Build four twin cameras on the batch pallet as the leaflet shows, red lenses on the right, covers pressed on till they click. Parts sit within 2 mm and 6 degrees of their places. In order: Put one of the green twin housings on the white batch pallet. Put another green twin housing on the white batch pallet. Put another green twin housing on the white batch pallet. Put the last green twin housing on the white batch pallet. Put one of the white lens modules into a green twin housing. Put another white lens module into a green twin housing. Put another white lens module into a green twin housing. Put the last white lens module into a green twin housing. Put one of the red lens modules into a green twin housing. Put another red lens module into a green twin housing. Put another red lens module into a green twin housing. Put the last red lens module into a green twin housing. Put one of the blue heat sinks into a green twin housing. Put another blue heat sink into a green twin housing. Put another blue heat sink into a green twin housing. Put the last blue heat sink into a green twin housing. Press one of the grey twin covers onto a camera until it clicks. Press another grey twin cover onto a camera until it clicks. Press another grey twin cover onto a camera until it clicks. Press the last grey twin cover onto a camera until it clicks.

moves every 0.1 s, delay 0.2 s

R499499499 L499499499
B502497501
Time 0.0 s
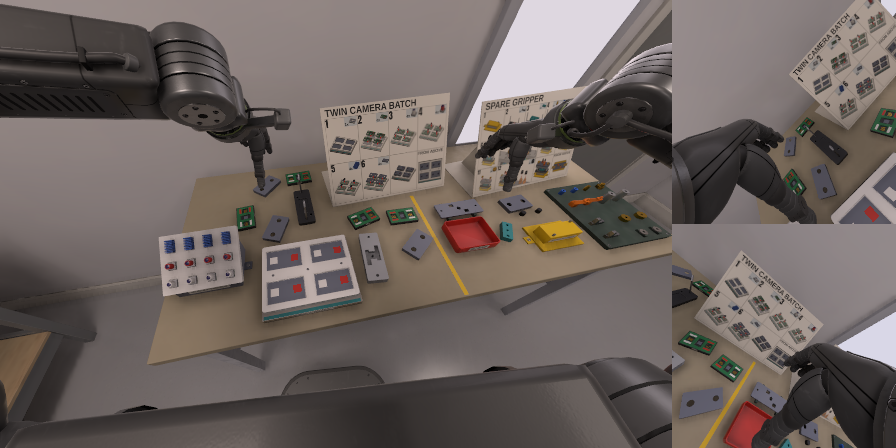C552 R577569338500600500491500600080t513490603i518589604m503590605r489590602l476588586e626542258 L466566337500600500509500400080t513510603i518411604m503410605r489410602l476412586e401509278

B507490503
B515481505
B522471508
B528463510
B533457512
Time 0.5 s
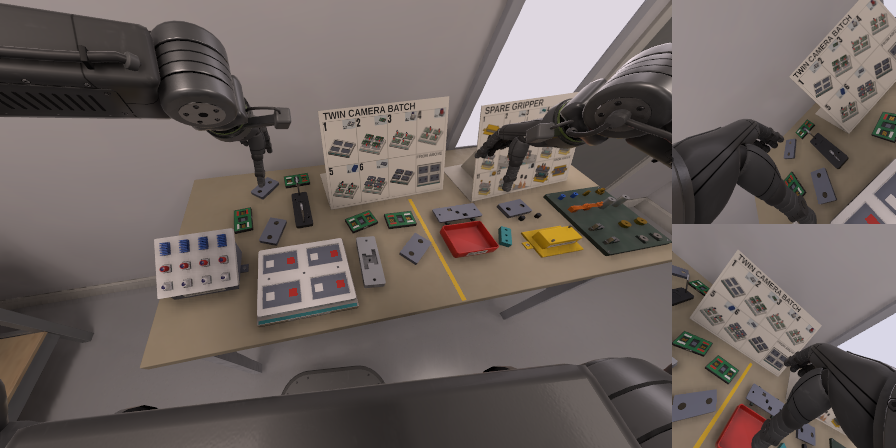C552 R577569339500600500491500600080t513490603i518589604m503590605r489590602l476588586e626542258 L466565338500600500509500400080t513510603i518411604m503410605r489410602l476412586e401509279

B537453514
B539451514
B539450514
L499500498 B537451514
B534455513
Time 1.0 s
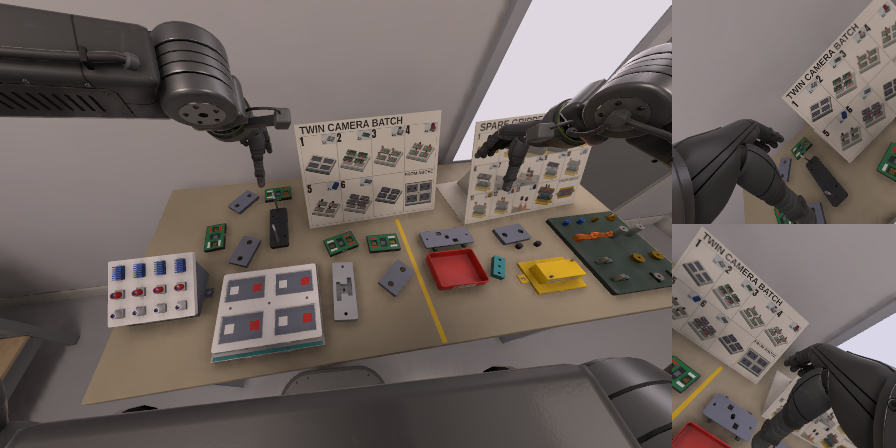C552 R577569338500600500491500600080t513490603i518589604m503590605r489590602l476588586e624542255 L466565338500600500509500400080t513510603i518411604m503410605r489410602l476412586e399509277

B530460511
B525467509
R497498497 B519476507
B512485504
hold
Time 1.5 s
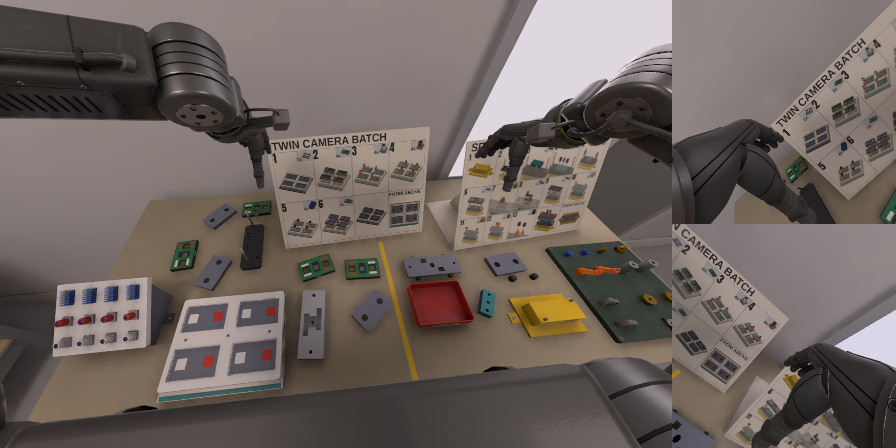C552 R577570338500600500491500600080t513490603i518589604m503590605r489590602l476588586e624542255 L465566337500600500509500400080t513510603i518411604m503410605r489410602l476412586e399509276

hold
B500500500
hold
Li501500500r500509501l500502501
Lm501500500r500536496l502520506
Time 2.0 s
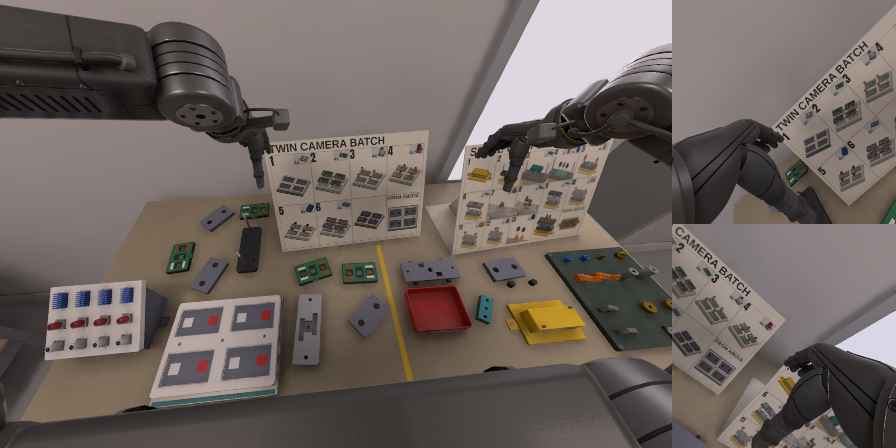C552 R577569338500600500491500600080t513490603i518589604m503590605r489590602l476588586e627542258 L466565337500600500509500400080t513510603i518411604m503410605r489410602l476412586e401509279

Li502500500m502500500r502554473l505545497
Lr502545457l506552474
Lr502522461l504534460
hold
Ll500500487
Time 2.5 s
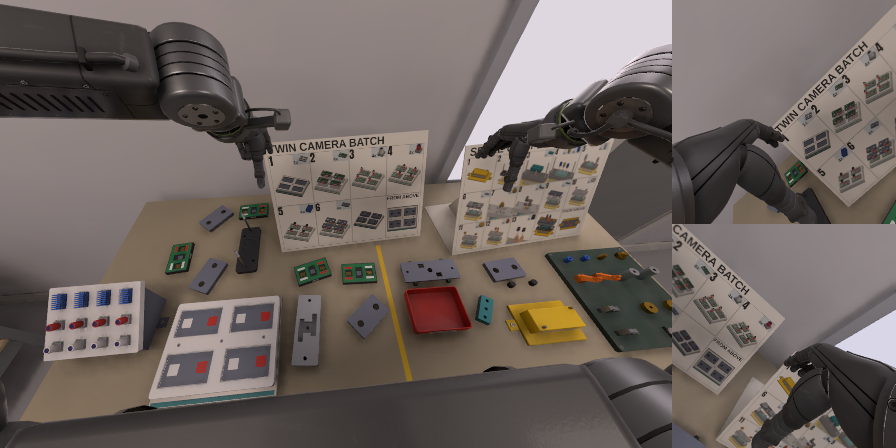C552 R577569338500600500491500600080t513490603i518589604m503590605r489590602l476588586e626542258 L466566337500600500509500400080t513510603i520411604m505410605r491466570l481464575e401509278

Li500501500r500499496l500499495
L494505502500500498500t500495501i500508501m500505500
L486514506499501496500
L476525511499502492500m500505500
L467535516498503489500t500495500m500505500
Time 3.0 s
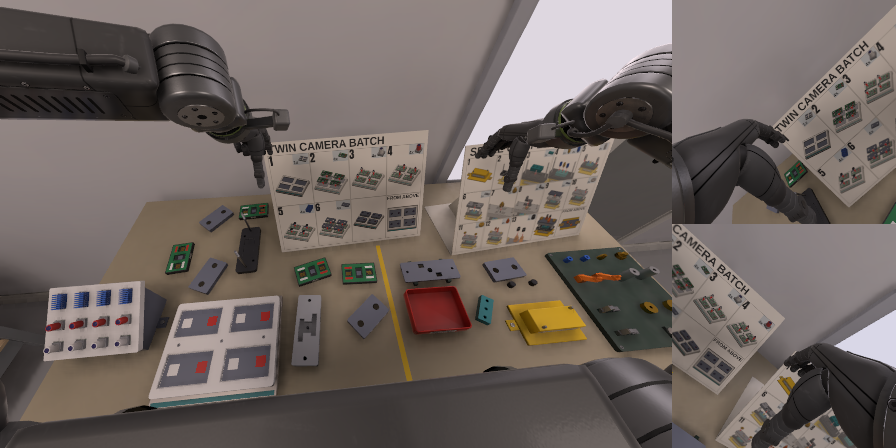C552 R577569338500600500491500600080t513490603i518589604m503590605r489590602l476588586e626542258 L465566338501600500509500400080t513508604i520416605m505413605r491466556l482467550e401509278

L462542520498504488500t500493501i500503500m500503500r500500499
L459545521498504487500t500482502i500509501m500508500r500500498l500500498
L459546521498503487500t500495500i500502500m500502500r500500499l501500500
L459546521498503487500t500503499i500497500r500500501
L459546522498503487500m500498500r500500501l500500501
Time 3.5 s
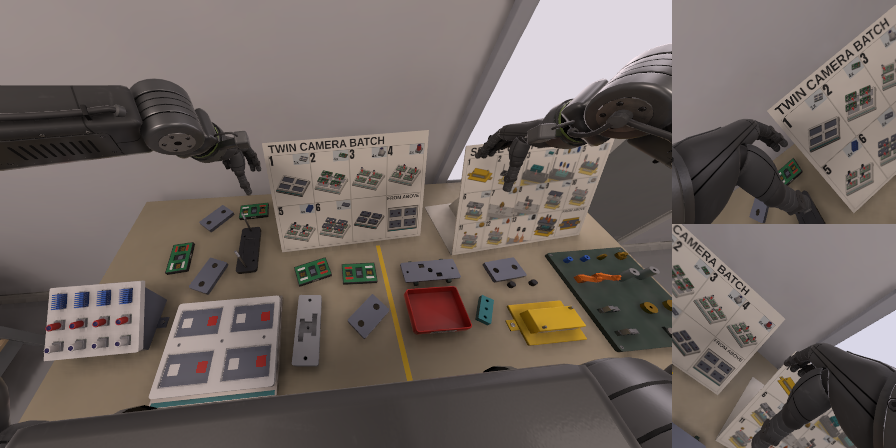C552 R577569338500600500491500600080t513490603i518589604m503590605r489590602l476588586e626542258 L452582346516599496503495400060t513495606i520424606m505421605r491466555l482467549e390523276

L459546522497504487500
L459546522497504486500t500503500m500499500
L459546522497503486500
L461548521498502488500
L466551519498502489500
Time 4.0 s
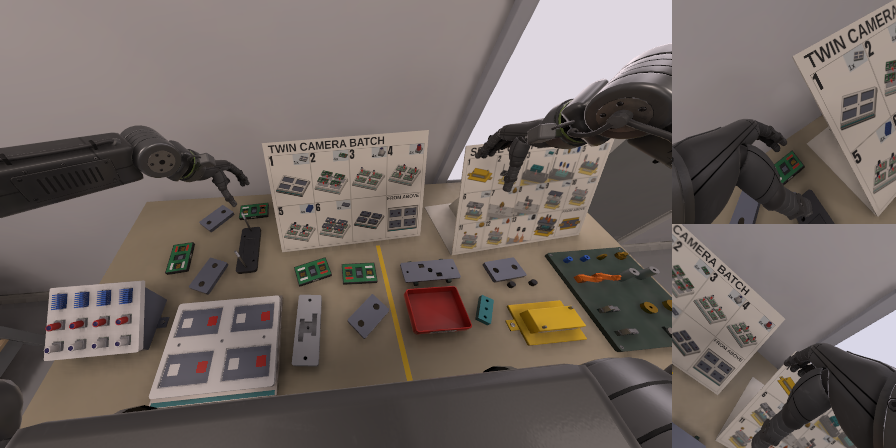C552 R577569338500600500491500600080t513490603i518589604m503590605r489590602l476588586e626542258 L438599354533594490497490401069t513501604i520419606m505420605r492466555l482467550e383538273

L474552514499502492500
L484551509500501495500
L492546504500500497500
L497538501
L499526500
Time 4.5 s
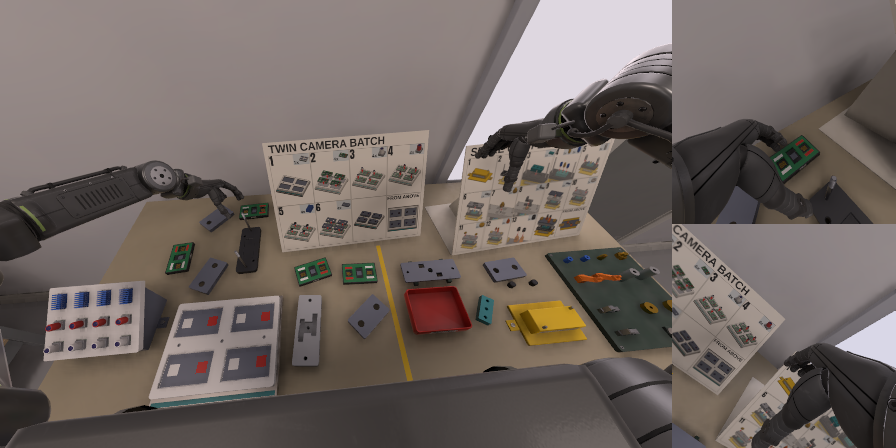C552 R577569338500600500491500600080t513490603i518589604m503590605r489590602l476588586e627542257 L425620361545588485492487401070t513502605i520419606m505419605r492466555l482467550e385555276

L500514500
hold
hold
hold
hold
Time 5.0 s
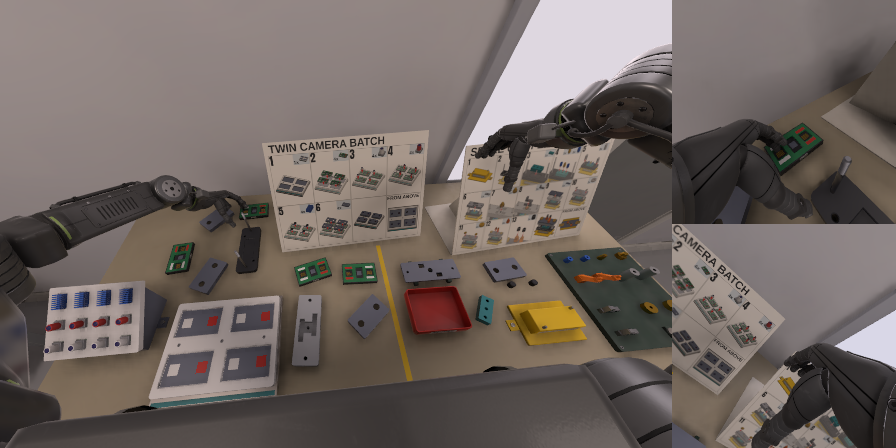C552 R577569338500600500491500600080t513490603i518589604m503590605r489590602l476588586e626542257 L425631362546587485492487401070t513502605i520419606m505419605r492466555l482467550e387562278

hold
L501499499
L502500499501500500500
L503502499
L503504499
L502506499
L500508499
L500509499
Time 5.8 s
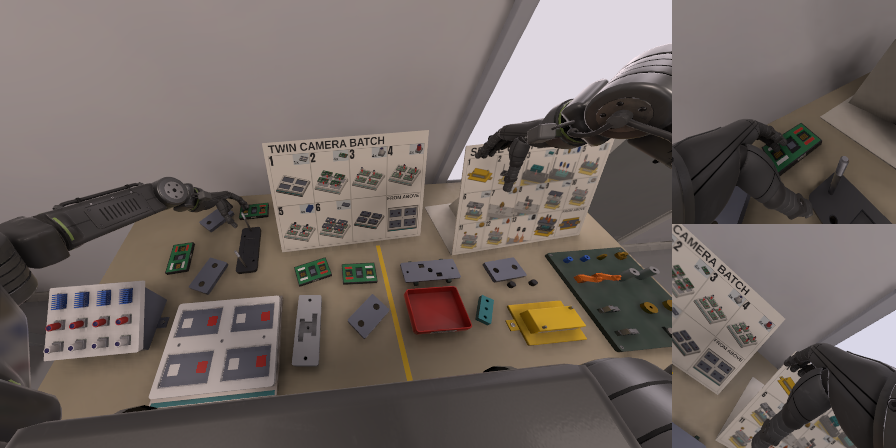C552 R577569338500600500491500600080t513490603i518589604m503590605r489590602l476588586e626542258 L426632362546587486492488401070t513502605i520419606m505419605r492466555l482467550e387562278

L500507498
L500504499
L501502502
L502501505
L504500511
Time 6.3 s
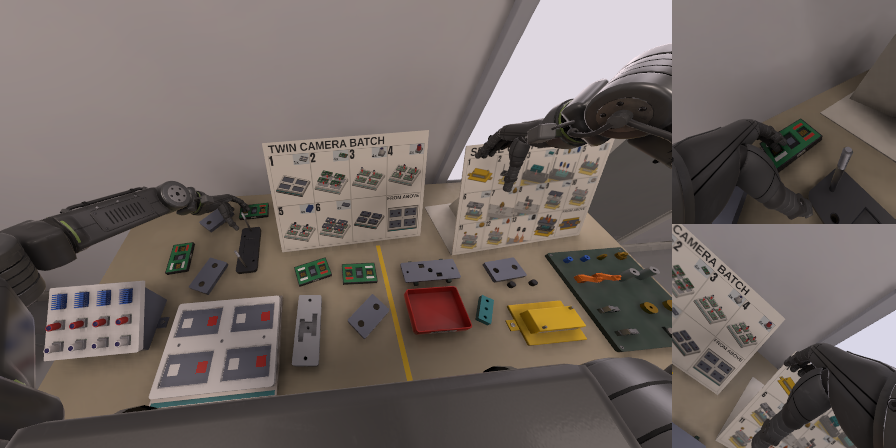C552 R577569338500600500491500600080t513490603i518589604m503590605r489590602l476588586e626542258 L426635362546587486492488401070t513502605i520419606m505420605r492466555l482467550e388564279

L505500515
L505500517m500498500
L505500515
L504500509
hold
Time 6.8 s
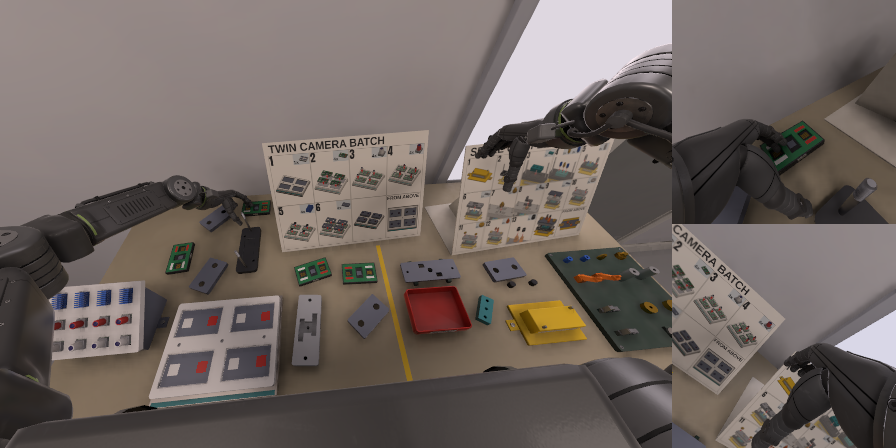C552 R577569338500600500491500600080t513490603i518589604m503590605r489590602l476588586e626542258 L427635367546587485491488401069t513502605i520419606m506421605r492466555l482467550e391566283

Lm499497501
hold
hold
Lm499497500
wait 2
L499499499
L499494499
L499486499m499498500
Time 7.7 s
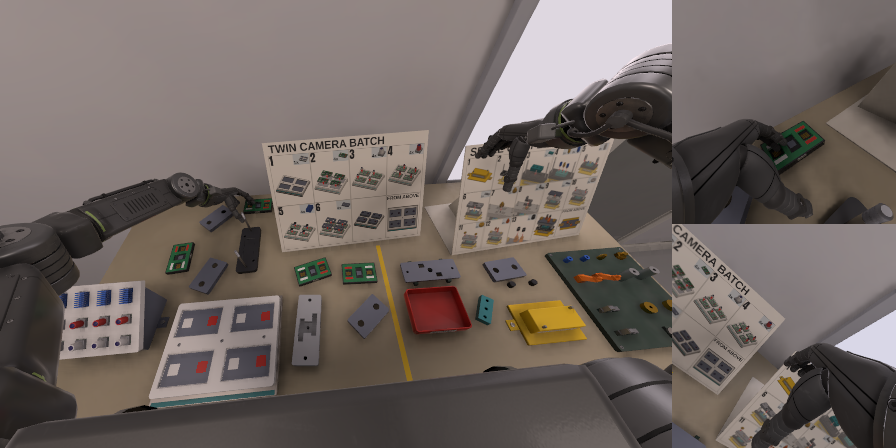C552 R577569338500600500491500600080t513490603i518589604m503590605r489590602l476588586e626542258 L428635369546587486492488401070t513502605i520419606m506419605r492466555l482467550e393566285

L500474499m499500500
L500464499m500502500
L500458498
L500460498
L500472499
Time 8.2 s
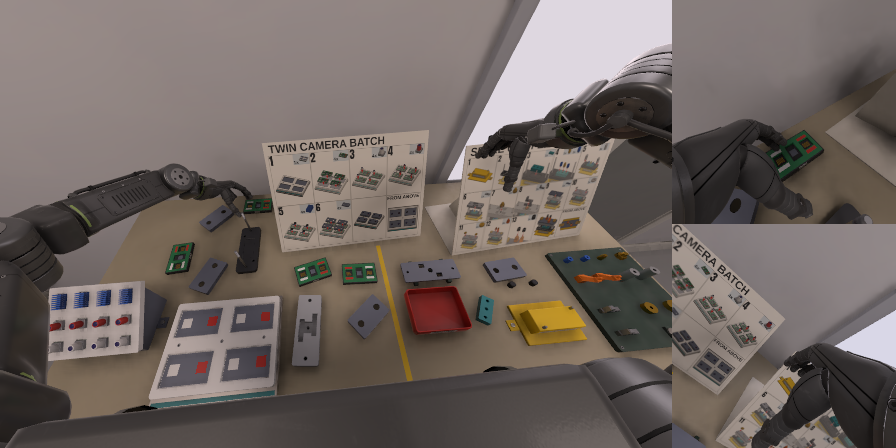C552 R577569338500600500491500600080t513490603i518589604m503590605r489590602l476588586e626542257 L428626369546587486492488401071t513502605i520419606m505418605r492466555l482467550e392562283

hold
hold
hold
hold
L500499498 B500501501
B500506507
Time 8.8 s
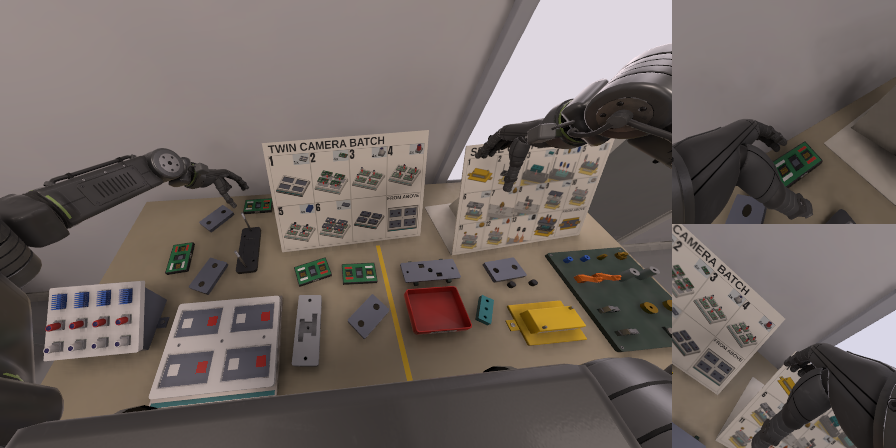C552 R577569338500600500491500600080t513490603i518589604m503590605r489590602l476588586e626542257 L428618369546587486492488401070t513502605i520419606m505419605r492466555l482467550e389557282

B499515519
B497525531
B496534543
B496542553
B495549561
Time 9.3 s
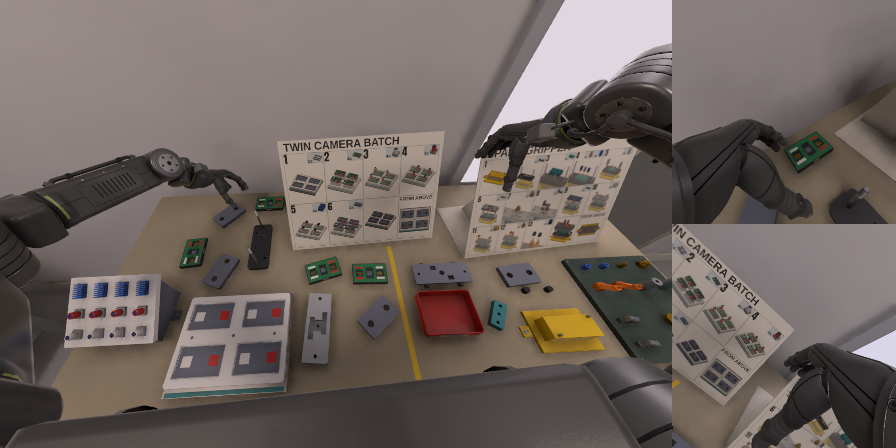C552 R576570338499600500491500600080t513490603i518589604m503590605r489590602l476588586e624542257 L427617369546588485492488401070t513502605i520419606m505419605r492466555l482467550e387557281

B493554568
B492558573
B492560575
B492560575
B492558574
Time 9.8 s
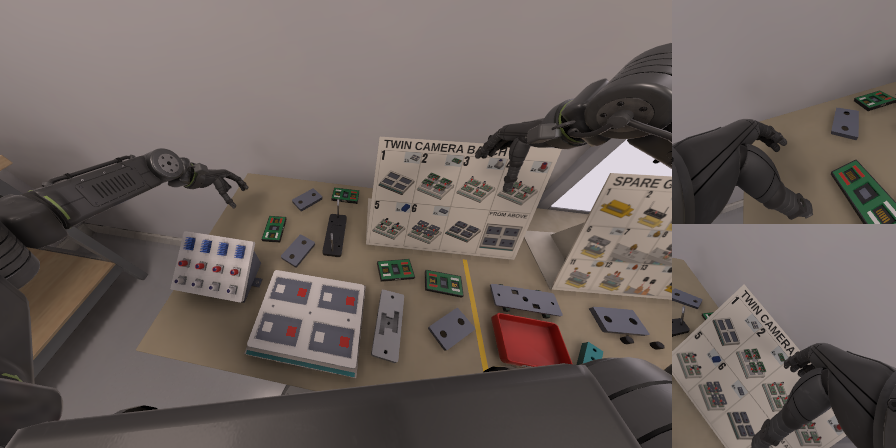C552 R577570338500600500491500600080t513490603i518589604m503590605r489590602l476588586e626542257 L428618369546587485492488401070t513502605i520419606m505419605r492466555l482467550e389557281

B493555570
B494550564
B494544555
L503499499500500501500 B496537546
L503498499 B497528535
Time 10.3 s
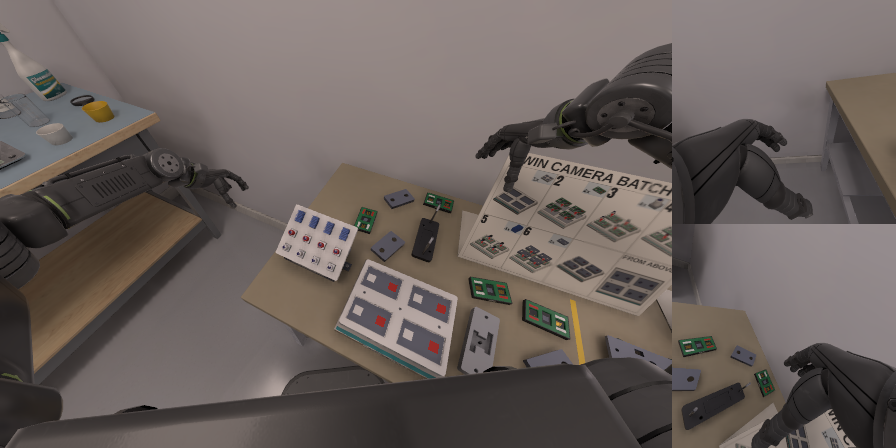C552 R578569338500600500491500600080t513490603i518589604m503590605r489590602l476588586e627542257 L428618369547587486492488401070t513502605i520419606m505419605r492466555l482467550e390557281

B498518523
B499508510
hold
hold
hold
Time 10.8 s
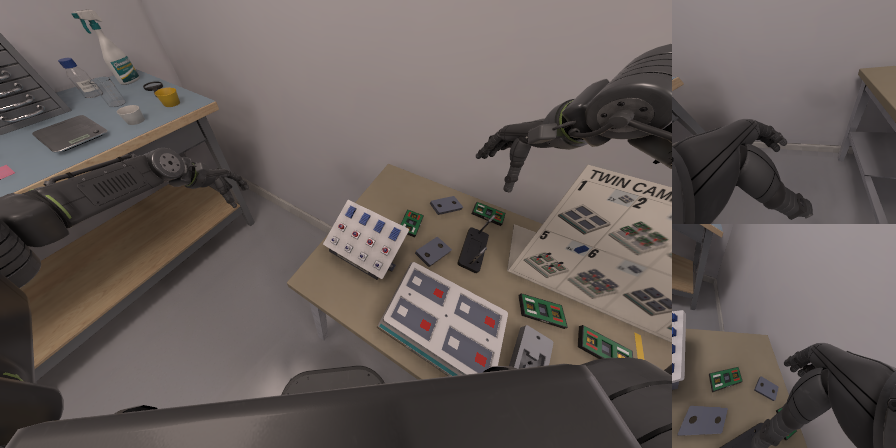C552 R578569338500600500491500600080t513490603i518589604m503590605r489590602l476588586e628542257 L429618369546587486492488401070t513502605i520419606m505419605r492466555l482467550e391557282

hold
hold
hold
hold
hold
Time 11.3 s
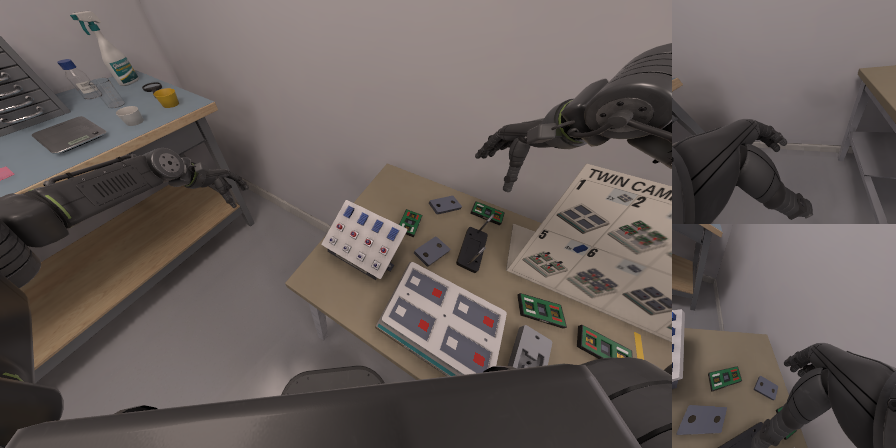C552 R577569338500600500491500600080t513490603i518589604m503590605r489590602l476588586e627542257 L428618369546588485492488401070t513502605i520419606m505419605r492466555l482467550e390557282

R498500499500500502500
R491500499499502507500
R481500498497504516500
R470498498495508527500
R459494498492512539500
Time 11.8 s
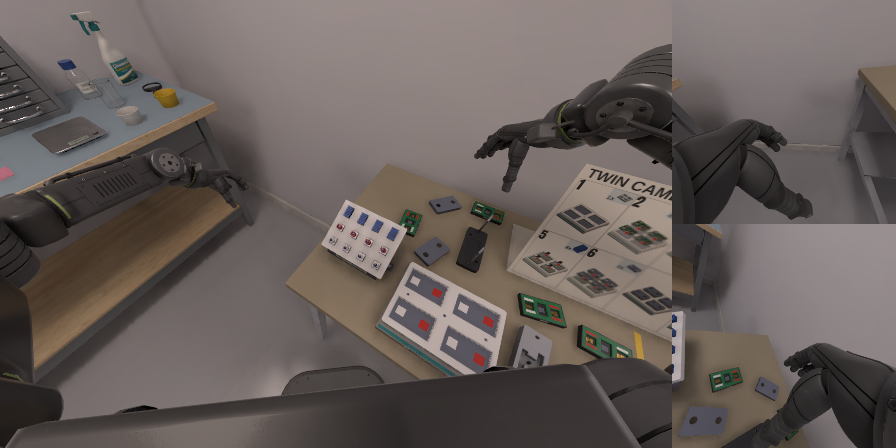C552 R576570338498600499492500600080t513490603i518589604m503590605r489590602l476588586e626542257 L428618369546588485492488401070t513502605i520419606m505419605r492466555l482467550e389557282

R450487499487516551500
R444477501481521562500
R444464504473527572500
R452450511464532581500e500506506
R467440521455537588500e500509506
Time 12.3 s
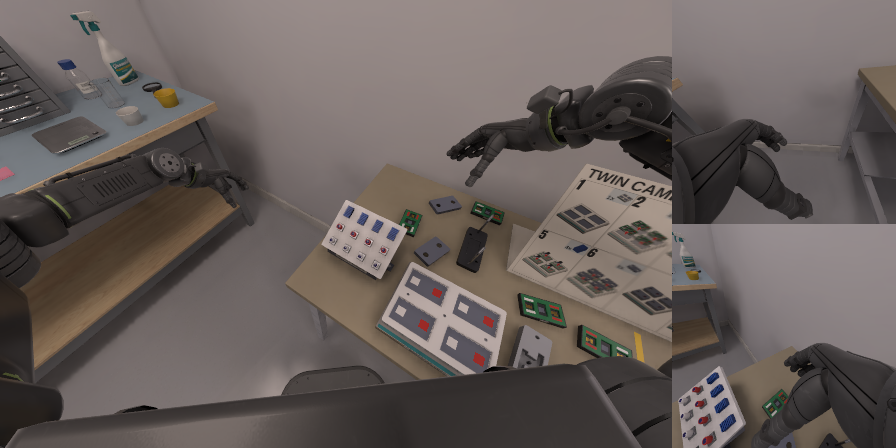C552 R557566338443582492506514599080t513490603i518589604m503590605r489590602l476588586e626542259 L428618369546588485492488401070t513502605i520419606m505419605r492466555l482467550e389557282

R489436534445540595500e500510506
R515441547437541601500e500509504
R542455557432541605500e500508504
R565480563428541609500e500509504
R582510562427541611500e499510503 Le502502501
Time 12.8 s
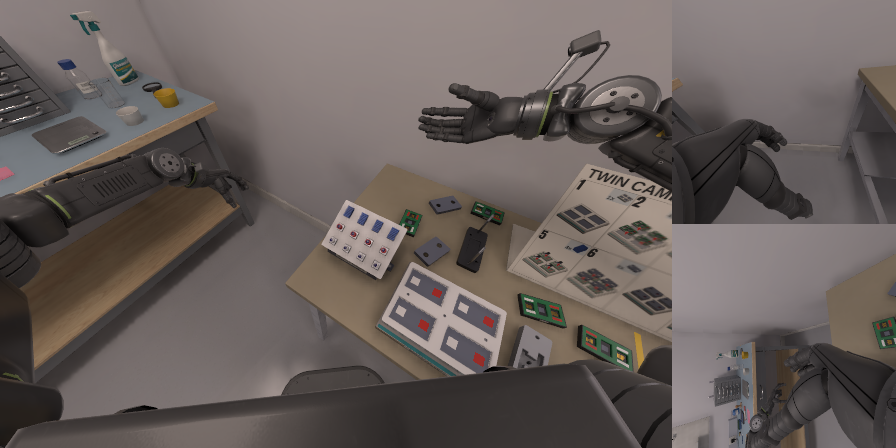C552 R544539349407471521491577563080t513490603i518589604m503590605r489590602l476588586e626545261 L428618369546588485492488401070t513502605i520419606m505419605r492466555l482467550e389557282

R590542553429543612500e500510503
R589568536434545610500e499511503 Le502502501
R580586517440548606500e499509502
R566596498445551599500e499510502 Le502501501
R551595483451553590500e498508503
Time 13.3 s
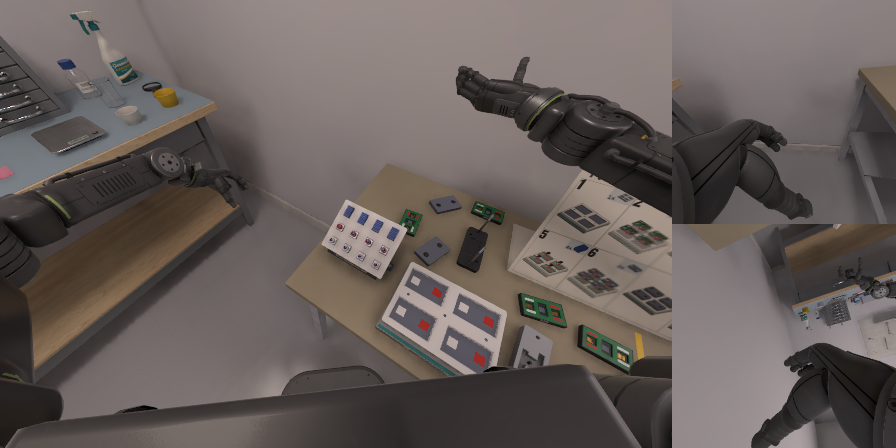C552 R575540374511463592411537526080t513490603i518589604m503590605r489590602l476588586e626549261 L428617369546588485492488401070t513502605i520419606m505419605r492466555l482467550e389557282

R536588472457553579500e498508503
R523576465462551567500e498508503
R513563463467548555500e498508503
R507550465472542544500e498507503
R503537470477535533500e498506503
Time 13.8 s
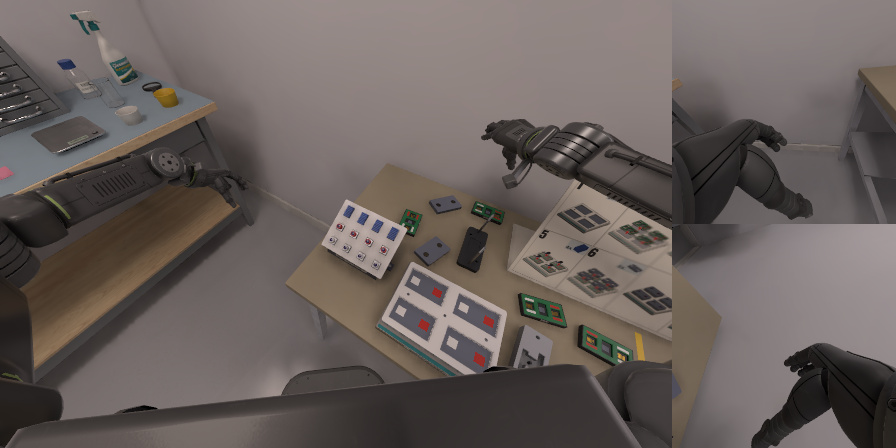C552 R601584369538582542466470589080t513490603i518589604m503590605r489590602l476588586e626552261 L428617369546588485492488401070t513502605i520419606m505419605r492466555l482467550e389557282

R500526476482527524500e498507503
R499516483488519515500e499504503
R499508490e499503502
R499503495497504503500
R499500498499501501500
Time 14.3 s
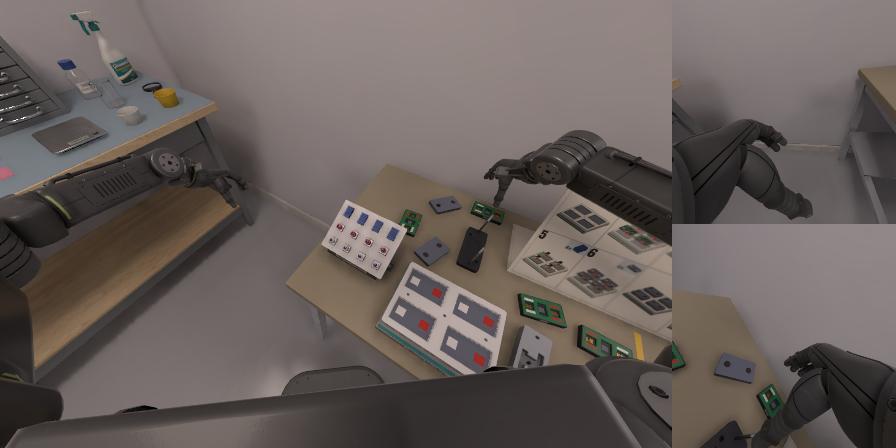C552 R602601356503600502521497598080t513490603i518589604m503590605r489590602l476588586e625555262 L428618369546588486492488401070t513502605i520419606m505419605r492466555l482467550e389558282

hold
R500499499
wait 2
Rr500496501
Ri501500500m501500500r500476499l501487505
Ri502500500r501449481l504461502
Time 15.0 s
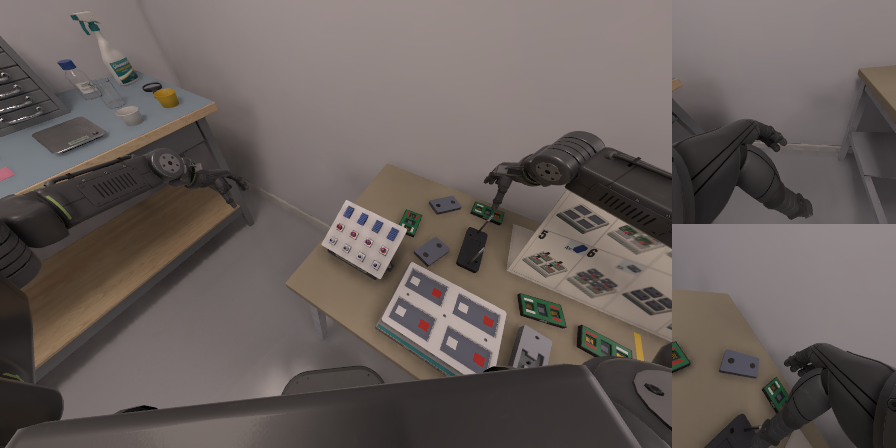C552 R602602355500600500525500597080t513490603i518589604m503590605r489590602l476588586e625555262 L428618369546588485492488401070t513502605i520419606m505419605r492466555l482467550e389558282

Rm502500500r502450459l506447481
Rr503470458l504459462
Rl503483464
Rl501498482
Rr500500495l501500495
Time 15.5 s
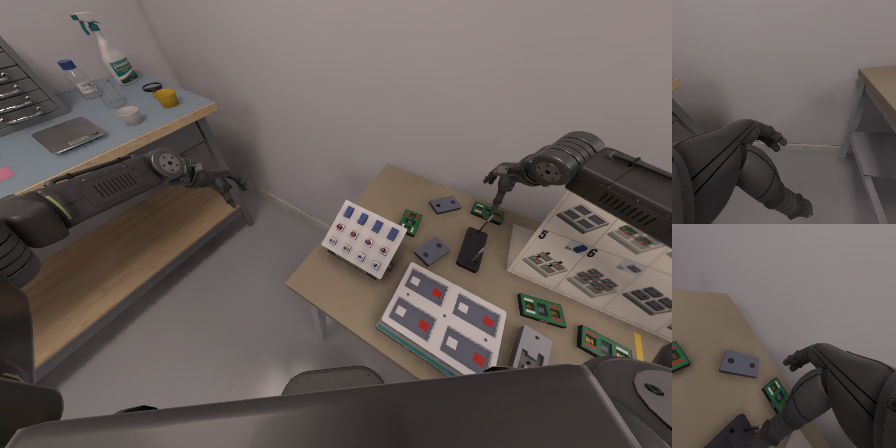C552 R602602355500600500525500597080t513490603i520589604m505590605r492534567l482534571e625555262 L428618369546588485492488401070t513502605i520419606m505419605r492466555l482467550e389558282

R503502502500502500500t500504501i500493501m500495500l500500497
R513508508500506500500i500492501
R525516516500511500500t500504501m500495500
R538525524500516500500t500506500m500495500
R545532529500519500500t500509502i500497501
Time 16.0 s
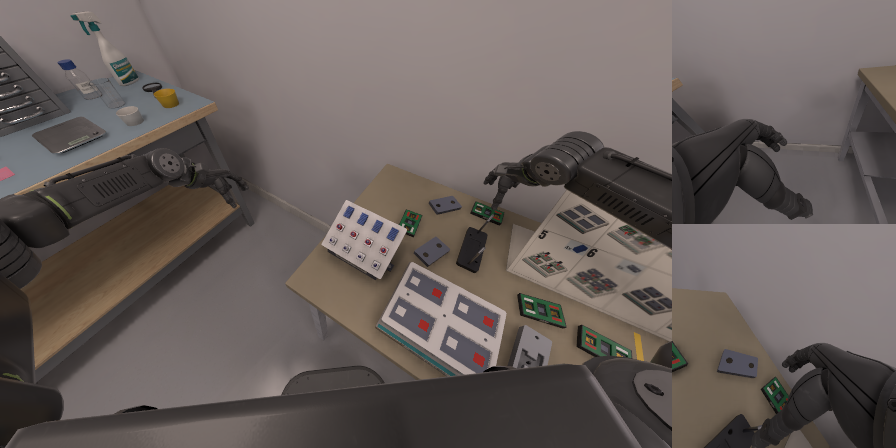C552 R603603356500600500527500596079t513492604i520583605m505586605r492534556l482532551e625555263 L428618369546588486492488401070t513502605i520419606m505419605r492466555l482467550e389558282

R548538531501520499500t500501500i500499500m500499500
R543543528501518499500t500506501i500497500m500497500
R531547519501513499500t500517500i500491500m500491500r500500498l501501498
R519549510501508499500t500499500i500501500m500499500r500501500l501500500
R509544503t500494499r500500501
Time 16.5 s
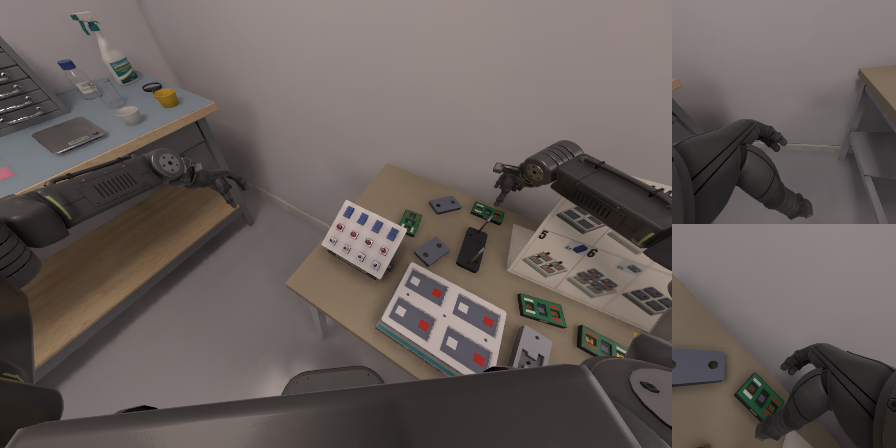C552 R620617368499600499550501587069t513499605i520579606m505582605r492534556l482532550e620563272 L428618369546588486492488401070t513502605i520419606m505419605r492466555l482467550e389558282

R503534500r500500501l500500501
R501520499
R500510499i500501500
hold
R499500499
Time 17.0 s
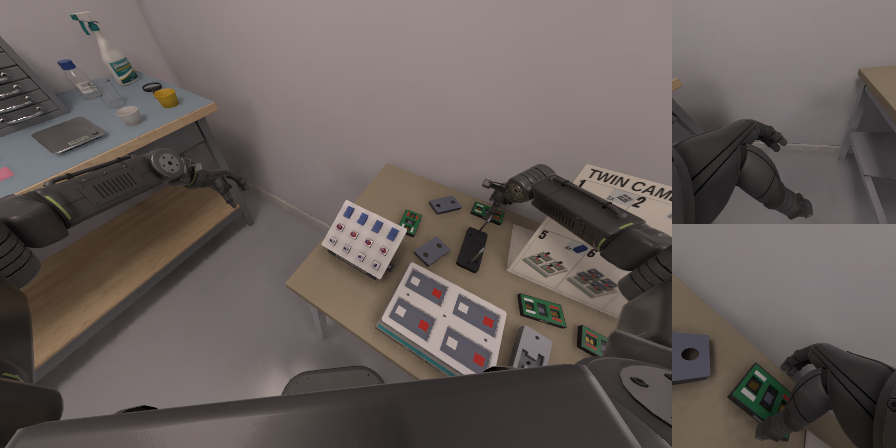C552 R625632370499600500556500583069t513499605i520580606m505580605r492534556l482533550e616570277 L428618369546588486492488401070t513502605i520419606m505419605r492466555l482467550e389557282

hold
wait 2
R500501499
R500507498
R500512498
R500512498
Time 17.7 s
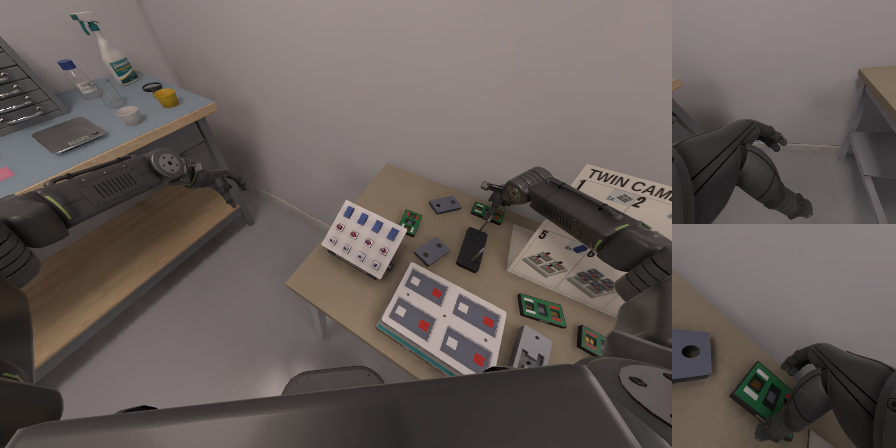C552 R625634371500600500556500583070t513498605i520581606m505580605r492534556l482533550e616571277 L428618369546588485492488401070t513502605i520419606m505419605r492466555l482467550e389558282

R500509498
hold
hold
hold
hold
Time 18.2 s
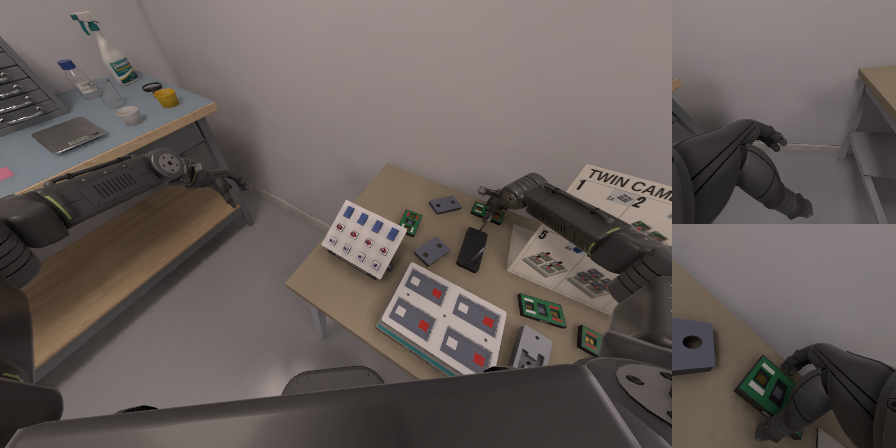C552 R625638370500600500556500583070t513498605i520581606m505580605r492534556l482533550e615572278 L428618369546588485492488401070t513502605i520419606m505419605r492466555l482467550e389558282

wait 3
R500499499t500503500i500497500m500495500 L497499495500501501500
R500500499t500509500i500491500m500490500 L490499486501503502500
R500500500t500511500i500489500m500488500 L481499476502506505500
Rt500510500i500490500m500495500 L471499465503509507500
Rt500498500i500497500 L465499457504512508500
Rt500503500i500499500m500498500 L462499452504513509500
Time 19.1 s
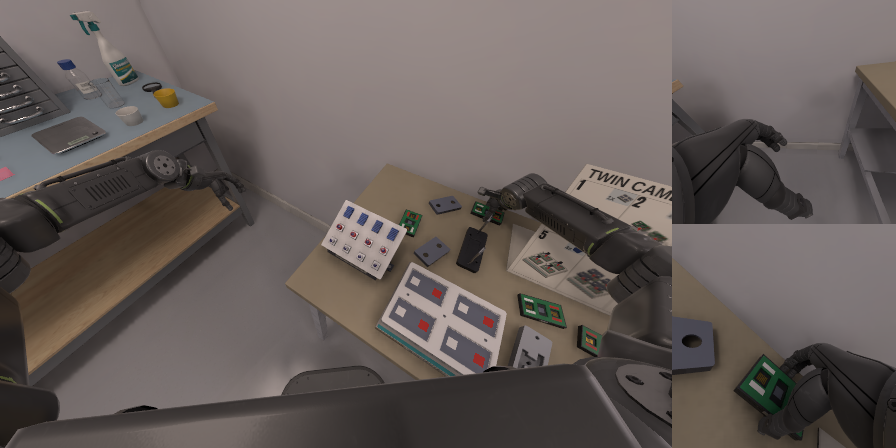C552 R625639370500600500556500583059t513503605i520575606m505574605r492534556l482533550e615573278 L426618367544588485490488401070t513502605i520419606m505419605r492466555l482467550e387557279

Rt500511500i500496500m500494499r500500498l500500498 L461499451504513509500
Rt501519498i500493499m500491498 L461499451504513509500
Rt501519498i499492499m500491498r500500497l501500498 L461499451505514508500
Rt501519498i499491499m500490498l501500498 L461499450505514508500
R500496499r500500498 L461499450505514508500
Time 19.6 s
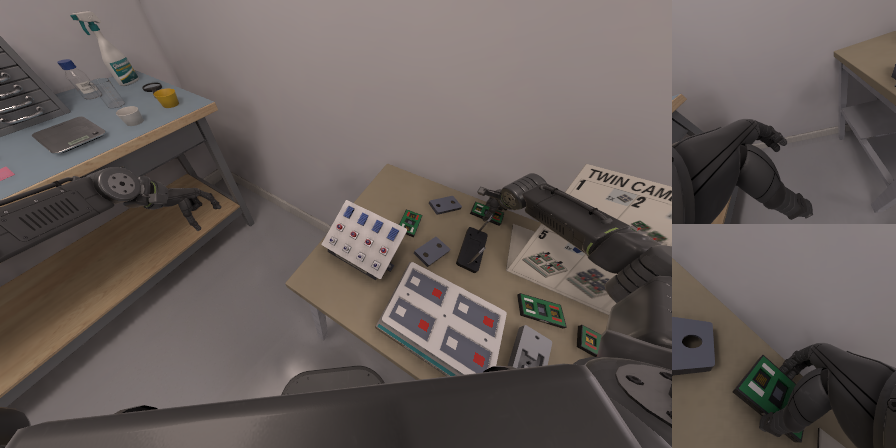C552 R625639370500600500556500583052t513506605i520571606m505571605r492534554l482533549e615573278 L409618347529595485474493404070t513502605i520419606m505419605r492466555l482467550e376555261

R500490499r500500498l500500498 L461500450505513508500
R500480499r500500498l500500498 L463499452505513508500
R500468499 L467499457505512507500
R496457499r500500498l500500498 L473499466504509505500
R487448498500498500500 L484500479503506503500
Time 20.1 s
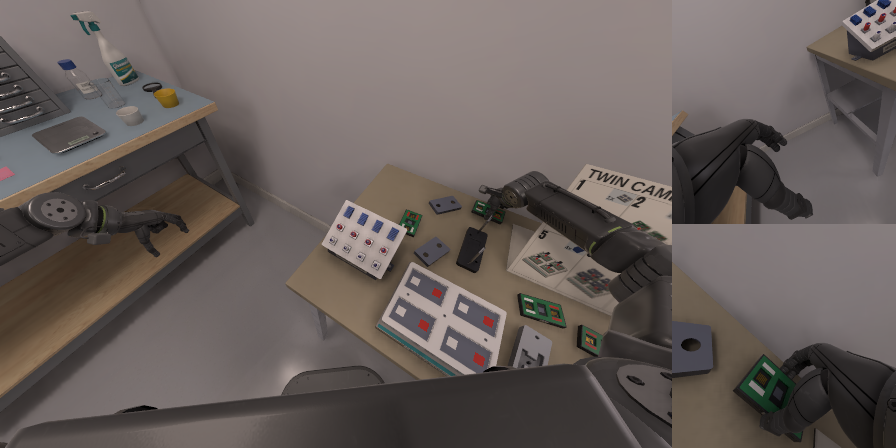C552 R626636371500600500556500583051t513507605i520571605m506570605r492534551l482533546e615572278 L393618327515598489456496410070t513502605i520419606m505419605r492466555l482467550e371554241

R473446498500495500500 L492500490
R456454496499491500500r500501498l500501499
R443464495499489500500
R436472493499487500500
R436482486500486500500
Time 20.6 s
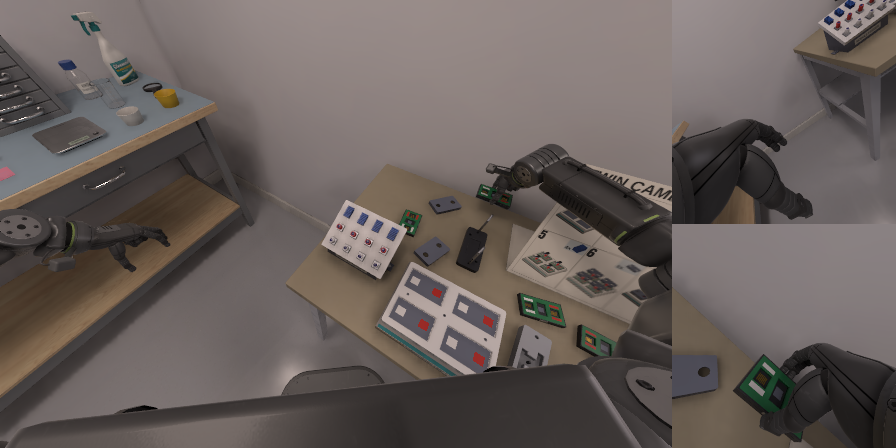C552 R618617370500600500552500585051t513507605i520571605m506570605r492534549l482533544e619565275 L386618319509599492449498414070t513502605i520419606m505419605r492466555l482467550e370552233

R443498474500485500500
R454513463500485501500r499501499l500501499
R469523459499487501500
R481523464499489501500
R490516476
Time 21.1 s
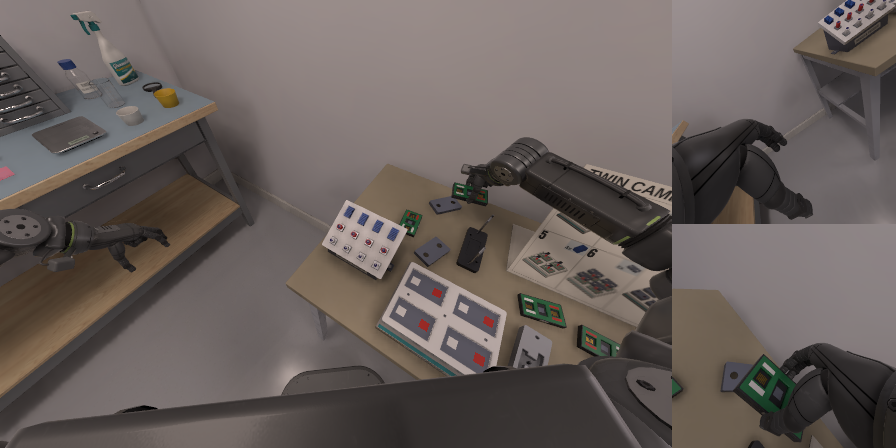C552 R594612363501600501534499594051t513507605i520571605m506570605r492535548l482534543e620564273 L386618319509599492449498414070t513502605i520419606m505419605r492466555l482467550e370552233

hold
hold
R500501498
hold
hold
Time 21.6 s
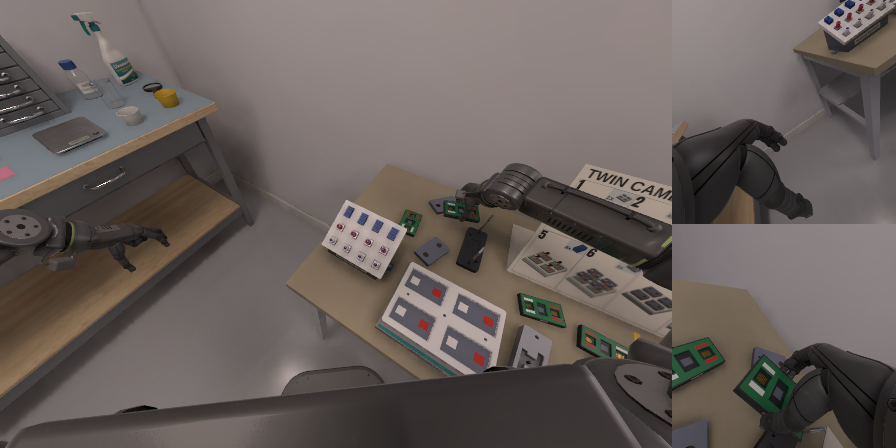C552 R589618354501600500525500597051t513507605i520571605m506570605r491535547l482535543e623563268 L386618319509599492449498414070t513502605i520419606m505419605r492466555l482467550e370552233

R500497499 L500496498
R500491499e500492501 L500491499e500492501
R500483499e500483501 L500483499e500484501
R501475499e500476500 L501475499e500477501
R501468499e500473500 L501468499e500474500
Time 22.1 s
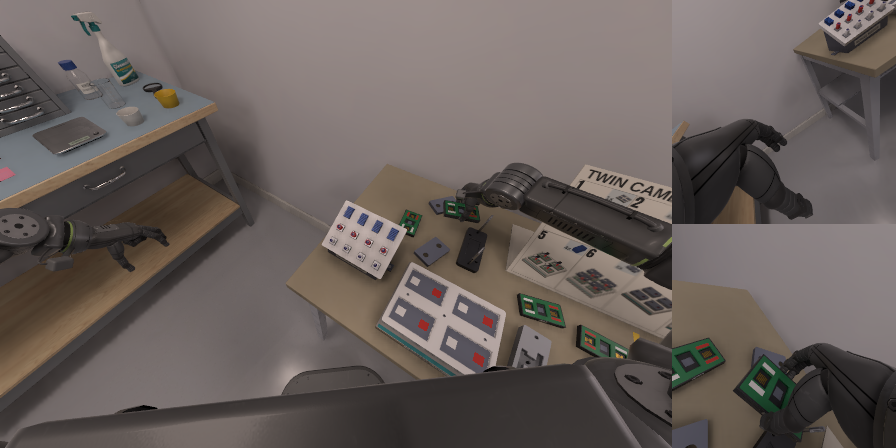C552 R589617354500600500525500597051t513507605i520571605m506570605r491535547l482535543e623564267 L386617319509599492449498414070t513502605i520419606m505419605r492466555l482467550e370553233

R500468499e500473500 L501469499e500473500
R500469499e500473501 L500469499e500473500
R500471499e500474501 L500472499e500473501
R500472499e500474501 L500472499e500473501
R500473499e500474501 L500473499e500473501
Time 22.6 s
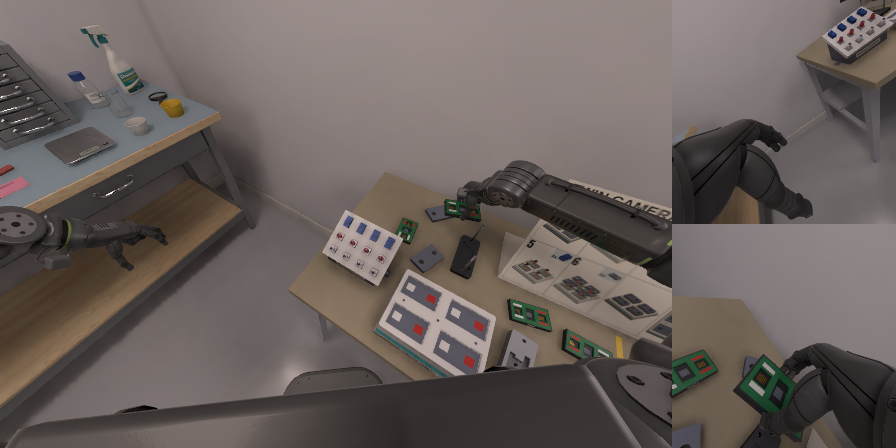C552 R589616354501600500525500597051t513507605i520571605m506570605r491535547l482535543e623563267 L386616319509599492449498414070t513502605i520419606m505419605r492466555l482467550e370553233

R500474499e500474501 L500474499e500474501
R500474499e500475501 L500474499e500474501
R500474499e500475501 L501474499e500474501
R500474499e500474501 L501474499e500474501
R500475499e500475501 L500474499e500475501
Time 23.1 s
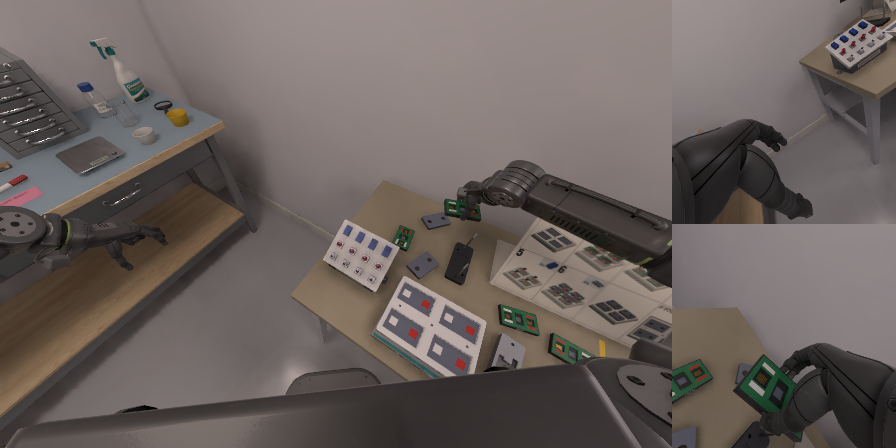C552 R589616354500600500525500597051t513507605i520571605m506570605r491535547l482535543e623563267 L386616319509599492449498414070t513502605i520419606m505419605r492466555l482467550e370553233

R501479499e499477501 L500479499e500476502
R501486499e499483501 L500486499e500481503
hold
hold
hold
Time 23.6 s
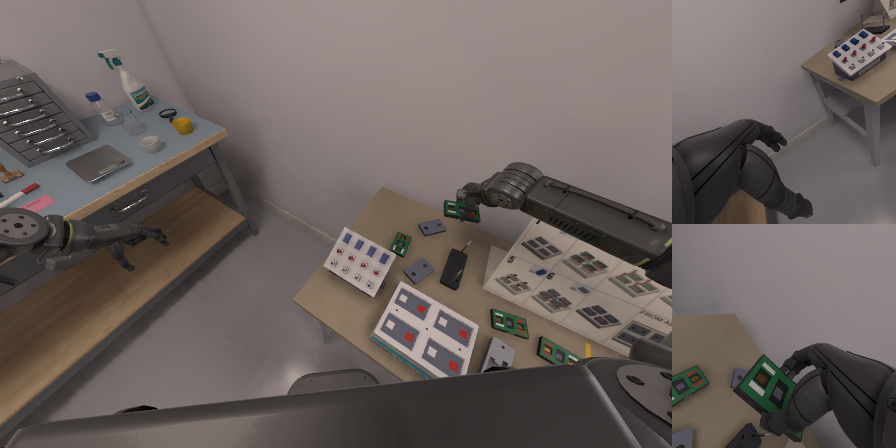C552 R589618354500600500525500597051t513507605i520571605m506570605r491535547l482535543e623563267 L386618319509599492449498414070t513502605i520419606m505419605r492466555l482467550e370553233

hold
B500500499
B500503493
B500507481
B501512469
B501516457
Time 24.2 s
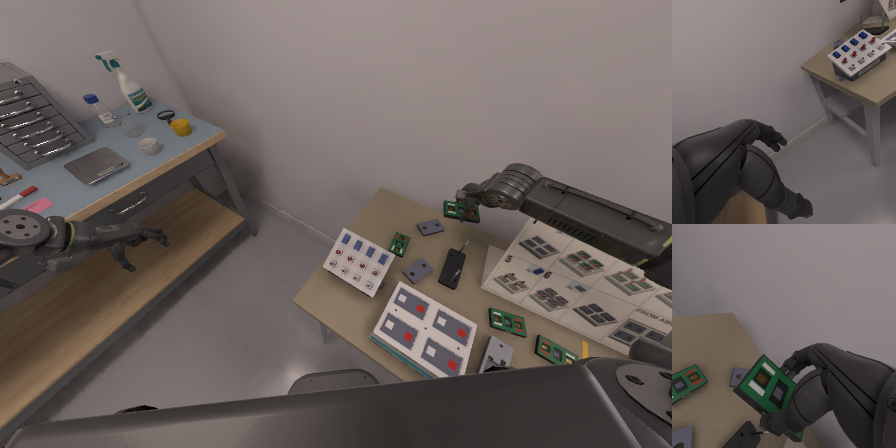C552 R589618354500600500525500597051t513507605i520571605m506570605r491535547l482535543e622563268 L386618319509599492449498414070t513502605i520419606m505419605r492466555l482467550e370552232

B501520447
B501523439
B502525432
B503526427
B503528425
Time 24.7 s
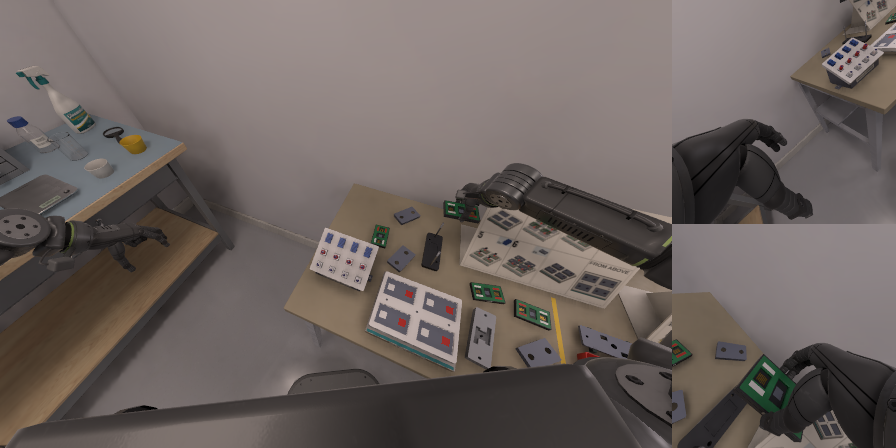C552 R589618354500600500525500597051t513507605i520571605m506570605r491535547l482535543e623563271 L386618319509599492449498414070t513502605i520419606m505419605r492466555l482467550e371552230

B502528425
B502527427
B502525431
B502523437
B501520445
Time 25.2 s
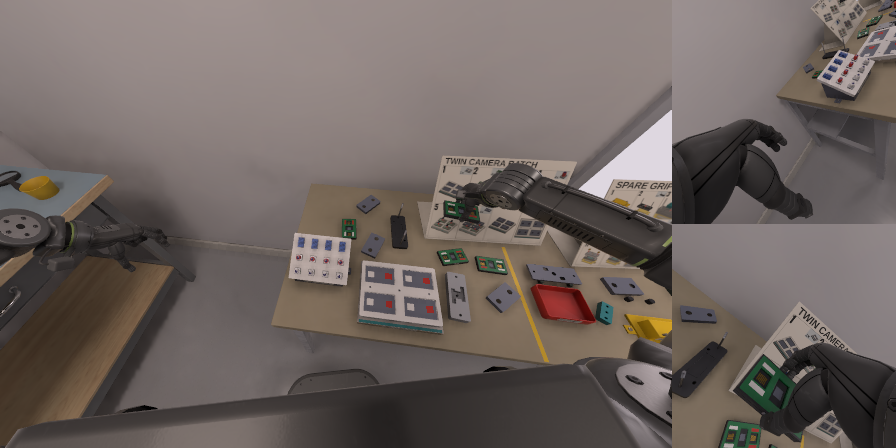C552 R589618354500600500525500597051t513507605i520571605m506570605r491535547l482535543e623563271 L386618319509599492449498414070t513502605i520419606m505419605r492466555l482467550e371552230

B501517455
B501513466
B500508478
B500503490
hold
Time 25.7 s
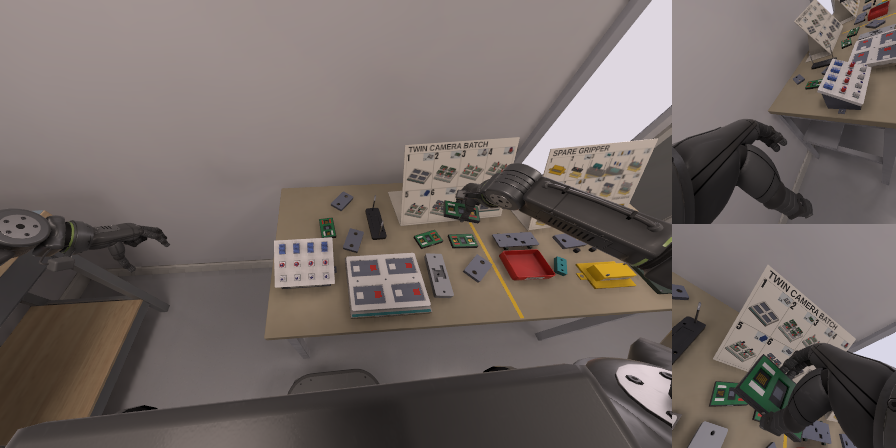C552 R589618354501600500525500597051t513507605i520571605m506570605r491535547l482535543e623563269 L386618319509599492449498414070t513502605i520419606m505419605r492466555l482467550e371552232

hold
hold
hold
hold
R496503497500499500500
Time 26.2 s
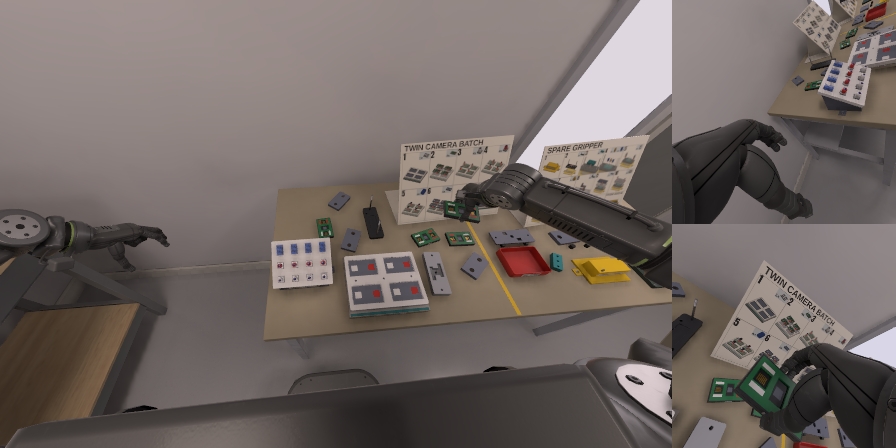C552 R589618354500600500525500597051t513507605i520571605m506570605r491535547l482535543e623563267 L386618319509599492449497414070t513502605i520419606m505419605r492466555l482467550e370552233

R489510493500497500500
R479520488500494500500
R468529484500492500500
R462535481500490500500
R458538479500489500500
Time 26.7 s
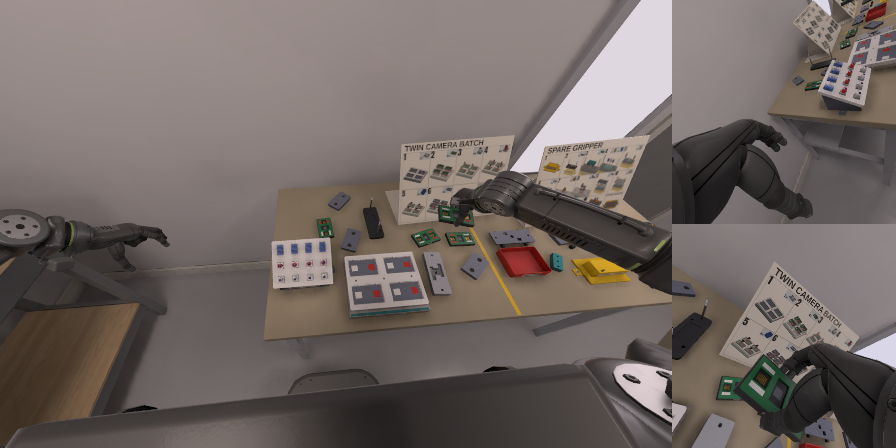C552 R584622352501600500521500598051t513507605i520571605m506570605r491535547l482535543e622564268 L386618319509599492449498414070t513502605i520419606m505419605r492466555l482467550e370552233

R458539478500488501500
R457539478500488501500
R458540478500489501500
R458541479500489500500
R463542481500490500500
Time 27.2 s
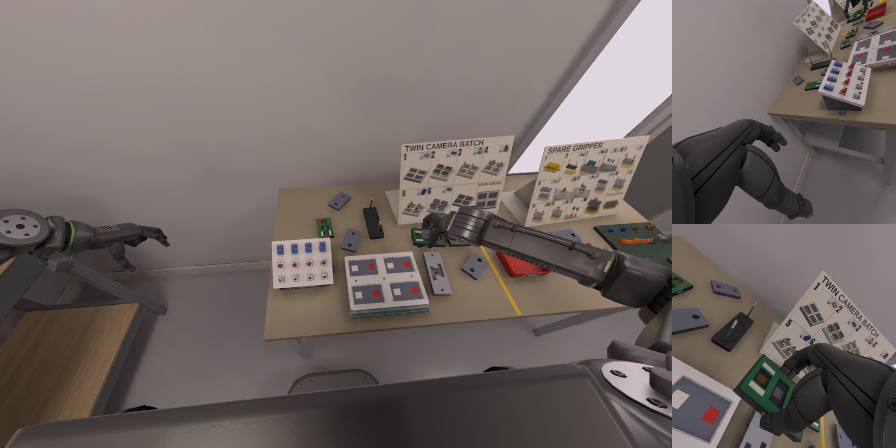C552 R567638344501600500505500600051t513507605i520571605m506570605r491535547l482535543e620572270 L386618319509599492449498414070t513502605i520419606m505419605r492466555l482467550e370552233

R471543484500492500500
R480540489500495501500
R489536493500497501500
R495527496
hold
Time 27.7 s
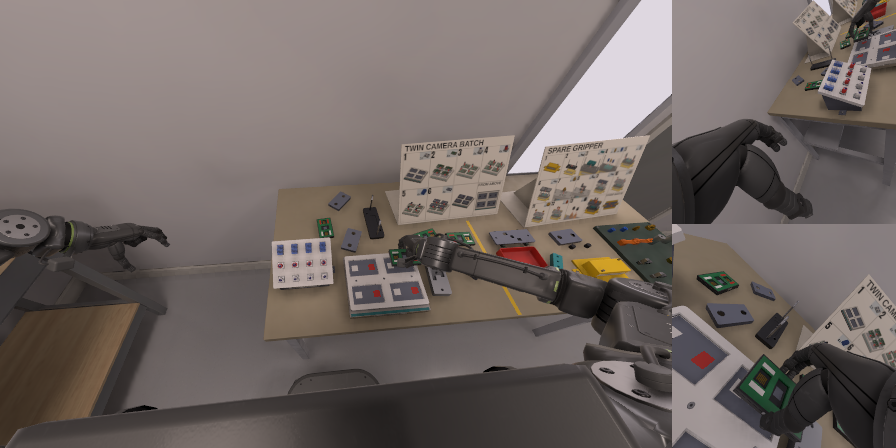C552 R554656338500600499494501600051t513507605i520571605m506570605r491535547l482535543e613584272 L386618319509599492449498414070t513502605i520419606m505419605r492466555l482467550e370552233

R500506498
hold
hold
hold
hold
hold
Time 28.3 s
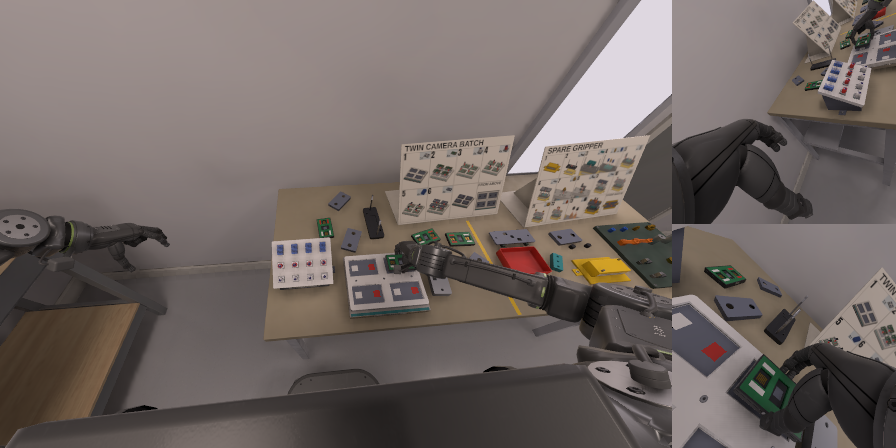C552 R553661337500600500493500600051t513507605i520571605m506570605r491535547l482535543e611588272 L386618319509599492449498414070t513502605i520419606m505419605r492466555l482467550e370552233

R500501500
R499504501500498499500
R498506501
R498506500
R499505500
R500503499
R501502499
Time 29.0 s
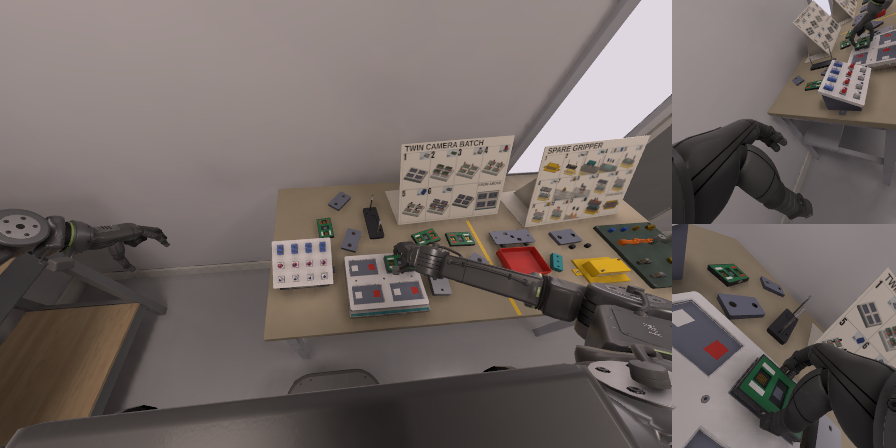C552 R553663338501600499491501600051t513507605i520571605m506570605r491535547l482535543e610589272 L386618319509599492449498414070t513502605i520419606m505419605r492466555l482467550e370552233

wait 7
Rt500510499i500495500m500494499
R501499499t500501500i500499500m500499500
Rt500499500i500501500m500501500
R500498499t500499500i500502500m500502500
Rt500499500i500503500m500503500
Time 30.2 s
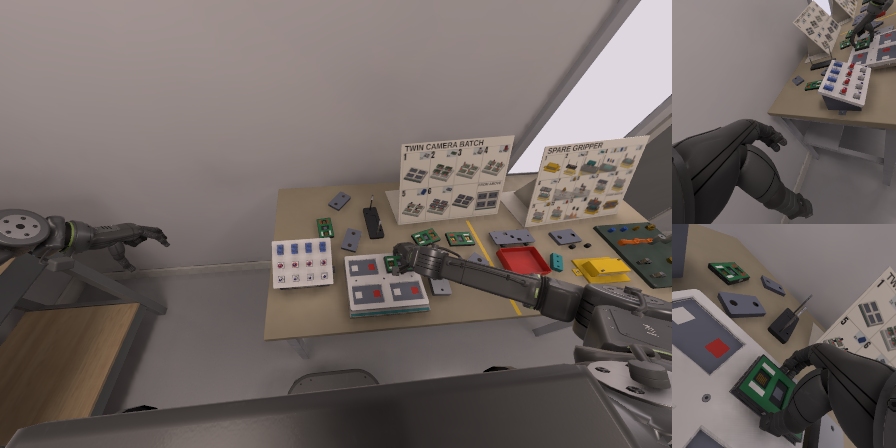C552 R553664338501600500491501600052t513506605i520571605m506570605r491535547l482535543e610590272 L386618319509599492449498414070t513502605i520419606m505419605r492466555l482467550e370552233

R500497499t500498500i500503500m500503500
R501494499t500493500i500508500m500508500r500499502l500500501
R501489499t500494500r500499505l500498505
R504482503500499499500r500499504l500499504
R510475509500498500500l501498503
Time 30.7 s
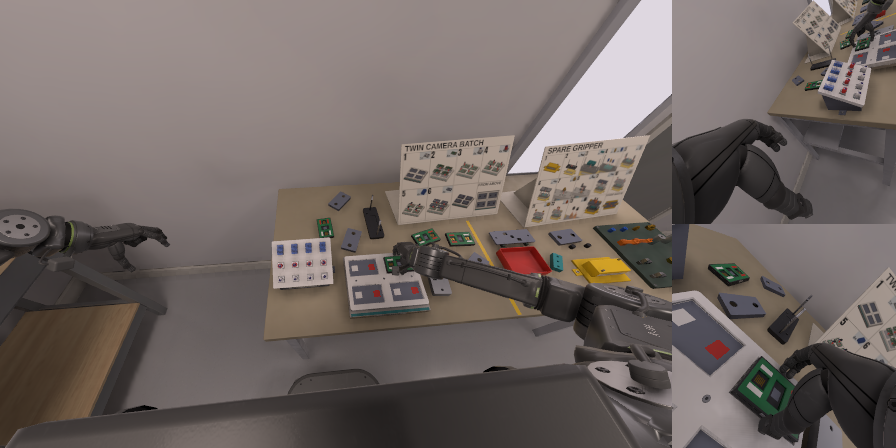C552 R552663338501600499491501600060t513502605i520576605m506575605r491535547l482535543e610589272 L386618319509599492449498414070t513502605i520419606m505419605r492466555l482467550e370552233

R521474519500495500500r500500502l501499502
R535480531500492500500l501499502
R545486542500490501500r500500502l500500502
R551491548500489501500r500500502
R549493546501490501500l500500501
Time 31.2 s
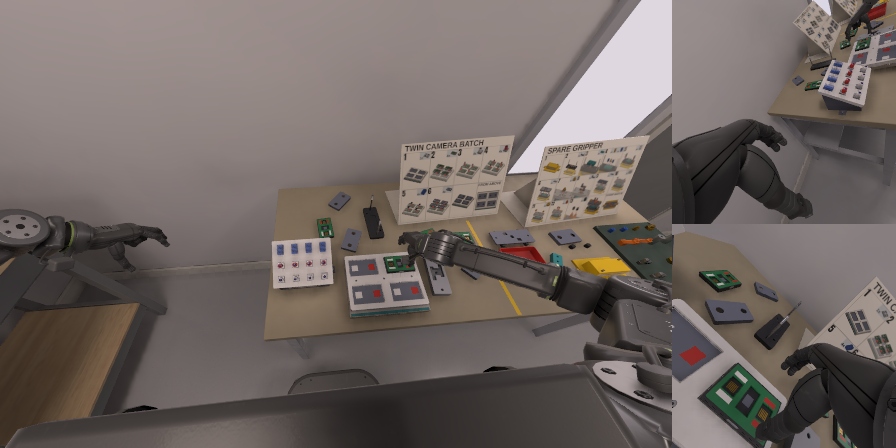C552 R558655343502600499486501599070t513498605i520580605m506580605r491534552l482532548e614583273 L386618319509599492449498414070t513502605i520419606m505419605r492466555l482467550e370552233

R541496538502492501500r500500502l500500501
R533498531502493501500
R529500526501494500500
R526508523501495500500
R521523519501496500500
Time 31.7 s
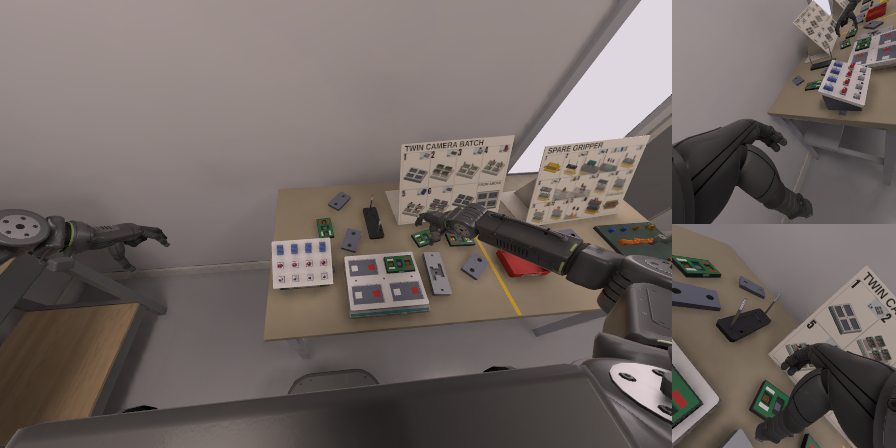C552 R576653360500600499472501596070t513498605i520580605m506580605r491534555l482533550e614577278 L386618319509599492449498414070t513502605i520419606m505419605r492466555l482467550e370552233

R515535513501497500500
R508538507
R504531502
R501519499
hold
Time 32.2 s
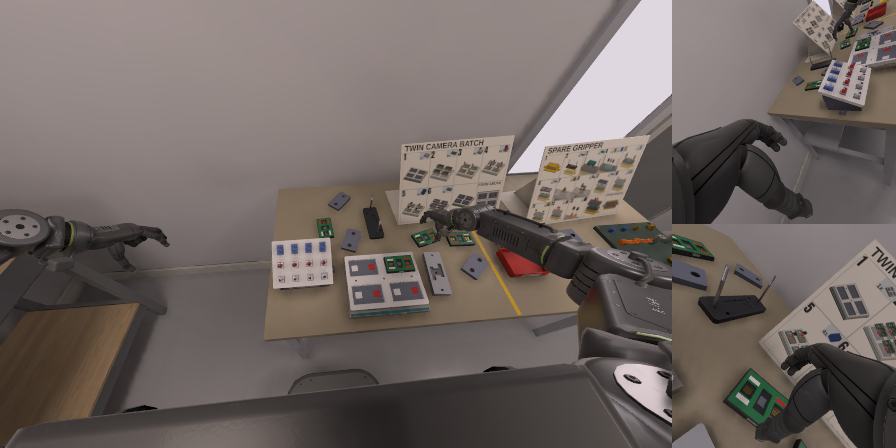C552 R584662368500600500467500594070t513498605i520580605m506580605r491534555l482533550e607582283 L386618319509599492449498414070t513502605i520419606m505419605r492466555l482467550e370552233

hold
hold
hold
hold
hold
R500502499
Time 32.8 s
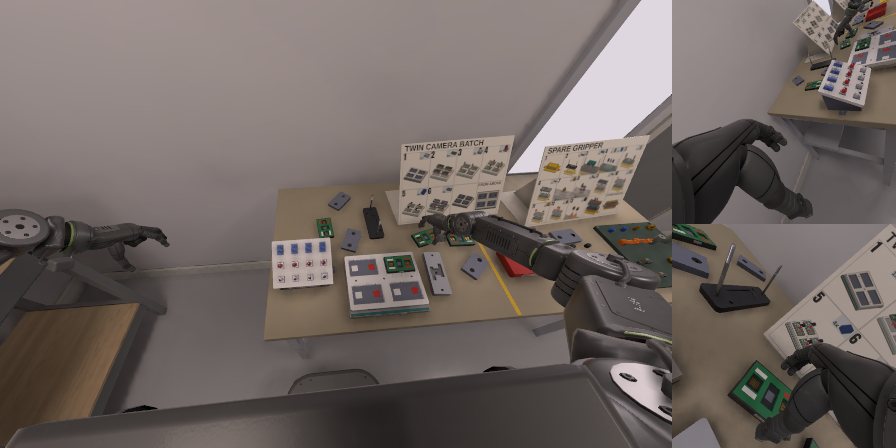C552 R585667368500600500467500594070t513498605i520580605m506580605r491534555l482533550e605585284 L386618319509599492449498414070t513502605i520419606m505419605r492466555l482467550e370552233

R500509499
R500514499
R500514499
R500509499500500500500
R500505499
hold
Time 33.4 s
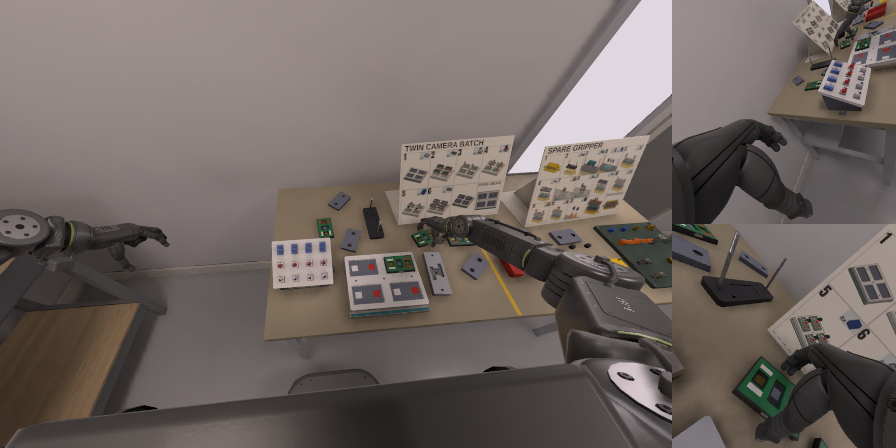C552 R585671368500600500467500594070t513498605i520580605m506580605r491534555l482533550e603587285 L386618319509599492449498414070t513502605i520419606m505419605r492466555l482467550e370552233

hold
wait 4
Rt500505500i500495500m500495500
R501498498t500511500i500489500m500489500
Rt500512500i500488500m500488500
Rt500502500i500499500m500499500
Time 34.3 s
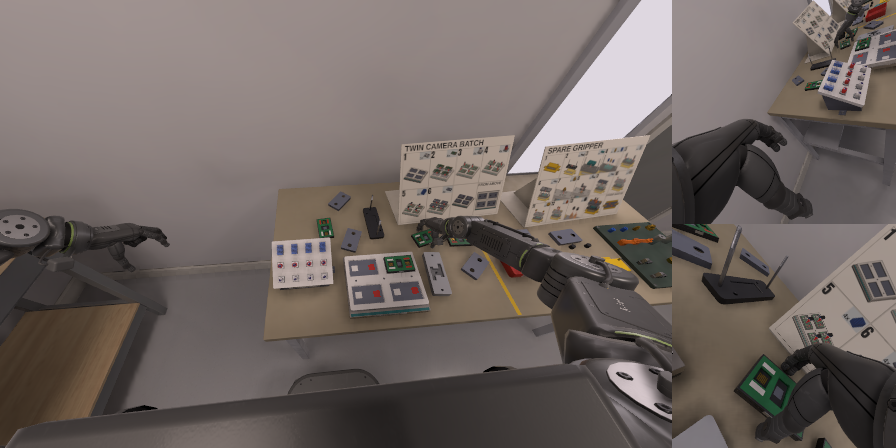C552 R585672368500600500467500594068t513499605i520580605m506580605r491534555l482533550e602588285 L386618319509599492449498414070t513502605i520419606m505419605r492466555l482467550e370552233

Rt500507500i500498500m499498500r500500499l501500499
Rt500515499i499494500m499494499r500500497l501500498
Rt501519499i499491500m499491499
Rl501500498
Rt501519497i500490499m500490498r500500498l501500498
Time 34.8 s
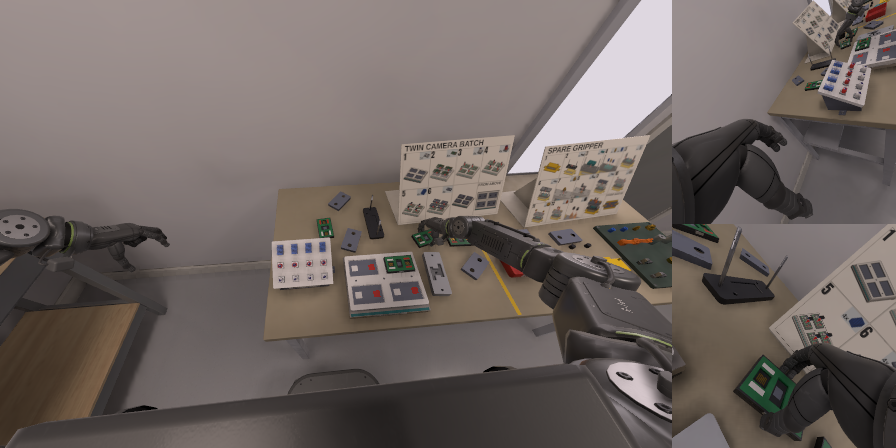C552 R585672368500600500467500594052t513507605i520572605m505572605r491534554l482533549e602588285 L386618319509599492449498414070t513502605i520419606m505419605r492466555l482467550e370552233

Rt501518497r500500498
R500496499r500500498l500500498
R500490499
R500480499r500500498l500500498
R499468499
R497457494
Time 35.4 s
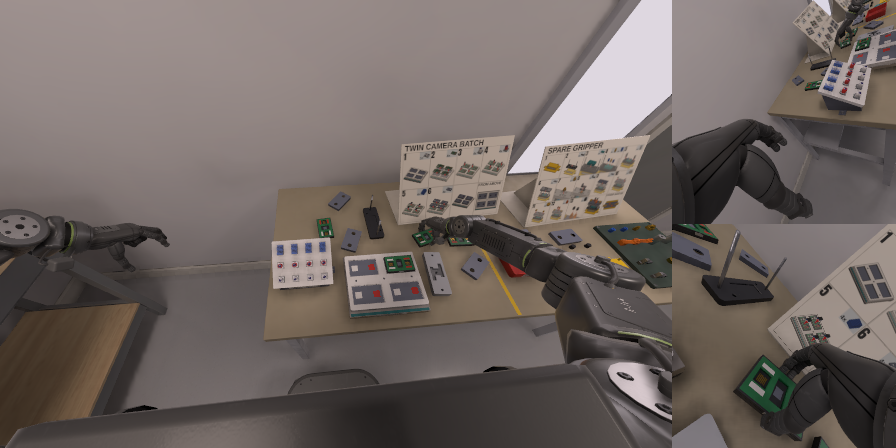C552 R585670368500600500467500594051t513508604i520571605m505571605r492534551l482533545e603587285 L386618319509599492449498414070t513502605i520419606m505419605r492466555l482467550e370552233

R492451484499502500500t501519498r500501498l500501499
R484455470499504500500
R476470455500506500500
R470484445500507501500
R466494439500508501500
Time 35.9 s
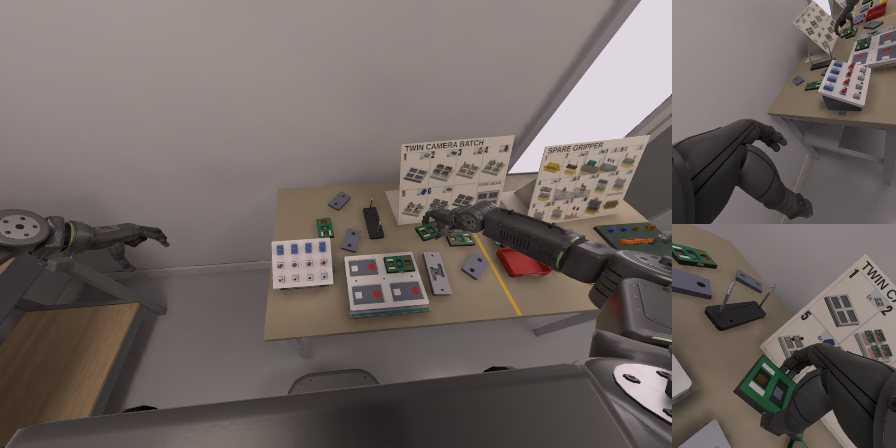C552 R582654362501600500469501595051t513508604i520571605m505571605r492534548l482534544e612577279 L386618319509599492449498414070t513502605i520419606m505419605r492466555l482467550e370552233

R465498438500509501500
R464499437500509500500
R464499437500509500500
R464500437500508501500
R467505441500508501500
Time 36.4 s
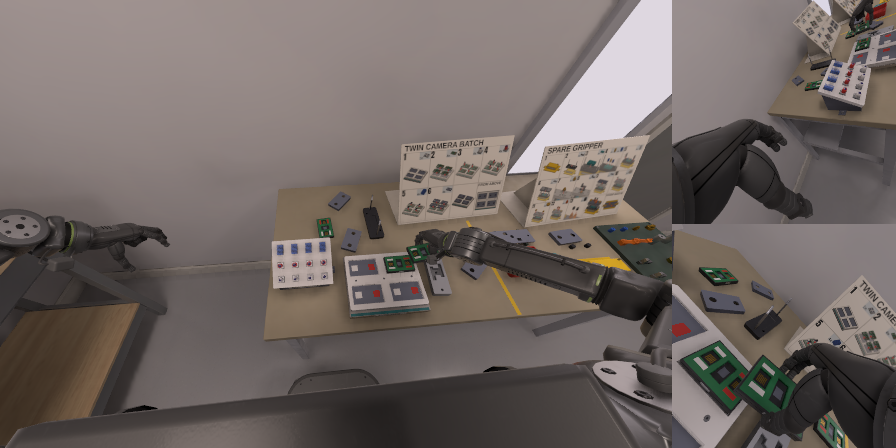C552 R568651338501600500481500598051t513507604i520571605m505571605r492535548l482534544e620575267 L386618319509599492449498414070t513502605i520419606m505419605r492466555l482467550e370552233

R471513448500507501500
R478521460500506500500
R486527474
R494525486
R498517494
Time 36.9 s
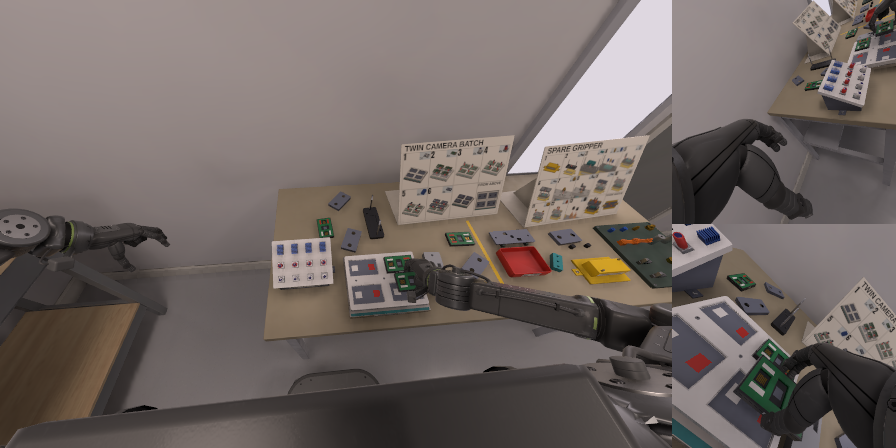C552 R556655318501600501491499600051t513507604i520571605m505571605r492535548l482534544e620580262 L386618319509599492449498414070t513502605i520419606m505419605r492466555l482467550e370552234

hold
hold
hold
hold
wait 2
R501500499500500501500
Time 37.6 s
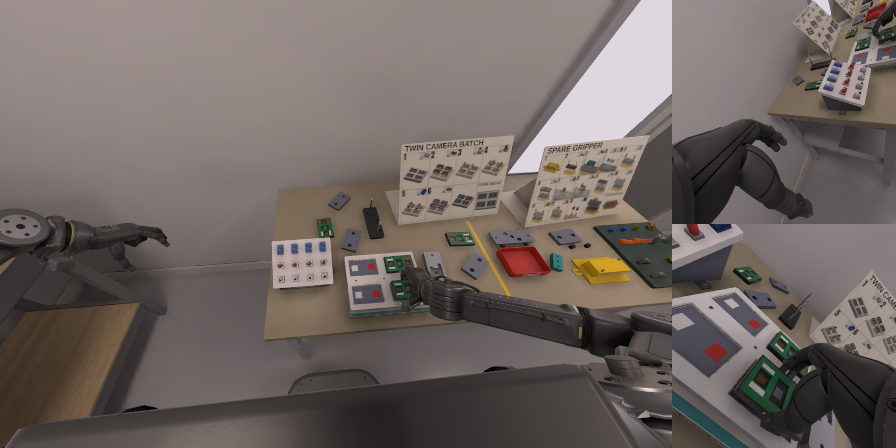C552 R554661315501600500492500600051t513507604i520571605m505571605r492535548l482534544e617585261 L386618319509599492449498414070t513502605i520419606m505419605r492466555l482467550e370552233

R501503499
R501505499
R500505499
R500504500
R500504500
hold
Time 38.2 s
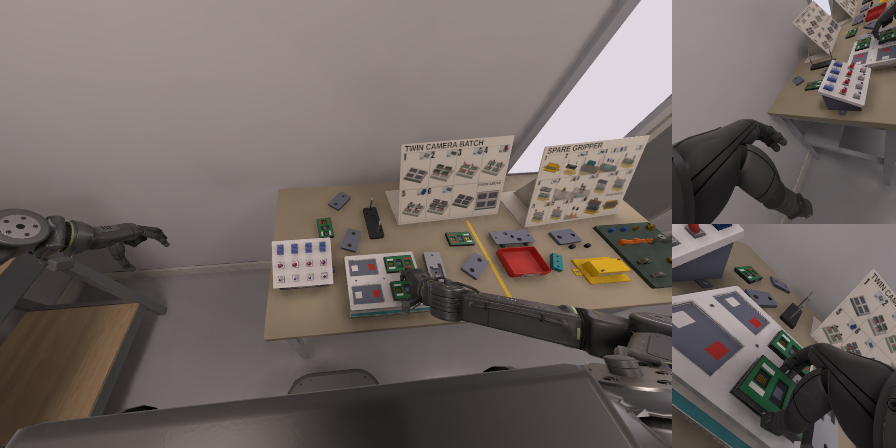C552 R554663315500600500492500600051t513507604i520571605m505571605r492535548l482534544e617586260 L386618319509599492449498414070t513502605i520419606m505419605r492466555l482467550e370552233

hold
R501500499
hold
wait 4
Rt500510500i500495500m500495500 L498503496501501501500
R500499499t500501500i500499500m500499500 L493512489502503501500
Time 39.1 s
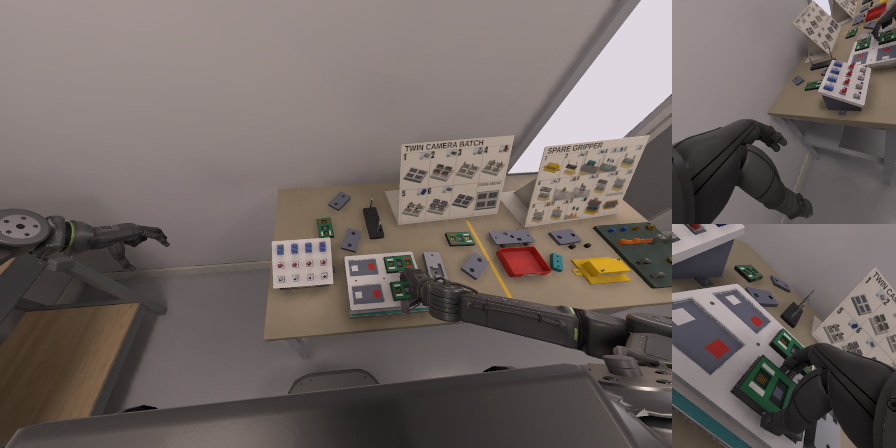C552 R554664315500600500492500600051t513507604i520571605m505571605r492535548l482534544e617586260 L386618319509599492449498414070t513502605i520419606m505419605r492466555l482467550e370552233

Rt500499500i500501500m500501500 L486523481503505502500
R500498499t500499500i500502500m500502500 L480533473504506504500
Rt500499500i500502500m500502500 L477538470504507504500
R501497499t500498500i500503500m500503500 L477536471504507504500
R501496499t500493500i500507500m500507500r500500502l500500501 L482528477503506503500
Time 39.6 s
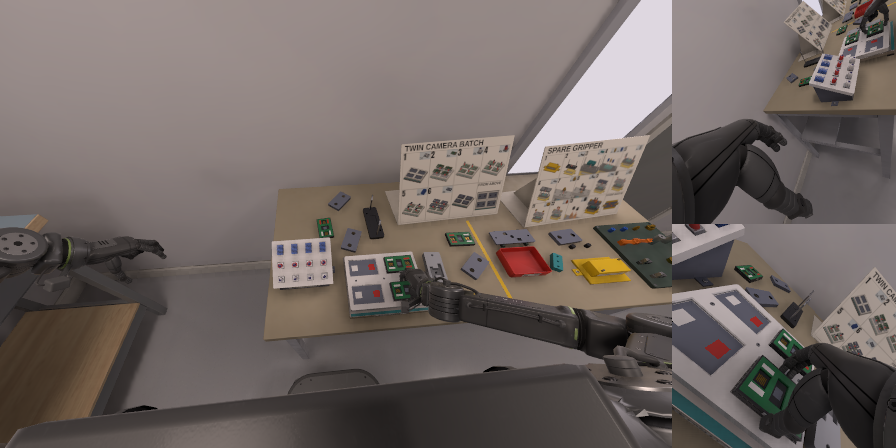C552 R554664315500600500492500600055t513505604i520573605m505573605r492535548l482534544e617586260 L381626313506600495444499417070t513502605i520419606m505419605r492466555l482467550e370552231

R501493499t500493500i500507500r500499505l500499504 L489517486
R501488500m500505500
R501480500 L499502498501500501500
R501474499r500500502
R501472499r500500502l500500501
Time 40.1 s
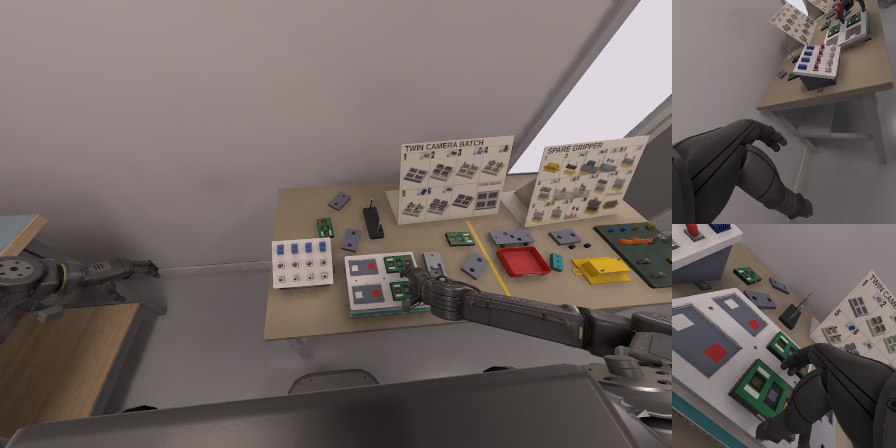C552 R554661315500600500492500600070t512498604i520580605m505580605r492534552l482533547e618585260 L375635307503600498439500421070t513502605i520419606m505419605r492466555l482467550e370553229

R501476499
R500484499r500500502l501500501 L501499499
Rl501500501
Rl500500501
Rl500500501
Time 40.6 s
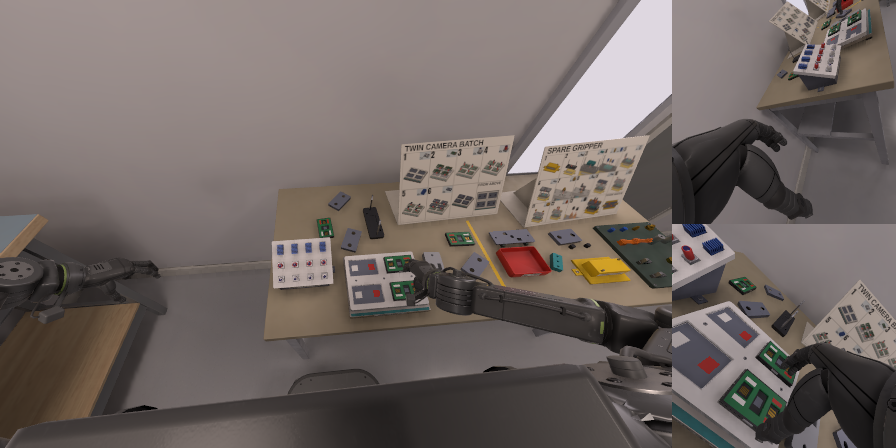C552 R554651315500600500492500600070t512498604i520581605m505581605r492533555l482533548e620580261 L375636307502600499439500421070t513502605i520419606m505419605r492466555l482467550e370553229

Rl500500501
B500500499
B499496491
B497490476
B495483459
B494477446
B493474439
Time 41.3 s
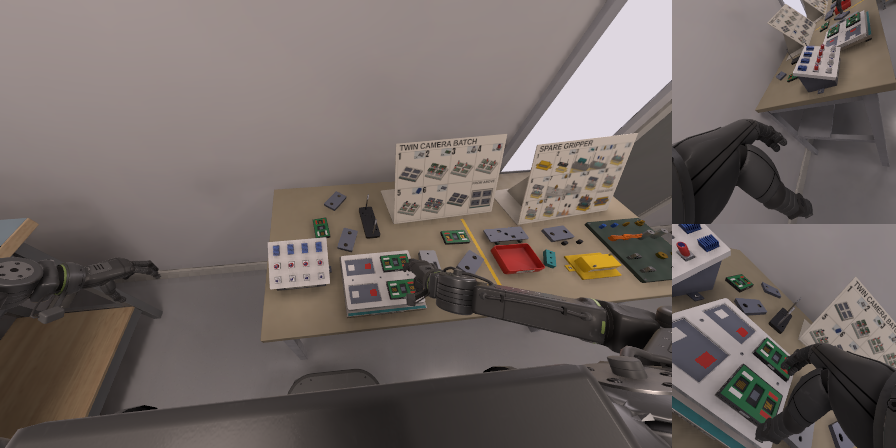C552 R555651315501600500492500600070t512498604i520581605m505581605r492533555l482533550e622580260 L376636307503600498439500421070t513502605i520419606m505419605r492466555l482467550e372553229

B492474438
B493477444
B494482456
B496489473
B500495488
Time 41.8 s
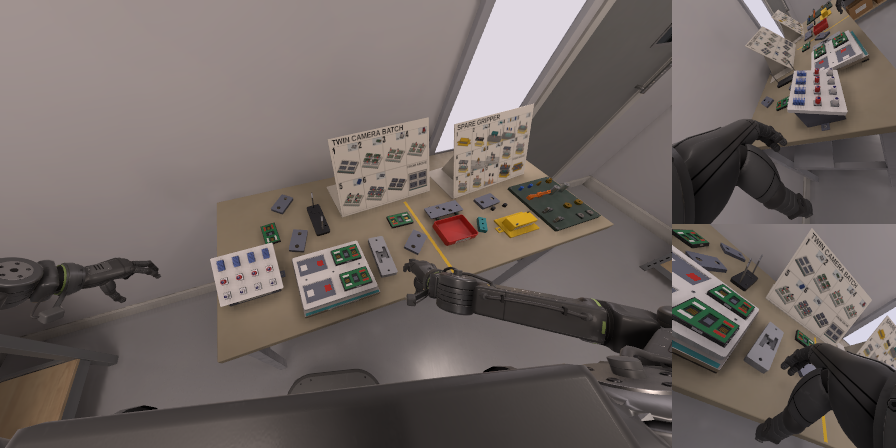C552 R554651315500600500492500600070t512498604i520581605m505581605r492533555l482533550e619580260 L374635306502600498439500421070t513502605i520419606m505419605r492466555l482467550e369553228

B505498488
B511497474
B518495458
B523493446
B526491437
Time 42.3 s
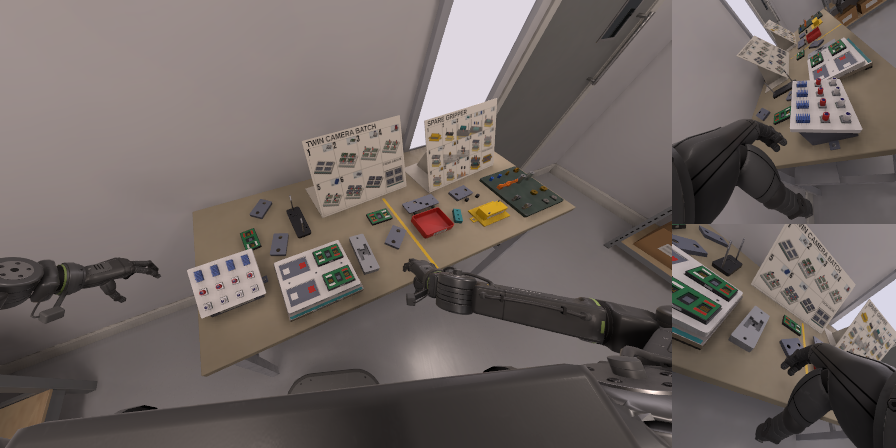C552 R554651316500600501492500600070t512498604i520581605m505581605r492533555l482533550e621580261 L375636307502600499439500420070t513502605i520419606m505419605r492466555l482467550e371553233

B527490432
R501500499 B527491433
B525492438
B522493447
B517494460
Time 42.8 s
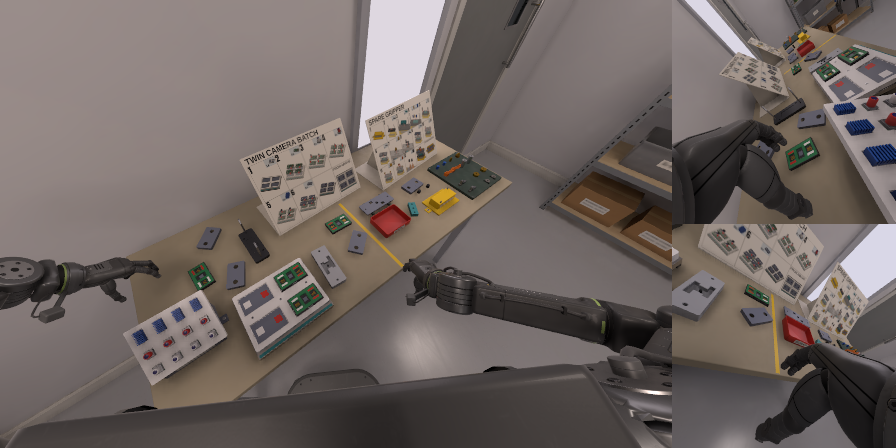C552 R554651315500600500492500600070t512498604i520581605m505581605r492533555l482533550e620580260 L375636306502600498439500421070t513502605i520419606m505419605r492466555l482467550e370553228

B510496476
hold
hold
hold
hold
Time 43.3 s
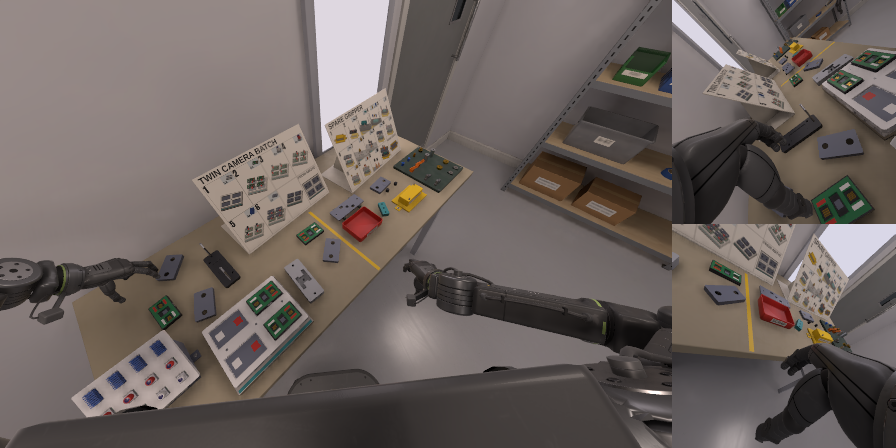C552 R554651314500600500492500600070t512498604i520581605m505581605r492533555l482533550e620579259 L375635306502600498439500421070t513502605i520419606m505419605r492466555l482467550e370553227

hold
hold
hold
hold
hold
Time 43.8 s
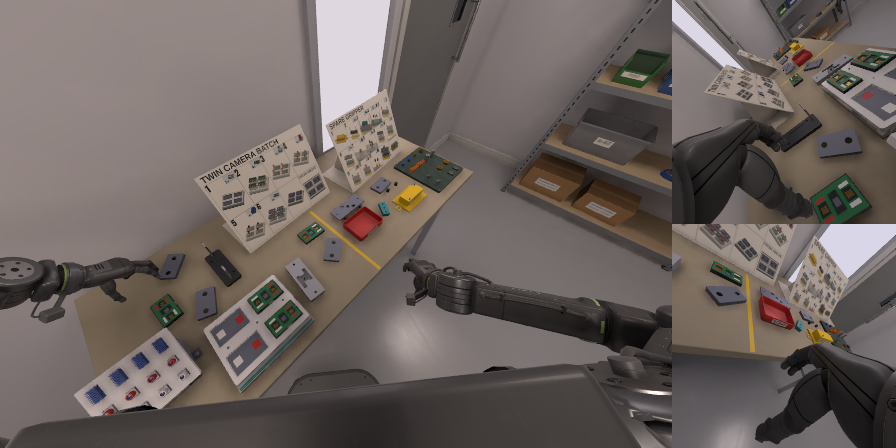C552 R554651315500600500492500600070t512498604i520581605m505581605r492533555l482533550e620580260 L375636307502600498439500421070t513502605i520419606m505419605r492466555l482467550e370553229

hold
hold
L496511494501502501500
L492524488502504502500
L491542487502504502500
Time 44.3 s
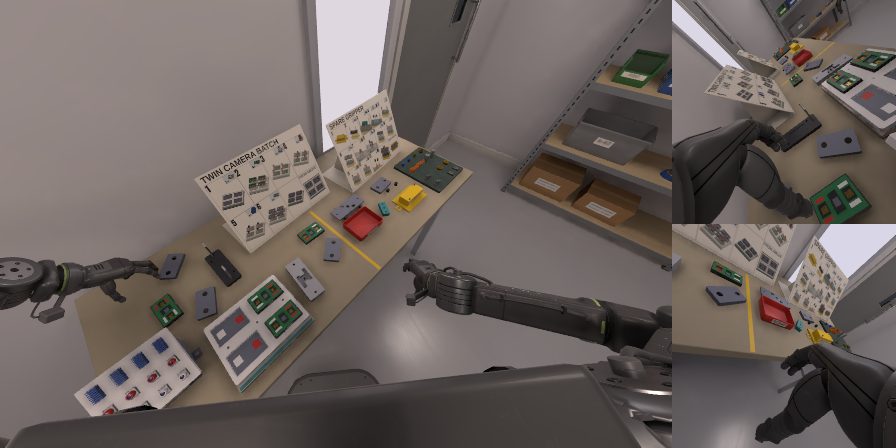C552 R554651315500600500492500600070t512498604i520581605m505581605r492533555l482533550e620580261 L375635307502600499439500420070t513502605i520419606m505419605r492466555l482467550e370553229

L493555490
L496559495501501501500
L498556498
L500548499
L501538498
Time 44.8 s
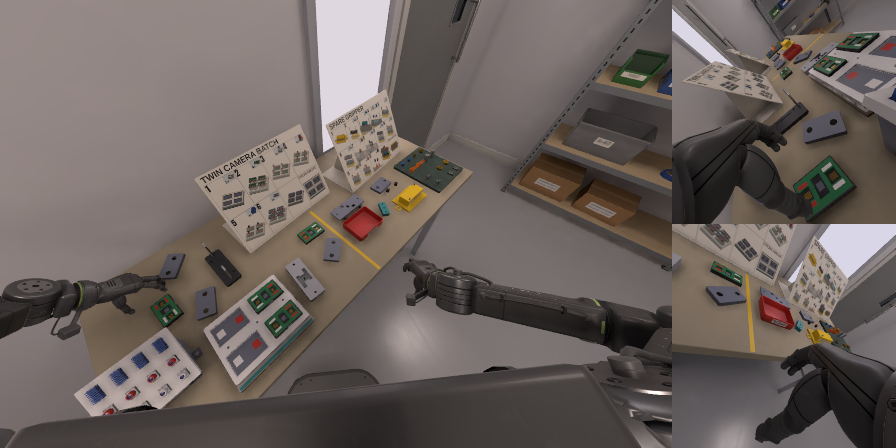C552 R554651315500600500492500600070t512498604i520581605m505581605r492533555l482533550e620580261 L372652303501600500436501423070t513502605i520419606m505419605r492466555l482467550e371558237

L501524498
L501511498
hold
hold
hold
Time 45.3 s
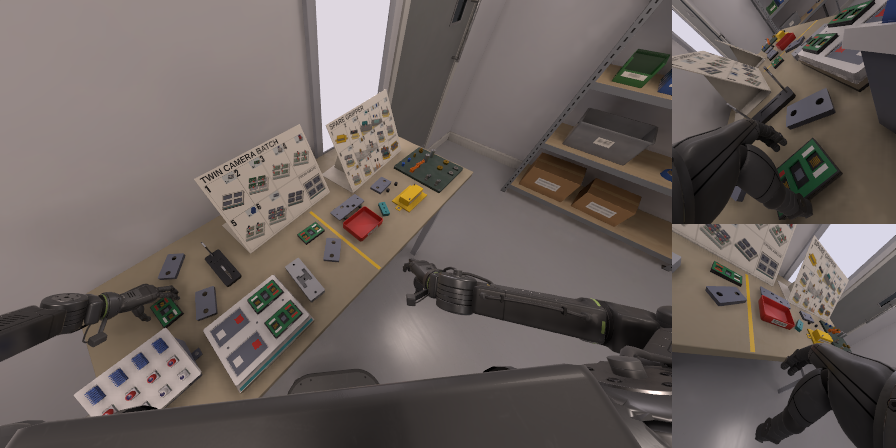C552 R554651315500600500492500600070t512498604i520581605m505581605r492533555l482533550e620580260 L372667303501600501436501423070t513502605i520419606m505419605r492466555l482467550e373568243

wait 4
L501499498
hold
hold
hold
L500505499
L499512498
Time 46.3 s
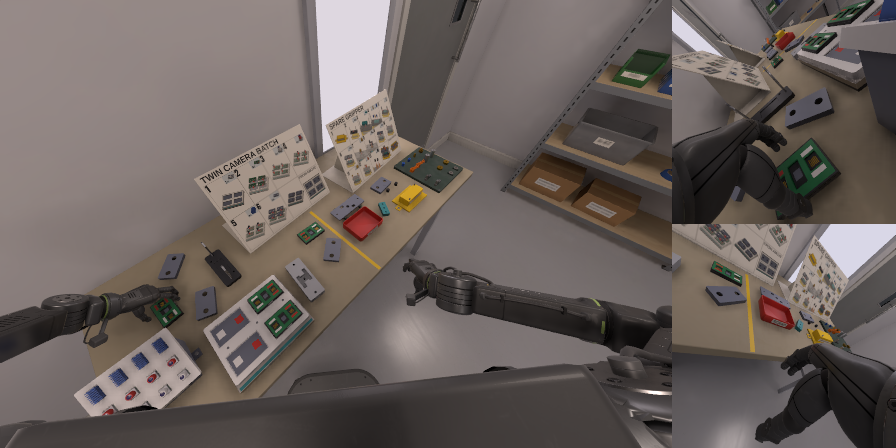C552 R554651315500600500492500600070t512498604i520581605m505581605r492533555l482533550e620580260 L372667303500600501436501423070t513502605i520419606m505419605r492466555l482467550e373568242

L499514498
L500511498
hold
hold
hold
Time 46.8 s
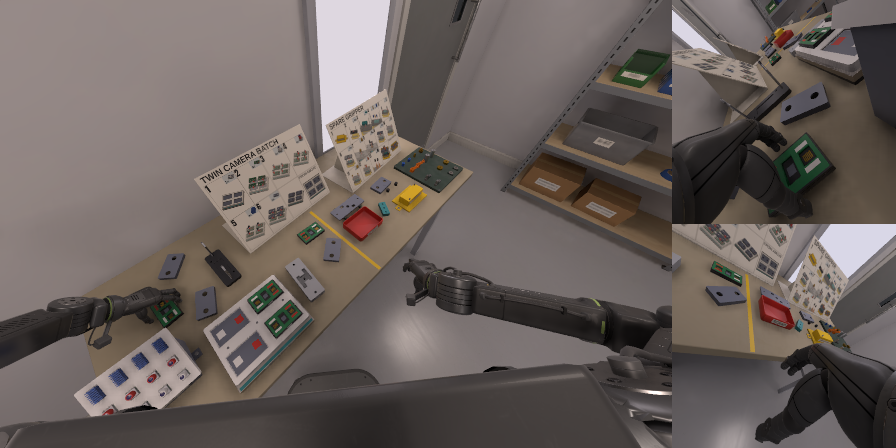C552 R554651315500600500492500600070t512498604i520581605m505581605r492533555l482533550e620580260 L371671303501600501436501423070t513502605i520419606m505419605r492466555l482467550e374571243

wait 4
L500500500t500495500i500505500m500505500
L500501501t500489500i500510500m500511500
Lt500489500i500511500m501512500
Lt500498500i500499500m501501500
Lt500493500i500502500m500502499r500500499l501500499
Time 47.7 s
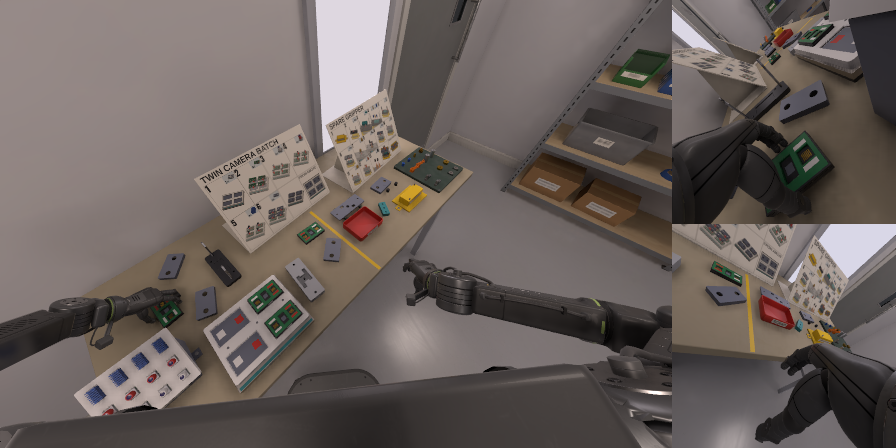C552 R554651315500600500492500600070t512498604i520581605m505581605r492533555l482533550e620580260 L371672303500600501436501423061t513498605i520424606m505424605r492466555l482467550e374572243

Lt501485499i500505500m500505499r500500497l501500498
Lt501481498i499509499m500509498
Lt501484499m500509499l500500498
Lt500482497i499511499m500511498r500500498l500500498
L501498499t500482498r500500498
L501492499i500510500r500500498l501499498
L501484499r500500498e496492490
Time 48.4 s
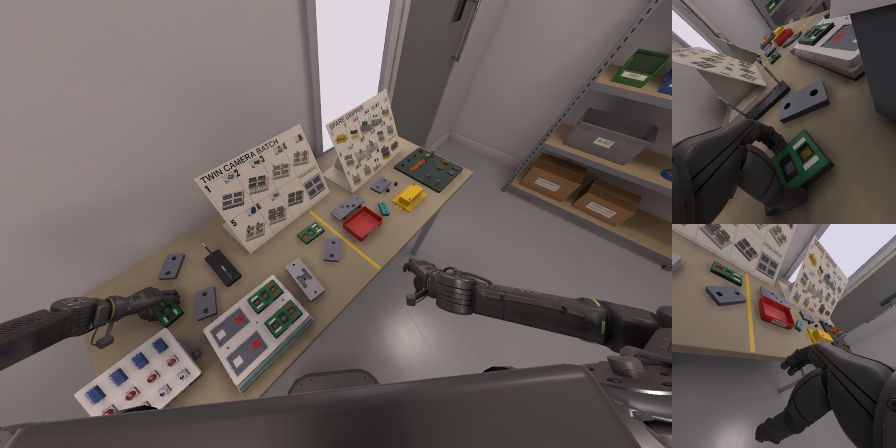C552 R554651315500600500492500600070t512498604i520581605m505581605r492533555l482533550e620580260 L371672303500600501436501423051t513492605i519428605m506428605r492467552l482467547e375572244

L500471499e493483485
L501460499499501500500t501481498m499510499r500500498l500500498
L507452500500506500500
L514451501500511500500
L522464502500517500500
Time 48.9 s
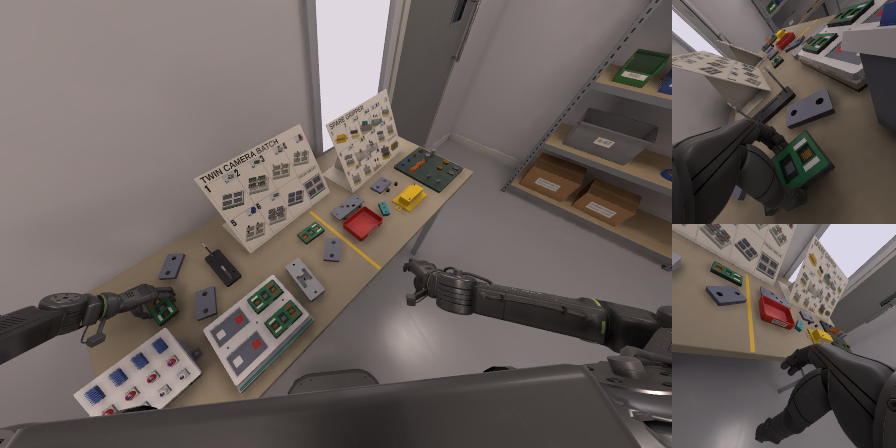C552 R554651315500600500492500600070t512498604i520581605m505581605r492533555l482533550e620580260 L371666303500600501436500423051t512492605i520429606m506428605r492467550l483466545e373567239

L527480503500521500500t502481497r500499499l500499499
L530492503500524499500
L531497504500525499500
L532499504500525499500
L532499504500525500500t501481498r500499499
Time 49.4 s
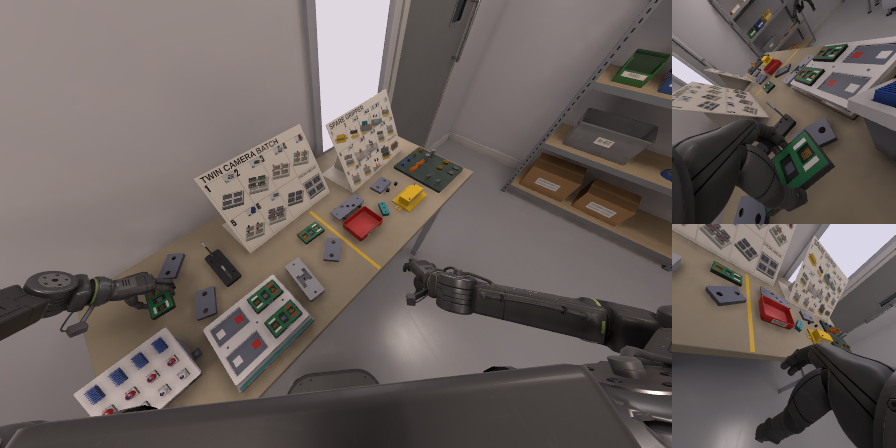C552 R554651315500600500492500600070t512498604i520581605m505581605r492533555l482533550e620580261 L380651304500600501420500440051t513492604i520429606m505429605r492466548l482465543e371561237

L532499504500525500500
L532499503500525500500
L532499502500525500500
L531499500500525500500r499499500
L530499496500525500500
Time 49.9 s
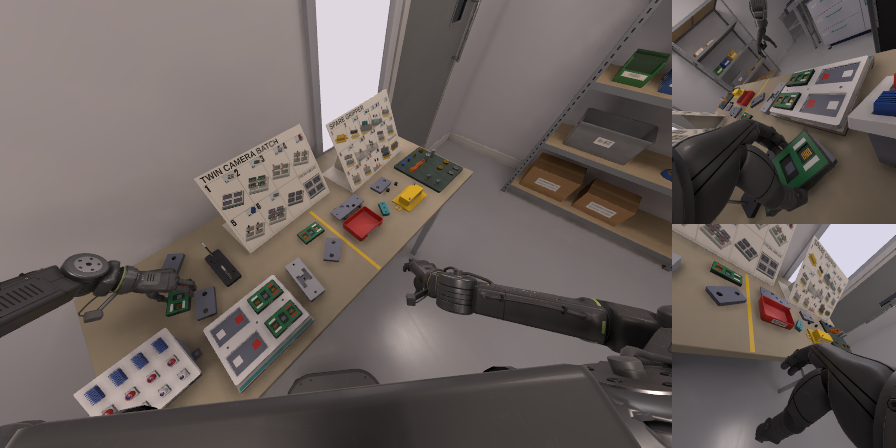C552 R554651315500600500492500600070t512498604i520581605m505581605r492533555l482533550e620580260 L393651306500600501404500473051t513492604i520429606m505429605r492465547l482465543e372565242

L528499491500525500500
L527498486500525500500
L526499483499525500500
L526499482499525500500
L526499481499525500500e503500511
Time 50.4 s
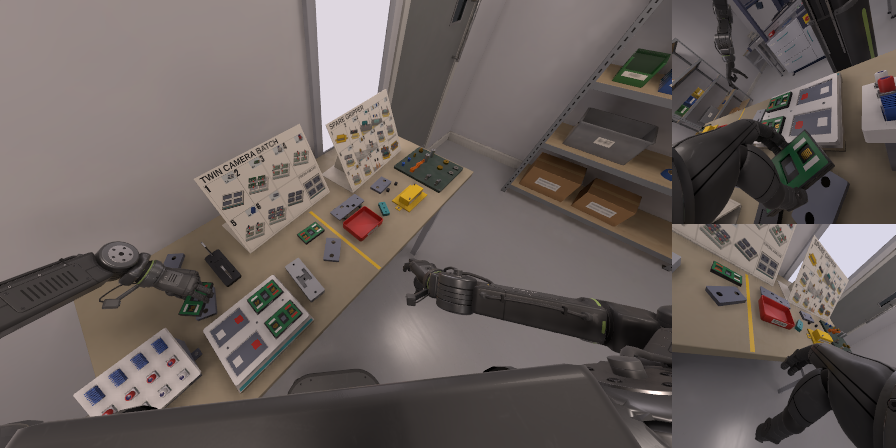C552 R554651315500600500492500600070t512498604i520581605m505581605r492533555l482533550e620580260 L405651304500600501400500509051t513492605i520429606m505429605r491464547l482465543e374568247

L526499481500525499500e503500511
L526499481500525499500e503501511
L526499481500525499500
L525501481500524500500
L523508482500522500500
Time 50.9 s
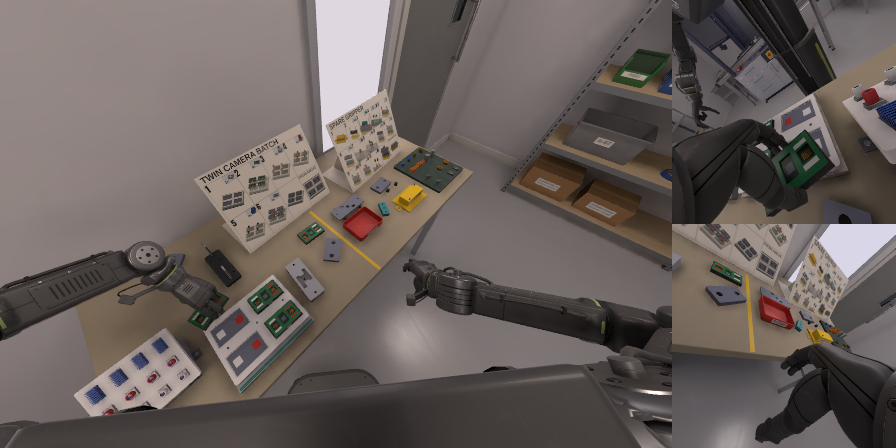C552 R554651315500600500492500600070t512498604i520581605m505581605r492533555l482533550e620580260 L416651297501600500410500544051t513492605i520429606m505429605r491464547l482465543e375569251

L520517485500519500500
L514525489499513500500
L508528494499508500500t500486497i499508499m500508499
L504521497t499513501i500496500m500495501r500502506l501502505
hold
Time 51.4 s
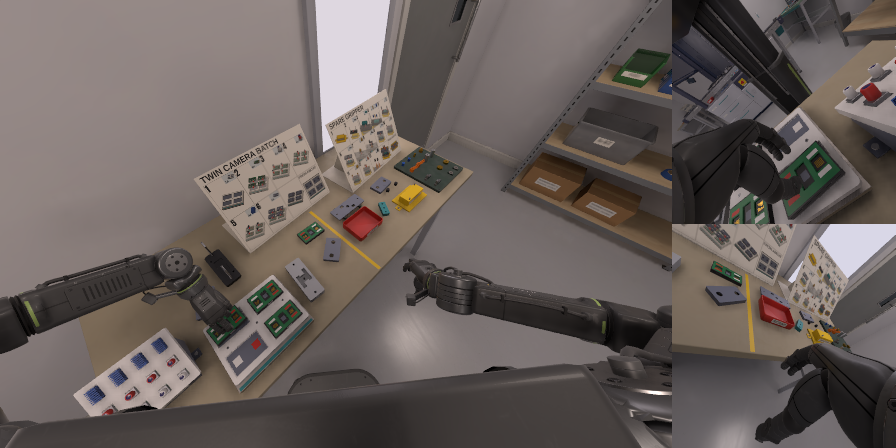C552 R554651315500600500492500600070t512498604i520581605m505581605r492533555l482533550e620580260 L424655290501600500427500568030t514479604i520436605m505436604r491464547l482465543e377573256

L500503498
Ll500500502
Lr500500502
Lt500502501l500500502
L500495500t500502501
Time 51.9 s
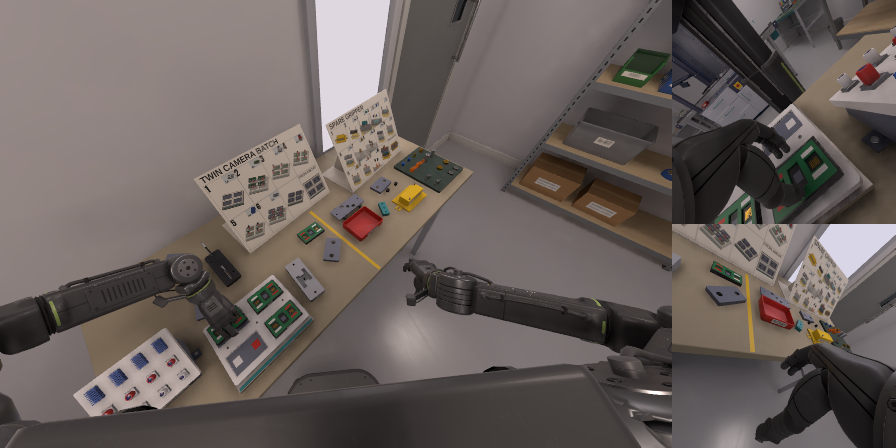C552 R554651315500600500492500600070t512498604i520581605m505581605r492533555l482533550e620580260 L426661289501600499430501571042t513488604i520433605m505433605r491466553l482467548e379576257

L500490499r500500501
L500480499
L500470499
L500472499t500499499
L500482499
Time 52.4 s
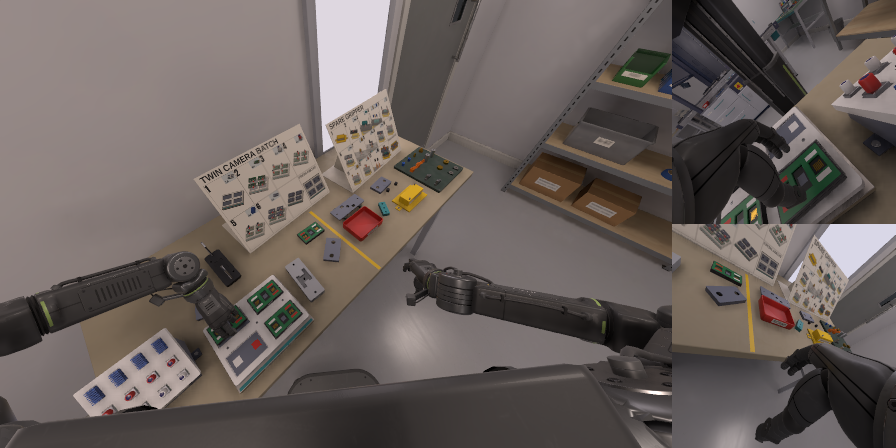C552 R554651315500600500492500600070t512498604i520581605m505581605r492533555l482533550e620580260 L426657289500600499430501571045t513490605i520433605m505432605r491466555l482467550e378574256

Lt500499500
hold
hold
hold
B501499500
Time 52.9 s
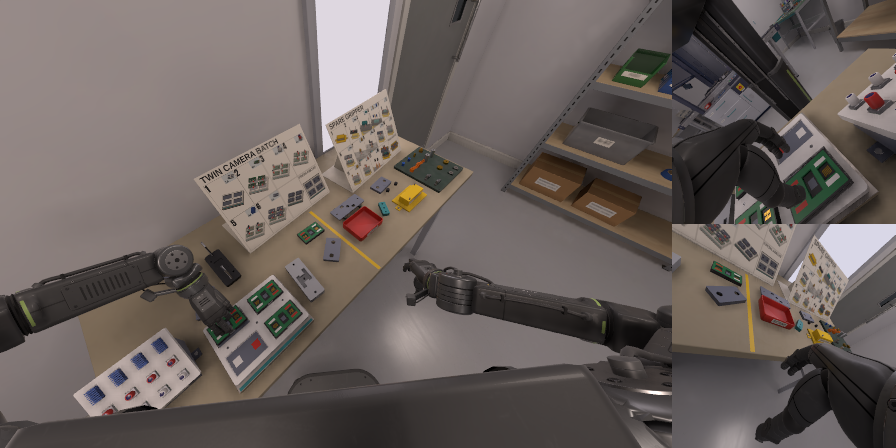C552 R554651315500600500492500600070t512498604i520581605m505581605r492533555l482533550e620580260 L426651289501600499430501571044t513489605i520433605m505432605r491466555l482467550e377571255

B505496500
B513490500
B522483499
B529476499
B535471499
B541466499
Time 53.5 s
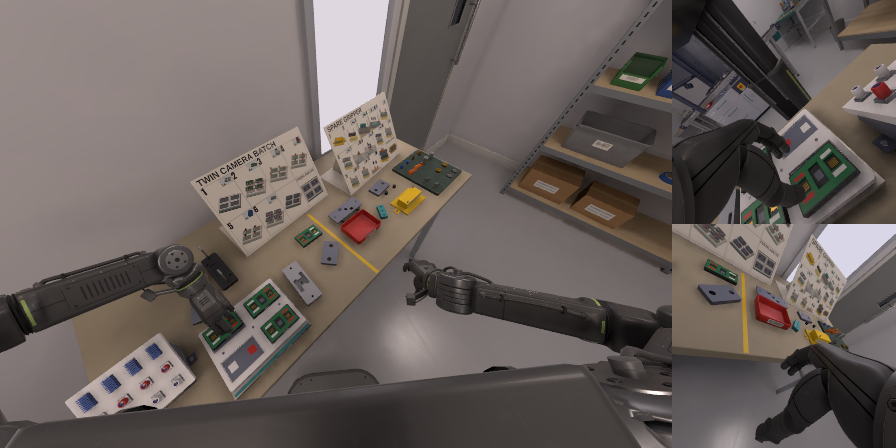C552 R555651316500600501492499600070t512498604i520581605m505581605r492533555l482533550e621580262 L426651290501600500430501571043t513489605i520433605m505432605r491466555l482467550e378571257

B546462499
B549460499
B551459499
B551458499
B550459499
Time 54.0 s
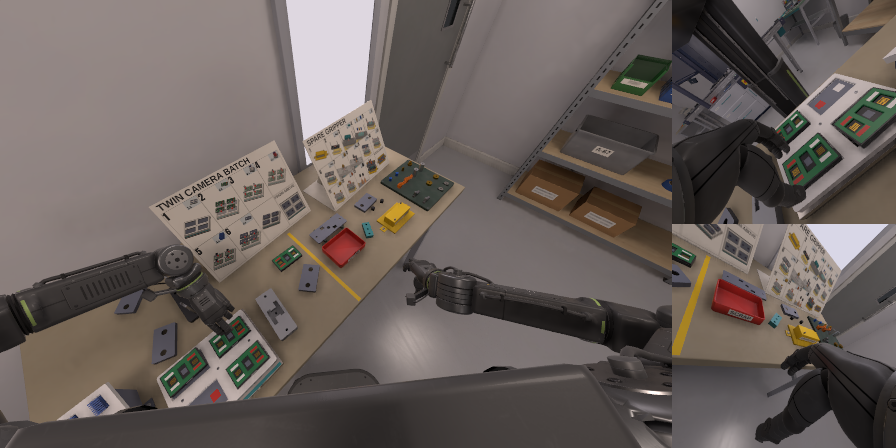C552 R554651315500600500492500600070t512498604i520581605m505581605r492533555l482533550e620580261 L426651290501600499430501571043t513489605i520433605m505432605r491466555l482467550e377571255

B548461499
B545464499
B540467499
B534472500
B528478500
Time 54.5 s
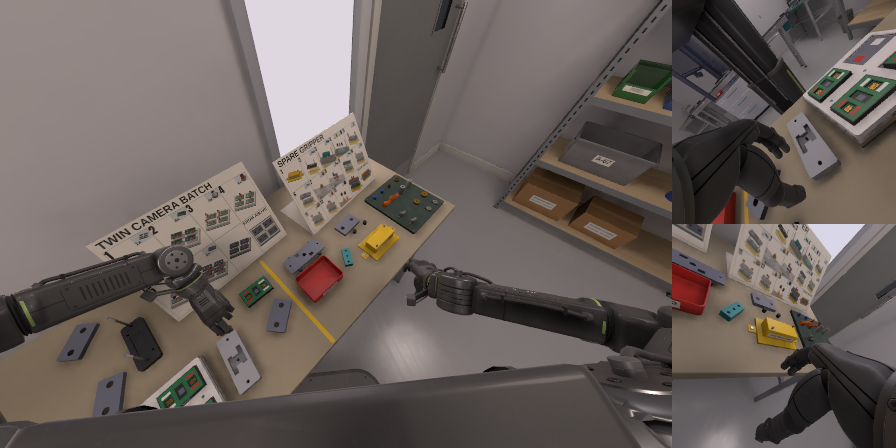C552 R554651315500600500492500600070t512498604i520581605m505581605r492533555l482533550e620579260 L425651289500600499430501571043t513489605i520433605m505432605r491466555l482467550e376571254

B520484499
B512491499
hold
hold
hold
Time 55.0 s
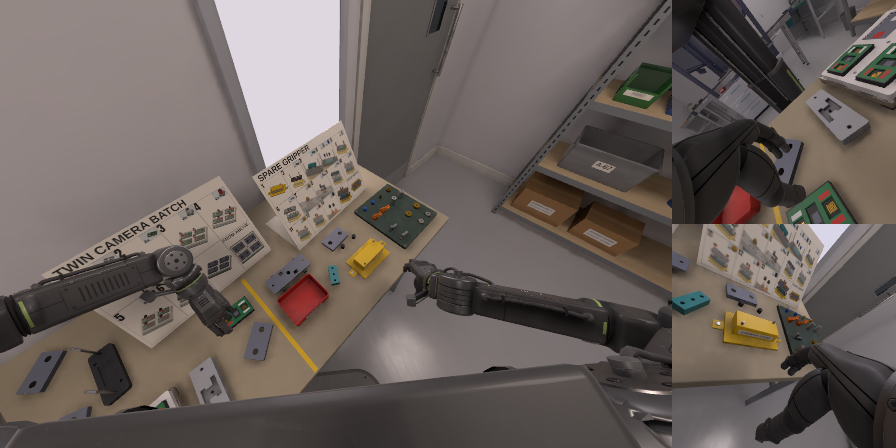C552 R554651314500600500492500600070t512498604i520581605m505581605r492533555l482533550e619579259 L425651288500600499430501571043t513489605i520433605m505432605r491466555l482467550e376571254

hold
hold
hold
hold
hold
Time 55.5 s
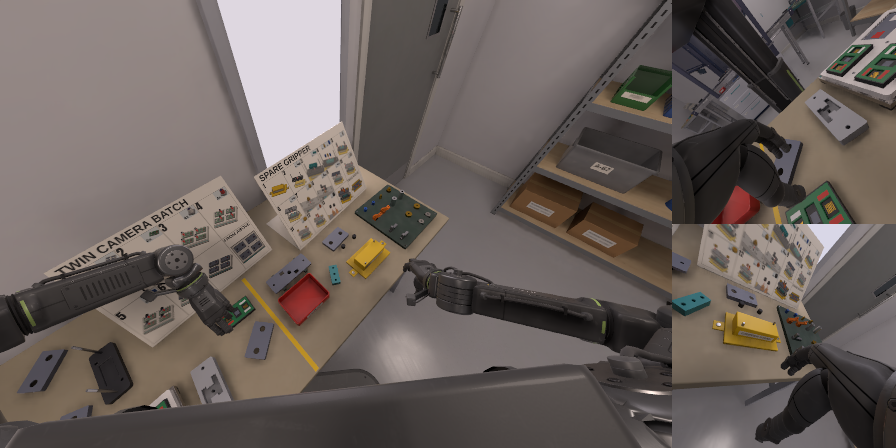C552 R554651315500600500492500600070t512498604i520581605m505581605r492533555l482533550e620580261 L426651289501600499430501571043t513489605i520433605m505432605r491466555l482467550e377571255

Lt500501500i500498500m500499500
L500500506t500507500i500493500m500493500
L500500517500501500500t500512500i500487500m500488500
L499507526501502500500t500512500m500489500
L499516528
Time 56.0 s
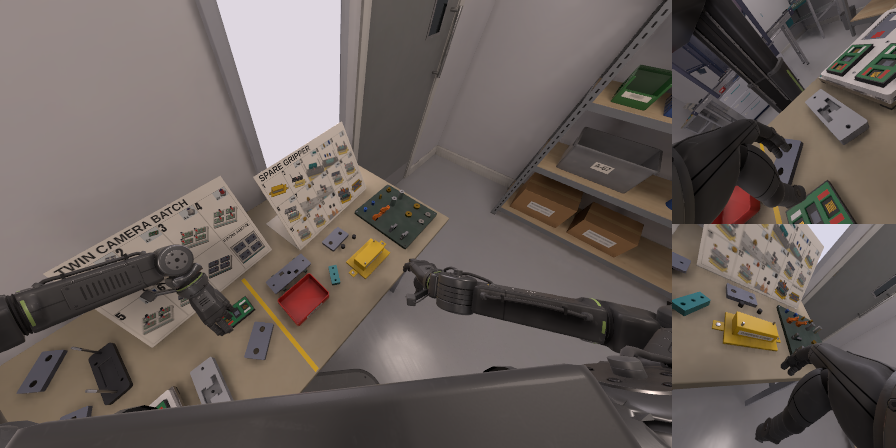C552 R554651315500600500492500600070t512498604i520581605m505581605r492533555l482533550e620580261 L426651290501600499430501571047t513490605i520431605m505431605r491466555l482467550e377571255

L500527522501501501500
L500533512
L500533504
L500529500
L500520499
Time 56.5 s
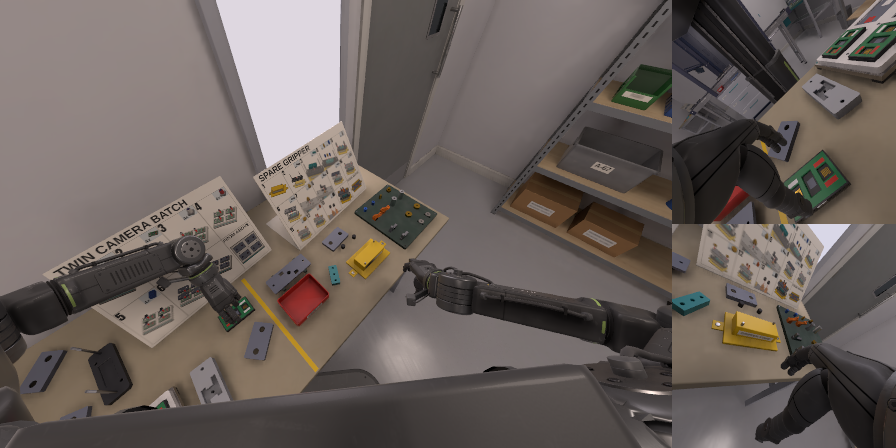C552 R554651315500600500492500600070t512498604i520581605m505581605r492533555l482533550e620580260 L425659299500600499431501572070t513502605i520420605m505420605r491466555l482467550e382577263

L500511499
hold
hold
hold
hold
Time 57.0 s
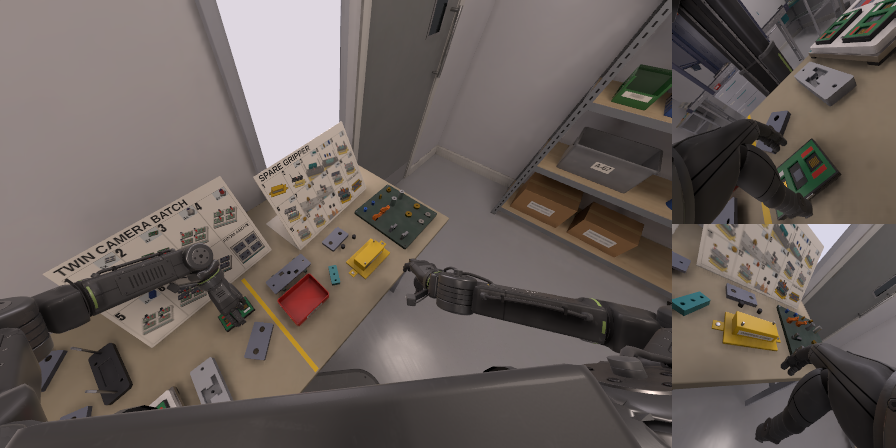C552 R554651315500600500492500600070t512498604i520581605m505581605r492533555l482533550e620580260 L425667300500600500431500572070t513502605i520420605m505420605r491466555l482467550e385582264

hold
L500502500
L500508501
L501514501500501500500
L501514501
L501510500
L500505499
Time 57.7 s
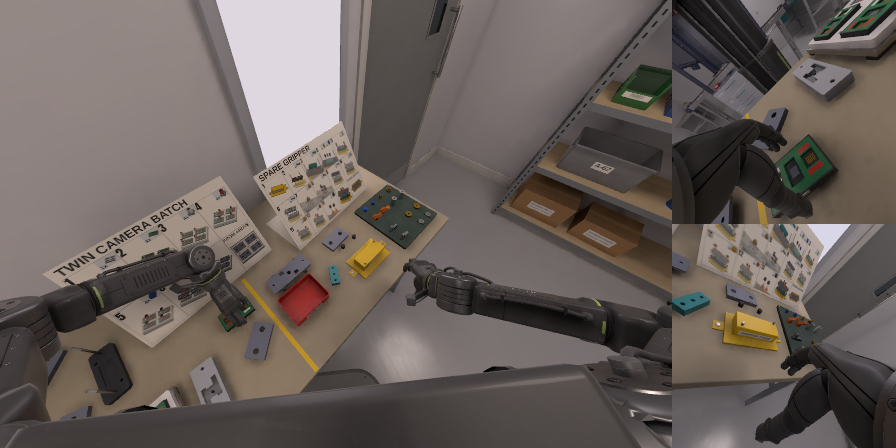C552 R554651315500600500492500600070t512498604i520581605m505581605r492533555l482533550e620580260 L425670300500600500431500573070t513502605i520420605m505420605r491466555l482467550e386583265

L500502499
hold
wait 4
Lt500497500i500504500m500504500
Lt500492500i500510500m500510500
Lt500489500i500512500m500512500
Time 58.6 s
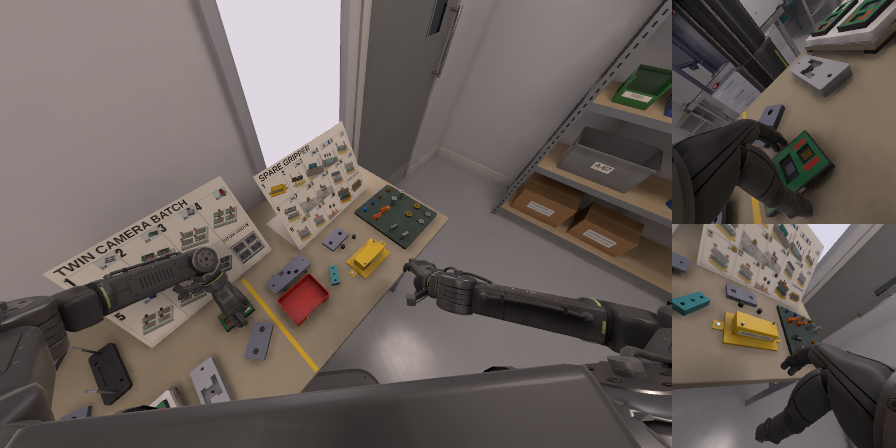C552 R554651315500600500492500600070t512498604i520581605m505581605r492533555l482533550e620580260 L425672300500600500432500573070t513502605i520420605m505420605r491466555l482467550e387585266

Lt500490499i500505500m500505500
Lt500501500i500504500m500504500
Lt500496500i500502500m500502500
Lt500489500i500507500m500506499r500500498l500500498
Lt501480499i500508500m500507499
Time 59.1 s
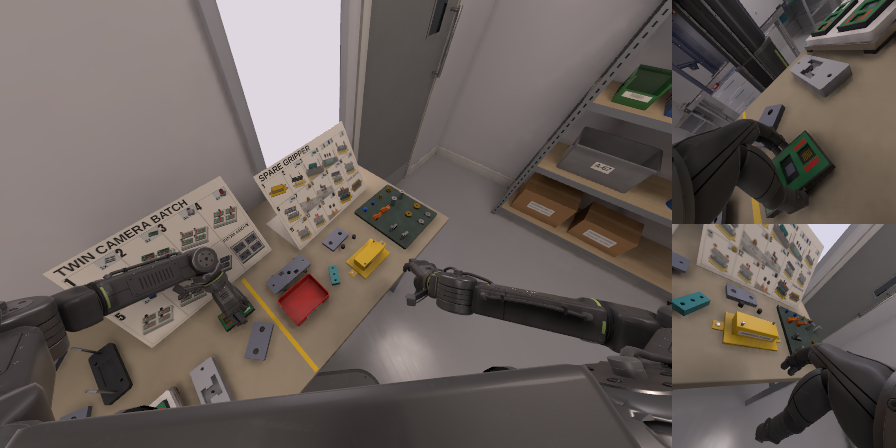C552 R554651315500600500492500600070t512498604i520581605m505581605r492533555l482533550e620580260 L425672300500600500432500573053t513495604i520429605m505429605r491466555l482467550e387585266

L500498499r500500497l501500498
L500494499t501481498i499510499m500509498l501499498
L500488499m500510498r500500498
L500480499r500500498l500500498
L500471499r500500498l500500498e490482498
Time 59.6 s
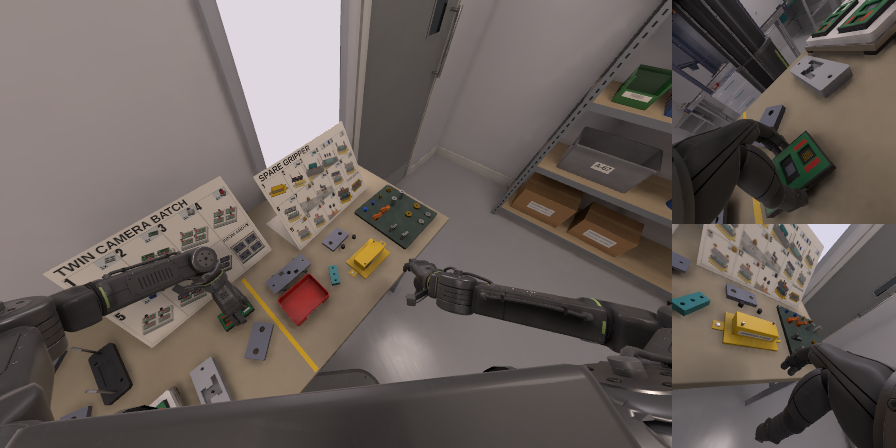C552 R554651315500600500492500600070t512498604i520581605m505581605r492533555l482533550e620580260 L425671300500600500432500573051t513494605i520430606m505430605r491466552l482467547e387584266

L500463499e488474501
L500459499r500499498l500500498e487469501
L500461499e489473500
L500467499e492480499
L500479499t502481498r500499498l500499499e495487499
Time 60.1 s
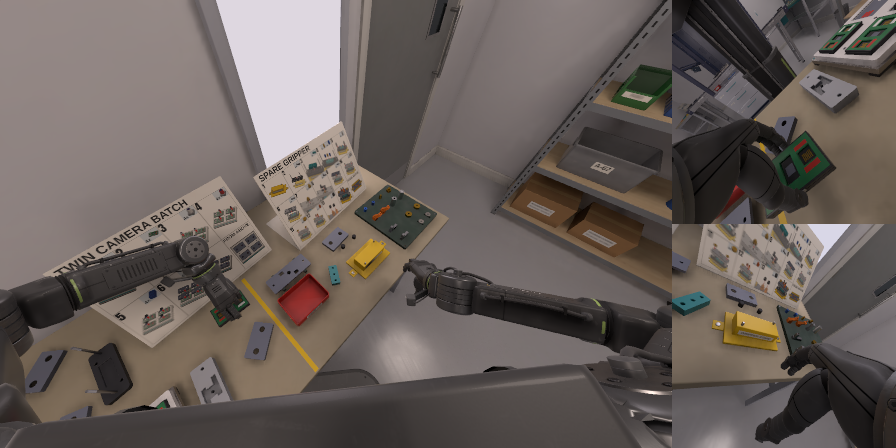C552 R554651315500600500492500600070t512498604i520581605m505581605r492533555l482533550e620580260 L425658300500600501432499573051t513494605i520431605m505430605r492466549l482467544e383576265

hold
hold
hold
hold
B500500501
B500500506
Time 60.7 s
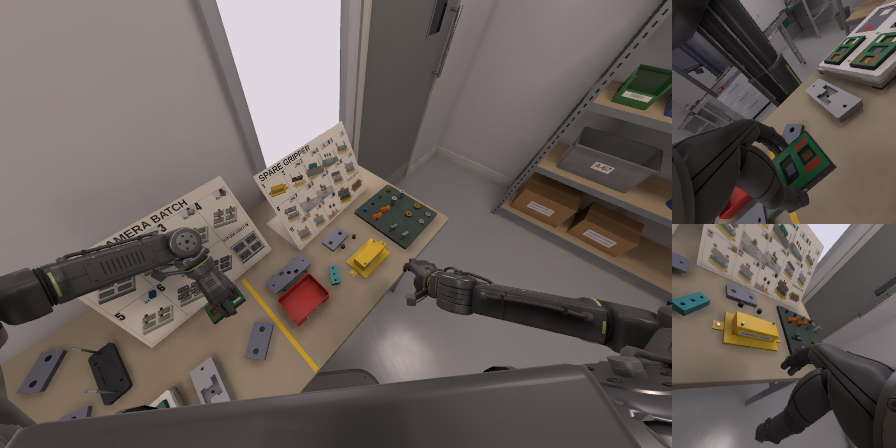C552 R554651315500600500492500600070t512498604i520581605m505581605r492533555l482533550e620580260 L425651300500600500432500573051t513494605i520431605m505431605r492465547l482466543e380570264

B500500514
B500500524
B500500533
B500500541
B500500549
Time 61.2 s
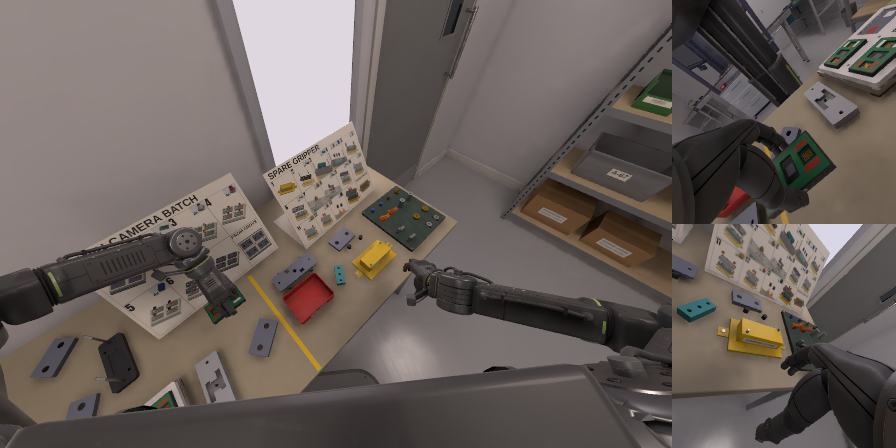C552 R554651315500600500492500600070t512498604i520581605m505581605r492533555l482533550e620580259 L425651300500600500432500573051t513494605i520431605m505431605r492465547l482466543e381570266

B500500556
B500500562
Lt500481498r500499499l500499500 B500500568
B500500573
B500500576
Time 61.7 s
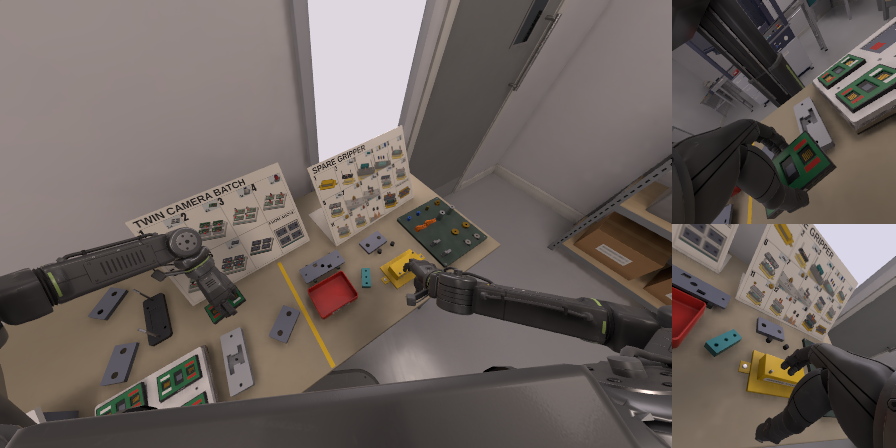C552 R554651315500600500492500600070t512498604i520581605m505581605r492533555l482533550e621580257 L425651300500600500432500573051t513494605i520431605m505431605r492465547l482466543e382570267

B500500578
B500500580
B500500581
B500500580
B500500578
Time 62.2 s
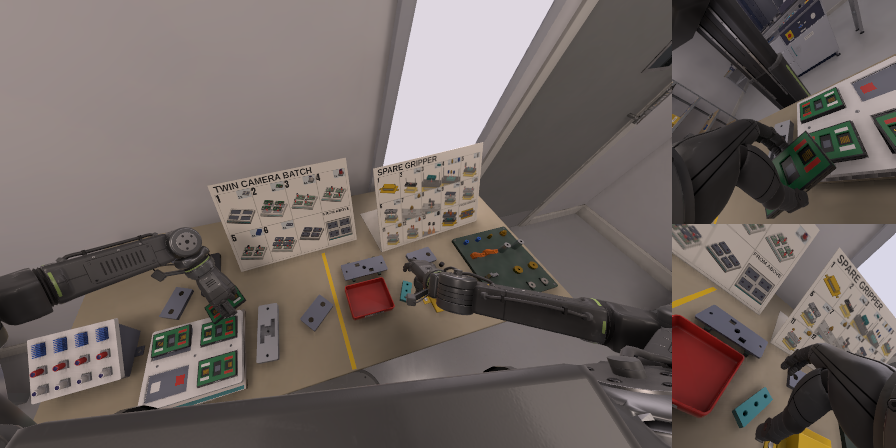C552 R554651315500600500492500600070t512498604i520581605m505581605r492533555l482533550e621580256 L425651300500600500432500573051t513494605i520431605m505431605r492464547l481465543e382570268

B500500575
B500500571
B500500567
B500500561
B500500555
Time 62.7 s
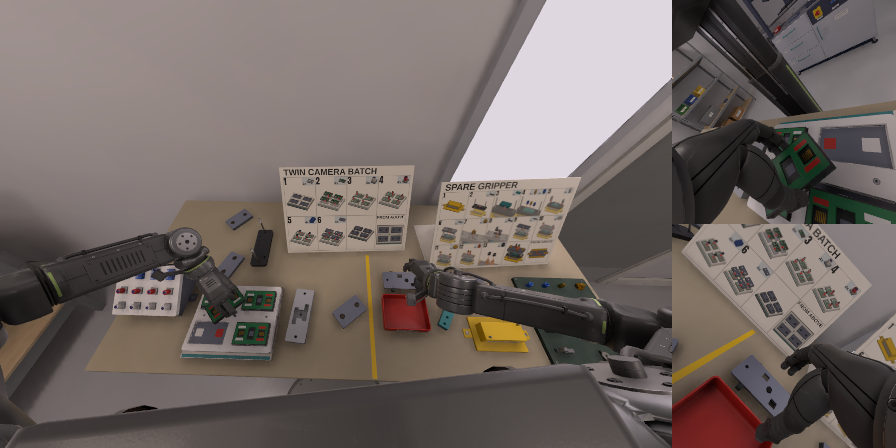C552 R554651315500600500492500600070t512498604i520581605m505581605r492533555l482533550e621580257 L425651300500600500432500573051t513494605i520431605m505430605r492464547l481465543e382570267

B500500547
B500500539
B500500531
B500500523
B500500513
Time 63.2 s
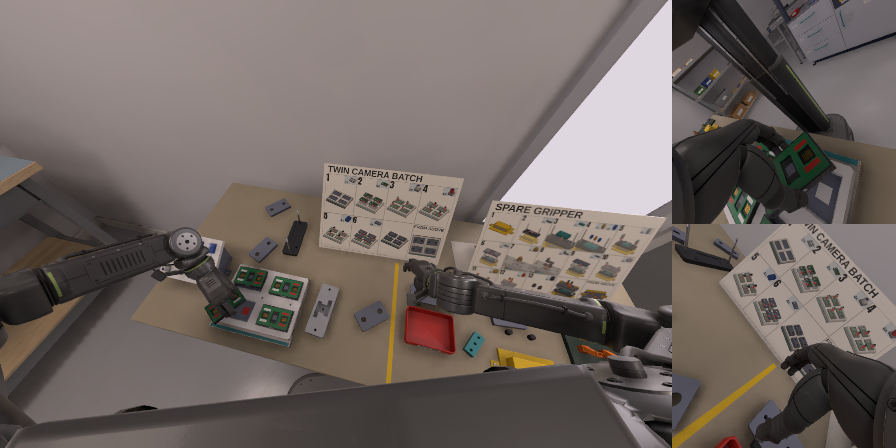C552 R554651315500600500492500600070t512498604i520581605m505581605r492533555l482533550e620580260 L425651300500600500432500573051t513494605i520431605m505430605r492464547l481465543e381570264

hold
hold
B500500500
L501499499500496500500
L501499500500491500500
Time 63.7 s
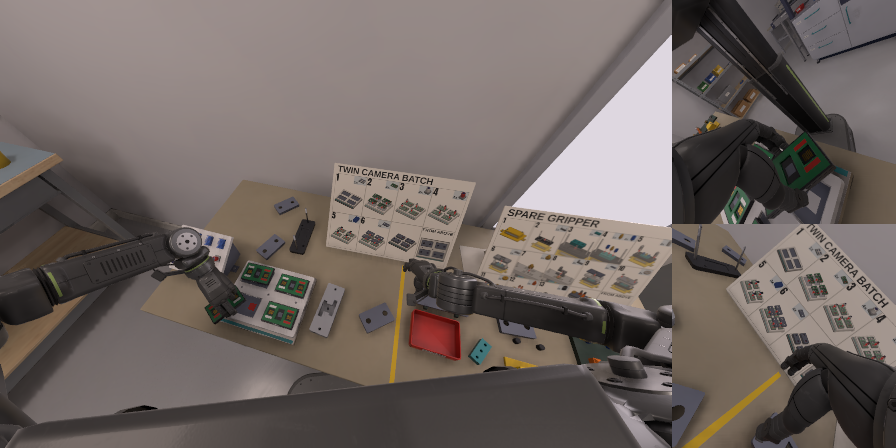C552 R554651315500600500492500600070t512498604i520581605m505581605r492533555l482533550e620580260 L425651300500600500432500573051t513494605i520431605m505431605r492464547l481465543e380570264

L501499500500485500500
L501499500500480500500
L501500501500477500500
L502500501500476500500
L502500501500475500500
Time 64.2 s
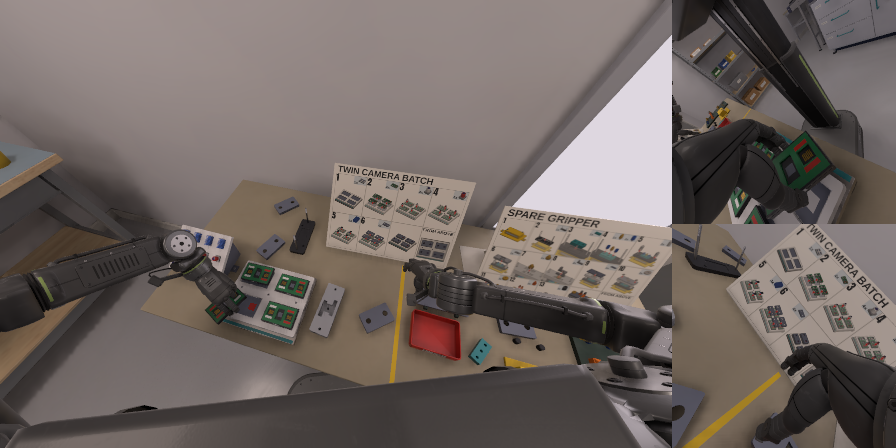C552 R554651315500600500492500600070t512498604i520581605m505581605r492533555l482533550e620580260 L426651301500600500422500562051t513494605i520431605m505430605r492464547l481465543e379570262

L502499501501475500500
L502499501501475500500
L502499501501475499500
L502499500500475499500
L502499500500475499500
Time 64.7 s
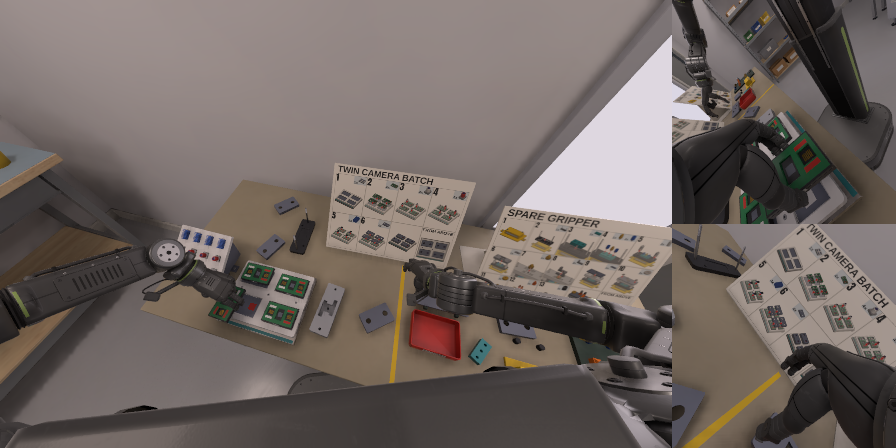C552 R554651315500600500492500600070t512498604i520581605m505581605r492533555l482533550e620580260 L426651302499600500405499531051t513494605i520431605m505430605r492464547l481465543e377569256

L502499501500475500500
L502499501500475500500
L502499501500475500500
L502499501501475500500
L502499501501475500500
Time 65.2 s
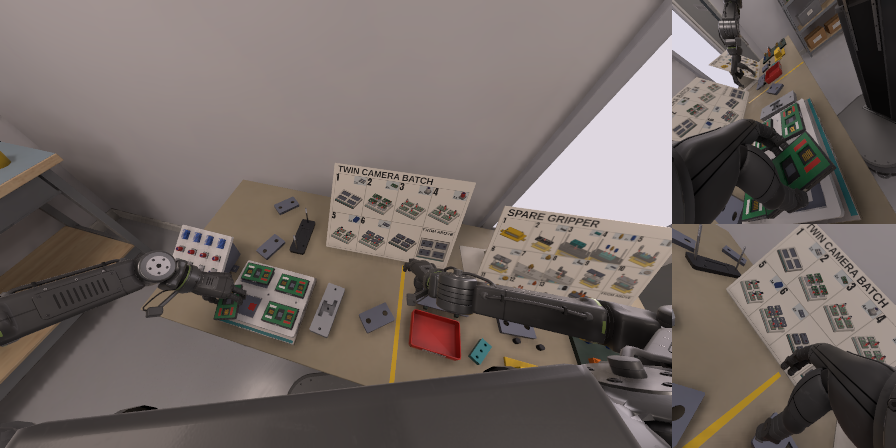C552 R554651315500600500492500600070t512498604i520581605m505581605r492533555l482533550e620580260 L427651302500600500400500495051t513494605i520431605m505430605r492464547l481465543e374567250

L502500501501475500500
L502499500500475500500
L503499500500475499500
L503499501500475499500
L503499501500475499500
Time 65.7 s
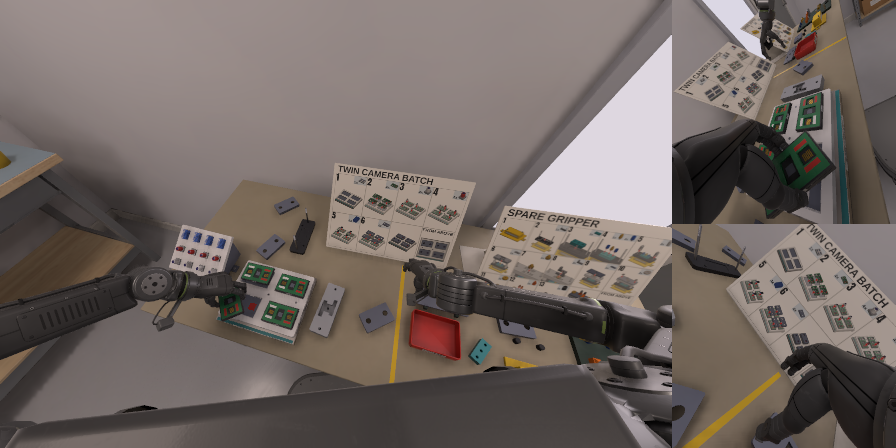C552 R554651315500600500492500600070t512498604i520581605m505581605r492533555l482533550e620580260 L428651303499600500410499456051t513494605i520431605m505430605r492464547l481465543e373565245

L503499501501475500500
L503499501501475500500
L503499501501474500500
L502499501501474500500
L502499502501474500500
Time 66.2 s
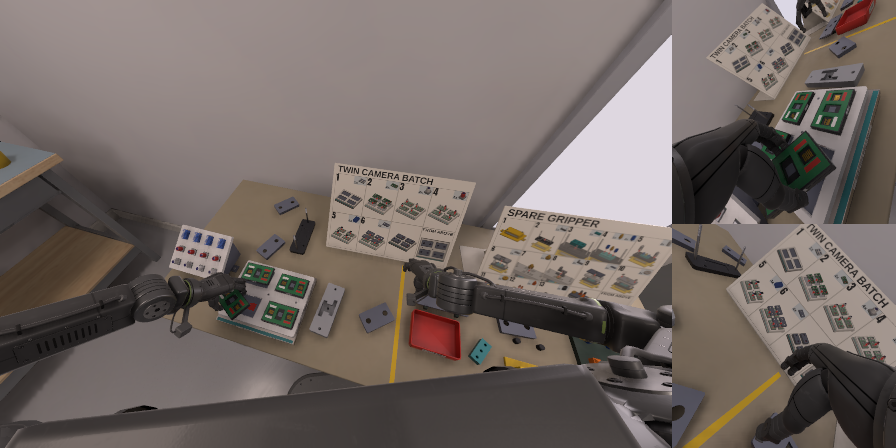C552 R554651315500600500492500600070t512498604i520581605m505581605r492533555l482533550e620580260 L429651304500600500432500427051t513494605i520431605m505430605r492464547l481465543e372565242

L502499502501475500500
L502505502501476499500
L502514502501478499500
L502523501500484500500
L501528500500490500500
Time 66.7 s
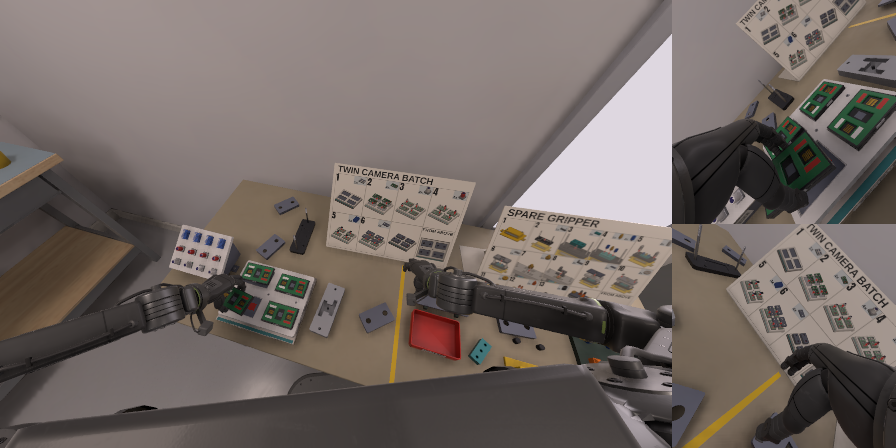C552 R554651315500600500492500600070t512498604i520581605m505581605r492533555l482533550e620580260 L430652305500600500462500408051t513494605i520431605m505430605r492464547l481465543e373569240

L501523499
hold
hold
hold
hold
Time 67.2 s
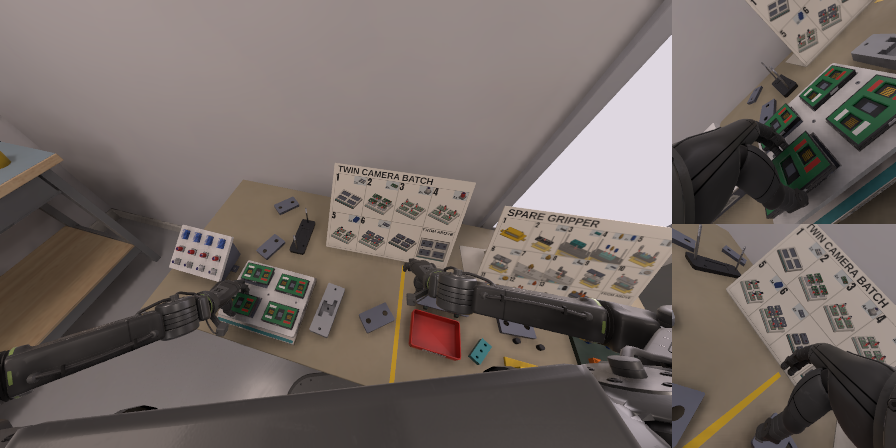C552 R554651315500600500492500600070t512498604i520581605m505581605r492533555l482533550e620580260 L430661305501600500473500404051t513494605i520431605m505430605r492464547l481465543e375576241

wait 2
L501500500
L502501502
L504502503501500501500
L503503502
L502503501
L501503500
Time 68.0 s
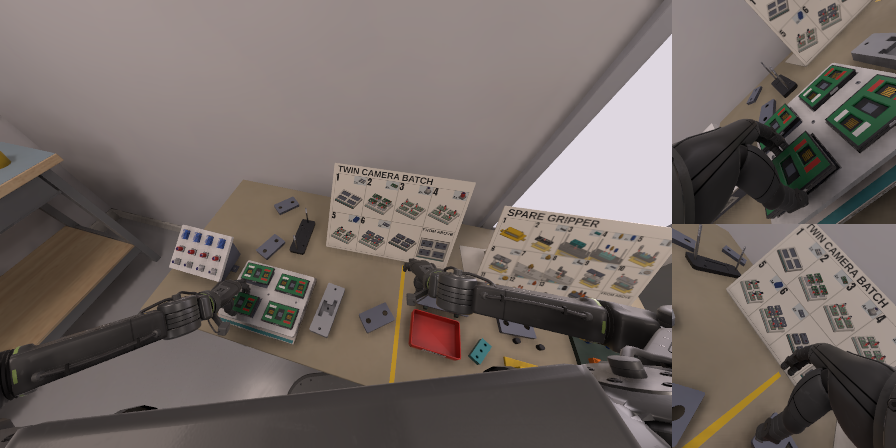C552 R554651315500600500492500600070t512498604i520581605m505581605r492533555l482533550e620580260 L430662306500600500473500404051t513494605i520431605m505430605r492464547l481465543e376577242

L500503499
L500503499
L500503499
hold
hold
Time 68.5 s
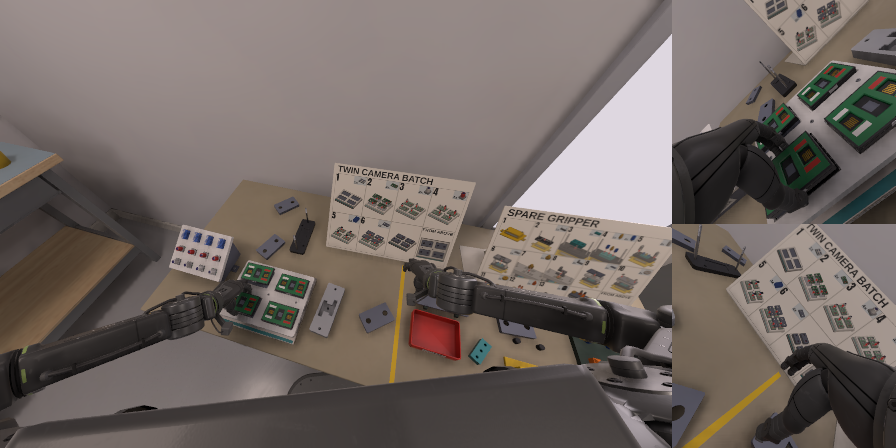C552 R554651315500600500492500600070t512498604i520581605m505581605r492533555l482533550e620580260 L431663306500600501473501404051t513494605i520431605m505430605r492464547l481465543e376579242

hold
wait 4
Lt500488499i500506499m500506499
L500499499t500497500i500501500m500501500
Lt500501500i500499500m500499500
L500498499t500501500i500498500m500498500
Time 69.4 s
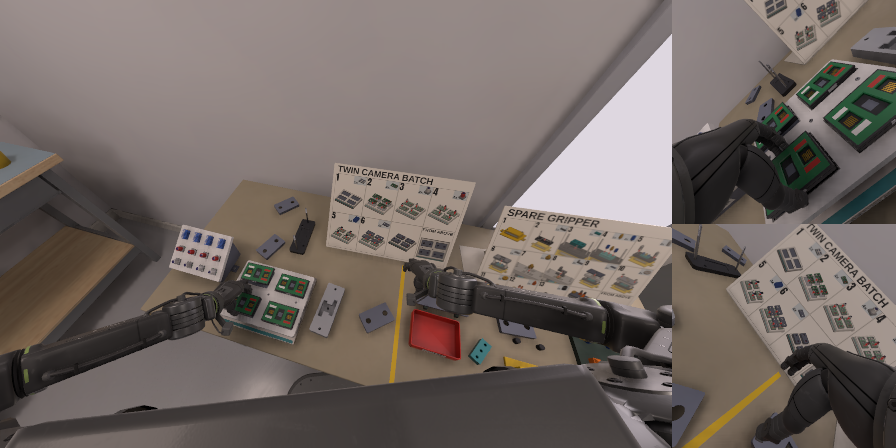C552 R554651315500600500492500600070t512498604i520581605m505581605r492533555l482533550e620580260 L431664306500600501473501404051t513495604i520431605m505430605r492464547l481465543e377579242

Lt500502500i500498500m500498500
L500497499t500502500i500497500m500498500
L500496499t500506500i500492500m500492500r500500501l500500501
L500491499i500492500m500492500r500502505l501502504
L501485501m500493500r500501504l500501503
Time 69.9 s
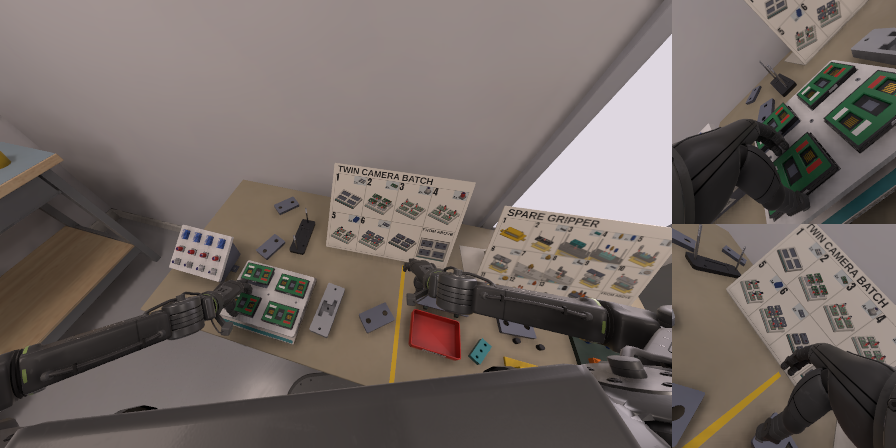C552 R554651315500600500492500600070t512498604i520581605m505581605r492533555l482533550e620580260 L431663306500600501473501404058t513497604i520427605m505427605r492464547l481465543e376579242

L502475504502502500500t500501500r500502506l501502504
L503469511504505501500l500500503
L505469521508509503500r500501504
L507473530511512504500l500500501
L508477536513514504500l500500501
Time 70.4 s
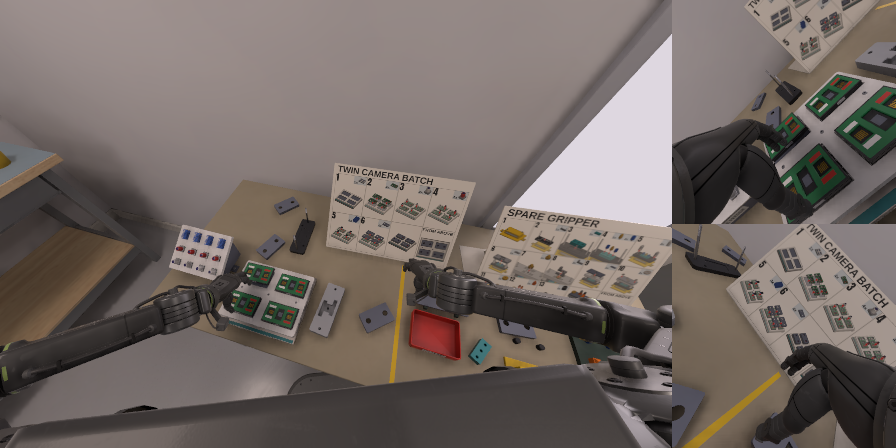C552 R554651315500600500492500600070t512498604i520581605m505581605r492533555l482533550e620580261 L431655309499600504470503405070t513502604i520420605m505419605r492466554l482467548e375575242

L508479539514515504500
L508479539515516503500
L508481539515516502500l501501501
L508487539515515502500
L507497536514514501500
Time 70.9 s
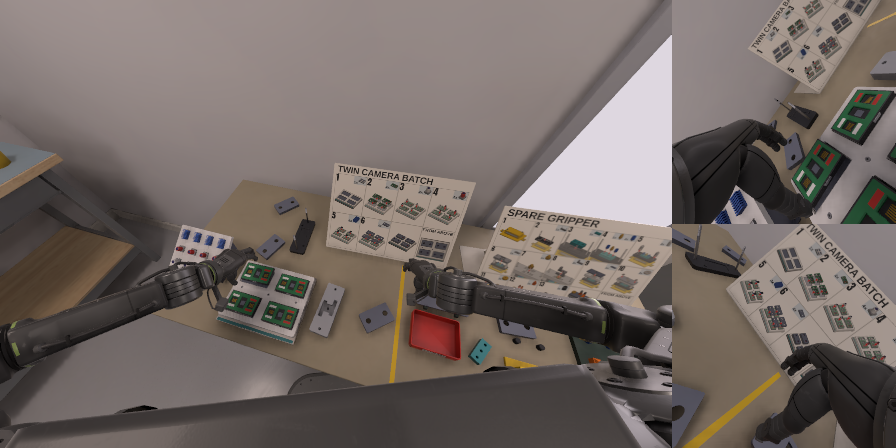C552 R554651315500600500492500600070t512498604i520581605m505581605r492533555l482533550e620580260 L435645325496597523450518415070t513502604i520420605m505419605r492466555l482466549e376575247

L506515526511510501500
L504529515507506500500
L501535506504503500500
L500530501
L500519499
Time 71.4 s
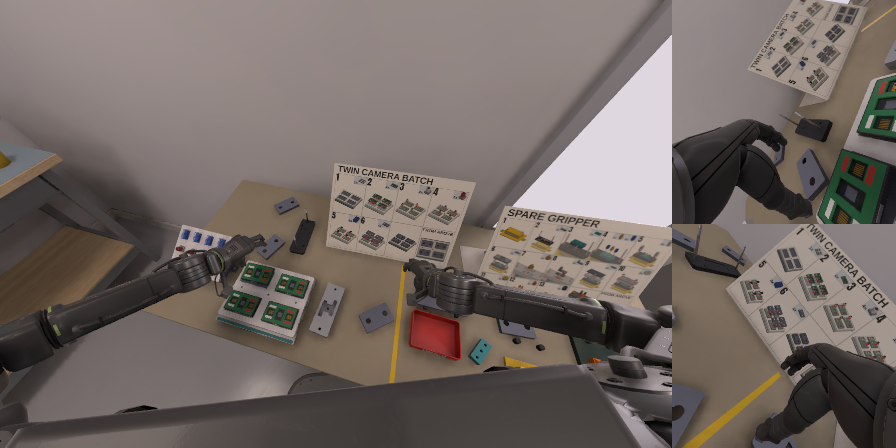C552 R554651315500600500492500600070t512498604i520581605m505581605r492533555l482533550e620580260 L437647337500593537438529427070t513502604i520420605m505419605r492467555l482467550e380580252

hold
hold
hold
hold
L500499499
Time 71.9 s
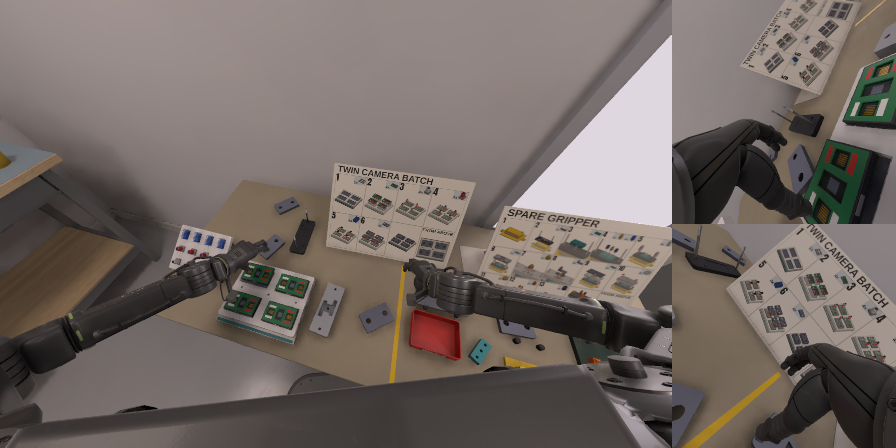C552 R554651315500600500492500600070t512498604i520581605m505581605r492533555l482533550e620580260 L437656338500592539437530429070t513502604i520420605m505419605r492467555l482467550e382586252

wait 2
L500500499
L500503499
L500506499
L500508499
L500508500
L499507500
L499504499
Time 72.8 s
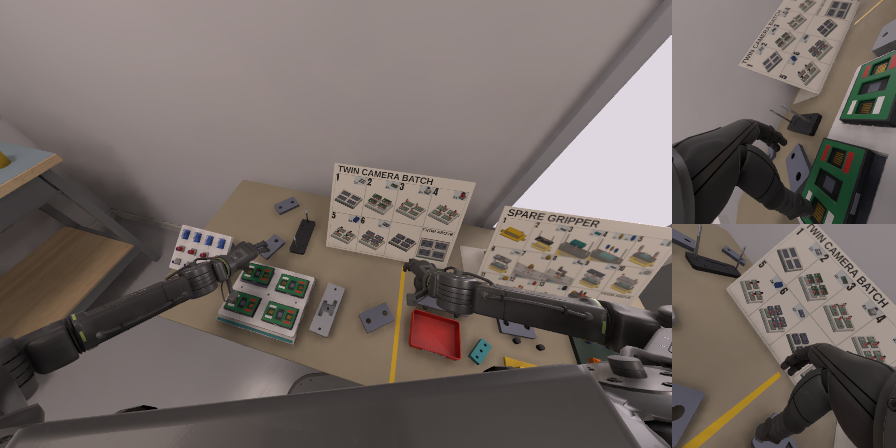C552 R554651315500600500492500600070t512498604i520581605m505581605r492533555l482533550e620580260 L437657338500592539437530429070t513502604i520420605m505419605r492467555l482467550e383588252

L498502497
L495500495
L490500492
L485500488
L478500483
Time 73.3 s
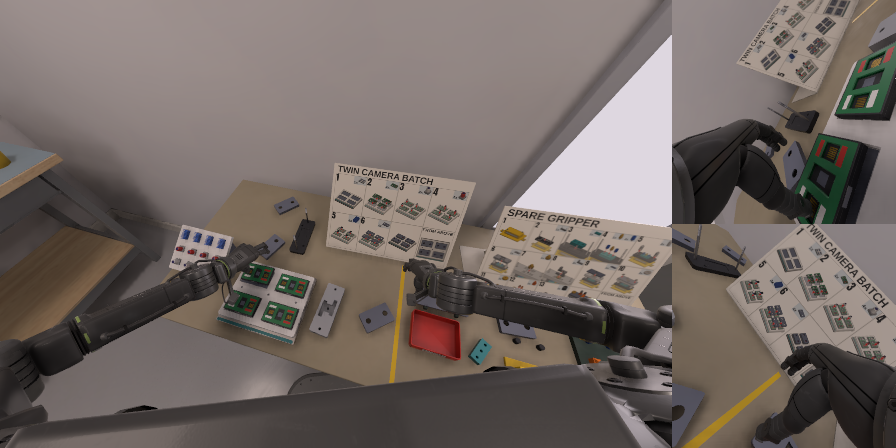C552 R554651315500600500492500600070t512498604i520581605m505581605r492533555l482533550e620580260 L436659337500592539437530429070t513502604i520420605m505419605r492467555l482467550e384589251

L473500480
L467501476t494508499
L465501474499500500500t496511498
L464501473t499505499
L465500473t500501500
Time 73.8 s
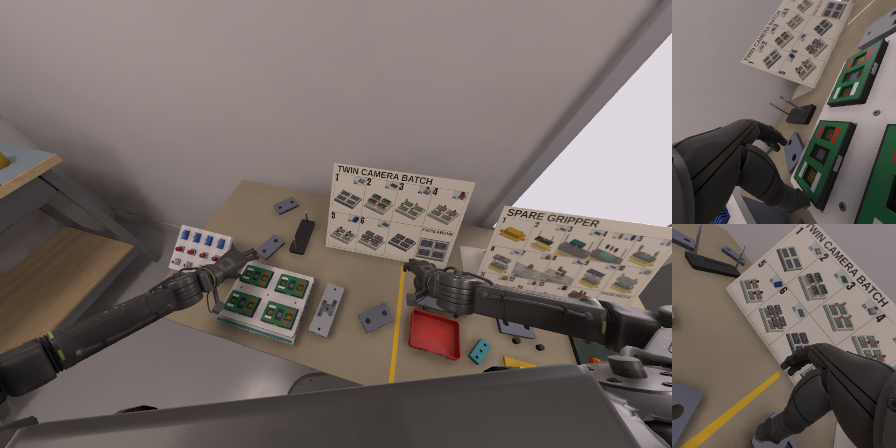C552 R554651315500600500492500600070t512498604i520581605m505581605r492533555l482533550e620580260 L428659331500592539437530429067t513499605i520420605m505419605r492467555l482467550e380586244

L465500473t501499500
L465499474
L465500474t501499500
L466500474
L469500476
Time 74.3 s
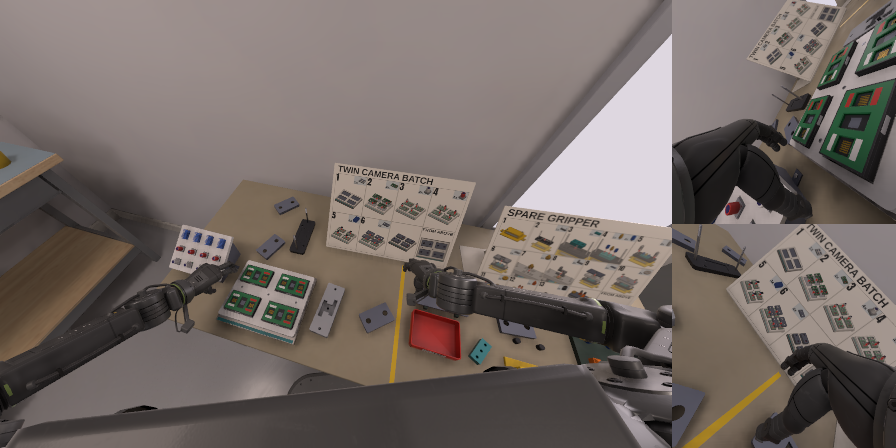C552 R554651315500600500492500600070t512498604i520581605m505581605r492533555l482533550e620580260 L413659320500592538437530428070t512502604i520420605m505419605r492467555l482467550e376580233

L474499480
L480500485
L486500489
hold
L497499496
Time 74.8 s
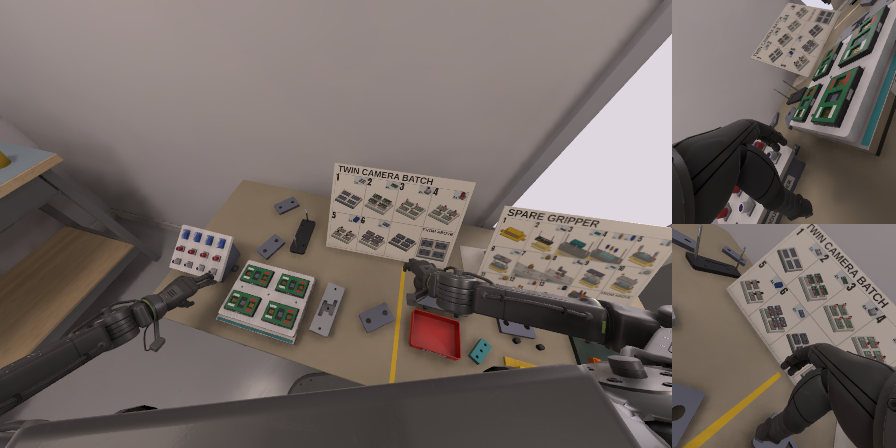C552 R554651315500600500492500600070t512498604i520581605m505581605r492533555l482533550e620580261 L401659311500592538437530428070t513502604i520420605m505419605r492467555l482467550e375576225

hold
hold
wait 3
L500498499t500495500i500504500m500504500
L500493499t500489500i500509500m500510500
L501487500501499499500t500487500i500512500m500512500
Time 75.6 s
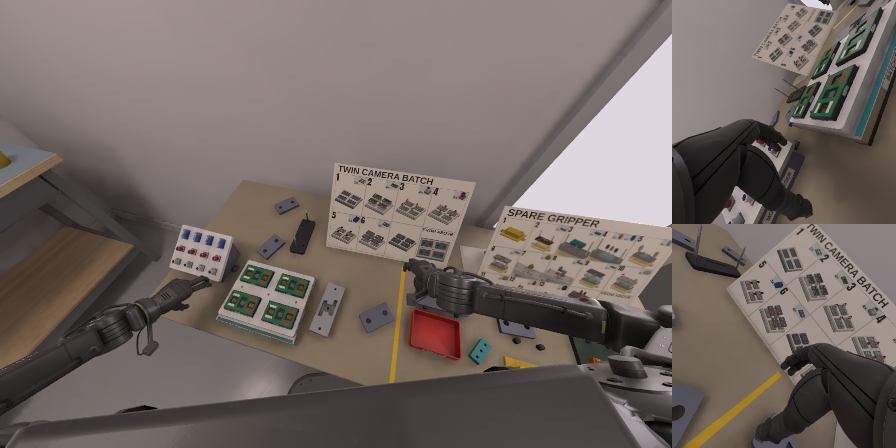C552 R554651315500600500492500600070t512498604i520581605m505581605r492533555l482533550e620580261 L399659310500592538437530428070t513502604i520420605m505419605r492467555l482467550e375575224

L502482504501496496500t500487500i500512500m500512500
L503481508501492493500t500488500i500512500m500512500
L504483513501489489500t500499500i500501500m500501500
L504486515502486487500t500494499i500503499m500503499r500500499l500500499
L504488517503485486500t500499500i500504500m500503500r500499500l500499500
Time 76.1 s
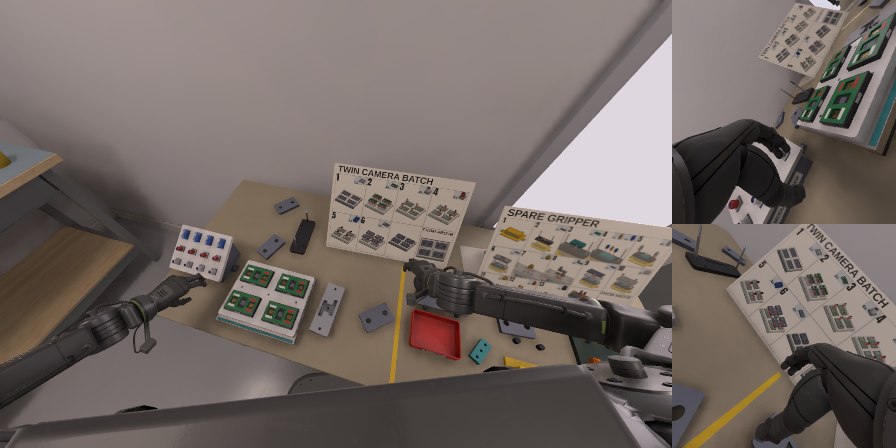C552 R554651315500600500492500600070t512498604i520581605m505581605r492533555l482533550e620580261 L399654311502592539441532426039t513486604i520435605m505435605r492467555l482467550e374573223

L504490517504484486500t500497500i500505500l500499500
L505494517505485487500t500497500i500504500m500504500r500500501l500500501
L505499517505487489500t500495500r500501500l500501500
L505507517504491492500t500501500i500501500m500501500
L505512515503494495500t499500500
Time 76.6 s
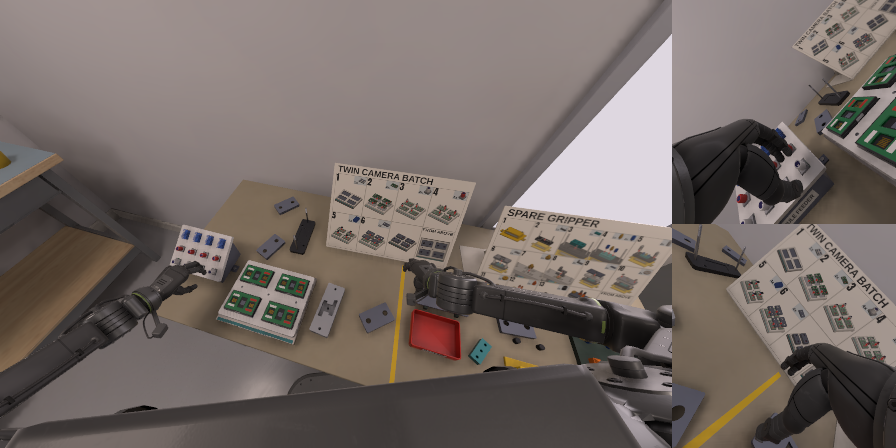C552 R554651315500600500492500600070t512498604i520581605m505581605r492533555l482533550e620580261 L401650318511589544465545418030t513482604i520440605m505439605r492466555l482467550e377580220

L503510510t500493498i499504499m500504499r500499499l500500499
L502505504t500501500i500499500m500500501r500499500l500499500
Lt501494499i500503499m500503499r500499500
Lt500503501i500498500m500499500r500500501l500500501
Li500499501
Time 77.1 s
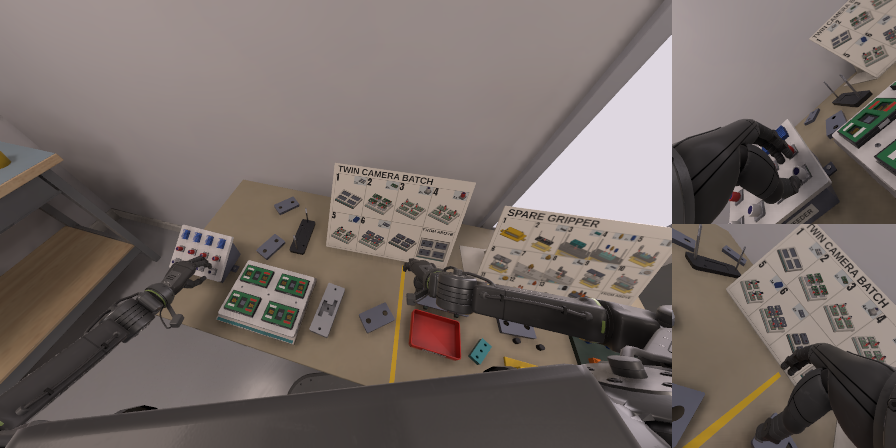C552 R554651315500600500492500600070t512498604i520581605m505581605r492533555l482533550e620580260 L403653324514587548476550417022t513477603i519443605m505442605r492466555l482467549e382589221

Li500498501
Lm500499501
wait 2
L500501500
L501507503
L502512506501499500500
L503512506
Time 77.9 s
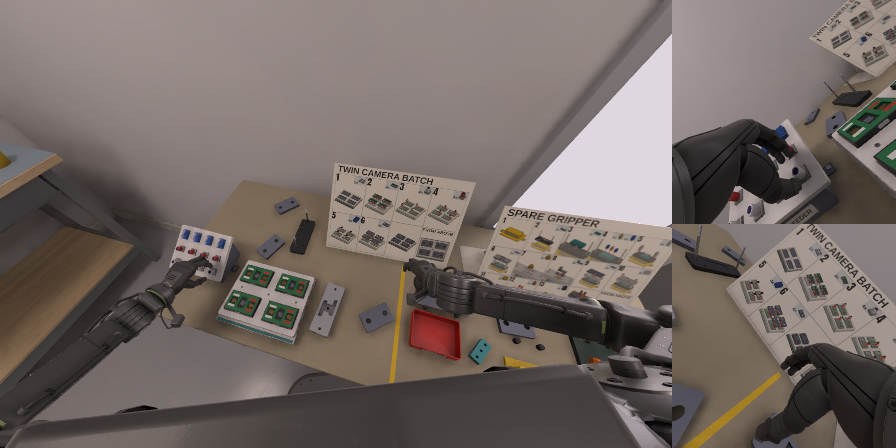C552 R554651315500600500492500600070t512498604i520581605m505581605r492533555l482533550e620580261 L403653324514587548476550417026t512480604i520441605m505441606r492466556l482467550e382589221

L502508504
L502504501
hold
hold
hold
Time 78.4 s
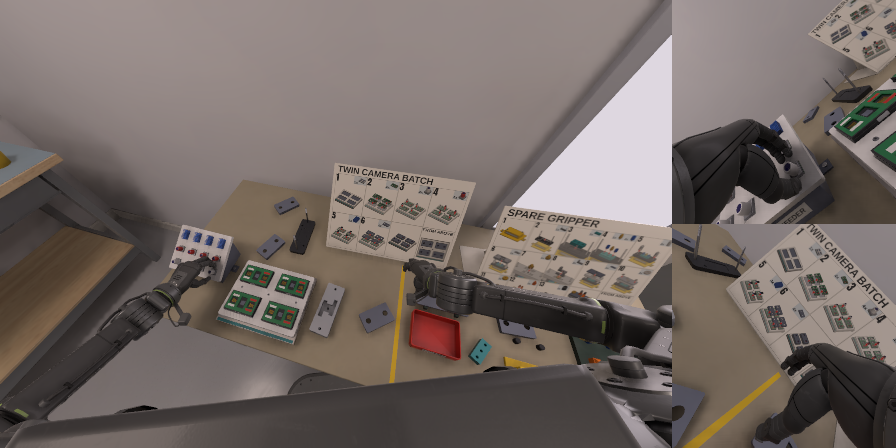C552 R554651315500600500492500600070t512498604i520581605m505581605r492533555l482533550e620580260 L403657326513586549477551417026t512480604i520441605m505441606r492466556l482467550e384593223

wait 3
Lt500496500i500504500m500505500
Lt500491500i500510500m500510500
Lt500497500i500502500m500502500
Lt500501500i500502499m500502499
Lt500497500i500504499m500504499
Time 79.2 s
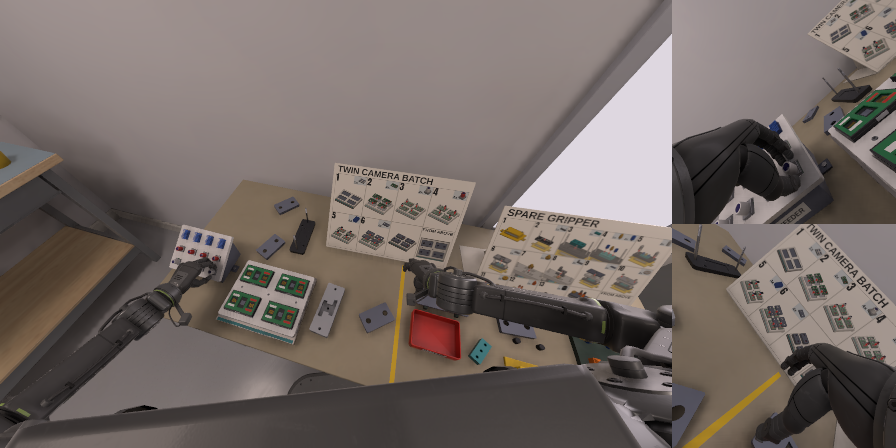C552 R554651315500600500492500600070t512498604i520581605m505581605r492533555l482533550e620580261 L403657326513586549477551417015t513475604i520447606m505447606r492466556l482467550e384593223

Lt500496500i500505500
Lm500504500
Lt500499500i500499500m499500500
Lt500495498i500501499m500502499r500500499l500500499
Lt501494498r500500497l501500498
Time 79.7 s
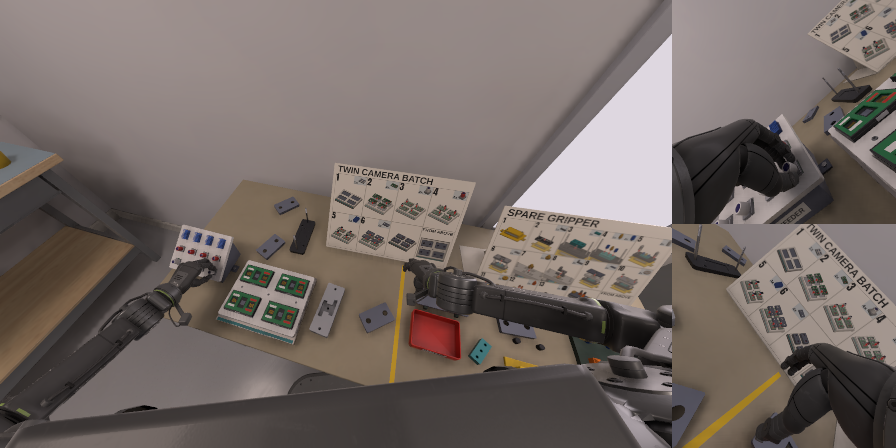C552 R554651315500600500492500600070t512498604i520581605m505581605r492533555l482533550e620580261 L403657326513586549477551417010t513473605i520451605m505450605r492466556l482467550e384593223

L500498499i500502500m500503499
L499493496t500495499i499503500m500504499l501500498
L501487492499500500500t500494498i499504499m500505498r500500498l500500498
L508481488497500500500t500493498r500500498
L519478487495500501500t500492498r500500498l500500498
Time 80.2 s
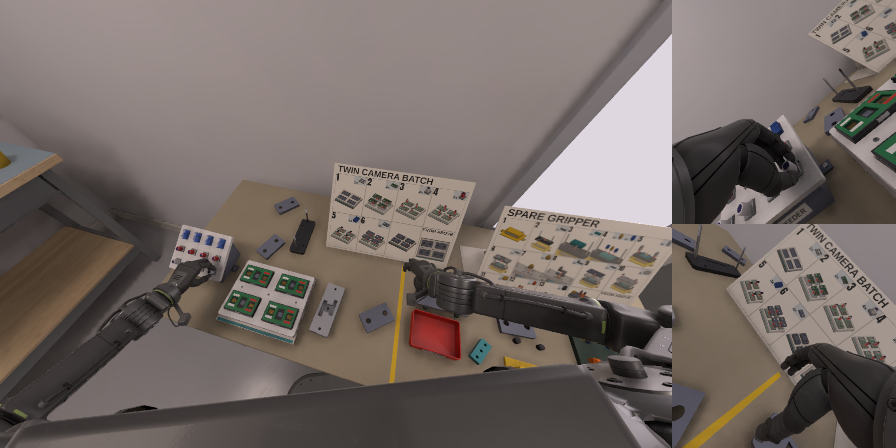C552 R554651315500600500492500600070t512498604i520581605m505581605r492533555l482533550e620580260 L403656326513586549477551417008t513471604i520451605m505451605r492466553l483467548e384593223

L537483490492500502500t500491498i499504499m499505498r500500498
L552490494489501504500t501489497m499506498r500500498l501499498
L562496497486501504500t501488496i499505498m499507497r500500498
L565498498486501504500i499506498r500499498l500499498
L566499498485501504500t501488496i499507498m500507497
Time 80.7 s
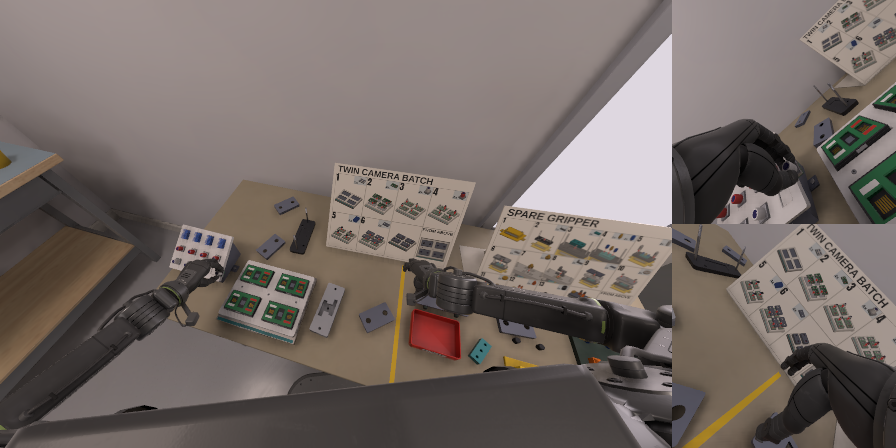C552 R554651315500600500492500600070t512498604i520581605m505581605r492533555l482533550e620580261 L416650322511591539476541412007t513471604i520451605m505451605r492466550l483467545e382589220

L566499498485501504500t500488496
L566499498485501504500r499499499l500499499
L564501499486501504500
L558506499487501503500
L548511499490501503500
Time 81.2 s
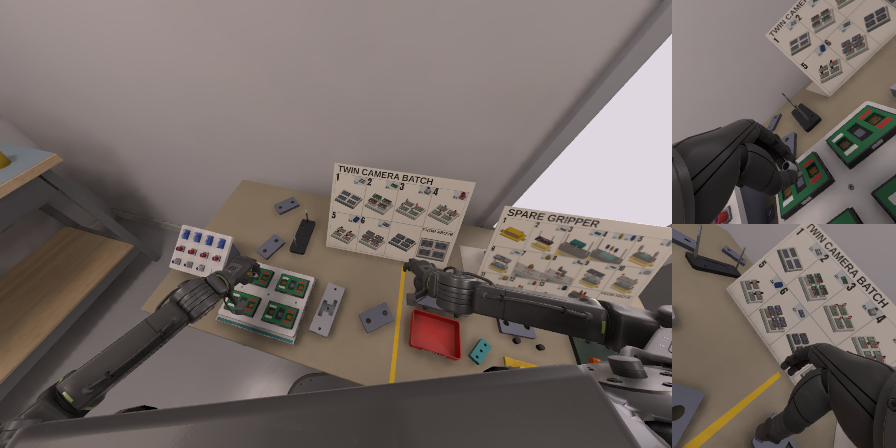C552 R554651315500600500492500600070t512498604i520581605m505581605r492533555l482533550e620580261 L443651321505598519474520406006t513471604i520452605m505452605r492465548l482466543e389600230

L533518499493501502500
L519520499
L508515499498500500500
hold
hold
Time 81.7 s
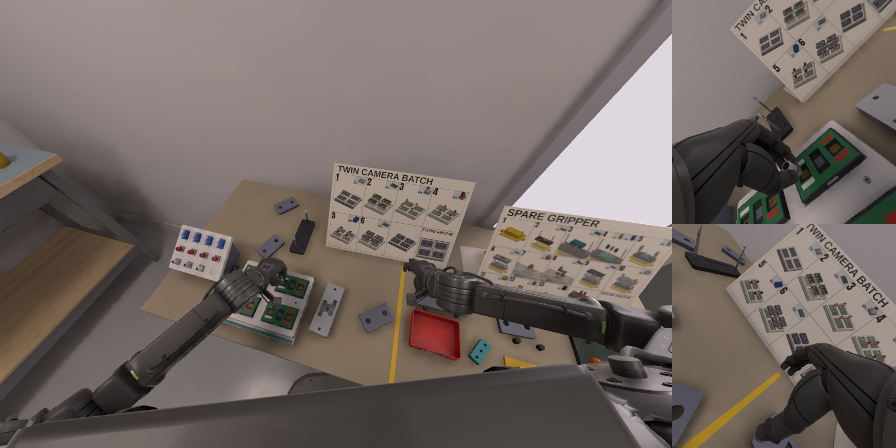C552 R554651315500600500492500600070t512498604i520581605m505581605r492533555l482533550e620580260 L458656320501600507472508404006t513471604i520452605m505452605r491465548l482465543e401612238

L500500499
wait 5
L499500499
L498500499
hold
hold
hold
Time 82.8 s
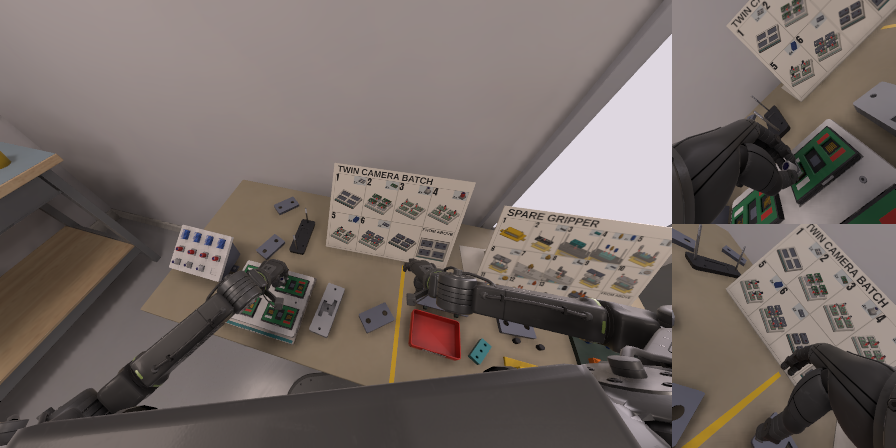C552 R554651315500600500492500600070t512498604i520581605m505581605r492533555l482533550e620580260 L459658320502600507472507404006t513471604i520452605m505451605r491465548l482465543e402612238

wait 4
L500500499500501500500
L501501500500504499500
L501502501499507499500
L500504501
L500505500
L500506499
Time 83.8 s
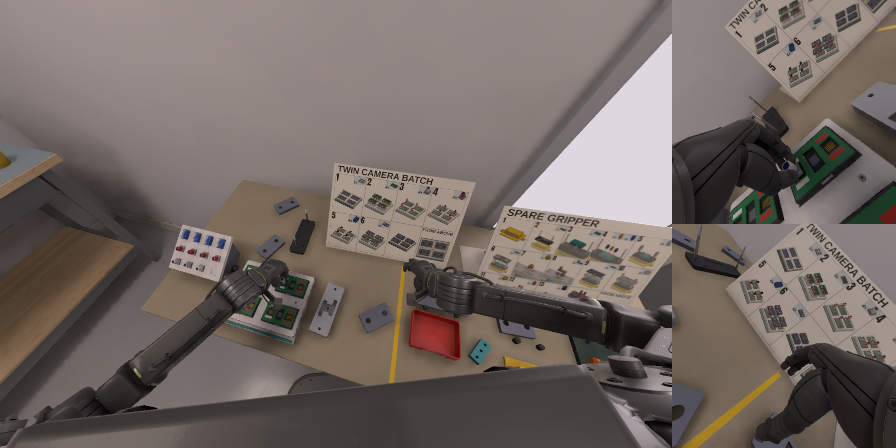C552 R554651315500600500492500600070t512498604i520581605m505581605r492533555l482533550e620580260 L459659321502600506469507405006t513471604i520452605m505451605r491465548l482465543e401612239

L500506499
hold
Lt501487496i499505498r500499499
hold
hold
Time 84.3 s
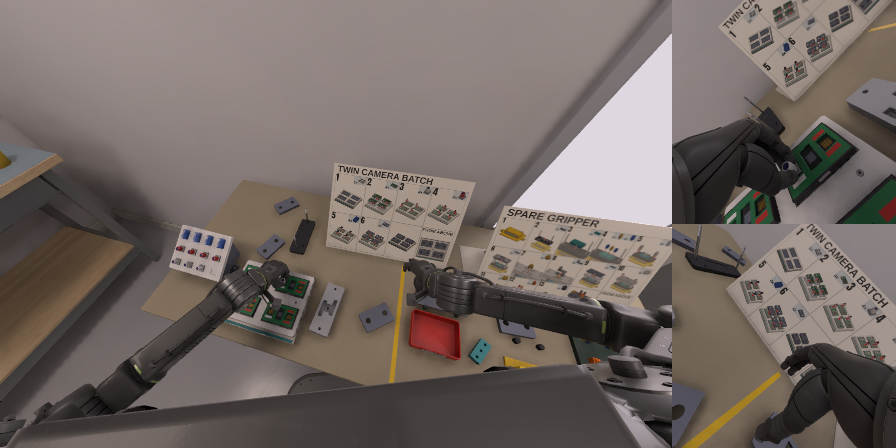C552 R554651315500600500492500600070t512498604i520581605m505581605r492533555l482533550e620580261 L459661321503600505466506406006t513471604i520452605m505452605r491465548l482465543e401611240

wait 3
Lt501492498i499503499m500504499
L499500499t500498500i500501500m500501500
Lt500501500i500499500m500499500
L500499499t500501500i500499500m500498500
Lt500502500i500498500m500498500
L500497499t500502500i500497500m500497500
L500492499t500507500i500492500m500493500r500500501l500500501
L498485499i500492500m500492500r500503503l501502502
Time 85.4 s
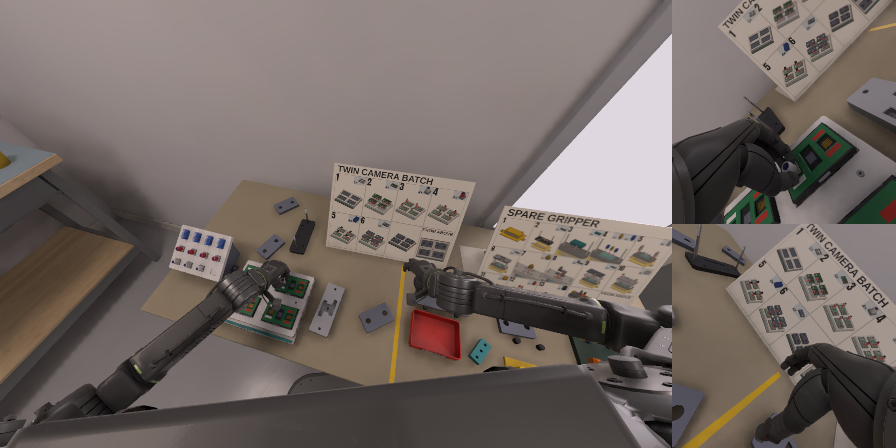C552 R554651315500600500492500600070t512498604i520581605m505581605r492533555l482533550e620580260 L459661321503600505466506406011t513473605i520450605m505449606r491464547l482465543e401611240

L491478499502500499500r500502505l500502504
L480474499504500499500r500501503l500501503
L463477500507499498500r500500502l500500502
L447484500510499497500r500500502l500500501
L437491501512498496500l500500501
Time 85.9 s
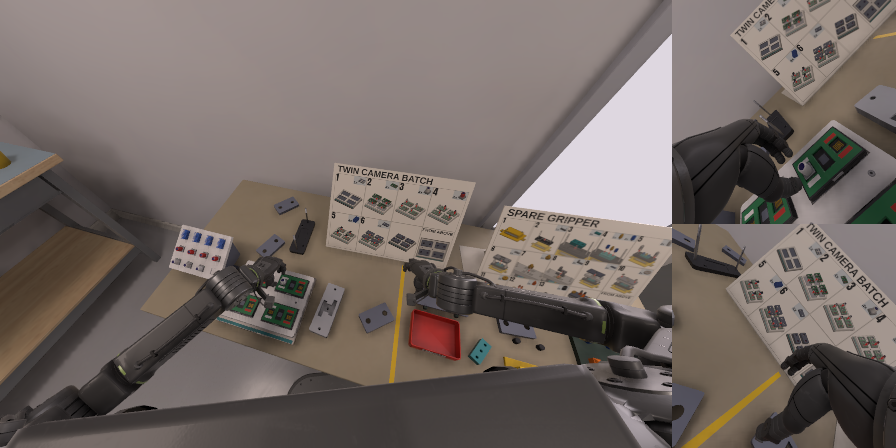C552 R554651315500600500492500600070t512498604i520581605m505581605r492533555l482533550e620580260 L456655321504600507467508406025t513480605i520442605m505441606r492466551l482467546e398609239

L433494501513498496500r500500502l500500501
L432496501513498496500r500500502l500500501
L431497501513498496500l500500501
L431497501513498497500r500500502l501500501
L431496501513498497500l501500501
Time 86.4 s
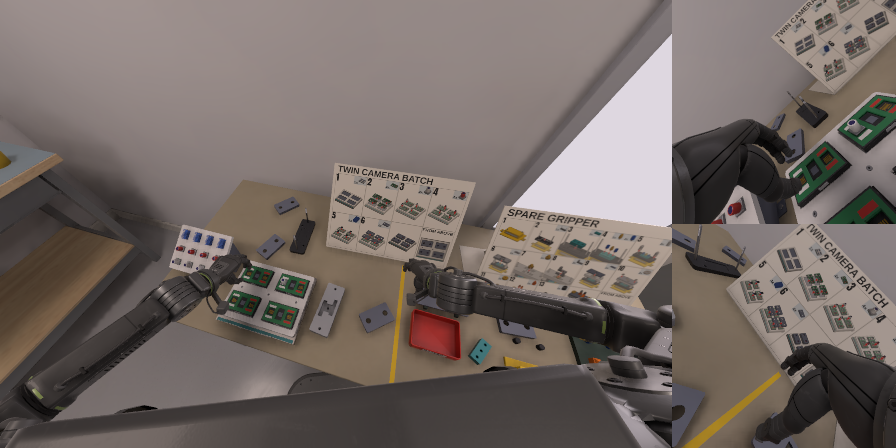C552 R554651315500600500492500600070t512498604i520581605m505581605r492533555l482533550e620580261 L430650322509596525470526408026t513480605i520442605m505441606r492466554l482467548e384594229

L431496501513498497500l501500501
L433498502512498497500l500500501
L443507506511498497500
L455515510509498498500
L474522513506498499500
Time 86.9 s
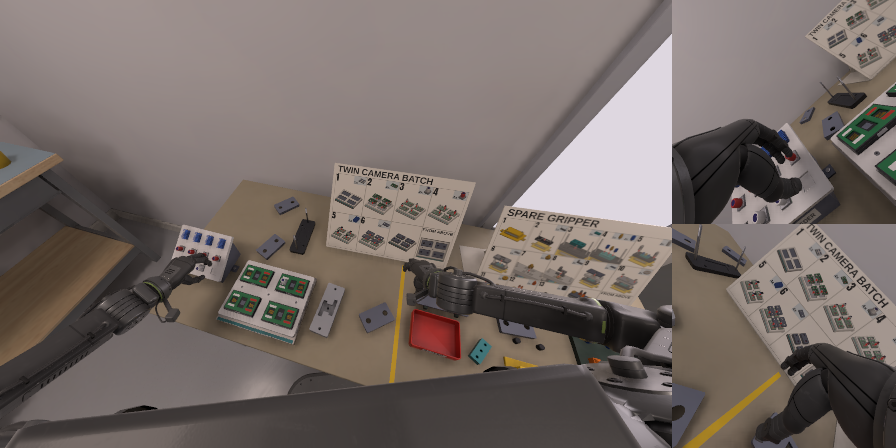C552 R554651315500600500492500600070t512498604i520581605m505581605r492533555l482533550e620580261 L404649324513591540474542413026t513480605i520442605m505441606r492466555l482467549e377581224

L489523513
L499517509
hold
hold
hold
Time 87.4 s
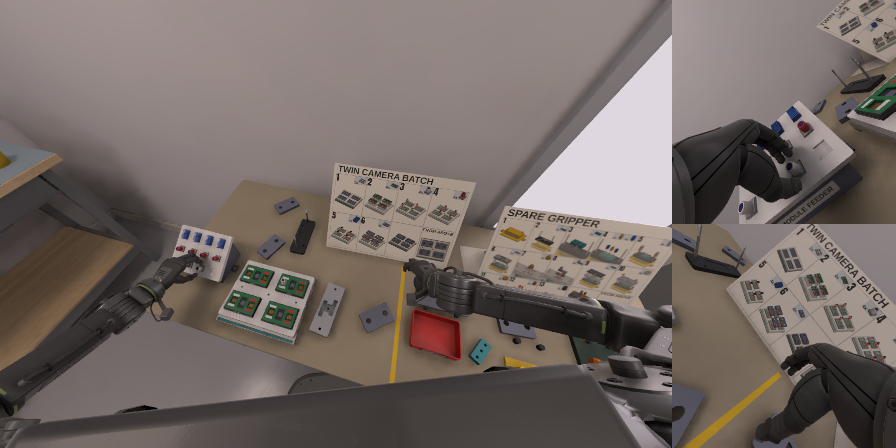C552 R554651315500600500492500600070t512498604i520581605m505581605r492533555l482533550e620580260 L392657329514586548476550417026t513480605i520442605m505441606r492466556l482467550e379586230

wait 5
L501499499
hold
hold
Lt500494500i500505500m500506500
L502500500m500511500
Li500506500m500506500
Lt500495500i500506500m500506500
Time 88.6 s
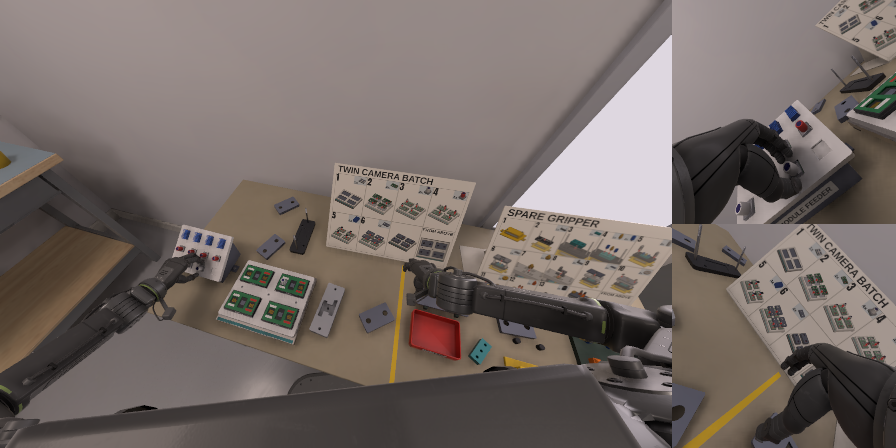C552 R554651315500600500492500600070t512498604i520581605m505581605r492533555l482533550e620580260 L393657329513587548477550417024t513479605i520442605m505442606r492466556l482467550e380587230

Lt500495500i500506500
Lt500498499i500501499m500502499
Lt500493498i499502499m500504498r500500499
L500498498t501489496i499504498m500506497r500500497l500500498
L499494496t501487496i499505498m500507497l501500498
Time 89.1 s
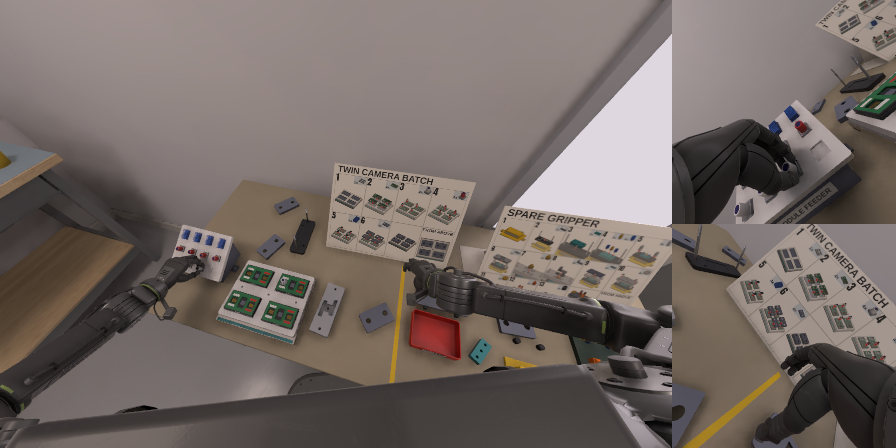C552 R554651315500600500492500600070t512498604i520581605m505581605r492533555l482533550e620580261 L393657330513587548477550417009t513473605i520451605m505450606r492466556l482467550e380587230

L500489493i499506498m499508497
L504481490498501501500r500500498l501499498
L511475489496501501500t500493498i500503500m499506498r500500498
L526474493491500502500t500492497r500500498l500500498
L542478499486500504500t500490497i499503499m500506497r500500498l500500498
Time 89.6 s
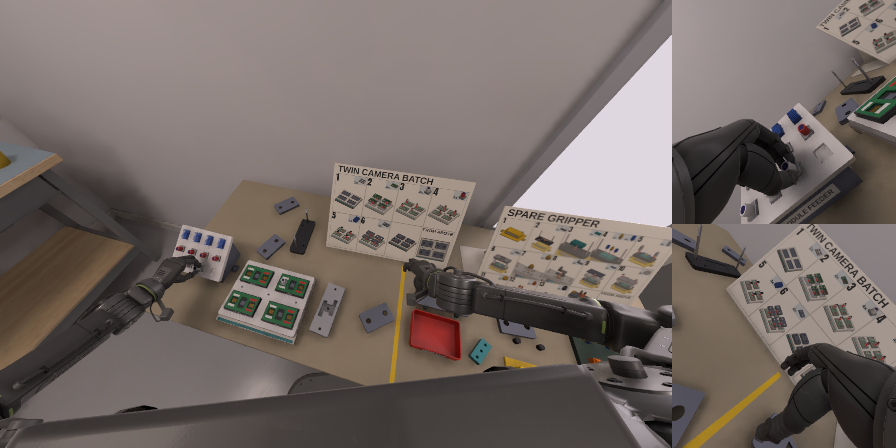C552 R554651315500600500492500600070t512498604i520581605m505581605r492533555l482533550e620580260 L393654328513587548476549416006t513471604i520452604m505451605r492466553l483467547e379585228

L554485503483500505500t500489496i499504498m500507496r500500498
L558492505481501505500t500489496r500500498l500500498
L559500505481501505500r500499498
L557507505481501505500l500499499
L551515504483501505500l500499499
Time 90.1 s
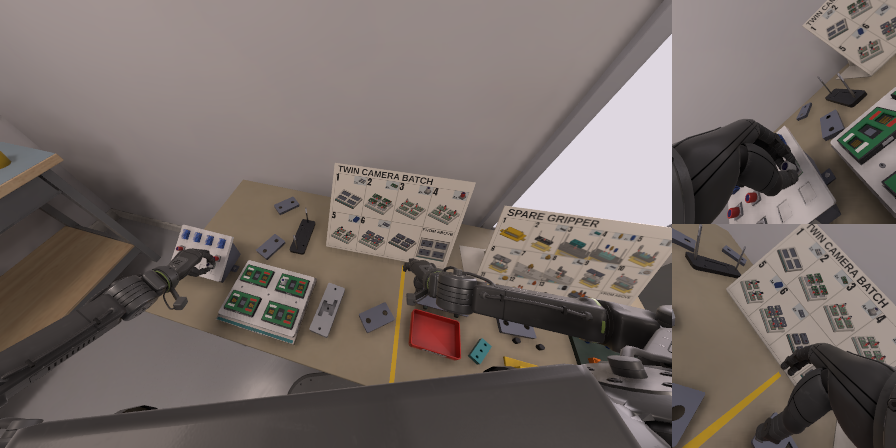C552 R554651315500600500492500600070t512498604i520581605m505581605r492533555l482533550e620580261 L409647327508595530474531409006t513471604i520452605m505452605r492466549l482466545e376580230

L542521504486501504500
L528524502490501503500r500499499l500499499
L516524501
L507517500
hold
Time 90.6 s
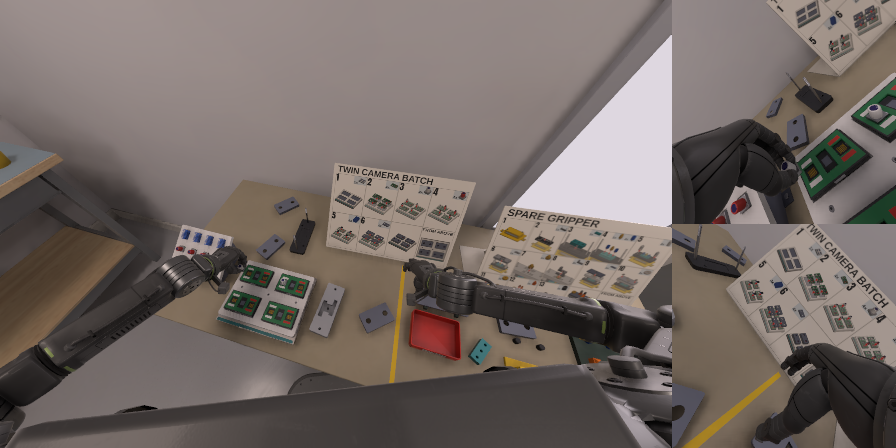C552 R554651315500600500492500600070t512498604i520581605m505581605r492533555l482533550e620580260 L428654329502600508472508404006t513470604i520452605m505451605r492465548l482465543e383592241

hold
hold
hold
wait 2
L500501499500502500500t499490497i499505498r499499500
L500502498500506500500
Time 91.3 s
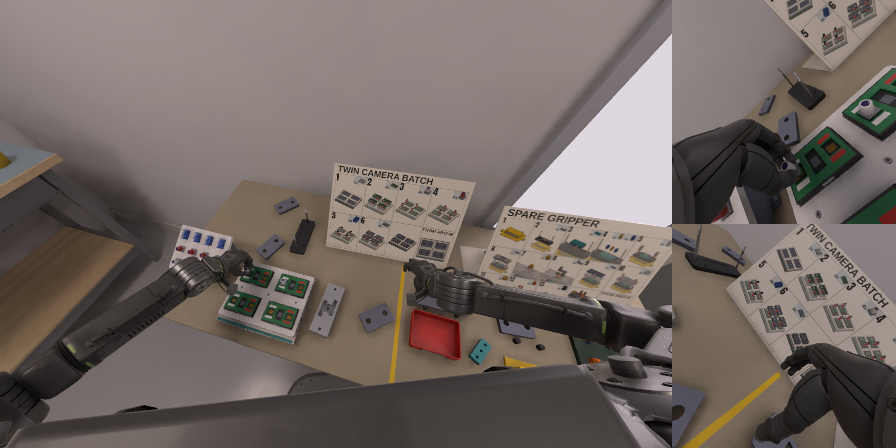C552 R554651315500600500492500600070t512498604i520581605m505581605r492533555l482533550e620580260 L430658329501600506472506404006t513470604i520452605m505451605r492465547l482465543e385595242

L500504498500508500500
L500505499500506500500
L500506499
L500506499
L500505499
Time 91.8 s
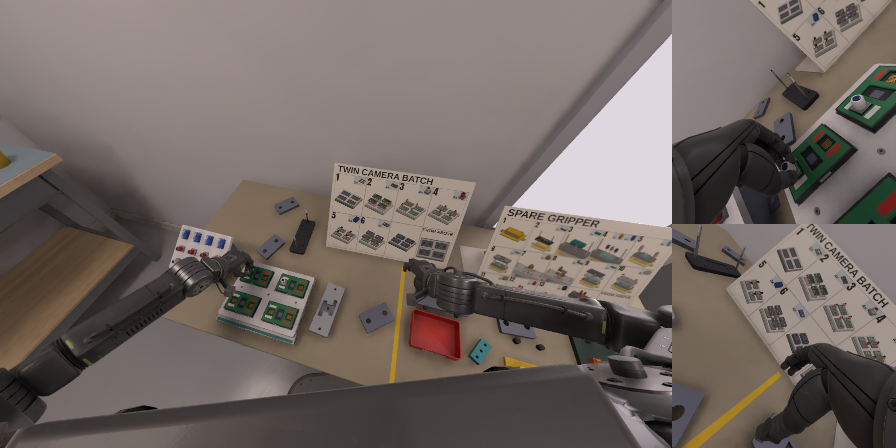C552 R554651315500600500492500600070t512498604i520581605m505581605r492533555l482533550e620580260 L430660328502600505465506406006t513471604i520453604m505452605r491464547l482465543e385593243

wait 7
Lt499495499i499502500m500503499
L500500499t500501500i500501500m500501500
Li500499500m500499500
L500499499t500501500i500498500m500498500
Lt500502500i500497500m500497500
L500497499t500503500i500497500m500497500
L500492499t500507500i500492500m500491500r500502502l500501503
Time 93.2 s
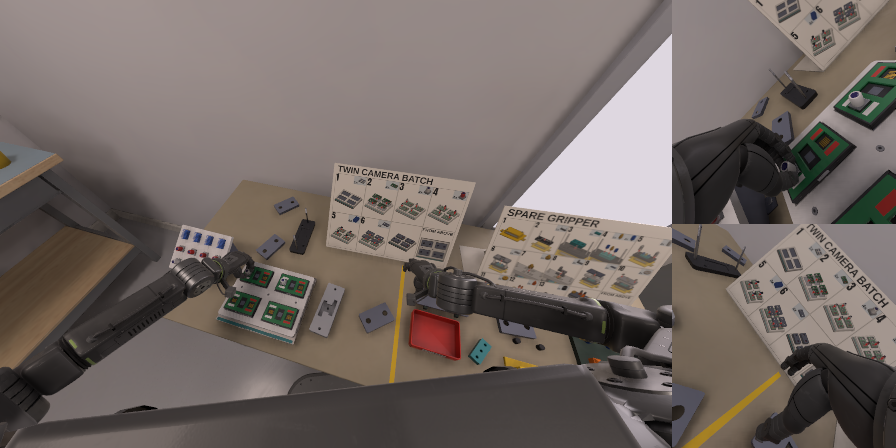C552 R554651315500600500492500600070t512498604i520581605m505581605r492533555l482533550e620580260 L430661328502600506465506407010t512473604i520451605m504450605r491464547l482465543e385594244

L499486499m500493500r500501503
L494477499501500500500m501495500r500502506l501502505
L486471498503500499500i500497501l500501502
L470471497507499497500r500500503l501502503
L455475496512498495500r500500502
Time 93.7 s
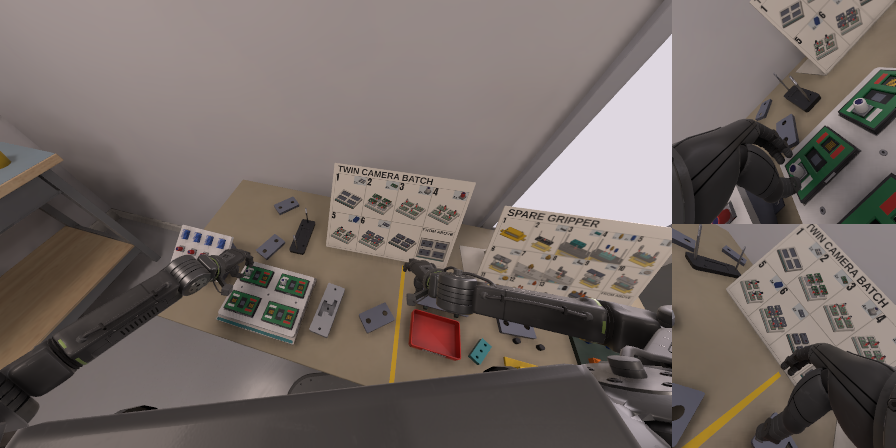C552 R554651315500600500492500600070t512498604i520581605m505581605r492533555l482533550e620580260 L429656328502600506465506407025t512479604i520443605m505442605r491466552l482466547e384592243

L445479496515497495500l501501502
L440484495516497494500r500500502
L438490495516497495500
L437496495516497495500l500499501
L437501496516497495500
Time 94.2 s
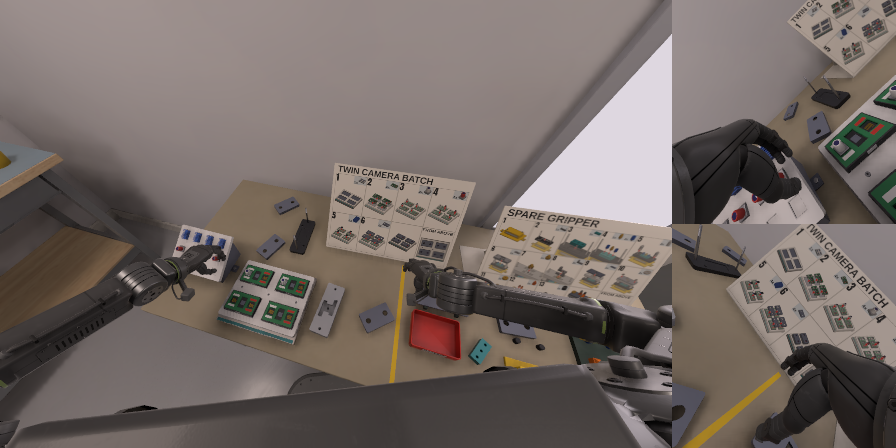C552 R554651315500600500492500600070t512498604i520581605m505581605r492533555l482533550e620580260 L413647328507597521468523408026t512480604i520441606m505442605r491466555l482468549e375578236

L438507497516497495500
L448515502514497496500
L462523507511498497500
L480527511
L494525512
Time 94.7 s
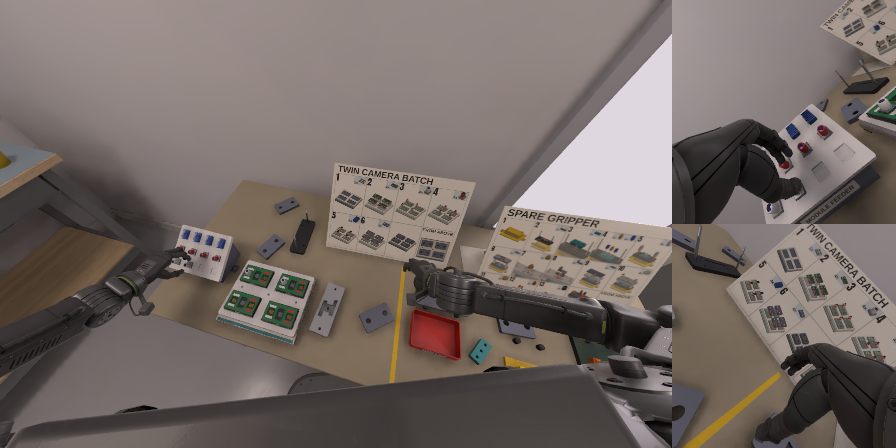C552 R554651315500600500492500600070t512498604i520581605m505581605r492533555l482533550e620580261 L385649328514588545475547415026t512480604i520441606m505442605r491466556l482467550e373571234

L501517509
hold
hold
L501500499
hold
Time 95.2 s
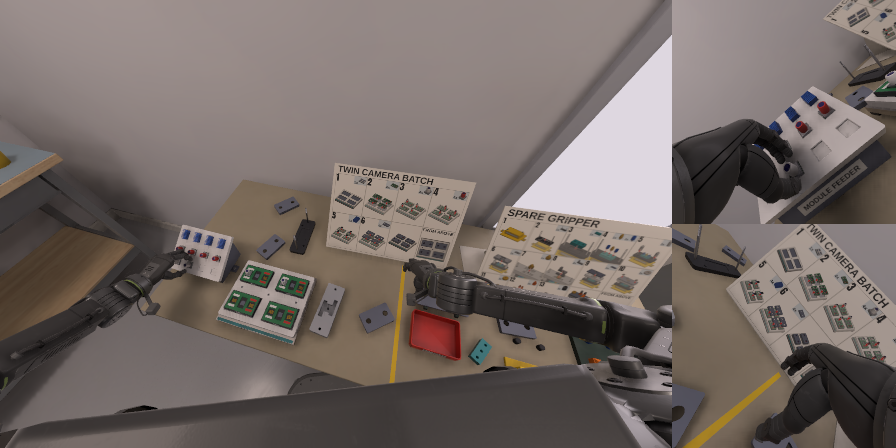C552 R554651315500600500492500600070t512498604i520581605m505581605r492533555l482533550e620580260 L382657332514587548476550417026t512480604i520441606m505442605r491466556l482467550e377580239

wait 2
L500500500t500495500i500506500m500505500
Lt500490500m500510500
L500500500i500506499m500505500
Lt500496500i500507500m500505500
Li500502500m500501500
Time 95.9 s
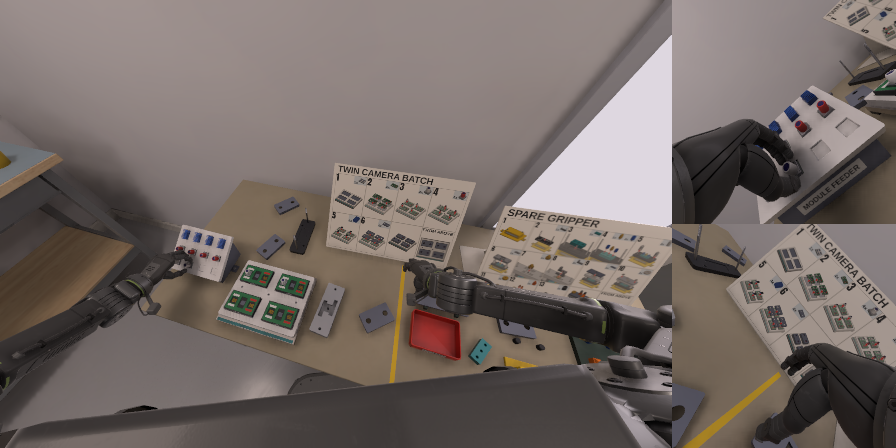C552 R554651315500600500492500600070t512498604i520581605m505581605r492533555l482533550e620580260 L382657332514587548476550417018t512476604i520445606m505446605r491466556l482467550e377581239

Lt501496498i499503499m500504499r500500499l500500499
Lt501490497i499504498m499505498r500500497l500500498
L501498498t501488496i499505498m499506497l501500498
L500494496l501500498
L500489493t501489496i499506498m500506498r500500498l501499498
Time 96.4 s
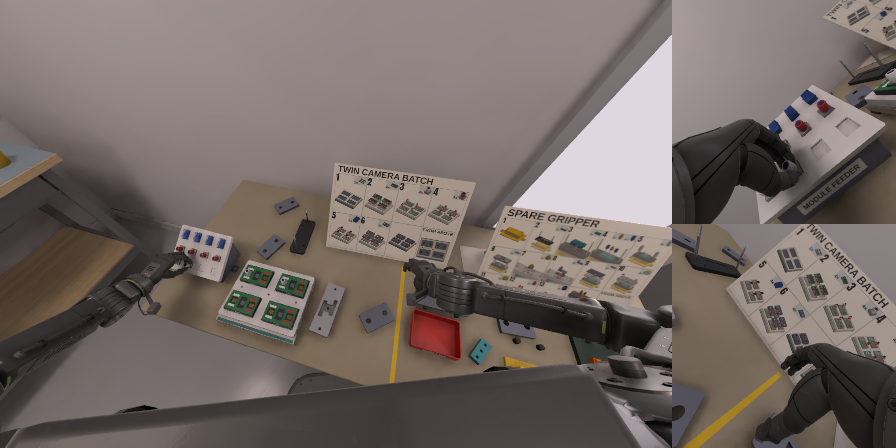C552 R554651315500600500492500600070t512498604i520581605m505581605r492533555l482533550e620580260 L382657332514587548476550417008t513471604i520450605m505450605r491466555l482467549e377581240

L505482487499499500500m500505498r500500498
L513478481498499501500r500500498l500500498
L529481477495500502500r500500498l500500498
L543488476492500502500
L547495479492501502500r500499498l500500498
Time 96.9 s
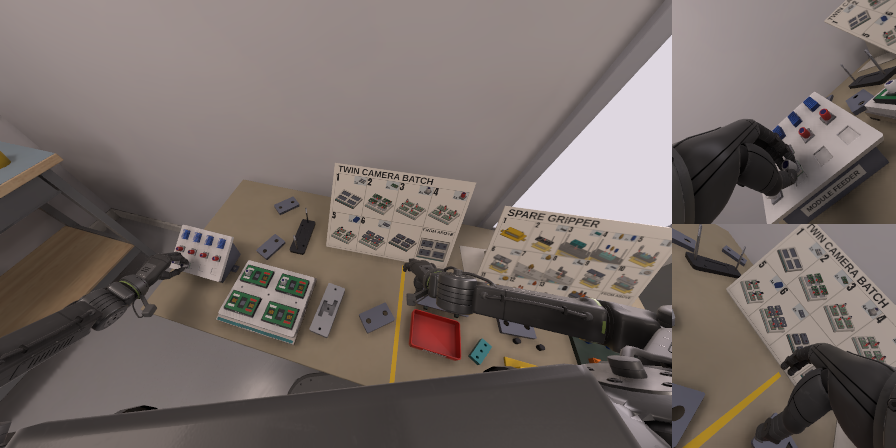C552 R554651315500600500492500600070t512498604i520581605m505581605r492533555l482533550e620580260 L384653329513587547477549416006t513470604i520450605m505452605r491466551l482466546e375576235

L543498482492502501500
L538499485494502501500
L535498485494501501500t500490497r500499498l500499499
L540498482493501502500
L545498478492500503500
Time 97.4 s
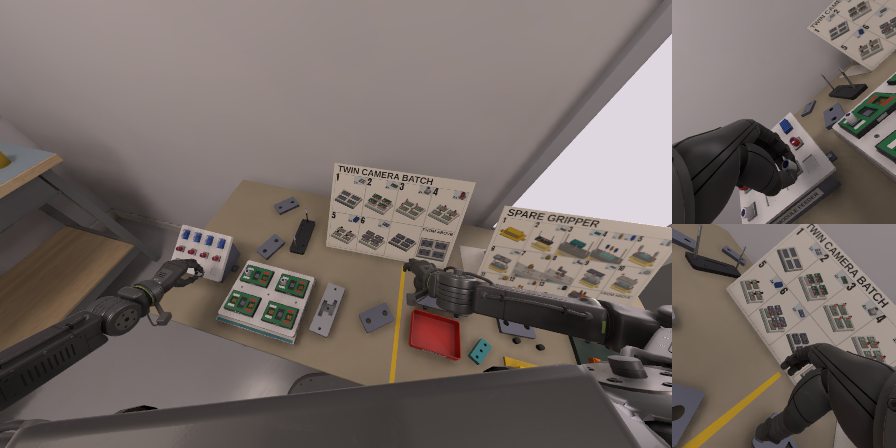C552 R554651315500600500492500600070t512498604i520581605m505581605r492533555l482533550e620580261 L398650322511592538475540412006t513470603i520450605m505452605r492465549l482466544e376578224

L552499477491499504500
L556500477490499504500
L557499478489499503500
L558499478489500503500
L559500477489500503500t502490497i499508498m500502500r500499499l500499500
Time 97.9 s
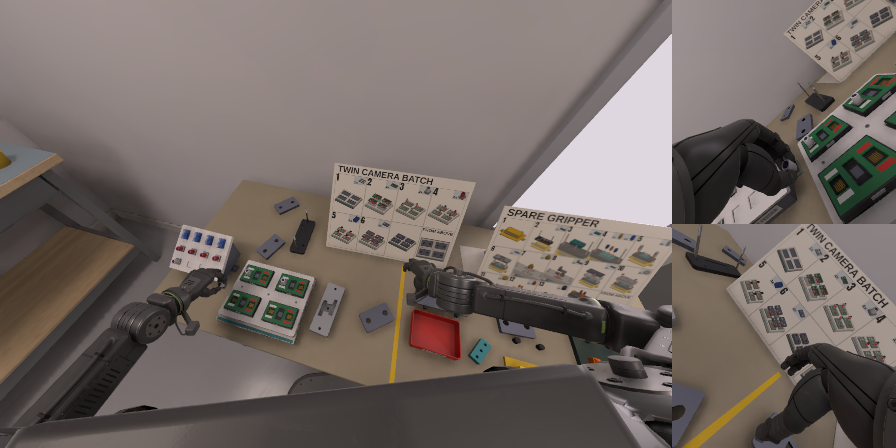C552 R554651315500600500492500600070t512498604i520581605m505581605r492533555l482533550e620580261 L420651312508596526473527408006t512470604i520450605m505452604r492464547l482465543e394601209

L558501477490500503500t503490497i498509497
L554505479491500502500i498511497
L547510482492500502500
L533517487494500501500
L520521492496500501500t505491497i498509497
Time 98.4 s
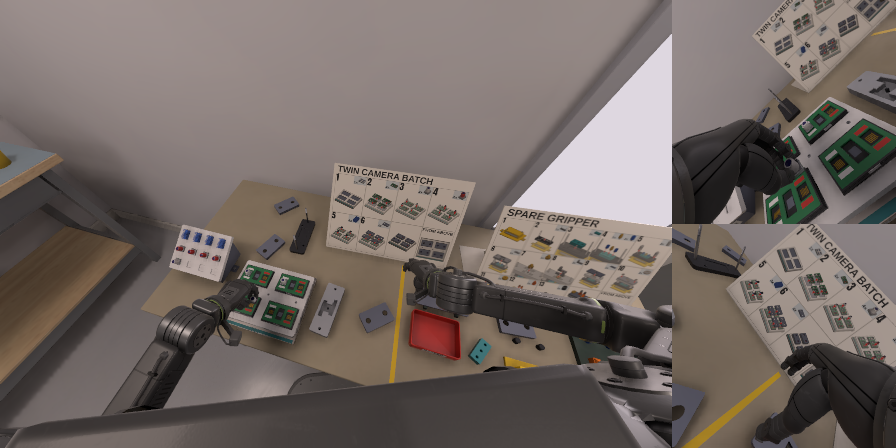C552 R554651315500600500492500600070t512498604i520581605m505581605r492533555l482533550e620580261 L442651303503599513473513405003t510468603i520449606m505455604r492464547l481465543e411612205

L509516496t505492498m501499501
Lt505494498i498508497
Lt505494499m501498501
Lt504495499i499507498
L500500499t503496499m500498501r500501501l501501501
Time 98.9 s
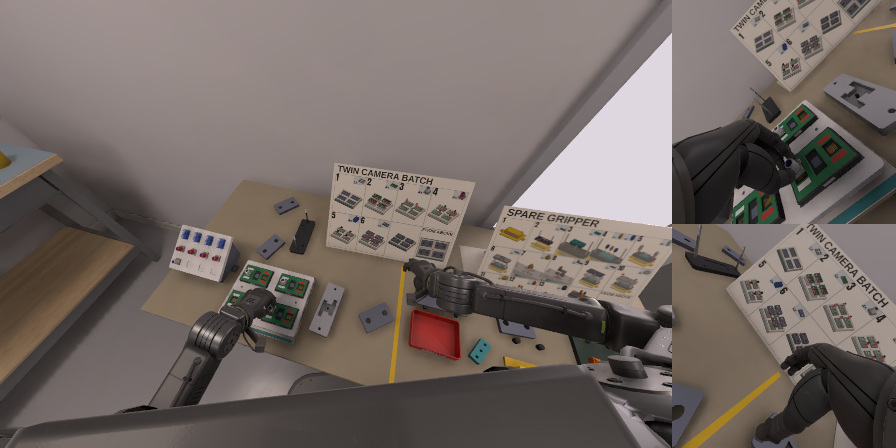C552 R554651315500600500492500600070t512498604i520581605m505581605r492533555l482533550e620580261 L453658299501600506473506404004t511468604i520449606m505455604r492463547l481465543e418616205

Lt503496499i499506498m499501499r500501502
Lt502498499i499505498m500501499l501501502
Lm500500499r500501502
Lr500501502l500501502
Lt502491497i499506498m500502499
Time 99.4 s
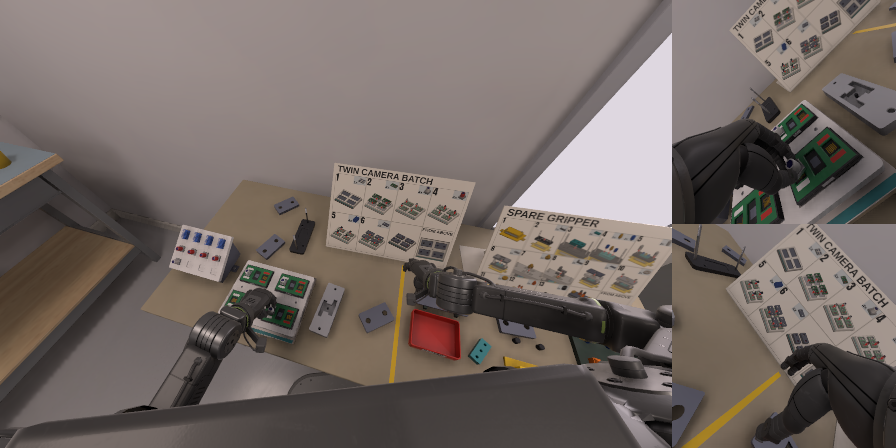C552 R554651315500600500492500600070t512498604i520581605m505581605r492533555l482533550e620580261 L453658299501600506472506404006t512471604i520450606m505454604r492464548l482466544e418616205

Lt503487496i498508498m499504499r500500499l500500499
Lt503486496
Lt503488496i498509497m500503499
L499500499t503491497r500499498l500499499
L498500499t503494498m501500500l500499499
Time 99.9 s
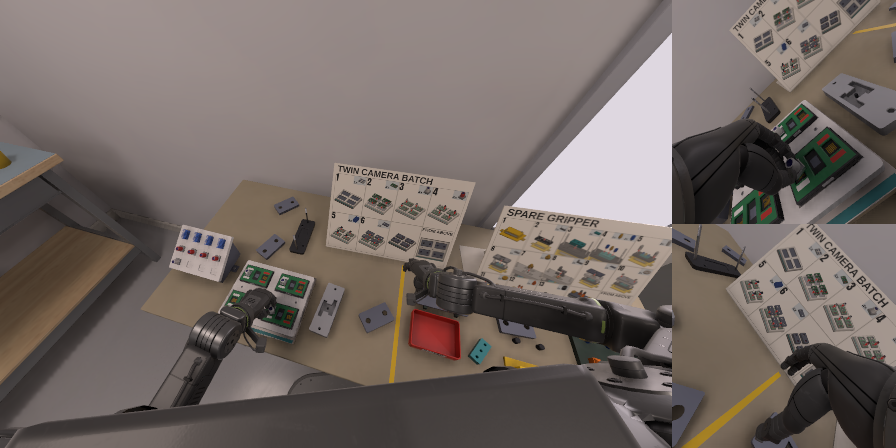C552 R554651315500600500492500600070t512498604i520581605m505581605r492533555l482533550e620580261 L453658299501600506472506404003t512468604i520448606m505457603r492465549l482466544e419616205

Lt502496499i498509497m500498501
Lt502497499i498508497
Li499507498m500498501r500500501
Lt503496499m500498501l501500501
Lt503493498i499507498m500499500
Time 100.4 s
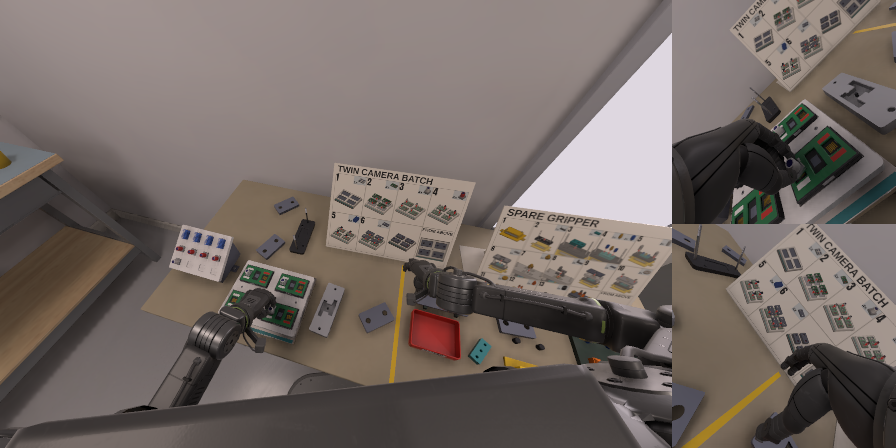C552 R554651315500600500492500600070t512498604i520581605m505581605r492533555l482533550e620580261 L453658299501600506472506404004t512470604i520449606m505457603r492464547l482465543e418616205

hold
Lt501492498i499505498m500501500
Li499506498m500501500
Lt501491498r500500499l500500499
Lt501492498
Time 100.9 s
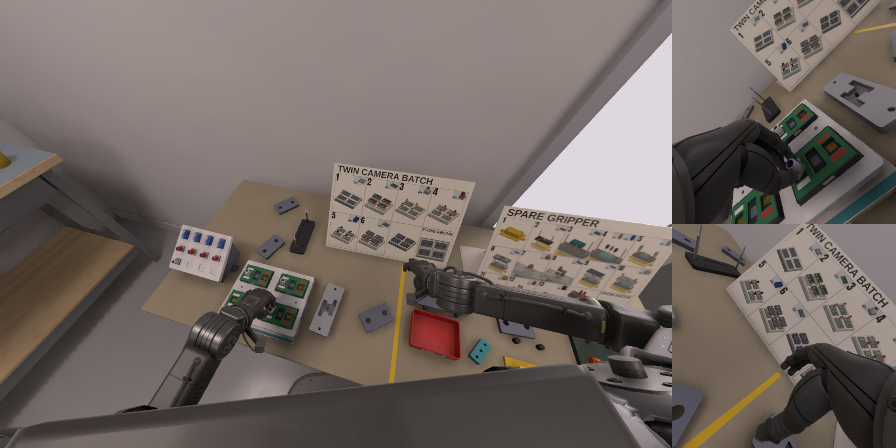C552 R554651315500600500492500600070t512498604i520581605m505581605r492533555l482533550e620580261 L452658299501600506472506404005t513470604i520450606m505455604r492464548l482465544e418616205

Lt501494498i498506498
Lt502496499i498505499m500499501r500500501l500500501
Lt502498499i499505499m500498501l500501502
Li499504499r500501503
L500500500500501500500t501499500l500501502
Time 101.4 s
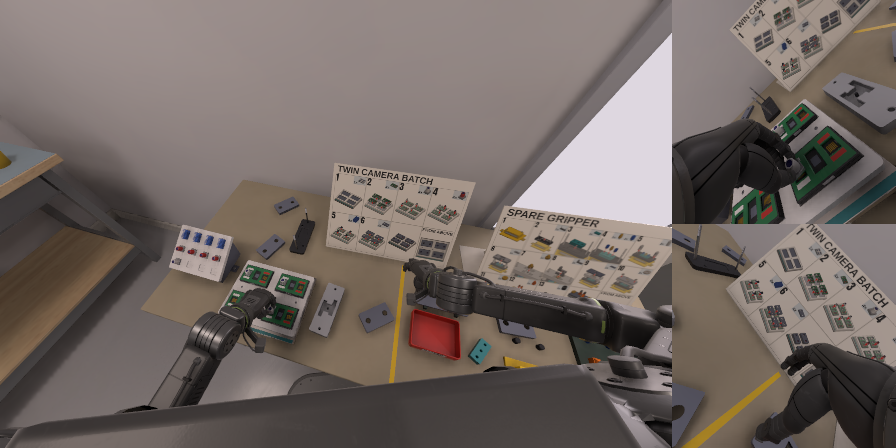C552 R554651315500600500492500600070t512498604i520581605m505581605r492533555l482533550e620580261 L453658299501600506472506404004t511469604i520449606m505456604r492464548l482465543e418616205

L499500500499505499500i499503499m500499500r500501503l500501502
L497500500499510498500
L496500501498514497500l501500502
L496501501498515497500r500500501
L497503500499511498500
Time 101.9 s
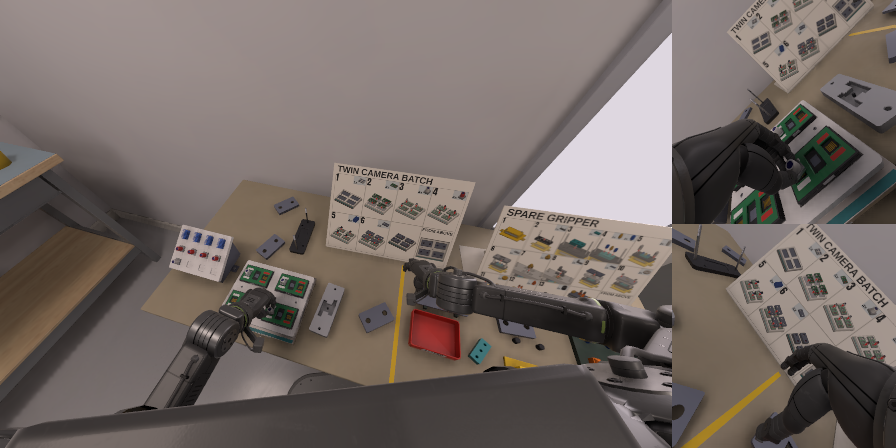C552 R554651315500600500492500600070t512498604i520581605m505581605r492533555l482533550e620580261 L452659299502600505468505405007t511471605i520449606m505454605r492466552l482467547e415615206

L498504499r500500501
L499506499t501498499
L500506499m500499500l500500501
Lr500500501
Lt501495499m500501500
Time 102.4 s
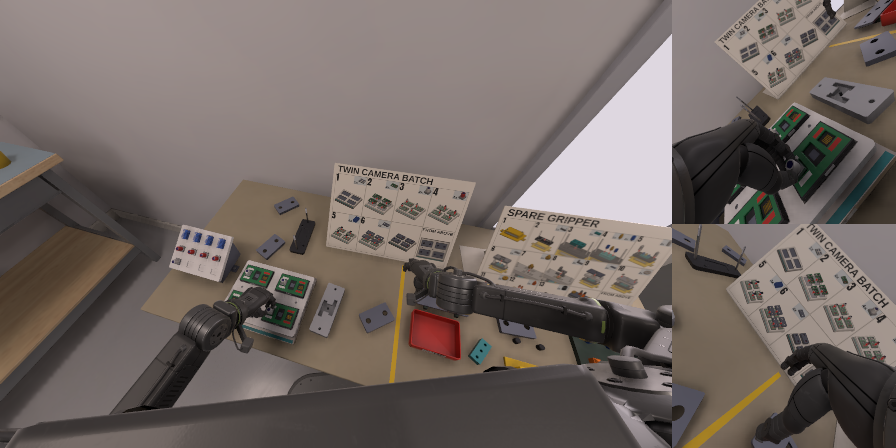C552 R554651315500600500492500600070t512498604i520581605m505581605r492533555l482533550e620580261 L452660299505600503455505411007t511471605i520449606m505454605r492466553l483467548e407612211

Lt502490497i499505498m500503499r500500499l500500499
Lt502487496i499507498m500505498r500500498l500500498
L500500499t502489497
Lt502492498m500501500r499500498l500500498
Lt503495499i499507498r499500498l500500498
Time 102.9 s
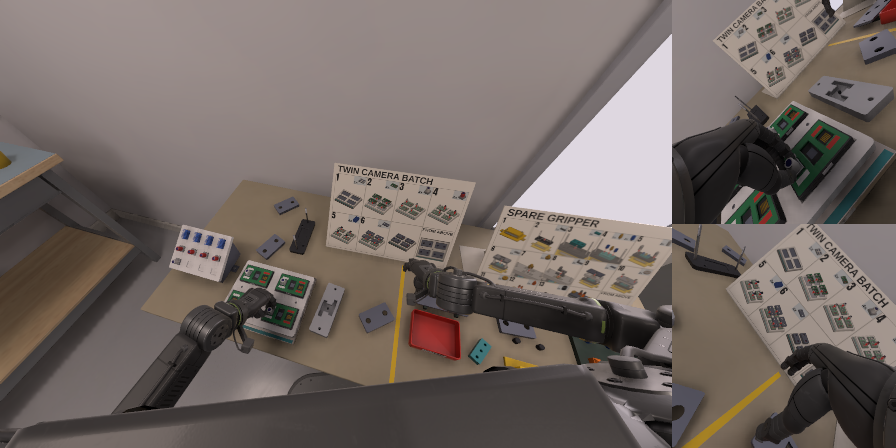C552 R554651315500600500492500600070t512498604i520581605m505581605r492533555l482533550e620580261 L452661299505600503455505411005t511469604i520449606m505455604r492466553l482467548e407612211

Lt503497499i499506498m500498501r500500498
Lt502498499r500499498l500499499
Li499505499m500498501r500499500
Lt502498500i499504499m500498501r500500501l500500501
Li499503499r500501502
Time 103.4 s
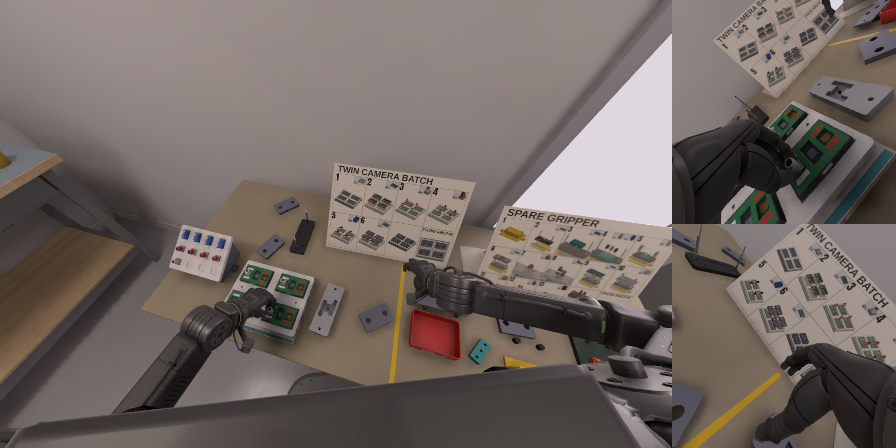C552 R554651315500600500492500600070t512498604i520581605m505581605r492533555l482533550e620580261 L452661300505600503455505411004t511469604i521449606m505456604r492466550l482466545e407612211

Lt501499500i499502499r500500501
Lt500499500i501500500m500501500r500499499l500500499
L500499499t500501499i500499500m500500499r500500499
L500498499t500502499i500498500m500499499r500500499
Lt500502500i500498500m500497500
L499498499t500503500i500497500m500497500
L499495499t501508501i500493500m500489501r500500502l500500501
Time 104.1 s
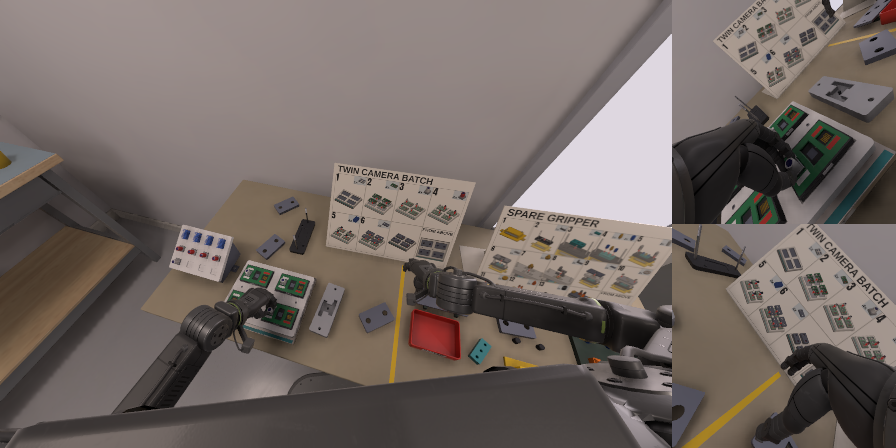C552 R554651315500600500492500600070t512498604i520581605m505581605r492533555l482533550e620580261 L452661300505600503455505411008t511471604i521447606m505454604r492465550l482466545e407612211

L499489499t501507500i499494499r500501504
L496482501i499497499
L489475503501499499500m500496500l500500501
L475475508504499498500t501501500r500500502
L459482513506497497500m500499500l500500501
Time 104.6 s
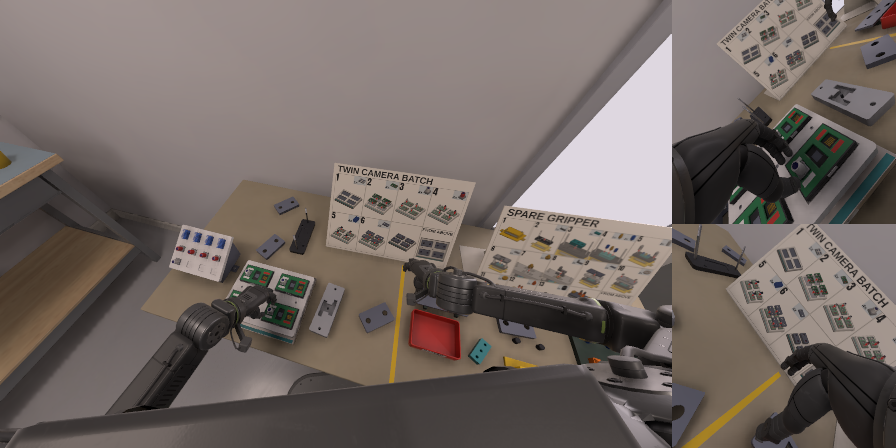C552 R554651315500600500492500600070t512498604i520581605m505581605r492533555l482533550e620580261 L451657300505600503455505411024t512479604i520441605m505443605r492466553l481466546e406612211

L447489518508497497500l501500501
L440494520509496497500r500500501
L438496521510495497500l500500501
L438497521511495497500l500500501
L438497521511495497500l500500501
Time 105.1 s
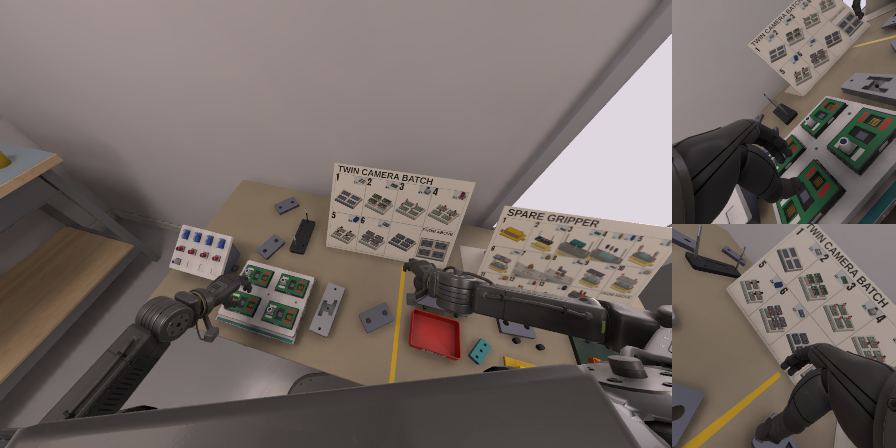C552 R554651315500600500492500600070t512498604i520581605m505581605r492533555l482533550e620580261 L435651306509599511458514410026t513480604i520441605m505441605r492466555l482466547e395603211

L437497521511495497500l501501502
L436497521510495497500
L435497522510495498500l500500501
L435497522510494498500l500500501
L437497521511494498500
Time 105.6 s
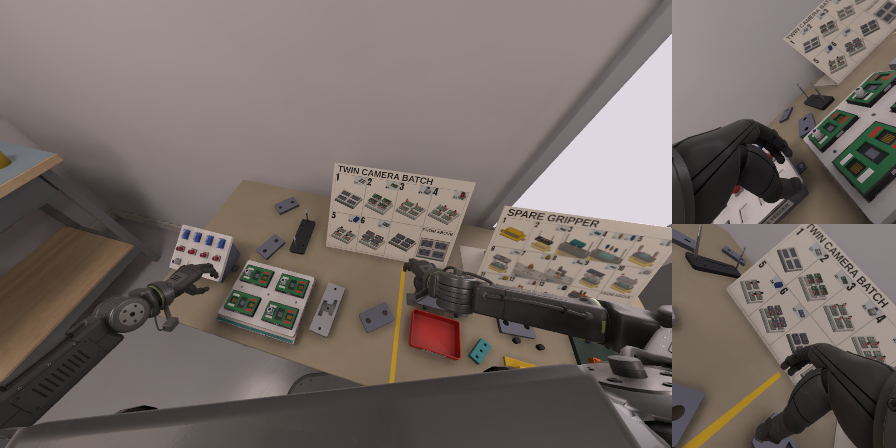C552 R554651315500600500492500600070t512498604i520581605m505581605r492533555l482533550e620580261 L407650316513595527465530411026t513480604i520441605m505441605r492466556l482467550e382588216

L439497520511495498500
L440498521511495498500
L447503522510496498500
L458512524509497498500
L473520523506498498500
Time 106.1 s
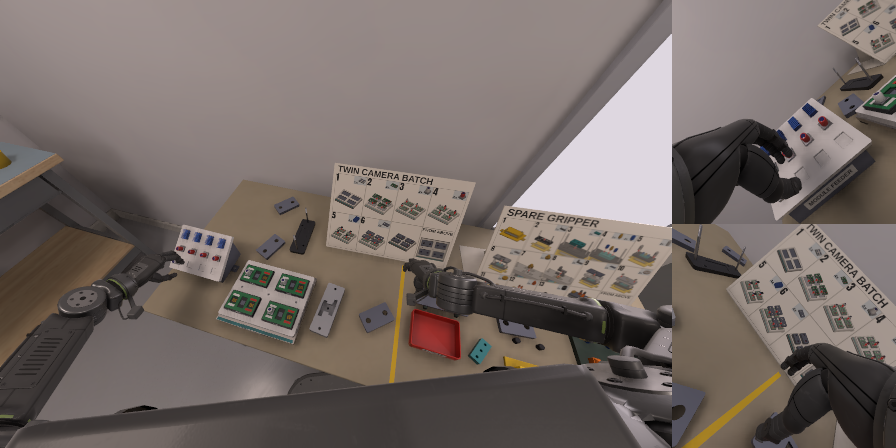C552 R554651315500600500492500600070t512498604i520581605m505581605r492533555l482533550e620580261 L383649326513590540472543414026t513480604i520441605m505441605r492466556l482467550e387597221

L489524520
L500521514
hold
hold
hold
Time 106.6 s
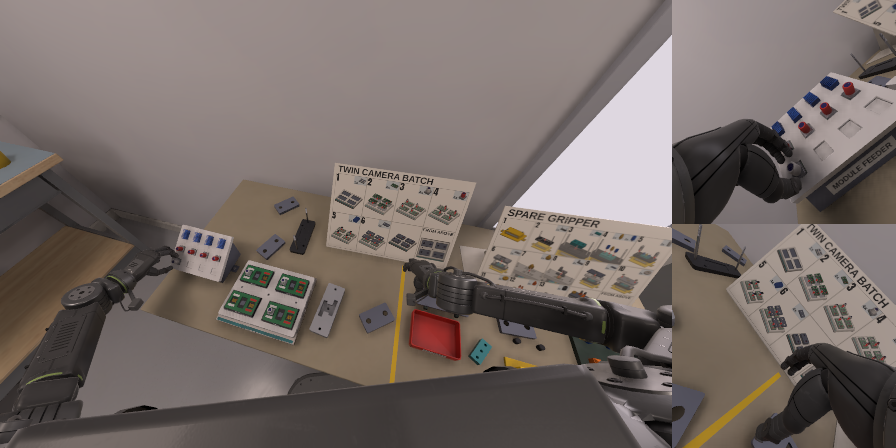C552 R554651315500600500492500600070t512498604i520581605m505581605r492533555l482533550e620580260 L371656334515586548476550417026t513480604i520441605m505441605r492466556l482467550e394606236

hold
hold
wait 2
Lt500495500i500505500m500505500
L501499499t500490500i500511500m500511500
Lt500496500i500501500m500502500
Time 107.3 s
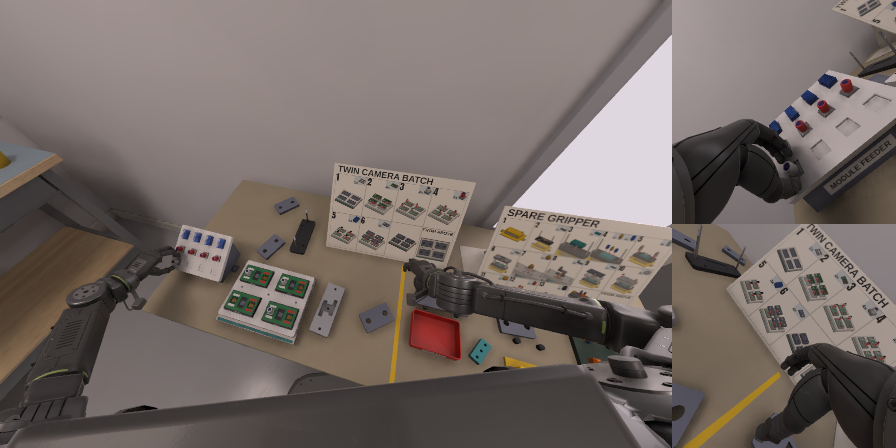C552 R554651315500600500492500600070t512498604i520581605m505581605r492533555l482533550e620580260 L372657335514587548476550417026t513480604i520441605m505441605r492466556l482467550e395606237

Lt499500500i500501500m500501500
L501500499t500497500i500504500m500503500
Lt500497499i500503499m500503499
Lt501492498i499505499m500505499r500500498l500500498
Lt500501500i500501500m500501500r499500500l501500500
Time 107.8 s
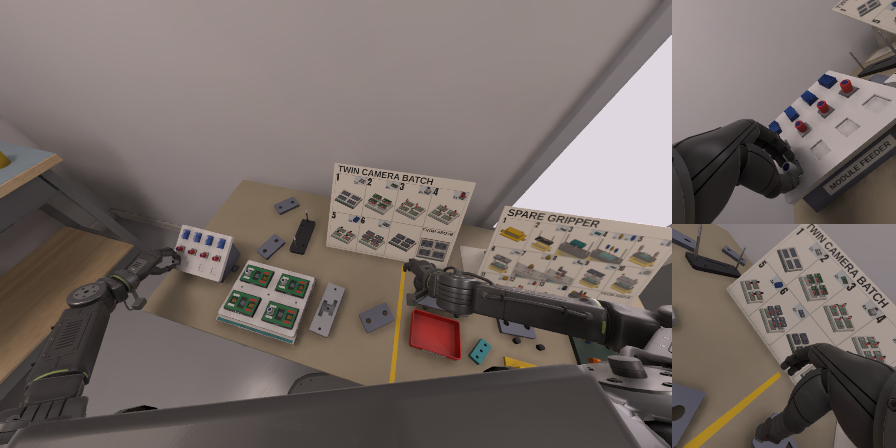C552 R554651315500600500492500600070t512498604i520581605m505581605r492533555l482533550e620580260 L372657335514587548476550417012t512473604i520449606m505449605r492466556l482467550e395606237

L500496498t500496499i499503500m500503499
L499491495t501491498i499505499m500505498r500499498l500500499
L502484489499500501500t501487496i499506498m500506497r500500497l500500498
L509479482497500501500i499506498
L522479477494500502500t501488496m499506498r500500498l501500498
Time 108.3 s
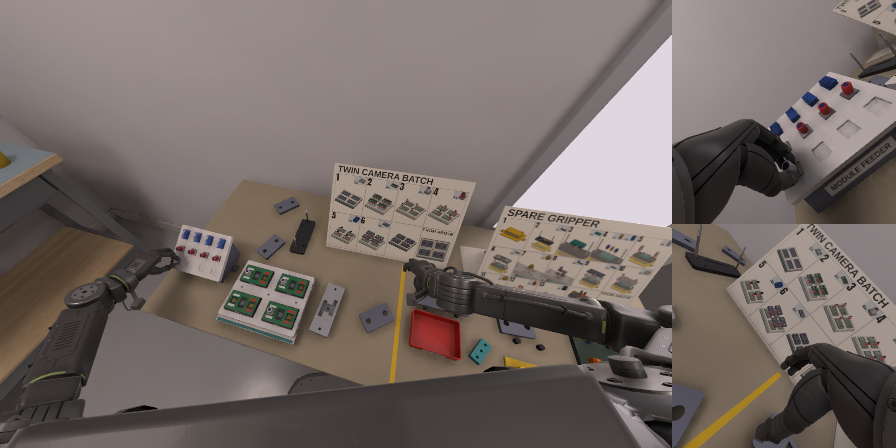C552 R554651315500600500492500600070t512498604i520581605m505581605r492533555l482533550e620580260 L372656334514587548476550417008t513471604i520451605m505451605r491466554l482467549e395606236

L539486474491500503500i499506498r500500498l501500498
L548493475489501502500r500500498
L546497480490501502500r500500498l500500498
L539499484492501501500
L534500486493501501500m500506497r500500498l500500498
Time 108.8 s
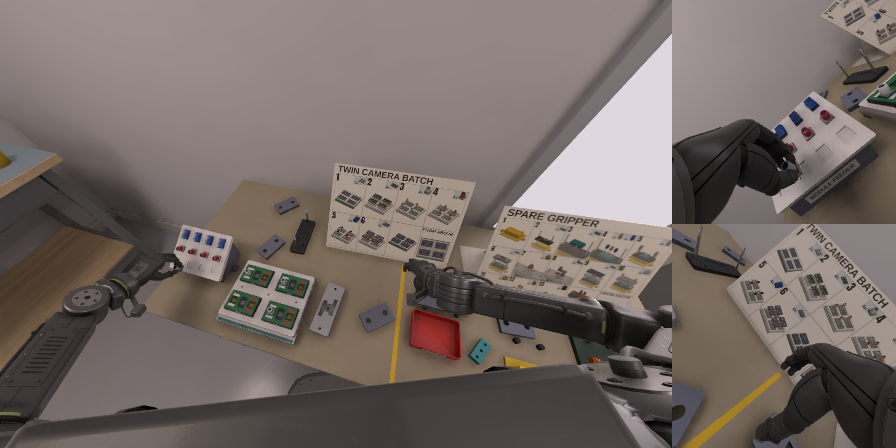C552 R554651315500600500492500600070t512498604i520581605m505581605r492533555l482533550e620580261 L383650325510592538475539412006t513470604i520452605m505451605r492466551l483467546e388598221

L533500486493501501500
L532499486493501501500
L533499485493501501500r500499499l500499499
L532499486492500501500
L537500484491500502500
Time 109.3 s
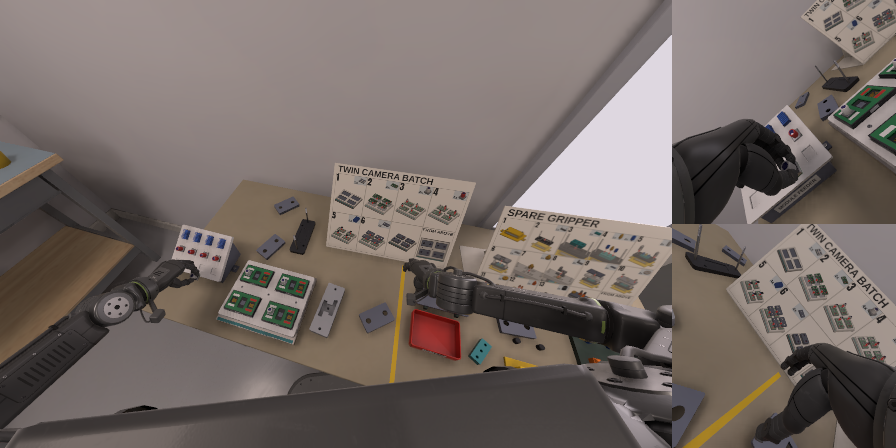C552 R554651315500600500492500600070t512498604i520581605m505581605r492533555l482533550e620580260 L397651319508596528473529408006t513470604i520452605m505451605r492467549l482467544e380585219

L546500481489500503500
L551503478488500504500r500499499l500499499
L550507479488500504500
L540513483490500503500
L526520489
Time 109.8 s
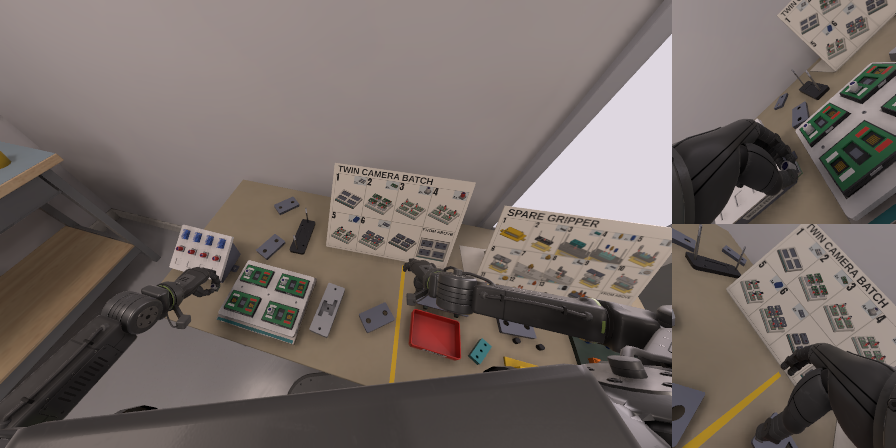C552 R554651315500600500492500600070t512498604i520581605m505581605r492533555l482533550e620580261 L415652311505599513472514405006t513470604i520452605m505451605r492465548l482465543e386594214

L514519494497500501500
L506513497
hold
hold
hold
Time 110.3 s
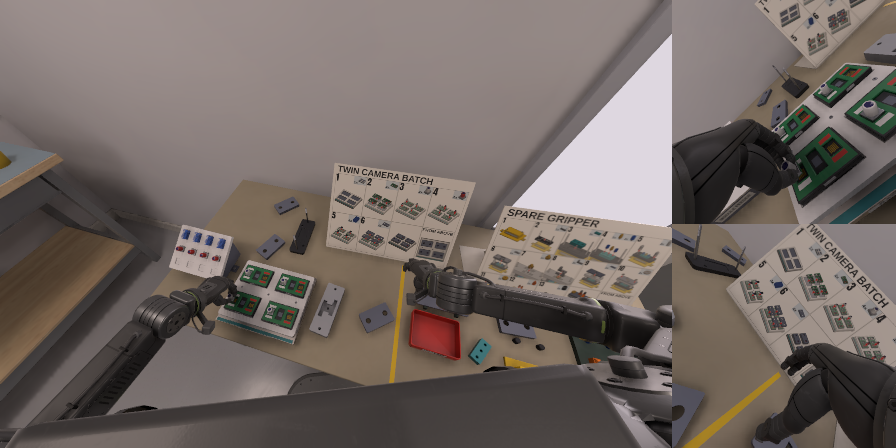C552 R554651315500600500492500600070t512498604i520581605m505581605r492533555l482533550e620580261 L424658308502600506472506404006t513470604i520452605m505451605r492465547l482465543e393602213

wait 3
L500500499500501500500
L501501498500501499500
L501503498500501499500
L501505498
L500506499
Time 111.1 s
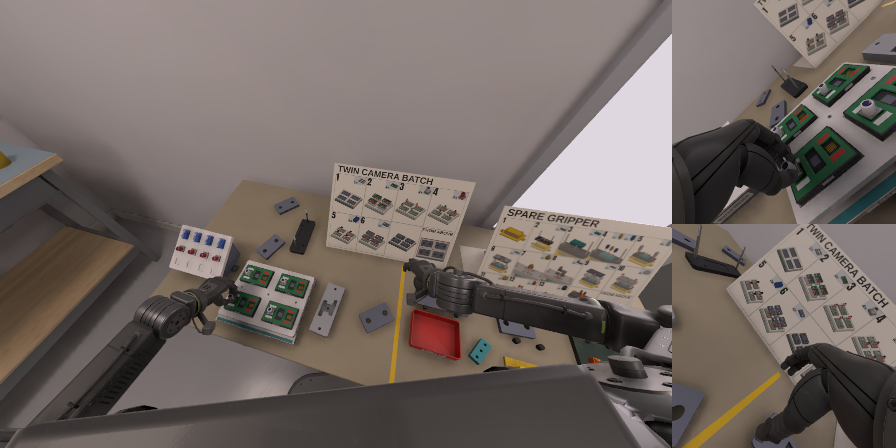C552 R554651315500600500492500600070t512498604i520581605m505581605r492533555l482533550e620580261 L424659307503600506471506404006t513470604i520452605m505451605r492465547l482465543e393602213

L500506499
L500505499
L500503499
hold
hold
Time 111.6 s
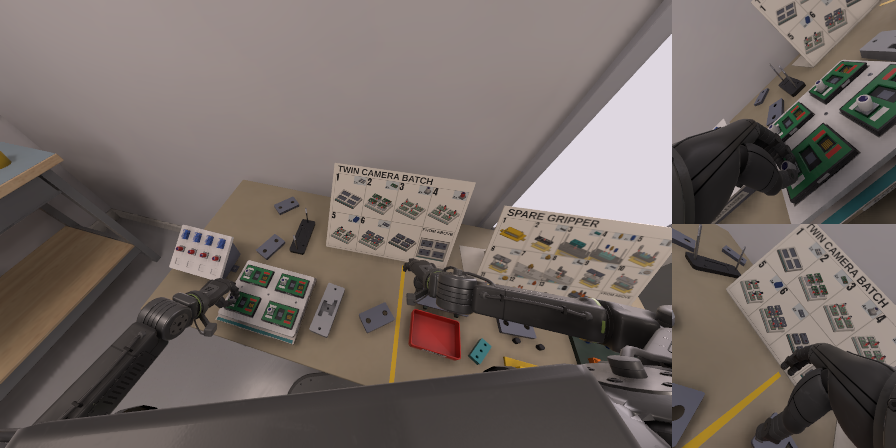C552 R554651315500600500492500600070t512498604i520581605m505581605r492533555l482533550e620580261 L424661307503600506471506405006t513470604i520452605m505451605r492465547l482465543e394602214

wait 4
Lt500494498i499503499m500503499
L500500499t500501500i500501500m500501500
L500499499i500499500m500499500
Lt500501500i500498500m500498500
L500499499t500502500i500497500m500497500
L500497499t500503500i500497500m500497500
L500492499t500507500i500492500m500493500r500501503l500501503
L499486500
L497478503502500499500t500505500i500494500r500502504l501501505
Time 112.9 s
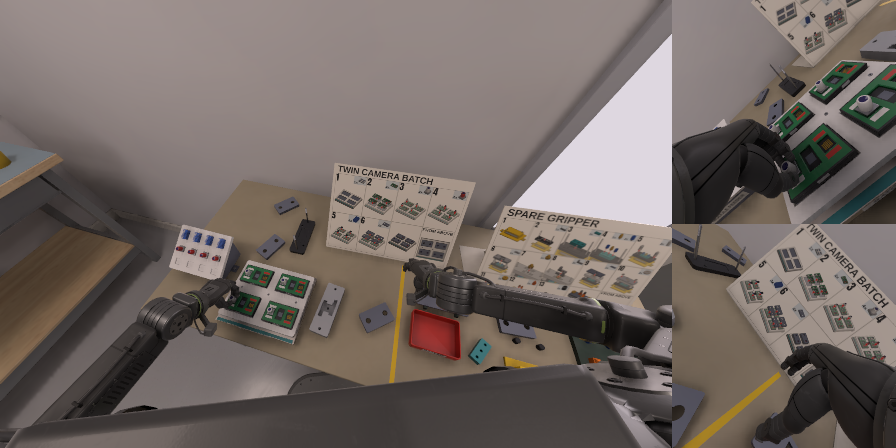C552 R554651315500600500492500600070t512498604i520581605m505581605r492533555l482533550e620580261 L424661307503600506471506404013t513474604i520449605m505447605r492465547l482465543e394602214

L493472507505500499500r500501505
L484472515510500497500m501500500r500500504l500500502
L476476523515499496500l500500501
L471481529518499495500l500500501
L469484532520499495500r500500501
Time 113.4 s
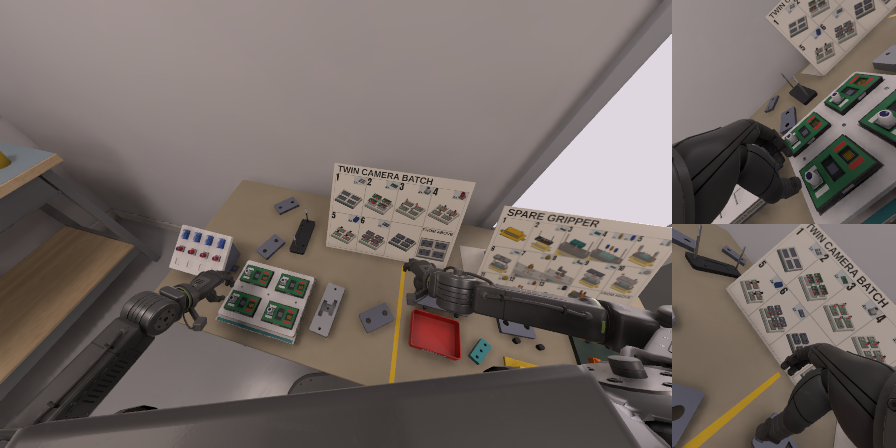C552 R554651315500600500492500600070t512498604i520581605m505581605r492533555l482533550e620580261 L422652310504599510471511405025t513479604i520442605m505441605r492467554l482466548e390599214

L468486533521499495500l500500501
L470489533521499495500r500500501
L475499533518498496500
L481510531514498497500l501501501
L488518525
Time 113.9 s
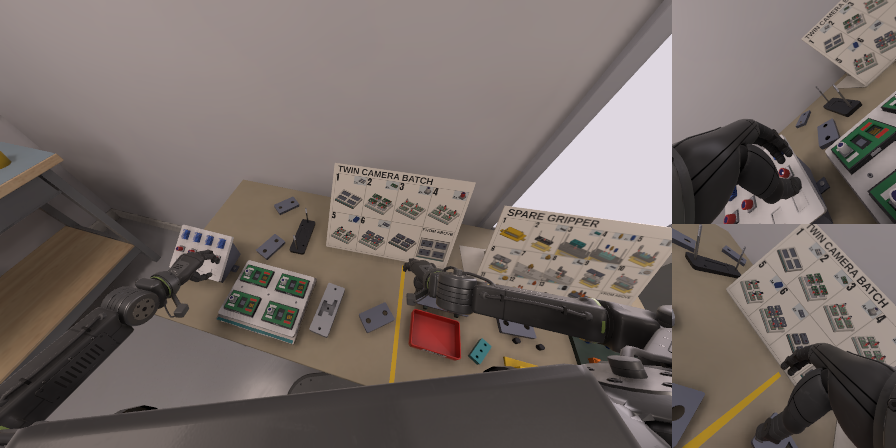C552 R554651315500600500492500600070t512498604i520581605m505581605r492533555l482533550e620580261 L409645326513591539474541413025t513480604i520441605m506442605r492466555l482466549e383591219

L494520518
L498514509
L501508503
L501502500
hold
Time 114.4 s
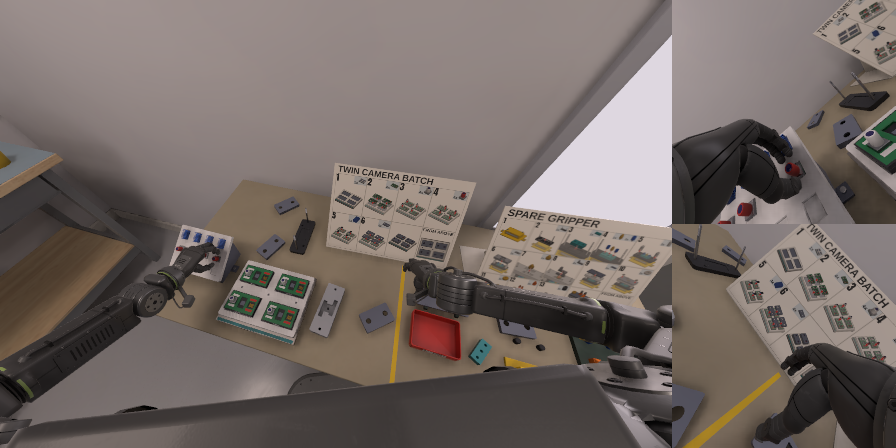C552 R554651315500600500492500600070t512498604i520581605m505581605r492533555l482533550e620580260 L406651335514587548476550417025t513480604i520441605m506442605r492466555l483467550e379586233

hold
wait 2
L501500499t500496500i500505500m500505500
Lt500490500i500510500m500510500
Lt500497500i500501500m500501500
Lt500493498i499503499m499503498r500500498l500500499
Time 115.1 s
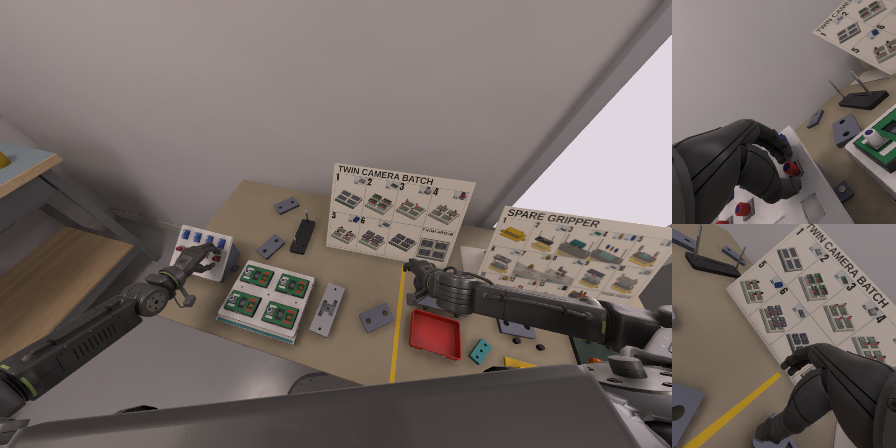C552 R554651315500600500492500600070t512498604i520581605m505581605r492533555l482533550e620580260 L406652335514587548476550417024t513479604i520442605m506443605r492466555l483467550e379587234

Lt500499500i500504500m500503500r499500500l499500500
Lt500498500i500504500
Lt500500501i500504500r500500501l500500501
Lt500499500i499500500m500500499
L500494496t501494498i499502499m499501498r500500498l501500499
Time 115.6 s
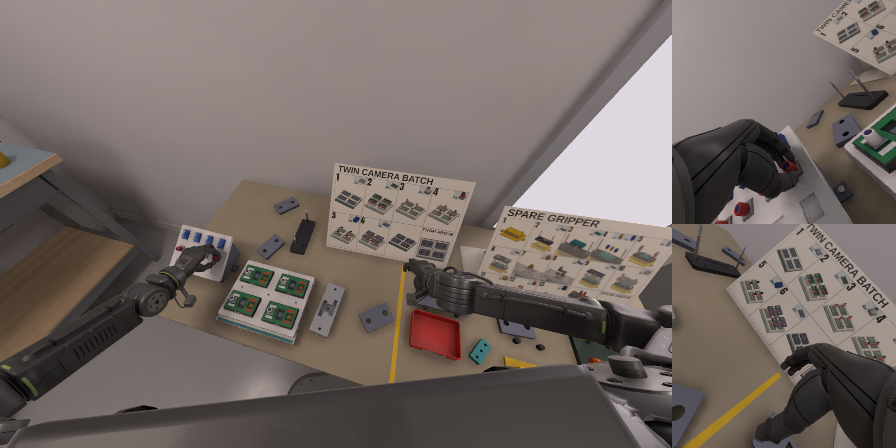C552 R554651315500600500492500600070t512498604i520581605m505581605r492533555l482533550e620580260 L406652335514587548476550417010t513472604i520449605m505449605r491466555l482467550e379587234

L501489493t501492497i499502499m499502498l501500498
L509482488499500500500t501491498i500504499m500504499r500500497
L519479484497501501500t500493498i500505499l501500498
L534484482494501502500r500500498l501500498
L546492482491500503500t500492497i499505498m500505498r500500498
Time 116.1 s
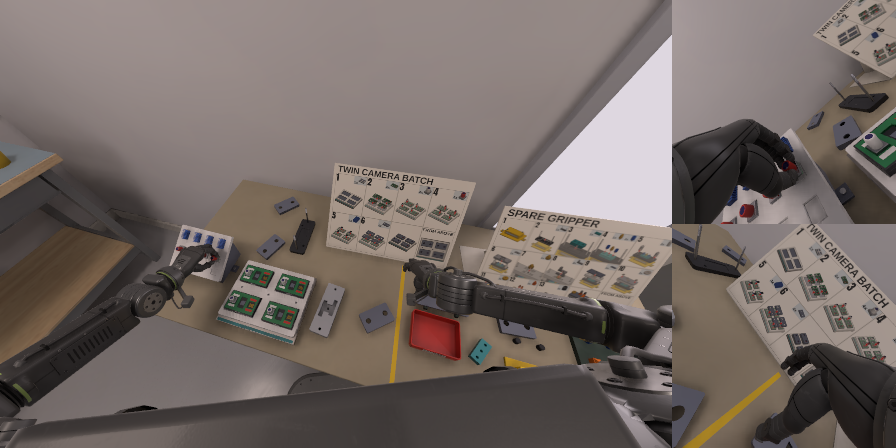C552 R554651315500600500492500600070t512498604i520581605m505581605r492533555l482533550e620580260 L407649333514587547476549416008t513470603i520450605m505450604r491466553l482467549e380587230

L555500484489499504500t500490497i499505498m499506498r500500498l500500498
L559503486488499504500r500500498l500500498
L562504488488499504500t501489496i499506498m499506497r500500498
L563504488488499504500r500500498l500500498
L564504488488500504500
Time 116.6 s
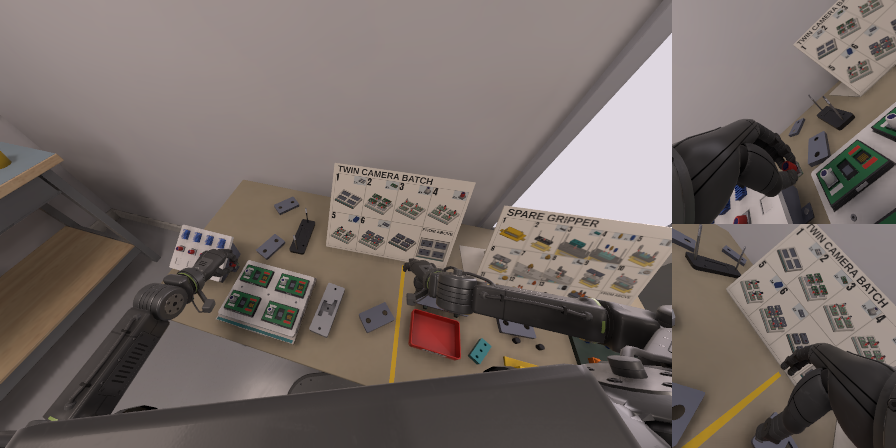C552 R554651315500600500492500600070t512498604i520581605m505581605r492533555l482533550e620580261 L423646327511592538474539412007t513470604i520452605m505450605r492467551l483467546e400609218

L565504487488500503500
L566504488488500503500
L564505488488500503500r500499499l500499499
L559509489489501503500
L550514490490501503500e534510513
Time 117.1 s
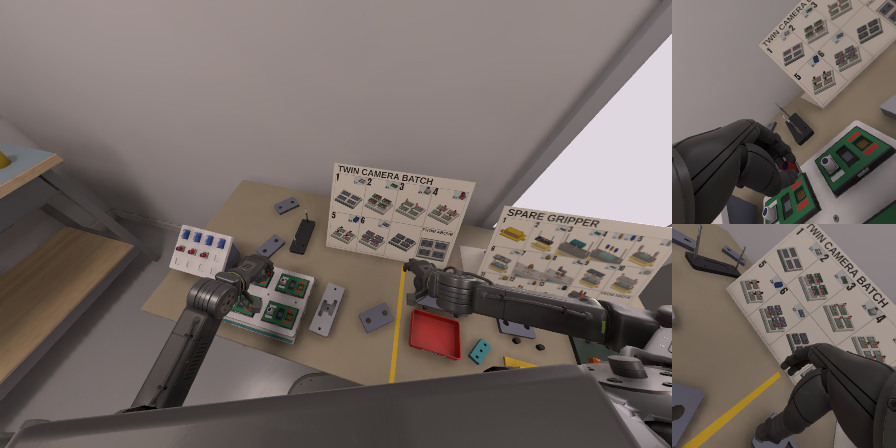C552 R554651315500600500492500600070t512498604i520581605m505581605r492533555l482533550e620580261 L453649321506598519473520406005t513470603i520452605m505451605r492467549l482467544e420621221

L535520492493501502500e516505510
L521523495r500499499l500499500e505502506
L509517497498500500500
hold
hold
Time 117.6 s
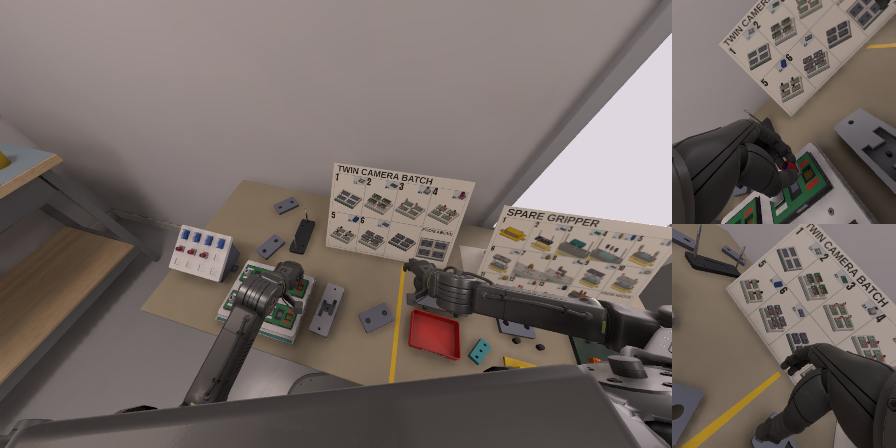C552 R554651315500600500492500600070t512498604i520581605m505581605r492533555l482533550e619580260 L471656317501600506472507404005t513470603i520452605m505451605r492466548l482466543e432625225

Lr499499500
hold
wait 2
L499501499500501499500
L499502499
L499504500501502498500
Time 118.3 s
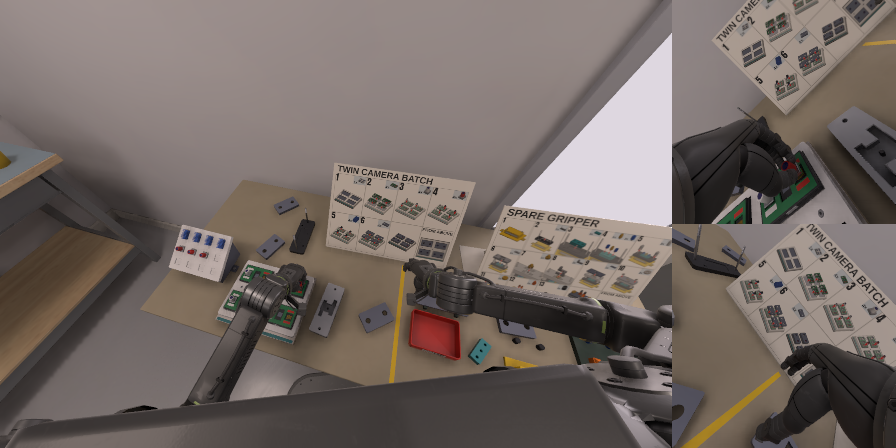C552 R554651315500600500492500600070t512498604i520581605m505581605r492533555l482533550e620580261 L472658317502600505472506404005t513470603i520452605m505451605r491464547l482465543e432625225

L499505499
L499506499
L499507499
L499506499
hold
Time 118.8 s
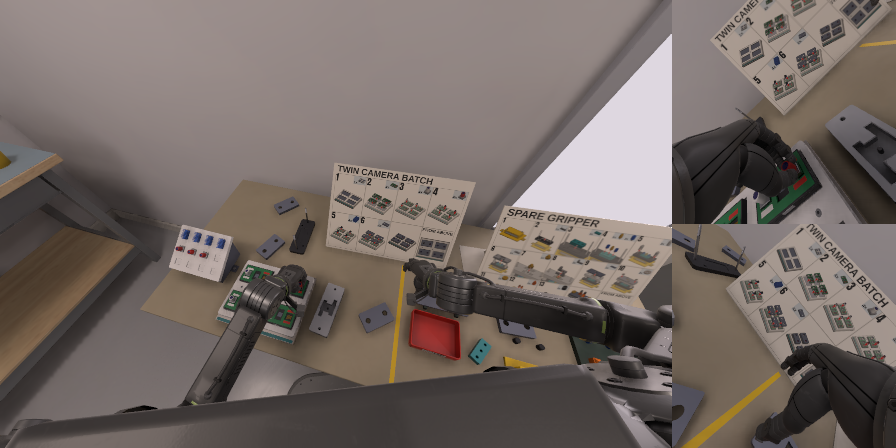C552 R554651315500600500492500600070t512498604i520581605m505581605r492533555l482533550e620580261 L472660317504600506470507405005t513470603i520453605m505451605r491464547l482465543e431625225

hold
hold
hold
hold
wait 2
Lt500495498i499502499m500503499
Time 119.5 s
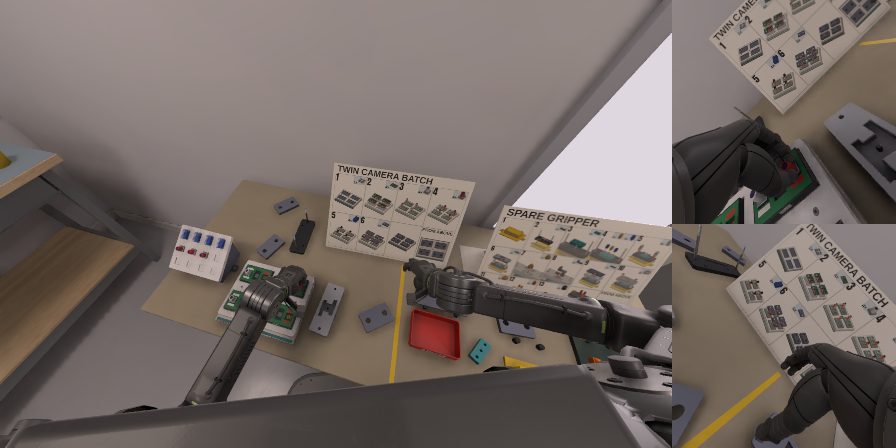C552 R554651315500600500492500600070t512498604i520581605m505581605r492533555l482533550e620580261 L472661317504600506470507405006t513471603i520452605m504451605r491464547l482465543e431625225

Lt500499500i500500501m500501500
L499500500t500501500i500499500m500499500
L499499500t500502500i500498500m500498500
L499498499t500502500m500497500
Lt500502500i500497500m500497500
L500494499t500507500i500492500m500494500r500500501l500500501
L500489499i500492500m500494500r500502505l500502504
L495480500t500505501m501495501l500501503
L487473501502500500500r500501503
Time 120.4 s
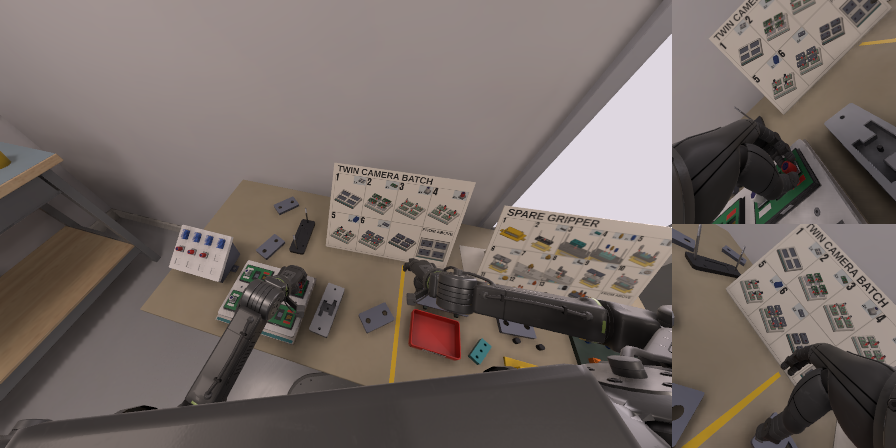C552 R554651315500600500492500600070t512498604i520581605m505581605r492533555l482533550e620580260 L472661317504600506470507405014t513475603i520448605m504446605r491464547l482465543e431625225

L473470504504499499500i500498501r500500502l501500501
L456474507507499498500l501500502
L442478509509499497500r500500502
L435481510510500497500
L433483511511500497500r500500502l500500501
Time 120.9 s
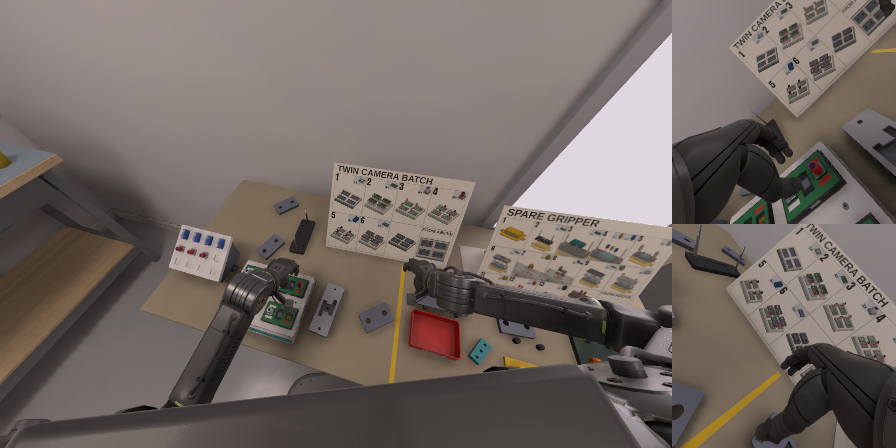C552 R554651315500600500492500600070t512498604i520581605m505581605r492533555l482533550e619580260 L465651318505599510471511405026t513480604i520441606m505441606r491466553l482467547e425623225

L432485511511499497500l500500501
L432487511512499497500l500500501
L431490511512499497500
L431494512512499498500
L430497512511499498500
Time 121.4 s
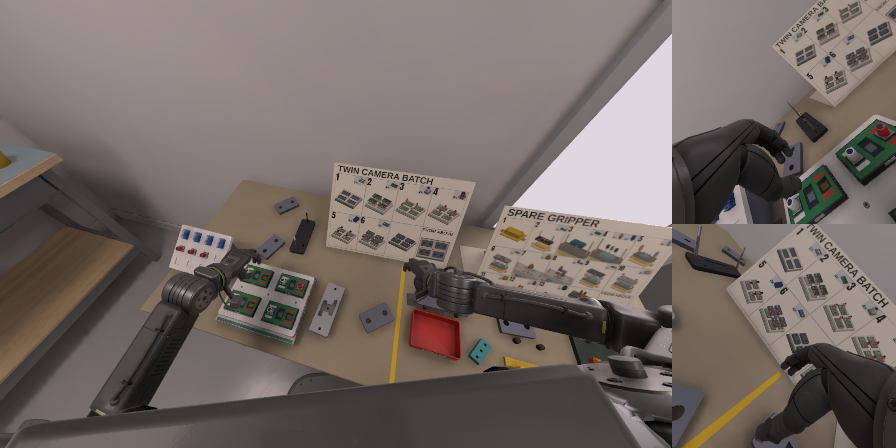C552 R554651315500600500492500600070t512498604i520581605m505581605r492533555l482533550e620580261 L438644324509596525472526408026t513480604i520441606m505441606r491466555l482467549e405613221

L436499511510498498500
L446500509509498498500
L457500507507499498500
L466500506506499499500
L476500503
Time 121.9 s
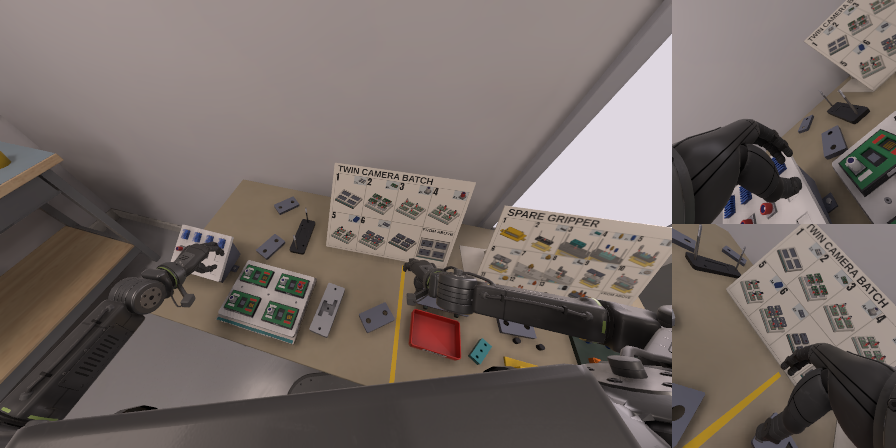C552 R554651315500600500492500600070t512498604i520581605m505581605r492533555l482533550e620580261 L412643329512591539474541413026t513480604i520441606m505441606r491466555l482467549e387596221

L486500501
L494500499
hold
hold
hold
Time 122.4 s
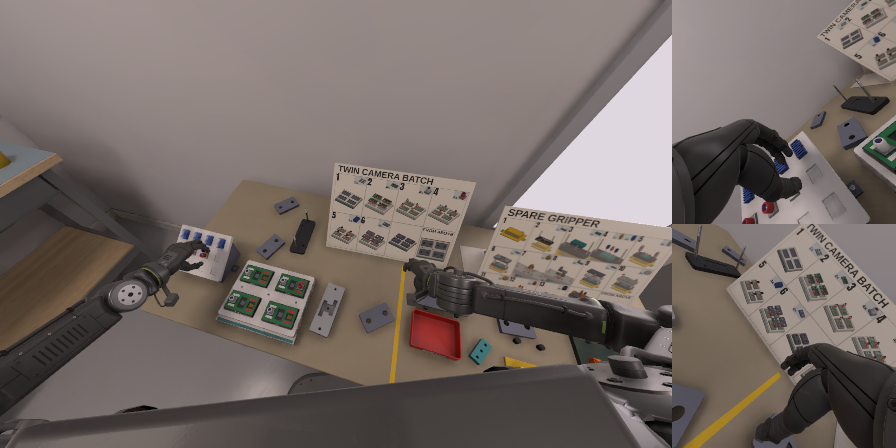C552 R554651315500600500492500600070t512498604i520581605m505581605r492533555l482533550e620580260 L402643331513589544475546415026t513480604i520441606m505441606r491466555l482467549e378583226

hold
L500494496
L500490495
L495488496501500500500e486466511
L487490500502499500500
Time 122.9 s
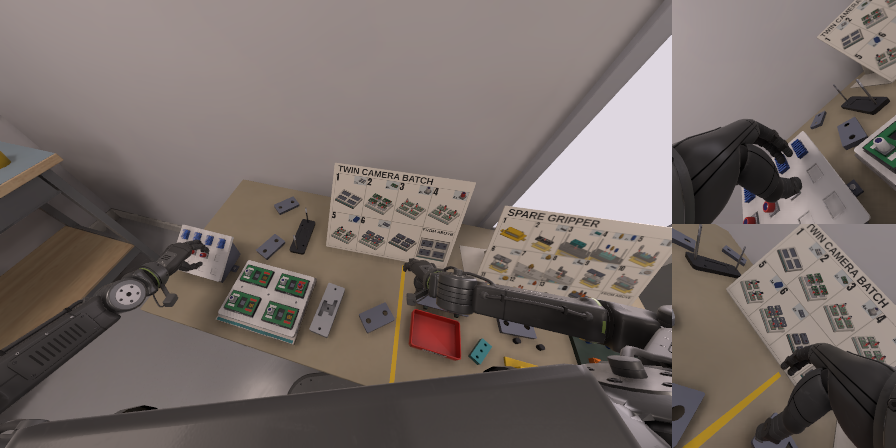C552 R554651315500600500492500600070t512498604i520581605m505581605r492533555l482533550e620580260 L402642331513589544475546415026t513480604i520441606m505441606r491466555l482467549e378583226

L480501507504499499500
L479513512504500498500
L485521513
L493522510
L498516505
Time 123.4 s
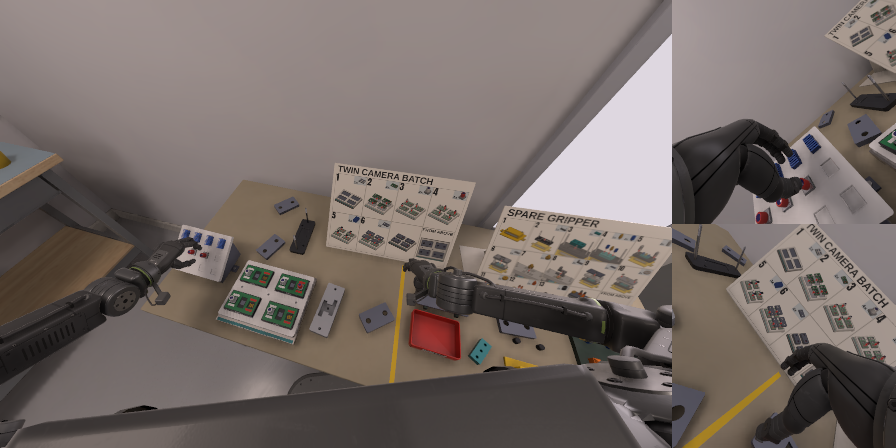C552 R554651315500600500492500600070t512498604i520581605m505581605r492533555l482533550e620580260 L396642334513587548477550416026t513480604i520441606m505441606r491466555l482467549e374573233

hold
hold
L501501499
hold
hold
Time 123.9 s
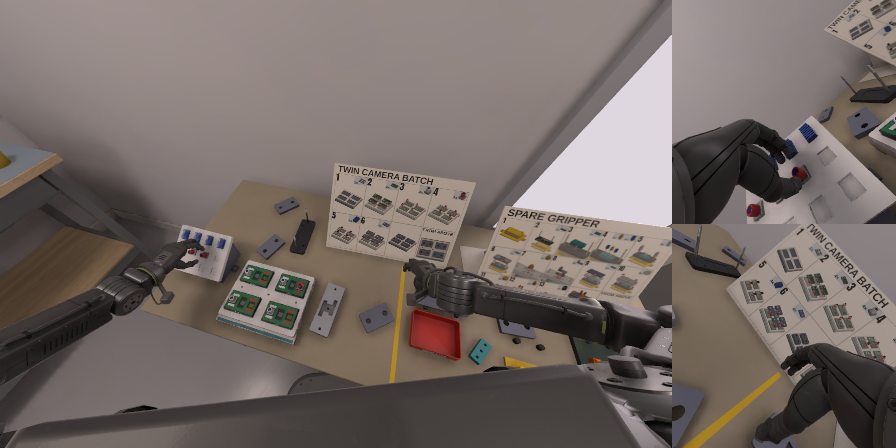C552 R554651315500600500492500600070t512498604i520581605m505581605r492533555l482533550e620580260 L395647336514587548476550417026t513480604i520441606m505441606r491466555l482467549e375576238

hold
hold
hold
L500499499501500500500
L501498499
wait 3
L501500499
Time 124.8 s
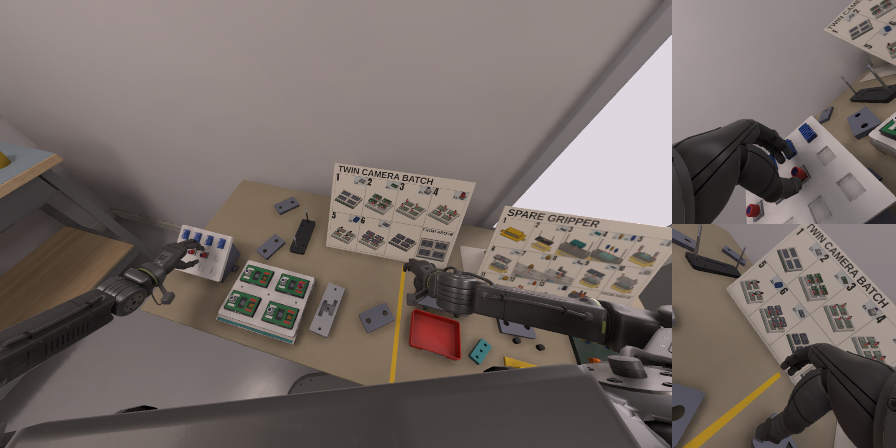C552 R554651315500600500492500600070t512498604i520581605m505581605r492533555l482533550e620580260 L395648336514586549476551417026t513480604i520441606m505441606r491466555l482467549e375577237

L501505502
L502511505500499500500
L502512507
L501509505
hold
L501501500
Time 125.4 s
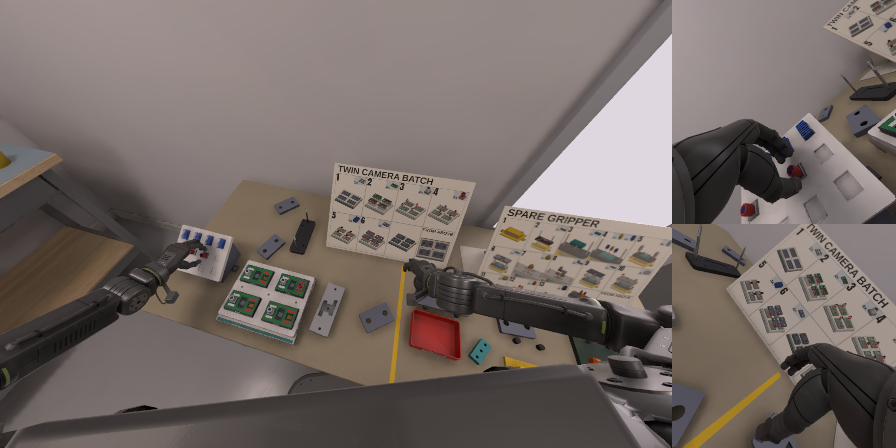C552 R554651315500600500492500600070t512498604i520581605m505581605r492533555l482533550e620580260 L395650337514586549477551417026t513480604i520441606m505441606r491466555l482467549e376579239

L501500499
hold
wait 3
L500500500t500494500i500507500m500506500l501501501
Lt500490500
Lt500495500i500507500m500506500
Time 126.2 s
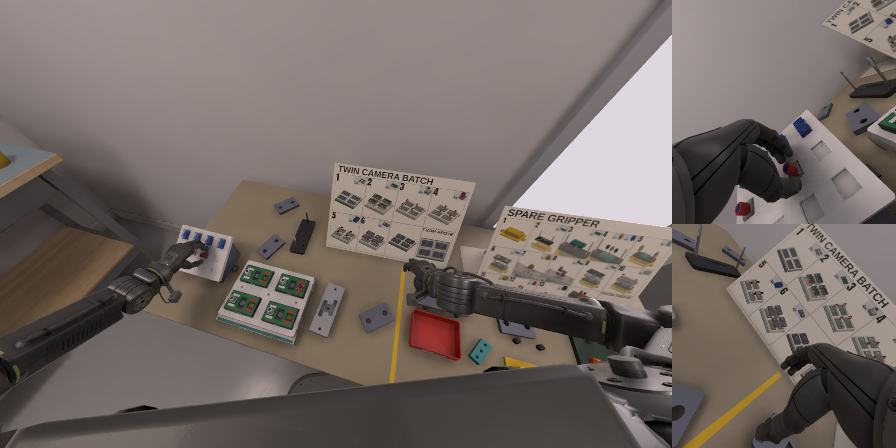C552 R554651315500600500492500600070t512498604i520581605m505581605r492533555l482533550e620580260 L396652338514586549477550417026t513480604i520441606m505441606r491466555l482467549e377580240

Lt500496500i500506500m500506500
Lt500498499i499503499m500502499
Lt500493498i499505498m500504498r500500499l500500499
Lt501487496i499506497m499506497r500500497l500500498
Lt501487496i499507498
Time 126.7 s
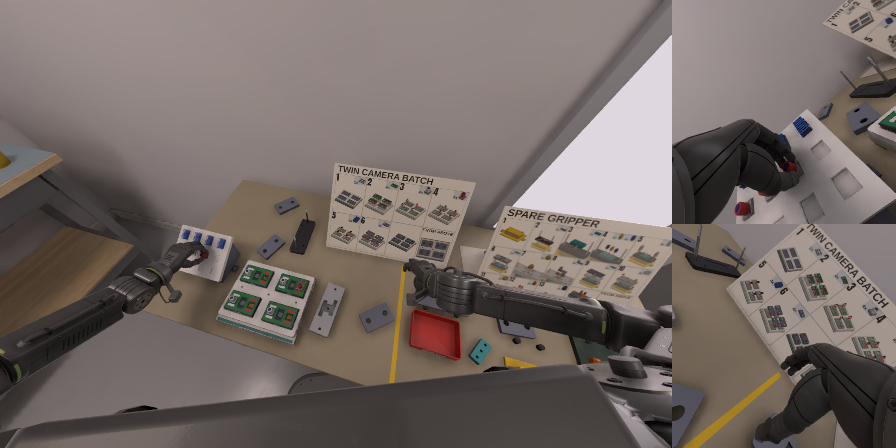C552 R554651315500600500492500600070t512498604i520581605m505581605r492533555l482533550e620580260 L395652338514586549477550417010t513472605i520450606m505449606r491466555l482467550e377581240

L500494496l501500498
L500488492499500501500m500506497r500500498l501500498
L508482487497500501500r500500498
L518480484495500502500r500500498l500500498
L530485485493501502500
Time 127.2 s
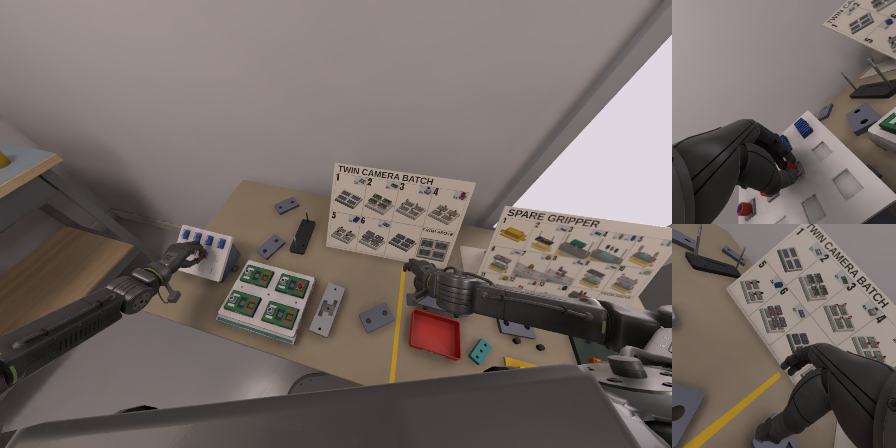C552 R554651315500600500492500600070t512498604i520581605m505581605r492533555l482533550e620580260 L395650337513586548477550417006t513470604i520452605m505450605r491466552l483467547e376579239

L534492488492501502500m500506498r500500498l500500498
L534498490491501502500
L533501491491500503500e532549479
L543504491488500504500r500499498l500499499
L555506490486499504500
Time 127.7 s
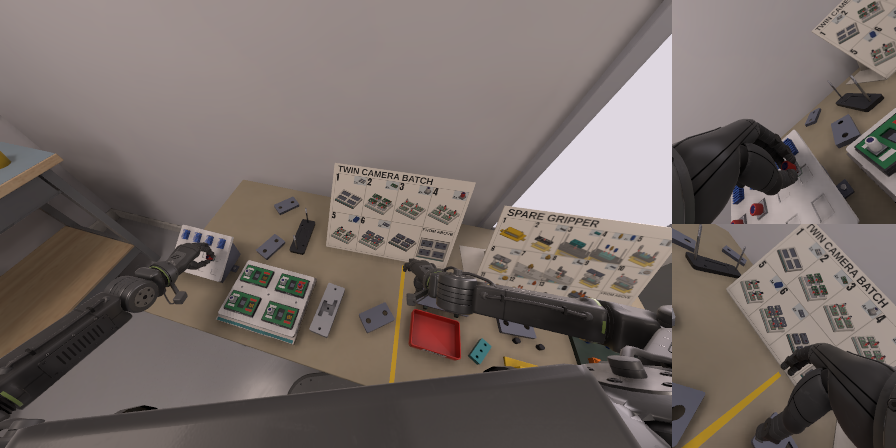C552 R554651315500600500492500600070t512498604i520581605m505581605r492533555l482533550e620580261 L406646332512591539475541412006t513470604i520452605m505450605r492466549l482467545e381588227

L563507490484499505500
L566507490483499505500
L562510491484500505500
L554515492486500504500r500499499l500499499
L538521493490501503500
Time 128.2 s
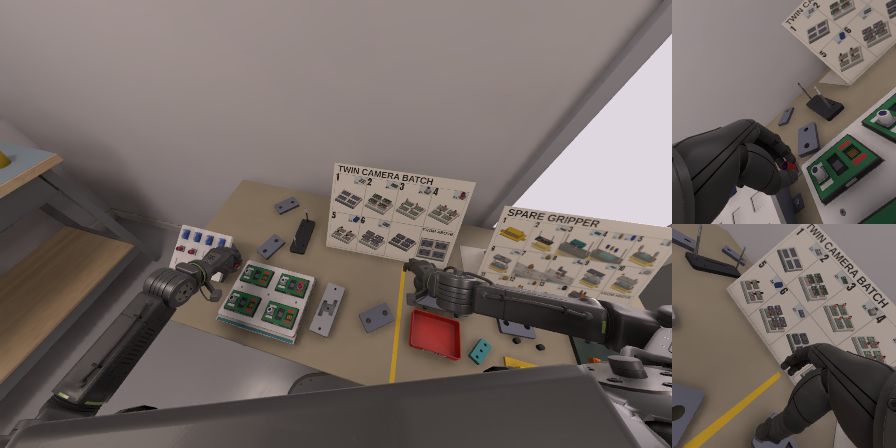C552 R554651315500600500492500600070t512498604i520581605m505581605r492533555l482533550e620580261 L428649328506598520474521406006t513470604i520452605m505450605r492466548l482466544e396608226

L523523495494501502500
L510518497
L504510498499500500500
hold
hold
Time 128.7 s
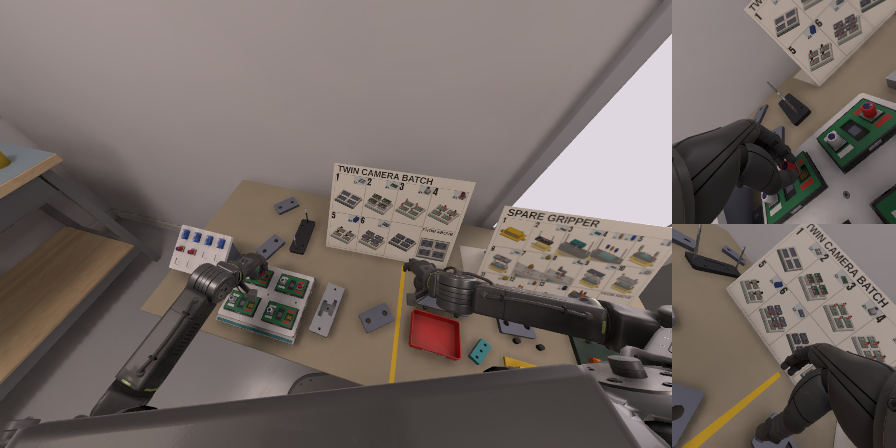C552 R554651315500600500492500600070t512498604i520581605m505581605r492533555l482533550e620580260 L443657325501600506473506404006t513470604i520452605m505450605r492465547l482465543e406615231

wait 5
L499499499
hold
hold
L499500499
hold
hold
hold
L500500500
L500501500500501501500
L501503499500502501500
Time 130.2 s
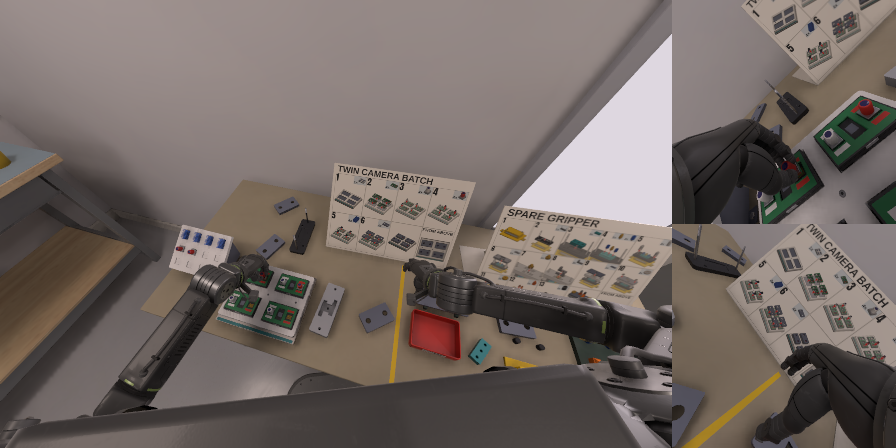C552 R554651315500600500492500600070t512498604i520581605m505581605r492533555l482533550e620580260 L443658325501600506473506404006t513470604i520452605m505450605r492465547l482465543e407616231

L500505499
L500506499
L500506499
L500505499
hold
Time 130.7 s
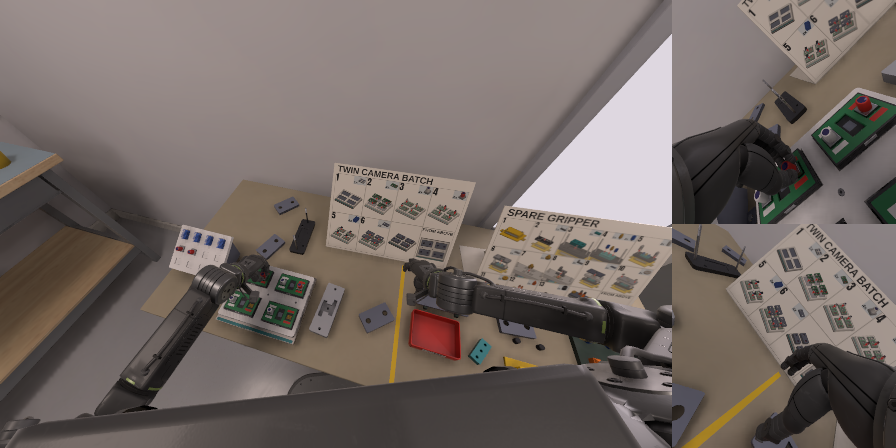C552 R554651315500600500492500600070t512498604i520581605m505581605r492533555l482533550e620580260 L443660325500600506471506404006t513470604i520452605m505450605r492465547l482465543e407616231

L500504499
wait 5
Lt500494498i499503499m500503499
L499500499t500499500i500501500m500501500
Lt500501500i500499500m500499500
L499499499t500501500i500498500m500498500
Lt500502500i500497500m500497500
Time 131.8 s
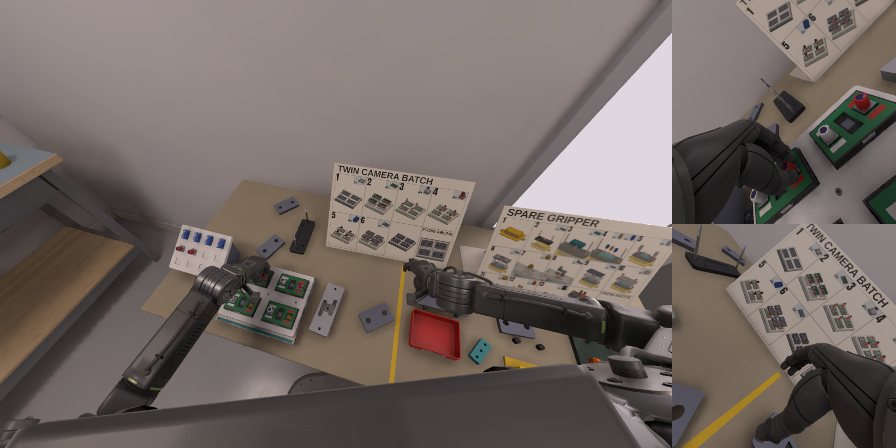C552 R554651315500600500492500600070t512498604i520581605m505581605r492533555l482533550e620580261 L443661325500600506471506404007t513471604i520452605m505450605r492465547l482465543e407616232

L500498499t500503500i500497500m500497500
L500495499t500508500i500491500m500493500r500500502l500500502
L500489499t500507500r500501503l500501503
L496482500r500501506l500501505
L490474501502500500500
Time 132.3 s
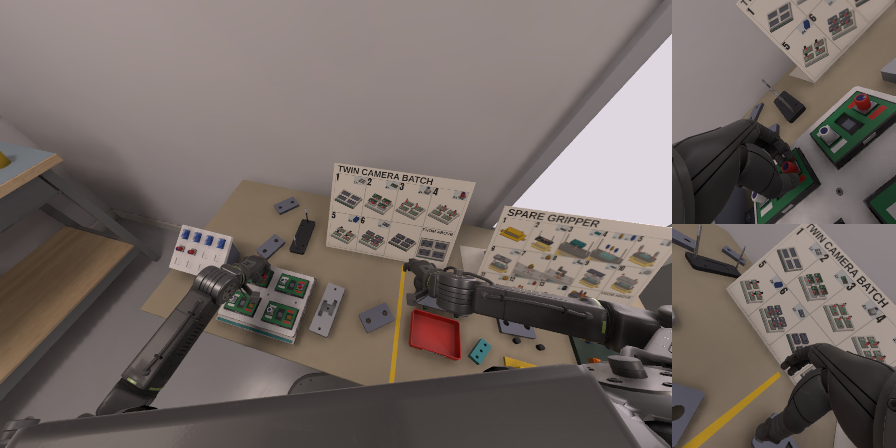C552 R554651315500600500492500600070t512498604i520581605m505581605r492533555l482533550e620580260 L444661325500600506471506404016t513475604i520448605m505446605r492465547l482465543e407616231

L477473502505500499500
L461477505508500497500r500500502l500500501
L448483506511500496500r500500502l500500501
L441487508512499496500
L438490508513499496500l501501502
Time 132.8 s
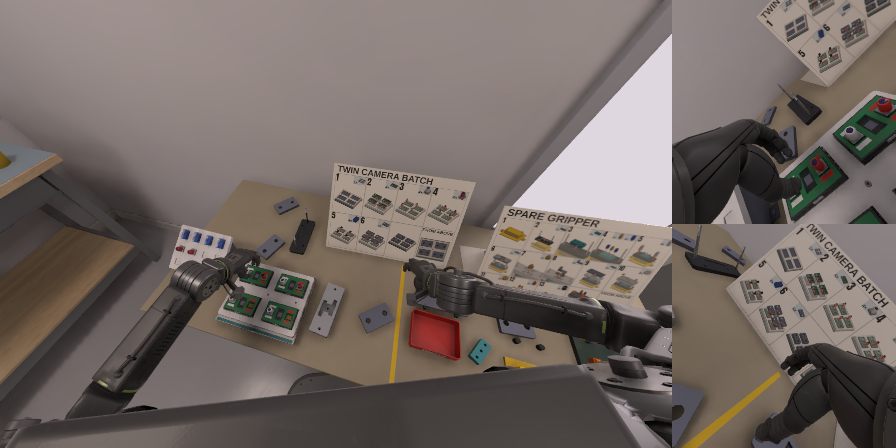C552 R554651315500600500492500600070t512498604i520581605m505581605r492533555l482533550e620580260 L435651326502599512471512405026t513480604i520441605m505441605r492466554l481466548e401612230

L437490509514499496500r500500501
L442491508513499496500
L452492507511499497500
L461493505508499498500
L466494505507499498500
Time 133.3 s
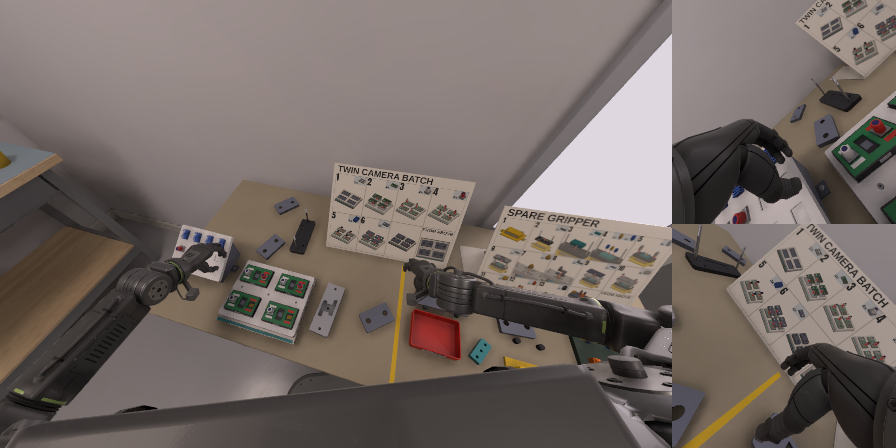C552 R554651315500600500492500600070t512498604i520581605m505581605r492533555l482533550e620580261 L411647331508595529473531409026t513480604i520441605m505441605r492466555l482467550e387598226

L468495504507499498500
L468496504507499498500
L467496504507499498500
L468496504507499498500
L469500507507500498500
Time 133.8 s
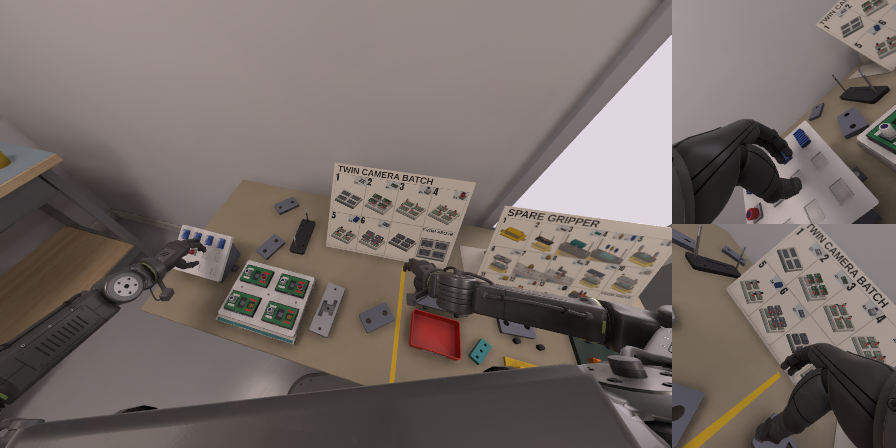C552 R554651315500600500492500600070t512498604i520581605m505581605r492533555l482533550e620580260 L397645333511591539475541412026t513480604i520441605m505441605r492466556l482467550e379585228

L470509511507500498500
L478517515506500499500
L489522516
L498520512502500500500
L501512507
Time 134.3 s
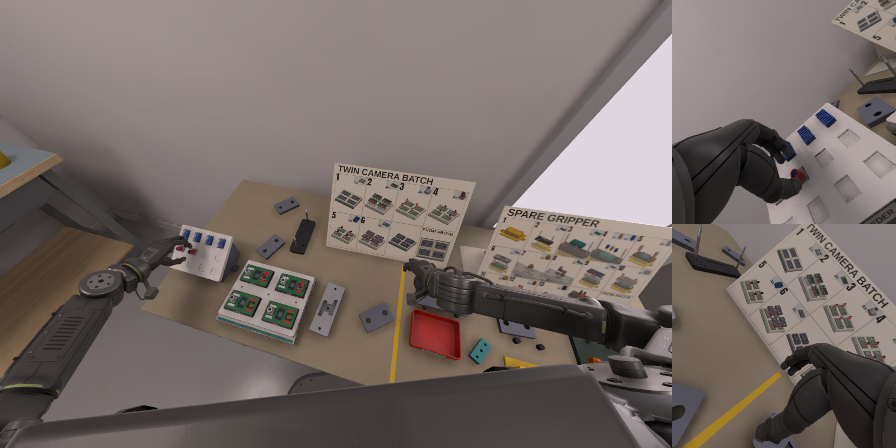C552 R554651315500600500492500600070t512498604i520581605m505581605r492533555l482533550e620580261 L385647338514587547476549416026t513480604i520441605m505441605r492466556l482467550e388600229

hold
hold
hold
hold
hold
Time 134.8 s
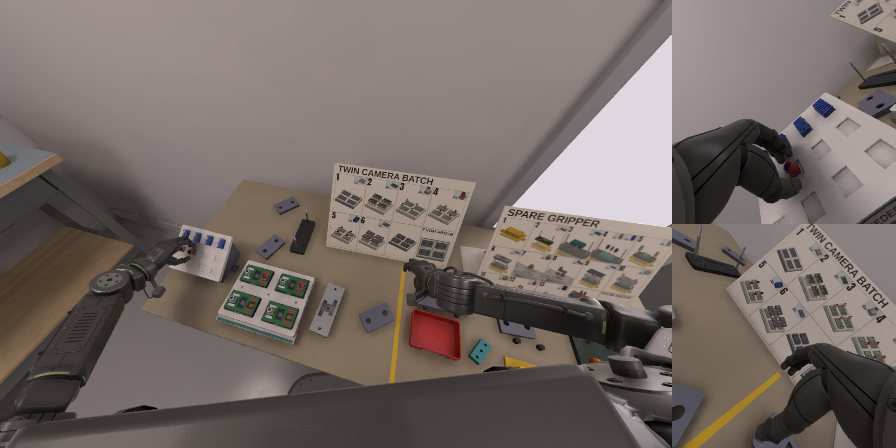C552 R554651315500600500492500600070t512498604i520581605m505581605r492533555l482533550e620580260 L384652341514587548476550417026t513480604i520441605m505441605r492466556l482467550e393605234

hold
L501500499t500495500i500505500m500506500
Lt500490500i500511500m500511500
L502500499t500496499i500502499m500502499
Lt499500500i500501500m500501500
Lt500497500i500503500m500503500
Lt500498500i500503500m500504500
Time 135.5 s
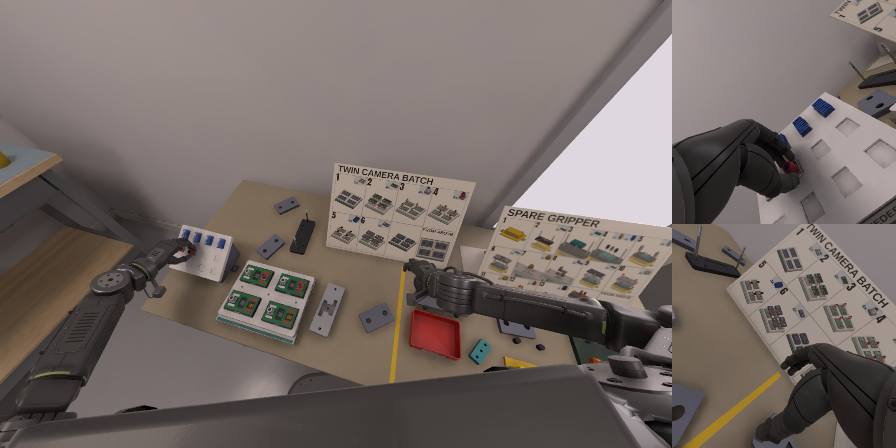C552 R554651315500600500492500600070t512498604i520581605m505581605r492533555l482533550e620580260 L385652341514587548476550417013t513474604i520448606m505448606r492466556l482467550e393605234

Lt500496500i500505500m500505500
L500498499t500499500i499501500m500501500
L499494496t501494498i499503499m500503498r500500499l500500499
L500488493i499502499m500502498r500500497l500500498
L507482489499500501500m500503498
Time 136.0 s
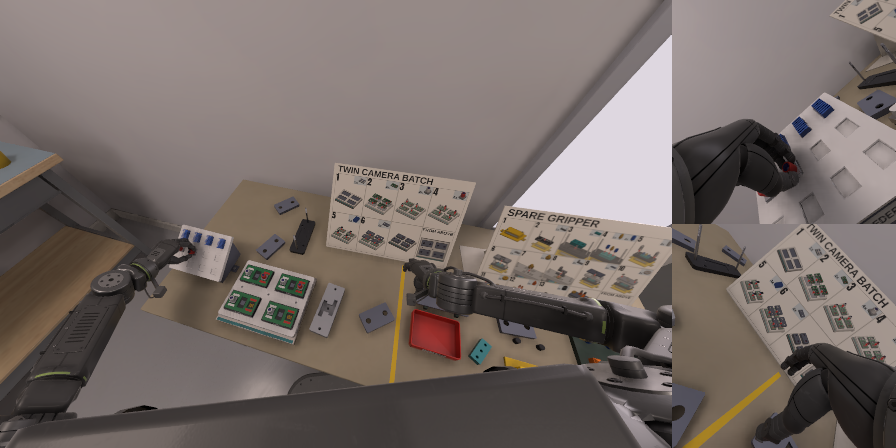C552 R554651315500600500492500600070t512498604i520581605m505581605r492533555l482533550e620580260 L385652341514587548476550417009t513473604i520451605m505450606r492466556l482467550e393605234

L517479487497500501500t500494498i500503499l501500498
L527484489496500501500t500493498m500504499r500500498l501499498
L533491493496500501500t500492498i499504499r500500498
L535497497496500501500t500491497i499505498m500505498r500500498l500500498
L535499498495500501500t501490497m500506497r500500498l500500498
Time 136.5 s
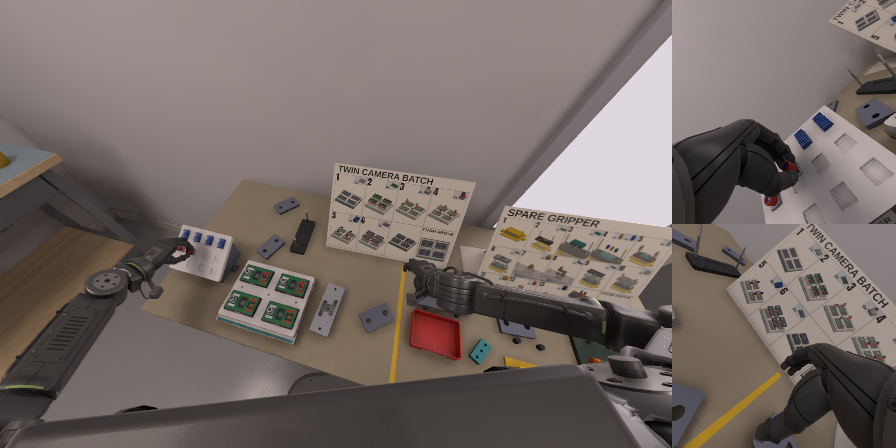C552 R554651315500600500492500600070t512498604i520581605m505581605r492533555l482533550e620580261 L389646337512588546476547415007t513471604i520451605m505450605r492466553l483467548e387598228

L535500496495501500500r500500498
L536500493496501500500t501489496m500507497r500500498l500500498e502502499
L536500491496501500500r500500498l500499498e515522491
L536500490496500501500e521530487
L541502483494500502500
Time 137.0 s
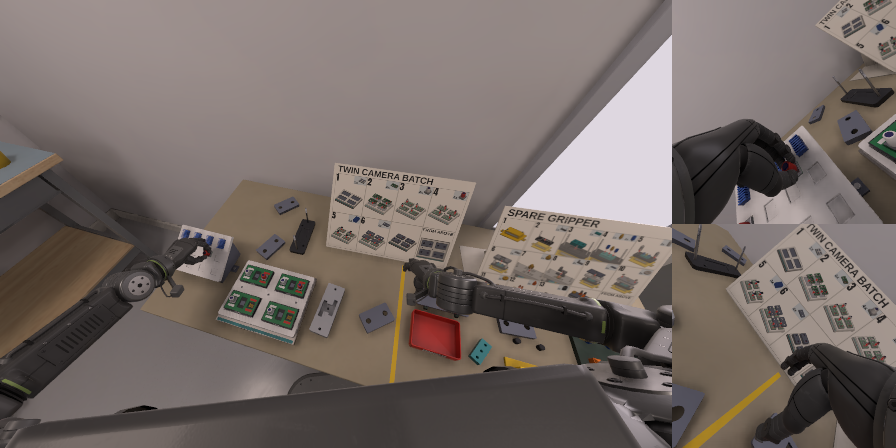C552 R554651315500600500492500600070t512498604i520581605m505581605r492533555l482533550e620580260 L403646336511591540475541412006t513471604i520452604m505451605r492466549l482467545e381589230

L548504474492500502500r499499499l500499499
L553504466491500503500
L554503462491500503500
L554503461491500503500
L555503461491500502500t500490497m499507497r500499499
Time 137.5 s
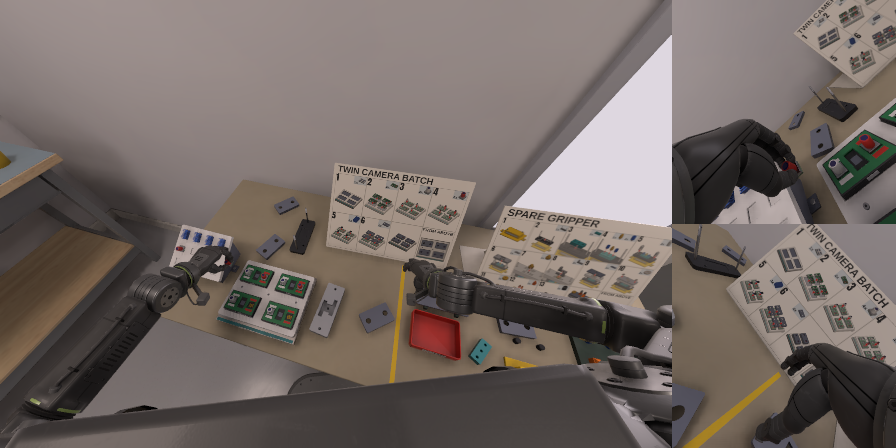C552 R554651315500600500492500600070t512498604i520581605m505581605r492533555l482533550e620580260 L422647327509595531473532409006t513470603i520452604m506451605r491465548l482465543e392602222

L555504461491500502500
L556504461491500502500
L556504461491500503500
L555504461491500503500
L550508464491500502500
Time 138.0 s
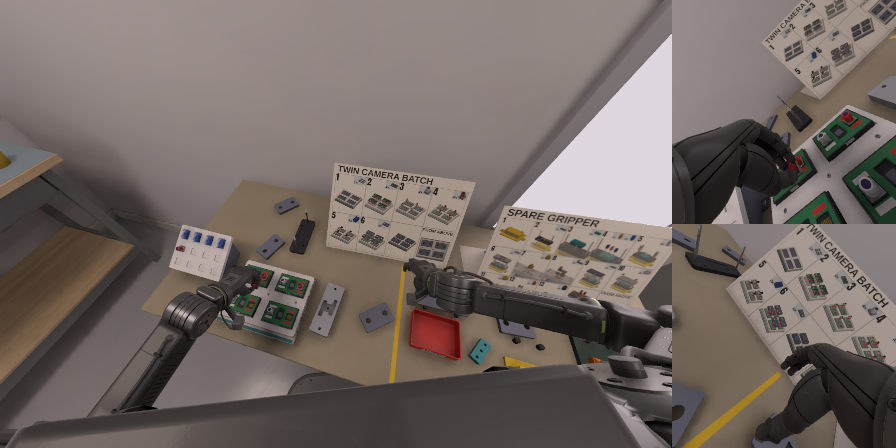C552 R554651315500600500492500600070t512498604i520581605m505581605r492533555l482533550e620580261 L444649311505598518473519406006t513470604i520452604m505451605r491464547l482465543e406612212

L543513469492500502500
L531520477
L519523486497501500500
L509518492498501500500
hold
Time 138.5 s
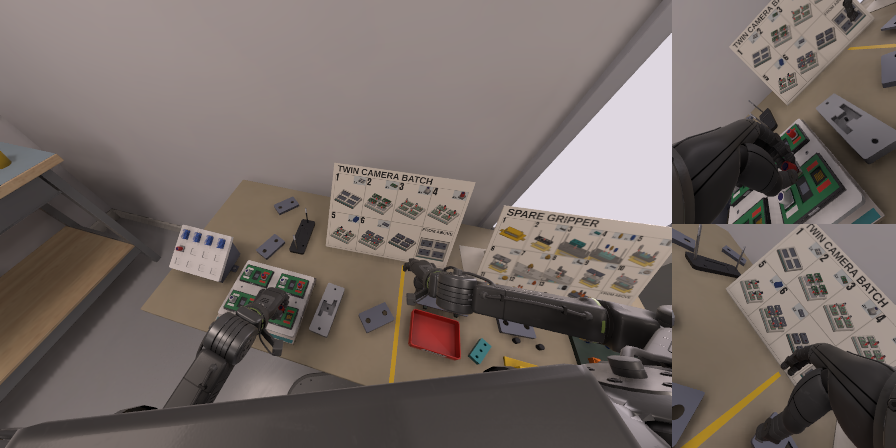C552 R554651315500600500492500600070t512498604i520581605m505581605r492533555l482533550e620580261 L464654297501600507472507404006t513470604i520452604m505451605r491464547l482465543e421618206

hold
hold
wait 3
L499500500
L499501500499502501500
L500503500498502502500
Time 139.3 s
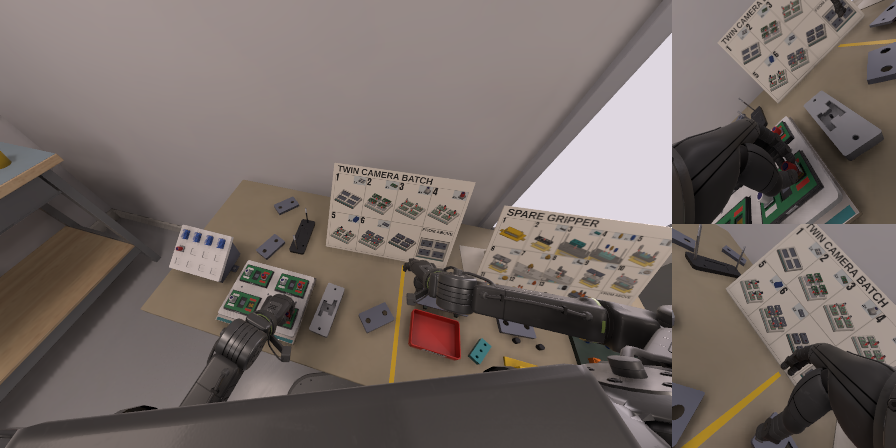C552 R554651315500600500492500600070t512498604i520581605m505581605r492533555l482533550e620580261 L466658295501600505472506404006t513470604i520452604m505451605r491464547l482465543e423618205

L500505499
L500506499
L499507499
L499506499
hold
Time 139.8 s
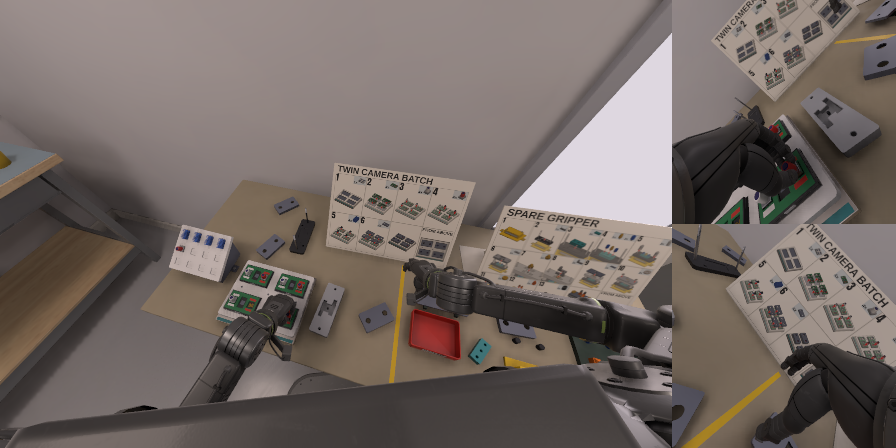C552 R554651315500600500492500600070t512498604i520581605m505581605r492533555l482533550e620580261 L466660295500600504470503405006t513470604i520452604m505451605r491464547l482465543e423618206

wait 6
Lt500495499i500502500m500504499
L500500499t500501500i500501500m500501500
L500499499i500499500m500499500
Lt500502500i500498500m500498500
L499499499t500502500i500497500m500497500
L499497499t500502500i500497500m500497500
L499492499t500506500i500493500m500493500r500500502l500501503
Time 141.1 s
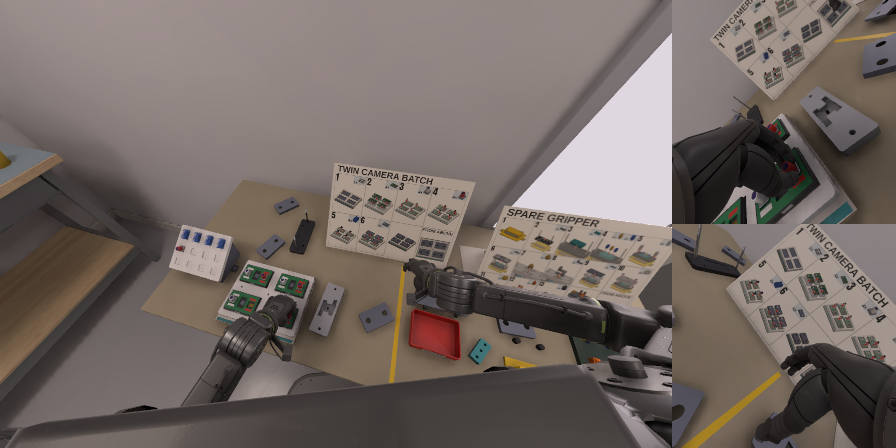C552 R554651315500600500492500600070t512498604i520581605m505581605r492533555l482533550e620580261 L466661295500600504470503405009t513472604i520451605m505449605r491464547l482465543e423618206

L498485500i500493500r500501503
L492478503502500499500t500505500r500502506l500502505
L482473507503500499500i500497501r500501505l500501503
L465476514505500498500r500500503l500500503
L451483520507500498500r500500502l501500501
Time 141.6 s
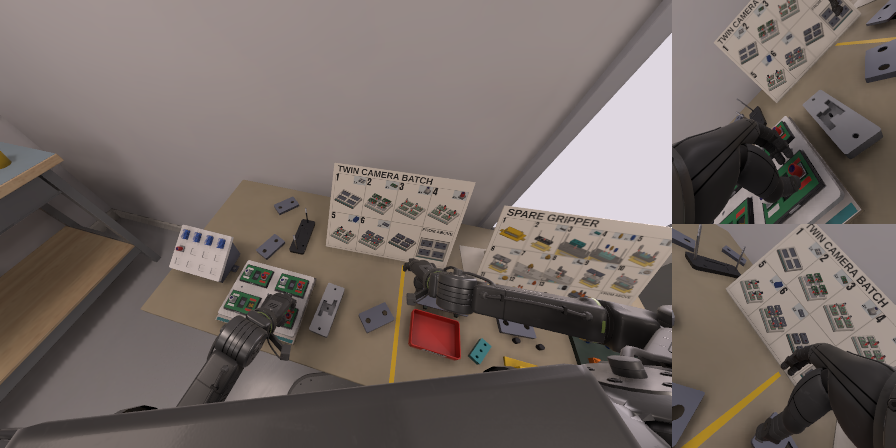C552 R554651315500600500492500600070t512498604i520581605m505581605r492533555l482533550e620580261 L466658295500600504470503405022t513478604i520444605m505442605r492465549l482466545e422618206

L441489525508500497500r500500502l501500501
L437492527509499497500l501500501
L436493527509499497500r500500502l500500501
L437493527509499497500l500500501
L437493527510499497500
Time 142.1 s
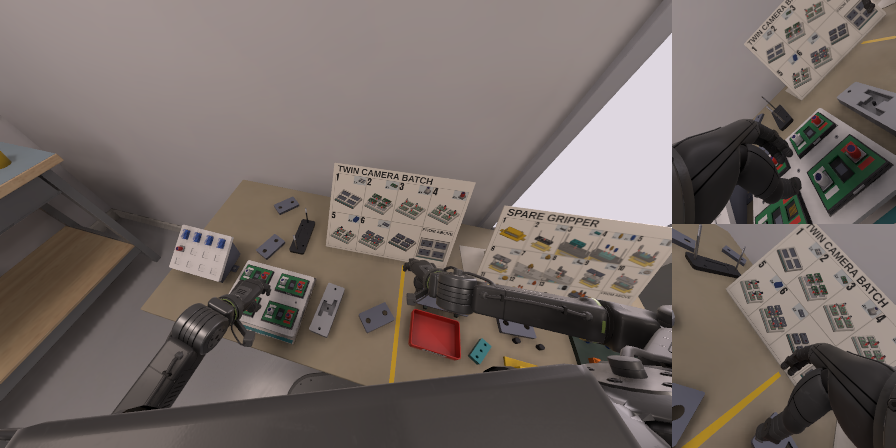C552 R554651315500600500492500600070t512498604i520581605m505581605r492533555l482533550e620580261 L449650303503599512470512405025t513480604i520442606m505442605r492466554l482467549e406611209

L437493527510499497500
L436493527510499498500
L436493527509499498500
L437493527509499497500
L442494527509499497500
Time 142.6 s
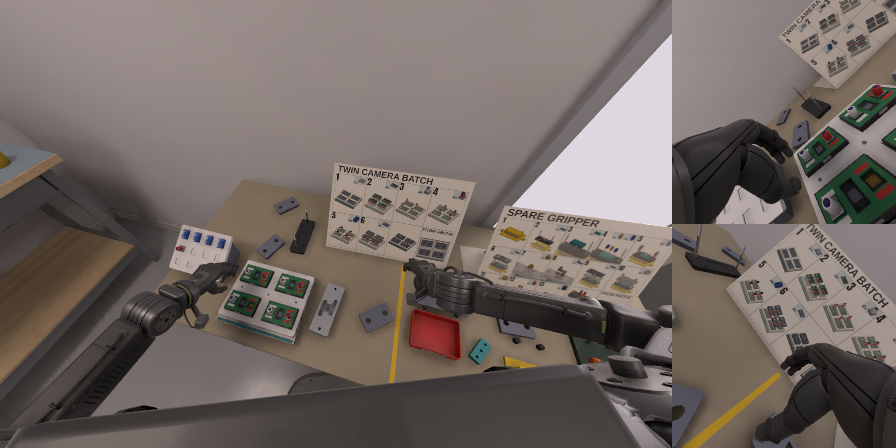C552 R554651315500600500492500600070t512498604i520581605m505581605r492533555l482533550e620580261 L421647316508596526472527408025t513480604i520442606m505442605r492466556l482467550e389597214

L451495523508499498500
L458495516506498500500
L461495510505497500500
L465495507504498500500
L465496510504499499500
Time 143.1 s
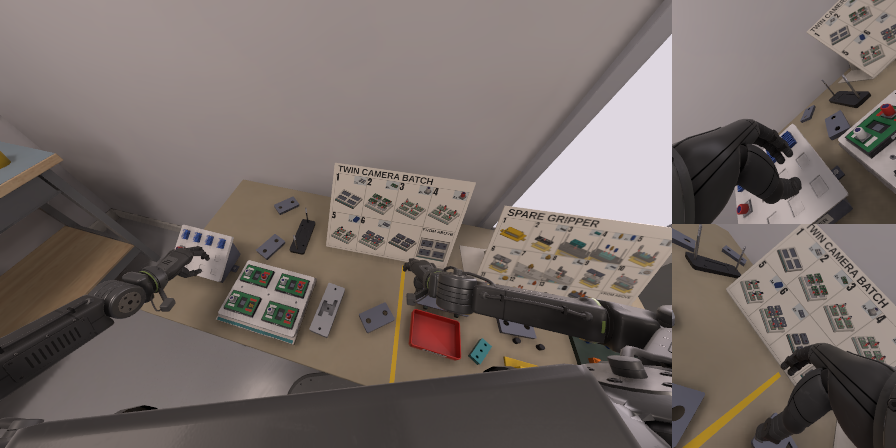C552 R554651315500600500492500600070t512498604i520581605m505581605r492533555l482533550e620580260 L400645328512592537473539412025t513480604i520442606m505442605r492466556l482467550e374574231

L457497517506499498500
L451499523507500498500
L454507527506500498500
L465515527505500498500
L482521523
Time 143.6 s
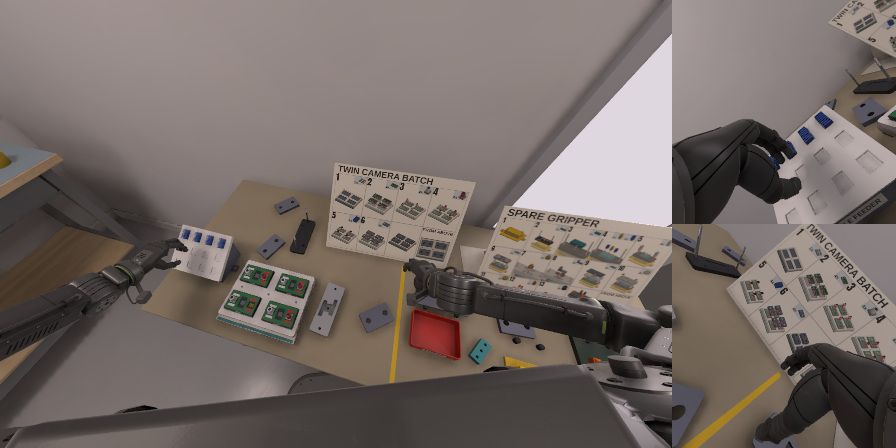C552 R554651315500600500492500600070t512498604i520581605m505581605r492533555l482533550e620580261 L383644334512589545476546415025t513480604i520442606m505442605r492466556l482467550e373569239

L495522517
L501515510
hold
hold
hold
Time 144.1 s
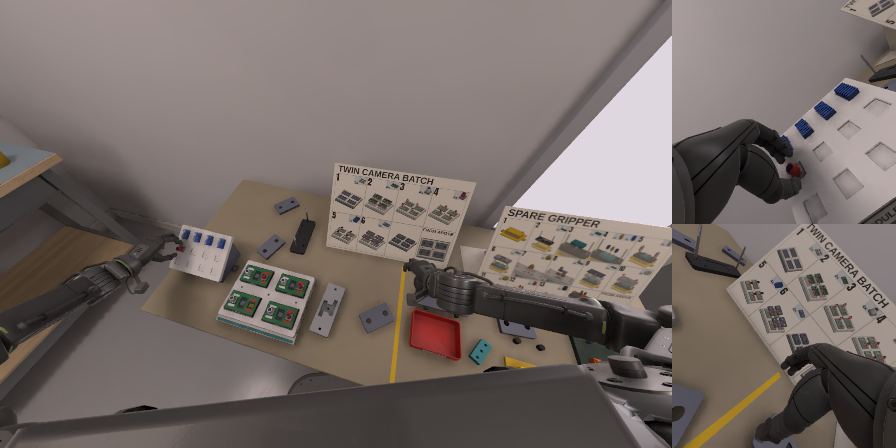C552 R554651315500600500492500600070t512498604i520581605m505581605r492533555l482533550e620579260 L374651343514586548476550417025t513480604i520442606m505442605r492466556l482467550e378578250

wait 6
L501499499
hold
hold
Lt500497501i500505500m500504500
L501499500t500492501i500506500m500510500
Lt500490500i500507500m500505500
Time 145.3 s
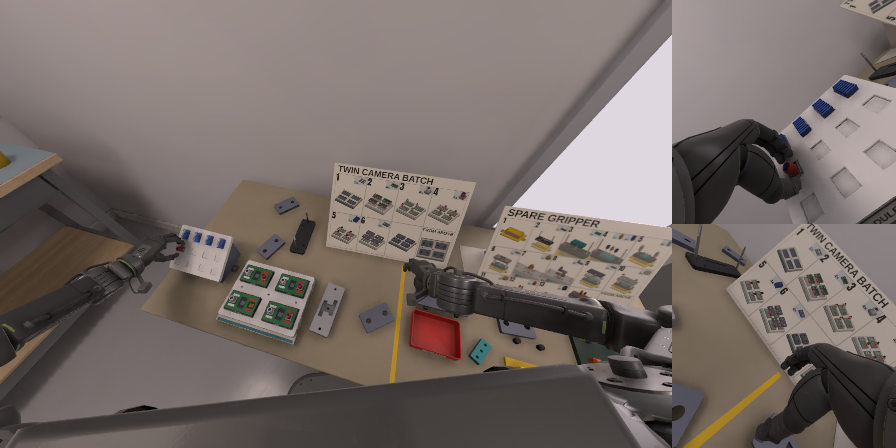C552 R554651315500600500492500600070t512498604i520581605m505581605r492533555l482533550e620580260 L374652344514586548477550417025t513480604i520442606m505442605r492466556l482467550e378578250

Lt500494500i500507500m500505500
Lt500497499i499503499m500502499
Lt501494498i499504499m500505499r500500499
Lt501488496i499505498m500506498r500500497l500500498
L501499498t501487496i499506498m500506498l501500498
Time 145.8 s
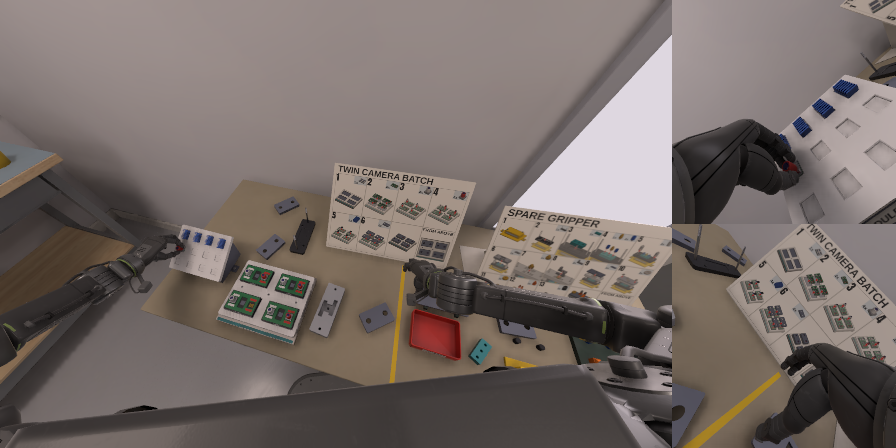C552 R554651315500600500492500600070t512498604i520581605m505581605r492533555l482533550e620580260 L374652344514586548477550417009t513472605i520450606m505449605r492466556l482467550e378579250

L500494496t501487496i499506498m500507497
L500488492r500500498l501499498
L506481484498500501500r500500498l500500498
L516479477496500501500r500500498l500500498
L533484470493500502500
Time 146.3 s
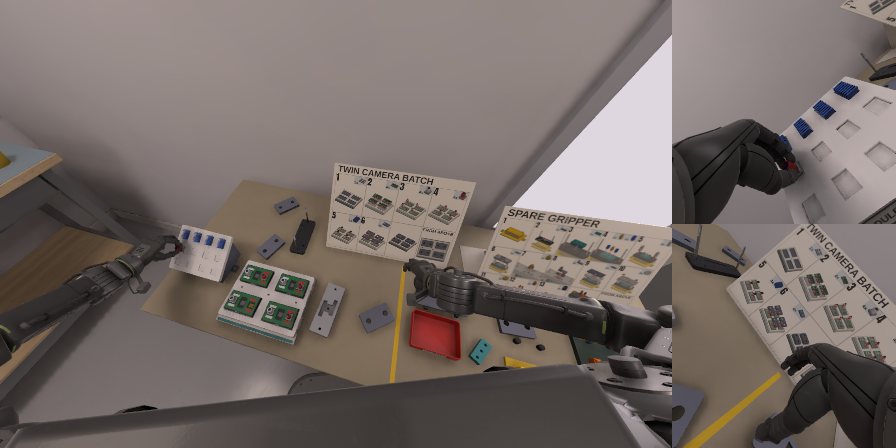C552 R554651315500600500492500600070t512498604i520581605m505581605r492533555l482533550e620580260 L374650343514586548477550417006t513470604i520452605m505450605r492466553l483467547e377577249

L546493468491500502500r500500498l500500498
L548499471491501502500
L543502476492501502500
L536503480493501501500t500488496r500499498l500499499
L533503483494501501500
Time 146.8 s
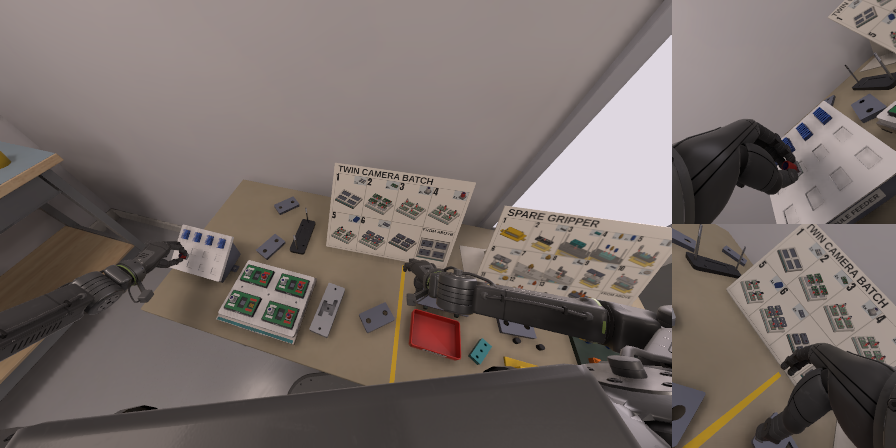C552 R554651315500600500492500600070t512498604i520581605m505581605r492533555l482533550e620580261 L386645332511591540476542412006t513470604i520452605m506450605r492466550l482467545e373569238

L537503481493502501500e513535467
L543503475491501502500e522548458
L549503469490500503500e528551457
L552503466489499504500m499508496r500499499l500499499e531548462
L555503466489499504500
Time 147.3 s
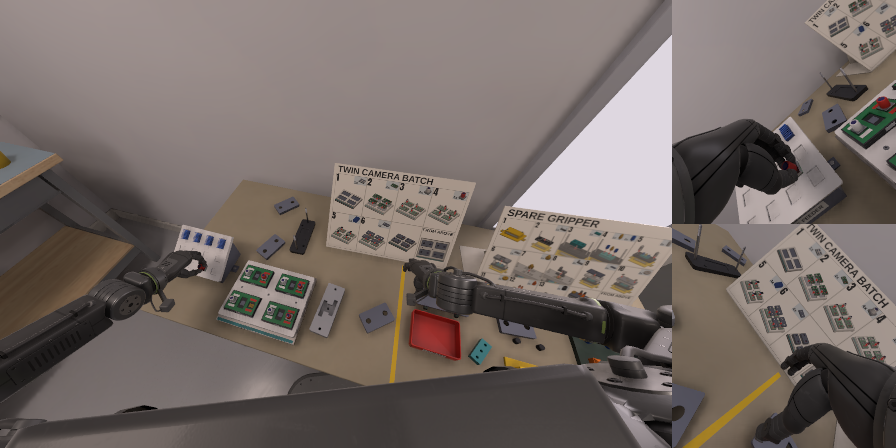C552 R554651315500600500492500600070t512498604i520581605m505581605r492533555l482533550e620580260 L403648324510595530473532409006t513470604i520452605m506450605r492465548l482466544e376579226

L558504467488499504500
L557506469488500503500
L553510472489500503500
L543516477492500502500
L529522484495500502500
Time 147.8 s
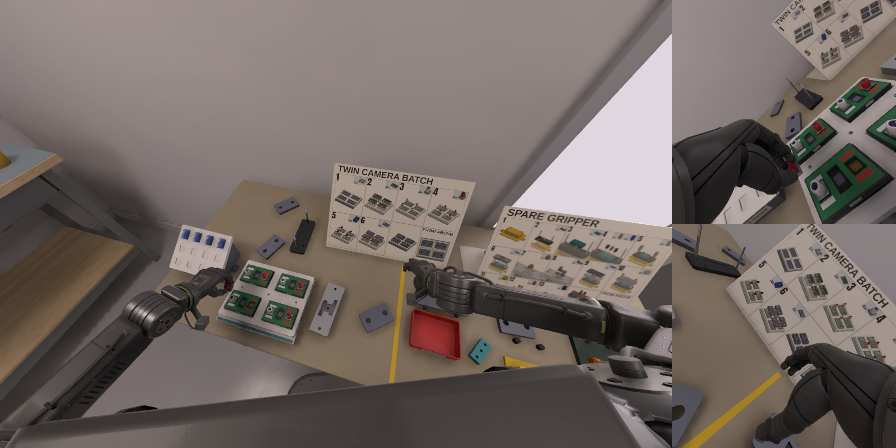C552 R554651315500600500492500600070t512498604i520581605m505581605r492533555l482533550e620580261 L423650311504599516473516405006t513470604i520452605m505450605r492465547l482465543e389597214

L516522490497500501500
hold
L503507497
hold
L500500499
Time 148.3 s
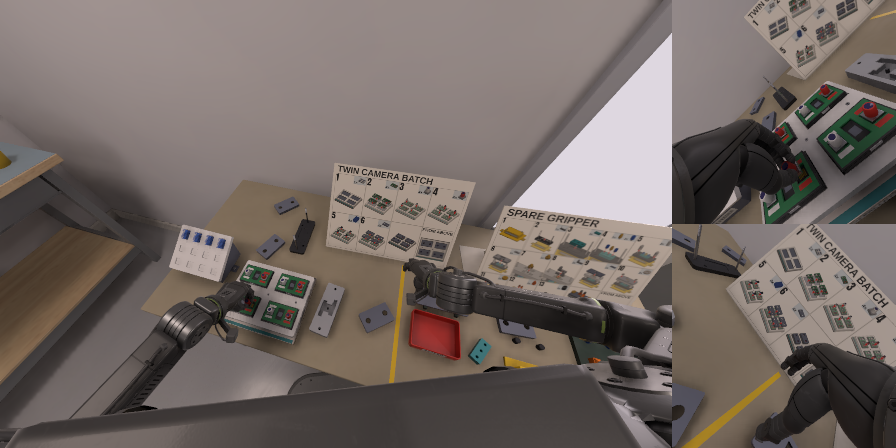C552 R554651315500600500492500600070t512498604i520581605m505581605r492533555l482533550e620580261 L437658303501600506473506404006t513470604i520452605m505450605r492465547l482465543e398606212

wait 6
L499500499
hold
Lt500488496i499504499r499499500
hold
hold
Lt501488496i499505498m500507498
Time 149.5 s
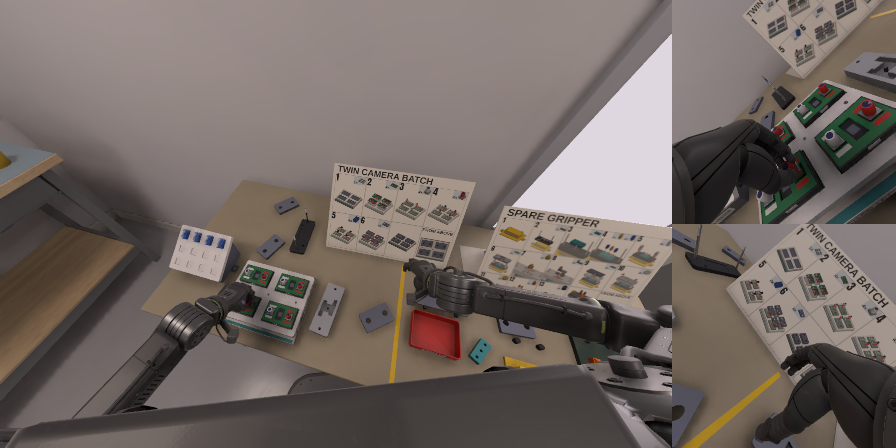C552 R554651315500600500492500600070t512498604i520581605m505581605r492533555l482533550e620580261 L437658303501600506473506404006t513470604i520452605m505450605r492464547l482465543e398606212

hold
hold
hold
L500500500500501500500t501490496i499504498m500506497
L501501500500504500500t501491497
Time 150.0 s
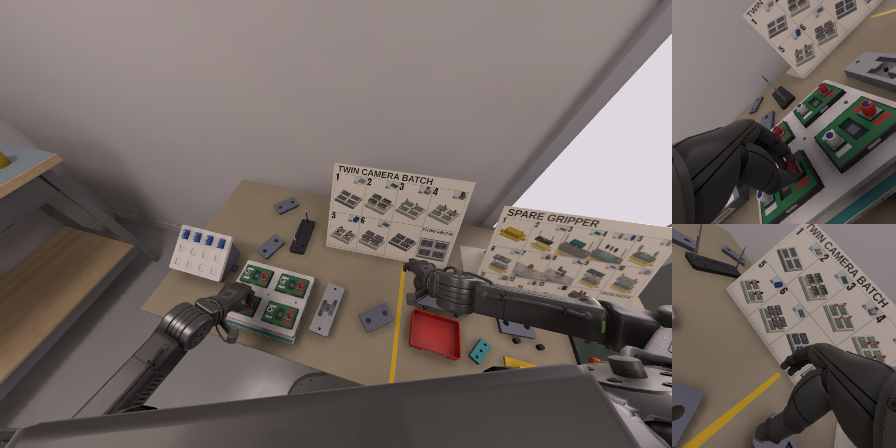C552 R554651315500600500492500600070t512498604i520581605m505581605r492533555l482533550e620580261 L437658303501600506473506404006t513470604i520452605m505450606r491464547l482465543e398606212

L501502500500505500500i499504499
L501504499t501488496i499505499
L500505499i499505498m500506497
L500506499
L500506499
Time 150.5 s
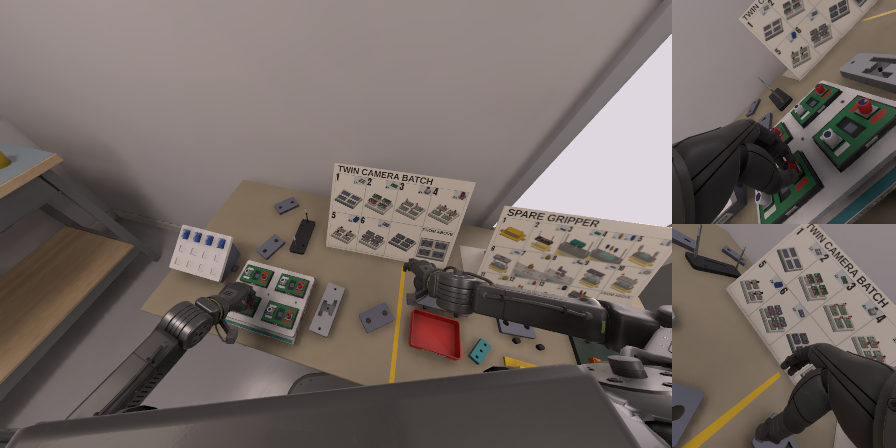C552 R554651315500600500492500600070t512498604i520581605m505581605r492533555l482533550e620580261 L438659304502600506469506405006t513470604i520452605m505451605r491464547l482465543e396605213

Lt500490497i499504499m500505498
Lt500488496
Li499505498m500506497
Li499505498
hold
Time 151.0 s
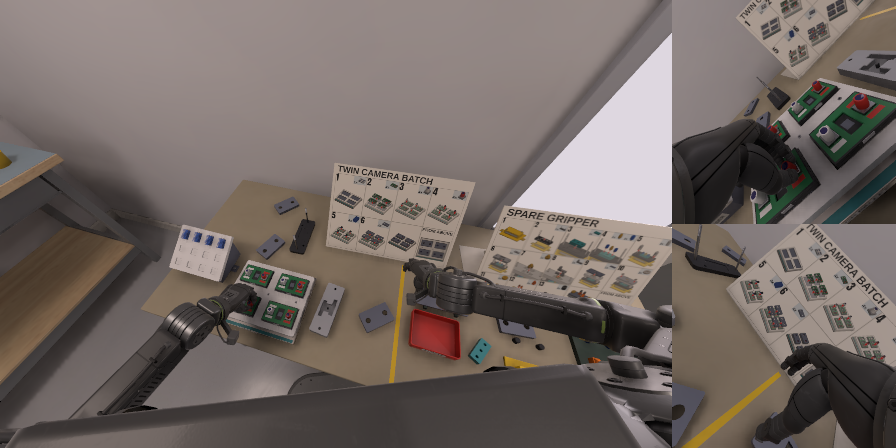C552 R554651315500600500492500600070t512498604i520581605m505581605r492533555l482533550e620580261 L438661304502600506468506405006t513470604i520452605m505451605r491464547l482465543e397605213

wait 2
L500500499t500493498i499503499m500503499
Lt500499500i500501500m500501500
L500499499t500501500i500499500m500499500
Lt500502500i500498500m500498500
L499498499t500502500i500498500m500498500
L500497499t500502500i500497500m500497500
L500492499t500508500i500492500m500492500r500500501l500500501
L499486500t500513500i500486500m500487500r500502505l501502504
L496477504502500499500t500513500i500486500m500488500r500501503l500501503
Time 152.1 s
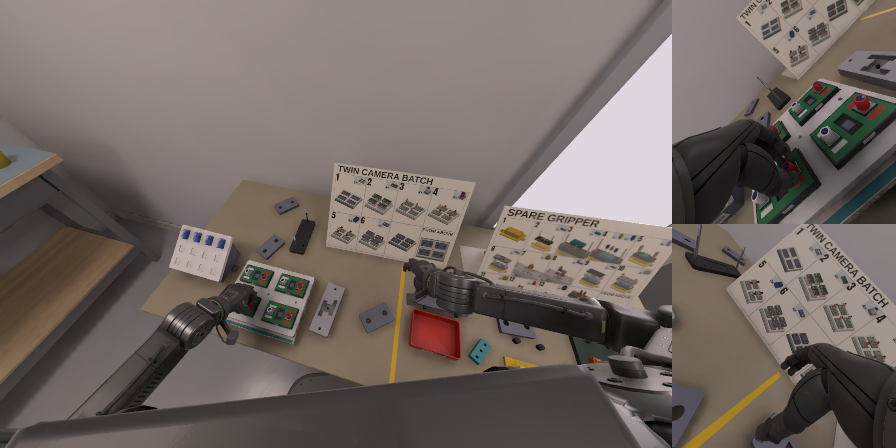C552 R554651315500600500492500600070t512498604i520581605m505581605r492533555l482533550e620580261 L438661303502600506468506405011t513473605i520450605m505448605r491464547l482465543e397605213

L491471509504499499500t500509500r500502505l501502505
L481471520508499497500r500501504l500500503
L472474531511499496500
L465478539514499495500l500500501
L462480542516498495500r500500501l500500501
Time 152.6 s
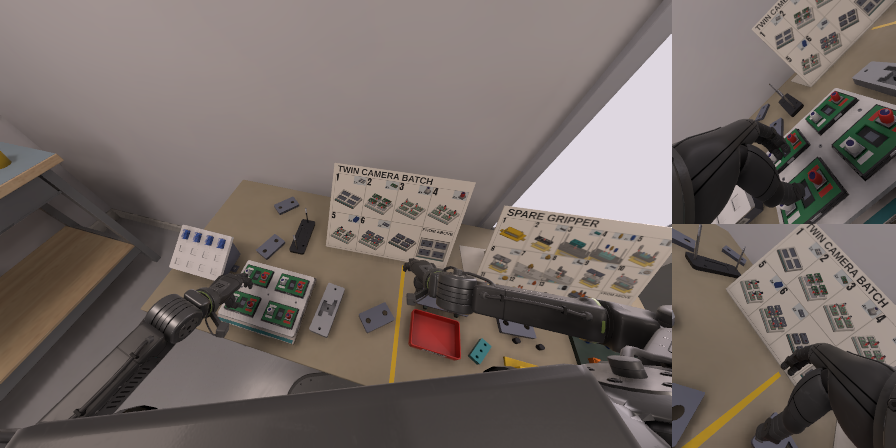C552 R554651315500600500492500600070t512498604i520581605m505581605r492533555l482533550e620580261 L434651308504599511469512406041t513487605i520434605m505434605r491466554l482467548e393602214

L461481544517498495500l501501501
L461482544517498496500
L461483544517498496500
L463486543517498496500
L469496541514498496500
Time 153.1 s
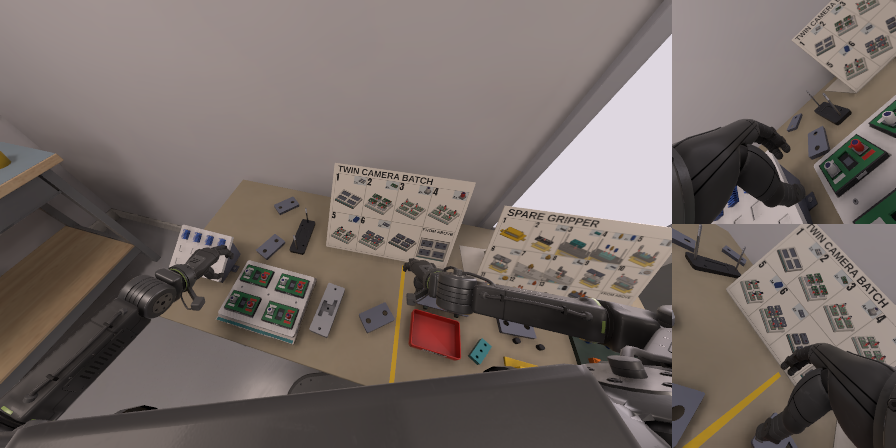C552 R554651315500600500492500600070t512498604i520581605m505581605r492533555l482533550e620580261 L419643327510594533472534410041t513488605i520434605m505434605r491466555l482467550e386595221

L477507537511498497500
L487516529
L496520521
L500515511
hold
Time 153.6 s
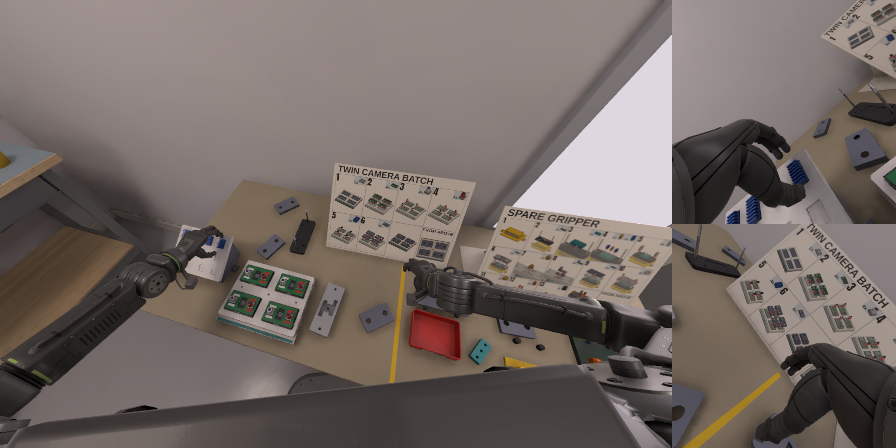C552 R554651315500600500492500600070t512498604i520581605m505581605r492533555l482533550e620580260 L409643343514587548476550416041t513488605i520434605m505434605r491466555l482467550e382590234

hold
L501501499
hold
hold
hold
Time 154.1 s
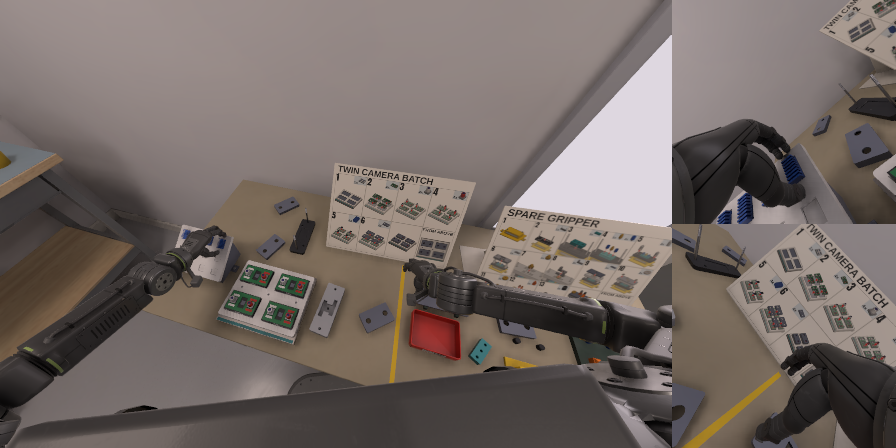C552 R554651315500600500492500600070t512498604i520581605m505581605r492533555l482533550e620580260 L409647345514587548476550417041t513488605i520434605m505434605r491466555l482467550e382591239

hold
hold
hold
L501499499
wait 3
L501500499t500495500i500505500m501505500
L501501500i500510500m501510500
Lt500495500i500505500m500505500
Lt500495500i500504500m500505500
Li500499500m499500500
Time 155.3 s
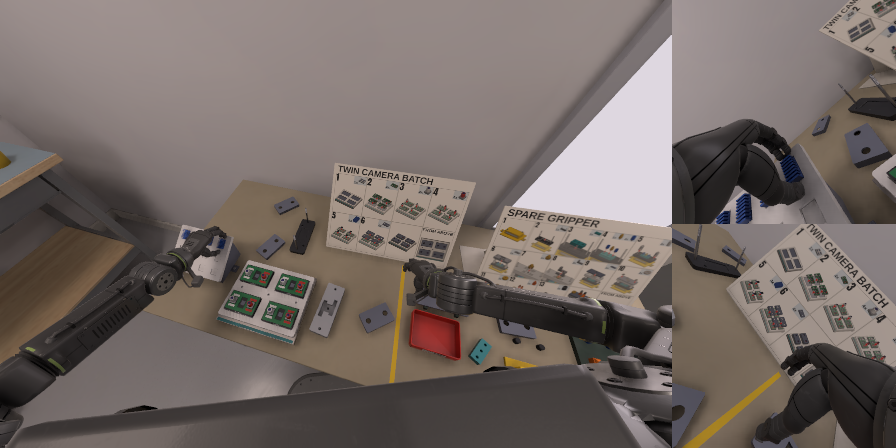C552 R554651315500600500492500600070t512498604i520581605m505581605r492533555l482533550e620580260 L409647345514587548476550417034t513485605i520438605m506438605r491466555l482467550e382591239

Lt500496500
Lt500497499i500501500m500502499
L500498499t500492498i499505499m500506498r500500499l500500499
L499494496t501487496i499508498m500509497r500500497l500500498
L500488493t501486497
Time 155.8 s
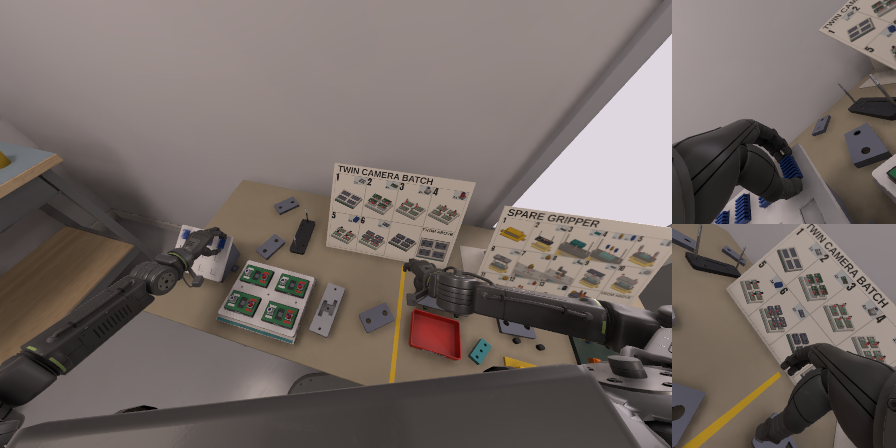C552 R554651315500600500492500600070t512498604i520581605m505581605r492533555l482533550e620580260 L409647346514587548476550417028t513481605i520440605m505440605r491466555l482467550e382591239

L506482486499500500500i499507499l501500498
L514478481497500501500t500486497r500500498l501499498
L530482478493500502500r500500498
L543489477489500504500r500500498l500500498
L552495477487500504500
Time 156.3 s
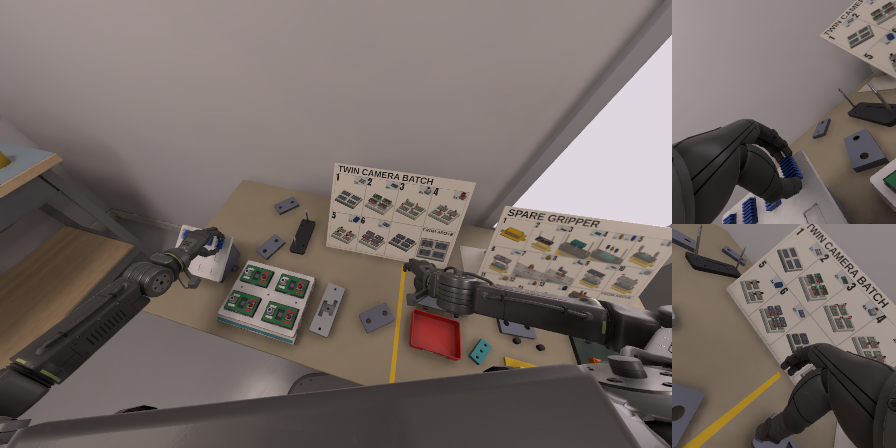C552 R554651315500600500492500600070t512498604i520581605m505581605r492533555l482533550e620580260 L410643343514587547476549416025t513480604i520442605m505442605r491466552l482467547e383593233

L556499478486499504500t501486496r500500498l500500498
L558502479486499504500
L558506479486500504500
L558510479486500504500r500499499l500499499
L557514479486500504500
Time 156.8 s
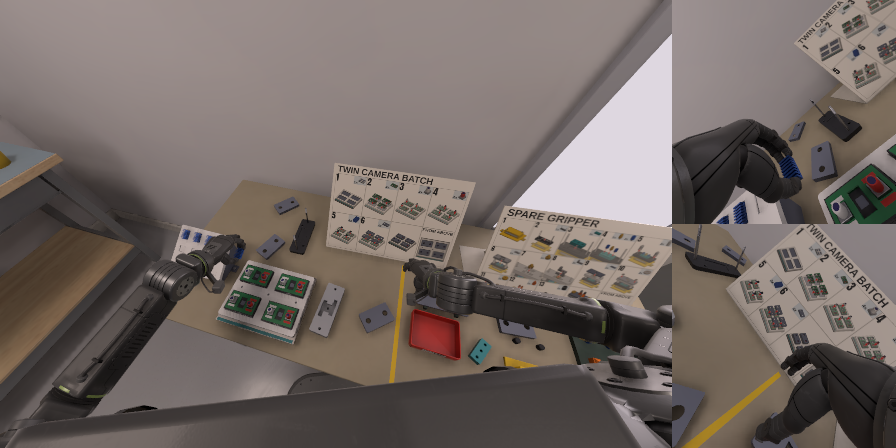C552 R554651315500600500492500600070t512498604i520581605m505581605r492533555l482533550e620580260 L431641332509595530474532409025t513480604i520442605m505442605r492467549l482467544e396607228

L557518479485500504500
L556520480486501504500
L549524482487501503500r500499499l500499499
L540527485490501503500
L526528490493500502500
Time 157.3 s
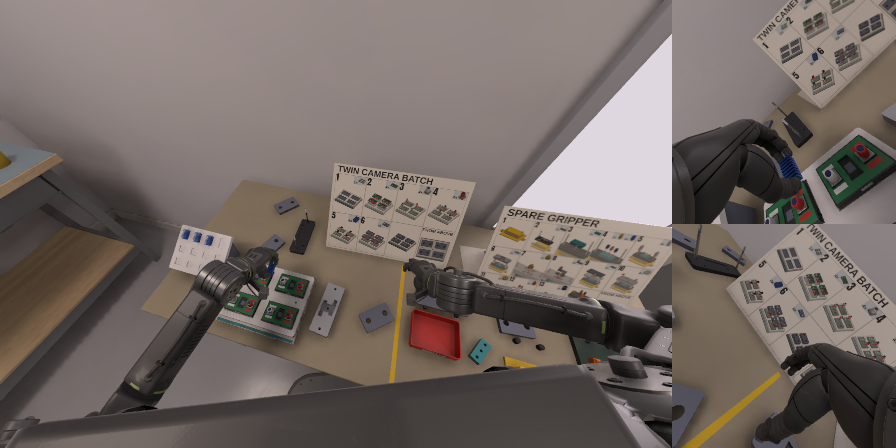C552 R554651315500600500492500600070t512498604i520581605m505581605r492533555l482533550e620580261 L453646324503599512474513404025t513480604i520442605m505442605r492466548l482466543e411618232

L515527493
L506519496
hold
hold
hold
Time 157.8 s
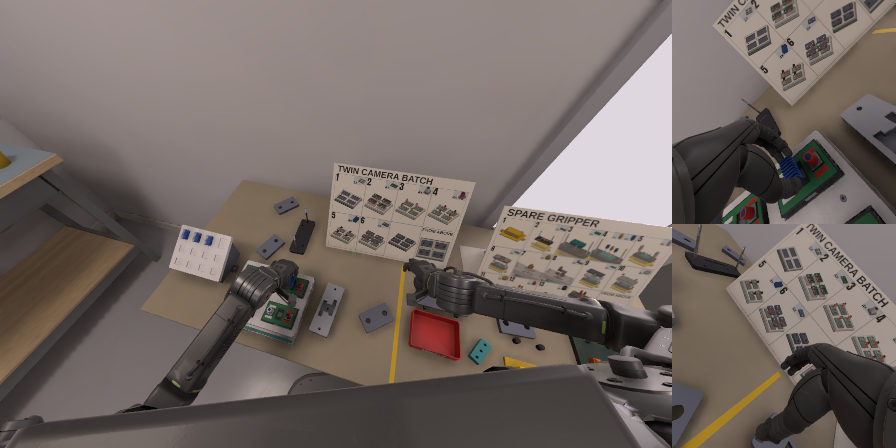C552 R554651315500600500492500600070t512498604i520581605m505581605r492533555l482533550e620580260 L466658319500600500473500404025t513480604i520442605m505442605r492465547l481465543e420622233

hold
hold
hold
hold
hold
L499499500
hold
hold
L499500499
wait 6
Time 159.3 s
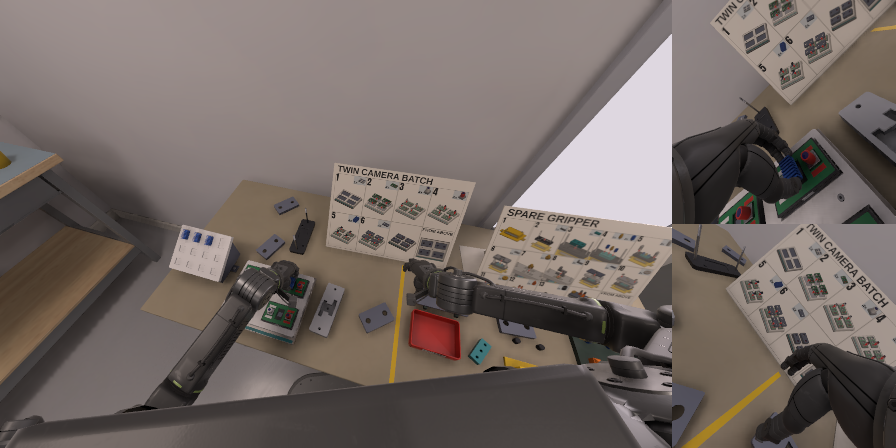C552 R554651315500600500492500600070t512498604i520581605m505581605r492533555l482533550e620580260 L466659319500600500473500404025t513480604i520442605m505442605r492465547l481465543e420622233

L499500499500501499500
L499502499500501498500
L499503499500501498500
L500505498500501498500
L500506498
L499506499
L499504499
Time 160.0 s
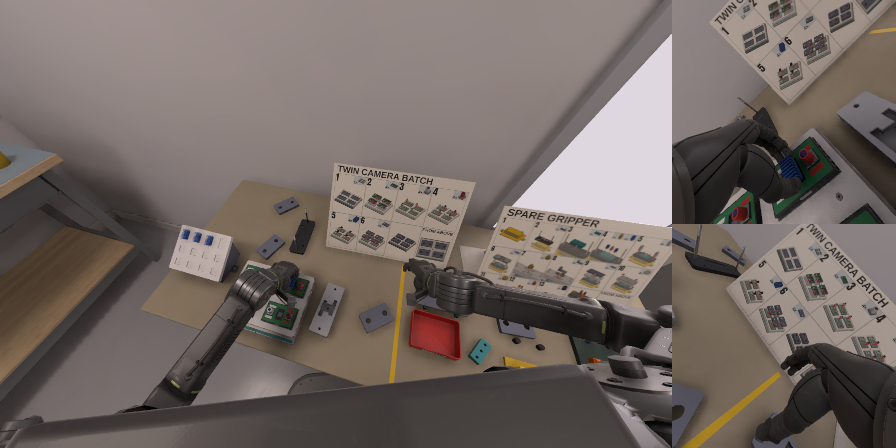C552 R554651315500600500492500600070t512498604i520581605m505581605r492533555l482533550e620580260 L466660319502600500472501404025t513480604i520442605m505442605r492465547l481465543e419622233

hold
hold
hold
L500500499
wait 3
Lt501493498i500503499m500504499
L499499499t501500500i500501500m500501500
L499498499t500501500i500499500m500499500
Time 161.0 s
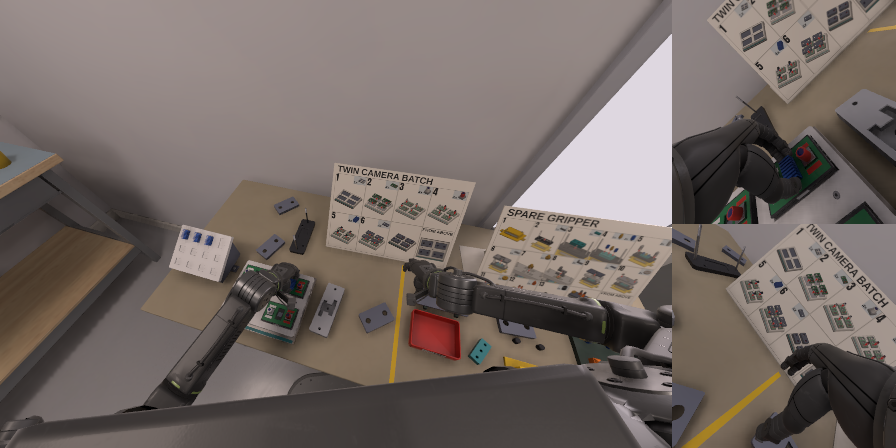C552 R554651315500600500492500600070t512498604i520581605m505581605r492533555l482533550e620580261 L466662319502600500471501404025t513480604i520442605m505442605r492465547l481465543e419622233

Lt500501500i500498500m500498500
L499498499t500501500i500497500m500497500
L500497499t500502500i500497500m500497500
L500492499t500506500i500494500m500494500r500501503l500501503
L499486500501500500500
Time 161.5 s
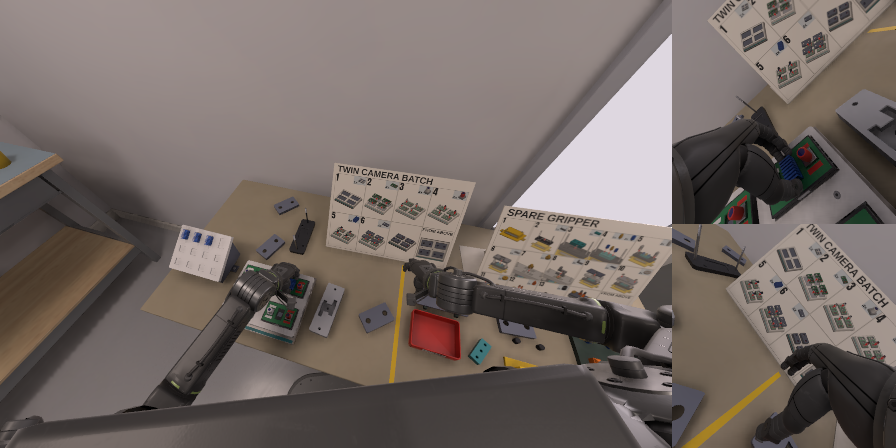C552 R554651315500600500492500600070t512498604i520581605m505581605r492533555l482533550e620580260 L466662319502600500472501404030t513482604i520439605m505440605r492465547l481465543e419622233

L493477501502500500500r500502504l501502505
L484472504503500499500r500500505l500500503
L468473509506500498500r500500504
L454478514509500498500l500500501
L444482517511499497500r500500502l500500501
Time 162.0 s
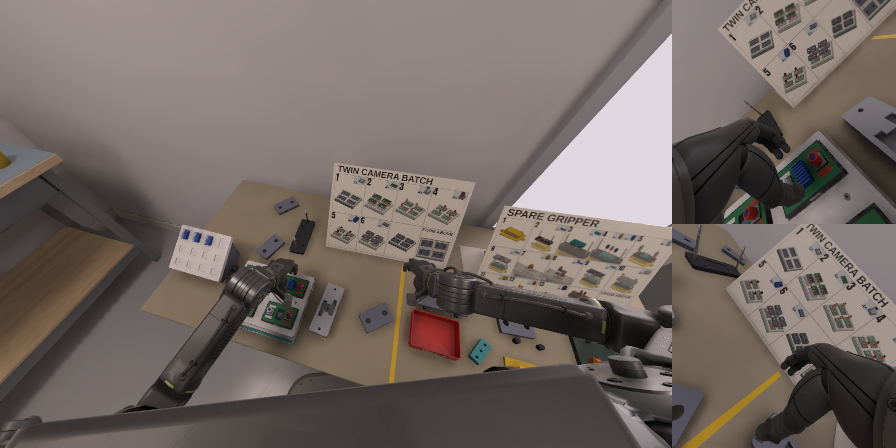C552 R554651315500600500492500600070t512498604i520581605m505581605r492533555l482533550e620580260 L464655319502600502472502404041t513488604i520434605m505434605r492467552l482466547e417621233

L440485518512499497500l501501502
L439486518513499497500
L439487518513499497500
L439487519513499497500
L439487519513500497500
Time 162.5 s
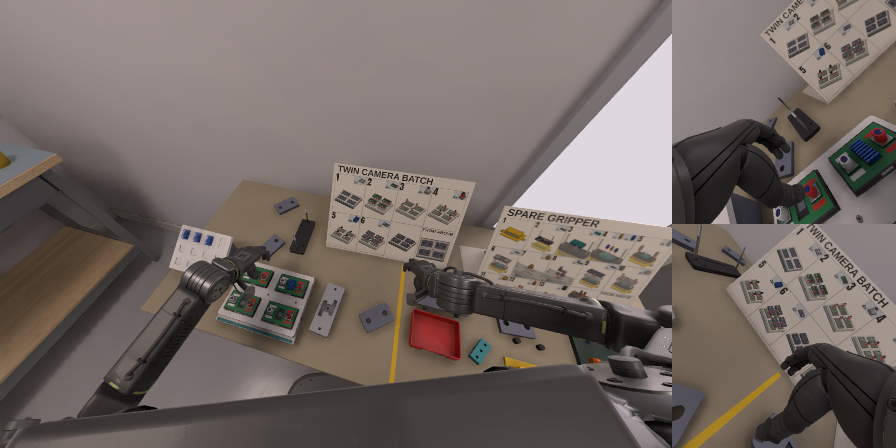C552 R554651315500600500492500600070t512498604i520581605m505581605r492533555l482533550e620580260 L443647327506598516472518405042t513488604i520433605m505434605r492466555l482467549e402612230

L439487519513500497500
L440487518513499497500
L448489515511499498500
L458491512509499498500
L466493511508499498500
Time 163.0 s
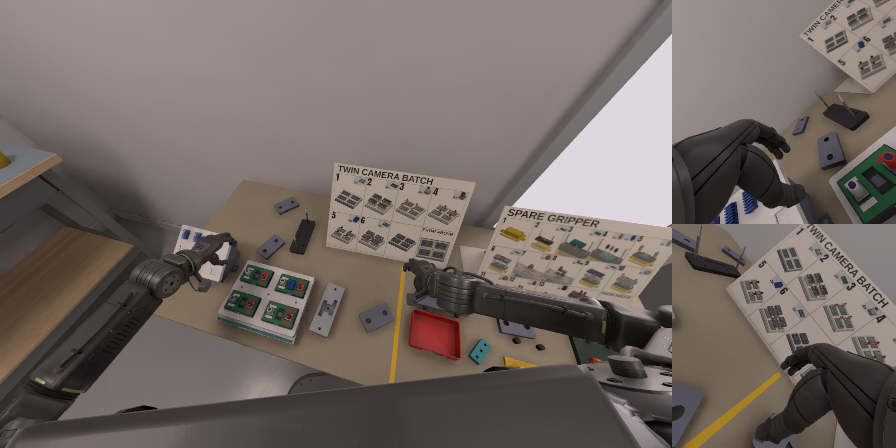C552 R554651315500600500492500600070t512498604i520581605m505581605r492533555l482533550e620580260 L418642336511593534474536410042t513488604i520433605m505434605r492466556l482467550e387599229

L470494510507499499500
L473499510506499499500e488477515
L477503511504499500500e502503508
L482507512504499500500e515526502
L486510512504499499500
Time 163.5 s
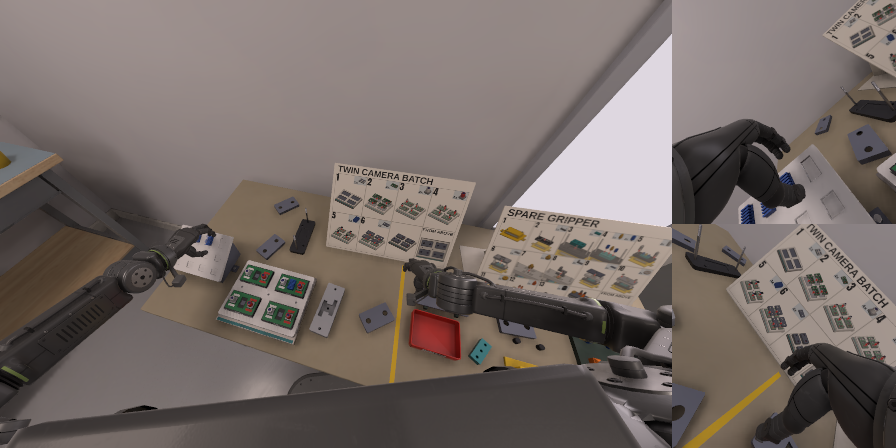C552 R554651315500600500492500600070t512498604i520581605m505581605r492533555l482533550e620580260 L403639341513589544475546415042t513488604i520433605m505434605r492466556l482467550e378585235

L491515511
L497519511
L501515509
L502509505
hold
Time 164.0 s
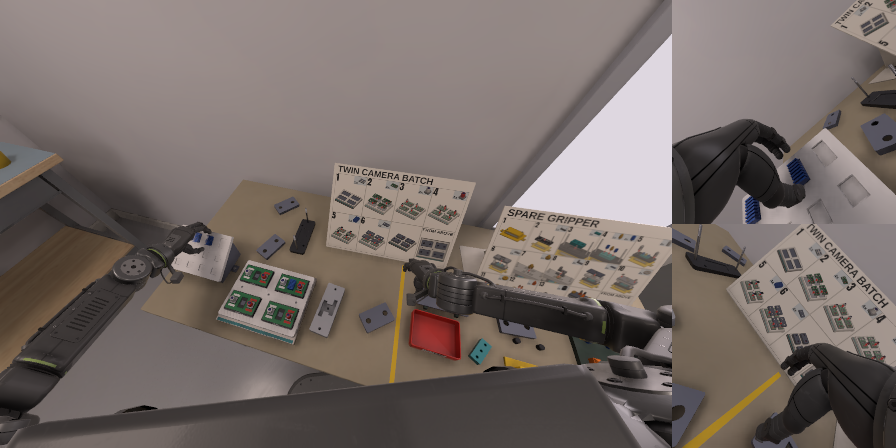C552 R554651315500600500492500600070t512498604i520581605m505581605r492533555l482533550e620580260 L398644347514586548477550417042t513488604i520433605m505434605r492466556l482467550e386597236

hold
hold
hold
L500499499
hold
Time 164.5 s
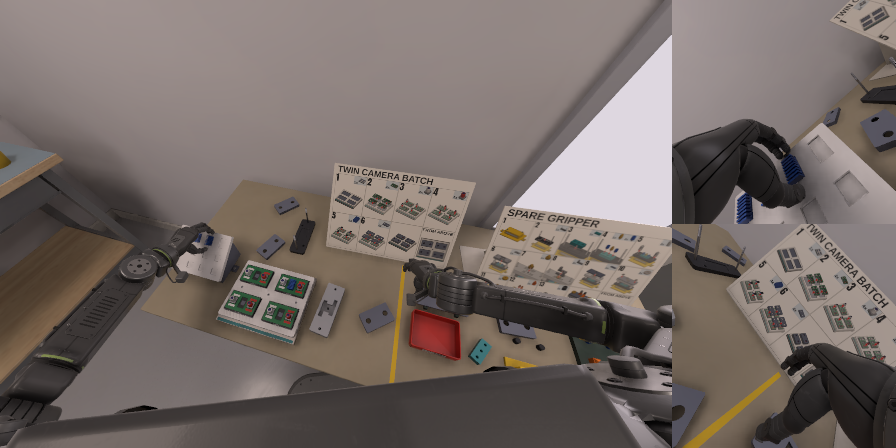C552 R554651315500600500492500600070t512498604i520581605m505581605r492533555l482533550e620580260 L398647348514586548477550417042t513488604i520433605m505434605r492466556l482467550e388599238

hold
hold
hold
L501499499
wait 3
L501500499t500495500i500505500m500505500
L501500500t500490500i500510500m500510500
Lt500496500i500502500m500502500
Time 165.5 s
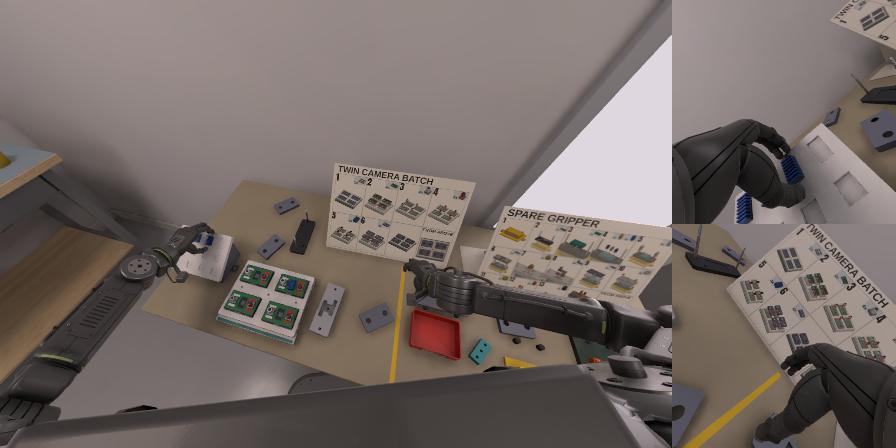C552 R554651315500600500492500600070t512498604i520581605m505581605r492533555l482533550e620580260 L398647348514586548477550417041t513488604i520434605m505434605r492466556l482467550e388599238

Li500501500m500501500
L501500499i500504500m500501500
Lt500495499i500505499m500504499r500500499
Lt501489498i499506499m500507498r500500498l500500498
L500498498t500496500i499500500m500503500r499500500l500500501
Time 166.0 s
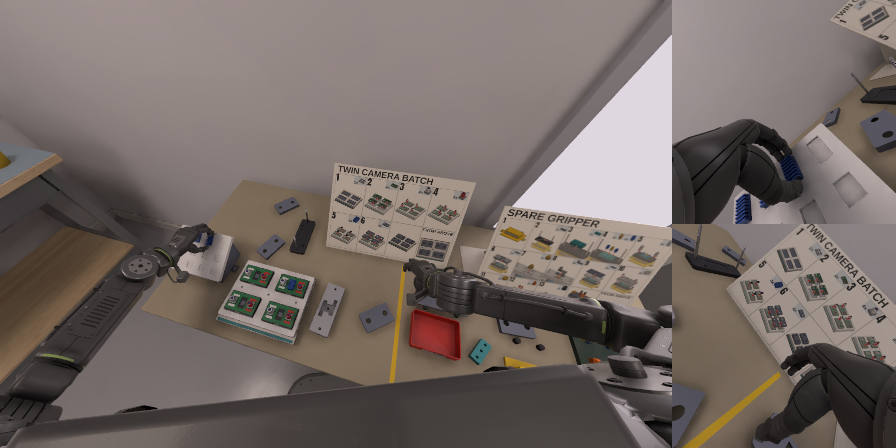C552 R554651315500600500492500600070t512498604i520581605m505581605r492533555l482533550e620580260 L399647349514586548477550417030t513483604i520441605m505440605r492466556l482467550e388599238

L499494496i500503500m500502500
L499489493t500492499i500506499m500504499r500500499l500500499
L502486490499500501500t501486497i500509498m500507498r500500497
L506485488497500501500l501500498
L508485487496500501500t501484496i499509498m500508498r500500498l501500498
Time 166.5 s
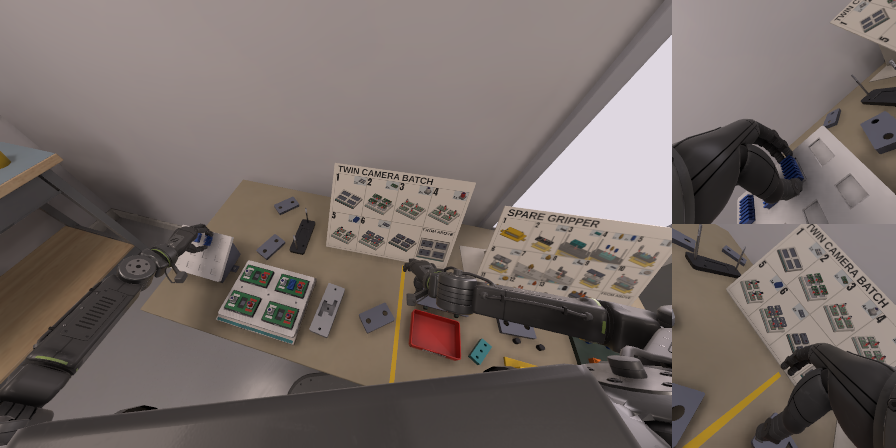C552 R554651315500600500492500600070t512498604i520581605m505581605r492533555l482533550e620580260 L398645347513586548477550417026t513481604i520442605m505442605r491466555l482467549e387598237

L512486486495501501500r500500498
L519490485494501501500r500500498l500500498e489480497
L526494485492501502500r500500498l500500498
L529497486490499502500
L531499486489499503500t502484496i499508498r500499498l500499498
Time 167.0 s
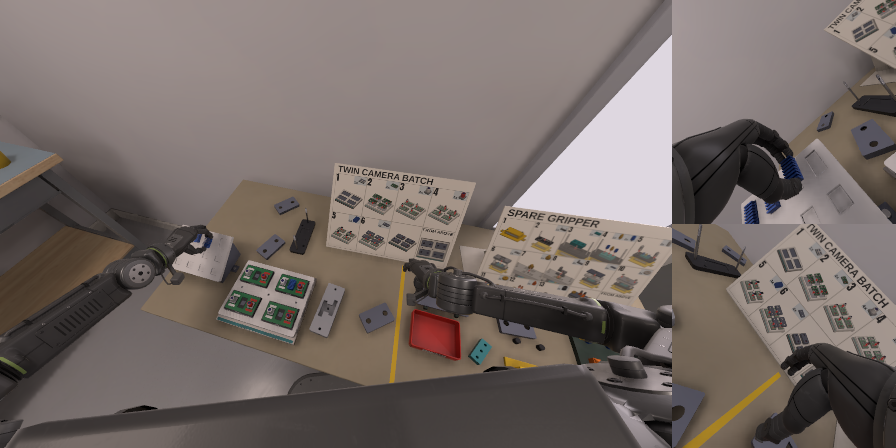C552 R554651315500600500492500600070t512498604i520581605m505581605r492533555l482533550e620580260 L403640342512590542475544414025t512481604i520443605m506442605r492467551l482467546e378584236

L539504483486499504500
L548510480483499505500
L554517478480499506500r500499498l500499499
L555522478480500506500
L549528481482500506500
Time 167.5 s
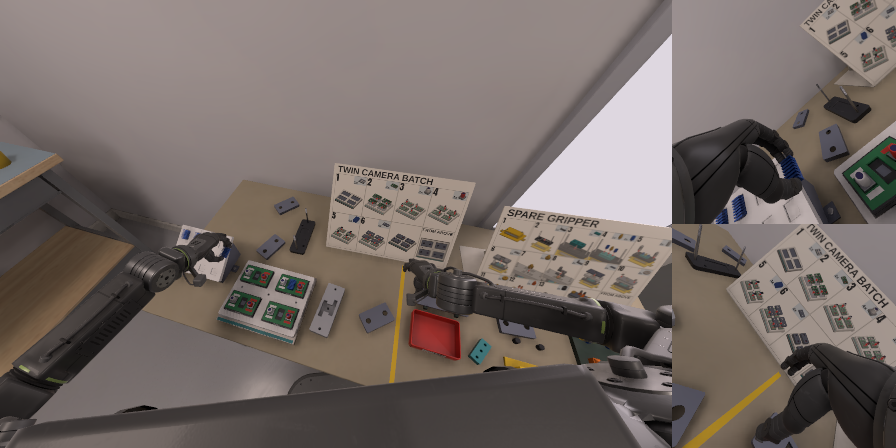C552 R554651315500600500492500600070t512498604i520581605m505581605r492533555l482533550e620580260 L419643335507597524474525407025t513481604i520443605m506442605r492466549l482466544e384595233

L540532484485500505500
L526533489490500503500
L515530493494500501500
L506521496
hold
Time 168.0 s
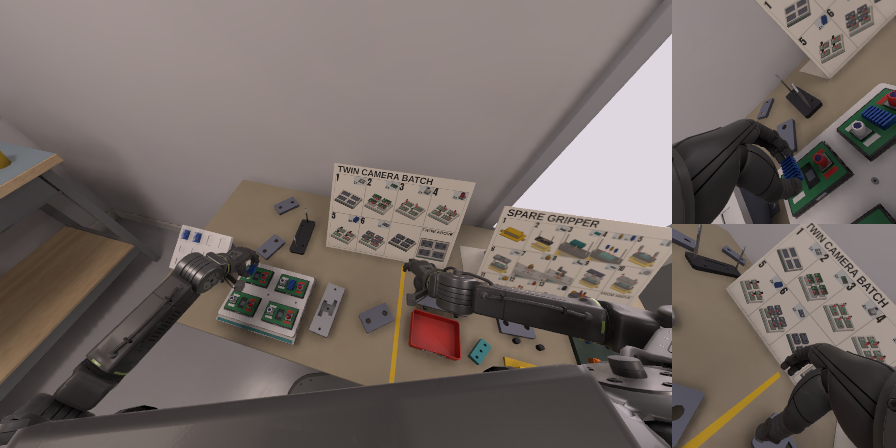C552 R554651315500600500492500600070t512498604i520581605m505581605r492533555l482533550e620580260 L436655327500600502473502404025t513481604i520443605m506443605r492465547l482465543e395606237

hold
hold
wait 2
Lt503484496m499507497r500499499
hold
hold
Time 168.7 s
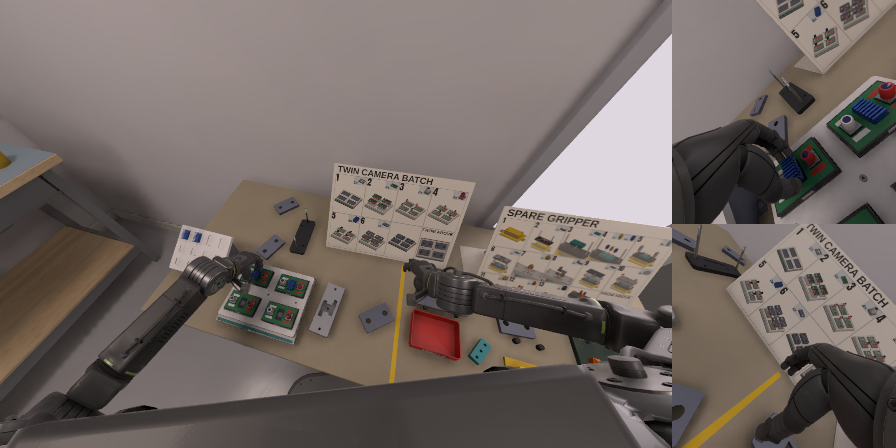C552 R554651315500600500492500600070t512498604i520581605m505581605r492533555l482533550e620580260 L437659327500600500473500404025t513481604i520443605m506443605r492465547l482465543e397608238

hold
L500501500499498501500
L501502501
L501504501
L500505500
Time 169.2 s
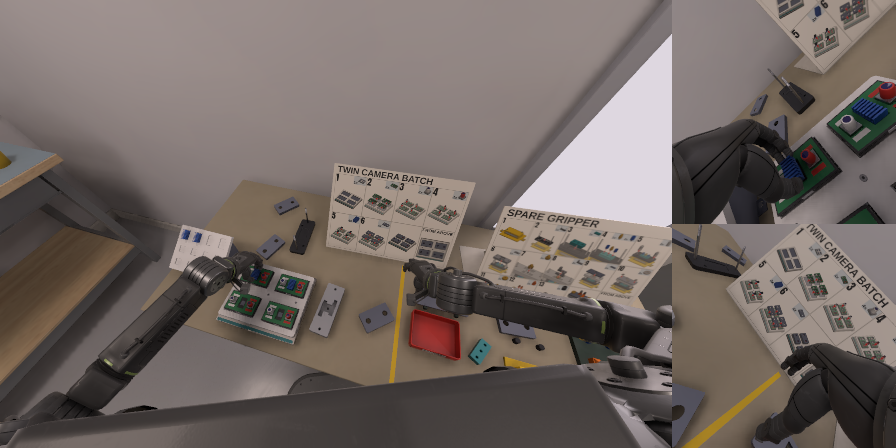C552 R554651315500600500492500600070t512498604i520581605m505581605r492533555l482533550e620580260 L437659327500600500474500403025t514481605i520443605m505443605r492464547l482465543e397608238

L500506499
L500505499
L500503499
hold
hold
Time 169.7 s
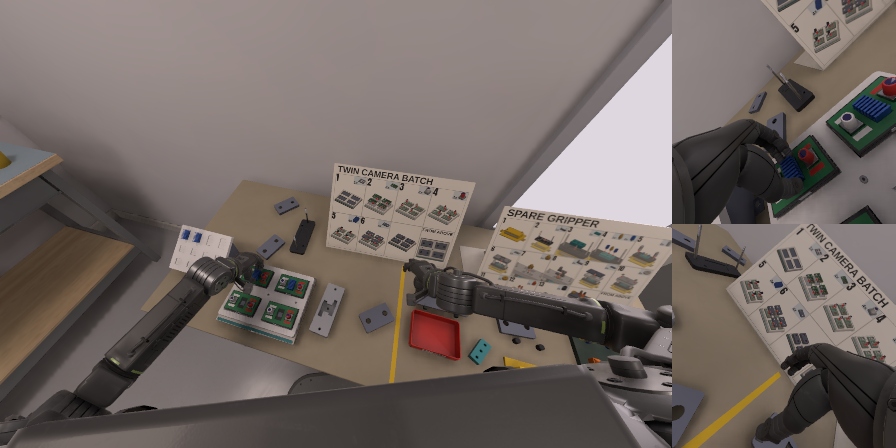C552 R554651315500600500492500600070t512498604i520581605m505581605r492533555l482533550e620580260 L437662327499600499475499403025t514481605i520443605m505443605r492464547l482465543e399609238

hold
Lt500484496m500506499
hold
hold
hold
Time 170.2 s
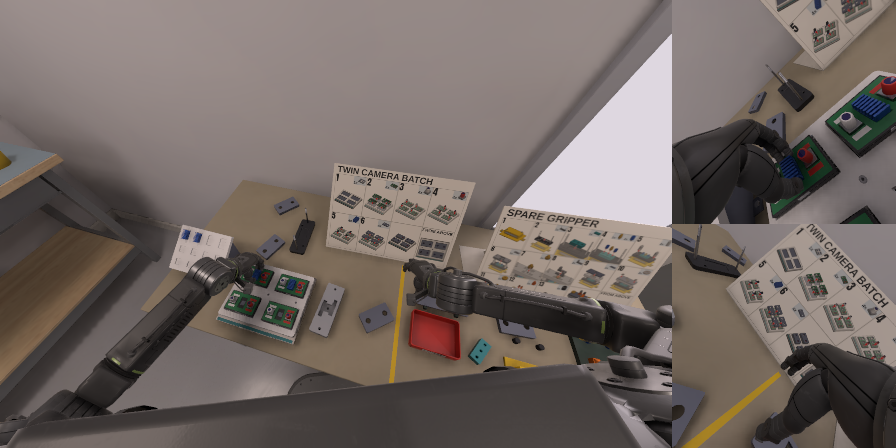C552 R554651315500600500492500600070t512498604i520581605m505581605r492533555l482533550e620580261 L437662327499600500475499403025t514481605i520443605m505443605r492464547l482465543e399610238

Lt501492498i499504499m500503499
L500499499t501500500i500501500m500501500
Lt500501500i500499500m500499500
L500498499t500501500i500498500m500498500
Lt500501500i500497500m500497500
L500498499t500502500i500497500m500497500
L500495499t500506500i500493500m500493500r500500502l500501502
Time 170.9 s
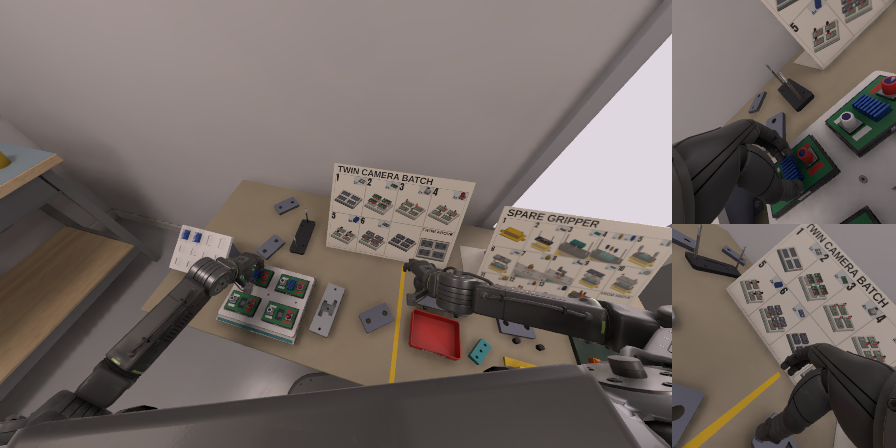C552 R554651315500600500492500600070t512498604i520581605m505581605r492533555l482533550e620580260 L437662327499600499475499403028t513483605i520442606m506442606r492464547l482465543e399609238

L500489499t500505500r500501503
L496481500r500502506l501502505
L489472502503500499500r500501503l500500503
L476469507507500498500l500500503
L460472512511500497500r500500502l500500501
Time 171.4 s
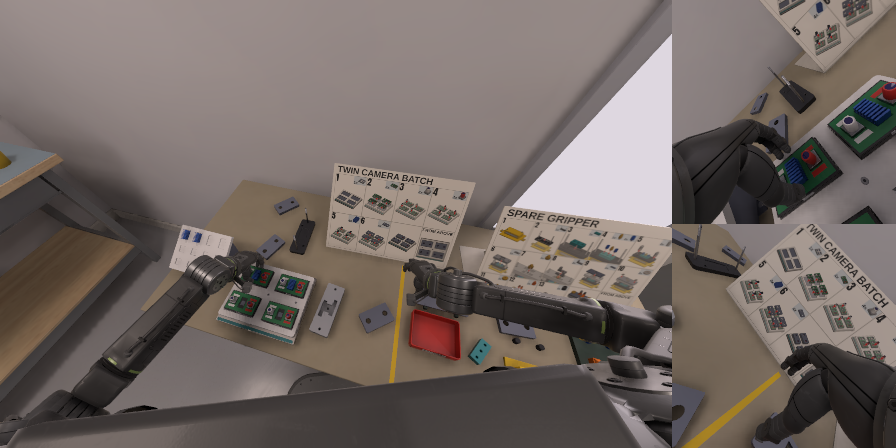C552 R554651315500600500492500600070t512498604i520581605m505581605r492533555l482533550e620580260 L437659327499600499475499403041t513488605i520434606m506434606r492465550l482466546e398609238

L448477516515501496500l500500501
L440480519517501495500l500500501
L438481520518501495500r500500502
L437481520519501495500
L442483518517500496500r500500502l501501501
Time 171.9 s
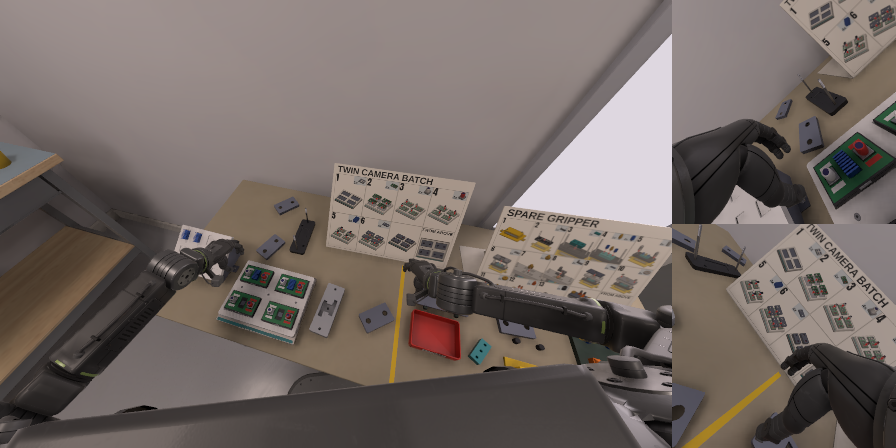C552 R554651315500600500492500600070t512498604i520581605m505581605r492533555l482533550e620580260 L424649332503599512475513404042t513488605i520434605m506433606r492466553l482466548e388599235

L451485515515500497500
L459488512512499497500
L464490511510499498500
L466495513510499498500
L468504518510500497500
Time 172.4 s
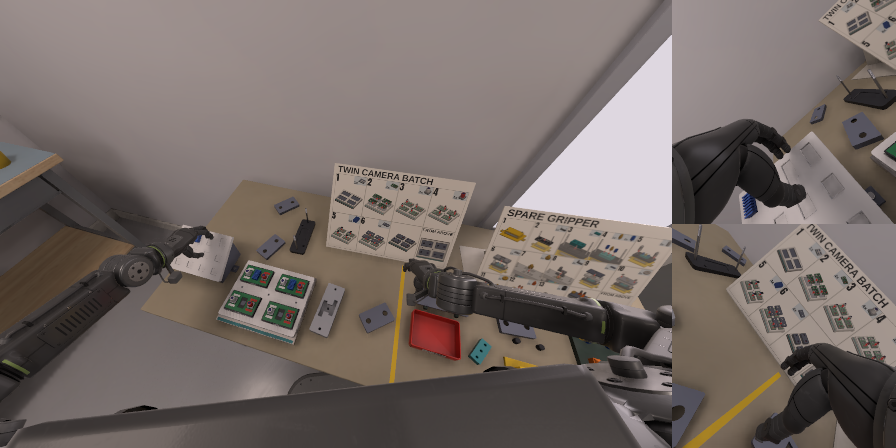C552 R554651315500600500492500600070t512498604i520581605m505581605r492533555l482533550e620580260 L400641341511592537474538411042t513488605i520434605m506433606r492466556l482467550e378584236

L475513520509500497500
L487520518
L498520514503500500500
hold
hold
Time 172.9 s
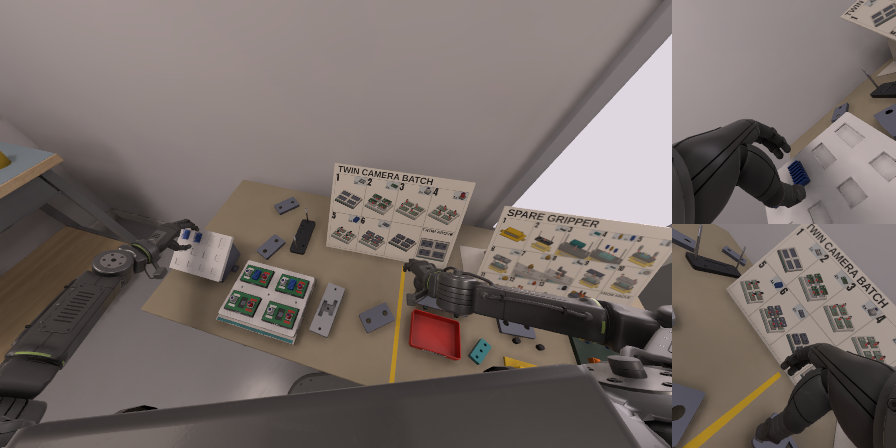C552 R554651315500600500492500600070t512498604i520581605m505581605r492533555l482533550e620580260 L387643349514587547477549416042t513488605i520434605m506433606r492466556l482467550e387597240

hold
hold
hold
hold
hold
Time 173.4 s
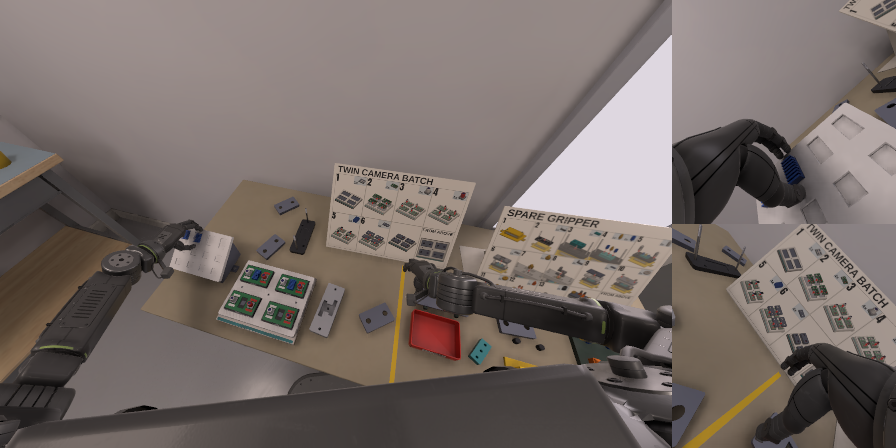C552 R554651315500600500492500600070t512498604i520581605m505581605r492533555l482533550e620580260 L388647351513587548476550417042t513488605i520434605m506433606r492466556l482467550e390600242

L500501500t500494500i500505500m500506500
Lt500489500
L500501500i500506500m500506500
Lt500495500i500506500m500506500
Lt500499499i499502499m500502499
Lt500494498i499503499m500504498r500500499l500500499
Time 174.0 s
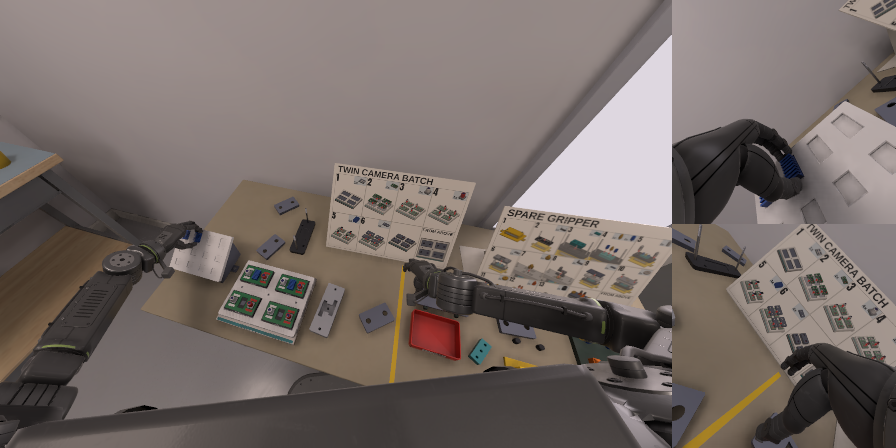C552 R554651315500600500492500600070t512498604i520581605m505581605r492533555l482533550e620580260 L388647352513587548476550417028t513480605i520439606m506439606r492466556l482467550e390601242

Lt501487497i499505499m499505498r500500497l500500498
L500499499t501485496i499506499m499506498l501500498
L500494496i499507498m500507498l501500498
L500488492t501486496r500500498l501500498
L504482484499500500500r500500498
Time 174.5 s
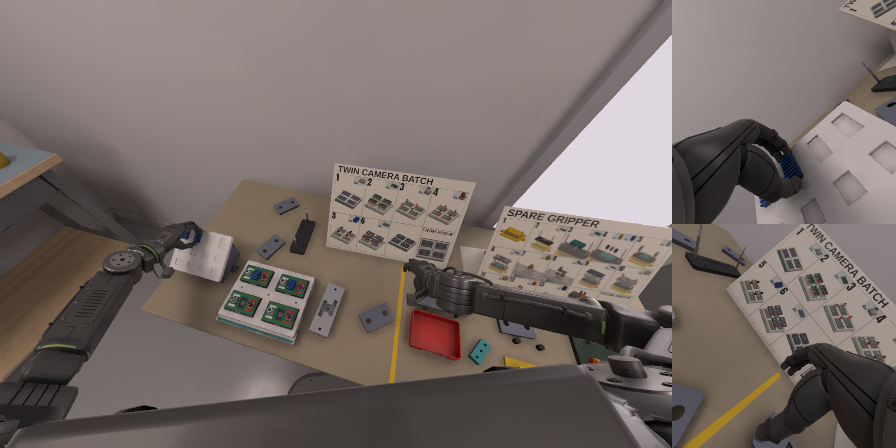C552 R554651315500600500492500600070t512498604i520581605m505581605r492533555l482533550e620580260 L388647352513587548476550417025t513479604i520440605m505441605r492466553l482467548e390601242

L511479478497500501500i500507499r500500498l500500498
L519484476496500501500
L525491477495501501500r500500498l500500498
L527498479495501501500
L527501481495501501500e480462502
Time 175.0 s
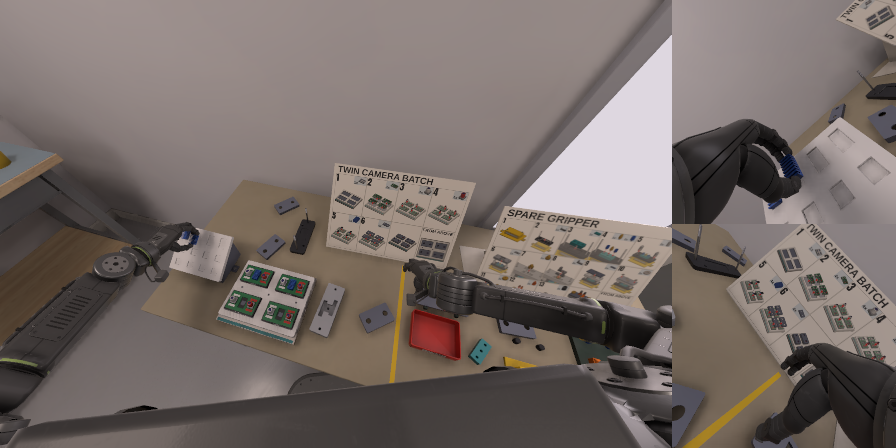C552 R554651315500600500492500600070t512498604i520581605m505581605r492533555l482533550e620580261 L391641345512588545476547415025t513479604i520441605m506441605r492466551l482467545e383593236

L528501481495501500500r500499498l500499499e489478497
L529500480495501500500e500501487
L530500480494500500500e509519480
L529501479494499501500e513525479
L535503476493499502500r499499499l500499499e517528477
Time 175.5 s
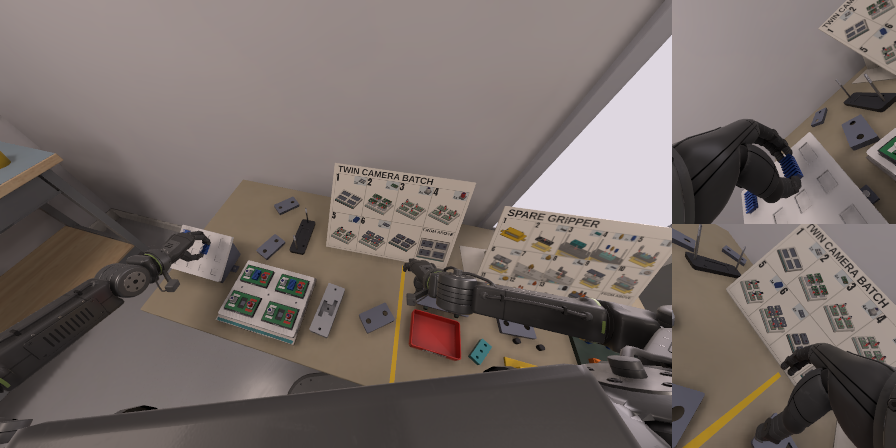C552 R554651315500600500492500600070t512498604i520581605m505581605r492533555l482533550e620580260 L401641337511591539474541412025t513479604i520441605m506441605r492466548l482466544e377582233

L543504470492500503500
L550504466490500504500
L553504464490499504500
L555504463489499503500
L555504463489499503500
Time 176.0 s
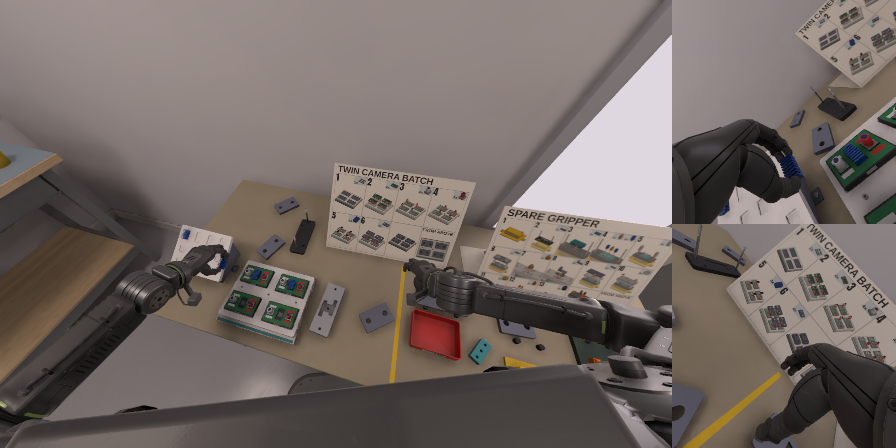C552 R554651315500600500492500600070t512498604i520581605m505581605r492533555l482533550e620580260 L420643325508596528473529408025t513478604i520441605m506441605r491465547l482465543e384594223

L556505463489500503500
L556505463489500503500
L556506463489500503500
L554507463489500503500
L547515468490501502500
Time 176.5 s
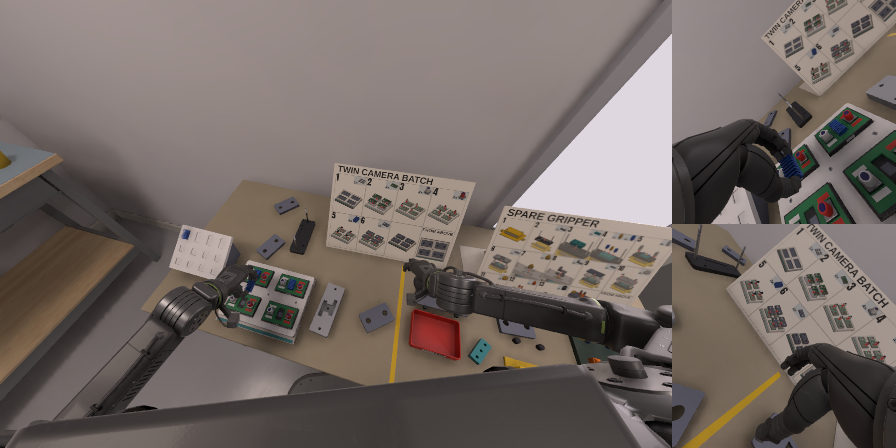C552 R554651315500600500492500600070t512498604i520581605m505581605r492533555l482533550e620580261 L442646309502599512474513404025t513478604i520441605m506441605r491465547l482465543e396606217

L538525474492501501500
L525532483495500501500
L513532490
L505523495
hold
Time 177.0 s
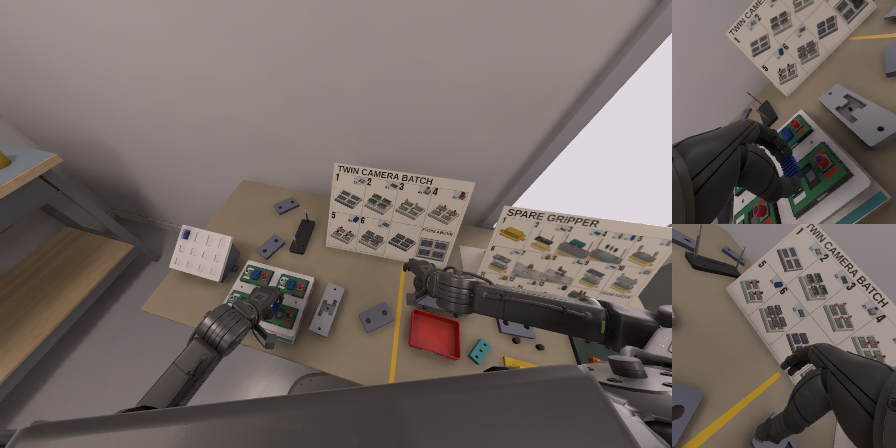C552 R554651315500600500492500600070t512498604i520581605m505581605r492533555l482533550e620580261 L459655298499600501473501404025t513478604i520441605m506441605r491465547l482465543e409614214

hold
L500501499
hold
hold
hold
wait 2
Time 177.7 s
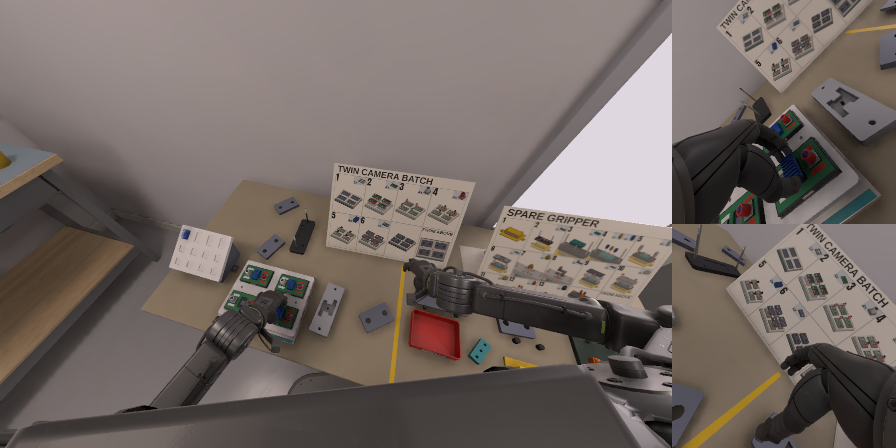C552 R554651315500600500492500600070t512498604i520581605m505581605r492533555l482533550e620580261 L460659297499600500473500404025t513478604i520441605m506441605r491465547l482465543e411615212

L499500499
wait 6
L499500500
L499501499500501499500
L499503499
L499504499501501499500
L499505499
L500506499
L500505499
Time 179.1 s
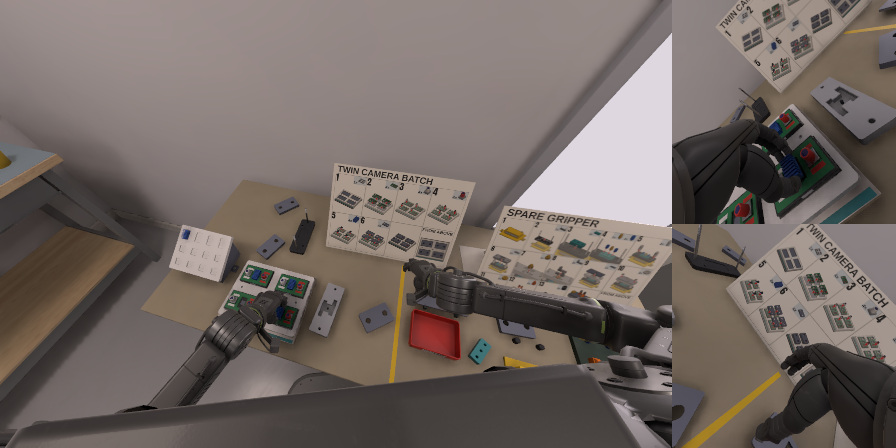C552 R554651315500600500492500600070t512498604i520581605m505581605r492533555l482533550e620580261 L459660297500600500473500404025t513478604i520441605m506441605r491465547l482465543e411615212

L500503499
hold
hold
hold
hold
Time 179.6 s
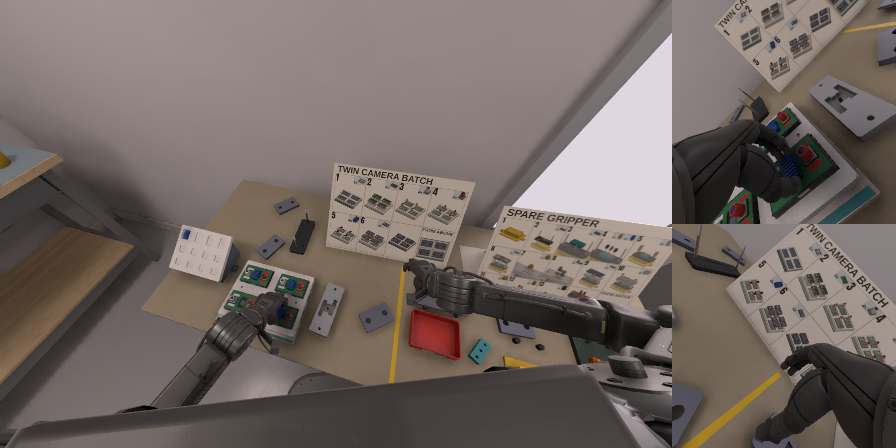C552 R554651315500600500492500600070t512498604i520581605m505581605r492533555l482533550e620580261 L459662297500600501472501404025t513478604i520441605m506441605r491465547l482465543e411615212

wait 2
Lt500492498i499505499m499505499
L500499499t500499500i500501500m500501500
Lt500501500i500499500m500499500
L500498499t500501500i500498500m500498500
Lt500501500i500498500m500498500
L499497499t500502500i500497500m500497500
L499492499t500506500i500495500m500495500r500500501l500500501
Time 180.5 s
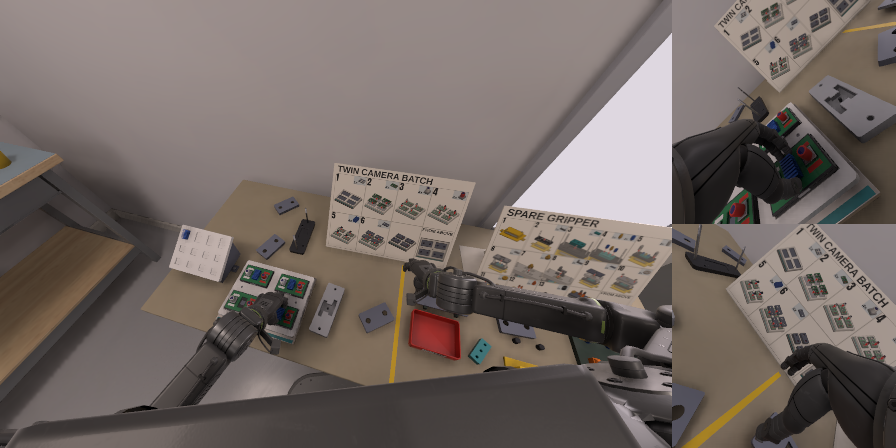C552 R554651315500600500492500600070t512498604i520581605m505581605r492533555l482533550e620580261 L460662297500600501472501404029t513480604i520439605m506439605r491465547l482465543e411615212

L498486500t500506500r500501503l500501503
L493478503501500500500t500505500l501502504
L485472508502500499500t500503500r500501506l501501504
L470474517505500498500l500500503
L457480524507500498500l500500503
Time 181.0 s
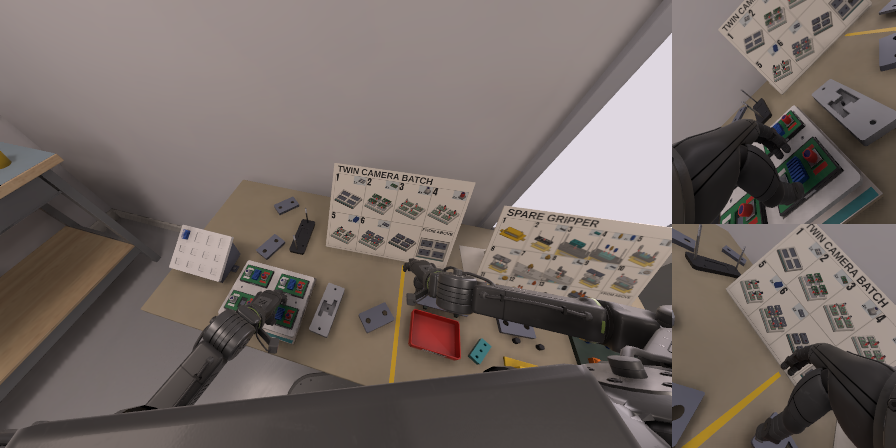C552 R554651315500600500492500600070t512498604i520581605m505581605r492533555l482533550e620580261 L459658298500600501472501404040t513486604i520434605m506434605r491466550l482466545e409614213

L448485530509500498500r500500502
L444488532510500498500
L442489533510500497500r500500501l500500501
L442489533510499497500
L442489533510499497500
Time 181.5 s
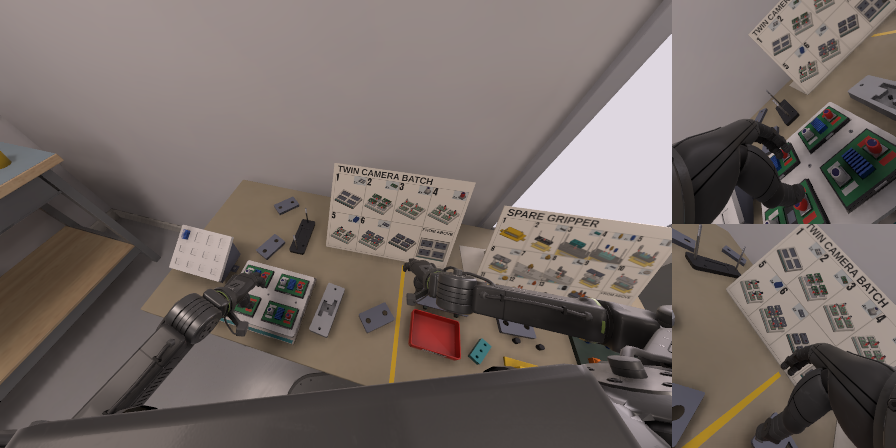C552 R554651315500600500492500600070t512498604i520581605m505581605r492533555l482533550e620580261 L443650308503599511472511405041t513488604i520434605m506433605r491466555l482467549e397606216

L443489533510499498500
L443490533510500498500
L443489533510500498500
L444489533510500497500
L446490532510500497500
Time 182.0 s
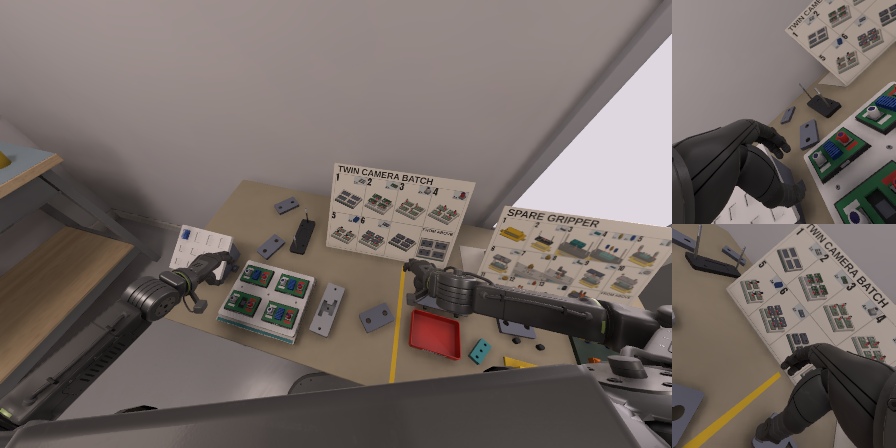C552 R554651315500600500492500600070t512498604i520581605m505581605r492533555l482533550e620580261 L419646323508597524473525407041t513488604i520434605m506433605r491466555l482467550e384593222

L452491527509499498500
L456492522507497500500e491479520
L462492518506497500500e503508504
L467493516506499499500e512529497
L462493520507500498500
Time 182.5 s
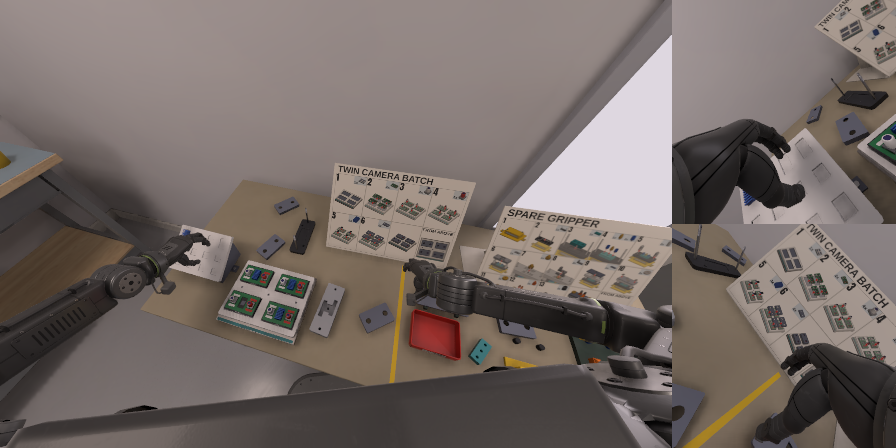C552 R554651315500600500492500600070t512498604i520581605m505581605r492533555l482533550e620580260 L399642336511593536474538411041t513488604i520434605m506433605r491466555l482467550e375576234

L455494526508500498500
L457501530508500498500
L465511531507500498500
L481519526505500499500
L494522520
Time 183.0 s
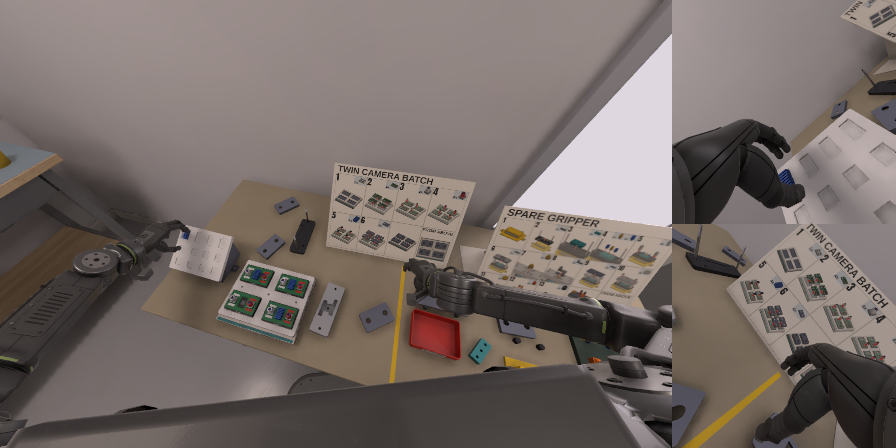C552 R554651315500600500492500600070t512498604i520581605m505581605r492533555l482533550e620580261 L381639346513589544476546415041t513488604i520434605m506433605r491466555l482467550e383591238

L502517512
hold
hold
hold
hold
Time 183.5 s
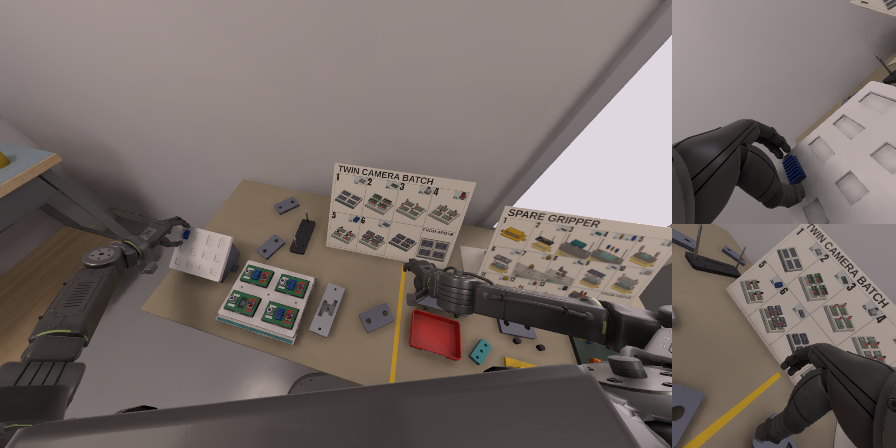C552 R554651315500600500492500600070t512498604i520581605m505581605r492533555l482533550e620579260 L377646354514586548476550417041t513488604i520434605m506433605r491466555l482467550e391599249

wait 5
L501499499
hold
hold
hold
Lt500495500i500505500m500505500
L501500500t500490500i500510500m500510500
Lt500495500i499502500m500502500
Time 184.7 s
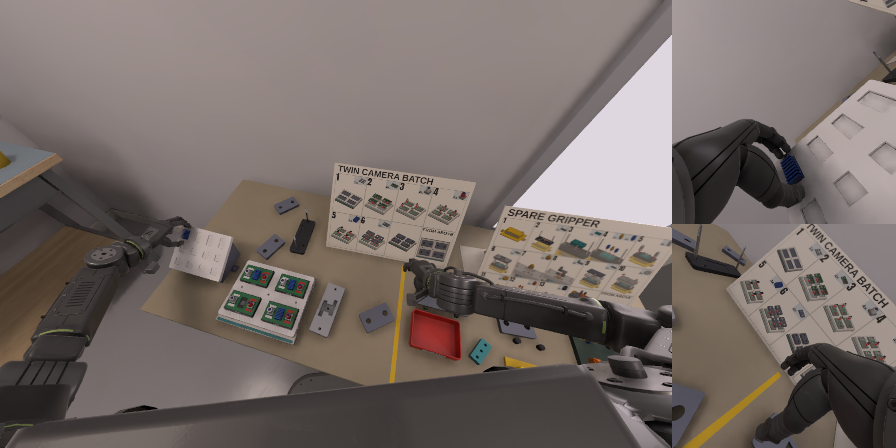C552 R554651315500600500492500600070t512498604i520581605m505581605r492533555l482533550e620579260 L377647354514587548476550417041t513488604i520434605m506433605r491466555l482467550e391600249

Lt500500501i500501500m500501500
Lt500501500i500502500m500502500
Lt500495499i500506499m499505499
Lt501488498i499508499m499508498r500500497l501500498
L500498498t501485496i499508498m499508497
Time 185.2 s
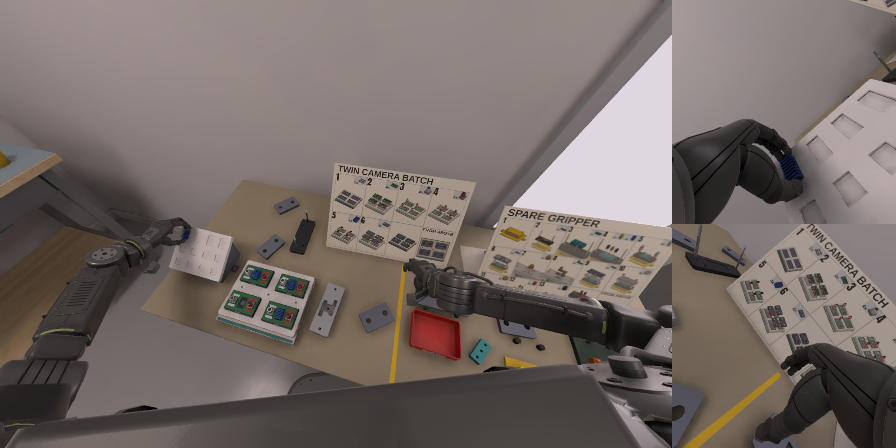C552 R554651315500600500492500600070t512498604i520581605m505581605r492533555l482533550e620579260 L377647355514587548476550417031t513483605i520439605m506439605r491466555l482467550e391600250

L499493496m500507498
L499488491t501486497i499508498m500508498r500500498l501500498
L504482482498500500500t501486497r500500498
L513480474496500501500r500500498l500500498e475476465
L529485466492500502500r500500498l500500498
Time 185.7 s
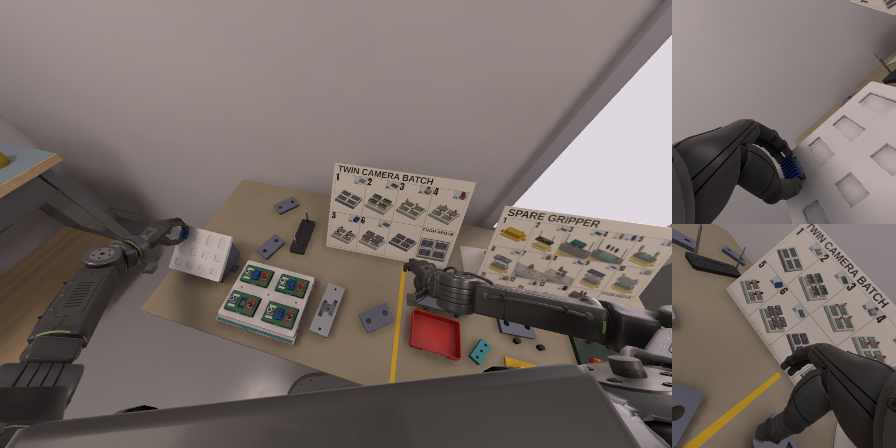C552 R554651315500600500492500600070t512498604i520581605m505581605r492533555l482533550e620579260 L377645354513587548476550417025t513480604i520442605m505442605r492466552l482467548e390599248

L542494461489500503500
L545501463489501502500r500500498l500500498
L540504468490501502500
L533504474492501501500
L531503475492501501500r500499499l500499499
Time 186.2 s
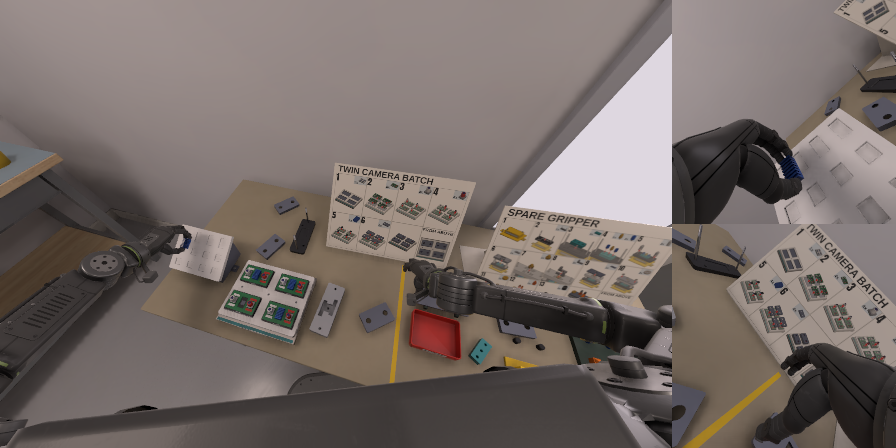C552 R554651315500600500492500600070t512498604i520581605m505581605r492533555l482533550e620580261 L388641341509592538475540412025t513481604i520443605m505443605r492466550l482467545e378583235

L539504470490501501500
L547505463488500502500
L552505459487499504500
L553505457487499505500r500499499l500499499
L554506457486499505500
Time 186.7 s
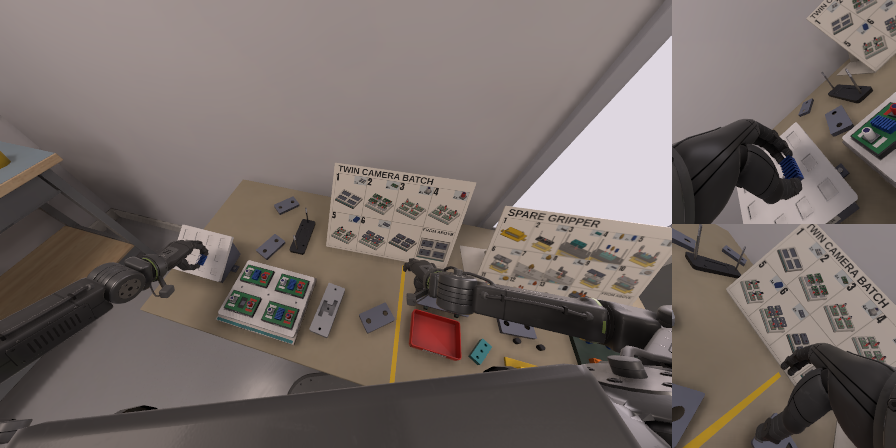C552 R554651315500600500492500600070t512498604i520581605m505581605r492533555l482533550e620579260 L404644328508597525473526407025t513481604i520443605m505443605r492465548l482466543e375576231

L553509458486500504500
L547517464488500503500
L537527471490501502500
L525532481493501502500
L514533489
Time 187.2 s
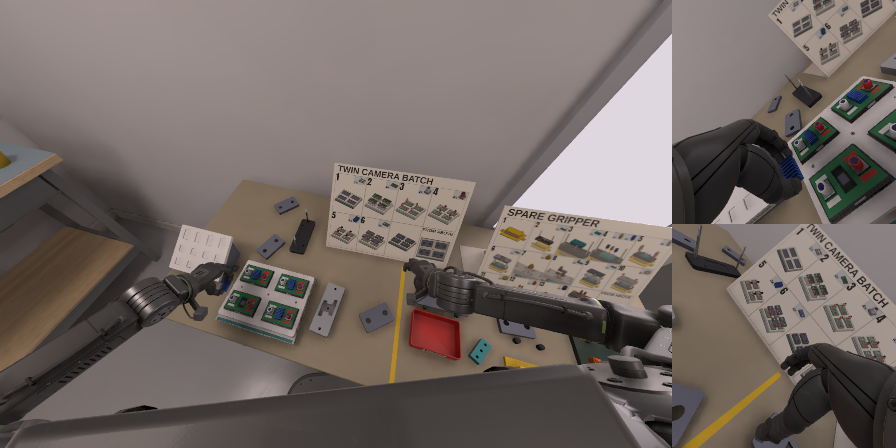C552 R554651315500600500492500600070t512498604i520581605m505581605r492533555l482533550e620580261 L425648311501600506473506404025t513481604i520443605m505443605r492465547l482465543e379585224

L506523494
L502512497
hold
L500501499
hold
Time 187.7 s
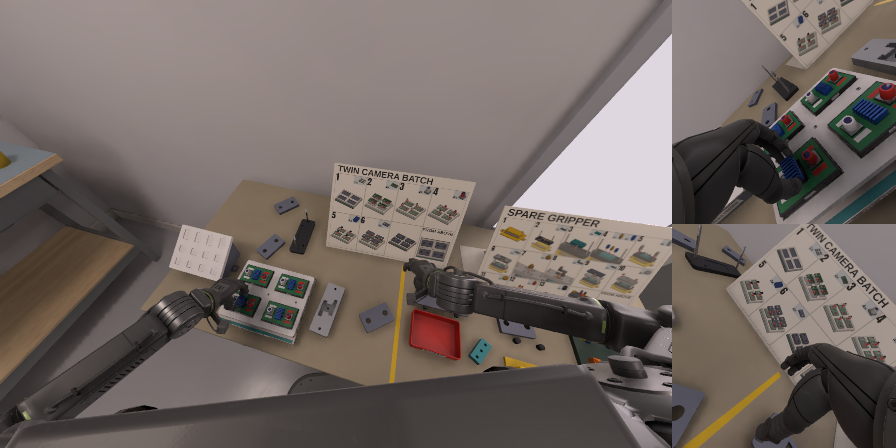C552 R554651315500600500492500600070t512498604i520581605m505581605r492533555l482533550e620580261 L431659306500600500472500404025t513481604i520443605m505443605r492465547l482465543e385594223

hold
Lt500485496r500499500
hold
hold
hold
hold
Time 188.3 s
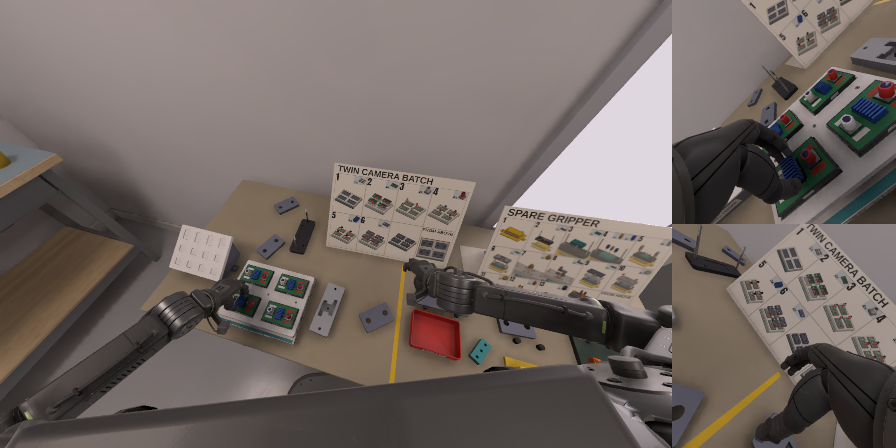C552 R554651315500600500492500600070t512498604i520581605m505581605r492533555l482533550e620580261 L431659306500600500472500404025t512480604i520443605m505443605r492464547l482465543e385594223

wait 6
L500500500500499500500
L501502500
L501503500500498500500
L501504500
L500505500
L500506499
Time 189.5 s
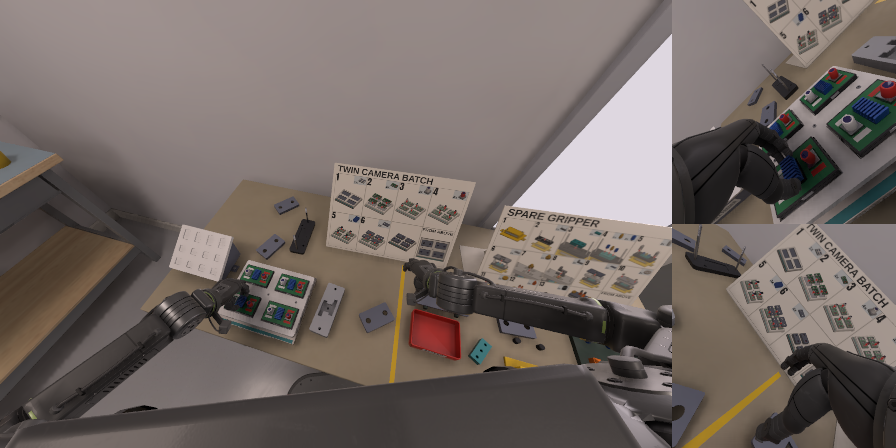C552 R554651315500600500492500600070t512498604i520581605m505581605r492533555l482533550e620580261 L431660306500600500473500404025t512480604i520443605m505443605r492464547l482465543e385595223

L500505499
hold
hold
hold
hold
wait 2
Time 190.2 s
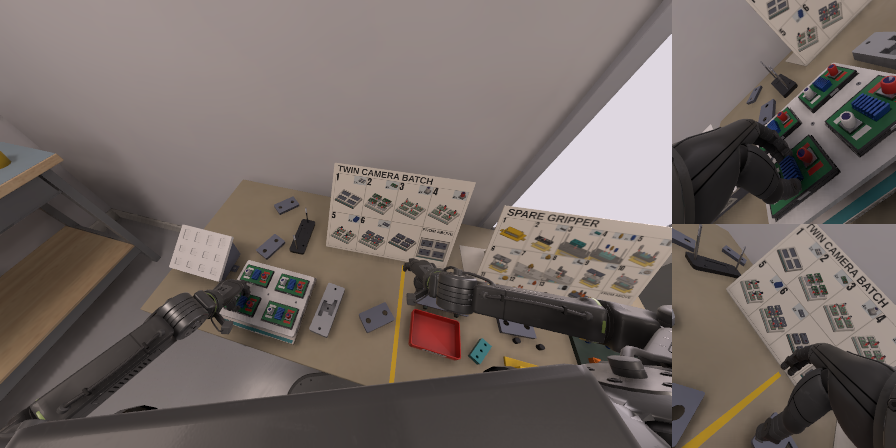C552 R554651315500600500492500600070t512498604i520581605m505581605r492533555l482533550e620580261 L431662306500600500474500403025t512480604i520443605m505443605r492464547l482465543e386597223

hold
L500500499t501492498i500504499m500504498
L500499499t500499500i500501500m500501500
Lt500501500i500499500m500499500
L500498499t500501500i500498500m500498500
Lt500501500i500497500m500497500
L500497499t500502500i500497500m500497500
L500492499t500507500i500492500m500492500r500500501l500500501
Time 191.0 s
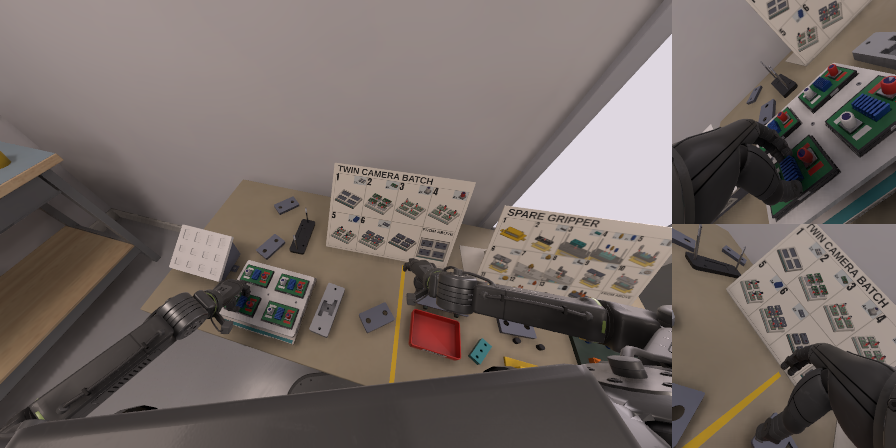C552 R554651315500600500492500600070t512498604i520581605m505581605r492533555l482533550e620580261 L431662306500600500474500403029t512483604i520441605m505441605r492464547l482465543e386597223

L500486500t501512500i500487500m500487500r500502505l501502505
L501478504500497500500t501516500i500483500m500483500r500501503l500501503
L502474510500493500500t501513500i500486500m500486500r500502505l501502505
L504478520500487500500r500501504
L506486528500482500500l500501503
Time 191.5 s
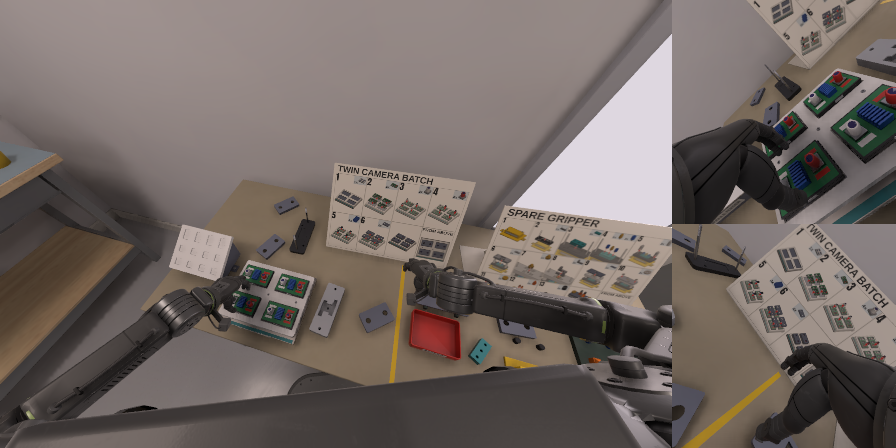C552 R554651315500600500492500600070t512498604i520581605m505581605r492533555l482533550e620580261 L431656307500600500476500403059t512496605i520425606m505425606r492465551l482466546e385595223

L506493534500479500500
L507496535500477500500r500500501l500500501
L507498536501477500500
L507498536501477500500
L507498536501477501500
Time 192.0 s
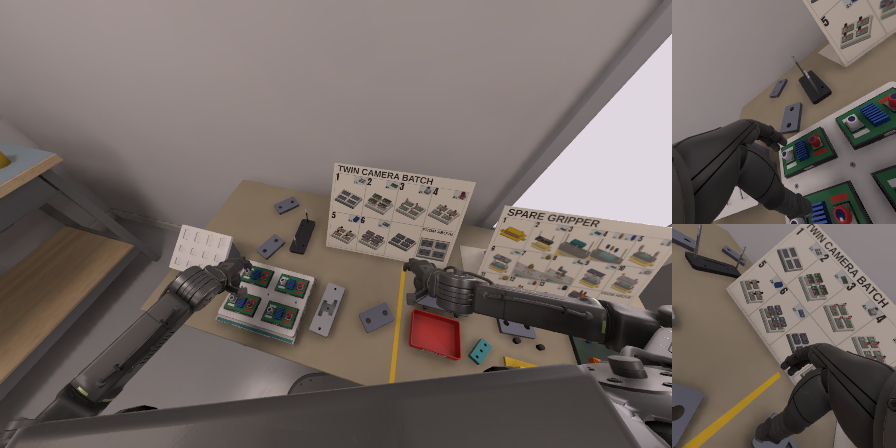C552 R554651315500600500492500600070t512498604i520581605m505581605r492533555l482533550e620580261 L433652319500600499502499400069t513502604i520420605m505419605r492466555l482467549e394605230

L507498536500477501500
L507499536500476501500
L508497537501477500500e545516536
L507497535502479500500e575524526
L505498530501481500500e588523520
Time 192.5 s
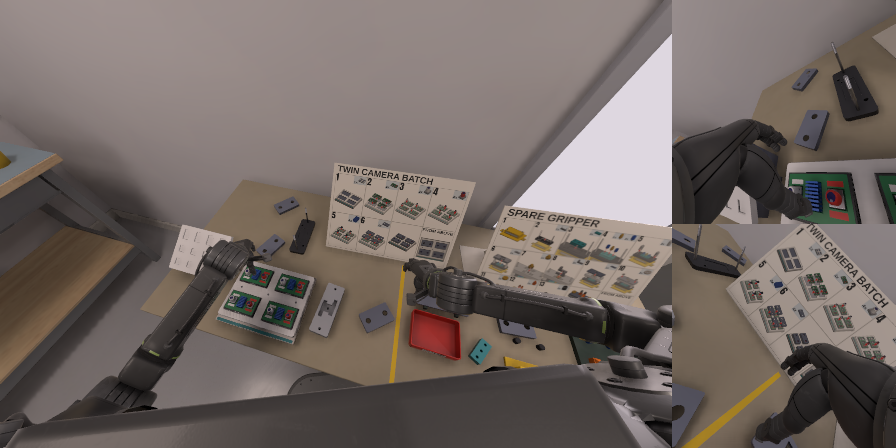C552 R554651315500600500492500600070t512498604i520581605m505581605r492533555l482533550e620580260 L436651335500600499535499406069t513502604i520420605m505419605r492466555l482467550e410616243

L505501527500481501500e584514522
L505502528500479501500e569501529
L506503532500478501500e553492536
L506506534500477501500e537485541
L506514532500480501500e520483539
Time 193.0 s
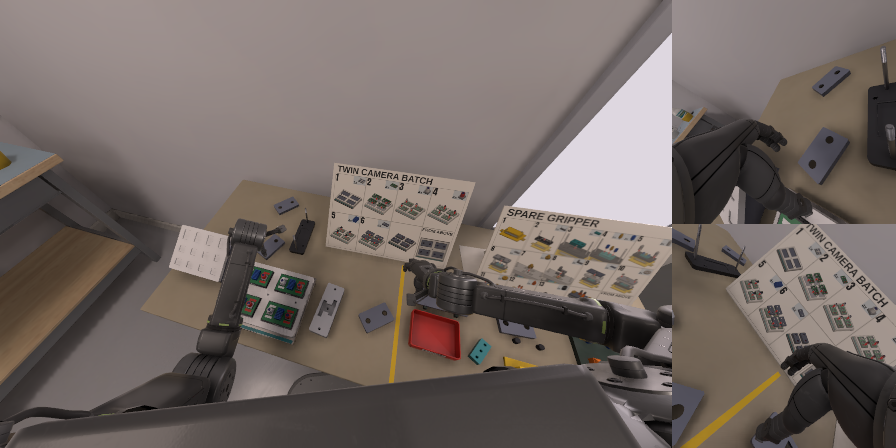C552 R554651315500600500492500600070t512498604i520581605m505581605r492533555l482533550e619580260 L438651348501600500561499421069t513502604i520420605m505419605r492466555l482467550e439623255

L505527523501485501500e502486529
L502536513501491501500e492491518
L499538505e491495509
L498531501
L498519499
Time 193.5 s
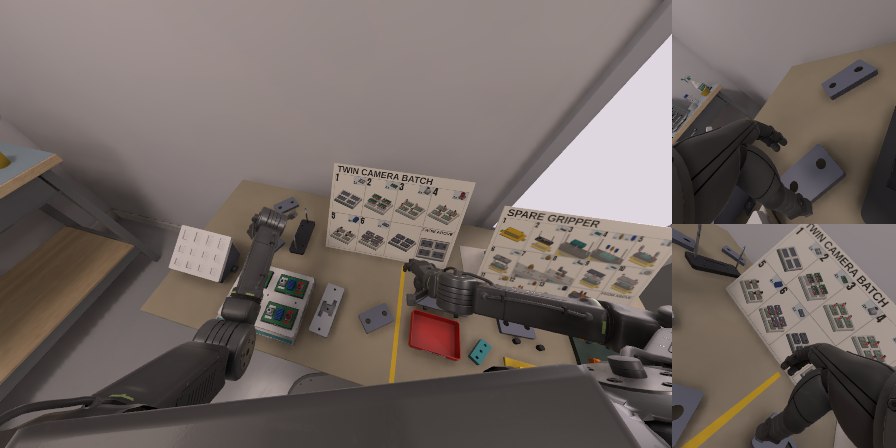C552 R554651315500600500492500600070t512498604i520581605m505581605r492533555l482533550e620580260 L441660359500600500578500437069t513502604i520420605m505419605r492466555l482467550e447618268

hold
hold
hold
L499500499
hold
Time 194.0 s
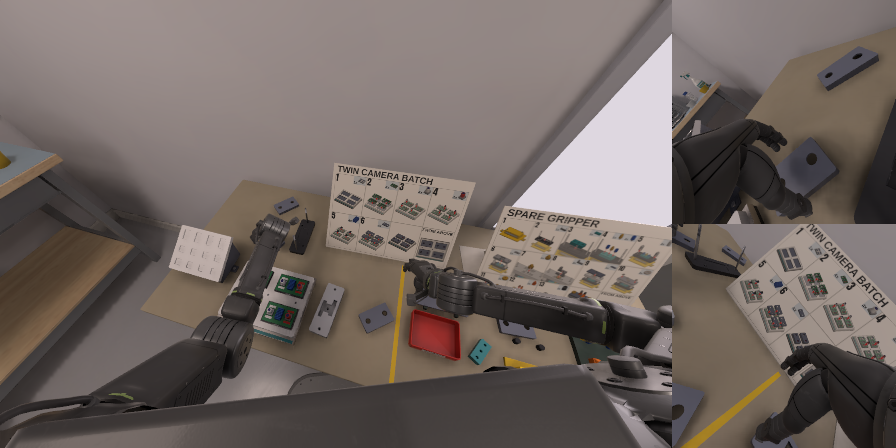C552 R554651315500600500492500600070t512498604i520581605m505581605r492533555l482533550e620580260 L440667359500600500578500438069t513502604i520420605m505419605r492466555l482467550e446617269

hold
L499500499
L499506499
L498513498500499500500
L499515498
L499512499
L499507499
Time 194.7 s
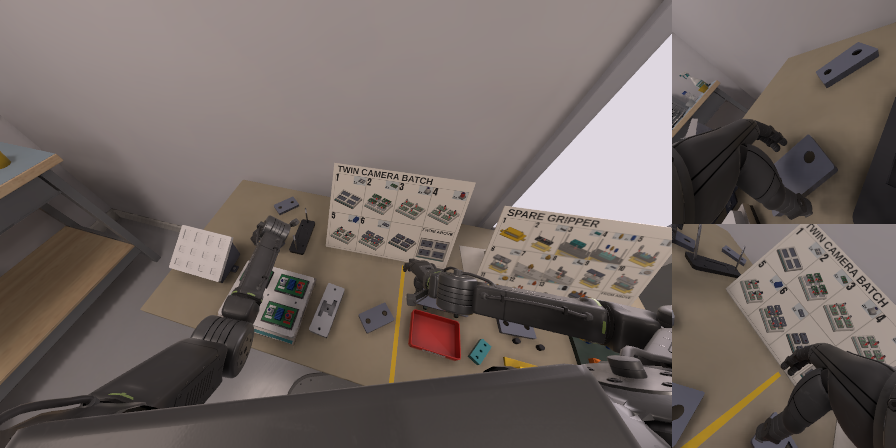C552 R554651315500600500492500600070t512498604i520581605m505581605r492533555l482533550e620580260 L440670359500600500578500438069t513502604i520420605m505419605r492466555l482467550e446617269

hold
hold
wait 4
Lt500495500i500504500m500504500
L500498500t500490500i500510500m500510500
Lt500488500i500512500m500512500
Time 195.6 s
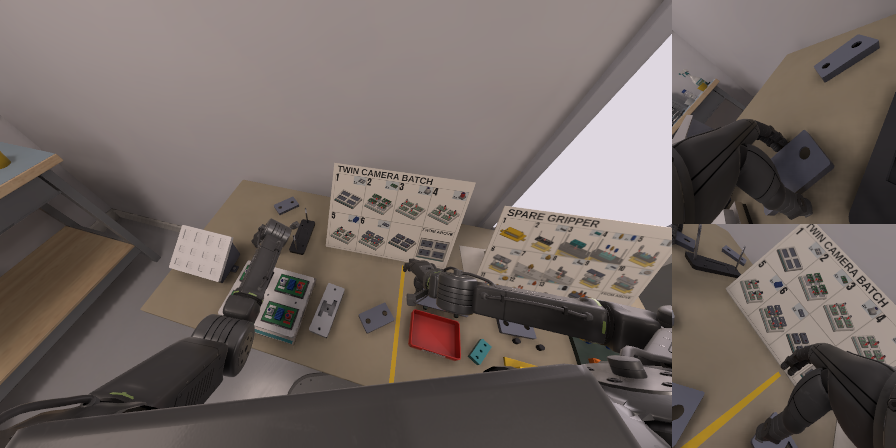C552 R554651315500600500492500600070t512498604i520581605m505581605r492533555l482533550e620580260 L440672359500600500579500438069t513502604i520420605m505419605r492466555l482467550e446617270

Lt500488500i500512500m500512500
L499499499t499500500i500501500m500506500
Lt501481498i499507499m500507498r500500499l500500499
Lt503462491i498516498m500515496r500500498l500500498
Lt505449482i498523496m499521493l501500498
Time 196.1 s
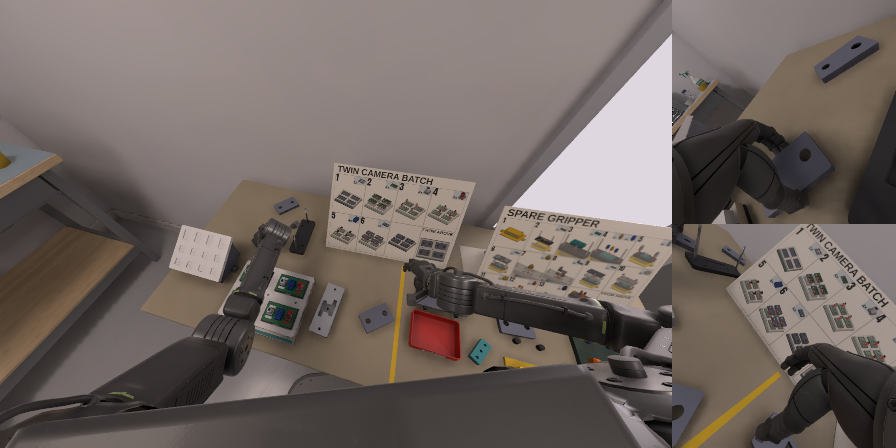C552 R554651315500600500492500600070t512498604i520581605m505581605r492533555l482533550e620580260 L440672359500600500579500438053t513495605i520430605m505430606r492466555l482467550e447617270

Lt505452483m499522493r500500498l501499498
L499498499t505451481i498527494m499526492r500500498l501499498
L499493499r500500498
L499486499r500500498l500500498
L499473499
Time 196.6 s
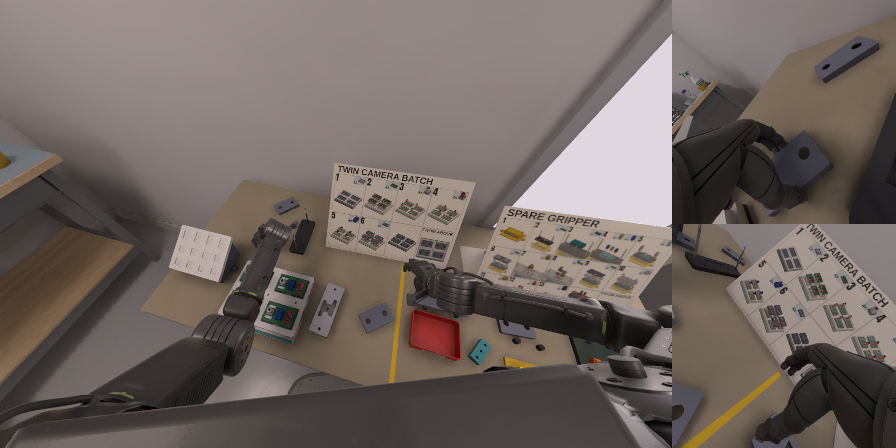C552 R554651315500600500492500600070t512498604i520581605m505581605r492533555l482533550e620580260 L440672359500600500579500438049t513491605i519429605m504430605r492466552l483467547e447617270

L499462497500501500500t504452481m500525492r500500498l500500498
L499453492500504500500
L498451485500509500500r499500498e512509483
L495463476500515500500e509513473
L493479467500519500500e498516464
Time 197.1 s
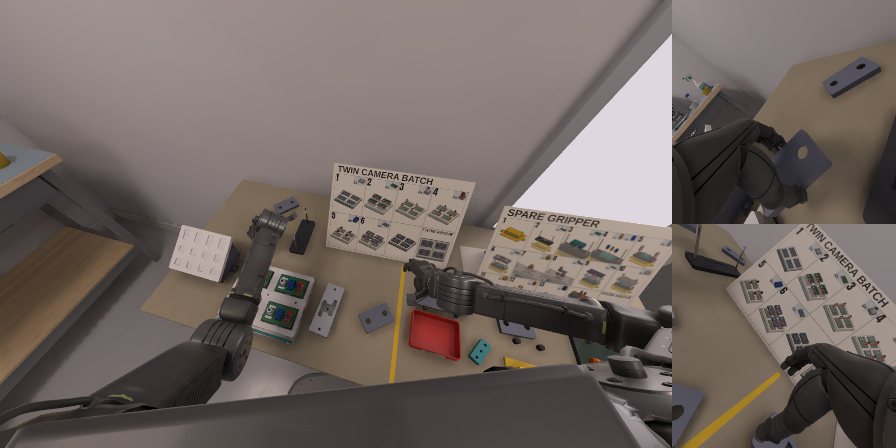C552 R554651315500600500492500600070t512498604i520581605m505581605r492533555l482533550e620580260 L440658358500600500577500436049t513491605i519429605m505430605r492466549l482467544e446618268

L492491463500522501500i499527494r500499499l500499499e479515459
L492497462500523500500e469512458
L492500461499524500500e466509458
L493501461499524500500e461505459
L494501461499524500500e459501459
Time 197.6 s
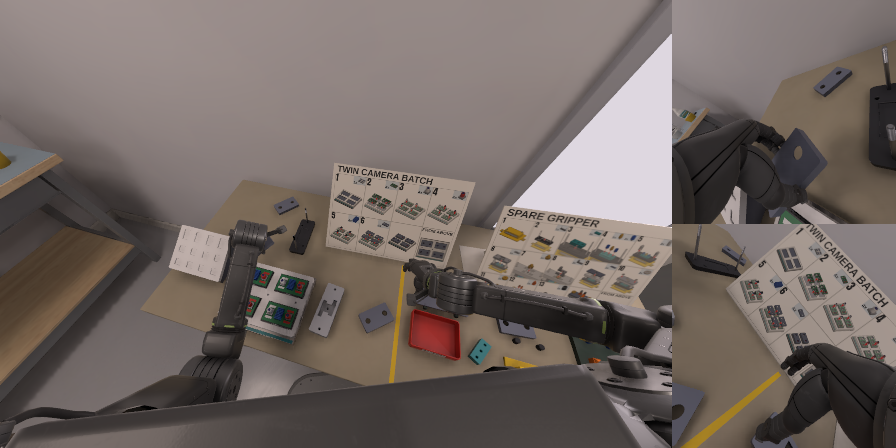C552 R554651315500600500492500600070t512498604i520581605m505581605r492533555l482533550e620580260 L438651347500600501559501419049t513491605i520430605m505430605r492466548l482466543e442623254

L494500461500524500500t503452480r500499499l500499499e458497460
L493500461500524499500e455491460
L493500461500524499500e455488461
L493501461499524499500
L493501461499524500500
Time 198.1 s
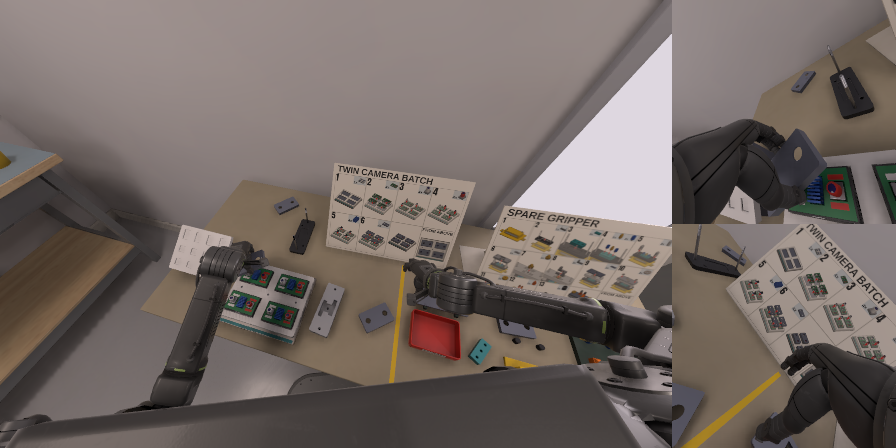C552 R554651315500600500492500600070t512498604i520581605m505581605r492533555l482533550e620580260 L435651330499600501525501403049t511491604i520430605m505429605r492465547l482465542e426624236

L493501461499524500500
L493500462500524500500t507452481r500499500
L494501464500522499500
L495504468500520499500
L495511475499515499500
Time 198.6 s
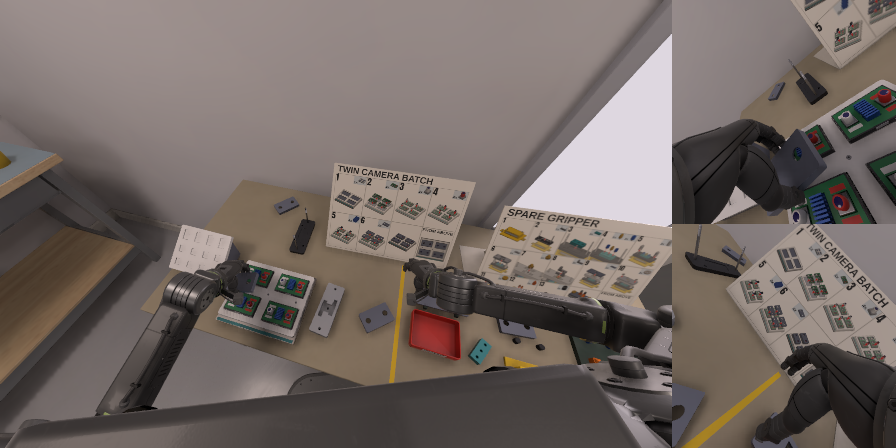C552 R554651315500600500492500600070t512498604i520581605m505581605r492533555l482533550e620580261 L432651314499600501491500400049t511492604i520430605m505429605r492464547l482465542e409616221

L497516483500511500500
L498514490
hold
hold
Lt507451481
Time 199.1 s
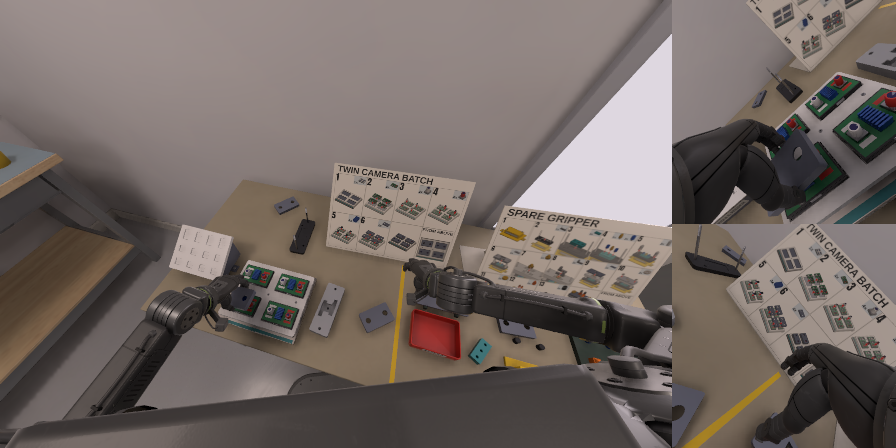C552 R554651315500600500492500600070t512498604i520581605m505581605r492533555l482533550e620580261 L431656306499600501473501404049t511492604i520430605m505430605r492464547l482465542e400608213

hold
hold
hold
L501500498501500503500
L503502498503499509500
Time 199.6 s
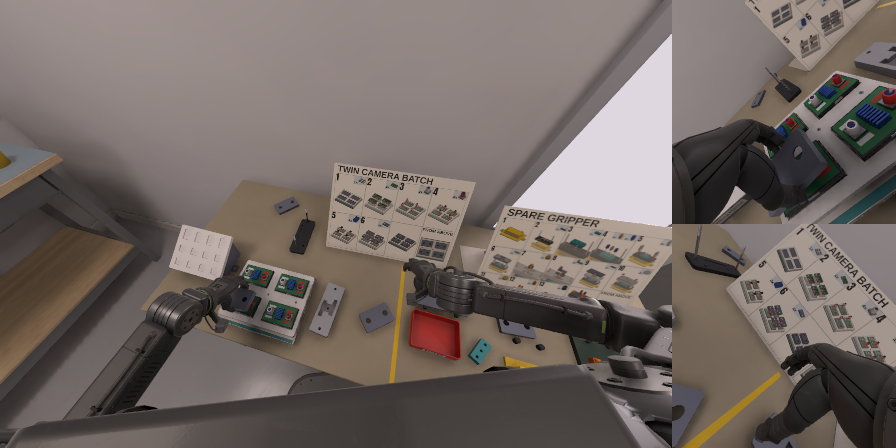C552 R554651315500600500492500600070t512498604i520581605m505581605r492533555l482533550e620580261 L431656306499600501473500404049t513492604i520430605m505430605r492464547l482465542e400608213

L505503497505499515500
L507503496506498519500
L506503497505498516500
L504503498504499510500
L501504499502500505500
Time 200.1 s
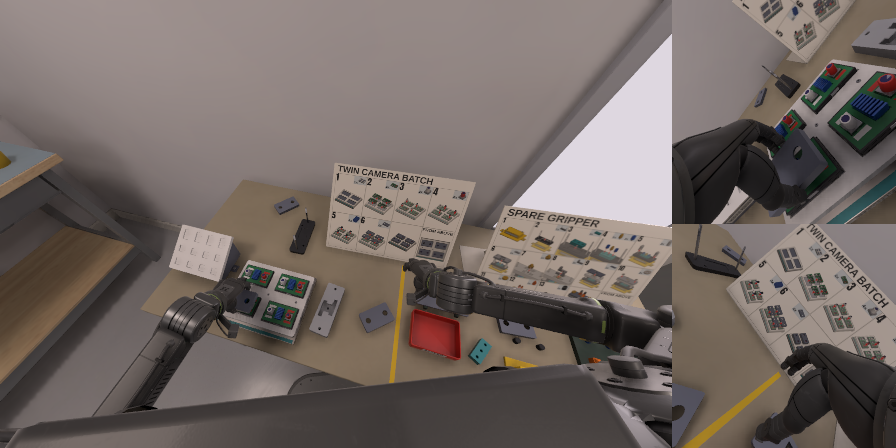C552 R554651315500600500492500600070t512498604i520581605m505581605r492533555l482533550e620580261 L432657305483598506474501403049t513492604i520430605m505430605r492464547l482465542e405611211

L500507499
L499509499
L500509499
L500508499
L500507499
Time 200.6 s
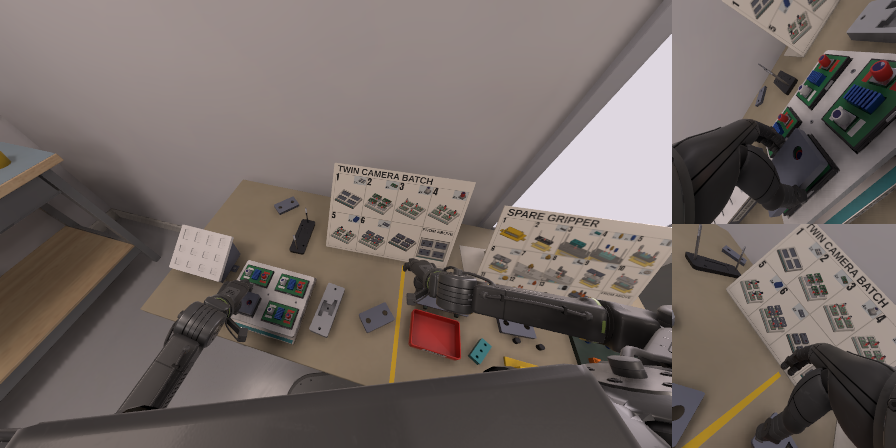C552 R554651315500600500492500600070t512498604i520581605m505581605r492533555l482533550e620580261 L432660305477597508474502403049t513492604i520430605m505430605r492464547l482465542e410613210

hold
L499506499
L499506499
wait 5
L499504499
L499501499
L499499499
hold
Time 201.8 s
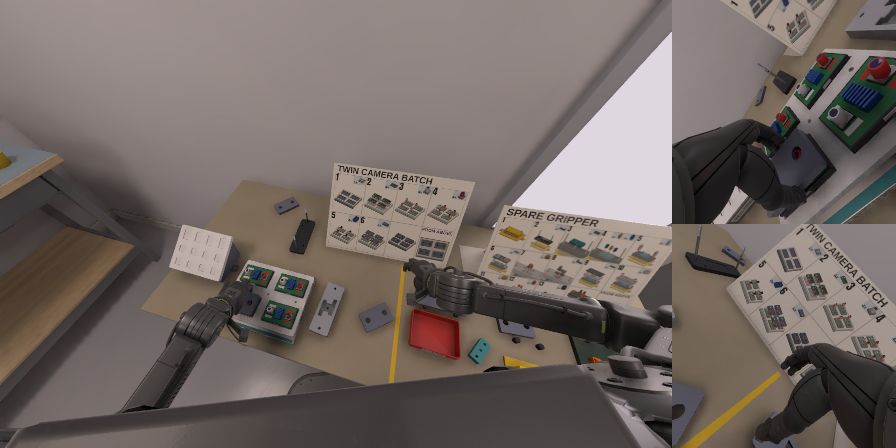C552 R554651315500600500492500600070t512498604i520581605m505581605r492533555l482533550e620580261 L432661306476597508475502403049t512492604i520430605m505430605r492464547l482465542e410614210

hold
hold
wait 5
L498501500501501500500
L497501500501502500500
hold
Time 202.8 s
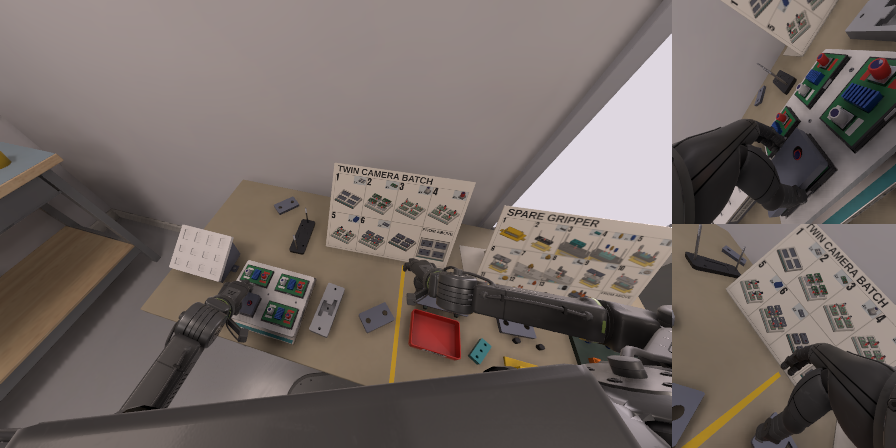C552 R554651315500600500492500600070t512498604i520581605m505581605r492533555l482533550e620580261 L432660305477597508474502403049t513492604i520430605m505430605r492464547l482465542e410614210

L498502500
L499505500
L499507500
L500508499
L499509499
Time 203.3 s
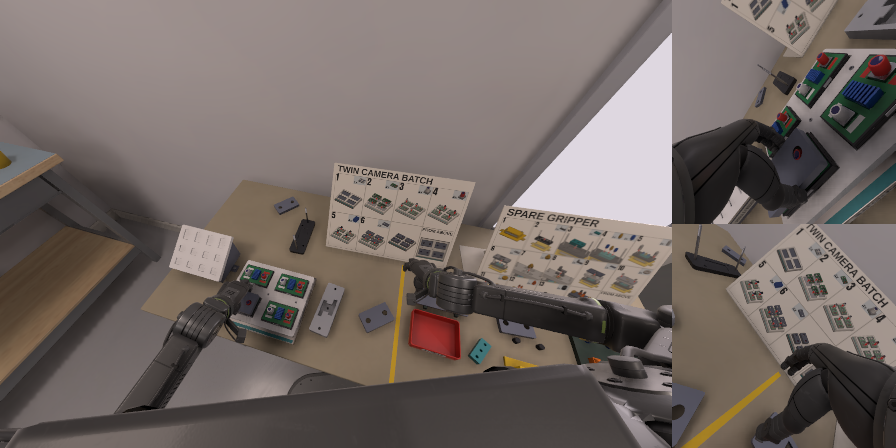C552 R554651315500600500492500600070t512498604i520581605m505581605r492533555l482533550e620580261 L431660306477597509473503404049t513492604i520430605m505430605r492464547l482465542e408613210

hold
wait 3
L498508500
hold
hold
L497506500
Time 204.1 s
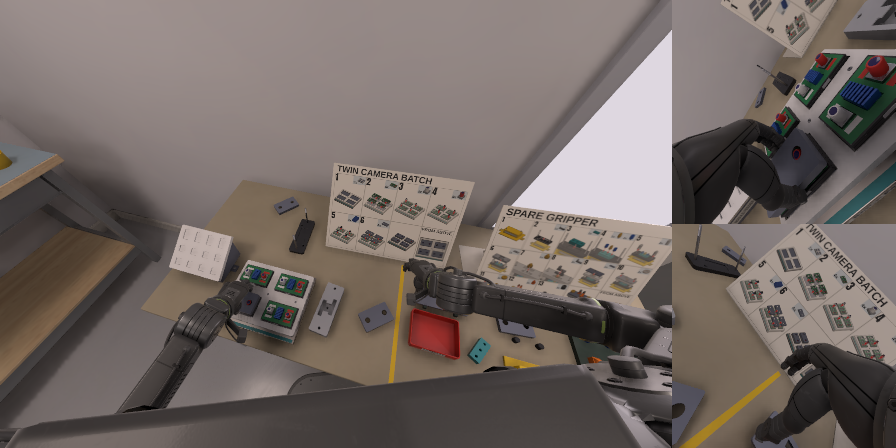C552 R554651315500600500492500600070t512498604i520581605m505581605r492533555l482533550e619580261 L432661306476597510473503404049t513492604i520430605m505430605r492464547l482465542e408613210

L497503500
L497501500
hold
hold
hold
hold
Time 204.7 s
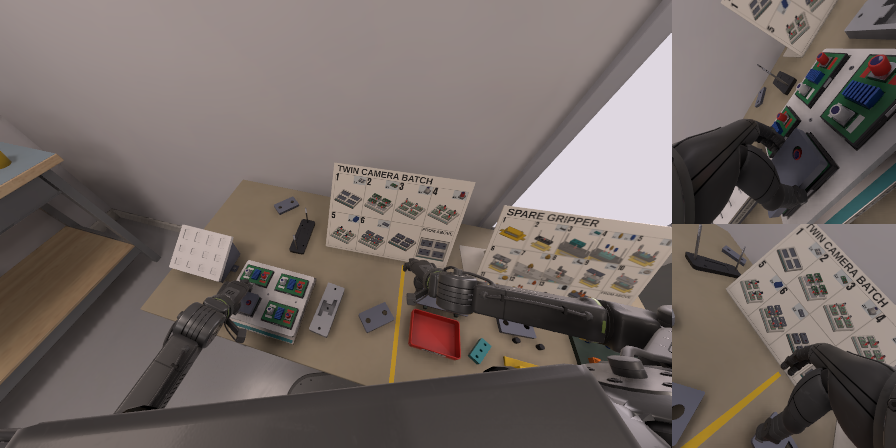C552 R554651315500600500492500600070t512498604i520581605m505581605r492533555l482533550e620580261 L431660306477597509473503404049t513492604i520430605m505430605r492464547l482465542e408613210

hold
hold
hold
hold
hold
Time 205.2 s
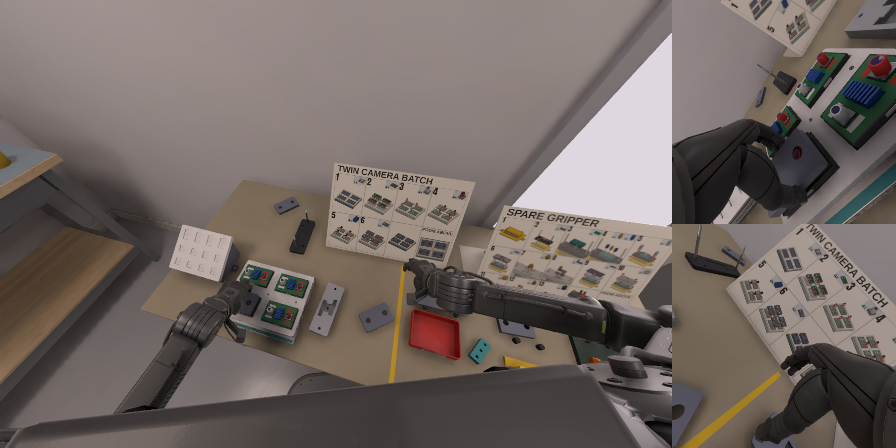C552 R554651315500600500492500600070t512498604i520581605m505581605r492533555l482533550e620580261 L431660306477597509473503404049t513492604i520430605m505430605r492464547l482465542e408613210

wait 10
L500503500
L500503500500500501500
hold
L500504500
L499506500
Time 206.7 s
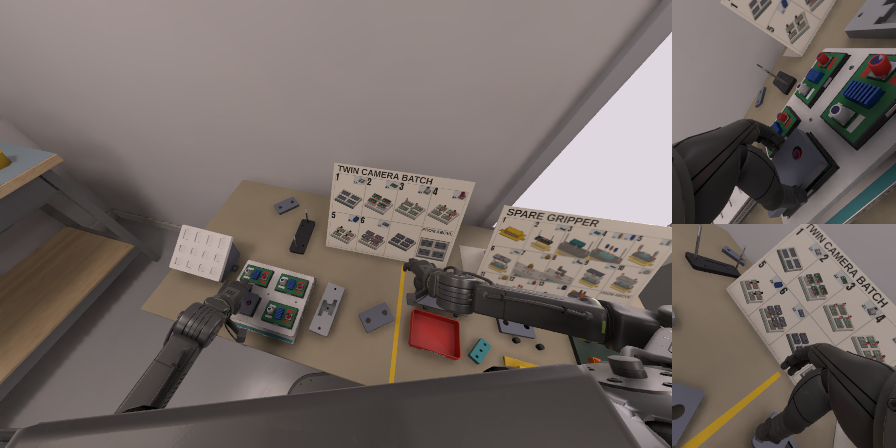C552 R554651315500600500492500600070t512498604i520581605m505581605r492533555l482533550e620580261 L431660306476597509473502404049t513492604i520430605m505430605r492464547l482465542e409613210

L499508500
L499509500
L499511500
hold
hold
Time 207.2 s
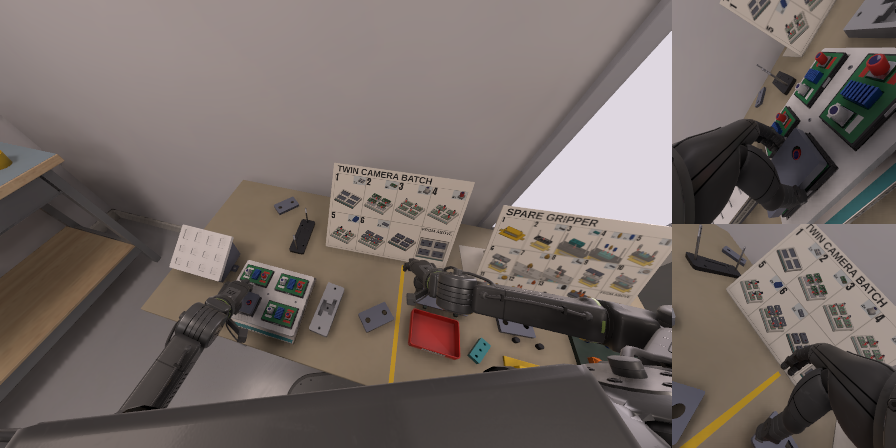C552 R554651315500600500492500600070t512498604i520581605m505581605r492533555l482533550e619580261 L431661306476596510473503404049t513492604i520430605m505430605r492464547l482465542e409613211

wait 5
L497508500
L497505500
L497503500
hold
hold
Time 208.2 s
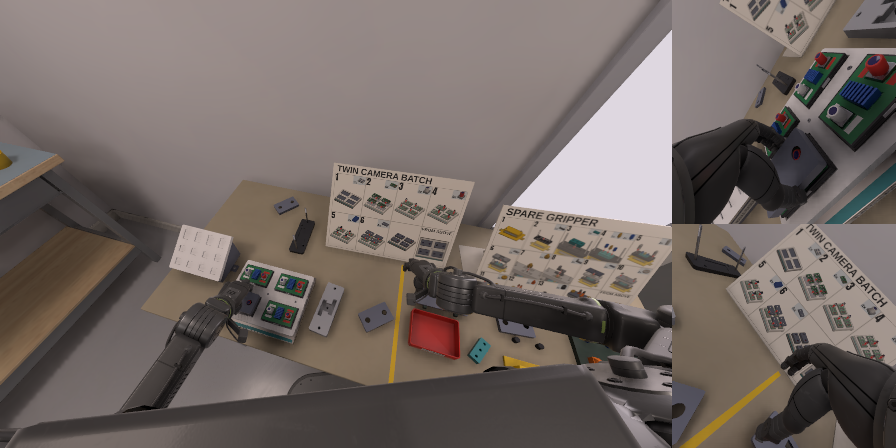C552 R554651315500600500492500600070t512498604i520581605m505581605r492533555l482533550e619580261 L432661306476596510473503404049t512492604i520430605m505430605r492464547l482465542e409614211

hold
hold
hold
hold
hold
hold
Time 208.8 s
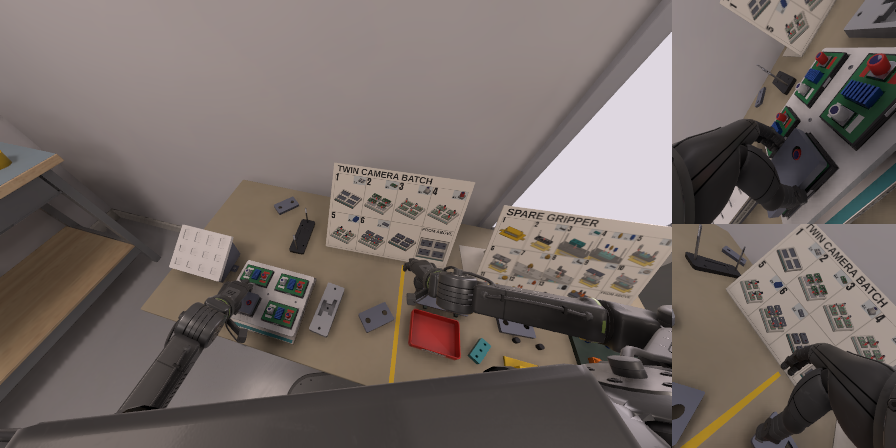C552 R554651315500600500492500600070t512498604i520581605m505581605r492533555l482533550e620580261 L431661306476597509473502404049t513492604i520430605m505430605r492464547l482465542e409613210

L498505500500501500500
hold
hold
L499506500
L499508500
L499510500
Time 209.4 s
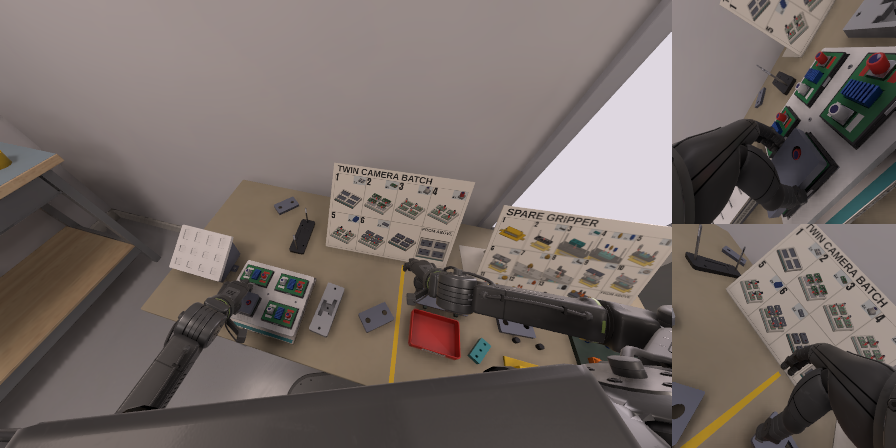C552 R554651315500600500492500600070t512498604i520581605m505581605r492533555l482533550e619580261 L431661306476596510472503404049t513492604i520430605m505430605r492464547l482465542e408613210

L498512500
L498513500
hold
hold
hold
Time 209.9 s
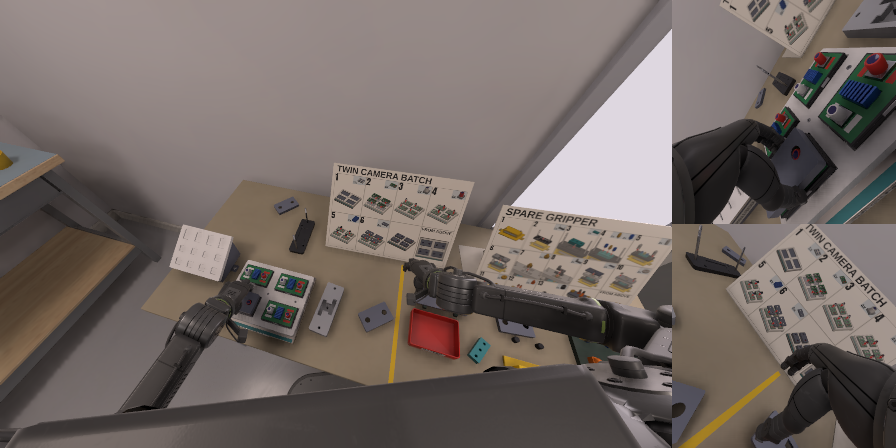C552 R554651316500600500492500600070t512498604i520581605m505581605r492533555l482533550e619580262 L431661307476596510472503404049t512492604i520431605m505430605r492464547l482465542e408613211

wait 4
L497509501
L497506501
L497505501
L497505500
hold
hold
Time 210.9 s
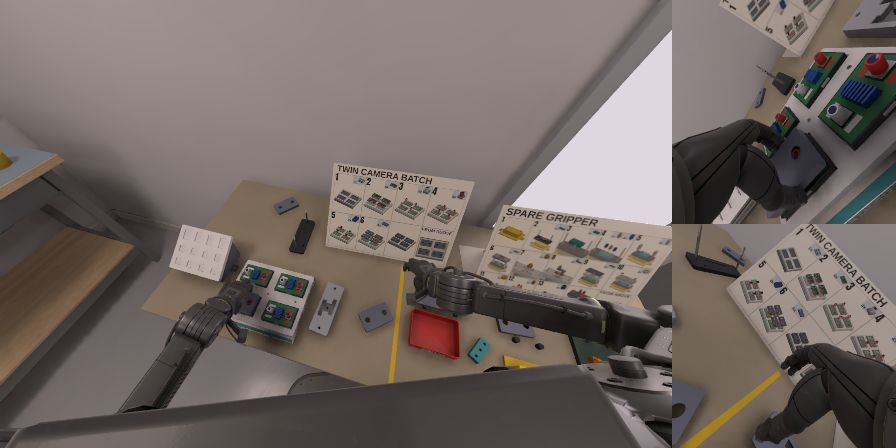C552 R554651315500600500492500600070t512498604i520581605m505581605r492533555l482533550e619580261 L431661306476596510472503404049t512493604i520431605m505431604r492464547l482465542e408613211

hold
hold
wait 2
L498506500500500500500
hold
L498507500501500500500
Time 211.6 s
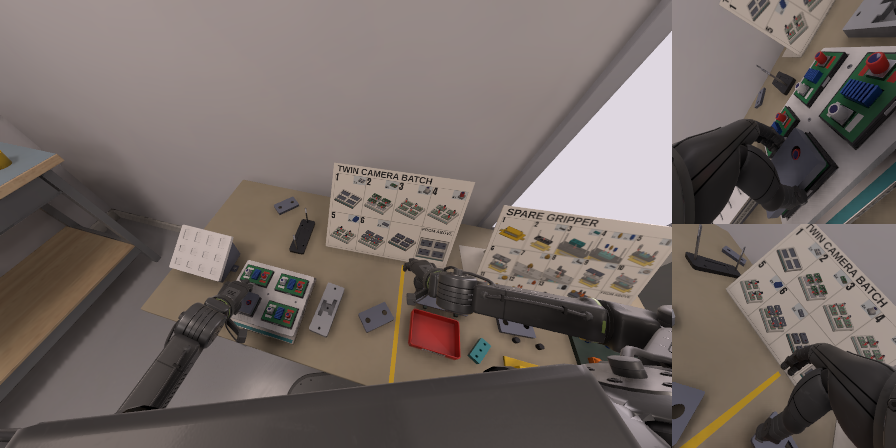C552 R554651315500600500492500600070t512498604i520581605m505581605r492533555l482533550e619580261 L431661306476596510472503404049t512492604i520431605m505431604r492464547l482465542e408613210

hold
L498508500
L498510500
L498512500
L498513500
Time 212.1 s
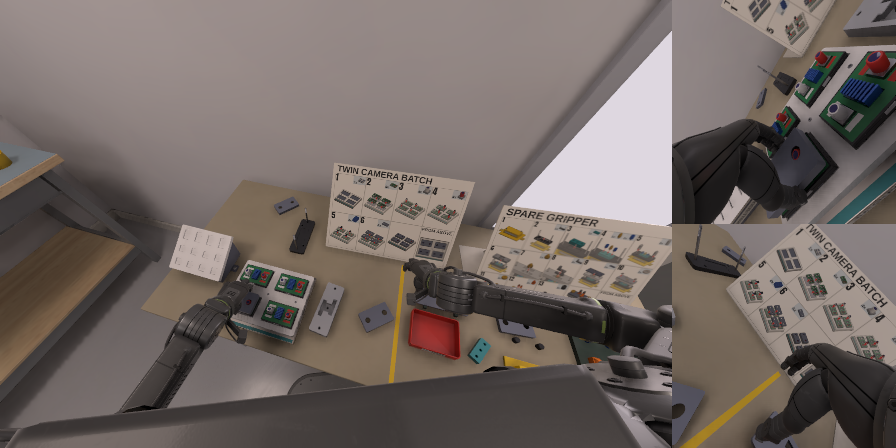C552 R554651315500600500492500600070t512498604i520581605m505581605r492533555l482533550e619580261 L431661306475596511472504404049t512492604i520431605m505431604r492464547l482465542e409613210

L498514500499500500500
hold
hold
Lt506456479i498526494m500518494
Lt505462484i498523495m500510498
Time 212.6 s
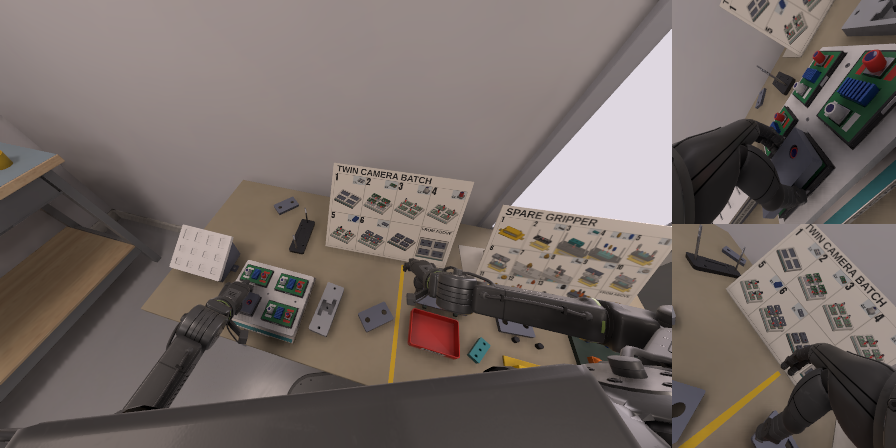C552 R554651316500600500492500600070t512498604i520581605m505581605r492533555l482533550e619580262 L431663307475596512472504404033t512484604i519435604m505440603r492464547l482465542e409614210

Lt503470490i499518497m500506499
Lt503478494i500514498m500503500
Lt502484497i500510499m500500501
Lt502489498i500508499m500499501
Lt501492499i500506500m500498501
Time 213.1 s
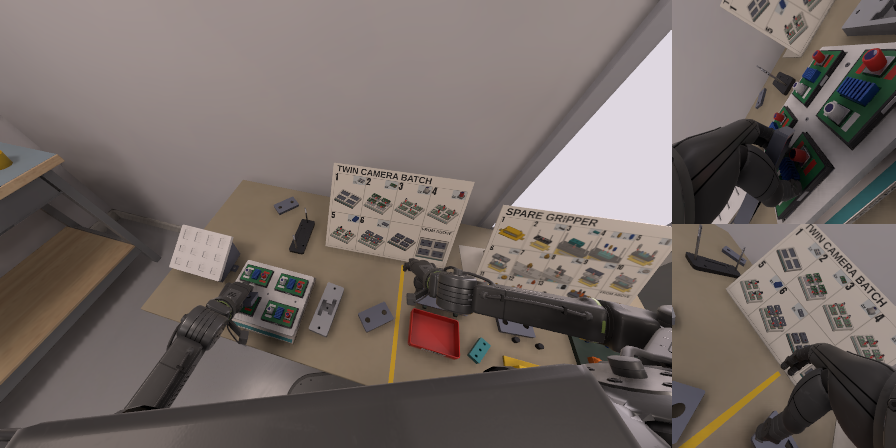C552 R554651316500600500492500600070t512498604i520581605m505581605r492533555l482533550e619580262 L431662307475596512472505404030t512483604i519435605m505444603r492464547l482465542e409614210

hold
Lt502487498i500508499m500501499l500500501
Lt503478494i500512498m500506497
L496506500t503473492i499515497m500508497
L497503500t503472491i499516497m500508497
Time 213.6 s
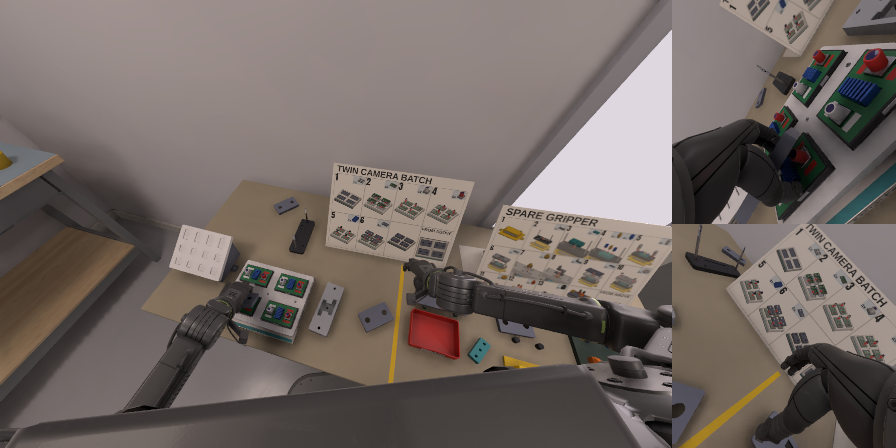C552 R554651316500600500492500600070t512498604i520581605m505581605r492533555l482533550e619580262 L431662307475596512472505404032t512484604i519436605m505442605r492464547l482465542e409614210

Lt504472490i499518496m500510496
Lt504474492m500510497
Lt503476493i499517497m499509498
L498503500t503479494i499515497m499507498
Lt503482495i499514498m499506498
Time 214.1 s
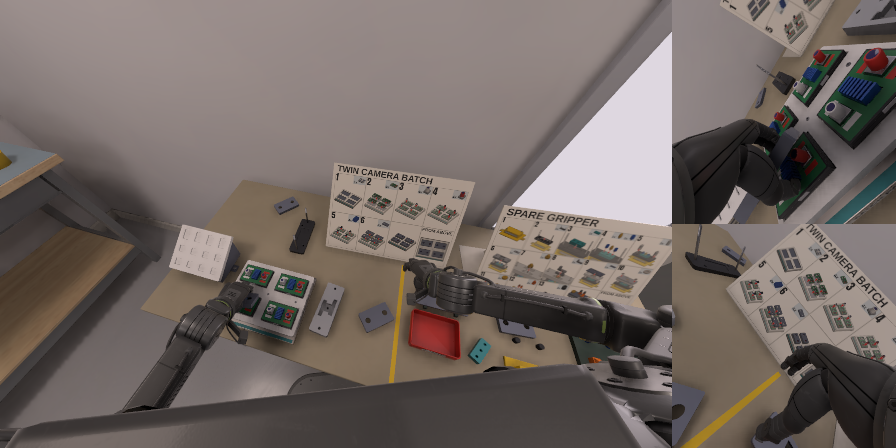C552 R554651315500600500492500600070t512498604i520581605m505581605r492533555l482533550e620580261 L431662306476596512472504404028t512480604i520436605m506443604r492464547l482465543e409613210

Lt502486497i499511498m500504499
Lt502489498i499510499m500503499
Lt502490498i499509498m500502499
Lt502491498i499508499
hold
Lt502486497i499511498m500504498
Lt503480495i499514498m500507498
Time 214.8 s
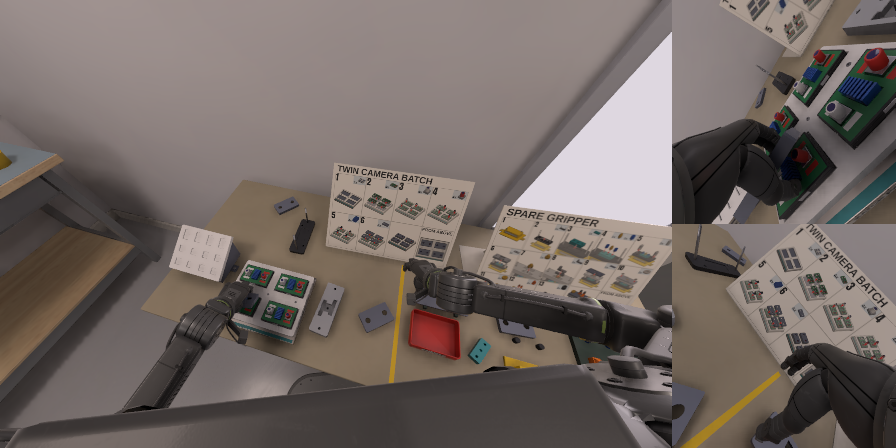C552 R554651315500600500492500600070t512498604i520581605m505581605r492533555l482533550e619580261 L431662306475596511472504404029t512481604i520436605m505442604r492464547l482465543e409613210

Lt499506500i500501500m500500501l501500500
Lt499509500i500501500
Lt498512500m499500500
Lt499511500i500499500m500500499
Li500499500
Lt501506501
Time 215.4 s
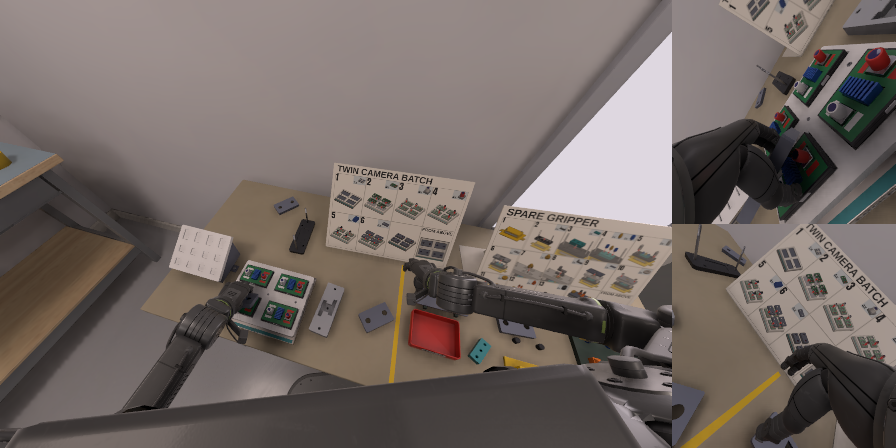C552 R554651315500600500492500600070t512498604i520581605m505581605r492533555l482533550e619580261 L431662306475596511472504404034t510486603i520437605m505442605r492464547l482465543e409613210

hold
hold
hold
hold
hold
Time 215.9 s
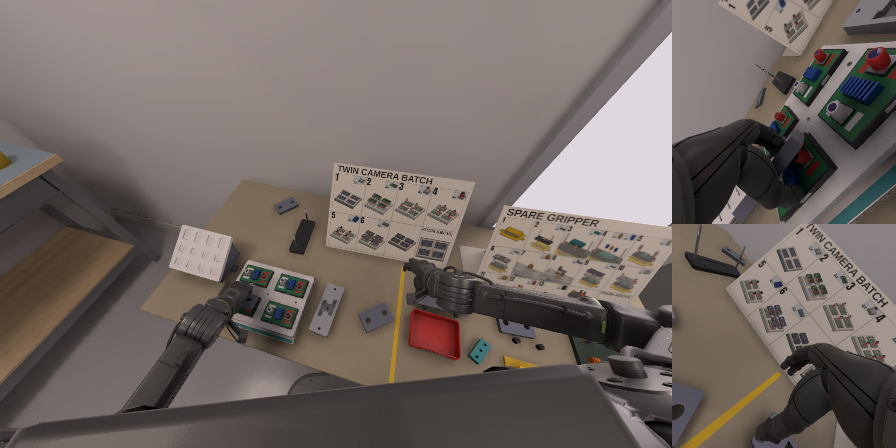C552 R554651315500600500492500600070t512498604i520581605m505581605r492533555l482533550e619580261 L431662306475596511472504404035t510487604i520437605m505442604r492464547l482465543e409613210

L498503498t502495500
L498501498t503493500
L498500499t504491499
L499498499t504491499
L499497500
Lt502497500
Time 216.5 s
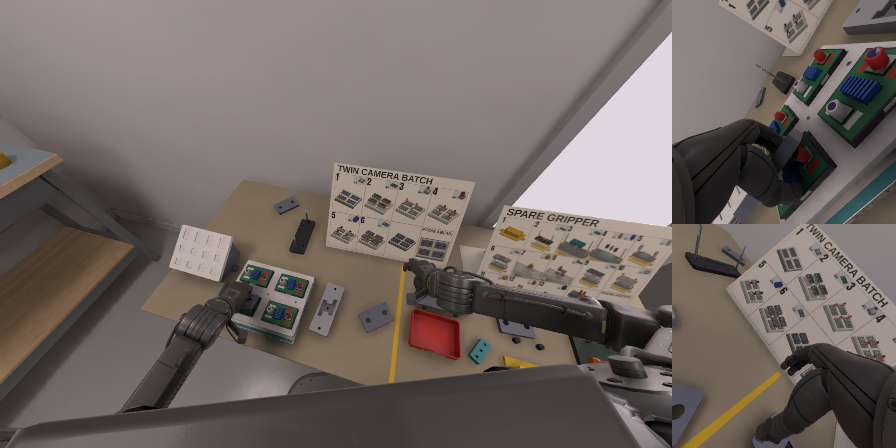C552 R554651315500600500492500600070t512498604i520581605m505581605r492533555l482533550e620580261 L431662306475596511472504404032t511483604i520436605m505441604r492464547l482465543e409613210

hold
Lt499507501
Lt498510500
Lt498511500
Lt499504500
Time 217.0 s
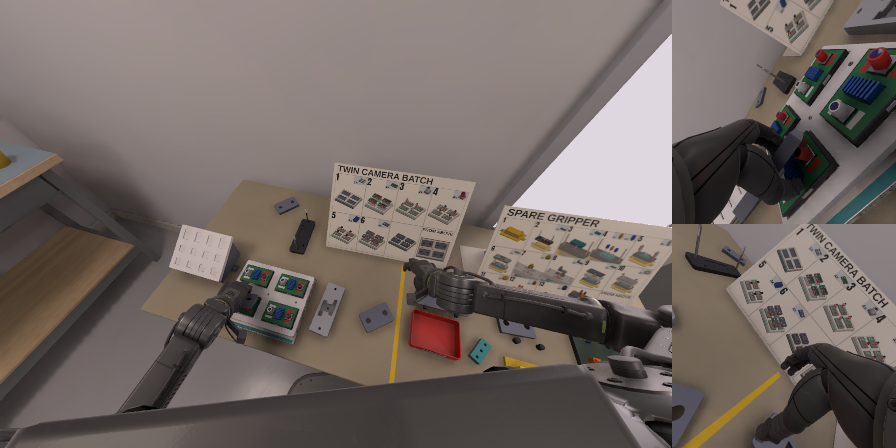C552 R554651315500600500492500600070t512498604i520581605m505581605r492533555l482533550e620580261 L431661306475596511472504404031t513482604i520435605m505441604r492464547l482465543e409613210

Lt500497500
Lt501494500
hold
hold
hold
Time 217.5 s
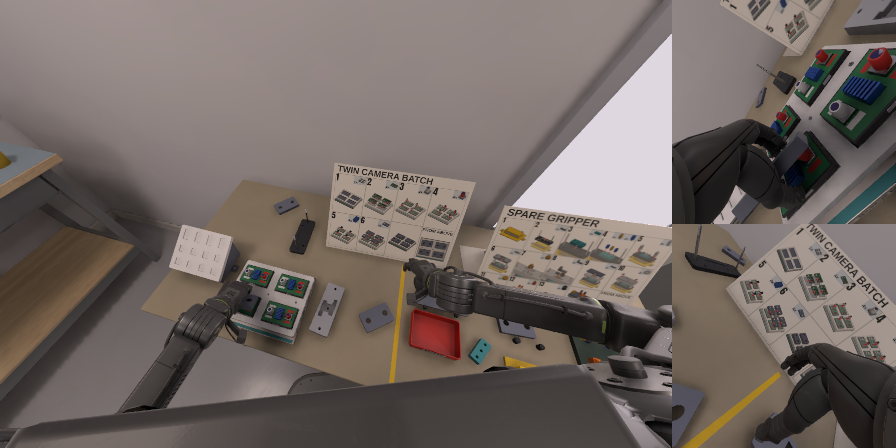C552 R554651315500600500492500600070t512498604i520581605m505581605r492533555l482533550e620580261 L431661306475596511472504404036t512488604i520436605m505442604r492464547l482465543e409613210

Li499500500m499501500
Li498503501m498503501
hold
Lm498503501
Li499505500m499503501
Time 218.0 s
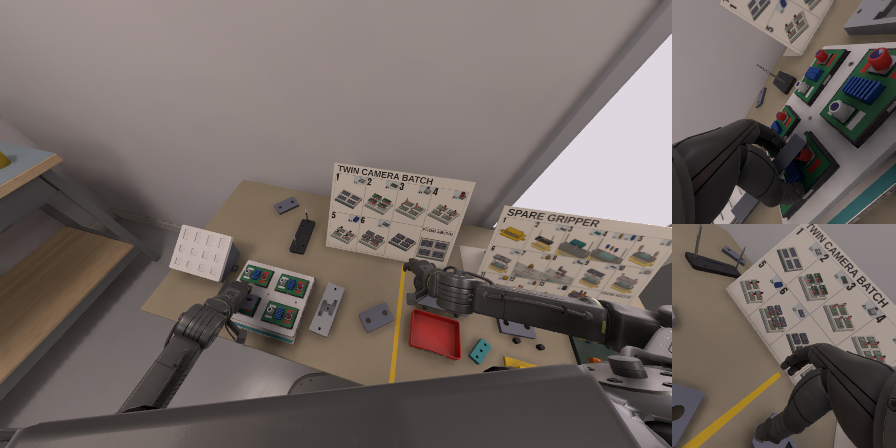C552 R554651315500600500492500600070t512498604i520581605m505581605r492533555l482533550e620580261 L431661306475596511472504404034t513485604i520436605m505442604r492464547l482465543e409613209

Li499506499m499503500
Lt500498499i500507499m499504500
Li500507498m500505499
Lt500497499i500506499m501505499
Li500506499m502506498
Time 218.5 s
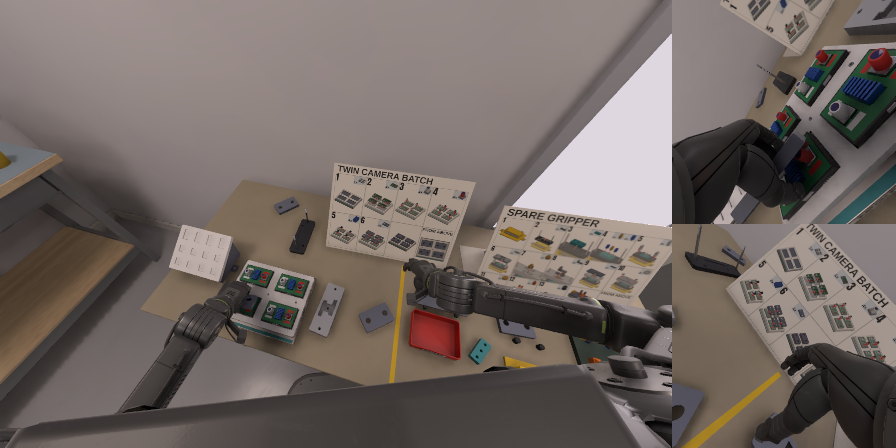C552 R554651315500600500492500600070t512498604i520581605m505581605r492533555l482533550e620580261 L431661306475596511472504404029t513485604i518441606m502445606r492464547l482465543e409613209

Lt499497501i500504500
Lt499496501m501506497
Li500505499
hold
hold
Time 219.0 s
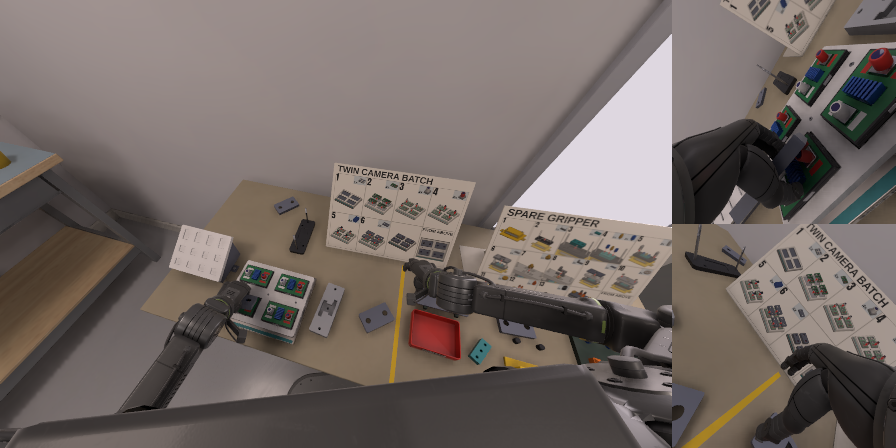C552 R554651315500600500492500600070t512498604i520581605m505581605r492533555l482533550e620580261 L431661306475596511472504404028t512485604i518443606m504446606r492464547l482465543e409613209

hold
L500499499t500499500m500502500
L500497499t500499499m499502500
L500496500m499504499
L500494501m499505498
L500491502t500498499m500505498
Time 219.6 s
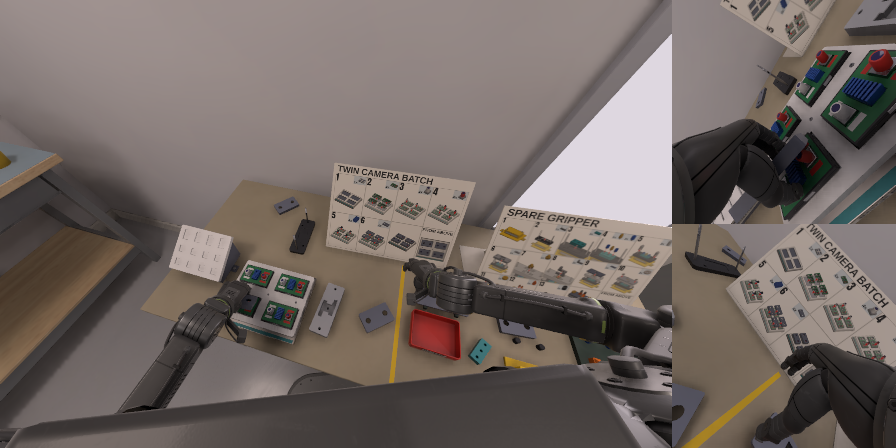C552 R554651315500600500492500600070t512498604i520581605m505581605r492533555l482533550e620580261 L431661306475596511472504404028t511485604i519444606m503447606r492464547l482465543e409613210

L500488502t500497500m501504498
L500486502
L500484502
L501481503
L501482503
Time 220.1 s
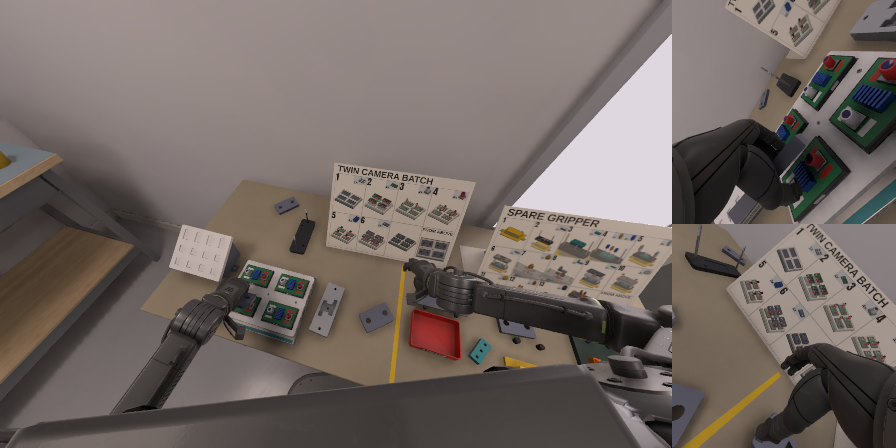C552 R554651315500600500492500600070t512498604i520581605m505581605r492533555l482533550e620580261 L431657307475596511472504404025t511485603i518445606m503449605r492464547l482465543e408613211

L501483503
L501488502
hold
L500497499
hold
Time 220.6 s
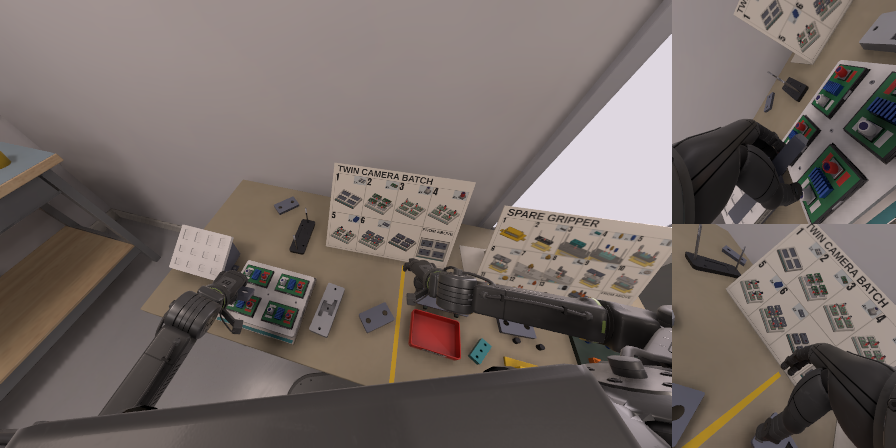C552 R554651315500600500492500600070t512498604i520581605m505581605r492533555l482533550e620580261 L432650309475596511472504404025t511485603i518445606m503449605r492464547l482465543e407613213

hold
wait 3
L500498502
L501496507500500499500
L502495517499500498500
L503496529498500496500
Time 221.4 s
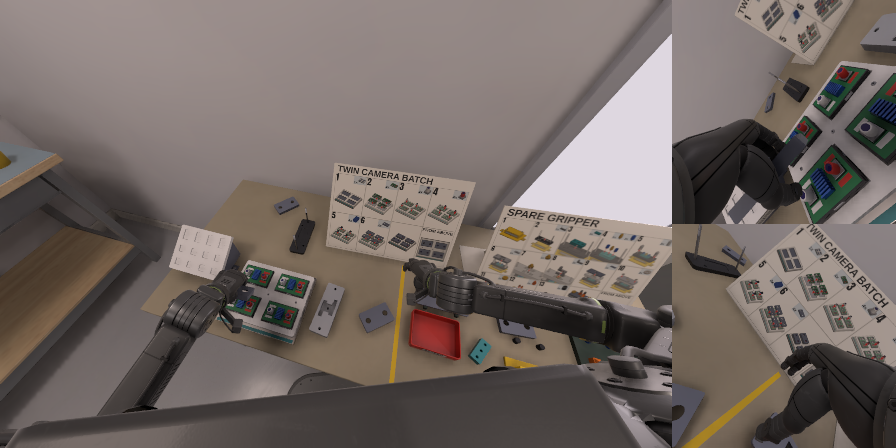C552 R554651315500600500492500600070t512498604i520581605m505581605r492533555l482533550e620580261 L432650309475596511472504404025t511485603i518445606m503449605r492464547l482465543e407613213

L505497543498500494500
L506498555497500493500
L507498563497500491500
L507498566496500491500
L508498567497500491500
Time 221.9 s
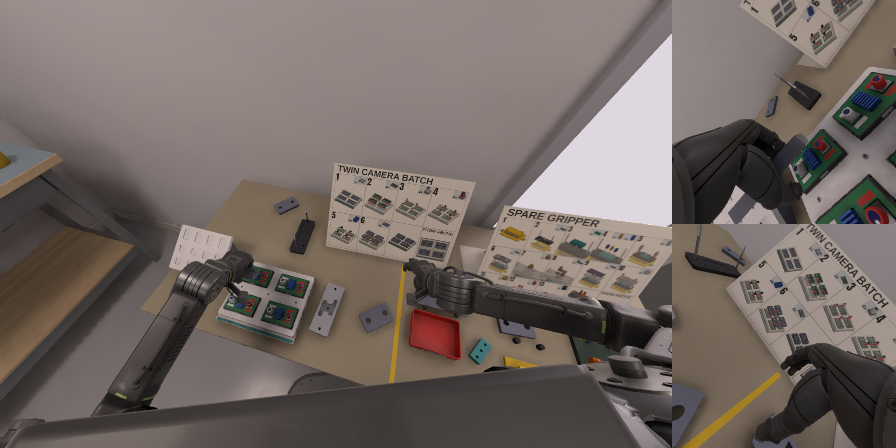C552 R554651315500600500492500600070t512498604i520581605m505581605r492533555l482533550e620580261 L434649325482598507472502404025t511485603i518445606m503449605r492464547l482465543e408616228

L508498568497500491500
L508504565497500491500
L508515560498500491500
L506528547499500493500
L504540530500500496500
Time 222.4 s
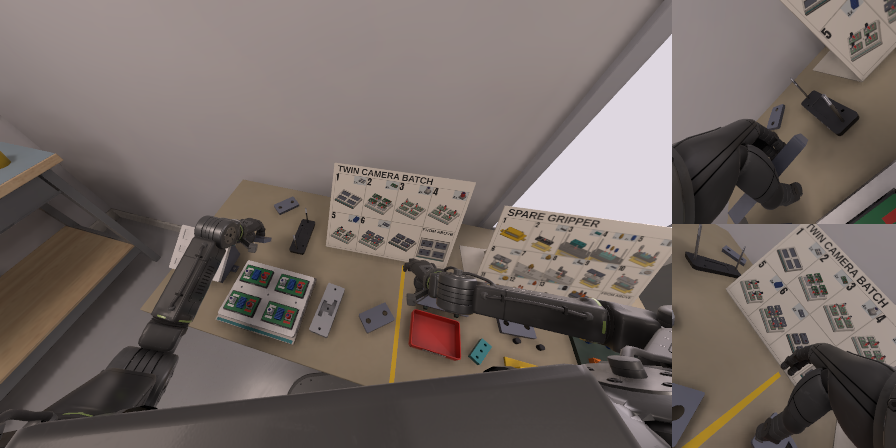C552 R554651315500600500492500600070t512498604i520581605m505581605r492533555l482533550e620579260 L438650352495600501472499404025t511485603i518445606m503449605r492464547l482465543e415616255

L502543514
L500540504
L499530499
L500518498
hold
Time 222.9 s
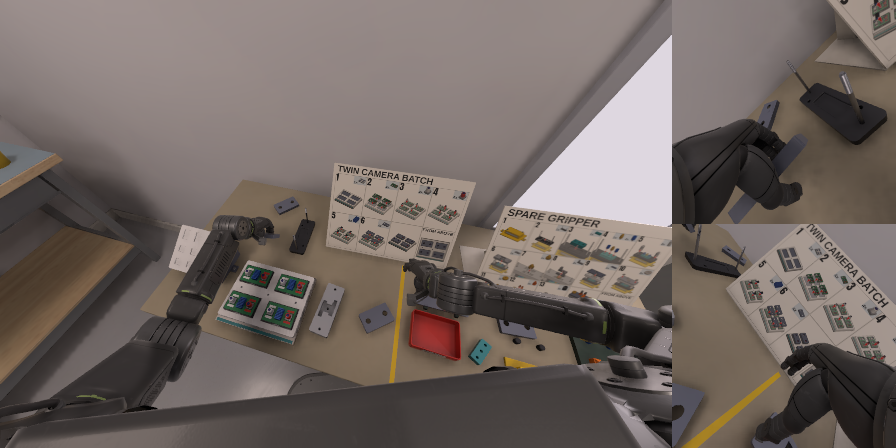C552 R554651315500600500492500600070t512498604i520581605m505581605r492533555l482533550e620579260 L439665363500600500472500404025t511485603i518445606m503449605r492464547l482465543e422613267

hold
hold
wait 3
L499501499
L499504499
L499506499
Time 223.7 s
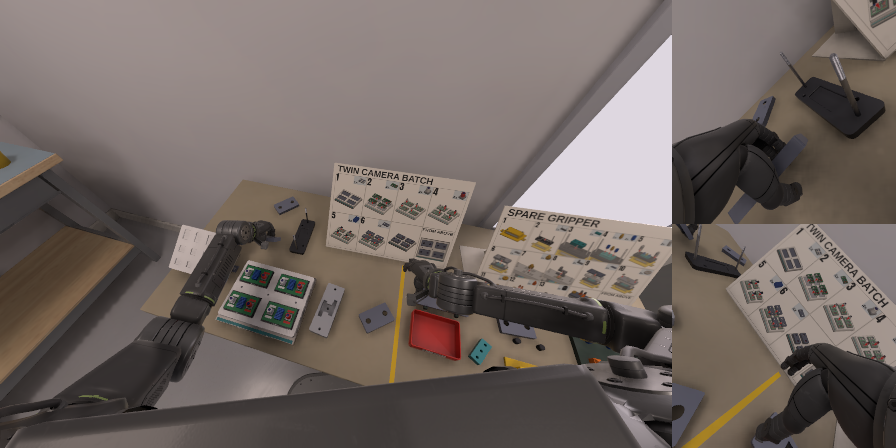C552 R554651315500600500492500600070t512498604i520581605m505581605r492533555l482533550e620579260 L439669363500600500472500404025t511485603i518445606m503449605r492464547l482465543e424614268

L499507499
L499506499
hold
hold
hold
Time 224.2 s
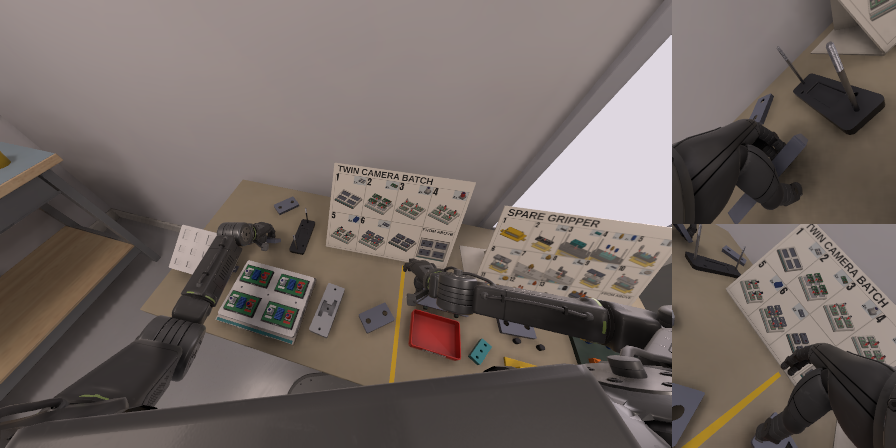C552 R554651315500600500492500600070t512498604i520581605m505581605r492533555l482533550e620579260 L439671363500600500472500404025t511485603i518445606m503449605r492464547l482465543e424614268

hold
L500500499t500499500i500502499m500499500
L500500499500500499500t499500500i500501500m500501500
L500500498t500501500i500499500m500499500
Lt500502500i500499500m500499500
Lt500503500i500498500m500498500
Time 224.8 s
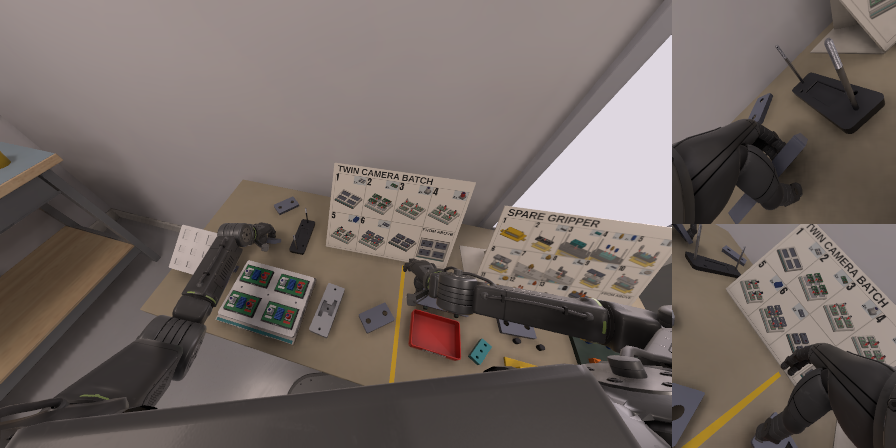C552 R554651315500600500492500600070t512498604i520581605m505581605r492533555l482533550e620579260 L439672363500600500472500404027t511485603i519444606m503448605r492464547l482465543e424614268

L500499498t500503500i500498500m500497500
L499499497t501509501i500487500m500487500r500502502l500502502
Lt502514501i500482499m501480500r500501503l500501502
L499499496t502517501i501481499m501478500r500502506l500502505
L499499495t501516499i501483499m501480499
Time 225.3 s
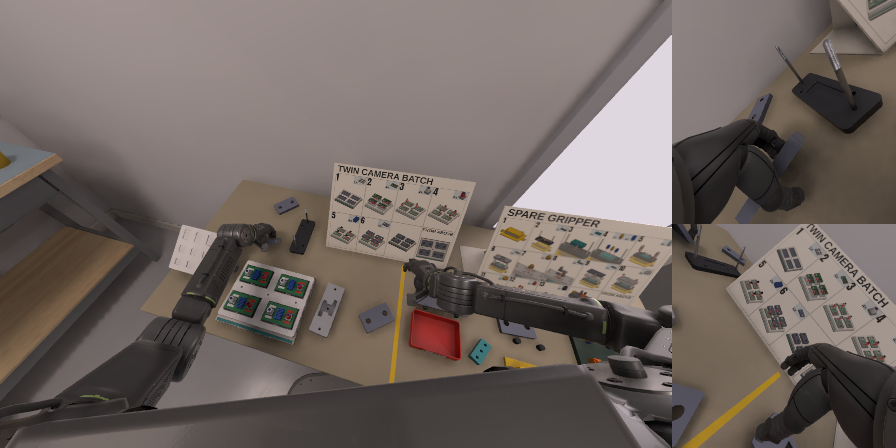C552 R554651315500600500492500600070t512498604i520581605m505581605r492533555l482533550e620579260 L439672362500600500472500404042t511492604i519436606m503439606r492465548l482466544e424614268

L498499495i501489500m501486500r500500503
L498499495t500504499m501492499r500500502
L498500495t500499500i500498500m501497500r500500502l500500501
L498500495t500497501l500500501
L498500495l500500501
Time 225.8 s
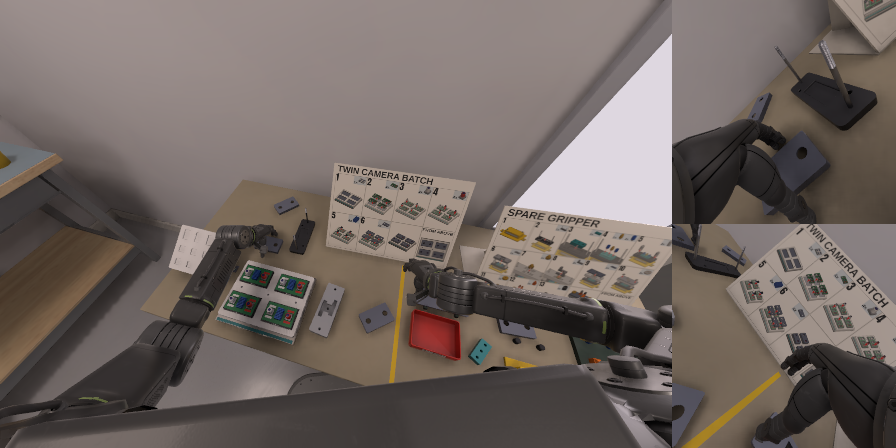C552 R554651315500600500492500600070t512498604i520581605m505581605r492533555l482533550e620579260 L439672361500600500473500404080t512510603i520415605m505414605r492466554l482467548e423614266

L499499495l500500501
L499499495
L499499495
L499499496
L499499497
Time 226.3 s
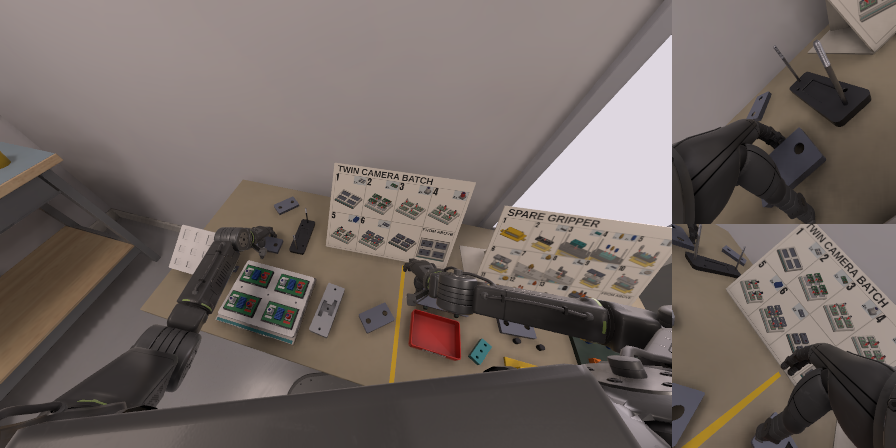C552 R554651315500600500492500600070t512498604i520581605m505581605r492533555l482533550e620579260 L438672359500600500473500404080t513507604i520414605m505414605r492466555l482467550e423615264

hold
L499500498
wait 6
L500499501500499500500t500495500i500505500m500504500
L500499504
L500500507500499501500t500495500i500505500m500504500
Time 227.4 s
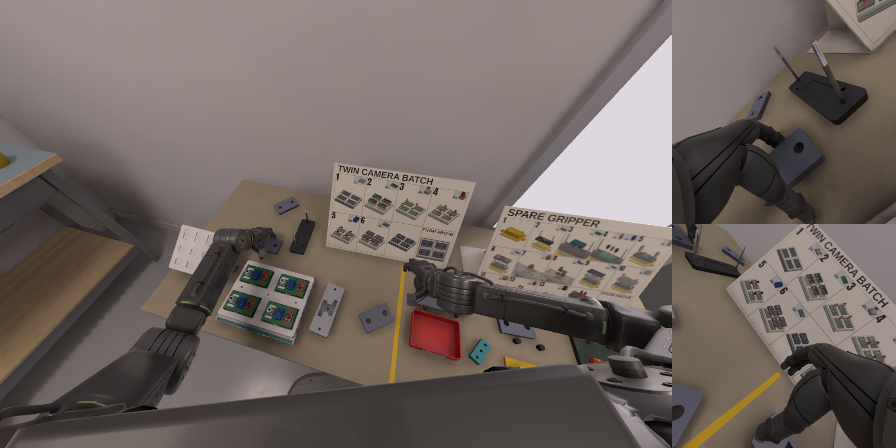C552 R554651315500600500492500600070t512498604i520581605m505581605r492533555l482533550e620579260 L438672358500600500472500404080t513507604i520414605m505414605r492466555l482467550e422615263

L500500508500499501500i500501500m500501500
L500500506t500493501i500504501m500504500r500500499l501500499
L500499503500499500500t500498500i500501500m500501500r500500501l501500500
Lt500494501i500504500m500503500r500500499
L499499499t500503500i500499500m500501500r500500501l500500501
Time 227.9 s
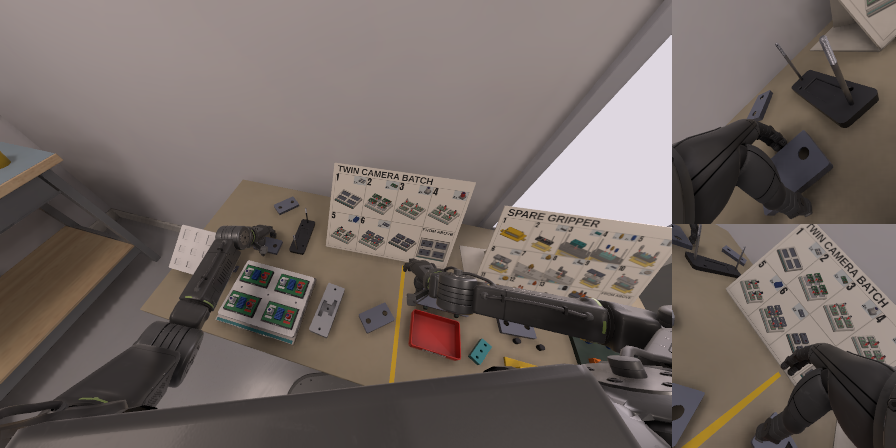C552 R554651315500600500492500600070t512498604i520581605m505581605r492533555l482533550e620579260 L438672361500600500474500403068t513500605i520420606m505419605r492466555l482467550e423615266

Li500498500m500501500
Lt500504499m500499500
hold
hold
hold
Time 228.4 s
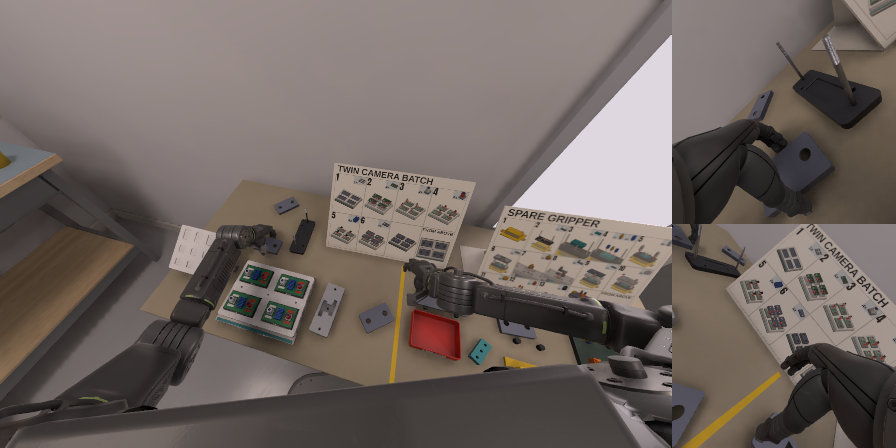C552 R554651315500600500492500600070t512498604i520581605m505581605r492533555l482533550e620579260 L438672361500600500474500403067t513500605i520421606m505421605r492466556l482467550e424614266

hold
Lt500494500i500504500m500505500
Lt500488500i500510500m500511500
Lt500487500i500511500m500512500
Lt500495500i500510500m500507500
Lt500496500i500499500m500501499
Lt500487500i500503500m500505499r500500498l500500498
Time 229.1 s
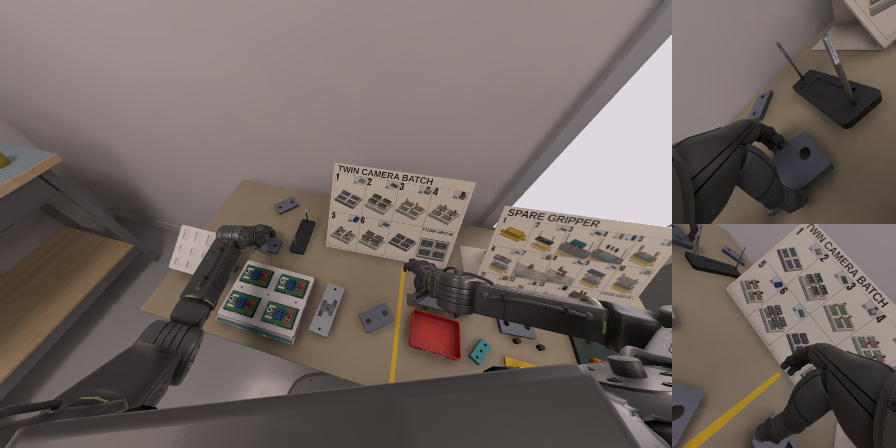C552 R554651315500600500492500600070t512498604i520581605m505581605r492533555l482533550e620579260 L438672361500600500474500403053t513494604i520428606m505428606r492466556l482467550e424614266

Lt501477497i499507499m500509498
Lt501476496i499510499m500511498r500500497l501500498
L500496499t502476496i499511499m500512498l501500498
L500491499m500513498r500500498
L499481499r500500498l500500498
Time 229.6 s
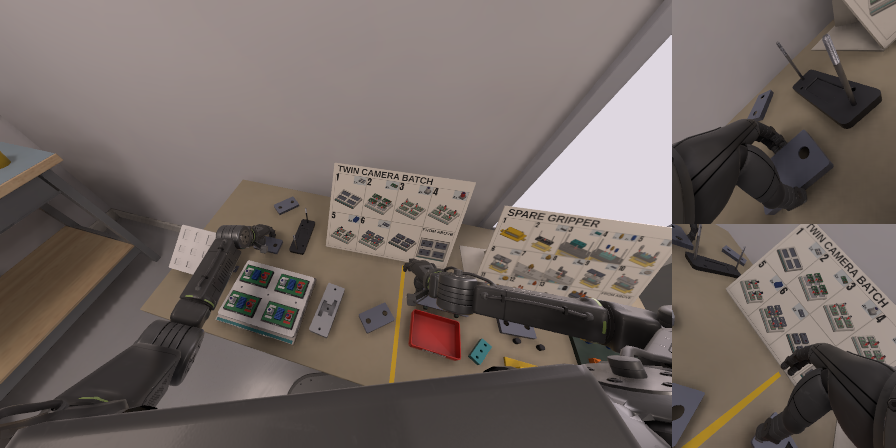C552 R554651315500600500492500600070t512498604i520581605m505581605r492533555l482533550e620579260 L438672361500600500474500403051t513491604i519428605m505428605r492466553l483467548e424614266

L499470499r500500498l500500498
L499460495
L499452488r500500498l500500498
L497456475
L495468459
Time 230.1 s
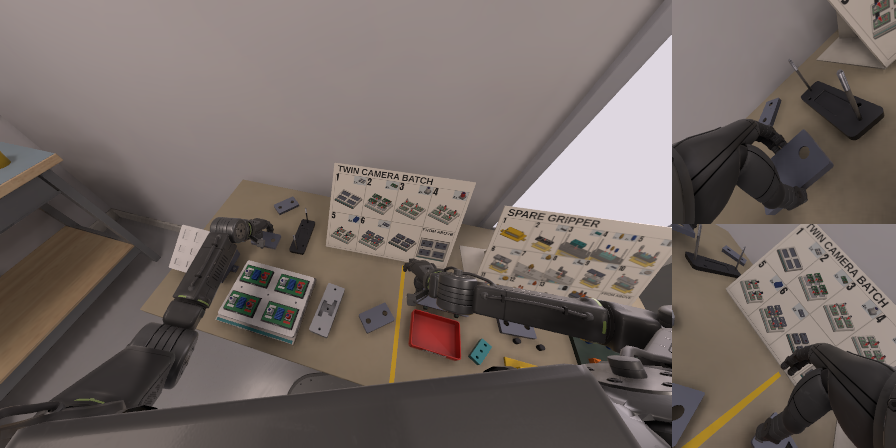C552 R554651315500600500492500600070t512498604i520581605m505581605r492533555l482533550e620579260 L438661360499600500474500403050t513491605i520428605m505428605r492466551l482467545e421614265

L493482446r499499498l500499499
L492492439
L492497436
L492500436
L492500436499501500500
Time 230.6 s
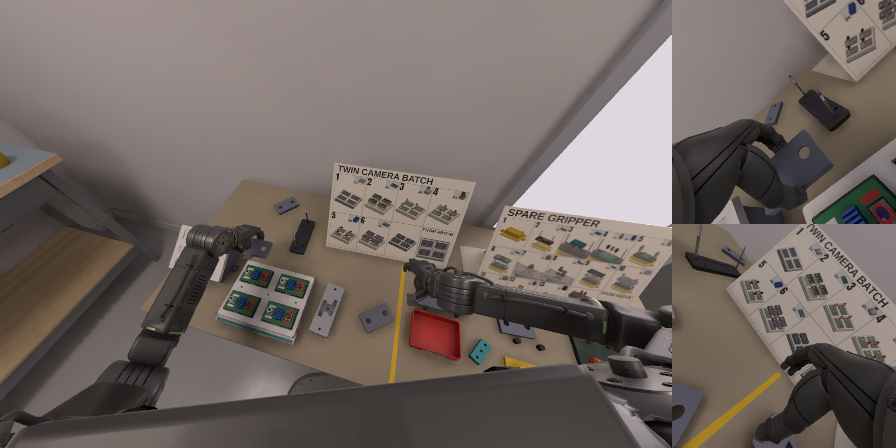C552 R554651315500600500492500600070t512498604i520581605m505581605r492533555l482533550e620579260 L435651342499600501475500403050t513491605i520428605m505428605r491465548l482466544e413616250

L492500436
L492502439r500499499l500499499
L493504443
L495508453499501499500
L496514467
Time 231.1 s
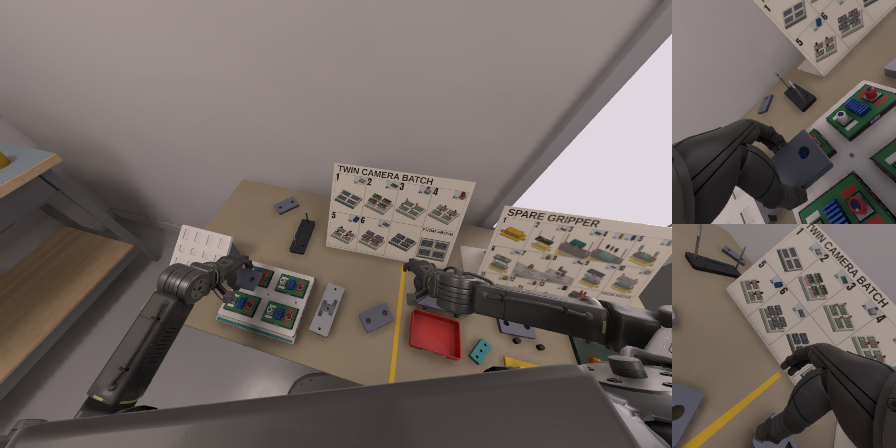C552 R554651315500600500492500600070t512498604i520581605m505581605r492533555l482533550e620579260 L432651319499600501474500403050t513491605i520428605m505428605r491465548l482466543e405614225

L498515480
L499511490
hold
hold
hold
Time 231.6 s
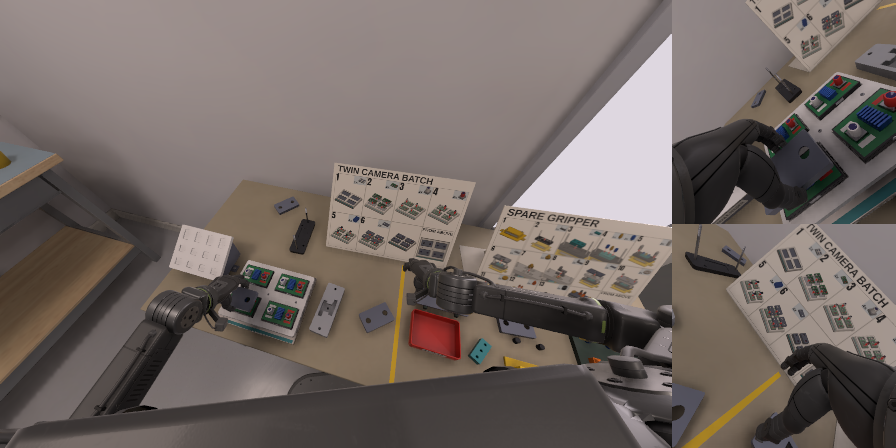C552 R554651315500600500492500600070t512498604i520581605m505581605r492533555l482533550e620580261 L431656306500600500473500404050t513491605i520428605m505428605r491464547l482465543e403610213

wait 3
L499501498500500501500
L499504497501501502500
L499507497501501503500
L500509497
L500509498
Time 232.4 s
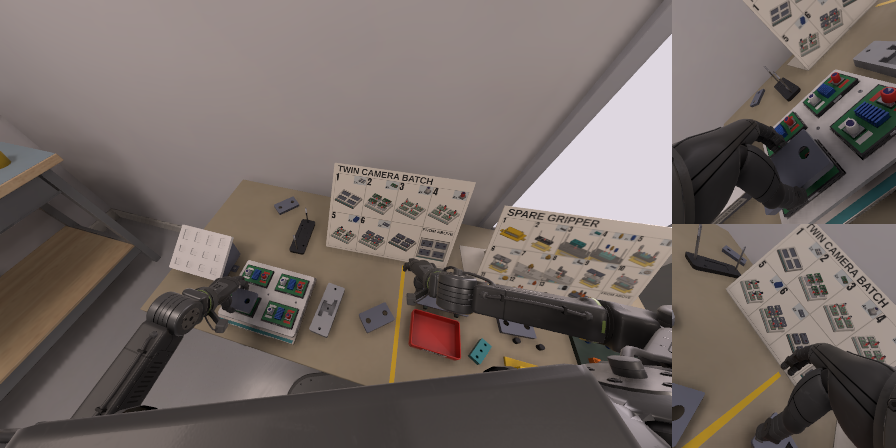C552 R554651315500600500492500600070t512498604i520581605m505581605r492533555l482533550e620580261 L431657305499600500473500404050t513491605i520428605m505428605r491464547l482465543e403610212

L500509499
L500508499
L500506499
L500505499
hold
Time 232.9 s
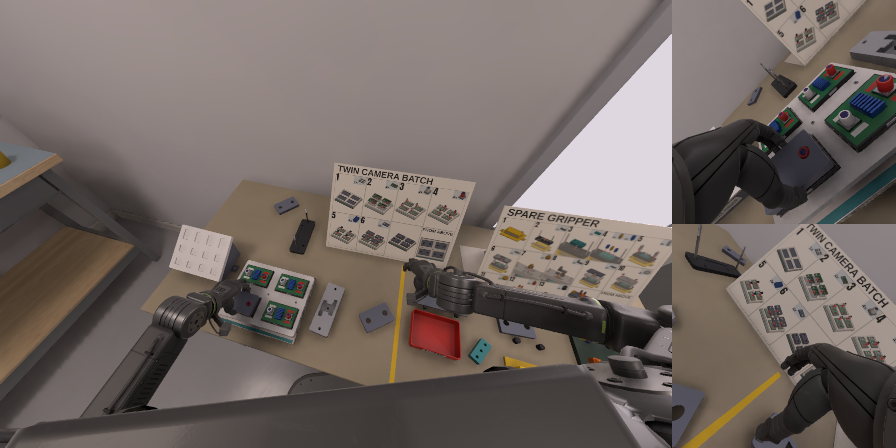C552 R554651315500600500492500600070t512498604i520581605m505581605r492533555l482533550e620580261 L431661305497600500472500404050t513491605i520428605m505428605r491464547l482465543e404611212

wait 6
Lt502464490i499518498m499519495
L499502499t504453482i499524496m499525493
Li498525496
L499503499t505452480i498526495m499527492r500499500
L500505499i498527495
L500507499
L499510499
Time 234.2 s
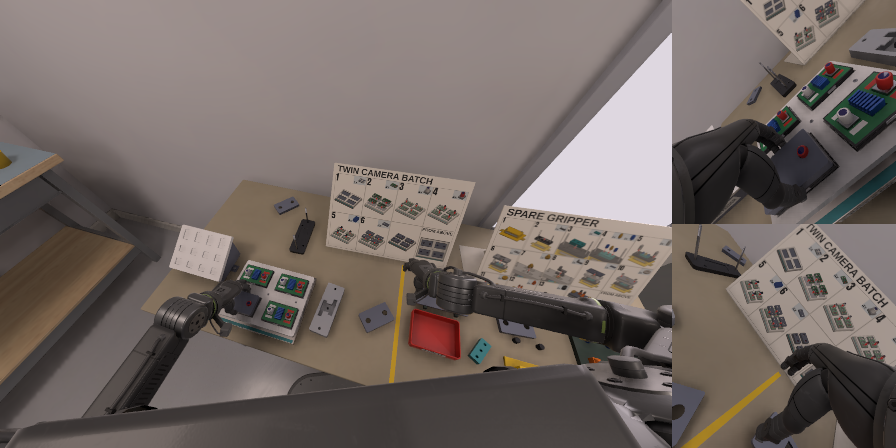C552 R554651315500600500492500600070t512498604i520581605m505581605r492533555l482533550e620580261 L430662305497600501472500404049t513490605i519428605m505428605r491464547l482465543e404611212

L499512499
L499513499
L499513499
L499513499
L499512499
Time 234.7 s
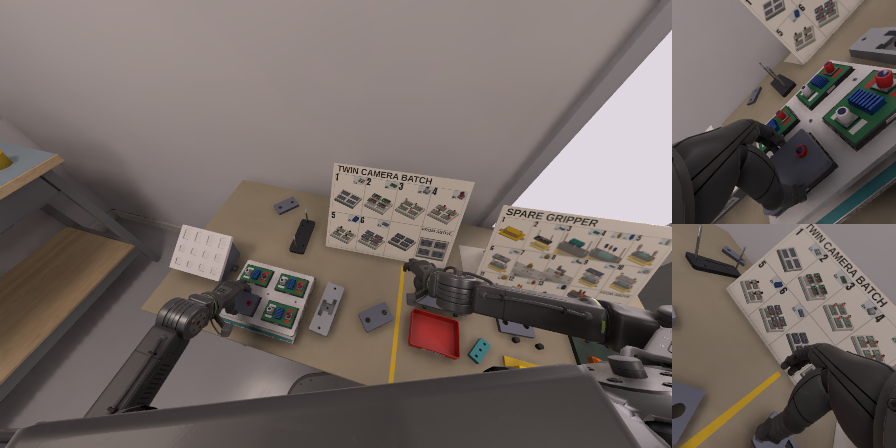C552 R554651316500600500492500600070t512498604i520581605m505581605r492533555l482533550e619580261 L430662306497600502472501404049t513490604i519429605m504429605r491464547l482465543e404611213

L499506499
L499501498
L499500498
hold
L499501498
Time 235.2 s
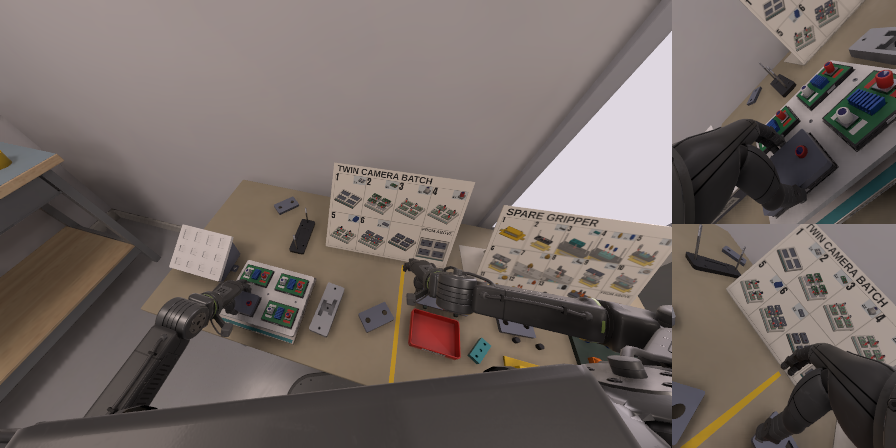C552 R554651315500600500492500600070t512498604i520581605m505581605r492533555l482533550e620580261 L430662306497600501472500404049t513491604i519429605m504429605r491464547l482465543e404611212

hold
hold
R507499499500499500500 Lt502473495i499513499m500514498
R520499499500498500500 L499501499t500501500i500501500m500501500
R537499499500497500500 L499500499i500499500m500499500
R553500499500496500500 Lt500501500i500499500m500499500
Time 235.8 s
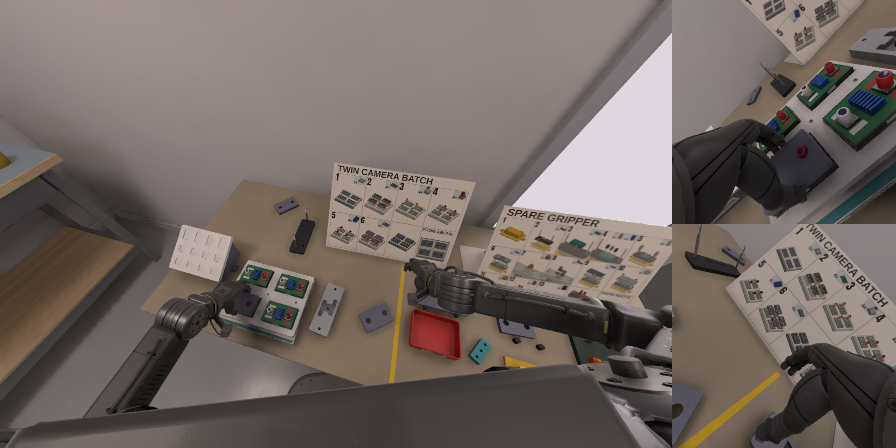C552 R555651315500600500491500600070t512498604i520581605m505581605r492533555l482533550e620579260 L431662305497600501472500404050t513491604i519428605m504429605r491464547l482465543e404611211

R563499499500495500500 L499499498t500501500i500498500m500498500
R569499498500494500500 L500498498t500502500i500498500m500498500
R566499498500494500500 Lt500509499i500492500m500492500r500502502l500501503
R559499498500495500500 L500498499t500511500i500487500m501486500r500501502
R543499499500496500500 L500495499t499508500i500491500m501490500r500502505l500501505
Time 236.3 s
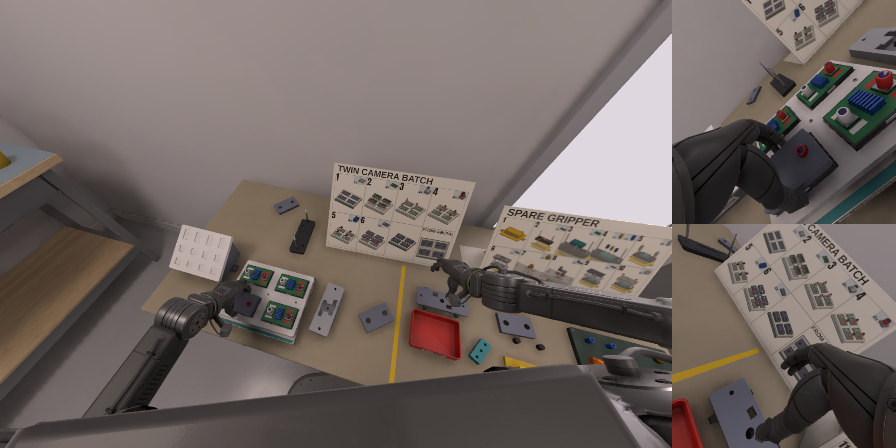C552 R578651315500600500485500599070t512498604i520581605m505581605r492533555l482533550e626562254 L430662305497600500472500404057t513495604i519425605m504425605r491464547l482465543e404611212

R525499499 L499489500t499502500i500498500m501497500r500500504
L500482498500499500500i500504500m500503500r500501503
L501473496500497499500i501502499m500505500r500500502l500500501
L503473492500494499500m500504500r500500502l500500501
L505479487500490498500i500500498r500500502
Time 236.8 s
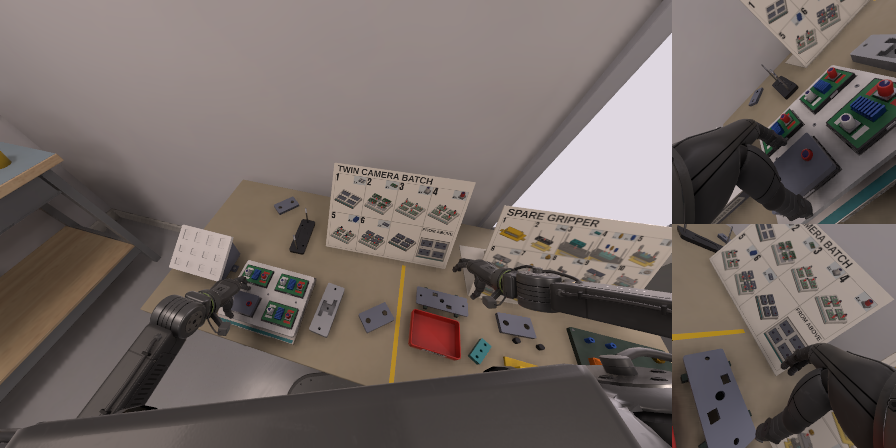C552 R592651315500600500480500598070t512498604i520581605m505581605r492533555l482533550e628552251 L431658305497600500473500404072t512503604i519419607m505416605r492466553l481466548e403610212

L505488487500489499500i500500499
L504495491l501500501
Lr500500501
hold
L499500499l500501501
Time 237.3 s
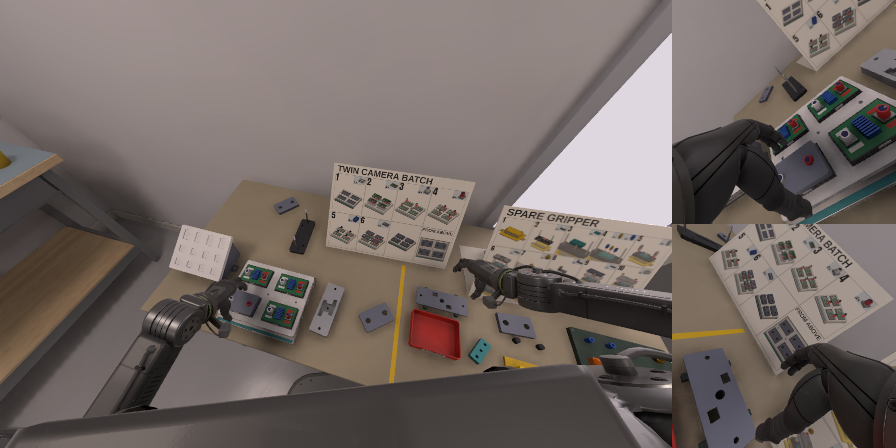C552 R592651315500600500480500598070t512498604i520581605m505581605r492533555l482533550e628552251 L432651301499600500484500401071t512502604i520419605m505419605r492466555l482466549e406611207

hold
B500500499
B503503491
R500499499 B508507476
B514511460
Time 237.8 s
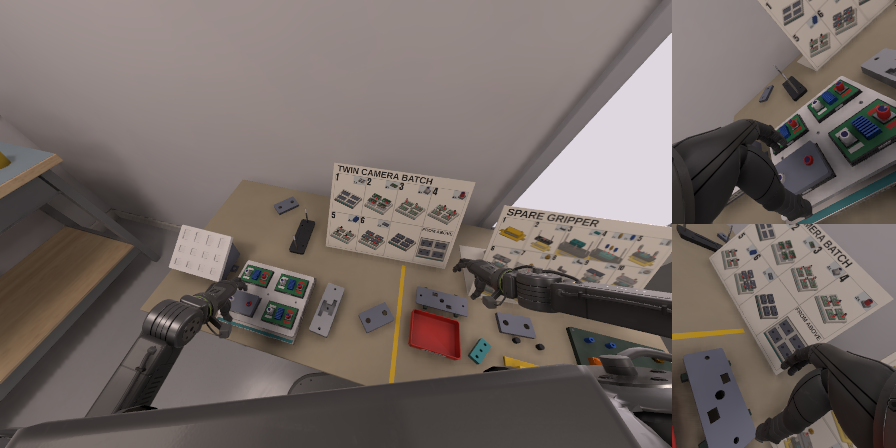C552 R592651315500600500480500598070t512498604i520581605m505581605r492533555l482533550e628552252 L432651301498600500485500401070t512502604i520419605m505419605r492466556l482467550e407611207

B519514447
B523516438
B524517434
B523517436
B520515442
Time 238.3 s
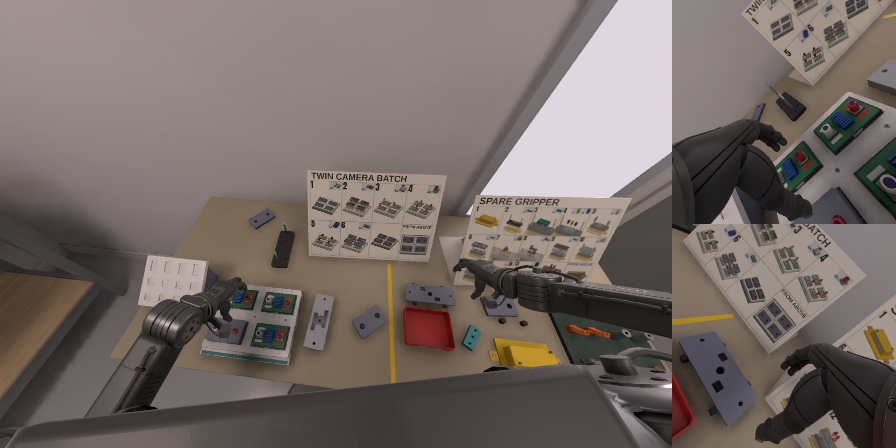C552 R592651315500600500480500598070t512498604i520581605m505581605r492533555l482533550e628552252 L432651301498600500485500401070t512502604i520419605m505419605r492466556l482467550e407611207

B516512453
B511508468
B505504485
hold
hold
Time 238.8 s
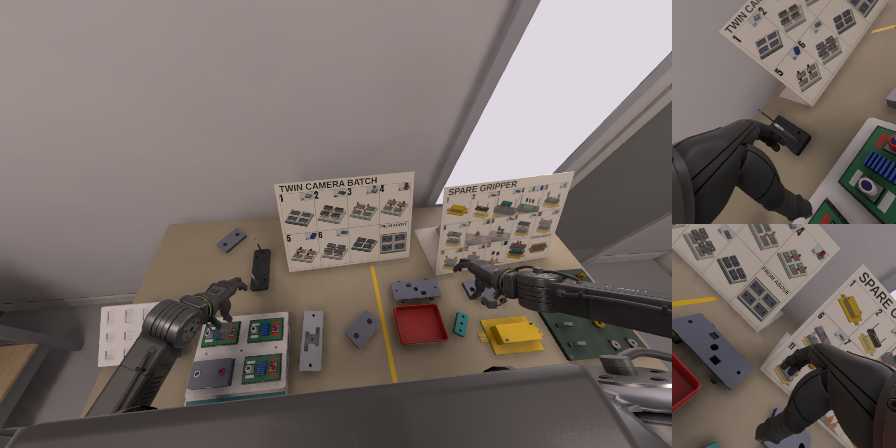C552 R593651314500600500480500598070t512498604i520581605m505581605r492533555l482533550e628552251 L433651301499600500485500401070t512502604i520419605m505419605r492466556l482467550e408611205

hold
hold
hold
L492500508500495500500
L483500516500490500500
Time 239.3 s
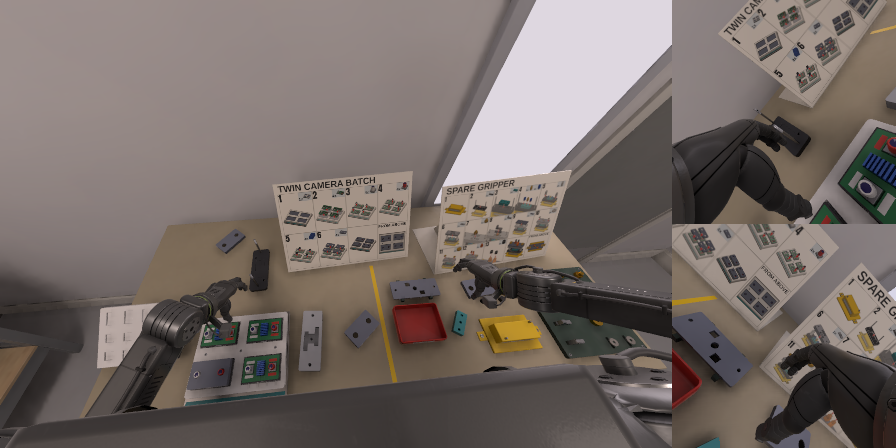C552 R592651315500600500480500598070t512498604i520581605m505581605r492533555l482533550e628552251 L432651301498600500485500401070t512502604i520419605m505419605r492466556l482467550e407611207

L474499527500484500500
L467500534500480500500
L463499539501477500500
L462499541501476500500
L462499542501476500500
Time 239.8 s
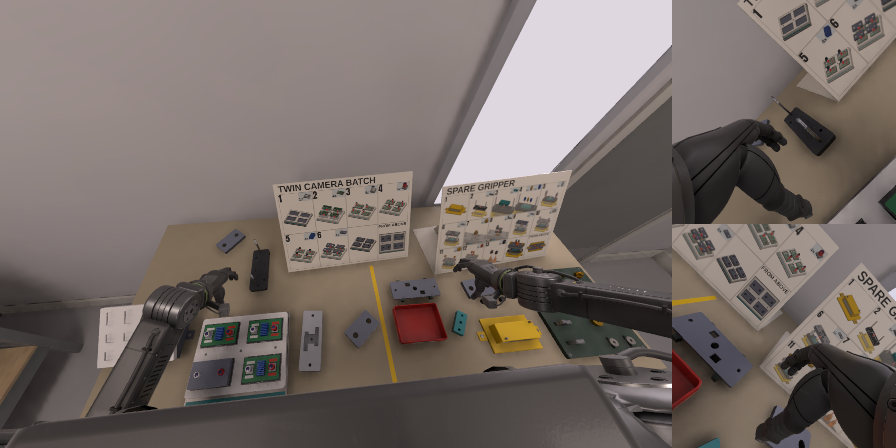C552 R592651315500600500480500598070t512498604i520581605m505581605r492533555l482533550e628552251 L424651310499600499503499400070t512502604i520419605m505419605r492466556l482467550e409614213

L464499542500476500500
L469499544501475500500
L475499547501475501500
L482499551501475501500
L488498554501476501500
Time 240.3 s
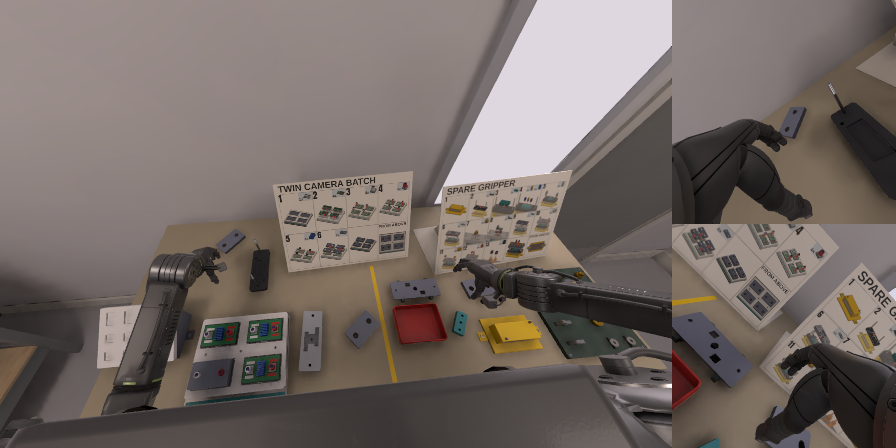C552 R592651315500600500480500598070t512498604i520581605m505581605r492533555l482533550e628552251 L409651328500600499537499407070t512502604i520419605m505419605r492466556l482467550e414620231

L492498555501476501500
L493499556501476501500
L493502556501476501500
L494508553501477501500
L496522541501482501500
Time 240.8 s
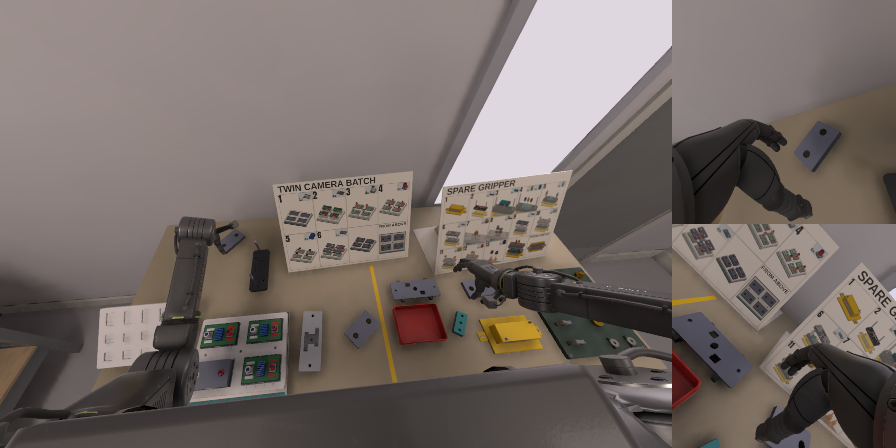C552 R592651315500600500480500598070t512498604i520581605m505581605r492533555l482533550e628552251 L404651351500600499567500426070t512502604i520419605m505419605r492466556l482467550e424619256

L497534526501489501500
L498538512501494501500
L498535503
L499523500501499500500
L500512499
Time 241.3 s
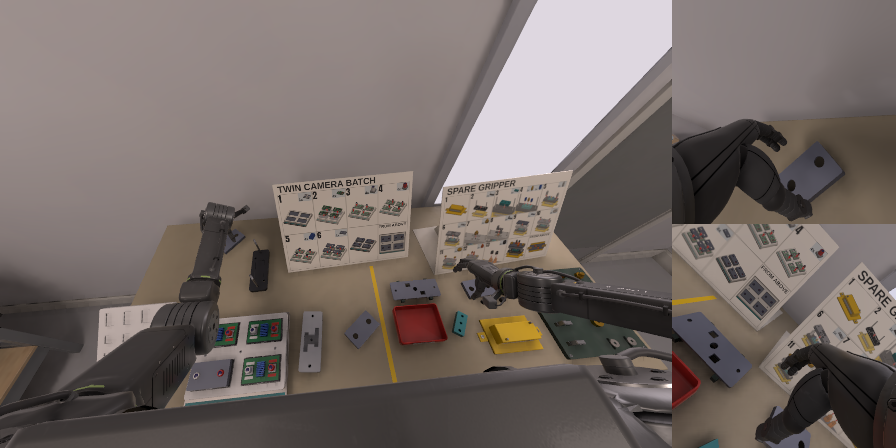C552 R592651314500600500480500598070t512498604i520581605m505581605r492533555l482533550e628552250 L403661364499600499581500441070t512502604i520419605m505419605r492466556l482467550e430611275

hold
hold
hold
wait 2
L499504499
L498511499
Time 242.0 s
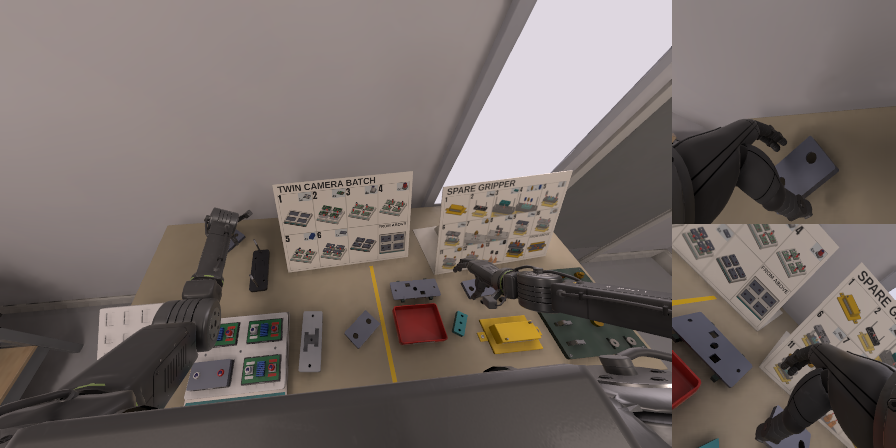C552 R592651314500600500480500598070t512498604i520581605m505581605r492533555l482533550e628552251 L403667365499600500581501442070t512502604i520419605m505419605r492466556l482467550e431610276

L498515500
L498513499
L499509499
hold
L499501499
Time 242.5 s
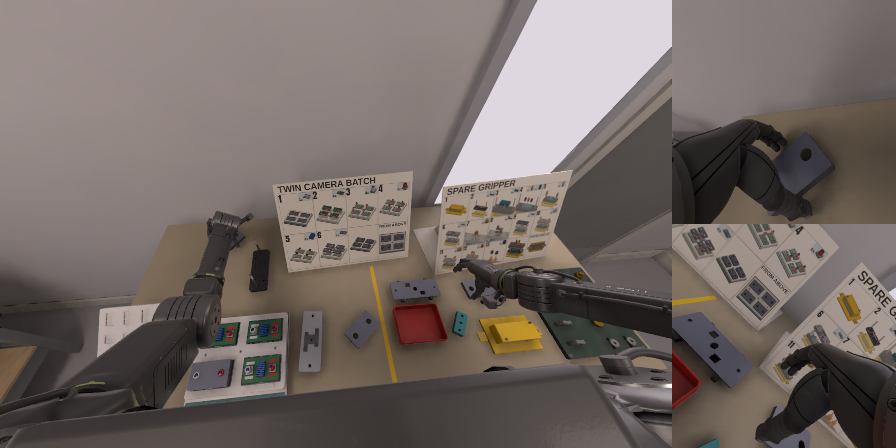C552 R592651314500600500480500598070t512498604i520581605m505581605r492533555l482533550e628552251 L402671365499600500581500442070t512502604i520419605m505419605r492466556l482467550e431609278

hold
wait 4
Lt500493500i500507500m500506500
Lt500487500i500512500m500511500
Lt500487500i500513500m500512500
Lt500497500i500502500m500501500
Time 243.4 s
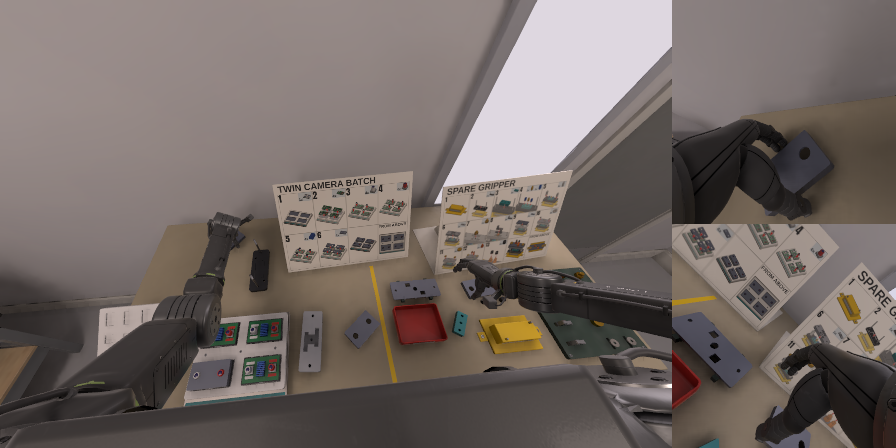C552 R592651314500600500480500598070t512498604i520581605m505581605r492533555l482533550e628552251 L402672365499600500581501442064t512499604i520423605m505422605r492466556l482467550e431609278

Lt501491500i500504500m500502499r500500499l501500499
Lt501481499i499508500m500506499r500500497l501500498
Lt502476497i499512499m500510498
Ll501500498
L499496499t502477496i499514499m500512498r500500498l501500498
L499490499r500500498
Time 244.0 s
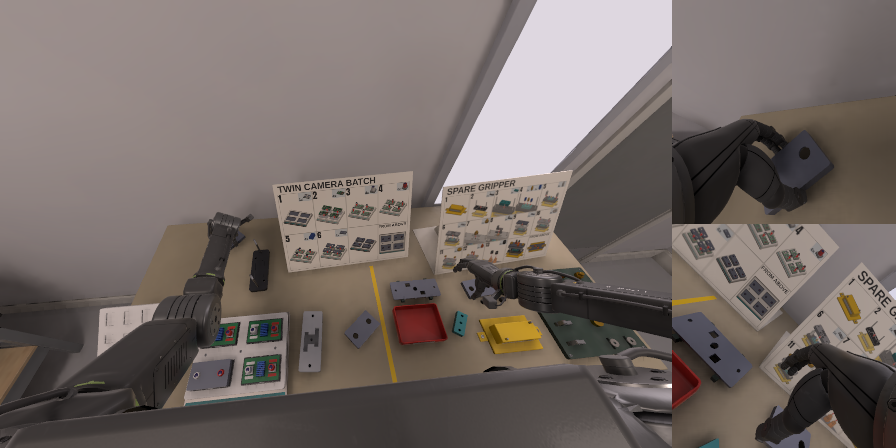C552 R592651314500600500480500598070t512498604i520581605m505581605r492533555l482533550e628552251 L402672365499600500581501442051t512492605i520428605m505428605r492466553l482467548e431609278

L499480498r500500498l500500498
L500469498500500499500r500500498l500500498
L501458494500501499500
L503450486500504500500r500500498l500500498
L506456470500508500500
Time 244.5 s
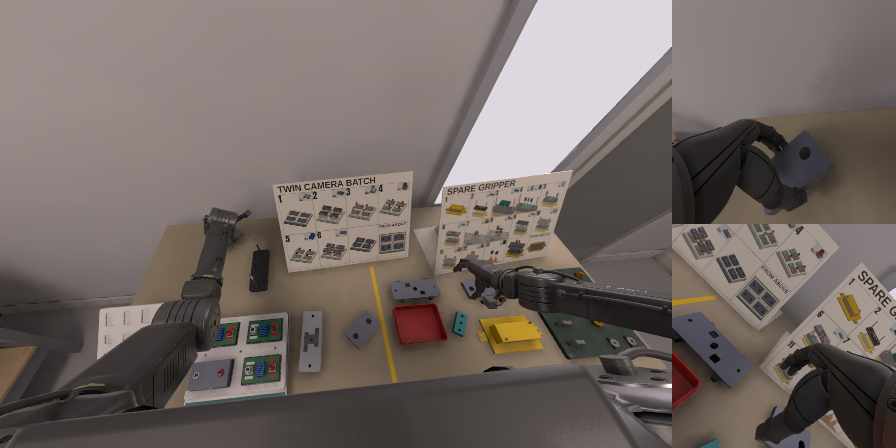C552 R592651314500600500480500598070t512498604i520581605m505581605r492533555l482533550e628552251 L402665365500600500581500442050t513492604i520429605m506429605r492466550l483467546e431610276

L509470454500514500500
L512486441500517500500r500499498l500499499
L514495435499520500500
L515499433499520500500e484516429
L515500433499520500500
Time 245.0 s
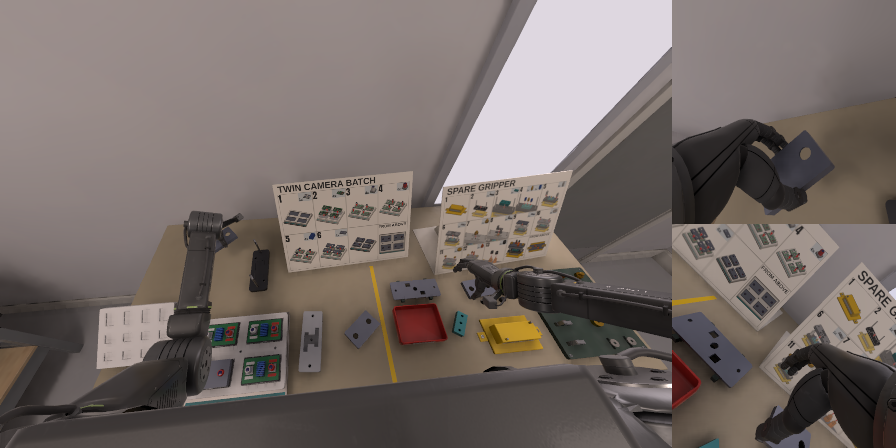C552 R592651314500600500480500598070t512498604i520581605m505581605r492533555l482533550e628552251 L406651350499600501571501430050t513492604i520429605m506429605r492466548l482467544e428619261

L515500433499520500500
L515500432499520499500r499499499l500499500
L515501432499521499500
L515501432500521499500
L515501433500520500500
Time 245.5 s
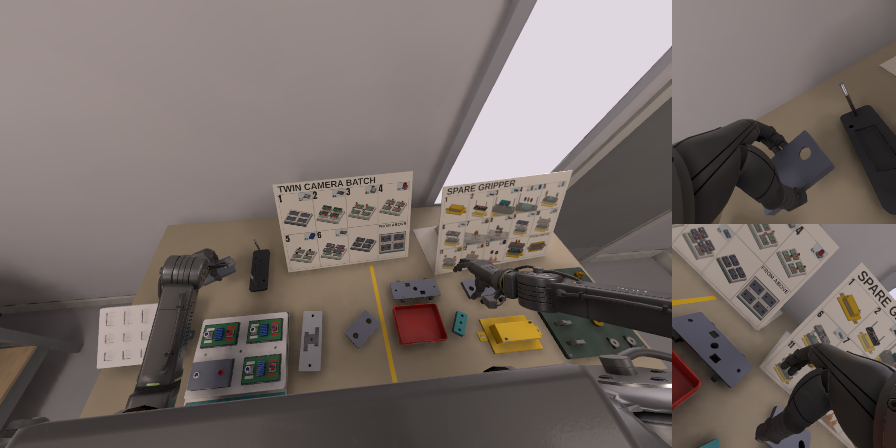C552 R592651315500600500480500598070t512498604i520581605m505581605r492533555l482533550e628552251 L411651325499600501551501414050t513492604i520429605m506429605r492465547l482466543e422623230

L515500433500520500500
L515501436499519500500
L514503440499518499500
L511508451499515499500
L507515465500511499500
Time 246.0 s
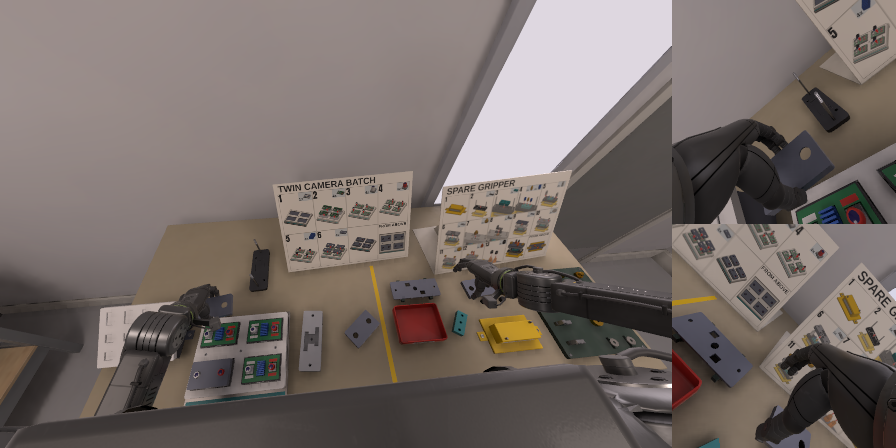C552 R592651315500600500480500598070t512498604i520581605m505581605r492533555l482533550e628552251 L418651298499600501524502403050t513492604i520429605m506429605r491465547l482465543e416613200

L504516479
hold
L500505496
hold
L500501499499500500500
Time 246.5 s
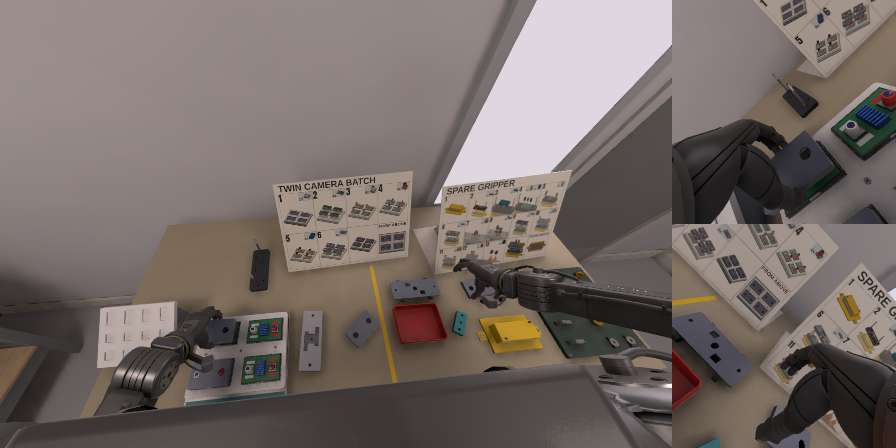C552 R592651315500600500480500598070t512498604i520581605m505581605r492533555l482533550e628552251 L421656284500600502509502400050t513492604i520429605m506429605r491465547l482465543e414603187

hold
hold
hold
hold
hold
L499500500
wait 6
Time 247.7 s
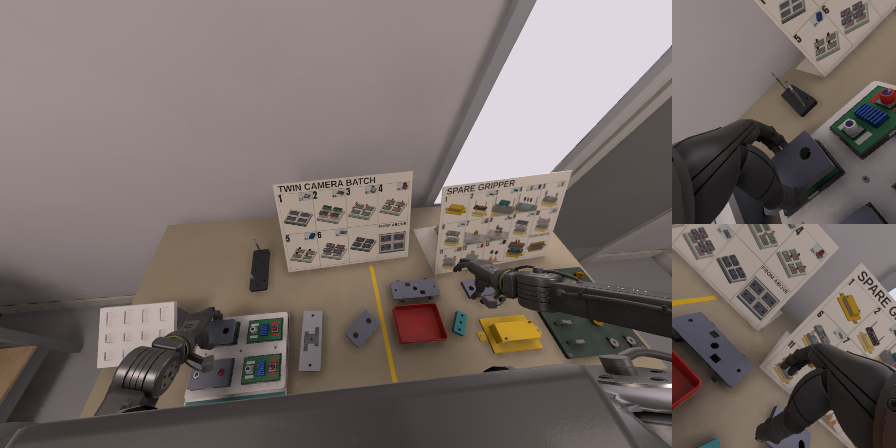C552 R592651315500600500480500598070t512498604i520581605m505581605r492533555l482533550e628552251 L421656284499600501509501400050t513492604i520429605m506429605r491465547l482465543e414603187

L499502500501500500500
L499504501501499499500
L499507500501499499500
L500508500
L500509500
L499509500
L499509500
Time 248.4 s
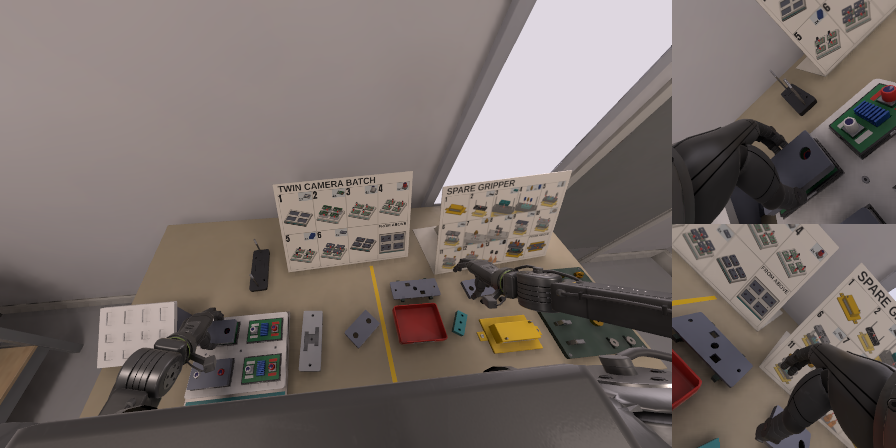C552 R592651315500600500480500598070t512498604i520581605m505581605r492533555l482533550e628552251 L421658284500600502510502401050t513492604i520429605m506429605r491465547l482465543e415604187

L499507500
L500506500
hold
L500502499
hold
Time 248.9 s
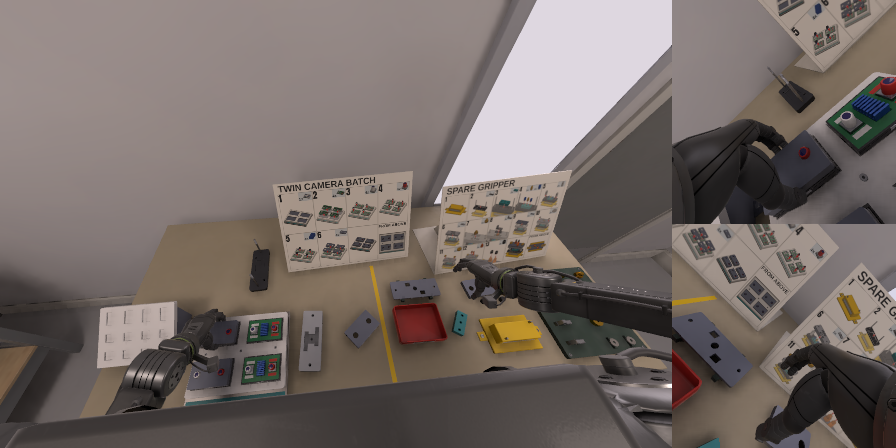C552 R592651315500600500480500598070t512498604i520581605m505581605r492533555l482533550e628552251 L421661285500600502510502401050t512492604i520429605m506429605r491465547l482465543e416605188

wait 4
L499502499t503464490i498519497m499517496r500499500
L499503499t505453483i498525495m499523494
Lt505452482i498526495
L499504500t505452481i498528494m499525493
L499506500
L499508500
L499511499
L499513499
L499514499
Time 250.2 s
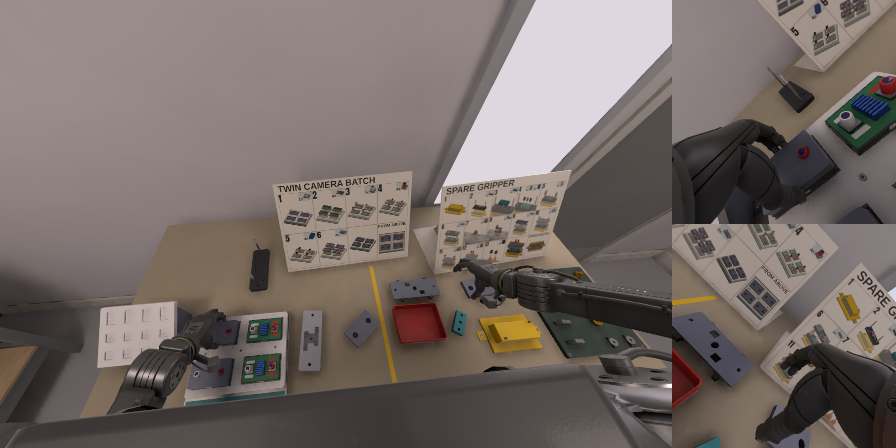C552 R592651315500600500480500598070t512498604i520581605m505581605r492533555l482533550e627552252 L421662285500600502510502401049t512491604i520429605m505429605r491464547l482465543e415605188

L499514500
hold
hold
L499507499
L499501499
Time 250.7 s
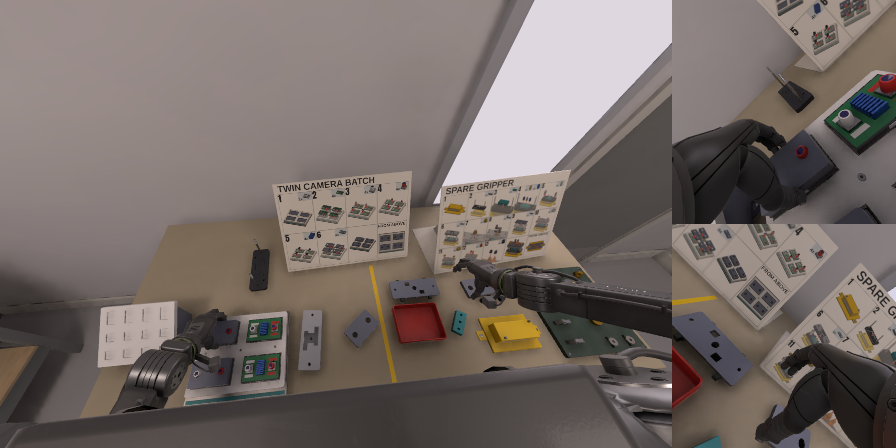C552 R592651315500600500480500598070t512498604i520581605m505581605r492533555l482533550e627552252 L420663286500600503510503401049t512492604i520430605m504430604r491464547l482465543e415605189

L499500499
L499501499
hold
hold
hold
R511499502 L499501499t502472495i499514499m500513498
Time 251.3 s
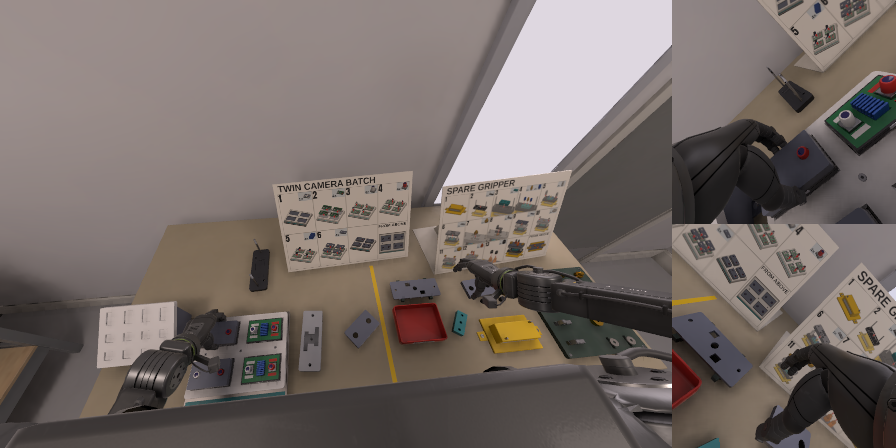C552 R592651315500600500480500598070t512498604i520581605m505581605r492533555l482533550e628552251 L421662285500600502510502401049t512492604i520430605m504430604r491464547l482465543e416605187

R524500505 Lt500501500i500501500m500501500
R539500509500501500500 L499500499i500499500m500499500
R549501511 Lt500501500i500498500m500499500
R553506512500502500500 L499499499t500501500i500498500m500498500
R551513511 Lt500502500i500498500m500498500
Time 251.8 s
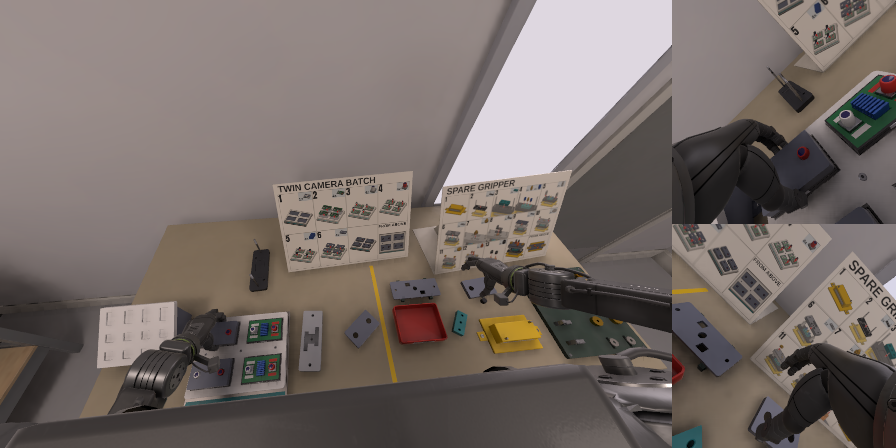C552 R601651317500600500481500598070t512498604i520581605m505581605r492533555l482533550e628551251 L421662285500600502510502401054t512495604i520429605m505428604r491464547l482465543e416605187

R537525508 L500498499t501508499i500493500m500491500r500502502l500500501
R521535505 L500497500t501510499i500489500m500487500r500502503l501502503
R509536503 L499493500t501506500i500492500m500491501r500502506l500502504
R502531503 L499487500i500497500m500497501l500501502
R499520502 L499477499t500499501i500502500m500502500l500500502
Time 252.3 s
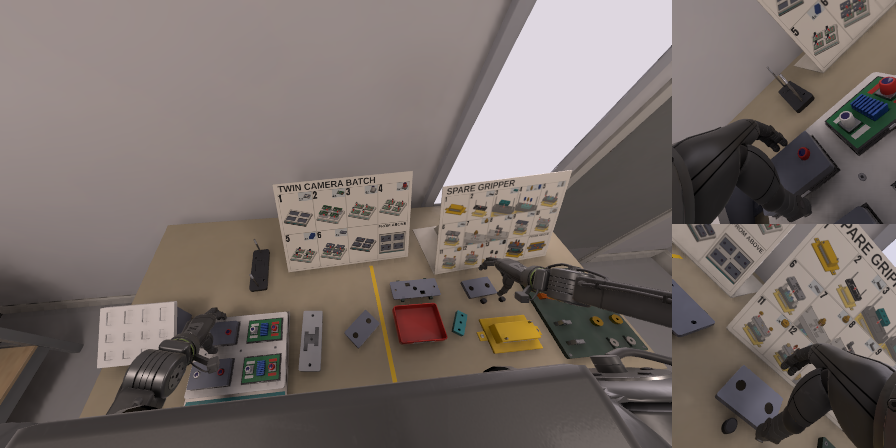C552 R618660320499600500482500598070t512498604i520581605m505581605r492533555l482533550e627556252 L421661285500600502510502401072t512503604i520419605m505417605r491466549l482466545e416604187

L499469499m501504500r500500502
L499475499t500499500r500500502
L499486499t500499500l501500501
Ll500500501
Lr500500501l500500501
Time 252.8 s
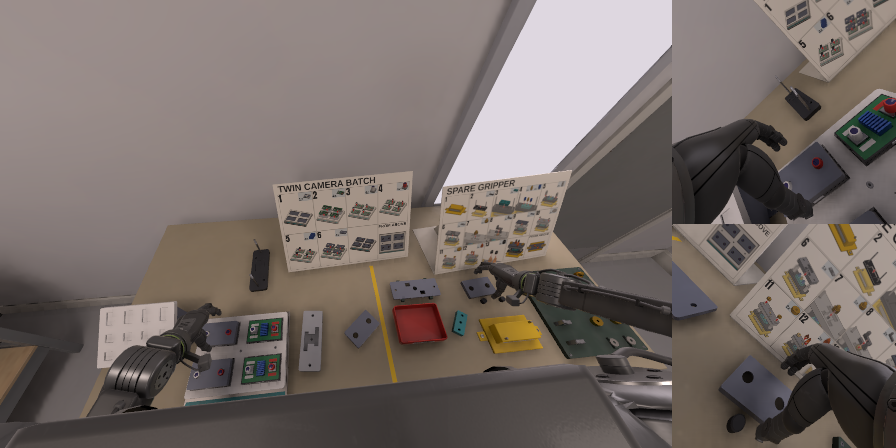C552 R618667321499600500482500598070t512498604i520581605m505581605r492533555l482533550e626564254 L421652284500600502510502401070t513503605i520420605m506419605r491466554l482467548e414602186

Ll500500501
Ll501500501
hold
hold
Ll500500501
hold
R499499499
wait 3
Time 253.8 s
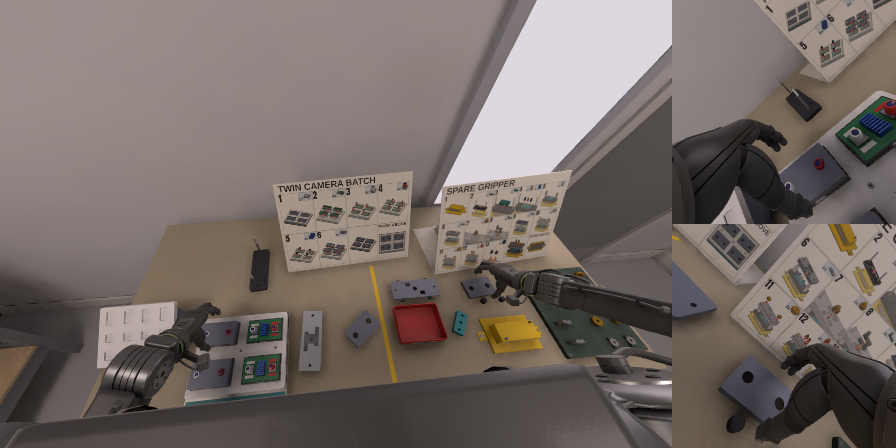C552 R618667321500600500482500598070t512498604i520581605m505581605r492533555l482533550e626564254 L421651284500600502510502401070t513502604i520420605m506420605r491466556l482467550e413602186

R500500499
R500507499500501499500
R500513498
R499515498
R499511499
R500506500
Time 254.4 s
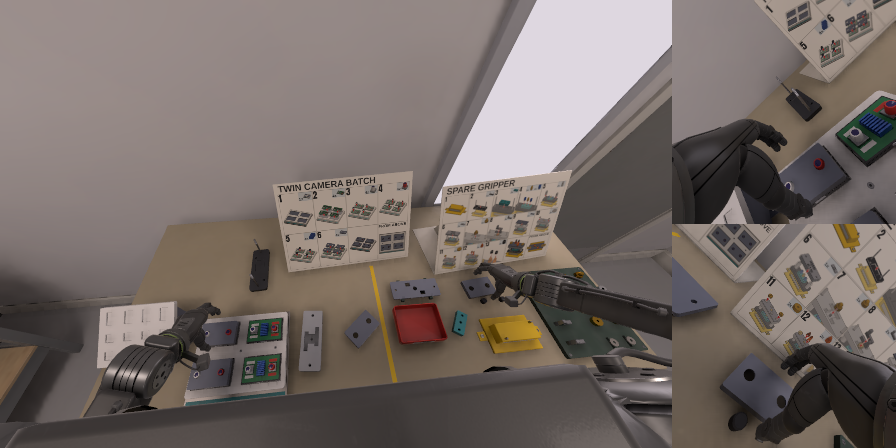C552 R618669320500600500483500598070t512498604i520581605m505581605r492533555l482533550e626566253 L421651284500600502510502401070t513502604i520420605m506420605r491466556l482467550e413602187

R499502500501500500500
hold
hold
hold
hold
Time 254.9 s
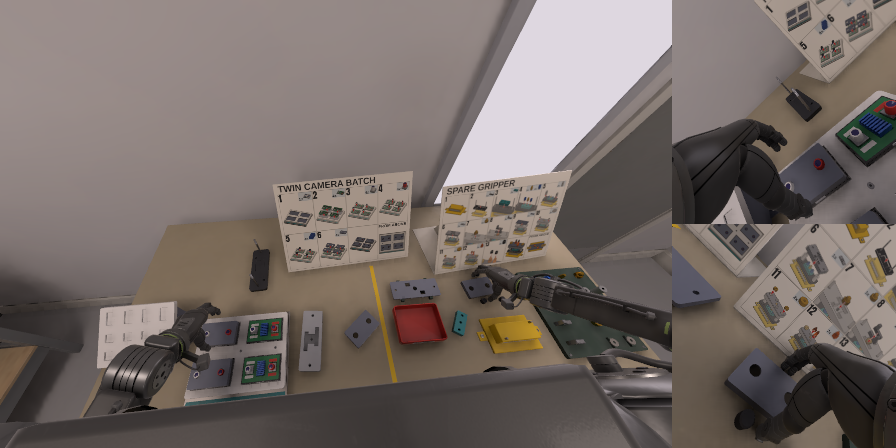C552 R618672320500600500483500599070t512498604i520581605m505581605r492533555l482533550e625569253 L421651284500600502510502401070t513502604i520420605m506420605r491466556l482467550e413602186

hold
R499500499t500506500i500494500m500494500 L493493503500502500500
Rt500511500i500488500m500489500 L486486507500504500500
R499500500t500512500i500488500m500488500 L481480510500505500500
R499500500t500504500i500499500m500496500 L480480511500505500500
Rt500507500i499498500m500499500r500500499 L485485508
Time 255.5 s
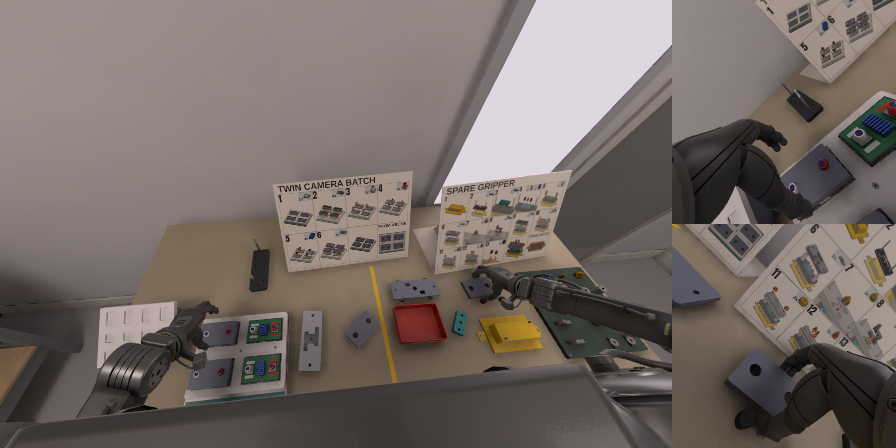C552 R618672320500600501483499599060t513502605i520575605m505575605r492533555l482533550e625569253 L419649285500600502508502400070t513502604i520420605m506420605r491466556l482467550e410601188

Rt501516499i499494500m500495499r500500498l500500498 L492492504500502500500
Rt501523497i499489499m500490498r500500497l501500498 L497497501
hold
Rt501523497i499486499m499487498r500500498l501501498
Rr500500498
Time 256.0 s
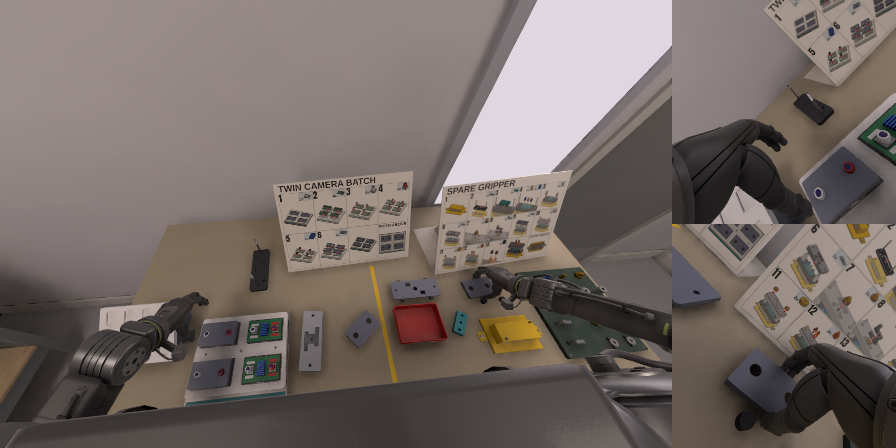C552 R618672320500600501483500599051t513508604i520572605m505572605r492533554l482533548e625569253 L414644288500600501503501400070t513502604i520420605m506420605r491466556l482467550e403598191

R500495500r500500498l500500498
R500490499t502524496r500500498l500500498
R500481499
R499472499r500500498l500500498
R499463500
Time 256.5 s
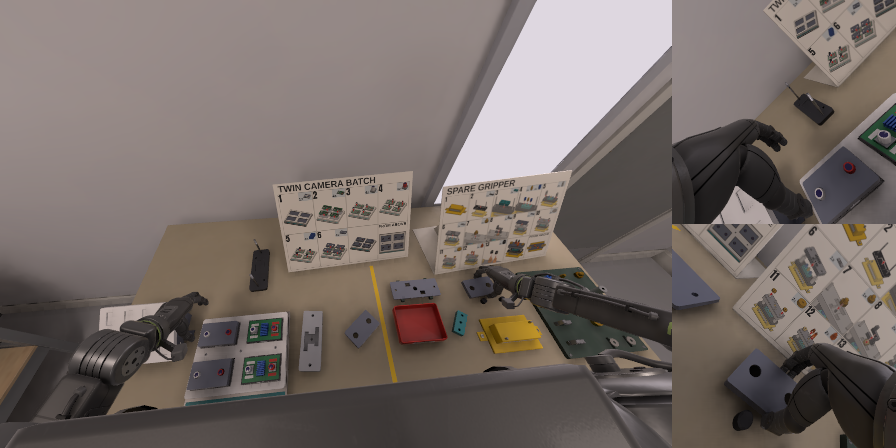C552 R618670320500600501483500599050t512507605i520571605m505571605r492533550l482533545e625568253 L414644289500600502503502400070t513502604i520420605m506420605r491466556l482467550e402598191

R499458499
R499459499r500501499l500501499
R499464498
R499476498
hold
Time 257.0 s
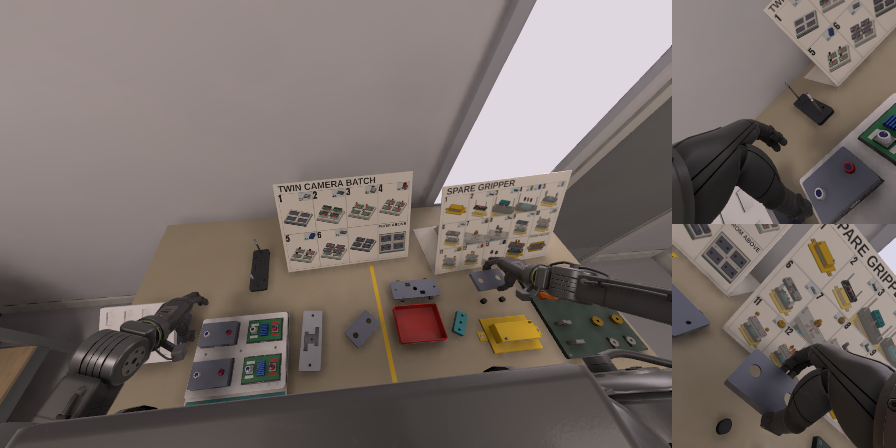C552 R618655321501600500483500599050t512508605i520571605m505571605r492534549l482534544e628555252 L414644289500600502503502400070t513502604i520420605m506420605r491466556l482467550e402598191

Rr499501499l500501499
hold
hold
B499502500
B496508500
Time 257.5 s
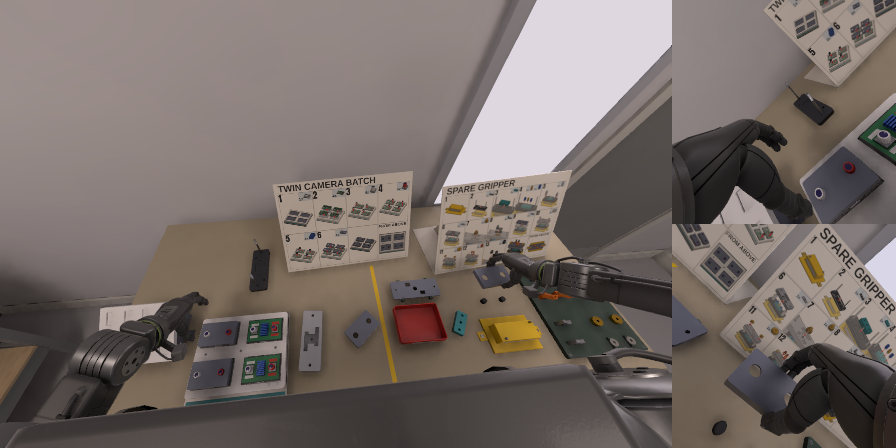C552 R618651320500600501483500599050t512508605i520571605m505571605r491535547l482535543e628549252 L414644289500600502503502400070t513502604i520420605m506420605r491466556l482467550e402598191

B492517500
B487527500
B483535500
B480542500
Rt500524497m500488498r500501499 B477549500
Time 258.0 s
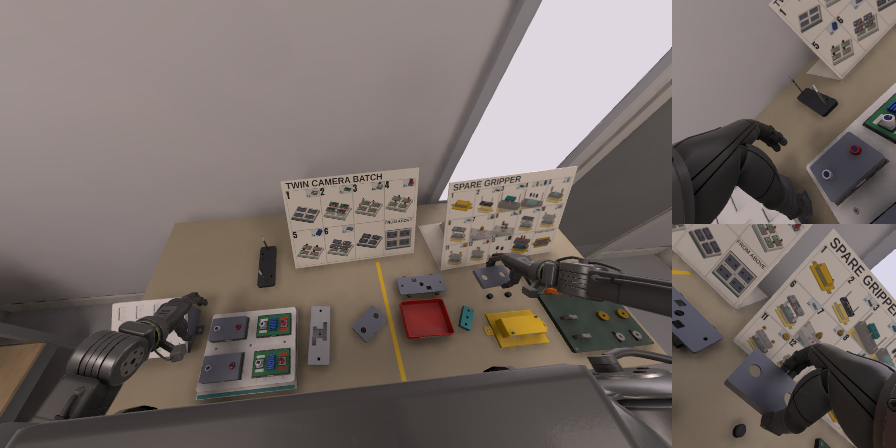C552 R617651320500600500483500599050t512508605i520571605m505571605r491535547l482535542e628549252 L413644288500600501503501400070t513502604i520420605m506420605r491466556l482467550e403597191

B475554500
B473557500
B472559500
B471561500
Rt503525496i500488499 B471560500
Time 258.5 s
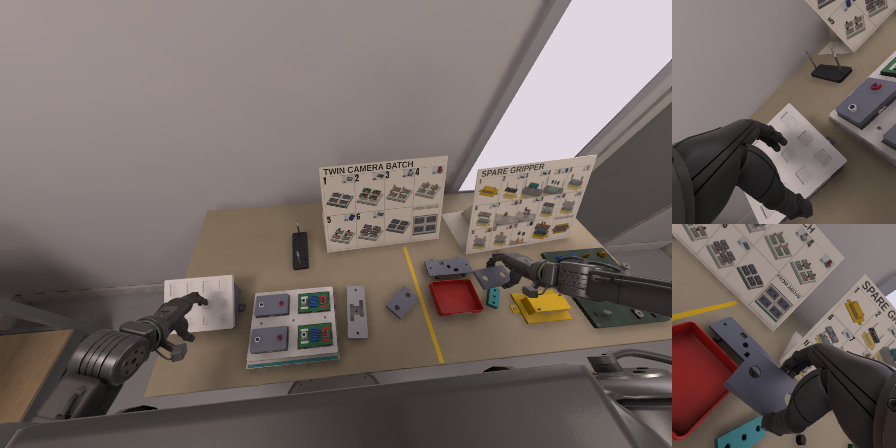C552 R618651320500600500483500599050t511507605i520570605m505571605r491536547l482535542e631549253 L414644288500600501503501400070t513502604i520420605m506420605r491466556l482467550e405597192

B472558500
B474555500
B477550500
B480544500
B482537500
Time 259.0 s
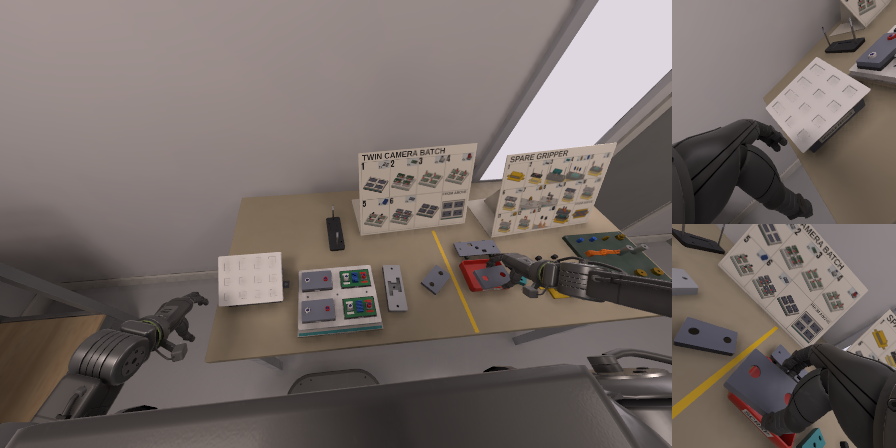C552 R618651320500600501483499599050t512507605i520570606m505571605r491536547l482535542e631549254 L414644289500600502503502400070t513502604i520420605m506420605r491466556l482467550e406598193

B486529500
B490520500
B495511500
hold
hold
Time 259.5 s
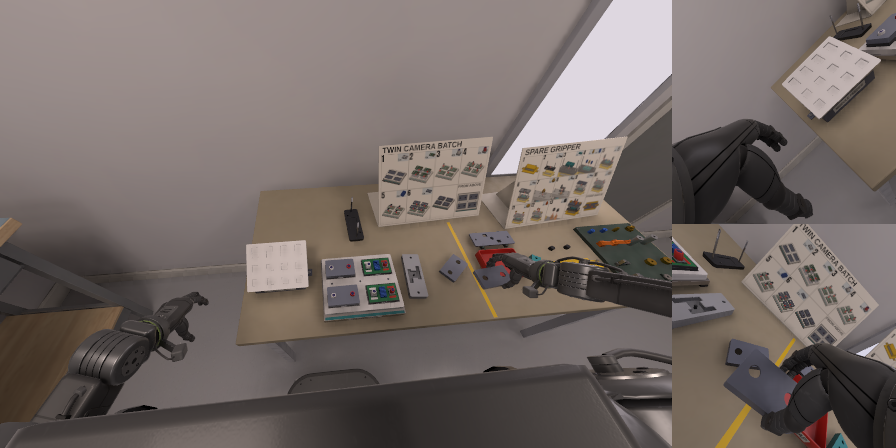C552 R619650320501600501483499599050t512507605i520570606m505571605r491536547l482535542e630549253 L415644289500600502503502400070t513502604i520420605m506420605r491466556l482467550e404598192

hold
hold
hold
R497498498
R486499498
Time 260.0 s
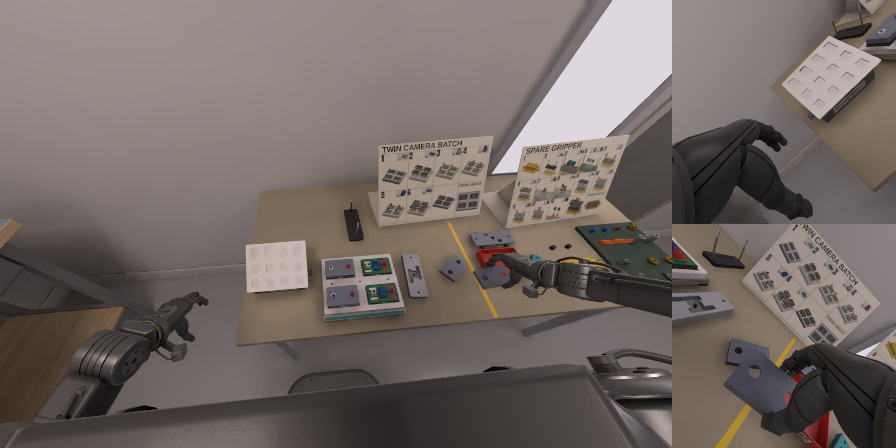C552 R618651320500600500483500599050t512507605i520570606m505571605r491536547l482535542e627549251 L414644288500600501503501400070t513502604i520420605m506420605r491466556l482467550e402598191

R472500497500501500500
R454500496
R440499494500502500500
R432499493500502500500
R428499492500502500500
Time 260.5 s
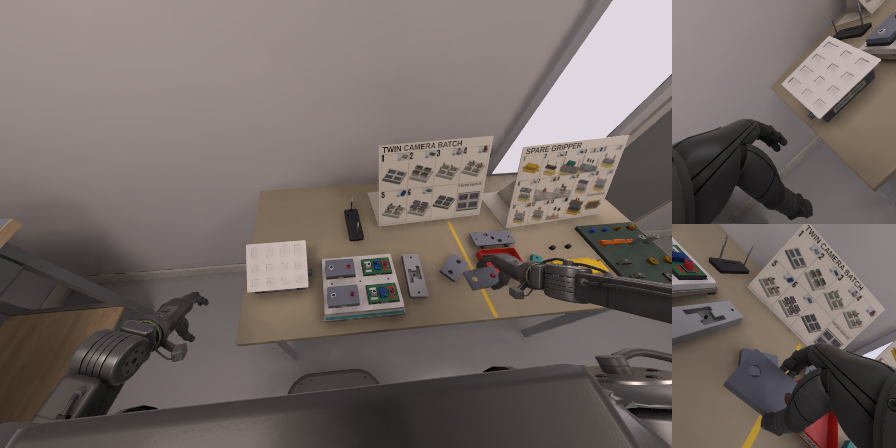C552 R610651319500600500484500599050t512507605i520570606m505571605r491536547l482535542e628550251 L414644289500600501503501400070t513502604i520420605m506420605r491466556l482467550e402598191

R428499493501502500500
R428499493
R428499492500502501500
R428499492500502501500
R428499492
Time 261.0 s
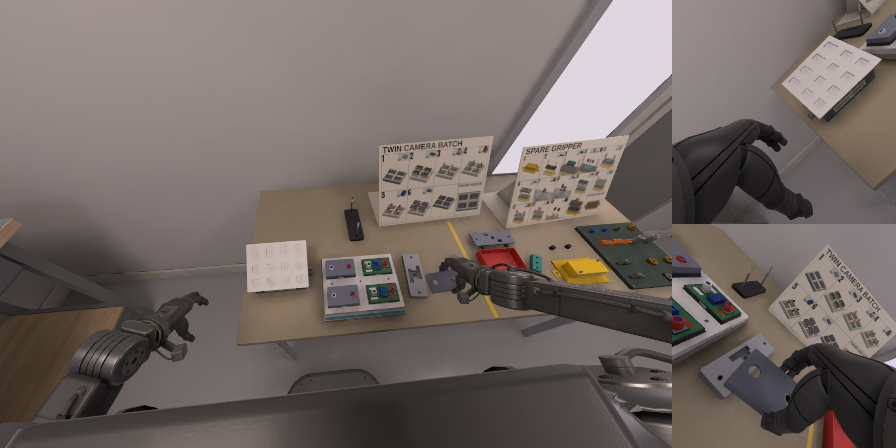C552 R579651317501600501487499599050t512507605i521570606m505571605r491536547l482535542e627560254 L414644289500600502503502400070t513502604i520420605m506420605r491466556l482467550e402598191

R429499492500502500500
R433501493
R439503494500502500500
R453509495
R468515496
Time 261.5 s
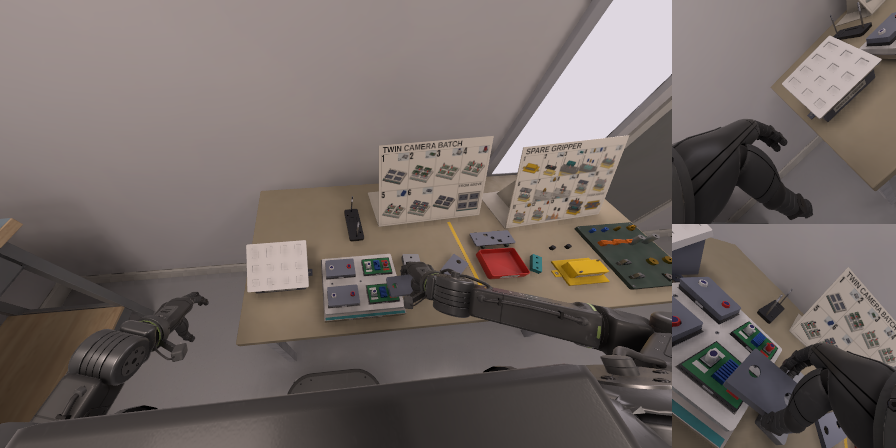C552 R549651314500600501490499599050t512507605i521570606m505571605r491536547l482535542e619582259 L414644289500600502503502400070t513502604i520420605m506420605r491466556l482467550e403598191

R483514497
hold
R498503499
hold
hold
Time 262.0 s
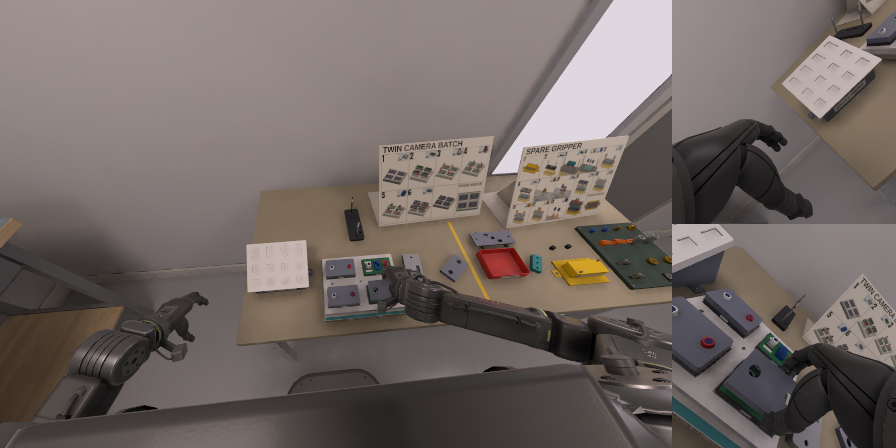C552 R539656313500600501491499600050t512507605i521570606m505571605r491536547l482535542e610595262 L414644289500600502503502400070t513502604i520420605m506420605r491466556l482467550e403598191

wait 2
R500501499
R500503500500501501500
R500506500
R500508500
R500509500
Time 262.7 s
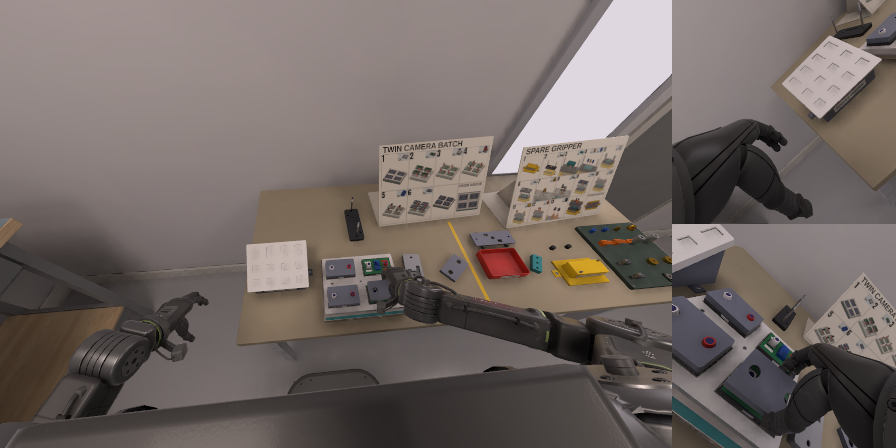C552 R539656313500600501491499600050t512507605i521570606m505571605r491536547l482535542e610596262 L414644289500600502503502400070t513502604i520420605m506420605r491466556l482467550e403598191

R500509499
R501508499
R501507499
R500506499
hold
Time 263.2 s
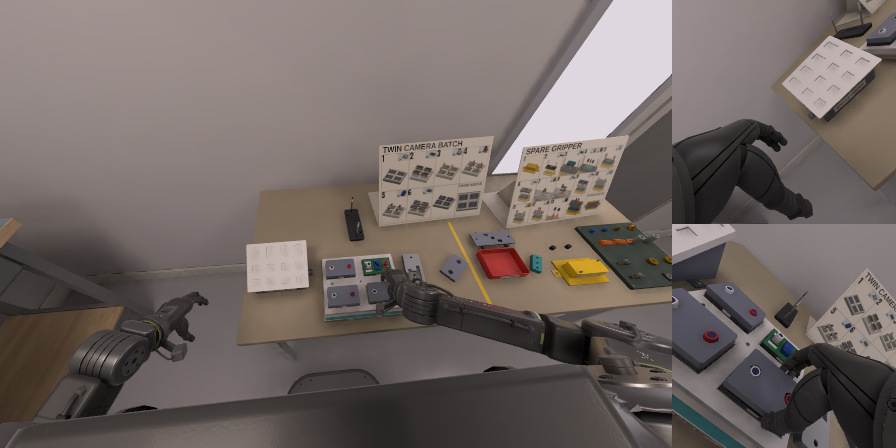C552 R539660313499600501492499600050t512507605i521570606m505571605r491536547l482535542e609597261 L414644289500600502503502400070t513502604i520420605m506420605r491466556l482467550e403598191

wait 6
Rt503529494i498485498m500486497l500500501
R500502500t505544486i498477496m499478494r500500501
R500503500t505548482i498475494m499476492
Rt506549481i498473494m499474492
R501505500r500500499
R501507500
R501510500
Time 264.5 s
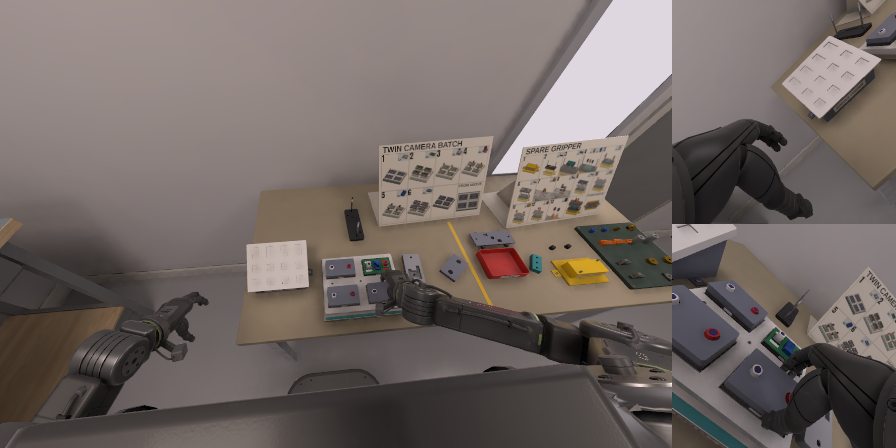C552 R538661313499600501492499600049t512508605i520570605m505570605r491536548l481535543e609598261 L414644289500600502503502400070t513502604i520420605m506420605r491466556l482467550e403598191

R501512500
R501513500
R500513499
R500513499
R501512499
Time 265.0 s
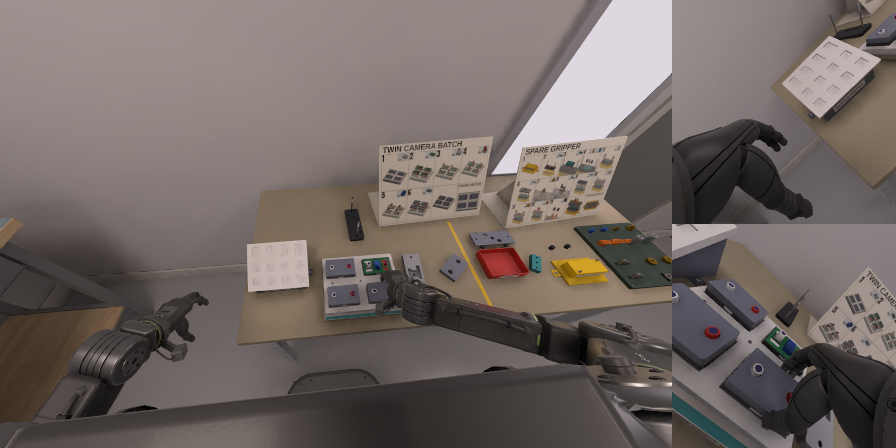C552 R539662314499600502492498600049t511508604i520569605m505570605r492536547l481535543e609598262 L414644289500600502503502400070t513502604i520420605m506420605r491466556l482467550e403598192

R501506499
R501501499
R501500499
hold
hold
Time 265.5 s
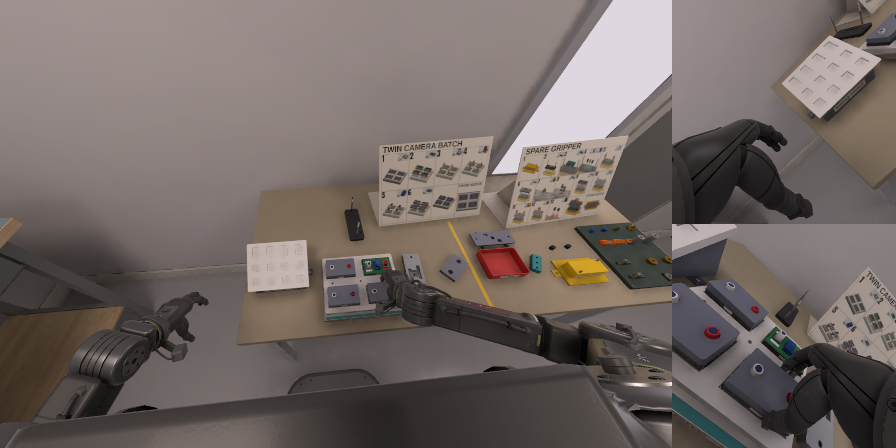C552 R539662314499600501492499600049t511508605i520569605m505570605r492536547l481535543e609598261 L414644289500600502503502400070t513502604i520420605m506420605r491466556l482467550e403598191

R500501499
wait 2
Rt502528495i499487498m500487497
Rt500501500i500500501m500499500
R500500499t500499500i500501500m500501500
Rt500499500i500501500m500501500
R500499499t500499499i500501499m500502500
R501498499t500498500i500502500m500502500
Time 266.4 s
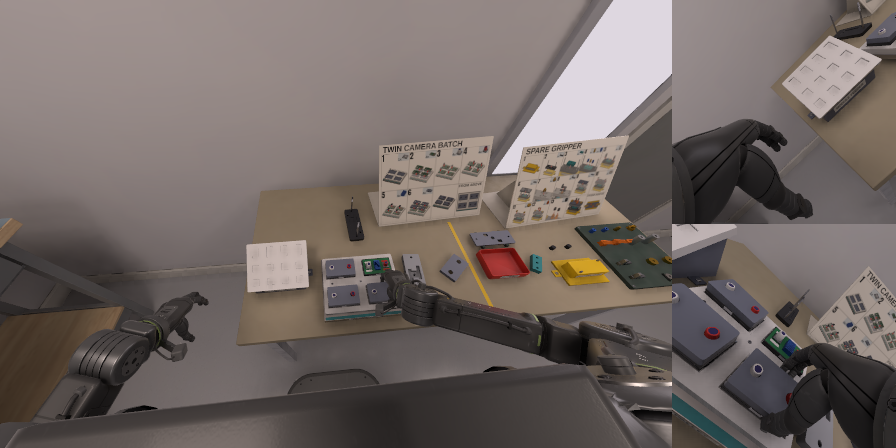C552 R538662313499600501492499600054t511505604i520571606m505571605r492536547l481535543e609598261 L414644289500600502503502400070t513502604i520420605m506420605r491466556l482467550e403598191

Rt501492499i500509500m500508500r500500502l500499502
R501498499t501490499i500512500m500513500r500499503l500499503
R500495500t501494500i500509500m500509501r500498506l501498504
R500489500t501498501i500502500m500503501l500500503
R505481502500499500500t500501501i500498500m500498500l500500502
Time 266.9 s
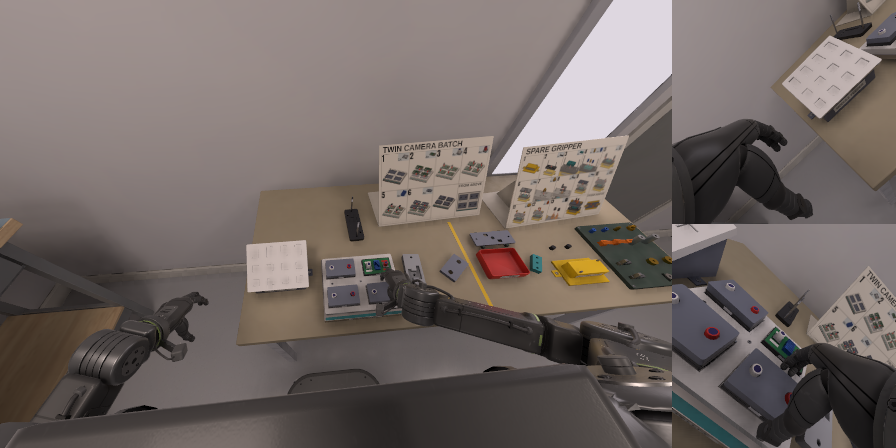C552 R539661313499600501492499600072t512497604i520582605m505582605r492535549l481534545e609598261 L414644289500600502503502400070t513502604i520420605m506420605r491466556l482467550e403598191

R513474504500496500500m500497500r500500502
R528476510500491500500t500502500r500500502l500500501
R544484516500486500500
R557491522500482500500r500500502
R564495524500480500500l501499502
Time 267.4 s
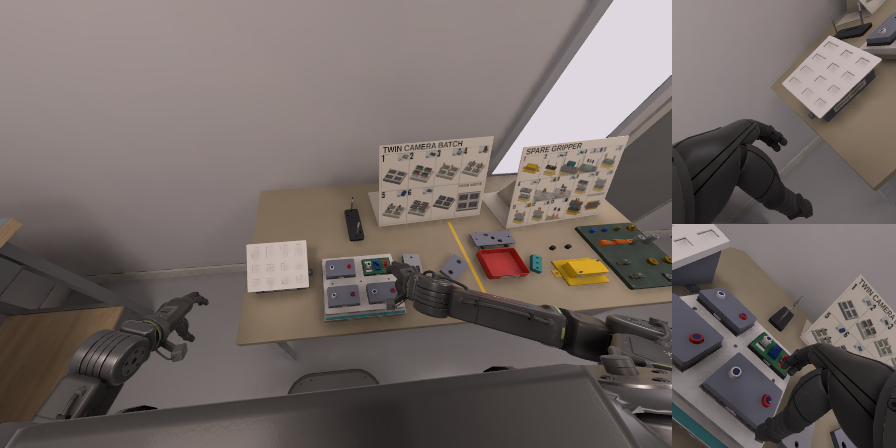C552 R544654315500600501486499599071t513498605i520581605m505581605r492534554l481534548e613592261 L414644289500600502503502400070t513502604i520420605m506420605r491466556l482467550e403598191

R567496525500480500500
R567496525500480500500l501500501
R562496524500482500500l501500500
R551496521501485500500
R542497517501488501500
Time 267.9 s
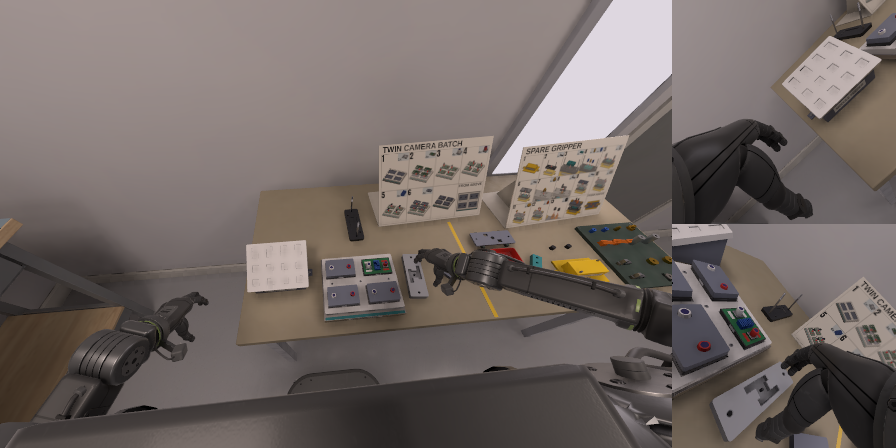C552 R570652325500600499458501591070t513498604i520581605m505581605r492534556l482533550e624570259 L414644289500600502503502400070t513502604i520420605m506420605r491466556l482467550e403598191

R536498514501489500500
R534499513501489500500
R533501513501490500500
R532502513501490500500
R531503512501490500500
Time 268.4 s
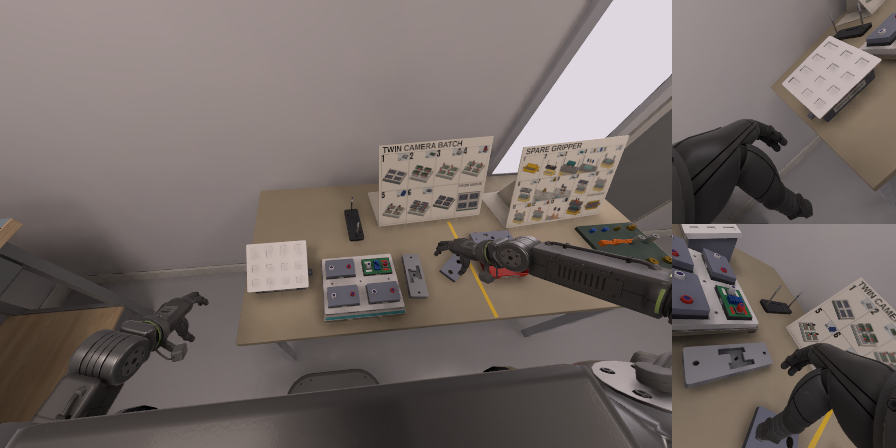C552 R586652331500600500443500582070t513498604i520581605m505581605r492534556l483533550e625563259 L414644289500600502503502400070t513502604i520420605m506420605r491466556l482467550e402598191

R527512511501490500500
R521526508500492500500
R514537505500495500500
R507538502
R503529500
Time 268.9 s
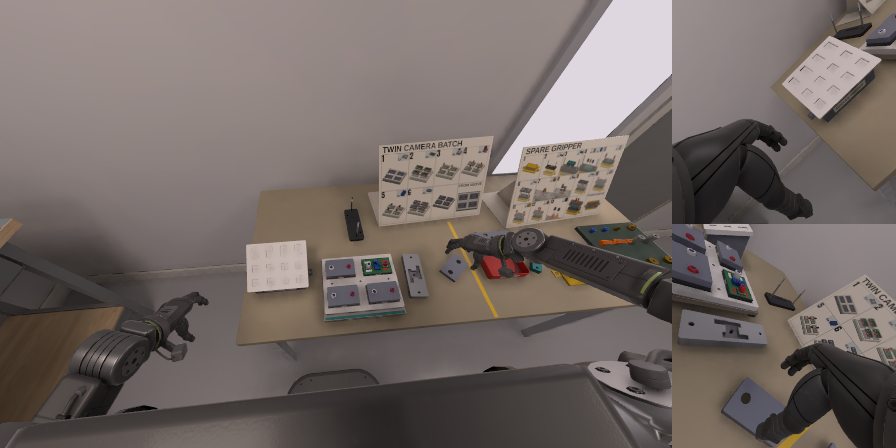C552 R599657337500600500432500573070t513498604i520581605m505581605r492534556l483533550e623568262 L414644289500600502503502400070t513502604i520420605m506420605r491466556l482467550e402598191

R500517499
hold
hold
hold
hold
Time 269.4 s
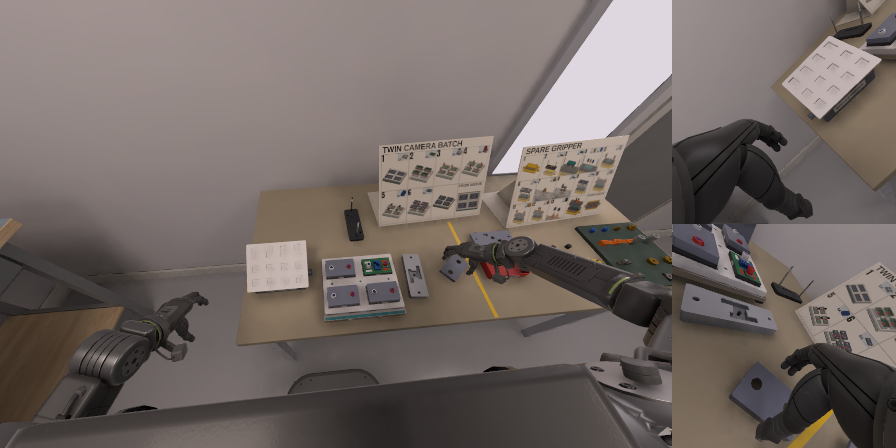C552 R601667337500600500431500573070t513498604i520581605m505581605r492534556l483533550e620577264 L414644289500600502503502400070t513502604i520420605m506420605r491466556l482467550e402598191

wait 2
R500503499
R501510500
R501514500500499500500
R501513500
R500509500
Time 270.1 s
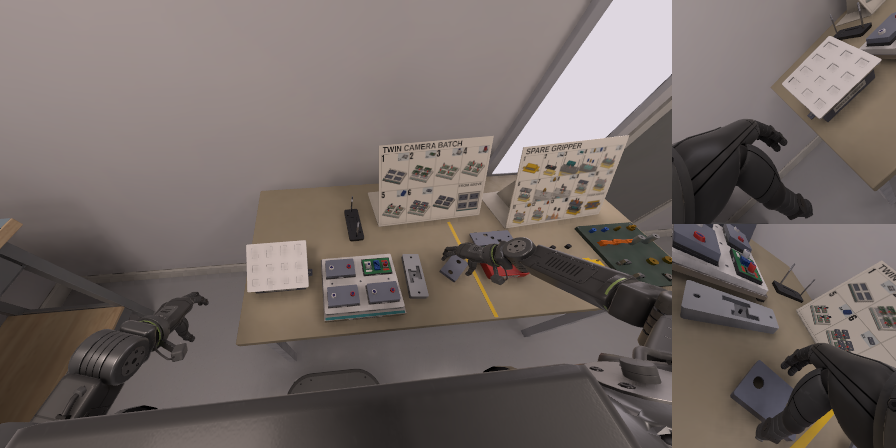C552 R601669337500600500431500573070t513498604i520581605m505581605r492534556l483533550e619578265 L414644289500600502503502400070t513502604i520420605m506420605r491466556l482467550e402598191

hold
R500501499
hold
hold
hold
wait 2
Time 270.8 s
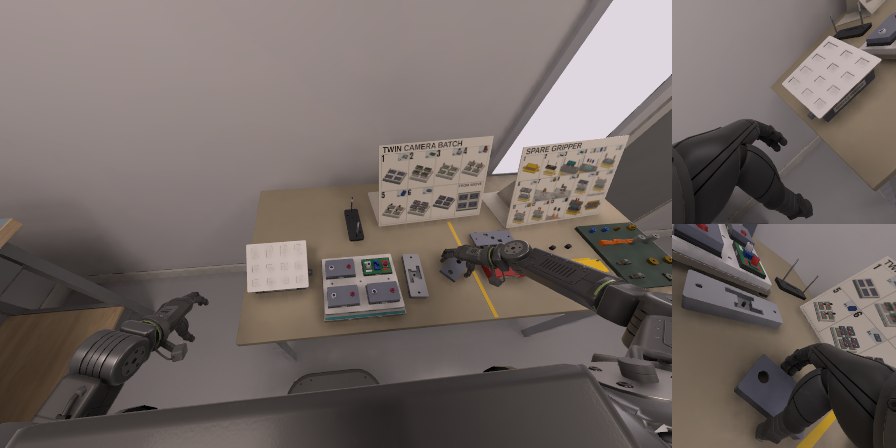C552 R601672337500600500431500572070t513498604i520581605m505581605r492534556l483533550e617581265 L414644289500600502503501400070t513502604i520420605m506420605r491466556l482467550e402598191

Rt500506500i500494500m500495500
Rt500511500i500488500m500489500
Rt500512500i500488500m500488500
Rt500504500i500498500m500496500
Rt500507500i499498500m500499499r500500499
Rt501516499i499494500m500495499r500500497l500500498
Rt501524497i499489499m500490498
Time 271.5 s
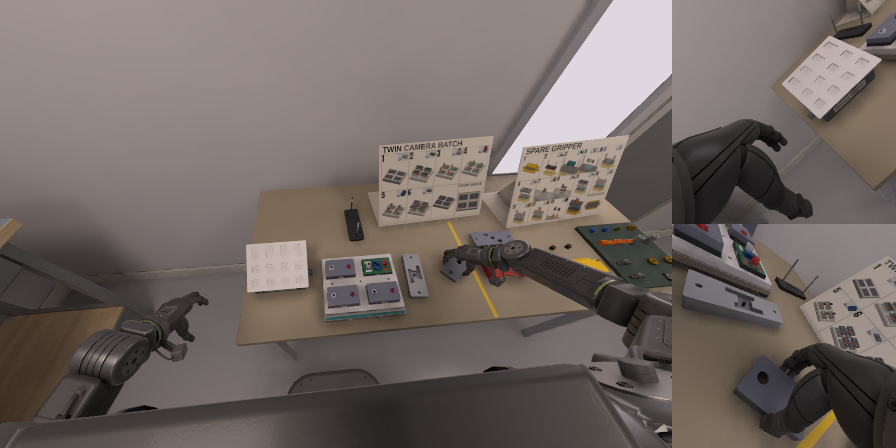C552 R601672337500600500431500572054t513506604i520572605m505572606r492534556l483533550e617581265 L414644289500600502503502400070t513502604i520420605m506420605r491466556l482467550e402598191

Rl500500498
R499496499t501524496i499487499m500488498r500500498l500500498
R499490499m500488498r500500498
R500480499r500500498l501500498
R500469499r500500498
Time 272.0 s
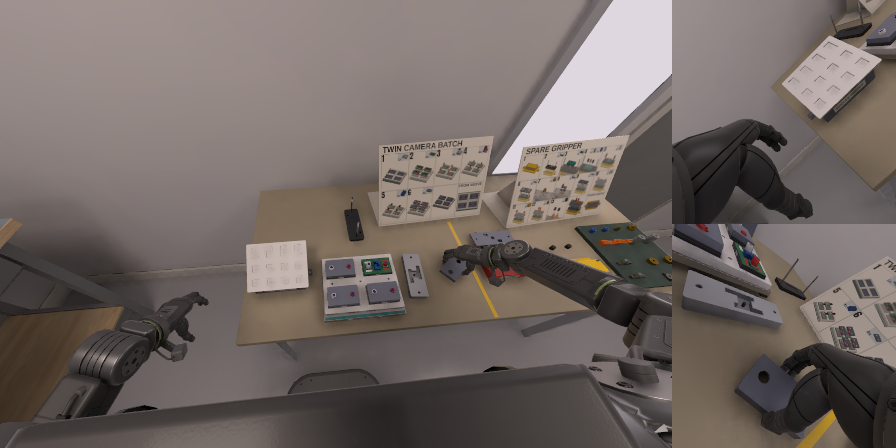C552 R601671337500600500431500572050t512509605i520572605m505572605r492533552l482533547e617581265 L414644288500600501503501400070t513502604i520420605m506420605r491466556l482467550e402598191

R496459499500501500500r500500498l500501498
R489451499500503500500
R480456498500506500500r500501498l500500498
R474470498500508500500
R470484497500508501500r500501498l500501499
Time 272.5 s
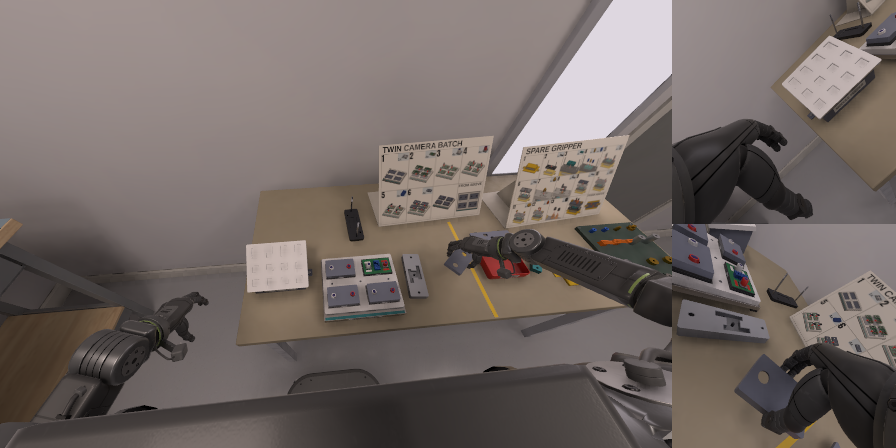C552 R599657337501600500432500573050t512509605i520572605m505572605r492533550l482534544e622572263 L414644289500600501503501400070t513502604i520420605m506420605r491466556l482467550e402598191

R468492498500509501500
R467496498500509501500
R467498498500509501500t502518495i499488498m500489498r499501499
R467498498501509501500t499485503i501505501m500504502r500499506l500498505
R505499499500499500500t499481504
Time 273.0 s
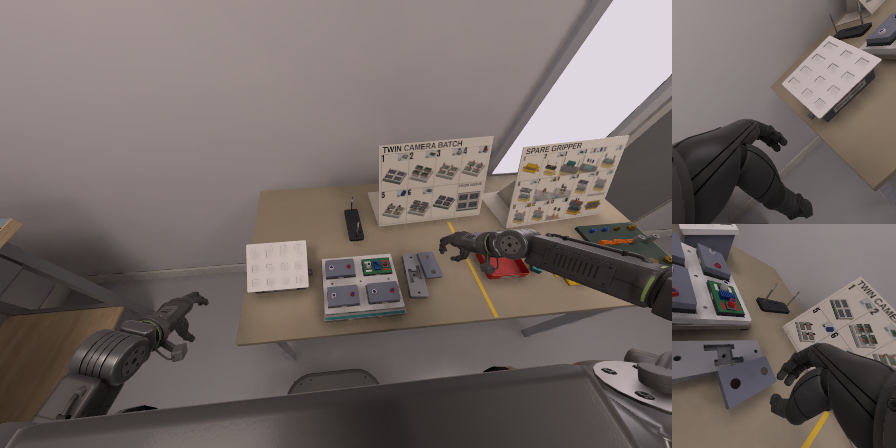C552 R588651337501600500441500581020t513528602i519561605m505561603r492534548l482535543e624566262 L414644289500600502503502400070t513502604i520420605m506420605r491466556l482467550e402598191

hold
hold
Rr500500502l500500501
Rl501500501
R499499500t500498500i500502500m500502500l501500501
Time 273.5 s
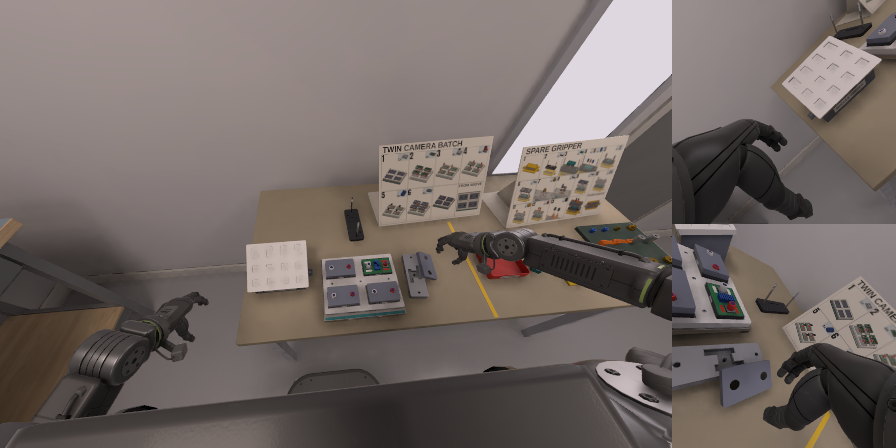C552 R587651337500600500442500582039t513513605i520566605m505565605r492533554l482533548e624566262 L414644289500600502503502400070t513502604i520420605m506420605r491466556l482467550e402598191

R498497502501500500500t500493500i500507500m500508500l500500501
R495497504503501501500t500488500i500512500m500513500l500500501
R490500510506502504500t500487500i500513500m500513500
R485504517509503506500
R479508524512505508500
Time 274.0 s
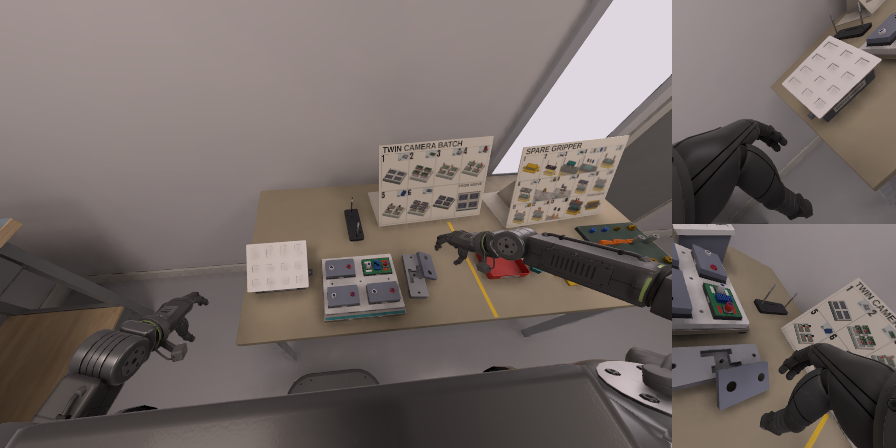C552 R586651338500600501442499582057t513505605i520575606m505575605r492533555l482533550e624566262 L414644289500600502503502400070t513502604i520420605m506420605r491466556l482467550e403598191

R475511529514506509500
R474514529515506510500
R477516526514506508500
R484519518511504506500
R491520510
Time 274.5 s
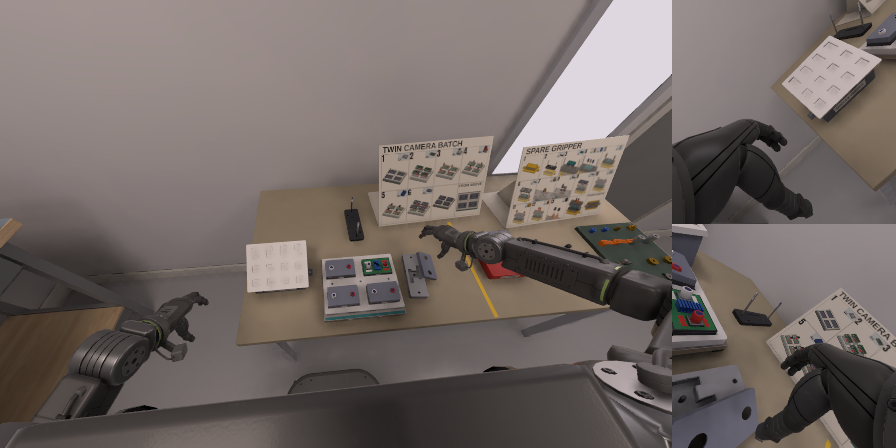C552 R577655349488597519450478583070t513498605i520581606m505581605r492533555l482533550e620574266 L414644288500600501503501400070t513502604i520420605m506420605r491466556l482467550e403598191

R497515504
hold
hold
hold
hold
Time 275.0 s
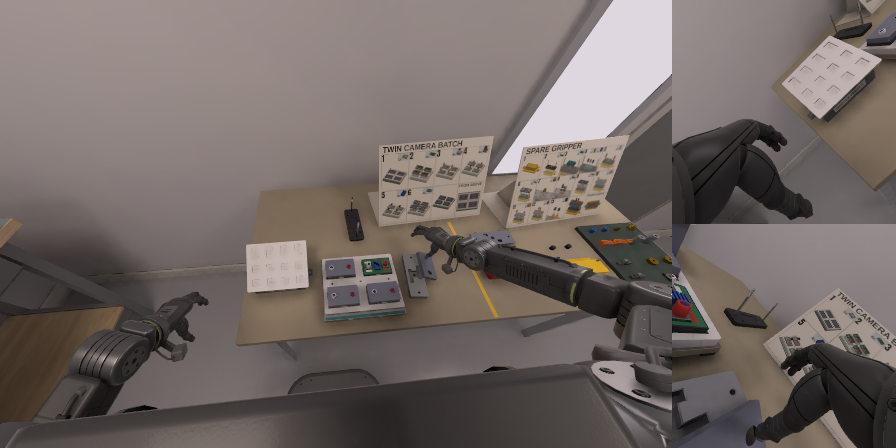C552 R573661353485595527453470583070t513498605i520581606m505581605r492533555l482533550e616581270 L414644288500600501503501400070t513502604i520420605m506420605r491466556l482467550e403598191

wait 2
R500501499
R500504499501501501500
R501507500
R500508500
R499507500
R499506499
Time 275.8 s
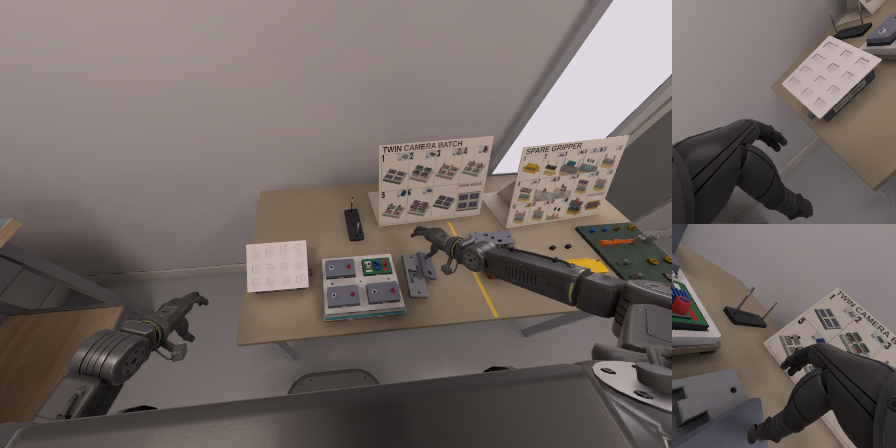C552 R573662353485595527454469583070t513498605i520581606m505581605r492533555l482533550e616581271 L414644289500600502503501400070t513502604i520420605m506420605r491466556l482467550e403598191

hold
R502502499
R504501500
R507501500
R510502500
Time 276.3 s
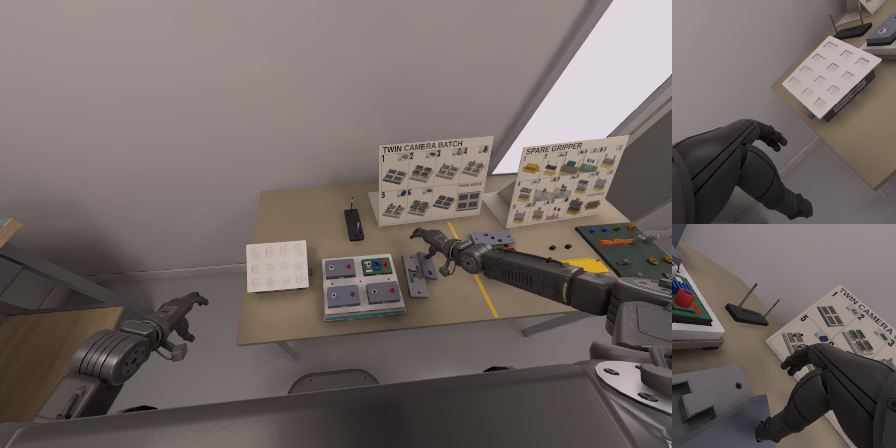C552 R573665353485595528454469583070t513498605i520581606m505581605r492533555l482533550e615582272 L414644288500600502503501400070t513502604i520420605m506420605r491466556l482467550e403598191

R512502501
R514503502
R515503502
R515503502
R516504502
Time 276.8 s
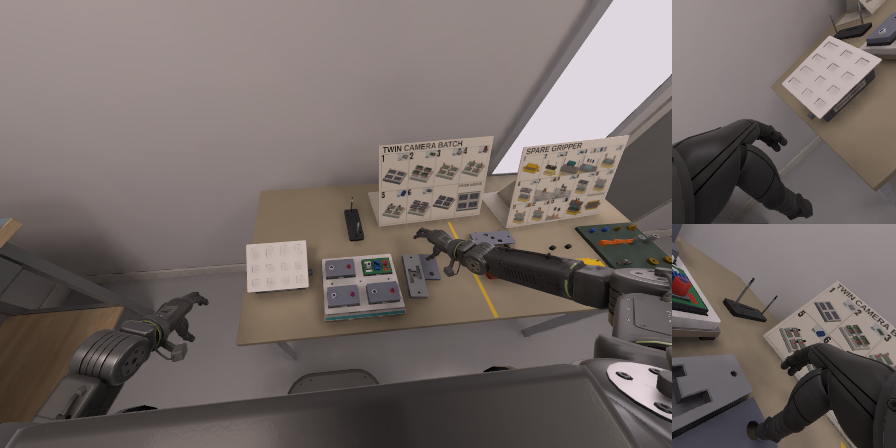C552 R577666354485595528454468583070t513498605i520581606m505581605r492533555l482533550e614579275 L414644288500600502503502400070t513502604i520420605m506420605r491466556l482467550e403598191

R517504502t497498499
R518505502500500500500t496497499
R519505503t495496499
R519505503t494494499
R519505503t492494499
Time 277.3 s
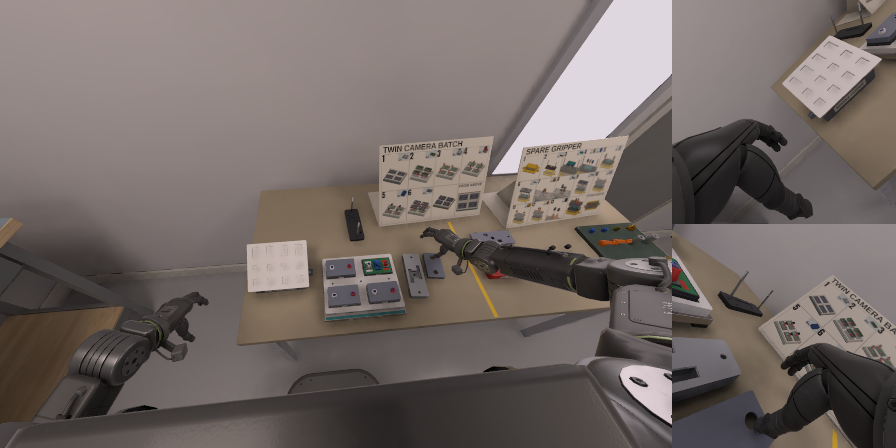C552 R583666355485595527454469583067t516501605i520581606m505581605r492533555l482533550e614576278 L414644289500600502503502400070t513502604i520420605m506420605r491466556l482467550e403598191

R519505502t492493499
R518505502t491492498
R515505502t491491498
R512505501t491491498
Rt490490498
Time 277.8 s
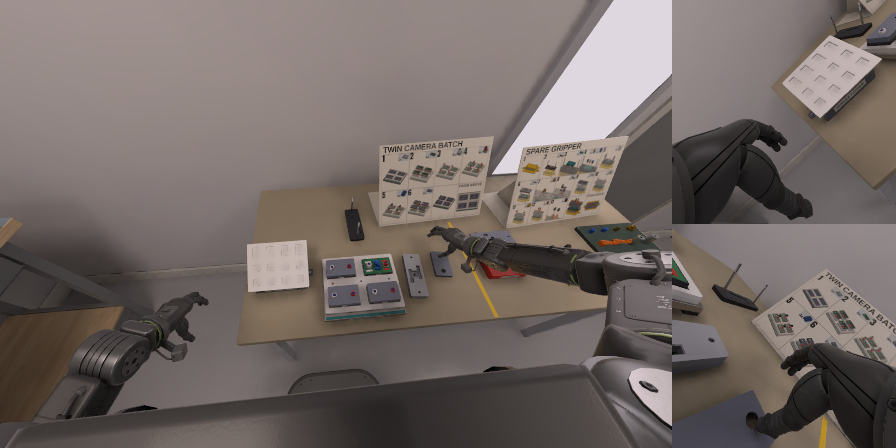C552 R590666357484595527455469584066t516502605i520581606m505581605r492533555l482533550e614575280 L414644289500600502503502400070t513502604i520420605m506420605r491466556l482467550e403598191

Rt491491497
Rt491491497
Rt493492497
hold
Rt496493498
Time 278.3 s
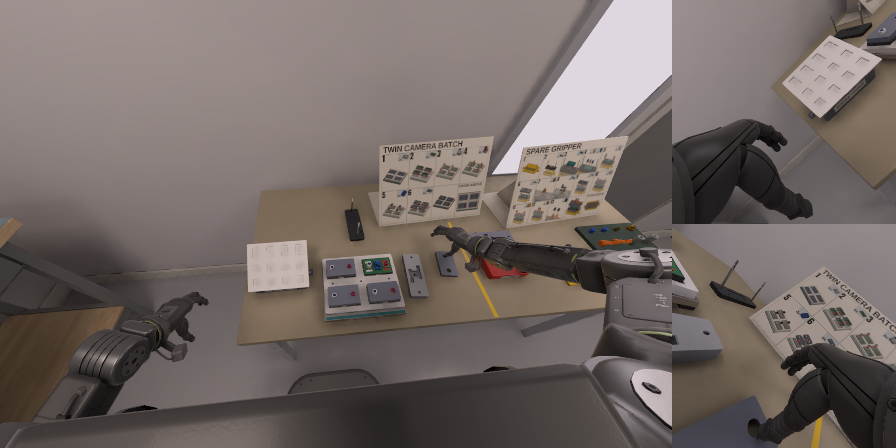C552 R594666357485595527454469584070t510498604i520581606m505581605r492533555l482533550e613575281 L414644289500600502503502400070t513502604i520420605m506420605r491466556l482467550e403598191

R503505499t496494498
Rt497494498
hold
Rt497494499
Rt497494499
hold
R502505499501501500500t498494498
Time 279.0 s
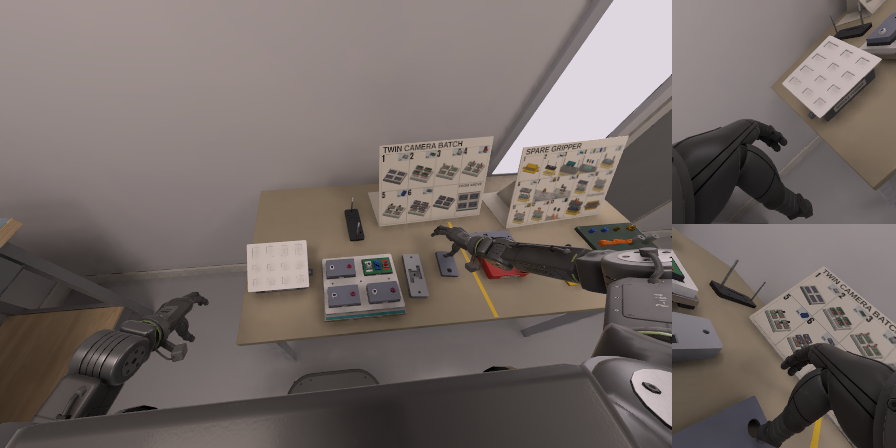C552 R594666357485595527454469584070t511497604i520581606m505581605r492533555l482533550e613575281 L414644289500600502503502400070t513502604i520420605m506420605r491466556l482467550e403598191

R503505499501504500500t498494498
R504505500501509500500
R505505502501514501500t498495499
R506505501501516501500t499496499
R506505500501514500500t499497499
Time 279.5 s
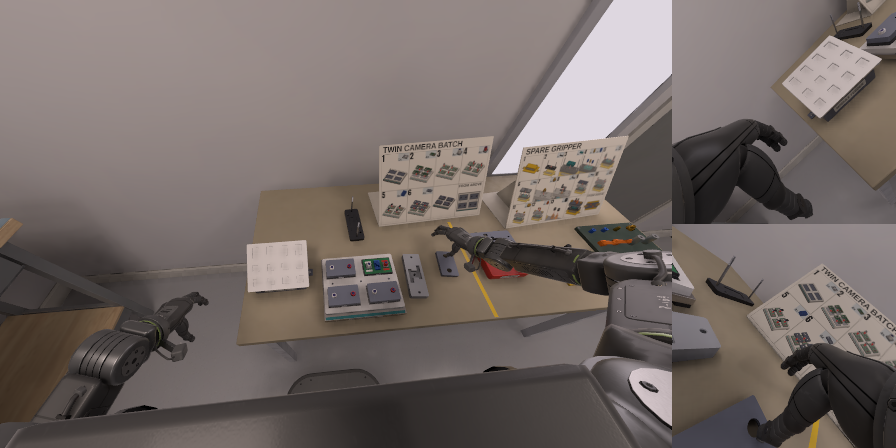C552 R594666357486595527458470585070t511497604i520581606m505581605r492533555l482533550e614575279 L414644289500600502503502400070t513502604i520420605m506420605r491466556l482467550e403598191

R505505500501512500500t499498500
R505505500501511500500t500499500e500516485
R504504500501510501500t499500500e500512489
R503505499501510501500t499501500e499507494
R501504499501510500500e500502498
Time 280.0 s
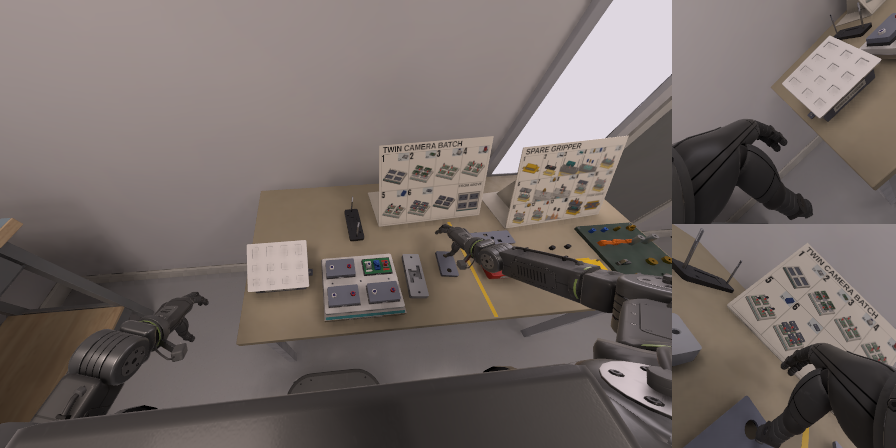C552 R596666358492595529476470592071t512497604i520581606m505581605r492533555l482533550e616581272 L414644289500600502503502400070t513502604i520420605m506420605r491466556l482467550e403598191

R501504499501510500500t498501500e499499503
R502505500501510500500t498501500
R502505500501509500500
R501505500501507500500t499501500
hold
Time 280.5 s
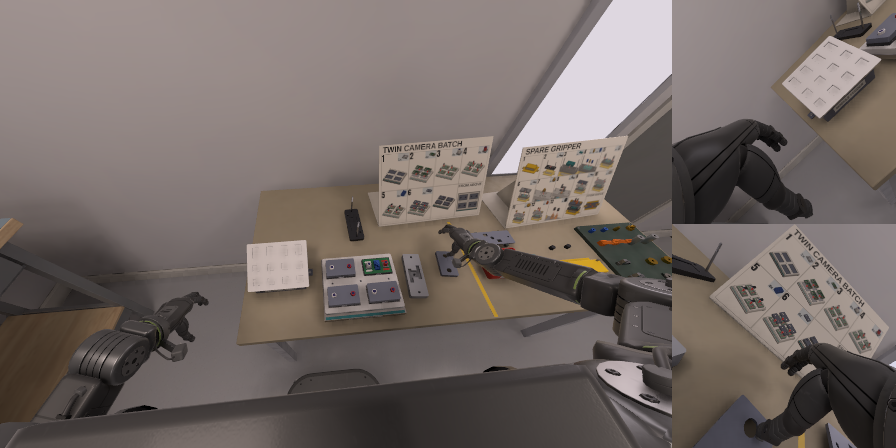C552 R598666358495595530488470595070t513498604i520581606m505581605r492533555l482533550e616580272 L414644289500600502503502400070t513502604i520420605m506420605r491466556l482467550e403598191

Rt499501501
Rt499501501
hold
hold
hold
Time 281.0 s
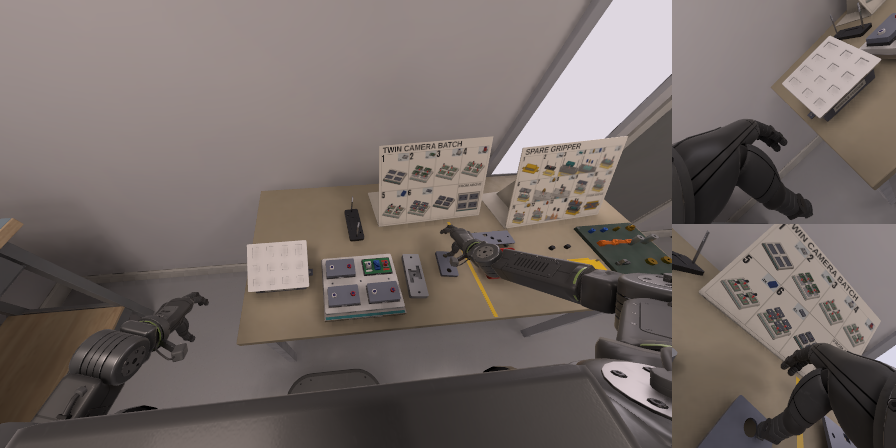C552 R599667358498595530496470595069t513499604i520581606m505581605r492533555l482533550e616579273 L414644289500600502503502400070t513502604i520420605m506420605r491466556l482467550e403598191

R499498500
R499492500
R499485499501495500500
R498480496499490499500t500499500
R497481493498484499500
R496486492497480500500t501498500
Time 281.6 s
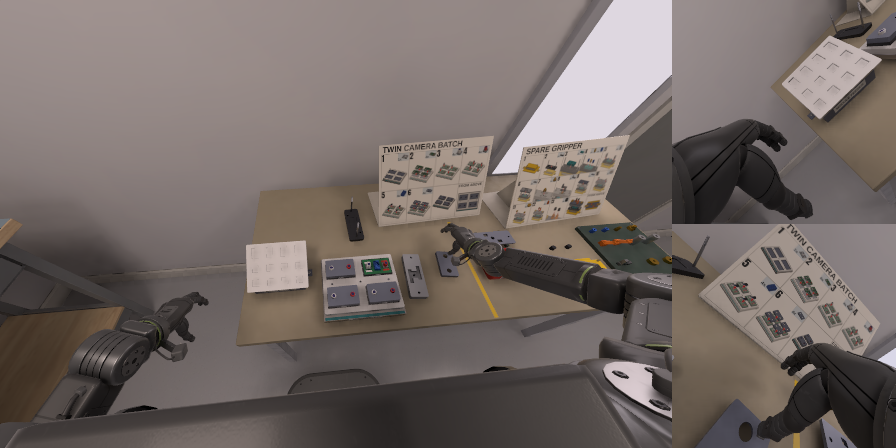C552 R598664357497595530493470595068t512500605i520581606m505581605r492533555l482533550e616577271 L414644288500600501503501400070t513502604i520420605m506420605r491466556l482467550e402598190

R498491492496479499500
R503495491495480498500
R504494490495479497500
R502494489496478498500
R499492490496477498500
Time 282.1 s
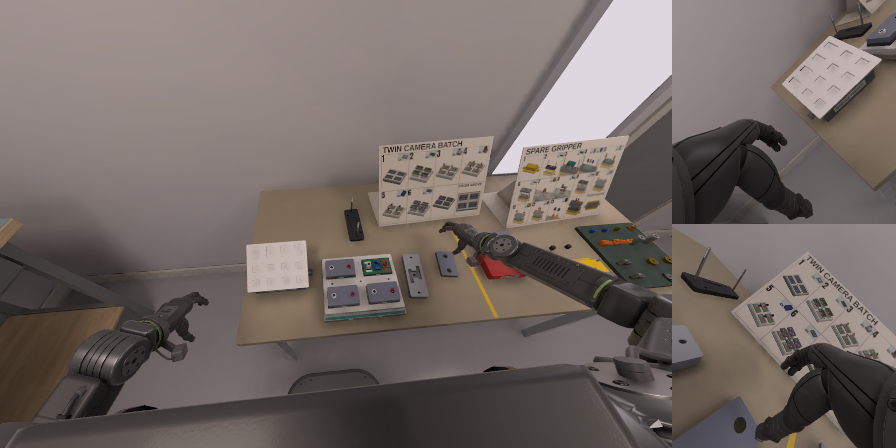C552 R597659355491597523466475591070t513498605i520581606m505581605r492533555l482533550e618581264 L414644289500600501503501400070t513502604i520420605m506420605r491466556l482467550e402598191

R498493491496477498500
R498493492496477498500
R498493491496477497500
R499493491497477497500
R499493490497477496500
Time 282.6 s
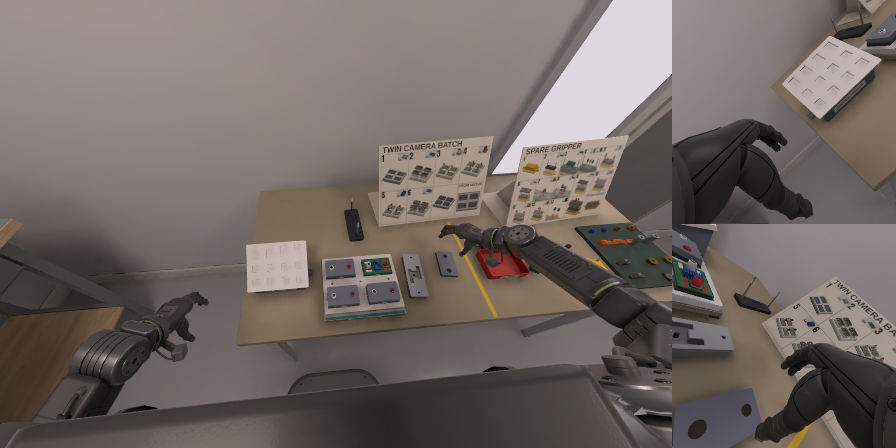C552 R597657351489598514438482576070t513498605i520581606m505581605r492533555l482533550e617585263 L414644289500600502503502400070t513502604i520420605m506420605r491466556l482467550e403598191

R498494491497477496500
R498494491497477496500
R498494491497477496500
R498494490497477496500
R498493490498477495500e498494514
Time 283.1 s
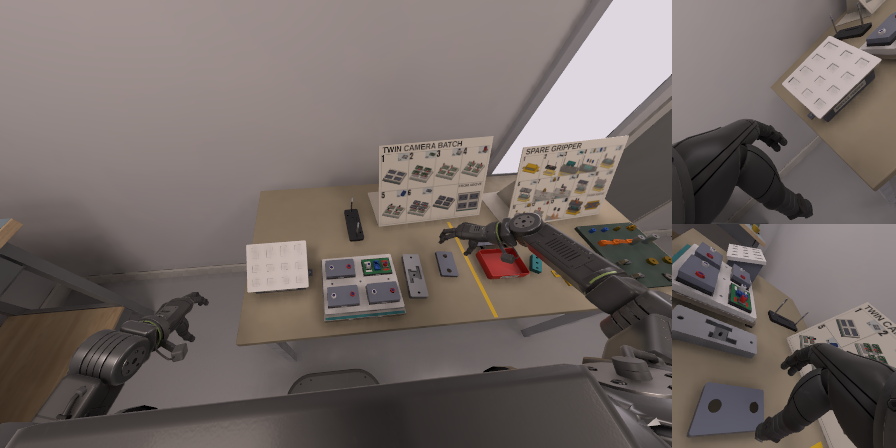C552 R596655347491599506415489552070t513498605i520581606m505581605r492533555l482533550e615585267 L414644289500600502503502400070t513502604i520420605m506420605r491466556l482467550e403598191

R497494490498477495500e498493514
R498496490498477495500
R498501490499477495500
R498515492499481496500
R498530494499487497500
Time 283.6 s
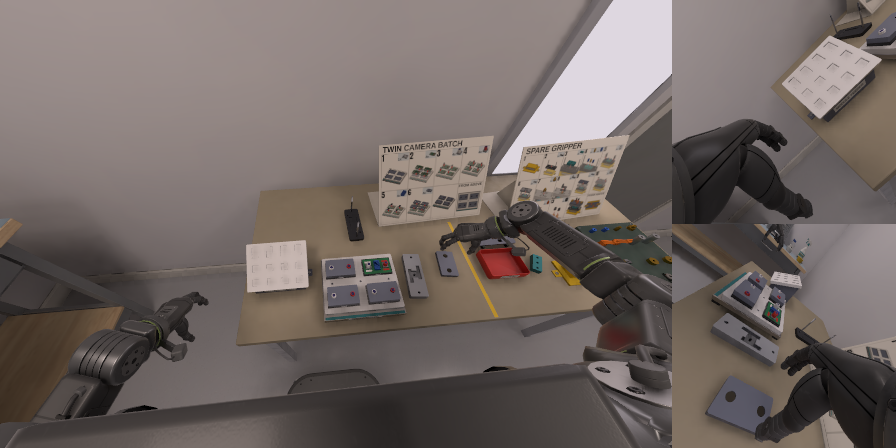C552 R596653343497600501402497521070t513498605i520581606m505581605r492533555l482533550e614582272 L414644288500600501503501400070t513502604i520420605m506420605r491466556l482467550e402598191

R499538496
R499536498500497499500
R499525499
hold
hold
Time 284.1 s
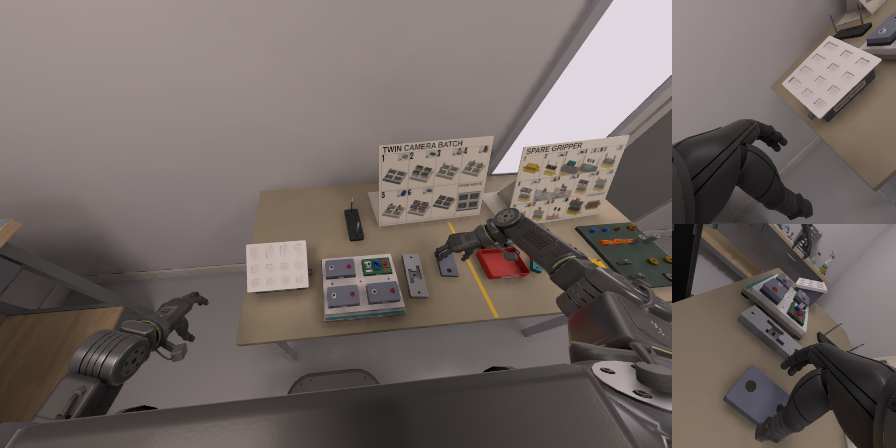C552 R596665341499600500400499506070t513498605i520581606m505581605r492533555l482533550e607588278 L414644288500600501503501400070t513502604i520420605m506420605r491466556l482467550e402597190

hold
R500500499
hold
hold
R500499499
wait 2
R500502499
R501508499
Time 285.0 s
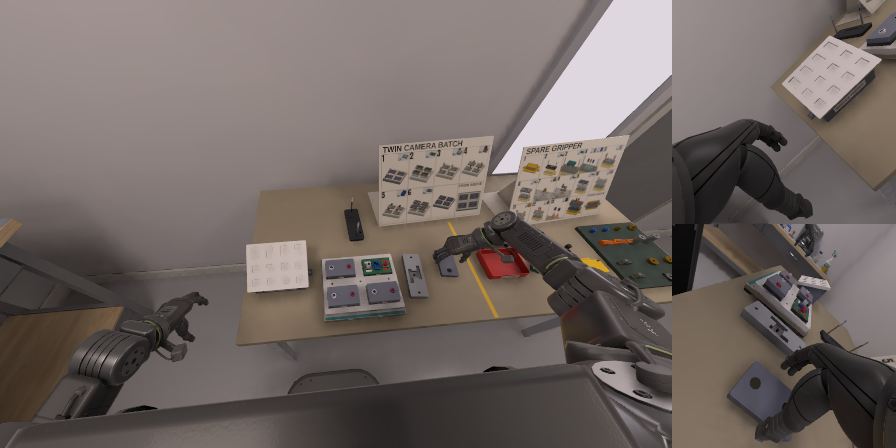C552 R596667341500600500400500505070t513498605i520581606m505581605r492533555l482533550e605590279 L414644288500600502503502400070t513502604i520420605m506420605r491466556l482467550e403597191

R501513499
R501513499
R500509499
hold
hold
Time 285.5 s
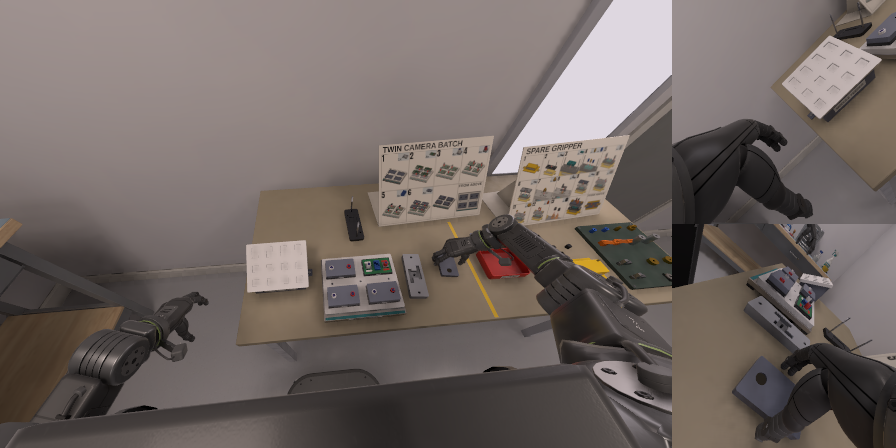C552 R596671341500600500400500506070t513498605i520581606m505581605r492533555l482533550e603592281 L414644288500600501503501400070t513502604i520420605m506420605r491466556l482467550e403597191

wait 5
Rt500503500i500497500m500496500
R500500499t500509500i500491500m500490500
Rt500511500i500489500m500488500
R499500499t500510500i500489500m500488500
Rt500505500i500495500m500498500
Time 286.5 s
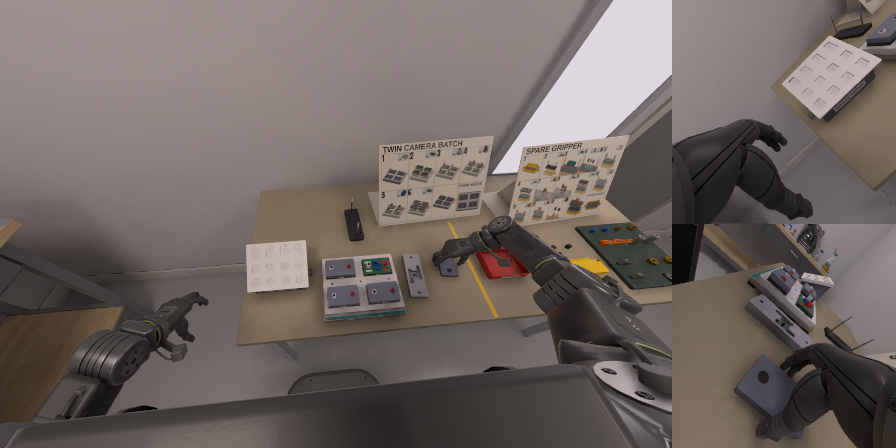C552 R596672341500600500400500506063t513501605i520577606m505577605r492533555l482533550e602592281 L414644288500600502503502400070t513502604i520420605m506420605r491466556l482467550e403597191

Rt500507500i500498500m500497499
Rt501518498i499494499m500492498r500500498l500500498
Rt501528496i499489499m500487497l501500498
Rr500500497
Rt501529495i499486499m500484497l501500498
R500497499r500500498
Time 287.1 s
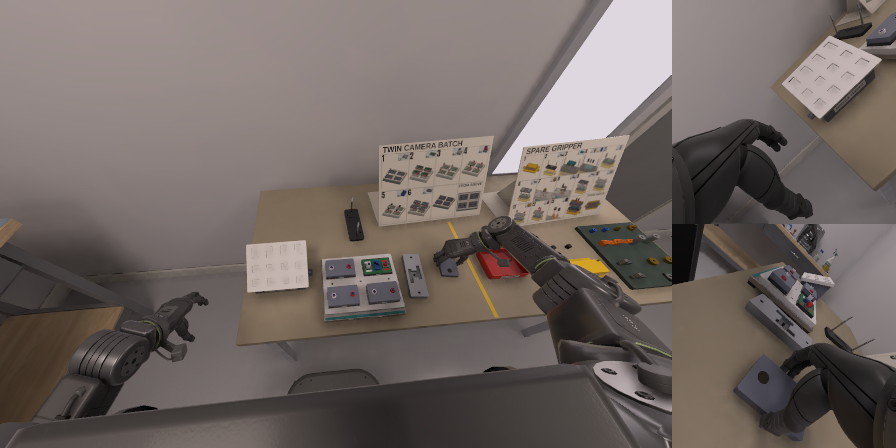C552 R596672341500600500400500506051t513507605i520571605m505571605r492533554l482533548e602592281 L414644288500600502503501400070t513502604i520420605m506420605r491466556l482467550e403597191

R500491499i499486498r500500498l500500498
R500482499r500500498l500500498
R499470499
R498460499500501500500r500500498l500500498
R492451498500505500500
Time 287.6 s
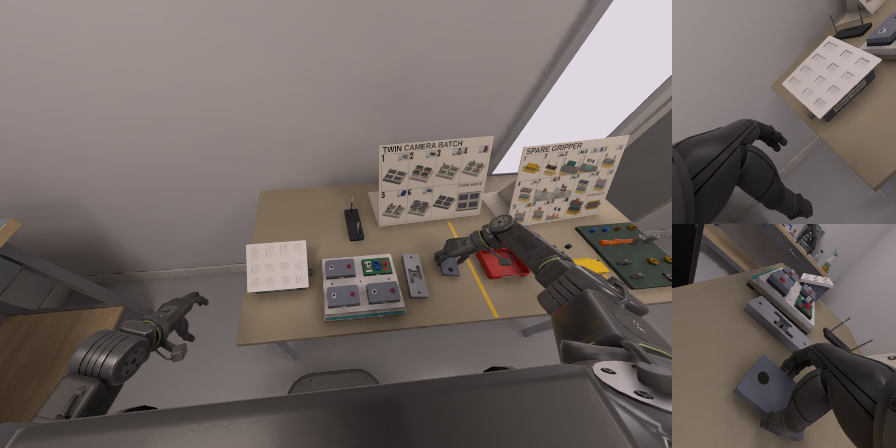C552 R596670341500600500400500506050t513507605i520570605m506570605r492533551l483533546e603591280 L414644288500600501503501400070t513502604i520420605m506420605r491466556l482467550e403597190

R485453497500510500500
R475467496500516501500r499501499l500501499
R469482495500520501500
R465492495500522501500
R464497495500523501500
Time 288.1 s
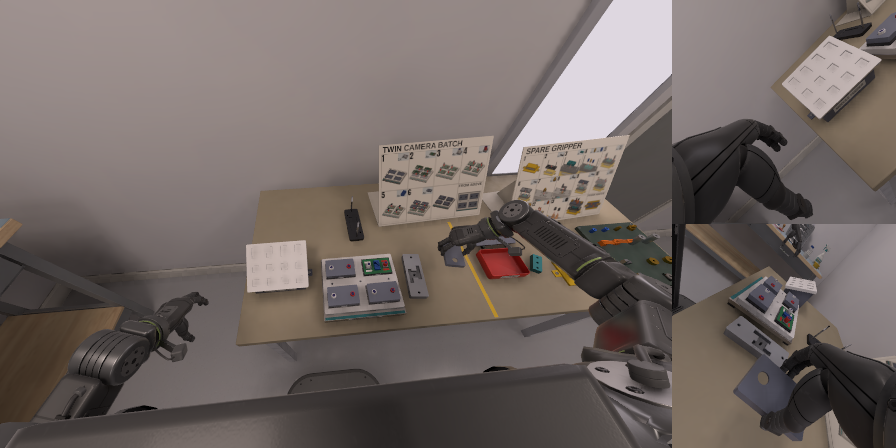C552 R592653341501600500401501515050t512507605i520570605m506570605r492533549l482533544e614583271 L414644288500600502503501400070t513502604i520420605m506420605r491466556l482467550e402597191

R463499495500523501500r500501499l500501499
R463499495500523501500
R463499495501523501500
R464499495501523501500
R464499495501523501500
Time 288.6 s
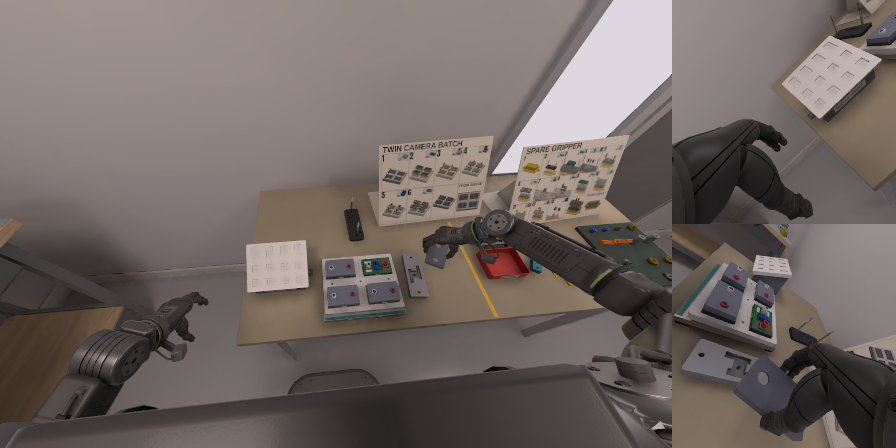C552 R577651339501600500411502546050t512507605i520570605m506570605r491535548l482535543e618580265 L414644289500600501503501400070t513502604i520420605m506420605r491466556l482467550e402598191

R464499495501523502500
R463499495501523502500
R463498495501524501500
R464498496501524501500
R464498496501524500500
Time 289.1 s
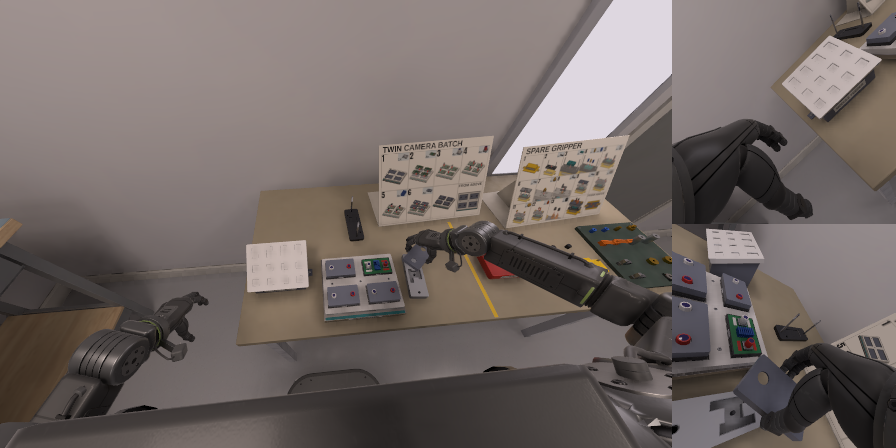C552 R563651338501600500431500572050t512507605i520570605m506570605r491535547l482535543e618581264 L414644289500600501503501400070t513502604i520420605m506420605r491466556l482467550e403598191

R465499496501524500500
R465499496501524500500
R465499496501524500500
R466499496501523500500
R468501496500521500500
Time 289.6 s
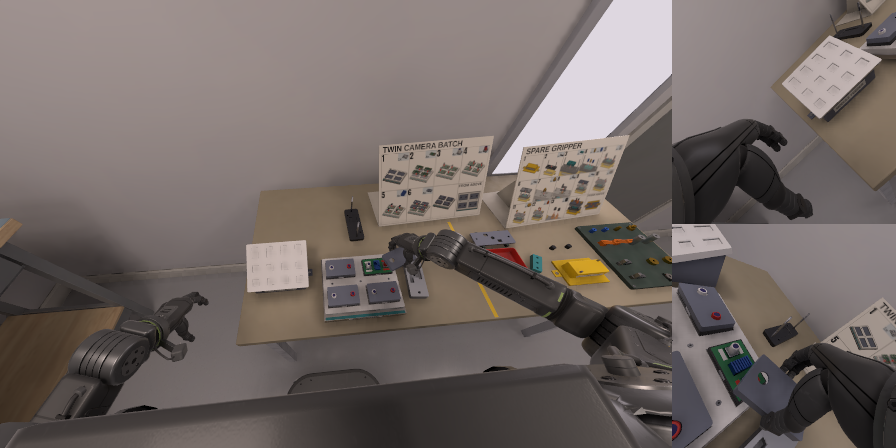C552 R549651336500600500456500590050t512507605i520570605m506570605r491535547l482535543e611594264 L414644289500600501503501400070t513502604i520420605m506420605r491466556l482467550e403598191

R472505497500518500500
R480512497500514500500
R487516498501509500500
R493512498
hold
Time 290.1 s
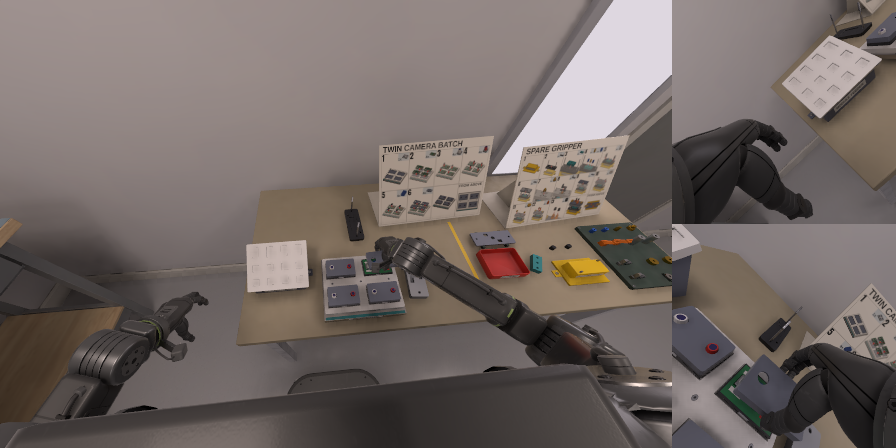C552 R536652335500600500485500599050t512507605i520570605m506570605r491535547l482535543e598607264 L414644289500600501503501400070t513502604i520420605m506420605r491466556l482467550e403598191

hold
R500500499500500500500
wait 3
R501501500500500499500
R501503501500501498500
R501506501501501497500
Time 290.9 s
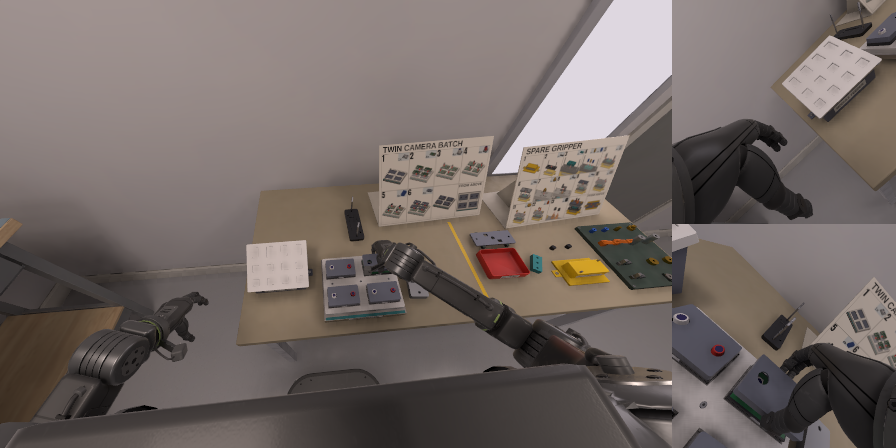C552 R533656335500600501491499600050t512507605i520570605m506570605r491535547l482535543e595610263 L414644289500600502503502400070t513502604i520420605m506420605r491466556l482467550e403598191

R501508500
R501510500
R500509499
R500509499
R501507499
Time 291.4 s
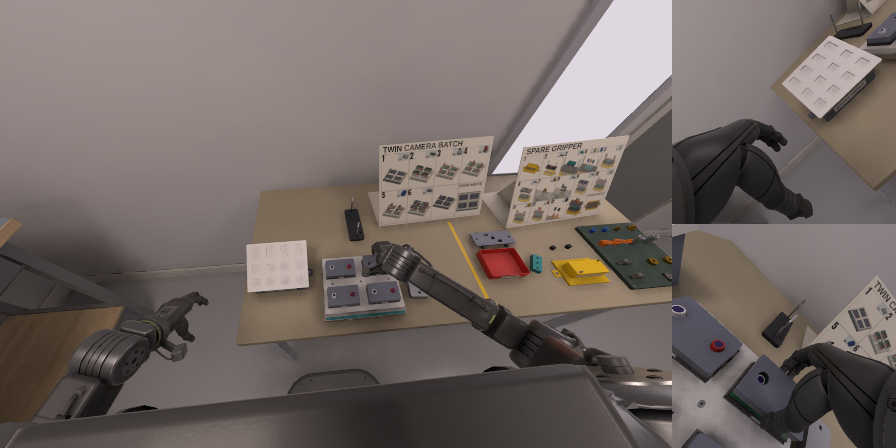C552 R534659335503600501492499600050t512507605i520570605m506570605r491535547l482535543e593611263 L414644289500600502503501400070t513502604i520420605m506420605r491466556l482467550e403598191

R501506499
hold
hold
hold
hold
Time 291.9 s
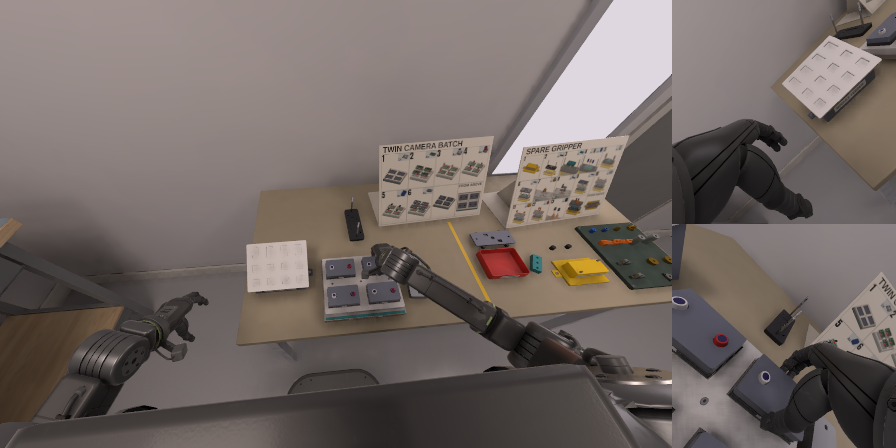C552 R534661335503600502492499600050t512507605i520570605m506570605r491535547l482535543e593612263 L414644289500600502503502400070t513502604i520420605m506420605r491466556l482467550e403598191

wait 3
Rt503534492i498484498m499482495r500501500
R500503499t505547483i498477495m499476492
Rt505548482i498476495m499475492
R501504500t505549481i498475494m499474491
R501506500
R501508500
R501511499
R501513499
R501514499
hold
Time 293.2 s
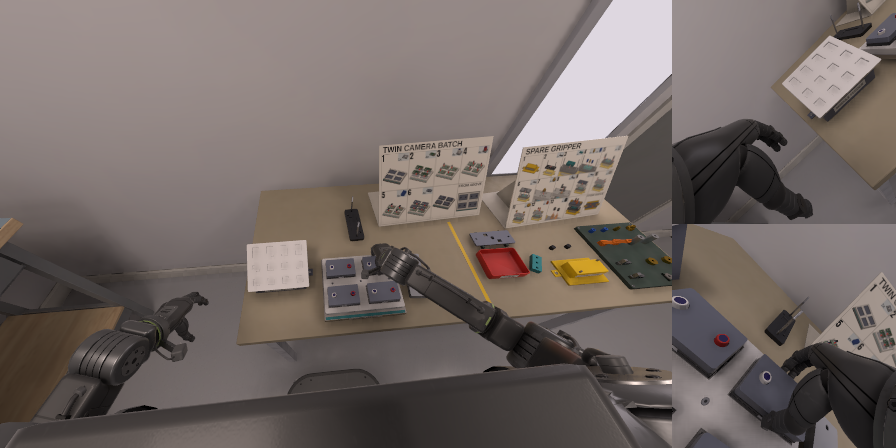C552 R534662336503600502492498600049t512507604i519569605m504569605r492536547l482535543e592612263 L414644289500600502503502400070t513502604i520420605m506420605r491466556l482467550e403598191

R502513499
hold
R502507499
R502501499
R502501499
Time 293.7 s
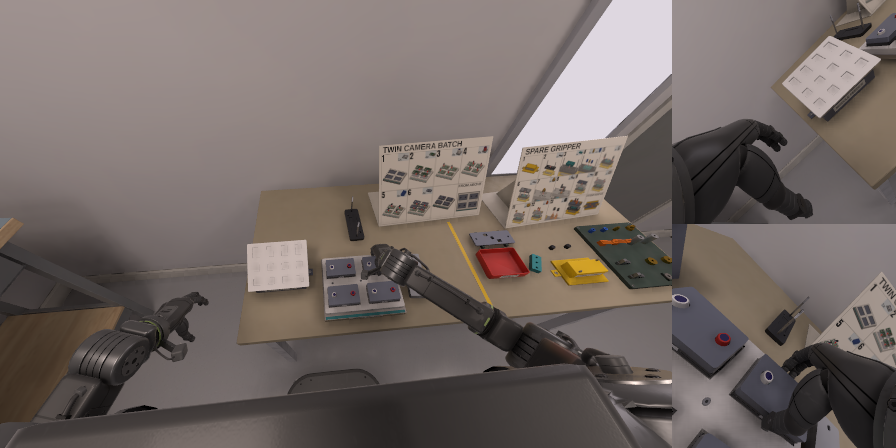C552 R533663336503600503492497600049t511507604i519568605m504569604r492536547l482535543e592612264 L414644289500600502503502400070t513502604i520420605m506420605r491466556l482467550e403598192

R502501499
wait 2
Rt504540489i499482497m500481495
R501501499t501514499i500494500m500493499
R501500499t500499500i500501500m500501500
Rt500499500i500501500
R501499499t500499500i500501500m500501500
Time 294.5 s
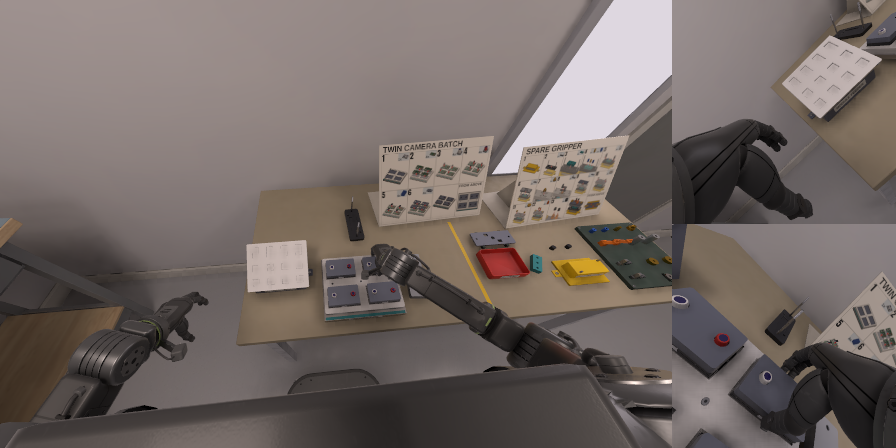C552 R533662336503600502492498600051t512506604i520569605m505569605r492536547l482535543e592612262 L414644289500600502503502400070t513502604i520420605m506420605r491466556l482467550e403598191

Rt500499500i500502500m500502500
R501498499t500495499i500505500m500505500r500500501l500500501
R501497499t500492499i500511500m500512500r500499504l501498502
R501493499t501493500r500499503l500499504
R500487499t501497500i500505500m500506500r500499506l500499503
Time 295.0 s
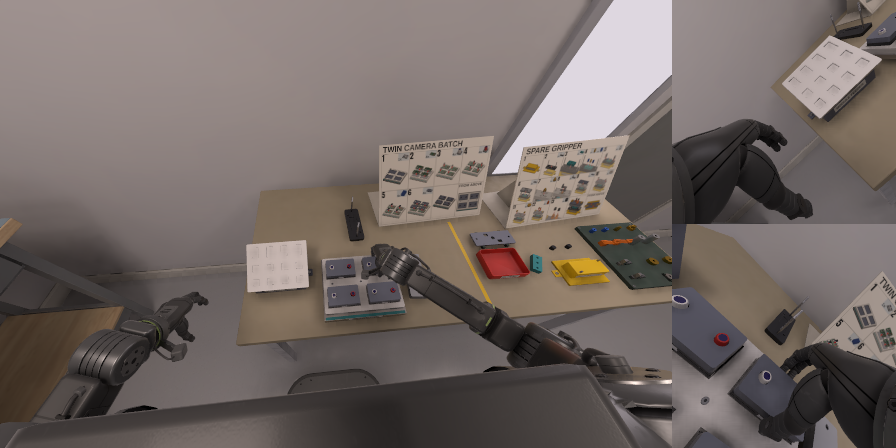C552 R534662335503600502492499600060t512501604i520574605m505574605r492536548l482535543e592612262 L414644289500600502503502400070t513502604i520420605m506420605r491466556l482467550e403597191

R500476499m501500500r500499504
R500466500t500502500r500499504l500499504
R499455500500499500500r500500502
R497448499e507488516
R494449499499498500500e514475529
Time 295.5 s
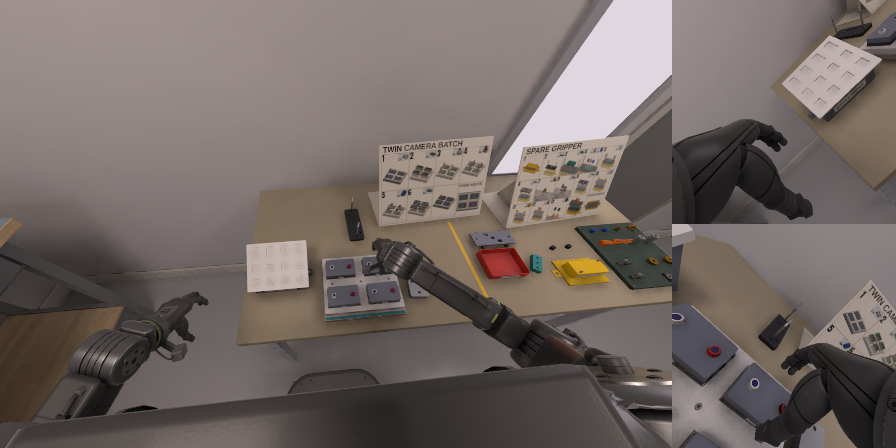C552 R533653335503600502492498600071t513497604i520581605m506581605r492534555l482533548e594610263 L414644289500600502503502400070t513502604i520420605m506420605r491466556l482467550e403597191

R493456499499497500500e521458542
R495472498499498500500e520461536
R499486498
hold
hold
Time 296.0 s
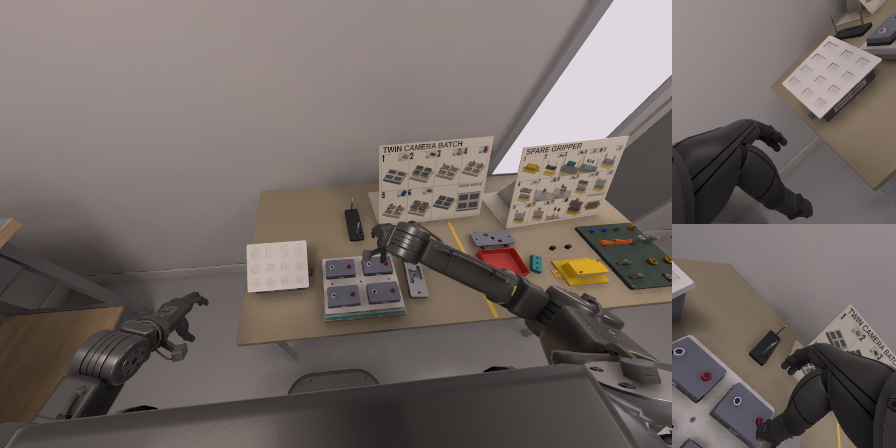C552 R531636335503600502489499599070t513498604i520581605m506581605r492534555l482532550e599600275 L414644289500600502503502400070t513502604i520420605m506420605r491466556l482467550e403598191

hold
hold
hold
hold
hold
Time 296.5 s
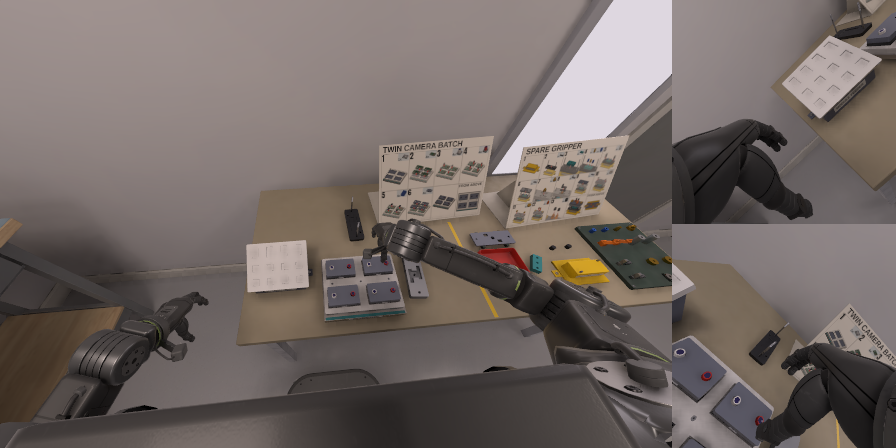C552 R531635335503600501489499599070t513498604i520581605m506581605r492534555l482532550e601597277 L414644289500600502503502400070t513502604i520420605m506420605r491466556l482467550e403598191

hold
hold
hold
hold
hold
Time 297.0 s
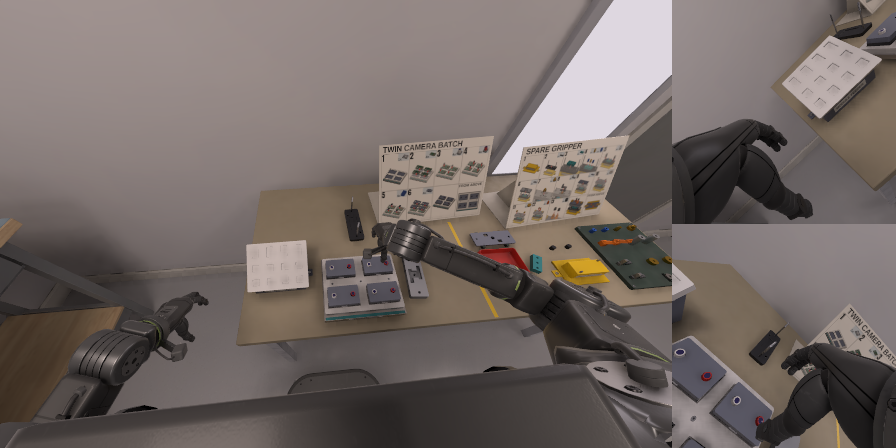C552 R531635335503600501489499599070t513498604i520581605m506581605r492534555l482532550e601597277 L414644289500600502503501400070t513502604i520420605m506420605r491466556l482467550e403598191

done
